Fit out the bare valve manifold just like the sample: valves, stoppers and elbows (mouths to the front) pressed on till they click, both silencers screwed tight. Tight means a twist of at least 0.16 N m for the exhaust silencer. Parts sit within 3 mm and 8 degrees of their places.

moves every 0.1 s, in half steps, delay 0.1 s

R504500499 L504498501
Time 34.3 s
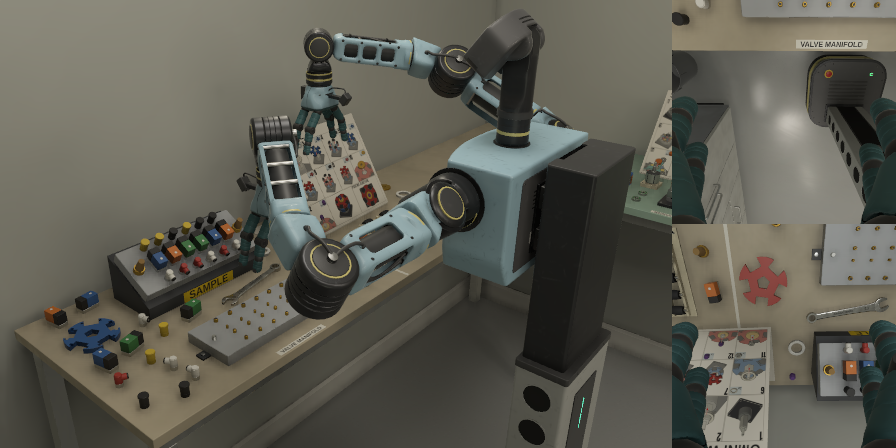C525 R491627625500600500434500424112t519434631i519566631m481566631r481434631e567587626 L473647527500600500566500575112t519566631i519434631m481434631r481566631e497626462

hold
L502500501500498500500
L499502502502494499500
L499506504503490497500
L496510507506488495500e499508504
L495514511506484495500e496514505
R504498501 L492516514508480494500e496518505
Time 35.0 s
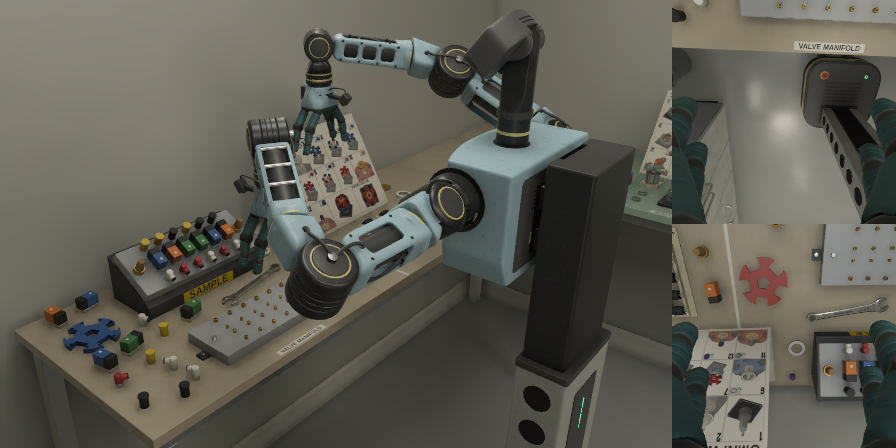C525 R491627625500600500434500424112t519434631i519566631m481566631r481434631e567587626 L473649527502600502562497578112t519566631i519434631m481434631r481566631e497626462

L493520519509478492500e493516510
L491522523509474490500e493518508
L490526526507472490500e487522515
L489528532508472488500e487522515
L489530537508472488500e483524522
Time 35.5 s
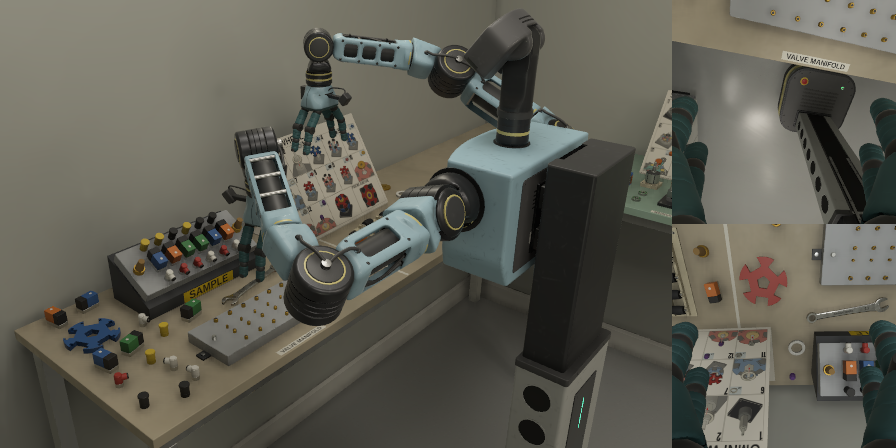C525 R491627625500600500434500424112t519434631i519566631m481566631r481434631e567587626 L470653531508599508547489587112t519566631i519434631m481434631r481566631e495630464

L490530543508470488500e483522522
L491530547505470489500e480522525
L491530552503470488500e477514529
L492530556501472490500e474510534
L492528558498472491500e474506534
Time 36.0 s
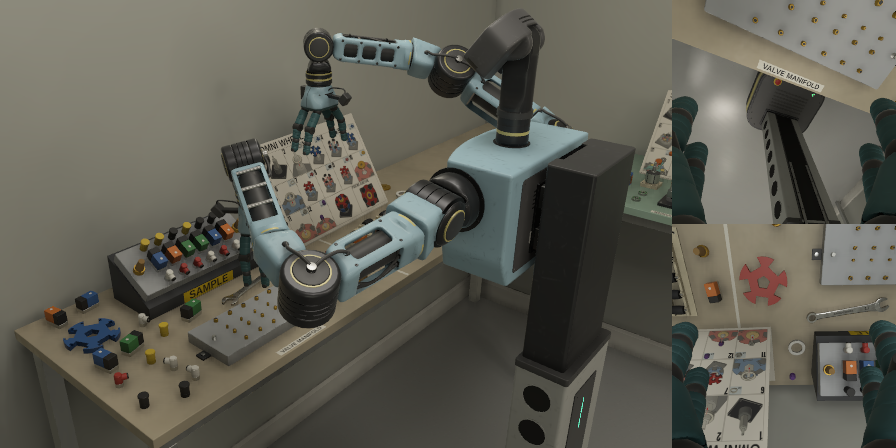C525 R491627625500600500435500424112t519434631i519566631m481566631r481434631e567587626 L468660541515598515526482595112t519566631i519434631m481434631r481566631e491634469

L490526555495472494500e473500536
L489524553495472496500e473488536
L488522549492472500500e473480536
L486520542491472502500e476476533
L484516535488472505500e479474529
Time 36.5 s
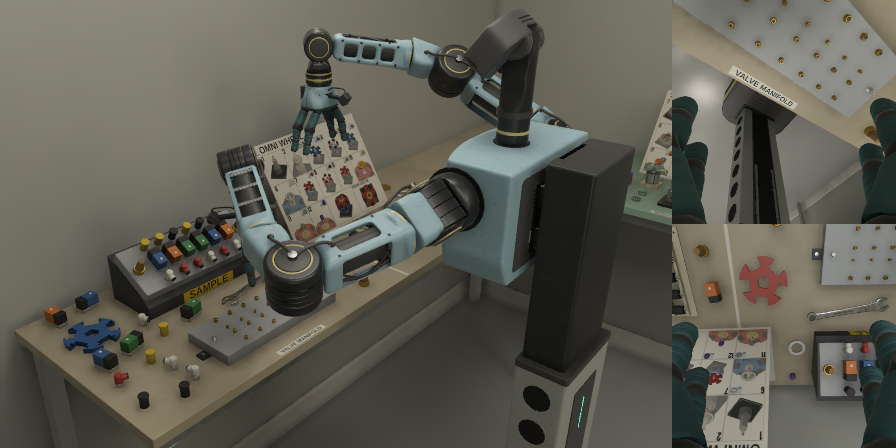C525 R491627625500600500435500424112t519434631i519566631m481566631r481434631e567587626 L465666553517597514505485599112t519566631i519434631m481434631r481566631e485634477

L480514527488472507500e482472526
L477512521487472509500e483464524
L473510513488474511500e486464521
L473506507488474511500e489466516
Re496504499 L473502500488476511500e492468514
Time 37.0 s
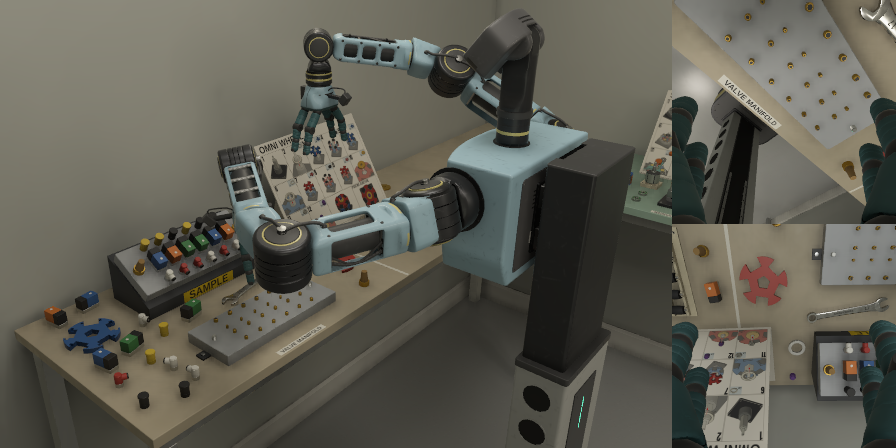C525 R491627625500600500434500424112t519434631i519566631m481566631r481434631e567587626 L459670558511599508484494599112t519566631i519434631m481434631r481566631e481627483

Re498504499 L474500497490478512500e494470513
L475500493490482512500e497474510
L479498492493484510500e498478508
L485498494496488507500e498484506
L491496495496492505500e498488506
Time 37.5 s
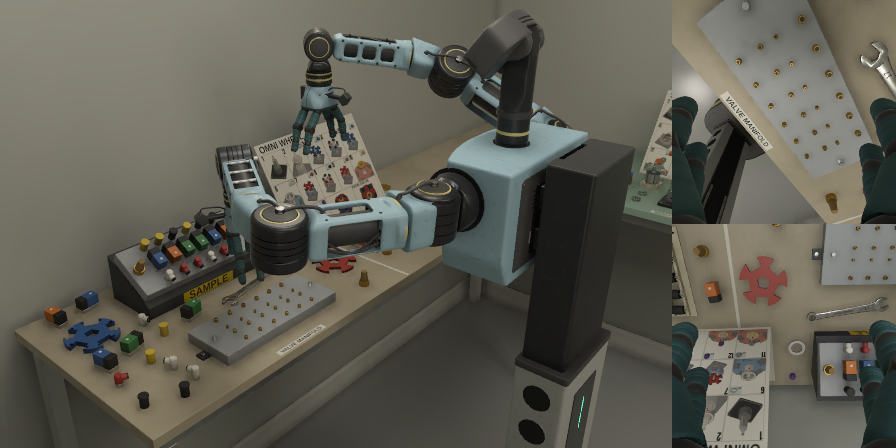C525 R491627625500600500435500424112t519434631i519566631m481566631r481434631e567587626 L453670558502600501469499595112t519566631i519434631m481434631r481566631e480621485

hold
hold
hold
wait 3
L506498500
hold
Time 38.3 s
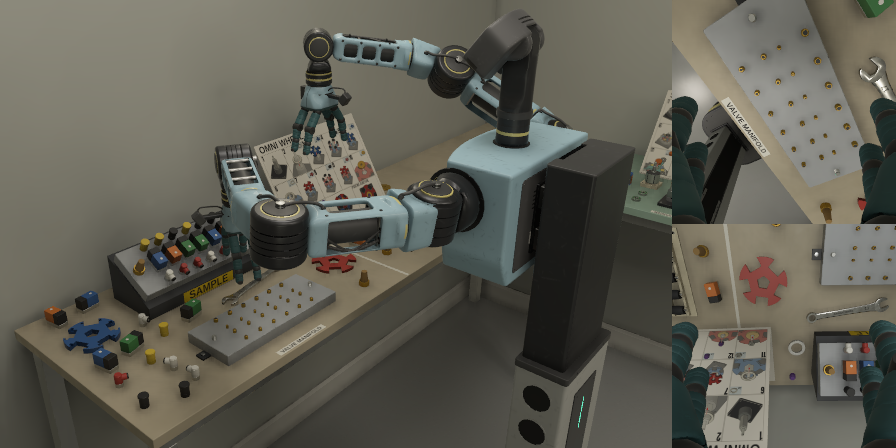C525 R491627625500600500435500424112t519434631i519566631m481566631r481434631e567587626 L451670557500600500466500594112t519566631i519434631m481434631r481566631e480619486

hold
hold
R531512515499492502500t500507500i500493500m500493500r500507500
R560528532501484502500t500512500i500488500m500488500r500512500
R592548549501472502500t500511500e595464596
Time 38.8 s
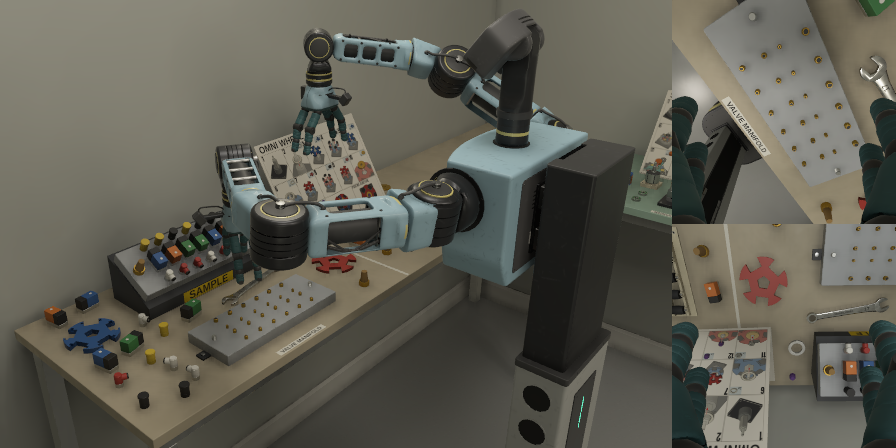C525 R492628626500600500435500424112t519435631i519565631m481565631r481435631e568587628 L452670557500600500466500594112t519566631i519434631m481434631r481566631e480619486

R612564557503460505500t500511499i500489499m500489499r500511499e608476602
R618580559501450504500t500511500i500489500m500489500r500511500e613492597
R617588557503442505500t500511500i500489500m500489500r500511500
R614594554503436505500t500512500i500488500m500488500r500512500
R612598551501434504500t500512500i500489500m500489500r500511500
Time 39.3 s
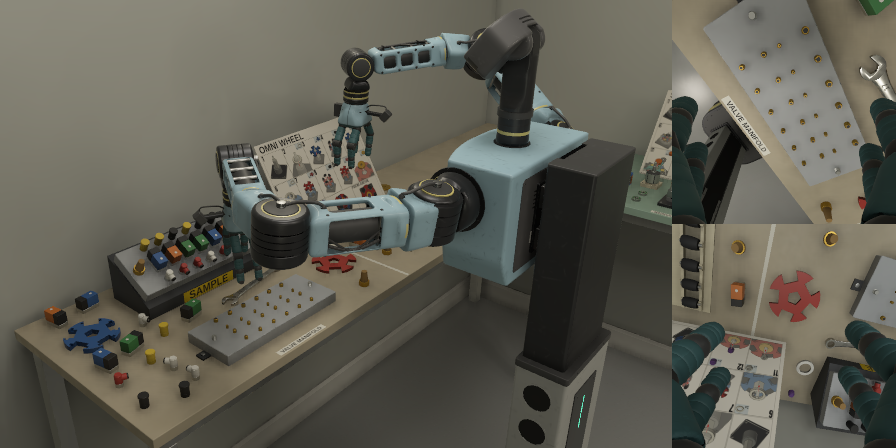C525 R513642637496600502461500408077t519454631i519547631m481547631r481453631e591582649 L452670557500600500466500594112t519566631i519434631m481434631r481566631e480619486

R612600551500432506500t500512500i500489500m500489500r500511500e609552569
R614602552500430506500t500512500i500488500m500488500r500512500e612558557
R614600552500430506500t500505500i500488500m500488500r500512500e617572550
R616598552498430506500t500505500i500495500m500495500r500505500e623592544
R619592555498434506500t500503500i500495500m500495500r500505500e628610531
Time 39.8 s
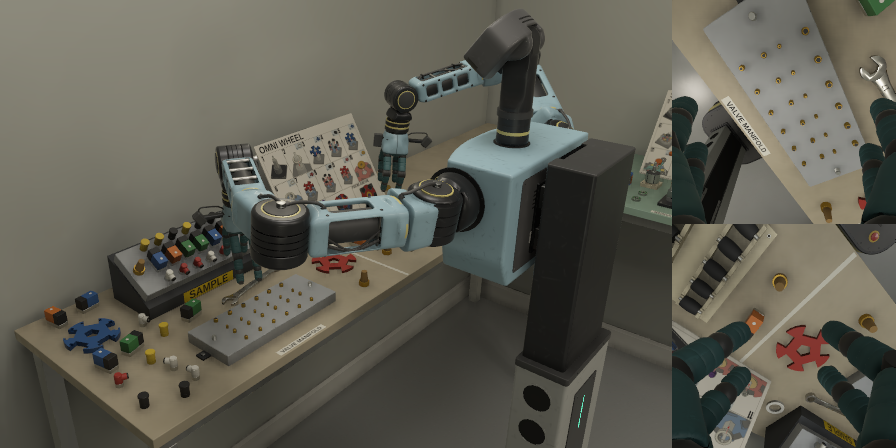C525 R537664649490599499511500401044t519471631i519531631m481531631r481469631e616593664 L452670557500600500466500594112t519566631i519434631m481434631r481566631e480619485

R623588558498438506500t500508499i500490498m500490498r500510498e632612511
R626578561499446504500t500501499i500498499m500498499r500502499e636604489
R624566561499454504500t500499500i500499500m500499500r500501500
R607546554499466502500t500498501 L502498499
R585530543500476500500
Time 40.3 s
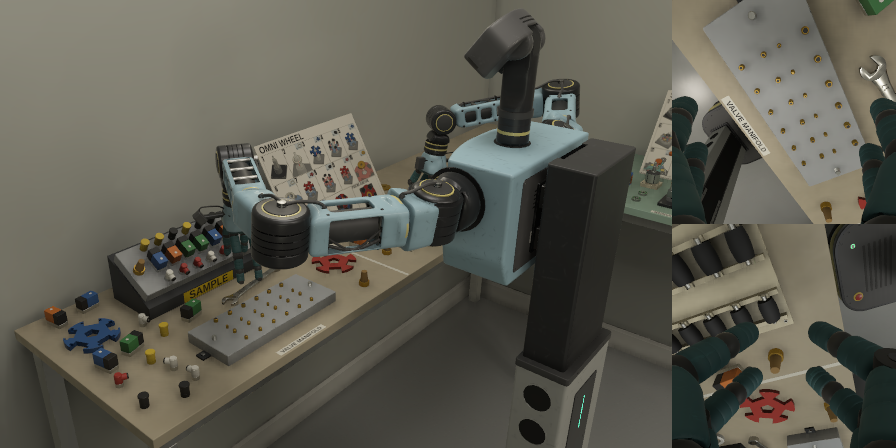C525 R562682662486599492553500415034t519475631i519525631m481525631r481475631e646616666 L452670557500600500466500594112t519566631i519434631m481434631r481566631e480619486

R551514525
R524506511501494498500
R508500502
R502498501
hold
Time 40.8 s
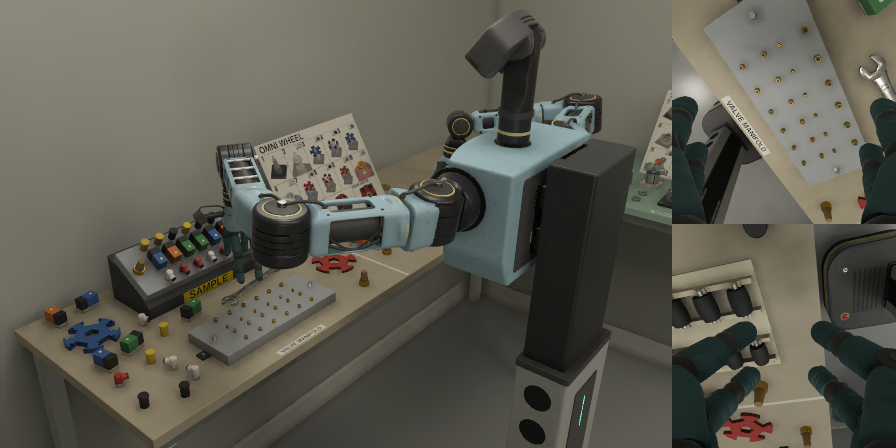C525 R574686667487599490562500422036t519474632i519526631m481526631r481474631e656622661 L452670557500600500466500594112t519566631i519434631m481434631r481566631e480619486

hold
hold
hold
R502498499
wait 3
B501503500
B505512500
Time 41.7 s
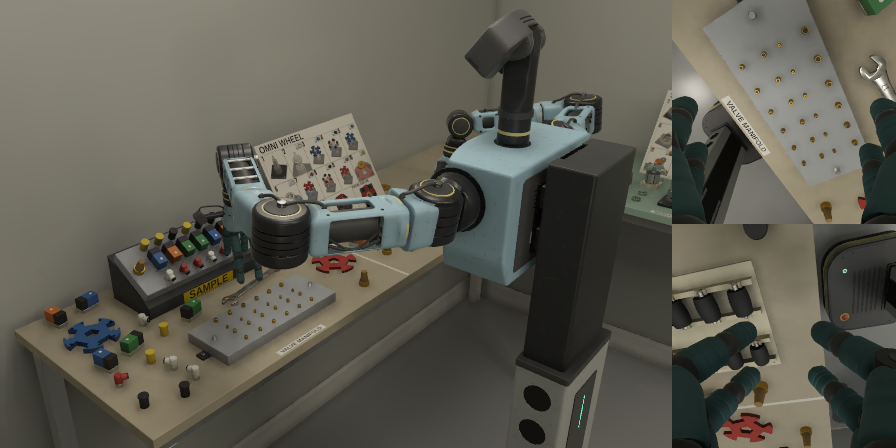C525 R574686667487599490562500422036t519474632i519526631m481526631r481474631e656622661 L452670557500600500466500594112t519566631i519434631m481434631r481566631e480619486

B510525500
B515538500
B519548500
B522554500
B523556500
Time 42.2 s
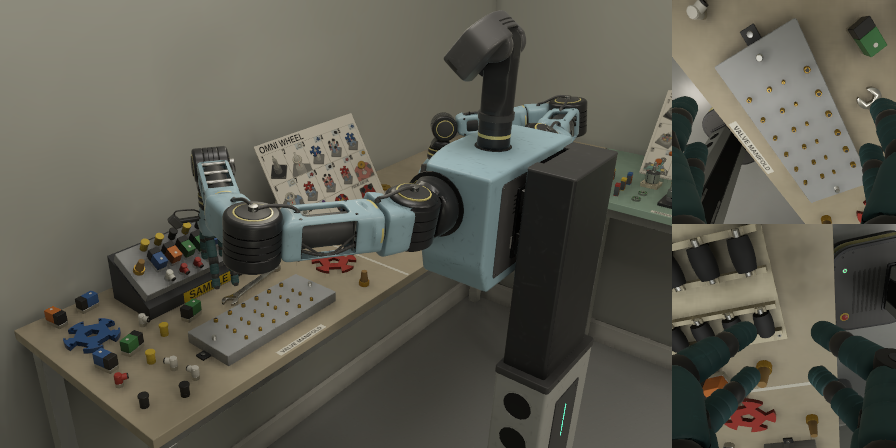C525 R559686660487599490562500422036t519474632i519526631m481526631r481474631e641622654 L438670550500600500466500594112t519566631i519434631m481434631r481566631e465619478

B522554500
B519548500
B516540500
B512529500
B506516500
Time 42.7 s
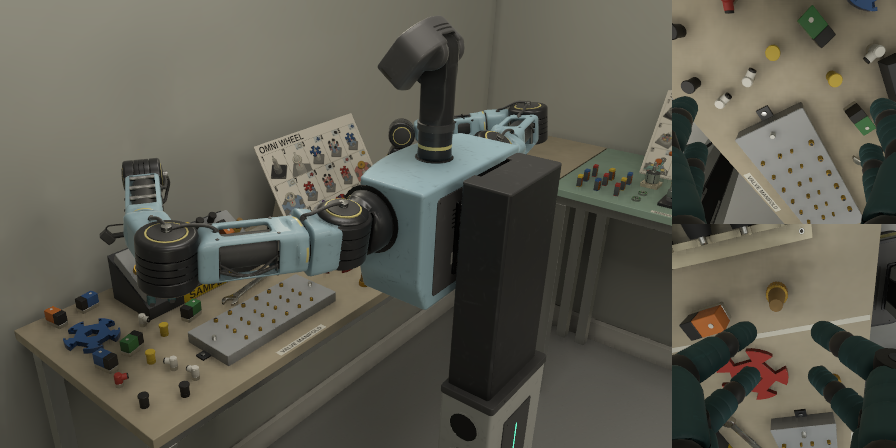C525 R533686646488599490562500422036t519474632i519526631m481526631r481474631e616622640 L411670536500600500466500594112t519566631i519434631m481434631r481566631e439619465

hold
hold
hold
hold
hold
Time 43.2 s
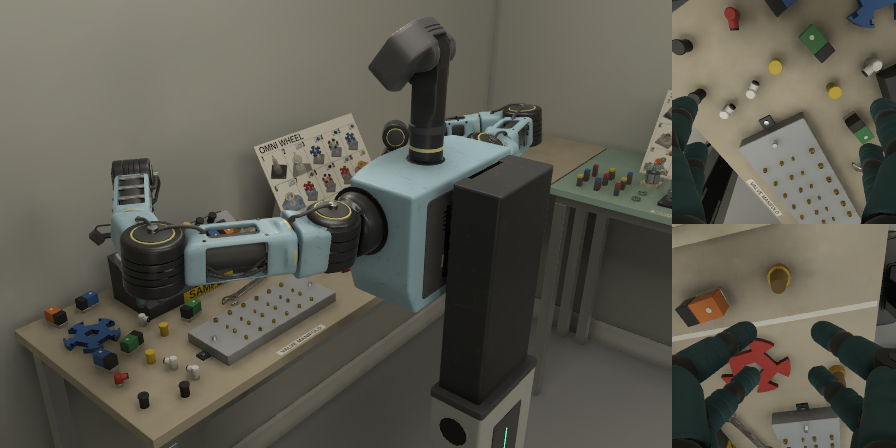C525 R530686645487599490562500422036t519474632i519526631m481526631r481474631e612622638 L409669535500600500466500594112t519566631i519434631m481434631r481566631e436619463

hold
hold
hold
hold
hold
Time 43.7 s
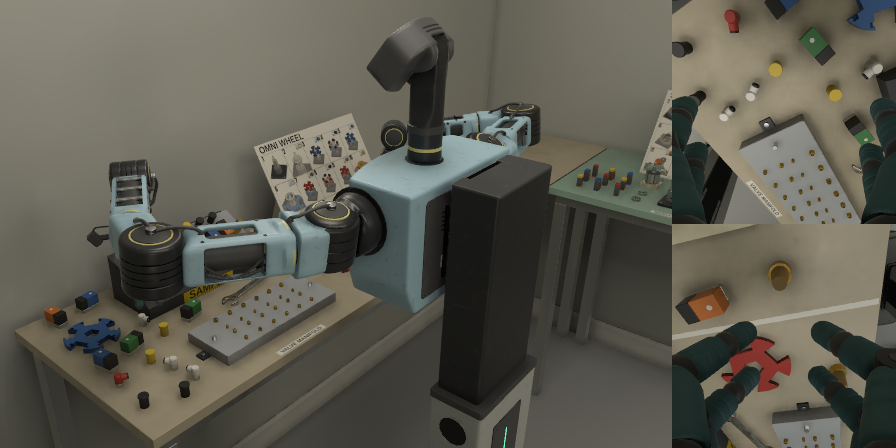C525 R529686644487599490562500422036t519474632i519526631m481526631r481474631e612622638 L408670534500600500466500594112t519566631i519434631m481434631r481566631e436619463

hold
R503526505500504500500 Lt500494500i500506500m500506500r500494500
R505552512500508500500 Lt500488500i500512500m500512500r500488500
R506572514500512500500 Lt500488500i500512500m500512500r500488500
R505574512501512498500 Lt500489500i500511500m500511500r500489500
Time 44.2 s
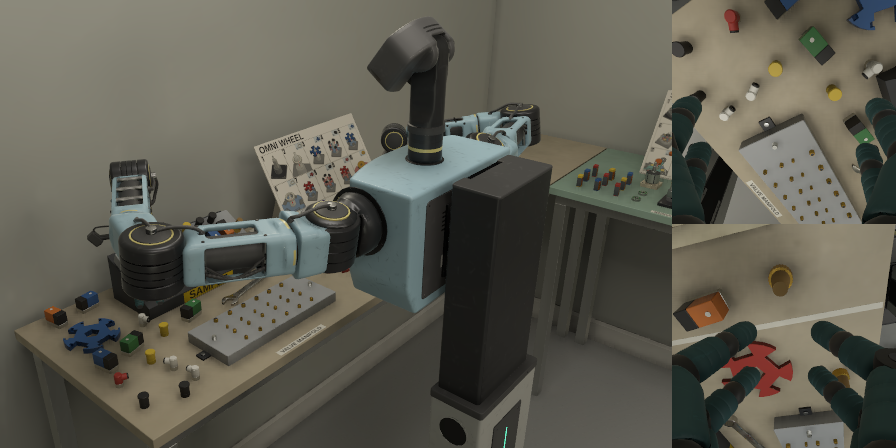C525 R530689645487599490561500420036t519474632i519526631m481526631r481474631e611622638 L408670534500600500466500594106t519560631i519439631m481439631r481561631e436619463

R505568506 Lt500489500i500511500m500511500r500489500
R504560501 Lt500489500i500511500m500511500r500489500
R502550499 Lt500489500i500511500m500511500r500489500
R502544499e490512505 Lt500495500i500511500m500511500r500489500e498500501
R502536499 Lt500496500i500504500m500504500r500496500
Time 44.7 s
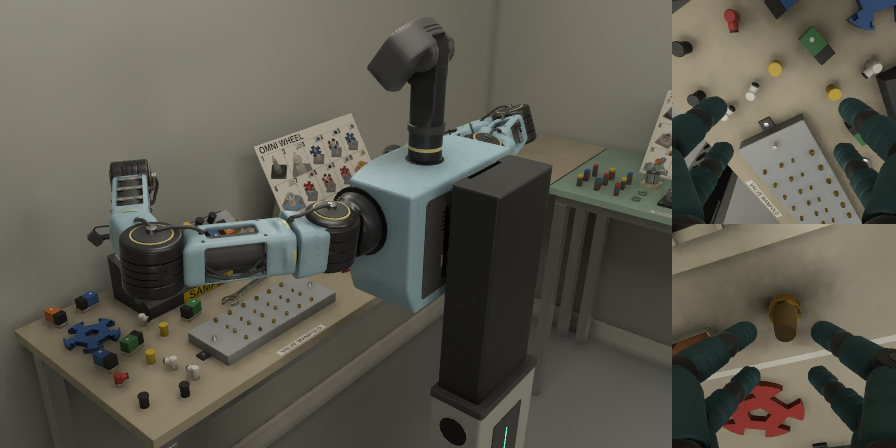C525 R530704647488599491556499417036t519474632i519526631m481526631r481474631e608623640 L408670534500600500466500594072t519543631i519455631m481455631r481545631e436619463

R502526499 Lt500496500i500504500m500504500r500496500
R501514498 Li500505499m500505499r500495499
Lt500485497i500522496m500522496r500478496
Lt500495499i500508499m500508499r500492499
Lt500502500i500497500m500497500r500503500
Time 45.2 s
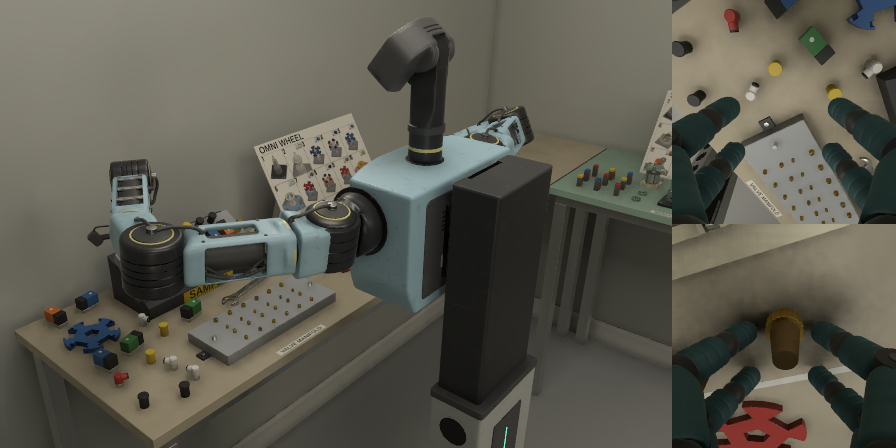C525 R530709647488599491556499417035t519474632i519526631m481526631r481474631e607625641 L408670534500600500466500594053t519535631i519466631m481466631r481534631e436619463

Rt500499499
Li500492501m500492501r500508501
hold
hold
L501500496
hold
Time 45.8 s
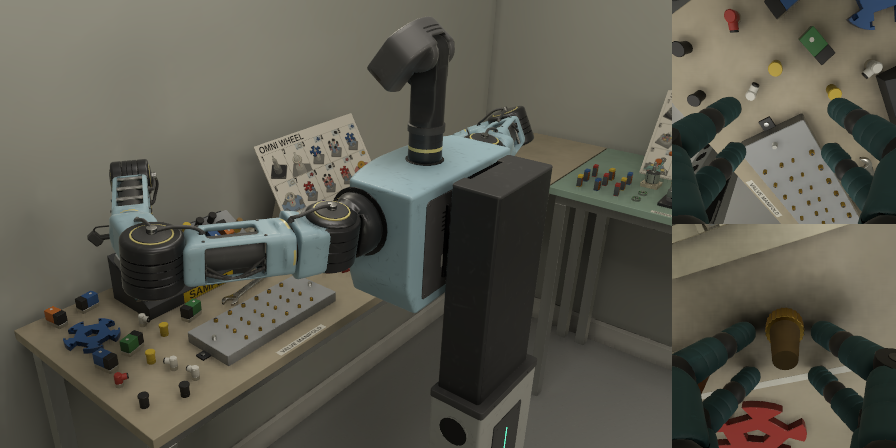C525 R530709647488599491556499417036t519473631i519526631m481526631r481474631e607625641 L408670534500600500466500594057t519537631i519463631m481463631r481537631e436619463

hold
L501498498
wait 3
Rt500510501i500495500m500495500r500505500
R502498499
Rt500504500i500495500m500495500r500505500
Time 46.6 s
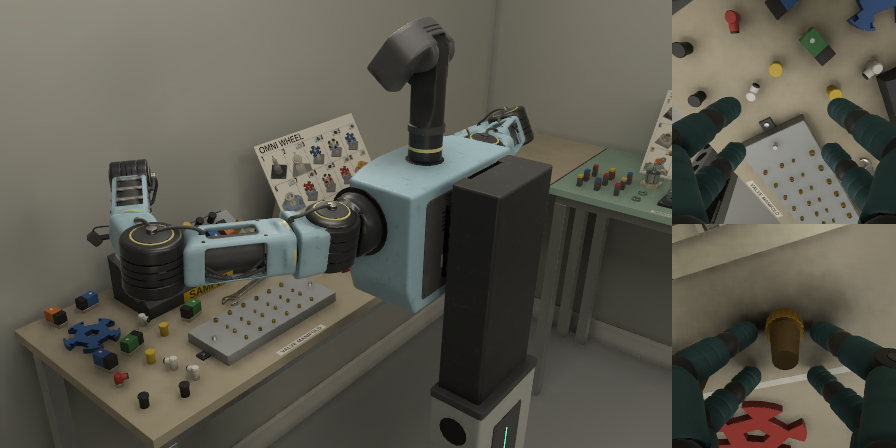C525 R530709647488599491556500417031t519477631i519524631m481524631r481476631e607625641 L408670534500600500466500594057t519537631i519463631m481463631r481537631e436619463

Rt500503500i500495500m500495500r500505500
Rt500502499i500498499m500498499r500502499
Rt500509497i500489496m500490496r500510496
Rt500515495i500481493m500482493r500518493
Rt500516494i500477491m500480492r500520492
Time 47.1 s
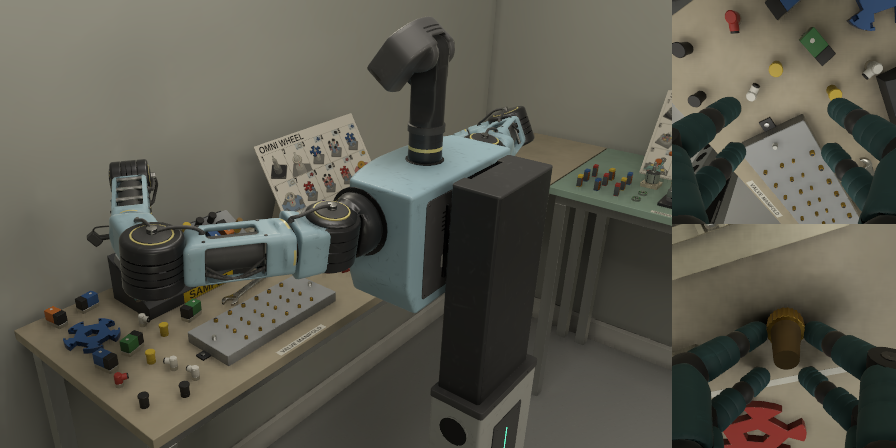C525 R530709647488599491556499417021t519483631i519520631m481516629r481484629e607625641 L408670534500600500466500594057t519537631i519463631m481463631r481537631e436619463

R498484493500498500500t500515494i500477490
R492456485500492500500t500513495i500478491m500493497r500507497
R473434463499478502500t500511496i500482493m500497499r500503499
R445428430499460502500t500509497i500484495m500499500r500501500
R421434398500440500500
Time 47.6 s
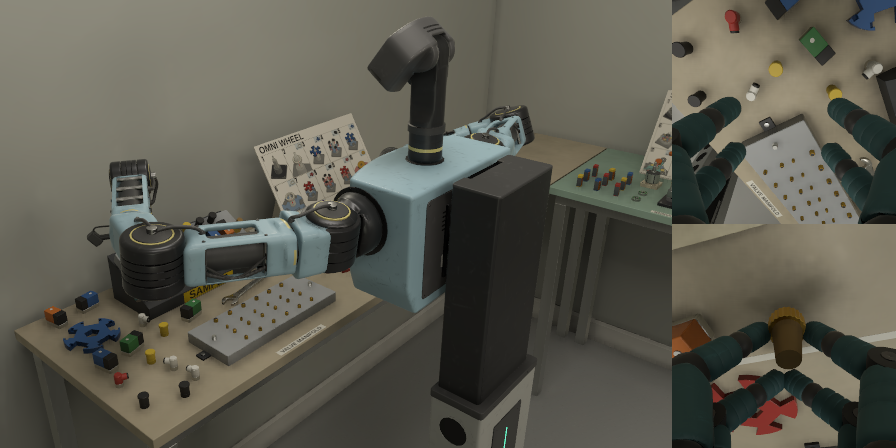C525 R527702643488599490562500422020t519484630i519520631m481506626r481494626e607624641 L408670534500600500466500594057t519537631i519463631m481463631r481537631e436619463

R407446382500424500500i500486495m500500501r500500501e387468538
R405458375500412500500t500508498i500487496m500501501r500499501e367464535
R405466375500406500500t500507498i500488496m500502501r500498501e350464523
R406474373499406502500t500506499i500490497m500503501r500497501
R406480373498408501500t500505499i500492498m500505502r500495502
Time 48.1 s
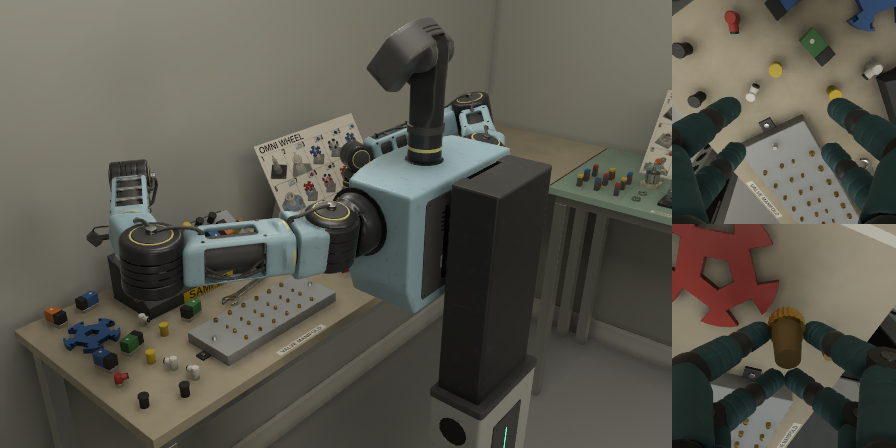C525 R508692619496599486595500470020t519484631i519520631m481508628r481492628e584618647 L407670534500600500466500594057t519537631i519463631m481463631r481537631e436619463

R406492377498414501500t500504499i500494499m500506502r500494502
R407504382498424501500t500503499i500495499m500506502r500494502e340502462
R423522401498442501500i500496499m500505501r500495501
R447538433499462504500t500502499i500496499m500504501r500496501
R473540463499480504500
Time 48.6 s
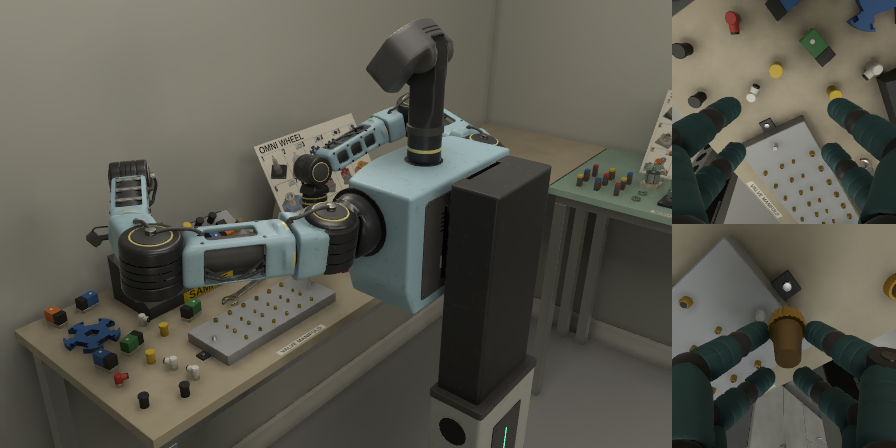C525 R489693594505599485597499526022t519483631i519521631m481515630r481485630e550616643 L407670534500600500466500594057t519537631i519463631m481463631r481537631e436619463

R491528487t500505498i500491497m500498499r500502499
Rt500508498i500487496m500493498r500507498
Rt500509497i500484495m500490497r500510497
Rt500510496i500484494m500491496r500509496
Rt500508497i500487496m500496498r500504498
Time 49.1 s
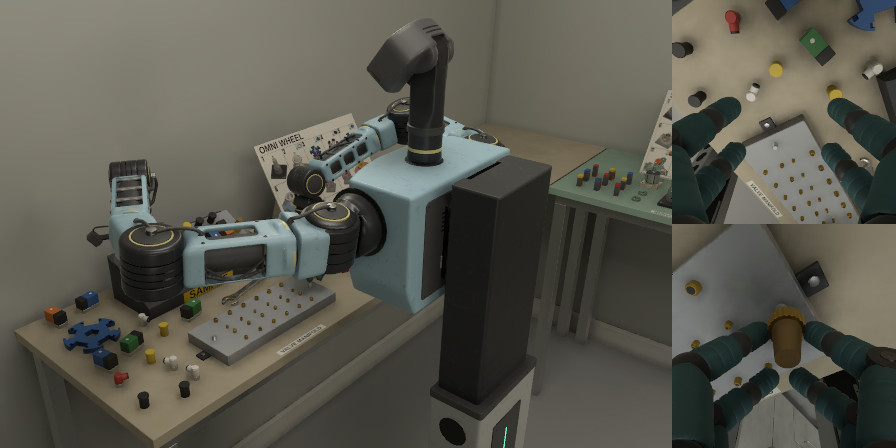C525 R486697591505599485595500531020t519484631i519520631m481510628r481490628e544620640 L407670534500600500466500594057t519537631i519463631m481463631r481537631e436619463

Rt500505498i500491497m500504501r500497501
R500504500t500504499i500493498m500507502r500494502
R496510499t500504499i500494498m500507502r500493502
R497514497i500493498m500503501r500496501
R499516498t500507498i500489497m500498500r500502500
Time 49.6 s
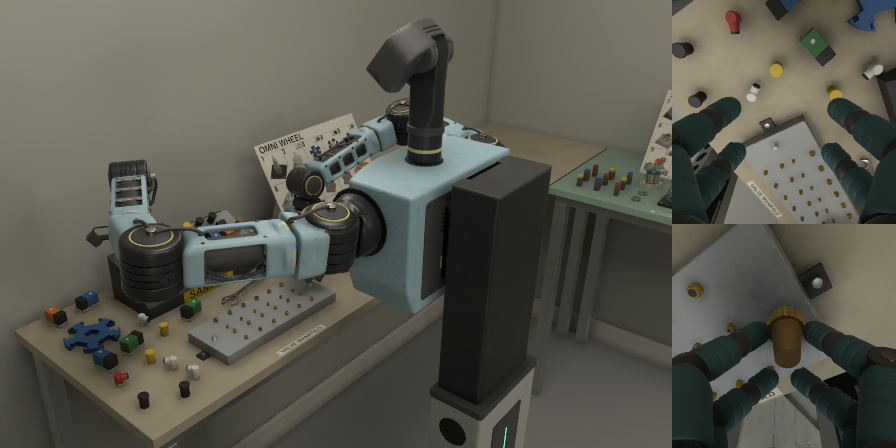C525 R486698591505599485595500531021t519483631i519521631m481513629r481487629e544620640 L407670534500600500466500594057t519537631i519463631m481463631r481537631e436619463

R502518499t500509497i500485495m500493498r500507498
R504518501t500510496i500484494m500492497r500508497
R504514501t500509497i500486495m500495498r500504498
Rt500507498i500489497m500501501r500499501
Rt500505499i500491498m500504502r500495502
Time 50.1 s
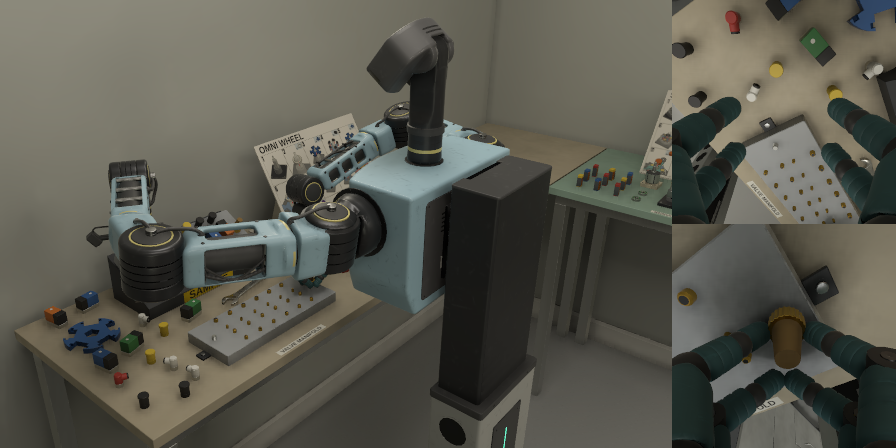C525 R486702591505599485595500531020t519484631i519520631m481507627r481493627e543622640 L407670534500600500466500594057t519537631i519463631m481463631r481537631e436619463

Rt500504499i500492498m500506502r500495502
Rt500503499i500493498m500506502r500494502
Ri500495498m500505501r500495501
R499500502500516500500t500506498i500488496m500498499r500501499
R497500503500546500500t500512495i500479492m500488495r500512495e507498504
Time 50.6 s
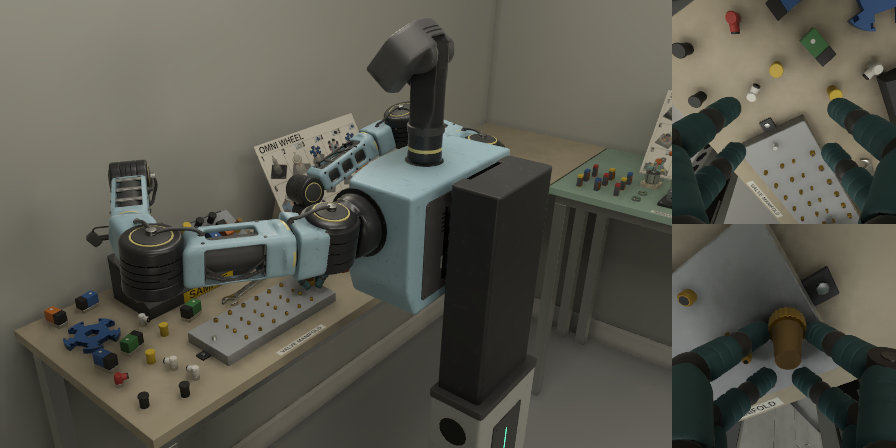C525 R485702591504599485595500531021t518484631i519521631m481514629r481486629e543622640 L407670534500600500466500594057t519537631i519463631m481463631r481537631e436619463

R494500505500580500500t500519491i500469485m500477488r500523488
R490500505499608502500t500522489i500465481m500476486r500524486e511492505
R488500507499624502500i500466483m500483490r500517490e511492505
R487500511498632501500t501521491i500469485m500485492r500515492e506490502
R490500514498634499500t501520491m500486492
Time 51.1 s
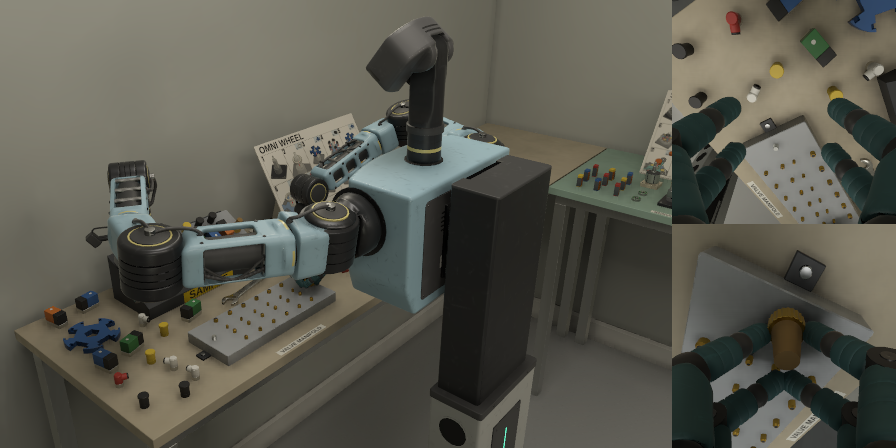C525 R482702591494599486594501465018t518485630i519519631m481505626r481495626e545621641 L407670534500600500466500594057t519537631i519463631m481463631r481537631e436619463

R492500514498634499500i500470486m500486493r500514493
R495500517500634500500t500519492i500471487m500487493r500513493
R497500518500634500500i500472487e491496495
R501500517500636500500t500518493i500472488m500488494r500512494e489496495
R505500518500636500500t501517493i500473488m500489494r500511494e489500495
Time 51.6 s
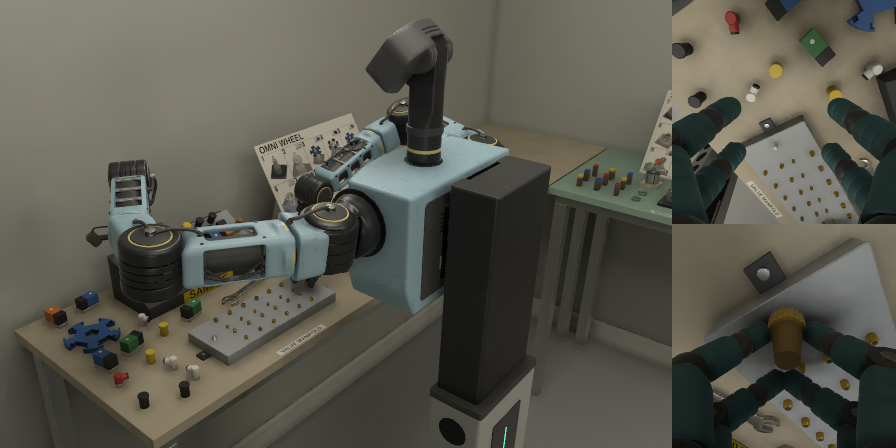C525 R480702595485599497522500402019t518485630i519520631m481505626r481495626e545620641 L407670534500600500466500594057t519537631i519463631m481463631r481537631e436620463

R508500517499634502500i500474489m500490495r500510495e489502495
R510500515499634502500t501517493i499475489
R513500512500634500500t500516494i499476490m500491496r500509496
R516500511500634500500
R517500507500634500500m500492496r500508496e484512491
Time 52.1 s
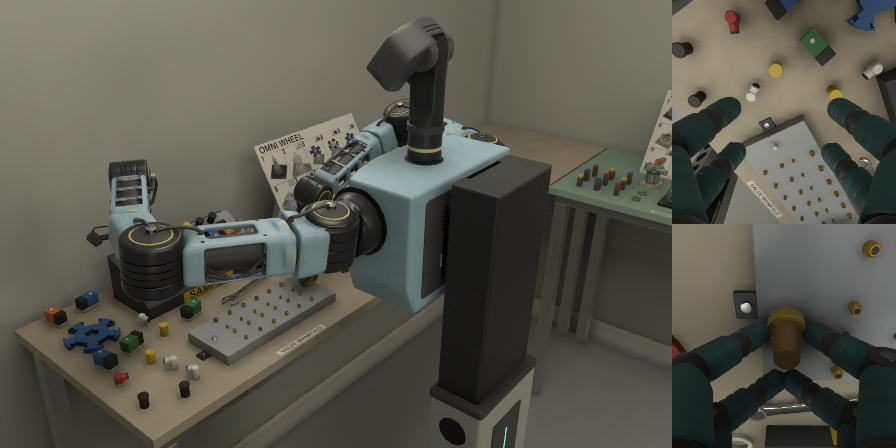C525 R481702599489599511430500429019t519484631i519519631m481506627r481494627e543621640 L408670534500600500466500594057t519537631i519463631m481463631r481537631e436619463

R517500505500634500500t500516494i499477491e484512491
R518500501500634500500t500515494i499479491m500493496r500507496e486514492
R519500499499634502500i499480492m500494497r500506497e488514492
R518500495499634502500t500515494m500495497r500505497
R517500492500634500500i499481493
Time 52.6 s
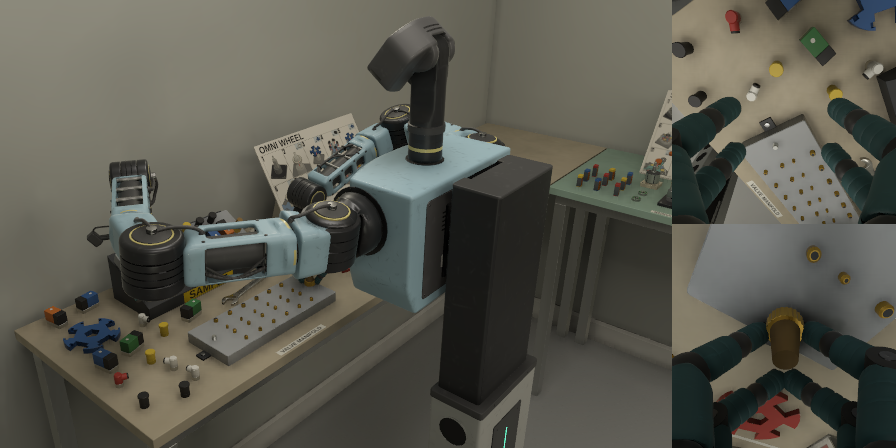C525 R486702600503599515402500521019t518483631i519519631m481506627r481494627e540623638 L408670534500600500466500594057t519537631i519463631m481463631r481537631e436619463

R513500489500634500500i499481493
R512500487500634500500i499480492m500494497r500506497e497516497
R508500486500634500500t501516494i499479492m500493497r500507497e502512501
R505500483500634500500t501517493i499478491m500492496r500508496e504514501
R501500484499636502500i499478491e511516505
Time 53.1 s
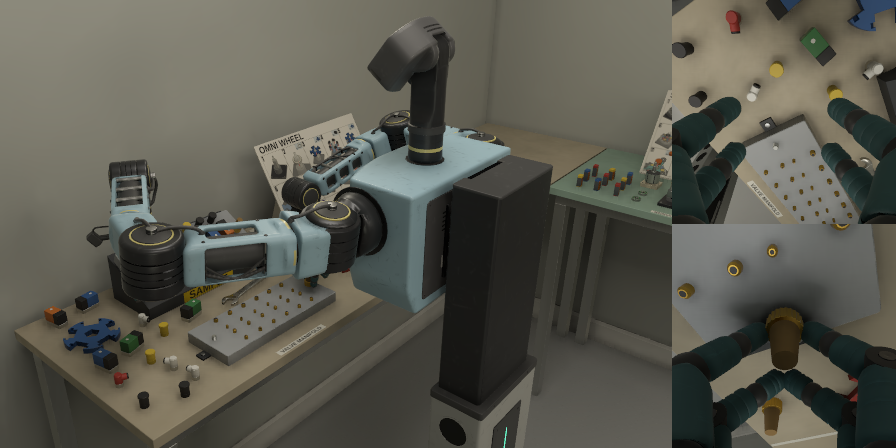C525 R489702597515599506464500593019t518483631i519518631m481506627r481494627e540627638 L408670534500600500466500594057t519537631i519463631m481463631r481537631e436619463

R499500483499636502500i499478491e511512505
R496498486500628500500i499479491
R495498488500614500500
R494500492500586500500
R497500497499550502500i499479492
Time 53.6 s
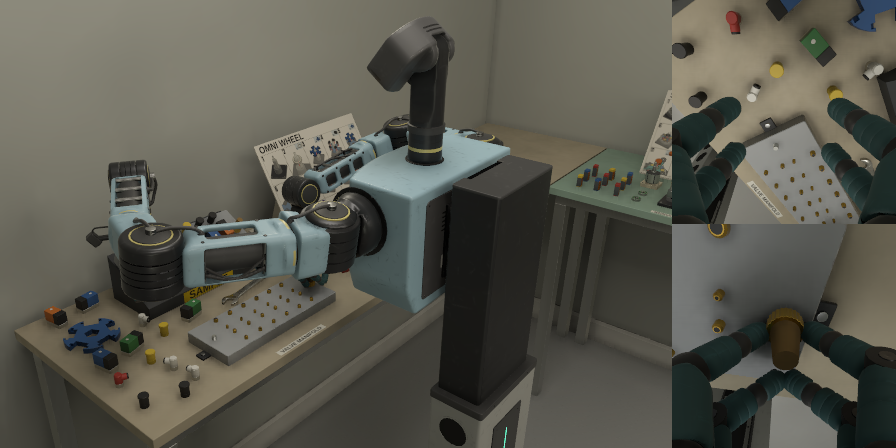C525 R488702593513599492553500585019t518483631i519519631m481506627r481494627e543629639 L407670534500600500466500594057t519537631i519463631m481463631r481537631e436619463

R499498502499522502500i499479491
Ri499478491
Ri499478491
Ri499478491
R501500504500500500500t500513496i499483494m500494498r500506498
R501498504t500504498i500494498m500498499r500502499
Rt500499500i500501500m500501500r500499500
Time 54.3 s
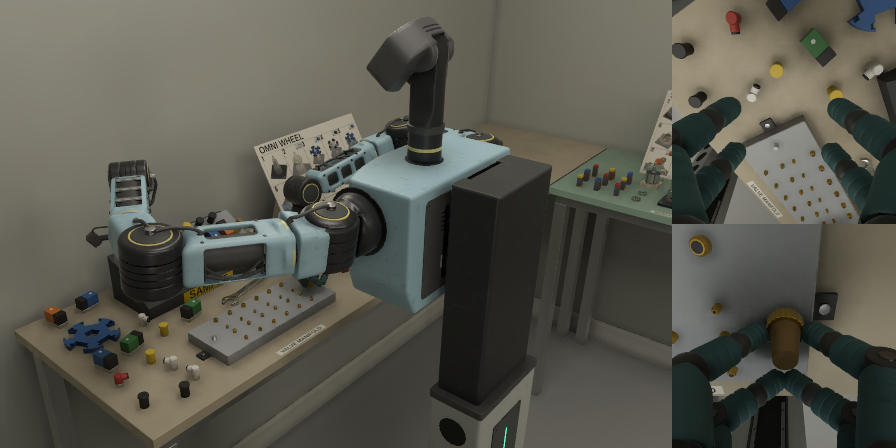C525 R488702593511599490565500576019t518483631i519519631m481506627r481494627e544630640 L407670534500600500466500594057t519537631i519463631m481463631r481537631e436619463

R501496502t500497500i500503500m500503500r500497500
R501496502500494500500t500496500i500505500m500505500r500495500
R505494506500468500500t500492500i500510500m500514503r500486503
R508492509500436500500t501492499i500506500m500515503r500485503
R509490511500402500500t501495500i500503500m500514503r500486503e485484494
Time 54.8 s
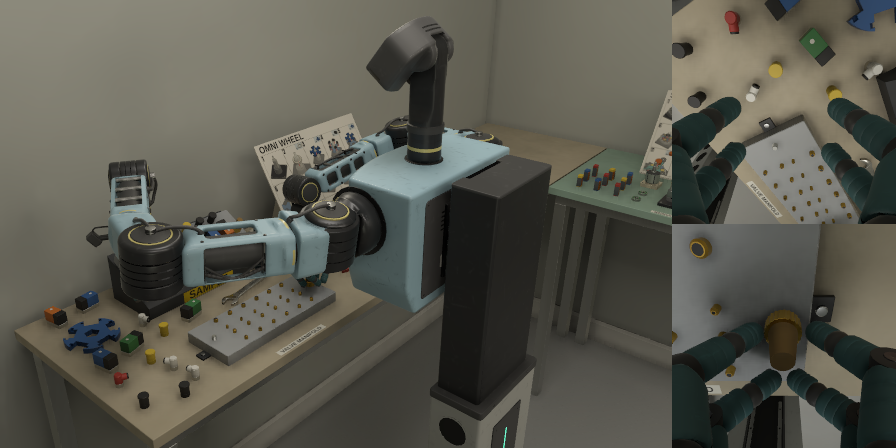C525 R488702593512599490561500579030t518477631i519524631m481511627r481489627e544630640 L407670534500600500466500594057t519537631i519463631m481463631r481537631e436619463

R508490515500380500500t500499500r500491502e485482494
R503492518500370500500t500501500m500505501e485480494
R501496519500366500500m500503501e489484495
R497498518500364500500e491488495
R495498517502364501500r500499500e493486496
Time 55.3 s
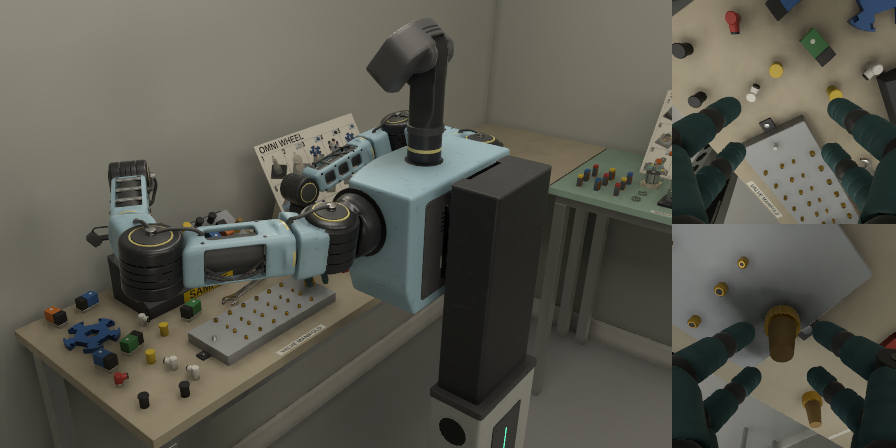C525 R489700597515599503481500598038t519473631i519527631m481525631r481475631e541627638 L407670534500600500466500594057t519537631i519463631m481463631r481537631e436619463

R492498514502364501500e493486496
R488498511500364500500e498484499
R487500509500364500500e500486500
R486500504500364500500e505488504
R485498502500364500500e507490504
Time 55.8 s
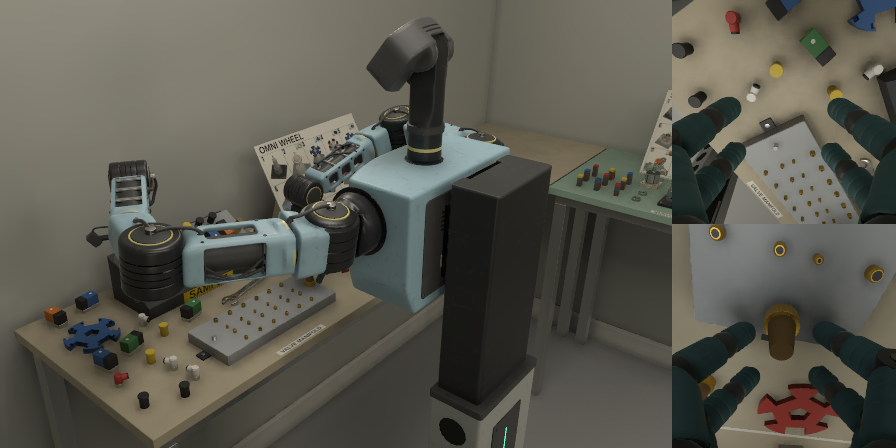C525 R486700600505599514407500536037t519473631i519527631m481526631r481474631e540623638 L407670534500600500466500594057t519537631i519463631m481463631r481537631e436619463

R484498497500364500500e509490505
R485498494500364500500e514488508
R486498492499364502500e516490509
R489498487500364500500e516490509
R492500485502366501500e514490508
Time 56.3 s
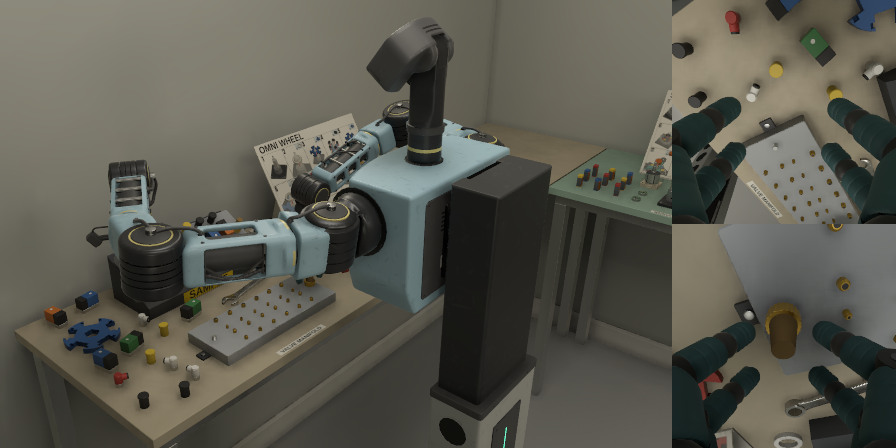C525 R482700599490599512421500439037t519473631i519527631m481526631r481474631e543621639 L407670534500600500466500594057t519537631i519463631m481463631r481537631e436619463

R496500484502366501500e511494505
R499498483500364500500e511496505
R503498482500364500500e511500505
R505498483499364502500e511502505
R509500484499364502500e509504505
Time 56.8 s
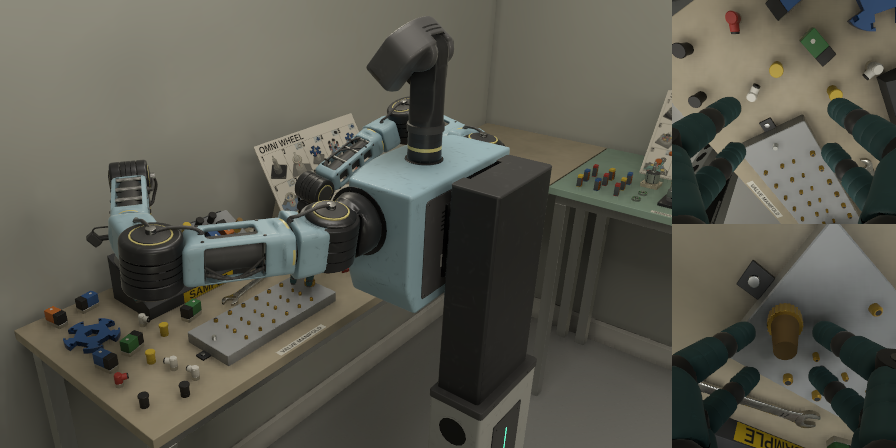C525 R480700596485599499510500400037t519473631i519527631m481526631r481474631e545619641 L407670534500600500466500594057t519537631i519463631m481463631r481537631e436619463

R513500485500364500500e500506500
R517498486500364500500e498506499
R518498489500364500500e496508499
R519502493500364500500e489508495
R520506497499366502500e489510495
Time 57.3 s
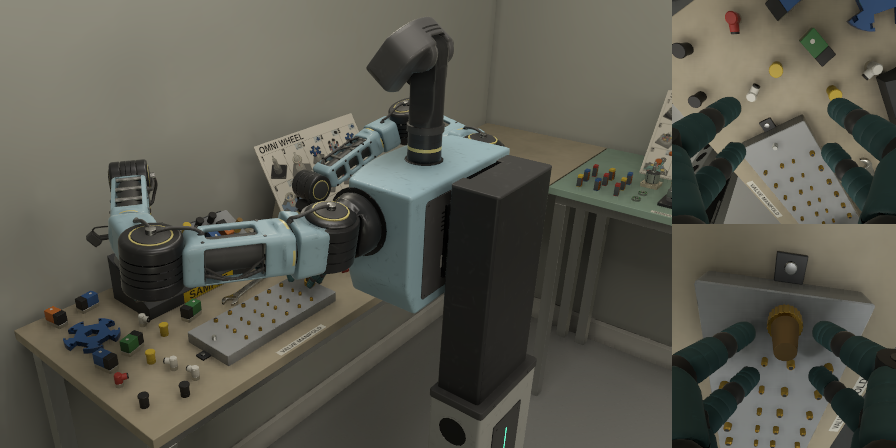C525 R483700592493599486590500456037t519473631i519527631m481526631r481474631e546620641 L407670534500600500466500594057t519537631i519463631m481463631r481537631e436619463

R519510499500376500500e487510494
R518510501500394500500e489510495
R512508501500432500500e491504495
R508502502500466500500e494506498
R504500501e497502497
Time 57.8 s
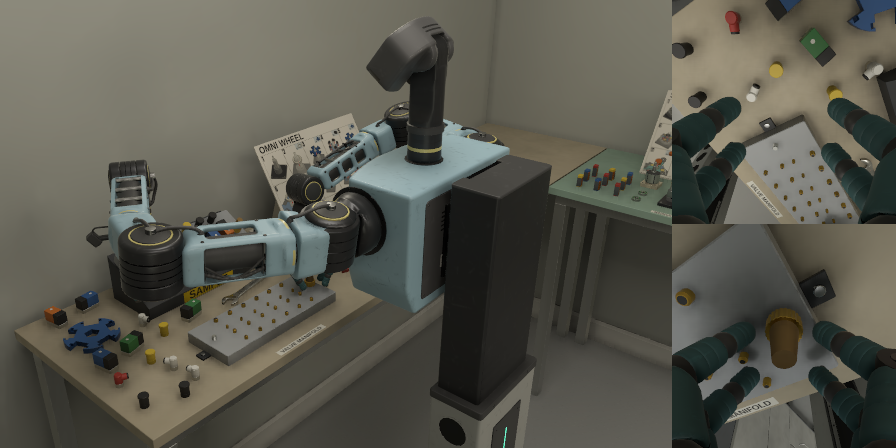C525 R486702592506599486593500538037t519473631i519527631m481526631r481474631e543622640 L407670534500600500466500594057t519537631i519463631m481463631r481537631e436619463

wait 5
R504500501
hold
hold
hold
Rt500506500i500494500m500494500r500505500
Rt500503500i500497500m500497500r500503500
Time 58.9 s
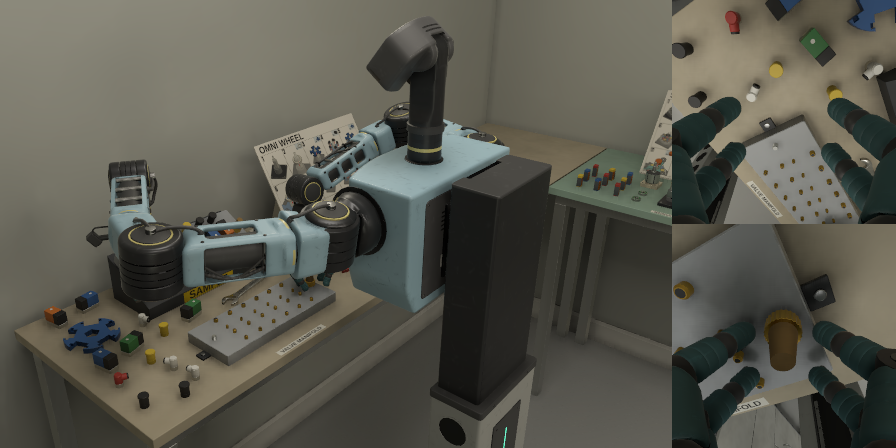C525 R486702592507599486591500542037t519473631i519527631m481526631r481474631e543622640 L407670534500600500466500594057t519537631i519463631m481463631r481537631e436619463

Rt500509497i500485496m500485496r500514496
Rt500505500i500495500m500495500r500504500
Ri500496500m500496500r500503500
R502498499t500497501i500503501m500499501r500501502
Rm500498501r500502501
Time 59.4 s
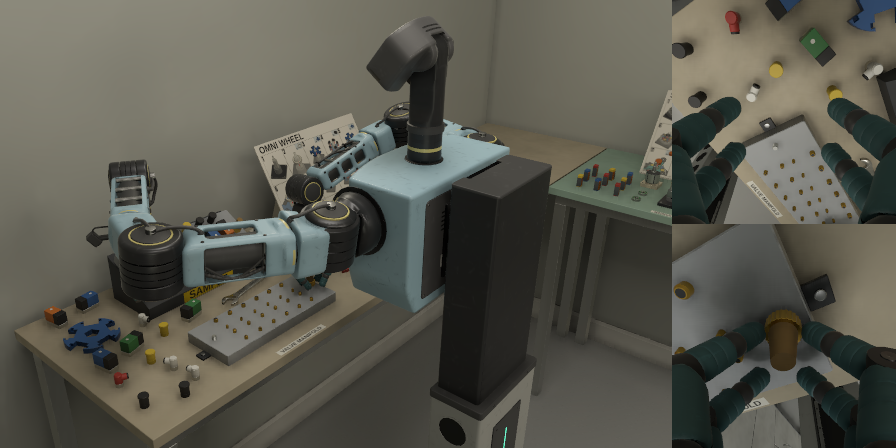C525 R486702592507599486591500542023t519480631i519520631m481517630r481481630e543622640 L407670534500600500466500594057t519537631i519463631m481463631r481537631e436619463

Rt500497500r500503501
Rt500509497i500487496m500490496r500510496
Rt500519493i500474489m500478489r500522489
Rt500504501i500499501m500501501r500500501
Rt500503499i500492497m500497499r500504499
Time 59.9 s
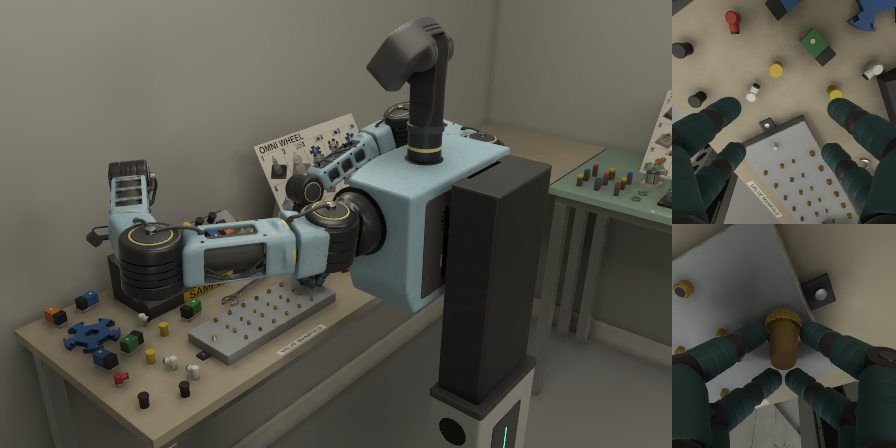C525 R486702592507599486591500542020t519482630i519518630m481506627r481493627e543622640 L407670534500600500466500594057t519537631i519463631m481463631r481537631e436619463

Rt500512496i500479491m500488495r500513495
Rt500520490i500466482m500474484r500526484
R502500501499504502500i500468482
R498500499499532502500t500521491i500467482m500476485r500524485
R494500498500564500500
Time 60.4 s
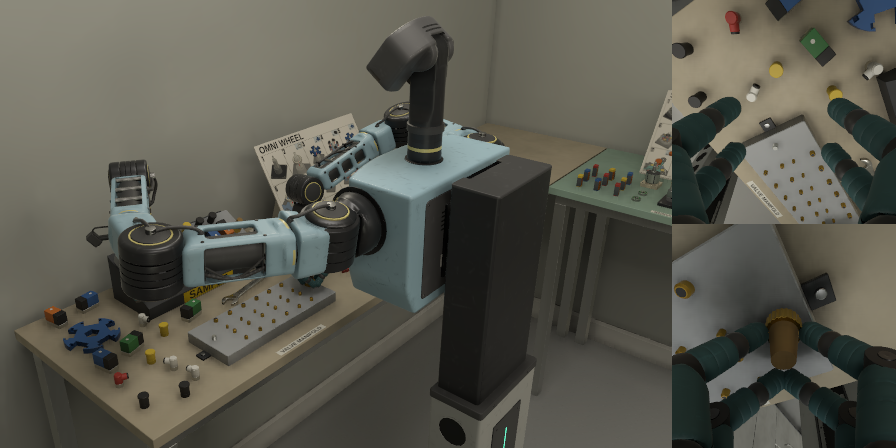C525 R486702592506599486591500540019t519483629i519518630m481505627r481495627e543622640 L407670534500600500466500594057t519537631i519463631m481463631r481537631e436619463

R490500499500598500500e509500505
R487500501500618500500e509494505
R486500504500630500500e509492505
R485500508498636499500e509492505
R487500511498636499500t500519492m500478486r500522486e507494504
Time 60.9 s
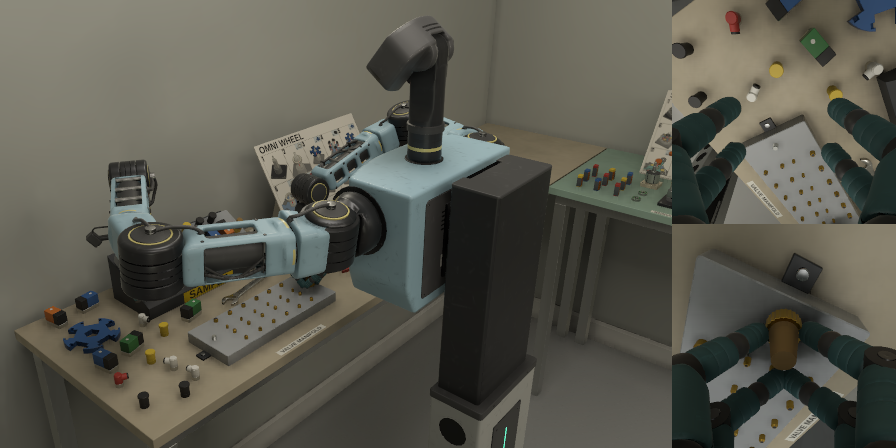C525 R483702592494599486594500465018t518483630i519517630m481505628r481495628e545622641 L407670534500600500466500594057t519537631i519463631m481463631r481537631e436619463

R490500514500636500500i500468483e500494500
R493500517500636500500e500500500
R495500517500638500500e496500499
R499500518499638502500e491500495
R503500520499636502500 L504498501
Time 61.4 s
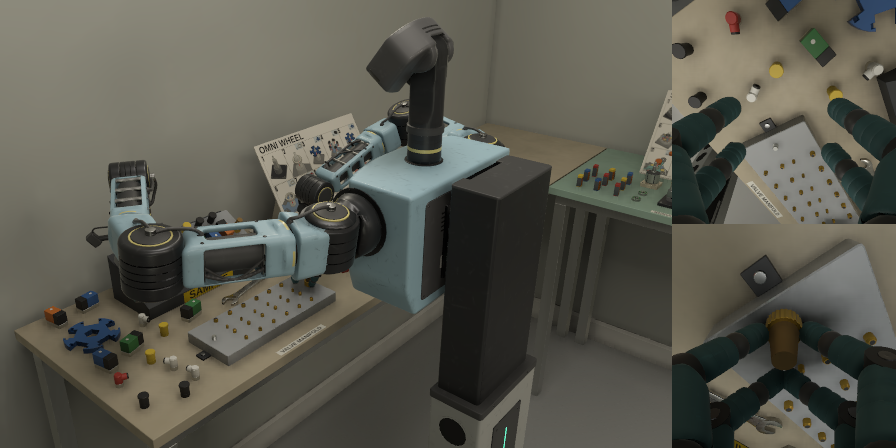C525 R480702595485599497519500402019t518483630i519518630m481505628r481495628e546621641 L407670534500600500466500594057t519537631i519463631m481463631r481537631e436619463

R507500519500636500500
R510500517500636500500
R514502517500636500500e484510491
R517500513499636502500e484510491
R520500510499636502500e486510492
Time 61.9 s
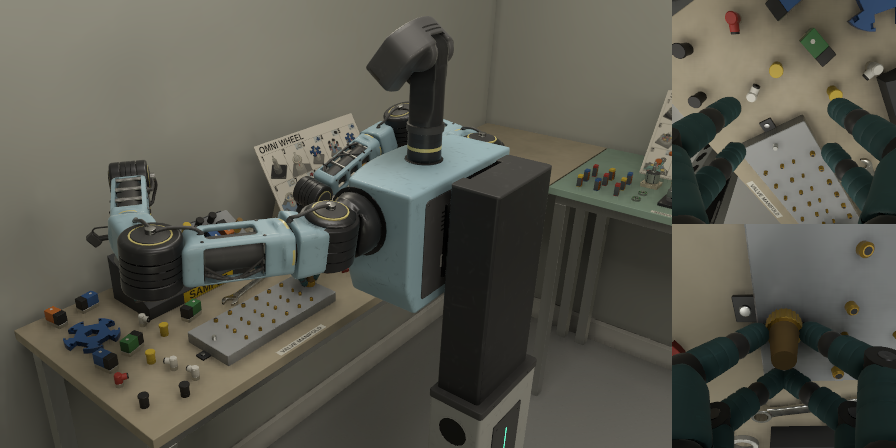C525 R482702599489599511427500432019t518483629i519518630m481505628r481495628e543622640 L407670534500600500466500594057t519537631i519463631m481463631r481537631e436619463

R521500508500638500500e486514492
R522502504500636500500e488518492
R521502500500636500500e493518496
R520500495500636500500e495518496
R519500493500636500500e497520497
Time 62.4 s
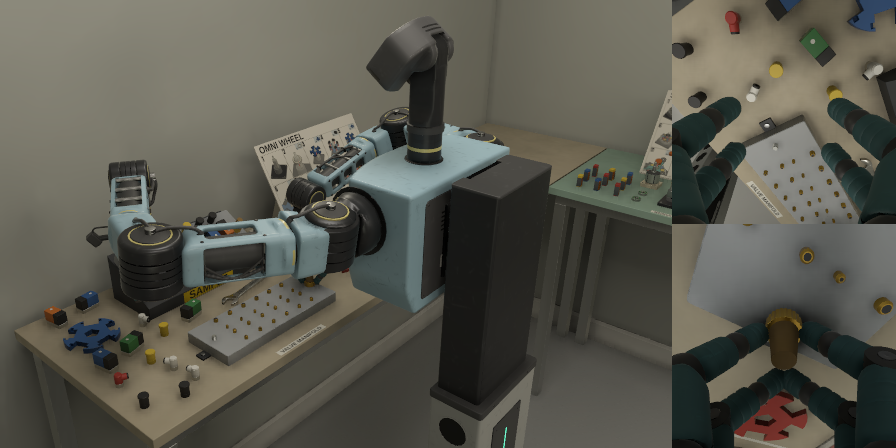C525 R486702600504599515404500527019t518483630i519518630m481505628r481495628e541625638 L407670534500600500466500594057t519537631i519463631m481463631r481537631e436619463

R518500489500636500500e497516497
R515502485500636500500
R513502485500636500500
R509502484500636500500
R505500483500638500500e513514506
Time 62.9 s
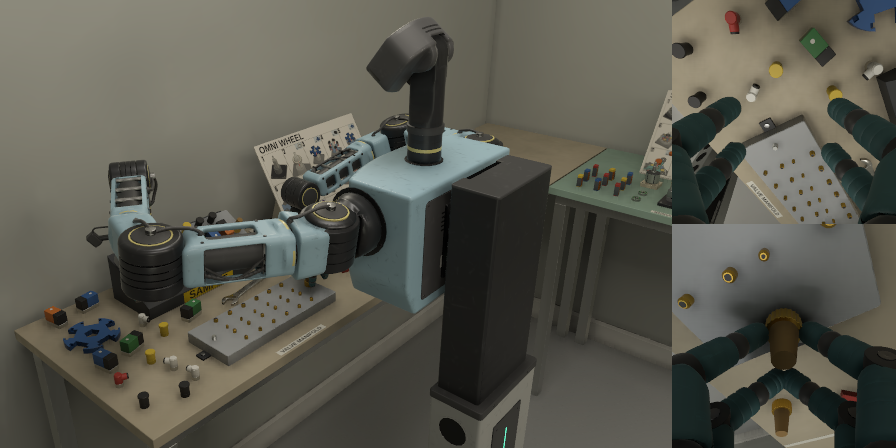C525 R489702597515599504472500596018t518483630i519517630m481505628r481495628e541629638 L407670534500600500466500594057t519537631i519463631m481463631r481537631e436619463

R501500482500636500500
R498502485500624500500
R498502487500604500500
R498502493500568500500
R501500496500534500500
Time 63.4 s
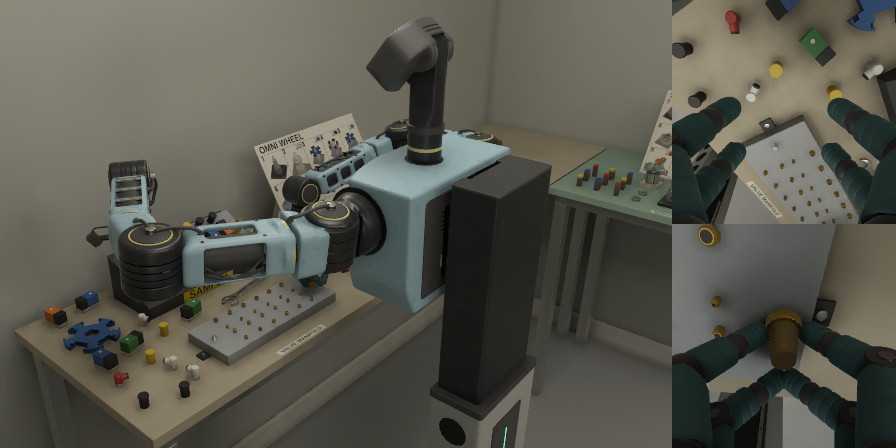C525 R488702593512599491559500581018t518483630i519517630m481505628r481495628e544632639 L407670534500600500466500594057t519537631i519463631m481463631r481537631e436619463

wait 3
Rt500514495i499475489m500483491r500517491
Rt500505498i500491497m500494497r500506497
R504498501t500499500i500501500m500501500r500499500
R504496501500496500500t500497500i500503500m500503500r500497500
R505494504500468500500t500496500i500505500m500505500r500495500
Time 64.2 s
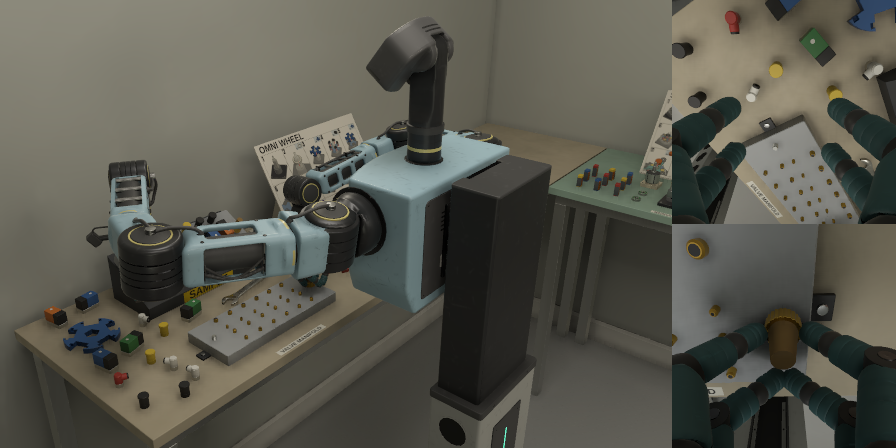C525 R488702593512599490566500575021t518481630i519518631m481506628r481494628e545632640 L407670534500600500466500594057t519537631i519463631m481463631r481537631e436619463

R507492506500436500500t500491501i500510500m500515502r500485502e490486497
R507490512500402500500t500491501i500506500m500516502r500484502e483484493
R508490517500382500500t500497501m500514502r500486502e483482493
R503492518501370498500m500509501r500491501e485484494
R503496520501366498500m500505501e482486491
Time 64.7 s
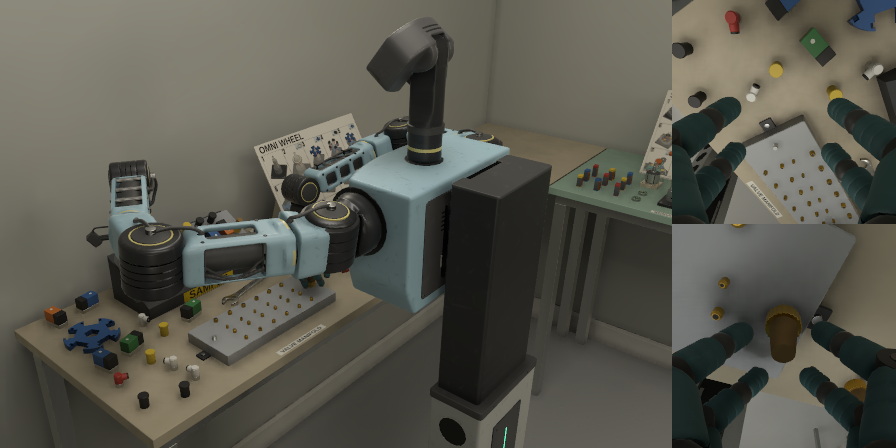C525 R489701595515599497522500598038t518472631i519526631m481521630r481479630e543630639 L407670534500600500466500594057t519537631i519463631m481463631r481537631e436619463

R497498518501364498500e484486491
R495500517501364498500e489484495
R492500514501364498500m500501500e491486495
R488498511502364501500e498486499
R487498509500364500500e503484503
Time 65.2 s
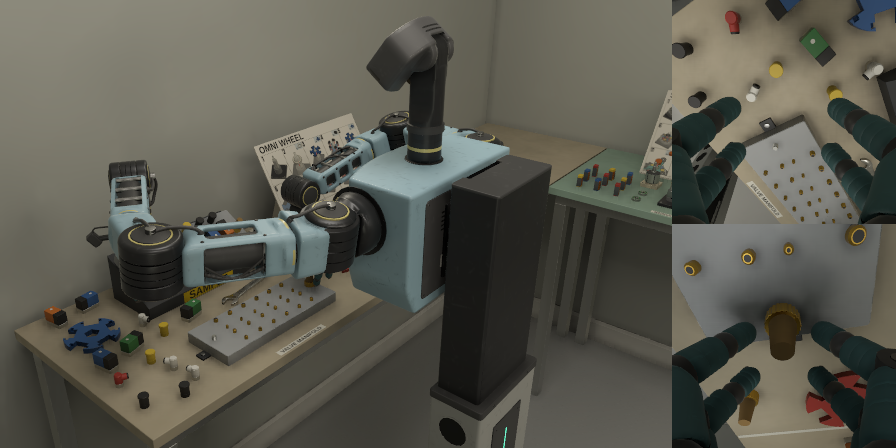C525 R488700599512599512429500570036t518474631i519526631m481526631r481474631e540627638 L407670534500600500466500594057t519537631i519463631m481463631r481537631e436619463

R486498504500364500500e505482504
R485500502500364500500e508482507
R484498497500364500500e512484508
R485498496500364500500e514486508
R488498490500364500500e516486509
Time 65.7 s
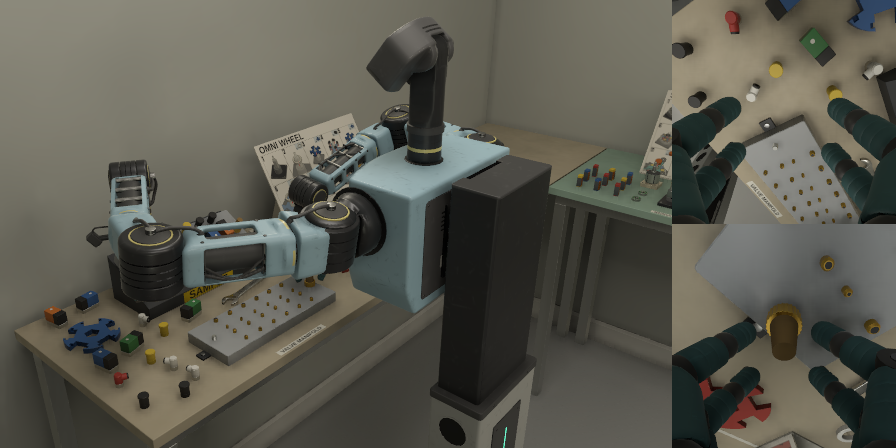C525 R483700600496599516403500476036t518474631i519526631m481526631r481474631e541623639 L407670534500600500466500594057t519537631i519463631m481463631r481537631e436619463

R489500488499364502500
R492498485499364502500
R496500484501364502500
R499498483502364501500
R503500482502364501500e511492505
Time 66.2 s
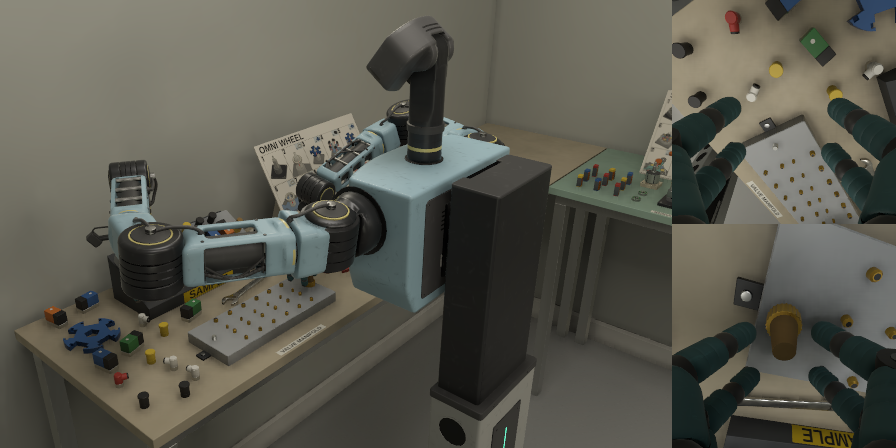C525 R480700597484599505469500405036t518474631i519526631m481526631r481474631e545621641 L407670534500600500466500594057t519537631i519463631m481463631r481537631e436619463

R505498483500362500500
R509498484500362500500
R513498485500364500500
R517500486499364502500
R517500490499364502500e495506496
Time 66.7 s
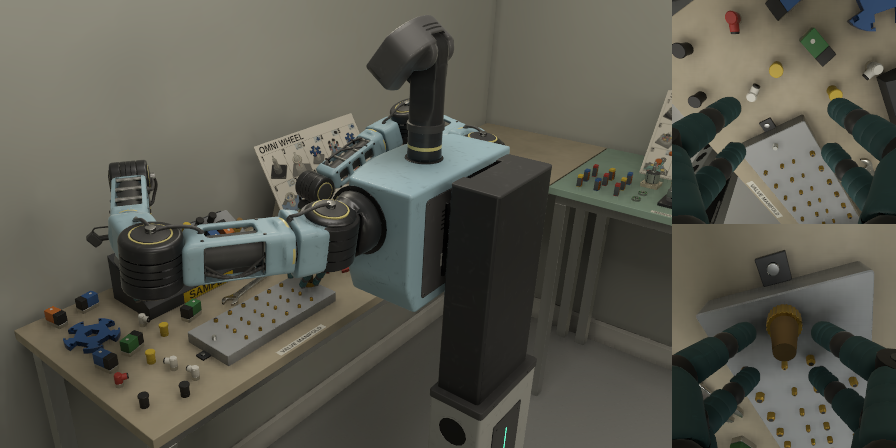C525 R481700593487599489565500424036t518474631i519526631m481526631r481474631e547621642 L407670534500600500466500594057t519537631i519463631m481463631r481537631e436619463

R519504493500364500500e489506495
R520506497500366500500e480508490
R519508499500376500500e482510491
R516508501500394500500e482506491
R512506501500430500500
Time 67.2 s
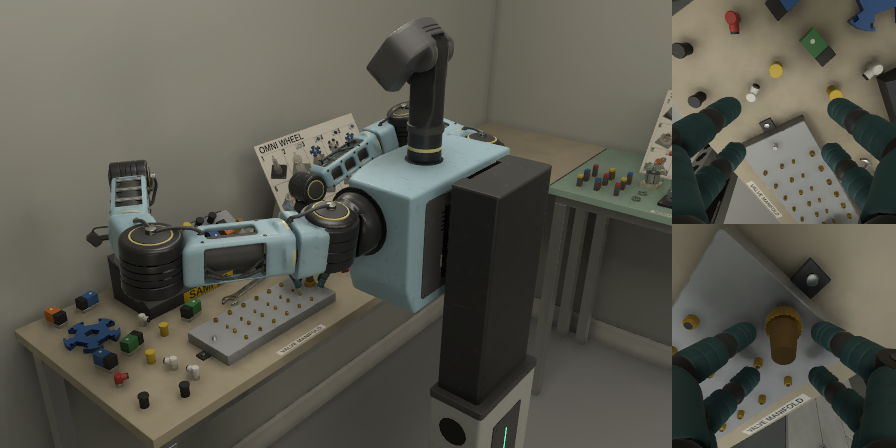C525 R485701592502599483599500513036t518474631i519526631m481526631r481474631e545622641 L407670534500600500466500594057t519537631i519463631m481463631r481537631e436619463

R508504502
hold
hold
hold
Rt500506500i500495500m500495500r500505500
Rt500503500i500498500m500497500r500502500
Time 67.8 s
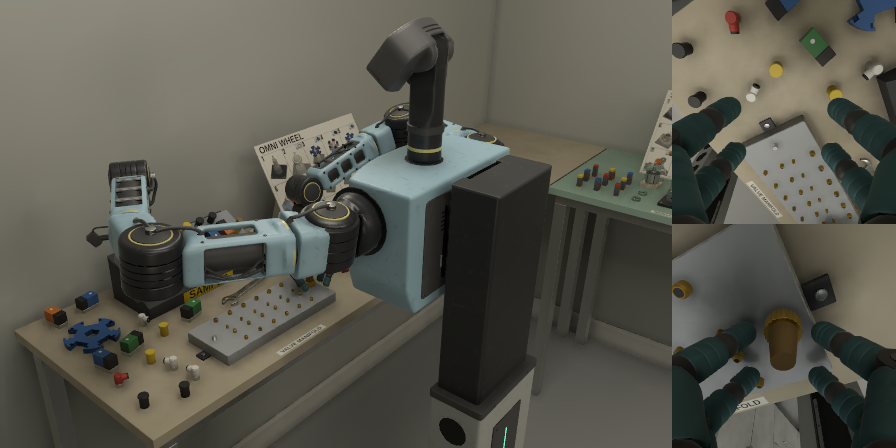C525 R486702592507599485590500543036t518474631i519526631m481526631r481474631e543623640 L407670534500600500466500594057t519537631i519463631m481463631r481537631e436619463

Rt500509497i500486496m500486496r500514496
Rt500505500i500496500m500496500r500504500
Ri500497501m500497501r500503501
Rt500497501i500504502m500499502r500501502
Rm500497501r500502501
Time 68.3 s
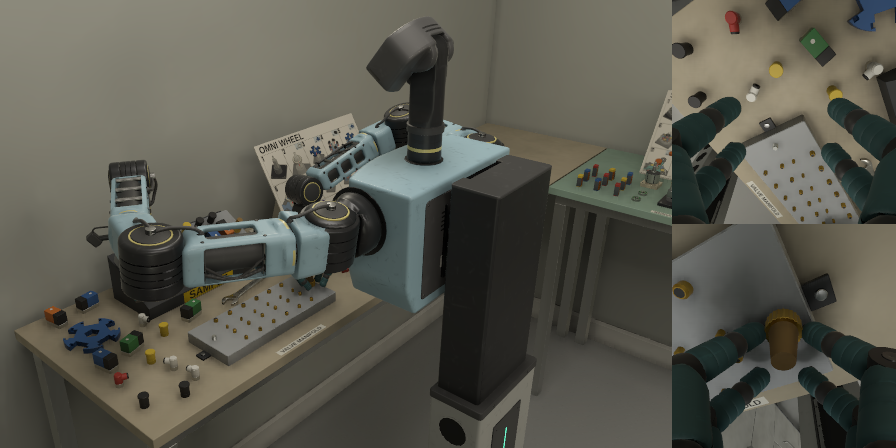C525 R486702592507599485591500542024t518480631i519520631m481519631r481481631e543623640 L407670534500600500466500594057t519537631i519463631m481463631r481537631e436619463

Rt500503499i500496499m500497499r500503499
Rt500514496i500482494m500485494r500515494
Rt500522491i500470486m500474486r500526486
Rt500523489i500468482m500471483r500529483
Rt500522490i500468483m500481488r500520488
R502498499499506502500t500523490i500467482m500481489r500519489
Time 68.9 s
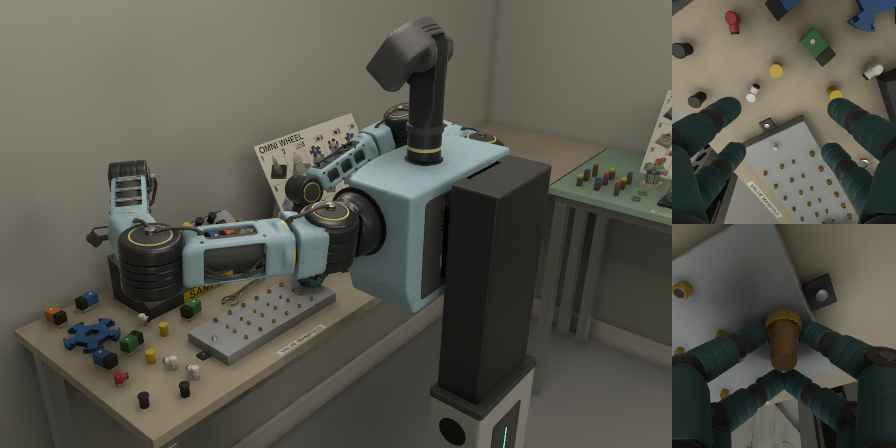C525 R486702592507599485591500542019t518483630i519518630m481505626r481495626e543623640 L407670534500600500466500594057t519537631i519463631m481463631r481537631e436619463

R501498498499532502500
R495498496500564500500
R490498497500598500500
R487498501500620500500e511496505
R487498502499632502500e511492505
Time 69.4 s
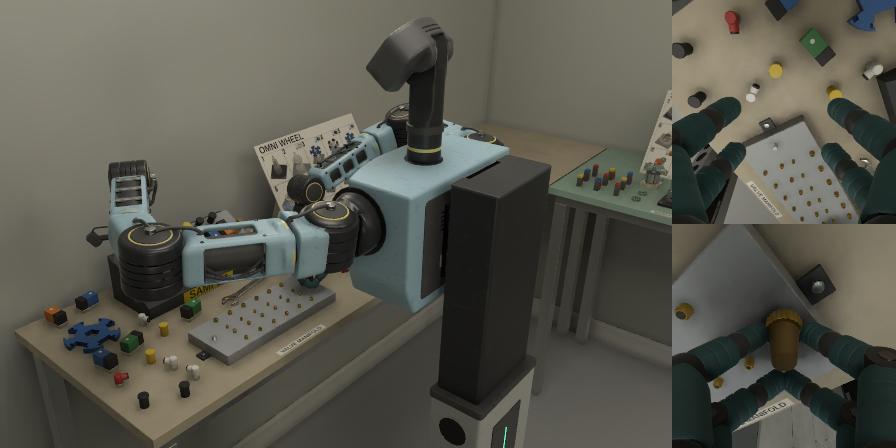C525 R485702591502599483599500512018t518483630i519518630m481505626r481495626e545623641 L407670534500600500466500594057t519537631i519463631m481463631r481537631e436619463

R486498506500636500500e509488505
R489498509500636500500e507492504
R490498512500636500500e500496500
R494498515499636502500e500496500
R495498517499638502500e496498499
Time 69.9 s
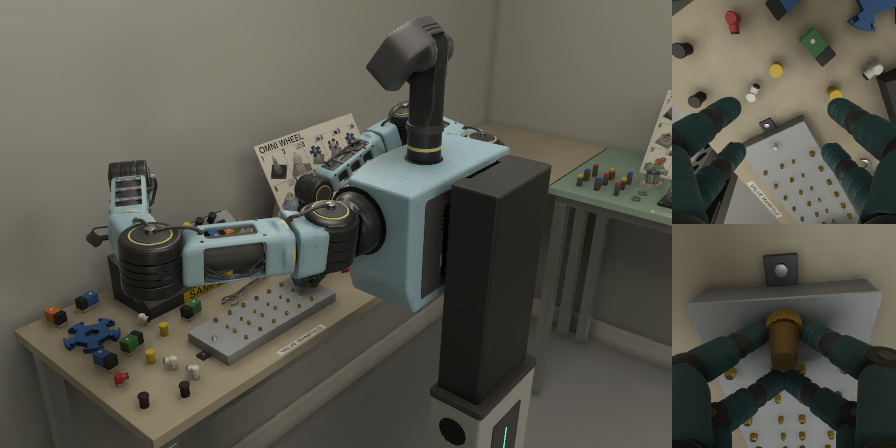C525 R481702593487599489565500424018t518483630i519518630m481505626r481495626e547622641 L407670534500600500466500594057t519537631i519463631m481463631r481537631e436619463

R499498518499638502500e491504495
R503498518498638499500e487502494
R508498517498638499500
R510498517500638500500
R515498515500636500500
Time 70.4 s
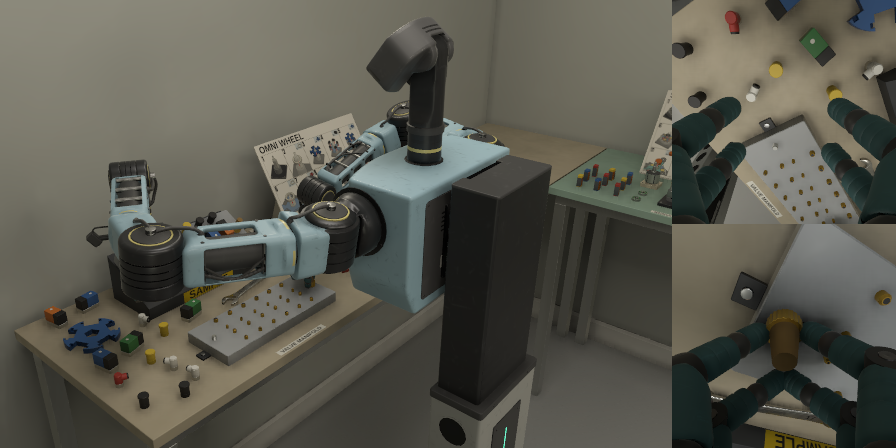C525 R481702597484599505468500405018t518483630i519518630m481505626r481495626e545622641 L407670534500600500466500594057t519537631i519463631m481463631r481537631e436619463

R515498513500636500500e482512491
R518498509500636500500e484512491
R519498506500638500500e481514488
R520498502500638500500t500521491i500468483e488518492
R521498498500638500500e490520493
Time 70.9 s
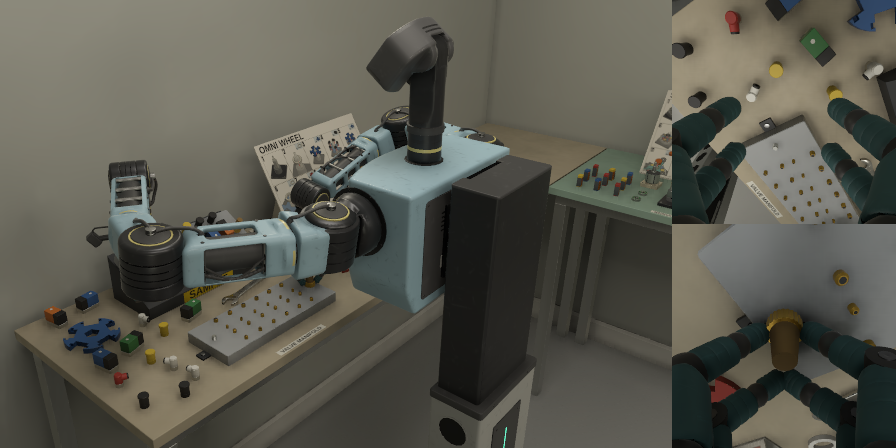C525 R484702600496599516403500477018t518483630i519518630m481505626r481495626e541625639 L407670534500600500466500594057t519537631i519463631m481463631r481537631e436619463

R520498495500636500500e492520493
R519498491500636500500e497518497
R518498489500636500500m500482489r500518489e499518498
R515498485500638500500e506520502
R511498484500638500500e508520502
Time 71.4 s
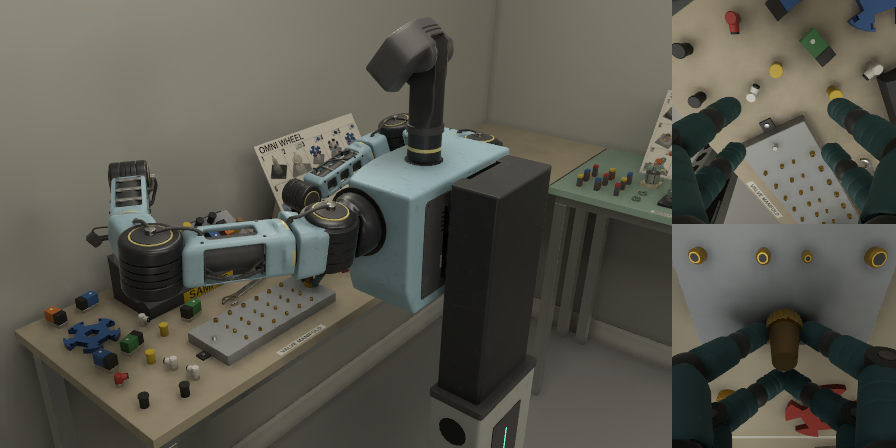C525 R488702599512599512430500571019t518483630i519518630m481505626r481495626e540629638 L407670534500600500466500594057t519537631i519463631m481463631r481537631e436619463

R509498484500636500500e513516506
R505498483500636500500t501521491i500469484m500483490r500517490e515516506
R501498482500634500500e515514506
R498498485500624500500e517514507
R498498487499606502500e517512507
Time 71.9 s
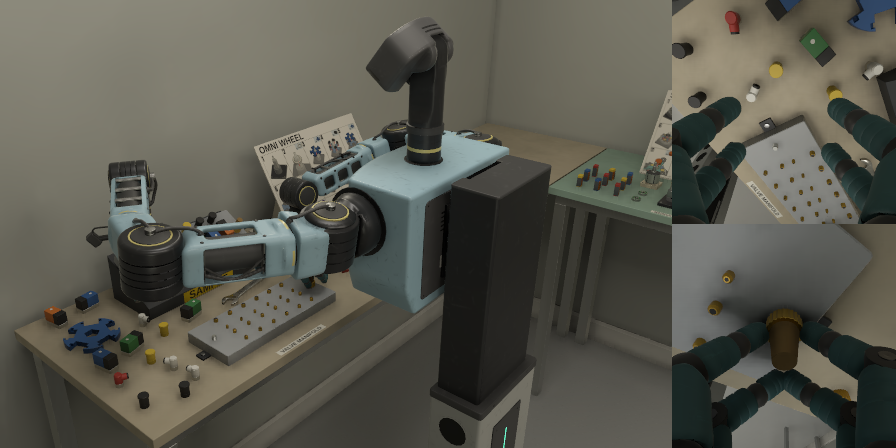C525 R489702595516599496524500597019t519483630i519518630m481505626r481495626e542633639 L407670534500600500466500594057t519537631i519463631m481463631r481537631e436619463

R498498493499568502500e513506506
R501498496500534500500
hold
Rt500520491i500470484
Rm500484490
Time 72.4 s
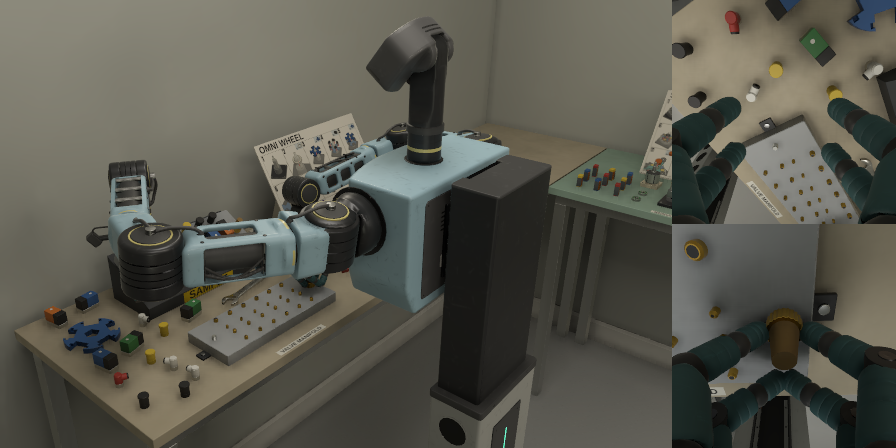C525 R488703593513599489567500574019t519483630i519518630m481505626r481495626e544634640 L407670534500600500466500594057t519537631i519463631m481463631r481537631e436619463

hold
Rt500511496i500484494m500491496r500509496
R504496501t500501500i500501500m500499500r500499500
Rt500498500i500502500m500502500r500498500
R504494501t500496500i500504500m500504500r500496500
R506494502499484502500t500492500i500508500m500513502r500489502
R507492506499456502500t500491500i500508500m500515503r500486503
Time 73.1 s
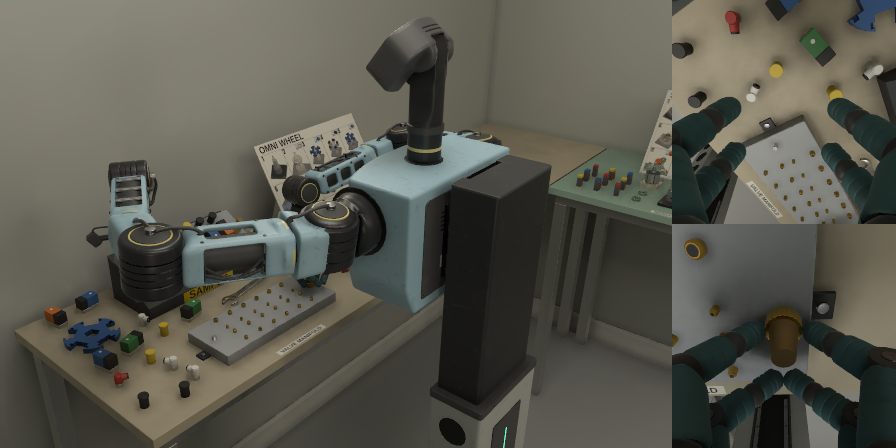C525 R488702593513599489567500575025t519479631i519521631m481508627r481491627e545634640 L407670534500600500466500594057t519537631i519463631m481463631r481537631e436619463

R507492510501424502500t500495500i500504500m500515503r500486503
R507492512501396502500m500510502r500490502
R506494514502380501500m500507501r500493501e481482493
R504496516500374500500m500504501r500496501e481478493
R501498519500372500500
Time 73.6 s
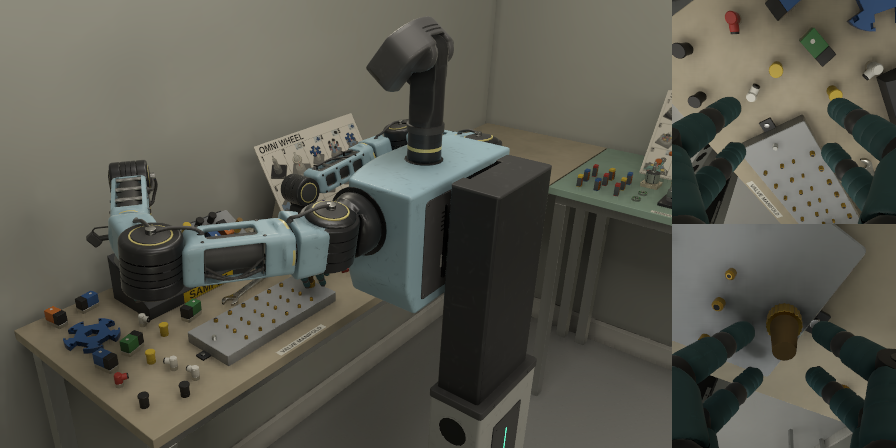C525 R489701595516599499507500600037t519473631i519527631m481525630r481476630e543632639 L407670534500600500466500594057t519537631i519463631m481463631r481537631e436619463

R497498518499372502500
R496500515499372502500
R492504514502372501500
R490508512502378501500r500499500e496488499
R490510507500390500500e496486499
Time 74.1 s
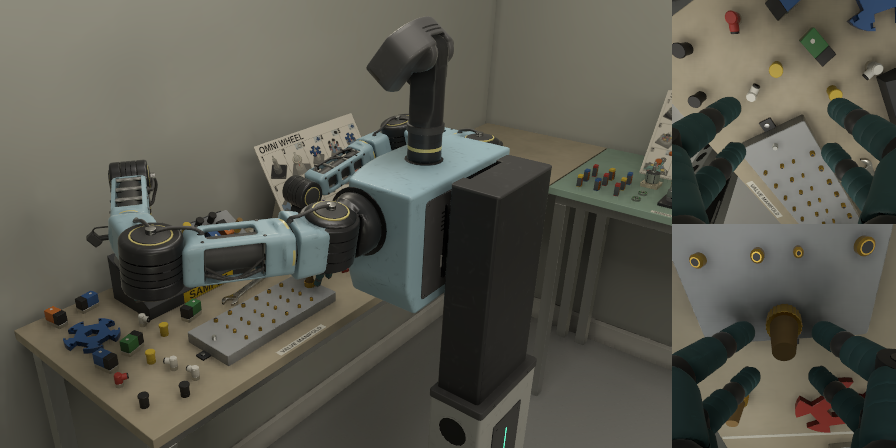C525 R487701599509599512423500563037t519473631i519526631m481526631r481474631e541629638 L407670534500600500466500594057t519537631i519463631m481463631r481537631e436619463

R493508504500418500500
R497504503500452500500
hold
hold
hold
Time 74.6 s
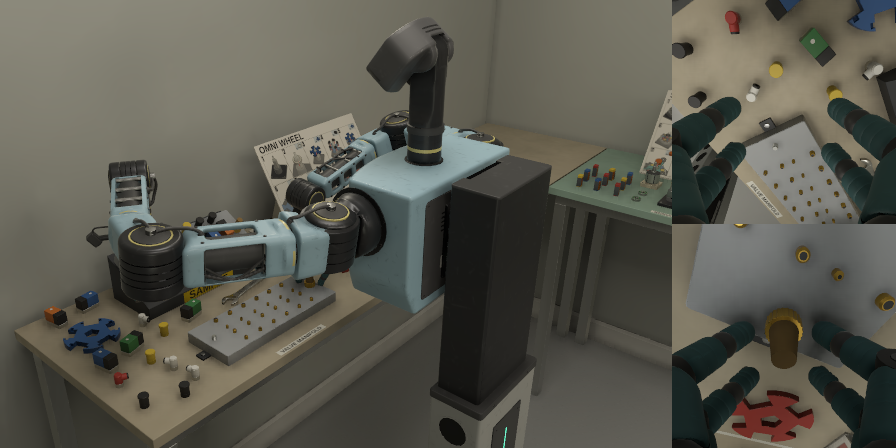C525 R486702600503599515402500522037t519473631i519526631m481526631r481473631e541627638 L407670534500600500466500594057t519537631i519463631m481463631r481537631e436619463

hold
Rt500511500i500489500m500488500r500511500
hold
Rt500511500i500489500m500488500r500511500
Rt500503499i500495498m500495498r500505498
Rt500516492i500474487m500477487r500523488
R502502501t500529483i500457470m500462471r500539472
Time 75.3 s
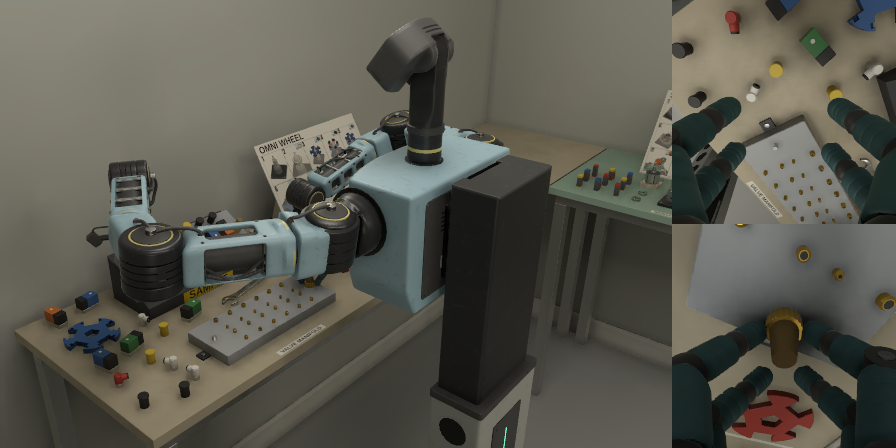C525 R486702600503599515403500522022t519481631i519519632m481514631r481484631e541627638 L407670534500600500466500594057t519537631i519463631m481463631r481537631e436619463

Rt499535477i500451459m500459463r500542464
Rm500467470r500534470
R504498499500512500500t499535478i500451459m500466470r500535470
R507498498500534500500
R509500496500558500500
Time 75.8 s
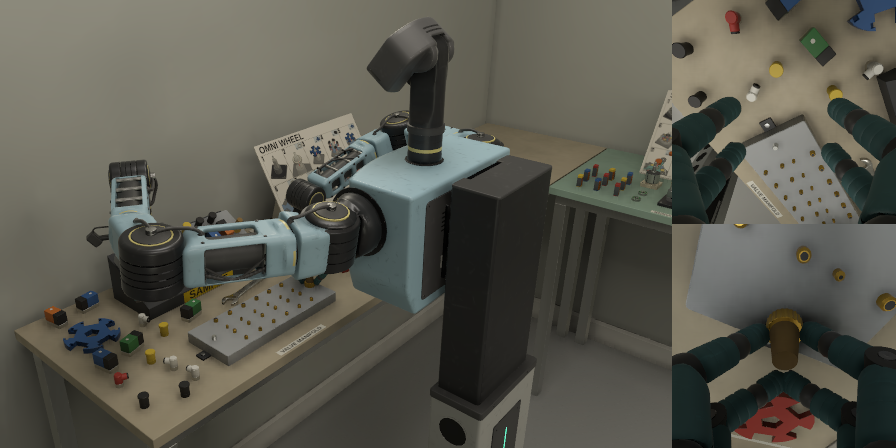C525 R486703600503599515403500524018t518484629i519518630m481504625r481495625e541627638 L407670534500600500466500594057t519537631i519463631m481463631r481537631e436619463

R512500495500578500500
R512500493500590500500
R513500491500596500500e502508501
R511500491500598500500
R511500491500598500500
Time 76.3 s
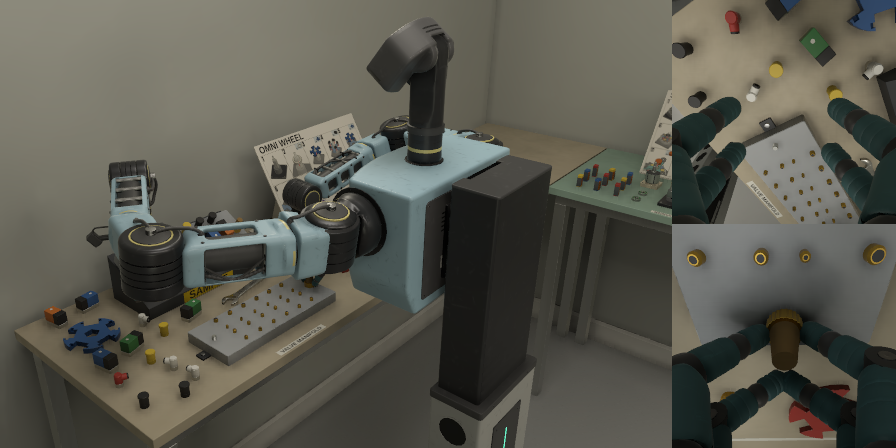C525 R488703599511599511430500571018t517484629i519518630m481504625r481495626e541630638 L407670534500600500466500594057t519537631i519463631m481463631r481537631e436619463

R509500490500592500500
R507500490500582500500
R506500493500562500500
R506500495500536500500
R504502499t502533480i499451458m500465469r500535469
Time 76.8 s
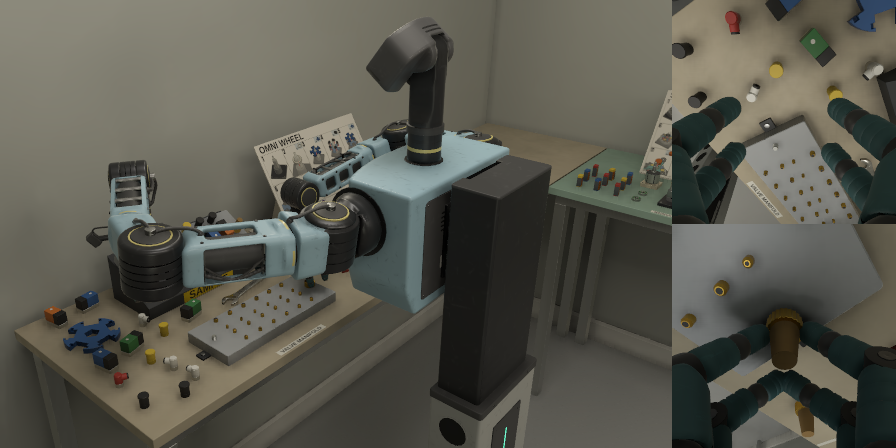C525 R489702596515599502487500599017t517485629i519517630m481504625r481495626e542632638 L407670534500600500466500594057t519537631i519463631m481463631r481537631e436619463

Ri500459464
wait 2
Rt501526484i500462469m500469473r500532473
Rt500511495i500479488m500486491r500514491
Rt500492502i500505501m500512503r500489503
Rt500485504i500516503m500522505r500479505
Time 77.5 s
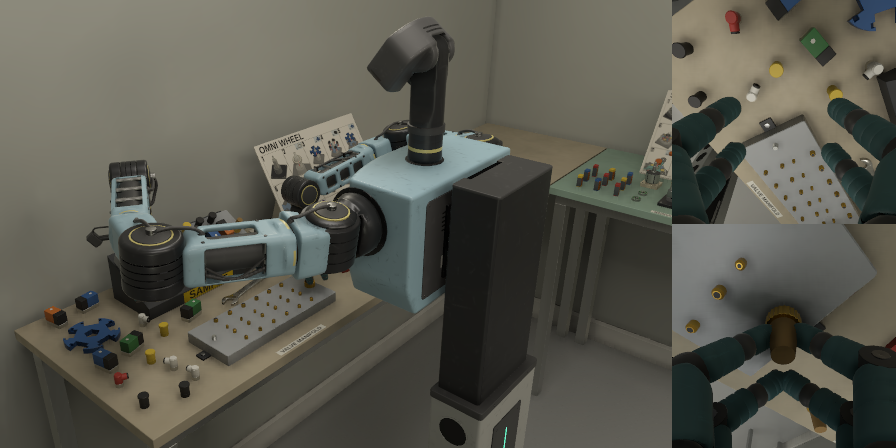C525 R489702596515599500494500600006t518488627i519511628m481504626r481495626e543632639 L407670534500600500466500594057t519537631i519463631m481463631r481537631e436619463

Rt501483504i500518504
Rt501482504i500520503
Rt500493501i500514502
Rt499500500i500503500
Rt500503500i500498500
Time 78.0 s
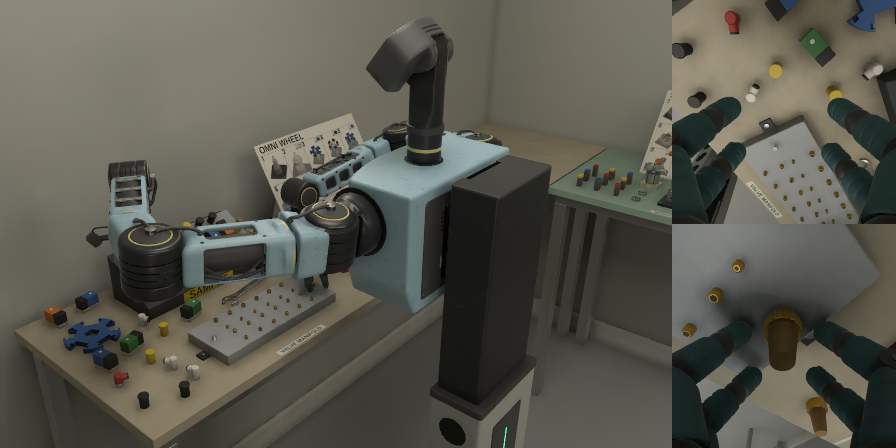C525 R489703596516599501494500600043t519470631i519530631m481525631r481475631e542633639 L407670534500600500466500594057t519537631i519463631m481463631r481537631e436619463

R502496499i500496500
hold
R502496501i500498500
R504498501500494500500
R503500503500482500500
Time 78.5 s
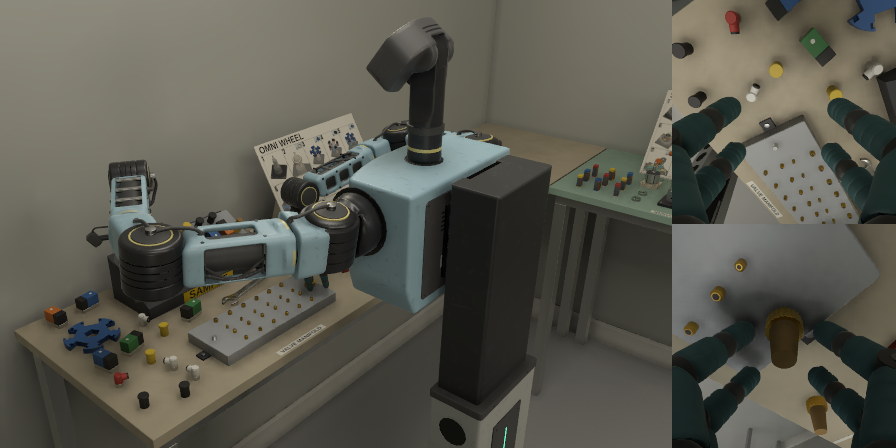C525 R489702596516599501494500600038t519473631i519527631m481526631r481474631e542633638 L407670534500600500466500594057t519537631i519463631m481463631r481537631e436619463

R503502505500470500500
R501502504499460502500e494488498
R500502506499458502500
R501502504500460500500
R503500505502470501500
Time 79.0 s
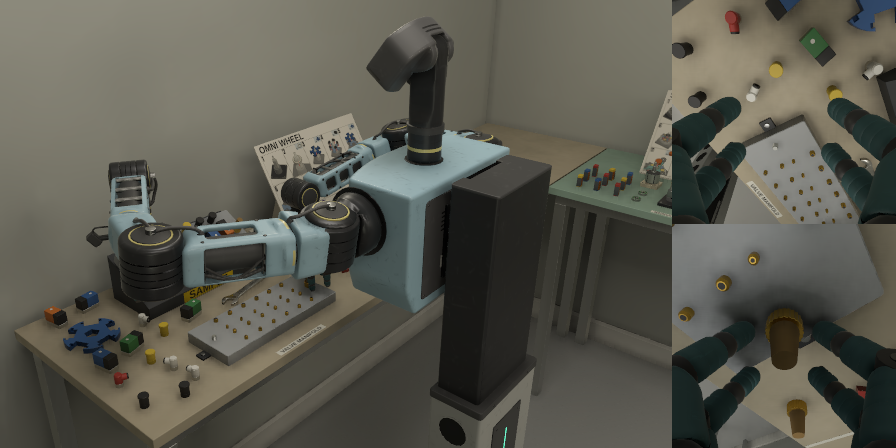C525 R489703597515599504472500596038t519473631i519527631m481526631r481474631e542631638 L407670534500600500466500594057t519537631i519463631m481463631r481537631e436619463

hold
hold
R502500501500498500500
hold
hold
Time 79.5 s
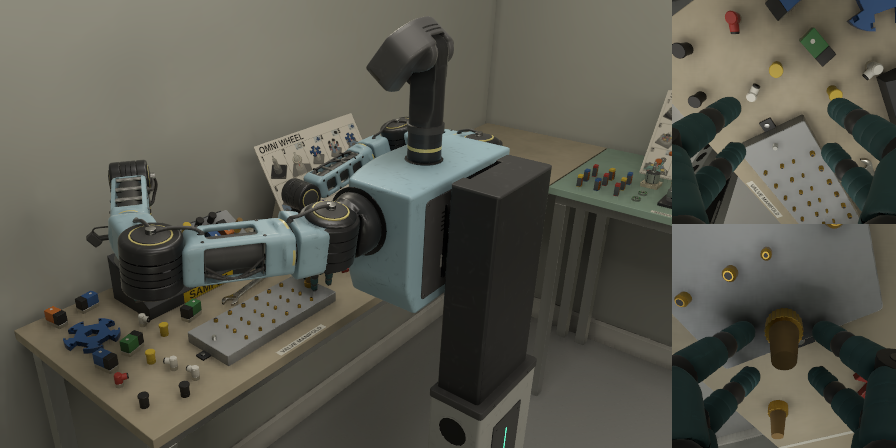C525 R489703598514599507460500592038t519473631i519527631m481526631r481474631e541631638 L407670534500600500466500594057t519537631i519463631m481463631r481537631e436619463

Rt500506500i500494500m500495501r500506500
Rt500513500i500488500m500489501r500512500
Ri500488500m500489500r500512500
Rt500504500i500496500m500497500r500503500
Rt500511495i500482493m500484493r500516493
Rt500524486i500462477m500466478r500533479
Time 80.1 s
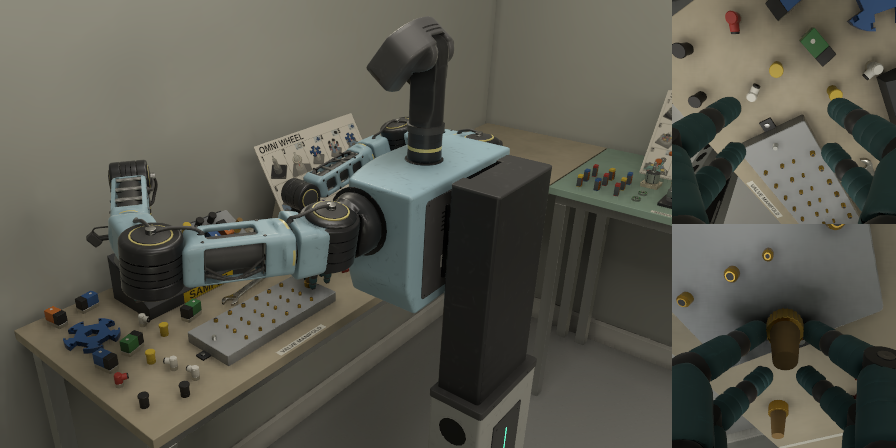C525 R489703597514599506460500591022t519482632i519520632m481517631r481484631e541631638 L407670534500600500466500594057t519537631i519463631m481463631r481537631e436619463

Rt500535476i500451459m500455461r500544462
Ri500452459m500465468r500535469
R502500501500502500500t500536477i500451458m500465469r500535469
R502498499500510500500
R502498499500518500500
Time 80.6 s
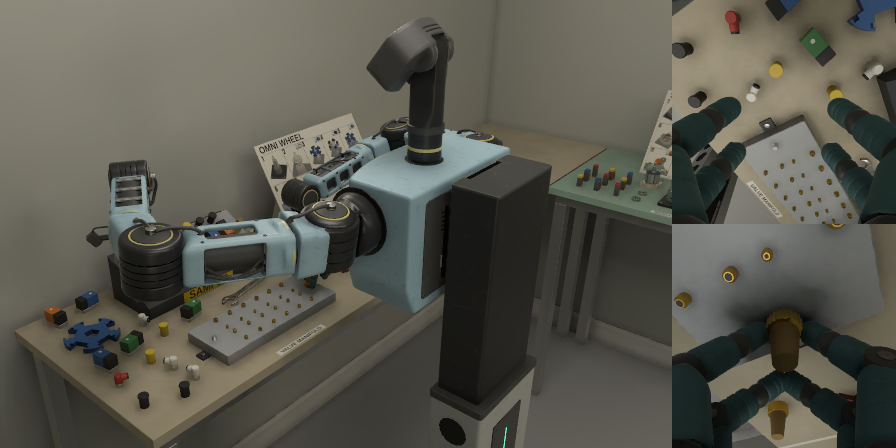C525 R489703597514599507460499592018t519484630i519518631m481505626r481496625e541631638 L407670534500600500466500594057t519537631i519463631m481463631r481537631e436619463

R503498497498528499500
R503498497498534501500
R503500497498536501500
R503500497500532500500
hold
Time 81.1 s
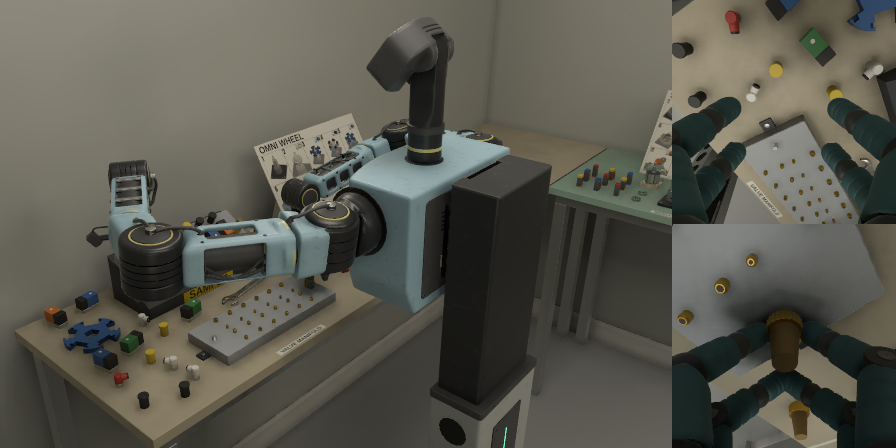C525 R489703597515599503480500598018t518484630i519517631m481505626r481496626e542632638 L407670534500600500466500594057t519537631i519463631m481463631r481537631e436619463

hold
hold
R504498501
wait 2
R502498499498516499500
R503500497498528501500
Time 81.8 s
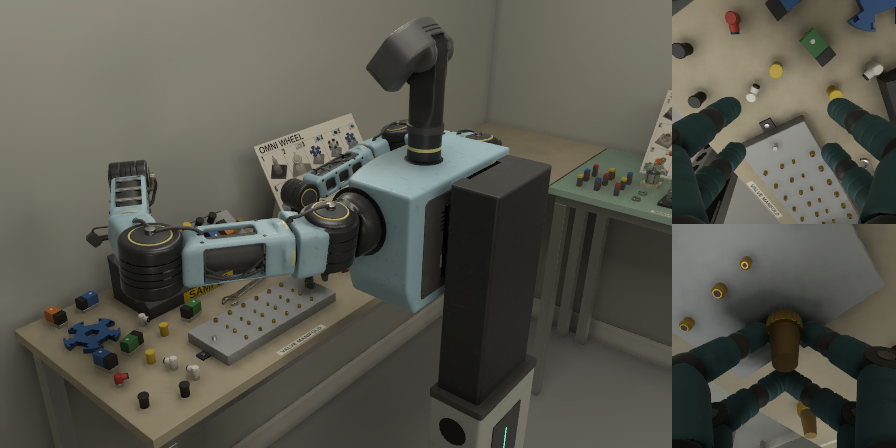C525 R489703596515599503485499599018t518484630i519518631m481505626r481496626e542632638 L407670534500600500466500594057t519537631i519463631m481463631r481537631e436619463

R504500495499538502500
R504500495500538500500
R503498497500528500500
hold
Ri500450457m500465468
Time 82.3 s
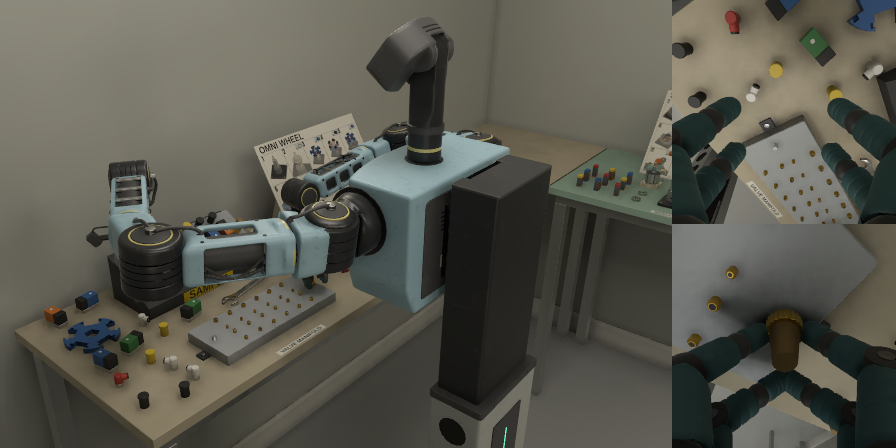C525 R489703595515599500507499600018t518484630i519518631m481505626r481496626e542633638 L407670534500600500466500594057t519537631i519463631m481463631r481537631e436619463

hold
hold
R500498500498512499500
R499498498498522499500
R499500498499530502500
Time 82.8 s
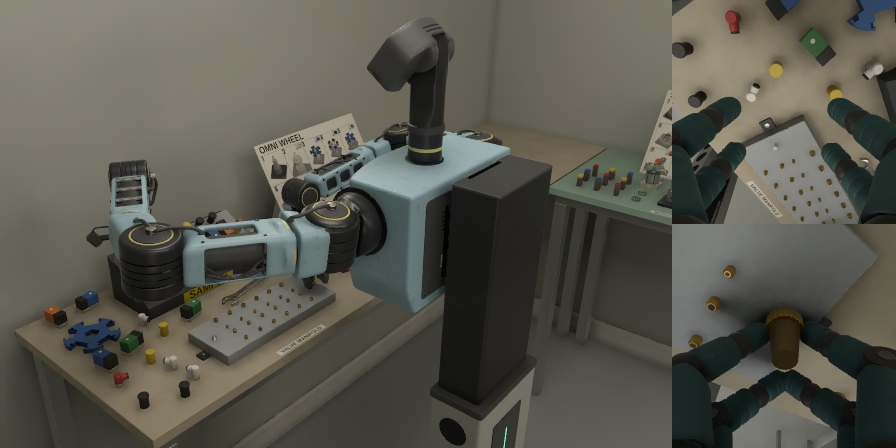C525 R489703595516599498512500599017t518484630i519517631m481505626r481496626e543634639 L407670534500600500466500594057t519537631i519463631m481463631r481537631e436619463

R499500498499532502500
R499500498499524502500
hold
hold
hold
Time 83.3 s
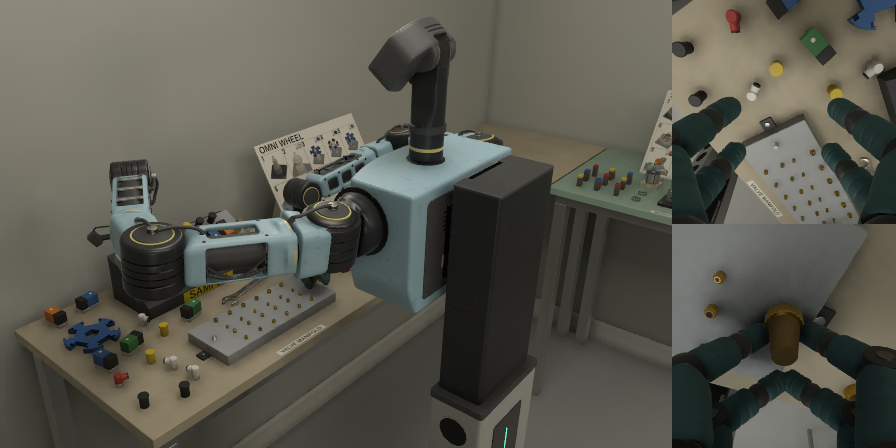C525 R490703594515599496528500596016t518484630i519516630m481505626r481496626e543634639 L408670534500600500466500594057t519537631i519463631m481463631r481537631e436619463

R495498503t501527485i499459471m500471478r500528478
R495496503t500510496i500484493m500489494r500511494
Rt500499500i500501500m500501500r500499500
R495494503499498502500t500497500i500503500m500503500r500497500
R497496503499488502500t500496500i500504500m500504500r500495500e494490498
R499498504500474500500t501491500i500508500m500513503r500486503
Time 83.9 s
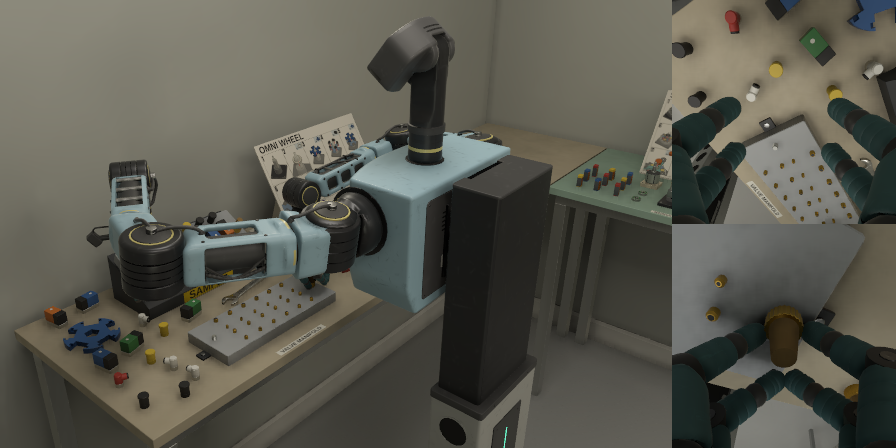C525 R489703594515599496528500596023t518481630i519520631m481508626r481493626e543634639 L407670534500600500466500594057t519537631i519463631m481463631r481537631e436619463

R503500505500460500500t501490501i500508500m500515504r500484504
R505500506500452500500t500495501i500505500m500514504r500485504
R504500507500452500500m500510502
R504500507500458500500m500506501r500494501
R503500505500472500500t500501500r500497501
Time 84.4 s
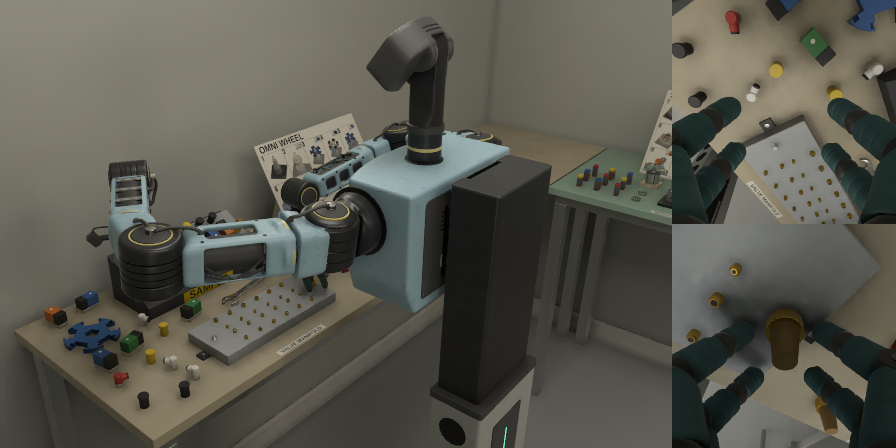C525 R489703596516599500498500600038t518473631i519527631m481524630r481476630e542633638 L407670534500600500466500594057t519537631i519463631m481463631r481537631e436619463

hold
hold
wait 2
Rt500512500i500489500m500489500r500512500
hold
Rt500512500i500489500m500489500r500512500
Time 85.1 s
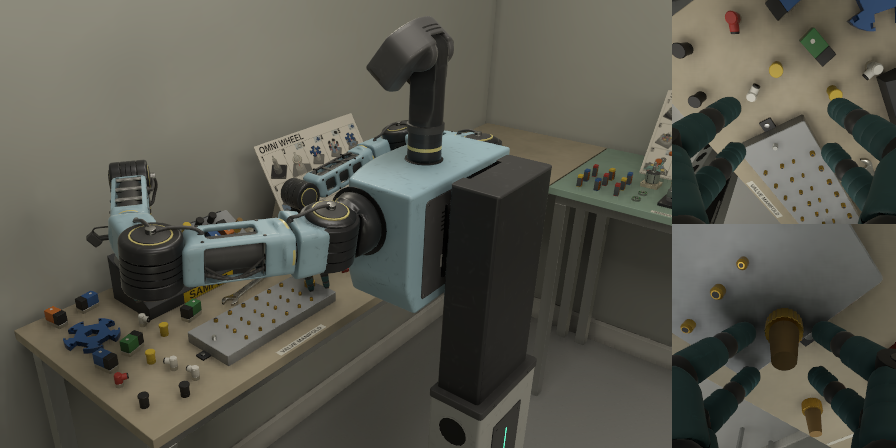C525 R489703596516599502489500599034t518475631i519525631m481525631r481475631e542633638 L407670534500600500466500594057t519537631i519463631m481463631r481537631e436619463

R502500501t500501500i500499500m500495500r500506500
Ri500501500m500496501r500504500
Rt500510496i500487495m500490496r500511495
Rt500524489i500466483m500471484r500529483
Rt500535480i500453467m500459467r500541467
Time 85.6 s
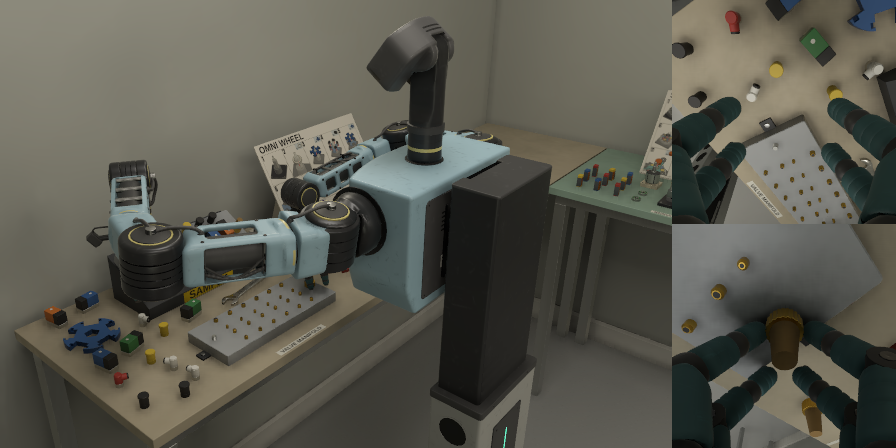C525 R489703596516599502489500599022t518482631i519520631m481513631r481488631e542633638 L407670534500600500466500594057t519537631i519463631m481463631r481537631e436619463

R502500501500506500500t500535478i500453464m500464469r500535469
R502500499500514500500t500534479i500454465m500466471r500533471
R503500497499524502500t501533480i500455466m500467472r500532472
R503500497499532502500i500455467m500467473r500532473
R503500497500534500500
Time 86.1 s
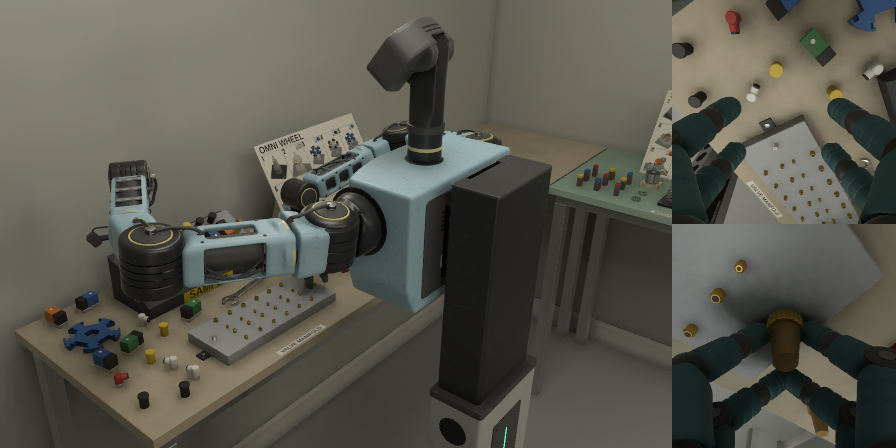C525 R489703596515599501496500600018t518484630i519518631m481506627r481496627e542633638 L407670534500600500466500594057t519537631i519463631m481463631r481537631e436619463

R503500497500534500500
R501500498500526500500
R498500499500516500500
hold
hold
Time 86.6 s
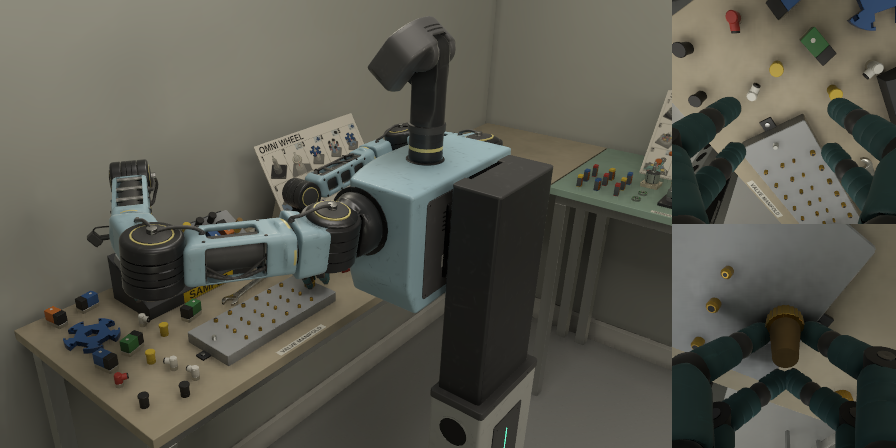C525 R490703595515599498516500599017t518484630i519518631m481506627r481496627e543634639 L408670534500600500466500594057t519537631i519463631m481463631r481537631e436619463

hold
R498498501t501525487i500463478m500474481r500526481
Rt500509497i500486495m500490495r500510495
R498496501t500499500i500501500m500501500r500499500
R498490501t500497500i500503500m500503500r500497500e499490502
R499462502t501495500i500505500m500505500r500495500e501476504
R503430505499496502500t501483500i500517500m500521502r500478503
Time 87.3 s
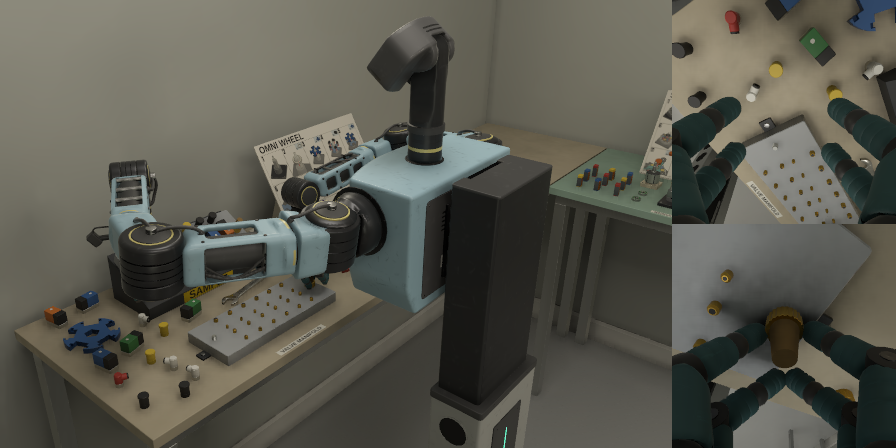C525 R489702595515599498517500599024t518481631i519520631m481508628r481494628e543634639 L407670534500600500466500594057t519537631i519463631m481463631r481537631e436619463

R514412525499468502500t501480500i500519500m500526503r500473503
R525414551499436502500t500486500i500513500m500523503r500475503
R531436573499408502500m500514501r500484501
R531460586499392502500m500507500
R529480587499384504500m500504500r500496500e562480524
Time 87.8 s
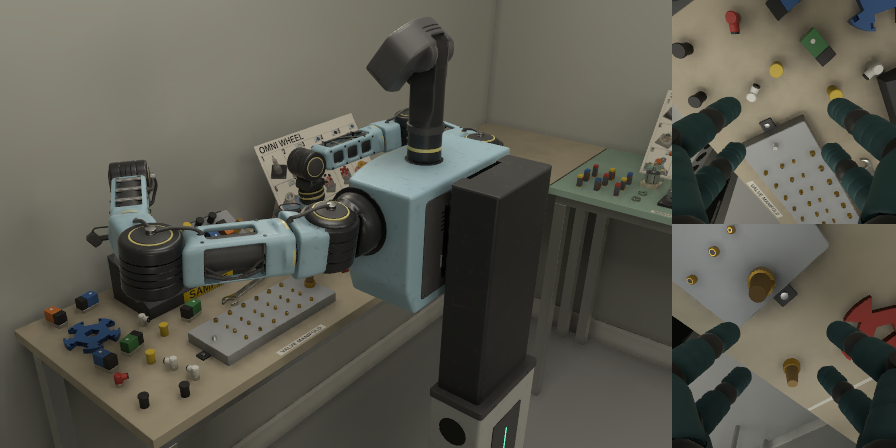C525 R492686604513599503479500598058t518463631i519537631m481534631r481466631e549626642 L407670534500600500466500594057t519537631i519463631m481463631r481537631e436619463

R526490582499380504500e565486521
R522494577499380502500e560490517
R519496572499382502500e559492513
R514498567498382501500
R513500562498382501500
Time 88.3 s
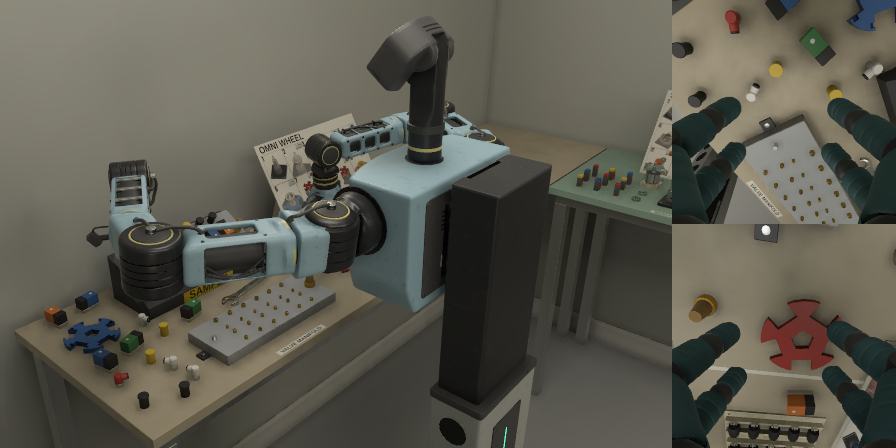C525 R496684621504599509411500546058t518463631i519537631m481537631r481464631e563623647 L407670534500600500466500594057t519537631i519463631m481463631r481537631e436619463

R510500559498380499500
R509500555498380499500
R510502551496382499500e537498502 Le499498504
R511502547496382499500e533500501
R512504545498382499500e527500500
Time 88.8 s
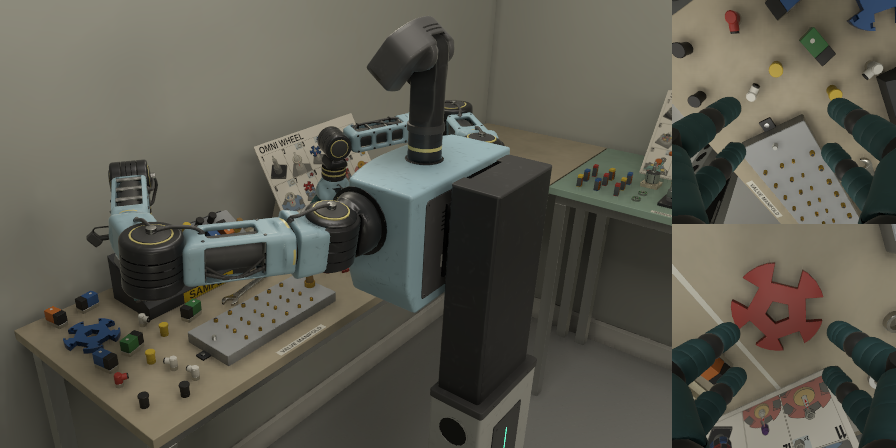C525 R498685633497600507408500460058t518463631i519537631m481537631r481464631e573623648 L407670534500600500466500594057t519537631i519463631m481463631r481537631e436619463

R513504541499380498500e523502498
R515506542499382498500e519502499
R519506541499382496500e517502499
R524508540499382496500e517504499
R526510539501380496500e519504499
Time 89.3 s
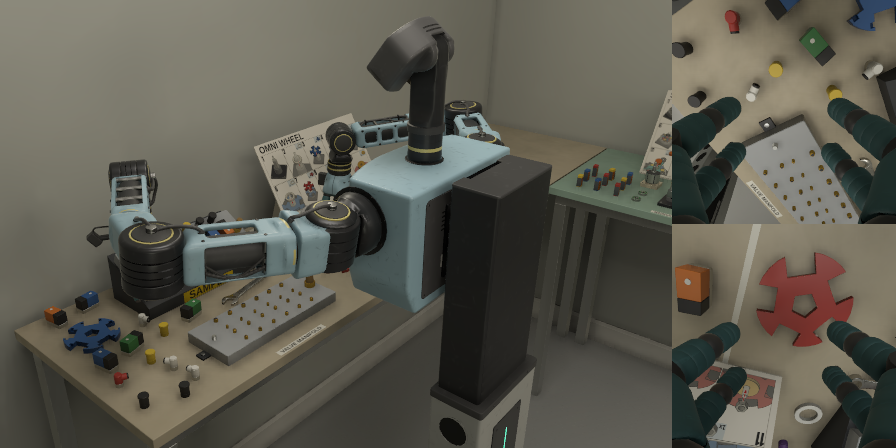C525 R501686643495600501473499404058t518463631i519537631m481537631r481464631e579623648 L407670534500600500466500594057t519537631i519463631m481463631r481537631e436619463

R531514542501380496500e519504499
R535516545503382497500e517502499
R541522551503384497500
R543528554503390497500
R537538544502410499500
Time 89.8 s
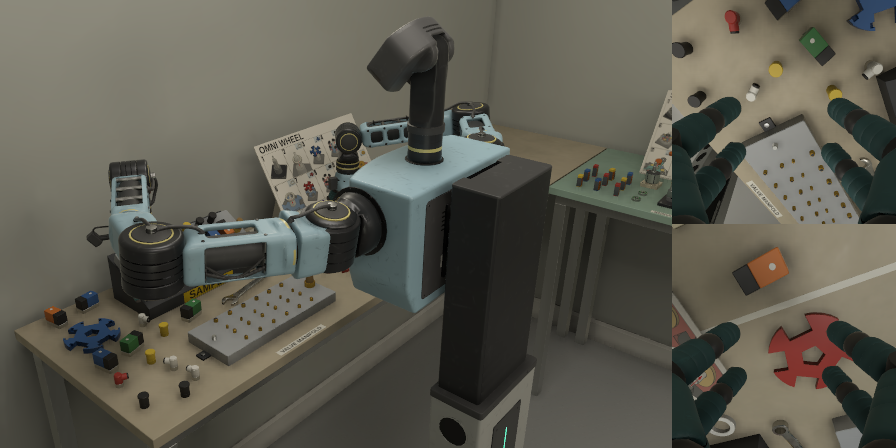C525 R508690653499600499557500418058t518463631i519537631m481537631r481464631e584624648 L407670534500600500466500594057t519537631i519463631m481463631r481537631e436619463

R527542531502434499500
R516532515502462499500
hold
R504504501502496501500
hold
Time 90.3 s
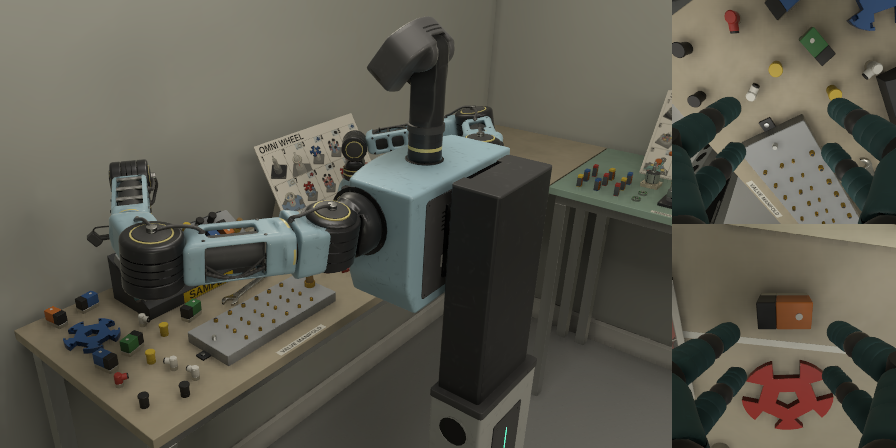C525 R512696658500600499584500445058t518463631i519537631m481537631r481464631e587626647 L408670534500600500466500594057t519537631i519463631m481463631r481537631e436619463

hold
hold
hold
R501498498
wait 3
R501516496
R501534496500502500500
R501546496
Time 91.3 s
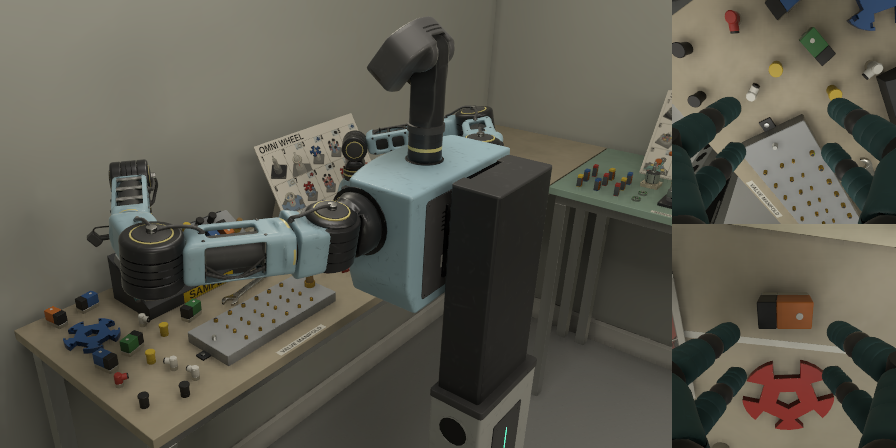C525 R512697658500600500583500445058t518463631i519537631m481537631r481464631e587626647 L408670534500600500466500594057t519537631i519463631m481463631r481537631e436619463

R501546498
R502536499
R502526499
hold
hold
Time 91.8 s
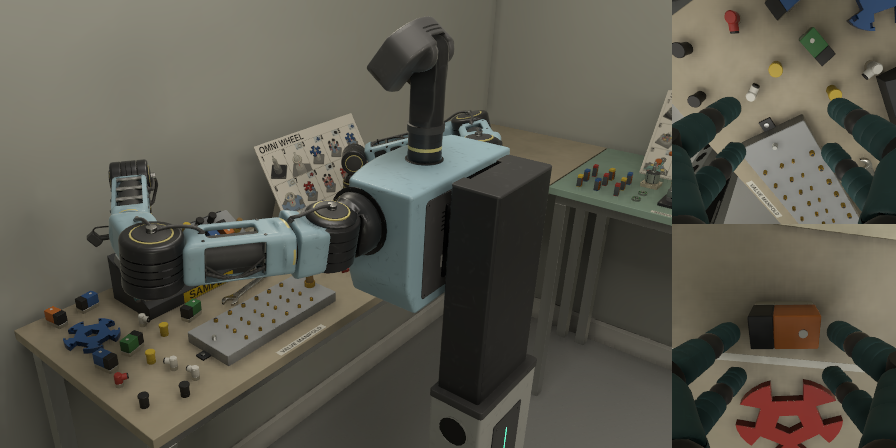C525 R512706658500600500583500444058t518463631i519537631m481537631r481464631e585629647 L408670534500600500466500594057t519537631i519463631m481463631r481537631e436619463

hold
hold
R502500499t500512500i500488500m500488500r500512500
hold
Rt500512500i500488500m500488500r500512500
Rt500500499i500498499m500499499r500501499
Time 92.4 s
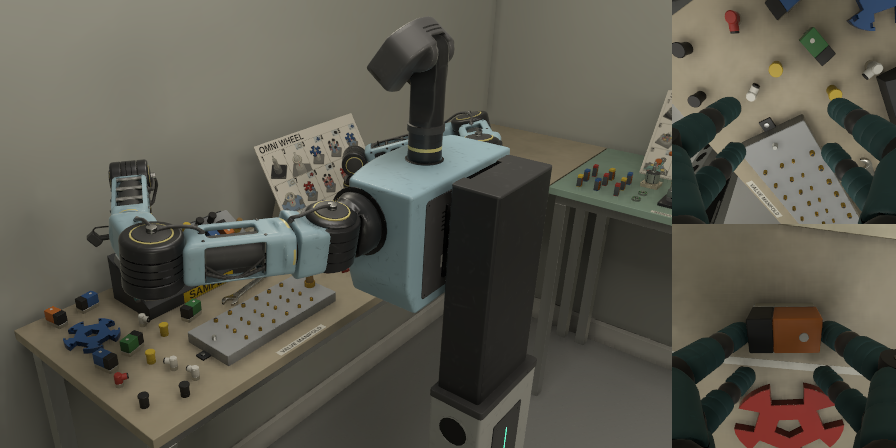C525 R512706658500600500583500444043t518471631i519530632m481528631r481472631e585629647 L408670534500600500466500594057t519537631i519463631m481463631r481537631e436619463

Rt500506498i500488497m500492497r500508498
Rt500513496i500478493m500483494r500517494
R502500501t500517495i500474491m500478492r500522492
Ri500475492m500483494r500517494
R501480498t500520495i500471491m500488496r500512496
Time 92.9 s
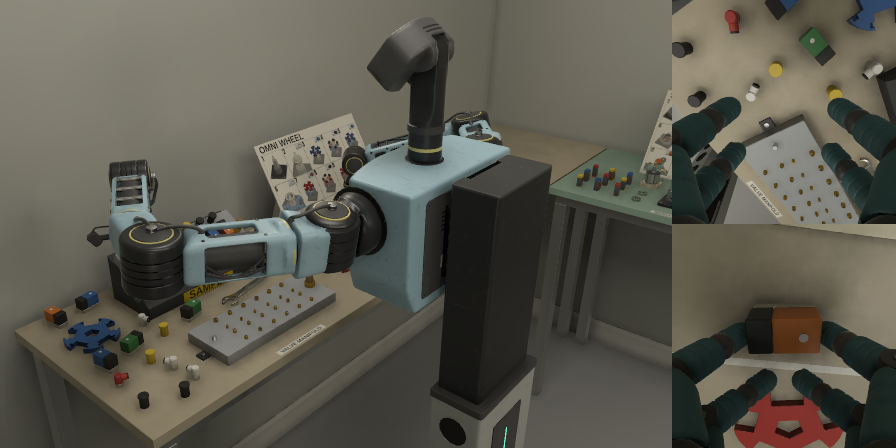C525 R512707658500600500583500444040t518472630i519528631m481510626r481490626e585629647 L408670534500600500466500594057t519537631i519463631m481463631r481537631e436619463

R500448494m500494499r500505499
R486424469502502501500i500471490m500496499e495472503
R465418427
R445428388500504500500
R432442366498506499500
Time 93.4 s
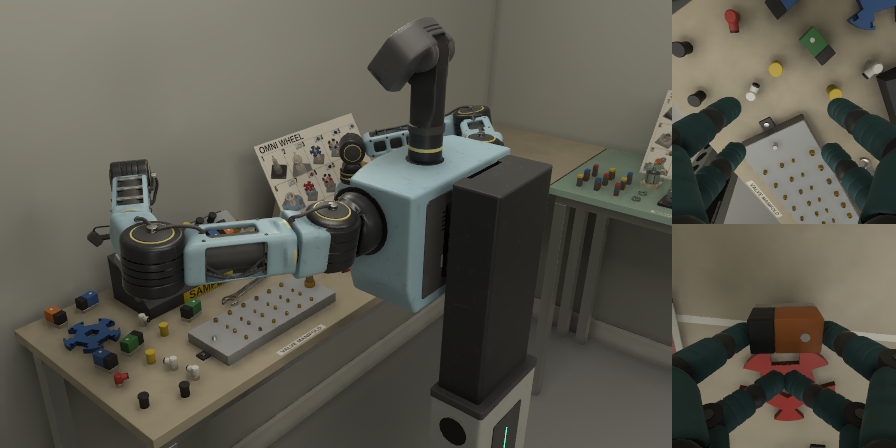C525 R509695651499600501582501443040t518473631i519529631m481506625r481494625e585626647 L408670534500600500466500594057t519537631i519463631m481463631r481537631e436619463

R427456356498506499500
R426466352498506499500e397488497
R427472350500506500500e384490490
R427476350500508500500e379490480
R427482350498508499500e374496468
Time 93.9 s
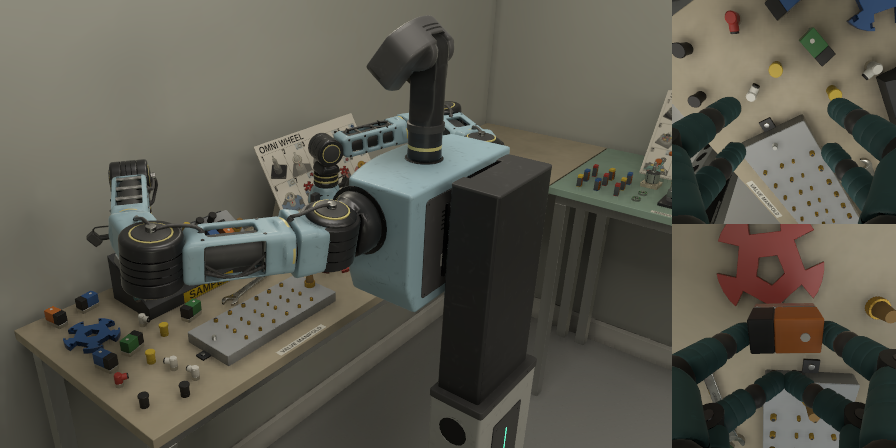C525 R493686620500600501580501440040t518473631i519529631m481506625r481494625e567623647 L407670534500600500466500594057t519537631i519463631m481463631r481537631e436618463

R427488350498508501500e372498455
R429502350498506501500e371504442
R431518357e378510432
R445538386499504502500
R468556430
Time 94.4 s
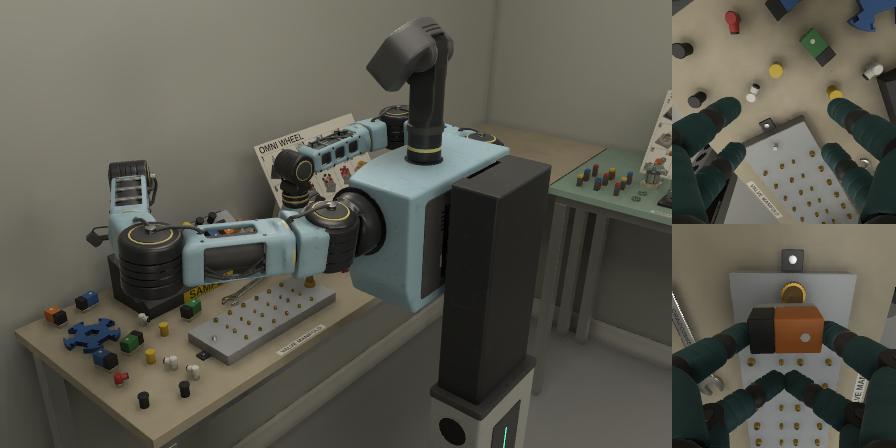C525 R477687589501600501577500436040t518473631i519529631m481506625r481494625e539623637 L407670534500600500466500594057t519537631i519463631m481463631r481537631e436619463

R488554469
R500536492
hold
hold
hold
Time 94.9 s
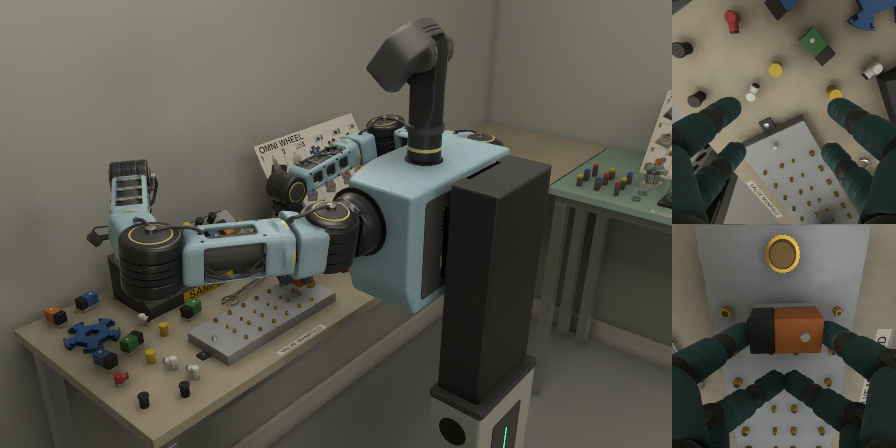C525 R474695583500600500576500435040t518473631i519529631m481506625r481494625e532627632 L408670534500600500466500594057t519537631i519463631m481463631r481537631e436619463

hold
R501504502498500499500
R499510502
R499512502
R502512501
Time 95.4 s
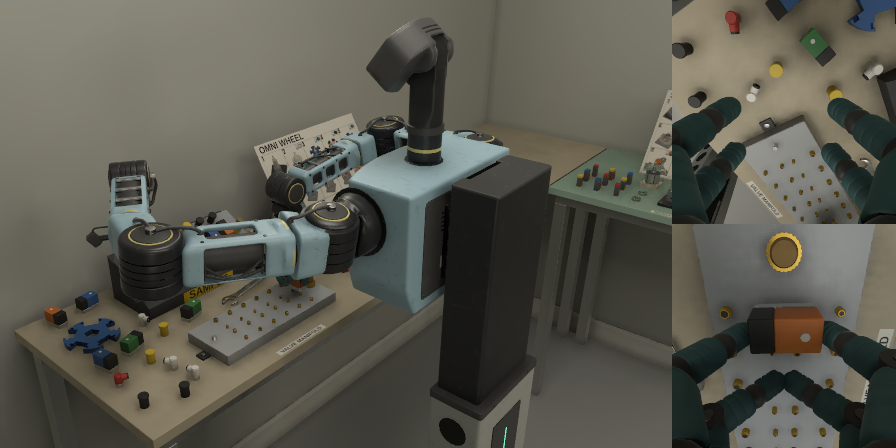C525 R474696583500600499576500435040t518473631i519529631m481506625r481494625e532628632 L407670534500600500466500594057t519537631i519463631m481463631r481537631e436619463

R502514501
R504514501
R504510501
hold
R502500499
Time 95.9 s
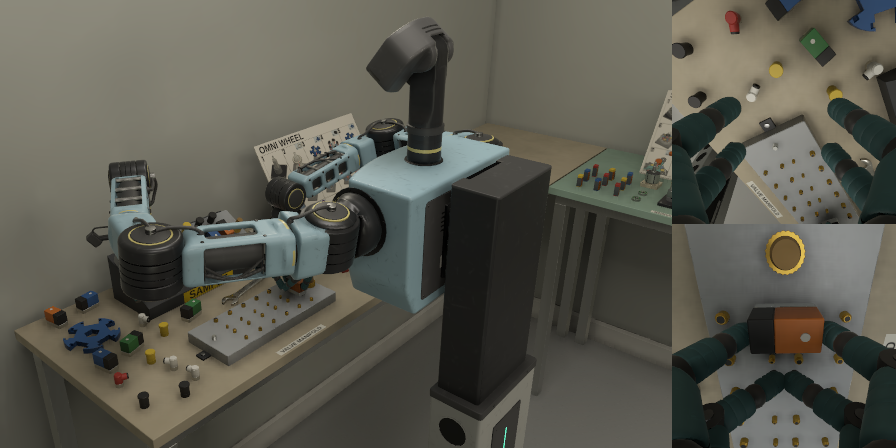C525 R474699584500600499576499435040t518473631i519529631m481506625r481494625e532630632 L407670534500600500466500594057t519537631i519463631m481463631r481537631e436619463

hold
hold
R502500501t500528489i500456478m500483489r500517489
R502504501t500538481i500445462m500471476r500530476
R502510501t500539480i500444460m500470475r500530475
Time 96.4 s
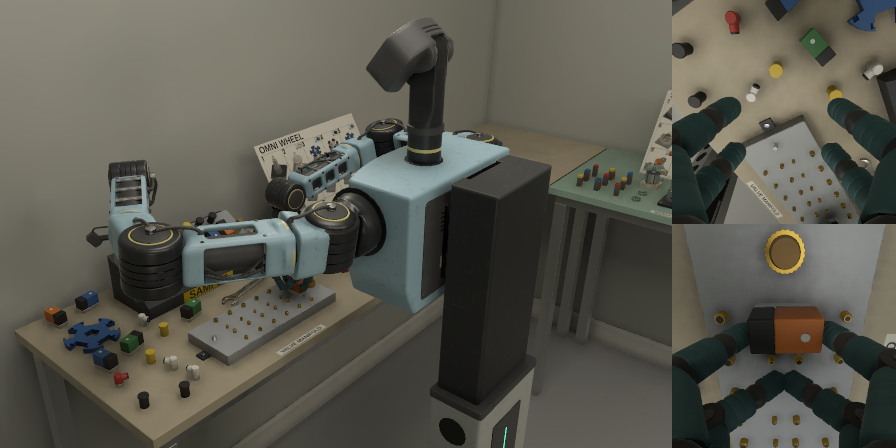C525 R473699583500600499576499435039t518474630i519529631m481505625r481495625e532630632 L407670534500600500466500594057t519537631i519463631m481463631r481537631e436619463

R502514501t500540479i500443458m500470475r500530475
R502518501
R502522499m500470475
R502524501
R502522501498500499500
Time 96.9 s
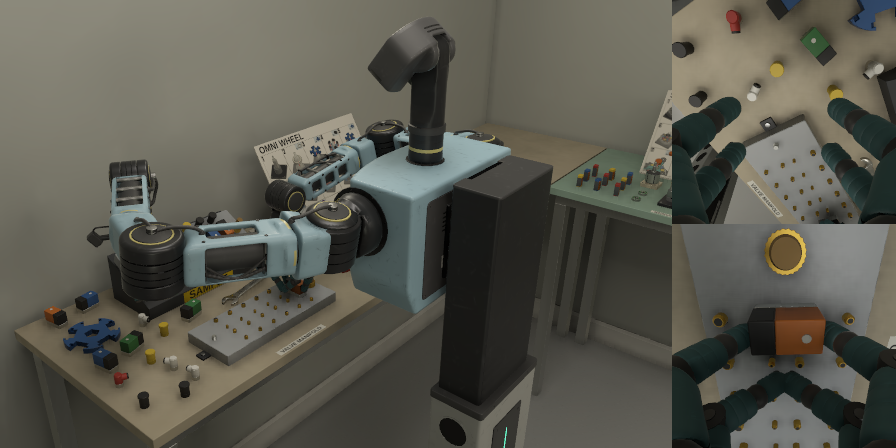C525 R473700583500600500576500435038t518474630i519529631m481505624r481495624e531630631 L408670534500600500466500594057t519537631i519463631m481463631r481537631e436619463

R502512501
R502502499
R502494499
R502490499
R502490499
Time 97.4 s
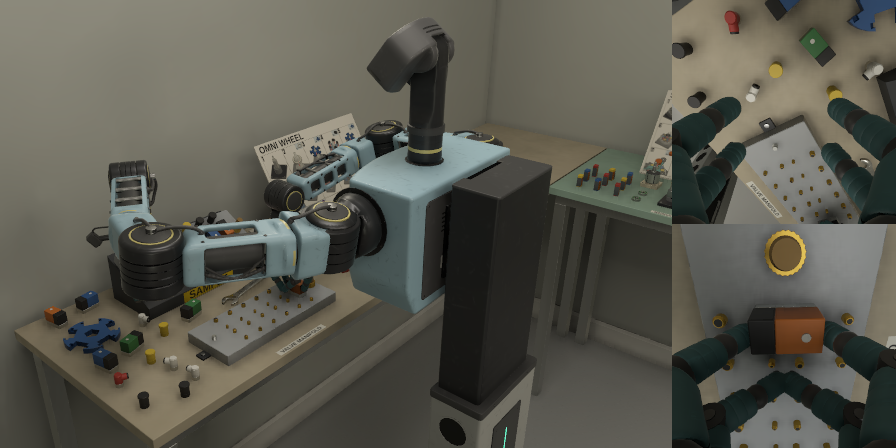C525 R473700584502600500576498435038t518474630i519529631m481505624r481495624e531631631 L407670534500600500466500594057t519537631i519463631m481463631r481537631e436619463

hold
hold
hold
R502496499t501532486i500452474m500476482r500524482
R502498499t500512497i500481495m500491495r500509495 L501500498500498500500
Rt500499500i500501500m500501500r500499500 L487510494502492494500
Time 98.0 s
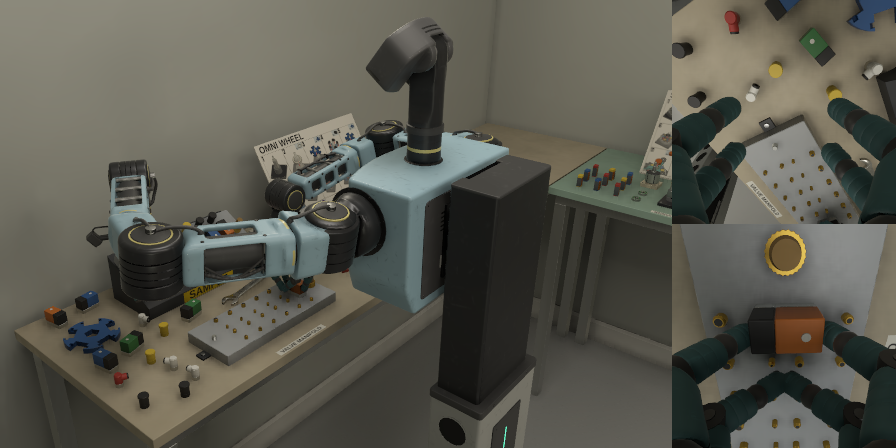C525 R473700584501600499576499435038t518474630i519529631m481505624r481495624e532631631 L407670534500600500466500594057t519537631i519463631m481463631r481537631e436619463

R502494499t500497500i500503500m500503500r500497500 L470522489505482489500
R504464501500502500500t500495500i500505500m500504501r500496501 L456534485509468484500
R509434513499508502500t500491500i500508499m500519504r500480504 L449540483512458479500
R528424554499528502500t500491500m500522505r500478505e547462539 L449542483515452477500
R550434602496550505500t500497501i500502500m500521505r500479505e591466561 L452542486517452478500
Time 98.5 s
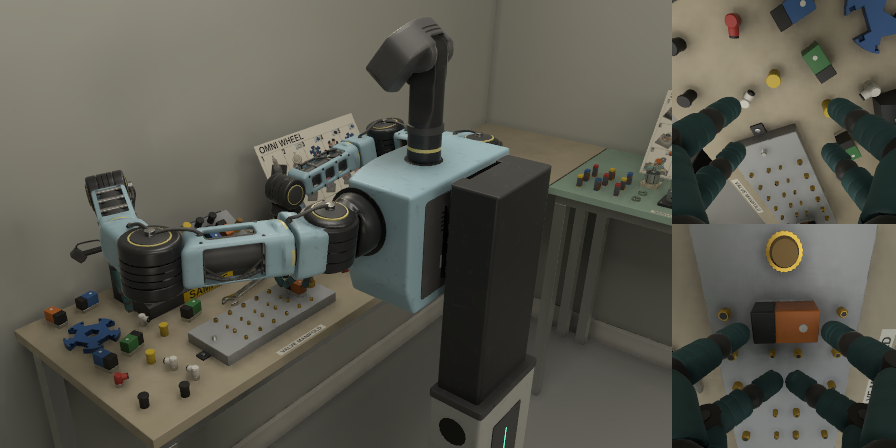C525 R474695584500600499575499434050t518468630i519534631m481511626r481489626e532628632 L401675532509599505451500587057t519537631i519463631m481463631r481537631e435621463

R568454638494574507500t500501501i500497501m500514503r500487503e627476572 L456544487519450478500
R576472655493590508500i500496500r500492501e645486567 L458546486520450481500
R579486658495600509500i500497500 L461550485522452481500
R577492653497604510500m500502500 L463554483523456486500
R578496649500606508500 L471554485518464489500
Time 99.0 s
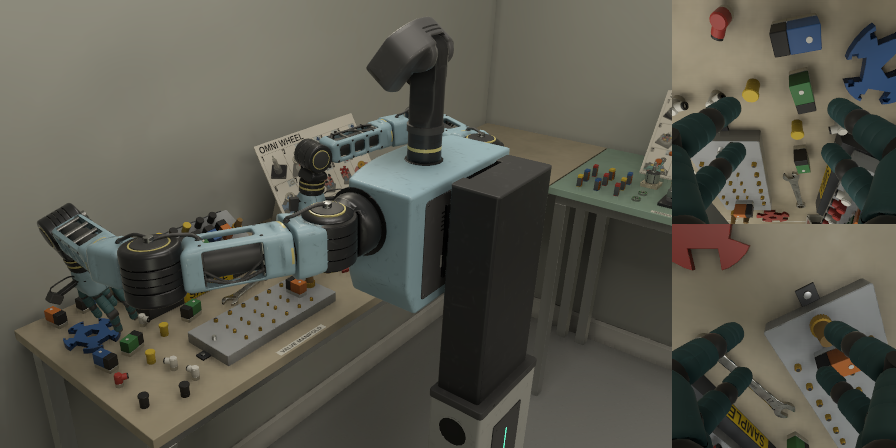C525 R486685611493600497532499405053t518465631i519535631m481532631r481467631e558623646 L391685530521595524424501564057t519537631i519463631m481463631r481537631e435624464

R578500647502606509500m500501500 L482550491514474494500
R581502646504606509500 L493532496507484498500
R583502647505606510500e602496492
R588502648508606509500
R592502649508606509500 L502500499
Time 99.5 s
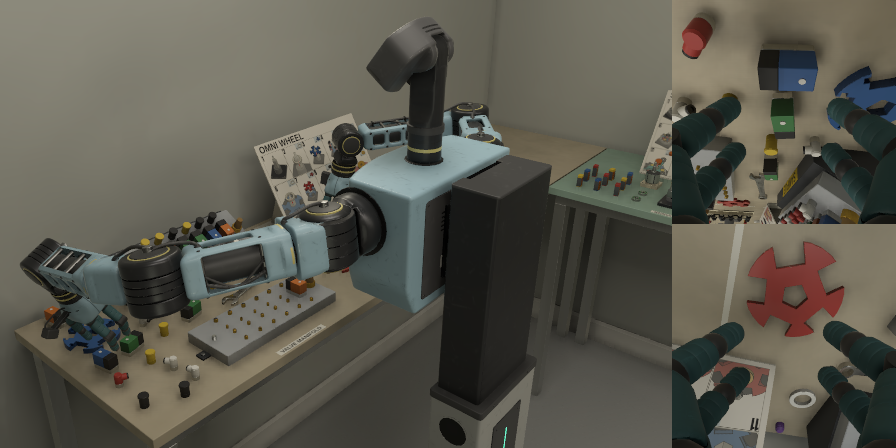C525 R501685642486599506456499410052t518466631i519534631m481533631r481466631e586624647 L386694528521591536413500549057t519537631i519463631m481463631r481537631e435628463

R592502649508598507500
R589502644509586505500
R577502622508566502500
R562500595506546500500
R538500557504526499500
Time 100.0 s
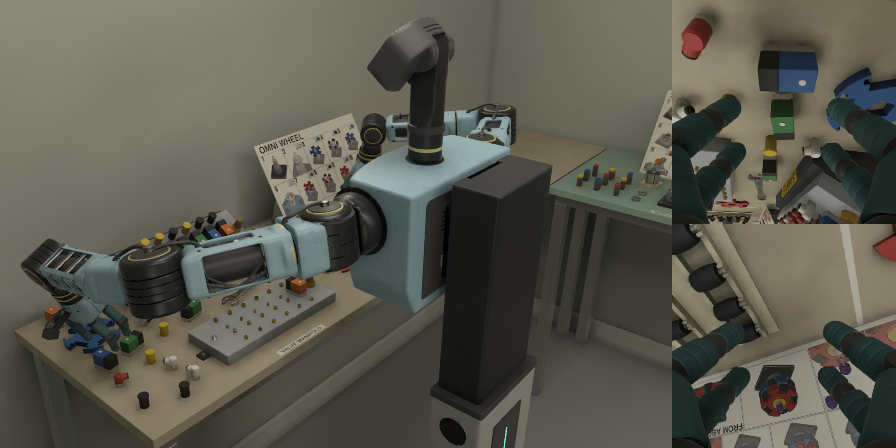C525 R520685673489597520409499458052t518466631i519534631m481534631r481466631e600624644 L386694528521591536413500549057t519537631i519463631m481463631r481537631e435628463

R519500526
hold
R504500501502502501500
hold
hold
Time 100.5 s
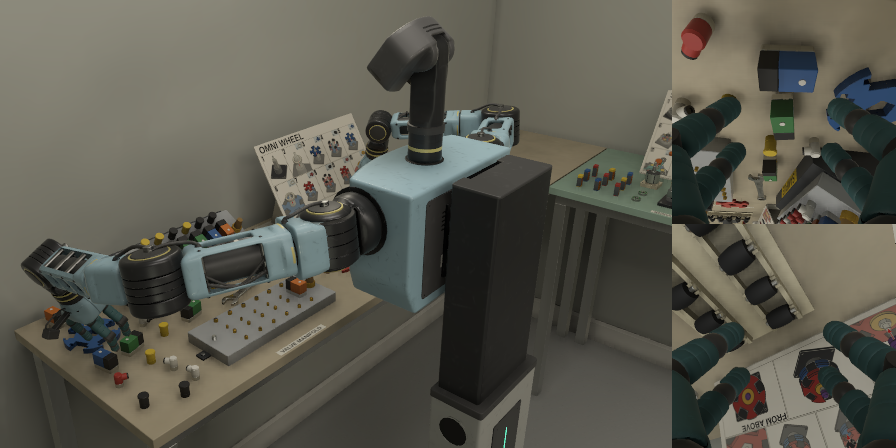C525 R524685681492597522405499469052t518466631i519534631m481534631r481466631e601624643 L386694528521591536413500549057t519537631i519463631m481463631r481537631e435628463

hold
R502498499t500510500i500490500m500495500r500505501 L503516505502504501500
L504534509502506501500
Rt500505499i500495500m500495500r500505500 L504544509
Rt500504500i500496500m500495500r500505500 L503544505
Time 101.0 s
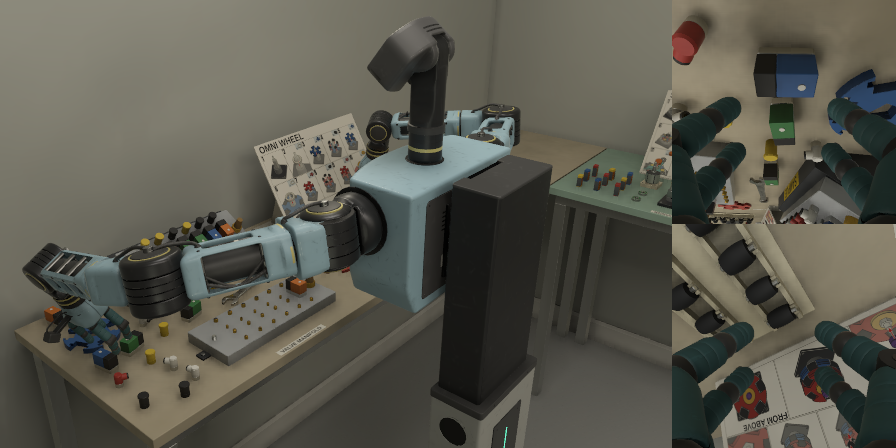C525 R524685681492597523405499469037t518474631i519527631m481530631r481470631e601624643 L386698529522591537414500551057t519537631i519463631m481463631r481537631e435629464

Rm500495500r500506500 L502536501
Rt500503499i500495499m500496499r500504499 L501526498500500500500
Rt500511497i500483495m500484496r500516496
Rt501500500i500499500m500498500r500501500
Rt500498501 L502500499
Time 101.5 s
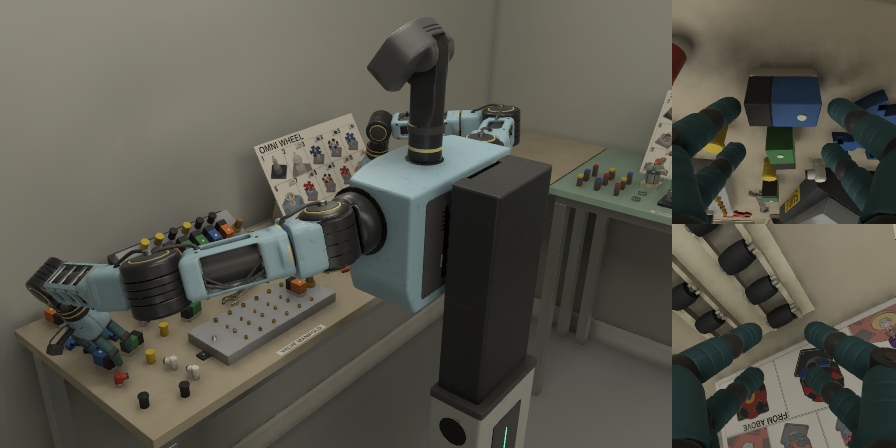C525 R524685681492597523405499469021t518481630i519518629m481520630r481480630e601624643 L386704530522590537414500552057t519537631i519463631m481463631r481537631e434631467

hold
hold
Rt500499500
Lt500488500i500512500m500512500r500488500
Ri500501500
Lt500488500i500512500m500512500r500488500
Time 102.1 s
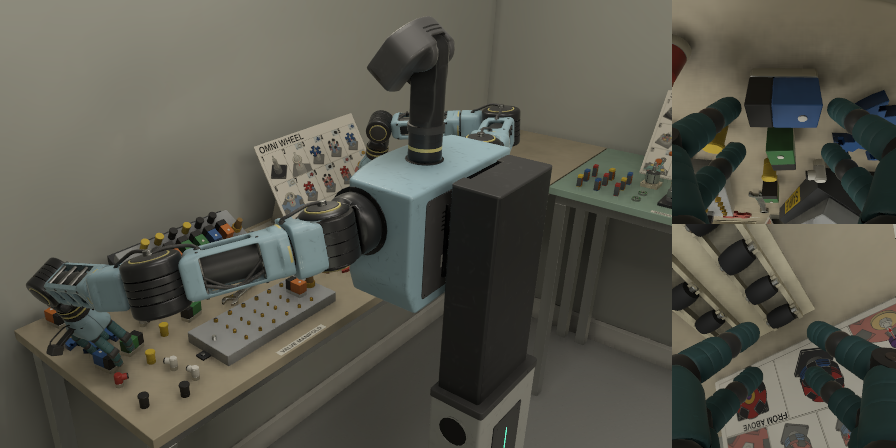C525 R524685681492597523405499469031t518476631i519523631m481523631r481476631e601624643 L386704530522590537414500551054t519535631i519465631m481465631r481535631e434631467

Lt500498499i500504499m500504499r500496499
Lt500492498i500514497m500511497r500489497
Lt500485495i500524492m500519493r500481493
L502482499500502500500t500483495i500527491m500521492r500479492
L506450500500506500500t500480494i500530490m500518493r500482493
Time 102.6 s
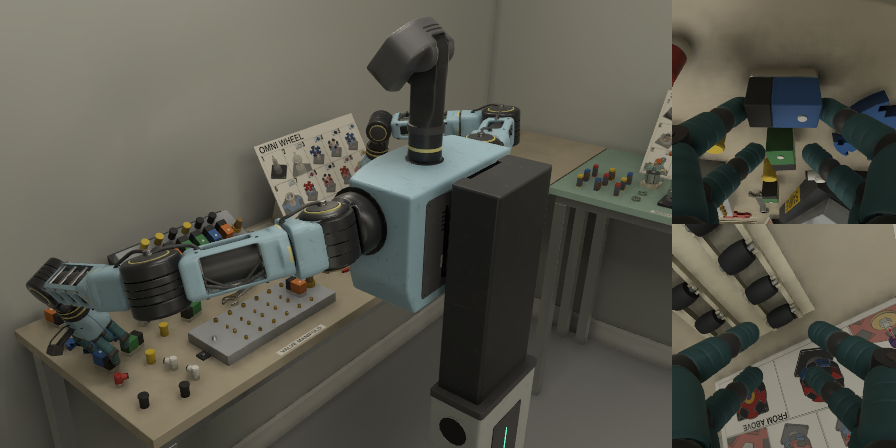C525 R524685681492597523405499469032t518476631i519524631m481523631r481476631e601624643 L386704530522590537414500551041t519528631i519471631m481482629r481518629e434631467

L532428513500526500500m500510496r500490496
L574422538500560500500m500505499r500495499
L609432556500592500500
L623448565500612500500
L622462562501622498500
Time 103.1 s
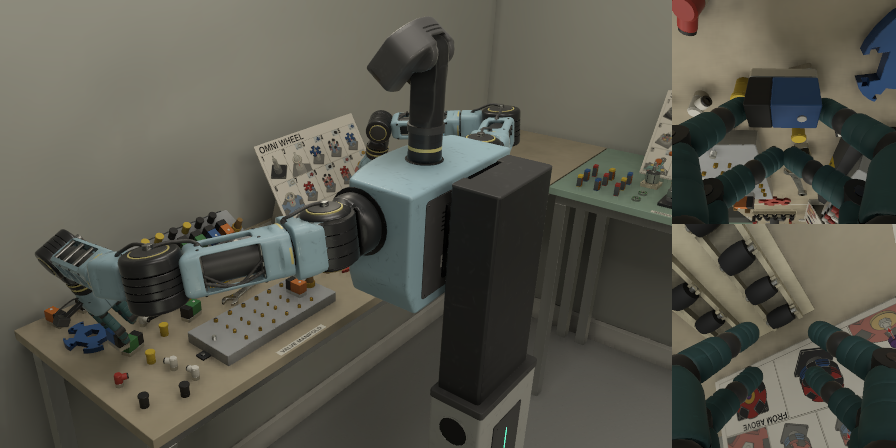C525 R524685681492597523405499469032t518476631i519524631m481523631r481476631e601624643 L396692534531591529432500574040t519527631i519471631m481494625r481506625e434628466

L614470558501626498500e477490579
Re495498503 L607476554501628498500
L602478550500628500500
L598482549498628499500
L594484548498628499500
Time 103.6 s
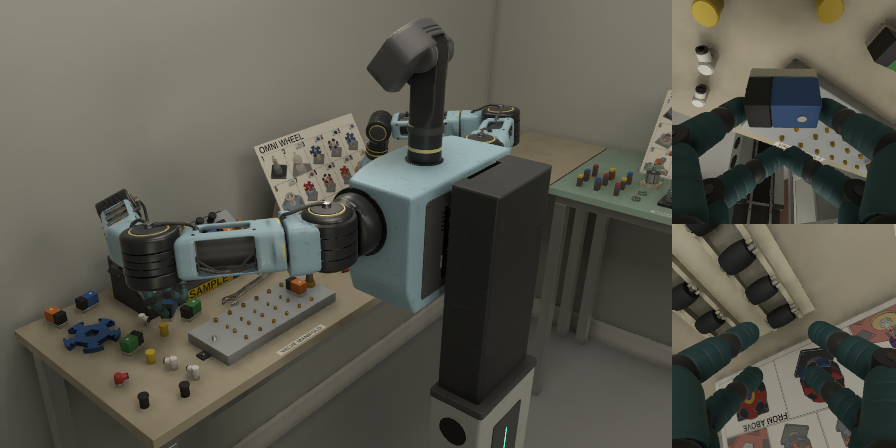C525 R524685681492597523405500469032t518476631i519524631m481523631r481476631e601624643 L420686546541591493517500598040t519527631i519471631m481494625r481506625e430625481

L592486549499628498500
L589488551501626498500
Re498500501 L590490555501626498500e514478602
L592492558501624498500e523458609
L597494561500624500500e531456609
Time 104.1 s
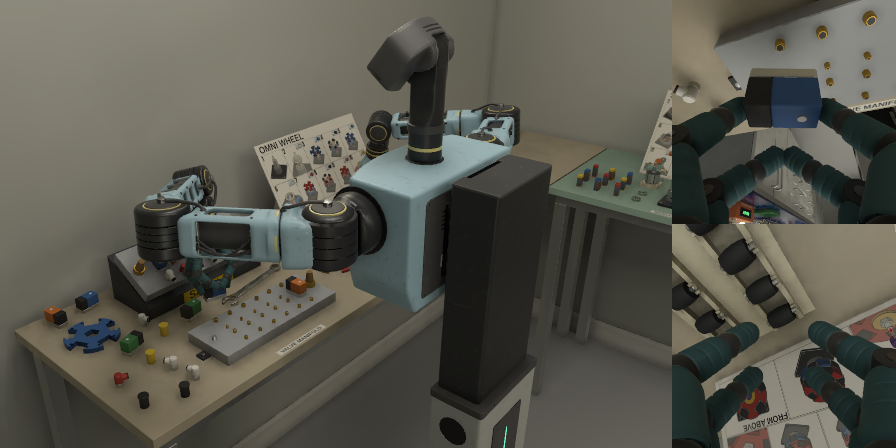C525 R524685681492597523405499469032t518476631i519524631m481523631r481476631e601624643 L440683557518591462591500542040t519527631i519471631m481494625r481506625e431624501

L603498567500624500500e541464610
L610506573501620498500e555462614
L611520576501610498500e563478612
L592538562501584498500e556500589
L558556536502552499500e539520559
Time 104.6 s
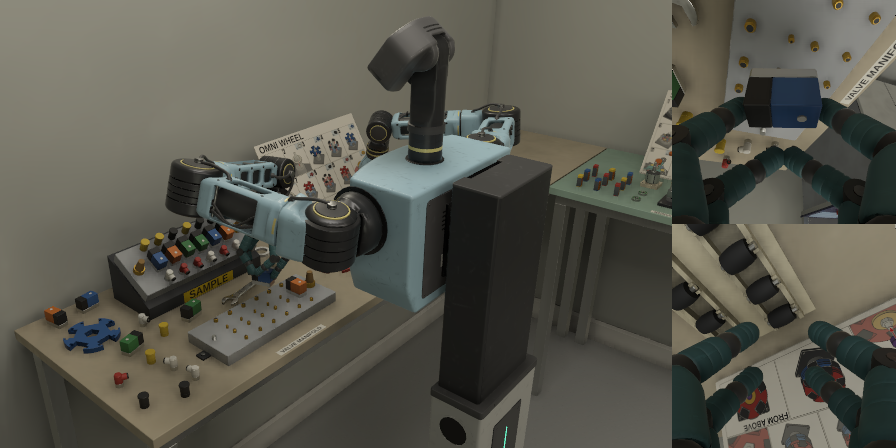C525 R525685681492597523405499469032t518476631i519524631m481523631r481476631e601624643 L461684572480590462589500454040t519527631i519471631m481494625r481506625e440615526

L525554514e516526525
Le505518510
hold
hold
hold
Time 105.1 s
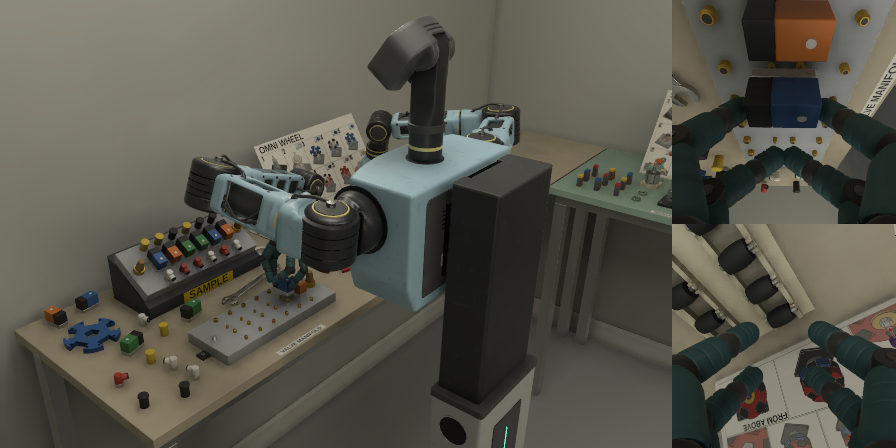C525 R524685681492597523405499469032t518476631i519524631m481523631r481476631e601624643 L468693577473591468576500435040t519527631i519471631m481494625r481506625e445618533

hold
hold
L499500496
L499504496500502500500
L500508492499504502500
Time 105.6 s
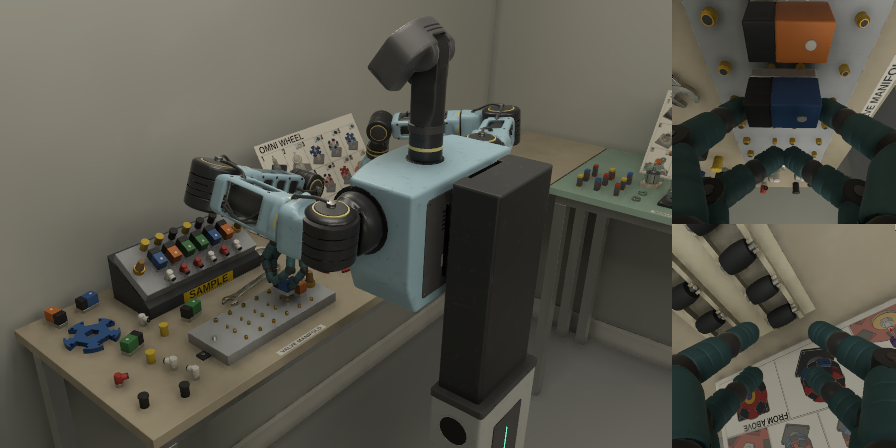C525 R524685681492597523405499469032t518476631i519524631m481523631r481476631e601624643 L468693577473591468576500435040t519527631i519471631m481494625r481506625e445618533

L500512492
L500514494
L499514496502502501500
L501514496
L501512496
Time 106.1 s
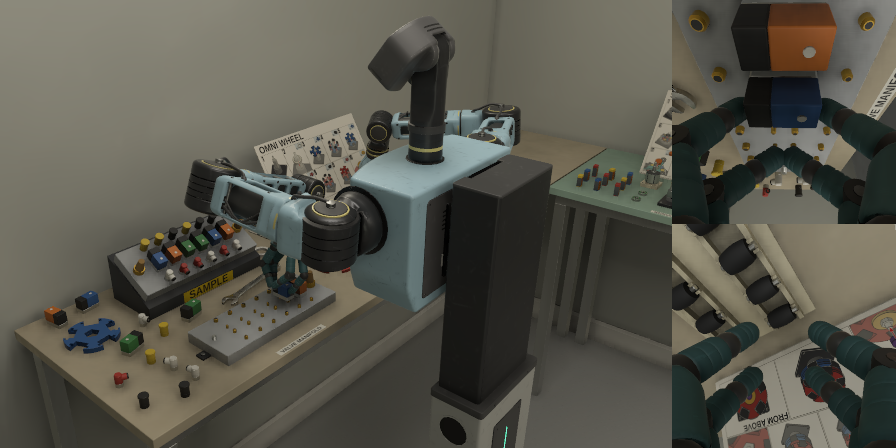C525 R524685681492597523405499469032t518476631i519524631m481523631r481476631e601624643 L468696576471590468575501434040t519527631i519471631m481494625r481506625e445619533

hold
L501502498
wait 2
L501500498t500471489i500544478m500517489r500483489
L501504498t500461480i500555461m500530475r500470475
L501510498t500460479i500556460r500470474
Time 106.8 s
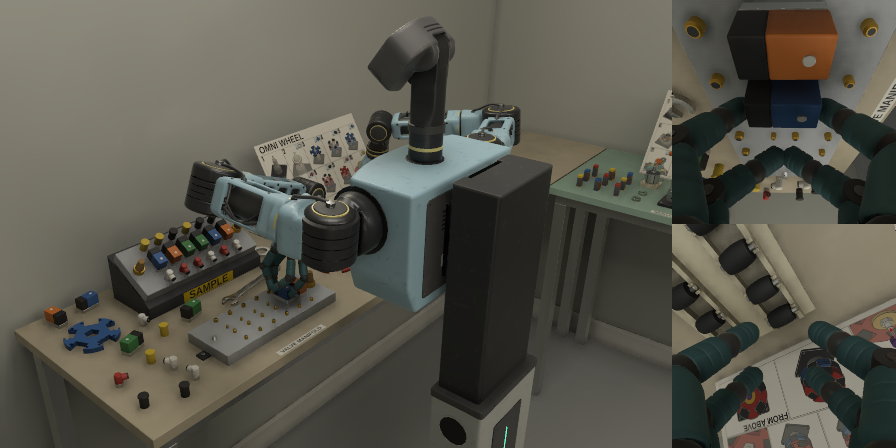C525 R524685681492597523405499469032t518476631i519524631m481523631r481476631e601624643 L468697576471591469575501433039t519527630i519471631m481494625r481506625e445620533

L501514498t500459478i500557458m500531474r500469474
L499516498t500460479
L499518498
L499520498
L499518498498500499500t501460478i500557459
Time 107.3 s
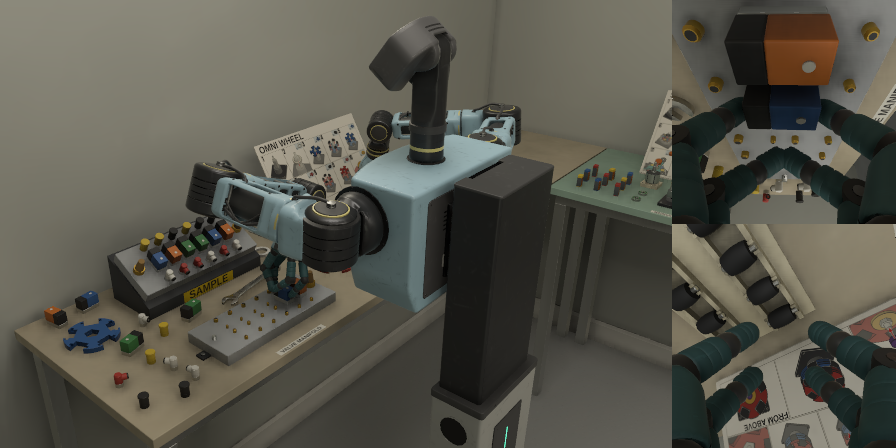C525 R525685681492597523405499469032t518476631i519524631m481523631r481476631e601624643 L468698576471591469575501433038t518526630i519471631m481495624r481505624e445621533

L499510498
L499502498
L499496498
L501492498
L501490498
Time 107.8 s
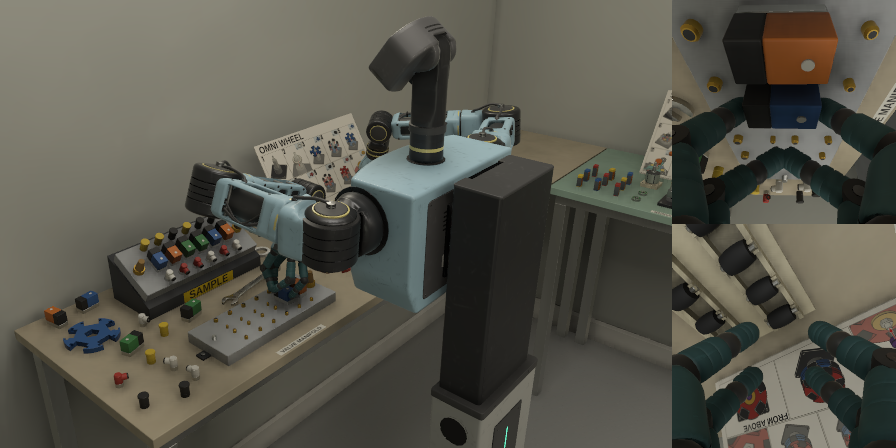C525 R524685681492597523405499469032t518476631i519524631m481523631r481476631e601624643 L468698576471591469574501433038t519526630i519472631m481495624r481505624e445621533

hold
hold
L500496500t499468486i500548474m500524482r500476482
L500500500t500488497i500519495m500509495r500491495
Lt500501500i500499500m500499500r500501500
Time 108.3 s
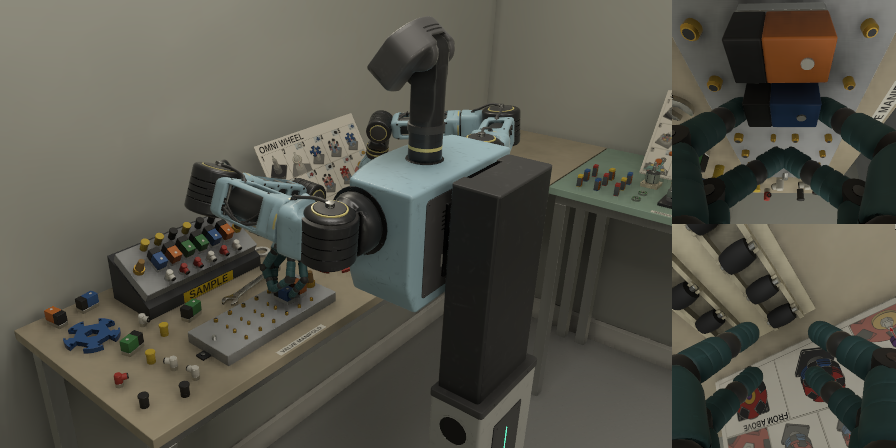C525 R524685681492597523405499469032t518476631i519524631m481523631r481476631e601624643 L468698576471590469574501433038t519526630i519471631m481495624r481505624e445621533

L501494498t500503500i500497500m500497500r500503500
L501468498501496498500t500504500i500495500m500496500r500504500
L495438496502490499500t500512500i500488499m500477504r500523504
L467426491507468496500t500514500m500475505r500525505
L439434482510444493500t499507501i500496500m500476505r500524505
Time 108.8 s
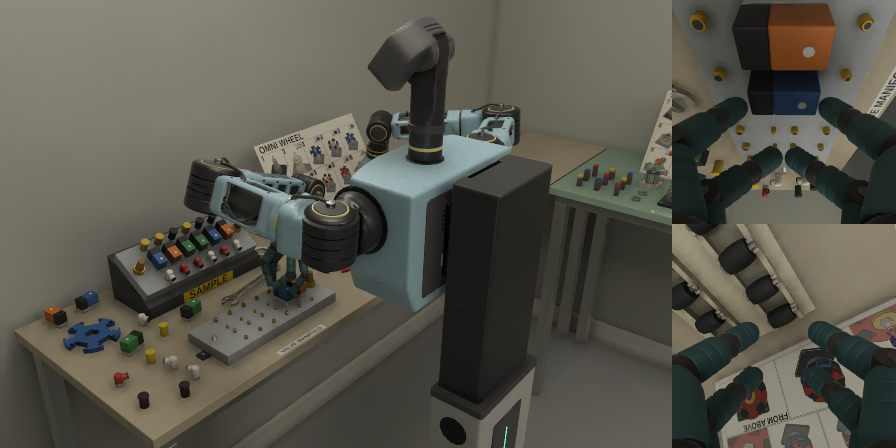C525 R524685681492597523405499469032t518476631i519524631m481523631r481476631e601624643 L468694577472591469576501435050t519532630i519466631m481489626r481511626e445618532

L421456479515426490500t499499500i500501500
L417476478517420492500m500492501r500508501
L423488478518418495500t500497500
L430496482520418497500
L436500484519418499500
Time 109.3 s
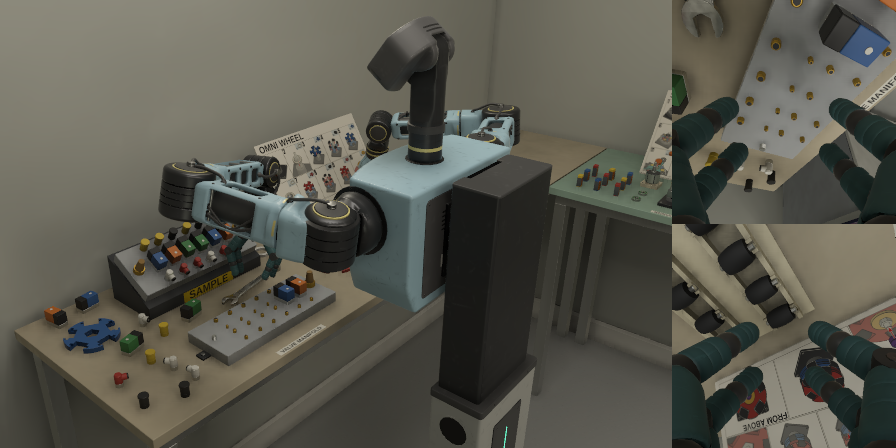C525 R524685681492597523405499469032t518476631i519524631m481523631r481476631e601624643 L453684573493595470598501479059t518538631i519462631m481465631r481535631e436616518

L438504484520418502500
L437506486519418506500e484500439
L437510488519418507500
L434514489518418509500
L434518491518418511500
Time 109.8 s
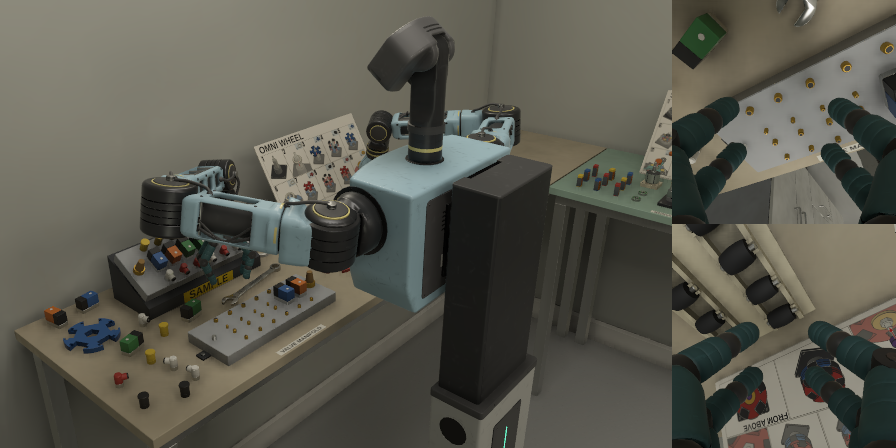C525 R524685681492597523405499469032t518476631i519524631m481523631r481476631e601624643 L440685571506599485592500540059t519537631i519462631m481464631r481536631e431617504

L429526492515420513500
L429534492513424514500
L442544494509440513500
L460546495507456510500
L480536498505476506500
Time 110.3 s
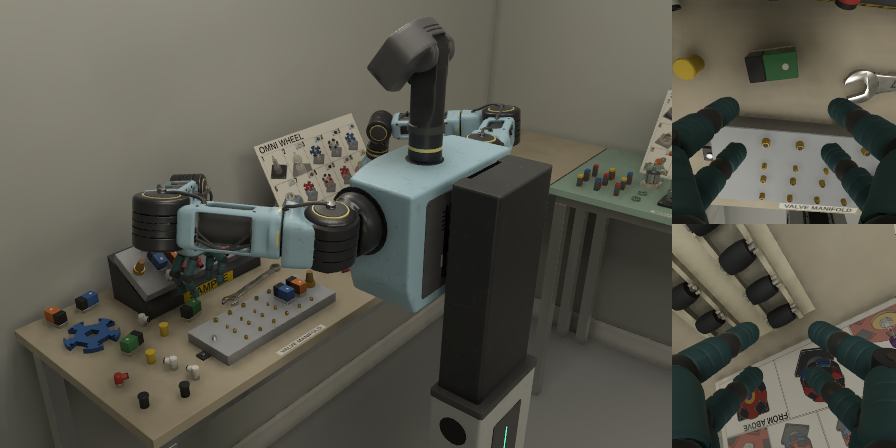C525 R524685681492597523405499469032t518476631i519524631m481523631r481476631e601624643 L425692570503600498555500584059t519537631i519462631m481464631r481536631e430619496

hold
hold
hold
hold
L504518499499502502500
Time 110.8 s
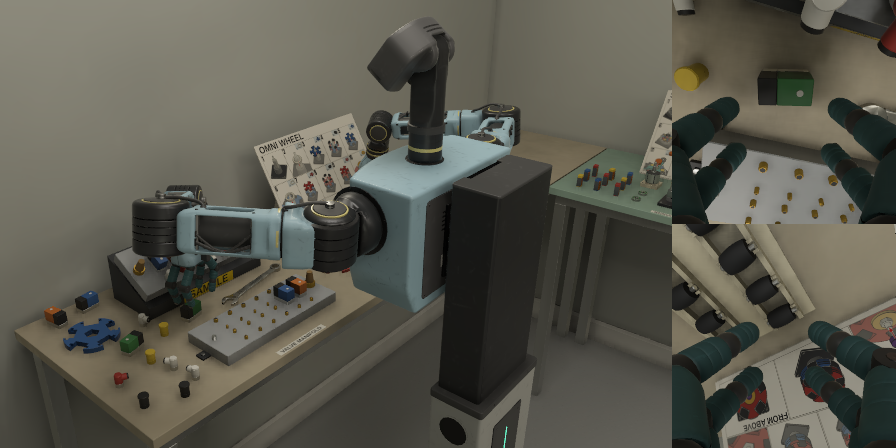C525 R524685681492597523405499469032t518476631i519524631m481523631r481476631e601624643 L422696570500600500545500589059t519537631i519462631m481464631r481536631e430621496

L504536499
L504546499499502502500
L503544497
L503536497
L501526496
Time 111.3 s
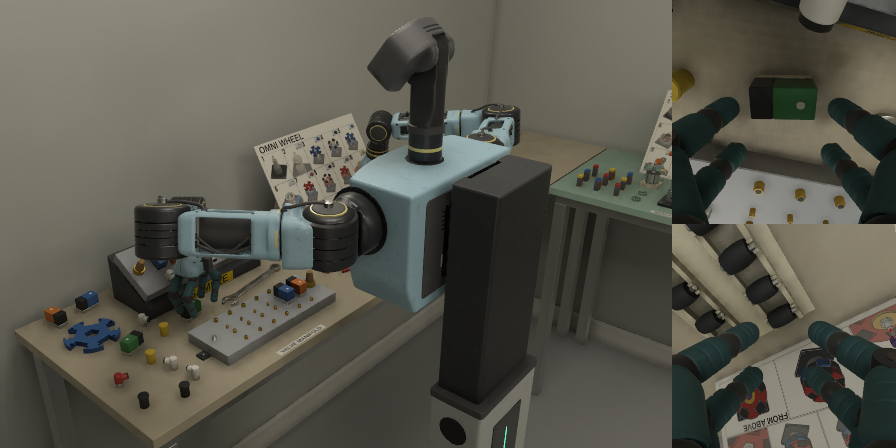C525 R524685681492597523405499469032t518476631i519524631m481523631r481476631e601624643 L423704570500600499546501589059t519537631i519462631m481464631r481536631e430624498

hold
hold
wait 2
L501500498t500488500i500512500m500512500r500488500
hold
L500500500t500488500i500512500m500512500r500488500
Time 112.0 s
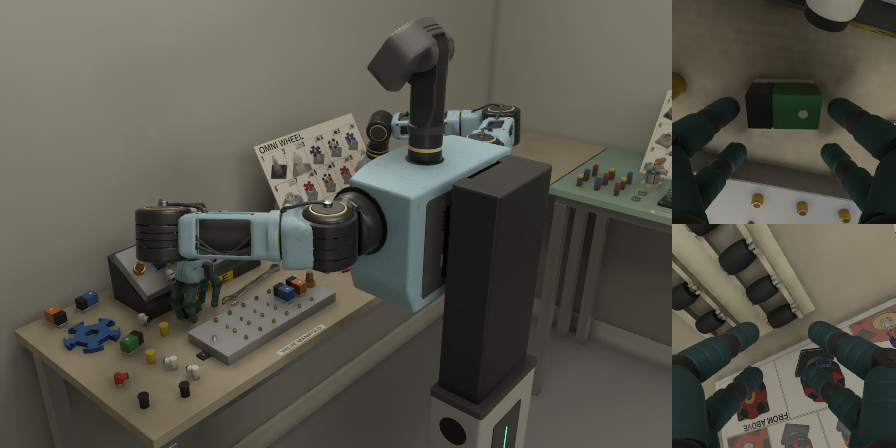C525 R524685681492597523405499469032t518476631i519524631m481523631r481476631e601624643 L423706570499600500546501589055t519535631i519464631m481465631r481535631e430626498

Lt500499500i500501500m500501500r500499500
L501500498t500494498i500511498m500507498r500493498
Lt500488496i500521494m500516495r500484495
Lt500483495i500528491m500523492r500477492
Lm500518493r500482493
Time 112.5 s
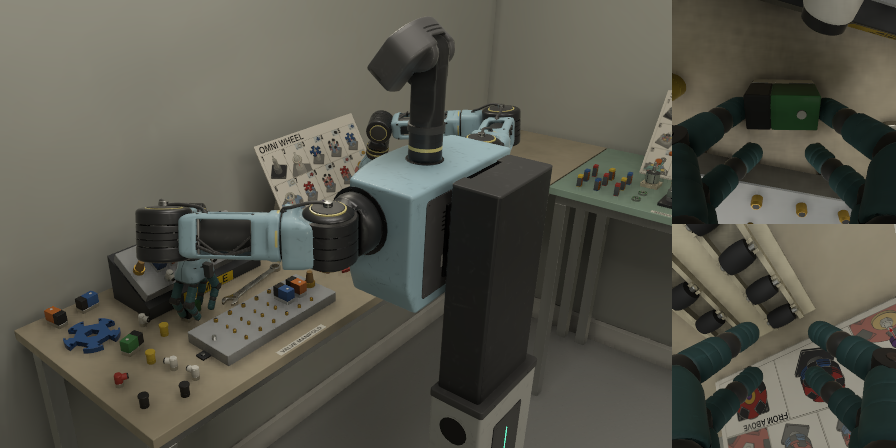C525 R524685681492597523405499469032t518476631i519524631m481523631r481476631e601624643 L423707570499600500546501589041t519527631i519470631m481479629r481521629e430626498

L503484497500506500500t500481494i500530490m500513495r500487495
L507458496500512500500m500506498r500494498e498478493
L525436493502536501500e498468485
L551426488500566500500e499460481
L573432486500594500500
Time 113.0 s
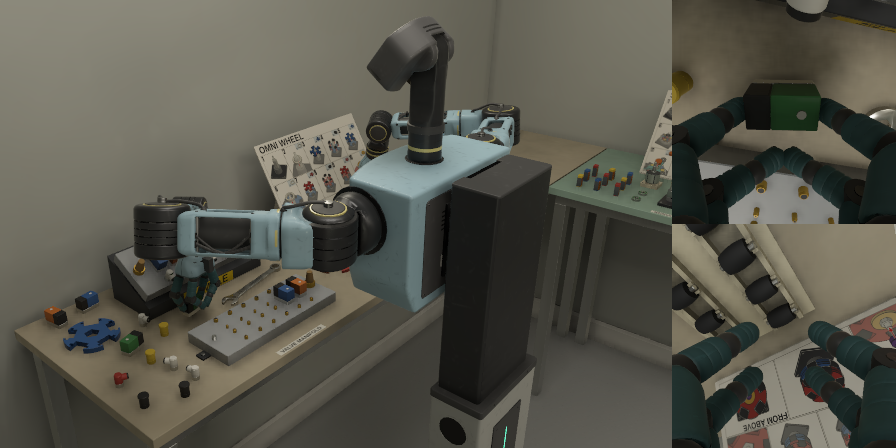C525 R524685681492597523405499469032t518476631i519524631m481523631r481476631e601624643 L424701570499600500553500585040t519527630i519471631m481494625r481506625e430623497

L581446486498608499500
L579460487499614498500
L576470491499616498500
L576476495499616498500
L580482496499616498500
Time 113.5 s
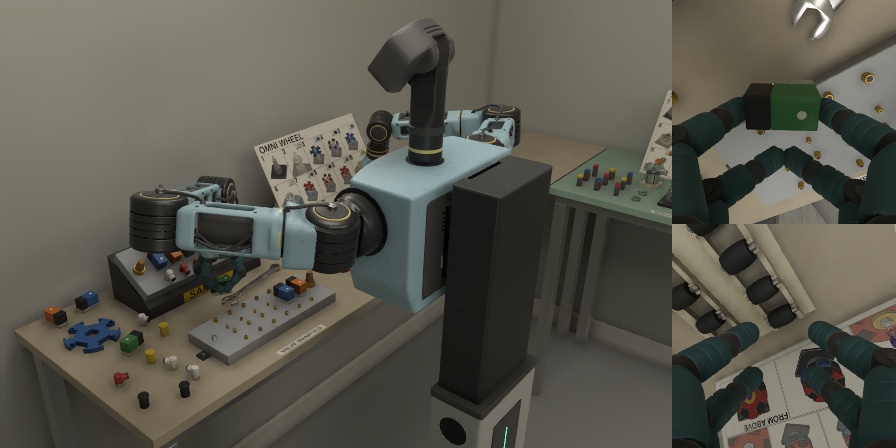C525 R524685681492597523405499469032t518476631i519524631m481523631r481476631e601624643 L440690568499600500597501524040t519527630i519471631m481494625r481506625e430618493

L585492500498612499500e502494528
L591504501498606499500e503496534
L579522502501588498500e504502537
L554540501501560498500
L527540500501532498500
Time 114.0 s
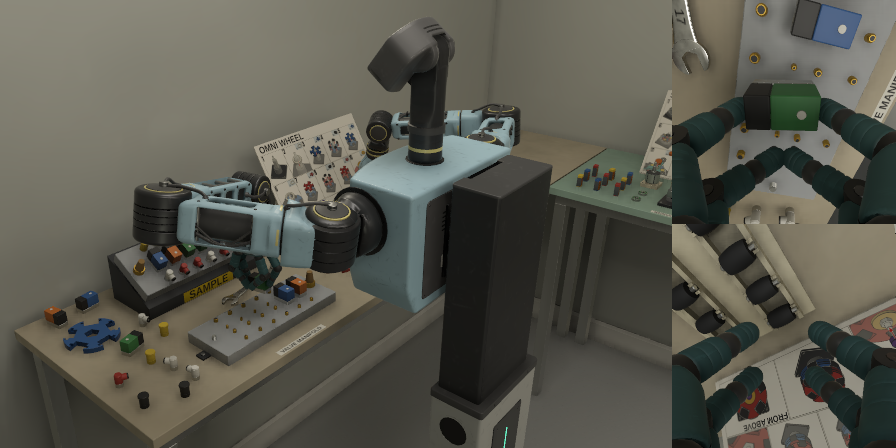C525 R524685681492597523405499469032t518476631i519524631m481523631r481476631e601624643 L458690568499600500584501447040t519527630i519471631m481494625r481506625e431617499

L509526498501514498500
L503510497
hold
hold
hold
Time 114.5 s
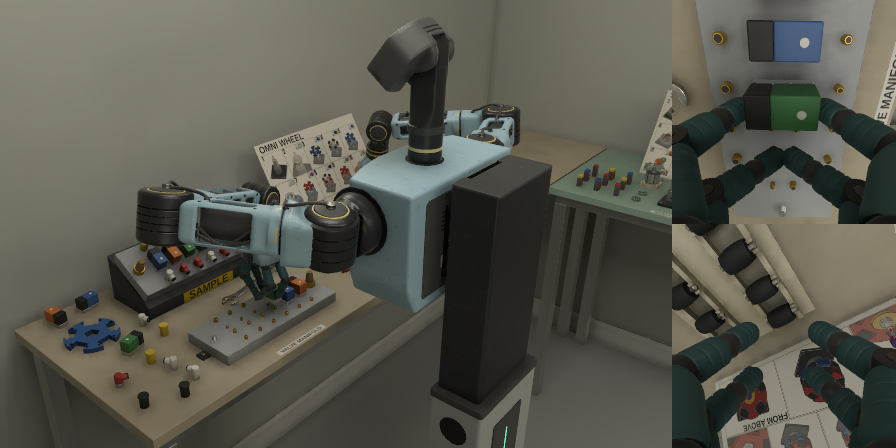C525 R524685681492597523405499469032t518476631i519524631m481523631r481476631e601624643 L461695568500600500576500435040t519527630i519471631m481494625r481506625e431619501

hold
hold
L499500498
hold
hold
L499498498
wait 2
L501504496
L502510494
L502512494
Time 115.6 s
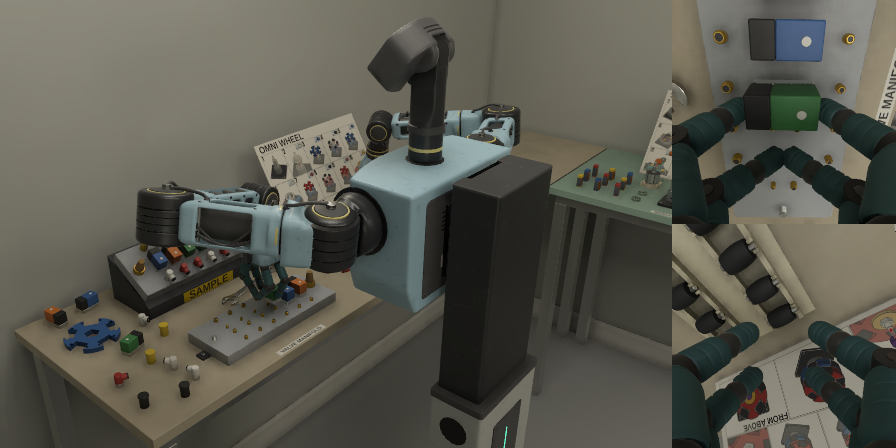C525 R524685681492597523405499469032t518476631i519524631m481523631r481476631e601624643 L461696568500600500576500435040t519527630i519471631m481494625r481506625e431619501

L501512496
L501514496
L501514496
L501510496
L501504498501500502500
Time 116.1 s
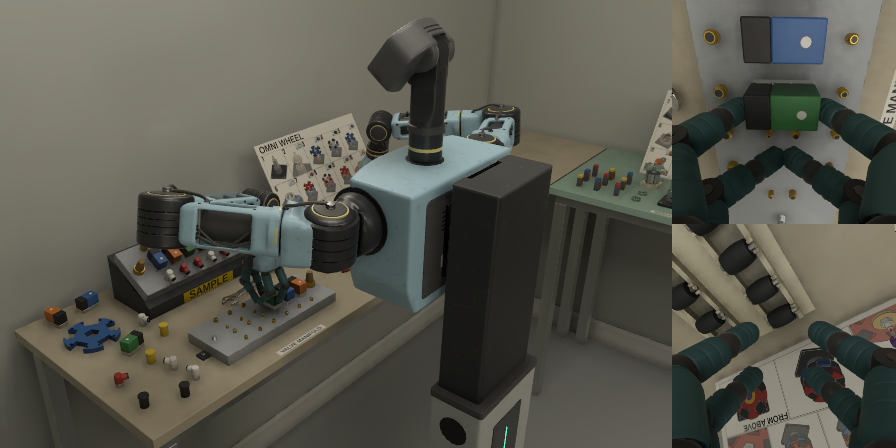C525 R524685681492597523405499469032t518476631i519524631m481523631r481476631e601624643 L461699568500600500576500435040t519527630i519471631m481494625r481506625e431621501

hold
hold
hold
L501502498t500477493i500536486m500510495r500490495
L501506498t500466485i500550471m500525483r500475483
L501512498t500461480i500555461m500530475r500470475
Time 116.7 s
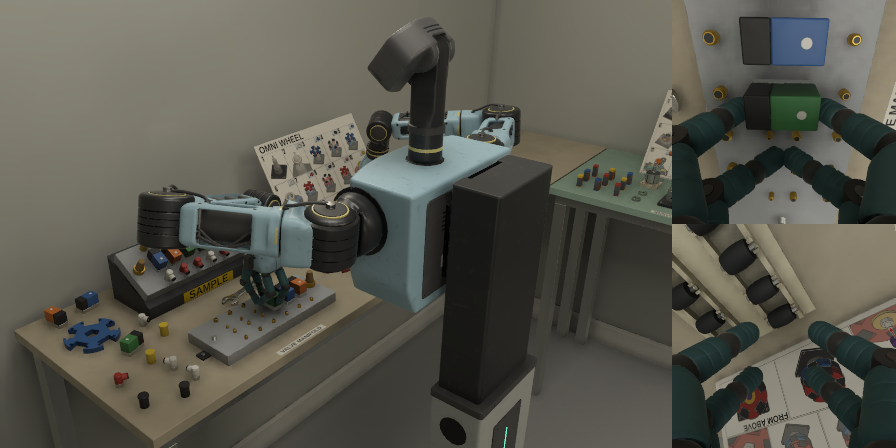C525 R524685681492597523405499469032t518476631i519524631m481523631r481476631e601624643 L461699568499600500576501435040t519527630i519471631m481494625r481506625e431621502

L499514498t500460479i500556460m500531474r500469474
L499518496t500460479i500556459
L499522498
L499524498
hold
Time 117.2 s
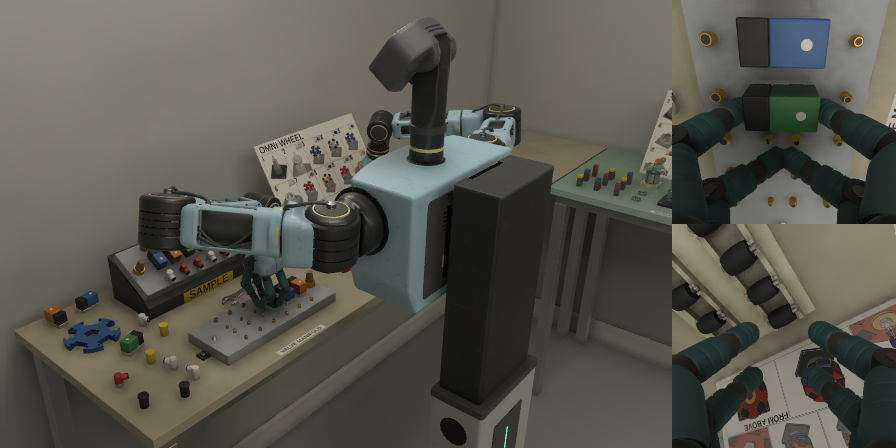C525 R525685681492597523405499469032t518476631i519524631m481523631r481476631e601624643 L461700568499600502576502435038t519525630i519471631m481495625r481505625e431622501

L499512498t500460478i500556460
L499502498
L499494498
L499490498
L499490498
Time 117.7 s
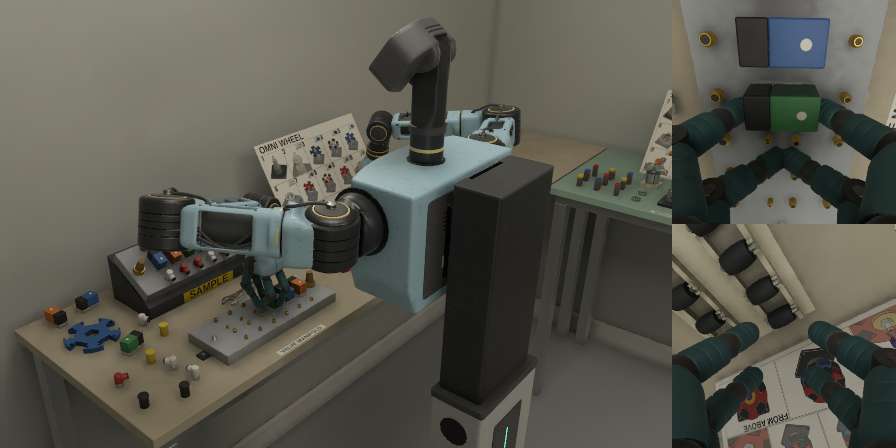C525 R524685681492597523405499469032t518476631i519524631m481523631r481476631e601624643 L461700568500600501576501435038t518526630i519471631m481495625r481505625e431622501

hold
hold
hold
L499496498t500468486i500547475m500524482r500475482
L499498498t500488497i500518495m500509495r500491495
Lt500501500i500499500m500499500r500501500
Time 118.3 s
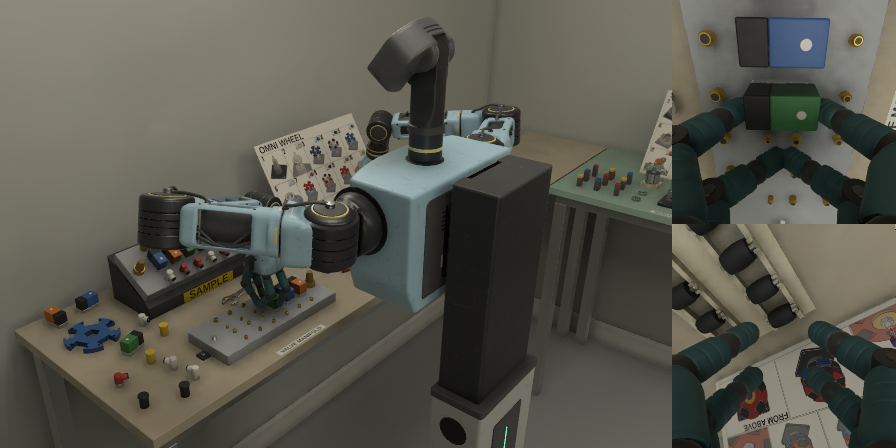C525 R525685681492597523405499469032t518476631i519524631m481523631r481476631e601624643 L461700568499600500576501435039t519526630i519471631m481495625r481505625e431621502

L499494498501498498500t500503500i500497500m500497500r500503500
L499468498501496498500t500504500i500495500m500496500r500505500
L495440494501486498500t500513500i500488500m500477504r500523504
L480430482500452500500t500514500i500490500m500475505r500525505
L461440468500416500500t500509500i500496500m500476505r500523505
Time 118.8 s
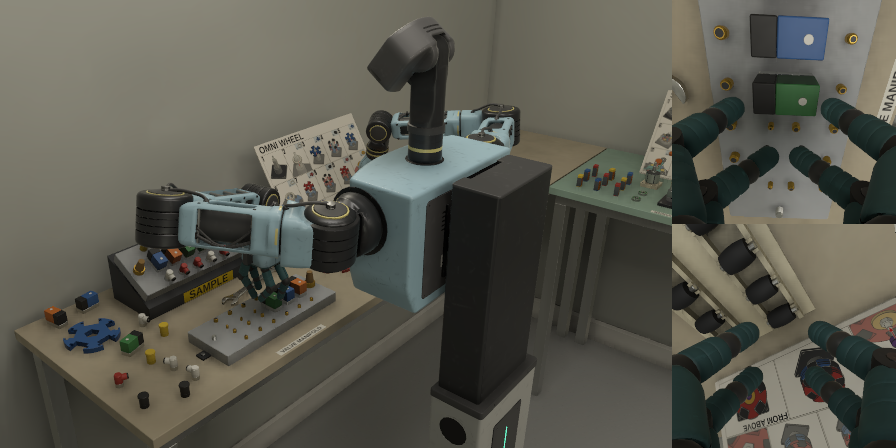C525 R524685681492597523405499469032t518476631i519524631m481523631r481476631e601624643 L461694568500600501579501439056t519535631i519463631m481484627r481517627e431620500

L448458462498390499500t500499500i500502500m500485502r500514502e497480445
L448474462500380500500m500492501r500508501e498486448
L451484467500376500500e500492456
L456490473500376500500e502494465
L458492480500376500500
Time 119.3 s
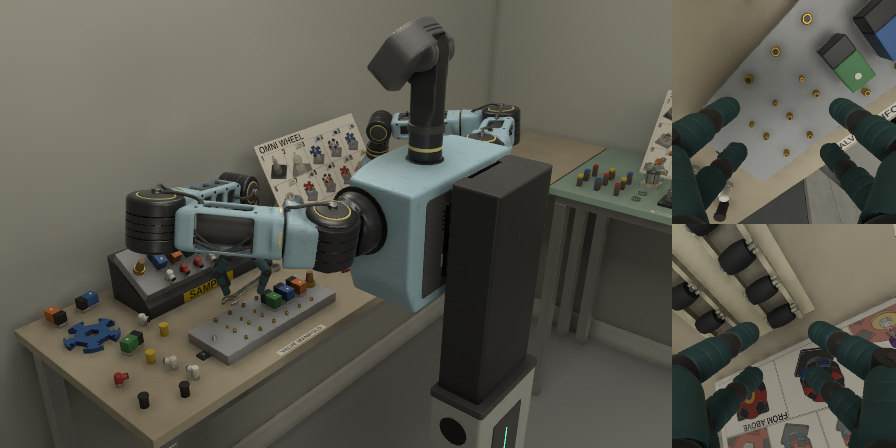C525 R524685681492597523405499469032t518476631i519524631m481523631r481476631e601624643 L450686561500600501599500517059t519538631i519463631m481464631r481536631e430616489

L461494485500376500500m500499500r500501500
L460496486500376500500
L459498490500376500500
L457498492500376500500
L454498493500376500500e501498496
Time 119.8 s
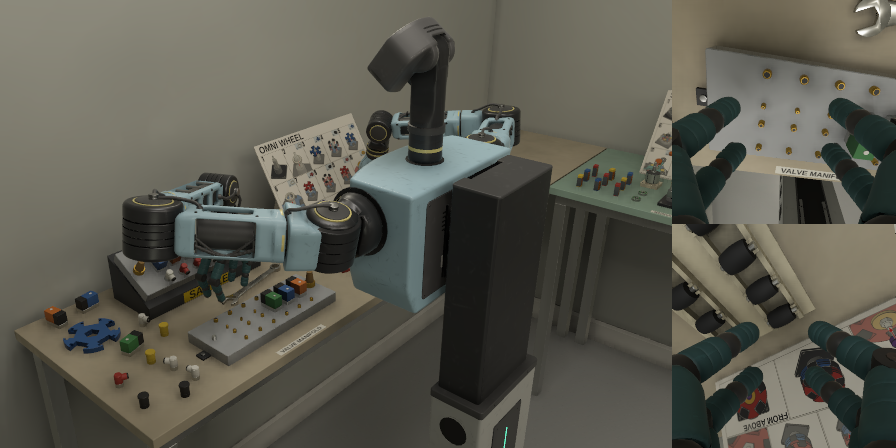C525 R524685681492597523405499469032t518476631i519524631m481523631r481476631e601624643 L441686558500600500546500589059t519538631i519463631m481464631r481537631e430616484

L452500494499378502500e501496498
L447500495499376502500e501494498
L443500494499376502500
L442502494500376500500
L438504492500376500500
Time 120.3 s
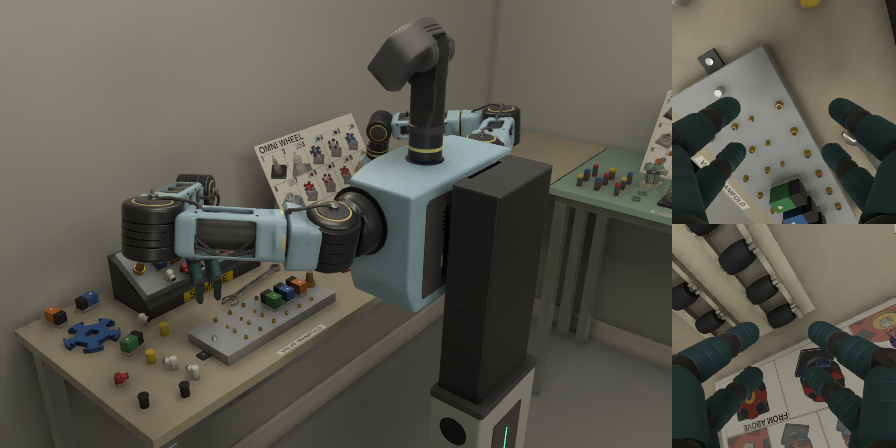C525 R524685681492597523405499469032t518476631i519524631m481523631r481476631e601624643 L430686558500600500456500590059t519538631i519463631m481463631r481537631e431616482

L434504489500376500500
L429504486499376502500
L428504481499378502500e500500500
L426506476499378502500
L422508473499376502500
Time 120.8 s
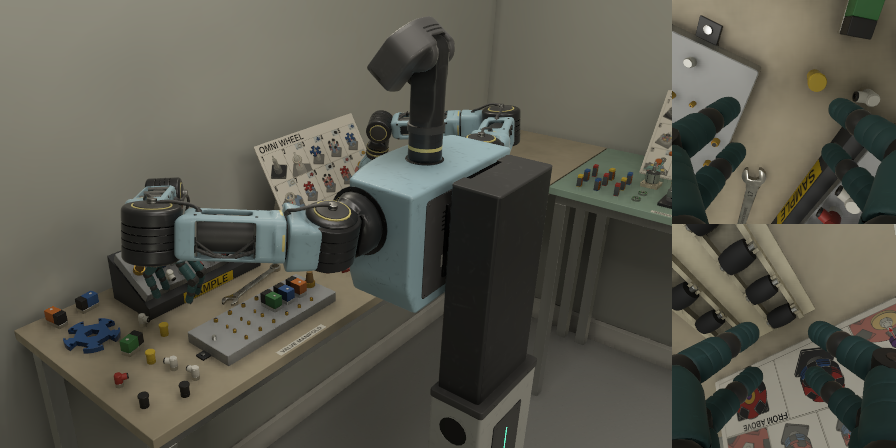C525 R524685681492597523405499469032t518476631i519524631m481523631r481476631e601624643 L415687555501600500402501519059t519538631i519463631m481463631r481537631e431617481

L420512468499376502500
L419514464499376502500
L418520460501380502500
L421526456501388502500e499508502
L436534463499408502500
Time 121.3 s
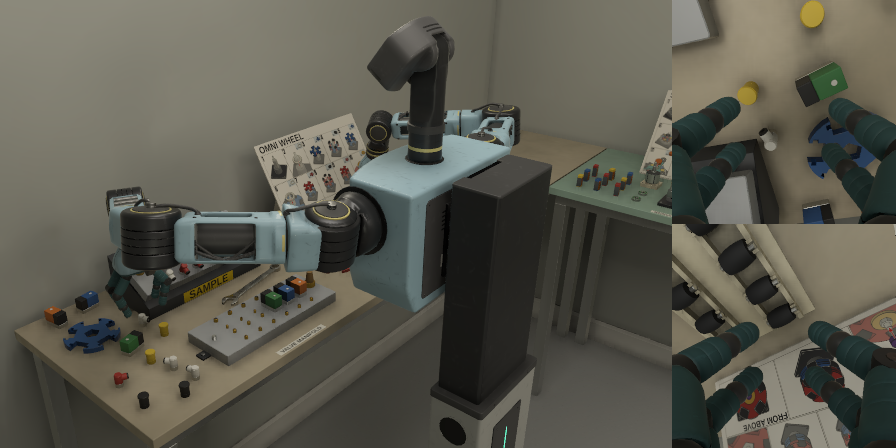C525 R524685681492597523405499469032t518476631i519524631m481523631r481476631e601624643 L397690548501600500426501433059t519538631i519463631m481463631r481537631e431619481

L456536473499434502500
L477528485499462502500
hold
hold
hold
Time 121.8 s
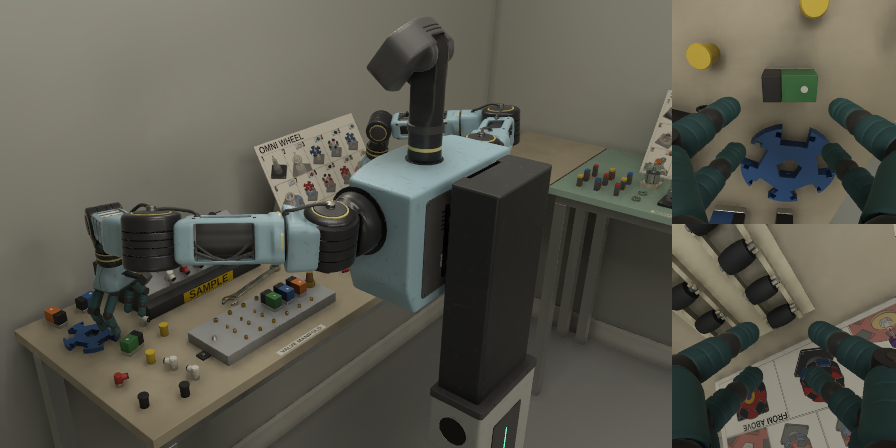C525 R524685681492597523405499469032t518476631i519524631m481523631r481476631e601624643 L389696544500600500457500410059t519538631i519463631m481463631r481537631e430621482

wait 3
L502500499
hold
hold
L502498499
hold
hold
L500518494500498500500
L499536489500496500500
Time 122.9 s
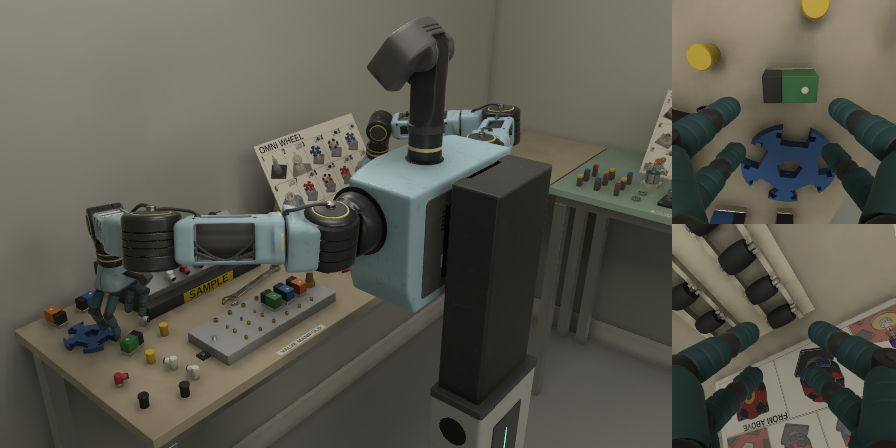C525 R524685681492597523405499469032t518476631i519524631m481523631r481476631e601624643 L390696544500600500457500410059t519538631i519463631m481463631r481537631e430621482

L499548489
L500546494
L501536496
L501526498
L502514499
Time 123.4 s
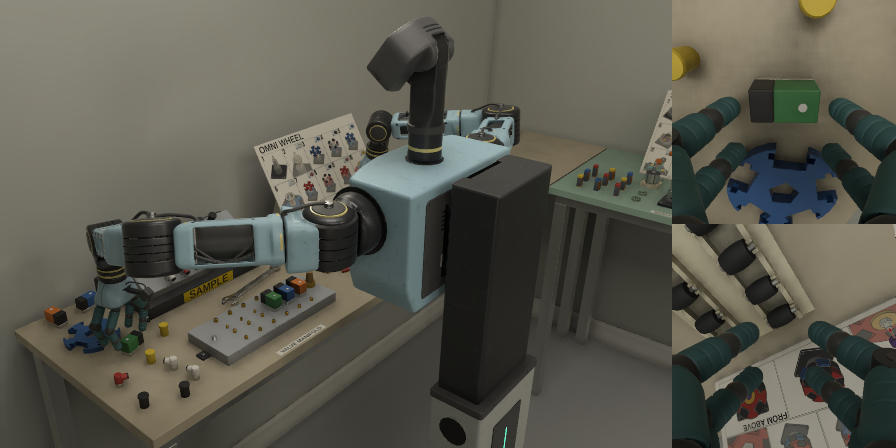C525 R524685681492597523405499469032t518476631i519524631m481523631r481476631e601624643 L389705543500600500458500409059t519538631i519463631m481463631r481537631e430624483

hold
hold
hold
Lt500494500i500506500m500506500r500494500
L501500498t500488500i500512500m500512500r500488500
Lt500488500i500512500m500512500r500488500
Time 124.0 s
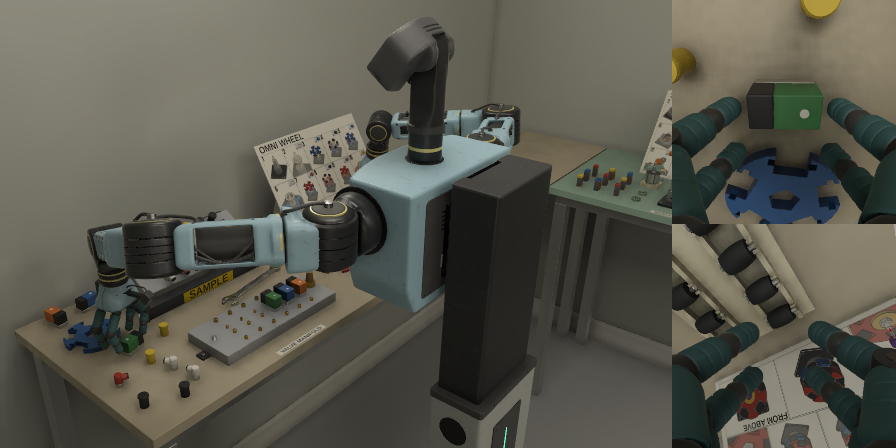C525 R524685681492597523405499469032t518476631i519524631m481523631r481476631e601624643 L389706543500600500458500409054t519535631i519465631m481465631r481535631e430625483

Lt500488500i500512500m500512500r500488500
L503500497t500498499i500506498m500504499r500496499
Lt500492497i500516495m500512496r500488496
Lt500485495i500527490m500519492r500481492
Li500526491m500518493r500482493
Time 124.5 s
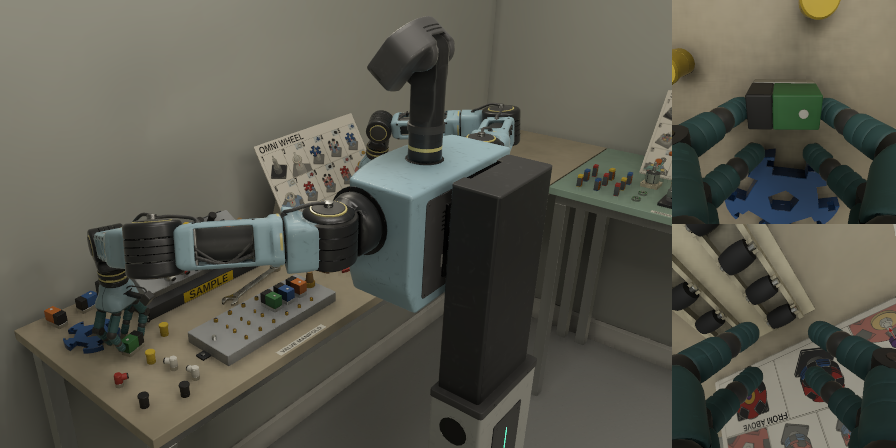C525 R524685681492597523405499469032t518476631i519524631m481523631r481476631e601624643 L389707543500600500458500409041t519529630i519471631m481480629r481520629e430625483

L502494499500502500500t500480495i500528491m500515494r500484494
L508474502500512500500m500508498r500492498
L516452509500530500500m500504499r500496499
L538442519500564500500i500529490m500504499
L561446528500594500500
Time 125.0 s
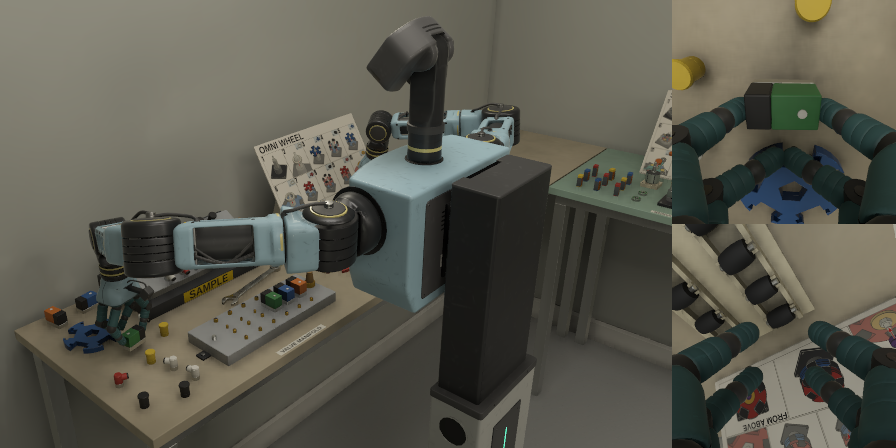C525 R524685681492597523405499469032t518476631i519524631m481523631r481476631e601624643 L391702544500600500449500414040t519527630i519471631m481494625r481506625e430623482

L574456532500614500500
L578466531501620498500e500484500
L578474527499622498500e501482502
Re495500503 L574480524499624498500
L574484517500624500500
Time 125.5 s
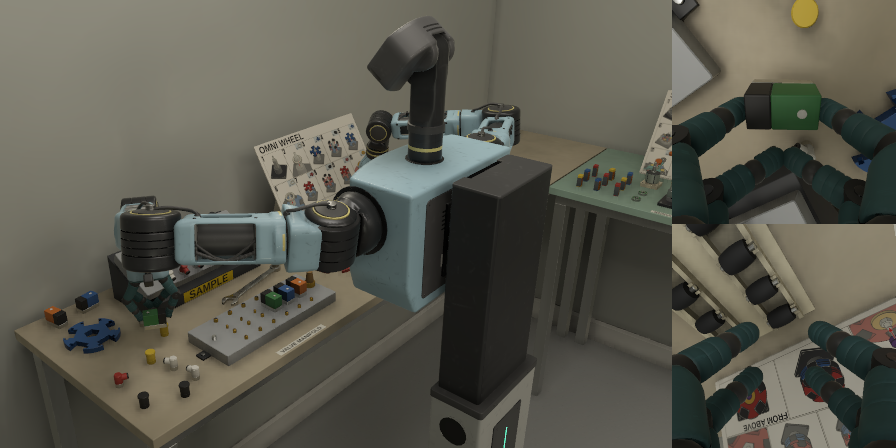C525 R524685681492597523405499469032t518476631i519524631m481523631r481476631e601624643 L406694550500600500402500482040t519527630i519471631m481494625r481506625e431619480

L571484514500624500500
L570486510501622498500
L567486505499622498500
L564488502499622498500
L560488501500624500500
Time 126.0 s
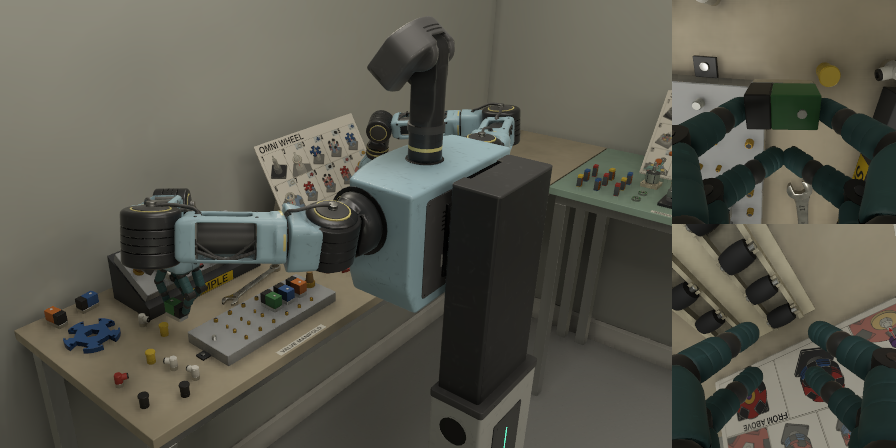C525 R524685681492597523405499469032t518476631i519524631m481523631r481476631e601624643 L421691553499600500426500567040t519527630i519471631m481494625r481506625e431617479

L559490498501624498500
L555490497501622498500
L549492495501622498500e501494498
L545492494500622500500
L543492496500624500500
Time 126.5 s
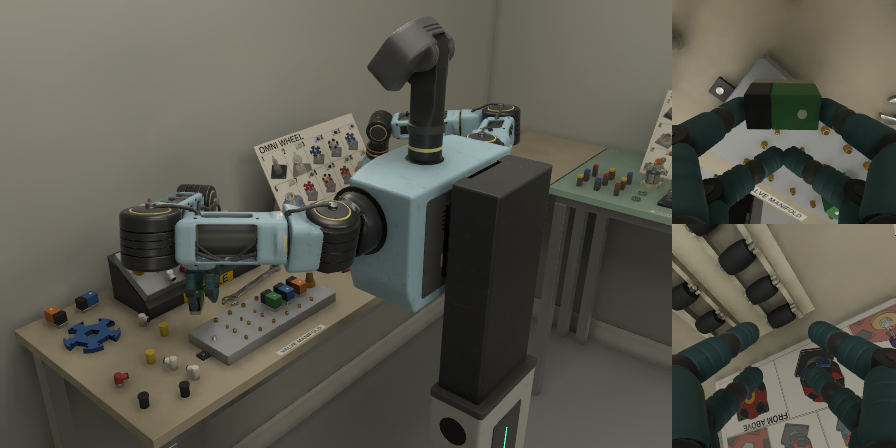C525 R524685681492597523405499469032t518476631i519524631m481523631r481476631e601624643 L433689553500600500509500600040t519527630i519471631m481494625r481506625e431617478

L542494498500624500500
L539494501498624499500
L539496503498622499500e498496514
L538496507501622498500e499494518
L538498511501622498500e498496522
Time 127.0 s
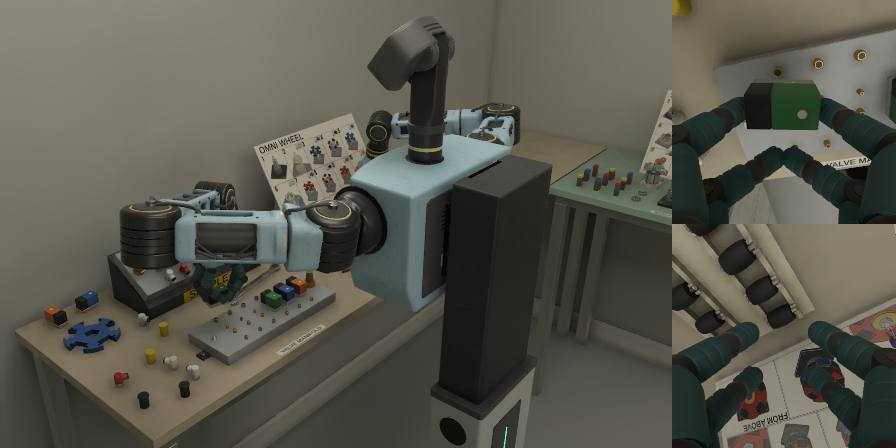C525 R524685681492597523405499469032t518476631i519524631m481523631r481476631e601624643 L441688553499600500585501553040t519527630i519471631m481494625r481506625e431617479

L539498515501624498500e497498530
L544502521500624500500e496500536
L549510525500620500500e496502543
L550518527500612500500e498504551
L538532521500586500500
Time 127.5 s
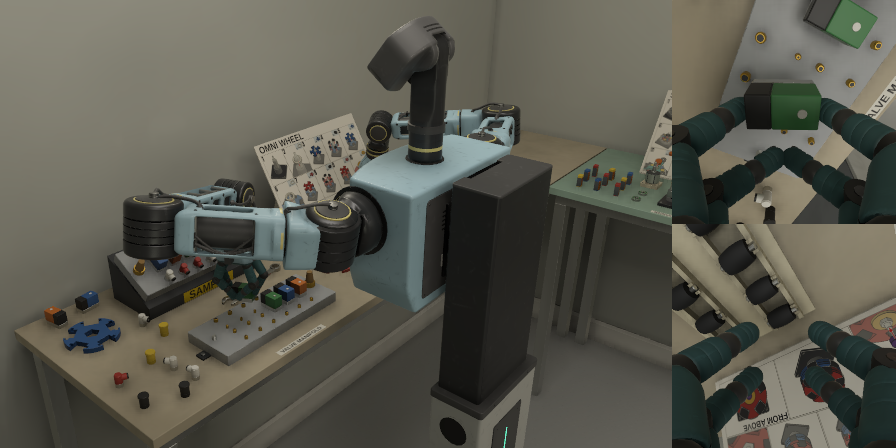C525 R524685681492597523405499469032t518476631i519524631m481523631r481476631e601624643 L451689558500600500594500465040t519527630i519471631m481494625r481506625e430616485

L523540515501558498500
L511532505501530498500
hold
L501504498502504501500
hold
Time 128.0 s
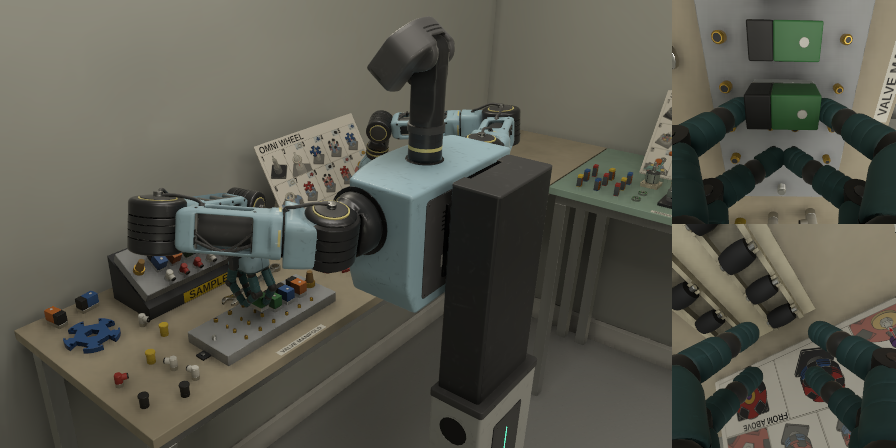C525 R524685681492597523405499469032t518476631i519524631m481523631r481476631e601624643 L455695561500600500576500435040t519527630i519471631m481494625r481506625e430618492

hold
hold
L501504496
L501508496501500498500
L501512496
L501512496
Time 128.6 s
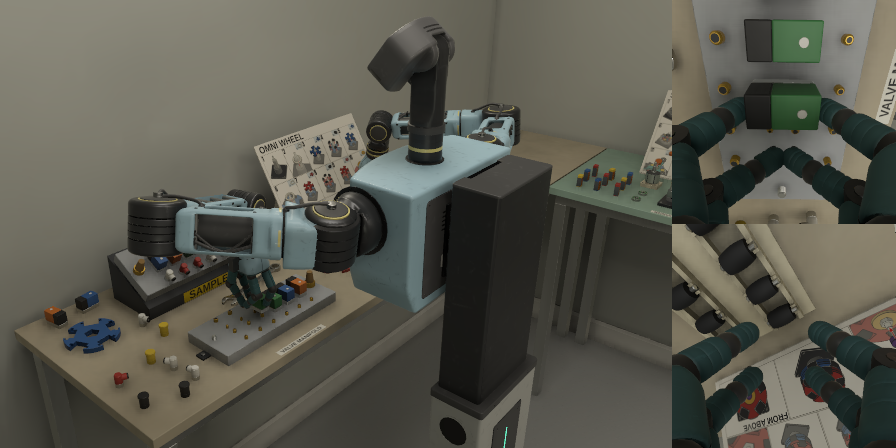C525 R524685681492597523405499469032t518476631i519524631m481523631r481476631e601624643 L455696561500600500576500435040t519527630i519471631m481494625r481506625e430619491

L501514498
L501514498
hold
hold
hold
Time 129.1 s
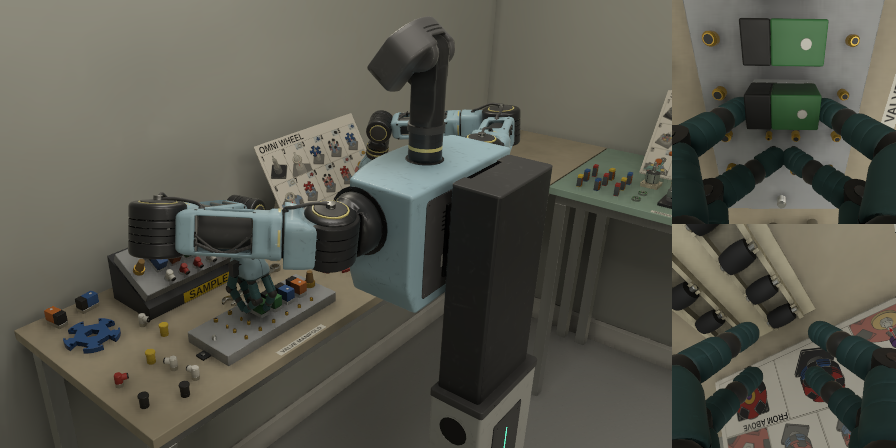C525 R524685681492597523405499469032t518476631i519524631m481523631r481476631e601624643 L455699561501600500576500435040t519527630i519471631m481494625r481506625e430620492

hold
L501502498t500473490i500544479m500517490r500483490
L501506498t500462481i500555462m500530476r500471476
L501510498t500462480i500556460m500530475r500470475
L501514496t500460479i500557459m500531474r500469474
L501518496i500557458
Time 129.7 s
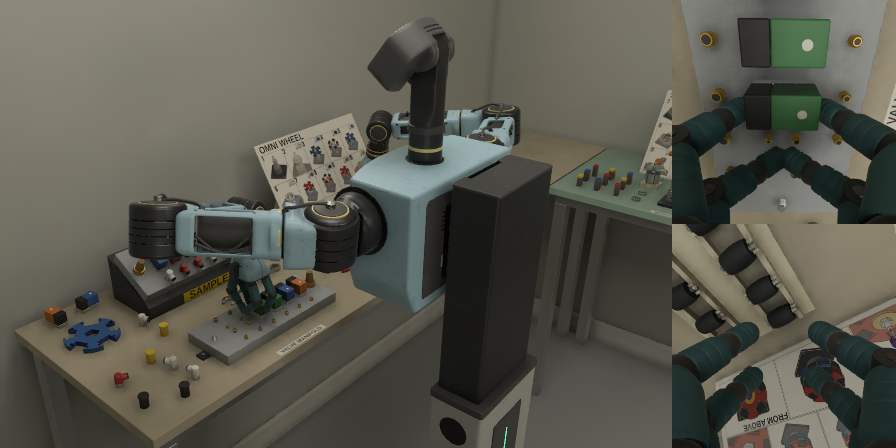C525 R524685681492597523405499469032t518476631i519524631m481523631r481476631e601624643 L455700561501600500576500435038t519526630i519472631m481495625r481505624e430621492

L501522498
L501524498
hold
L501512498
L501502498
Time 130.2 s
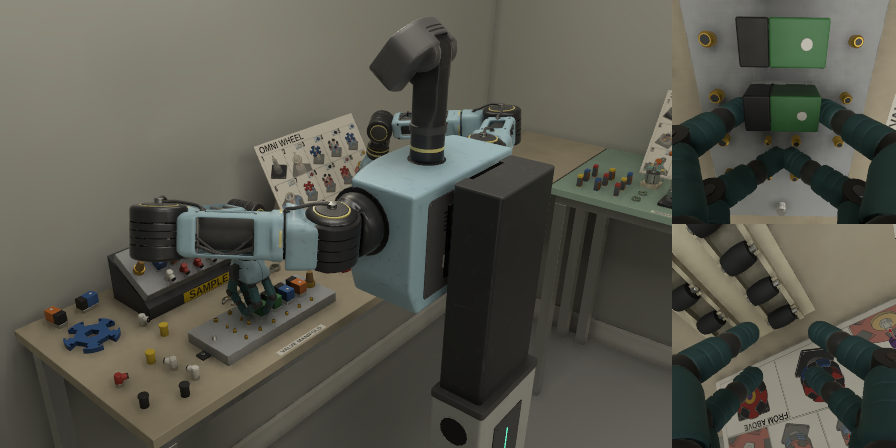C525 R525685680492597523405499469032t518476631i519524631m481523631r481476631e601624643 L455701561501600502576501435038t518526630i519471631m481495625r481505624e430621491

L501494498
L501490498496500501500
hold
Lt500460479i500557459
hold
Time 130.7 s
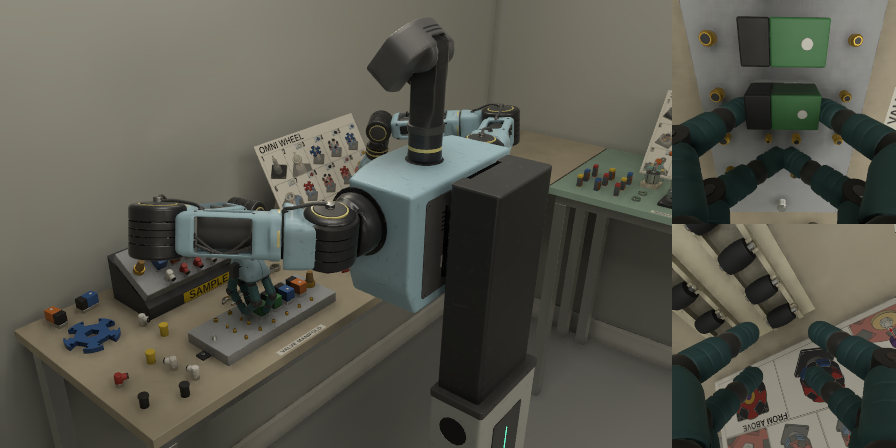C525 R524685681492597523405499469032t518476631i519524631m481523631r481476631e601624643 L455700561500600500576500435038t519526630i519472631m481495625r481505624e430621492

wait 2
L501496498t500478492i500535486m500517489r500483489
L501500498t500499500i500499500m500501500r500501500
Lt500502500i500498500m500498500r500502500
L501494498t500504500i500496500m500496500r500504500
L502466499501502498500t500509500i500492500m500483503r500516503
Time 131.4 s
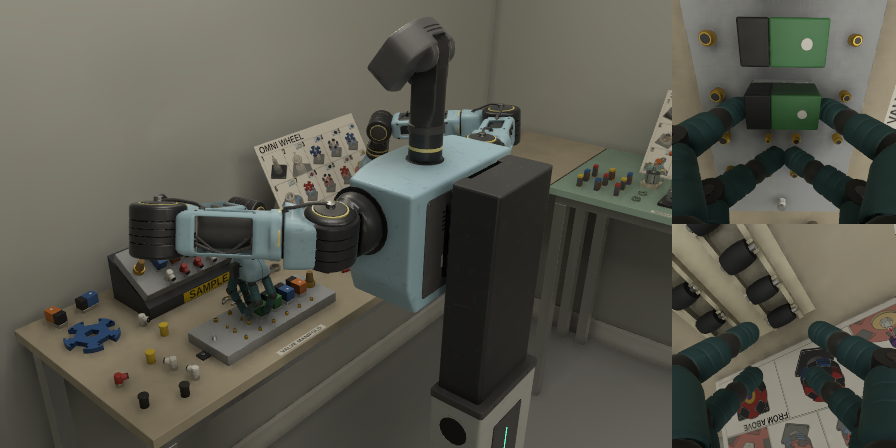C525 R525685681492597523405499469032t518476631i519524631m481523631r481476631e601624643 L455700561500600500576500435044t519529630i519469631m481493625r481507625e430621492

L508436500501510498500t500510501i500492500m500478505r500521505
L541424510500542500500t500506501i500496500m500479505r500521505e503466518
L575432522500578500500t500499500i500502499m500485503r500515503e508464552
L601454531500606500500i500503500m500491502
L612476537500618500500t500497500i500503500m500495501r500505501
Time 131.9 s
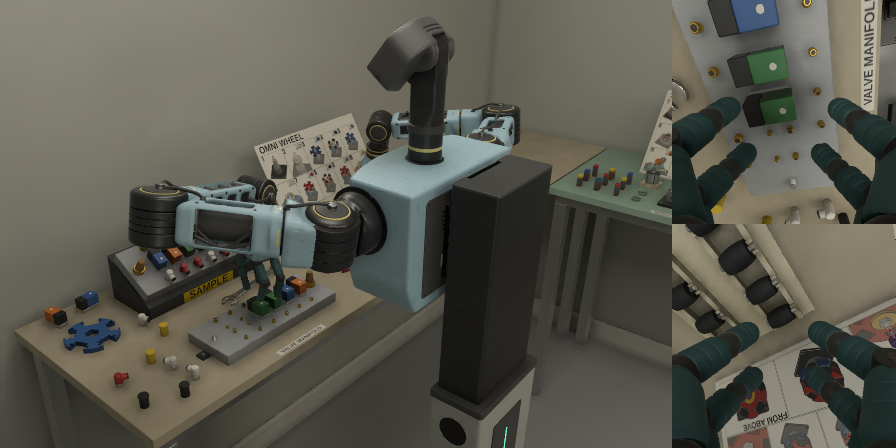C525 R524685681492597523405499469032t518476631i519524631m481523631r481476631e601624643 L462688563500600500554500416056t519536631i519464631m481470630r481530630e430616494

L617490536500620500500
L619498534500614500500m500498500
L608500529501592498500r500501500
L590502522501566498500r500501500
L555500512501536498500
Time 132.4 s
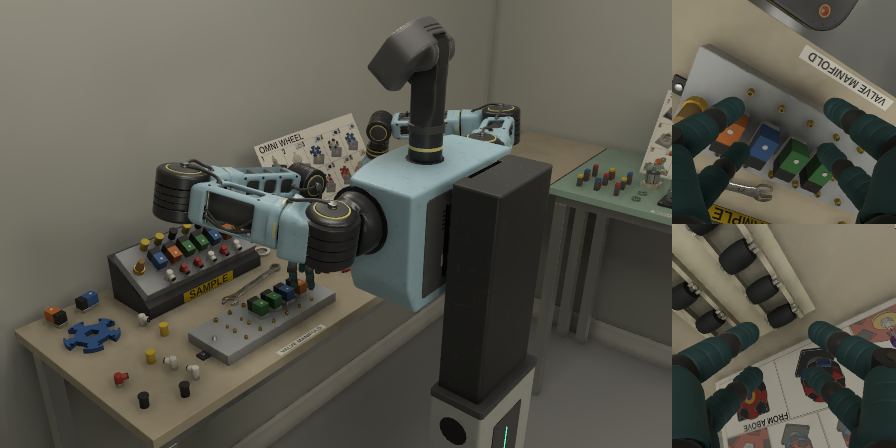C525 R524685681492597523405499469032t518476631i519524631m481523631r481476631e601624643 L487686571499600500476499403052t519534631i519466631m481466631r481533631e435614515

L526500503
hold
hold
hold
hold
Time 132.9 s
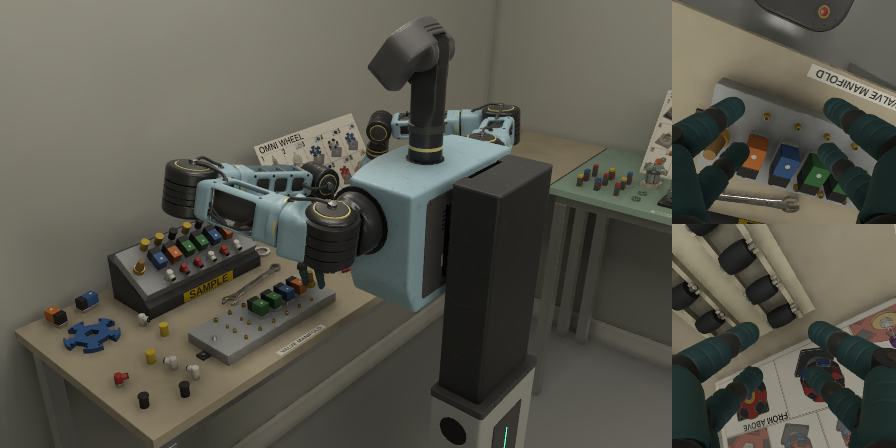C525 R524685681492597523405499469032t518476631i519524631m481523631r481476631e601624643 L492686572500600500466500406052t519534631i519466631m481466631r481534631e437615521

B500499500
B501494500
B502488500
B503482500
B503476500
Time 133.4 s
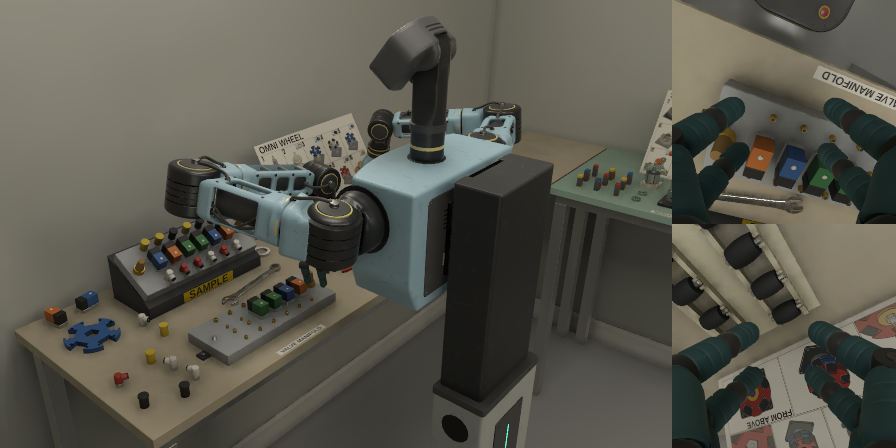C525 R526685683492597523405500469032t518476631i519524631m481523631r481476631e602624645 L493686575500600500466500406052t519534631i519466631m481466631r481534631e439615523

B504470500
B505464501
B506459501
B506454500
B507450500
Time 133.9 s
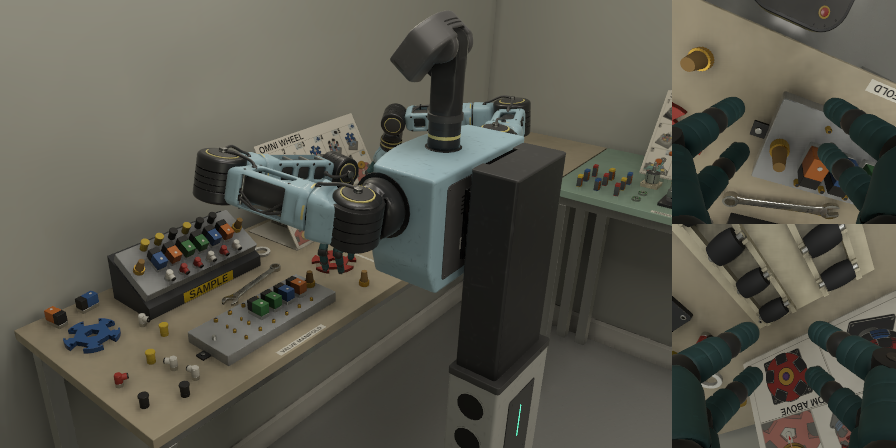C525 R536685699492597523405499469032t518476631i519524631m481523631r481476631e612624660 L503686591500600500466500406052t519534631i519466631m481466631r481534631e448615537

B507447501
B508443501
B508440500
B509439500
B509438501
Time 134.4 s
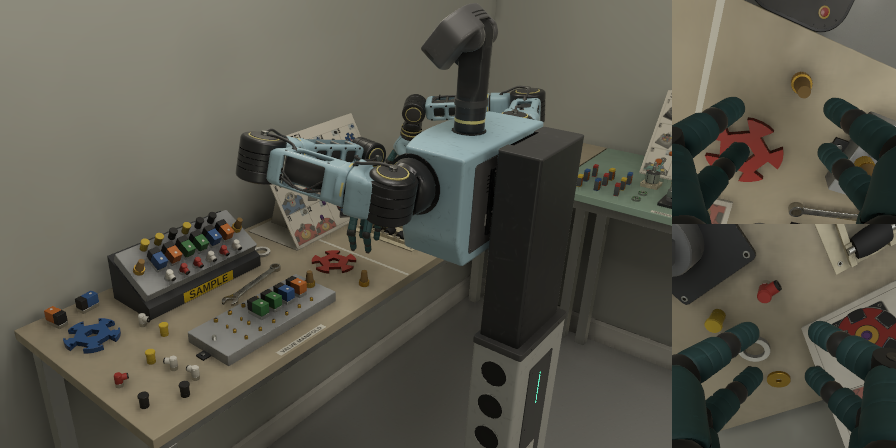C525 R553685725492597523405499469032t518476631i519524631m481523631r481476631e628624685 L520686616500600500466500406052t519534631i519466631m481466631r481534631e464615562

B509436501
B508436501
B508437500
B509438500
B509440501
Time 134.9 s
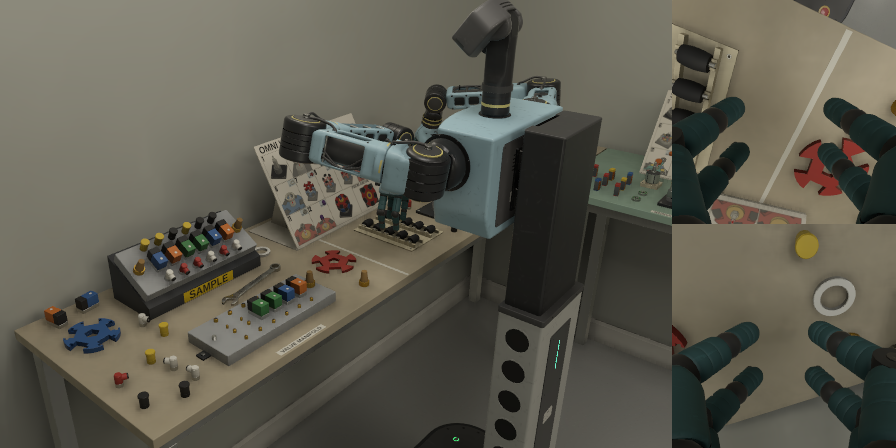C525 R571685754492597523405499469032t518476631i519524631m481523631r481476631e646624714 L539686645500600500466500406052t519534631i519466631m481466631r481534631e483615590

B508442501
B507445500
B507448500
B507453501
B506457501
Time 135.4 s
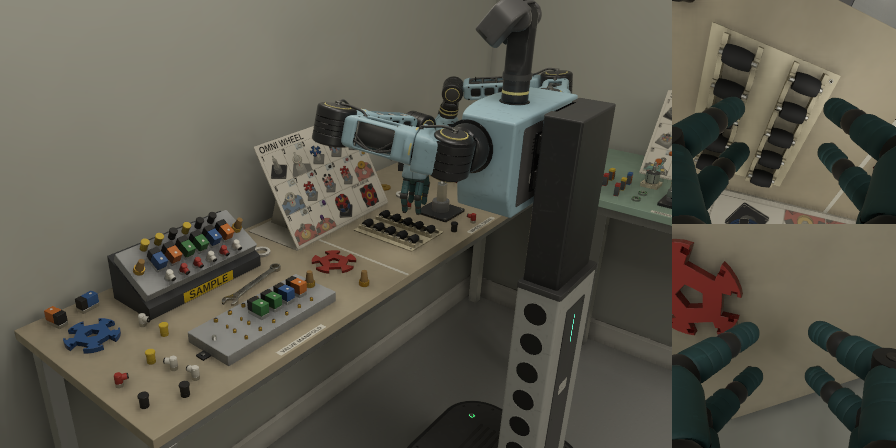C525 R587685780492597523405499468032t518476631i519524631m481523631r481476631e663624740 L555686671500600500467500406052t519534631i519466631m481466631r481534631e500615616

B505462500
B504468500
B504473500
B503479500
B502485500
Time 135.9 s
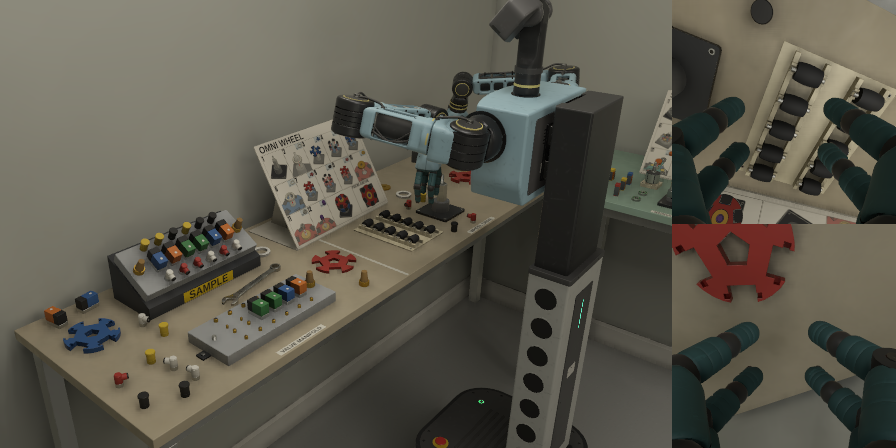C525 R597685795492597523405499468032t518476631i519524631m481523631r481476631e673624757 L565686686500600500467500406052t519534631i519466631m481466631r481534631e510615632

B501492500
hold
hold
hold
hold
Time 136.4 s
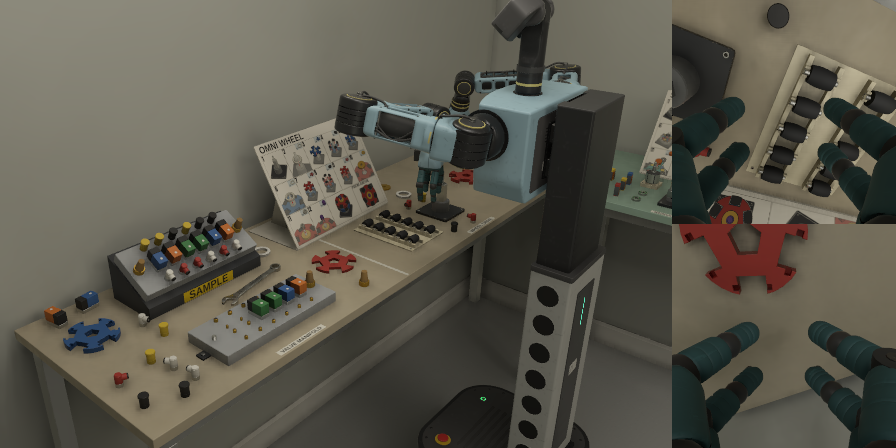C525 R598685797492597523405499468032t518476631i519524631m481523631r481476631e675624760 L566686688500600500467500406052t519534631i519466631m481466631r481534631e513615636

hold
L524502509500504500500t500490500i500510500m500510500r500491500
L551506517500508500500t500496499i500507499m500507499r500493499
L585510531500514500500t500483496i500527493m500527493r500473493
L609514542500520500500t500495500i500505500m500505500r500495500
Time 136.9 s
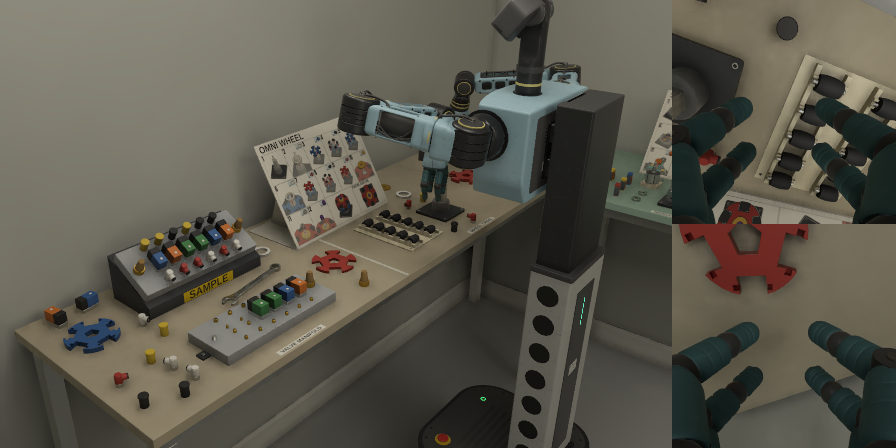C525 R598685797492597523405499468032t518476631i519524631m481523631r481476631e675624760 L571687690500600499464499407040t519528631i519472631m481472631r481528631e514615640

L618524546502524499500i500503501m500503501r500497501
L610532544502524499500t500497500i500505500m500505500r500495500
L581540530502518499500t500483494i500525489m500525489r500475489
L549542516502512499500t500500501i500498501m500498501r500502501
L524532505
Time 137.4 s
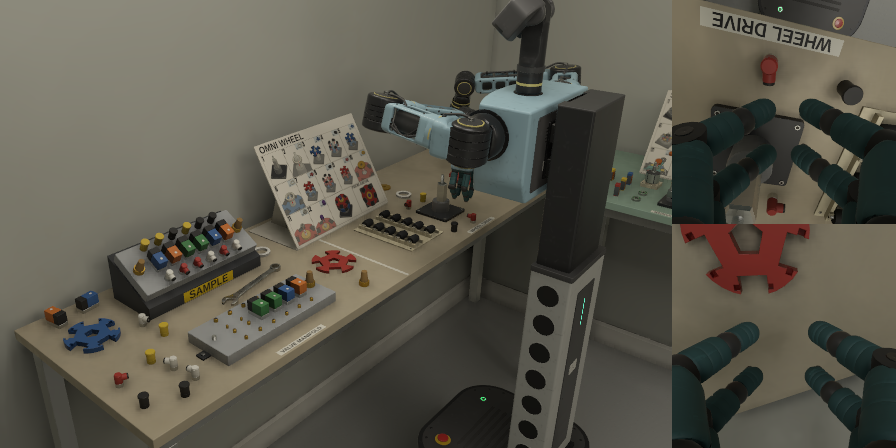C525 R599685798492597523405499468032t518476631i519524631m481523631r481476631e675624760 L593693699499600499450499413005t519513628i519492626m481492626r481508626e529620659

Lm500485505
Lt500504501
hold
hold
Lr500501500
hold
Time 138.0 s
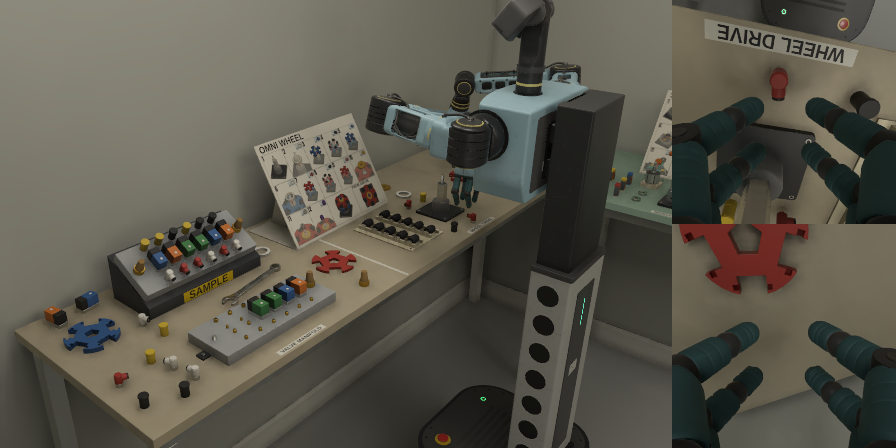C525 R598685797492597523405499468032t518476631i519524631m481523631r481476631e675624760 L595696700500600500449500414027t519522631i519479631m481479631r481522631e532622661

hold
L497500495
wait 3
L501498498
hold
hold
L511524499500506500500
L518546501500510500500
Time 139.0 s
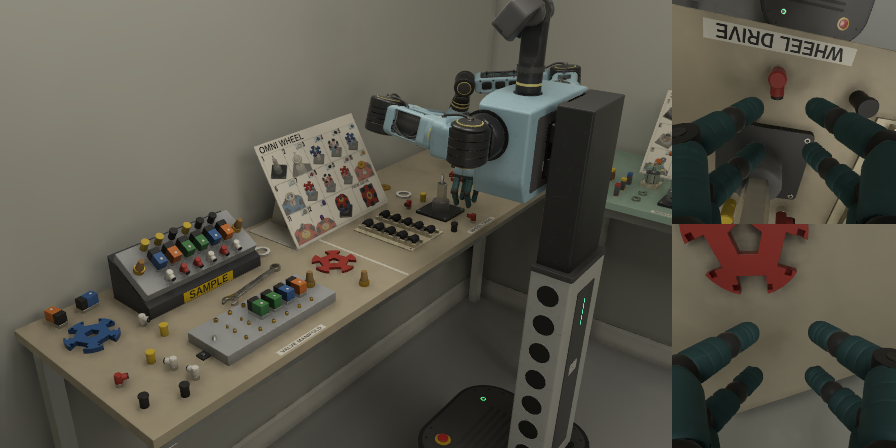C525 R598685797492597523405499468032t518476631i519524631m481523631r481476631e675624760 L594696700500600500449500414027t519522631i519479631m481479631r481522631e532622660

L516556501
L511548499
L503536497502502501500
L501526496
hold
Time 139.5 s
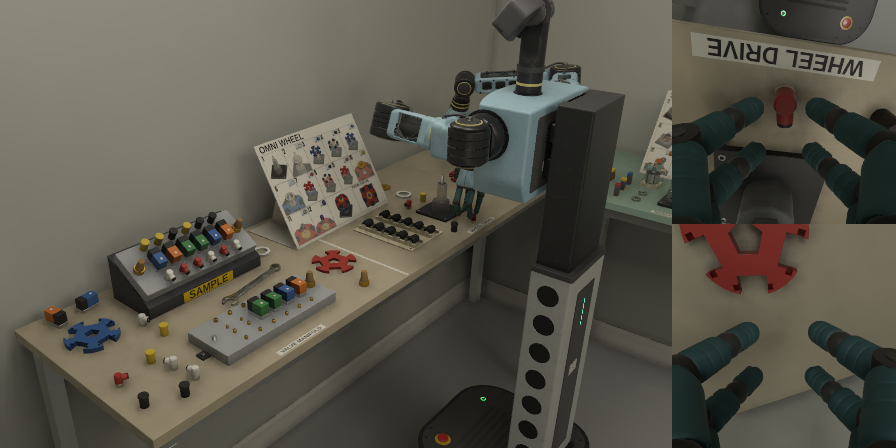C525 R598685797492597523405499468032t518476631i519524631m481523631r481476631e675624760 L597706700500600500445499417027t519522631i519479631m481479631r481522631e535627663

hold
hold
L499500498
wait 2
Lt500495500i500506500m500505500r500495500
hold
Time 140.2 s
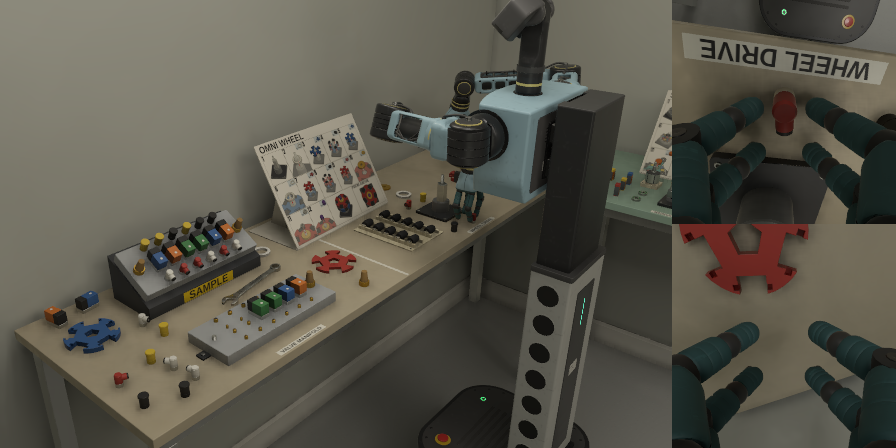C525 R598685797492597523405499468032t518476631i519524631m481523631r481476631e675624760 L597708700500600500445500417027t519522631i519479631m481479631r481522631e535628663

L499500496t500495500r500495500
Lt500495500i500505500m500505500r500495500
Lt500497499i500505499m500504499r500495499
Lt500492497i500513495m500512496r500487496
Lt500486494i500522490m500520491r500480491
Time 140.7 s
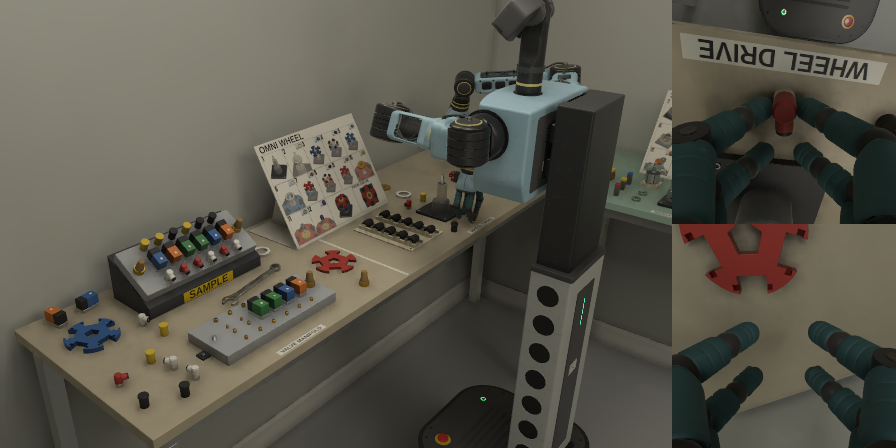C525 R598685797492597523405499468032t518476631i519524631m481523631r481476631e675624760 L597708700500600500445500417013t519515631i519486631m481486631r481514631e535628663

Li500520491
L499482498r500489494
L495454496500498500500t500489496i500517492m500509496r500492496
L469434478500488500500t500490496i500516493m500507497r500493497
L428434452500474500500
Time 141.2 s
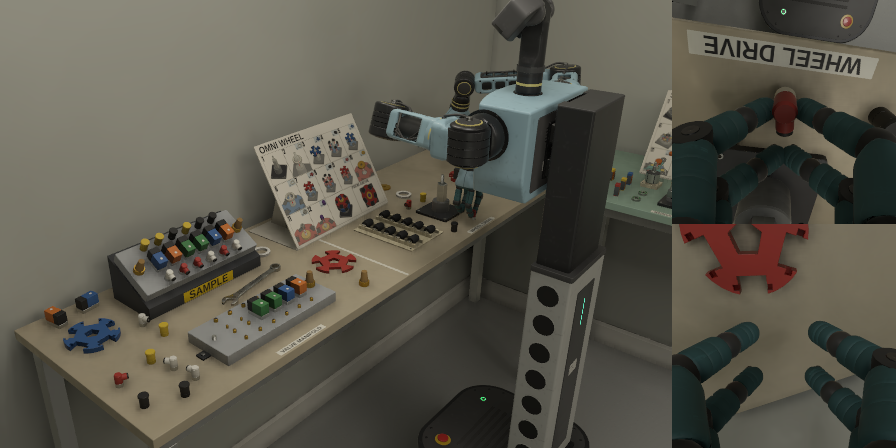C525 R598685797492597523405499468032t518476631i519524631m481523631r481476631e675624760 L596704700500600500445500416010t519514630i519487631m481494628r481506628e534626662

L390446427500458500500i500515493r500494497
L367460414500448500500t500491497i500514494m500506497
L360470408498440499500m500505498r500495498
L361476406498434501500t500492497i500513495
L361480404498428501500m500504498r500496498
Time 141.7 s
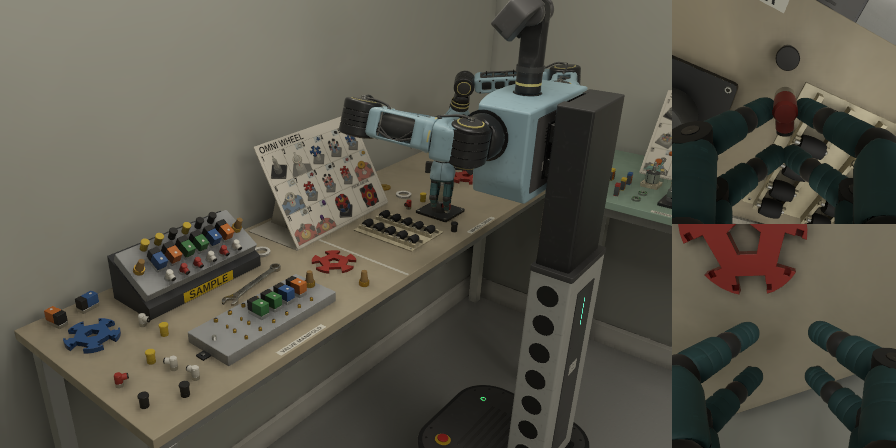C525 R598685797492597523405499468032t518476631i519524631m481523631r481476631e675624760 L572694685501600501476501403010t519514630i519487631m481494628r481506628e516618642

L364482400498422501500i500512495e453482322
L365484397498418501500t500493498m500503499r500497499e474488316
L370484394498412501500i500511496
L376484389498410501500
L382488383498406501500m500503499r500498499
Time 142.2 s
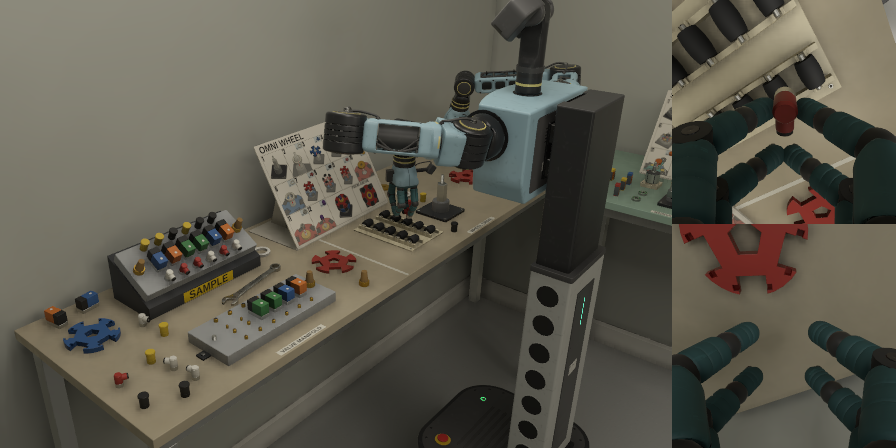C525 R598685797492597523405499468032t518476631i519524631m481523631r481476631e675624760 L543690664500600501534501406011t519514631i519487631m481493628r481507628e506615603

L387488378498404501500t500494498i500509496m500501499r500499499
L395490374498402501500t500495499i500508497m500499500r500501500
R501498498 L402490370498400501500t500496498i500507497
L412492366498400501500t500496499m500499501r500501501
L417494364498402501500
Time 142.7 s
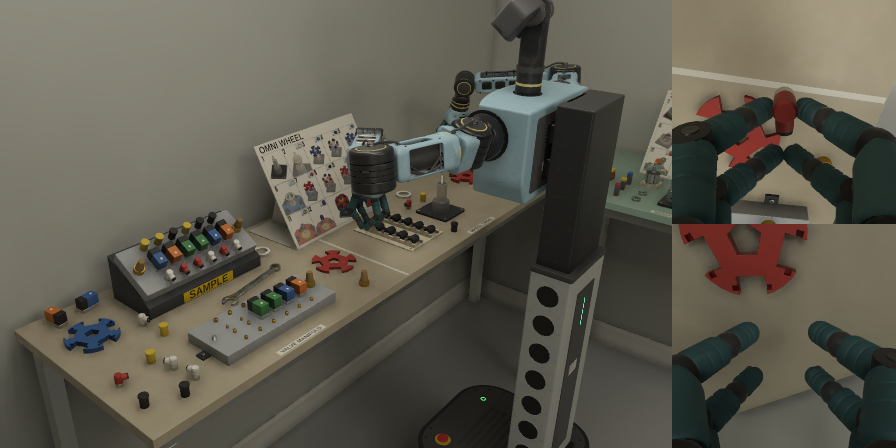C525 R598685797492597523405499468032t518476631i519524631m481523631r481476631e675624760 L519687638500600501588500452011t519514631i519487631m481492628r481508628e520622565

L424496359496404501500t500495499i500509497m500501500r500499500e607544416
L428496359496408501500t500494498m500502499r500498499e605542430
L435498358498410499500t500495498i500507497m500501499r500499499e598542449
L439498358498414501500t500497498i500506498m500498500r500502500
L439500358498420501500t500498499i500505498m500497501r500503501
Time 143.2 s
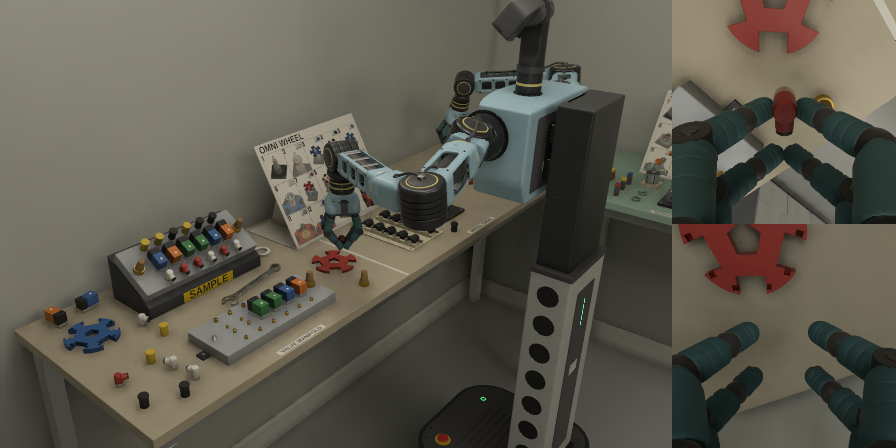C525 R598685797492597523405499468032t518476631i519524631m481523631r481476631e675624760 L503686609501600501598499519011t519514631i519487631m481493628r481507629e543631546

L439502358496426501500t500497499m500498501r500502501e558514479
L439506358498430501500t500494498i500510496m500503499r500497499e541512489
L440514362498438501500t500490496i500515494m500509496r500491496e527508493
L441524366498446501500m500510496r500490496e513506498
L452536392498458501500m500507497r500493497e502504501
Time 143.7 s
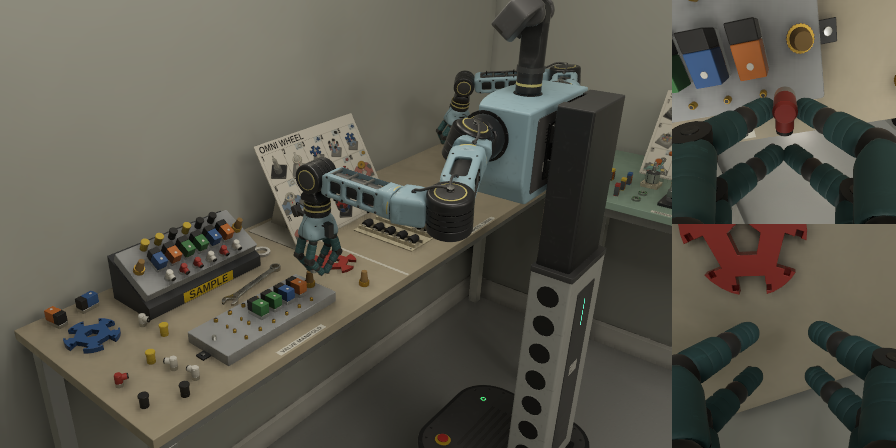C525 R598685797492597523405499468032t518476631i519524631m481523631r481476631e675624760 L489688580500600501576499565011t519514630i519487631m481494628r481506628e555635541

L471552433m500505498r500495498e498504501
L488550469498488501500t500492498i500513495m500504498r500496498e498502501
L499534489
Lt500493498i500512496m500503499r500497499
Lt500494498i500511496m500502499r500498499
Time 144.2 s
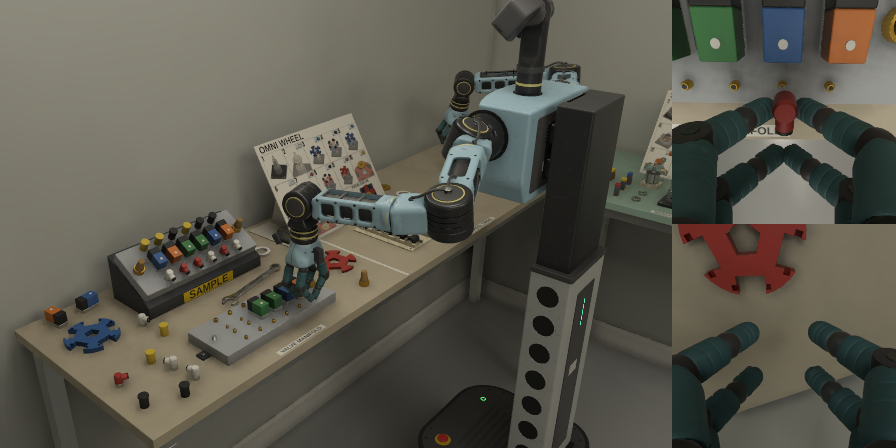C525 R598685797492597523405499468032t518476631i519524631m481523631r481476631e675624760 L484696569501600501565499576011t519514631i519487631m481494628r481506628e555636541

Lt500495498i500508497m500499500r500501500
Lt500497499i500506498m500498501r500502501
Li500505498m500497501r500503501
Lt500497499m500497501r500503501
L502498501
Lm500499500r500501500
Lt500495498i500508497m500502499r500498499
Li500509497m500504499r500496499
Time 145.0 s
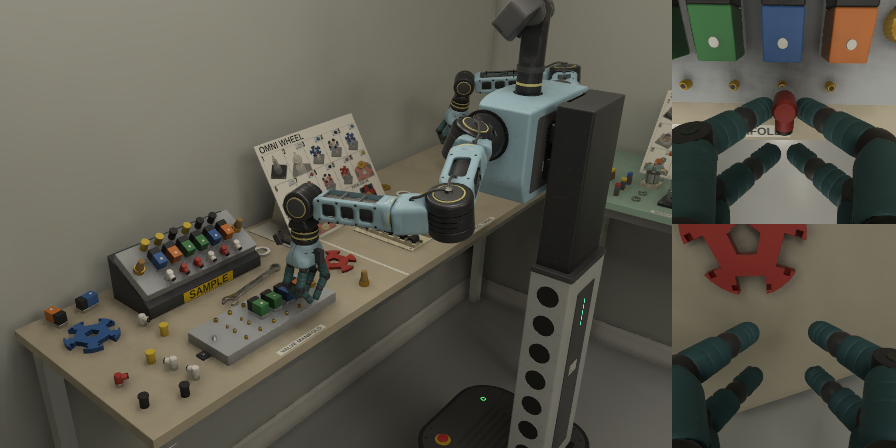C525 R598685797492597523405499468032t518476631i519524631m481523631r481476631e675624760 L484696569500600500565500576012t519514631i519486631m481490629r481510629e556636541

Lt500494498i500510496
Lt500494498i500511496m500504499r500496499
Li500510496m500502499r500498499
L502500501t500496499i500508497m500500499r500500499
L498504499500504500500i500507497m500499500r500501500
L496510499500506500500t500497499i500506498m500498501r500502501
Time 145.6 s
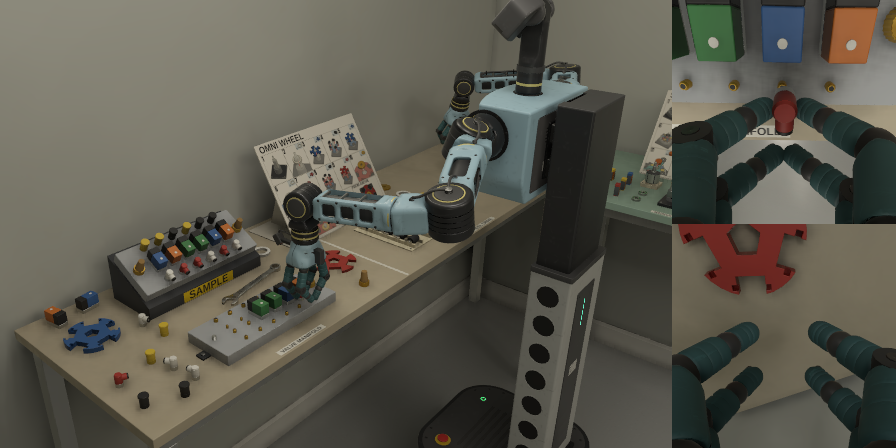C525 R598685797492597523405499468032t518476631i519524631m481523631r481476631e675624760 L484697569500600500565500576011t519514631i519487631m481493628r481507628e556636541

L496514499500506500500t500496499i500507498m500499501r500501501
L498514499t500495498i500508497m500501500r500499500
L501514498m500501500r500499500
L502514499t500496499i500507498m500500501r500500499
Li500506498m500499500r500501500
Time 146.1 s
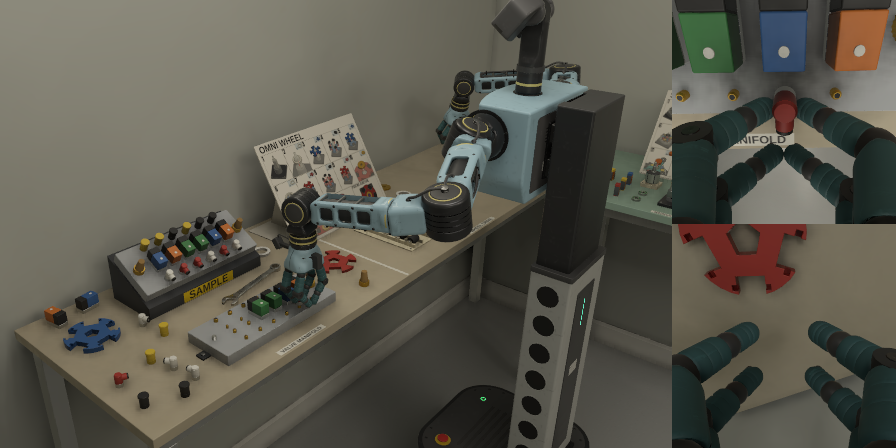C525 R598685797492597523405499468032t518476631i519524631m481523631r481476631e675624760 L483700569500600500567500574011t519514631i519487631m481492629r481508629e554635542

Lt500497499m500498500
Lt500497499i500505498m500498500r500502501
Lt500498499i500504498m500497500r500503501
Lt500497499i500505498m500499501r500502501
Lt500496499i500506498m500501500r500499500
L502500501t500487494i500520491m500515493r500485493
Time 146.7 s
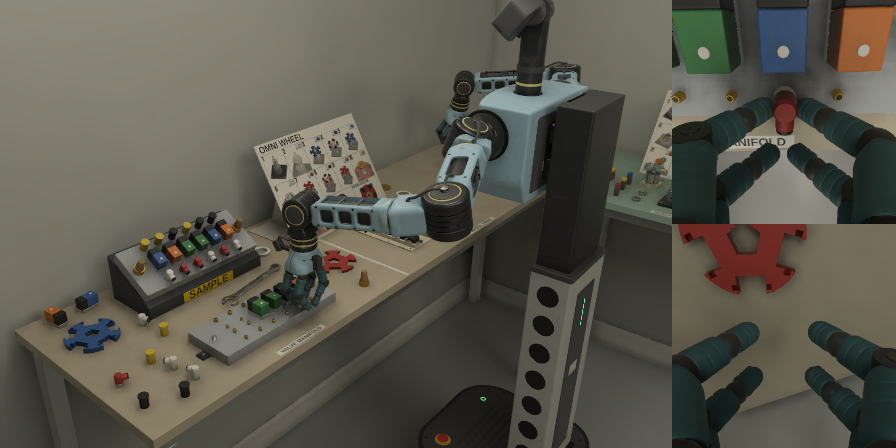C525 R598685797492597523405499468032t518476631i519524631m481523631r481476631e675624760 L483701569500600500567500574012t519515631i519486631m481489629r481510630e554635542

L502502501t500475486i500537476m500532479r500468479
L502508501t500465475i500548456m500541462r500459462
L502512499i500548455
L502516499t500467477i500548454
L502520499t500468478
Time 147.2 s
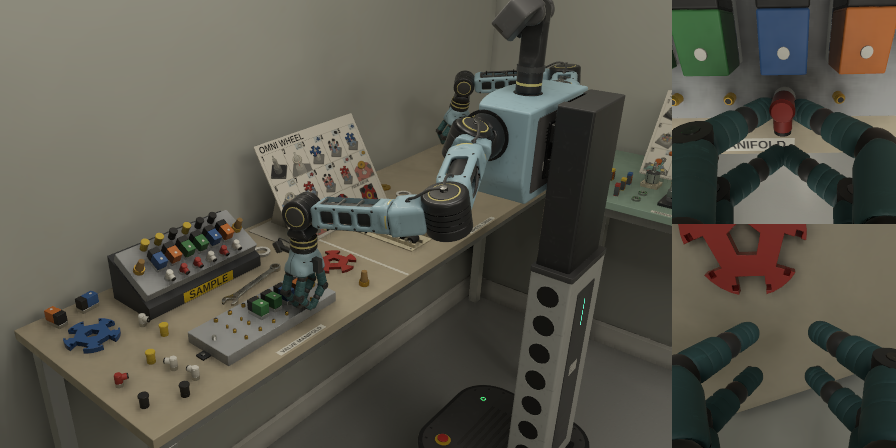C525 R598685797492597523405499468032t518476631i519524631m481523631r481476631e675624760 L483702569500600500567500574008t519511629i519487631m481495627r481504627e554635542

L500522500e495508503
L500522500
L500516500
L500504500
L500496500
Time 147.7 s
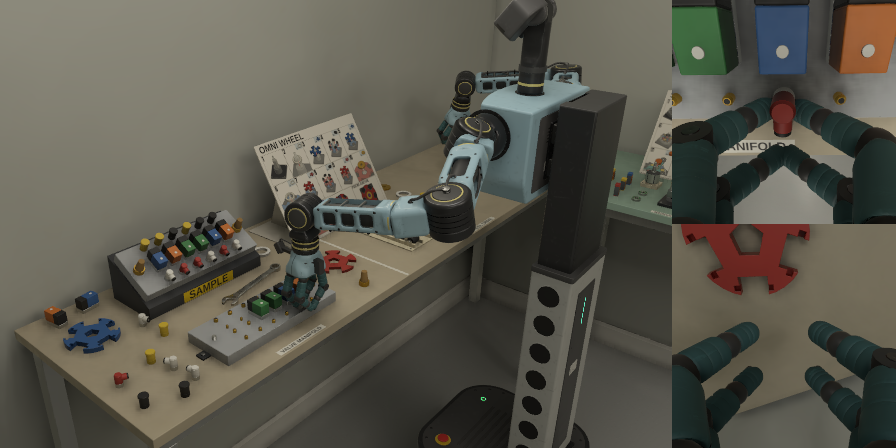C525 R599685797491597523405499468032t518476631i519524631m481523631r481476631e675624760 L483702569498600500567501574007t518511629i519488631m481495627r481504627e554636542

L500490500
L500488500
hold
Lt500467477i500547456
hold
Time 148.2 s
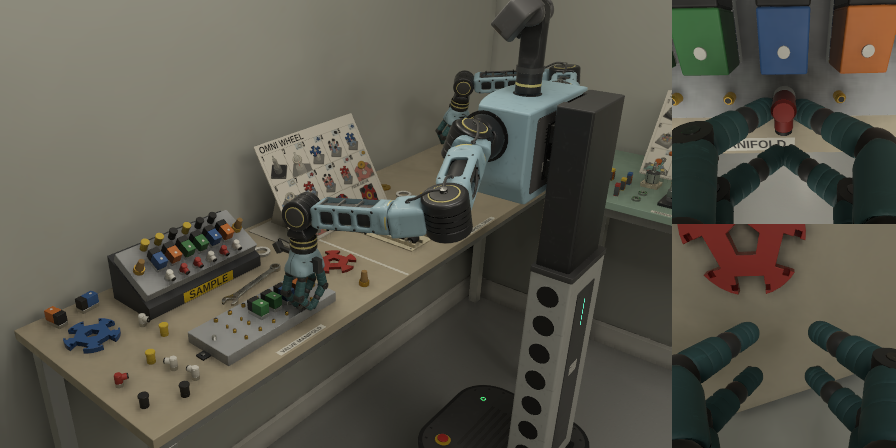C525 R598685797492597523405499468032t518476631i519524631m481523631r481476631e675624760 L483702568500600500567500574008t518512629i519488631m481495627r481504627e554636542

hold
L502494501t500473484i500540470m500532474r500469474
L502498501t500490496i500516493m500512493r500488493
Lt500501500i500499500m500499500r500501500
L502492501t500503500i500497500m500497500r500503500
L501466502t500505500i500495500m500495500r500505500
L507438512500502500500t500508501i500492500m500489502r500511502e504502499
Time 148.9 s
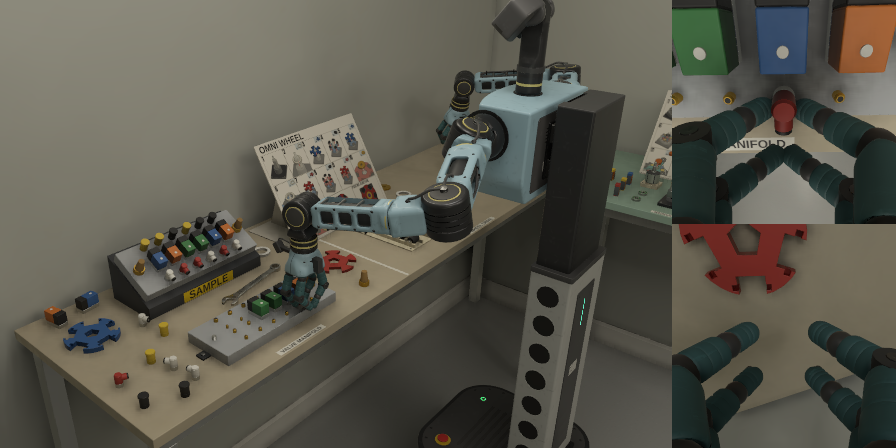C525 R598685797492597523405499468032t518476631i519524631m481523631r481476631e675624760 L483701569500600500567500574013t518514630i519485631m481493628r481507628e554635542

L525432549500510500500t500509501m500488503r500512503e507502498
L547442591500518500500t500504501i500496500m500489503r500511503e500500500
L565460623500526500500e491494502
L571474637501530498500m500496501r500504501e477494506
L572484641501534498500e461492512
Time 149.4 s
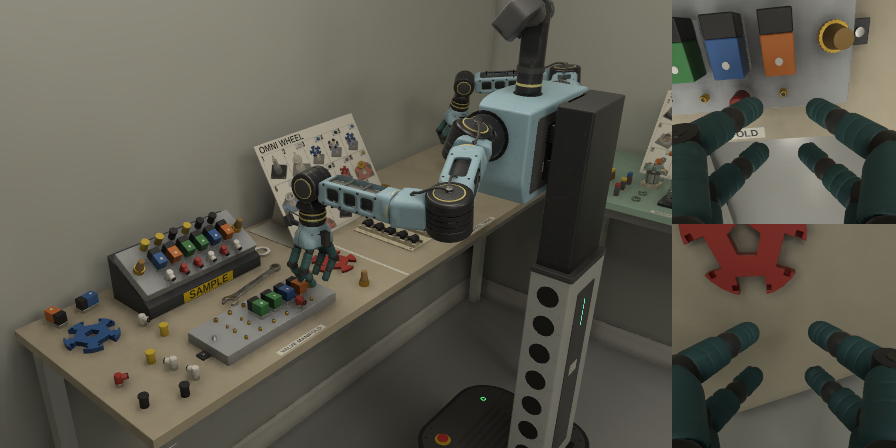C525 R598685797492597523405499468032t518476631i519524631m481523631r481476631e675624760 L489690581499600500574501568028t518522631i519478631m481480631r481519631e555635541

L572488641501538498500e445486517
L572490641502540499500r500501500e430482528
L572492641502544499500t500501500
L571494643502546499500
L571496643503548497500
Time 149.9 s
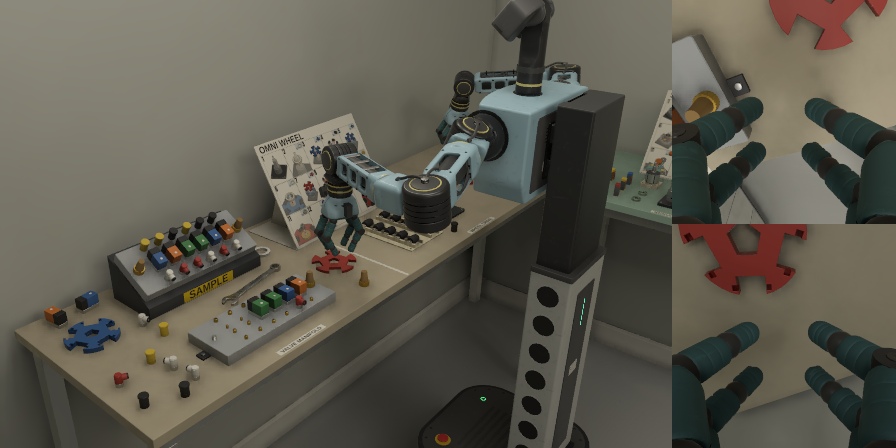C525 R598685797492597523405499468032t518476631i519524631m481523631r481476631e675624760 L504687612499600499589501545027t518522631i519478631m481479631r481522631e543632546

L571498643503548497500
L569498643502548499500
L571500645502550499500e391442639
L571500645502550499500e406440660
L571502645502550499500e425448672
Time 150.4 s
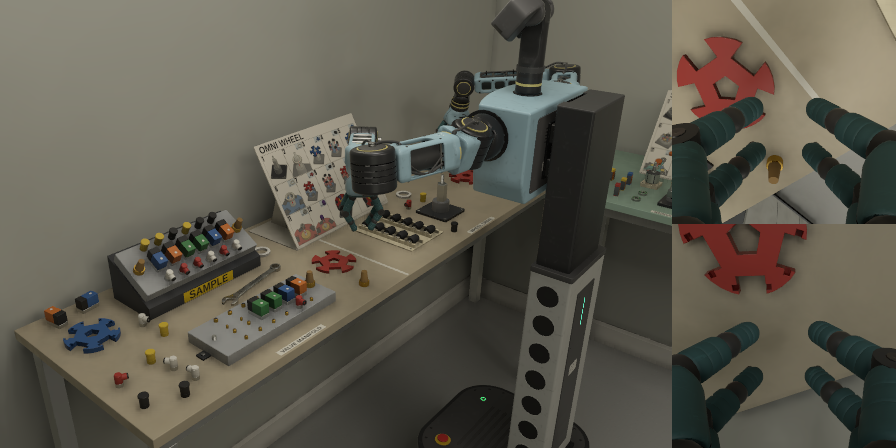C525 R598685797492597523405499468032t518476631i519524631m481523631r481476631e675624760 L518686643499600499599501511028t518522631i519478631m481479631r481522631e518621567

L571504645502548499500
L571504645503548497500
L572506648503548497500
L572508648502546499500
L572510648502542499500e523504667
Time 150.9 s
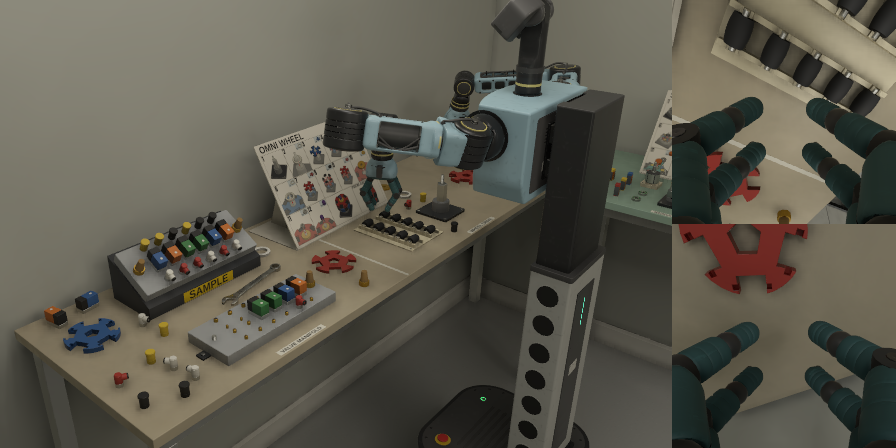C525 R598685797492597523405499468032t518476631i519524631m481523631r481476631e675624760 L532687674500600498597500475028t518522631i519478631m481479631r481522631e506613605

L572512648504540499500e539510659
L572514646504536499500e553516648
L572520641504532499500
L566524631504528499500
L552532602504522499500
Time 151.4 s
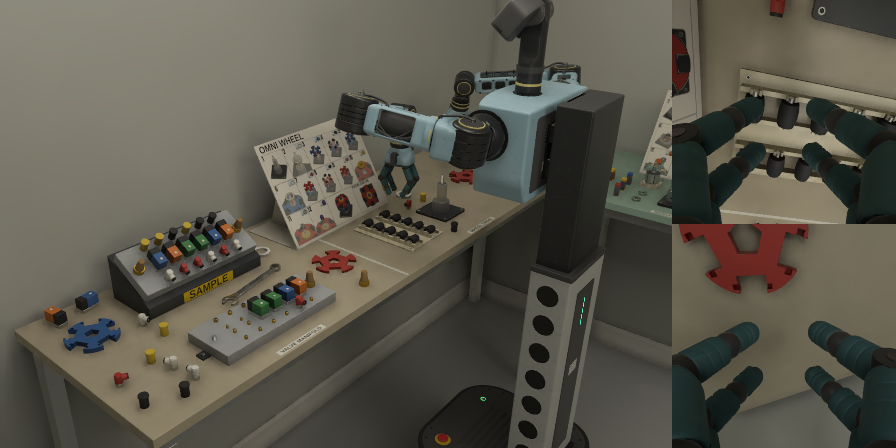C525 R598685797492597523405499468032t518476631i519524631m481523631r481476631e675624760 L547690706500600498586499448028t518522631i519478631m481479631r481522631e515615640

L536536569504514499500
L519528537504508501500
hold
hold
hold
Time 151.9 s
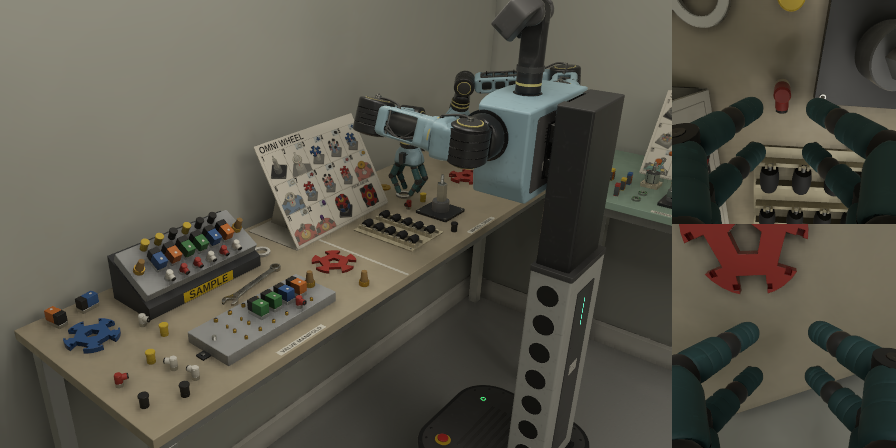C525 R598685797492597523405499468032t518476631i519524631m481523631r481476631e675624760 L555696721500600499580499440028t518522631i519478631m481479631r481522631e524621654

hold
L501500498
hold
L501500496
L499500496
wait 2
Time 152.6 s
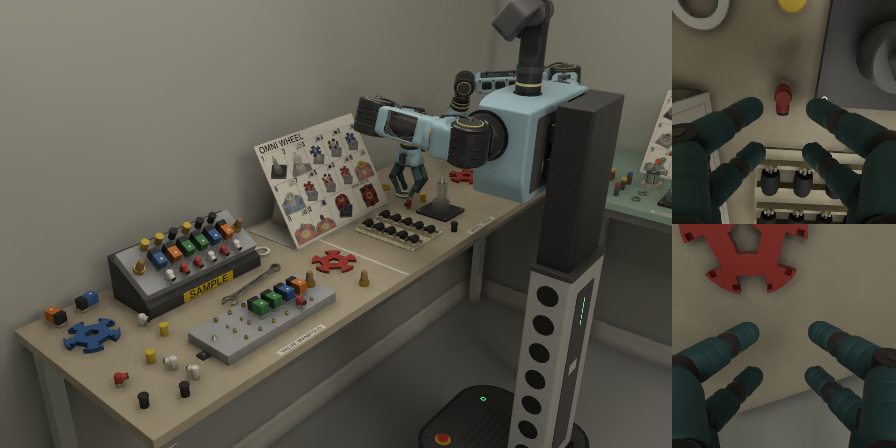C525 R598685797492597523405499468032t518476631i519524631m481523631r481476631e675624760 L555696721500600500580500440028t518522631i519478631m481479631r481522631e524621654

hold
L495522490501502498500
L490544485501506498500
L489556487
L496550491
L499536496
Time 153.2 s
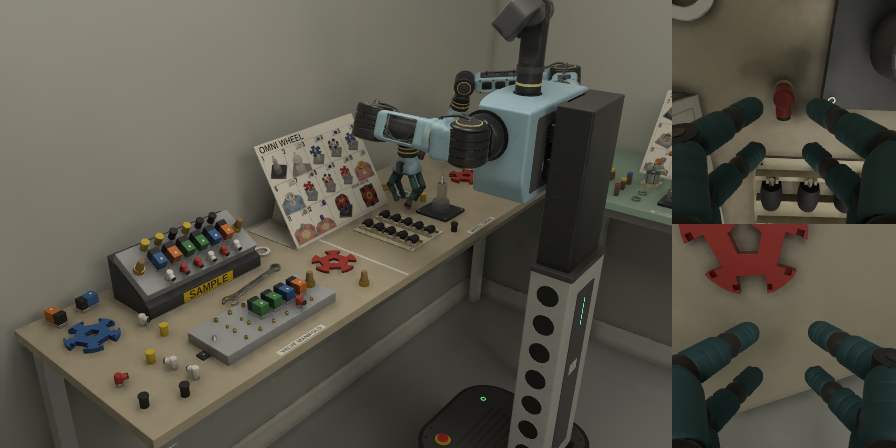C525 R598685797492597523405499468032t518476631i519524631m481523631r481476631e675624760 L553703720501600500578499438028t518522631i519478631m481479631r481522631e523624653

L501524496
L501514498
hold
hold
hold
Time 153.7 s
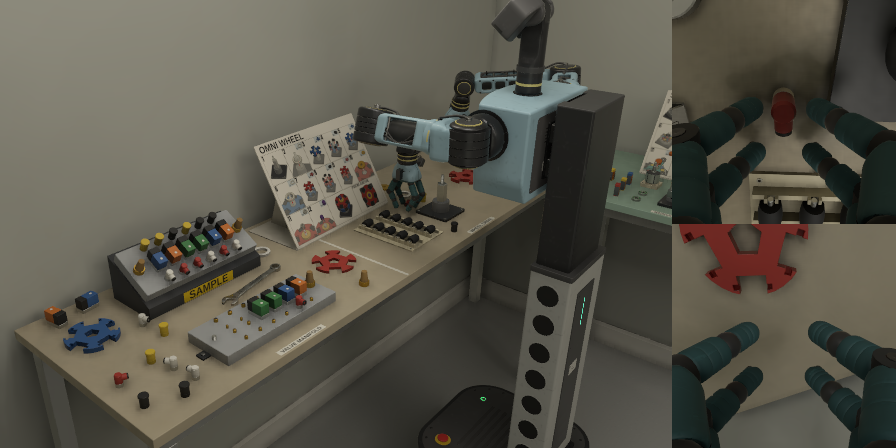C525 R598685797492597523405499468032t518476631i519524631m481523631r481476631e675624760 L553708720501600500578500437028t518522631i519478631m481479631r481522631e524627653

hold
Lt500495500i500505500m500505500r500495500
hold
Li500505500m500505500r500495500
Lt500495500i500505500m500505500r500495500
Lt500499500i500502500m500502500r500498500
Lt500495498i500508497m500508497r500492497
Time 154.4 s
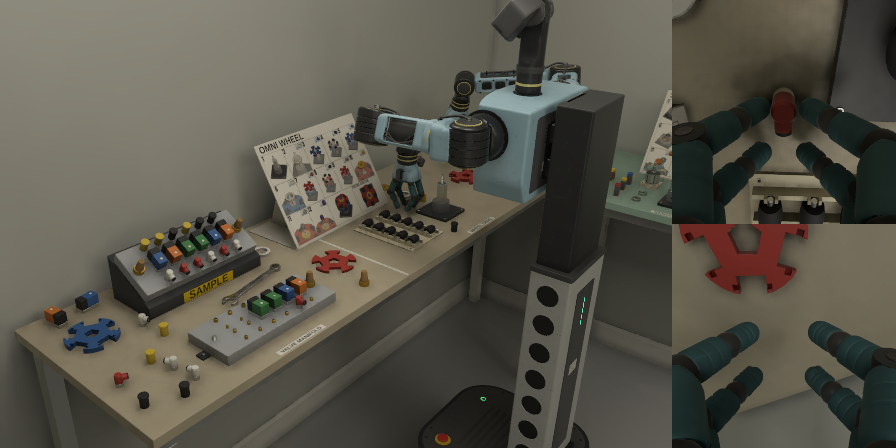C525 R598685797492597523405499468032t518476631i519524631m481523631r481476631e675624760 L553708720501600500578500437018t518517631i519483631m481484631r481517631e524627653

Lt500498500i500502500m500502500r500498500
Lt500494498i500510496m500509496r500491496
Lt500489496i500517493m500515494r500485494
Lt500486494i500522490m500519491r500481491
R493498481500496500500 L496482493500498500500t500488495i500519491m500513494r500487494
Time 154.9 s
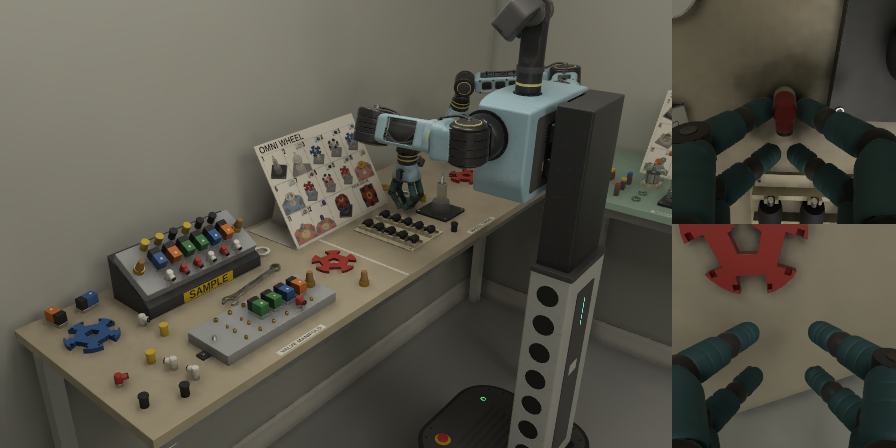C525 R598685797492597523405499468032t518476631i519524631m481523631r481476631e675624760 L553708720500600500578500437011t518514630i519487630m481493628r481508628e524627653

R477500456500490500500 L490456483500492500500
R456500421500476500500 L472438459502476501500t500489496i500517493m500509496r500490496
R437500388500462500500 L447436424502458501500i500516493r500491496
R422498365500450500500 L425444393500438500500t500490496i500515493m500508496r500492496
R417498355500442500500e446498516 L413454375498422499500t500491497i500514494m500507497r500493497e436454375
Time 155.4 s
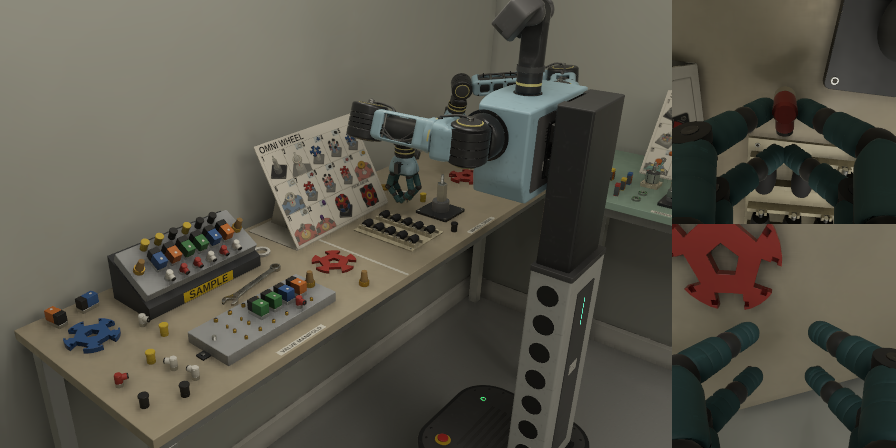C525 R592686787489597522410499457032t518476631i519524631m481523631r481476631e673624761 L549700714500600501585500447010t518513630i519487630m481494628r481506628e518622646

R417502353500438500500 L410464370498410499500t500492498i500513495m500506498r500495498
R419506354500436500500 L412472373498400499500t500493498i500512495m500505498
R422514359499438502500 L413476375498394499500i500511496m500504498r500496498
R425522364499444502500 L415478378498390499500t500495498i500509497m500502499r500498499
R438534384498456501500e410514501 L415482378496386499500t500496499i500507498m500500499r500501500
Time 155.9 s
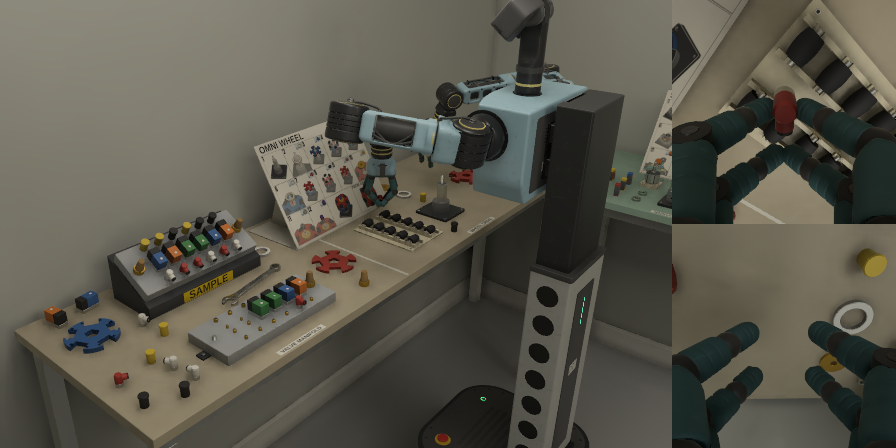C525 R574687756481597516437501422032t518476631i519524631m481524631r481476631e659625764 L530692688500600502599500510011t518514631i519487631m481494629r481506628e507614617

R457544419498470499500e434516500 L412484381496384499500t500497499i500505498m500499500r500502500
R478542454498482501500e459516497 L410486385496386499500t500498499i500505498m500498501r500502501
R493528481e484514497 L408486386498388501500i500504498
R500510494499496502500e494506498 L407486388498392501500t500497499i500506498m500500501
Re496502499 L403488389498398501500t500495498i500508497m500503499r500497499
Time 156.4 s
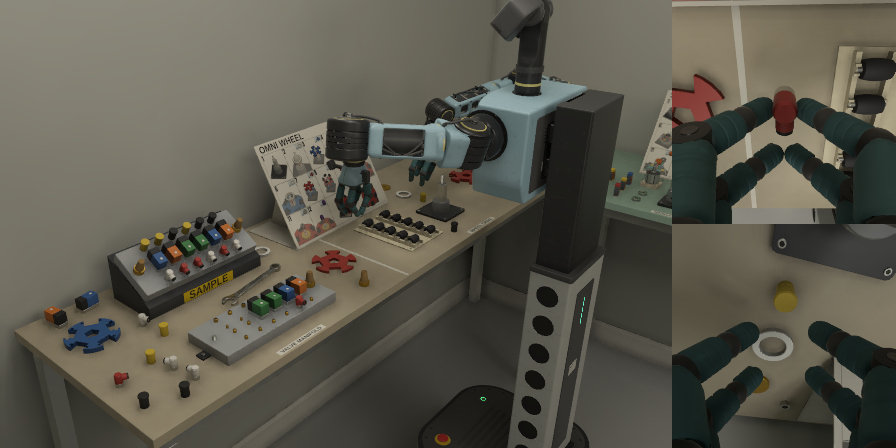C525 R565695740478597511455500410032t518476631i519524631m481524631r481476631e646628765 L510689663501600501559499581012t518515631i519486631m481492629r481509629e508615588

L401490388498406499500t500494498i500509497m500505498r500495498
L401492388498416499500m500504498r500496498
L408492399498432501500
L424494416498450501500m500502499r500498499
L448496441498468501500i500508497
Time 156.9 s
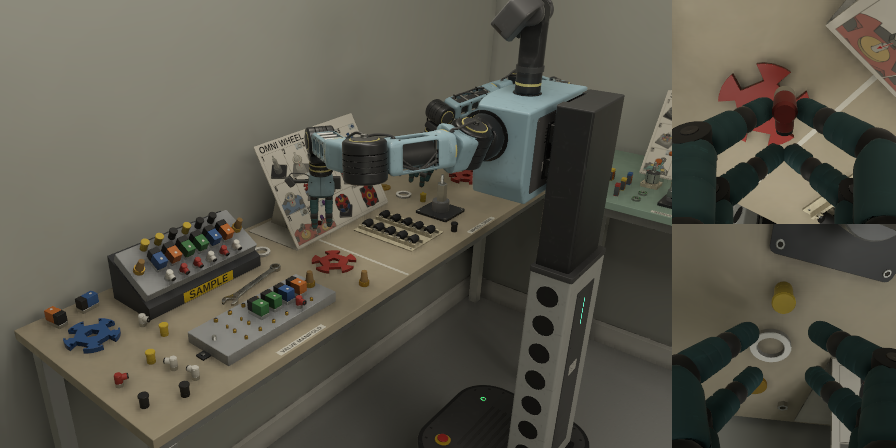C525 R565695739478597510456500410032t518476631i519524631m481524631r481476631e646628765 L489686640501600501496499600011t518514630i519487631m481494629r481507629e517620568

L474498468498484501500t500495499m500501500
R502500501 Lr500499500
hold
Lt500496499i500506498m500500499r500500501
Lt500497499i500505499m500499501r500501501
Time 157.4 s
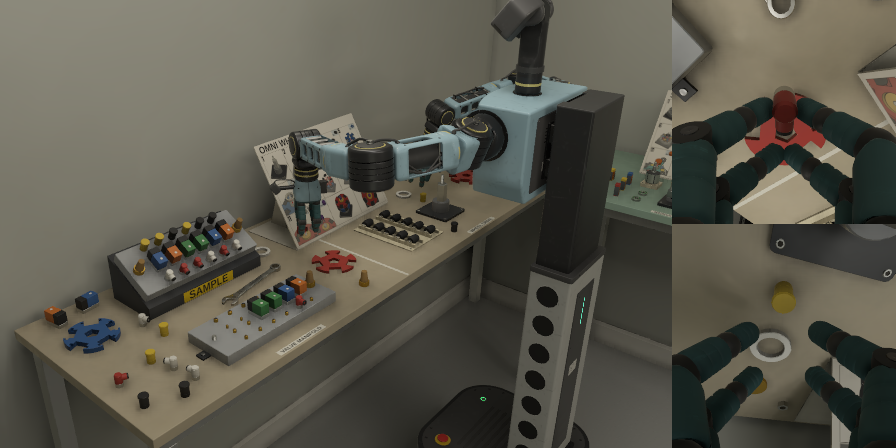C525 R565695739478597510456500410032t518476631i519524631m481524631r481476631e646628765 L482686632500600500482500598011t518514631i519487631m481493629r481507629e519621565

Lt500498499i500504499m500498501r500502501
Li500503499m500497501r500502500
L504498501r500503501
L504496501t500499499i500503499
Lm500498500
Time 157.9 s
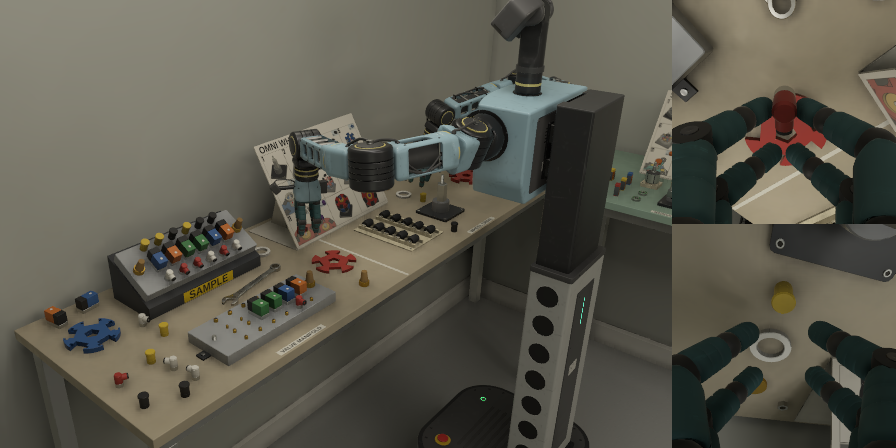C525 R565695739478597510456500410032t518476631i519524631m481524631r481476631e646628765 L482686632500600500482500598012t518514631i519486631m481491630r481510630e519621565

Lt500498500i500504499m500501500r500500499
Lt500495499i500508497m500504499r500496498
Lt500492497i500512495m500509496r500491496
Lt500493497i500511496m500507497r500493497
R502504501 Lt500495499i500507498m500501500r500498500
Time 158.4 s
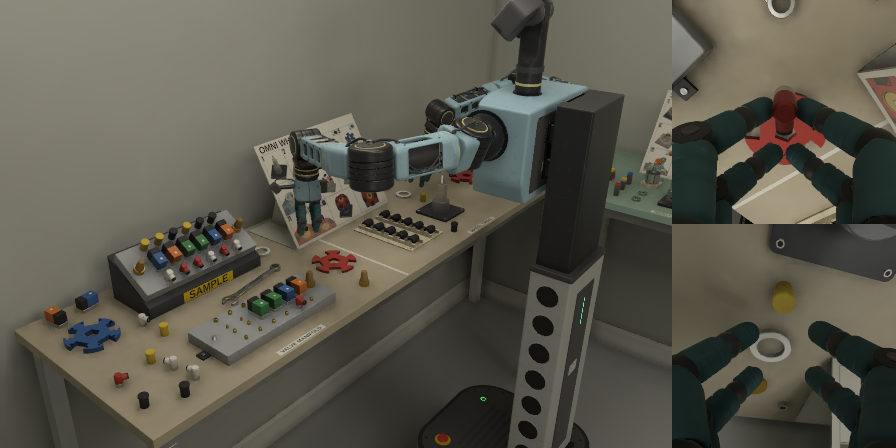C525 R565695739478597510456500410032t518476631i519524631m481524631r481476631e646628765 L483686632500600500482500598011t518514631i519487631m481493629r481508629e519621565

R502526501 Lt500497499i500506498m500499500r500501500
R500550500
R500558500 Lt500497499i500505498m500498500r500502500
R500552500 Lt500498500i500504499m500498501r500502501
R502538501502500501500
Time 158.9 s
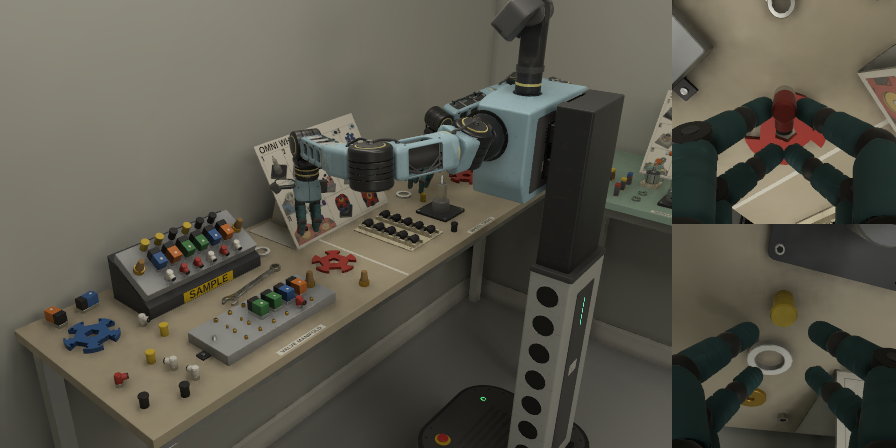C525 R565702740478597510456500410032t518476631i519524631m481524631r481476631e645631764 L483686632500600500482500598012t518514631i519486631m481492629r481508629e519621565

R504526499 Lt500496499i500506498m500500501r500500501
R504514499 Lt500497498i500505498
R502506499500500500500 Lt500497499i500504499m500499500r500501500
Lt500498499
Li500503499
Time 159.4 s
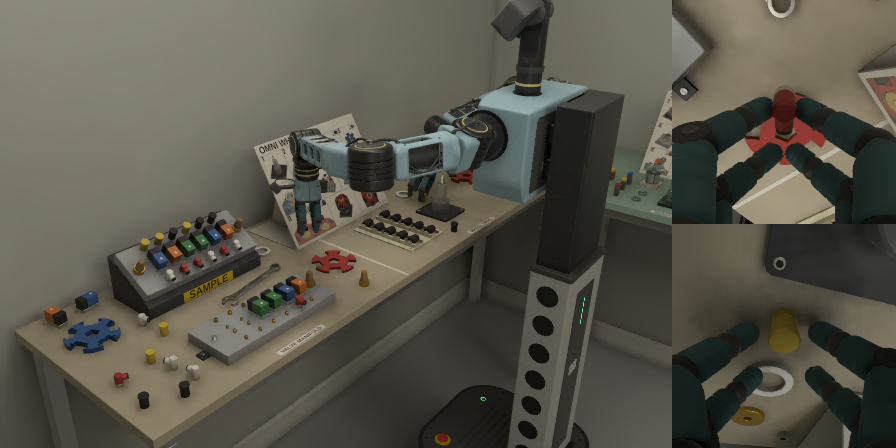C525 R565707740478597511456500410032t518476631i519524631m481524631r481476631e644633764 L483686632500600500482500598012t518514631i519486631m481491630r481509630e519621565

Lt500498500m500499501
hold
Rt500510500i500490500m500495500r500505500 Lt500498499i500505498
R502500501 Li500504499
Rt500505500i500495500r500505500 Lt500498499i500503499
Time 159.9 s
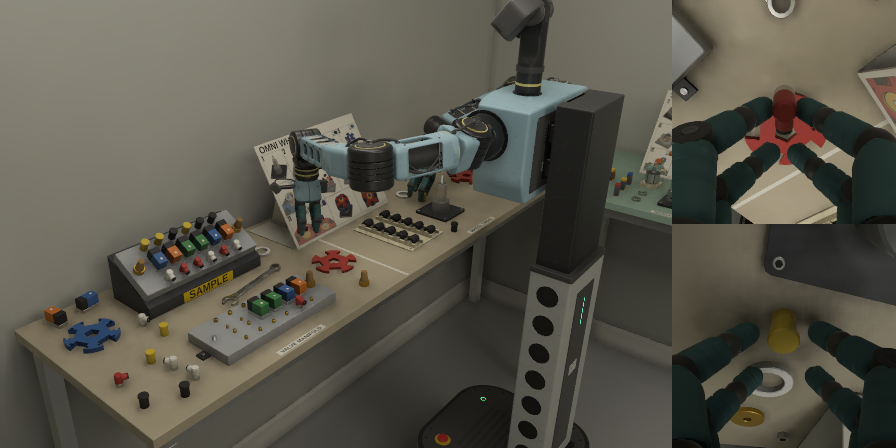C525 R564707739478597511456500410029t518477631i519523631m481523631r481476631e644634764 L483686632500600500482500598012t518514631i519486631m481490631r481510630e519621565

Rt500503500i500496500m500495500r500505500
Rt500501500i500499500m500495500r500505500 Lm500500499
Rt500501500i500499500r500505500
Rt500506497i500490496m500492497r500508497
Rt500512495i500481492m500485493r500516493 Lt500497499i500505498m500501500r500499500
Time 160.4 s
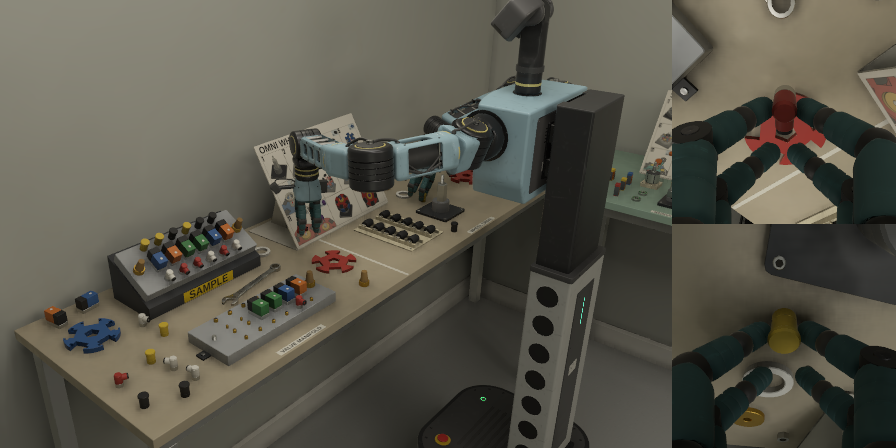C525 R564707740478597511456500410016t518484631i519517631m481516631r481484631e644634764 L483686632500600500482500598013t518515631i519486631m481490630r481510630e519621565

R501484498t500515493i500477489m500481490r500519490 Lt500496499i500506498m500503500r500498500
R497460495m500486493r500514493 Li500507497m500503499r500497499
R483436480500502500500i500478490r500510495e479470502 Li500506498
R459424453500504500500t500513495m500491496 Lt500497499i500505498m500500499r500499500e499498504
R434426427500506500500m500490496 Li500504499m500498501r500501501
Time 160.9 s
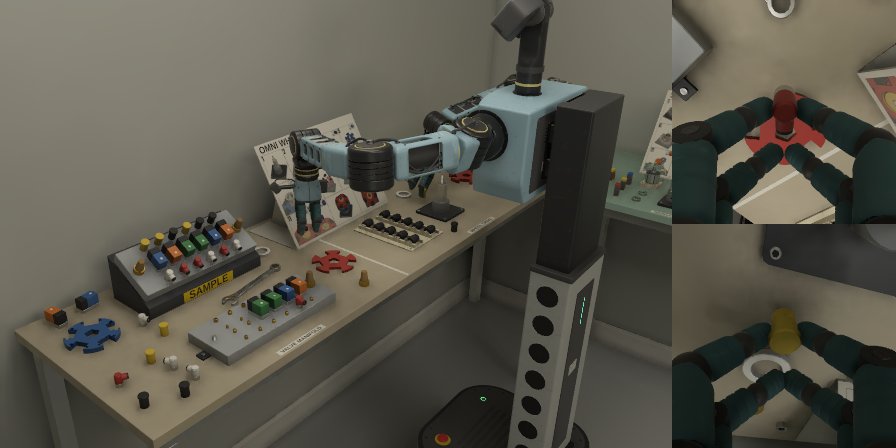C525 R563702739478597511456500410012t518486630i519515631m481506626r481494627e643631764 L483686633500600500482500598012t518514631i519487631m481492629r481508629e519621565

R416436407500506500500 Lt500498499i500503499r500502501
R410448399500506500500 Lm500498501
R408458394499506502500i500479491m500491496r500509496 L502500501i500503499r500502500
R410466395499506502500t500512495i500480491m500492496r500508496 Lt500498500m500498500
R413474398499506502500t500512496i500481492m500493497r500507497 Lm500499500
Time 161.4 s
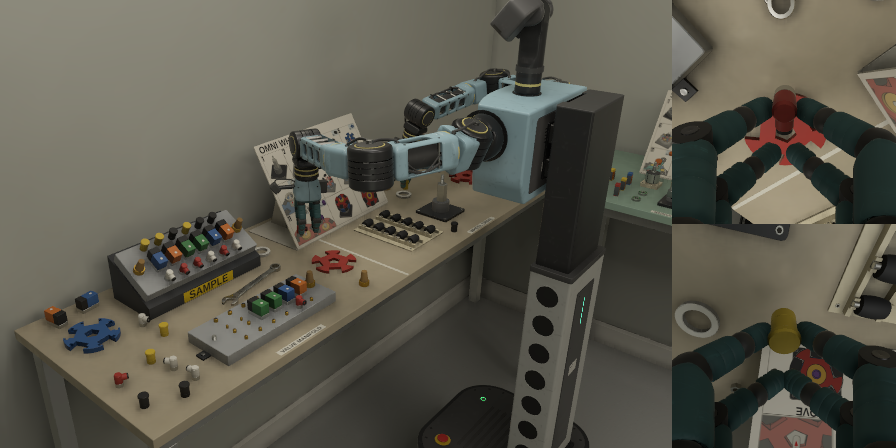C525 R546689720479597512452501413012t518486630i519514631m481506627r481494627e620627757 L482686633500600500482500598012t518514631i519486631m481490630r481510630e519621565

R424480409t500511496i500482492m500494497 Li500504499m500501500r500499500
R439486428499504502500r500506497 Lt500497499m500501500r500499500
R459492453i500483493m500495498e458496459 Lr500500501
R480496475t500510497i500484493m500496498r500505498e478494477 Lt500498499i500503499m500499500r500501500
Rt500509497i500484494m500497498r500504498
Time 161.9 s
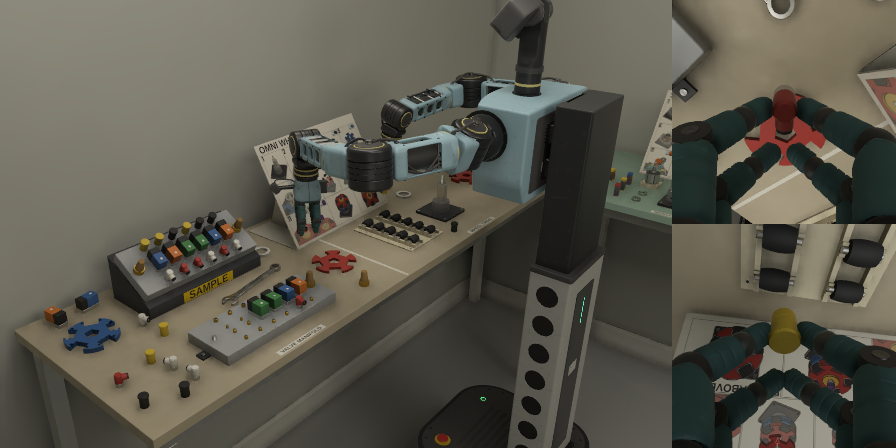C525 R530685702480597513448501414012t518486630i519515631m481506627r481494627e601627743 L482686632500600500482500598012t518514631i519486631m481490630r481510630e519621566

Ri500485494 Lr500501500
Rt500509497i500486495m500498499r500502499
Rt500508497i500487495m500499499
Rm500499500r500501500 L502498499
Rt500507498i500488495r500501500
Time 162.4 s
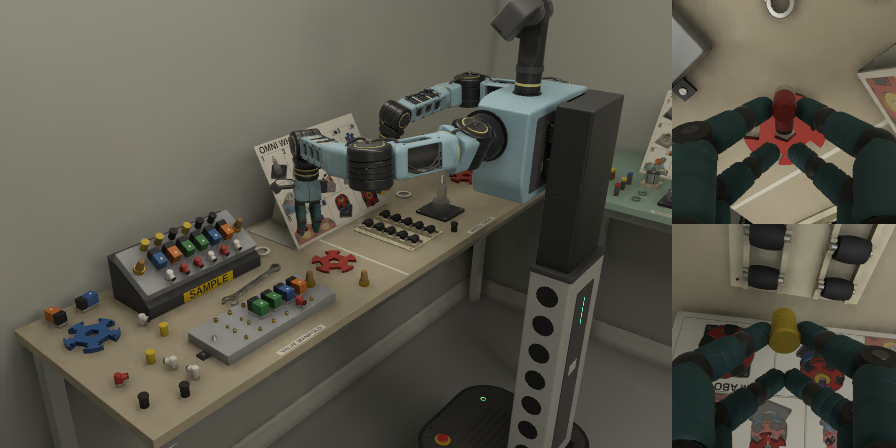C525 R529685701479597513448500414013t518486631i519515631m481507627r481493627e600626742 L483686633500600500482500598012t518514631i519486631m481489630r481511630e519621566

R503498503m500499500
R505498504r500501500
Rt500506498i500489496m500501500r500500499
Ri500490496r500499500
Rt500505498i500492497m500502501r500498501
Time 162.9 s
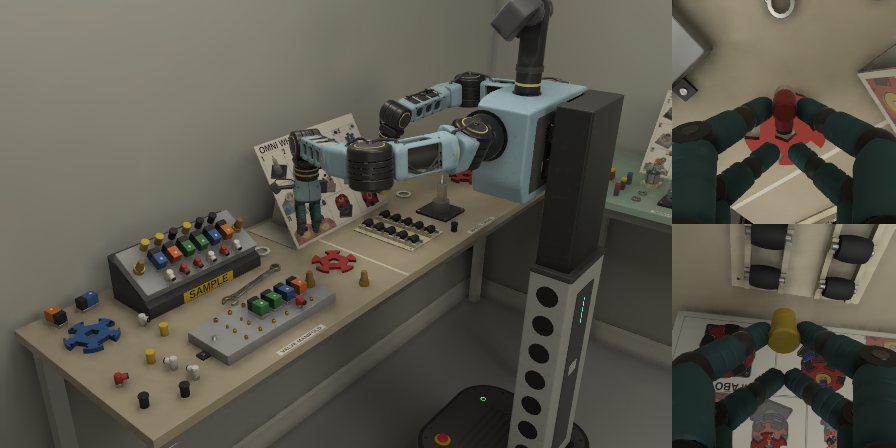C525 R529685701479597513448500414013t518486631i519515631m481507628r481493628e600626743 L483686633500600500482500598012t518514631i519486631m481489630r481511630e519621565

hold
Rt500506498i500490497m500500501r500499500
Ri500489496m500499499r500501499
B500503500
Rm500499499 B499509500
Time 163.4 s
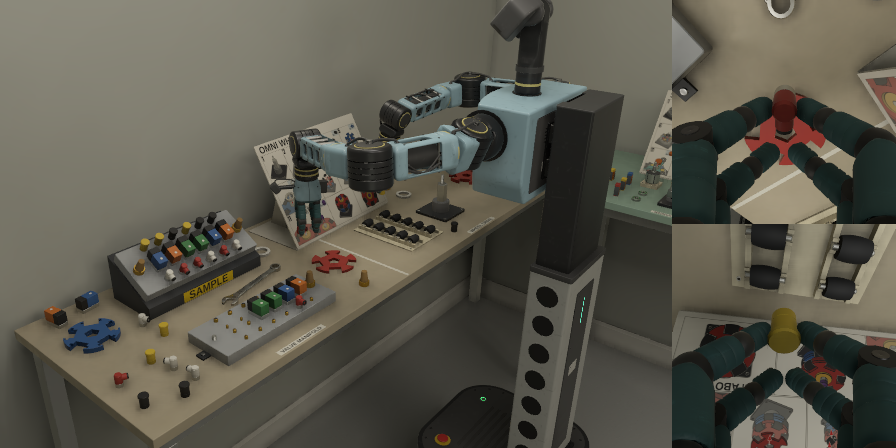C525 R529685701479597513448500414013t518486631i519515631m481508628r481492628e600626743 L483686633500600500482500598012t518514631i519486631m481489630r481511630e519621565

Rt500507498r500501500 B497516500
Rt500508497i500488495m500498499r500502499 B496523500
Ri500487495r500503499 B496529500
Rr500502499 B495534500
Rt500507498i500488496m500499500r500501500 B494539500
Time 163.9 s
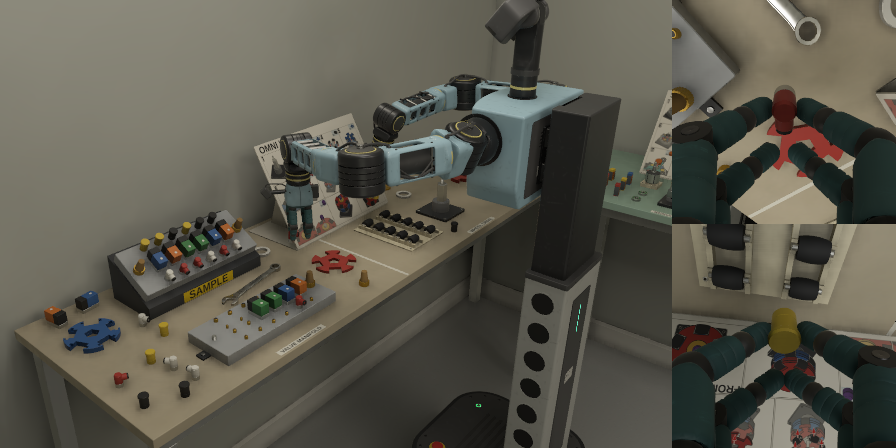C525 R523685692479597513448500414013t518486631i519515631m481507627r481493627e595626734 L477686623500600500482500598012t518514631i519486631m481489630r481511630e514621557

B494545500
B493549500
Ri500489496 B493553500
Rt500505498i500490496m500501500r500499500 B492556500
Rt500504498i500492497m500503501r500497501 B492559500
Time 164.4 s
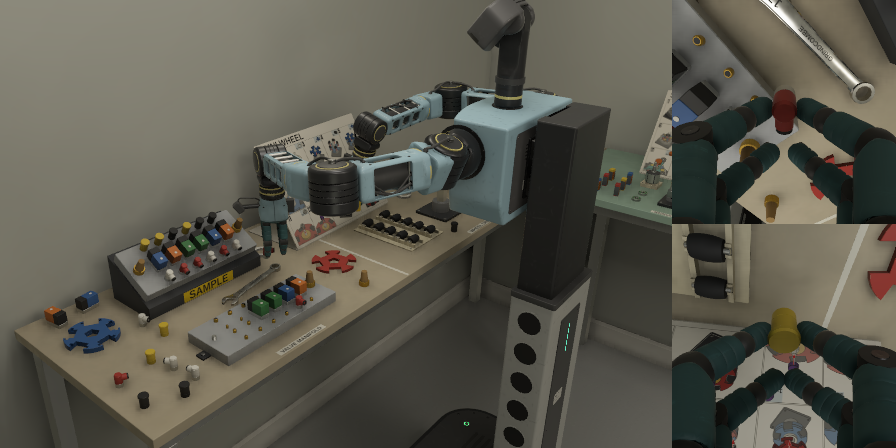C525 R509685670479597513448500414013t518486631i519515631m481507628r481493628e582626713 L462686601500600500482500598012t518514631i519486631m481489630r481511630e500621536

Rt500504499i500493498m500504502r500496502 B491560500
Ri500493497m500503501r500497501 B491562500
Rt500507498i500489496m500497499r500503499 B491562500
Rt500508497i500488495 B491562500
Ri500488496 B491561500
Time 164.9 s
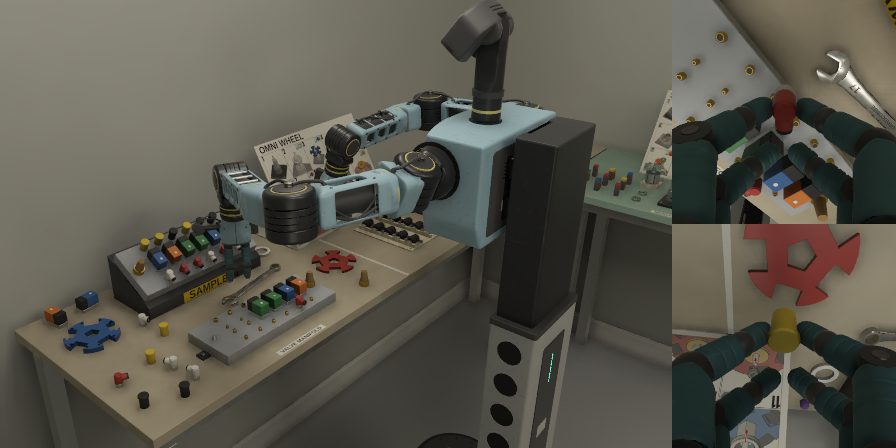C525 R491685641479597513448500414013t518485631i519515631m481509629r481491629e564626685 L445686572500600500482500598012t518514631i519486631m481489630r481511630e483621508

Rt500507498i500490496m500499500r500501500 B492559500
Rt500506498i500491497m500501501r500499501 B492556500
Rt500505499i500492497m500502501r500498501 B492553500
Rt500504499i500493498m500503501r500497501 B493549499
Ri500494498m500504501r500496501 B494545500
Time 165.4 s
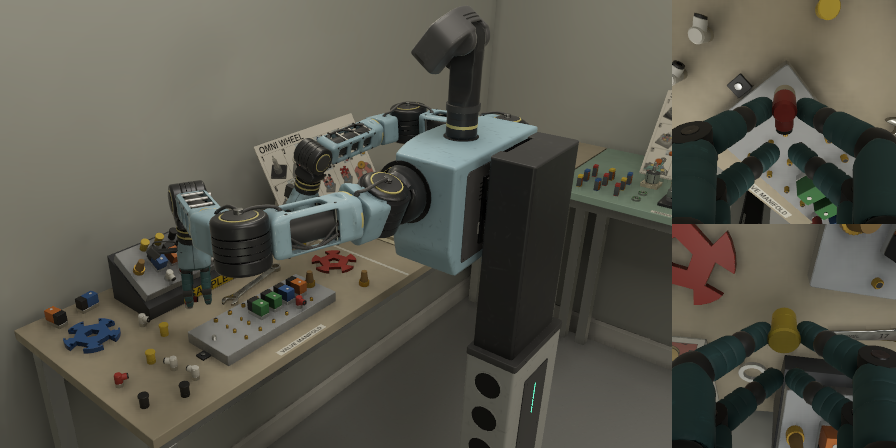C525 R475685615479597513448500414013t518485631i519515631m481509629r481492629e547626659 L428686546500600500482500598012t518514631i519486631m481489630r481511630e466621482

Rt500503499i500495498m500504501r500496501 B494541500
B495535500
Ri500495499m500502501r500498501 B496529500
Rt500505499i500493498m500499500r500501500 B497523500
Rt500506498i500491497m500497499r500503499 B497517500
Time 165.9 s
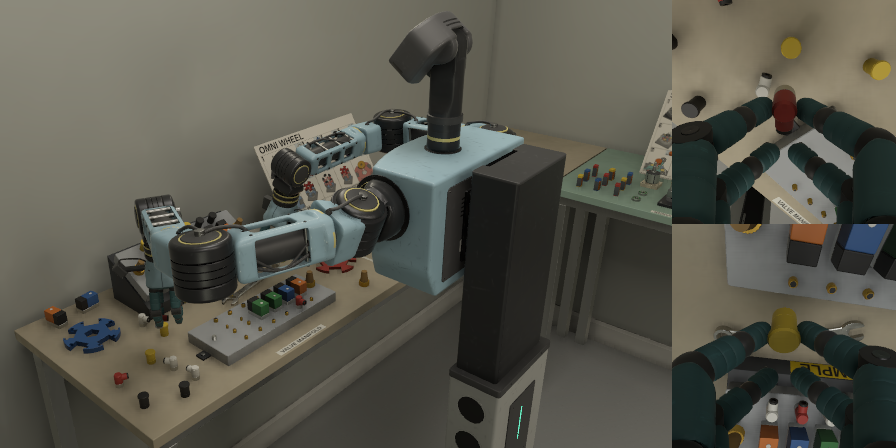C525 R464685599479597513448500414014t518485632i519516631m481513630r481488630e536626641 L417686530500600500482500598012t518514631i519486631m481489630r481511630e454621464

B498510500
Rt500504499i500492498m500499500r500501500
Rt500503499i500494498m500501501r500498501
Rm500503501
Rt500503499i500495498r500497501
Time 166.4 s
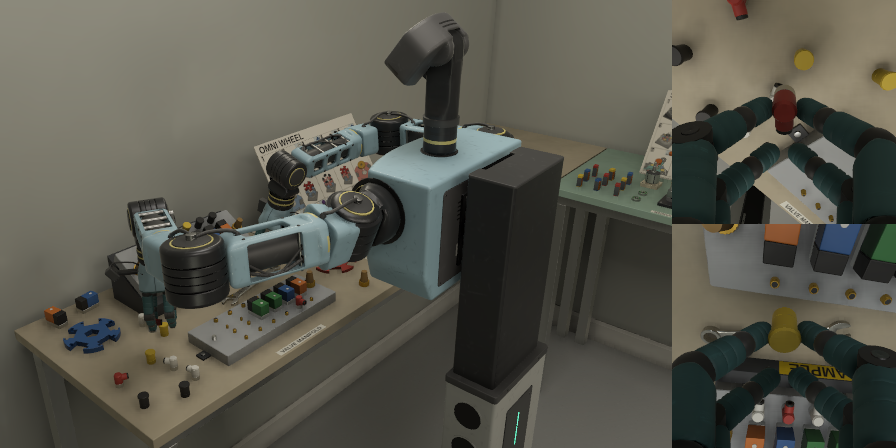C525 R463685596479597513448500414014t518486632i519516632m481511630r481489630e534626637 L416686527500600500482500598012t518514631i519486631m481489630r481511630e452621460

Rt500502499m500503501
Ri500496498r500498500
Ri500496499
Rt500503499
Rt500505498i500492497m500497498r500503499
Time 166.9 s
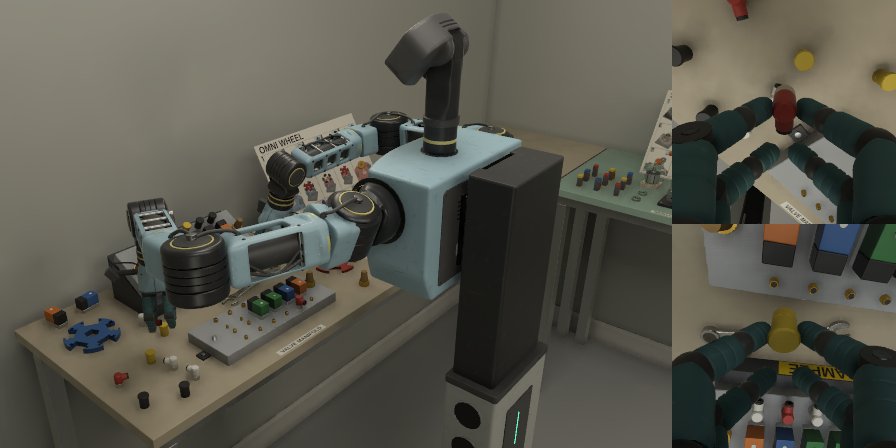C525 R462685596479597513448500414014t518485631i519516631m481514631r481486630e533626637 L416686527500600500482500598012t518514631i519486631m481489630r481511630e452621460

Rt500506498i500490497m500494498r500505499
Ri500489496r500505498
Rt500507498i500488496m500495498r500506498
Ri500489496r500503499
R493502488t500506498i500491497m500500499r500501500
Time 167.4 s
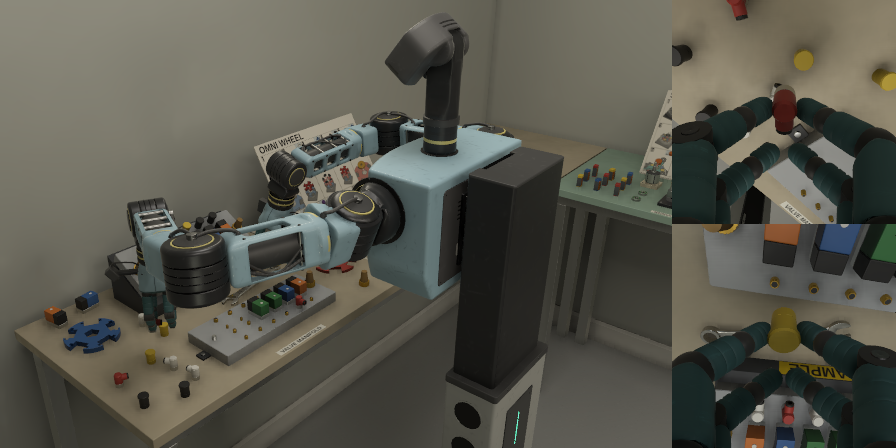C525 R463685596479597513448500414013t518486631i519515631m481508628r481492628e534626637 L416686527500600500482500598012t518514631i519486631m481489630r481511630e452621460

R475508470t500505498i500493497m500503501r500497501
R457520446t500504499i500494498m500504502r500496501
R442534427t500503499i500495498m500504502r500496501
R447546433r500497501
R463552454499498502500i500494498
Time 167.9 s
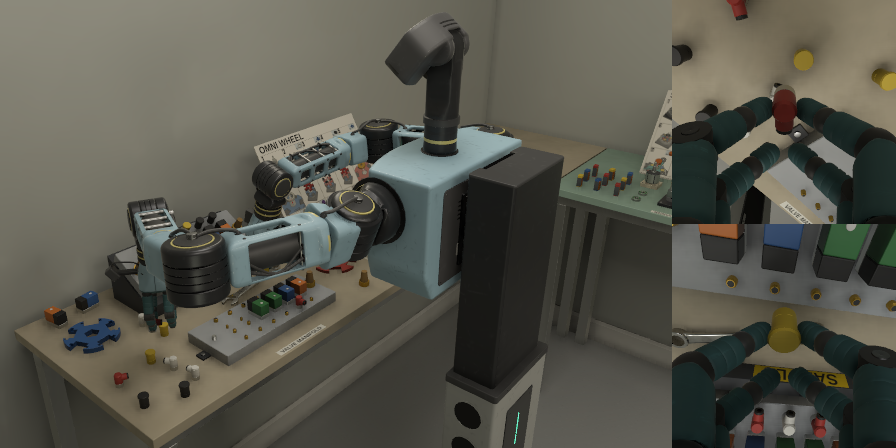C525 R454689586480597513448501414014t518485631i519516631m481511630r481489629e527628629 L416686527500600500482500598012t518514631i519486631m481489630r481511630e452621460

R484542477t500504499i500493498m500500499r500500501
R498524493i500492498m500499500r500501500
Rt500505498m500498499
Rm500499500
Rt500504499i500494498m500500501
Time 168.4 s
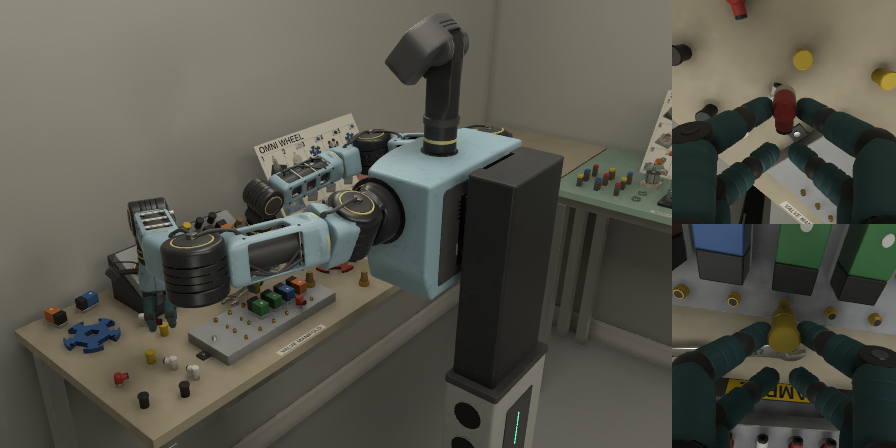C525 R451696582479597512449500414014t518486631i519515632m481511629r481489630e523633621 L416686527500600500482500598012t518514631i519486631m481489630r481511630e452621460

Rt500503499m500502501r500499500
R502500501i500494498r500498500
R502504501i500495498m500502500
R502510501499500502500t500503499m500502500
R502512501
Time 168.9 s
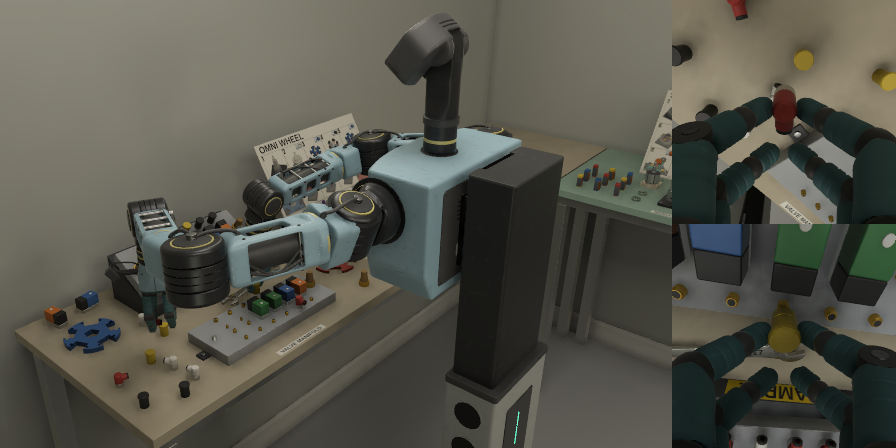C525 R451696582479597512449500414014t518485631i519516632m481513630r481487630e523633621 L416686527500600500482500598012t518514631i519486631m481489630r481511630e452621460

R502512501t500504498i500492497m500498499r500502499
R504514501t500506498i500490496m500495498r500505499
R504514501t500507498i500488496m500494498r500506499
Rt500509497i500486494m500492497r500508497
hold
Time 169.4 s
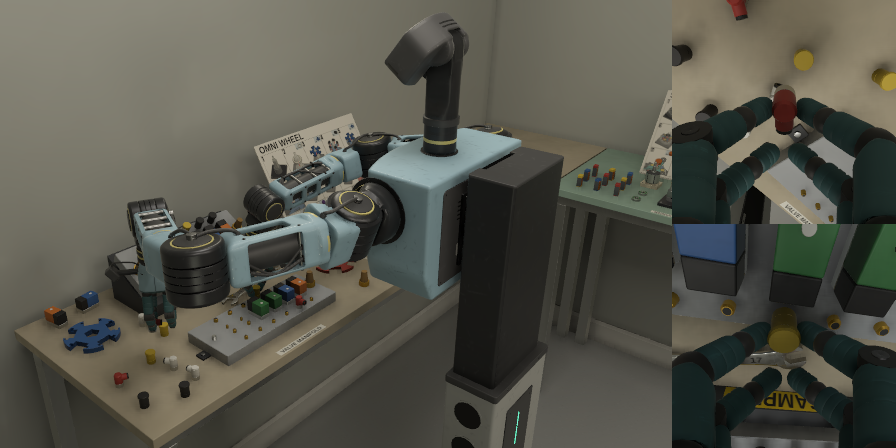C525 R451700582479597512449499414013t518486631i519515631m481509628r481491629e524634621 L416686527500600500482500598012t518514631i519486631m481489630r481511630e452621460

Rt500507497i500488496m500498499r500501499
Rt500506498i500491497m500502501r500498501
Rt500505499i500493498m500504502r500496502
Rt500504499i500494498m500504502r500496502
R502500499t500514494i500479490m500489494r500511494
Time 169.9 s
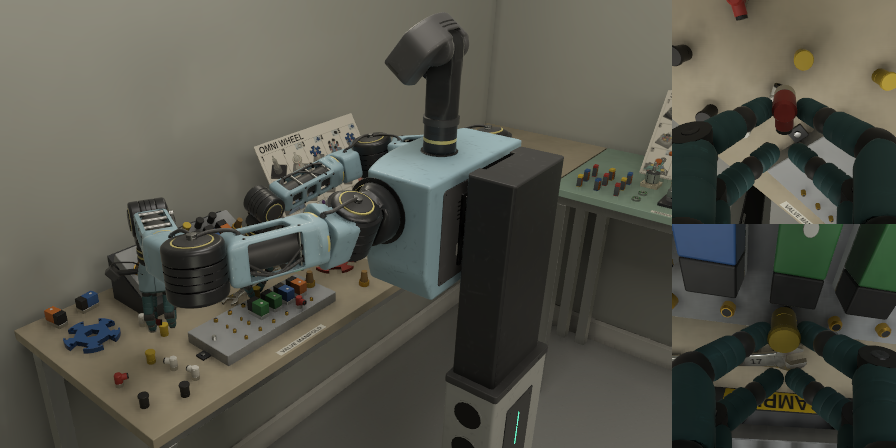C525 R451700582479597512449499414013t518486631i519515631m481509629r481491629e524635621 L416686527500600500482500598012t518514631i519486631m481489630r481511630e452621460

R502504499t500526485i500462475m500470480r500529480
R502508499t500536474i500451455m500459462r500541462
R502512499i500451455m500463465r500537465
R502516499t501534476i500451454
R504520499
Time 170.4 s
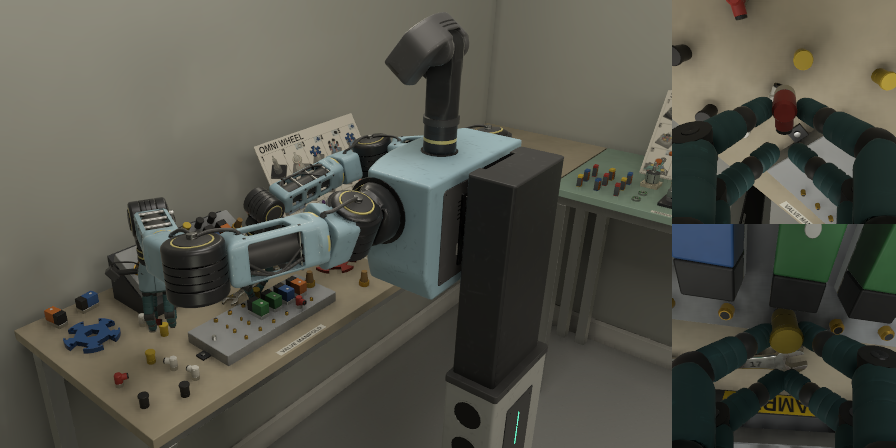C525 R451701582479597512449499414010t518488629i519514631m481504627r481495627e524635621 L416686527500600500482500598012t518514631i519486631m481489630r481511630e452621460

R504522499t501533477
R502522499t500534476i500451455
R502514499
R504502499e498494499
R504494499
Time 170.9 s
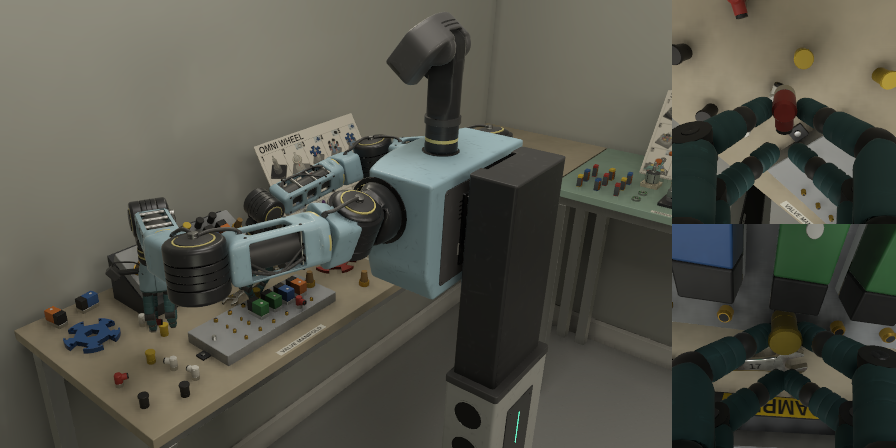C525 R451702582479597511449499414009t518488629i519513630m481504627r481495627e523636620 L416686527500600500482500598012t518514631i519486631m481489630r481511630e452621460

R504490499
R505488497
R505488497
R505488497500500500500
hold
hold
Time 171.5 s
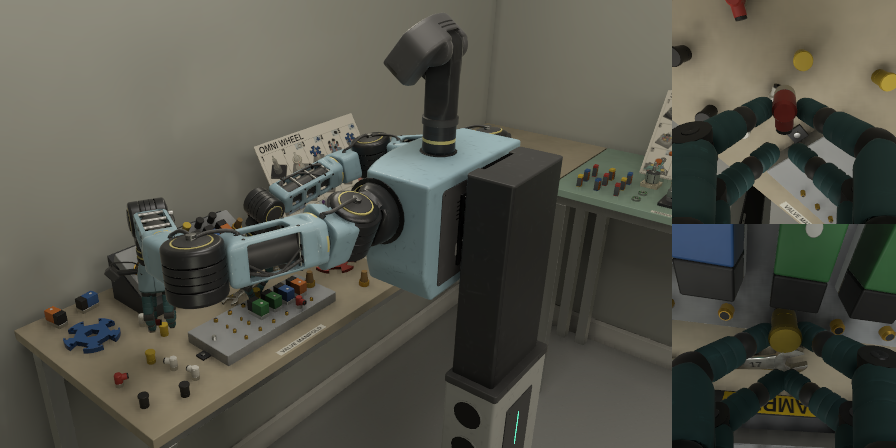C525 R451701583479597512449499414010t518488629i519514631m481504627r481495627e523634621 L415686527500600500482500598012t518514631i519486631m481489630r481511630e452621460

R505492497t500526485i500461473m500472478r500529478
R505496497t500508497i500487495m500491495r500509495
Rt500499500i500501500m500501500r500499500
R504490499t500497500i500503500m500503500r500497500 L508498502500502500500
R504462501t500495500i500505500m500506501r500494501 L532500513500508500500
R512434508498504499500t500491500i500509499m500512502r500488502 L562500530500518500500
R548426537499510498500t500490500i500509499m500514503r500487503 L597500547500534500500
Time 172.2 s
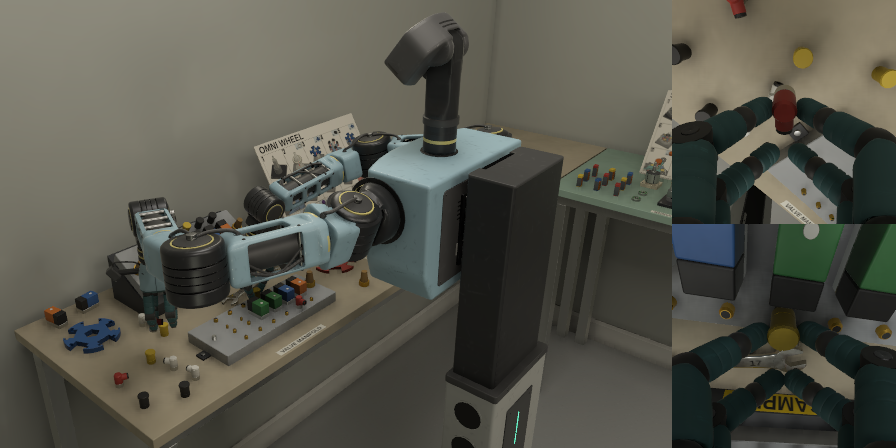C525 R451699582479597512449499414019t518483630i519518631m481508627r481492627e524634621 L417686528500600500484500599012t518514631i519486631m481489630r481511630e452621460

R588436571499520498500t500495501i500505500m500512503r500488503 L623498558500550500500
R617456598497526495500m500508502r500492502e579474608 L637498565500564500500
R630472610496532493500e598480609 L643498568500572500500
R634484612496538493500e609486600 L641502566501574498500e466478559
R637490610495542490500r500498500e620494589 L637508565501572498500e461474578
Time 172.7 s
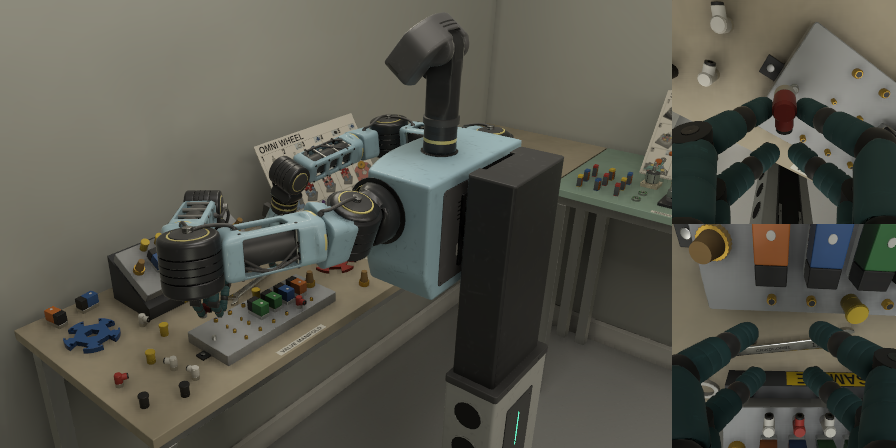C525 R468687596481597513438498422033t518476631i519525631m481522631r481478631e536628639 L441686539499600500520501598012t518514631i519486631m481489630r481511630e449619464

R637494610495544490500m500501500e632496578 L632518563501566498500e459476599
R639496611495546490500e643496566 L621532558501556498500e463486608
R638498613492548491500e652498552 L590546543501540498500
R641498611492550491500e662494538 L554552524501524498500
R641500609492550491500 L524540509
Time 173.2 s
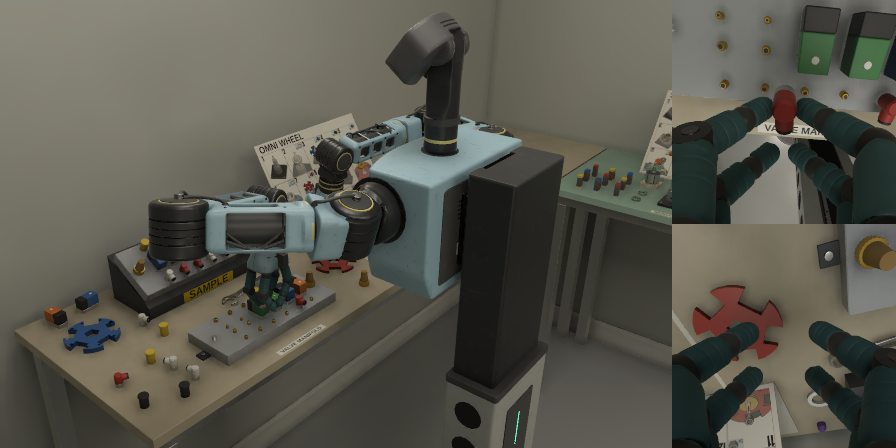C525 R496685620489599513416498445033t518476631i519524631m481524631r481476631e565627656 L467691552499600499561501579012t518514631i519486631m481489630r481511630e441615484

R642500607492550493500 L510522503502504499500
R640502607492550493500
R642502607492550493500
R641502609491548495500
R641502609493546496500
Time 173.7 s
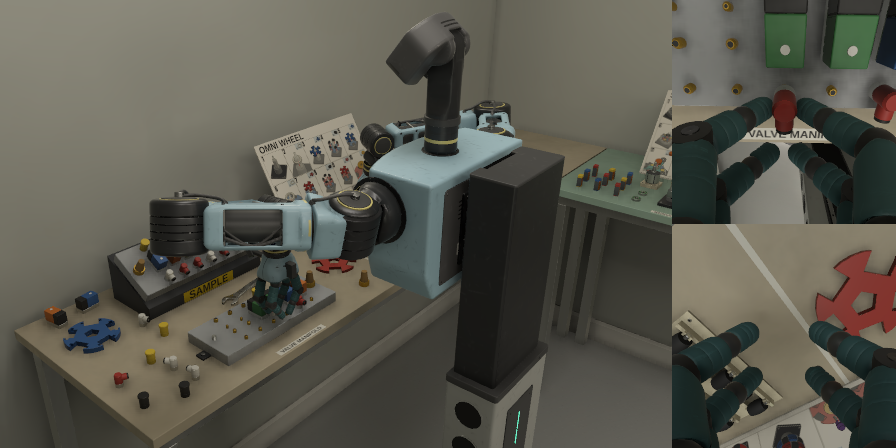C525 R526686644497600508402498479033t518476631i519524631m481524631r481476631e602625657 L471696554500600500565500576012t518514631i519486631m481489630r481511630e440617488

R640502607493544496500
R640502605492542498500
R637502602494536498500
R634502599494532498500e566494446
R613500585496524499500e548498458
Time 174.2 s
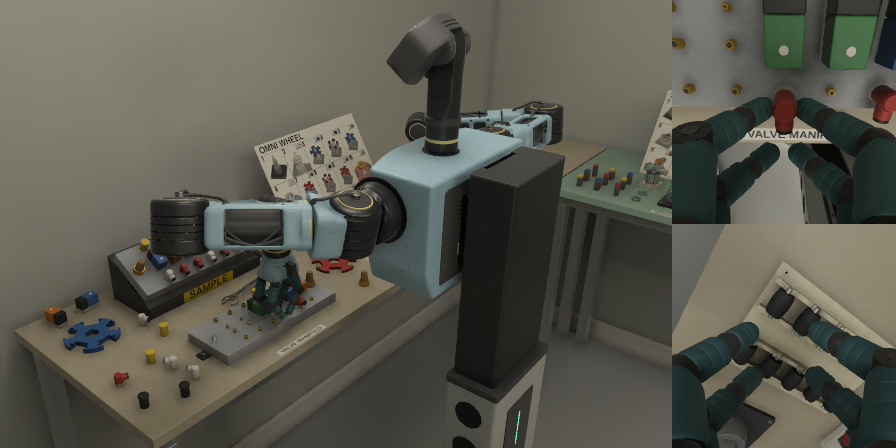C525 R555686667499600502401499510033t518476631i519524631m481524631r481476631e628623643 L471696554500600500565500576012t518514631i519486631m481489630r481511630e440617488

R589500567498518499500e529500471
R555498539501510498500e517500484
R528500518
hold
hold
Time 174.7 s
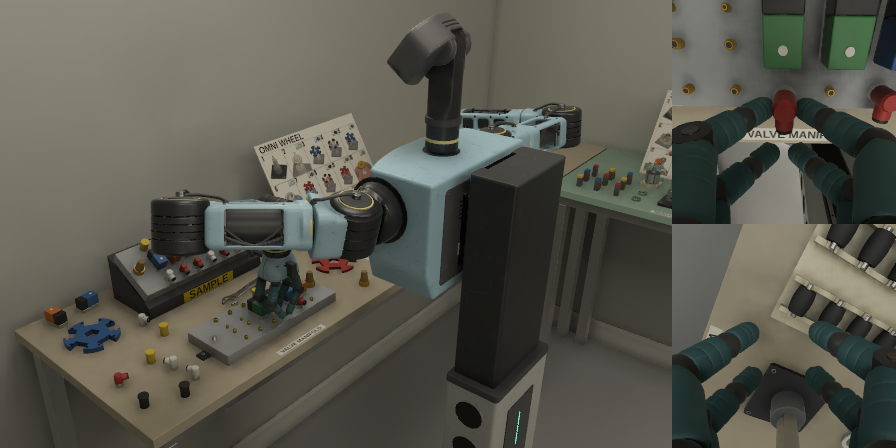C525 R572686680499600500402499522033t518476631i519524631m481524631r481476631e635622636 L471696554500600500565500576012t518514631i519486631m481489630r481511630e440617488

hold
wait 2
R499498496 L499500496
hold
hold
R499498496
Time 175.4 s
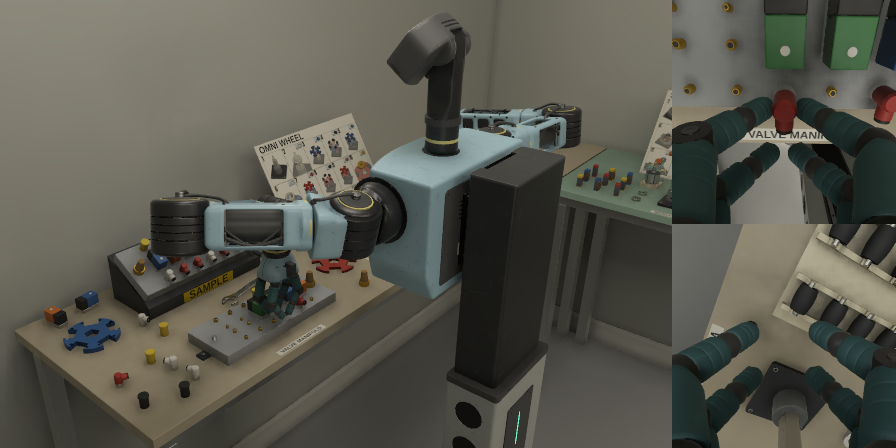C525 R573686680500600500403500522033t518476631i519524631m481524631r481476631e635623636 L470696554500600500565500576012t518514631i519486631m481489630r481511630e440617488

hold
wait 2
L501504496495502496500
L501508496492504493500
L501510496492504493500
L501512498
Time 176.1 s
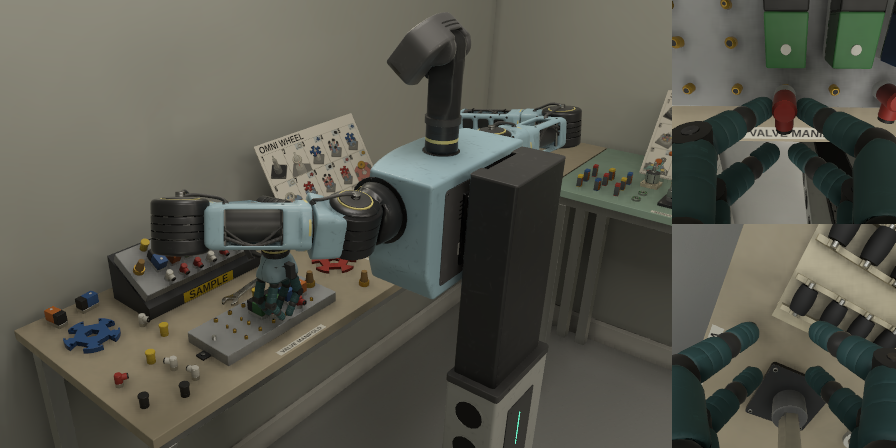C525 R572686680500600500403500522033t518476631i519524631m481524631r481476631e635622636 L470697553502600497566501575012t518514631i519486631m481489630r481511630e440618489

L501514498
L501514496
L501510496
hold
hold
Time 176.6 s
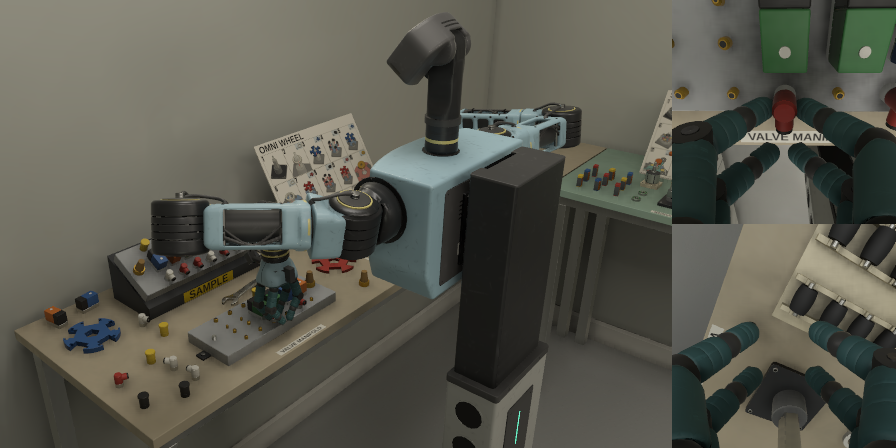C525 R572686680500600500403500522033t518476631i519524631m481524631r481476631e635622636 L471700553503600495567501575012t518514631i519486631m481489630r481511630e439619490

hold
L501502498t500495498i500509496m500505498r500495498
L501506498t500484492i500526486m500522488r500478488
L501510498t500472483i500541469m500537472r500463472
L501516498t500465475i500548455m500541460r500459460
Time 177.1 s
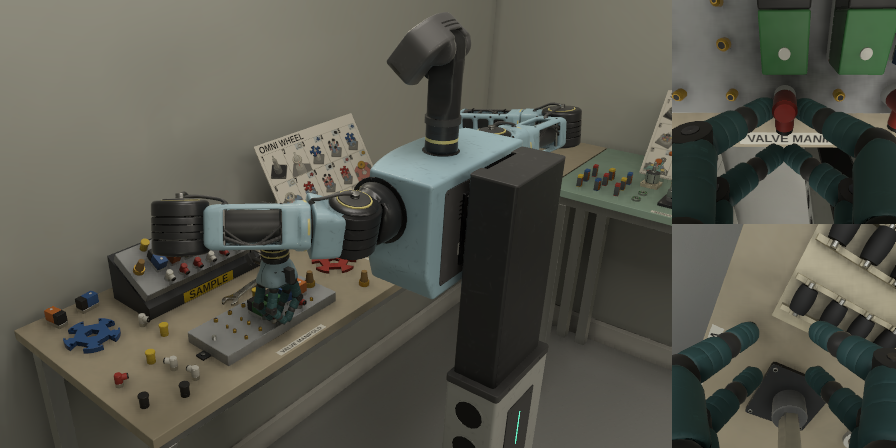C525 R572686680500600500403500522033t518476631i519524631m481524631r481476631e635622636 L471701553503600495567501575009t518513630i519487631m481495628r481506628e439619490

L501518498t500466476m500539461r500460461
L499520498t500467478m500539462r500461462
L499520498
Lt501468478i500547456
L499508498
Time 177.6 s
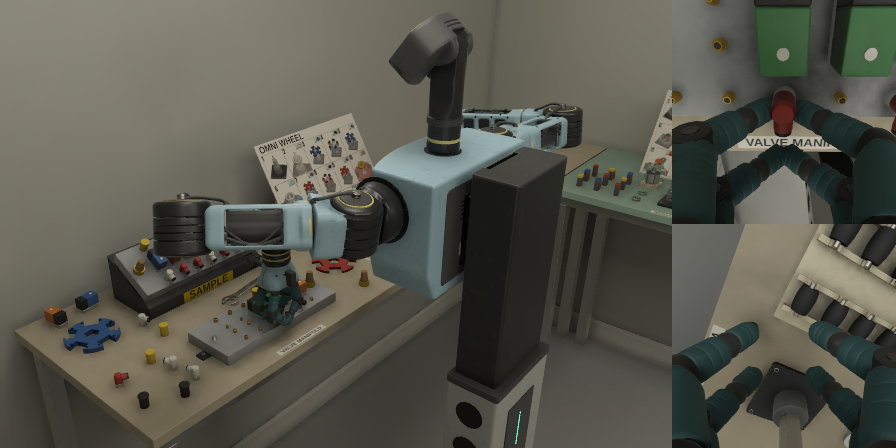C525 R573686680500600500403500522033t518476631i519524631m481524631r481476631e635622637 L471702553502600496567502575007t518511629i519488630m481496627r481505628e439620491

L499498498
L499492498
L499488498
L499488498
hold
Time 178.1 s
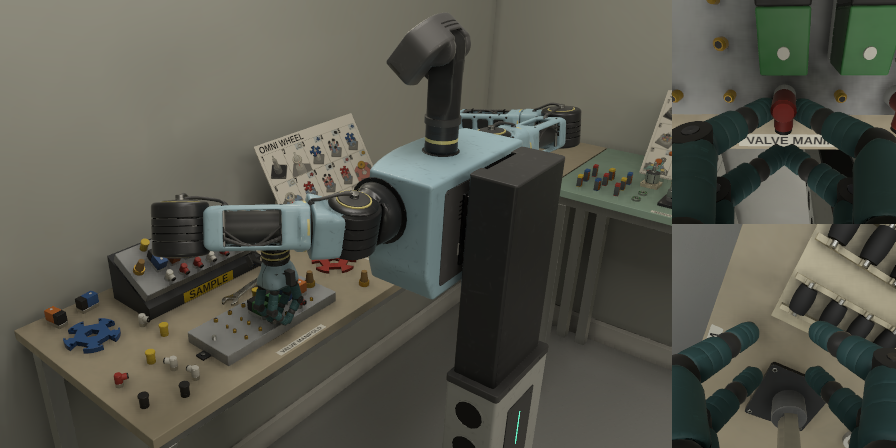C525 R572686680500600500403500522033t518476631i519524631m481524631r481476631e635623636 L471702553503600495567502574007t519512629i519488630m481496627r481505628e439620490

L498488499502500501500
hold
hold
hold
hold
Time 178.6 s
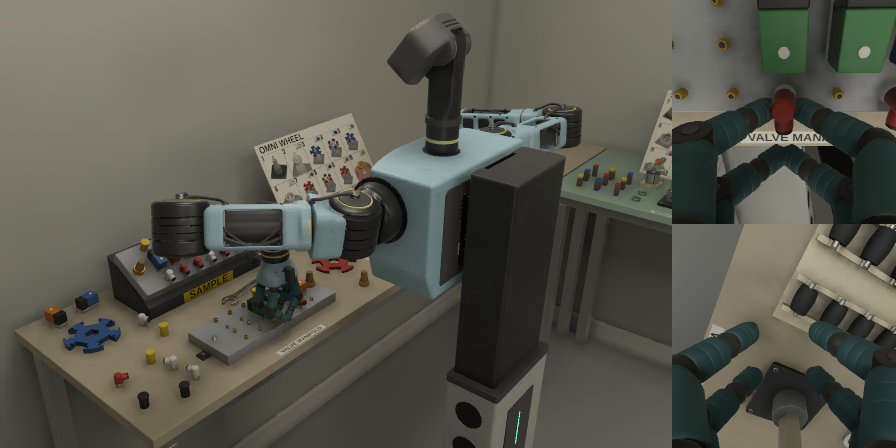C525 R572686680500600500403500522033t518476631i519524631m481524631r481476631e635622636 L471700553503600496567501574007t519512629i519488630m481496627r481505628e439619490

L501494498
L501486496
L501480496
L501480498
hold
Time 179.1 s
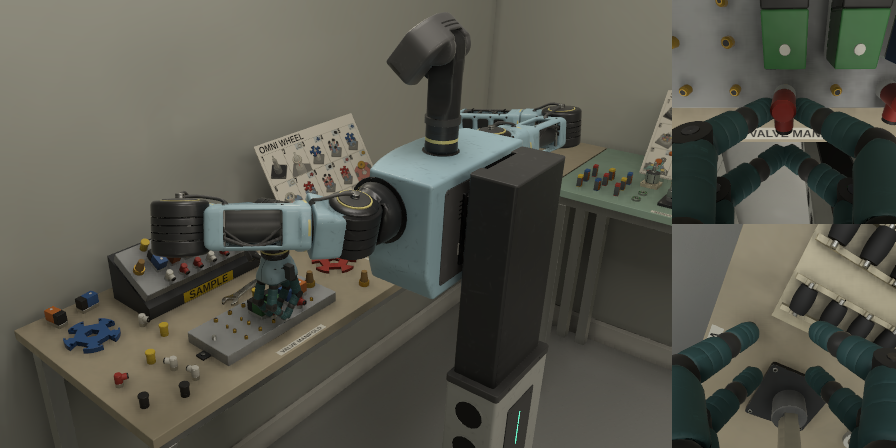C525 R572686680500600500403500522033t518476631i519524631m481524631r481476631e635622636 L471698553503600496567501574007t519511629i519488630m481496627r481505628e440618489

hold
hold
hold
L501504496495504503500
L501506496491508504500t499467477
L501510498
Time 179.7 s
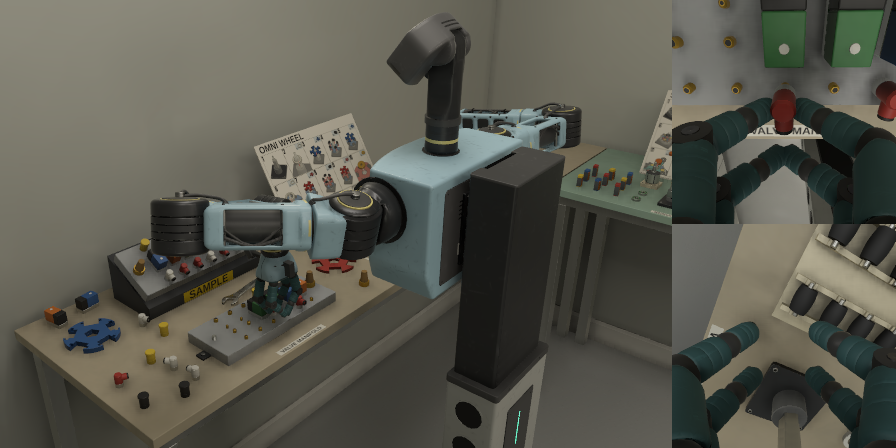C525 R572686680500600500403500522033t518476631i519524631m481524631r481476631e635622636 L470697553503600495567502574007t519511629i519488630m481496627r481505628e440618489

L502512499
L501514498
L501514498e499496510
L501510498e500498508
hold
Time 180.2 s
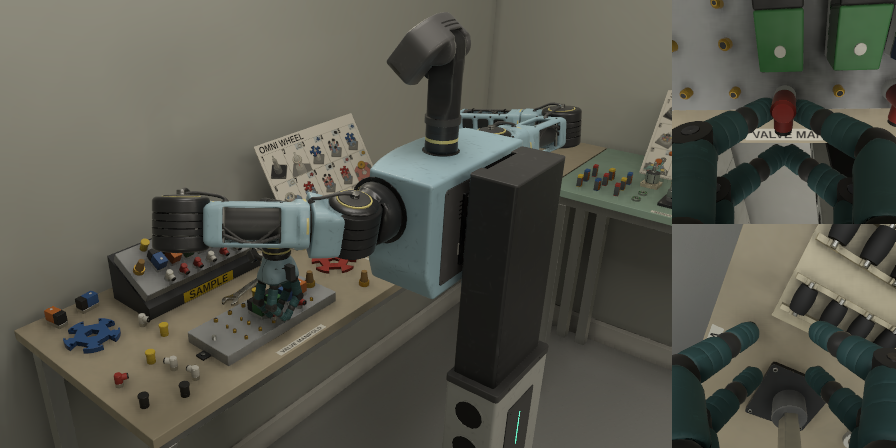C525 R572686680500600500403500522033t518476631i519524631m481524631r481476631e635622636 L471700553501600491569505572007t518511629i519488630m481496627r481505628e439618493

hold
hold
L499502496
L499506496
L501510496
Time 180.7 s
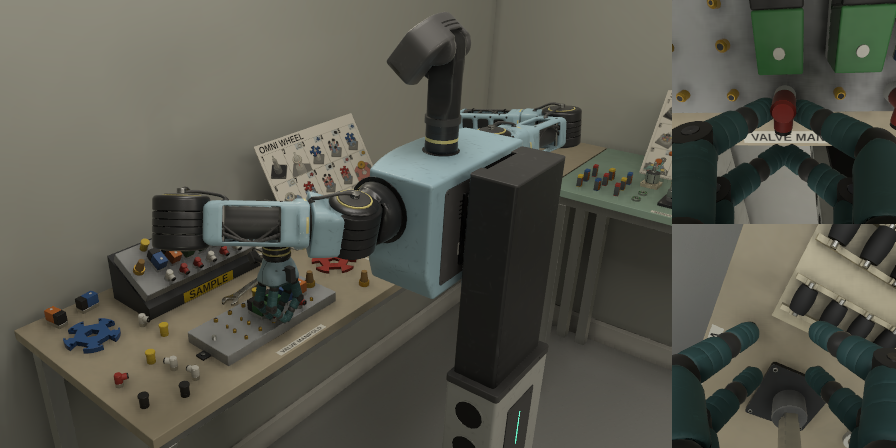C525 R572686680500600500403500522033t518476631i519524631m481524631r481476631e635622636 L471701553501600491569505572007t518511629i519488630m481496627r481505628e439618493

L501516498
L501520498
L501524498
L499526498
L499522498
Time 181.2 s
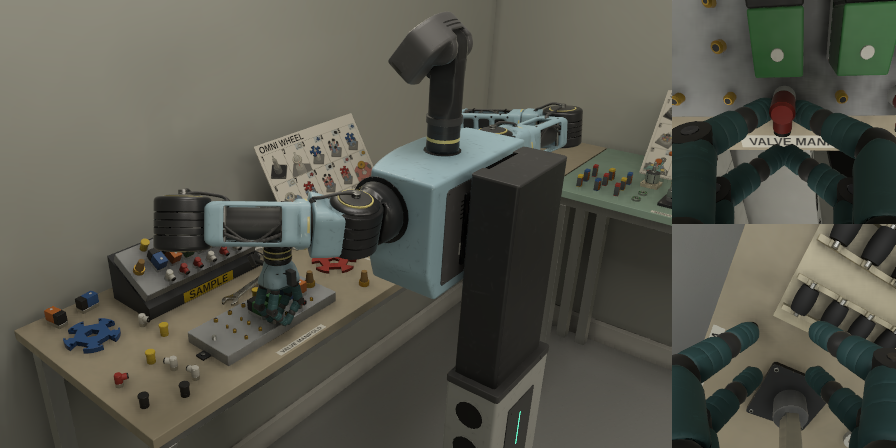C525 R573686680500600500403500522033t518476631i519524631m481524631r481476631e635622636 L471702553500600492569506572007t518511628i519487630m481496627r481505628e439619494

L499510498
L497498497
L497492497
L499486498
hold
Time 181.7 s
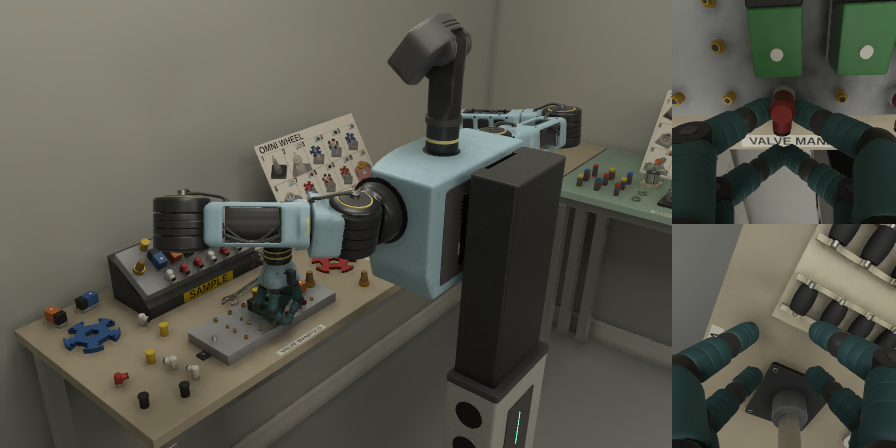C525 R572686680500600500403500522033t518476631i519524631m481524631r481476631e635623637 L471702553501600492569505572007t518511628i519487630m481496627r481505628e439619494

L499488498
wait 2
L499494498t500482491i500530483m500523484r500476484
L499496498t500499500i500499500m500499500r500499500
Lt500502500i500498500m500498500r500502500
L499492498t500504500i500496500m500496500r500504500
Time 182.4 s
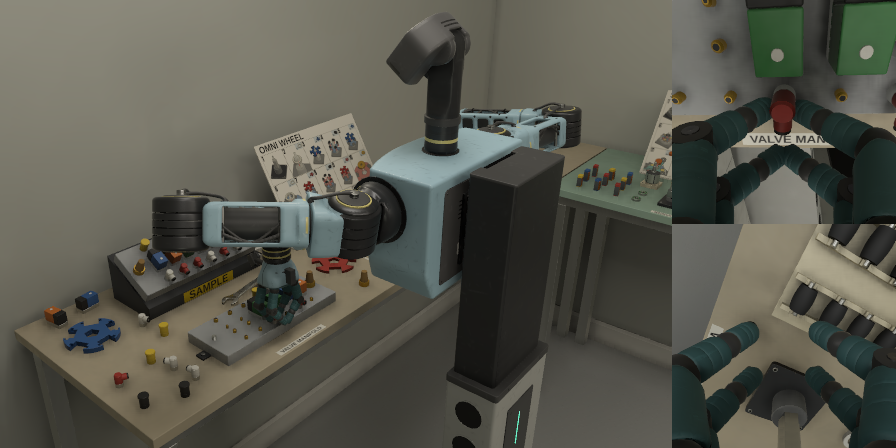C525 R572686680500600500403500522033t518476631i519524631m481524631r481476631e635622636 L471702553502600491569505572009t518512629i519487631m481495628r481505628e439619494

L501468498t500511500i500490499m500487501r500514501
L507442506500494500500t500514501i500488499m500485502r500516502
L536428535500470500500t500511501i500491500m500485502r500515502e501466540
L567430571501442498500t500504501m500490502e502464588
L592448599499418496500r500505501e506470624
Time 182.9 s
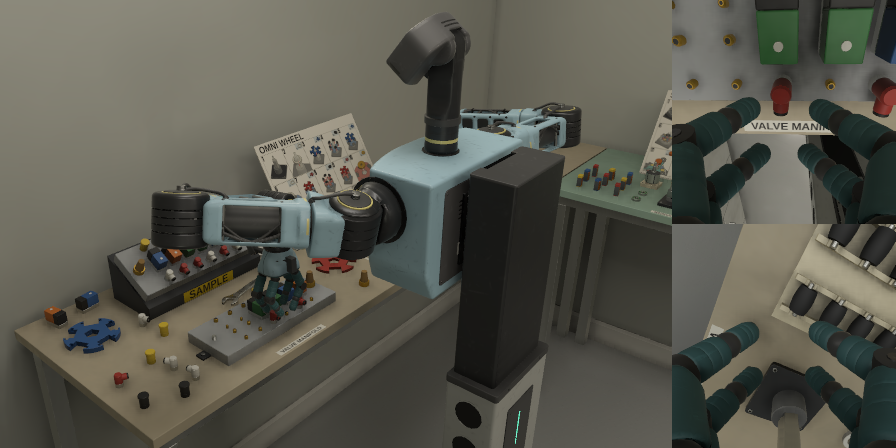C525 R572686680500600500403500522033t518476631i519524631m481524631r481476631e635622636 L472694555502600492565505575035t518526630i519475631m481480630r481520630e439616494

L601466610500402494500m500497501r500503501
L601482610502394492500
L596490607504390493500m500499500
L589498603506390493500m500499500
L585502602508390494500
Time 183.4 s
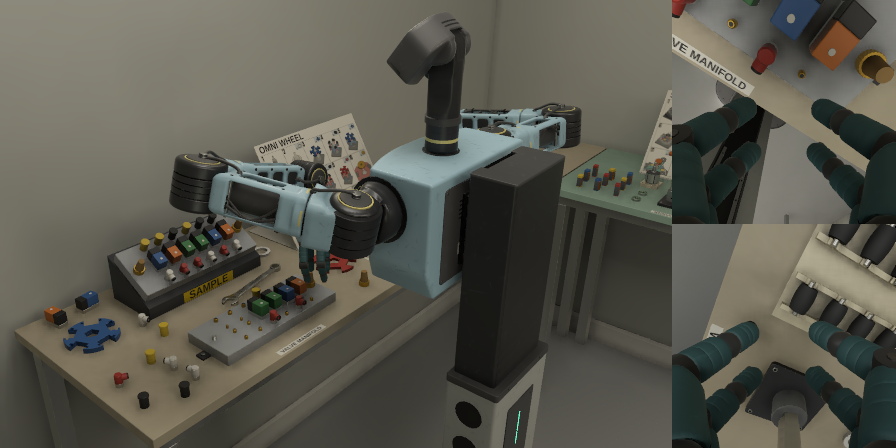C525 R572686680500600500403500522033t518476631i519524631m481524631r481476631e635622636 L492686578509599495502504600036t518526631i519474631m481475631r481525631e442612521

L585506604509390496500
L586512606509392496500e562498601
L588522607509398496500
L584532599509408498500
L566540575507430498500
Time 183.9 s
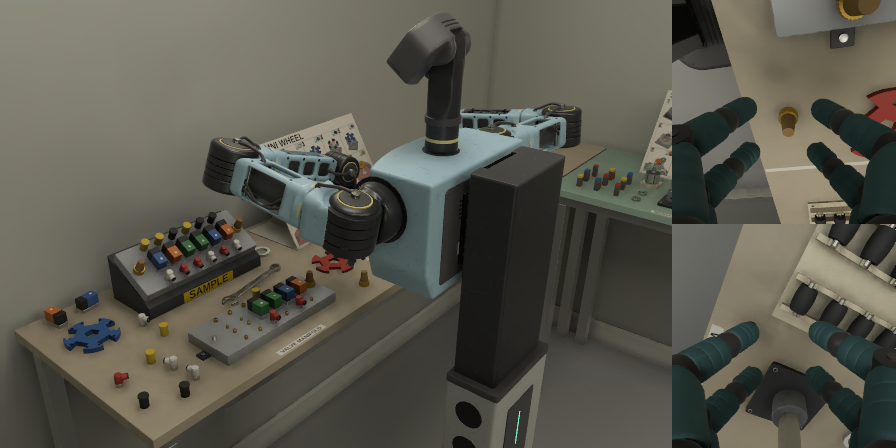C525 R572686680500600500403500522033t518476631i519524631m481524631r481476631e635622636 L510688601510599508430501571036t518526631i519474631m481474631r481526631e454612543

L542544548506454500500
L521534523
L508518509504490499500
hold
hold
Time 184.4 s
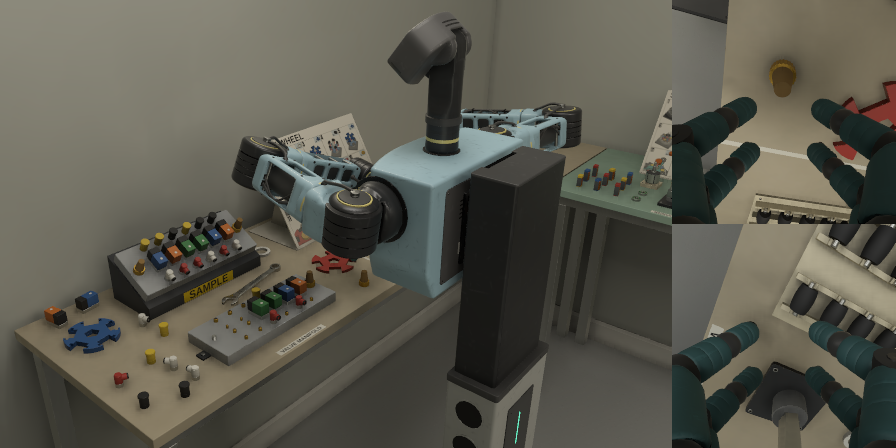C525 R572686680500600500403500522033t518476631i519524631m481524631r481476631e635622636 L519695612507599513410500544036t518526631i519474631m481474631r481526631e464616554

hold
L502514499
L502528499502502501500
L502542499
L501546496
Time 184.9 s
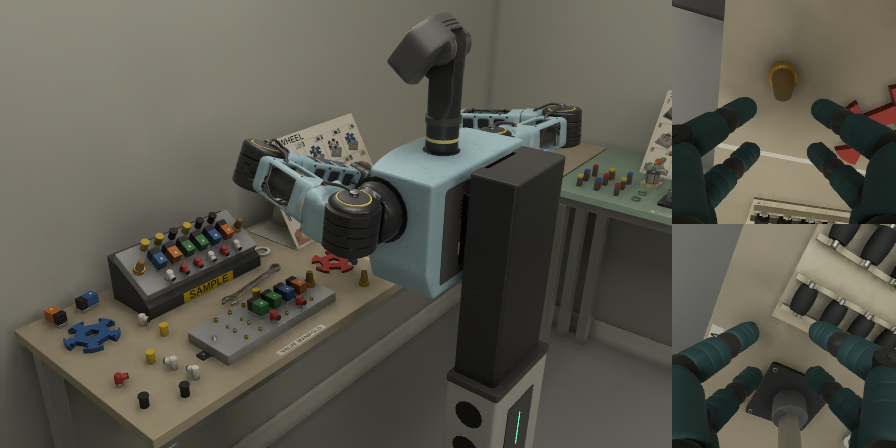C525 R572686680500600500403500522033t518476631i519524631m481524631r481476631e635622636 L520699612507599514410500544036t518526631i519474631m481474631r481526631e464617554

L501548496
L501544496
L499536498
L501526496
hold
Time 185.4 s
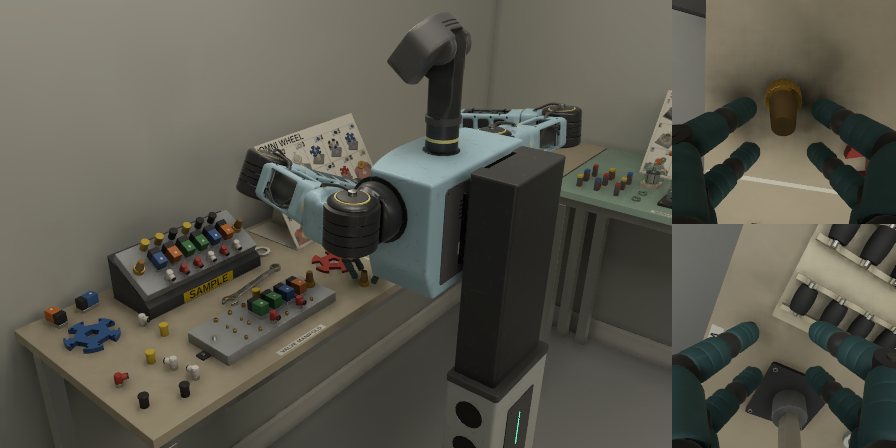C525 R572686680500600500403500522033t518476631i519524631m481524631r481476631e635622636 L520708612507599514410500544036t518526631i519474631m481474631r481526631e466622555

L501506498
hold
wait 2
Lt501496500i500505500m500505500r500495500
L501500496
Lt500496500r500495500
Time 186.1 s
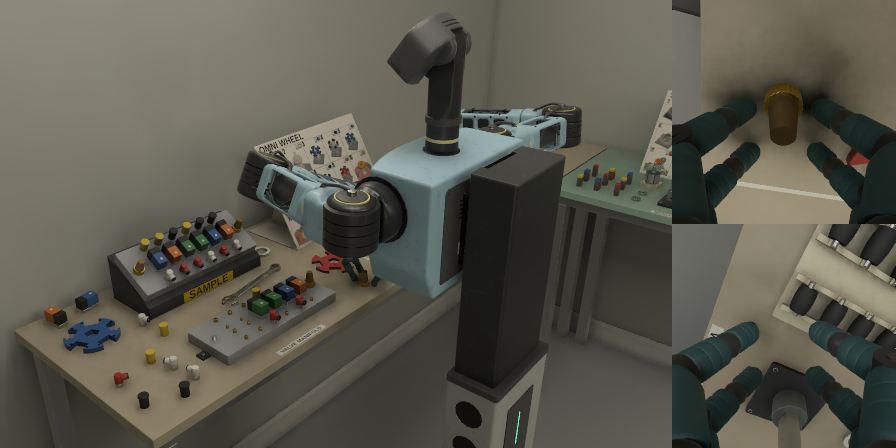C525 R572686680500600500403500522033t518476631i519524631m481524631r481476631e635622636 L520709612507599514410500544035t518525631i519474631m481475631r481525631e466623556

Lt500496500i500505500m500505500r500495500
Lt500496500i500505500m500505500r500495500
Lt500496500
Lt500499500i500503499m500503499r500496499
Lt500493498i500512496m500511496r500488496
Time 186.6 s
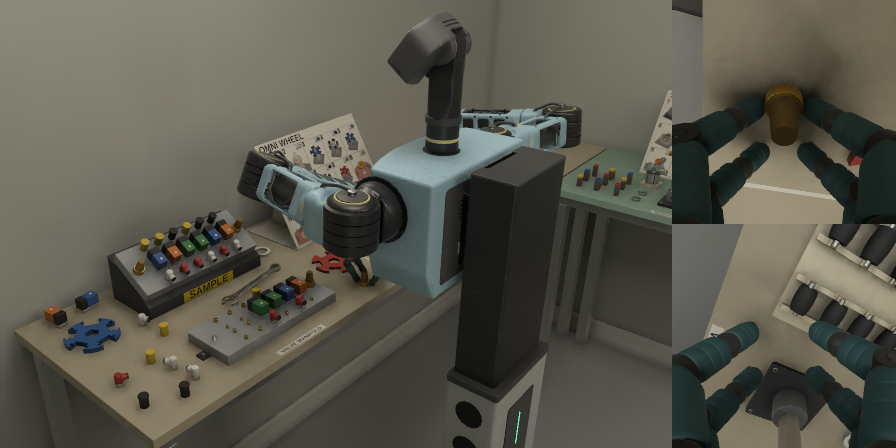C525 R572686680500600500403500522033t518476631i519524631m481524631r481476631e635622636 L520709612507599514410500544023t519519631i519480631m481482631r481517631e466623556

Lt500487495i500522491m500520491r500480491
Lt500484494i500525489m500522490r500478489
L499484496500498500500t500485494i500523490m500515493r500485492
L497454495t500489496i500516494m500505498r500495498
L476430481500488500500t500494499i500509498m500498502r500501502
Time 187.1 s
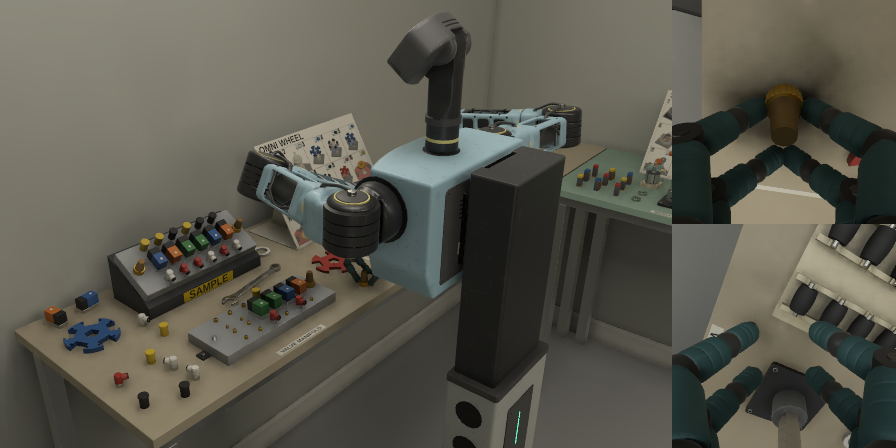C525 R572686680500600500403500522033t518476631i519524631m481524631r481476631e635622636 L520709612507599514410500544019t519518630i519482630m481494626r481505627e466623555

L441424452500474500500r500501501
L407434425500458500500t500493498i500512496m500501500r500499499
L383446408500444500500i500512496r500498499e420444396
L374458401500434500500t500494498i500510497m500500499r500500499e426448383
L371466398498428499500t500495498i500509497m500499500r500501500
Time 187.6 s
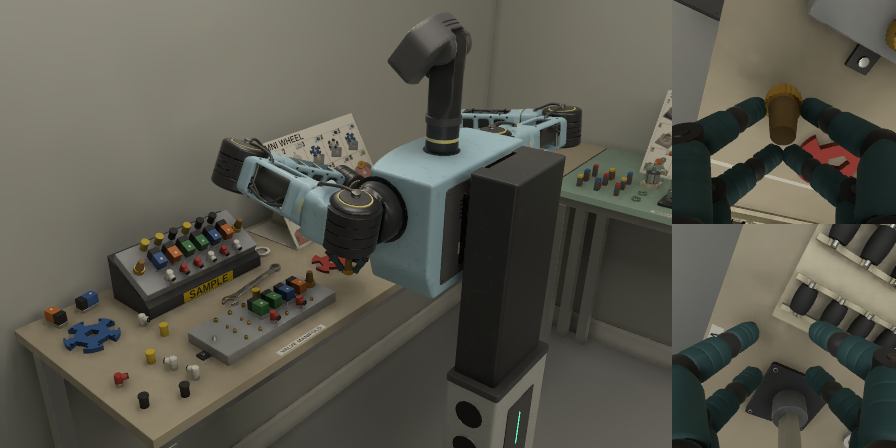C525 R572686680500600500403500522033t518476631i519524631m481524631r481476631e635622636 L506695602503599516403500524020t519518631i519481631m481492628r481507628e454612543

L372472396498422499500t500496499m500498501r500502501
L370478394498418499500i500508498m500498501
L369482391498414499500t500494498i500510497m500501500r500499500e467488353
L370484390498414501500m500501500r500499500e481494351
L370486388498414501500t500494498i500509497e495504353
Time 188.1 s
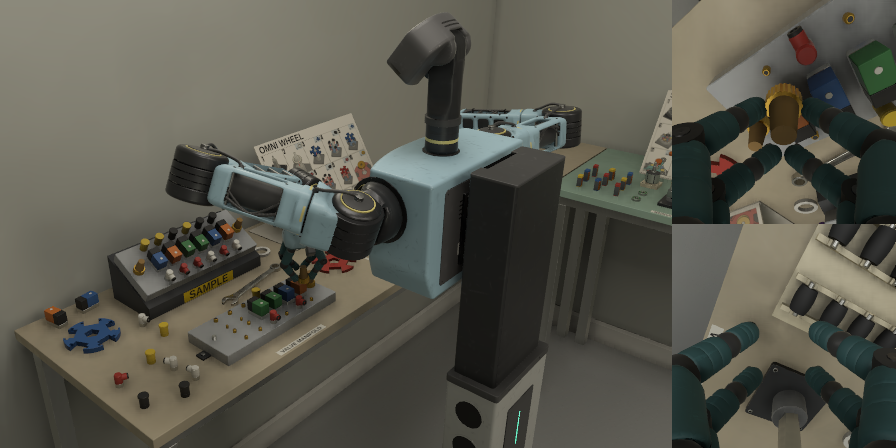C525 R572686680500600500403500522033t518476631i519524631m481524631r481476631e635623636 L478689581495599516405501467021t519518631i519481631m481491628r481508628e442606512

L372490388498416499500m500499500r500501500e505530347
L373494386498420499500t500496499i500508498e517542349
L373500386498426499500m500498501r500502501e528556358
L378510388496436501500e535556377
L385524394496444501500
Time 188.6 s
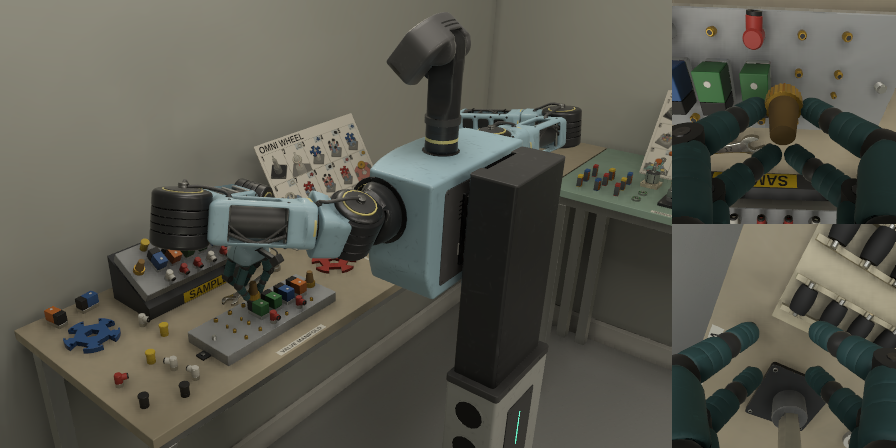C525 R572686680500600500403500522033t518476631i519524631m481524631r481476631e635622636 L450687557488599511440502420021t519518631i519481631m481491628r481508628e443612479

L410542414496458501500i500508497
L447556447
L478552475t500496499i500507498m500499500r500501500
L494532492499496504500i500506498m500498500
Lt500497499
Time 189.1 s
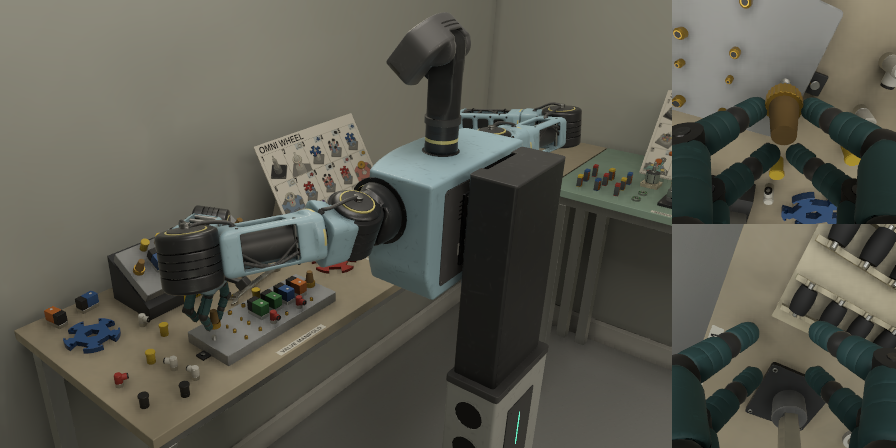C525 R572686680500600500403500522033t518476631i519524631m481524631r481476631e635622636 L433696542486599506464501407021t519518631i519481631m481490629r481509629e448620466

Lm500499500
L503500497500500500500t500495499i500508498m500502500r500499500
Lt500493498i500510497m500504499r500497499
L501502498t500492498i500512496m500505498r500495498
L498506501499500498500t500494498i500511497m500503499r500497499
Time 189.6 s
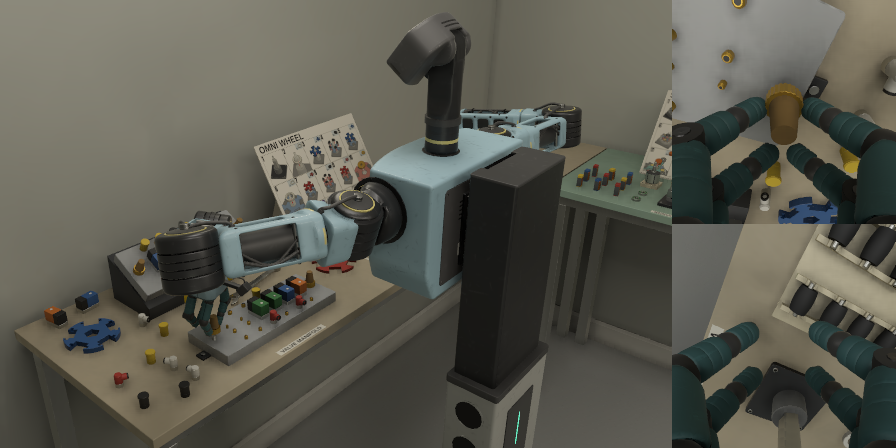C525 R572686680500600500403500522033t518476631i519524631m481524631r481476631e635622636 L433697542485599505465500406021t519518631i519481631m481490629r481509629e448621466

L497510503499500496500t500495498i500508497m500499500r500501500
L497512503499500496500t500497499i500506498m500497501r500503501
L498512499i500505498m500495501r500505501
L501516498501500498500m500497501r500503501
L501518498t500496499i500508498m500501500r500500501
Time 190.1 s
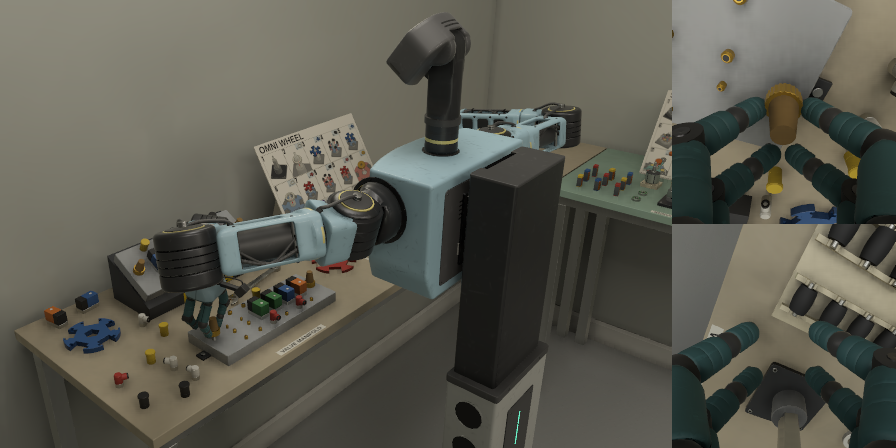C525 R572686680500600500403500522033t518476631i519524631m481524631r481476631e635622636 L433700543488599505465500406021t519518631i519481631m481490629r481509629e447621467

L501514498t500493498i500512496m500505498r500495498
Lt500492497i500514495m500507497r500493497
Li500512496m500505498
Lt500493498i500511497m500501500r500499500
Lt500494498i500510496
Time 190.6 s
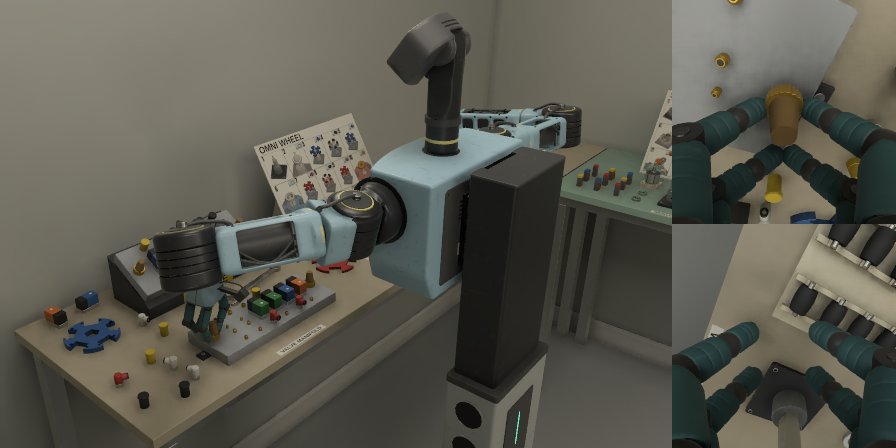C525 R572686680500600500403500522033t518476631i519524631m481524631r481476631e635622636 L433702542488599505465501406020t519518631i519482631m481492628r481507628e447621468

hold
L504500501500516500500t500489496i500518493m500508496r500492496
L505500504500546500500t500482492i500527487m500517490r500483490
L510500509500580500500t500480491i500530484m500519488r500480488
L514500510500608500500t500479491i500531484m500519489
L516500509500624500500t500479491i500532483m500520488r500480488
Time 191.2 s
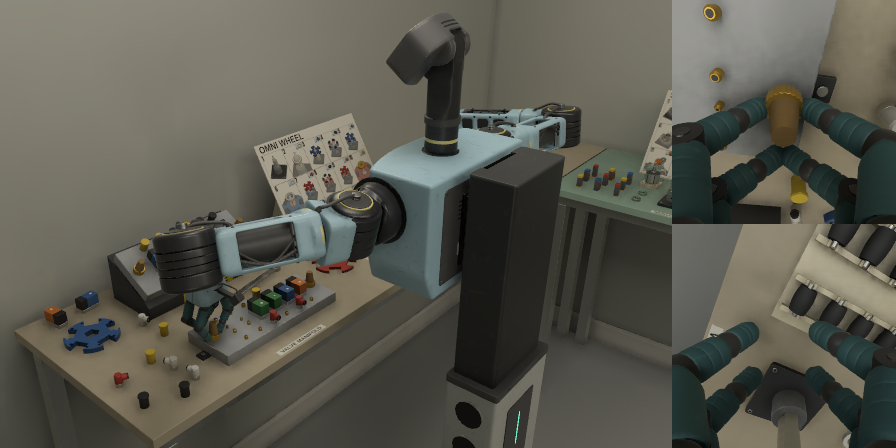C525 R572686680500600500403500522033t518476631i519524631m481524631r481476631e635622636 L433702544490599508439500421019t519517630i519482630m481494627r481505627e447621468

L519500507500632500500
L520500504500634500500
L521500500500634500500
L520500495501634498500
L519500493501634498500e498496508
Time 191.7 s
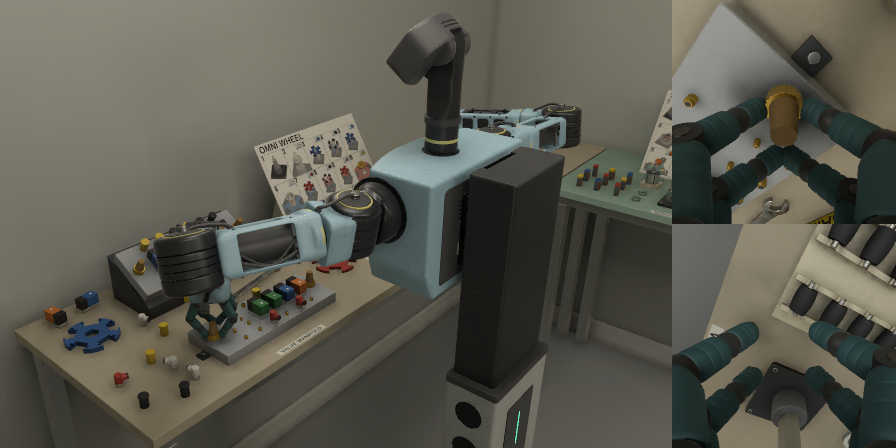C525 R572686680500600500403500522033t518476631i519524631m481524631r481476631e635622636 L437702546501599513400500507019t519517630i519483630m481494627r481505627e447622467

L518500489501634498500e495492511
L517500486502634501500e495492511
L513500483502634501500
L509500482500634500500
L506500481500634500500i500531484m500519489r500481488
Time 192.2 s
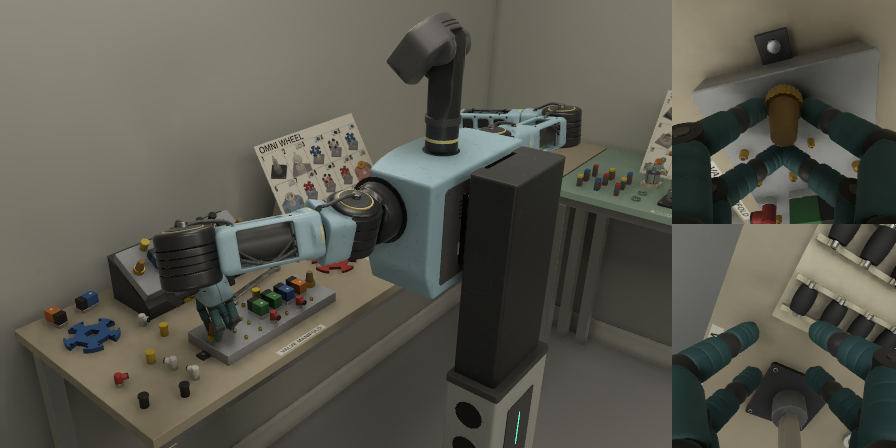C525 R572686680500600500403500522033t518476631i519524631m481524631r481476631e635622636 L441702543511599506452500588019t519517630i519483630m481494627r481505627e447621468

L502500480500634500500
L498500479500634500500e494496513
L493500479500634500500e494492513
L490500483500634500500e494490515
L488500484500634500500t500480491i500531484m500518489r500482489
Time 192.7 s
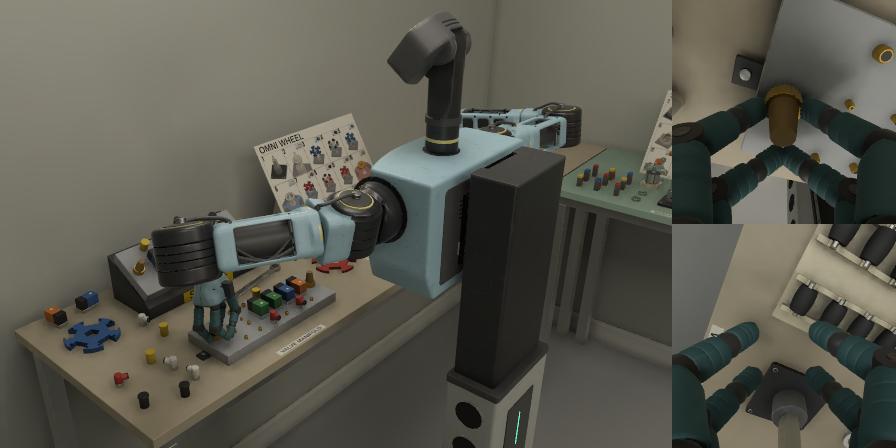C525 R572686680500600500403500522033t518476631i519524631m481524631r481476631e635622636 L441702539511599494548500588019t519517630i519482631m481494627r481505627e445621471

L485500487500634500500
L482500491500634500500
L481500494500634500500
L482500499500634500500
L482500503500634500500
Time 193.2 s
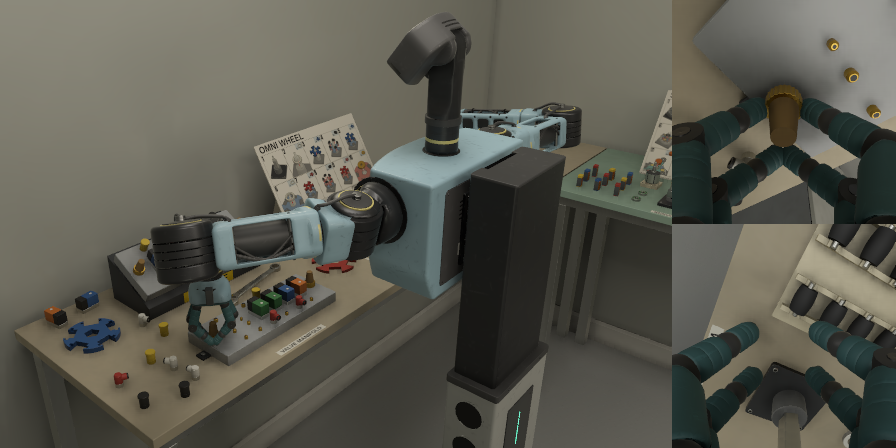C525 R572686680500600500403500522033t518476631i519524631m481524631r481476631e635622636 L437702536501599487600500508019t519517630i519482631m481494627r481505627e445620472

L482498505500634500500
L485498510500634500500
L488500513500634500500
L490500514500626500500
L494498515500614500500
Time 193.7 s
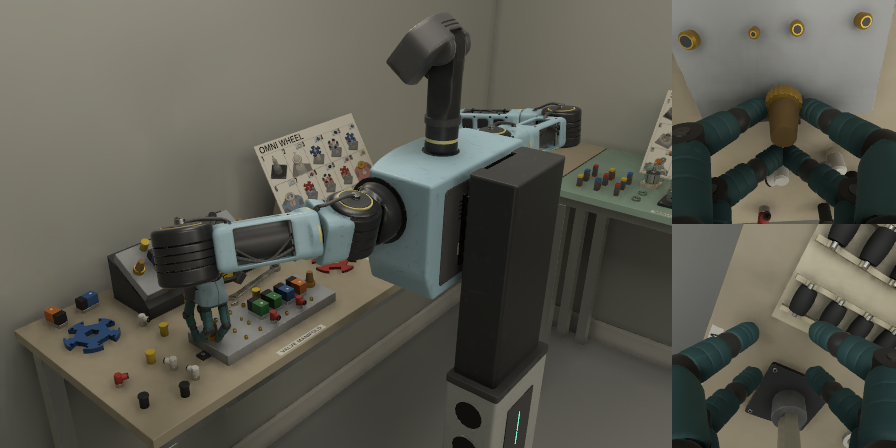C525 R572686680500600500403500522033t518476631i519524631m481524631r481476631e635622636 L433702538490599492560500420019t519517630i519482631m481494627r481505627e445621471

L497498512500586500500
L500498506500550500500
hold
hold
hold
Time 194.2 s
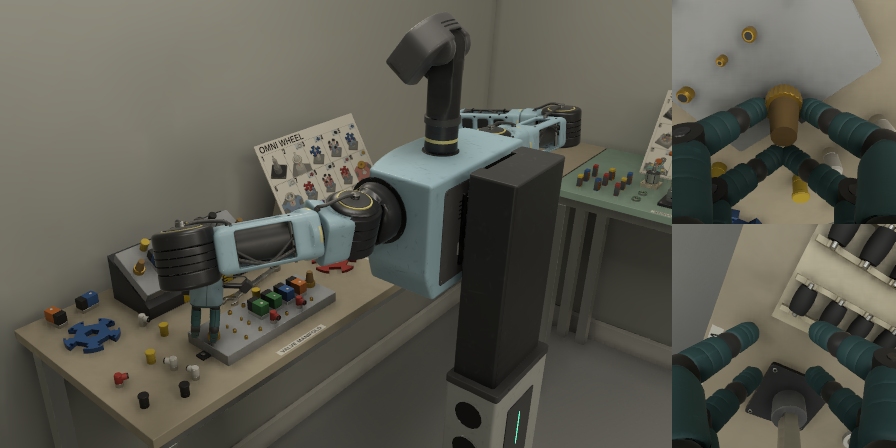C525 R572686680500600500403500522033t518476631i519524631m481524631r481476631e635622636 L432702540487599498517500401019t519517630i519482631m481494627r481505627e446621469

hold
Lt500490496i500516493m500509495r500491495
Lt500501500i500501500m500500499r500500501
L502496501t500502500i500498500m500498500r500502500
L502494499500494500500t500504500i500496500m500496500r500504500
L504492495499468502500t500508500i500491500m500488502r500514501
L505492489499436502500t500509500m500485503r500516502e497492510
L508492486499404502500t500505501i500495500m500486503r500515503
L509492484499382502500m500490502r500510502
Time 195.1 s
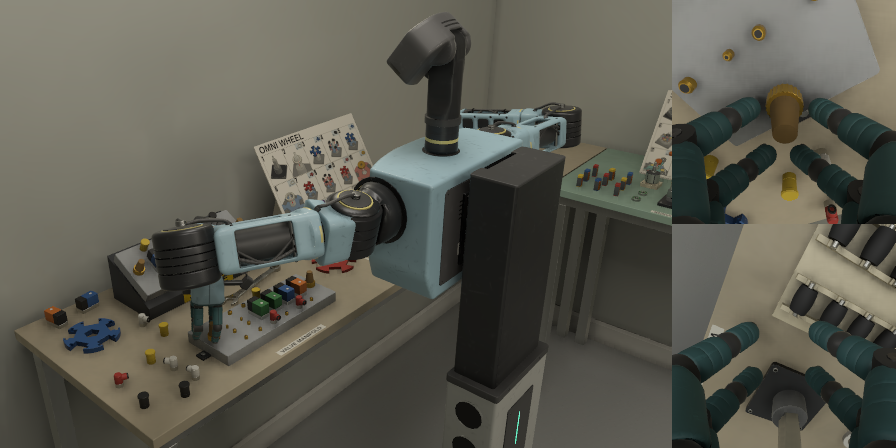C525 R572686680500600500403500522033t518476631i519524631m481524631r481476631e635623636 L433701539487599496532500405035t519526630i519475631m481484629r481515629e446621470

L512494487499370502500t500499500
L516496488498366501500t500499500r500504501
L519498491498364501500e493498517
L520498495498364501500m500499500e494496513
L520498497498364501500e496500505
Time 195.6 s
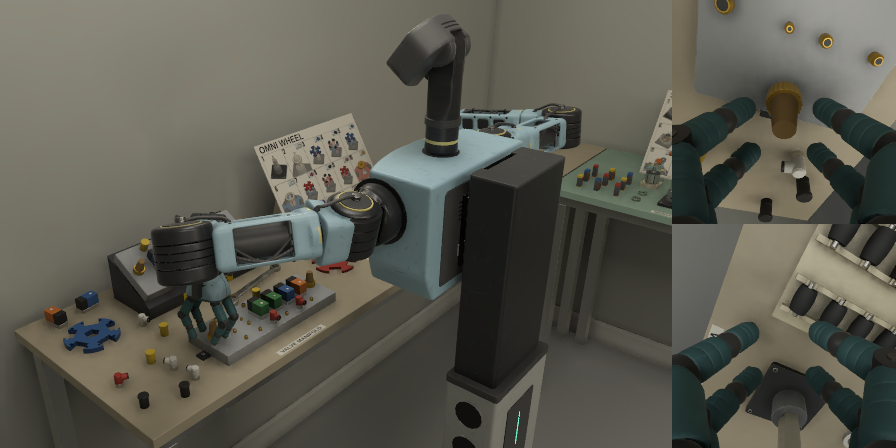C525 R572686680500600500403500522033t518476631i519524631m481524631r481476631e635623636 L436700537496599486595500470037t519527631i519473631m481475631r481526631e445621472

L518500501500366500500e501504498
L517500505500366500500e502506492
L517500507500364500500e505504491
L514498510500364500500e505502489
L511498513500364500500e506504485
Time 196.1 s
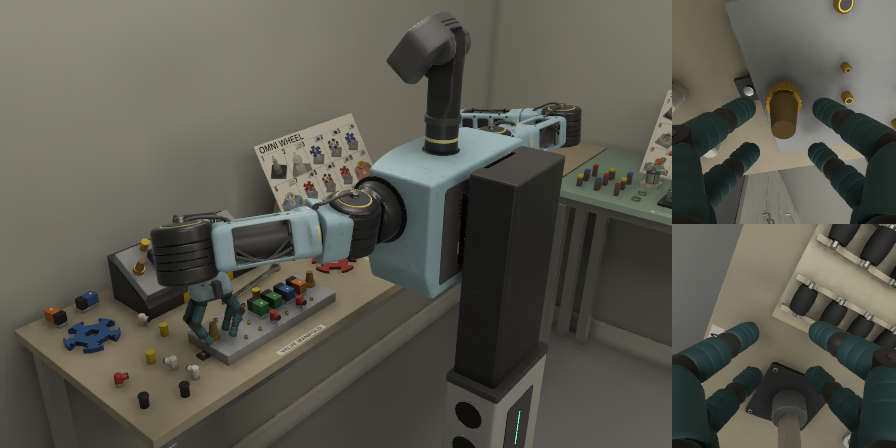C525 R572686680500600500403500522033t518476631i519524631m481524631r481476631e635622636 L440700538510599488576500565037t519527631i519473631m481474631r481526631e445621472

L508500517500366500500e508500486
L504500516500366500500
L499500516500366500500
L497498516500364500500
L494500515500364500500
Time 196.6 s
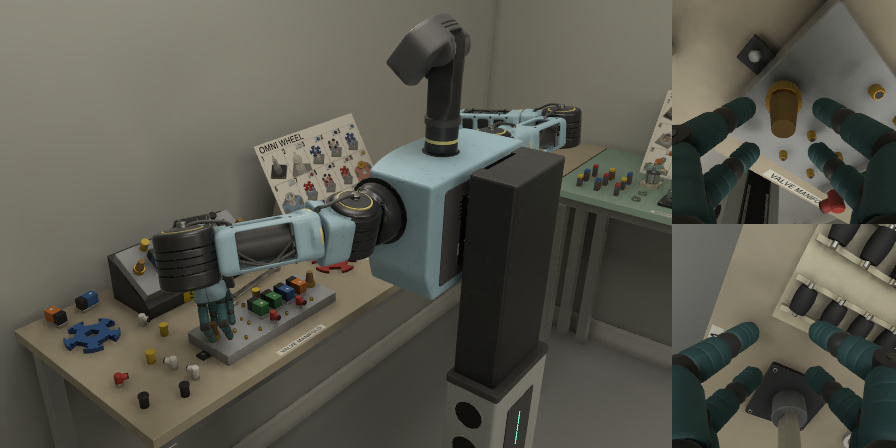C525 R572686680500600500403500522033t518476631i519524631m481524631r481476631e635623636 L441700542515599502485500599037t519527631i519473631m481474631r481526631e446622469

L490498514500364500500
L487498511500364500500
L486500506500364500500e505500489
L484500504501364502500e505498489
L483498501501366502500e504498495
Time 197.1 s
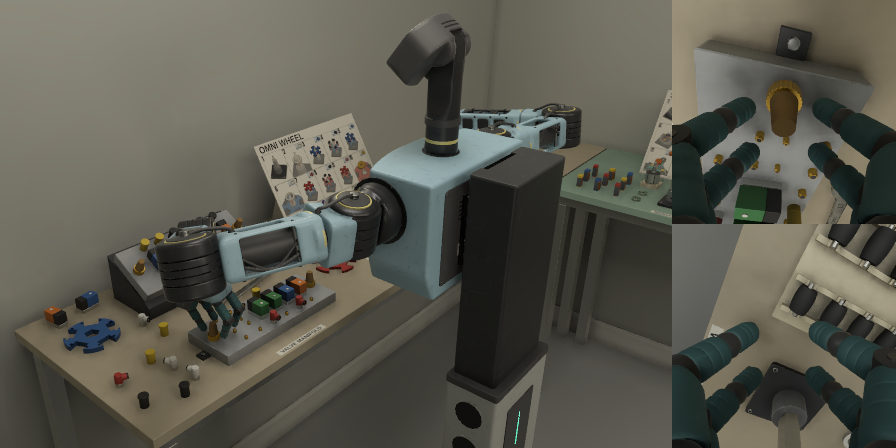C525 R572686680500600500403500522033t518476631i519524631m481524631r481476631e635623636 L439700545507599514408501539037t519527631i519473631m481474631r481526631e448623465

L482498497500366500500
L483500493500364500500
L484504489500364500500
L487506488502366501500e490500514
L489510487502378501500e489498516
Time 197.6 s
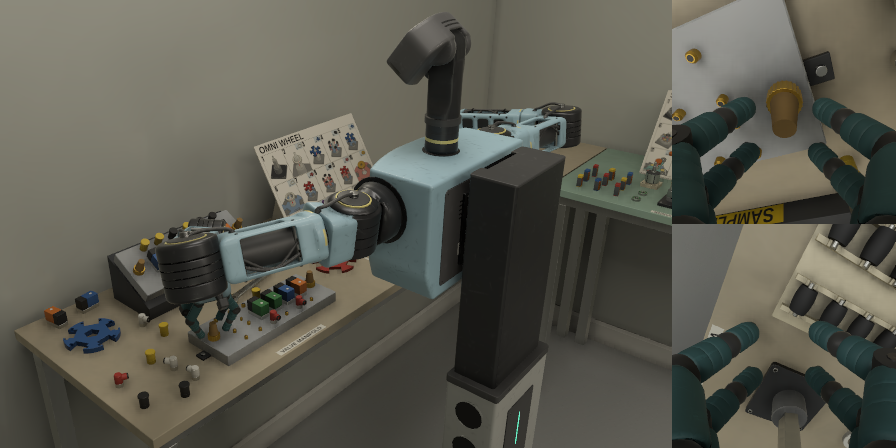C525 R572686680500600500403500522033t518476631i519524631m481524631r481476631e635622636 L435700544491599512418500443037t519527631i519473631m481474631r481526631e449623465

L494510486499396502500e491496516
L497508489500432500500
L500502494500466500500
hold
hold
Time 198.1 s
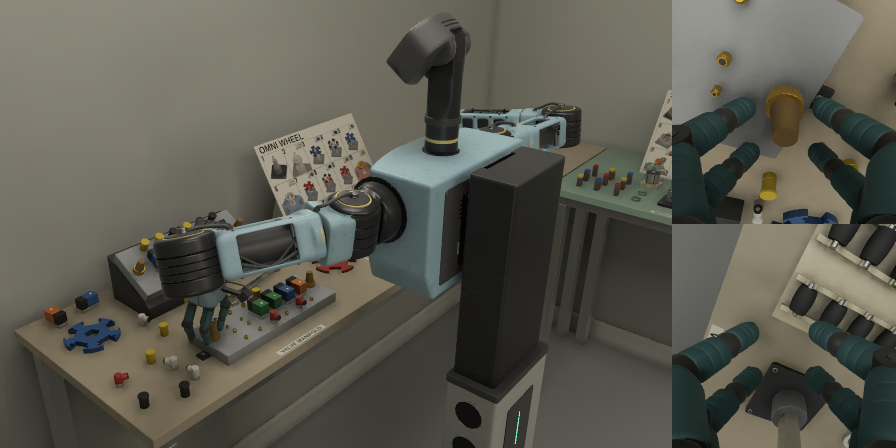C525 R572686680500600500403500522033t518476631i519524631m481524631r481476631e635622636 L433702542485599505471500404037t519527631i519473631m481474631r481526631e447623467

hold
Lt500494500i500505500m500505500r500494500
Lt500488500i500511500m500511500r500489500
Lt500494500i500506500m500505500r500494500
Lt500494498i500510497m500510497r500490497
L501498498t500488494i500519492m500519492r500481491
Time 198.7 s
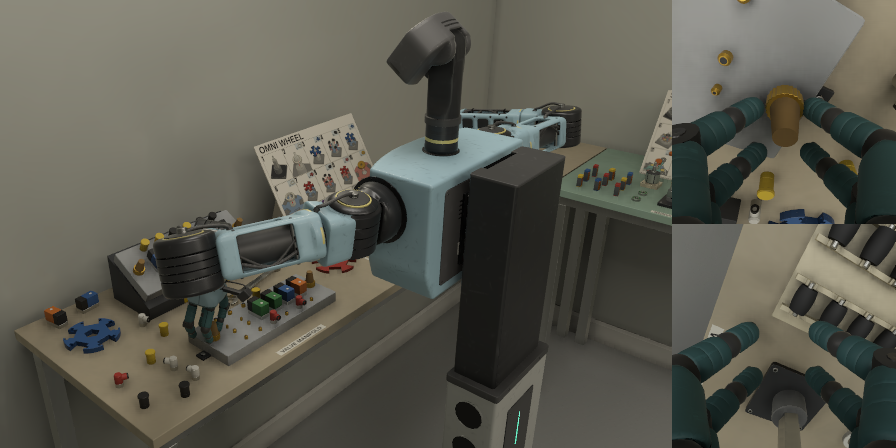C525 R572686680500600500403500522033t518476631i519524631m481524631r481476631e635622636 L433702542485599504472500404023t519519631i519480631m481481631r481519631e447623467

Lt500480490i500530484m500529485r500470484
L501498498500504500500t500480490i500531484m500526486r500474485
L501498502500530500500t500479491i500532484m500519490r500481490
L504498507500564500500i500532483m500518490
L509498511500598500500
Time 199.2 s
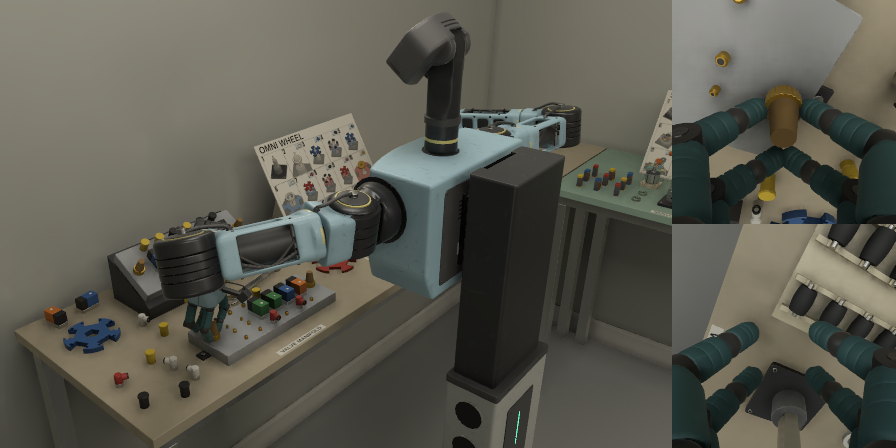C525 R572686680500600500403500522033t518476631i519524631m481524631r481476631e635622636 L433702542485599505468500405019t519517629i519482630m481495625r481505625e447623467

L511498512500620500500r500482489
L516498509500630500500
L517498507500634500500
Re499502502 L520498504500636500500e501494498
L519498499500638500500e497494503
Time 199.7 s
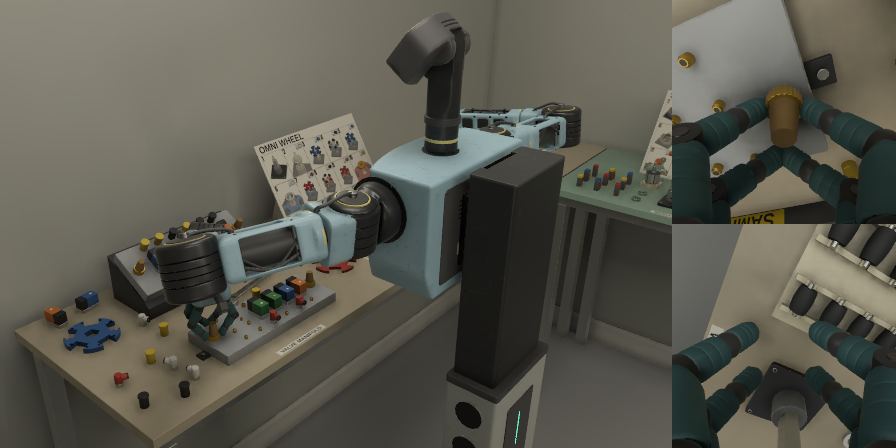C525 R572686680500600500403500522033t518476631i519524631m481524631r481476631e635622636 L435702545494599514408500461019t519517630i519482630m481494626r481505626e448624465

L520498495500638500500e494494507
L519498491501636498500e493498508
L516498488501636498500e493498510
L515498485501636498500e493498517
L511498482502638501500e493496519
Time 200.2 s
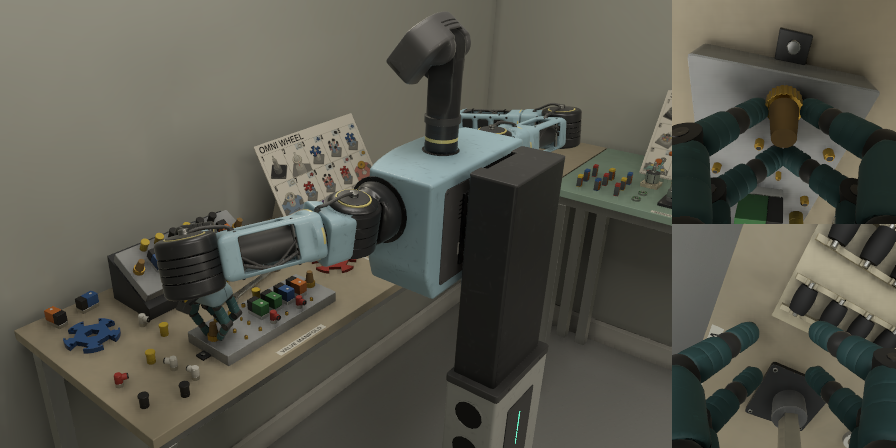C525 R572686680500600500403500522033t518476631i519524631m481524631r481476631e635623636 L440702544509599512419501558019t519517630i519482630m481494626r481505626e448623466

L509498482502638501500e490496520
L504498480500636500500e490494522
L502498480500636500500e489492524
L497498480500636500500
L493498479500636500500
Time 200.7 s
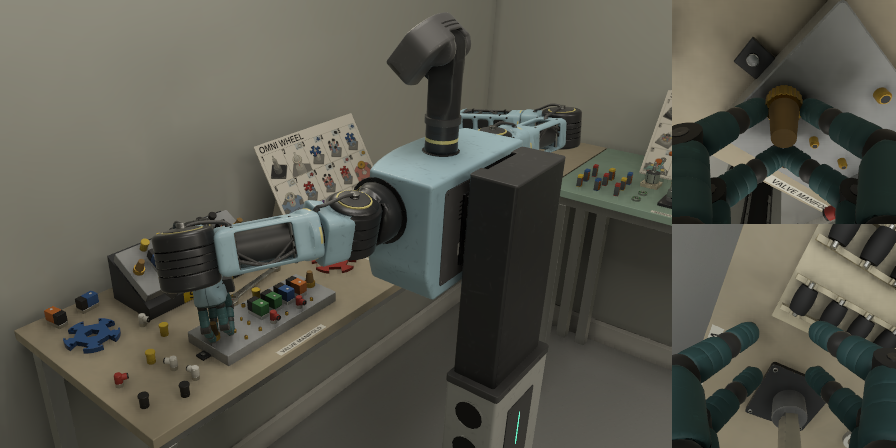C525 R572686680500600500403500522033t518476631i519524631m481524631r481476631e635623636 L441702541516599499507500600019t519517630i519483630m481494626r481505626e446622470

L489498482500636500500
L488498484500636500500
L484498489500636500500e495496511
L482498491500636500500e497492512
L481498494500636500500e498492508
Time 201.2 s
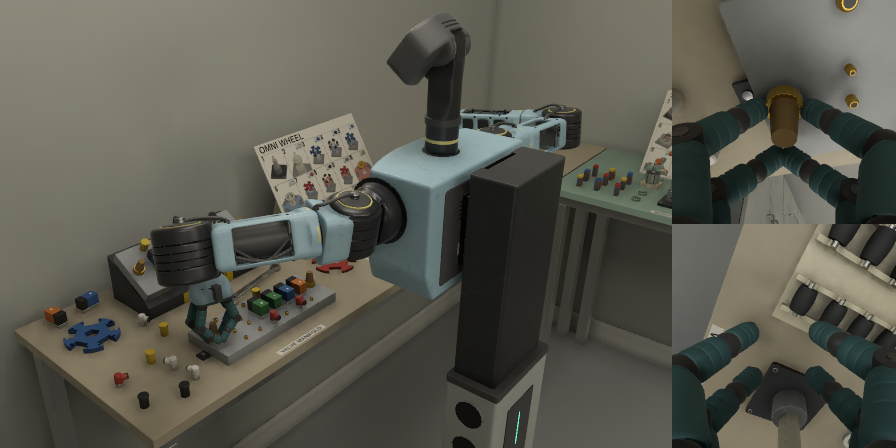C525 R572686680500600500403500522033t518476631i519524631m481524631r481476631e635623636 L439702537507599486589500546019t519517630i519483630m481494626r481505626e444622473

Re499496502 L482498499500636500500e500494500
L482498503500636500500e502496494
L484500506501636498500e503496490
L485500510501636498500e505498491
L488498511500634500500e506498485
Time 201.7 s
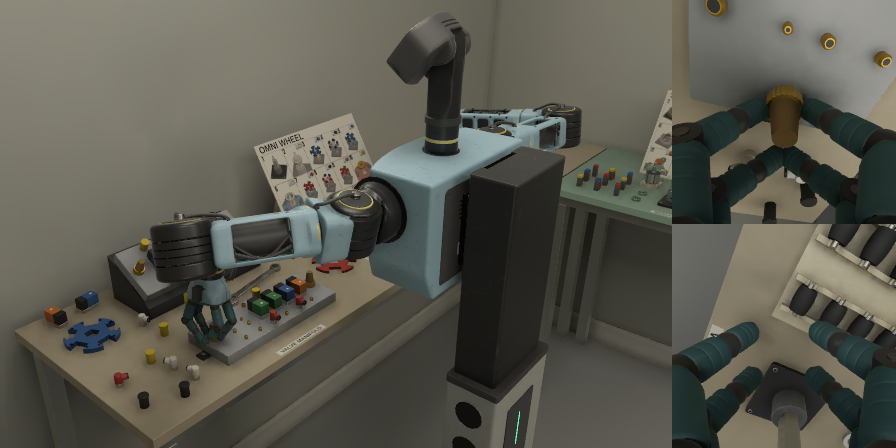C525 R572686680500600500403500522033t518476631i519524631m481524631r481476631e635622636 L435702537492599486586500449019t519518630i519483630m481494626r481505626e444620473

L492498512500622500500
L495500511500604500500
L498500508500568500500
L499498504500534500500
L500498500500512500500
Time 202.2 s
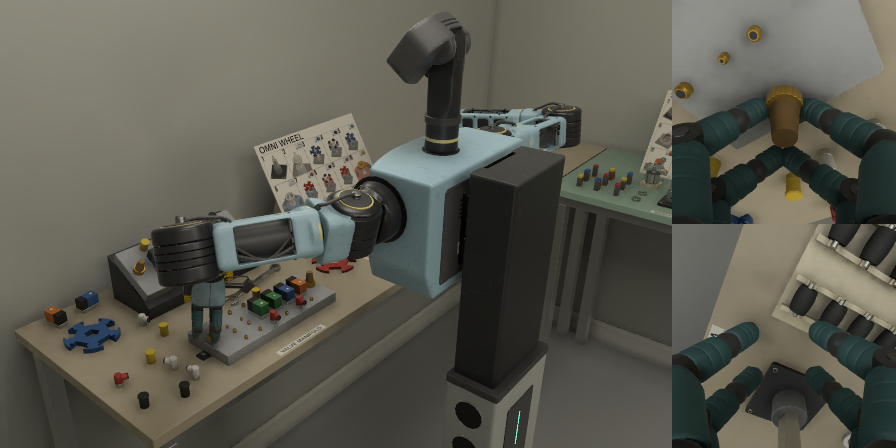C525 R572686680500600500403500522033t518476631i519524631m481524631r481476631e635622636 L433703540485599497519500402019t519518630i519483630m481494626r481505626e445620470

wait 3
Lt500489496i500517493m500510495r500490495
L501496498t500501500i500501500m500499500r500499500
Lt500502500i500498500m500498500r500502500
L501494498500494500500t500504500i500496500m500496500r500504500
L502494494500468500500t500507500i500492500m500489502r500513502
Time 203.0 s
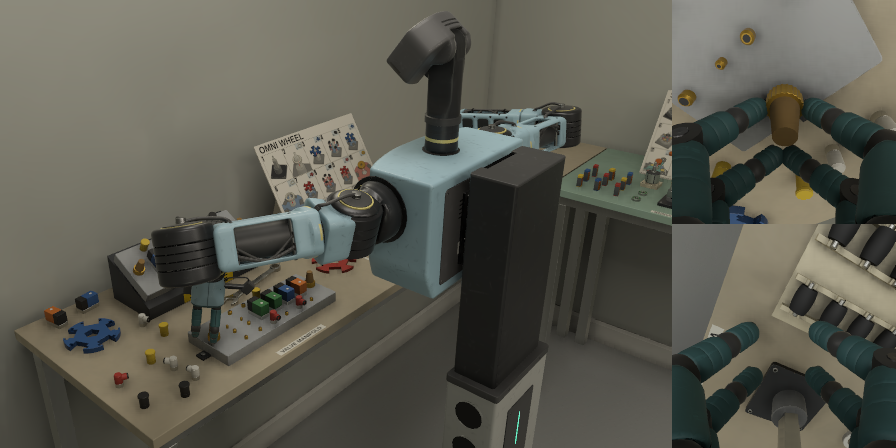C525 R572686680500600500403500522033t518476631i519524631m481524631r481476631e635622636 L433702540484599498514500401022t519520630i519481630m481492627r481506627e446620470

L503492488500436500500t500509500i500492500m500486503r500516503
L508492486500404500500t500504501i500495501m500486504r500515504
L511492484500382500500m500490503r500511503e494494513
L513494485500370500500m500494502e493494517
L514496487499366502500m500496501r500504501
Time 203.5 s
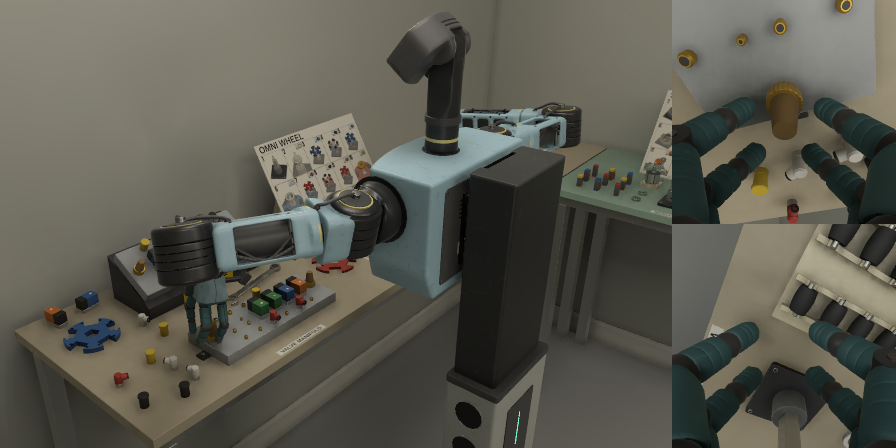C525 R572686680500600500403500522033t518476631i519524631m481524631r481476631e635622636 L434701538488599490559500420038t519527631i519473631m481478630r481522630e445620471

L517498490499364502500
L519500493500364500500
L520500497500364500500
L519500499500366500500e501502496
L517498505499366502500e502500494
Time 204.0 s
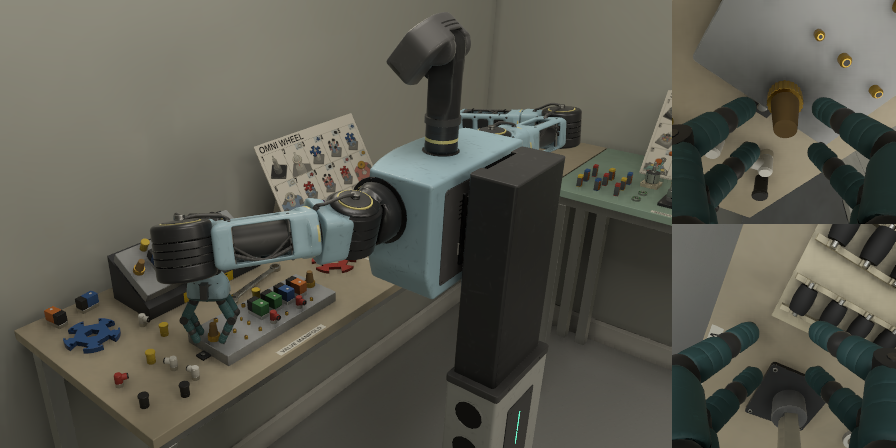C525 R572686680500600500403500522033t518476631i519524631m481524631r481476631e635623636 L437701537501599484600500508037t519526631i519473631m481474631r481526631e444621473

L517498507499366502500e504496495
L516500511500366500500
L511500513500364500500
L508500515500364500500
L504500516500364500500
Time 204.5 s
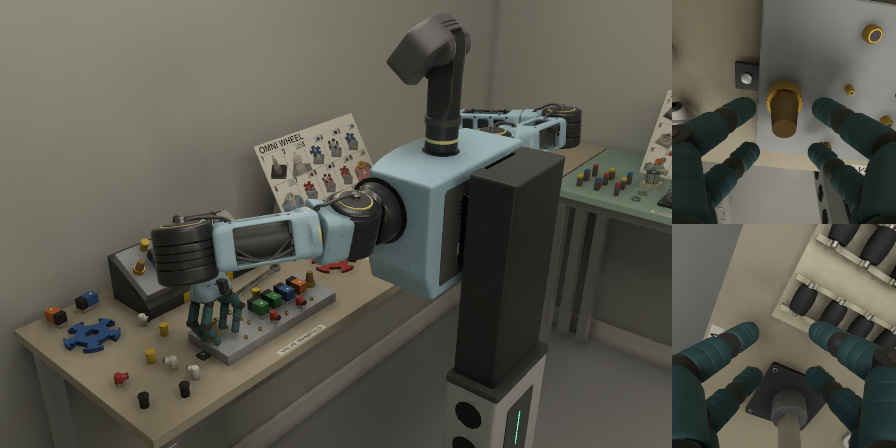C525 R572686680500600500403500522033t518476631i519524631m481524631r481476631e635623636 L441700539514599492547500588037t519526631i519473631m481474631r481526631e445621471

L501500517500366500500
L497498516500366500500
L494498515499366502500e511502482
L490500514499364502500e511498484
L488500511502364501500e508498486
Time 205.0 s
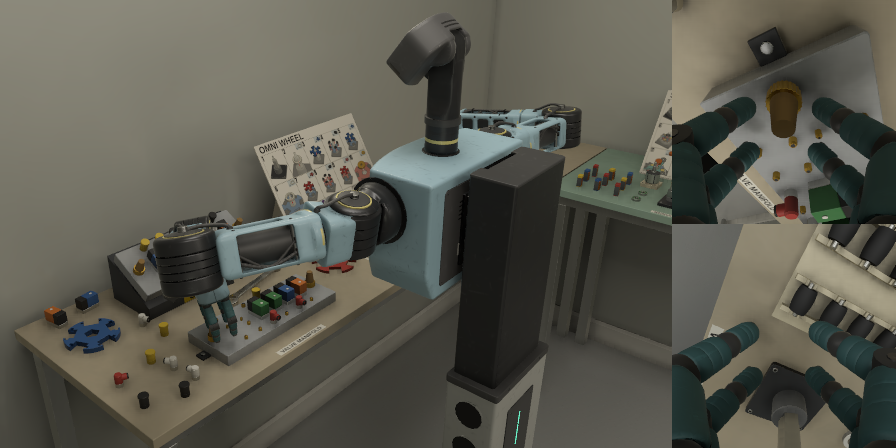C525 R572686680500600500403500522033t518476631i519524631m481524631r481476631e635623636 L441700543514599507450500587037t519526631i519473631m481474631r481526631e447623467

L487500509502364501500
L484498504500364500500
L483498501500364500500
L482500497500366500500
L483500495500366500500
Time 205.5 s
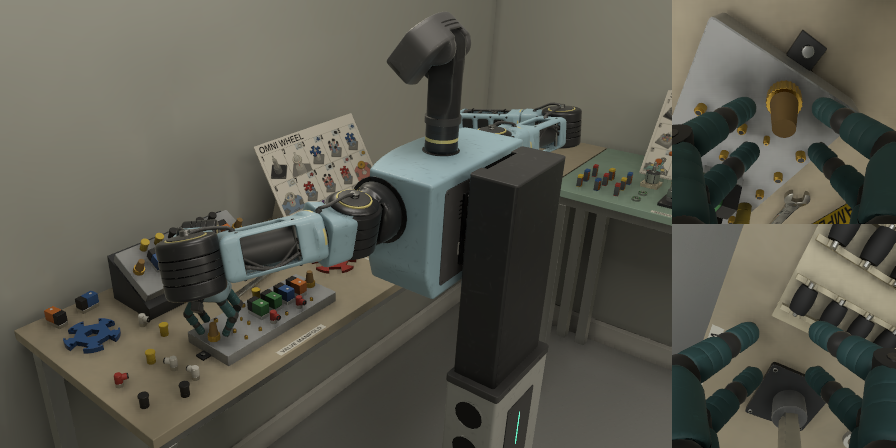C525 R572686680500600500403500522033t518476631i519524631m481524631r481476631e635623636 L437700545501599515400500503037t519526631i519473631m481474631r481526631e449623465

L484504489499364502500e494500507
L487506488501366502500e490498512
L489510487501378502500e490498514
L493510488502396501500e492498514
L496506491500432500500
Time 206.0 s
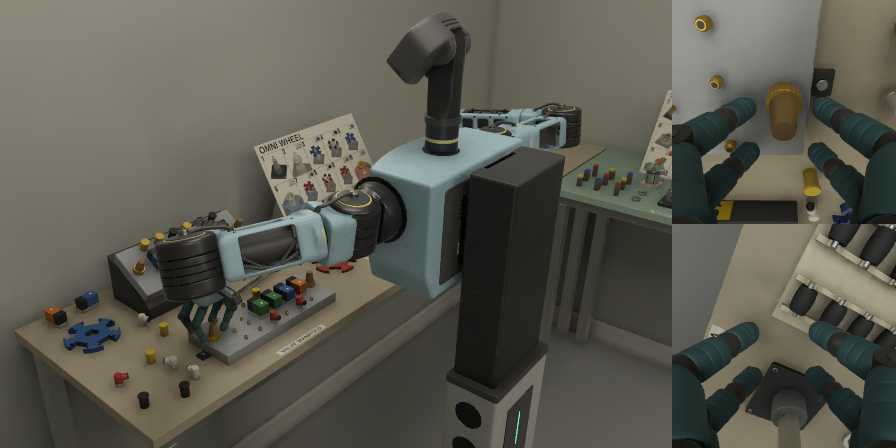C525 R572686680500600500403500522033t518476631i519524631m481524631r481476631e635623636 L433702543487599509442500418037t519526631i519473631m481474631r481526631e448623466

L498502493500466500500
hold
hold
hold
Lt500494500i500506500m500506500r500494500
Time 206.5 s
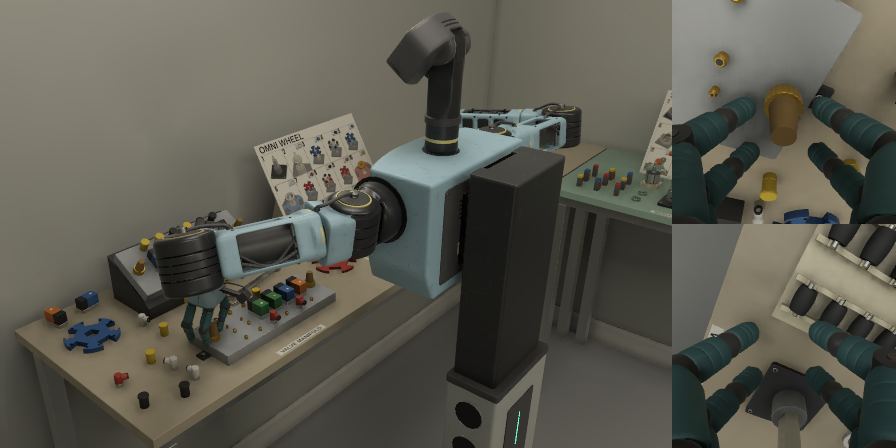C525 R572686680500600500403500522033t518476631i519524631m481524631r481476631e635623636 L433702542485599505469500405037t519526631i519473631m481474631r481526631e447623467

Lt500497499i500504499m500504499r500496499
L502498499t500491498i500515496m500515496r500485496
Lt500495500i500505500m500505500r500495500
Lt500497501m500503501r500497501
Lt500503501i500497501m500501502r500499502
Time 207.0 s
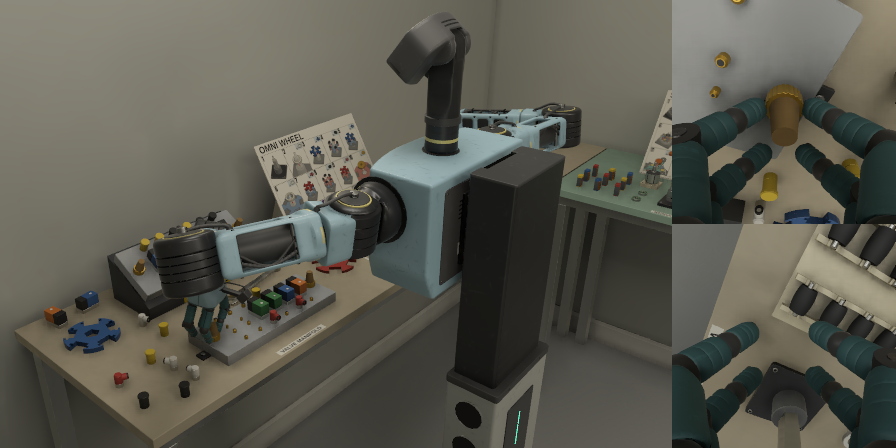C525 R572686680500600500403500522033t518476631i519524631m481524631r481476631e635623636 L433702542485599505469500405023t519520631i519480631m481483630r481517630e447623467

Lt500494498i500511496m500509497r500491497
Lt500485493i500524489m500522489r500478489
L501500498500504500500t500476489i500535481m500532481r500468481
L504500501500530500500t500478490i500533482m500525485r500475485
L505498506500564500500m500520488r500480488
L510498509500598500500
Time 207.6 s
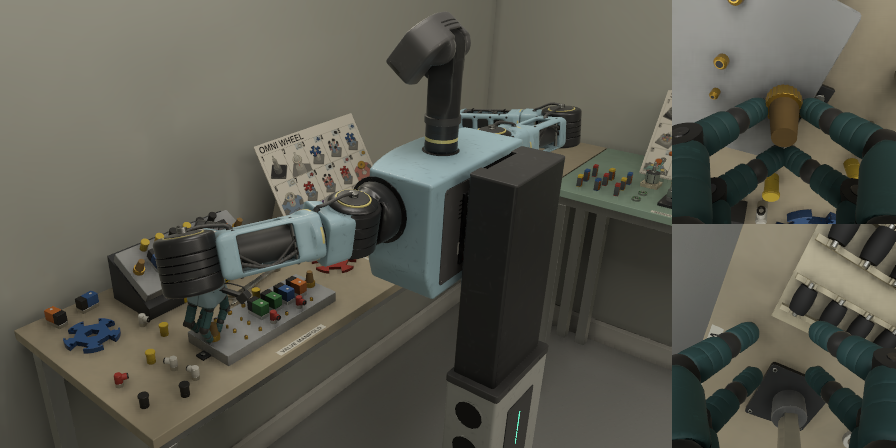C525 R572686680500600500403500522033t518476631i519524631m481524631r481476631e635623636 L433702542485599505465500407019t519517630i519482630m481495626r481505626e447623467

L512498510500618500500
L516498509500630500500
L517500505500634500500
Re499502502 L520500502500636500500e500494500
L519498499501636498500
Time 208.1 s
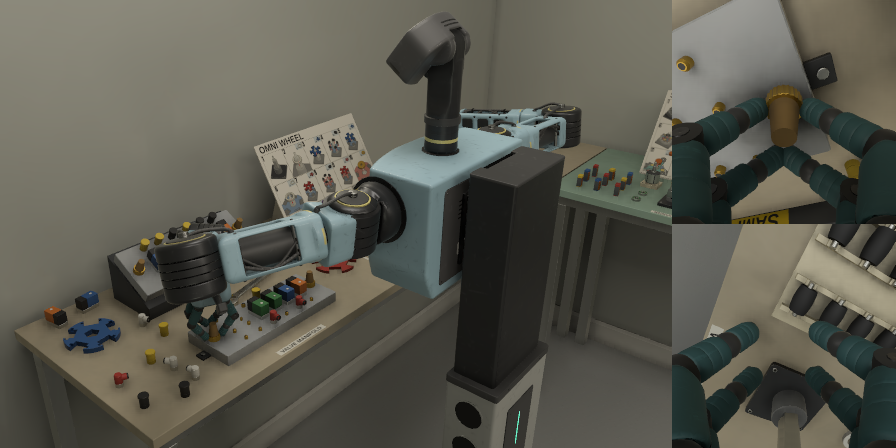C525 R572686680500600500403500522033t518476631i519524631m481524631r481476631e635623636 L435703545494599514407500464019t519517630i519482630m481495626r481505626e448624465

L520498495501636498500
L519500491500636500500
L516500488500636500500
L515498485500636500500
Re499502502 L511498482500636500500e490492520
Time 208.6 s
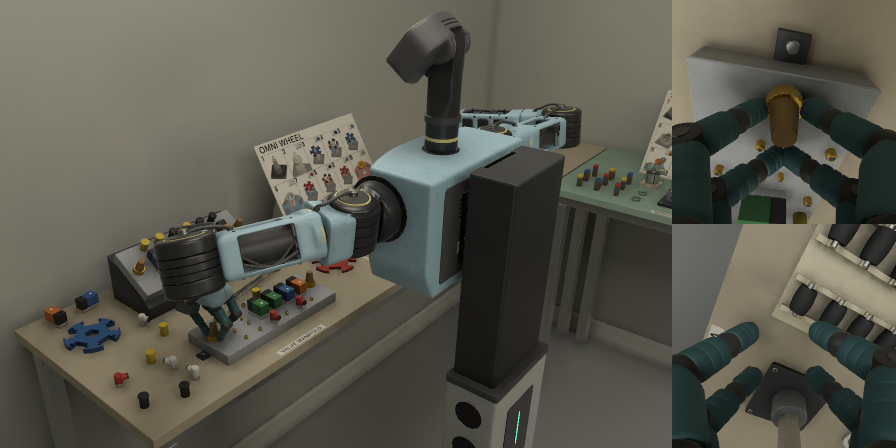C525 R572686680500600500403500522033t518476631i519524631m481524631r481476631e635623636 L440703544509599512420500560019t519517630i519483630m481495626r481505626e448623466

L508498479501636498500e492490521
Re501500502 L504498478501636498500e492490521
L502500480500636500500e490494520
L498500479500636500500e490494520
L493500479500636500500
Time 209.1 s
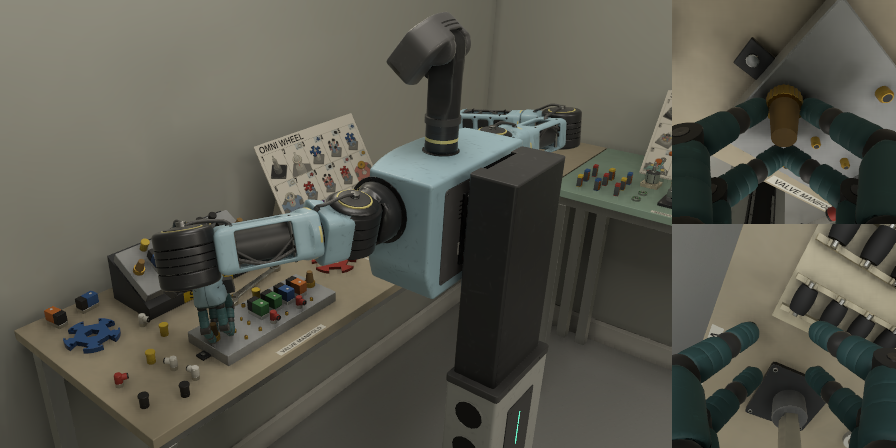C525 R572686680500600500403500522033t518476631i519524631m481524631r481476631e635623636 L441703540516599498509500600019t519517630i519483630m481495626r481505626e446622470

L489500482501634498500
L485500485500634500500
L485498487500634500500
L484500491500636500500e497494510
L483500495500636500500e497492510
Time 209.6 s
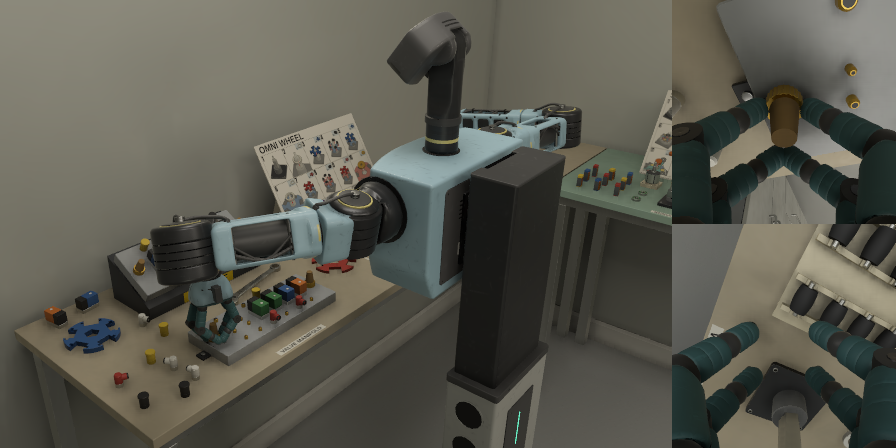C525 R572686680500600500403500522033t518476631i519524631m481524631r481476631e635623636 L439703537507599486589500545019t519518630i519483630m481495626r481505626e444621473

L482500499500636500500e499492502
L482500503500636500500e501494496
L484500506500636500500
L485500510500634500500
L488500511498632499500
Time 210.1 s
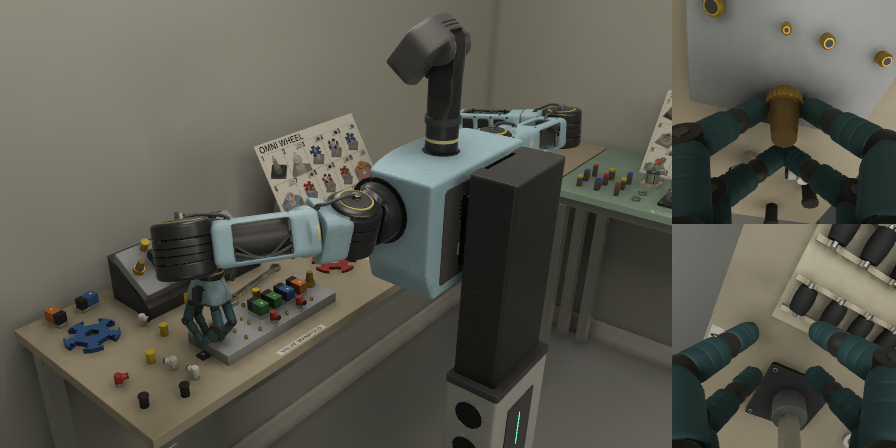C525 R572686680500600500403500522033t518476631i519524631m481524631r481476631e635623636 L435703537492599487585500448019t519517630i519483630m481495626r481505626e444620473

L492500512498622499500
L495500511500604500500
L498500508500568500500
L499500502500534500500
hold
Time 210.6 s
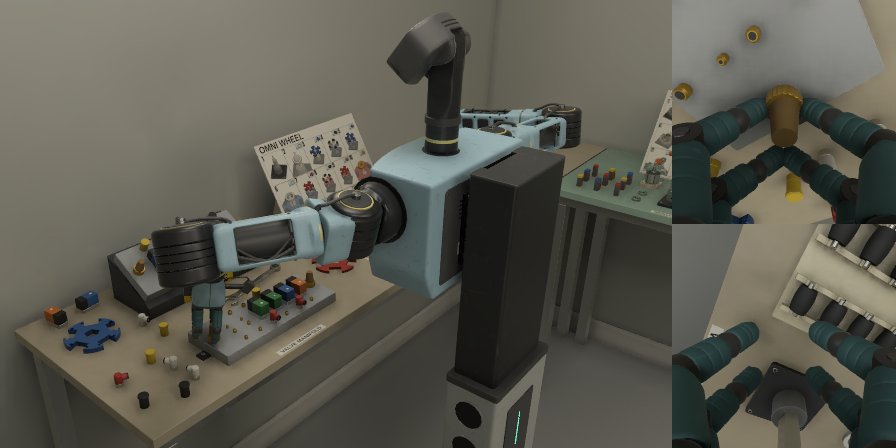C525 R572686680500600500403500522033t518476631i519524631m481524631r481476631e635623636 L433703540484599497519500402019t519517630i519483630m481495626r481505626e446621470

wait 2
L501498498t500484494i500526488m500515492r500485492
Lt500495498i500509497m500505497r500495497
L501496498t500501500i500499500m500499500r500501500
L501496498500496500500t500503500i500497500m500497500r500503500
L502494494500472500500t500505500i500495500m500495500r500505500e498494508
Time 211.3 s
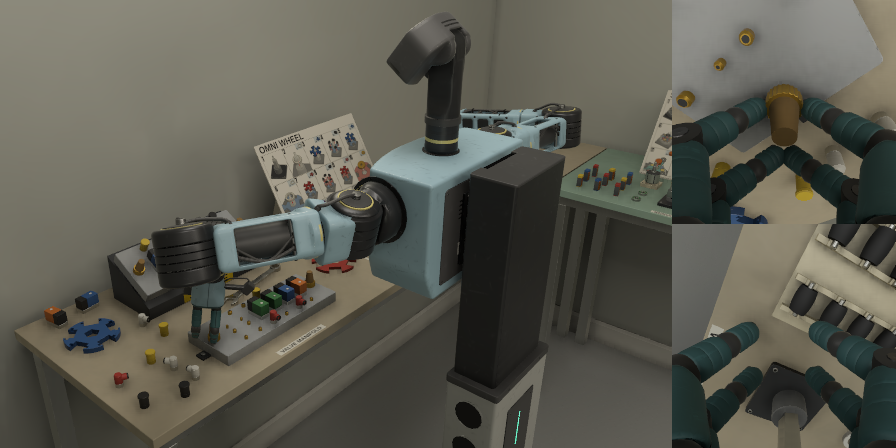C525 R572686680500600500403500522033t518476631i519524631m481524631r481476631e635623636 L433703540484599498514500401022t519519630i519481630m481493627r481507627e446621470

L503492490500442500500t500508500i500492500m500486502r500514502
L506490487500412500500t500507501i500494501m500485504r500515504
L508490486500392500500t500503501m500486504r500514504
L513494485500382500500r500509503e494496515
L515498485500378500500m500495501e494496513
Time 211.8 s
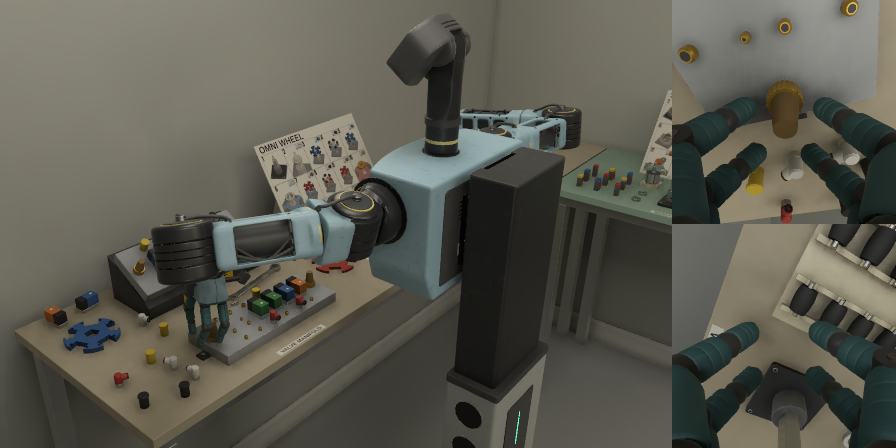C525 R572686680500600500403500522033t518476631i519524631m481524631r481476631e635623636 L434701538488599490563500422037t519527631i519474631m481478630r481522630e445620471

L515498490499376502500m500497500r500503500e494496513
L517500492499376502500m500498500r500502500e496500505
L518504497500376500500e497504503
L517508499500380500500e499504504
Re499500502 L516510501500390500500
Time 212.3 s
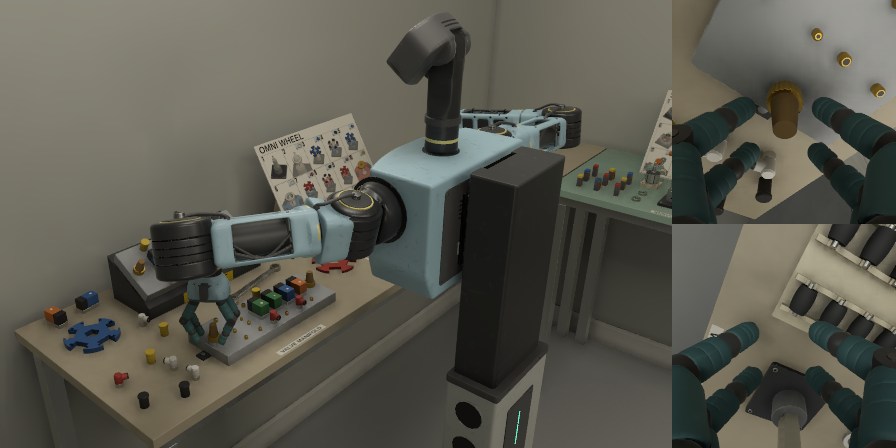C525 R572686680500600500403500522033t518476631i519524631m481524631r481476631e635623636 L437701537501599484600500503037t519526631i519473631m481474631r481526631e444620474

L512510501499406502500
L510506501500438500500
L504504499500468500500
L502500499
hold
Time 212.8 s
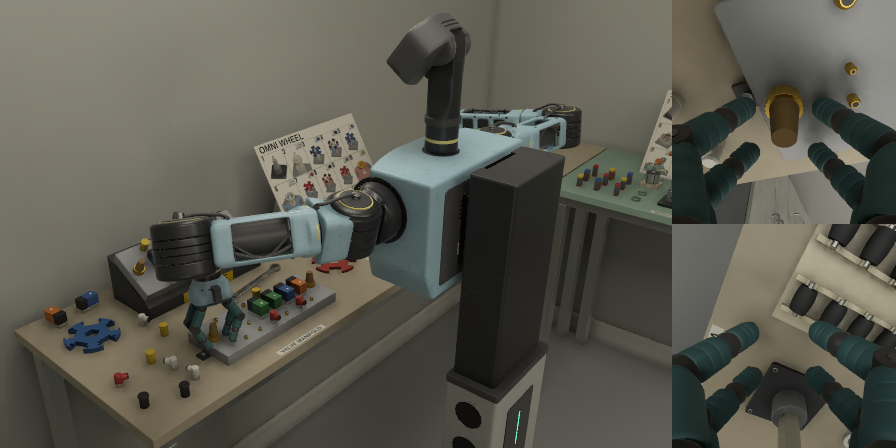C525 R572686680500600500403500522033t518476631i519524631m481524631r481476631e635623636 L439703537509599486585500553037t519526631i519473631m481474631r481526631e444620474

Lt499500500
hold
hold
L501498498
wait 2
L503498497t500489500i500512500m500511500r500488500
hold
Lt501488500i500513500m500511500r500488500
L501498498t501497499i500507498m500505498r500494498
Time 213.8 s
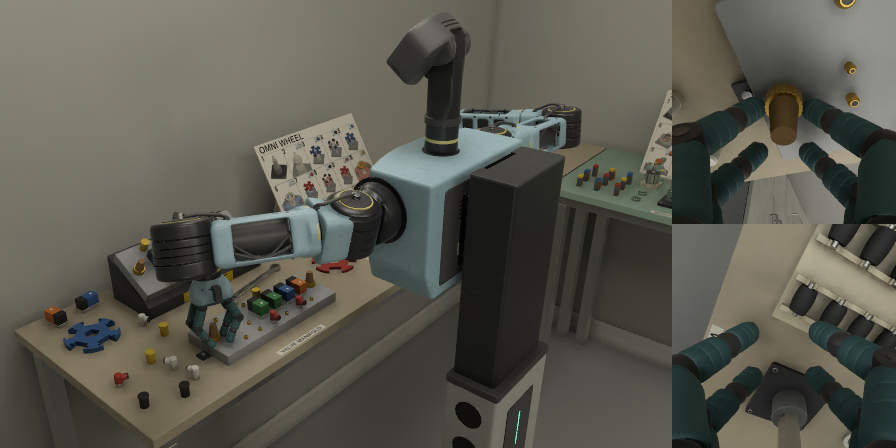C525 R572686680500600500403500522033t518476631i519524631m481524631r481476631e635623636 L440703537509599487584500554022t518519631i519481632m481482631r481517631e444620473

Lt500483492i500528486m500524488r500476488
Lt500471482i500544468m500539472r500462471
L499500498500512500500t500465477i500548458m500540465r500460464
L497498497502532501500t500464476i500550457m500536468r500465467
L493498496502554501500t500464477i500550457r500465468
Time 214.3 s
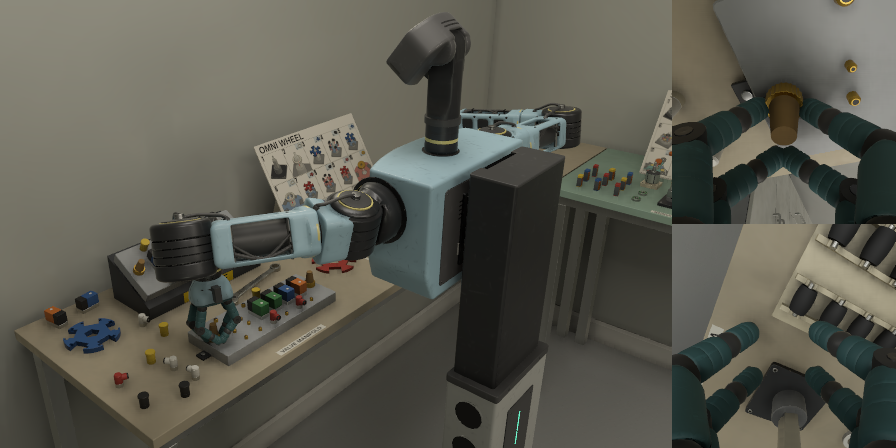C525 R572686680500600500403500522033t518476631i519524631m481524631r481476631e635623636 L440703537508599486586500550018t519517630i519483631m481495626r481504626e444620474

L490498497502574501500
L488498499500586500500i500550456
L487498501500590500500
L489498501500592500500
L489498503500592500500
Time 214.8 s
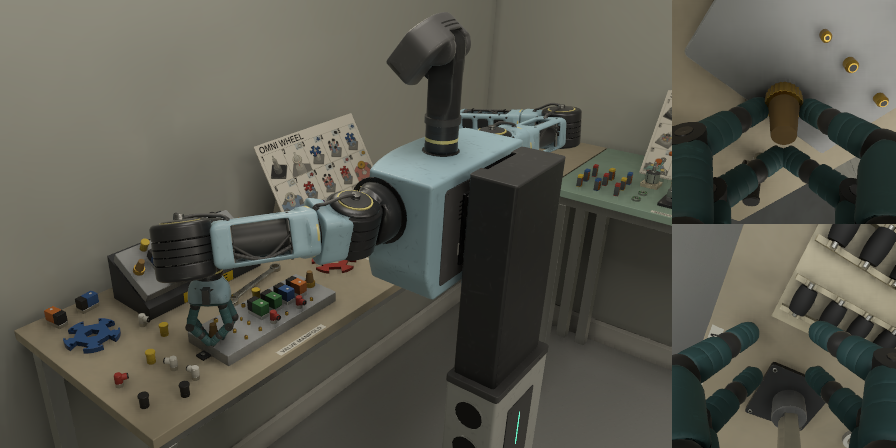C525 R572686680500600500403500522033t518476631i519524631m481524631r481476631e635623636 L437703536499599484600500497017t518517630i519483631m481495626r481504626e444620474

L490498505501588498500
L492498506501578498500
L496498505501558498500
L499498504500534500500
hold
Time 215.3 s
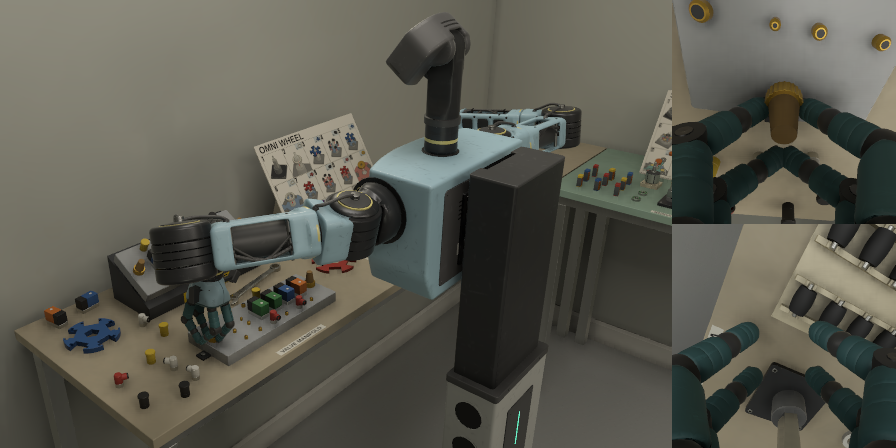C525 R572686680500600500403500522033t518476631i519524631m481524631r481476631e635623636 L434703537491599487583500444017t519516630i519483631m481495626r481504626e444621473

hold
hold
L503498503501514498500
L503498503501526498500e501490498
L501498504500534500500
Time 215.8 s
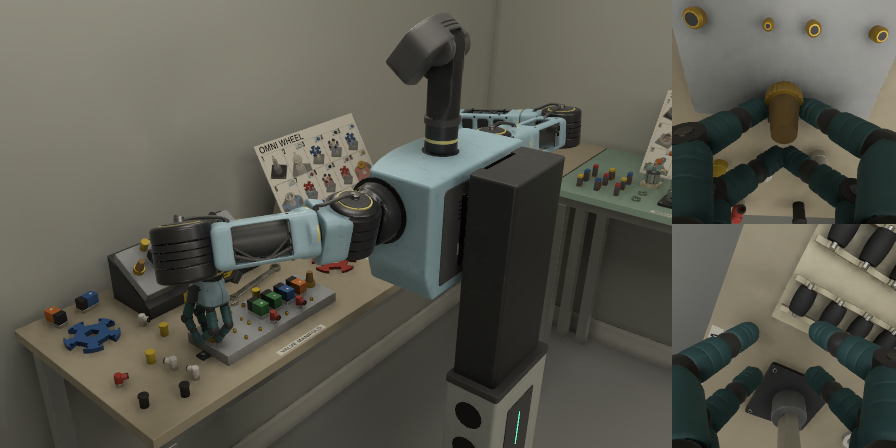C525 R572686680500600500403500522033t518476631i519524631m481524631r481476631e635623636 L434703537490599487579500438017t519516630i519483631m481495626r481504626e444621473

L503498505500534500500
L503498505500526500500
L505498504
hold
hold
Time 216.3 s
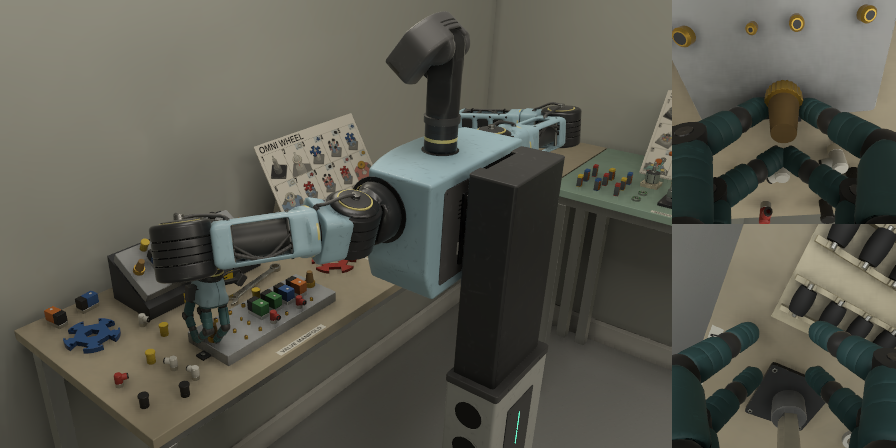C525 R572686680500600500403500522033t518476631i519524631m481524631r481476631e635622636 L433703537488599489567500426017t519516630i519483631m481495626r481504626e445620472

L506496502t500472485i501542471m500529478r500471478
Lt500490496i500517493m500511494r500489494
L506494502t500501500i500499500m500499500r500501500
L506494502501500498500t500503500i500497500m500497500r500503500
L506496500501490498500t500505500i500496500m500495500r500504500
L507498498500478500500t500510500i500492499m500487502r500514502
L506502495500466500500t499510501i500492499m500485504r500516504
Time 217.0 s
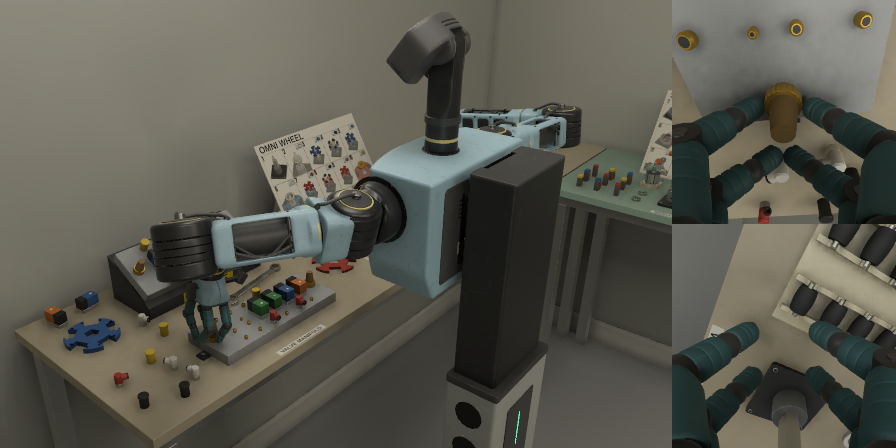C525 R572686680500600500403500522033t518476631i519524631m481524631r481476631e635622636 L434702538489599489569500427026t519521630i519479632m481491626r481508627e445620472

L506502495500458500500t499504501i500495500m500486504r500515504
L506502495502458501500i500499500m500490503r500510503
L506502495502462501500
L504502495500476500500
L503500497500488500500r500502500
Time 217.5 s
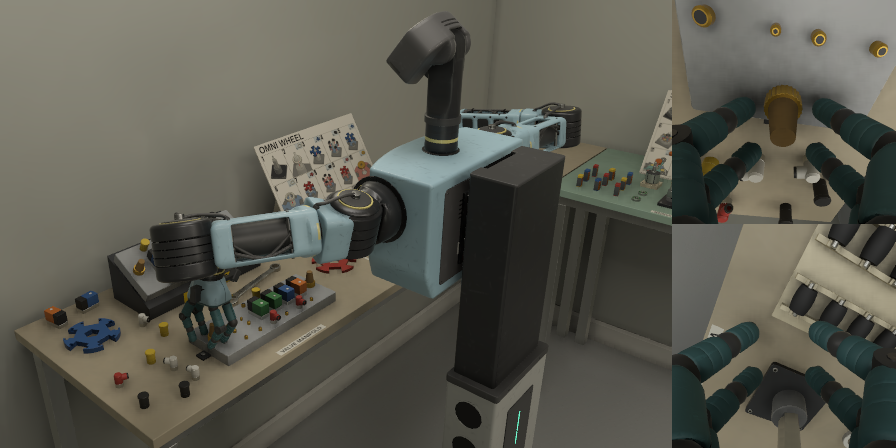C525 R572686680500600500403500522033t518476631i519524631m481524631r481476631e635622636 L435703537492599487586500450037t518526631i519473631m481475631r481525631e444620473

Lm500499500
L501500498
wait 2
Lt500489500i500512500m500512500r500488500
Lt500488500
L499498498t500488500i500512500m500512500r500488500
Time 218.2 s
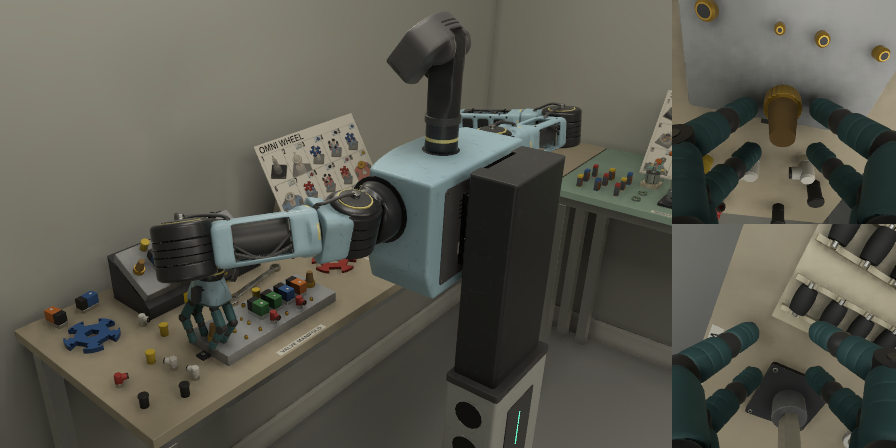C525 R572686680500600500403500522033t518476631i519524631m481524631r481476631e635622636 L435703537492599486588500452028t518522631i519477631m481478631r481522631e444620473

Lt500497499i500506498m500506498r500494498
Lt500483491i500528486m500524487r500476487
Lt500471482i500544469m500538471r500462471
L501500498500504500500t500466477i500548460m500539465r500461465
L498498499500514500500t500464477i500549458m500535468r500464468
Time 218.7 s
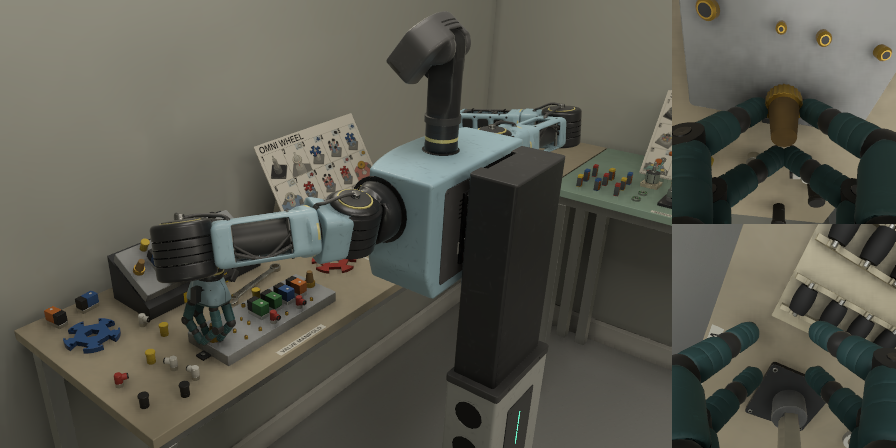C525 R572686680500600500403500522033t518476631i519524631m481524631r481476631e635622636 L435703537492599486588500452018t518517630i519483631m481495626r481505626e444620473

L498498499500524500500
L496498501500532500500
L496498501500534500500
L498498501500532500500
L498498501501526498500
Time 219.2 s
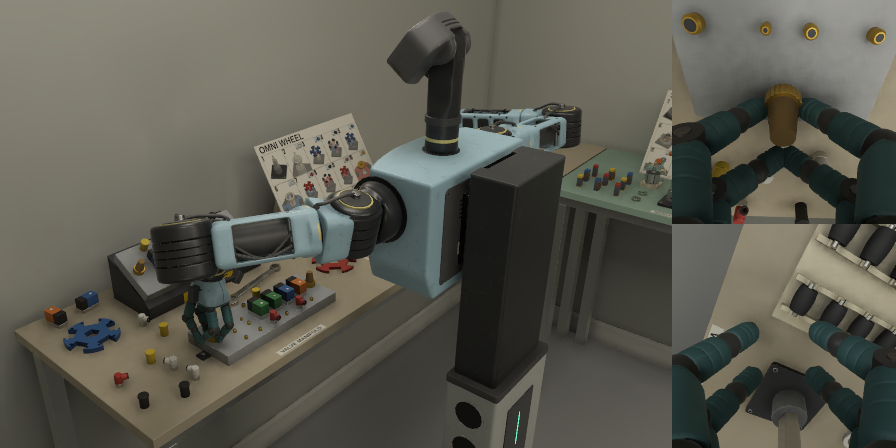C525 R572686680500600500403500522033t518476631i519524631m481524631r481476631e635622636 L434703537490599488577500437018t519516630i519483631m481496626r481505626e444620473

hold
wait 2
L501498498500502500500
hold
L500498500500504500500
L500498500500510500500
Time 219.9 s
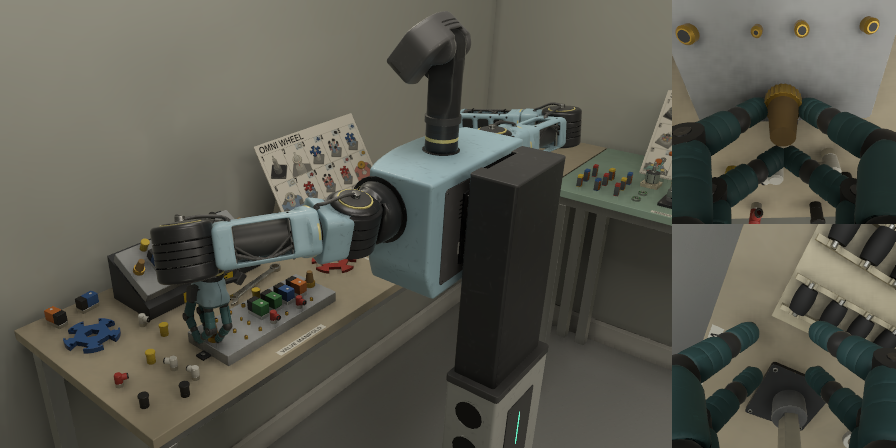C525 R572686680500600500403500522033t518476631i519524631m481524631r481476631e635622636 L434703537489599489572500430018t519516630i519483631m481496626r481505626e445621472

L499498502500518500500
L498498501500524500500
L498498501500526500500
L499498502500520500500
L500498500
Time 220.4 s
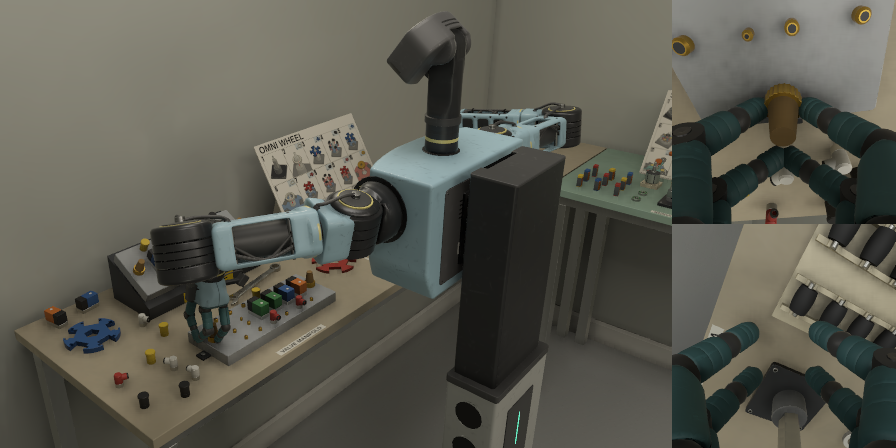C525 R572686680500600500403500522033t518476631i519524631m481524631r481476631e635622636 L433703538487599490562500422018t519516630i519483631m481496626r481505626e445621472

hold
Li501549457
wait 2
Lt500481492i501531484m500520487r500479487
L504496501t501500500i500499500m500501500r500501500
Lt500502500i500498500m500498500r500502500
L504490501t500504500i500496500m500496500r500504500
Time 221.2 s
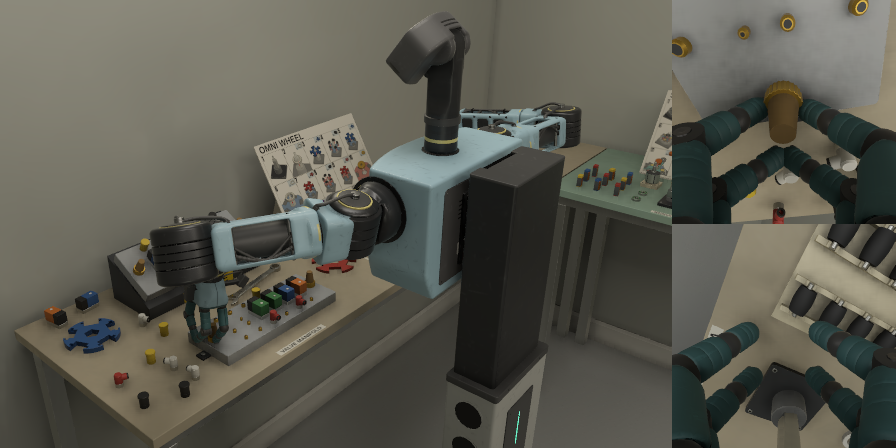C525 R572686680500600500403500522033t518476631i519524631m481524631r481476631e635622636 L433703538487599491560500420019t518517630i519482631m481495626r481505626e445621472

L504460501t500506500i500494500m500490502r500510502
L501428496501494498500t500508500i500494499m500487503r500513503
L497414482501466498500t500504501i500496500m500487504r500513504
L493418467502434499500i500499500m500490503r500510503
L489440451502404499500m500493502r500507502
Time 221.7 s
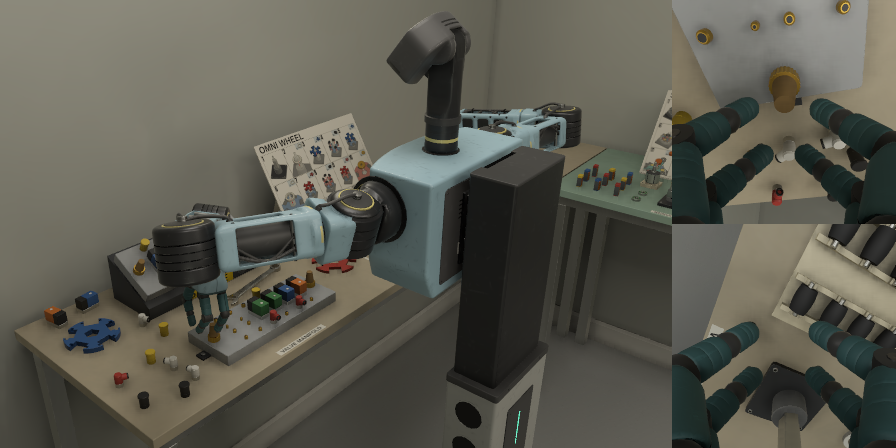C525 R572686680500600500403500522033t518476631i519524631m481524631r481476631e635622636 L433693537488599491564500423034t518525630i519475631m481483629r481518629e446619469

L489462445503388497500
L489480445503380497500
L490490447502380499500m500498500
L492494454502380501500
L494498457502380501500
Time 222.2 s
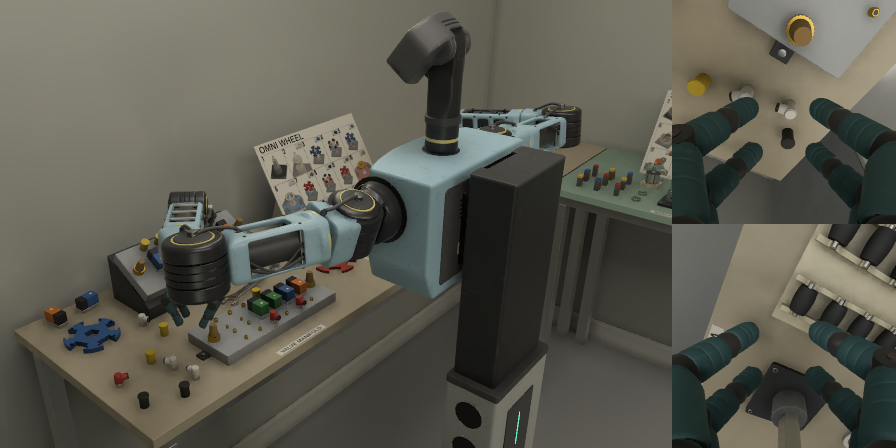C525 R572686680500600500403500522033t518476631i519524631m481524631r481476631e635622636 L431685527499599488600500492033t518525631i519475631m481476631r481524631e452621460

L494500463504378501500
L495500467503378503500
L494500471503380503500
L491502474501380504500
L488504476501380504500e523514479
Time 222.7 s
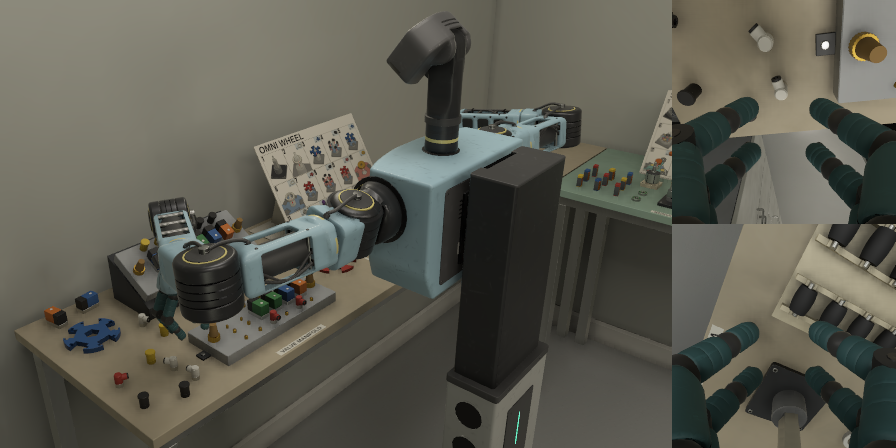C525 R572686680500600500403500522033t518476631i519524631m481524631r481476631e635622636 L430684519507600494568500573033t518525631i519475631m481475631r481524631e458623453

L485504479501380504500e521516483
L483506480501380504500
L481506480499380504500
L477508479499378504500
L473508478496378505500
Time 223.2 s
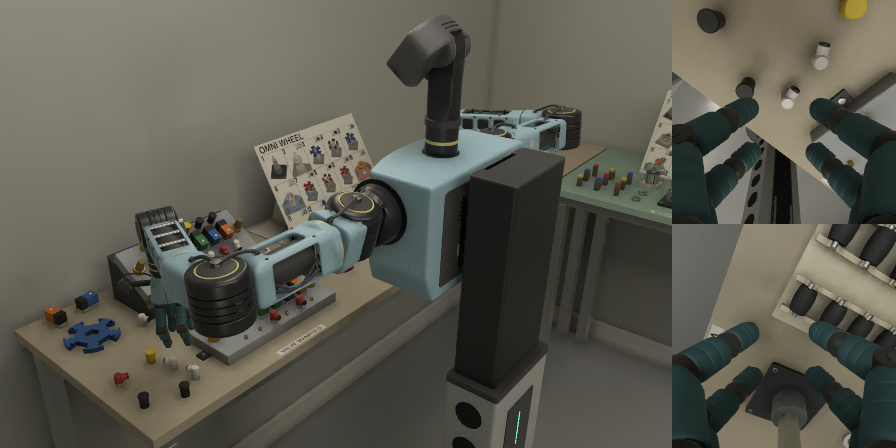C525 R572686680500600500403500522033t518476631i519524631m481524631r481476631e635624636 L426686515506600501485500599033t518525631i519475631m481475631r481524631e462626449

L467510476496378505500
L465512471497380503500
L461514468497380503500
L461520464495380503500
L458526459495382503500
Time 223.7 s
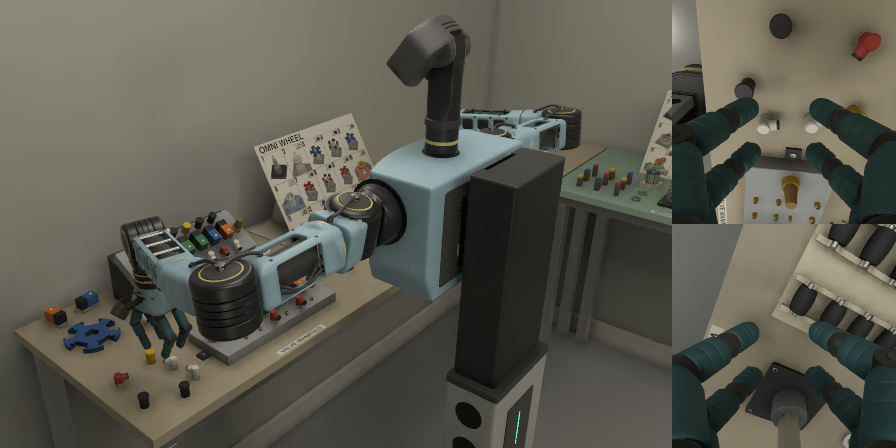C525 R572686680500600500403500522033t518476631i519524631m481524631r481476631e635624636 L419688510502600503413500549033t518525631i519475631m481475631r481524631e464626447

L458532459496388501500
L466536465496408501500
L478538477496432501500
L489528487498462501500
hold
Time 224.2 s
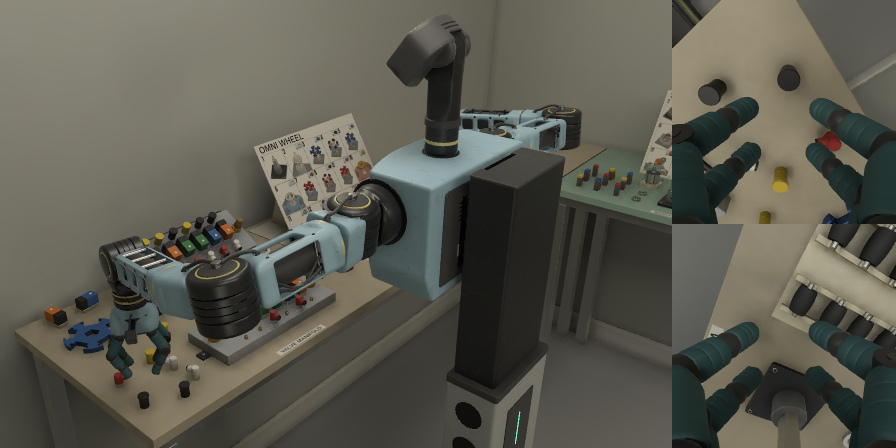C525 R572686680500600500403500522033t518476631i519524631m481524631r481476631e635624636 L410695502501600500403501475033t518525631i519475631m481475631r481525631e463626448

hold
hold
hold
L502498499500500500500
L501512498t500498499i500503499m500503499r500496499
L501534496t500494499i500509498m500508498r500491498
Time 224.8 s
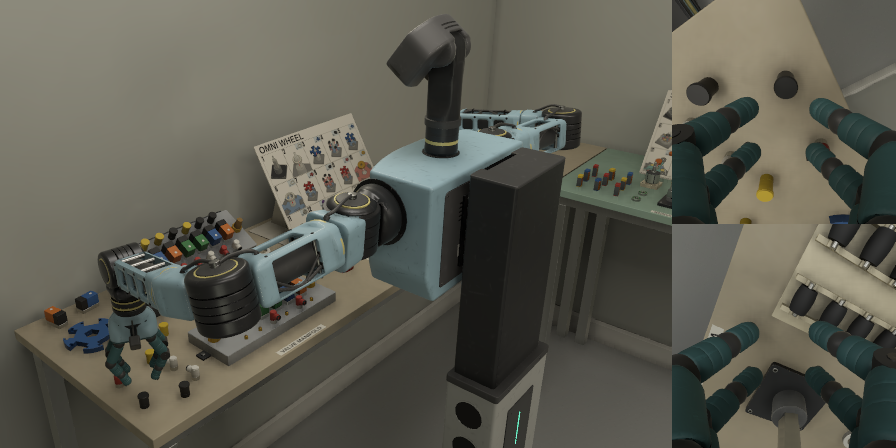C525 R572686680500600500403500522033t518476631i519524631m481524631r481476631e635624636 L410697502500600500405500468033t518525631i519475631m481475631r481525631e463626448

L499550496t500498500i500503500m500502500r500497500
L501552496t500501501i500498501m500499501r500502501
L501542496r500505501
L502530499
L502520499
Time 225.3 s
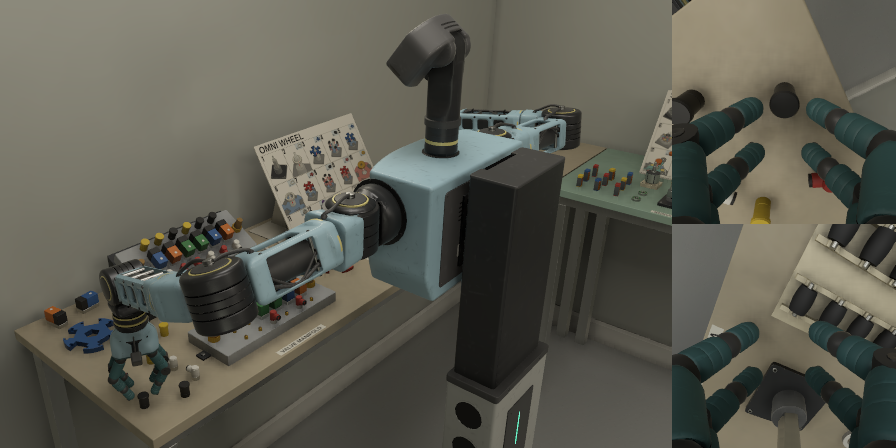C525 R572686680500600500403500522033t518476631i519524631m481524631r481476631e635624636 L410706501501600500405501468029t518523631i519477631m481477631r481522631e461626450

hold
hold
hold
hold
Lt500495500i500505500m500505500r500490500
L501500498
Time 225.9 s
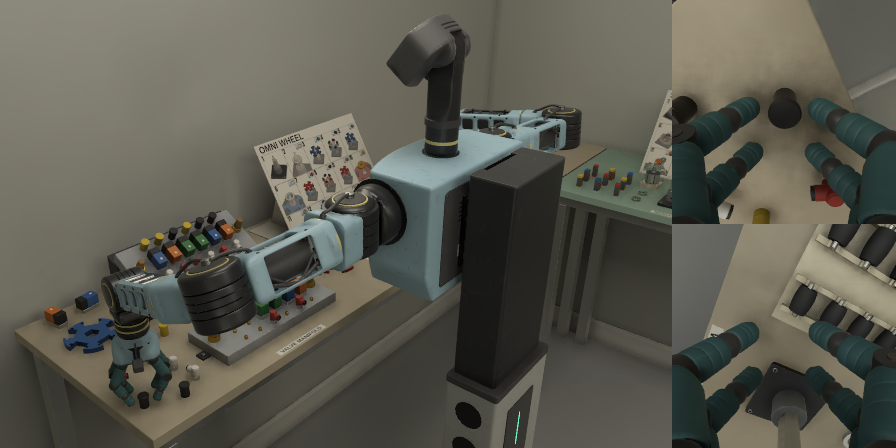C525 R572686680500600500403500522033t518476631i519524631m481524631r481476631e635624636 L410709501500600500405500468031t518524631i519476631m481477631r481524631e460626450

Lt500495500i500505500r500495500
Lt500494500i500505500m500505500r500496500
Li500505500m500505500
Lt500499500i500501500m500501500r500499500
Lt500495498i500509497m500508498r500491497
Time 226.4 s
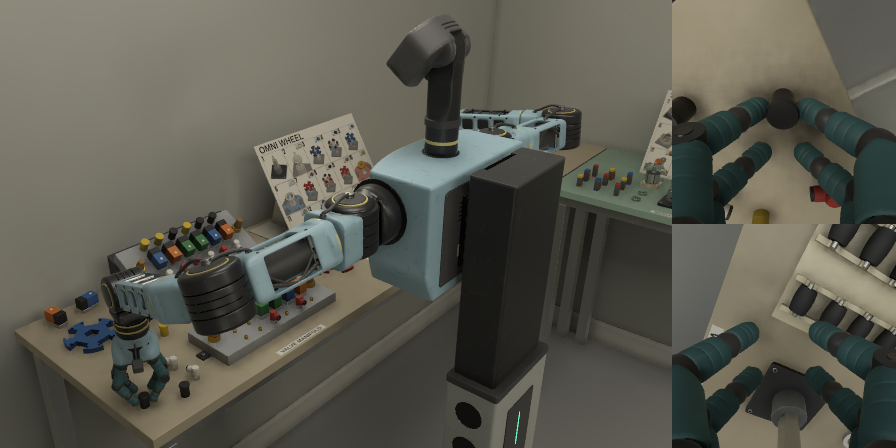C525 R572686680500600500403500522033t518476631i519524631m481524631r481476631e635624636 L410709501500600500405500468016t518515631i519483631m481484631r481515631e460626450

Lt500490496i500516494m500514495r500484494
L501480498t500487494i500520491m500519492r500480491
L501448498m500514493
L511418518t500489496i500517493m500508496r500492496
L531404553t500491497i500515494m500506497r500494497
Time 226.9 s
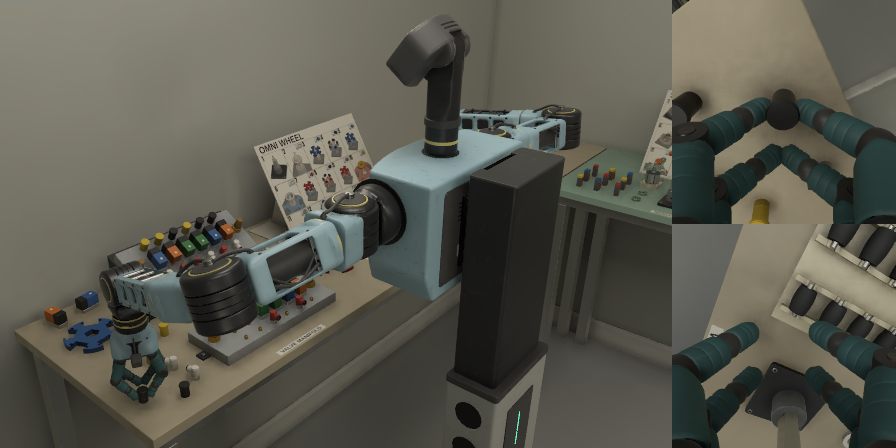C525 R572686680500600500403500522033t518476631i519524631m481524631r481476631e635624636 L410704501500600500405500468012t518514630i519485631m481493628r481504627e461626450

L549412589r500494498
L564428618i500514495m500505498r500495498
L574446634t500492497i500513495
L578460639i500512495m500504498r500496498
Re502500501 L580468642t500493498i500512496m500503499r500497499e437484582
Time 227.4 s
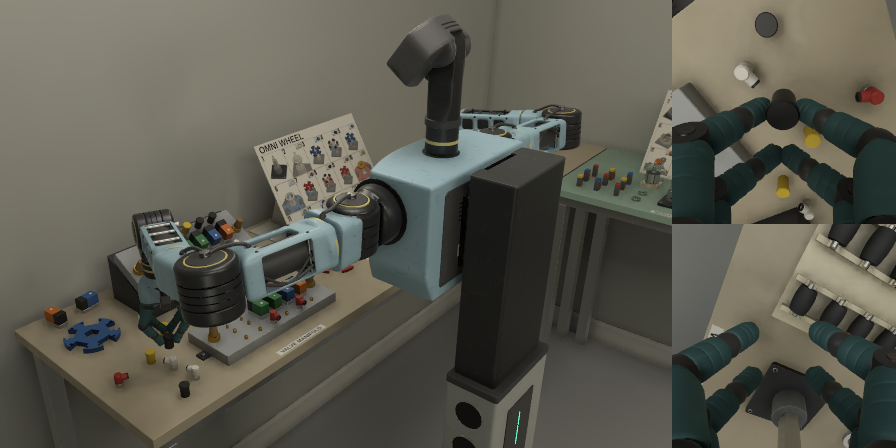C525 R572686680500600500403500522033t518476631i519524631m481524631r481476631e635624636 L421688523499600500405499468013t518514630i519485631m481492628r481505628e457625453

L582474642i500511496r500498499e436480598
L581478644t500494498m500502499
L584482643i500510496r500499499
L583486645502498501500t500495499i500508497m500501500r500499500
L583492645t500496499i500507498m500500501r500501501e464484648
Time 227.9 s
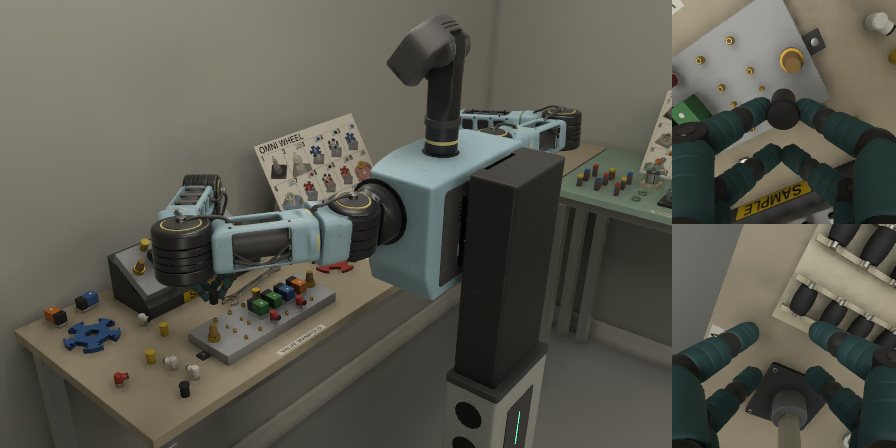C525 R572686680500600500403500522033t518476631i519524631m481524631r481476631e635624636 L438683553500600499405499468013t518514631i519485631m481492628r481505628e444621474

L583498645
L583504645502500499500i500506498m500499500r500501500
L578522635t500497499i500505498m500498500r500502500
L570548618i500504499m500497501r500503501
L553568584t500498499i500503499m500497501r500503501
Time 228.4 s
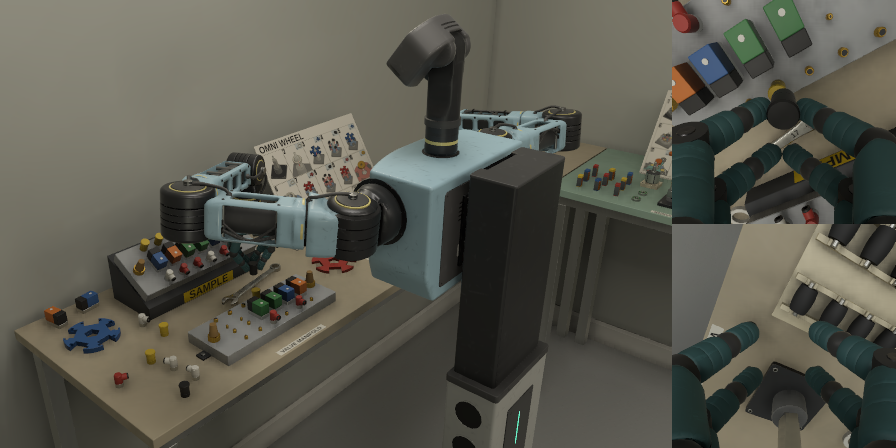C525 R572686680500600500403500522033t518476631i519524631m481524631r481476631e635624636 L454684584500600499406499467014t518514631i519484631m481490629r481507629e439619507

L530576546m500497501
L512564516
L504540501t500497499i500506498m500501499r500499500
Lt500495498i500509497m500504498r500496498
Lt500494498i500510496m500506498r500494498
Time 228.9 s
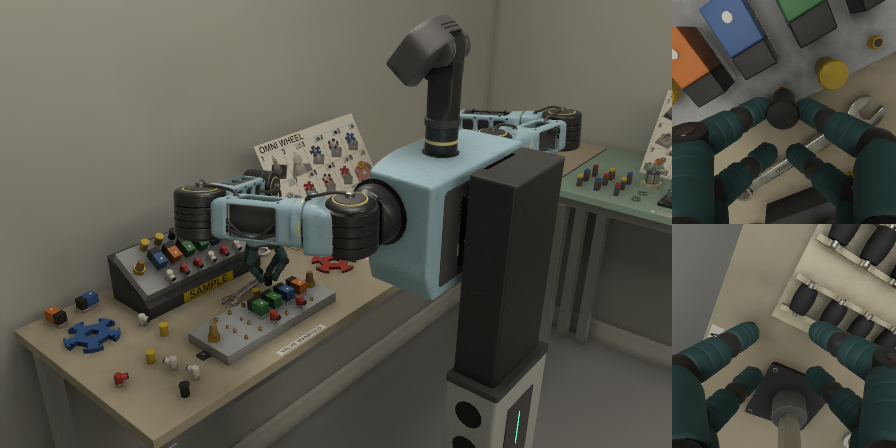C525 R572686680500600500403500522033t518476631i519524631m481524631r481476631e635624636 L460697592500600499406500467014t518515631i519484631m481488630r481509630e441626519

Li500510496m500505498
Lt500494498i500511496m500504499
L501500498i500509497m500502499
L501506498499500498500r500499499
L501510498t500495499i500508498m500501500
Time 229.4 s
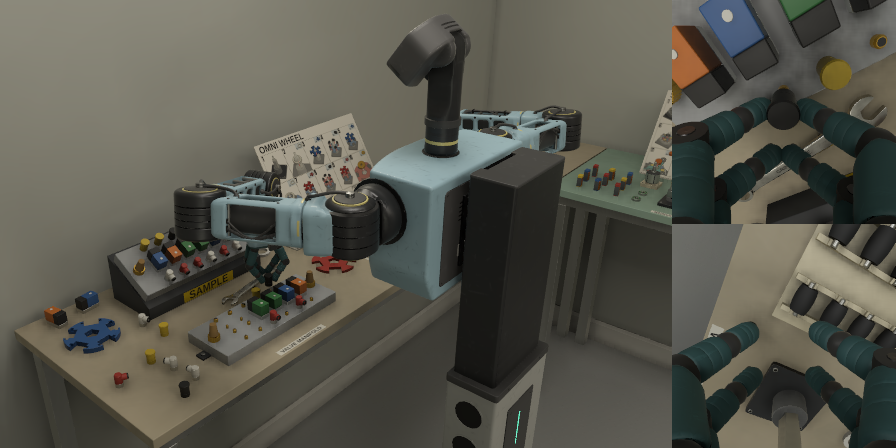C525 R572686680500600500403500522033t518476631i519524631m481524631r481476631e635624636 L460697592500600500406500467013t518514631i519485631m481492629r481505628e441626519

L501514498497500497500m500501500r500501500
L501514498m500499500
L501516498t500496499i500507498
L501514498t500497499i500505498m500498501r500502501
L501510498t500498499i500504498m500497501r500503501
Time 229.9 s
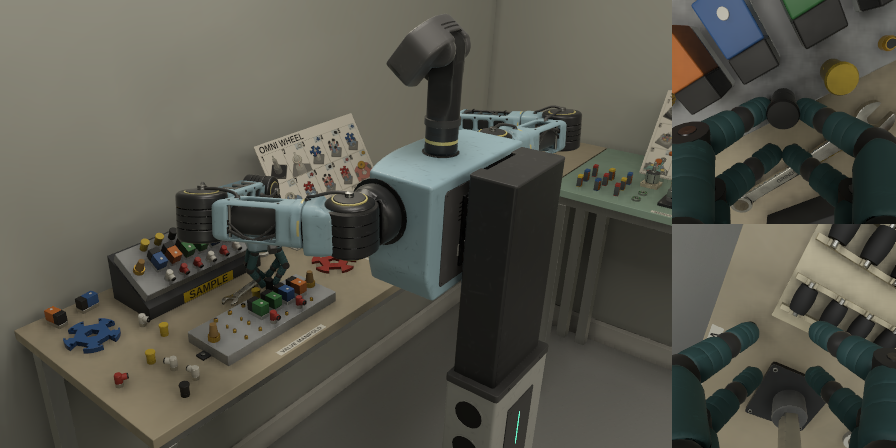C525 R572686680500600500403500522033t518476631i519524631m481524631r481476631e635624636 L460700593502600498406501467014t518514631i519484631m481491629r481506628e442628521

Lm500497501
Li500503499m500497501r500503501
Lt500497499i500504498m500499500r500500501
Lt500494498i500509497m500504499r500496499
Lt500493497i500511496m500507497r500493497
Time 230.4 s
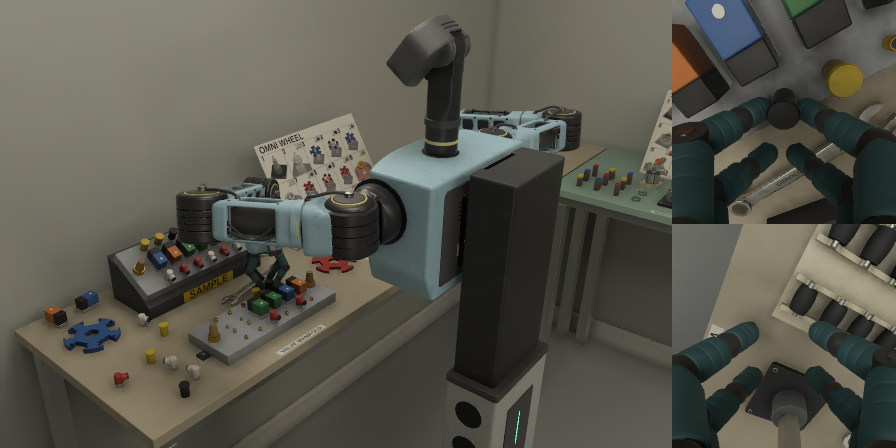C525 R572686680500600500403500522033t518476631i519524631m481524631r481476631e635624636 L460701593502600498406501467014t518515631i519484631m481488630r481509630e442628521

L501502496t500484493i500524489m500519491r500481490
L501504496t500472484i500539474m500532477r500468476
L501508496t501465475i500548457m500540463r500461462
L499512498m500539463
L501518498
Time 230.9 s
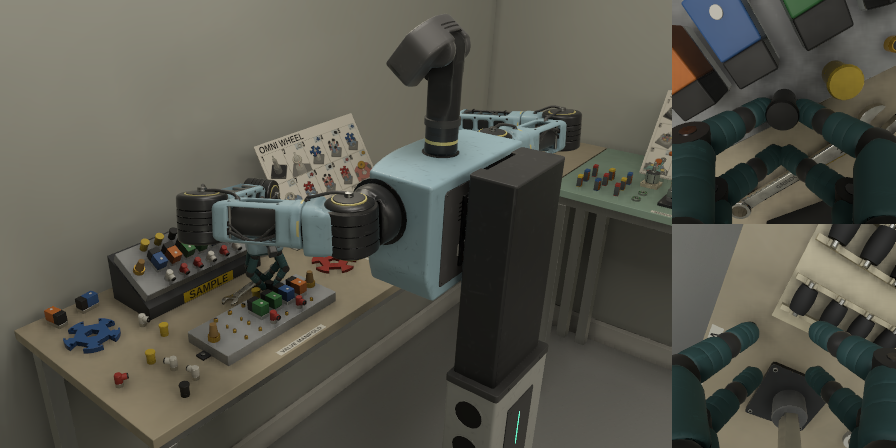C525 R572686680500600500403500522033t518476631i519524631m481524631r481476631e635624636 L460702592502600498406501467010t519512629i519486631m481494628r481503627e442628521

L501524496t499467477i500548456
L501526496t499467478
L501528496
L501518498
L501506498502500501500
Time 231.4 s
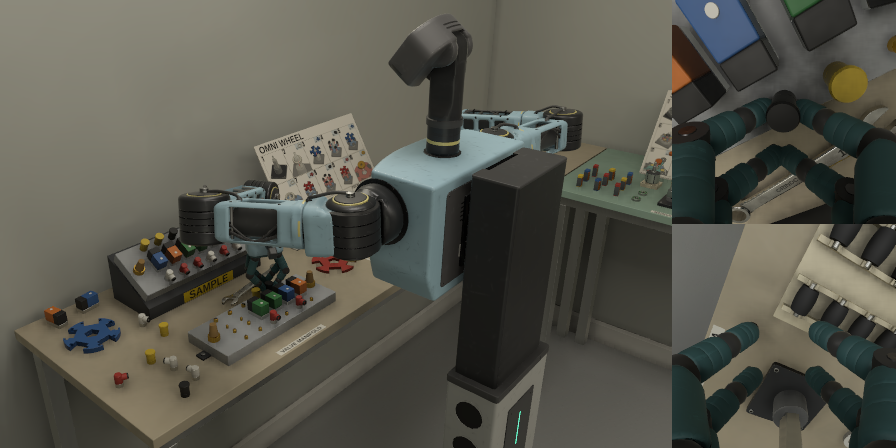C525 R573686680500600500403500522033t518476631i519524631m481524631r481476631e635624636 L460703592502600498406501467010t518513629i519487630m481494628r481503627e442629521

L501496498
L501490496
L501488496
hold
hold
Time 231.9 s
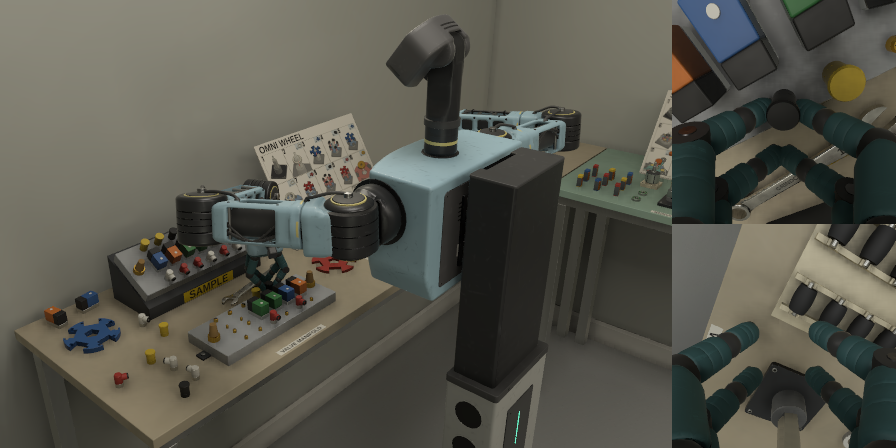C525 R572686680500600500403500522033t518476631i519524631m481524631r481476631e635624636 L460703592502600498406501467010t518513629i519486630m481494628r481503627e442629521

L501494498t500473484i500540471m500532474r500469474
L501498498t500490496i500516493m500513493r500488493
Lt500501500i500499500m500499500r500501500e501492504
Re499496504 L501492498t500503500i500497500m500497500r500503500
L501462498t500504500i500495500m500495500r500505500
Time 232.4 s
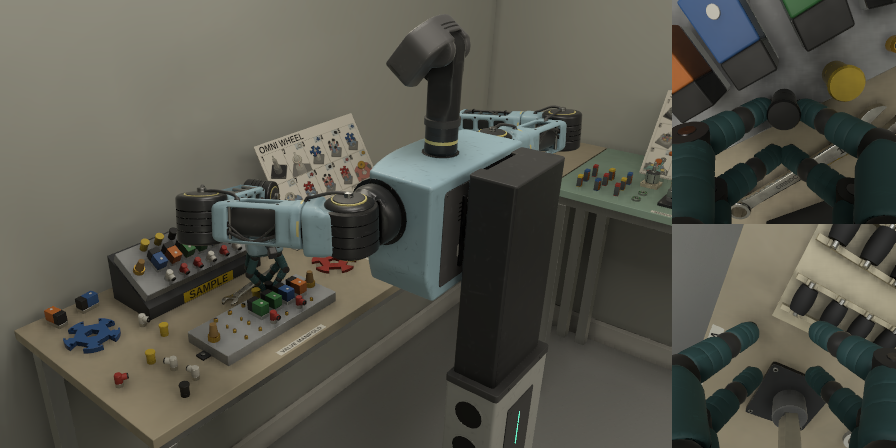C525 R572686680500600500403500522033t518476631i519524631m481524631r481476631e635624636 L460702592502600499406501467014t518515630i519485631m481492628r481505628e442629521

L496428493502498501500t500507501i500493500m500490502r500512502
L476412466511484505500t500508501i500494500m500490502r500513503
L450418436520468510500t500504501i500497500m500491502r500512503
L431442414527456516500m500494501
L425466406529452517500t500499500m500496501r500505501
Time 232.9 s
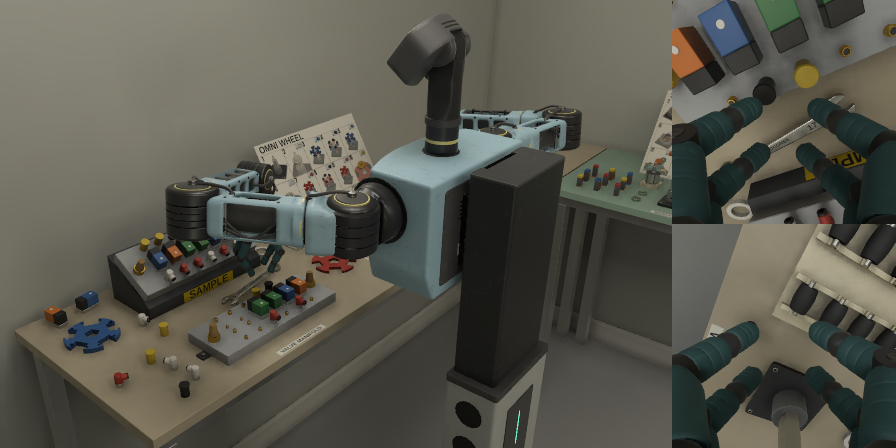C525 R573686680500600500403500522033t518476631i519524631m481524631r481476631e635624636 L455688587497600506410500457029t518523631i519478631m481481630r481518631e439622512

L432486412523458515500
L444494428517468513500
L465498455
L484498477
hold
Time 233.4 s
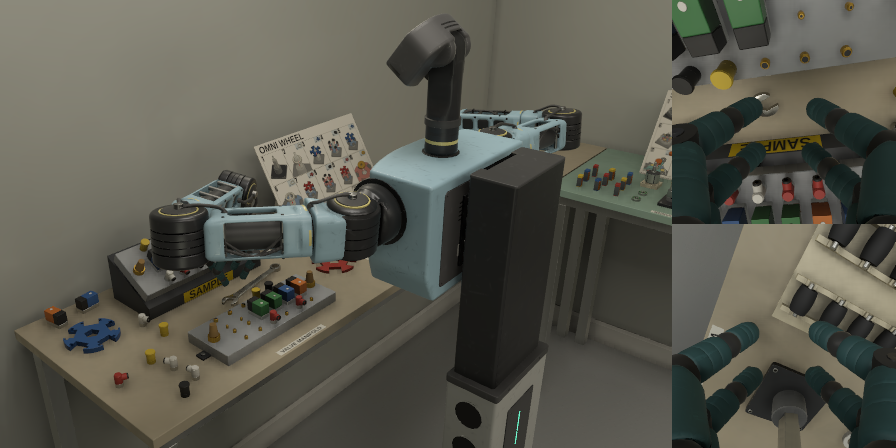C525 R572686680500600500403500522033t518476631i519524631m481524631r481476631e635624636 L442685572485597519423500436029t518523631i519478631m481479631r481521631e440621487

L501498498500498500500
L501500498
hold
hold
hold
L501498498
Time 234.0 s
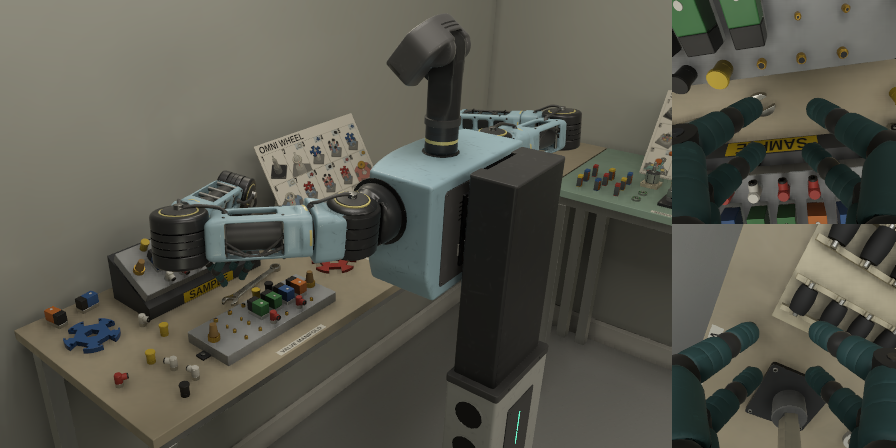C525 R572686680500600500403500522033t518476631i519524631m481524631r481476631e635624636 L442685572485597518424500435029t518523631i519478631m481479631r481522631e440621486

B503506500
B508515500
B514526500
B519536500
B523544500
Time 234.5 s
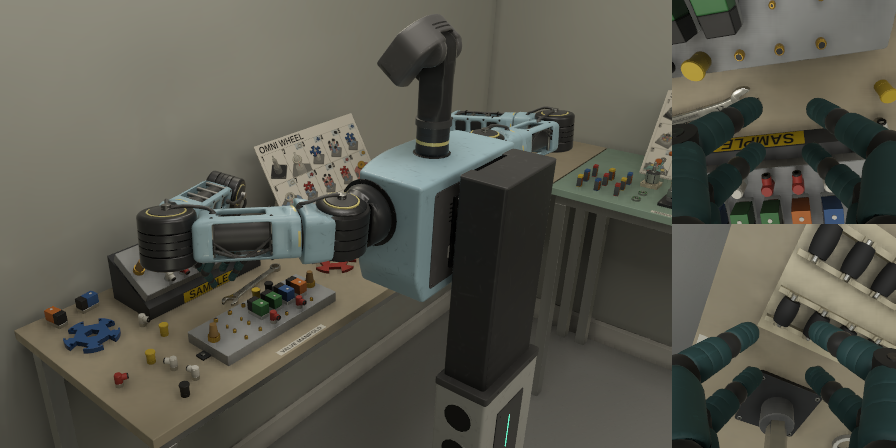C525 R565686677500600500403500522033t518476631i519524631m481524631r481476631e629624634 L434685569484597518424500435029t518523631i519478631m481479631r481522631e434621483

B527550500
B529555500
B530558500
B531558500
B530555500
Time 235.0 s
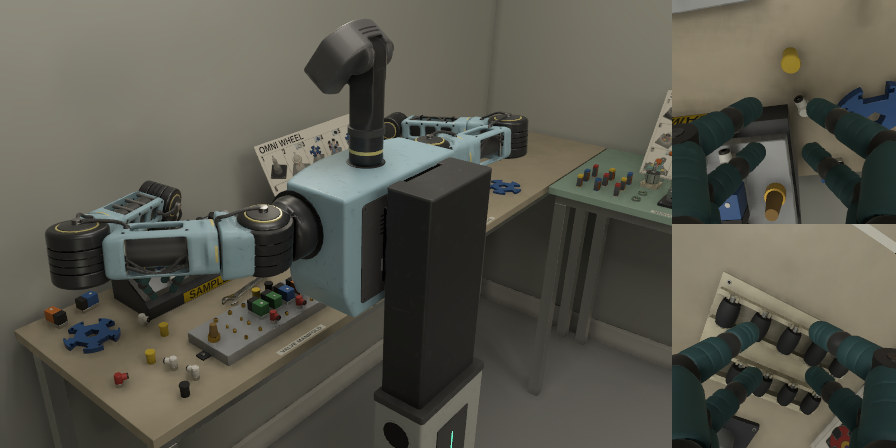C525 R534686665500600500403500522033t518476631i519524631m481524631r481476631e600624622 L403685557485597518424500435029t518523631i519478631m481479631r481522631e405621472

B527551500
B524545500
B520538500
B515529500
B509518500
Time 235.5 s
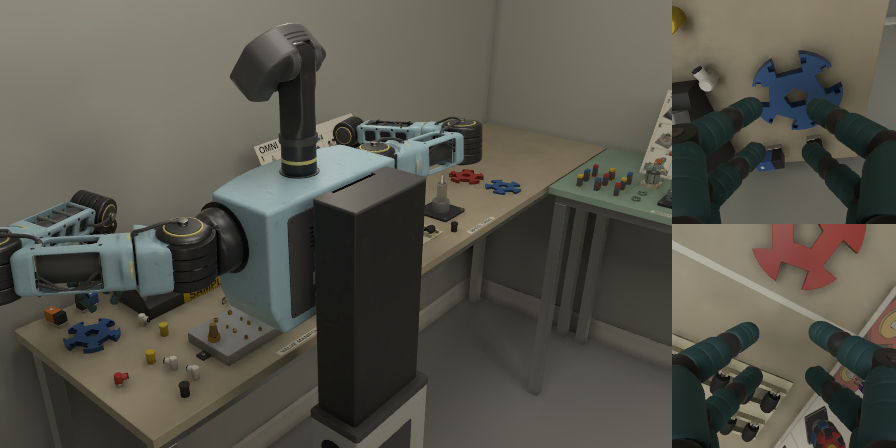C525 R508686654500600500403500522033t518476631i519524631m481524631r481476631e573624611 L377685546485597519424500436029t518523631i519478631m481479631r481522631e378621461

B504507500
hold
hold
hold
hold
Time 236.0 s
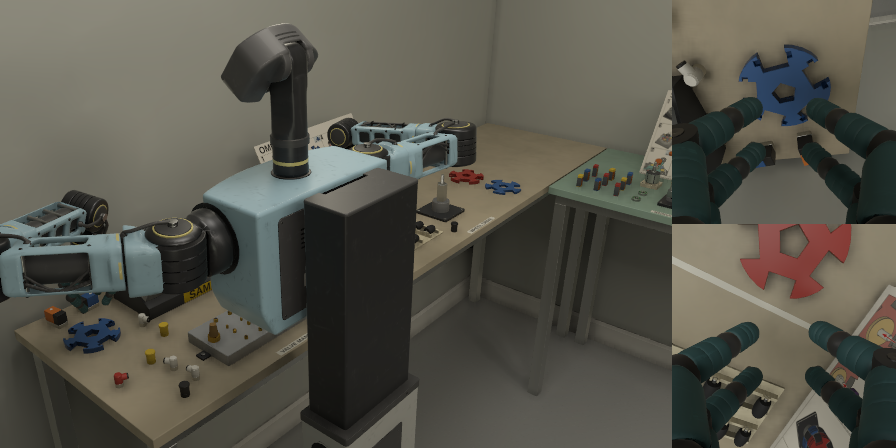C525 R506686654500600500403500522033t518476631i519524631m481524631r481476631e568624609 L375685545484597518424500436029t518523631i519478631m481479631r481522631e373621459

hold
hold
hold
hold
L488500521500496500500t500512500i500488500m500487500r500513500
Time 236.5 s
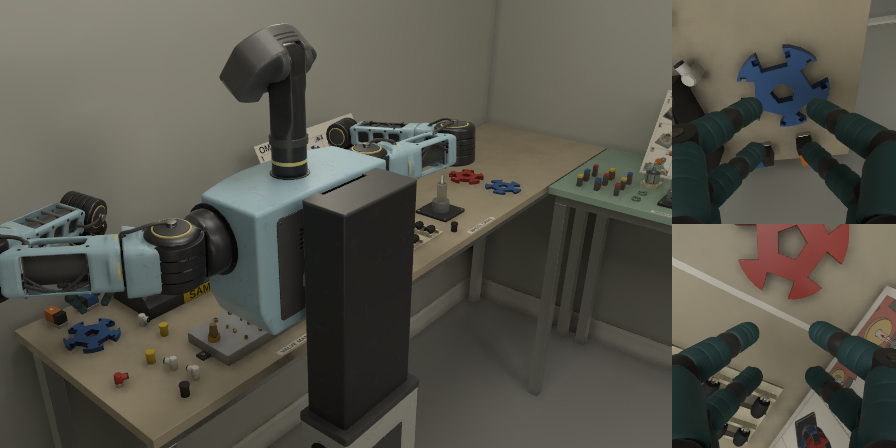C525 R505686653500600500403500522033t518476631i519524631m481524631r481476631e568624610 L374685545485597518424500436029t518523631i519478631m481479631r481522631e373621459

L471502550500494500500t500515500i500485500m500484500r500516500
L453504584500486500500t500513500m500486500r500514500
L442504608500480500500
L434504620502476501500
L433506624501474502500
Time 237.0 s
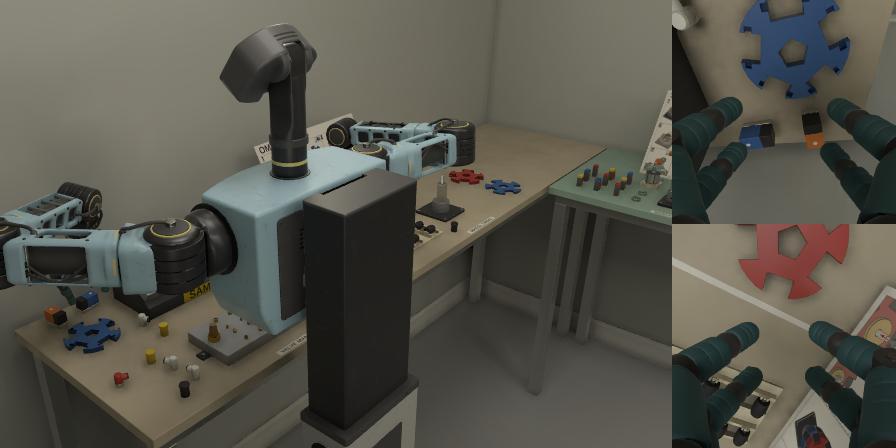C525 R505686653500600500403500522033t518476631i519524631m481524631r481476631e568624610 L366686560484597516430500429057t518537631i519464631m481464631r481536631e371622472

L437518619501474502500e522510631
L442530606501478502500
L459542576503484503500
L475546543503490503500
L489534518
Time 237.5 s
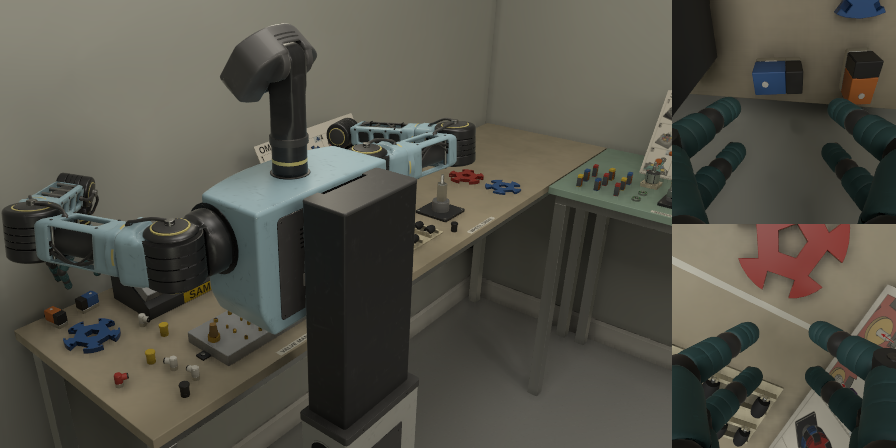C525 R505686654500600500403500522033t518476631i519524631m481524631r481476631e568624609 L354692583482597513442500419058t518537631i519463631m481463631r481537631e376625499

hold
L499506498
hold
L501500498
hold
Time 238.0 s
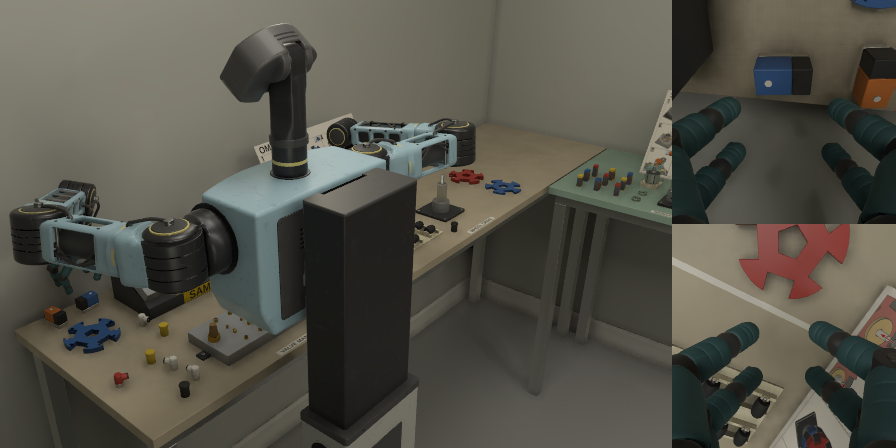C525 R505686653500600500403500522033t518476631i519524631m481524631r481476631e568624609 L353695584480597514443500418058t518537631i519463631m481463631r481537631e377628502

L501508498
L501526498502496501500
L501542498
L501546496
L501540496
L501532496
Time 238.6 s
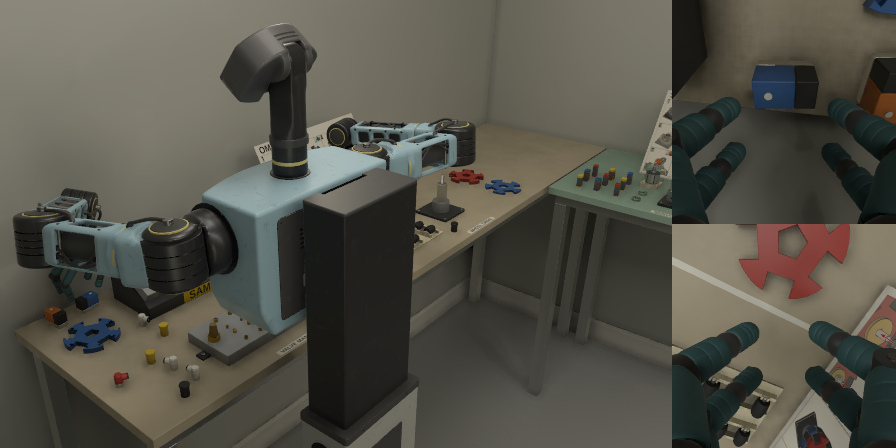C525 R505686653500600500403500522033t518476631i519524631m481524631r481476631e568624609 L353701584480597514444500417058t518537631i519463631m481463631r481537631e378630503

L501520496
hold
hold
hold
hold
hold
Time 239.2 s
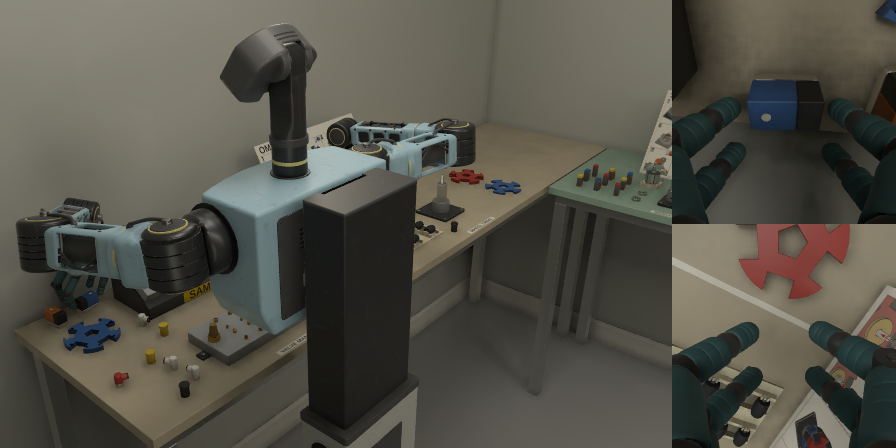C525 R505686653500600500403500522033t518476631i519524631m481524631r481476631e568624609 L353705584480597514444500417058t518537631i519463631m481463631r481537631e378632503

Lt500488500i500512500m500512500r500488500
L499500498
Lt500488500i500512500m500512500r500488500
Lt500499500i500501500m500501500r500498500
Lt500494498i500511497m500508497r500492497
Lt500487496i500522493m500517494r500483494
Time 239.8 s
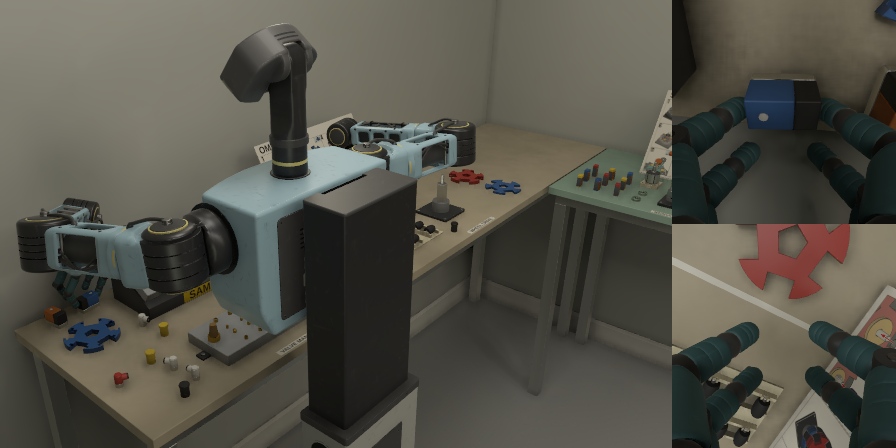C525 R505686653500600500403500522033t518476631i519524631m481524631r481476631e568624609 L353705584480597514444500417043t518529631i519470631m481474631r481526631e378632503

Lt500483495i500527491m500522492r500477492
L501498496r500483493
L501480496t500480494i500529490m500512495r500488495
L501448496m500506498r500495498
L508410494500506500500
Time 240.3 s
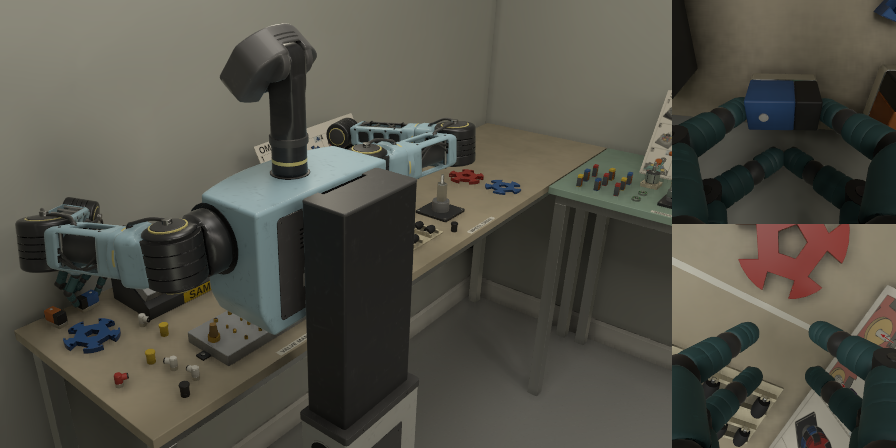C525 R505686653500600500403500522033t518476631i519524631m481524631r481476631e568624609 L353704584480597514444500417040t518527631i519471631m481494624r481506624e378632503

L521376492500518500500
L548364485500534500500
L578368477500548500500
L605386468499558498500
L624406459499564498500
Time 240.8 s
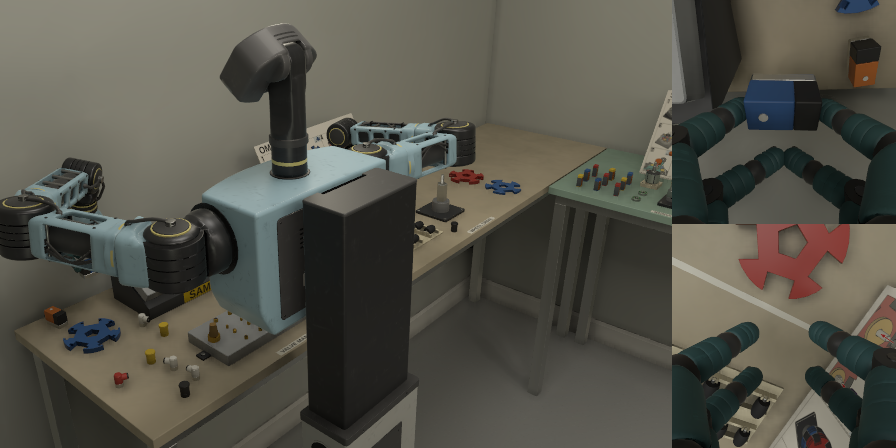C525 R505686653500600500403500522033t518476631i519524631m481524631r481476631e568624609 L362679582482597518428500430040t518527631i519471631m481494625r481506625e375621496

L640424455499570498500e492466456
L647440451498576499500e495470461
L654454449498578499500
L659466446499580498500
L662478443497582497500
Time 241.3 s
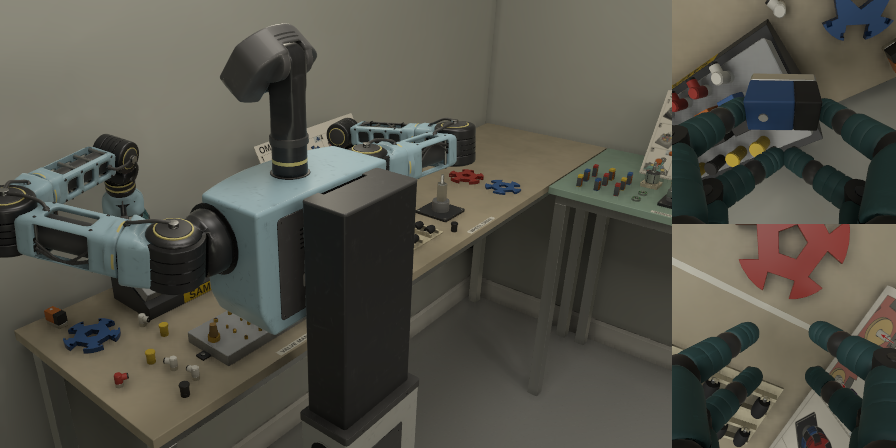C525 R505686653500600500403500522033t518476631i519524631m481524631r481476631e568624610 L392664573493597525403499476040t518527631i519471631m481494625r481506625e373614486

L663492441497582497500
L661508440499580498500
L658522442499576498500e507506535
L652544442499572498500e511512549
L641566445499566498500
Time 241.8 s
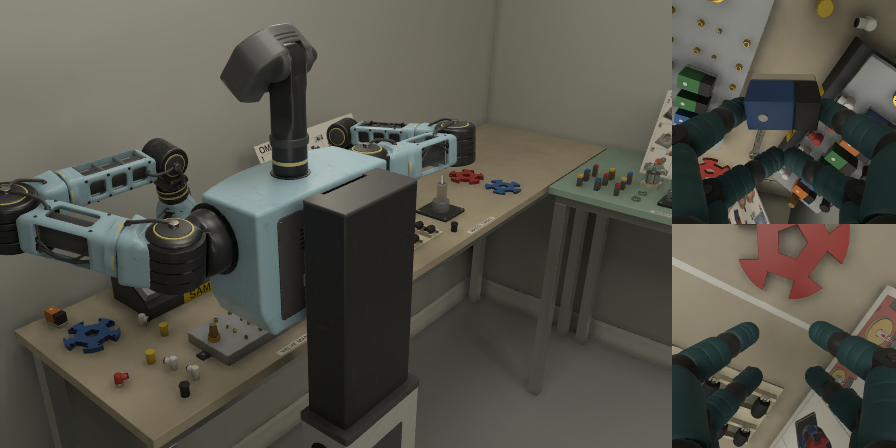C525 R505686653500600500403500522033t518476631i519524631m481524631r481476631e568624610 L427665561507597523406499533040t518527631i519471631m481494625r481506625e373614488

L618592453499556498500
L585614464499546498500
L551618475499532498500
L525606486
L511574491501508498500
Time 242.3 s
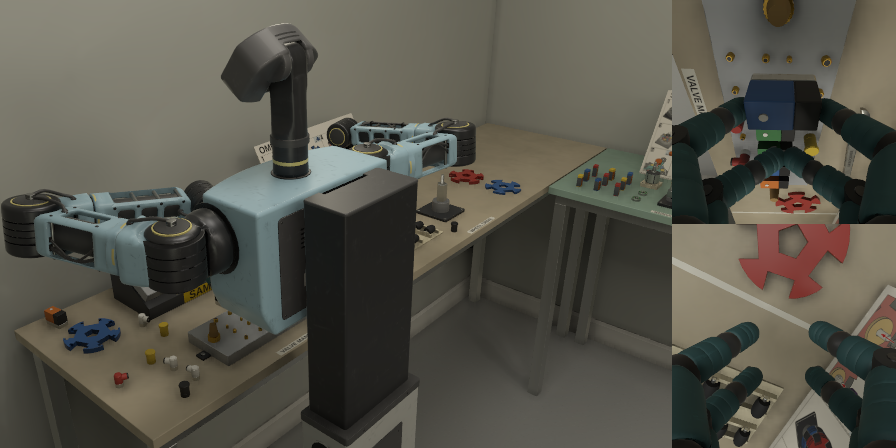C525 R505686653500600500403500522033t518476631i519524631m481524631r481476631e568624610 L447686553515597518423500564040t518527631i519471631m481494625r481506625e376622499

L504540495
hold
hold
hold
hold
L501506496
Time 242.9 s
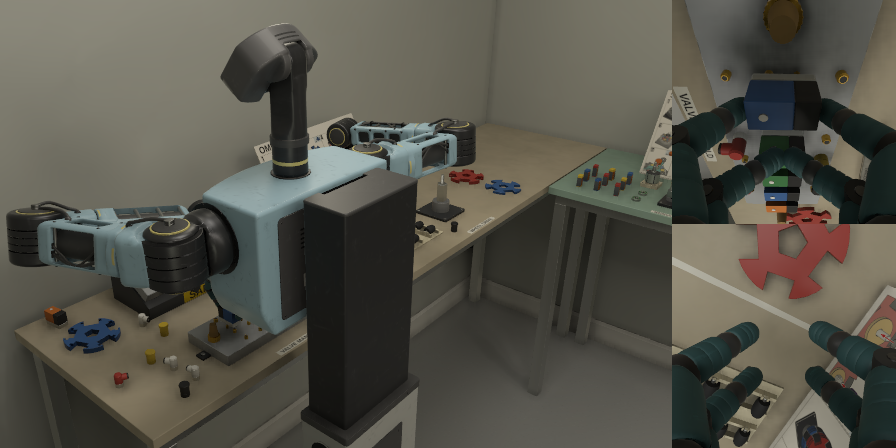C525 R505686653500600500403500522033t518476631i519524631m481524631r481476631e568624610 L447694553516597518424500566040t518527631i519471631m481494625r481506625e376628500

L501512496501500498500
L501514496
L499514498
L501514498e501504502
L501516498e499502502
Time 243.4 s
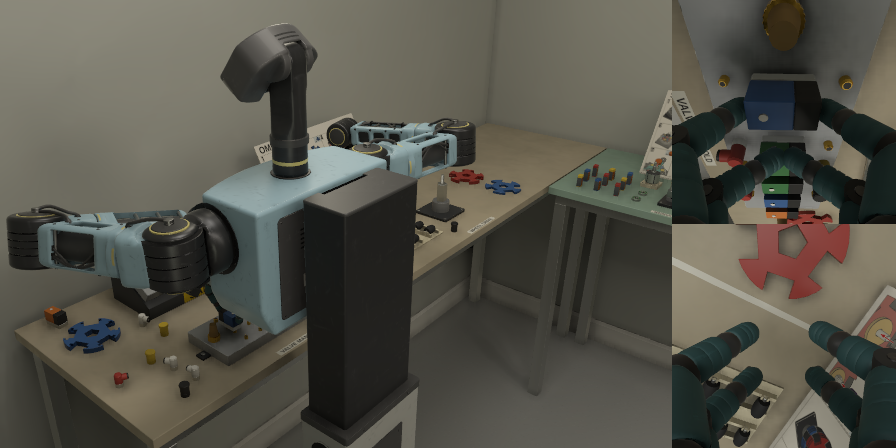C525 R505686653500600500403500522033t518476631i519524631m481524631r481476631e568624610 L447696553517597518425501566040t518527631i519471631m481494625r481506625e376629500

hold
hold
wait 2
L501502496t500471489i500543479m500517490r500483490
L501504496t500461480i500555463m500529477r500470476
L501510496t500461479i500555461m500529476r500470475
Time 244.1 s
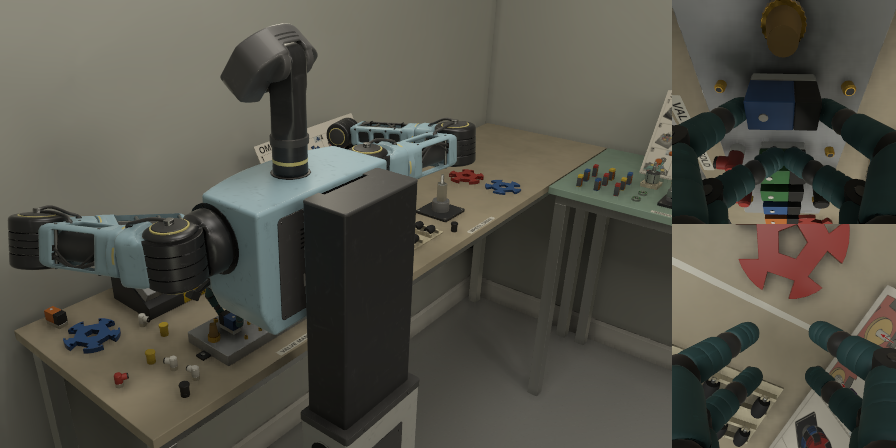C525 R505686653500600500403500522033t518476631i519524631m481524631r481476631e568624610 L447698553517597518424501566039t518527630i519471631m481494624r481506625e376629500

L499514498t500460479i500556460m500530475r500469475
L499520496
L499526496
L499528496
hold
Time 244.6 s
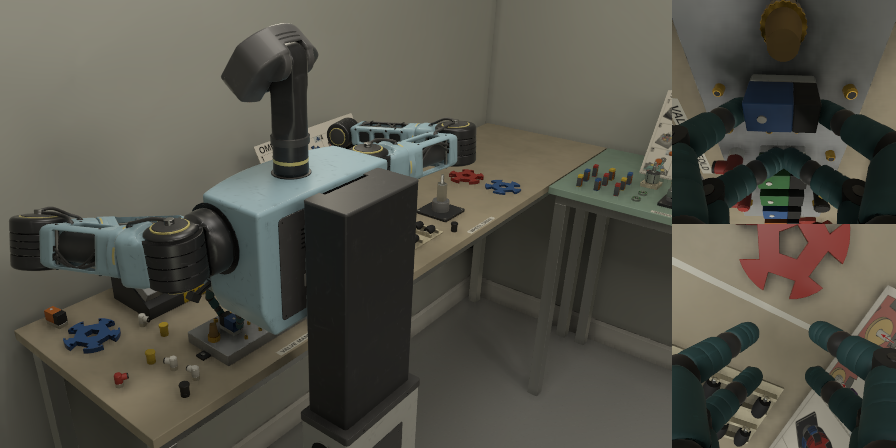C525 R505686653500600500403500522033t518476631i519524631m481524631r481476631e568624610 L447699553517597518424500566038t518526630i519472631m481495624r481505624e377630500

L501514496
L501502496
L501494496501500498500
L501490496
L501490496
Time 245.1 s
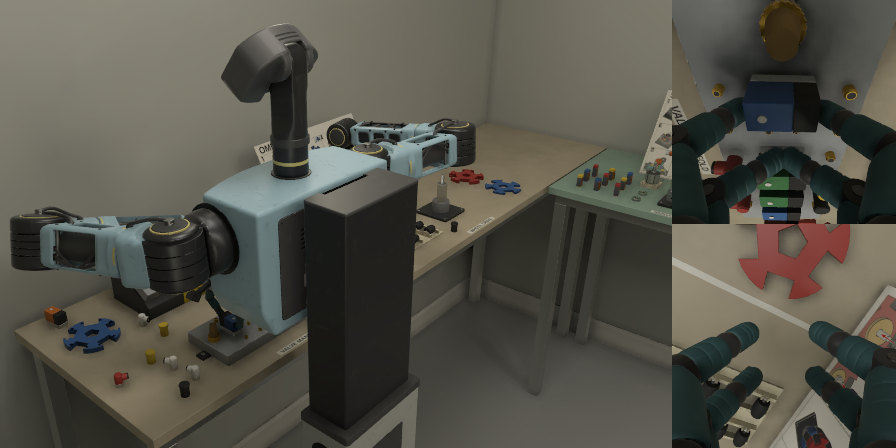C525 R505687654500600500403500522033t518476631i519524631m481524631r481476631e568624610 L447699553517597517424501565038t518526630i519471631m481495624r481504625e377630500

hold
hold
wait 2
L501496496t500478492i500535486m500517489r500483489
L501500496t499500500i500499500m500499500r500499500
Lt500502500i500498500m500498500r500502500
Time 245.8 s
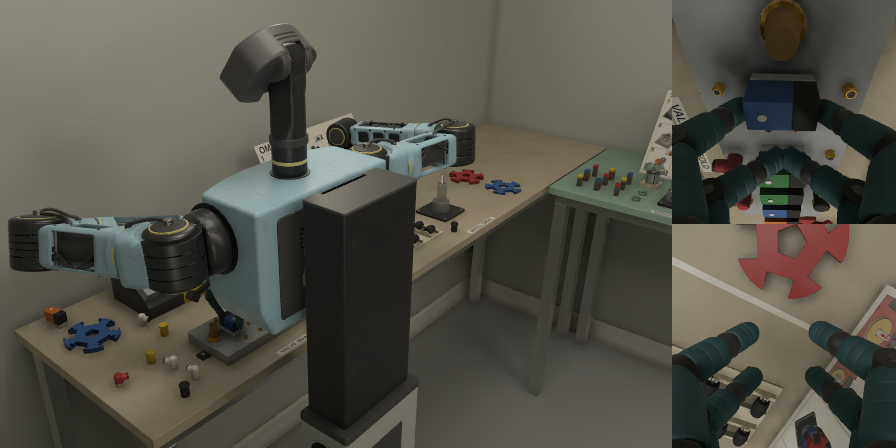C525 R505686654500600500403500522033t518476631i519524631m481524631r481476631e568624609 L447699553517597518425501566039t518526630i519471631m481495624r481505625e376630500

L501494496t500504500i500496500m500496500r500504500
L499466498t501510500i500490500m500483503r500518503
L488436499t501513500i500488500m500477505r500525505
L444428507503498497500t501510501i500494500m500477505r500524505e478456446
L397436512506496495500t500501501i500501500m500483503r500517503
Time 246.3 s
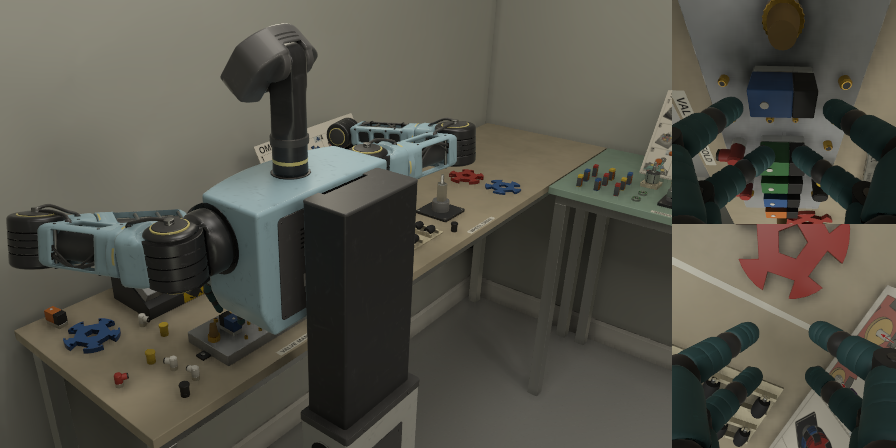C525 R505686653500600500403500522033t518476631i519524631m481524631r481476631e568624610 L447694553517597518424501565058t518536630i519463631m481482627r481518628e376628499

L358456517510494493500i500503500m500490502r500510502
L341470519511494491500m500494501r500506501
L334484521513492491500
L336490521513492491500m500498500
L336496521515492492500
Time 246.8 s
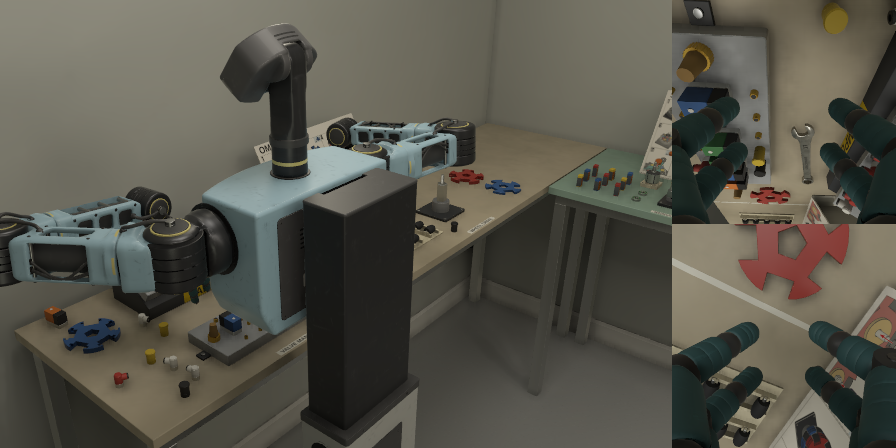C525 R505686653500600500403500522033t518476631i519524631m481524631r481476631e568624610 L419684557522594525422502563059t518538631i519462631m481464631r481536631e371624476

L334500521515490490500
L334504521517490490500
L334508519517490492500
L336512519517492492500e500512508
L336516519514492494500e498514529
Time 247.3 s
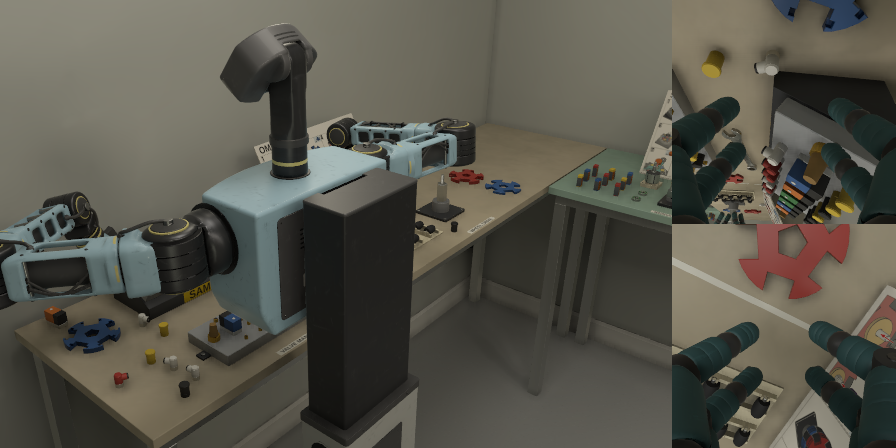C525 R505686653500600500403500522033t518476631i519524631m481524631r481476631e568624610 L384684563528589537418501558059t518537631i519462631m481463631r481537631e372628466

Re498500501 L342524521512492493500
L355532521512492495500
L387540515509494498500
L427546508
L463534504
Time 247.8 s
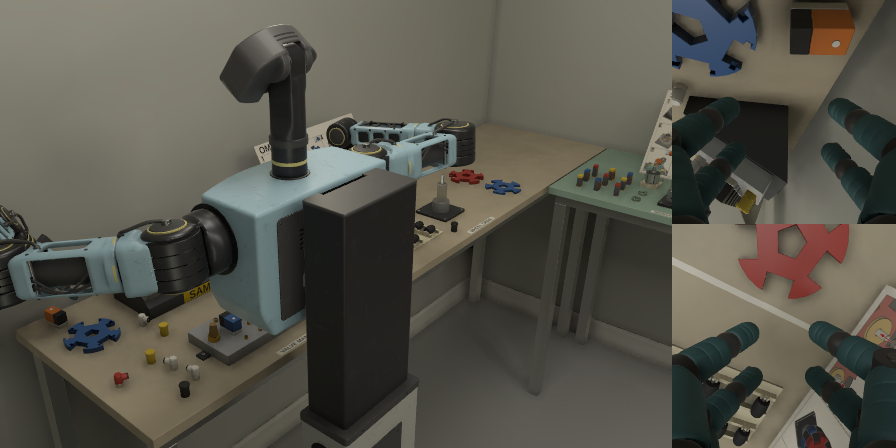C525 R505686653500600500403500522033t518476631i519524631m481524631r481476631e568624610 L351689567531583546416501554059t518537631i519462631m481463631r481537631e372632476

L487518501501498502500
L500506500
hold
hold
hold
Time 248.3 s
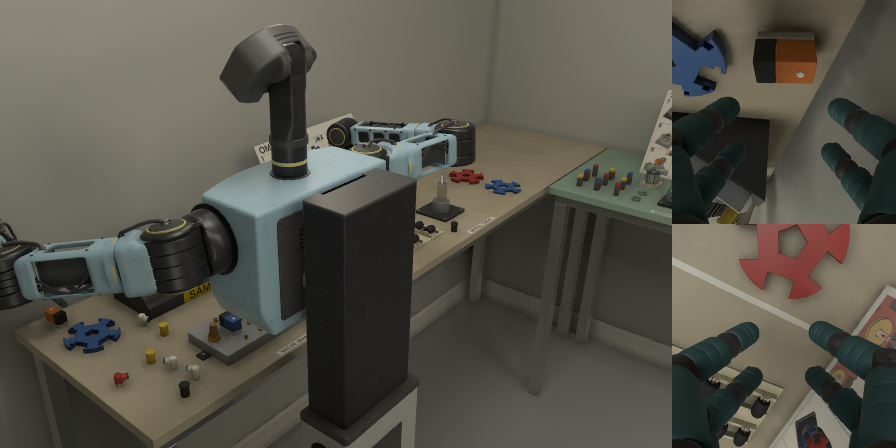C525 R505686653500600500403500522033t518476631i519524631m481524631r481476631e568624609 L346694568530583547415500553059t518537631i519462631m481463631r481537631e372634479

L502518501
L501534502500502500500
L502546501
L500546500
L502536499
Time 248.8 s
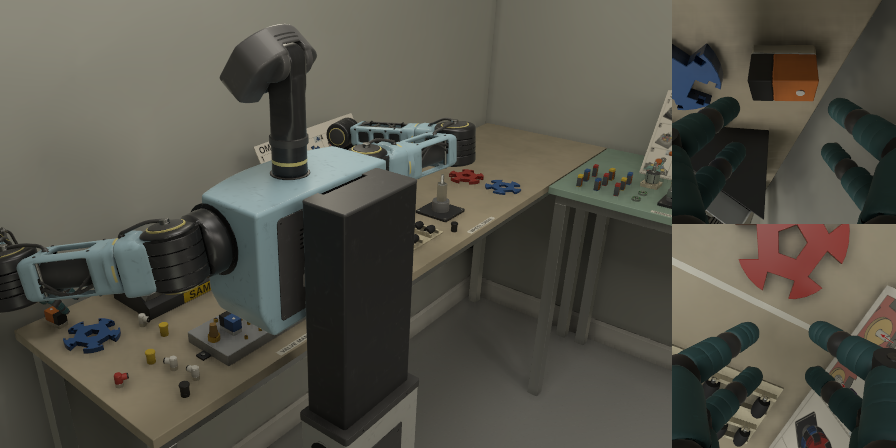C525 R505686653500600500403500522033t518476631i519524631m481524631r481476631e568624609 L346700569530583547416500554059t518537631i519462631m481463631r481537631e373636481

L503526497
L501514496
hold
hold
hold
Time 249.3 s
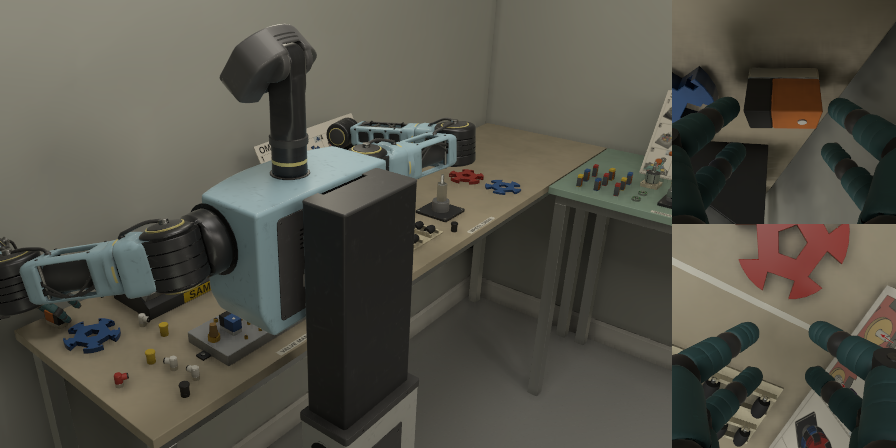C525 R505686653500600500403500522033t518476631i519524631m481524631r481476631e568624609 L346704569530583547416500554059t518537631i519462631m481463631r481537631e373639483

Lt500494500i500506500m500506500r500494500
Lt500488500i500512500m500512500r500488500
L501496496t500488500i500512500m500512500
Lt500489500i500512500m500512500r500488500
Lt500497499i500506499m500504499r500495499
L501498498t500491497i500517496m500512497r500488496
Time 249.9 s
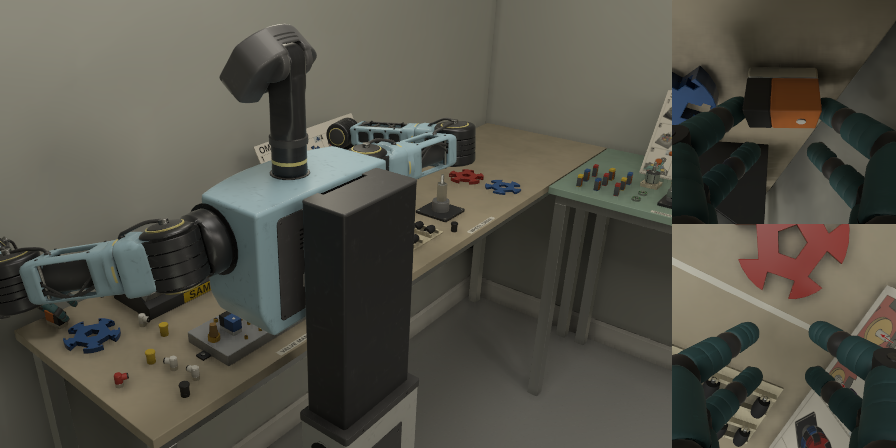C525 R505686653500600500403500522033t518476631i519524631m481524631r481476631e568624609 L346704569530583547416500554042t518528632i519470632m481476631r481524631e373639482

Lt500485495i500527491m500519493r500480492
Lt500483494i500527490m500519492r500480492
L501494498t500479494i500531489m500517493r500483493
L501466498m500509496r500491496
L506434493500504500500m500506498r500495498
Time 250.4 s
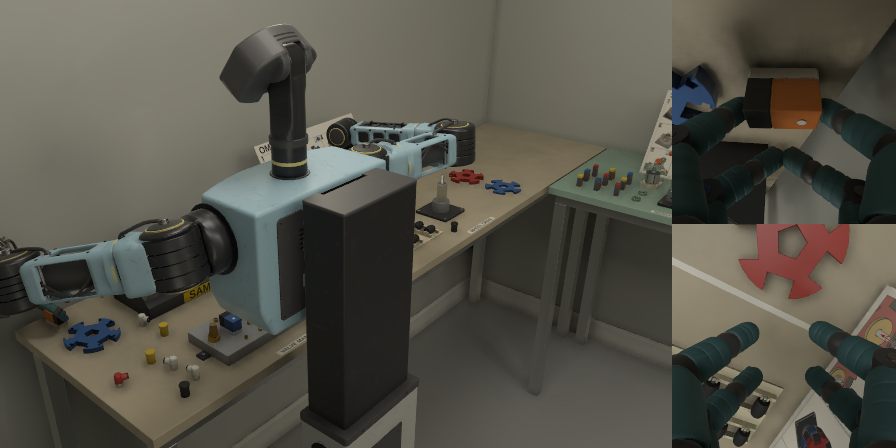C525 R505686653500600500403500522033t518476631i519524631m481524631r481476631e568624609 L346704569530583547416500554040t518527631i519471631m481493625r481506625e373639482

L534418468500526500500
L567420440500552500500
L593430416501582498500
L604438407501604498500
L604448405499618498500
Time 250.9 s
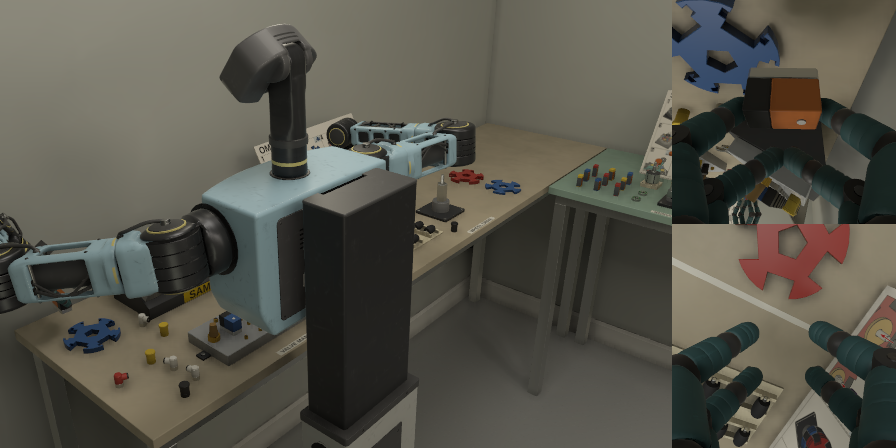C525 R505686653500600500403500522033t518476631i519524631m481524631r481476631e568624609 L358688559543583535437499578040t518527631i519471631m481494625r481506625e372633474

L599452410499624498500
L591454414499626498500
L586456417499628498500
L582456418497628497500e498478520
L579456421497626497500e496454520
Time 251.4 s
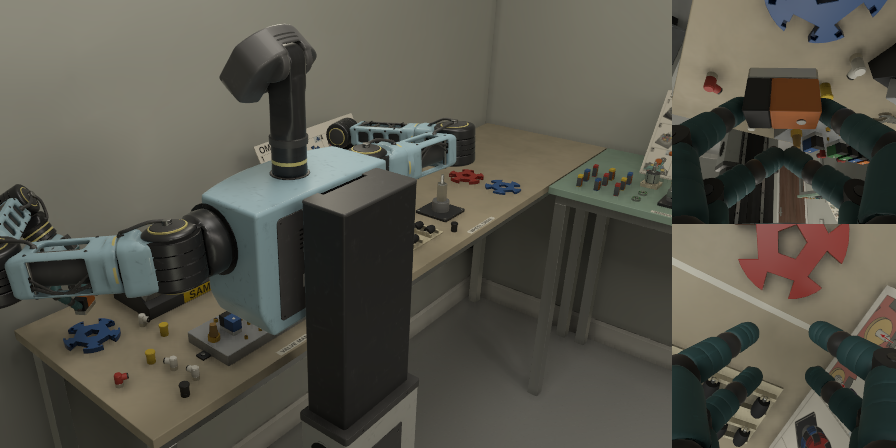C525 R505686653500600500403500522033t518476631i519524631m481524631r481476631e568624610 L378678539553584489522499598040t518527631i519471631m481494625r481506625e371629472

Re499498502 L577454422497626497500e499424516
L572456425499626498500e505404520
L550462442499626498500e513390533
L520474466496624499500e521394550
L468498511496622499500e526416576
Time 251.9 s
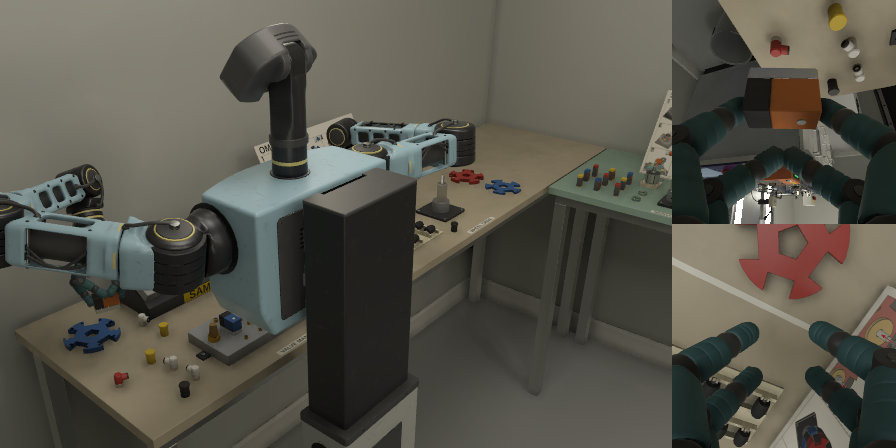C525 R505686653500600500403500522033t518476631i519524631m481524631r481476631e568624610 L392670524522584450592500540040t518527631i519471631m481494625r481506625e372614475

L425522551496620499500e523456588
L399540575498608499500e517492584
L401550577500590500500e512514568
L431560553502558501500
L466562525501530502500
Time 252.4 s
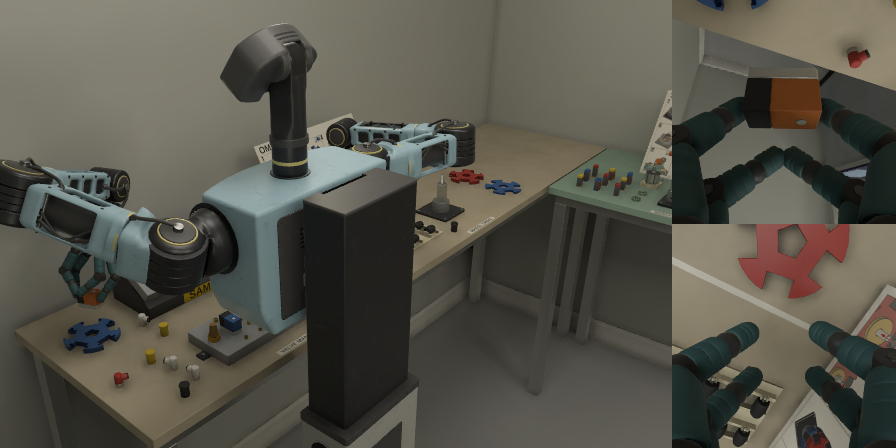C525 R505686654500600500403500522033t518476631i519524631m481524631r481476631e568624610 L375676536481583447593499464040t518527631i519471631m481494625r481506625e376605491

L490546505
hold
hold
L501502498
hold
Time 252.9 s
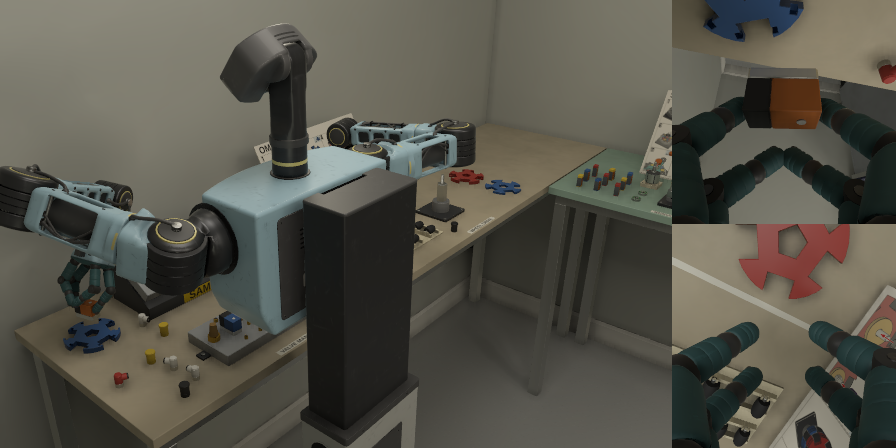C525 R505686653500600500403500522033t518476631i519524631m481524631r481476631e568624609 L372683538475583449590500456040t518527631i519471631m481494625r481506625e376609495

hold
B499498500
B495490500
B488480500
B482470500
B478461499
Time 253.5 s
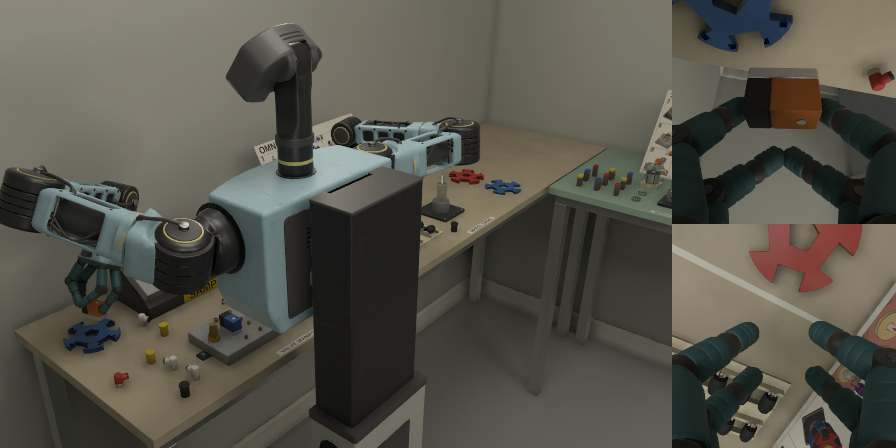C525 R510686655501600500403500522033t518476631i519524631m481524631r481476631e572624611 L377684539476583450590499456040t518527631i519471631m481494625r481506625e381609497

B474453499
B470448500
B468445500
B468443499
B469444499
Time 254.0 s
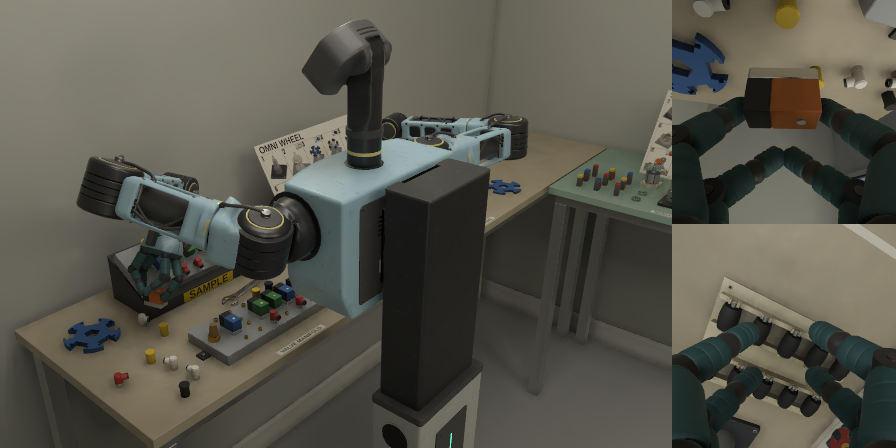C525 R541686666500600500403500523033t518476631i519524631m481524631r481476631e600624621 L407684551475583450590500456040t518527631i519471631m481494625r481506625e408609507

B470447500
B473452500
B477459499
B481468499
B487477500
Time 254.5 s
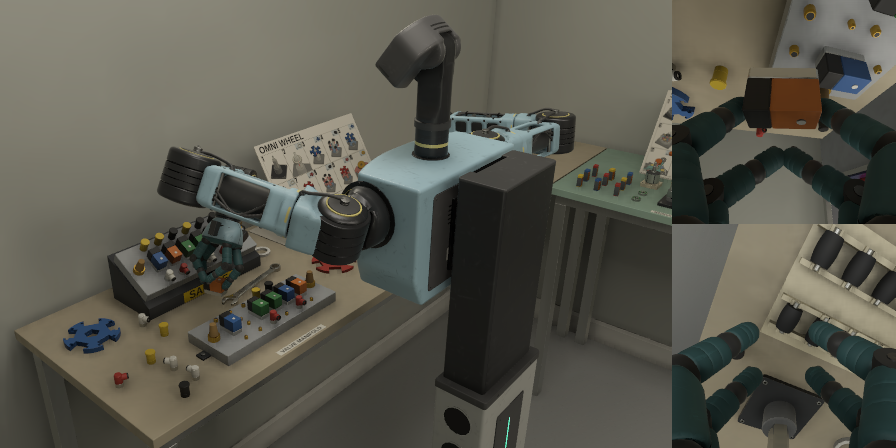C525 R569686676500600500403500523033t518476631i519524631m481524631r481476631e629624631 L436683561475583449590500456040t518527631i519471631m481494625r481506625e437609518

B493488500
hold
hold
hold
hold
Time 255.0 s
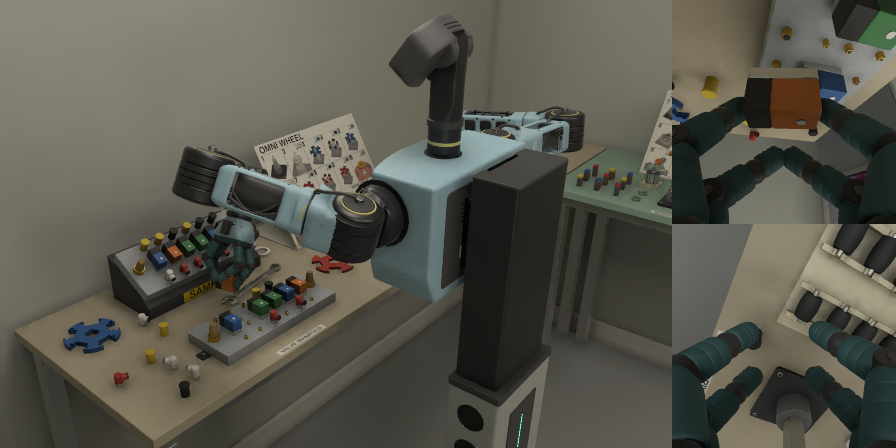C525 R573686677500600500403500523033t518476631i519524631m481524631r481476631e636624634 L440684562475583450590500456040t518527631i519471631m481494625r481506625e444609520

hold
hold
hold
hold
L513504483500508500500
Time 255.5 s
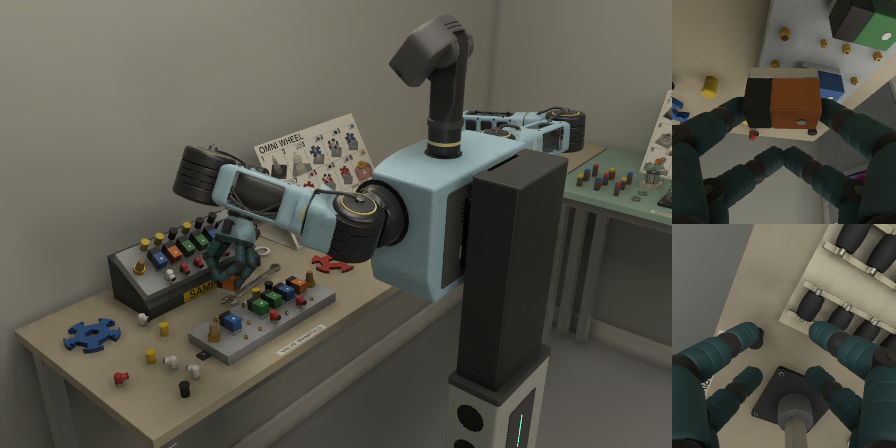C525 R574686678500600500403500523033t518476631i519524631m481524631r481476631e636624633 L440684563475583450590500456040t518527631i519471631m481494625r481506625e444609520

L529510471500520500500
L544522456500534500500
L550532450500542500500
L539538459501534498500
L522540475501520498500
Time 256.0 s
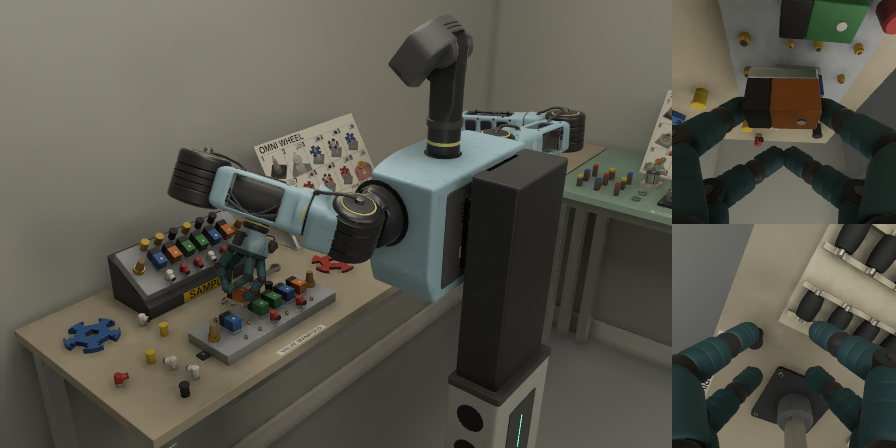C525 R574686678500600500403500523033t518476631i519524631m481524631r481476631e636624633 L447688556465583456579500439040t518527631i519471631m481494625r481506625e443608516

L507528490501508498500
hold
L501504498
hold
hold
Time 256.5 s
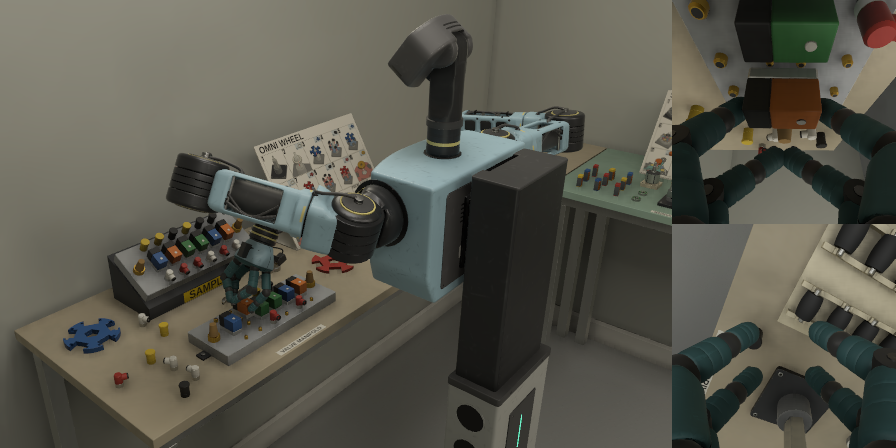C525 R574686678500600500403500523033t518476631i519524631m481524631r481476631e636624634 L449693554463583458575500434040t518527631i519471631m481494625r481506625e442610515

hold
L503504497502502501500
L504510495
L504514495501502502500t500481495
L501516496
L501516496
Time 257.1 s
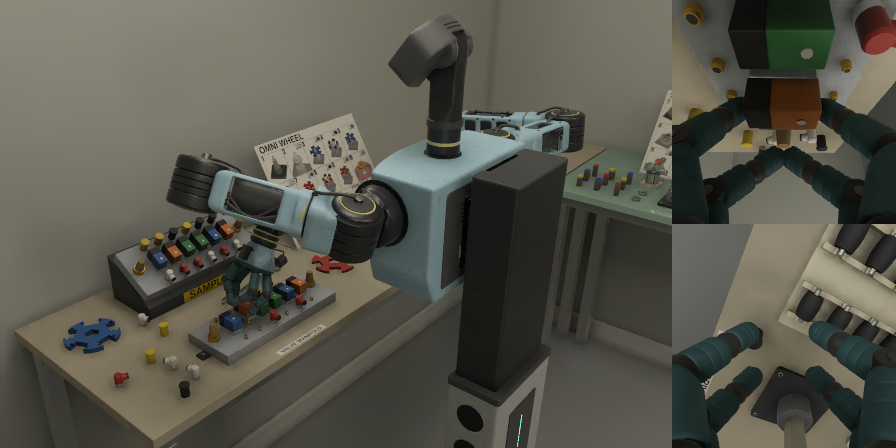C525 R574686678500600500403500523033t518476631i519524631m481524631r481476631e636624634 L449694554462583459575501434040t518527631i519471631m481494625r481506625e442611516

L501516496
hold
hold
hold
L501500498
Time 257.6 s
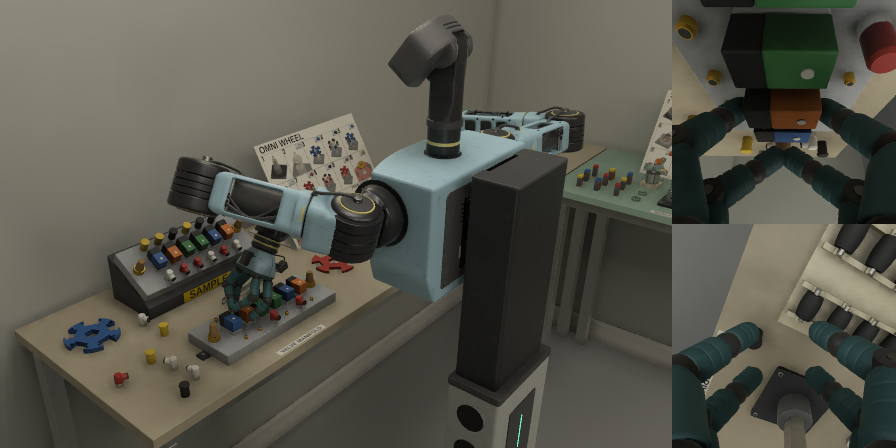C525 R574686678500600500403500523033t518476631i519524631m481524631r481476631e636624634 L449697554462583459575501433040t518527631i519471631m481494625r481506625e442612517

hold
hold
L501502498t500471489i500544477m500518489r500482489
L501506496t500461479i500555460m500530475r500470475
L501510496t500460479i500556459m500531475r500469475
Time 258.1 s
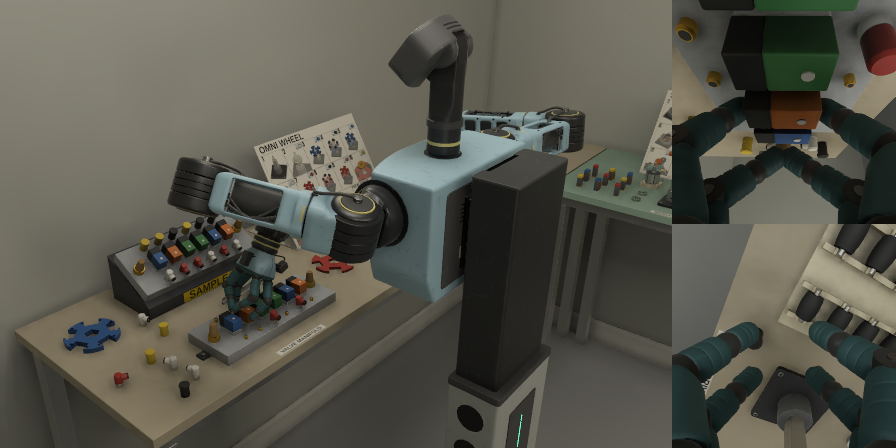C525 R574686678500600500403500523033t518476631i519524631m481524631r481476631e636624633 L449697554462583459575501433039t518527631i519471631m481495625r481505625e442613517

L501514496t500459478i500557457m500531473r500469473
L501518498m500531474r500469474
L501522498
Lt501459478i500557459
hold
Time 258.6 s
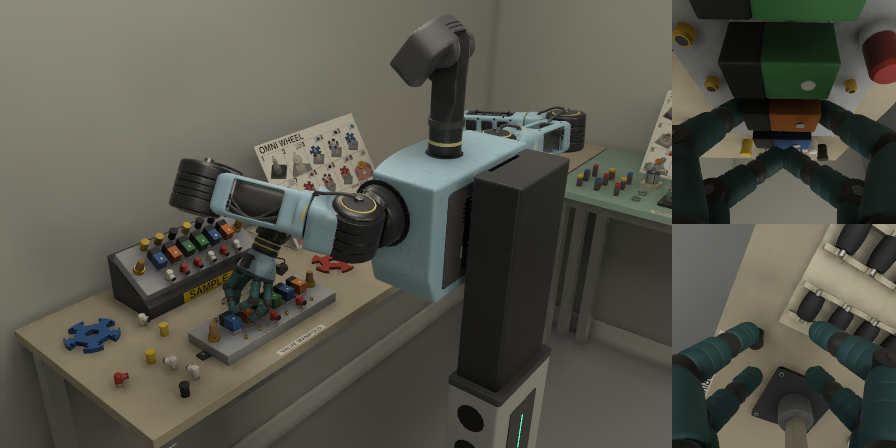C525 R574686677500600500403500523033t518476631i519524631m481524631r481476631e636624634 L449698554461583459575502434038t517526630i519471631m481495625r481504624e442613517

L501512498
L499502498
L501496498
L501492498
L501492498
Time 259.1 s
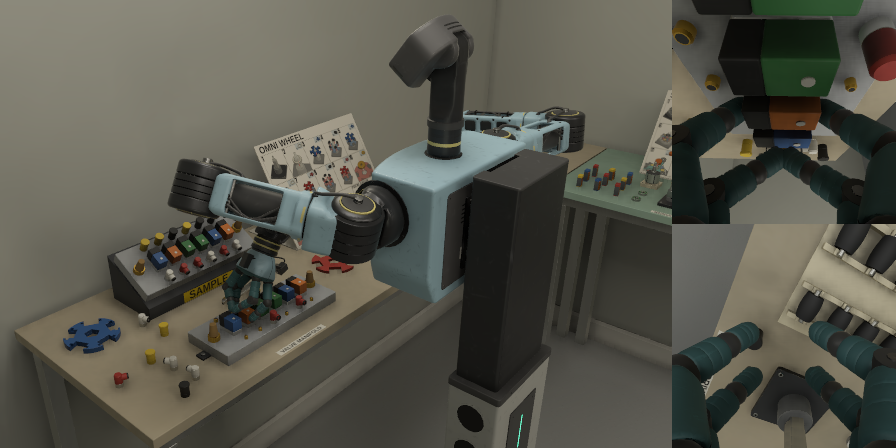C525 R574686678500600500403500523033t518476631i519524631m481524631r481476631e636624634 L449698554462583459575502433038t518526630i519471631m481495625r481504624e442613517

L501492498500500500500
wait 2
L502498499t500467486i500548474m500525482r500475482
L502500499t500488497i500519495m500509495r500491495
Lt500501500i500499500m500499500r500501500
L501496498t500503500i500497500m500497500r500503500
L501468498501496498500t500505500i500495500m500496500r500504500
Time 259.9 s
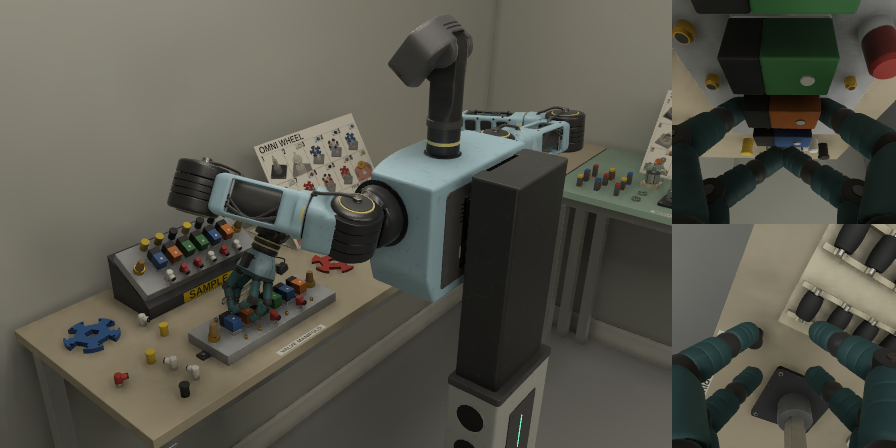C525 R574686678500600500403500523033t518476631i519524631m481524631r481476631e636624633 L449698554461583459574501433041t519527631i519470632m481494625r481505625e442613517

L497440497502488499500t500510500i500491499m500480504r500520504
L483430495507462496500t500509500m500478505r500522505
L467442491510436493500t500503500i500498500m500479505r500521505e494480455
L455460489515416492500t500498500i500503500m500487502r500514502e494494457
L451476490517410492500i500505500m500493501r500508501e494500457
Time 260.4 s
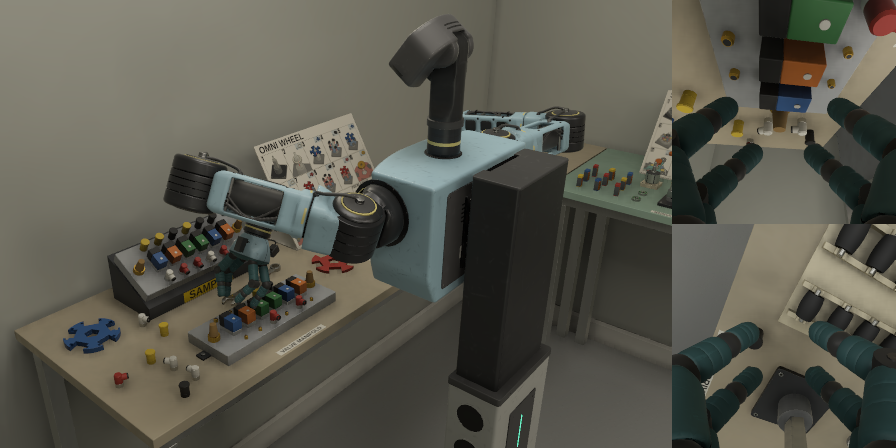C525 R574686678500600500403500523033t518476631i519524631m481524631r481476631e636624634 L447688554471585456585502448060t519537631i519461631m481474630r481526630e442609511

L453486491518408497500
L457492492519408499500
L460496493518408501500m500498500
L462498493518410503500
L464500496519410507500
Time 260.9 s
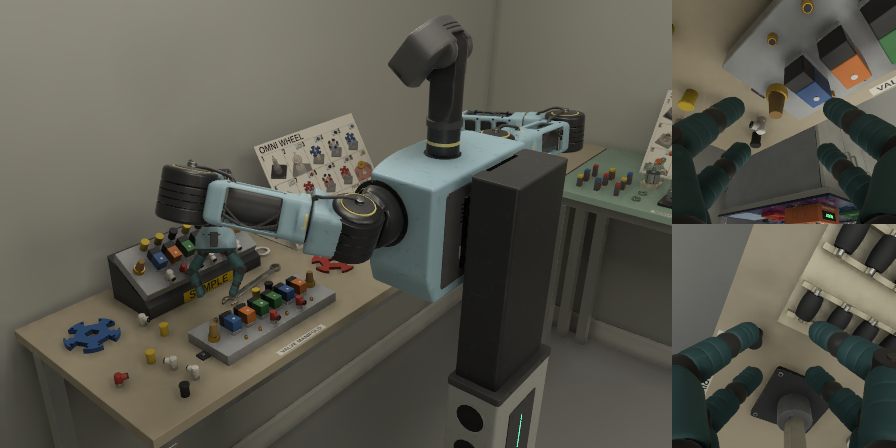C525 R574686678500600500403500523033t518476631i519524631m481524631r481476631e636624633 L438684552505591460599501514052t519534631i519466631m481467631r481533631e440610501

L465500498518410509500
L467502499516408511500
L466504501515408513500e503500461
L466506503512410516500
L465508505510410517500
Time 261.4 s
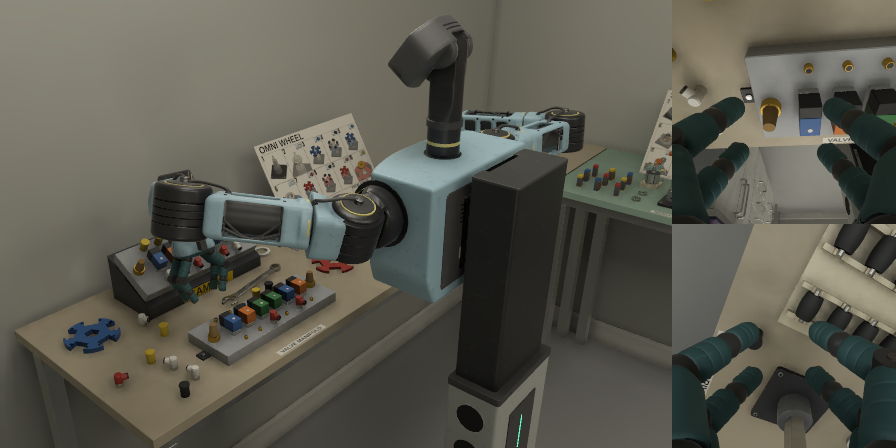C525 R574686678500600500403500523033t518476631i519524631m481524631r481476631e636624633 L430685553520596481567501574052t519534631i519466631m481466631r481533631e440613492

L463510506507410519500
L460512507507408519500
L456514508505408520500
L454518509503408520500
L451524511498410520500
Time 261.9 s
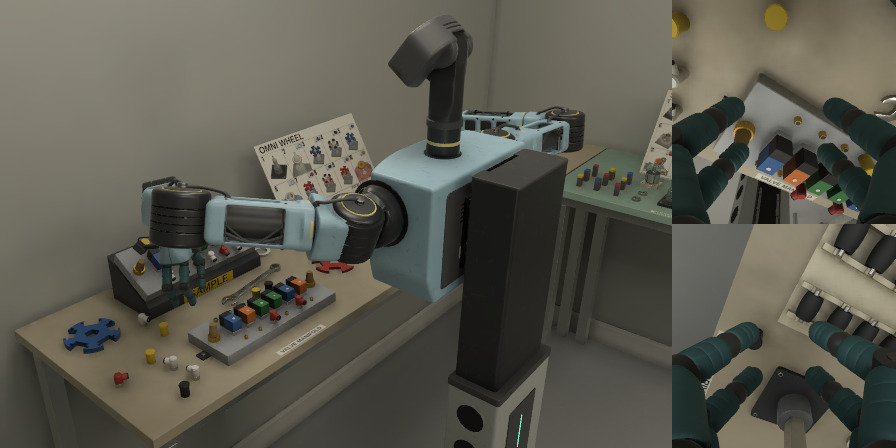C525 R574686678500600500403500523033t518476631i519524631m481524631r481476631e636624634 L422687555513599499505501600052t519534631i519466631m481466631r481533631e441613487

L451532511497416518500e496498528
L460538509496432515500
L474538505497450512500
L487528502498472508500
hold
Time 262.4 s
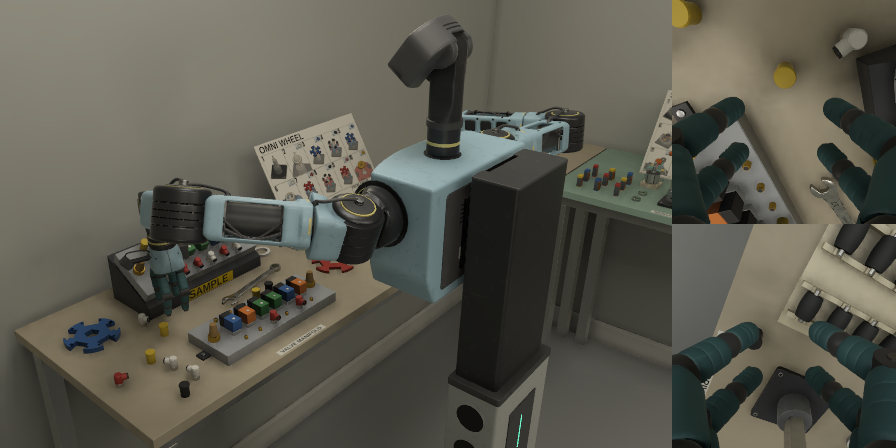C525 R574686678500600500403500523033t518476631i519524631m481524631r481476631e636624634 L412694558502600500450501586052t519534631i519466631m481466631r481533631e440614491

L501504498499496502500
hold
hold
L501498498
L499502498t500495500i500510500m500510500r500495500
L499512496
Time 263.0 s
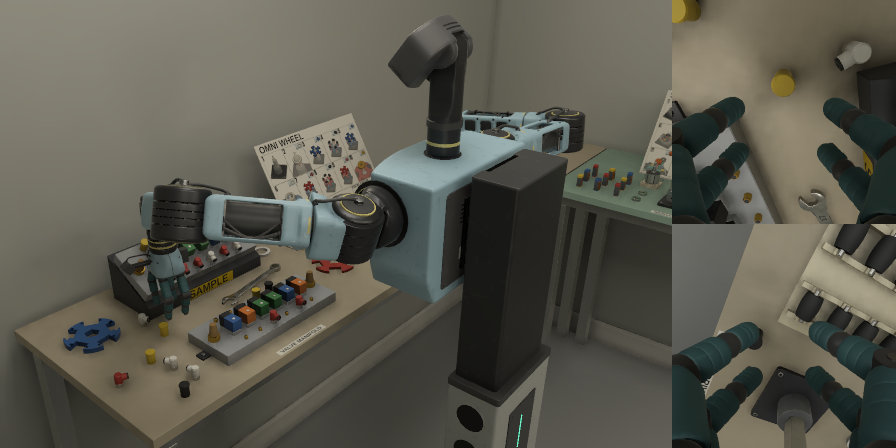C525 R574686678500600500403500523033t518476631i519524631m481524631r481476631e636624633 L411696558500600500445500583052t519534631i519466631m481466631r481533631e440614492

L499520496t500495500i500505500m500505500e498518501
L499524496t500495500i500504500m500504500r500496500e498522499
L499524496t500495500r500496500e498520499
L499524496r500496500e498520501
L501528496t500497499i500506499m500505499r500495499e498512506
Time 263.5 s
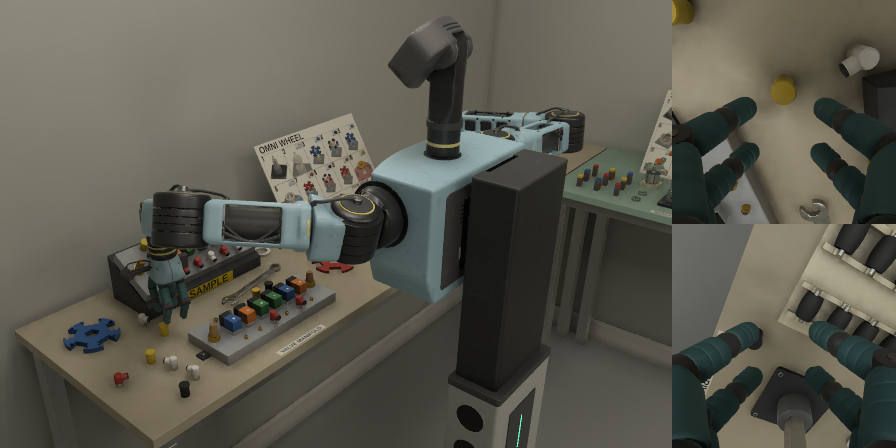C525 R574686678500600500403500523033t518476631i519524631m481524631r481476631e636625633 L411700558500600500445500583036t519527631i519474631m481474631r481528631e440617492

L501534498t500490497i500516495m500516496r500485496e497518510
L501536498t500497499i500505499m500504499r500496499e499514512
L501530498t500502501i500496501m500497501r500502501
L501520498t500505502
hold
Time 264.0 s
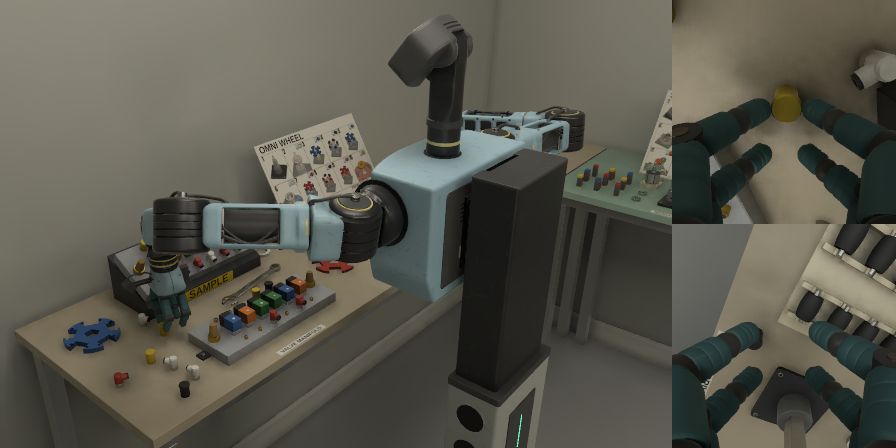C525 R574686678500600500403500523033t518476631i519524631m481524631r481476631e636624633 L411707557500600500445500583022t519521630i519482629m481482629r481519629e439620494

Lr500502501
Li500499500
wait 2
L501500498t500495500i500507500m500505500r500490500
Li500510500
L500500500t500495500i500505500r500495500
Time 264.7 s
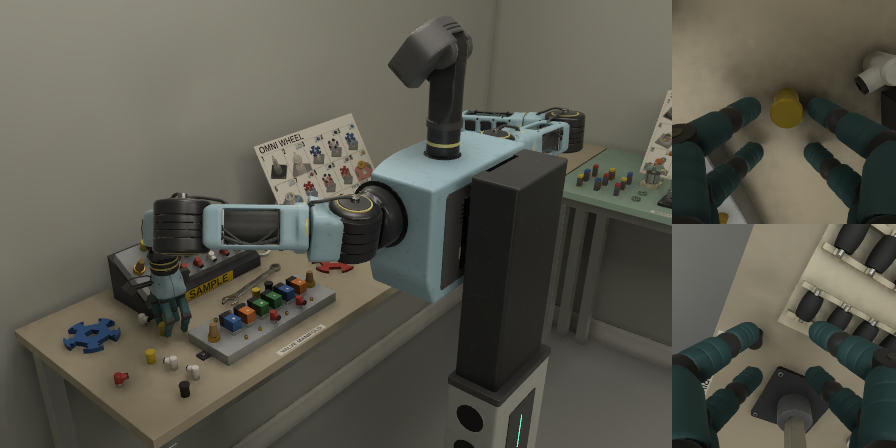C525 R574686678500600500403500523033t518476631i519524631m481524631r481476631e636625633 L411708557500600500445500583027t519522631i519478631m481478631r481521631e439621494

Lt500495500i500505500m500505500r500496500
Lt500495500i500503500m500505500
hold
Lt500496499i500507498m500506498r500493498
Lt500490496i500517493m500514494r500484493
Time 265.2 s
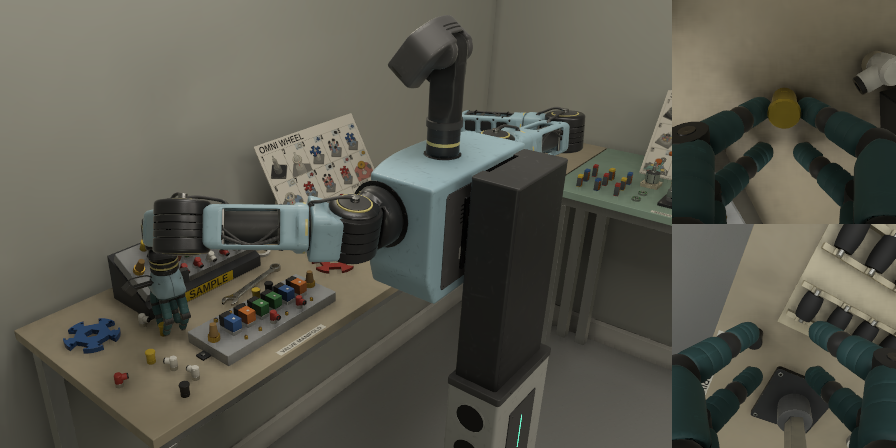C525 R574686678500600500403500523033t518476631i519524631m481524631r481476631e636625633 L411708558500600500445500583015t519516631i519484631m481485631r481515631e439621494

L501484498500498500500t500486493i500523489m500520490r500478489
L501458498t500488495i500519491m500514494r500485493
L514434502500476500500i500518493m500508497r500492497
L535424508500442500500t500490497i500517493m500507497
L552430513500412500500m500507497r500493497
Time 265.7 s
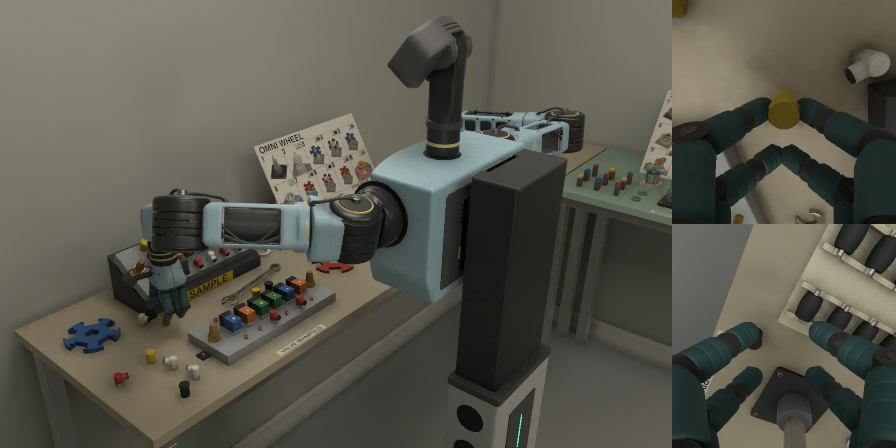C525 R574686678500600500403500523033t518476631i519524631m481524631r481476631e636625633 L412701558500600500439500579012t519514630i519486631m481493628r481505628e439618492

L561444513500394500500t500491497i500516493m500506497r500494497
L563458512500388500500t500492497i500514494m500504498r500496498e504474495
L564468510501386498500t500493497i500512495m500502499r500498499e504472501
L564482508501390498500t500494498i500510496m500501500r500499500e503478503
L569500505501394498500t500495498i500509497m500501500r500499500
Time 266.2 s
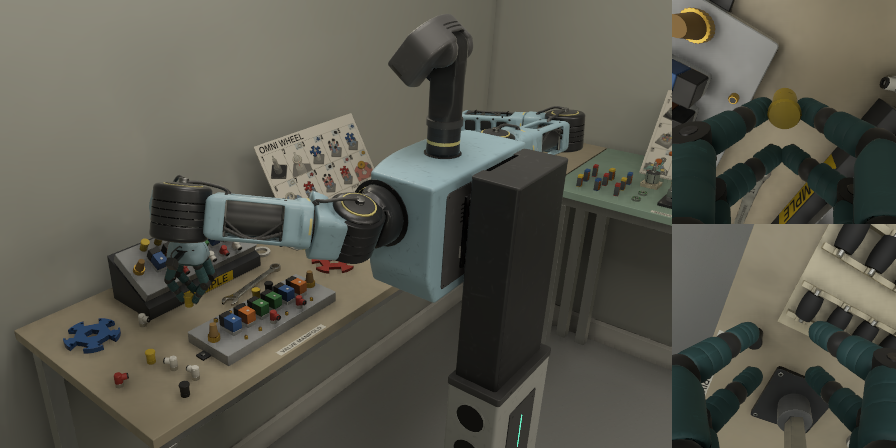C525 R574686678500600500403500523033t518476631i519524631m481524631r481476631e636624634 L424691561499600500401499513013t519515631i519486631m481492628r481505628e440612490

L560520501499416498500i500510497
L538540498499450498500t500494498
L517542499
hold
L501512498t500495499i500509497m500501500r500499500
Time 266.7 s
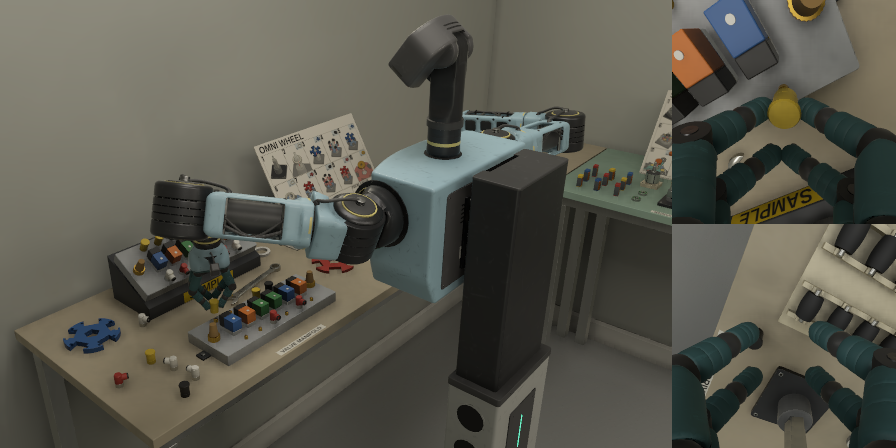C525 R574686678500600500403500523033t518476631i519524631m481524631r481476631e636624634 L434696562500600499405500468013t519515631i519486631m481492629r481506629e440612491

Lr500500499
Li500508497m500499500r500501500
Lt500496498i500507497
Lt500497499i500505498m500497501r500503501
L500504500t500498499i500504498m500497501
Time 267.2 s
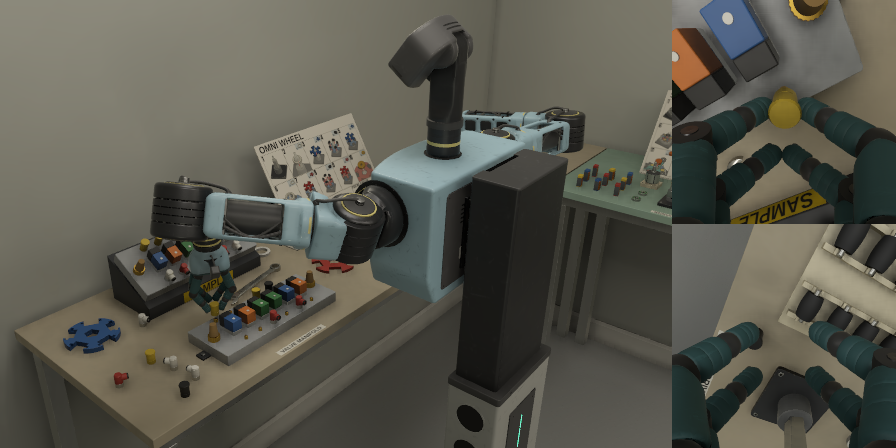C525 R574686678500600500403500523033t518476631i519524631m481524631r481476631e636624633 L434697562500600500405500468014t519515631i519486631m481491629r481507629e440613491

L502510501t500496499i500507497m500499500r500501500
L502514501t500494498i500511496m500504499r500496499
L502514501t500492497i500513495m500507497r500493497
L501514498t500491497i500514495m500508497r500493497
L501514498t500492497i500512495m500505498
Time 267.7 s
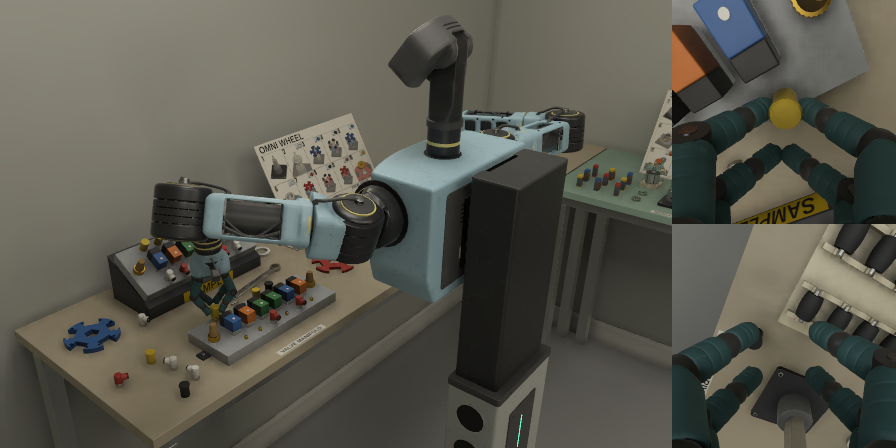C525 R574686678500600500403500523033t518476631i519524631m481524631r481476631e636624634 L434699562500600500405500468013t519515631i519486631m481492628r481505628e440613492

Lt500493498m500503499r500497499
Li500511496m500502499r500498499
Lt500494498i500510496
Li500509497m500501500r500499500
hold
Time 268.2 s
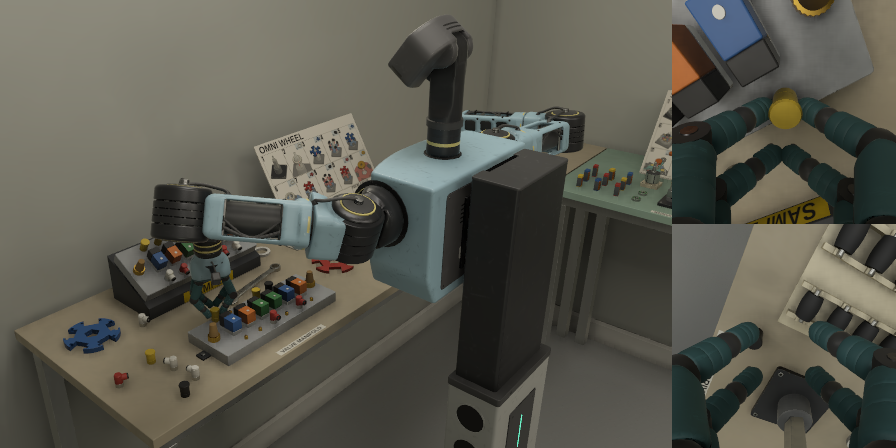C525 R574686678500600500403500523033t518476631i519524631m481524631r481476631e636624634 L434701562500600500405500468013t519515631i519486631m481492628r481505628e440614493

Lt500495498i500508497m500500501r500500501
L501502498t500486494i500522490m500513493r500487493
L501504498t500474486i500538474m500530479r500471478
L501508498t500464476i500548456m500540462r500461461
L501514498t500465476i500548455
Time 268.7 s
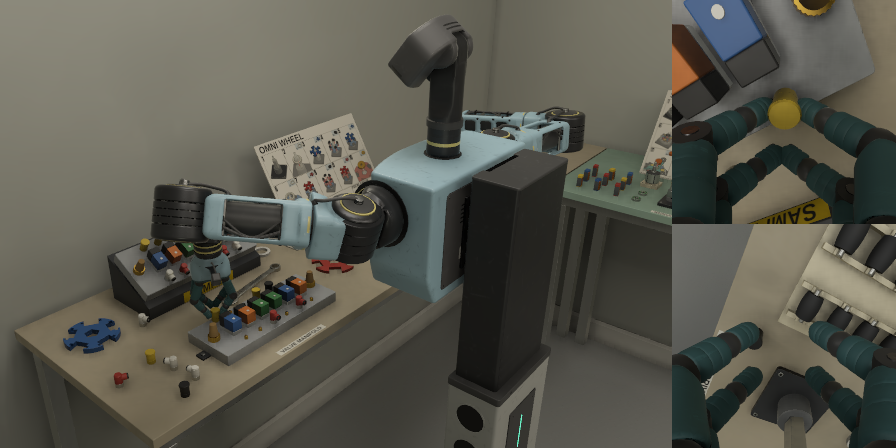C525 R574686678500600500403500523033t518476631i519524631m481524631r481476631e636624634 L434702562500600500405500468011t519514630i519487631m481494628r481504627e440614493

L501518498
L501524498r500463463
L501528498
L501528498
L499520498502500501500
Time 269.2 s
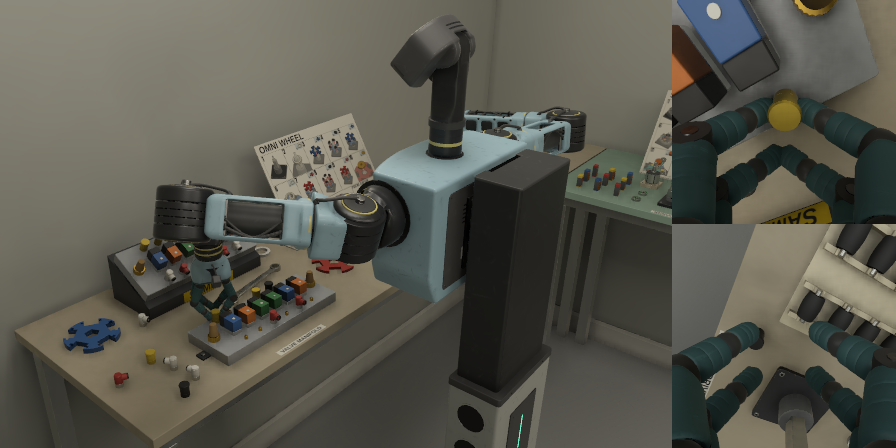C525 R574686677500600500403500523033t518476631i519524631m481524631r481476631e636624634 L434703562500600499405500468010t519514629i519488630m481494628r481503627e440615494

L499506498
L499498498
L499492498
L501490498
L501490498
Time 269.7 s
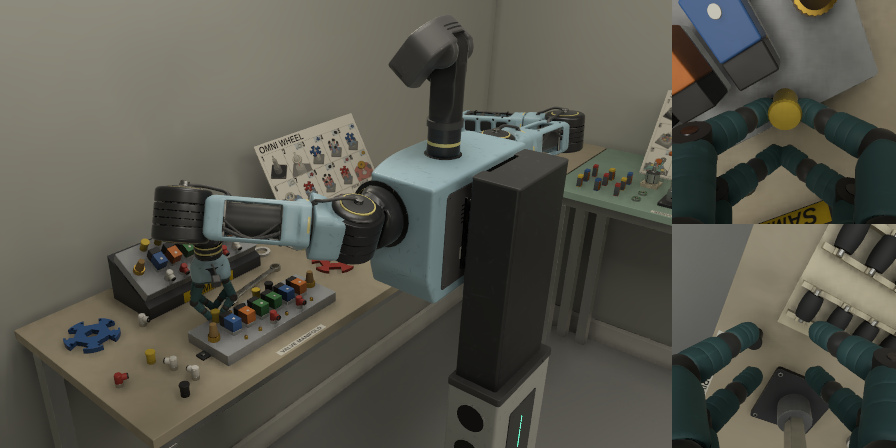C525 R574686678500600500403500523033t518476631i519524631m481524631r481476631e636624634 L434702562501600499405500468010t519514629i519488630m481494628r481503627e440615493

hold
hold
L501494498t500481491i500530483m500523485r500478485
L501498498t500501500i500500499m500500501r500501500
Lt500502500i500498500m500498500r500502500
L501494498t500504500i500496500m500496500r500504500
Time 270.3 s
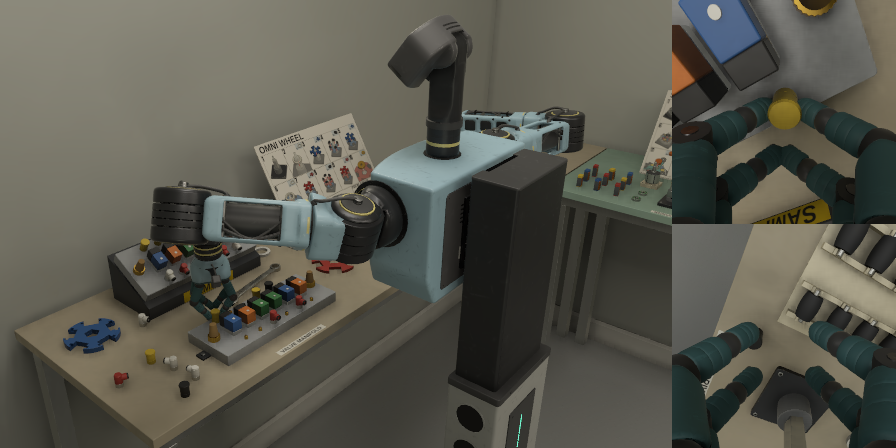C525 R574686678500600500403500523033t518476631i519524631m481524631r481476631e636624633 L434702562500600501405500468012t519514630i519487631m481493628r481504627e440615492

L501466498t500506500i500494500m500491500r500510501
L498436493500504500500t500508501i500493500m500490502r500512502
L481414472500524500500t500507501m500490502r500512503
L460410443498548499500t500501501i500497500m500493502r500509502
L440430412498578499500m500495501
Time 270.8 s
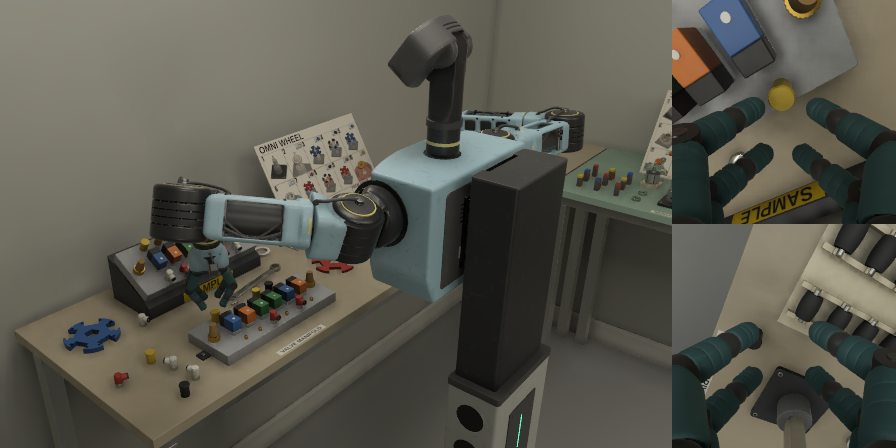C525 R574686678500600500403500523033t518476631i519524631m481524631r481476631e636624633 L433693561500600501404500471029t519523630i519479631m481483630r481516629e441612489

L425456391498600499500m500497501
L420480381498614499500r500502501
L421494377498620499500
L420504373498624499500
L419514370498622499500
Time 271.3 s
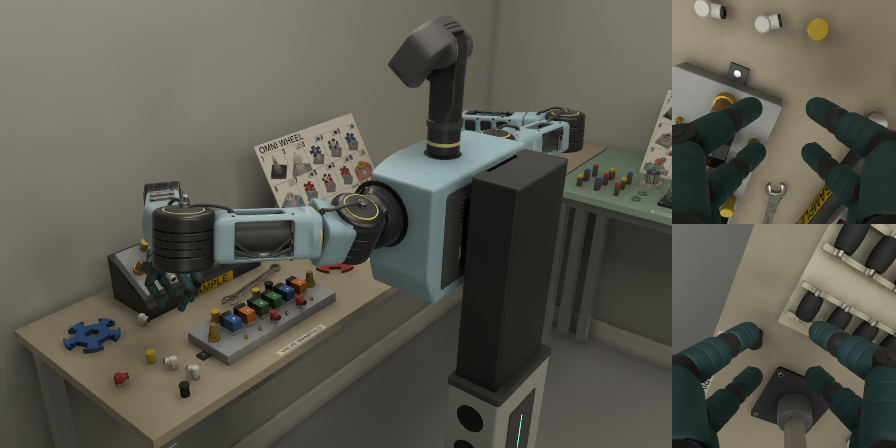C525 R574686677500600500403500523033t518476631i519524631m481524631r481476631e636624634 L418684540500600501409500541028t519522631i519478631m481479631r481522631e446615470

L416530372499610502500
L422546382499594502500
L444558413498564501500
L469562449498536501500
L490546478
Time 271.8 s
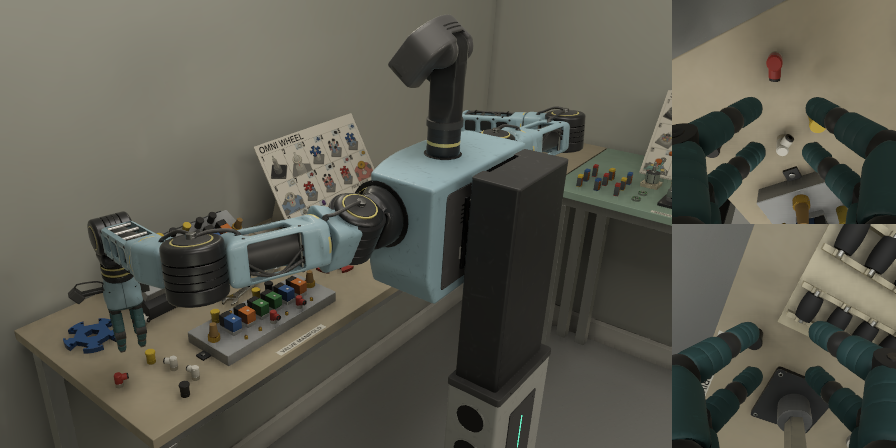C525 R574686677500600500403500523033t518476631i519524631m481524631r481476631e636624634 L401690516501600501462499592028t519522631i519478631m481478631r481522631e451621459

L498524493499506502500
hold
hold
hold
hold
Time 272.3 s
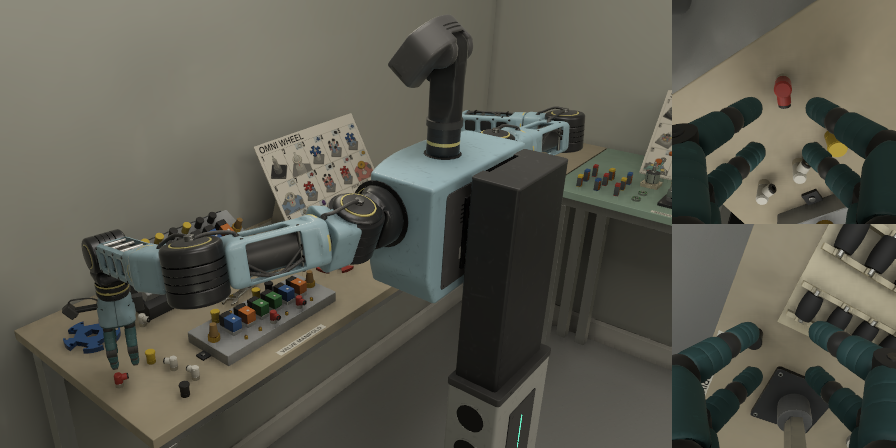C525 R574686678500600500403500523033t518476631i519524631m481524631r481476631e636624634 L399696513500600500468500595028t519522631i519478631m481478631r481522631e451622460

L502524501500490500500
L504548501500482500500
L504558501500482500500
L502552499
L502536499
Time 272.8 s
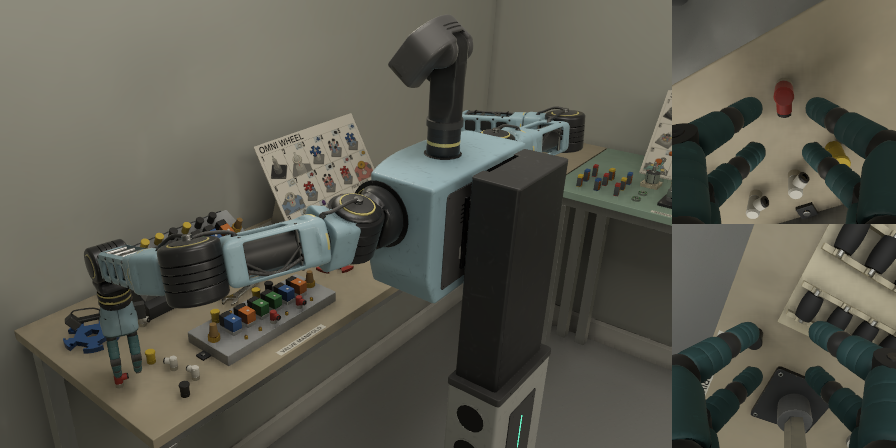C525 R574686678500600500403500523033t518476631i519524631m481524631r481476631e636624634 L400702513500600500461500592028t519522631i519478631m481478631r481522631e450623461

L502524499
L502512499
hold
hold
L501500498
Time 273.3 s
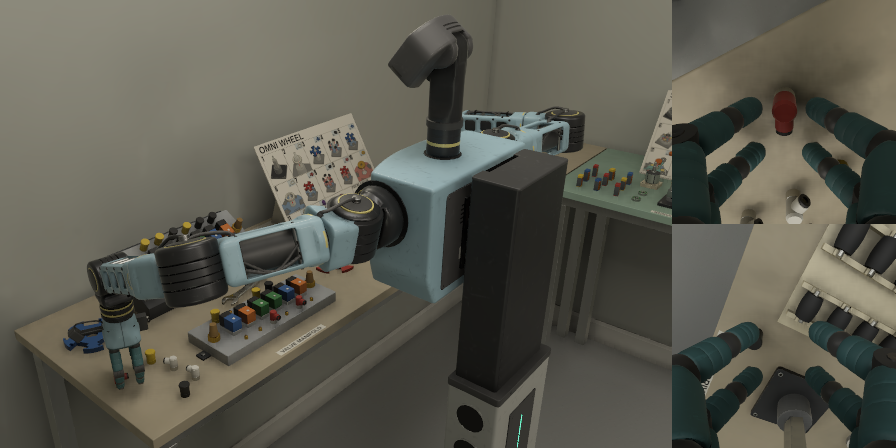C525 R574686677500600500403500523033t518476631i519524631m481524631r481476631e636624634 L400708513500600500460500592028t519522631i519478631m481478631r481522631e449624463

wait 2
Lt500496500i500505500m500505500r500494500
hold
L500500500t500496500m500505500
Lt500496500i500505500m500505500r500495500
Lt500496500i500505500
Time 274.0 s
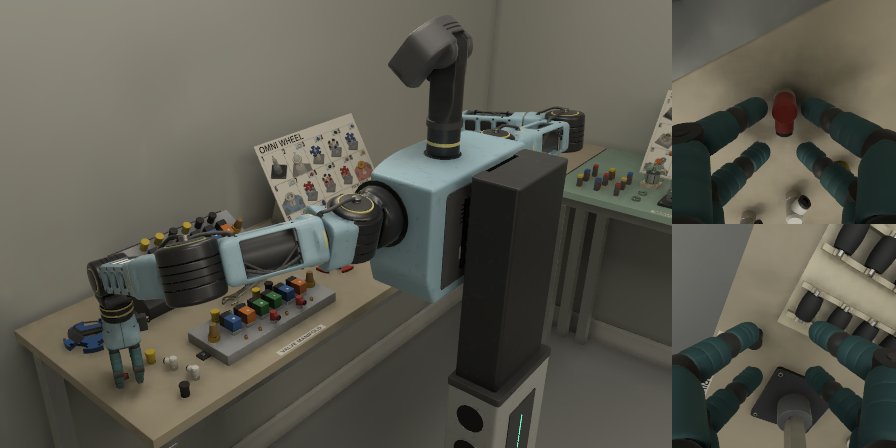C525 R574686678500600500403500523033t518476631i519524631m481524631r481476631e636624634 L400708513500600500460500592021t519518631i519482631m481483631r481517631e449624463

Lt500499500i500503499m500503499r500496499
Lt500493498i500511496m500511496r500488496
L502498499t500487494i500519491m500519491r500480490
L502482499t500484493i500523489m500523489r500477488
L504454499500502500500t500486494i500521490m500515492r500485492
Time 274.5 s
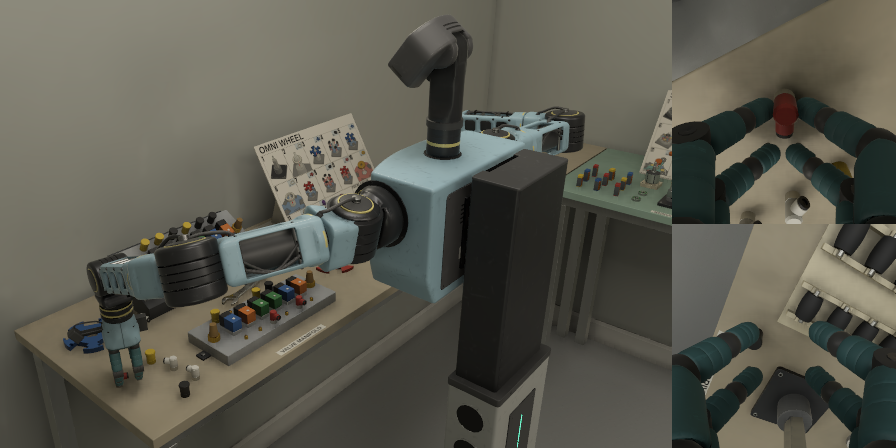C525 R574686678500600500403500523033t518476631i519524631m481524631r481476631e636624634 L399708514500600500460500592011t519514630i519487630m481493628r481506628e449624463

L524430511500510500500t500488495i500520491m500513493
L561420528500526500500i500519492m500512494r500487494
L597426547500542500500t500489496i500518492r500488494
L619440557498556499500m500511495
L628454562498564499500t500490496i500517492m500510495r500489494
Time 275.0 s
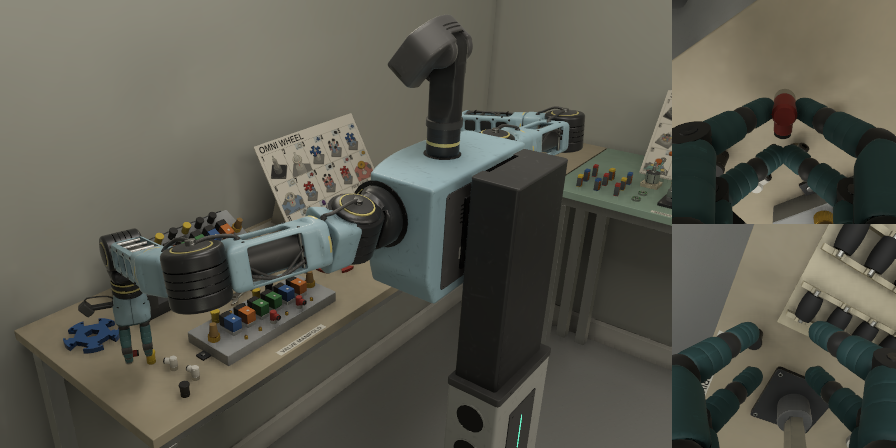C525 R574686677500600500403500523033t518476631i519524631m481524631r481476631e636624634 L408695518500600500472500596010t519513630i519487630m481494628r481505628e453623457

L632464561499570498500i500516493r500490495
L634472562501576498500t500491497i500515494m500509496r500491496
L634478564501578496500i500514494m500508496r500492496
L634484564501576496500t500492497m500507497
L633490565501570496500i500513495r500493497e466478553
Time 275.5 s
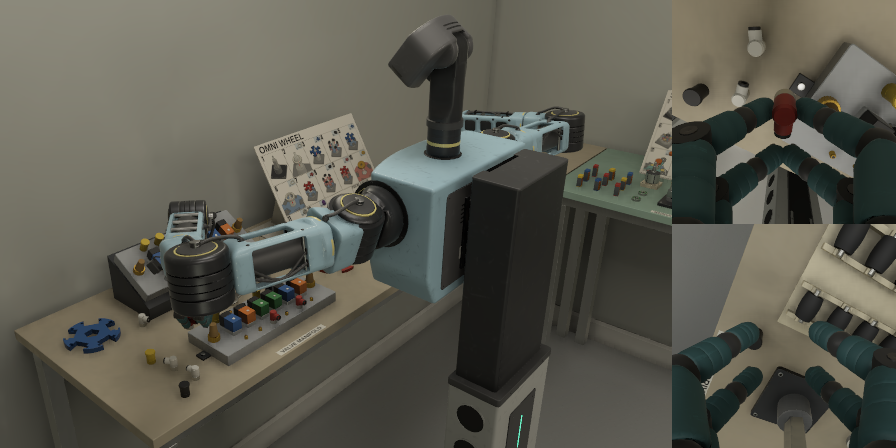C525 R574686678500600500403500523033t518476631i519524631m481524631r481476631e636624634 L435687531498600500523501597011t519514630i519487630m481494628r481505628e453622457

L629506564501564498500i500512495m500506497r500494497e459474569
L620524560501554498500t500493497
L593542546501540498500t500493498m500506498
L557556525501524496500i500511496m500505498r500495498
L527552508
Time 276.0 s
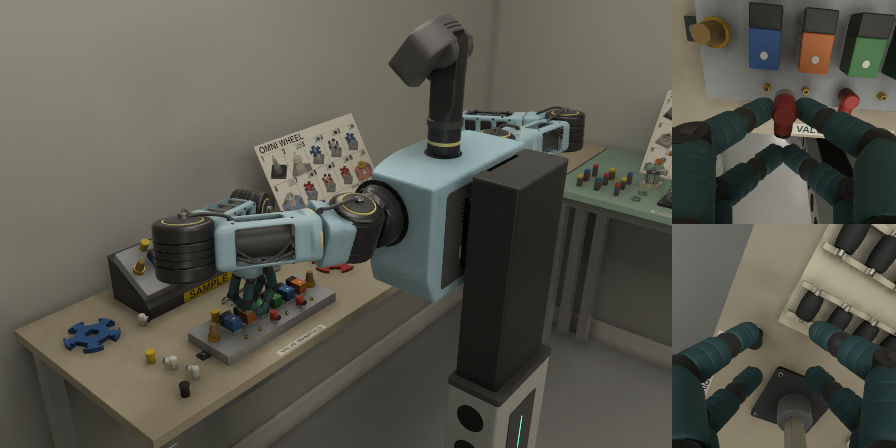C525 R574686678500600500403500523033t518476631i519524631m481524631r481476631e636624634 L461690545498600499562501578011t519514630i519487630m481493628r481505628e445618472

L509534498
Lt500494498i500510496m500504498r500496498
Lt500495498i500508497m500502499r500497499
Lt500496499i500507498m500501500r500499500
Lt500497499i500506498m500501500
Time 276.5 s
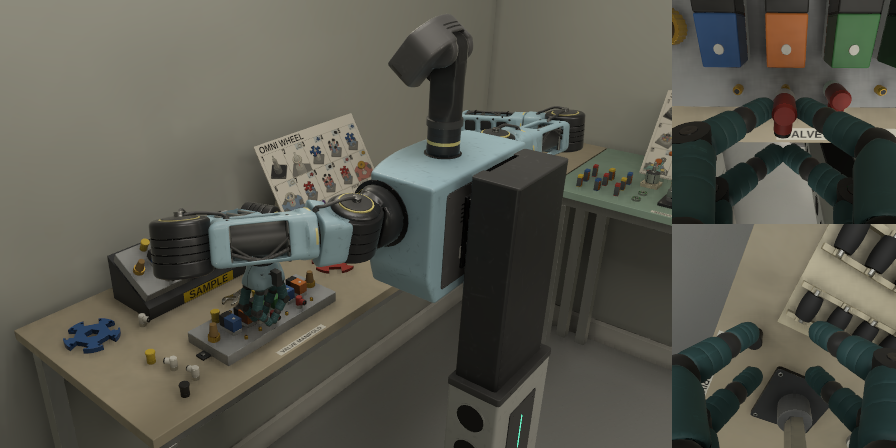C525 R574686678500600500403500523033t518476631i519524631m481524631r481476631e636624634 L464696546500600500566500575011t519514630i519486631m481493629r481506629e443620475

L501500498500498500500m500501500r500499500
L502506501500494500500i500506498m500500499r500500499
L501510502500488500500t500498499i500505498m500499500r500501500
L501514502i500504498
L500514500t500497499i500505498m500501500r500499500
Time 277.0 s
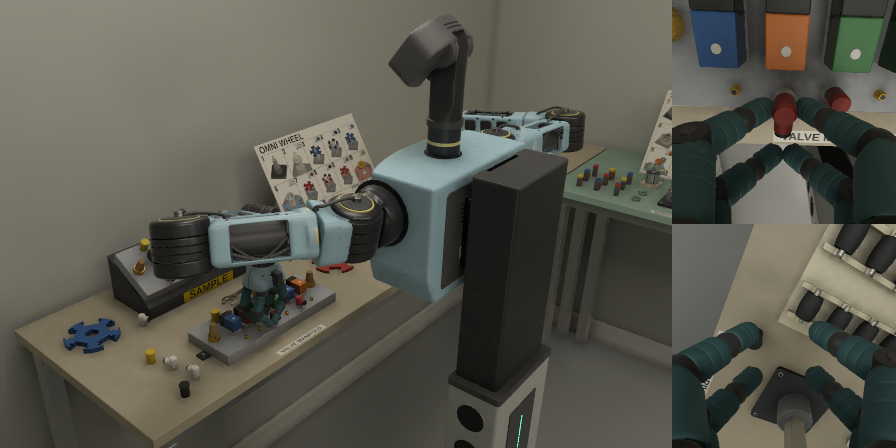C525 R574686678500600500403500523033t518476631i519524631m481524631r481476631e636624634 L464698546500600500563500578012t519515631i519486631m481492629r481507629e443620476

L501516498t500494498i500509497m500505498r500495498
L501514496t500492497i500512495m500508497r500492496
L501510496r500493497
Li500511496m500506498
L501502498t500493498m500505498r500495498
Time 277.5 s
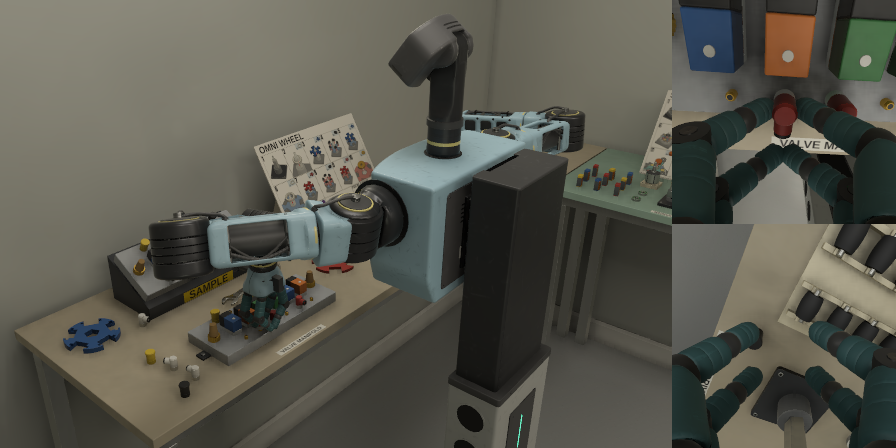C525 R574686678500600500403500523033t518476631i519524631m481524631r481476631e636624634 L464701546500600500562500579011t519514630i519487630m481493629r481506628e442621477

Lt500494498i500510496m500504498
Lr500496498
Lt500495498i500509497m500503499r500497499
L501500498t500486494i500521490m500515492r500485492
L501502498t500474486i500537475m500531478r500469477
L501508498t500466476i500547457m500541461r500460460
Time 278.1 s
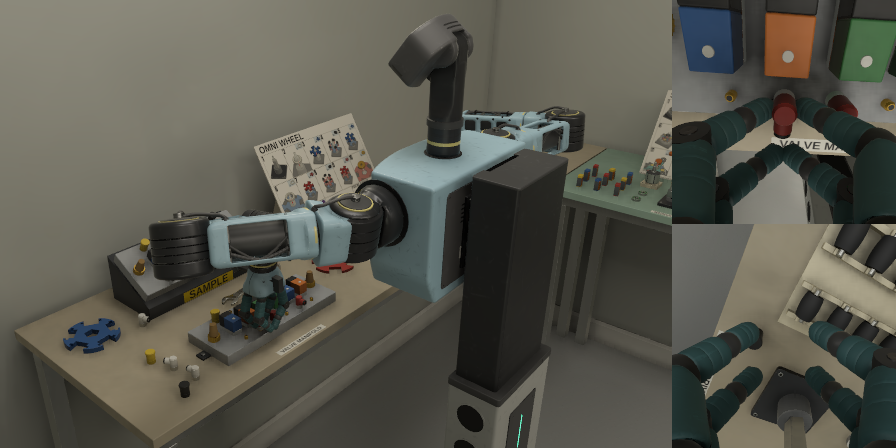C525 R574686678500600500403500523033t518476631i519524631m481524631r481476631e636624634 L464701546500600500562500579011t519514630i519487630m481494629r481506629e442621477

L501514498m500540461r500460460
L501518498t500467477i500547456
L501522498
L501526498
L501526498
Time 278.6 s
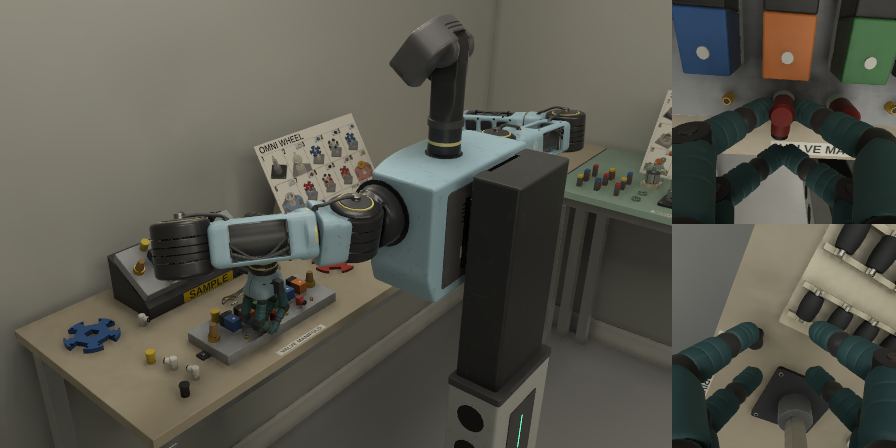C525 R574686677500600500403500523033t518476631i519524631m481524631r481476631e636624634 L464702546499600500562500579008t519511629i519487630m481495628r481504628e442622477

L499518498
L499504498
L499494498
L499488498
L499488498
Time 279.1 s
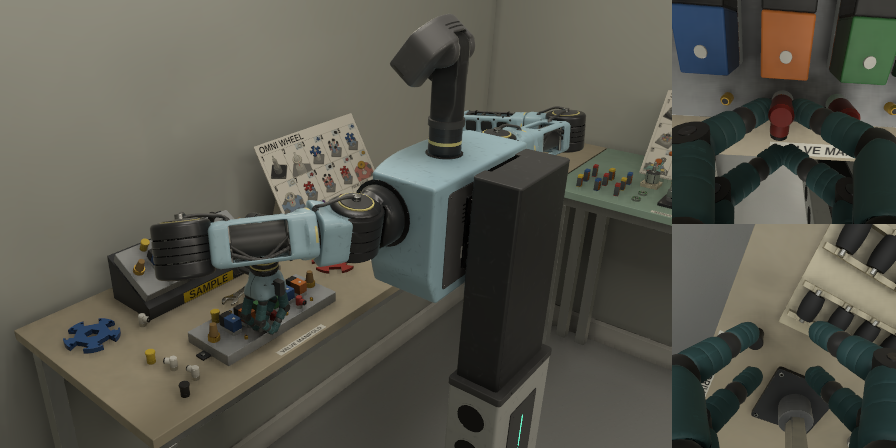C525 R574686678500600500403500523033t518476631i519524631m481524631r481476631e636624634 L464702547499600500562500579008t519511628i519486630m481495628r481504628e442622477

L499488498
hold
hold
L501494498t499474485i500540471m500533473r500467473
L501496498t500490496i500516493m500513493r500487493
Lt500501500i500499500m500499500r500501500
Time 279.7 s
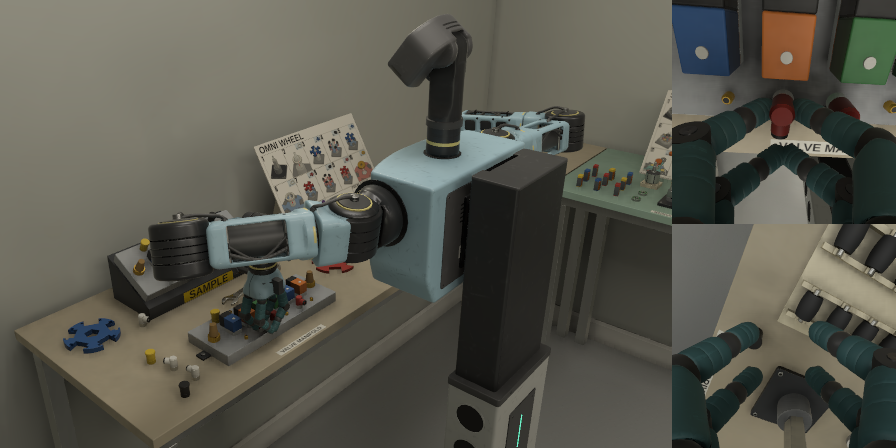C525 R574686678500600500403500523033t518476631i519524631m481524631r481476631e636624633 L464702546501600499562500579009t519511629i519486630m481495628r481504628e442622477

L501492498t500503500i500497500m500497500r500503500e500490500
L501464498t500504500i500496500m500496500r500504500
L495434496500494500500i500497499
L473416492500464500500
L448416487500430500500i500499500m500493501r500507501
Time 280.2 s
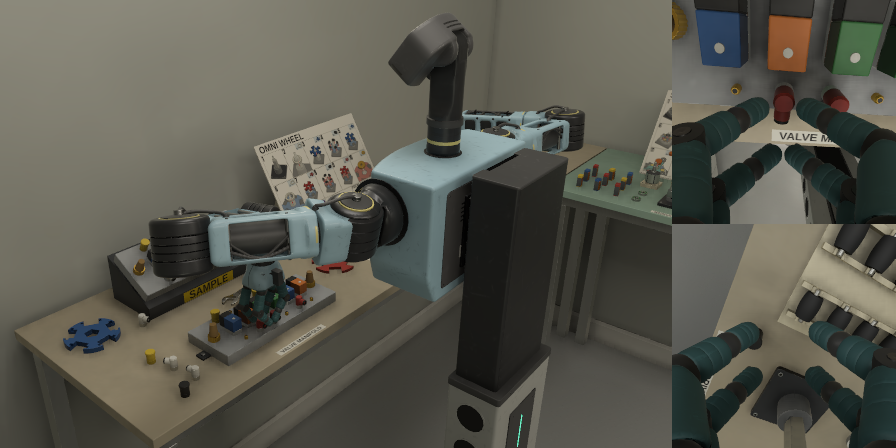C525 R574686678500600500403500523033t518476631i519524631m481524631r481476631e636624634 L463695546500600500560500580018t519516629i519482631m481491629r481509629e443620476

L425436485500400500500t500502501m500492502r500509502
L415458486500384500500i500499501m500492502r500509502
L412478487498378499500t500503501
L412488489498376501500m500497501e504496493
L412494489499376502500r500502501e502494499
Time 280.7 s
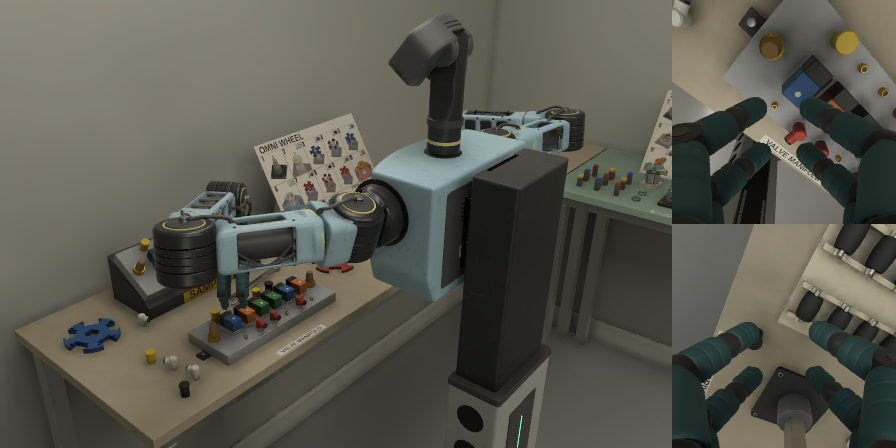C525 R574686678500600500403500523033t518476631i519524631m481524631r481476631e636624634 L447684544501600500488500599022t519518630i519481631m481482631r481518631e446618468

L410498487499376502500
L407500484499376502500m500499500
L403504482499376502500
L400510479499376502500
L395516476499378502500
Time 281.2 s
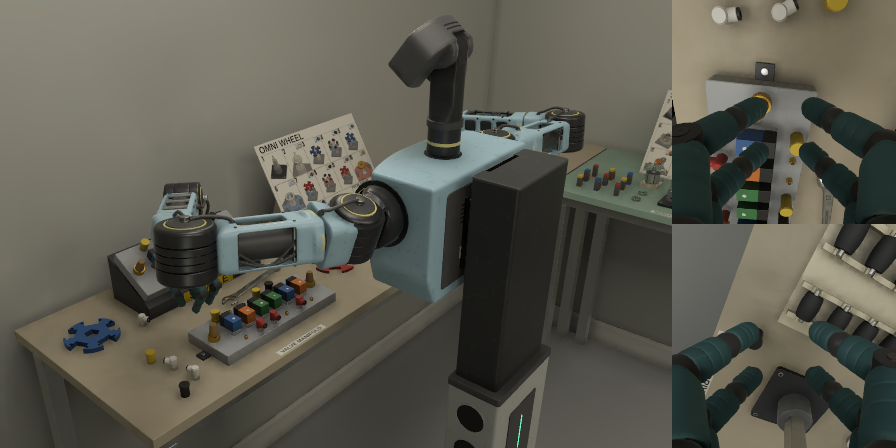C525 R574686678500600500403500523033t518476631i519524631m481524631r481476631e636624634 L427684541501600500413501550023t519519631i519480631m481481631r481519631e446618468

L390528470499380502500e490502520
L393542467499388502500e488500526
L420554473499418502500e489506524
L455560483499452504500
L482544491499478504500
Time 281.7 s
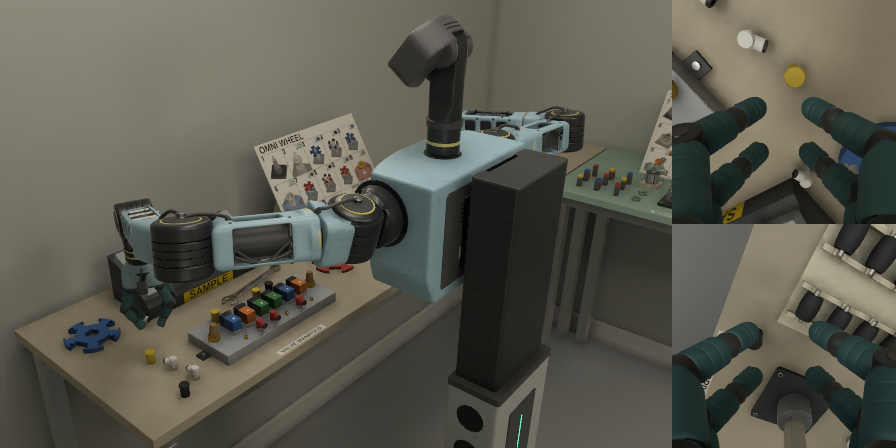C525 R574686678500600500403500523033t518476631i519524631m481524631r481476631e636624634 L406692536501600500404501473023t519519631i519480631m481481631r481519631e445619472

hold
hold
hold
hold
L501526496t500505501i500495500m500495500r500505500
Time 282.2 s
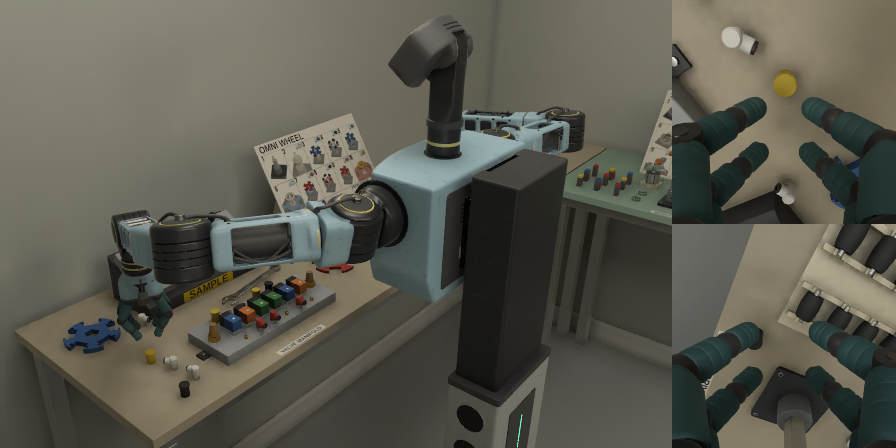C525 R574686678500600500403500523033t518476631i519524631m481524631r481476631e636624634 L404696535500600500405500467023t519519631i519480631m481481631r481519631e444620473

L502550494502502501500
L502560494i500496500
L501552496
L501538496
L501528498
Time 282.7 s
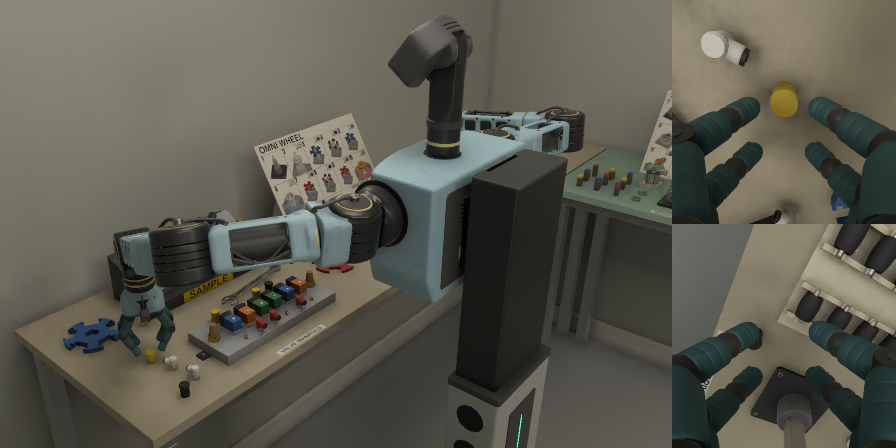C525 R574686678500600500403500523033t518476631i519524631m481524631r481476631e636624634 L404706535500600500405500468032t519524631i519476631m481476631r481524631e443623474

L501514498500500500500
hold
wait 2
Lt500494500i500506500m500510500r500494500
hold
L503498497t500494500m500505500r500494500
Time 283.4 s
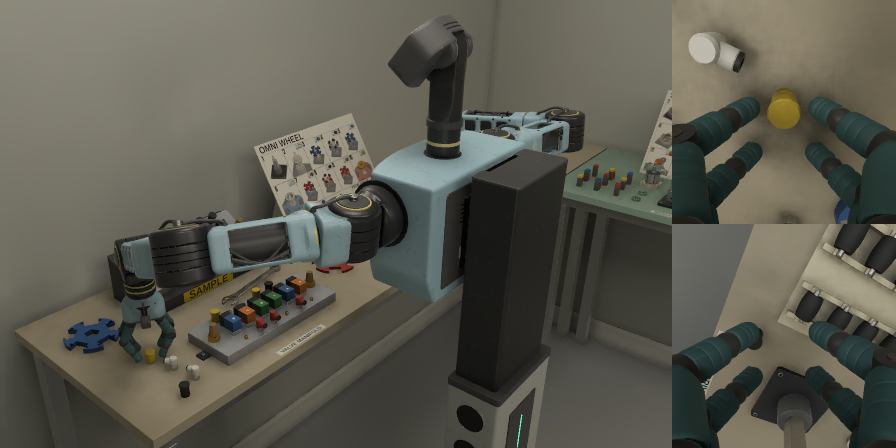C525 R574686678500600500403500523033t518476631i519524631m481524631r481476631e636624634 L404709535500600500405500468030t519523632i519477631m481477631r481524631e443624475

Lt500494500i500506500m500504500r500494500
Lt500497499i500503499m500503499r500496499
Lt500492497i500512496m500512496r500488496
Lt500497499i500504499m500503499r500496499
Lt500492497i500511496m500509496r500490496
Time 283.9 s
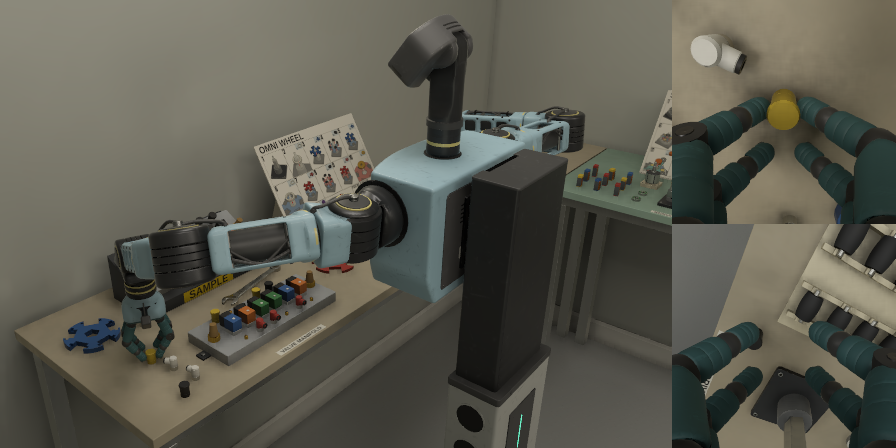C525 R574686678500600500403500523033t518476631i519524631m481524631r481476631e636624634 L405708535500600500405500468015t519515631i519484631m481487630r481515631e443624475

Lt500487495i500518492m500513494r500486493
Lt500486494i500521490m500515493r500484492
L502484501t500488495i500520491m500510495r500489495
L507460504t500489496i500518493m500508497r500491497
L525436522t499490496i500517493m500506497r500493497
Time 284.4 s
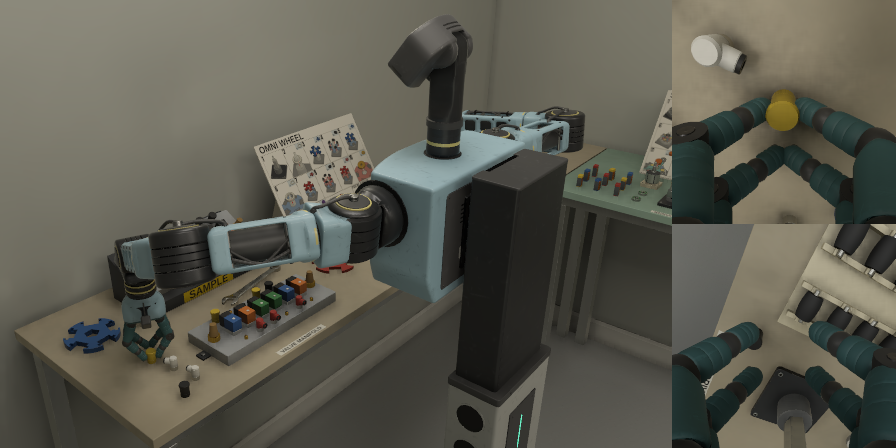C525 R574686678500600500403500523033t518476631i519524631m481524631r481476631e636624634 L405708535500600500405500468012t519513630i519485630m481495627r481506627e443624475

L553426548t499491497i500516494m500506498
L576430574t500492497i500514495m500504498r500495498e493470523
L592440591i500513495m500503498r500497498
L601454598t500493498i500511496m500502499r500498499
L606466601t500494498i500510496m500501499r500499499
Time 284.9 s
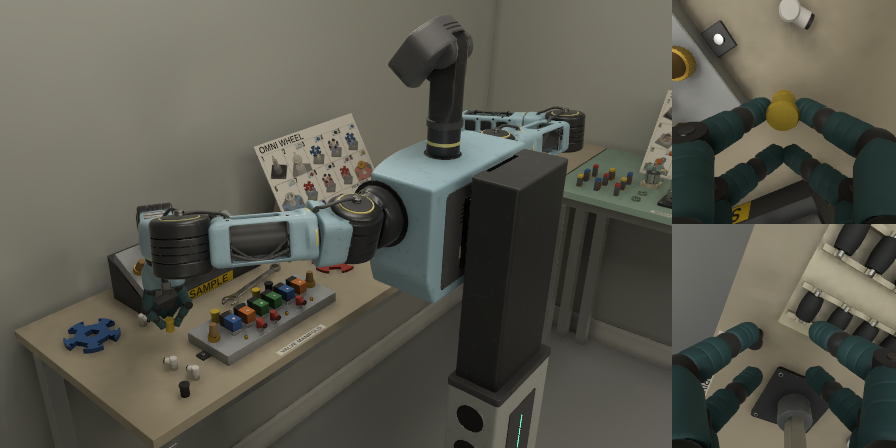C525 R574686677500600500403500523033t518476631i519524631m481524631r481476631e636624634 L416694546499600500405499468013t519514630i519485631m481494628r481506628e443619477

L607482599m500501500
L602502594501498498500t500494498
L584522576r500499500
L555540549
L529540523
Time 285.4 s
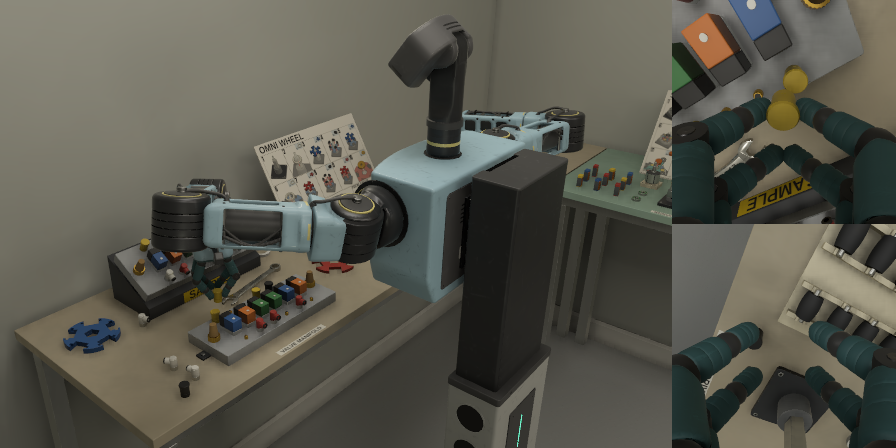C525 R574686678500600500403500523033t518476631i519524631m481524631r481476631e636624634 L437692566500600499405499467013t519514631i519485631m481493628r481507628e440617492

L511528505
Lt500495499i500509497m500501500r500499500
Li499508497m500499500
L501500498r500501500
Lt500496498i499506498m500498500
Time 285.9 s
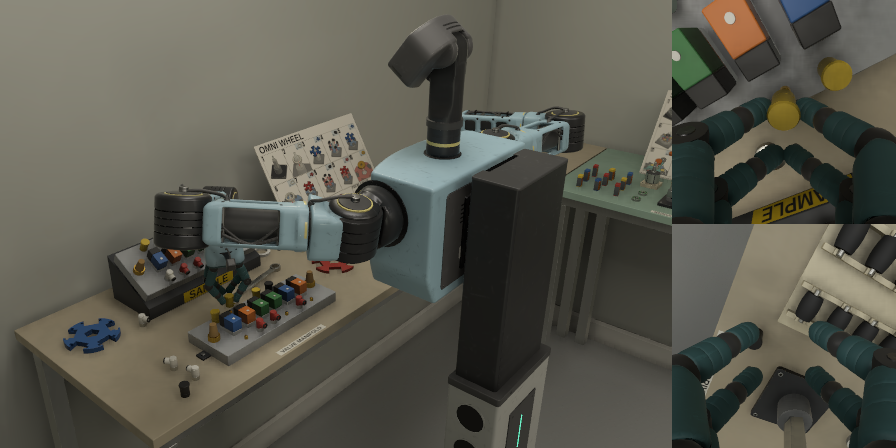C525 R574686678500600500403500523033t518476631i519524631m481524631r481476631e636624633 L440697570500600500406500467013t519514631i519485631m481493628r481507629e439619496

Lt500497499i499504499m500497501r500504501
L499506498t500498499i499503499m500496501
L499510498t500496499i499506498m500499501r500501501e500500508
L499514498t500494498i499509497m500503499r500497499e500500508
L498514499t500493498i499511496m500505498r500495498
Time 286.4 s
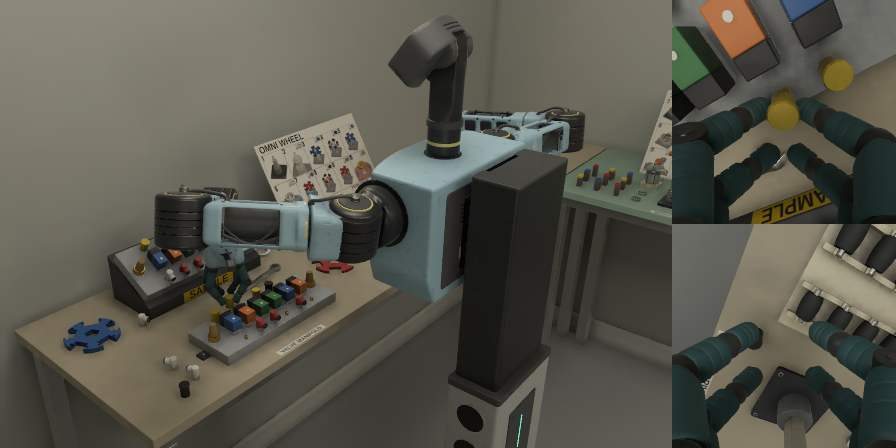C525 R574686678500600500403500523033t518476631i519524631m481524631r481476631e636624634 L440698570500600500405500467014t519514631i519484631m481489629r481510629e439619497

L501516498t500494498i499511496
L501514498t500495498i499509497m500501500r500499499
L501510498t500496499i499507498m500499501r500501501
Lt500497499i499506498m500498501r500502501
Li499506498m500498501r500502501
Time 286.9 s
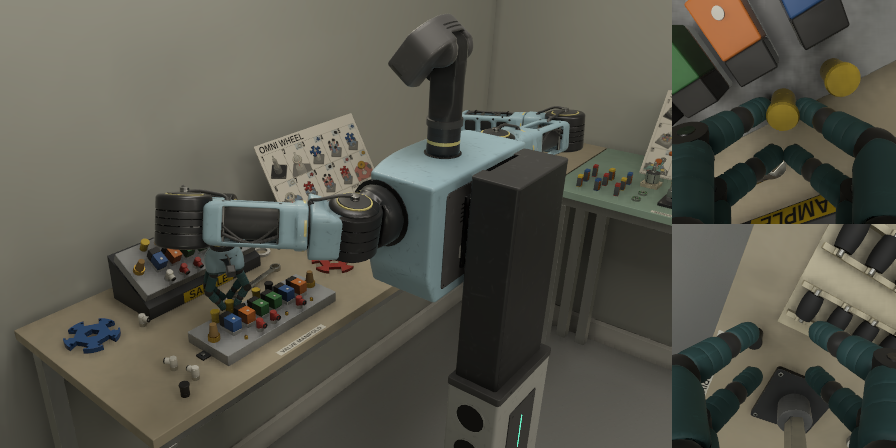C525 R574686678500600500403500523033t518476631i519524631m481524631r481476631e636624634 L440701570500600500405500467013t519514631i519485631m481492628r481507628e439619498

Lt500497499i499505498m500497501r500503501
Lt500498499i499504499m500497501r500503501
Li499504499
L501502496t500489496i499517493m500511495r500489495
L501504496t500476488i499535479m500529482r500471482
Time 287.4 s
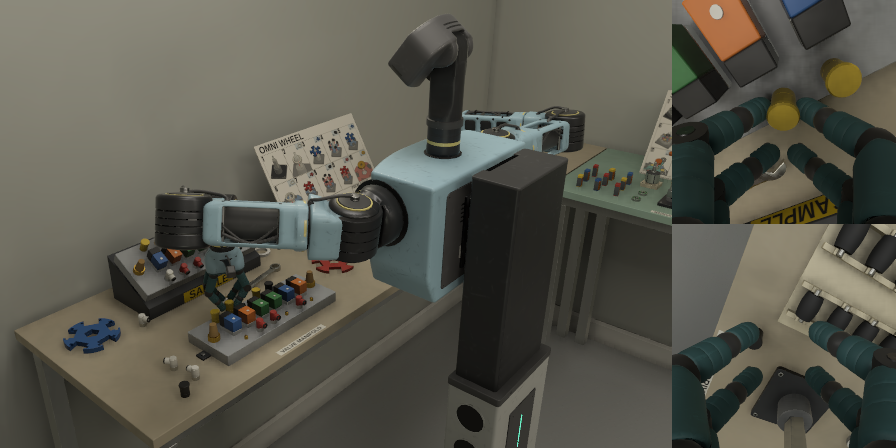C525 R574686678500600500403500523033t518476631i519524631m481524631r481476631e636624634 L440701570500600500405500467014t519515631i519484631m481489630r481511630e439620498

L501508498t500466477i499547460m500541464r500459464
L501512498t500465475i499548456m500538463r500462463
L501518498m500538463r500462463
L501524498m500538464
L501528498t500466477i499548456
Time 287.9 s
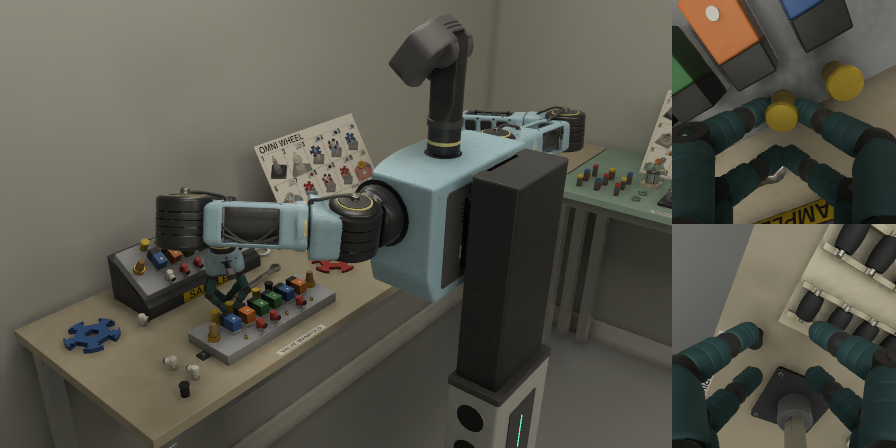C525 R574686677500600500403500523033t518476631i519524631m481524631r481476631e636624634 L440702570500600500405500467010t519512629i519486630m481495627r481504627e439620498

L501528498t500466477
L501520498
L499506498
L499498498502500501500
L501492498
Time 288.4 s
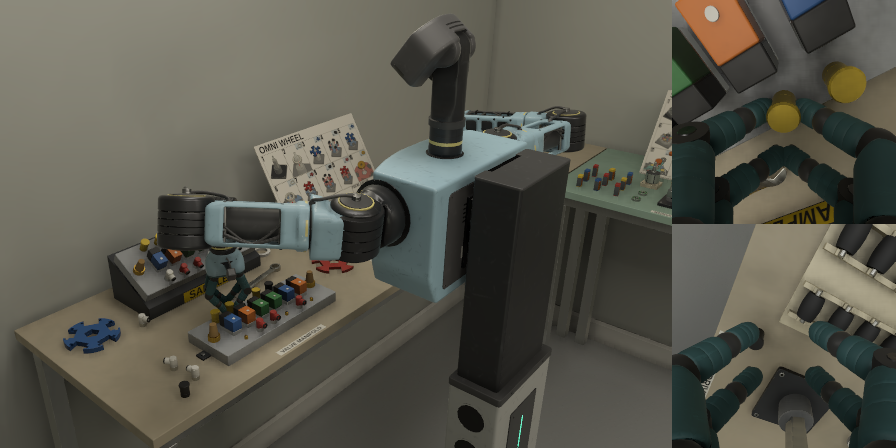C525 R574686677500600500403500523033t518476631i519524631m481524631r481476631e636624634 L440703570500600499405500468010t519513629i519487630m481496627r481505627e439620499

L501490498
L501490498
hold
hold
L500496500t500472484i500540471m500531475r500469475
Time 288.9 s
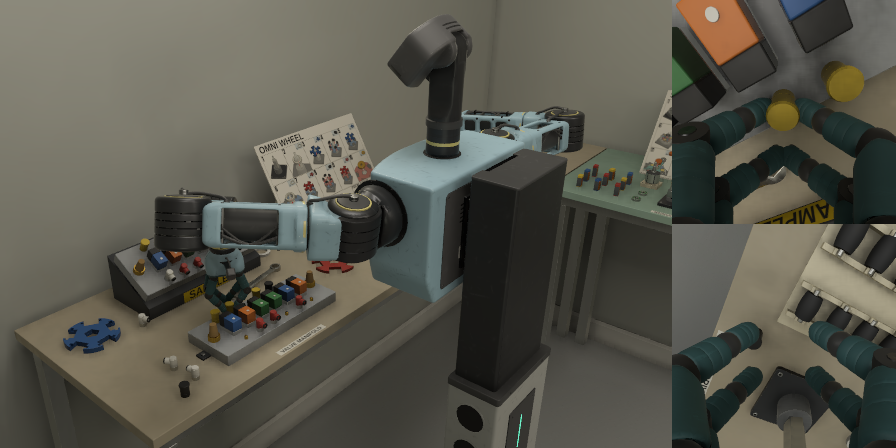C525 R573686678500600500403500523033t518476631i519524631m481524631r481476631e636624633 L440702570500600500405500468010t519512629i519486630m481496627r481505627e439620497

L500498500t500490496i500516493m500512493r500488493
Lt500501500i500499500m500499500r500501500
L501494498t500503500i500497500m500497500r500503500
L501468498t500505500i500495500m500495500r500505500
L498436499498504499500t500507500i500494500m500490502r500510502
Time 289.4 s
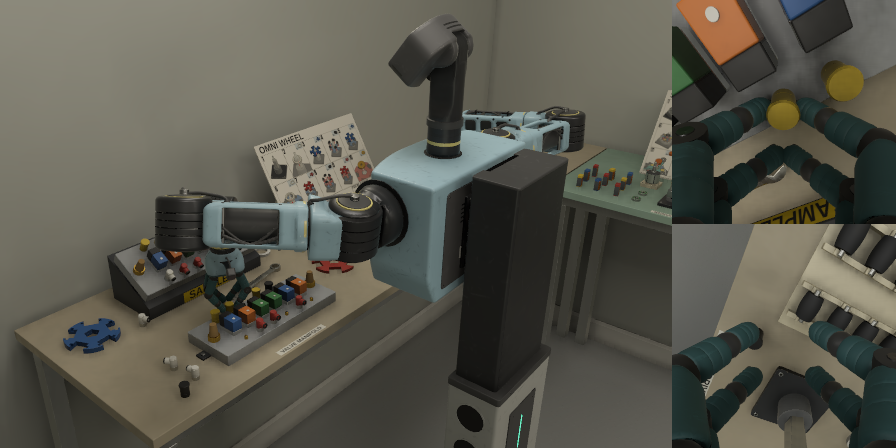C525 R574686678500600500403500523033t518476631i519524631m481524631r481476631e636624634 L440702570500600500405500468015t519515630i519484631m481493628r481507628e439620498

L486416498496530499500t500507501i500494500m500489503r500511503
L471414498496558499500t500503501i500497500m500490503r500510503
L459436497494584500500i500499500m500493502r500507502e503476505
L452460494492596500500i500501500e502480513
L450478494491604502500e501490511
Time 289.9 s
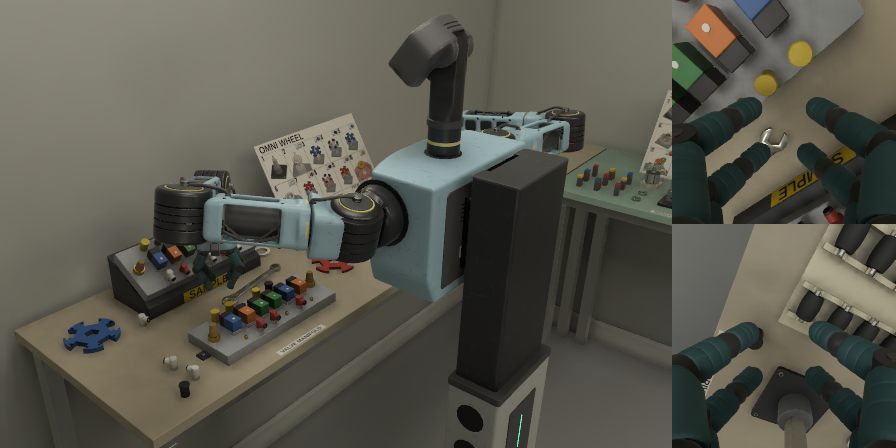C525 R574686678500600500403500523033t518476631i519524631m481524631r481476631e636624634 L436687570500600499400500495028t519522631i519478631m481481630r481519631e439615496

L451488490491606502500m500498500r500502500e500498506
L454492487493606504500e500500500
L454496485492604506500
L453500482494604507500
L452502480496606507500
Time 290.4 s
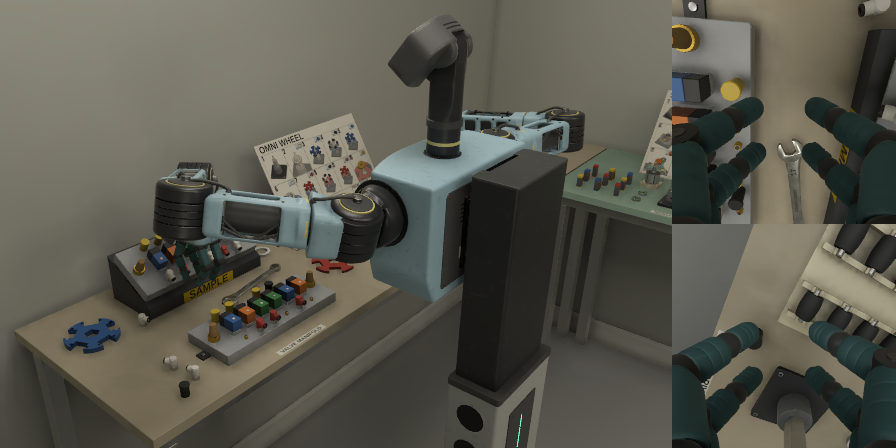C525 R574686678500600500403500523033t518476631i519524631m481524631r481476631e636624633 L425684568495600494425500566027t519521631i519478631m481479631r481522631e440614497

L448506479498606508500
L444508478497606510500
L438512476499604510500
L434516475500604508500e503508470
L430528476502602509500
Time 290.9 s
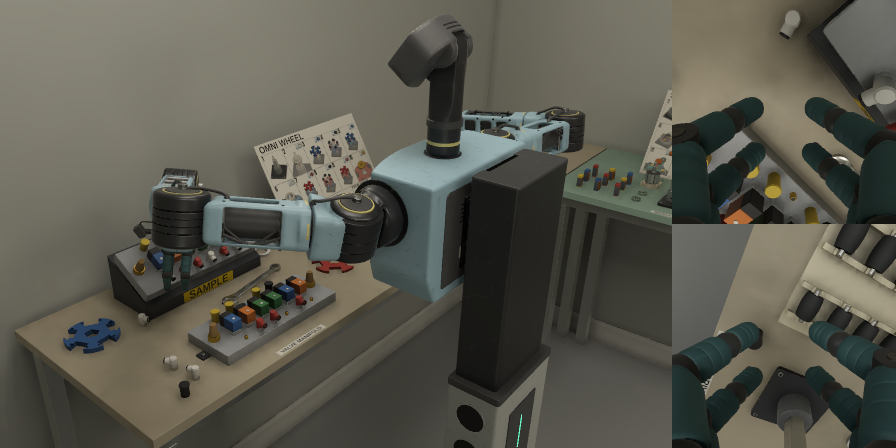C525 R574686678500600500403500523033t518476631i519524631m481524631r481476631e636624633 L413685564486599499494500600027t519521631i519479631m481478631r481522631e440616492

L431540478504596507500
L451552484502570507500
L472556490503544505500
L490542493
hold
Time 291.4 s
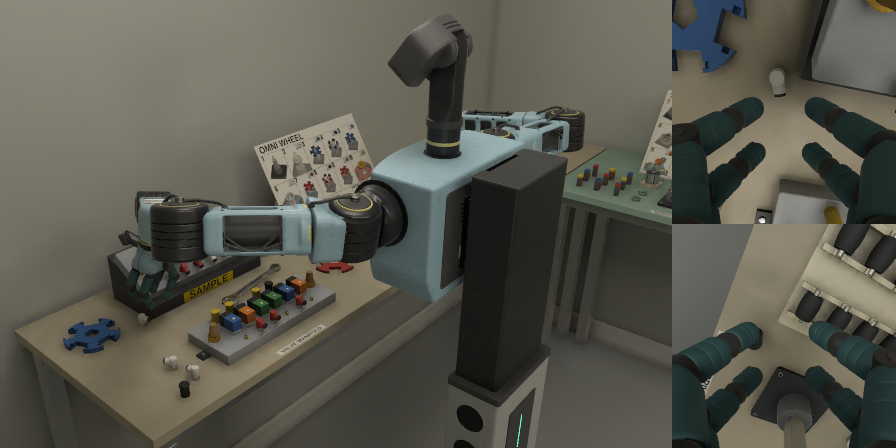C525 R574686678500600500403500523033t518476631i519524631m481524631r481476631e636624634 L401694561484598509553500585027t519521631i519479631m481478631r481522631e440620488

hold
L502500499
hold
hold
hold
L501512496
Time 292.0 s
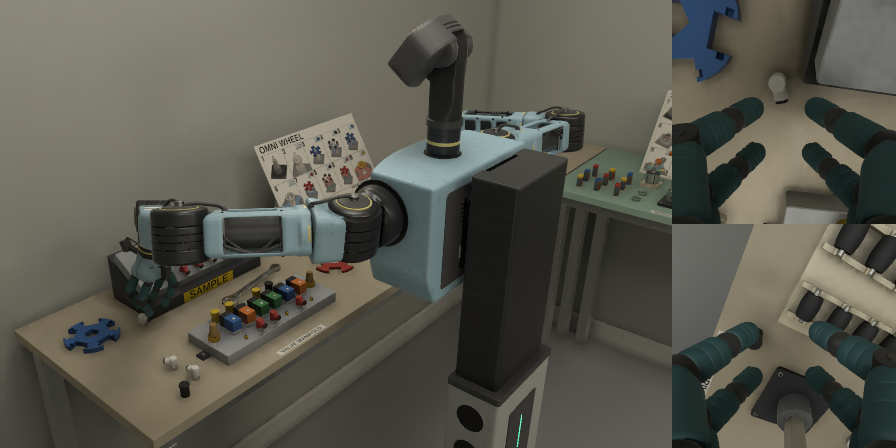C525 R574686678500600500403500523033t518476631i519524631m481524631r481476631e636624634 L400697561484598511555500583027t519521631i519479631m481478631r481522631e440621488

L500524494500498500500t500494498i500509497m500509497r500491497
L500532494500496500500t500498500i500502500m500503500r500497500
L499534496t500491497i500513496m500512496r500487496
L501536496t500501501i500498501m500498501r500502501
L501538498m500497502
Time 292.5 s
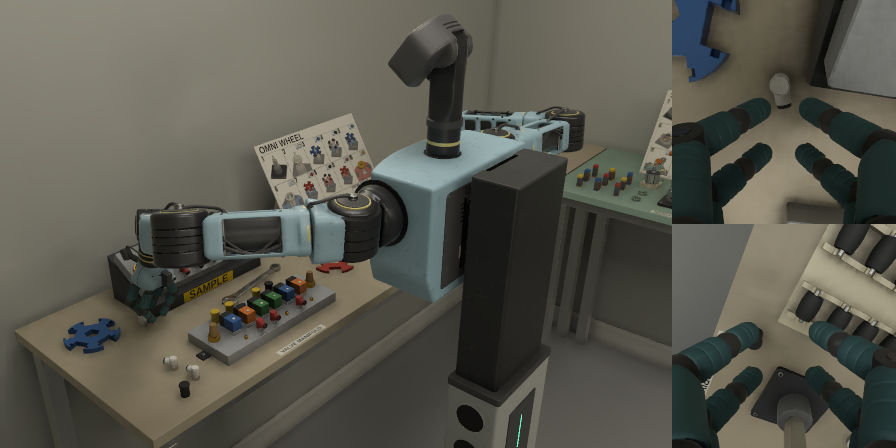C525 R574686678500600500403500523033t518476631i519524631m481524631r481476631e636624634 L400703560484598510554500584014t519516630i519486629m481485629r481514629e440623489

L501534498r500506502
L501526498
hold
hold
hold
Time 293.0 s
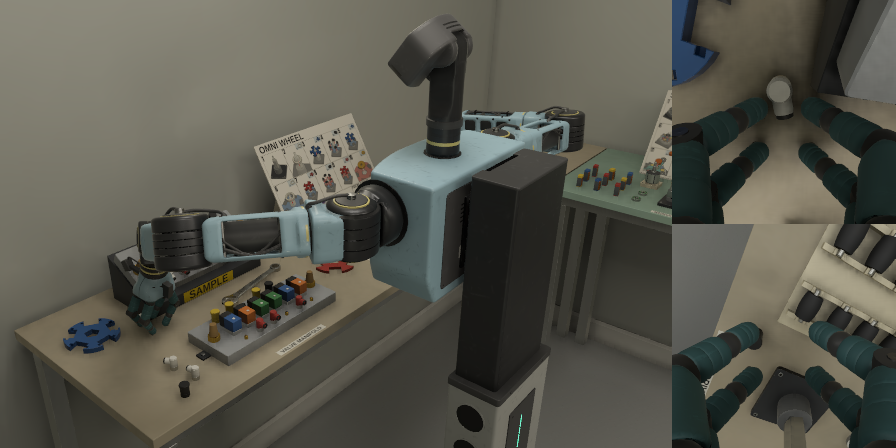C525 R574686678500600500403500523033t518476631i519524631m481524631r481476631e636624633 L400709560484598510554500584021t519519631i519481631m481481631r481519631e439625490

hold
Lt500495500i500504500m500506499r500496500
hold
Lt500495500m500506500
Lt500496500i500504500m500504500r500496500
Lr500496500
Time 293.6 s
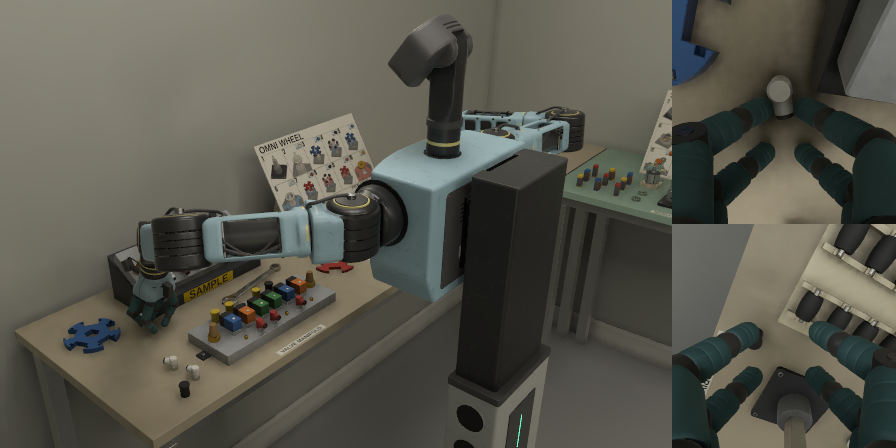C525 R574686678500600500403500523033t518476631i519524631m481524631r481476631e636624634 L400709560484598510554500584013t519514631i519485631m481486631r481515631e439626490

Lt500496499i500505499m500505498r500495499
Lt500492496i500512495m500512494r500489495
Lt500488494i500518492m500517492r500484492
L503498497t500490495i500516493m500513494r500487494
L504494495t500490496i500518492m500510495r500489495
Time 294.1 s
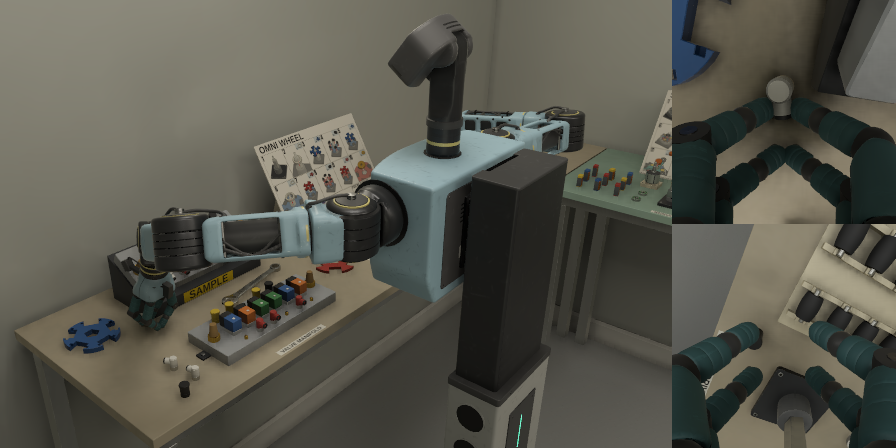C525 R574686678500600500403500523033t518476631i519524631m481524631r481476631e636624634 L400709560484598510554500584007t519510630i519487630m481495628r481507628e439625490

L507492490m500510495
L514490481i500519491m500511495r500489495
L520492475500494500500
L526496468500486500500
L525500470500482500500
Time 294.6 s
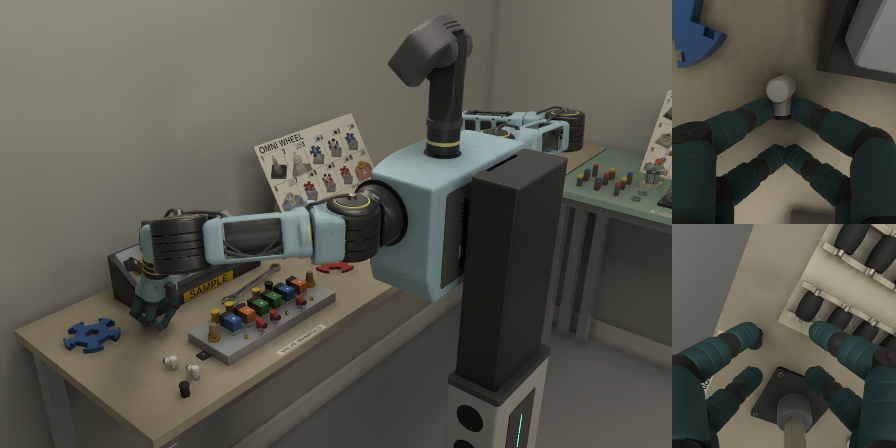C525 R574686678500600500403500523033t518476631i519524631m481524631r481476631e636624634 L402707557483598510552500585007t519510630i519487630m481495628r481507628e440625487

L522504475501482498500
L515506485501486498500e500494494
L509508492i500518492m500509495r500490495
L503504497500496500500
hold
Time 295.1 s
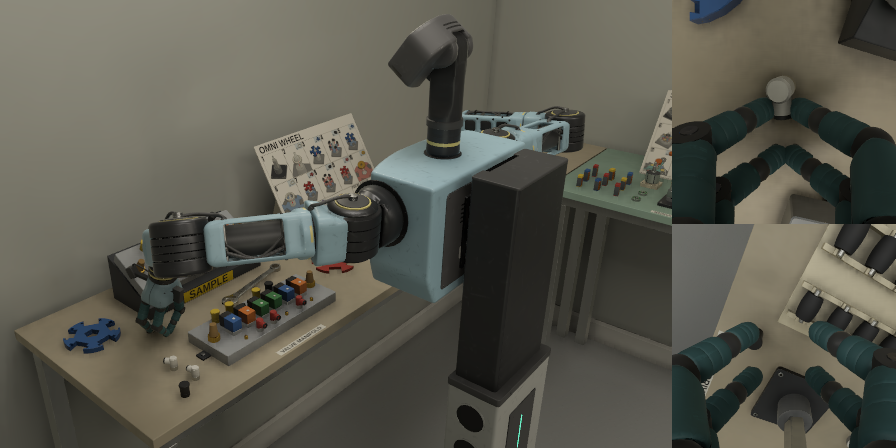C525 R574686678500600500403500523033t518476631i519524631m481524631r481476631e636624634 L406708553483598509543500590007t519510630i519487630m481495628r481507628e441624483

hold
hold
L502500499488500505500
L502500501477500508500
L501500502469500512500
L501498504472500511500
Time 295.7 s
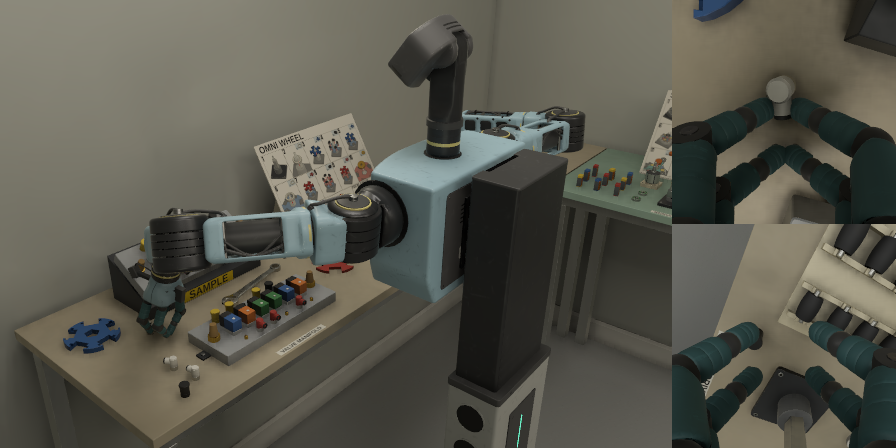C525 R574686677500600500403500523033t518476631i519524631m481524631r481476631e636624634 L406709553480598501543508590007t519510630i519487630m481495628r481507628e440624485

L501498502481500509500t500491497i500517492
hold
hold
Lt500492497i500516493m500508496r500491496
Li500515493m500507497r500492497
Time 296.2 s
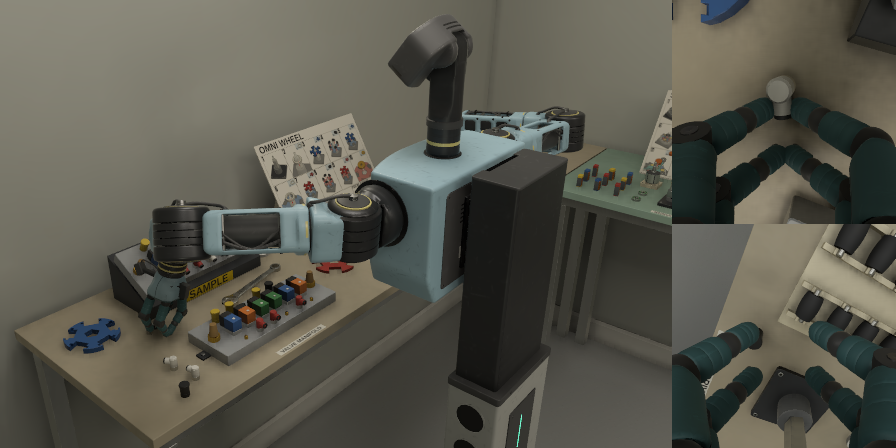C525 R574686678500600500403500523033t518476631i519524631m481524631r481476631e636624633 L406709553476596490542520589007t519510630i519487630m481495628r481507628e439623492

Lt500493497m500506497r500493497
Lt500497499i500507498m500503499r500496499
Lt500499500i500501500m500501500r500500499
L501500496t500502500i500498500m500498500r500502500
Lt500504500i500496500m500496500r500504500
Lt500510500i500491500m500489501r500509501
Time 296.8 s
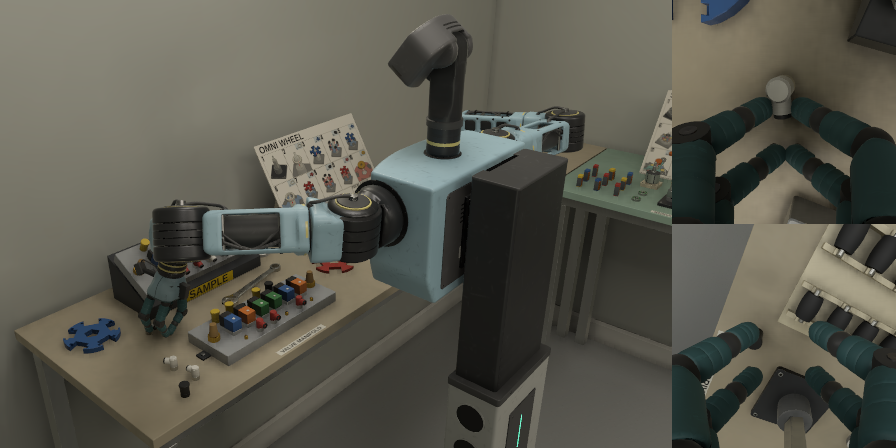C525 R574686678500600500403500523033t518476631i519524631m481524631r481476631e636624633 L406709553476596490542520589011t519512631i519485631m481494629r481509629e439623492

Lt500510501i500491500m500487502r500510502
Lt500507500i500495500m500488502r500510502
Li500499500
Lr500505501
Lm500497501r500505501
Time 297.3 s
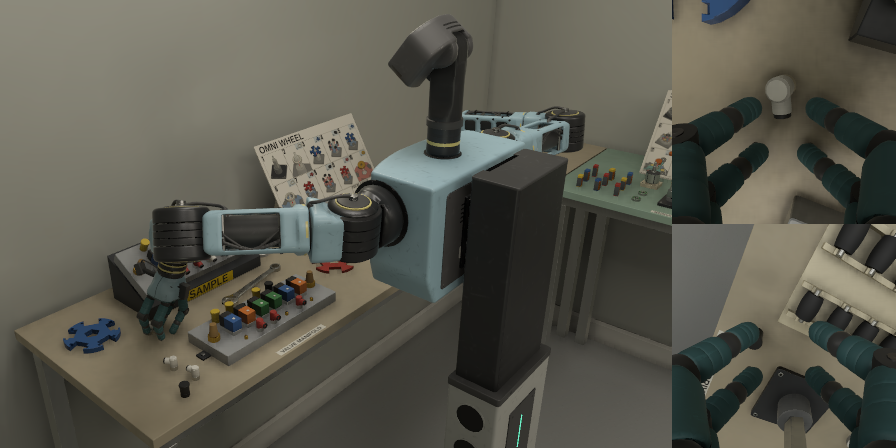C525 R574686678500600500403500523033t518476631i519524631m481524631r481476631e636624634 L406709553476596490542520588028t519522631i519478631m481480630r481518630e439623492

L500500500502498494500r500505501
L498498501507492483500r500506501
L491496502512488474500
L487494502515486469500
L485494502515488471500r500499500
L485496502513490477500
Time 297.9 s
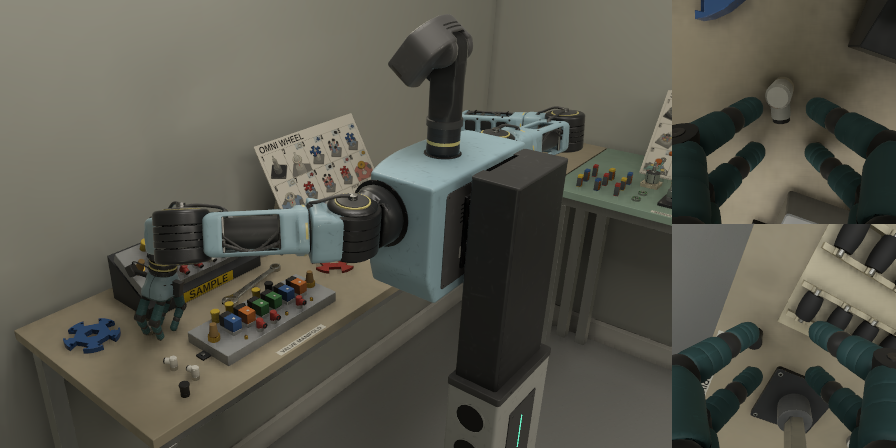C525 R574686678500600500403500523033t518476631i519524631m481524631r481476631e636624634 L405708554489599494539510592028t519522631i519478631m481478631r481524631e439624492

L489498501509492484500
hold
hold
hold
hold
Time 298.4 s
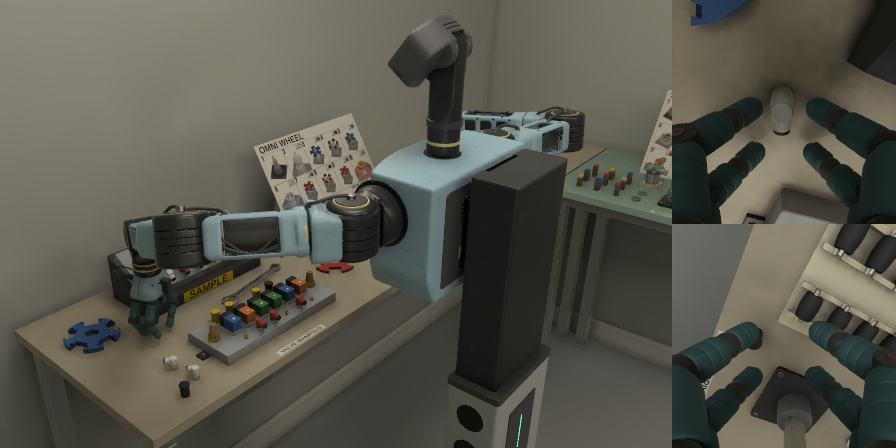C525 R574686678500600500403500523033t518476631i519524631m481524631r481476631e636624633 L403708555500600500535500594028t519522631i519478631m481478631r481523631e439626493

Lt500496501i500505500m500506500r500495500
L499498498
Lt500496500i500505500r500495500
Lt500494500i500505500m500505500r500495500
Lt500498500i500501500m500502500r500499500
Lt500494498i500507497m500508497r500493497
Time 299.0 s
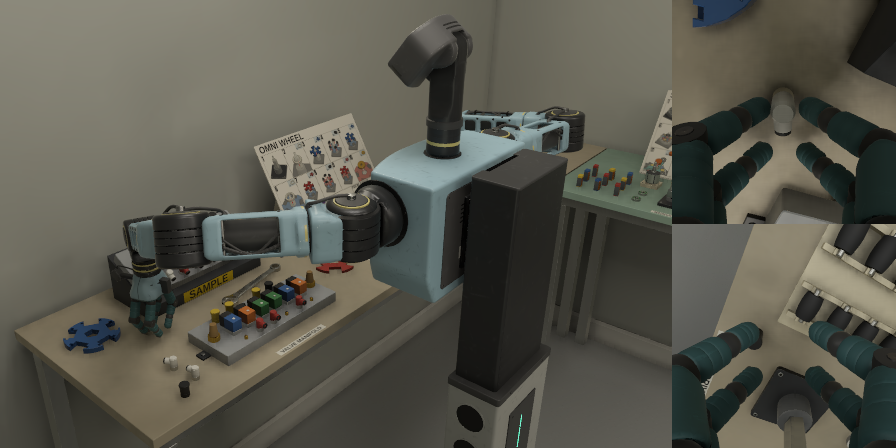C525 R574686678500600500403500523033t518476631i519524631m481524631r481476631e636624633 L403708555500600500535500594016t519516631i519484631m481485631r481517631e439626493

Lt500498500i500502500m500501500r500497500
Lt500493498i500510497m500510497r500491497
Lt500488496i500518493m500516493r500484494
Lt500484493i500524489m500522489r500479490
L501484498t500488494i500519491m500512493r500488494
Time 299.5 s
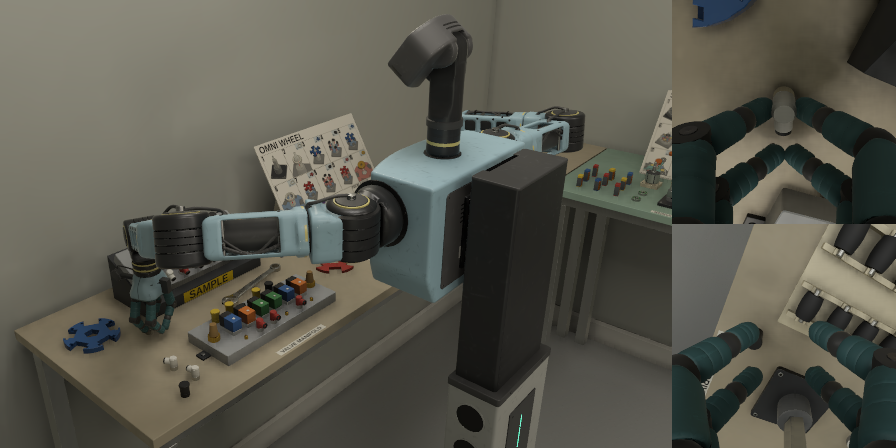C525 R574686678500600500403500523033t518476631i519524631m481524631r481476631e636624633 L403708555500600500535500594011t519513631i519486631m481495628r481507628e439626493

L501458496t500490496i500515494m500507497r500493497
L521432492500504500500t500493498i500511496m500503499r500497499
L557416481500510500500t500494499i500509497m500502500r500499500
L594420471500518500500t500495499i500508497m500501500r500499500
L617432463500522500500t500496499i500506498m500499501r500501501
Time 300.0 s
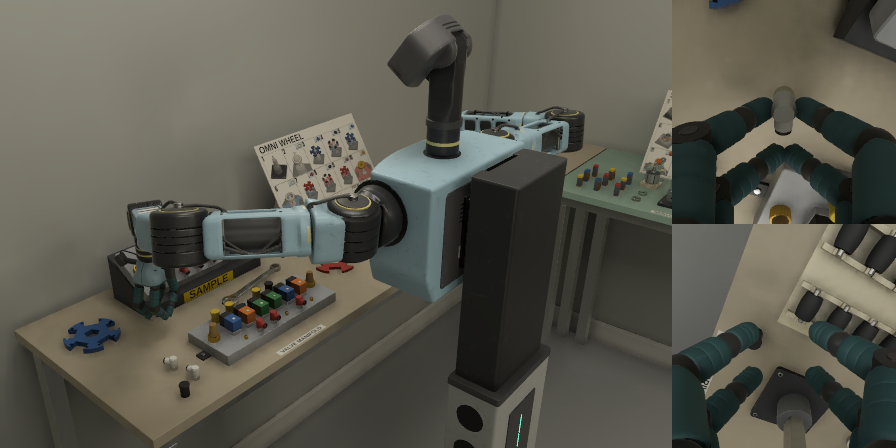C525 R574686678500600500403500523033t518476631i519524631m481524631r481476631e636624633 L408696553500600500538500593011t519514631i519486631m481494629r481507629e440622488

L631448459501526498500t500497499i500505499m500498501r500502501e524482424
L637462456499528498500i500504499m500498501r500503501
L642474456499530498500t500498499i500504499m500497501r500503501
L642482456499530498500i500504499r500503501
L637500458499526498500
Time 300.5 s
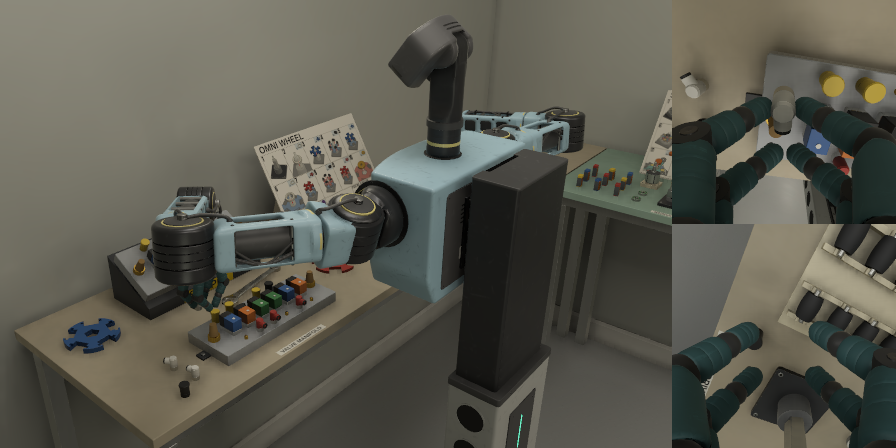C525 R574686678500600500403500523033t518476631i519524631m481524631r481476631e636624634 L436687545499600501555500583013t519514631i519485631m481492630r481510630e445619470

L626522461499522498500m500498500r500502500
L596544471499516498500t500499500i500503499
L556556481
L524550490
L507530496
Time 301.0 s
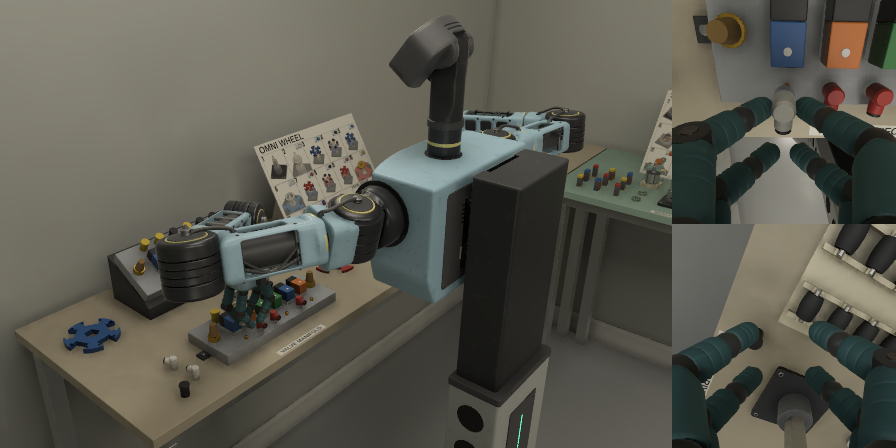C525 R574686678500600500403500523033t518476631i519524631m481524631r481476631e636624634 L457693539499600500566501576013t519515632i519485632m481489630r481512630e448622464

hold
hold
hold
L501500498
L501502498
L502506499500496500500
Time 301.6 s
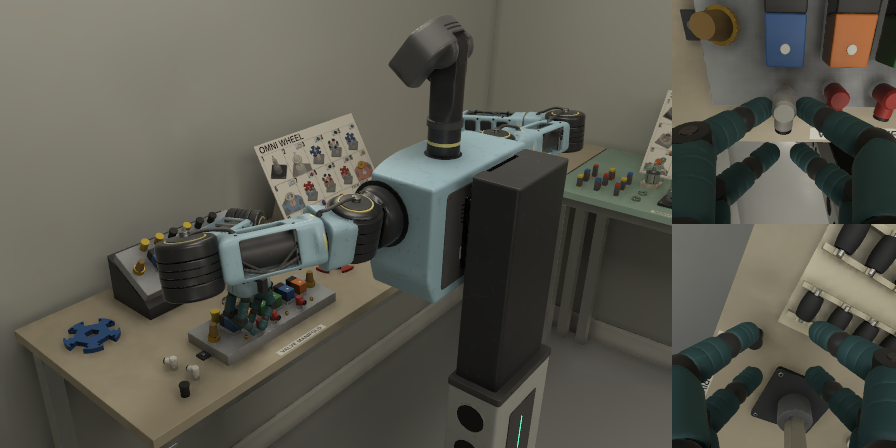C525 R574686678500600500403500523033t518476631i519524631m481524631r481476631e636624634 L457696538500600500566500575013t519515632i519485632m481489630r481512630e448623464

L505510497500492500500
L505514497500492500500
L503516497
L502518499
L501516498
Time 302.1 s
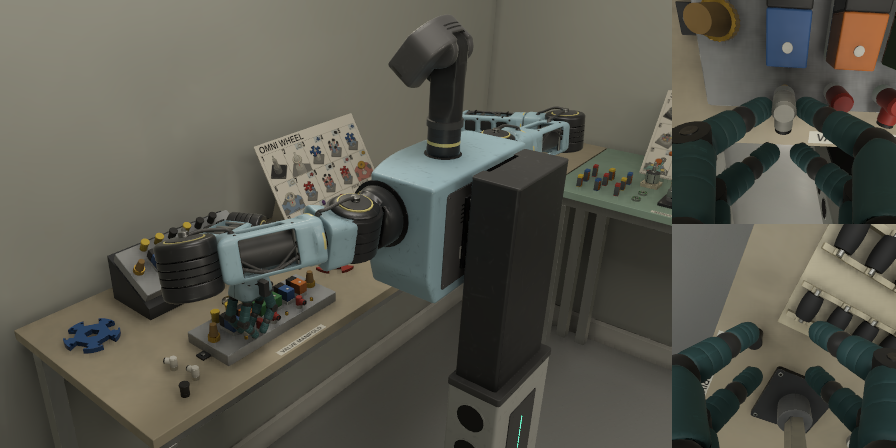C525 R574686678500600500403500523033t518476631i519524631m481524631r481476631e636624634 L458698538500600500563500578013t519515632i519485632m481489630r481512630e448624465

L501512498
hold
hold
hold
Lt500495498i500507497m500504499r500496499
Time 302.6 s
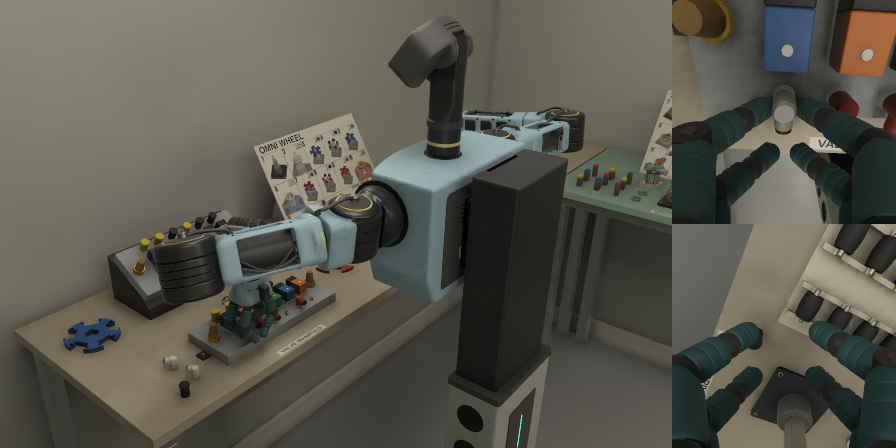C525 R574686678500600500403500523033t518476631i519524631m481524631r481476631e636624634 L458701538500600500563500578013t519515632i519485631m481489630r481512630e447624466

L501504498t500483492i500525487m500521489r500479489
L501510498t500471483i500541471m500537473r500463474
L501516498t500464475i500548456m500541460r500459461e494498505
L501520498e496498507
L501526498t499467477i500547456m500538462r500461463e495502509
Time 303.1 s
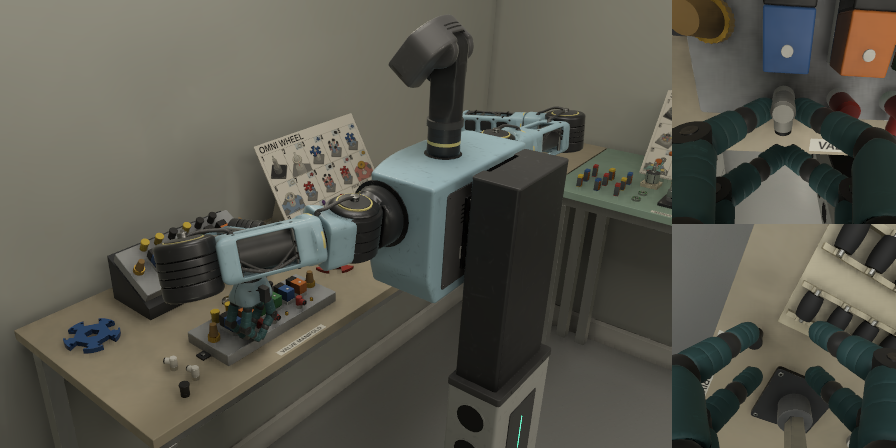C525 R574686678500600500403500523033t518476631i519524631m481524631r481476631e636624634 L458702538500600500563500578008t519511630i519487630m481496628r481506627e447624466

L499526498e495504509
Lt500467477i500547457
L499512496
L499500496
L499492496
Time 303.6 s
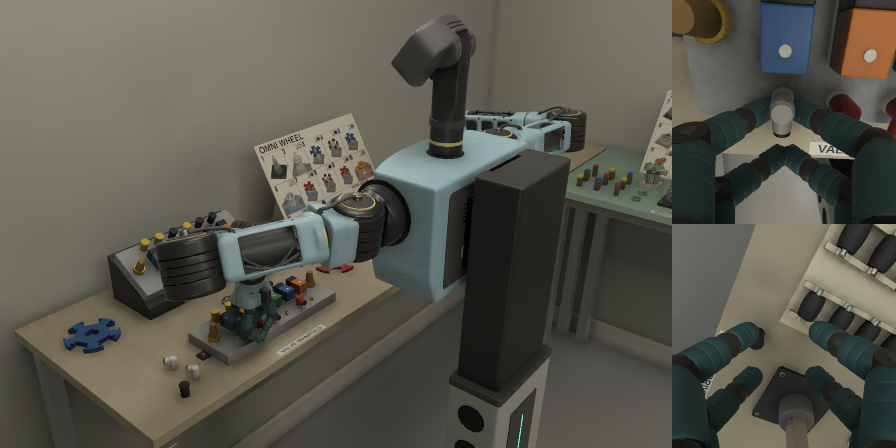C525 R574686678500600500403500523033t518476631i519524631m481524631r481476631e636624634 L458702539498600501562501578007t519511629i519487630m481496628r481505627e447624466

L499488498
hold
hold
L501490496
hold
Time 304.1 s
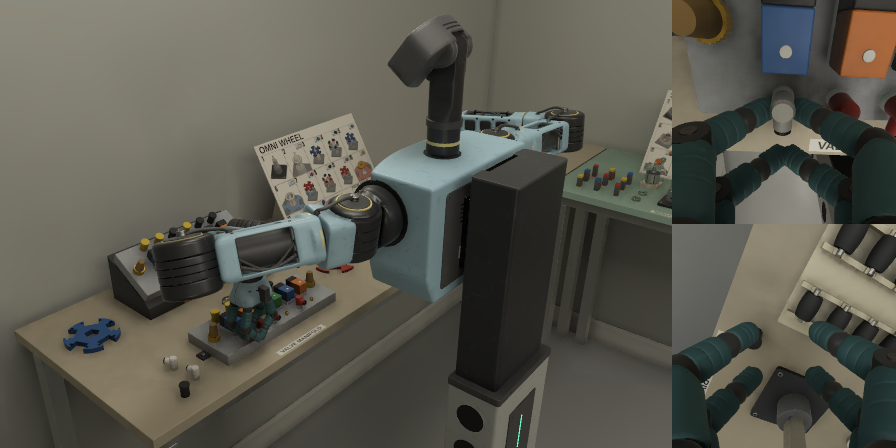C525 R574686678500600500403500523033t518476631i519524631m481524631r481476631e636624634 L458702538500600499563500578008t519511629i519487630m481496628r481505627e447624466

hold
L501494498t500473484i500540471m500532474r500468475
L501498498t500490496i500516493m500512493r500488493
Lt500501500i500499500m500499500r500501500
L501492496t500503500i500497500m500497500r500503500
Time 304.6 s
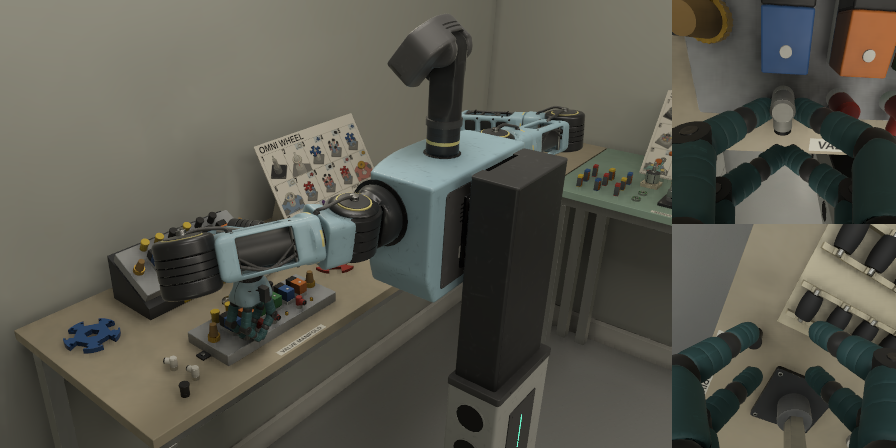C525 R574686678500600500403500523033t518476631i519524631m481524631r481476631e636624633 L458702538500600499563500578009t519512630i519487631m481496628r481506628e447624466

L501468496t500504500i500496500m500496500r500504500
L496438493
L480416475
L461410449500502500500t500501500m500493501r500505501
L436430417t500502501i500499500m500491502r500507502
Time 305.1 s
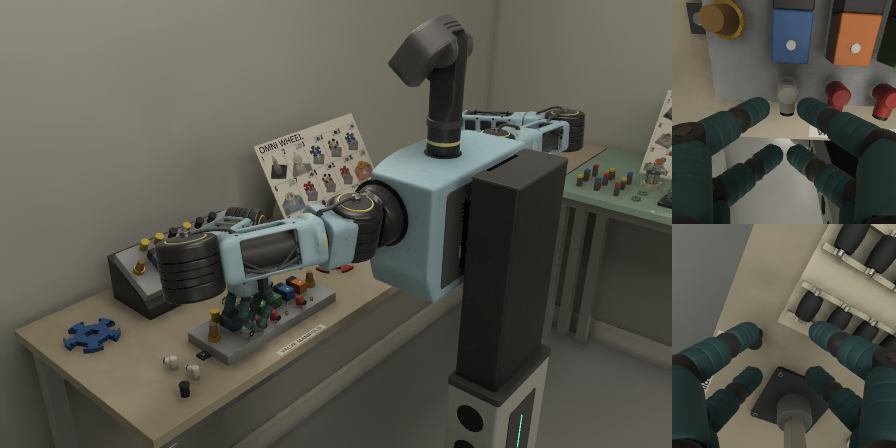C525 R574686678500600500403500523033t518476631i519524631m481524631r481476631e636624634 L457693537500600500563500578018t519516630i519482631m481492628r481510628e449622462

L423456392501504498500i500499500m500491503r500507503
L415486378499504498500t499502501i500499500r500506502e591538414
L416506372498504499500i500499500m500496501e589538430
L425530378498504501500t500501500e577536449
L435548392498504501500t500501500
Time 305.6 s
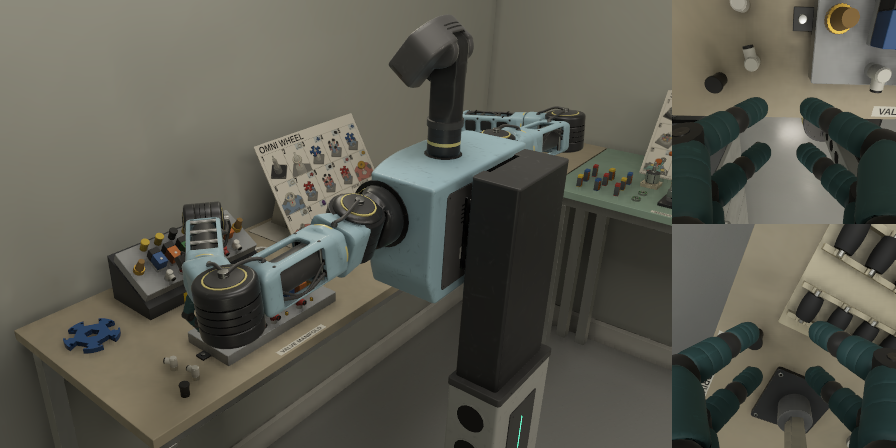C525 R574686677500600500403500523033t518476631i519524631m481524631r481476631e636624634 L441684516501600501564499576021t518518631i519481631m481482631r481518630e467628443

L460562424
L479562458
L492544483
L498522493
hold
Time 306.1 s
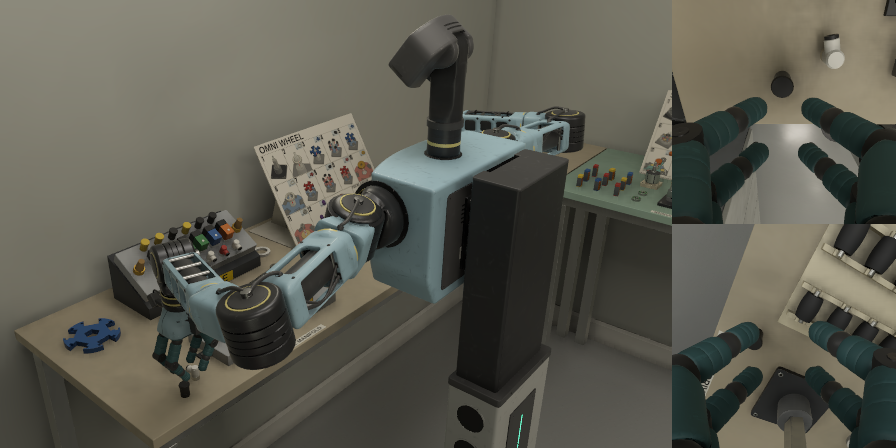C525 R574686677500600500403500523033t518476631i519524631m481524631r481476631e636624634 L432695502501600501566499575022t519519631i519481631m481481631r481519631e475631439

hold
L502500499
hold
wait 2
L500500500
hold
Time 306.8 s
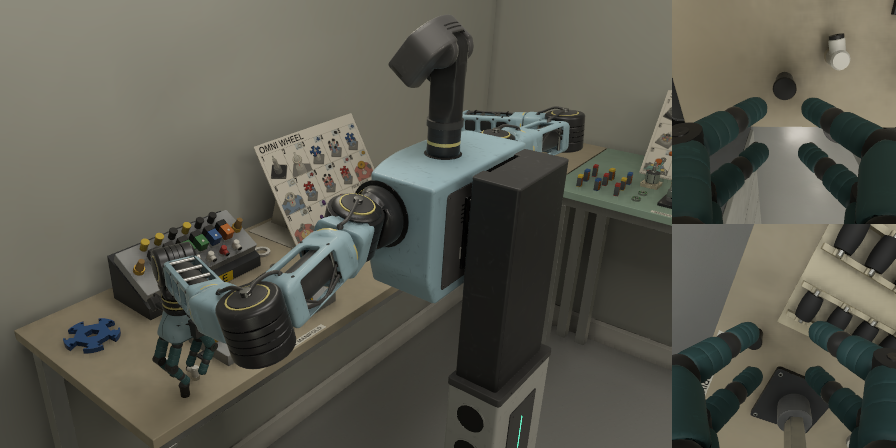C525 R574686678500600500403500523033t518476631i519524631m481524631r481476631e636624634 L432696501500600500566500575022t519519631i519481631m481481631r481519631e475630439

hold
hold
L502524499t500505500i500495500m500495500r500505500
L504546499
L504558499
L502552499
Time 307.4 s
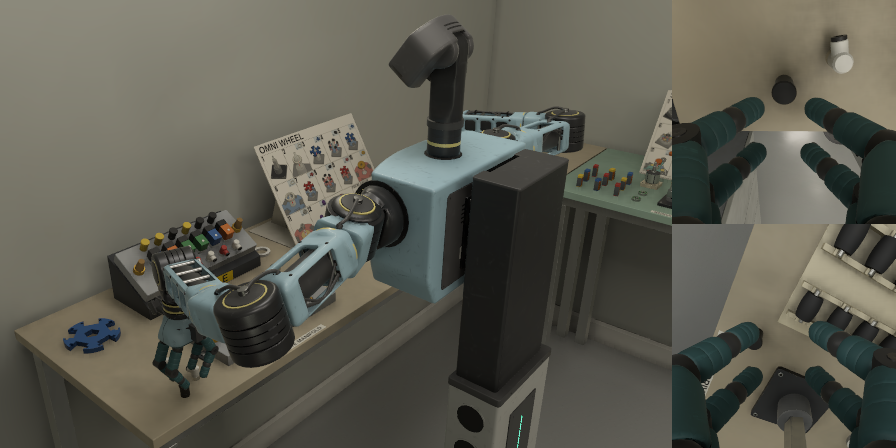C525 R574686678500600500403500523033t518476631i519524631m481524631r481476631e636624634 L432700502500600500566500575028t519523631i519478631m481478631r481522631e474630439

L501538498
L501526498
L502514499
hold
hold
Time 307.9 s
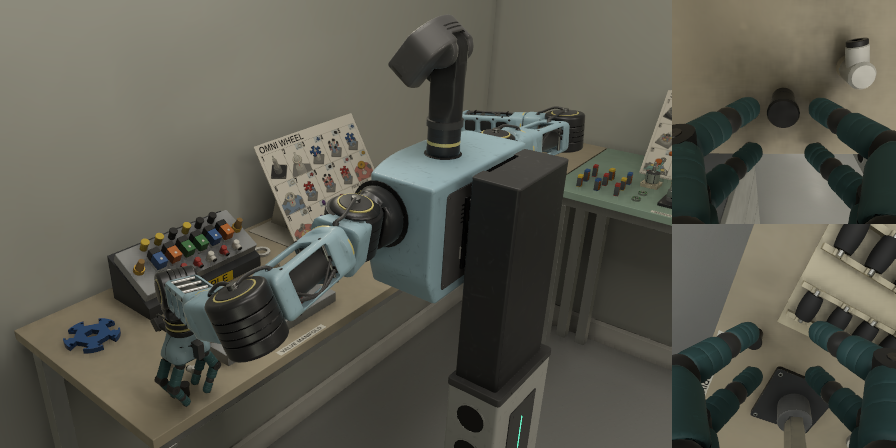C525 R574686678500600500403500523033t518476631i519524631m481524631r481476631e636624634 L432708502500600500566500575032t519524631i519476631m481476631r481524631e472629440

hold
Lt500494500i500506500m500505500r500495500
L501500498t500498500i500503500m500502500r500498500
Lt500493498i500511497m500511497r500490497
Lt500495500i500505500m500504500r500496500
Lr500497501
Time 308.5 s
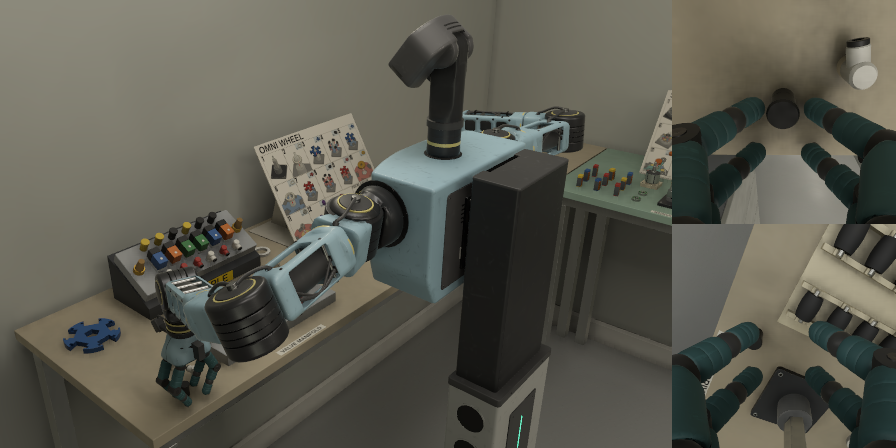C525 R574686678500600500403500523033t518476631i519524631m481524631r481476631e636624634 L432708502500600500566500575024t519520631i519480631m481479630r481520630e472629440

Li500502501m500501502r500499502
Lt500497501m500502501r500498501
Lt500498499i500503499m500502499r500497499
Lt500492496i500513495m500512495r500488495
Lt500486494i500522490m500520491r500480491
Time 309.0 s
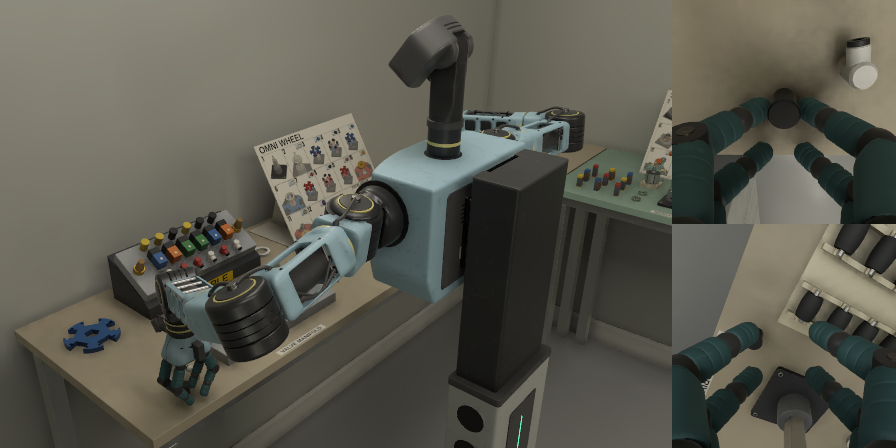C525 R574686678500600500403500523033t518476631i519524631m481524631r481476631e636624634 L432708502500600500566500575015t519515631i519484631m481485630r481515631e472629440

L501496498t500485493i500523488m500520490r500480489
L501468498i500523489m500514493r500486493e512508493
L503438503500496500500t500485493i500524488m500513493r500487493e514510494
L514410531500470500500t500485494
L525400565500440500500
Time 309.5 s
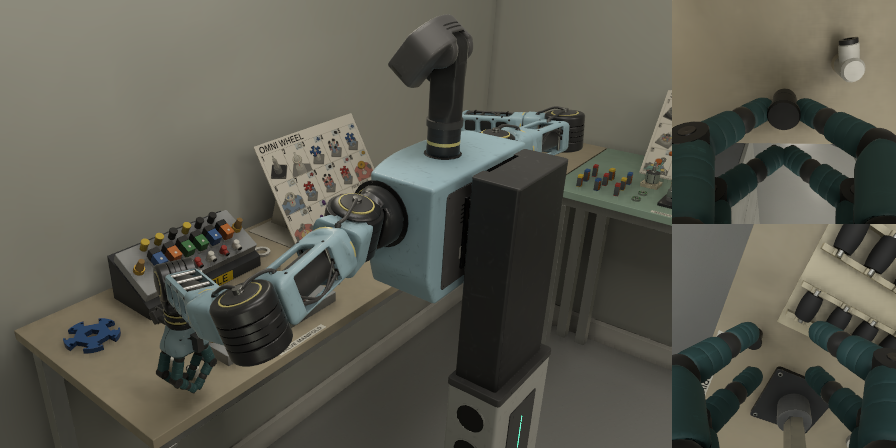C525 R573686677500600500403500523033t518476631i519524631m481524631r481476631e636624634 L432702502500600500564500576012t519514630i519486630m481494627r481505627e473630439

L532412599500412500500
L535434616500394500500
L533454622500384500500
L532466622500380500500
L527474616501380498500i500523489m500512494r500488494
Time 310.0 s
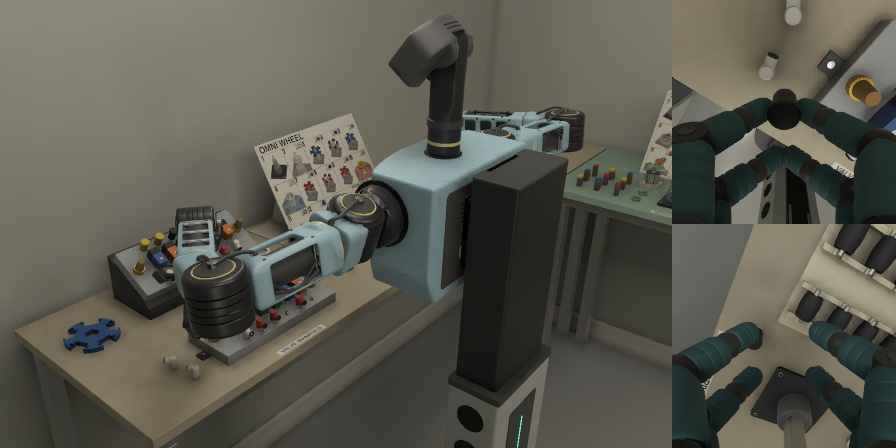C525 R574686678500600500403500523033t518476631i519524631m481524631r481476631e636624634 L438686524499600500501500600012t519514630i519486630m481494627r481505627e461626448

L526478614502380499500e429456602
L522482612502380499500
L518484609502380501500
L516490611502380501500t500486495i500522490m500511495r500489495
L516494611502380501500
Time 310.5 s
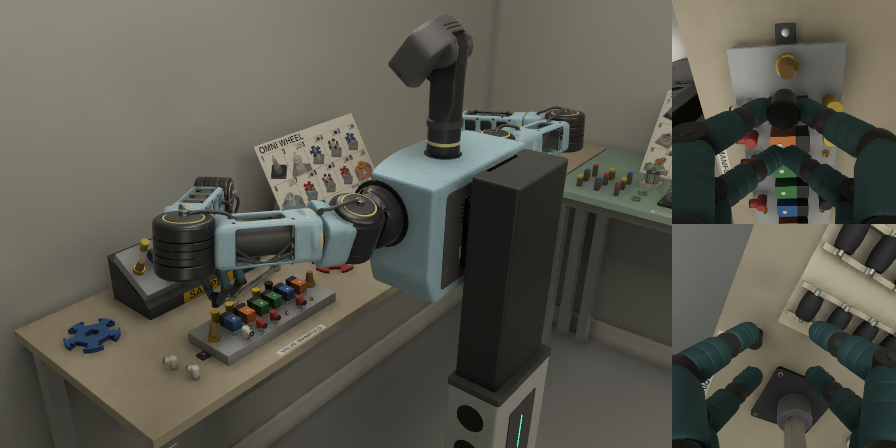C525 R574686678500600500403500523033t518476631i519524631m481524631r481476631e636624634 L443682548500600499423500563012t519514630i519486630m481494627r481505627e445617470

L515500615502380501500e474476619
L517508615502382501500t500488496i500520491m500509496r500491496
L515536606502396501500t500490496i500518492m500507497r500493497
L514564587502416501500t500491497i500516494m500505498r500495498
L509578555504446501500t500492497i500514494m500503498r500497498
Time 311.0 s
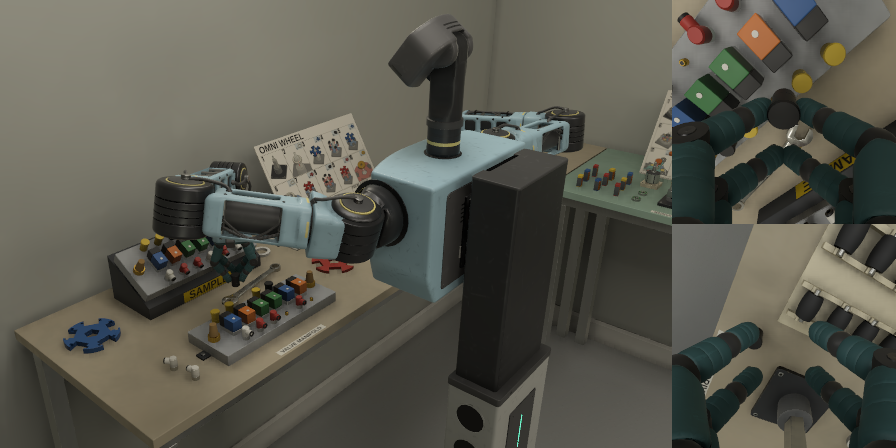C525 R574686678500600500403500523033t518476631i519524631m481524631r481476631e636624634 L446685572500600499401500484012t519514631i519486630m481494628r481506628e440613496

L505572524t500493497i500512495m500501499r500498499
L503548505t500494498i500511496m500500499r500499500
L501524496m500500501r500499500
Li500512496m500502500
Li500513495m500503499r500498498
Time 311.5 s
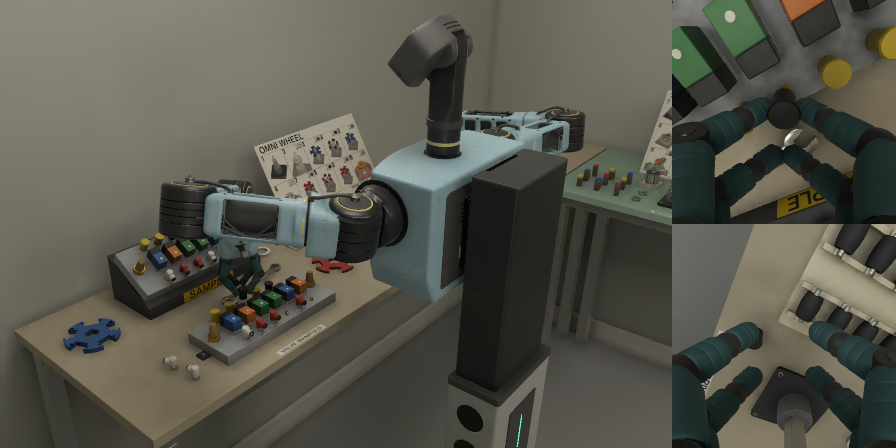C525 R574686678500600500403500523033t518476631i519524631m481524631r481476631e636624633 L447697577500600500405500468013t519514631i519485631m481492628r481507628e439618505

L501500498i500512496m500502499r500498499
Lt500494498i500511496m500501499r500499499
L501502498498500499500i500510496m500499500r500500501
L498508499496500499500
L498514499494500498500r500499500
L498518499m500501500r500499499
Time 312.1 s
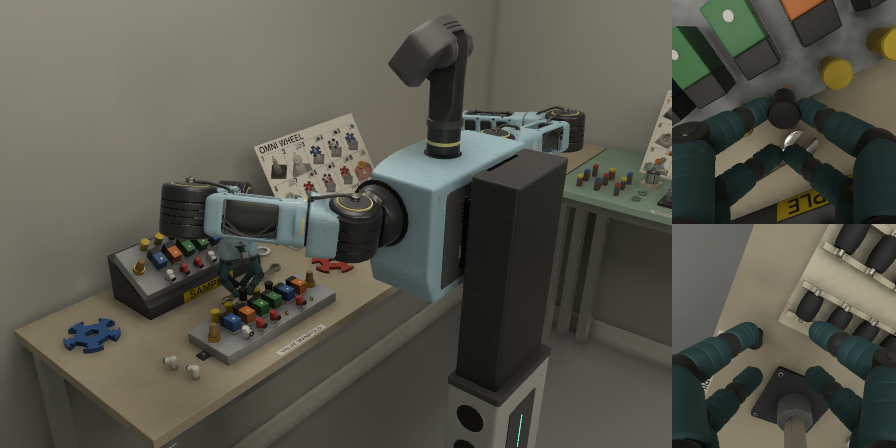C525 R574686678500600500403500523033t518476631i519524631m481524631r481476631e636624634 L447698577501600499405500468013t519515631i519485631m481492628r481507629e439618505

L499518498
L501516496
L501512496t500495498i500509497m500500499r500501500
hold
Lt500494498i500510496m500501500r500499500
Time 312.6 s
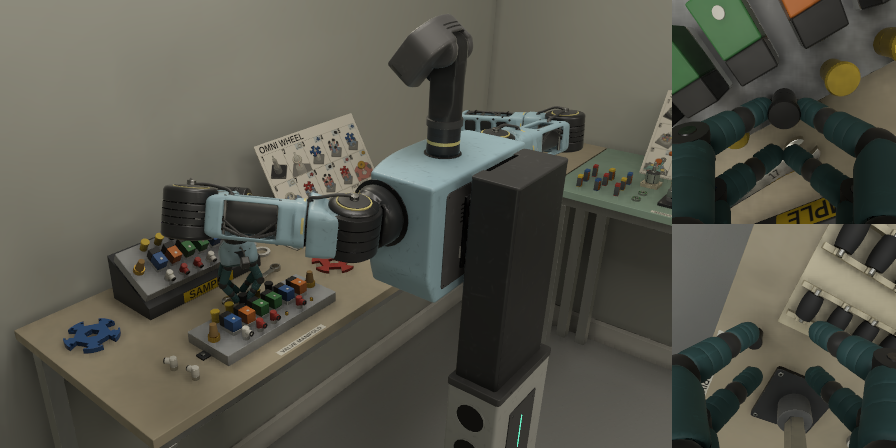C525 R574686678500600500403500523033t518476631i519524631m481524631r481476631e636624633 L447701577501600497405500468013t519515631i519485631m481492628r481507628e440620507

Lt500493497i500512495m500503499r500497499
Lt500491497i500515494m500506498r500494498
hold
Lm500504498
Lt500492497i500514494r500497498
Li500513495m500502499r500498499
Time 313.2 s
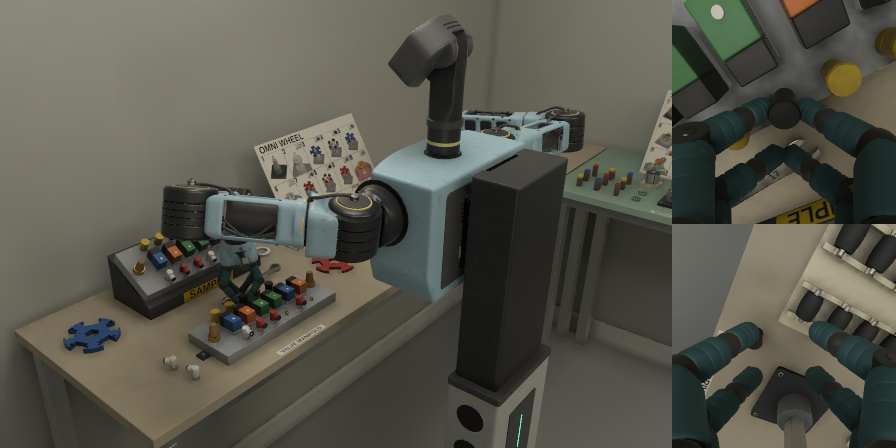C525 R574686678500600500403500523033t518476631i519524631m481524631r481476631e636624634 L447701577501600497405500468013t519514631i519486631m481493628r481506628e440620507

L499500496t500493497i500512495m500501499r500499499
Lt500493498i500511496m500501500
hold
Li500513495m500503499r500497499
Lt500492497
Lt500493497i500512495m500502499r500498499
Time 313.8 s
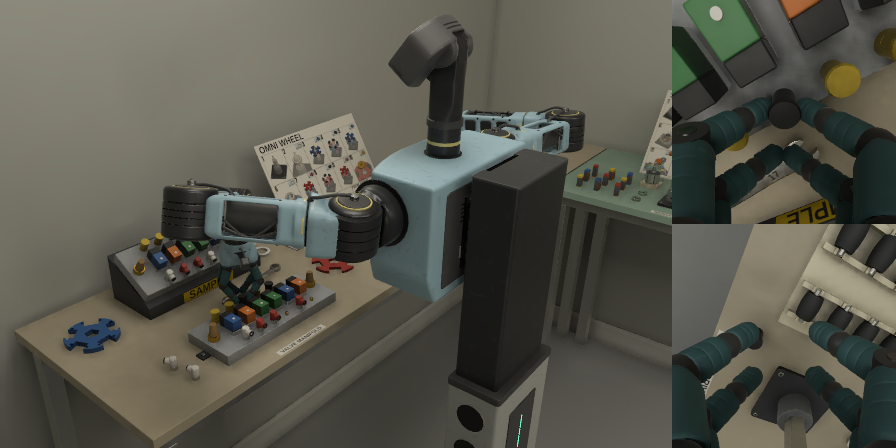C525 R574686678500600500403500523033t518476631i519524631m481524631r481476631e636624634 L447701577501600497405500468013t519515631i519486631m481493628r481507628e439620507

Lt500490496i500516493m500506497r500494497
L501500498t500479489i500532480m500522486r500478486
L501504498t500468479i500545462m500535470r500465470
L501510498t500466476i500548456m500537465r500463465
L501514496t500466477m500537465r500463465
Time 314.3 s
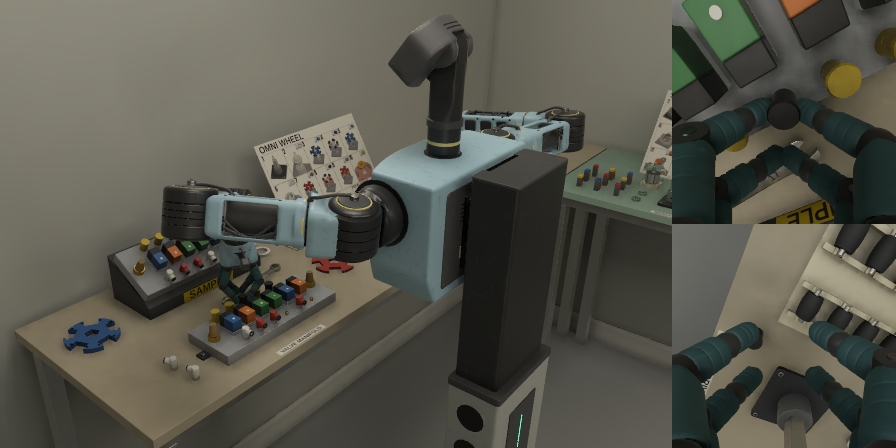C525 R574686678500600500403500523033t518476631i519524631m481524631r481476631e636624634 L447702577501600497405500468010t519513630i519486630m481495627r481504627e440620507

L501520496
L501526496i500548456
L499528496
hold
L499514498
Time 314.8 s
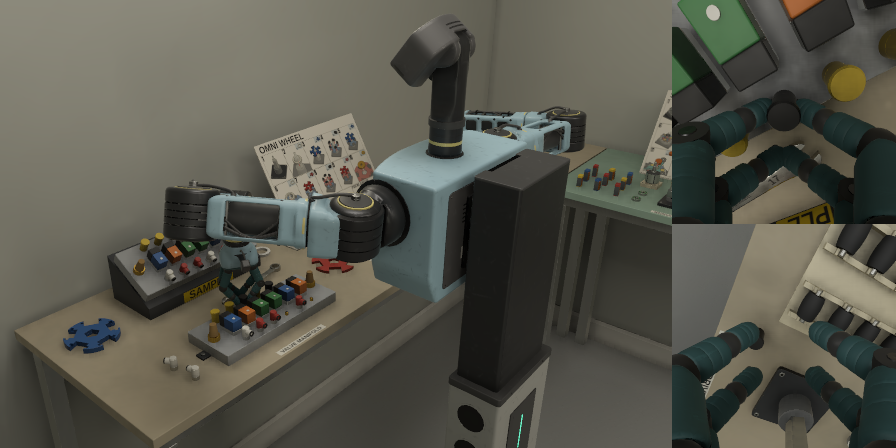C525 R574686677500600500403500523033t518476631i519524631m481524631r481476631e636624634 L447703577501600497405500468010t519513629i519487630m481495627r481504627e440621508

L499502498
L499494498e501488498
L499490498e501486498
L501490498e501488498
Le500496500
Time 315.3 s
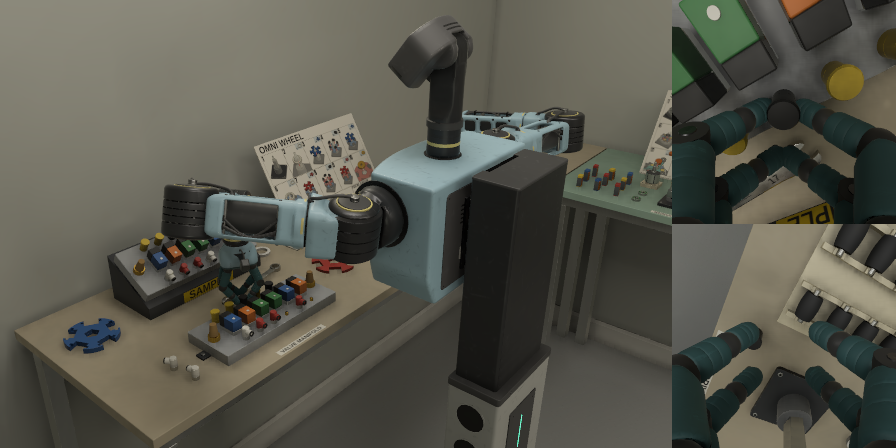C525 R573686678500600500403500523033t518476631i519524631m481524631r481476631e636625634 L447702577501600497405500468010t519513629i519486630m481495627r481504627e440620508

hold
hold
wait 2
L501496498t500481490i500530483m500522485r500478485
L501498498t500500499i500500499m500499500r500499500
Lt500502500i500498500m500498500r500502500
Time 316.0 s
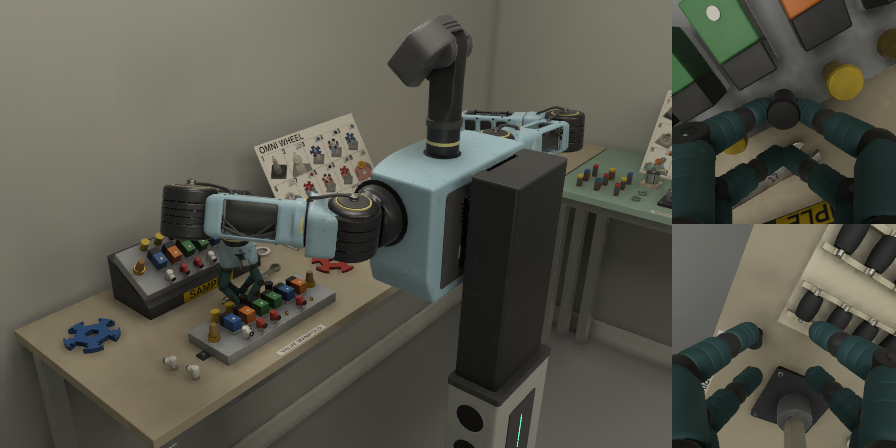C525 R574686678500600500403500523033t518476631i519524631m481524631r481476631e636624633 L447702577501600498405500468011t519513629i519486630m481495627r481504627e440620507

L501494498t500504500i500496500m500496500r500504500
L501470498t500505500i500495500m500493501r500509501
L498442493500498500500t500507501i500495500m500490502r500511502
L484416470500486500500t500507501m500490503r500511503
L465410442500468500500t500502501m500492502r500508502
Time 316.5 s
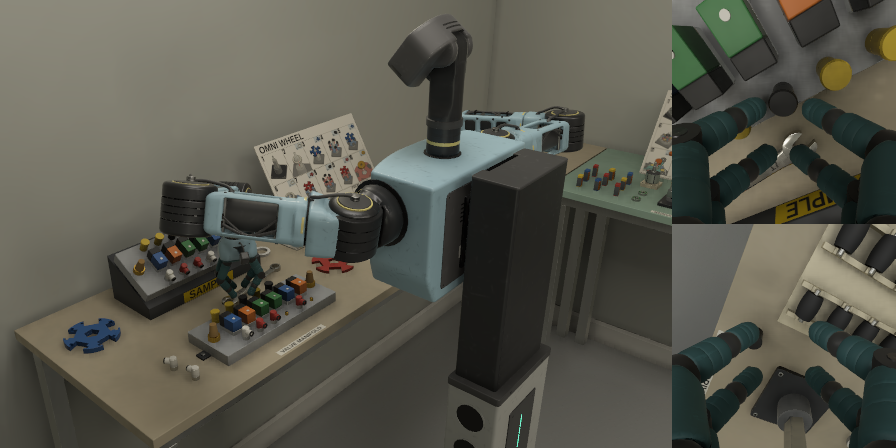C525 R574686678500600500403500523033t518476631i519524631m481524631r481476631e636624634 L446696577501600498406500467025t519521630i519480631m481486628r481514629e440618506

L441428408500448500500m500495502r500506502
L425452385500430500500m500497501
L415476367500416500500m500498501
L413492360500408500500
L414504357499408502500
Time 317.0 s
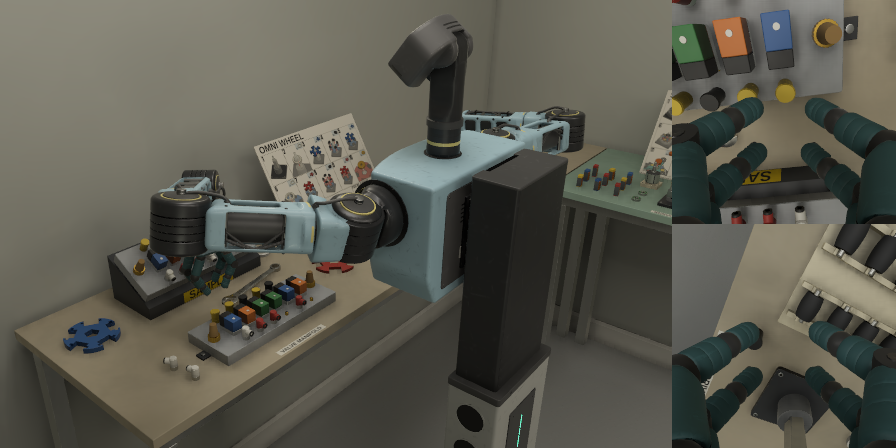C525 R574686678500600500403500523033t518476631i519524631m481524631r481476631e636624633 L432684556501600500429501429027t519522631i519479631m481479631r481521631e441614484

L418516358499410502500
L426534366499420502500
L436548384498434501500
L457560419498456501500
L477560456
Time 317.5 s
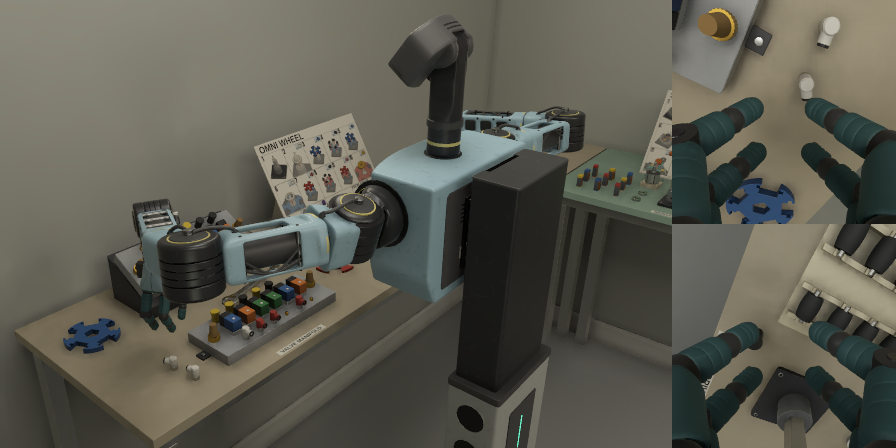C525 R574686677500600500403500523033t518476631i519524631m481524631r481476631e636624634 L416689529501600501481501402027t519522631i519478631m481479631r481521631e449621462

L492544483498490501500
hold
hold
hold
hold
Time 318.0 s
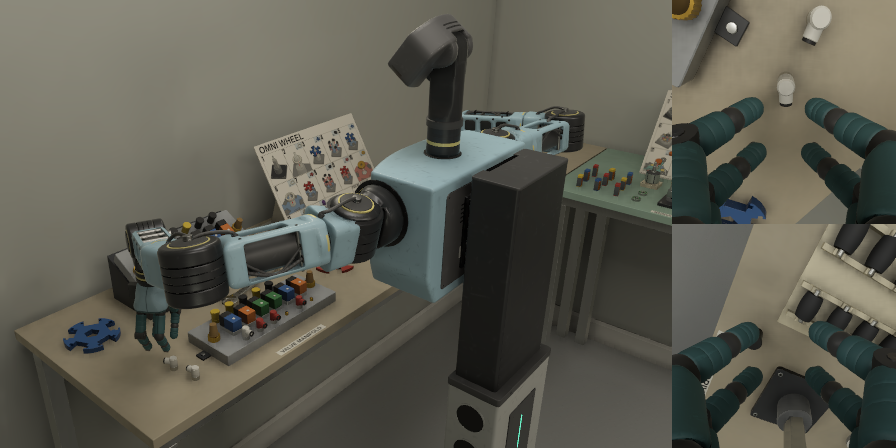C525 R574686678500600500403500523033t518476631i519524631m481524631r481476631e636624634 L414696526500600500488500401027t519522631i519478631m481479631r481521631e450623461

L503524497m500499500r500501500e499498502
L504546495502502501500e498502508
L504556495e494504507
L502550494e493506508
L501536496e493504508
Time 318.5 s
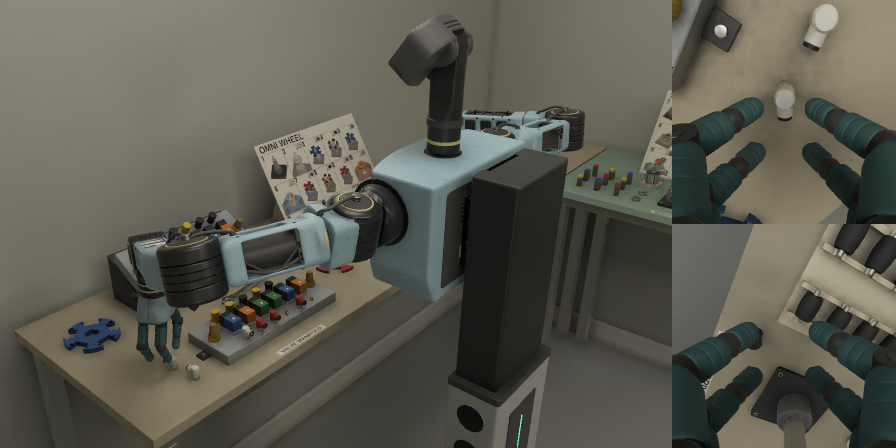C525 R574686678500600500403500523033t518476631i519524631m481524631r481476631e636624634 L414703525500600500487500401027t519522631i519478631m481478631r481522631e450623462

L501524498e494502507
L502514499e497502503
Le499502502
hold
hold
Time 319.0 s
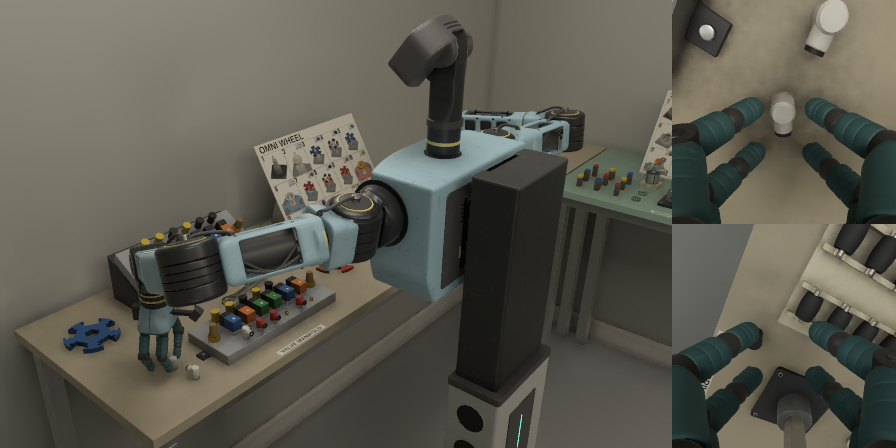C525 R574686678500600500403500523033t518476631i519524631m481524631r481476631e636624634 L414708525500600500487500401027t519522631i519478631m481478631r481522631e449624463

Lt500496500i500504500m500505500r500495500
hold
L502498501t500496500
Lt500496500i500504500m500505500r500495500
Lt500496500i500504500m500504500r500496500
L501498498t500499500i500502500m500501500r500499500
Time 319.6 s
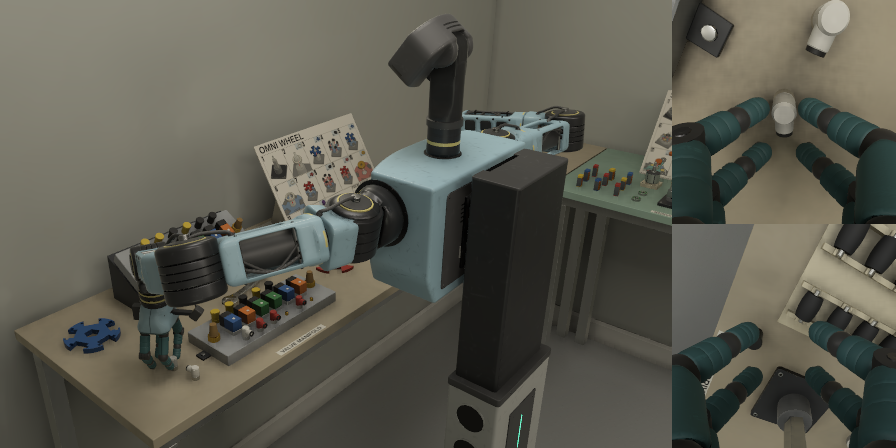C525 R574686678500600500403500523033t518476631i519524631m481524631r481476631e636624634 L414708525500600500487500401017t519516631i519483631m481484631r481516631e449624463

Lt500496499i500506498m500507498r500493498
Lt500490496i500516494m500516493r500484493
Lt500484493i500524488m500524488r500476488
hold
L502494499i500522490m500514493r500486493
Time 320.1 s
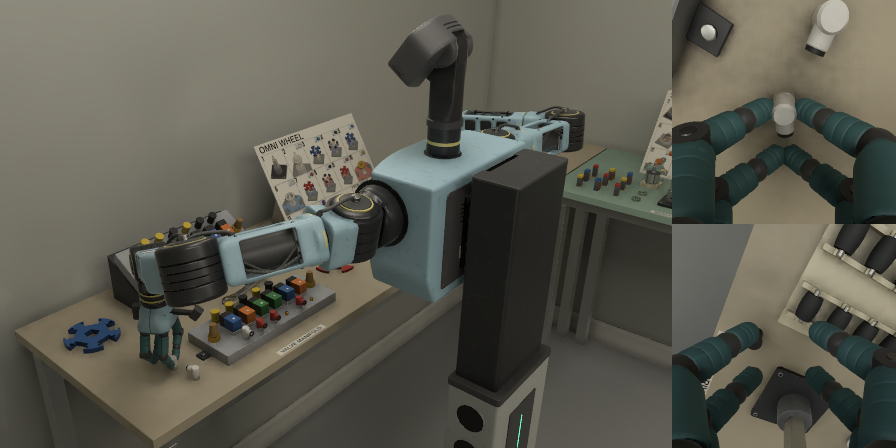C525 R574686678500600500403500523033t518476631i519524631m481524631r481476631e636624634 L414708525500600500487500401010t519513630i519487630m481495627r481506627e449624463

L502464499t500487495i500520491m500513494r500487494
L505430504500506500500m500512494r500488494
L523408521500540500500t500488495i500519491
L547408541500578500500t500489496i500517492m500510495r500490495
L567424557500610500500t500490496i500516493m500509496r500491496
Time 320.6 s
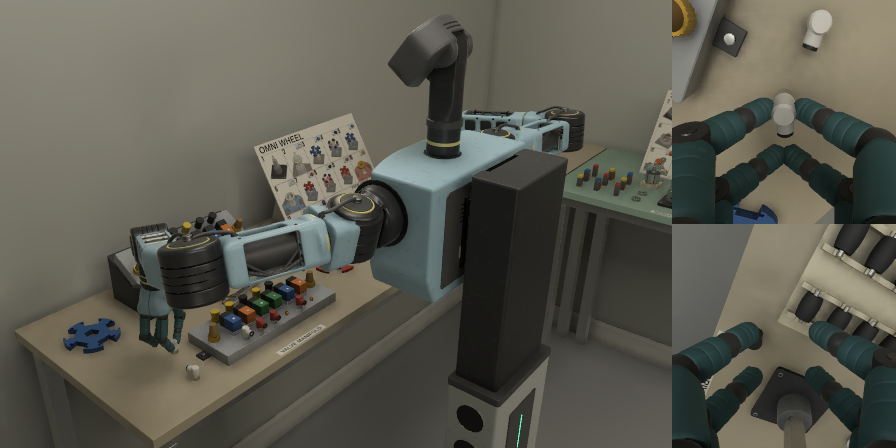C525 R574686677500600500403500523033t518476631i519524631m481524631r481476631e636624634 L416696527500600501475501403010t519513630i519487630m481495628r481506628e450623461

L577444564498622499500t500491497i500515494m500508497r500492497e486476525
L582460561498628499500i500514495m500507497r500493497
L581470557498628499500t500492497i500513495m500506497r500494497
L581476550501628498500t500493497i500512495m500505497r500495497
L580480546501628498500t500494498i500510496m500503498r500497498
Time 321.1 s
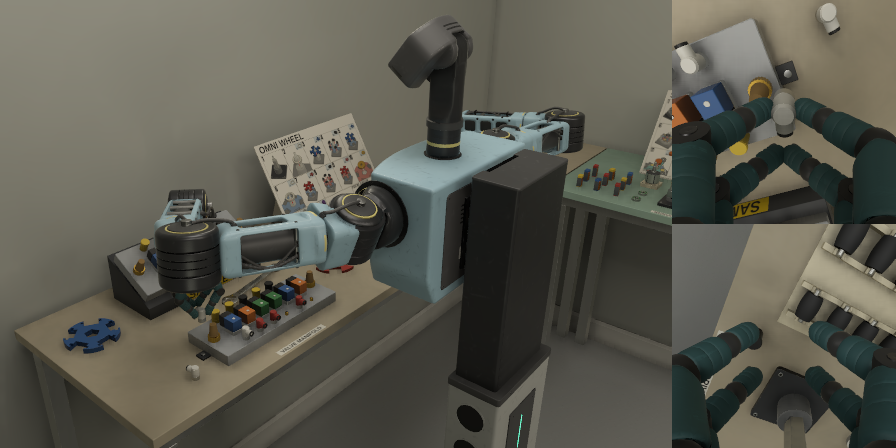C525 R574686678500600500403500523033t518476631i519524631m481524631r481476631e636624634 L433686540499600500408499460011t519513630i519486631m481494628r481506628e448619465

L580484540501628498500t500495498i500509496m500502499r500498499e485482539
L579486537500628500500
L578488533500628500500t500494498i500510496m500503499r500496499
L575488530501628498500t500493498i500511496m500505498r500495498
L574490525501628498500t500492497i500512495
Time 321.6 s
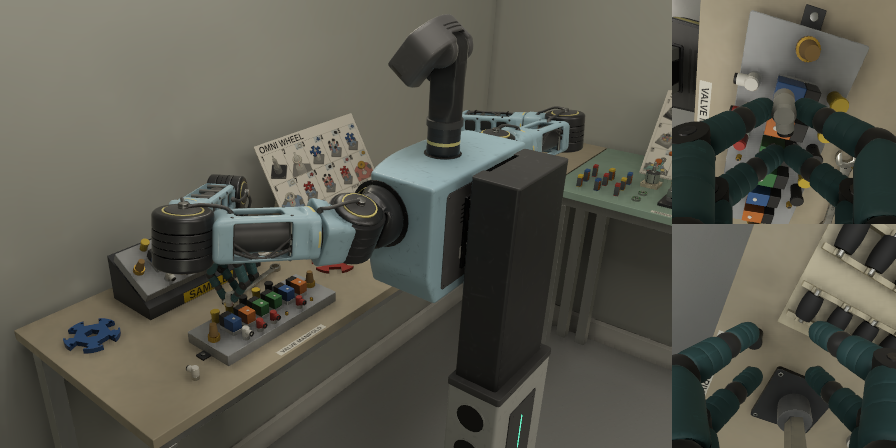C525 R574686678500600500403500523033t518476631i519524631m481524631r481476631e636624634 L450682549499600500415499553011t519514630i519486630m481493628r481507628e444615473

L572492525501626498500e489482545
L572496525500626500500t500494498i500511496m500504498r500496498
L569498526500626500500i500510496m500503498r500497498
L571502527501628498500i500509497m500503499r500497499
L571510529501626498500t500495498m500502499r500498499
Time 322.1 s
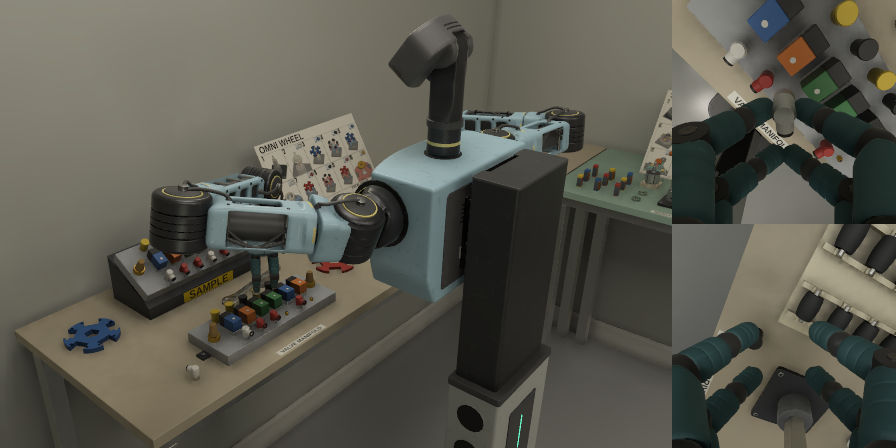C525 R574686678500600500403500523033t518476631i519524631m481524631r481476631e636624634 L465681555499600500494500600011t519514630i519486630m481494628r481506628e442612483

L564534529501618498500e492500573
L556560529501604498500
L536574519501570498500
L519574507502536499500
L504552499t500494498i500510496m500504498r500496498
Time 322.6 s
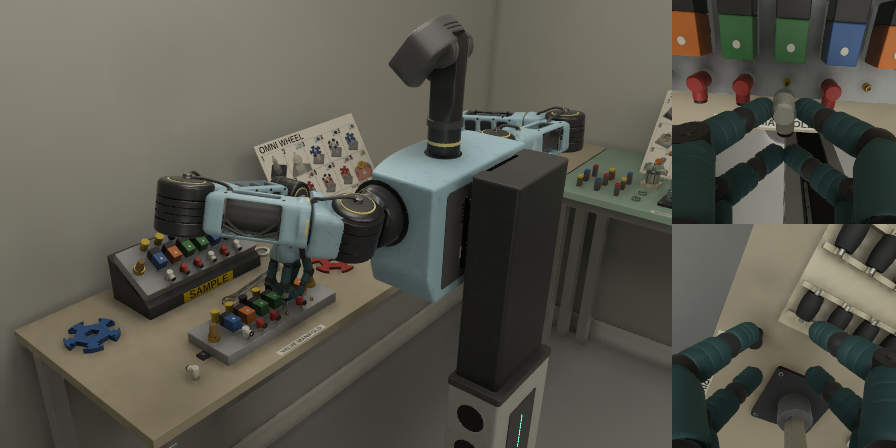C525 R574686678500600500403500523033t518476631i519524631m481524631r481476631e636624634 L477691561500600499564501577011t519514630i519486631m481493628r481507628e440613498

L499528496502502501500
hold
Li500511496
hold
hold
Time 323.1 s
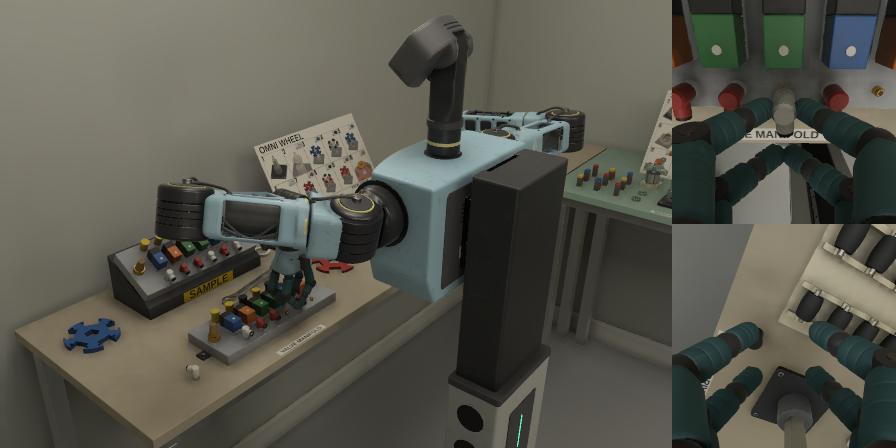C525 R574686678500600500403500523033t518476631i519524631m481524631r481476631e636624634 L477696561500600500566500575011t519514630i519486630m481494628r481506628e439616500

L499504496499506498500
L499510496497512497500
L499514496497512497500
L499514498
L499514498
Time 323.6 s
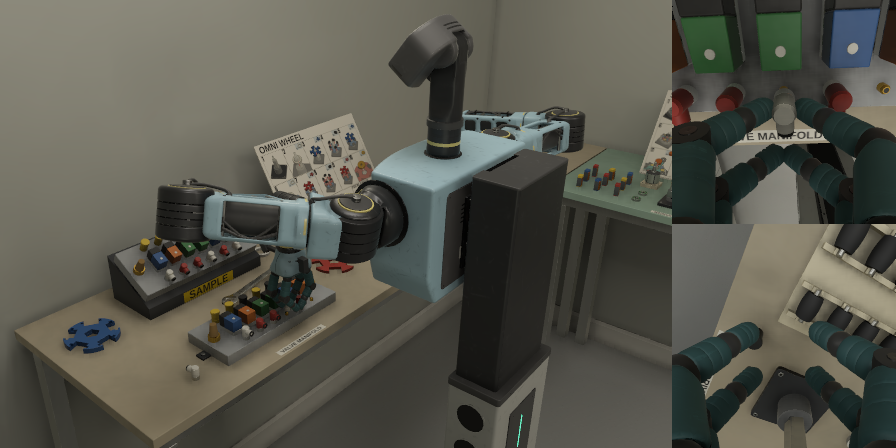C525 R574686678500600500403500523033t518476631i519524631m481524631r481476631e636624634 L477698561501600498570501572011t519514630i519486630m481494628r481506628e439617500

L499514498
hold
L501506496
hold
hold
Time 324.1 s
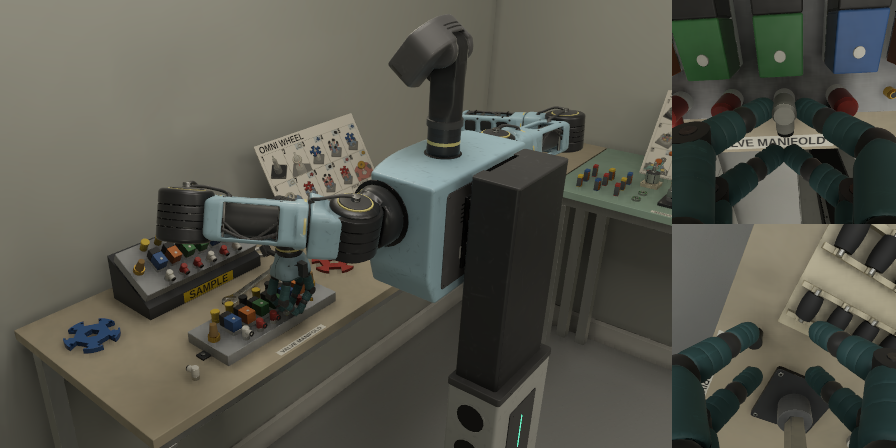C525 R574686678500600500403500523033t518476631i519524631m481524631r481476631e636624634 L477700561501600498570501571011t519514630i519486630m481494628r481506628e439618501

hold
L501502498t500490496i500516493m500509496r500491496
L501504498t500479489i500532481m500524484r500476484
L501510498t500468479i500544463m500537467r500463467
L501516498t500466476i500546457m500539462r500461462
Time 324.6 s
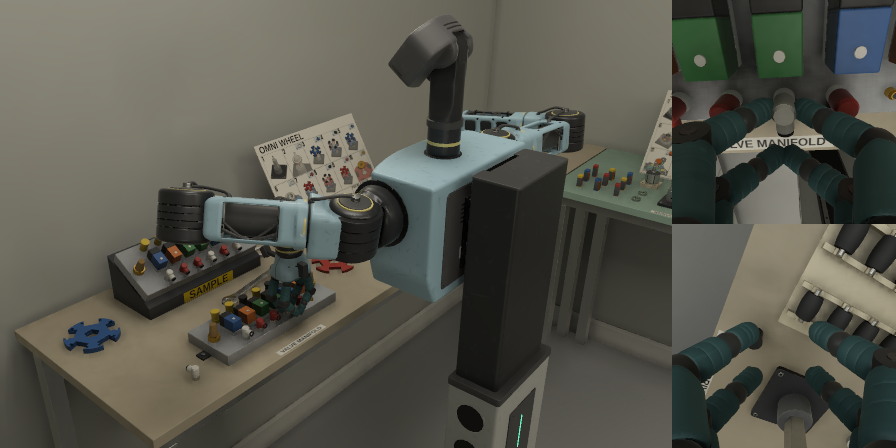C525 R574686678500600500403500523033t518476631i519524631m481524631r481476631e636624634 L477701561501600498570501571009t519513630i519487630m481495628r481505628e439619501

L501522498t500467477i500547457
L501526496m500538463r500462463
L501526496
hold
L499512496
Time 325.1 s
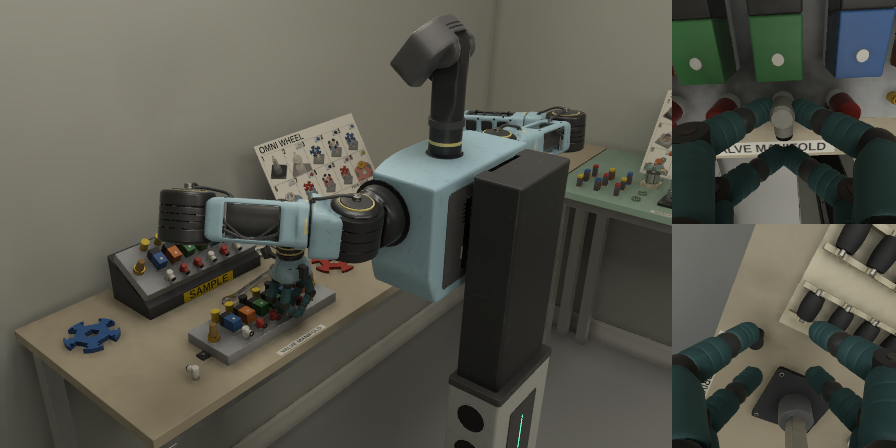C525 R574686677500600500403500523033t518476631i519524631m481524631r481476631e636624634 L477702561500600499570501571008t519511628i519487630m481496627r481505627e439619501

L500500494
L500492494
L502488494
hold
hold
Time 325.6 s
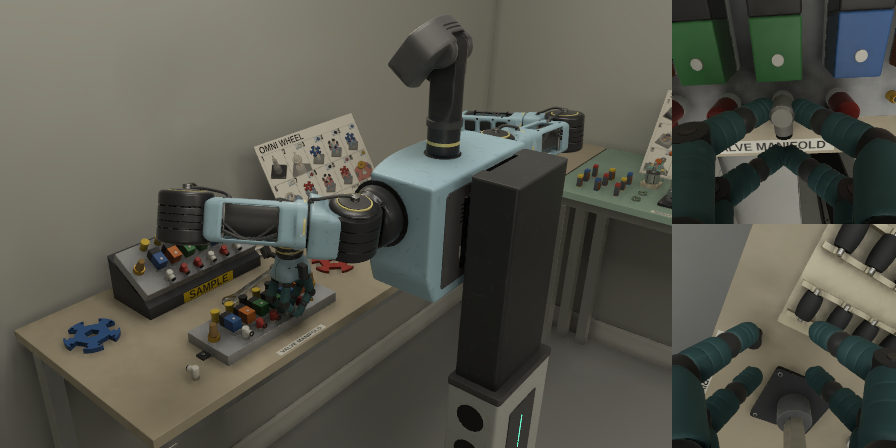C525 R573686678500600500403500523033t518476631i519524631m481524631r481476631e636624634 L477702561501600498570501571008t519511628i519487630m481496627r481505627e439619501

hold
L501492496500500500500
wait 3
L501496496t500482491i500529484m500523485r500477485
L501498496t500499500i500499500m500501500r500501500
Lt500502500i500498500m500498500r500502500
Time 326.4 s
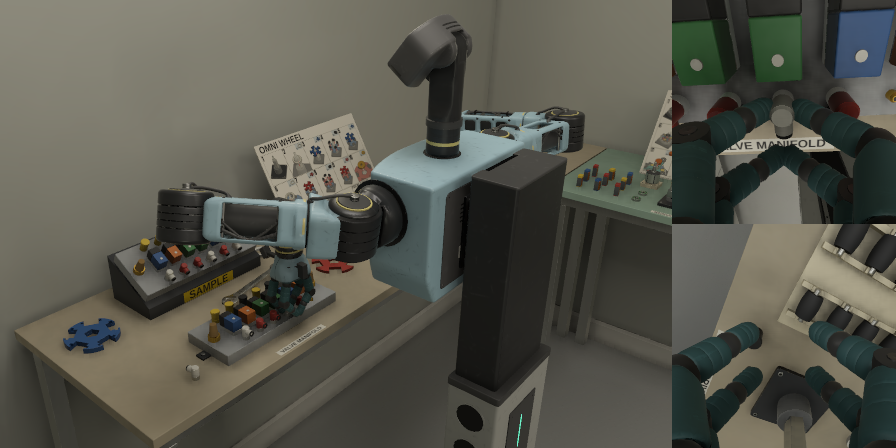C525 R574686678500600500403500523033t518476631i519524631m481524631r481476631e636624633 L477702561502600497570501571009t519511629i519486630m481495627r481505627e439619501

L501492496t500504500i500496500m500496500r500504500
L499464496
L498434493500494500500e503466482
L485416481500462500500i500500499e504460451
L470418466500426500500t500501501i500499500m500493502r500506502e508468429
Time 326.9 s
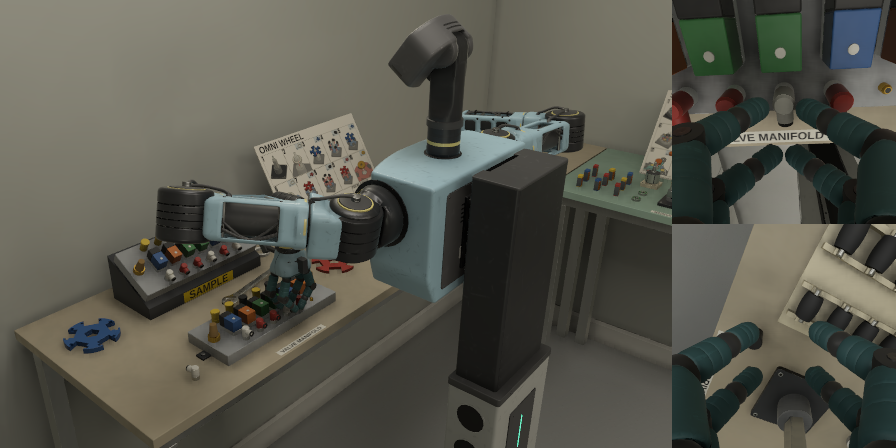C525 R574686678500600500403500523033t518476631i519524631m481524631r481476631e636624634 L477696561501600498570501572017t519515629i519482631m481491628r481509628e439617499

L457438454502396501500t500502501m500492502r500508502e512482414
L450462450500382500500t500503502m500491503r500508503
L447480453500376500500r500506502
L446488457498374501500t500502501r500504501
L445492459498374501500i500499500
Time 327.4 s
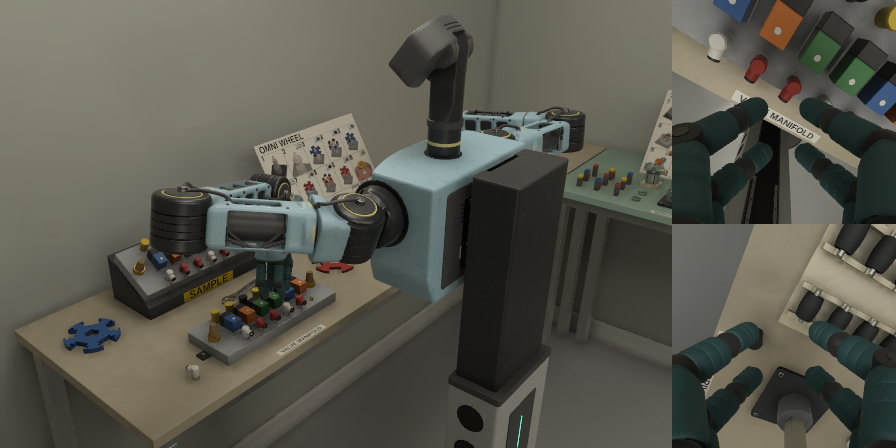C525 R574686678500600500403500523033t518476631i519524631m481524631r481476631e636624634 L468684553502600500507499600021t519518631i519481631m481483630r481517630e442613482

L445496461498374501500m500498500
L441498458499374502500e522510444
L439500458499374502500m500499500
L437500457499374502500
L434502454498376501500
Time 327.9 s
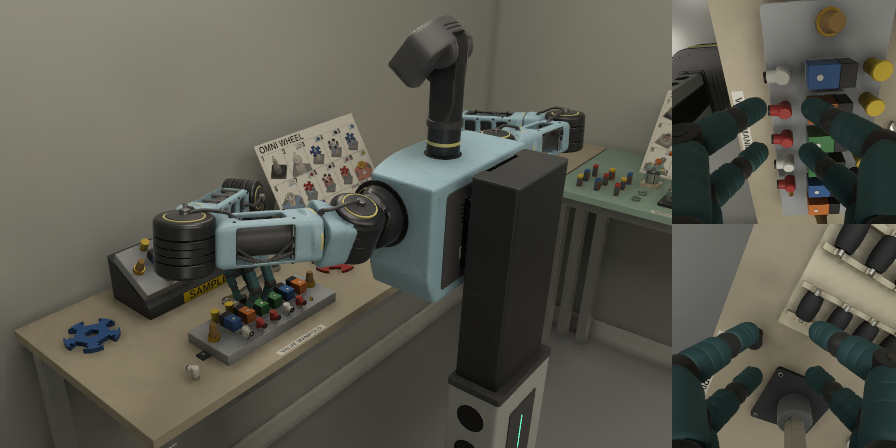C525 R574686678500600500403500523033t518476631i519524631m481524631r481476631e636624634 L456683545501600501423500564022t519519631i519481631m481481631r481519631e446616469

L434506448498376501500
L431508443498376501500
L431510436498376501500
L428514431498376501500
L426526425498378499500
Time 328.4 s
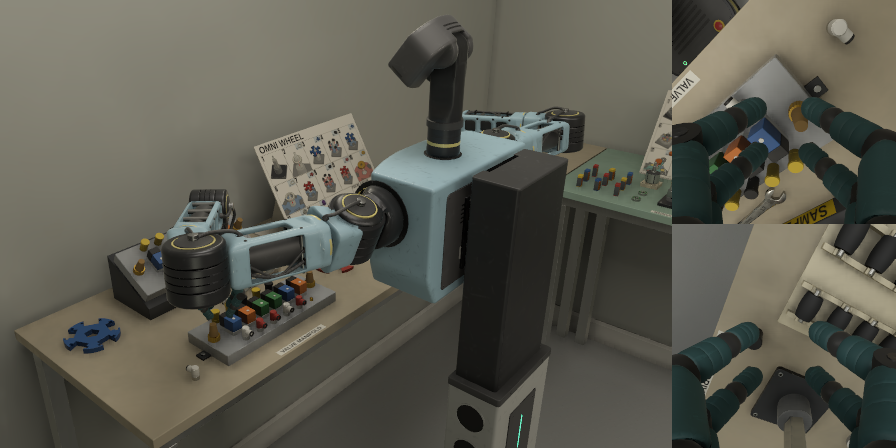C525 R574686678500600500403500523033t518476631i519524631m481524631r481476631e636624634 L441684534500600501403500476022t519519631i519481631m481481631r481519631e452621458

L428538423498386499500
L449552439498416501500
L471558463499448502500
L490544483499476502500
hold
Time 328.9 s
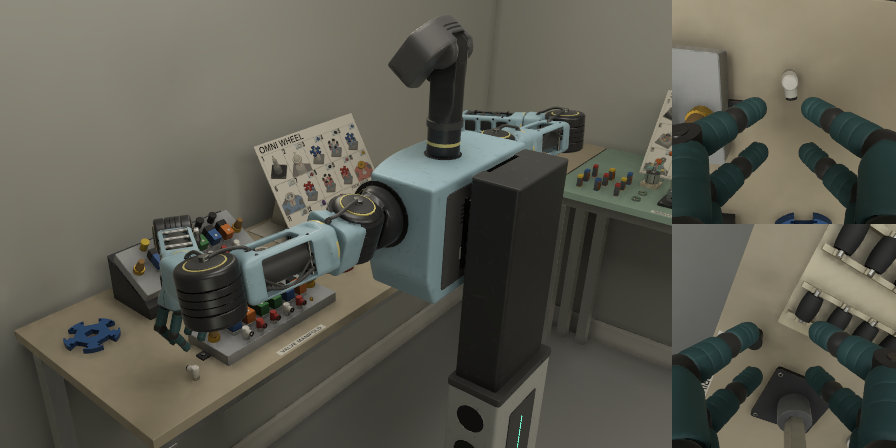C525 R574686677500600500403500523033t518476631i519524631m481524631r481476631e636624634 L428693520500600500444500417022t519519631i519481631m481481631r481519631e458625451

hold
L501500498
hold
hold
L501524498500496500500t500503500i500497500m500497500r500503500
L499546498500492500500
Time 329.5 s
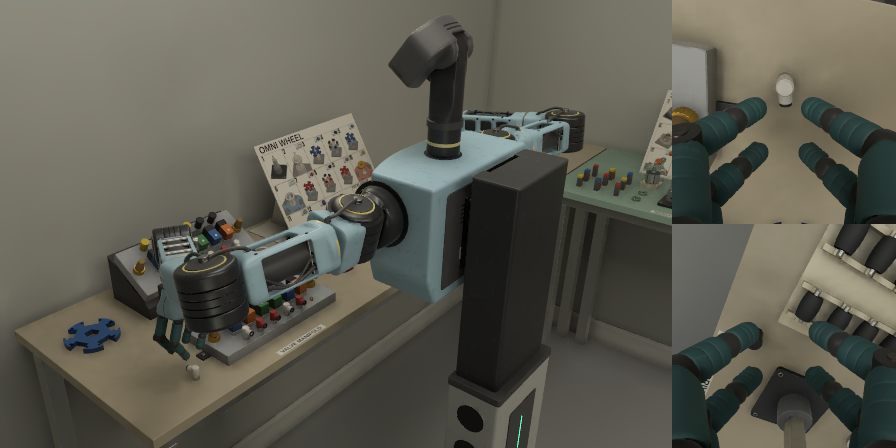C525 R574686678500600500403500523033t518476631i519524631m481524631r481476631e636624634 L427696520500600500447500415022t519519631i519481631m481481631r481519631e458625451

L499556496500492500500m500498500
L499550496
L501536498
L502526499
L502514499
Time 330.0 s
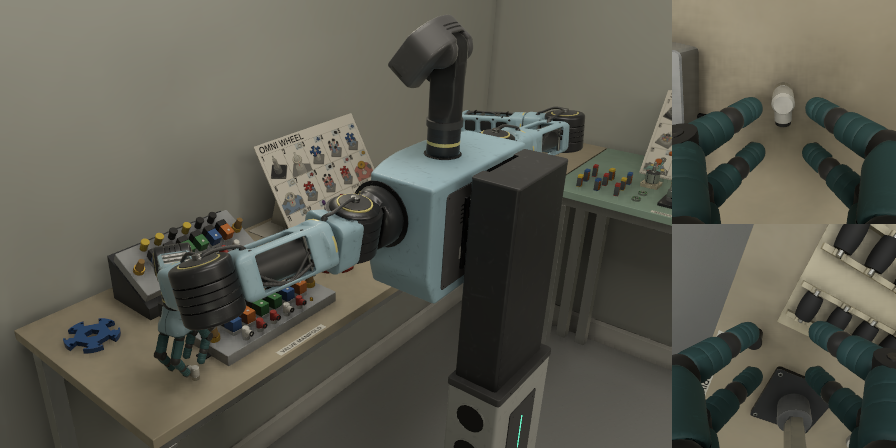C525 R574686678500600500403500523033t518476631i519524631m481524631r481476631e636624634 L427706519500600500451500413028t519522631i519478631m481478631r481522631e456626453

hold
hold
hold
Lt500495500i500504500m500505500r500496500
hold
Lt500495500i500504500r500496500
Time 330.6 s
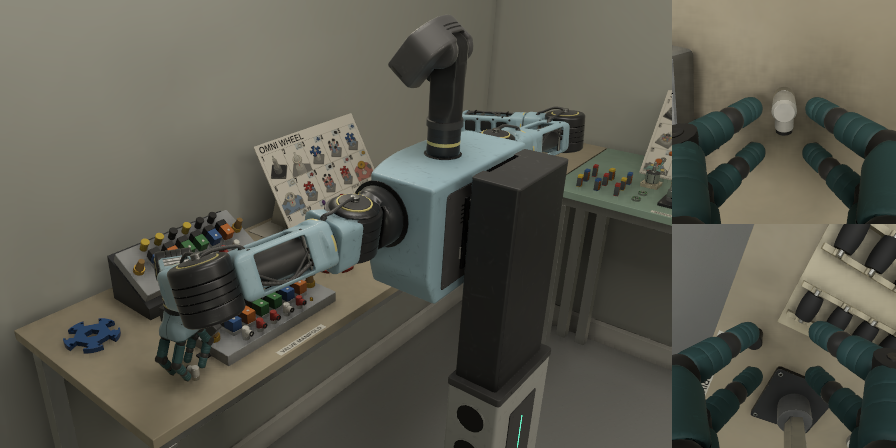C525 R574686678500600500403500523033t518476631i519524631m481524631r481476631e636624634 L427708519500600500451500413027t519521631i519478631m481479631r481522631e456626454

L502498499t500495500i500504500m500505500r500496500
Li500504500m500504500r500496500
Li500504500r500496500
Lt500498499i500503499m500503499r500497499
Lt500492497i500512496m500512496r500489496
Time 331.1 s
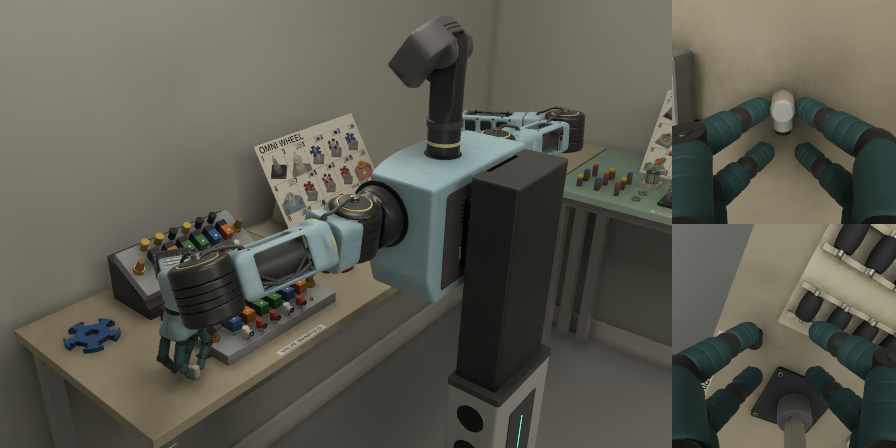C525 R574686678500600500403500523033t518476631i519524631m481524631r481476631e636624634 L427708519500600500451500413015t519514631i519484631m481486631r481516631e456626453

L501494498t500486494i500520491m500520491r500481491
L501464498t500488495i500518492m500516492r500484493
L505430504500506500500i500517493m500510496r500490496
L530406532500538500500t500491497i500514495m500506498r500494498
L559402563500576500500m500505498
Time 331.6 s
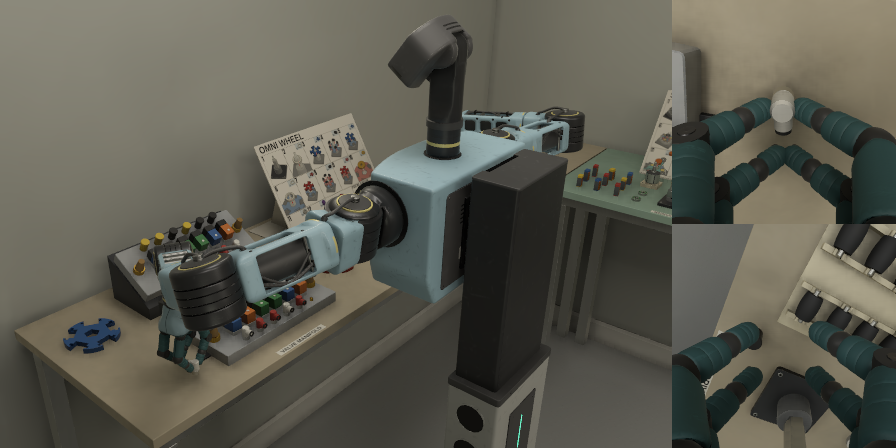C525 R573686678500600500403500523033t518476631i519524631m481524631r481476631e636624634 L427703520500600500450500413010t519512630i519486630m481495627r481507627e457626452

L581420588500606500500t500492497i500512495m500504498r500496498
L593440596498622499500t500494498i500510496m500502499r500498499e453470561
L596460592498628499500t500496499i500507498m500499500r500501501e450466571
L594470585500632500500t500497499i500505498m500498501r500502501e453466576
L590478576501632498500t500497499m500497501r500503501e459466578
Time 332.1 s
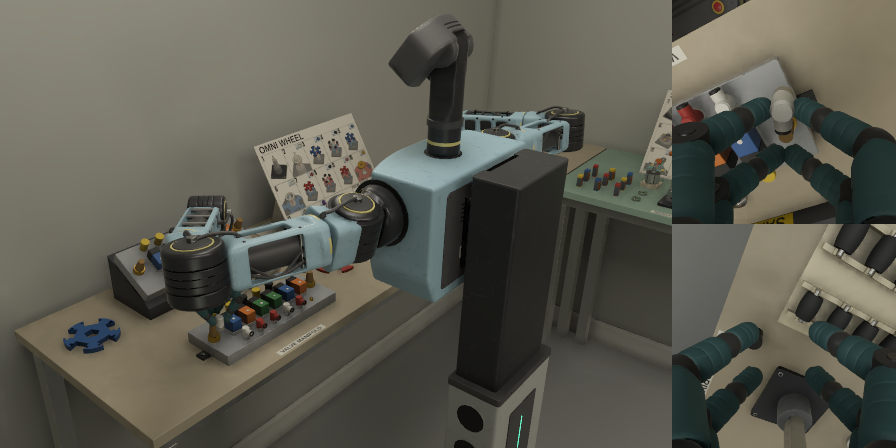C525 R574686678500600500403500523033t518476631i519524631m481524631r481476631e636624634 L443687536499600500405499467011t519513631i519485631m481494628r481507628e450621461

L588480569501632498500t500498499i500504499m500497501r500503501e464470583
L587482565501632498500t500498500i500503499m500497501r500504501
L584486562501630498500m500497501
L583488557501630498500t500497499i500505498m500499500r500501500
L581490557501630498500i500504499e484480593
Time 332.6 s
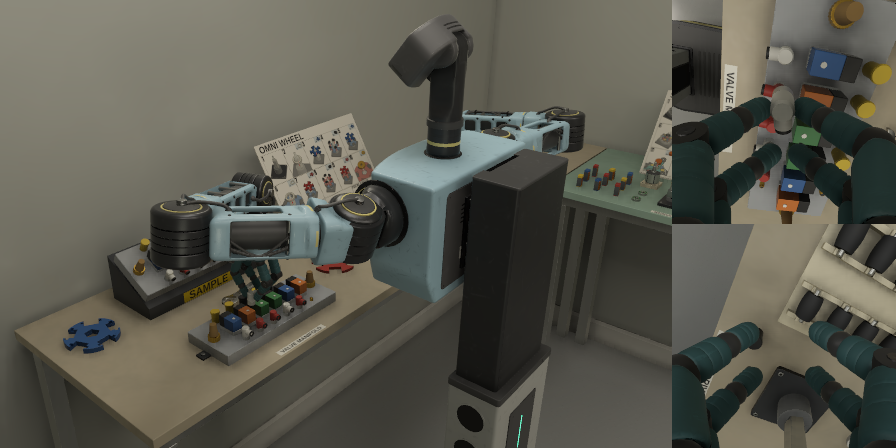C525 R574686678500600500403500523033t518476631i519524631m481524631r481476631e636624634 L461682552499600500420499560013t519513631i519484631m481490630r481512630e442615479

L580494556501632498500t500498499e489480597
L579496558501632498500
L580500563501632498500t500497499i500506498m500502500r500498500
L579508566501630498500t500496498i500507497m500503499r500497499
L574534567501620498500
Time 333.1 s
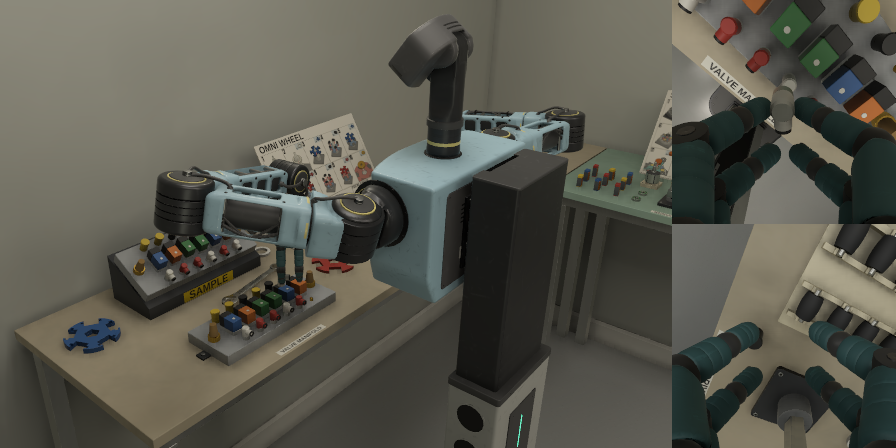C525 R574686678500600500403500523033t518476631i519524631m481524631r481476631e636624634 L478681565499600499504501600013t519513631i519485631m481490629r481511630e440612500

L567560563501604498500t500496499i500506498e517526607
L546576542502570499500i500506498e517534580
L524576519502536499500t500494498i500509497m500502499r500497499e511534547
L508554502i500508497r500498499
Lt500496498i500507498m500500501r500500501
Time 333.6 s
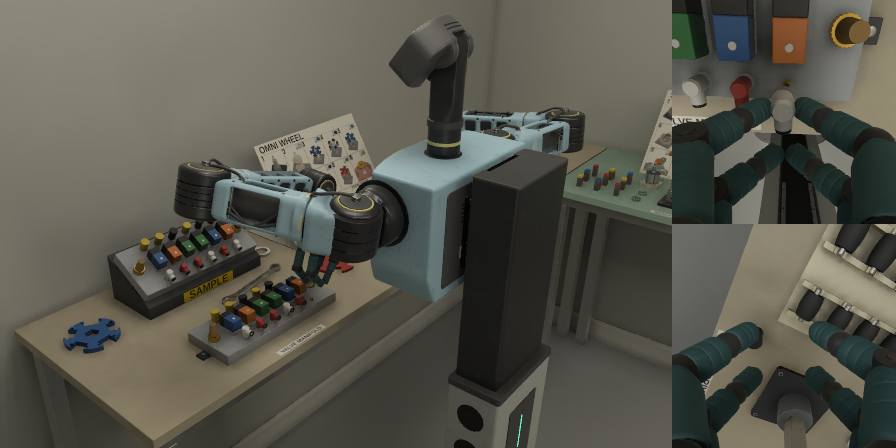C525 R574686678500600500403500523033t518476631i519524631m481524631r481476631e636624634 L490693576499600499565501576012t519513631i519485631m481493629r481509629e443617520

Lt500497499i500505499m500498501r500502501
hold
hold
L502506499500502500500t500498500i500504499m500498501r500502501
L505512497500504500500m500498501r500503501
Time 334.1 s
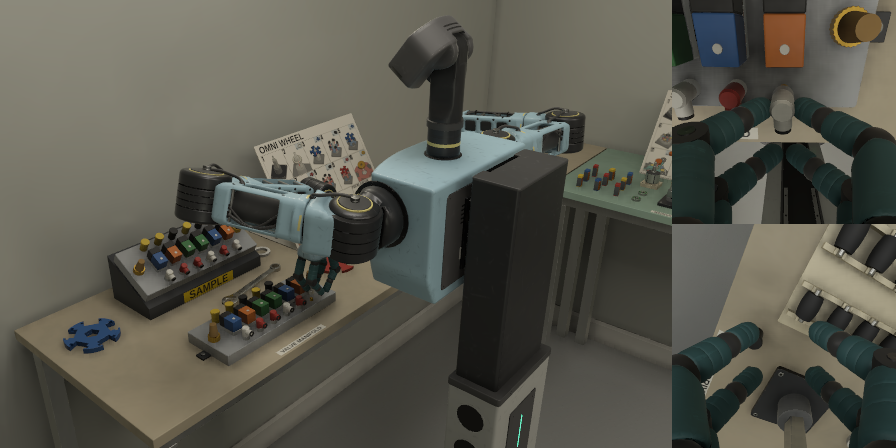C525 R574686678500600500403500523033t518476631i519524631m481524631r481476631e636625633 L490696576500600500566500575012t519513631i519485631m481492629r481510629e443618521

L503516497i500503499m500498501
L503516497m500498500
L501514496t500498499m500498500r500502500
L501514496i500502499
hold
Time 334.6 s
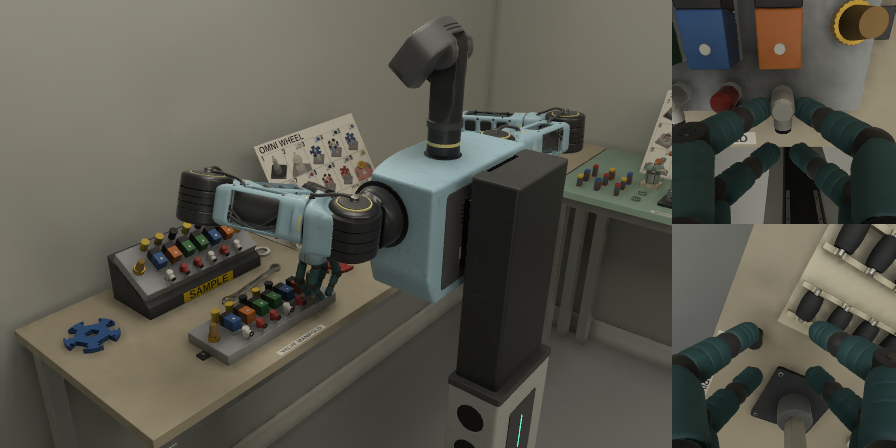C525 R574686678500600500403500523033t518476631i519524631m481524631r481476631e636625634 L491699576500600500567500574013t519513631i519484631m481489630r481512630e443620522

L501506498
Lt500497499i500506498m500503499r500497499
Lt500495498i500509497m500505498r500495498
Li500510497m500506498r500494498
Li500509497
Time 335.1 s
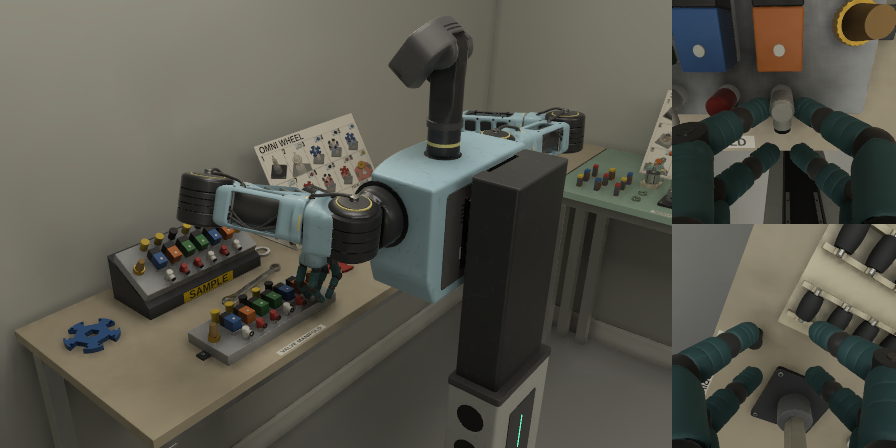C525 R574686678500600500403500523033t518476631i519524631m481524631r481476631e636625634 L491701576500600500567500574012t519513631i519484631m481490629r481512629e443621522

Lt500487494i500522490m500515493r500485493
L501502498t500475486i500538475m500529479r500470480
L501506498t500465475i500548457m500539462r500460463
L501512498i500548456
L501518498
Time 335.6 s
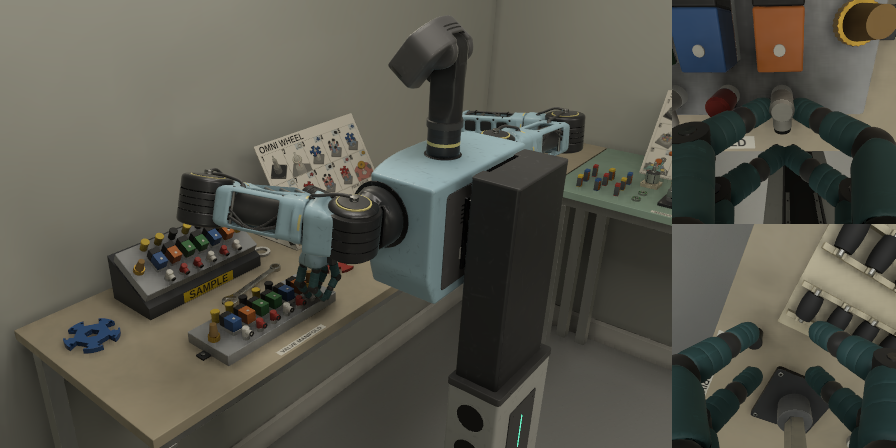C525 R574686678500600500403500523033t518476631i519524631m481524631r481476631e636625633 L491701576500600500567501574008t519511630i519486630m481496627r481505627e443621522

L501526498t500468477m500538463
L499528498
L499528498
L499520498499502498500
L497506497
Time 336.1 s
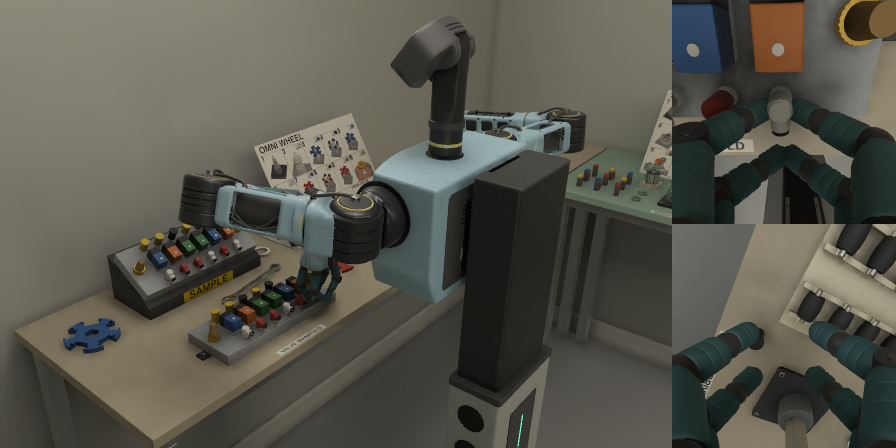C525 R574686677500600500403500523033t518476631i519524631m481524631r481476631e636625634 L491702576498600501567501574007t519509628i519486630m481496627r481505627e443621523

L497496497
L499490498
L499488498
hold
hold
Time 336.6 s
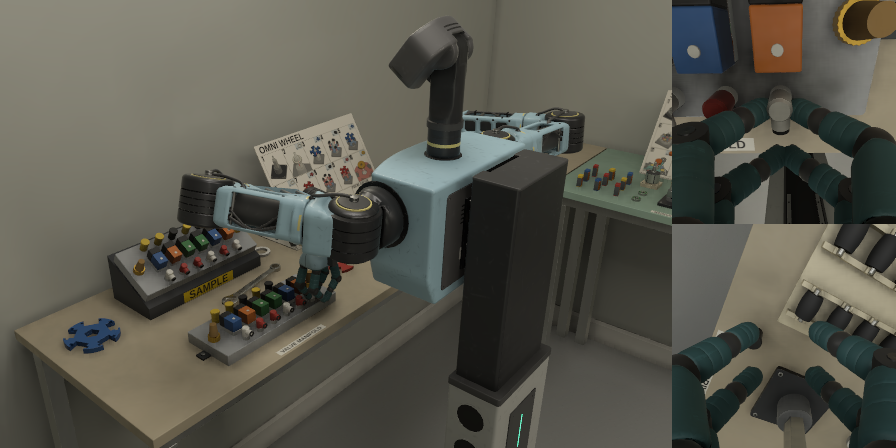C525 R574686678500600500403500523033t518476631i519524631m481524631r481476631e636625634 L491702576500600500568501574008t519509628i519486630m481496627r481505627e443621522

hold
hold
L499494498t500482491i500530484m500523485r500477485
R504500499 L499498498t500499500i500500499m500499500r500499500
R520506510500506500500 Lt500502500i500498500m500498500r500502500
R537514523500516500500 L499494498t500504500i500496500m500496500r500504500
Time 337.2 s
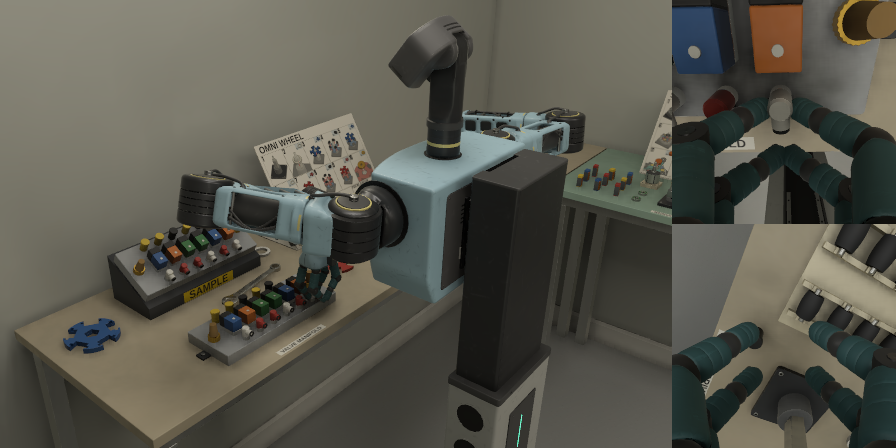C525 R574686678500600500403500523033t518476631i519524631m481524631r481476631e636625633 L491702576500600499568500574011t519511629i519484631m481494628r481506628e443621522

R558526538500528500500 L499466498
R566534544500534500500 L498434493500498500500
R558540536500530500500 L479412471500488500500i500500499
R541540522502522501500 L456408444500474500500t500502501i500501500m500493502r500506502
R520526510 L429426415500460500500t499504501i500499500m500491502r500508502e481464370
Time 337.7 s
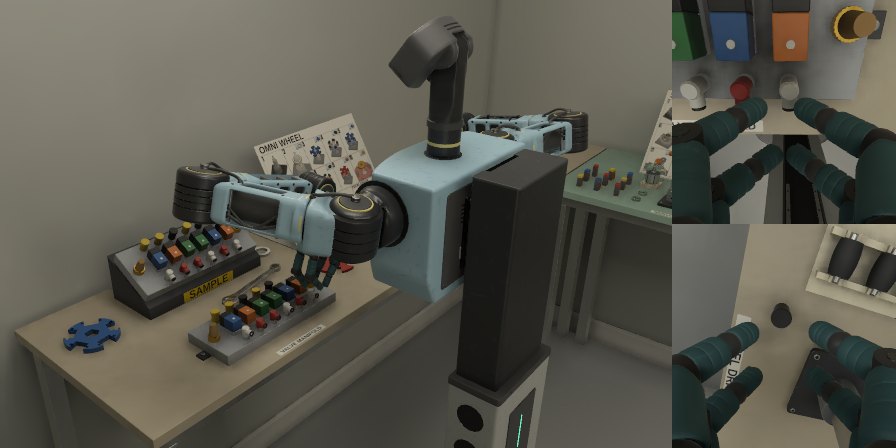C525 R586693686499600499409500541032t518476631i519524631m481524631r481476631e638624632 L489691574500600500565500576017t519514629i519481631m481491628r481510628e442617518

R506512500 L412450395500450500500t499504502m500491503r500508503e489480343
L404470387498440499500t499503501i500499500m500494502r500506502
L402482384498436499500t500502501m500496501
L402488386498434499500
L400492386498434499500t500501500
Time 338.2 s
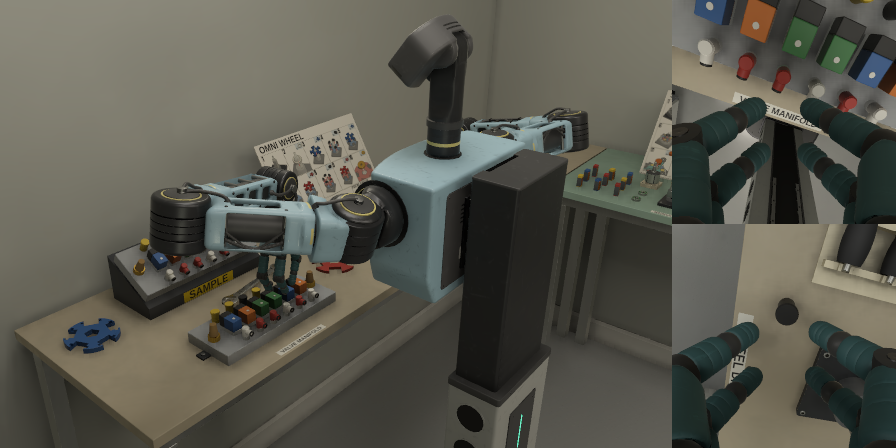C525 R587696687499600500410499544032t518476631i519524631m481524631r481476631e638624632 L469681552500600501530499595022t518519631i519481631m481482631r481518631e441614485

L400494386496438501500r500501500
R501498498 L405496389496446501500
L419498404496460501500
L438500426498474501500
L463500454498486501500
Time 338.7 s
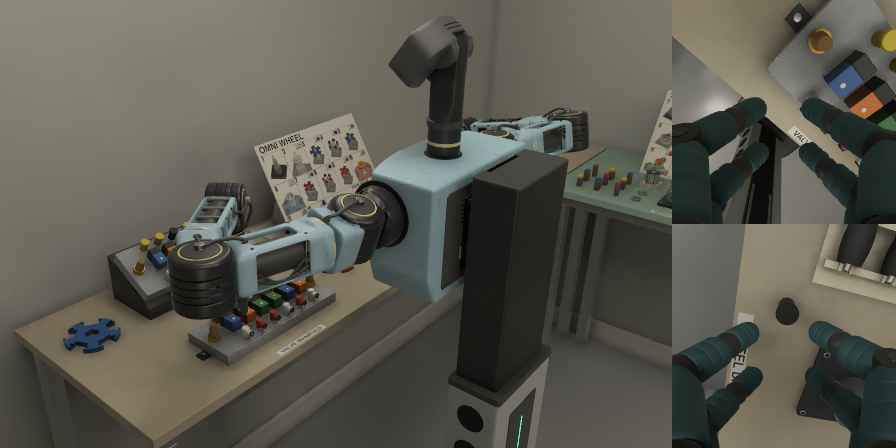C525 R587696687499600500410499544032t518476631i519524631m481524631r481476631e638624632 L450680531501600501491499600023t518519631i519481631m481481631r481519631e454622455

hold
hold
hold
hold
R500526500501500498500
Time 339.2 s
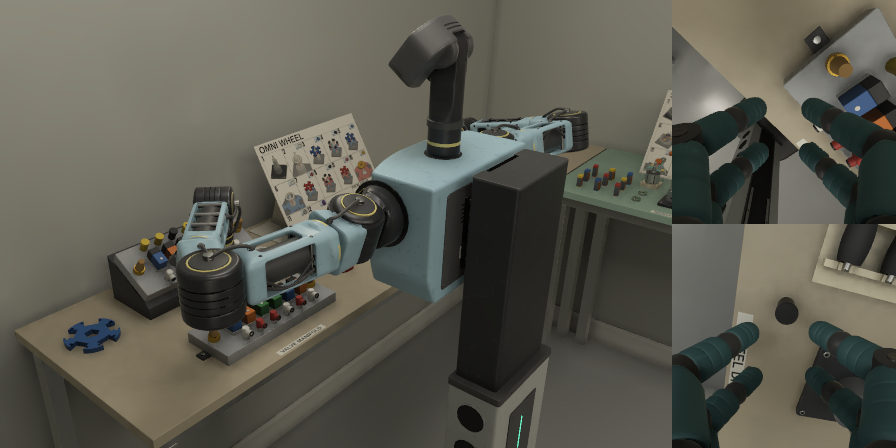C525 R587696687500600500410499544032t518476631i519524631m481524631r481476631e638624632 L446680527500600500487500599023t518519631i519481631m481481631r481519631e458624451

R497550503
R497562503
R499552502
R502538499500502500500 L501500498
R503526497
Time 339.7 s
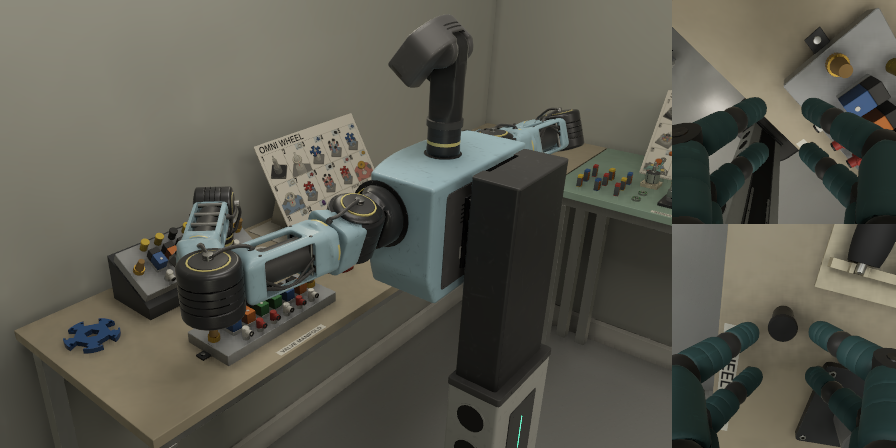C525 R586706688501600500410501544032t518476631i519524631m481524631r481476631e635624635 L446680527500600500487500599023t518519631i519481631m481481631r481519631e458624451

hold
hold
hold
hold
R500500500t500506500i500490500m500490500r500510500
hold
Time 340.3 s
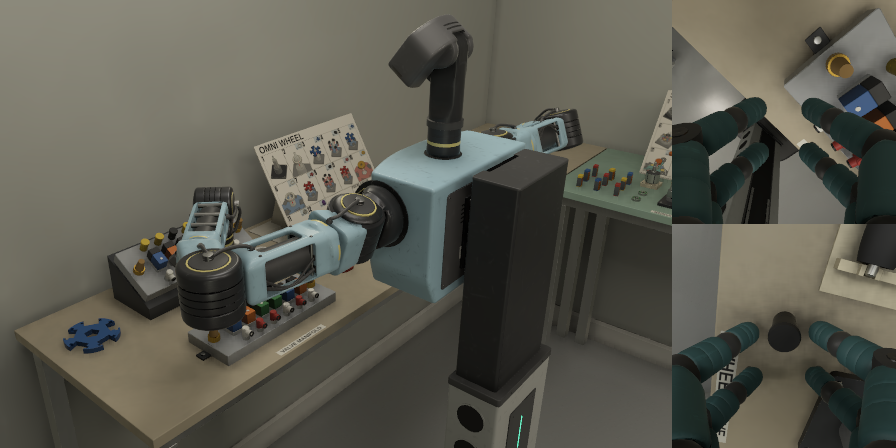C525 R587708688501600500411501545032t518476631i519524631m481524631r481476631e635624635 L446680527500600500487500599023t518519631i519481631m481481631r481519631e458624451

R499500498i500495500m500495500r500504500
Rt500506500i500495500m500496500r500504500
Rt500503499i500496499m500497499r500503499
Rt500508497i500488496m500488496r500512496
Rt500504499i500495499m500496499r500504499
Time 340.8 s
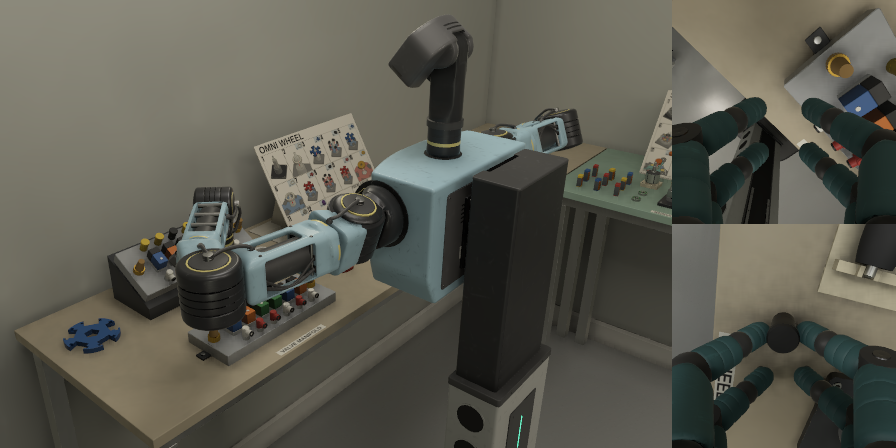C525 R586709688501600500411501545015t518484631i519515631m481514631r481485631e634624636 L446680527500600500487500599023t518519631i519481631m481481631r481519631e458624451

Rt500509497i500487495m500489496r500511496
Rt500515494i500478490m500484492r500516492
Ri500477488m500484491
R501480498t500514495i500479491m500489495r500511495
R501448498t500511496i500482492m500492496r500508496
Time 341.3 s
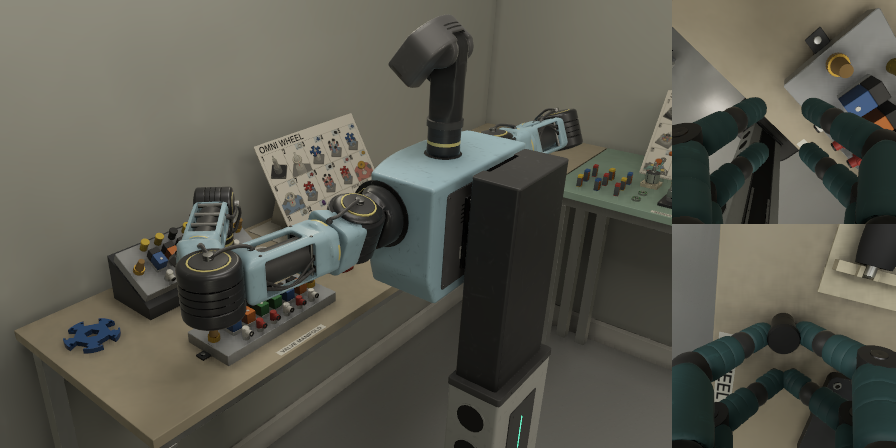C525 R586708687501600500411501545012t518486630i519514631m481505627r481494627e634624636 L446680527500600500487500599023t518519631i519481631m481481631r481519631e458624451

R483420487500498500500t500510496i500484493m500494497r500507497
R451410461500494500500t500509497i500485494m500495498r500505498e507500490
R414420436500490500500t500508498i500487495m500497499r500503499e495502503
R390436418500486500500t500507498i500488495r500502499e480504519
R377454408498484499500i500489496m500498499r500501499e465502536
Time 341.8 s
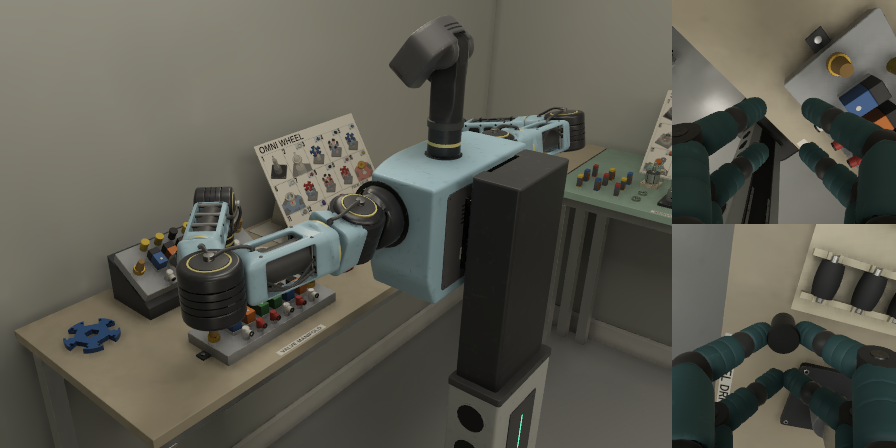C525 R577693681500600501409500542013t518485631i519514631m481506628r481493628e636624634 L446680527500600500487500599023t518519631i519481631m481481631r481519631e458624451

R370464402498482499500t500506498i500492497m500501500r500499500
R369472400498480501500t500504499i500493498m500502501r500498501
R369476398498478501500i500494498m500503501r500498501
R369480398498478501500t500503499i500494498r500498501
R367482397498476501500i500495498m500502501r500498501
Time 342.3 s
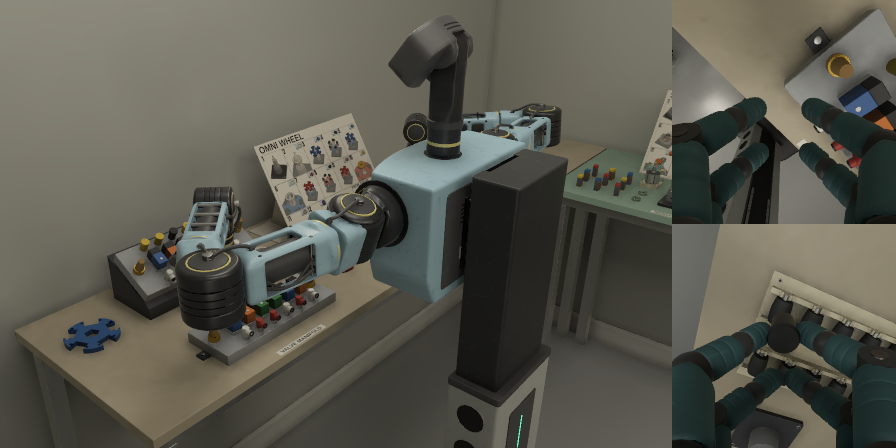C525 R549686661501600501404501528014t518485631i519515631m481508629r481491629e625624643 L446680527500600500487500599023t518519631i519481631m481481631r481519631e458624451

R365484399499476502500m500502501r500498501e372494561
R365486399499476502500e358492553
R367488399499476502500e348490537
R367488397499476502500i500494498e341494523
R367490397499476502500m500499500e338496507
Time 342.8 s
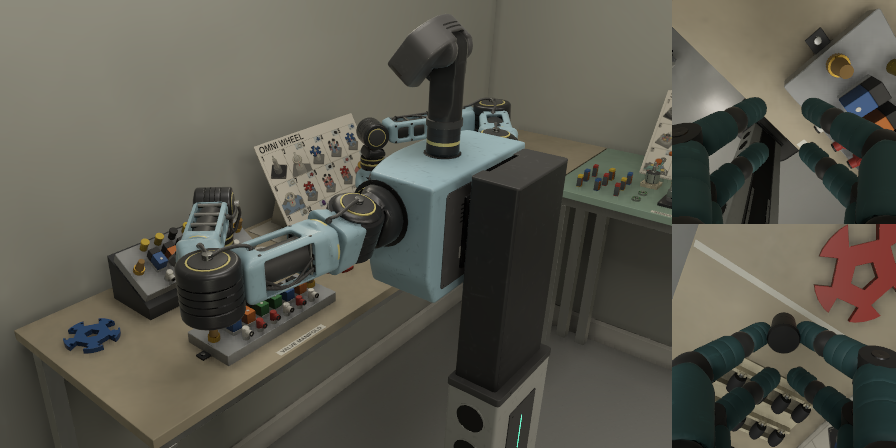C525 R520683640501600501401501511014t518485631i519515631m481510630r481489630e598623655 L446680527500600500487500599023t518519631i519481631m481481631r481519631e458624451

R367494397499476502500r500501500e338498491
R367498397499478502500e341500475
R367500397499478504500e344500457
R367504397499480504500m500501500r500499500e348504442
R367508397499482504500i500495498e355508427
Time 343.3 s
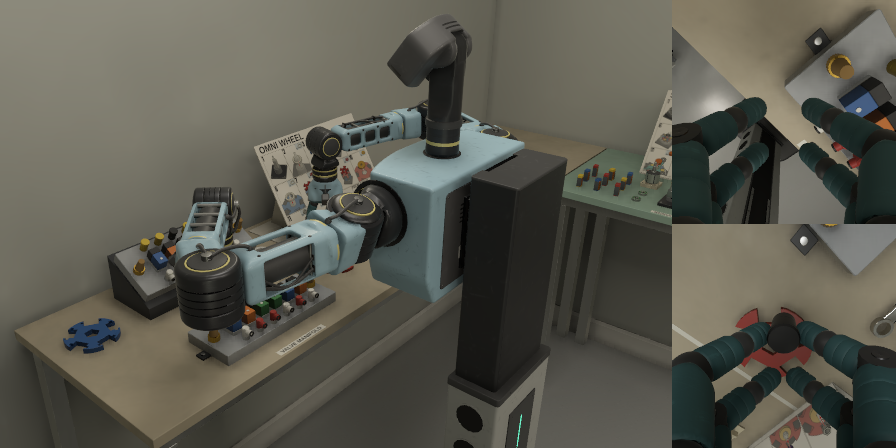C525 R491682619501600501400501495014t518485631i519515631m481509630r481490630e563623653 L446680526500600500487500599023t518519631i519481631m481481631r481519631e458624451

R376524402499484504500t500502499m500502500r500498500e368514416
R392546413499488504500
R423566436499490504500t500504499i500494498m500499500r500501500
R459574463t500507498i500490497m500495498r500505498
R485562485t500510497i500486495m500490496r500510496
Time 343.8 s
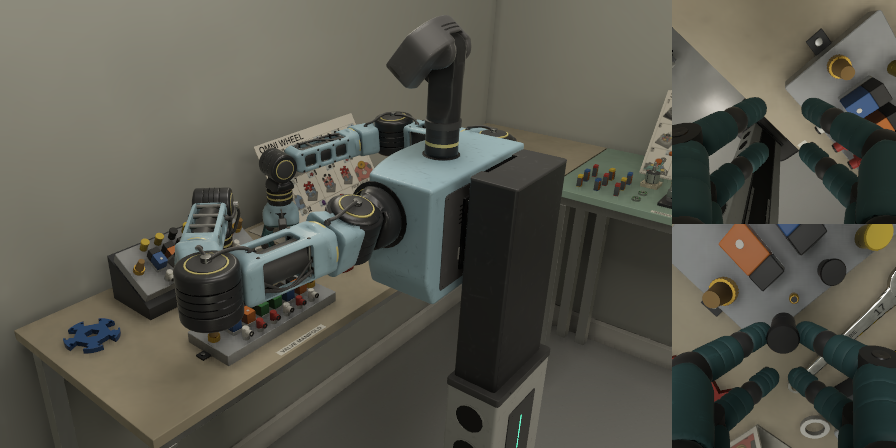C525 R468690601502600500401502485014t518485631i519515631m481510630r481489630e536626637 L446680526500600500487500599023t518519631i519481631m481481631r481519631e458624451

R499538496t500509497m500492497r500508497
Rt500507498i500489496m500497499r500503499
Rt500504498i500491497m500501500r500499500
Rt500503499i500493498m500502501r500497501
R502500501i500495498m500503501r500497501
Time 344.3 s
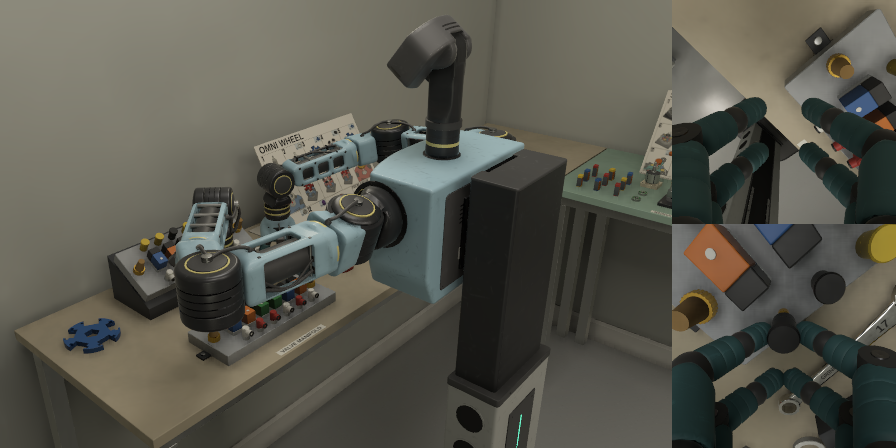C525 R467697600500600500401500484013t518485631i519515631m481507628r481492628e535631634 L446680526500600500487500599023t518519631i519481631m481481631r481519631e458624451

Rt500503499m500503501r500497501
R504506501
R504510499i500493498m500501500r500499500
R504514499t500505498i500492497m500498499r500502499
R502514499t500506498i500490497m500496499r500504499
R502514501t500507498i500489496m500495498r500505498
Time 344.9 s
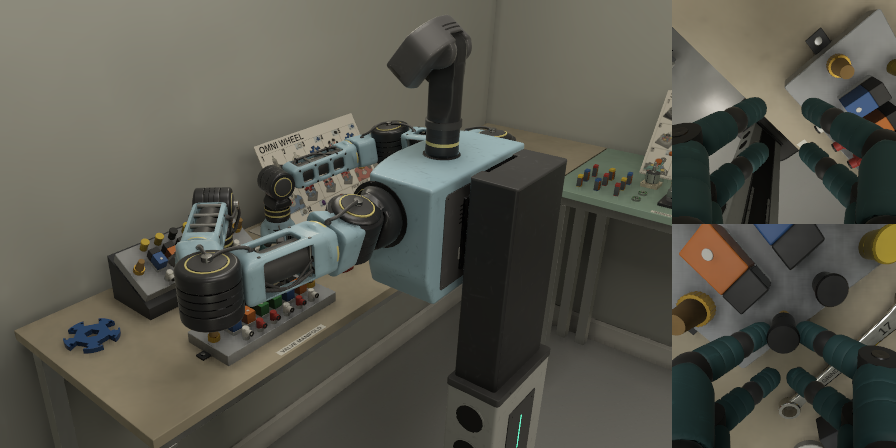C525 R467699600500600500401500484014t518485631i519515631m481509629r481490629e535632634 L446680526500600500487500599023t518519631i519481631m481481631r481519631e458624451

R502514501i500488496
Ri500490496m500498499r500502499
Rt500505498i500491497m500499500r500501500
Rt500504499i500493498m500502501r500499501
Ri500494498m500503501r500497501
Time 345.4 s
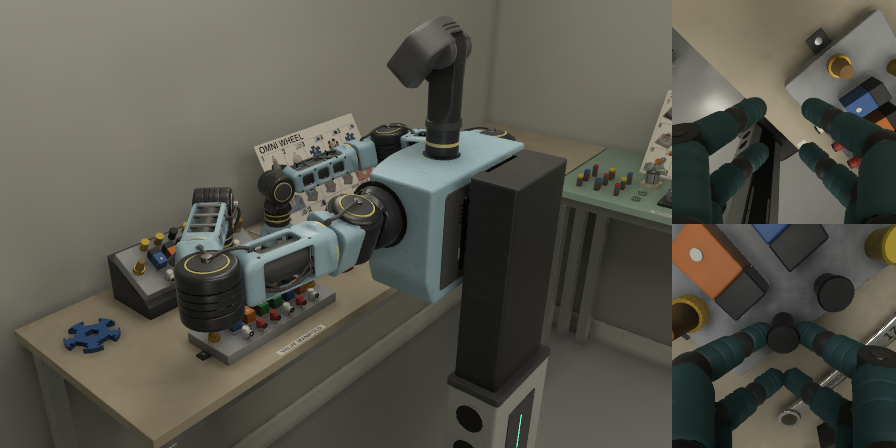C525 R467701600500600500401500484013t518485631i519514631m481506628r481492628e534633634 L446680526500600500487500599023t518519631i519481631m481481631r481519631e458624451

Rt500503499i500495498m500503501r500497501
Ri500496498m500503501r500497501
Rt500502499i500496499m500503501r500497501
Rt500503499i500495498m500501500r500499500
R506500502t500504499i500493498m500498500r500501500
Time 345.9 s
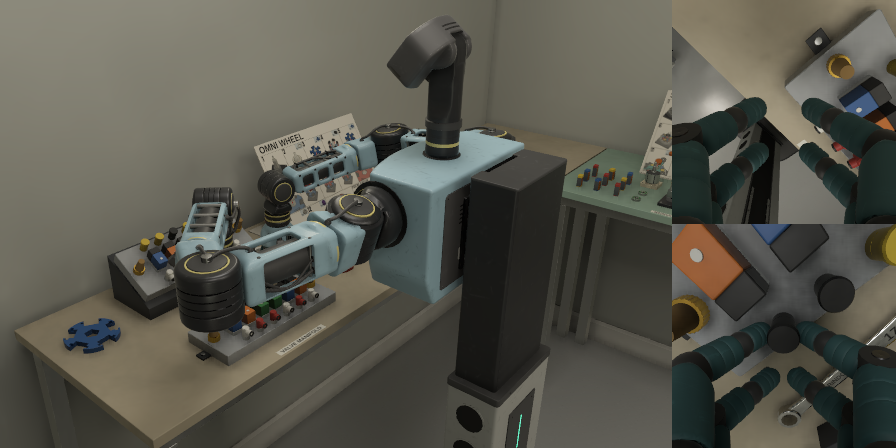C525 R467701600500600500401500484014t518485631i519515631m481510630r481489630e534633634 L446680526500600500487500599023t518519631i519481631m481481631r481519631e458624451

Rt500506498i500490496m500495498r500505498
Rt500507498i500489496m500494498r500506498
Ri500490496m500496498r500504498
Rt500505498i500491497m500500499r500501500
Rt500503499i500493498m500502501r500498501
Ri500494498m500503501r500497501
Rt500511496i500481492m500490496r500510496
R504500501t500524488i500464478m500473482r500527482
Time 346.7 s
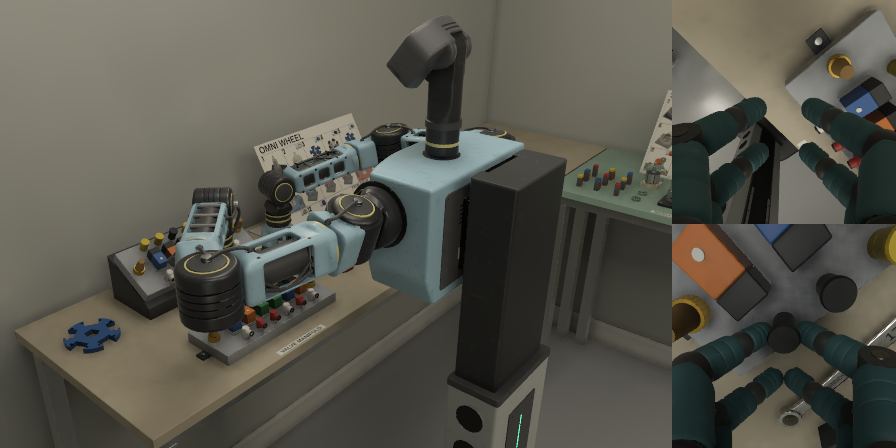C525 R467701600500600500401500484014t518485631i519515631m481508629r481491629e535633634 L446680526500600500487500599023t518519631i519481631m481481631r481519631e458624451

R504506501t501534477i500452458m500461464r500540464
R504512501t501535475i500452454m500462462r500539462
R504518501i500451454m500462463
R504522501t499534477
R502526501
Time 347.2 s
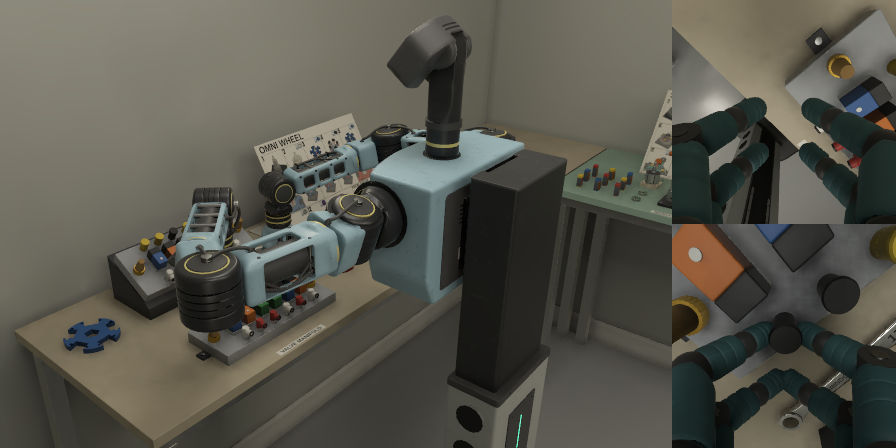C525 R467702600500600500401500484010t519488630i519514631m481504627r481495627e535634634 L446680526500600500487500599023t518519631i519481631m481481631r481519631e458624451

R502526501t499534476i500451455
R504518501502500499500
R503506503
R503496503
R501490502
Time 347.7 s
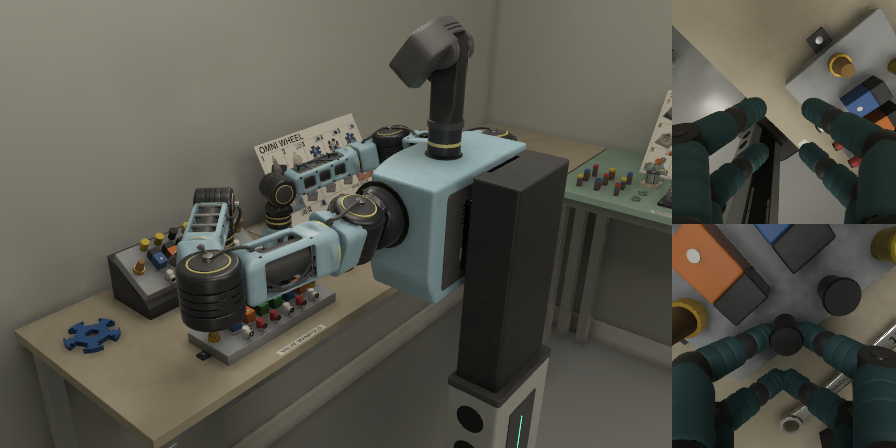C525 R467703600500600499401499484010t518488629i519514631m481504627r481495627e535634634 L446680526500600500487500599023t518519631i519481631m481481631r481519631e458624451

R504488501
R504488501
hold
hold
R501494502t500519491i500469483m500477485r500523485 Lt500513500i500488500m500487500r500512500
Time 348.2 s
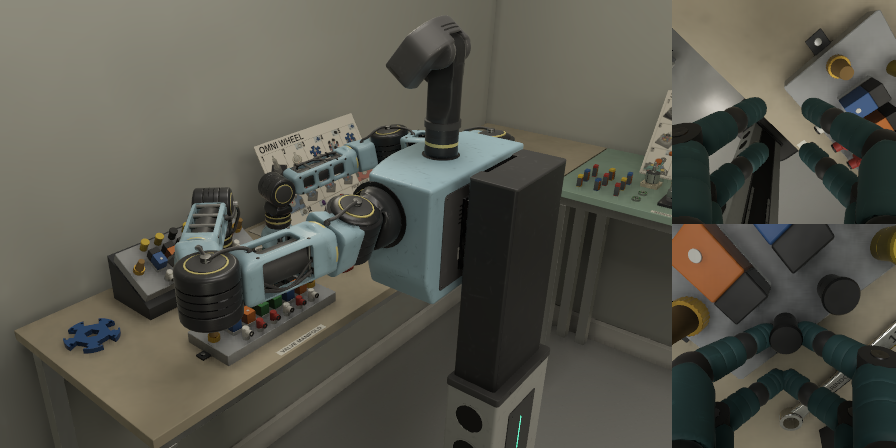C525 R467702600500600500401500484010t518488629i519514631m481504627r481495627e535634634 L446680526500600500487500599023t518519631i519481631m481481631r481519631e458624451

R501496502t500499500i500499500m500501500r500499500 L503500503500496500500t500524500i500476500m500475500r500524500
Rt500498500i500502500m500502500r500498500 L491504516500476500500t500529500i500470500m500470500r500530500
R503492503t500496500i500504500m500504500r500496500e498490499 L477508535500450500500
R502462501t500490500i500510499m500513501r500488501 L467512551500422500500
R504424501t500474500i500523498m500527503r500474502 L461516557499406502500
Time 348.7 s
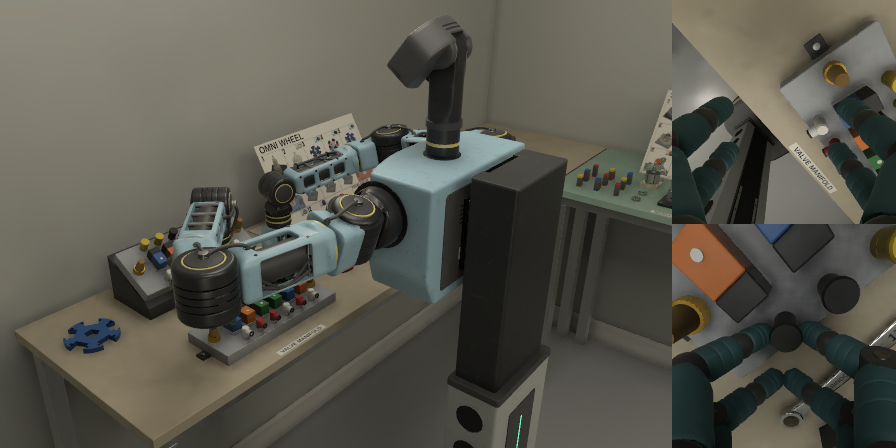C525 R467702600500600500401500484016t518485630i519518632m481507628r481492628e535633634 L444681529500600500474500597076t518547631i519455631m481455631r481545632e456623453

R515384498t500477501i500521499m500526503r500475503 L462514553501412502500i500498500e464480554
R528364496t500487501i500513500m500520502r500481502 L468510545501428502500e470482546
R542378493i500504500r500490501 L482504528501456502500e482484532
R548408493m500505500r500495500 Le491494516
R537448496i500499500m500503500r500497500
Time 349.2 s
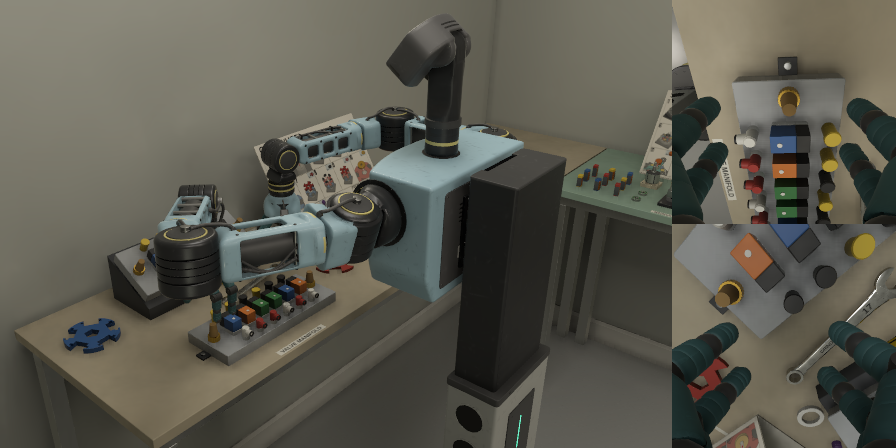C525 R470680600499600500401499484060t518462631i519538631m481534631r481466631e538623638 L436684539500600500426500567085t518550631i519449631m481450631r481551631e448619464

L502498501
R507492498
hold
hold
hold
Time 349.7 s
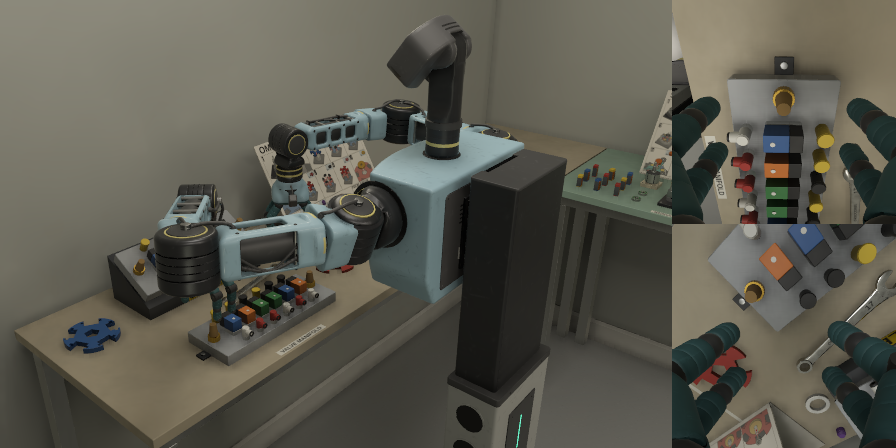C525 R474674599500600500401500484058t518463631i519537631m481537631r481463631e540620640 L436684540500600500424500565085t518550631i519449631m481450631r481551631e448619464

hold
hold
L506498502
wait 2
L504498501
hold
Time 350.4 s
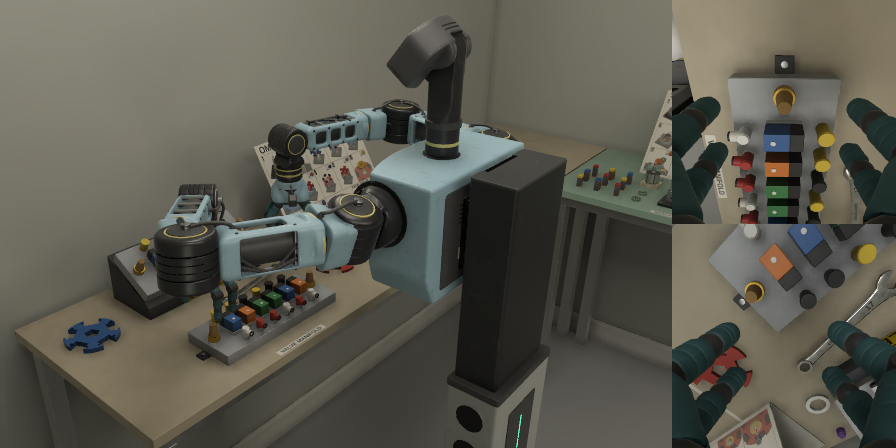C525 R474673599500600500401500484058t518463631i519537631m481537631r481463631e540620640 L436684540500600500424500565085t518550631i519449631m481450631r481551631e448619464

hold
hold
hold
hold
hold
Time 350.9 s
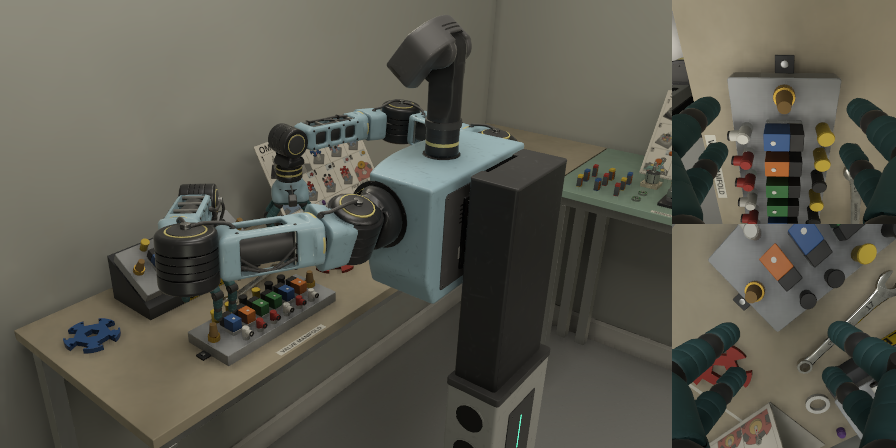C525 R474673599500600500401500484058t518463631i519537631m481537631r481463631e540620640 L436683540500600500424500565085t518550631i519449631m481450631r481551631e448619465

hold
hold
hold
hold
hold
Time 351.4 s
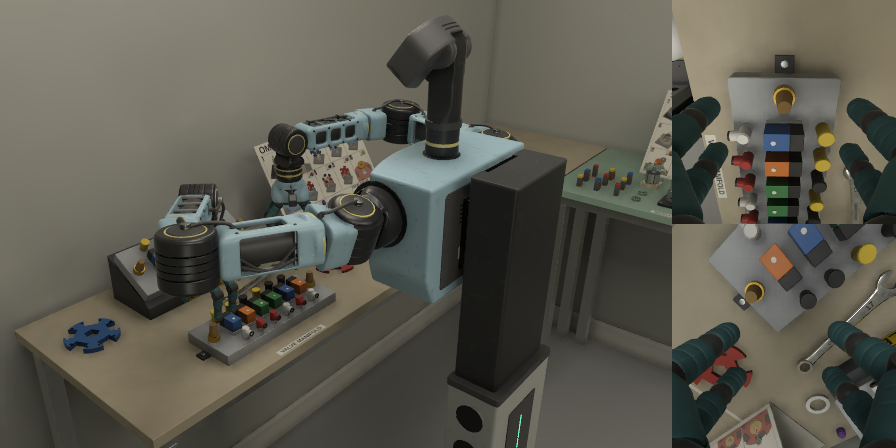C525 R474673599500600500401500484058t518463631i519537631m481537631r481463631e540620640 L436683540500600500424500565085t518550631i519449631m481450631r481551631e448619465

done
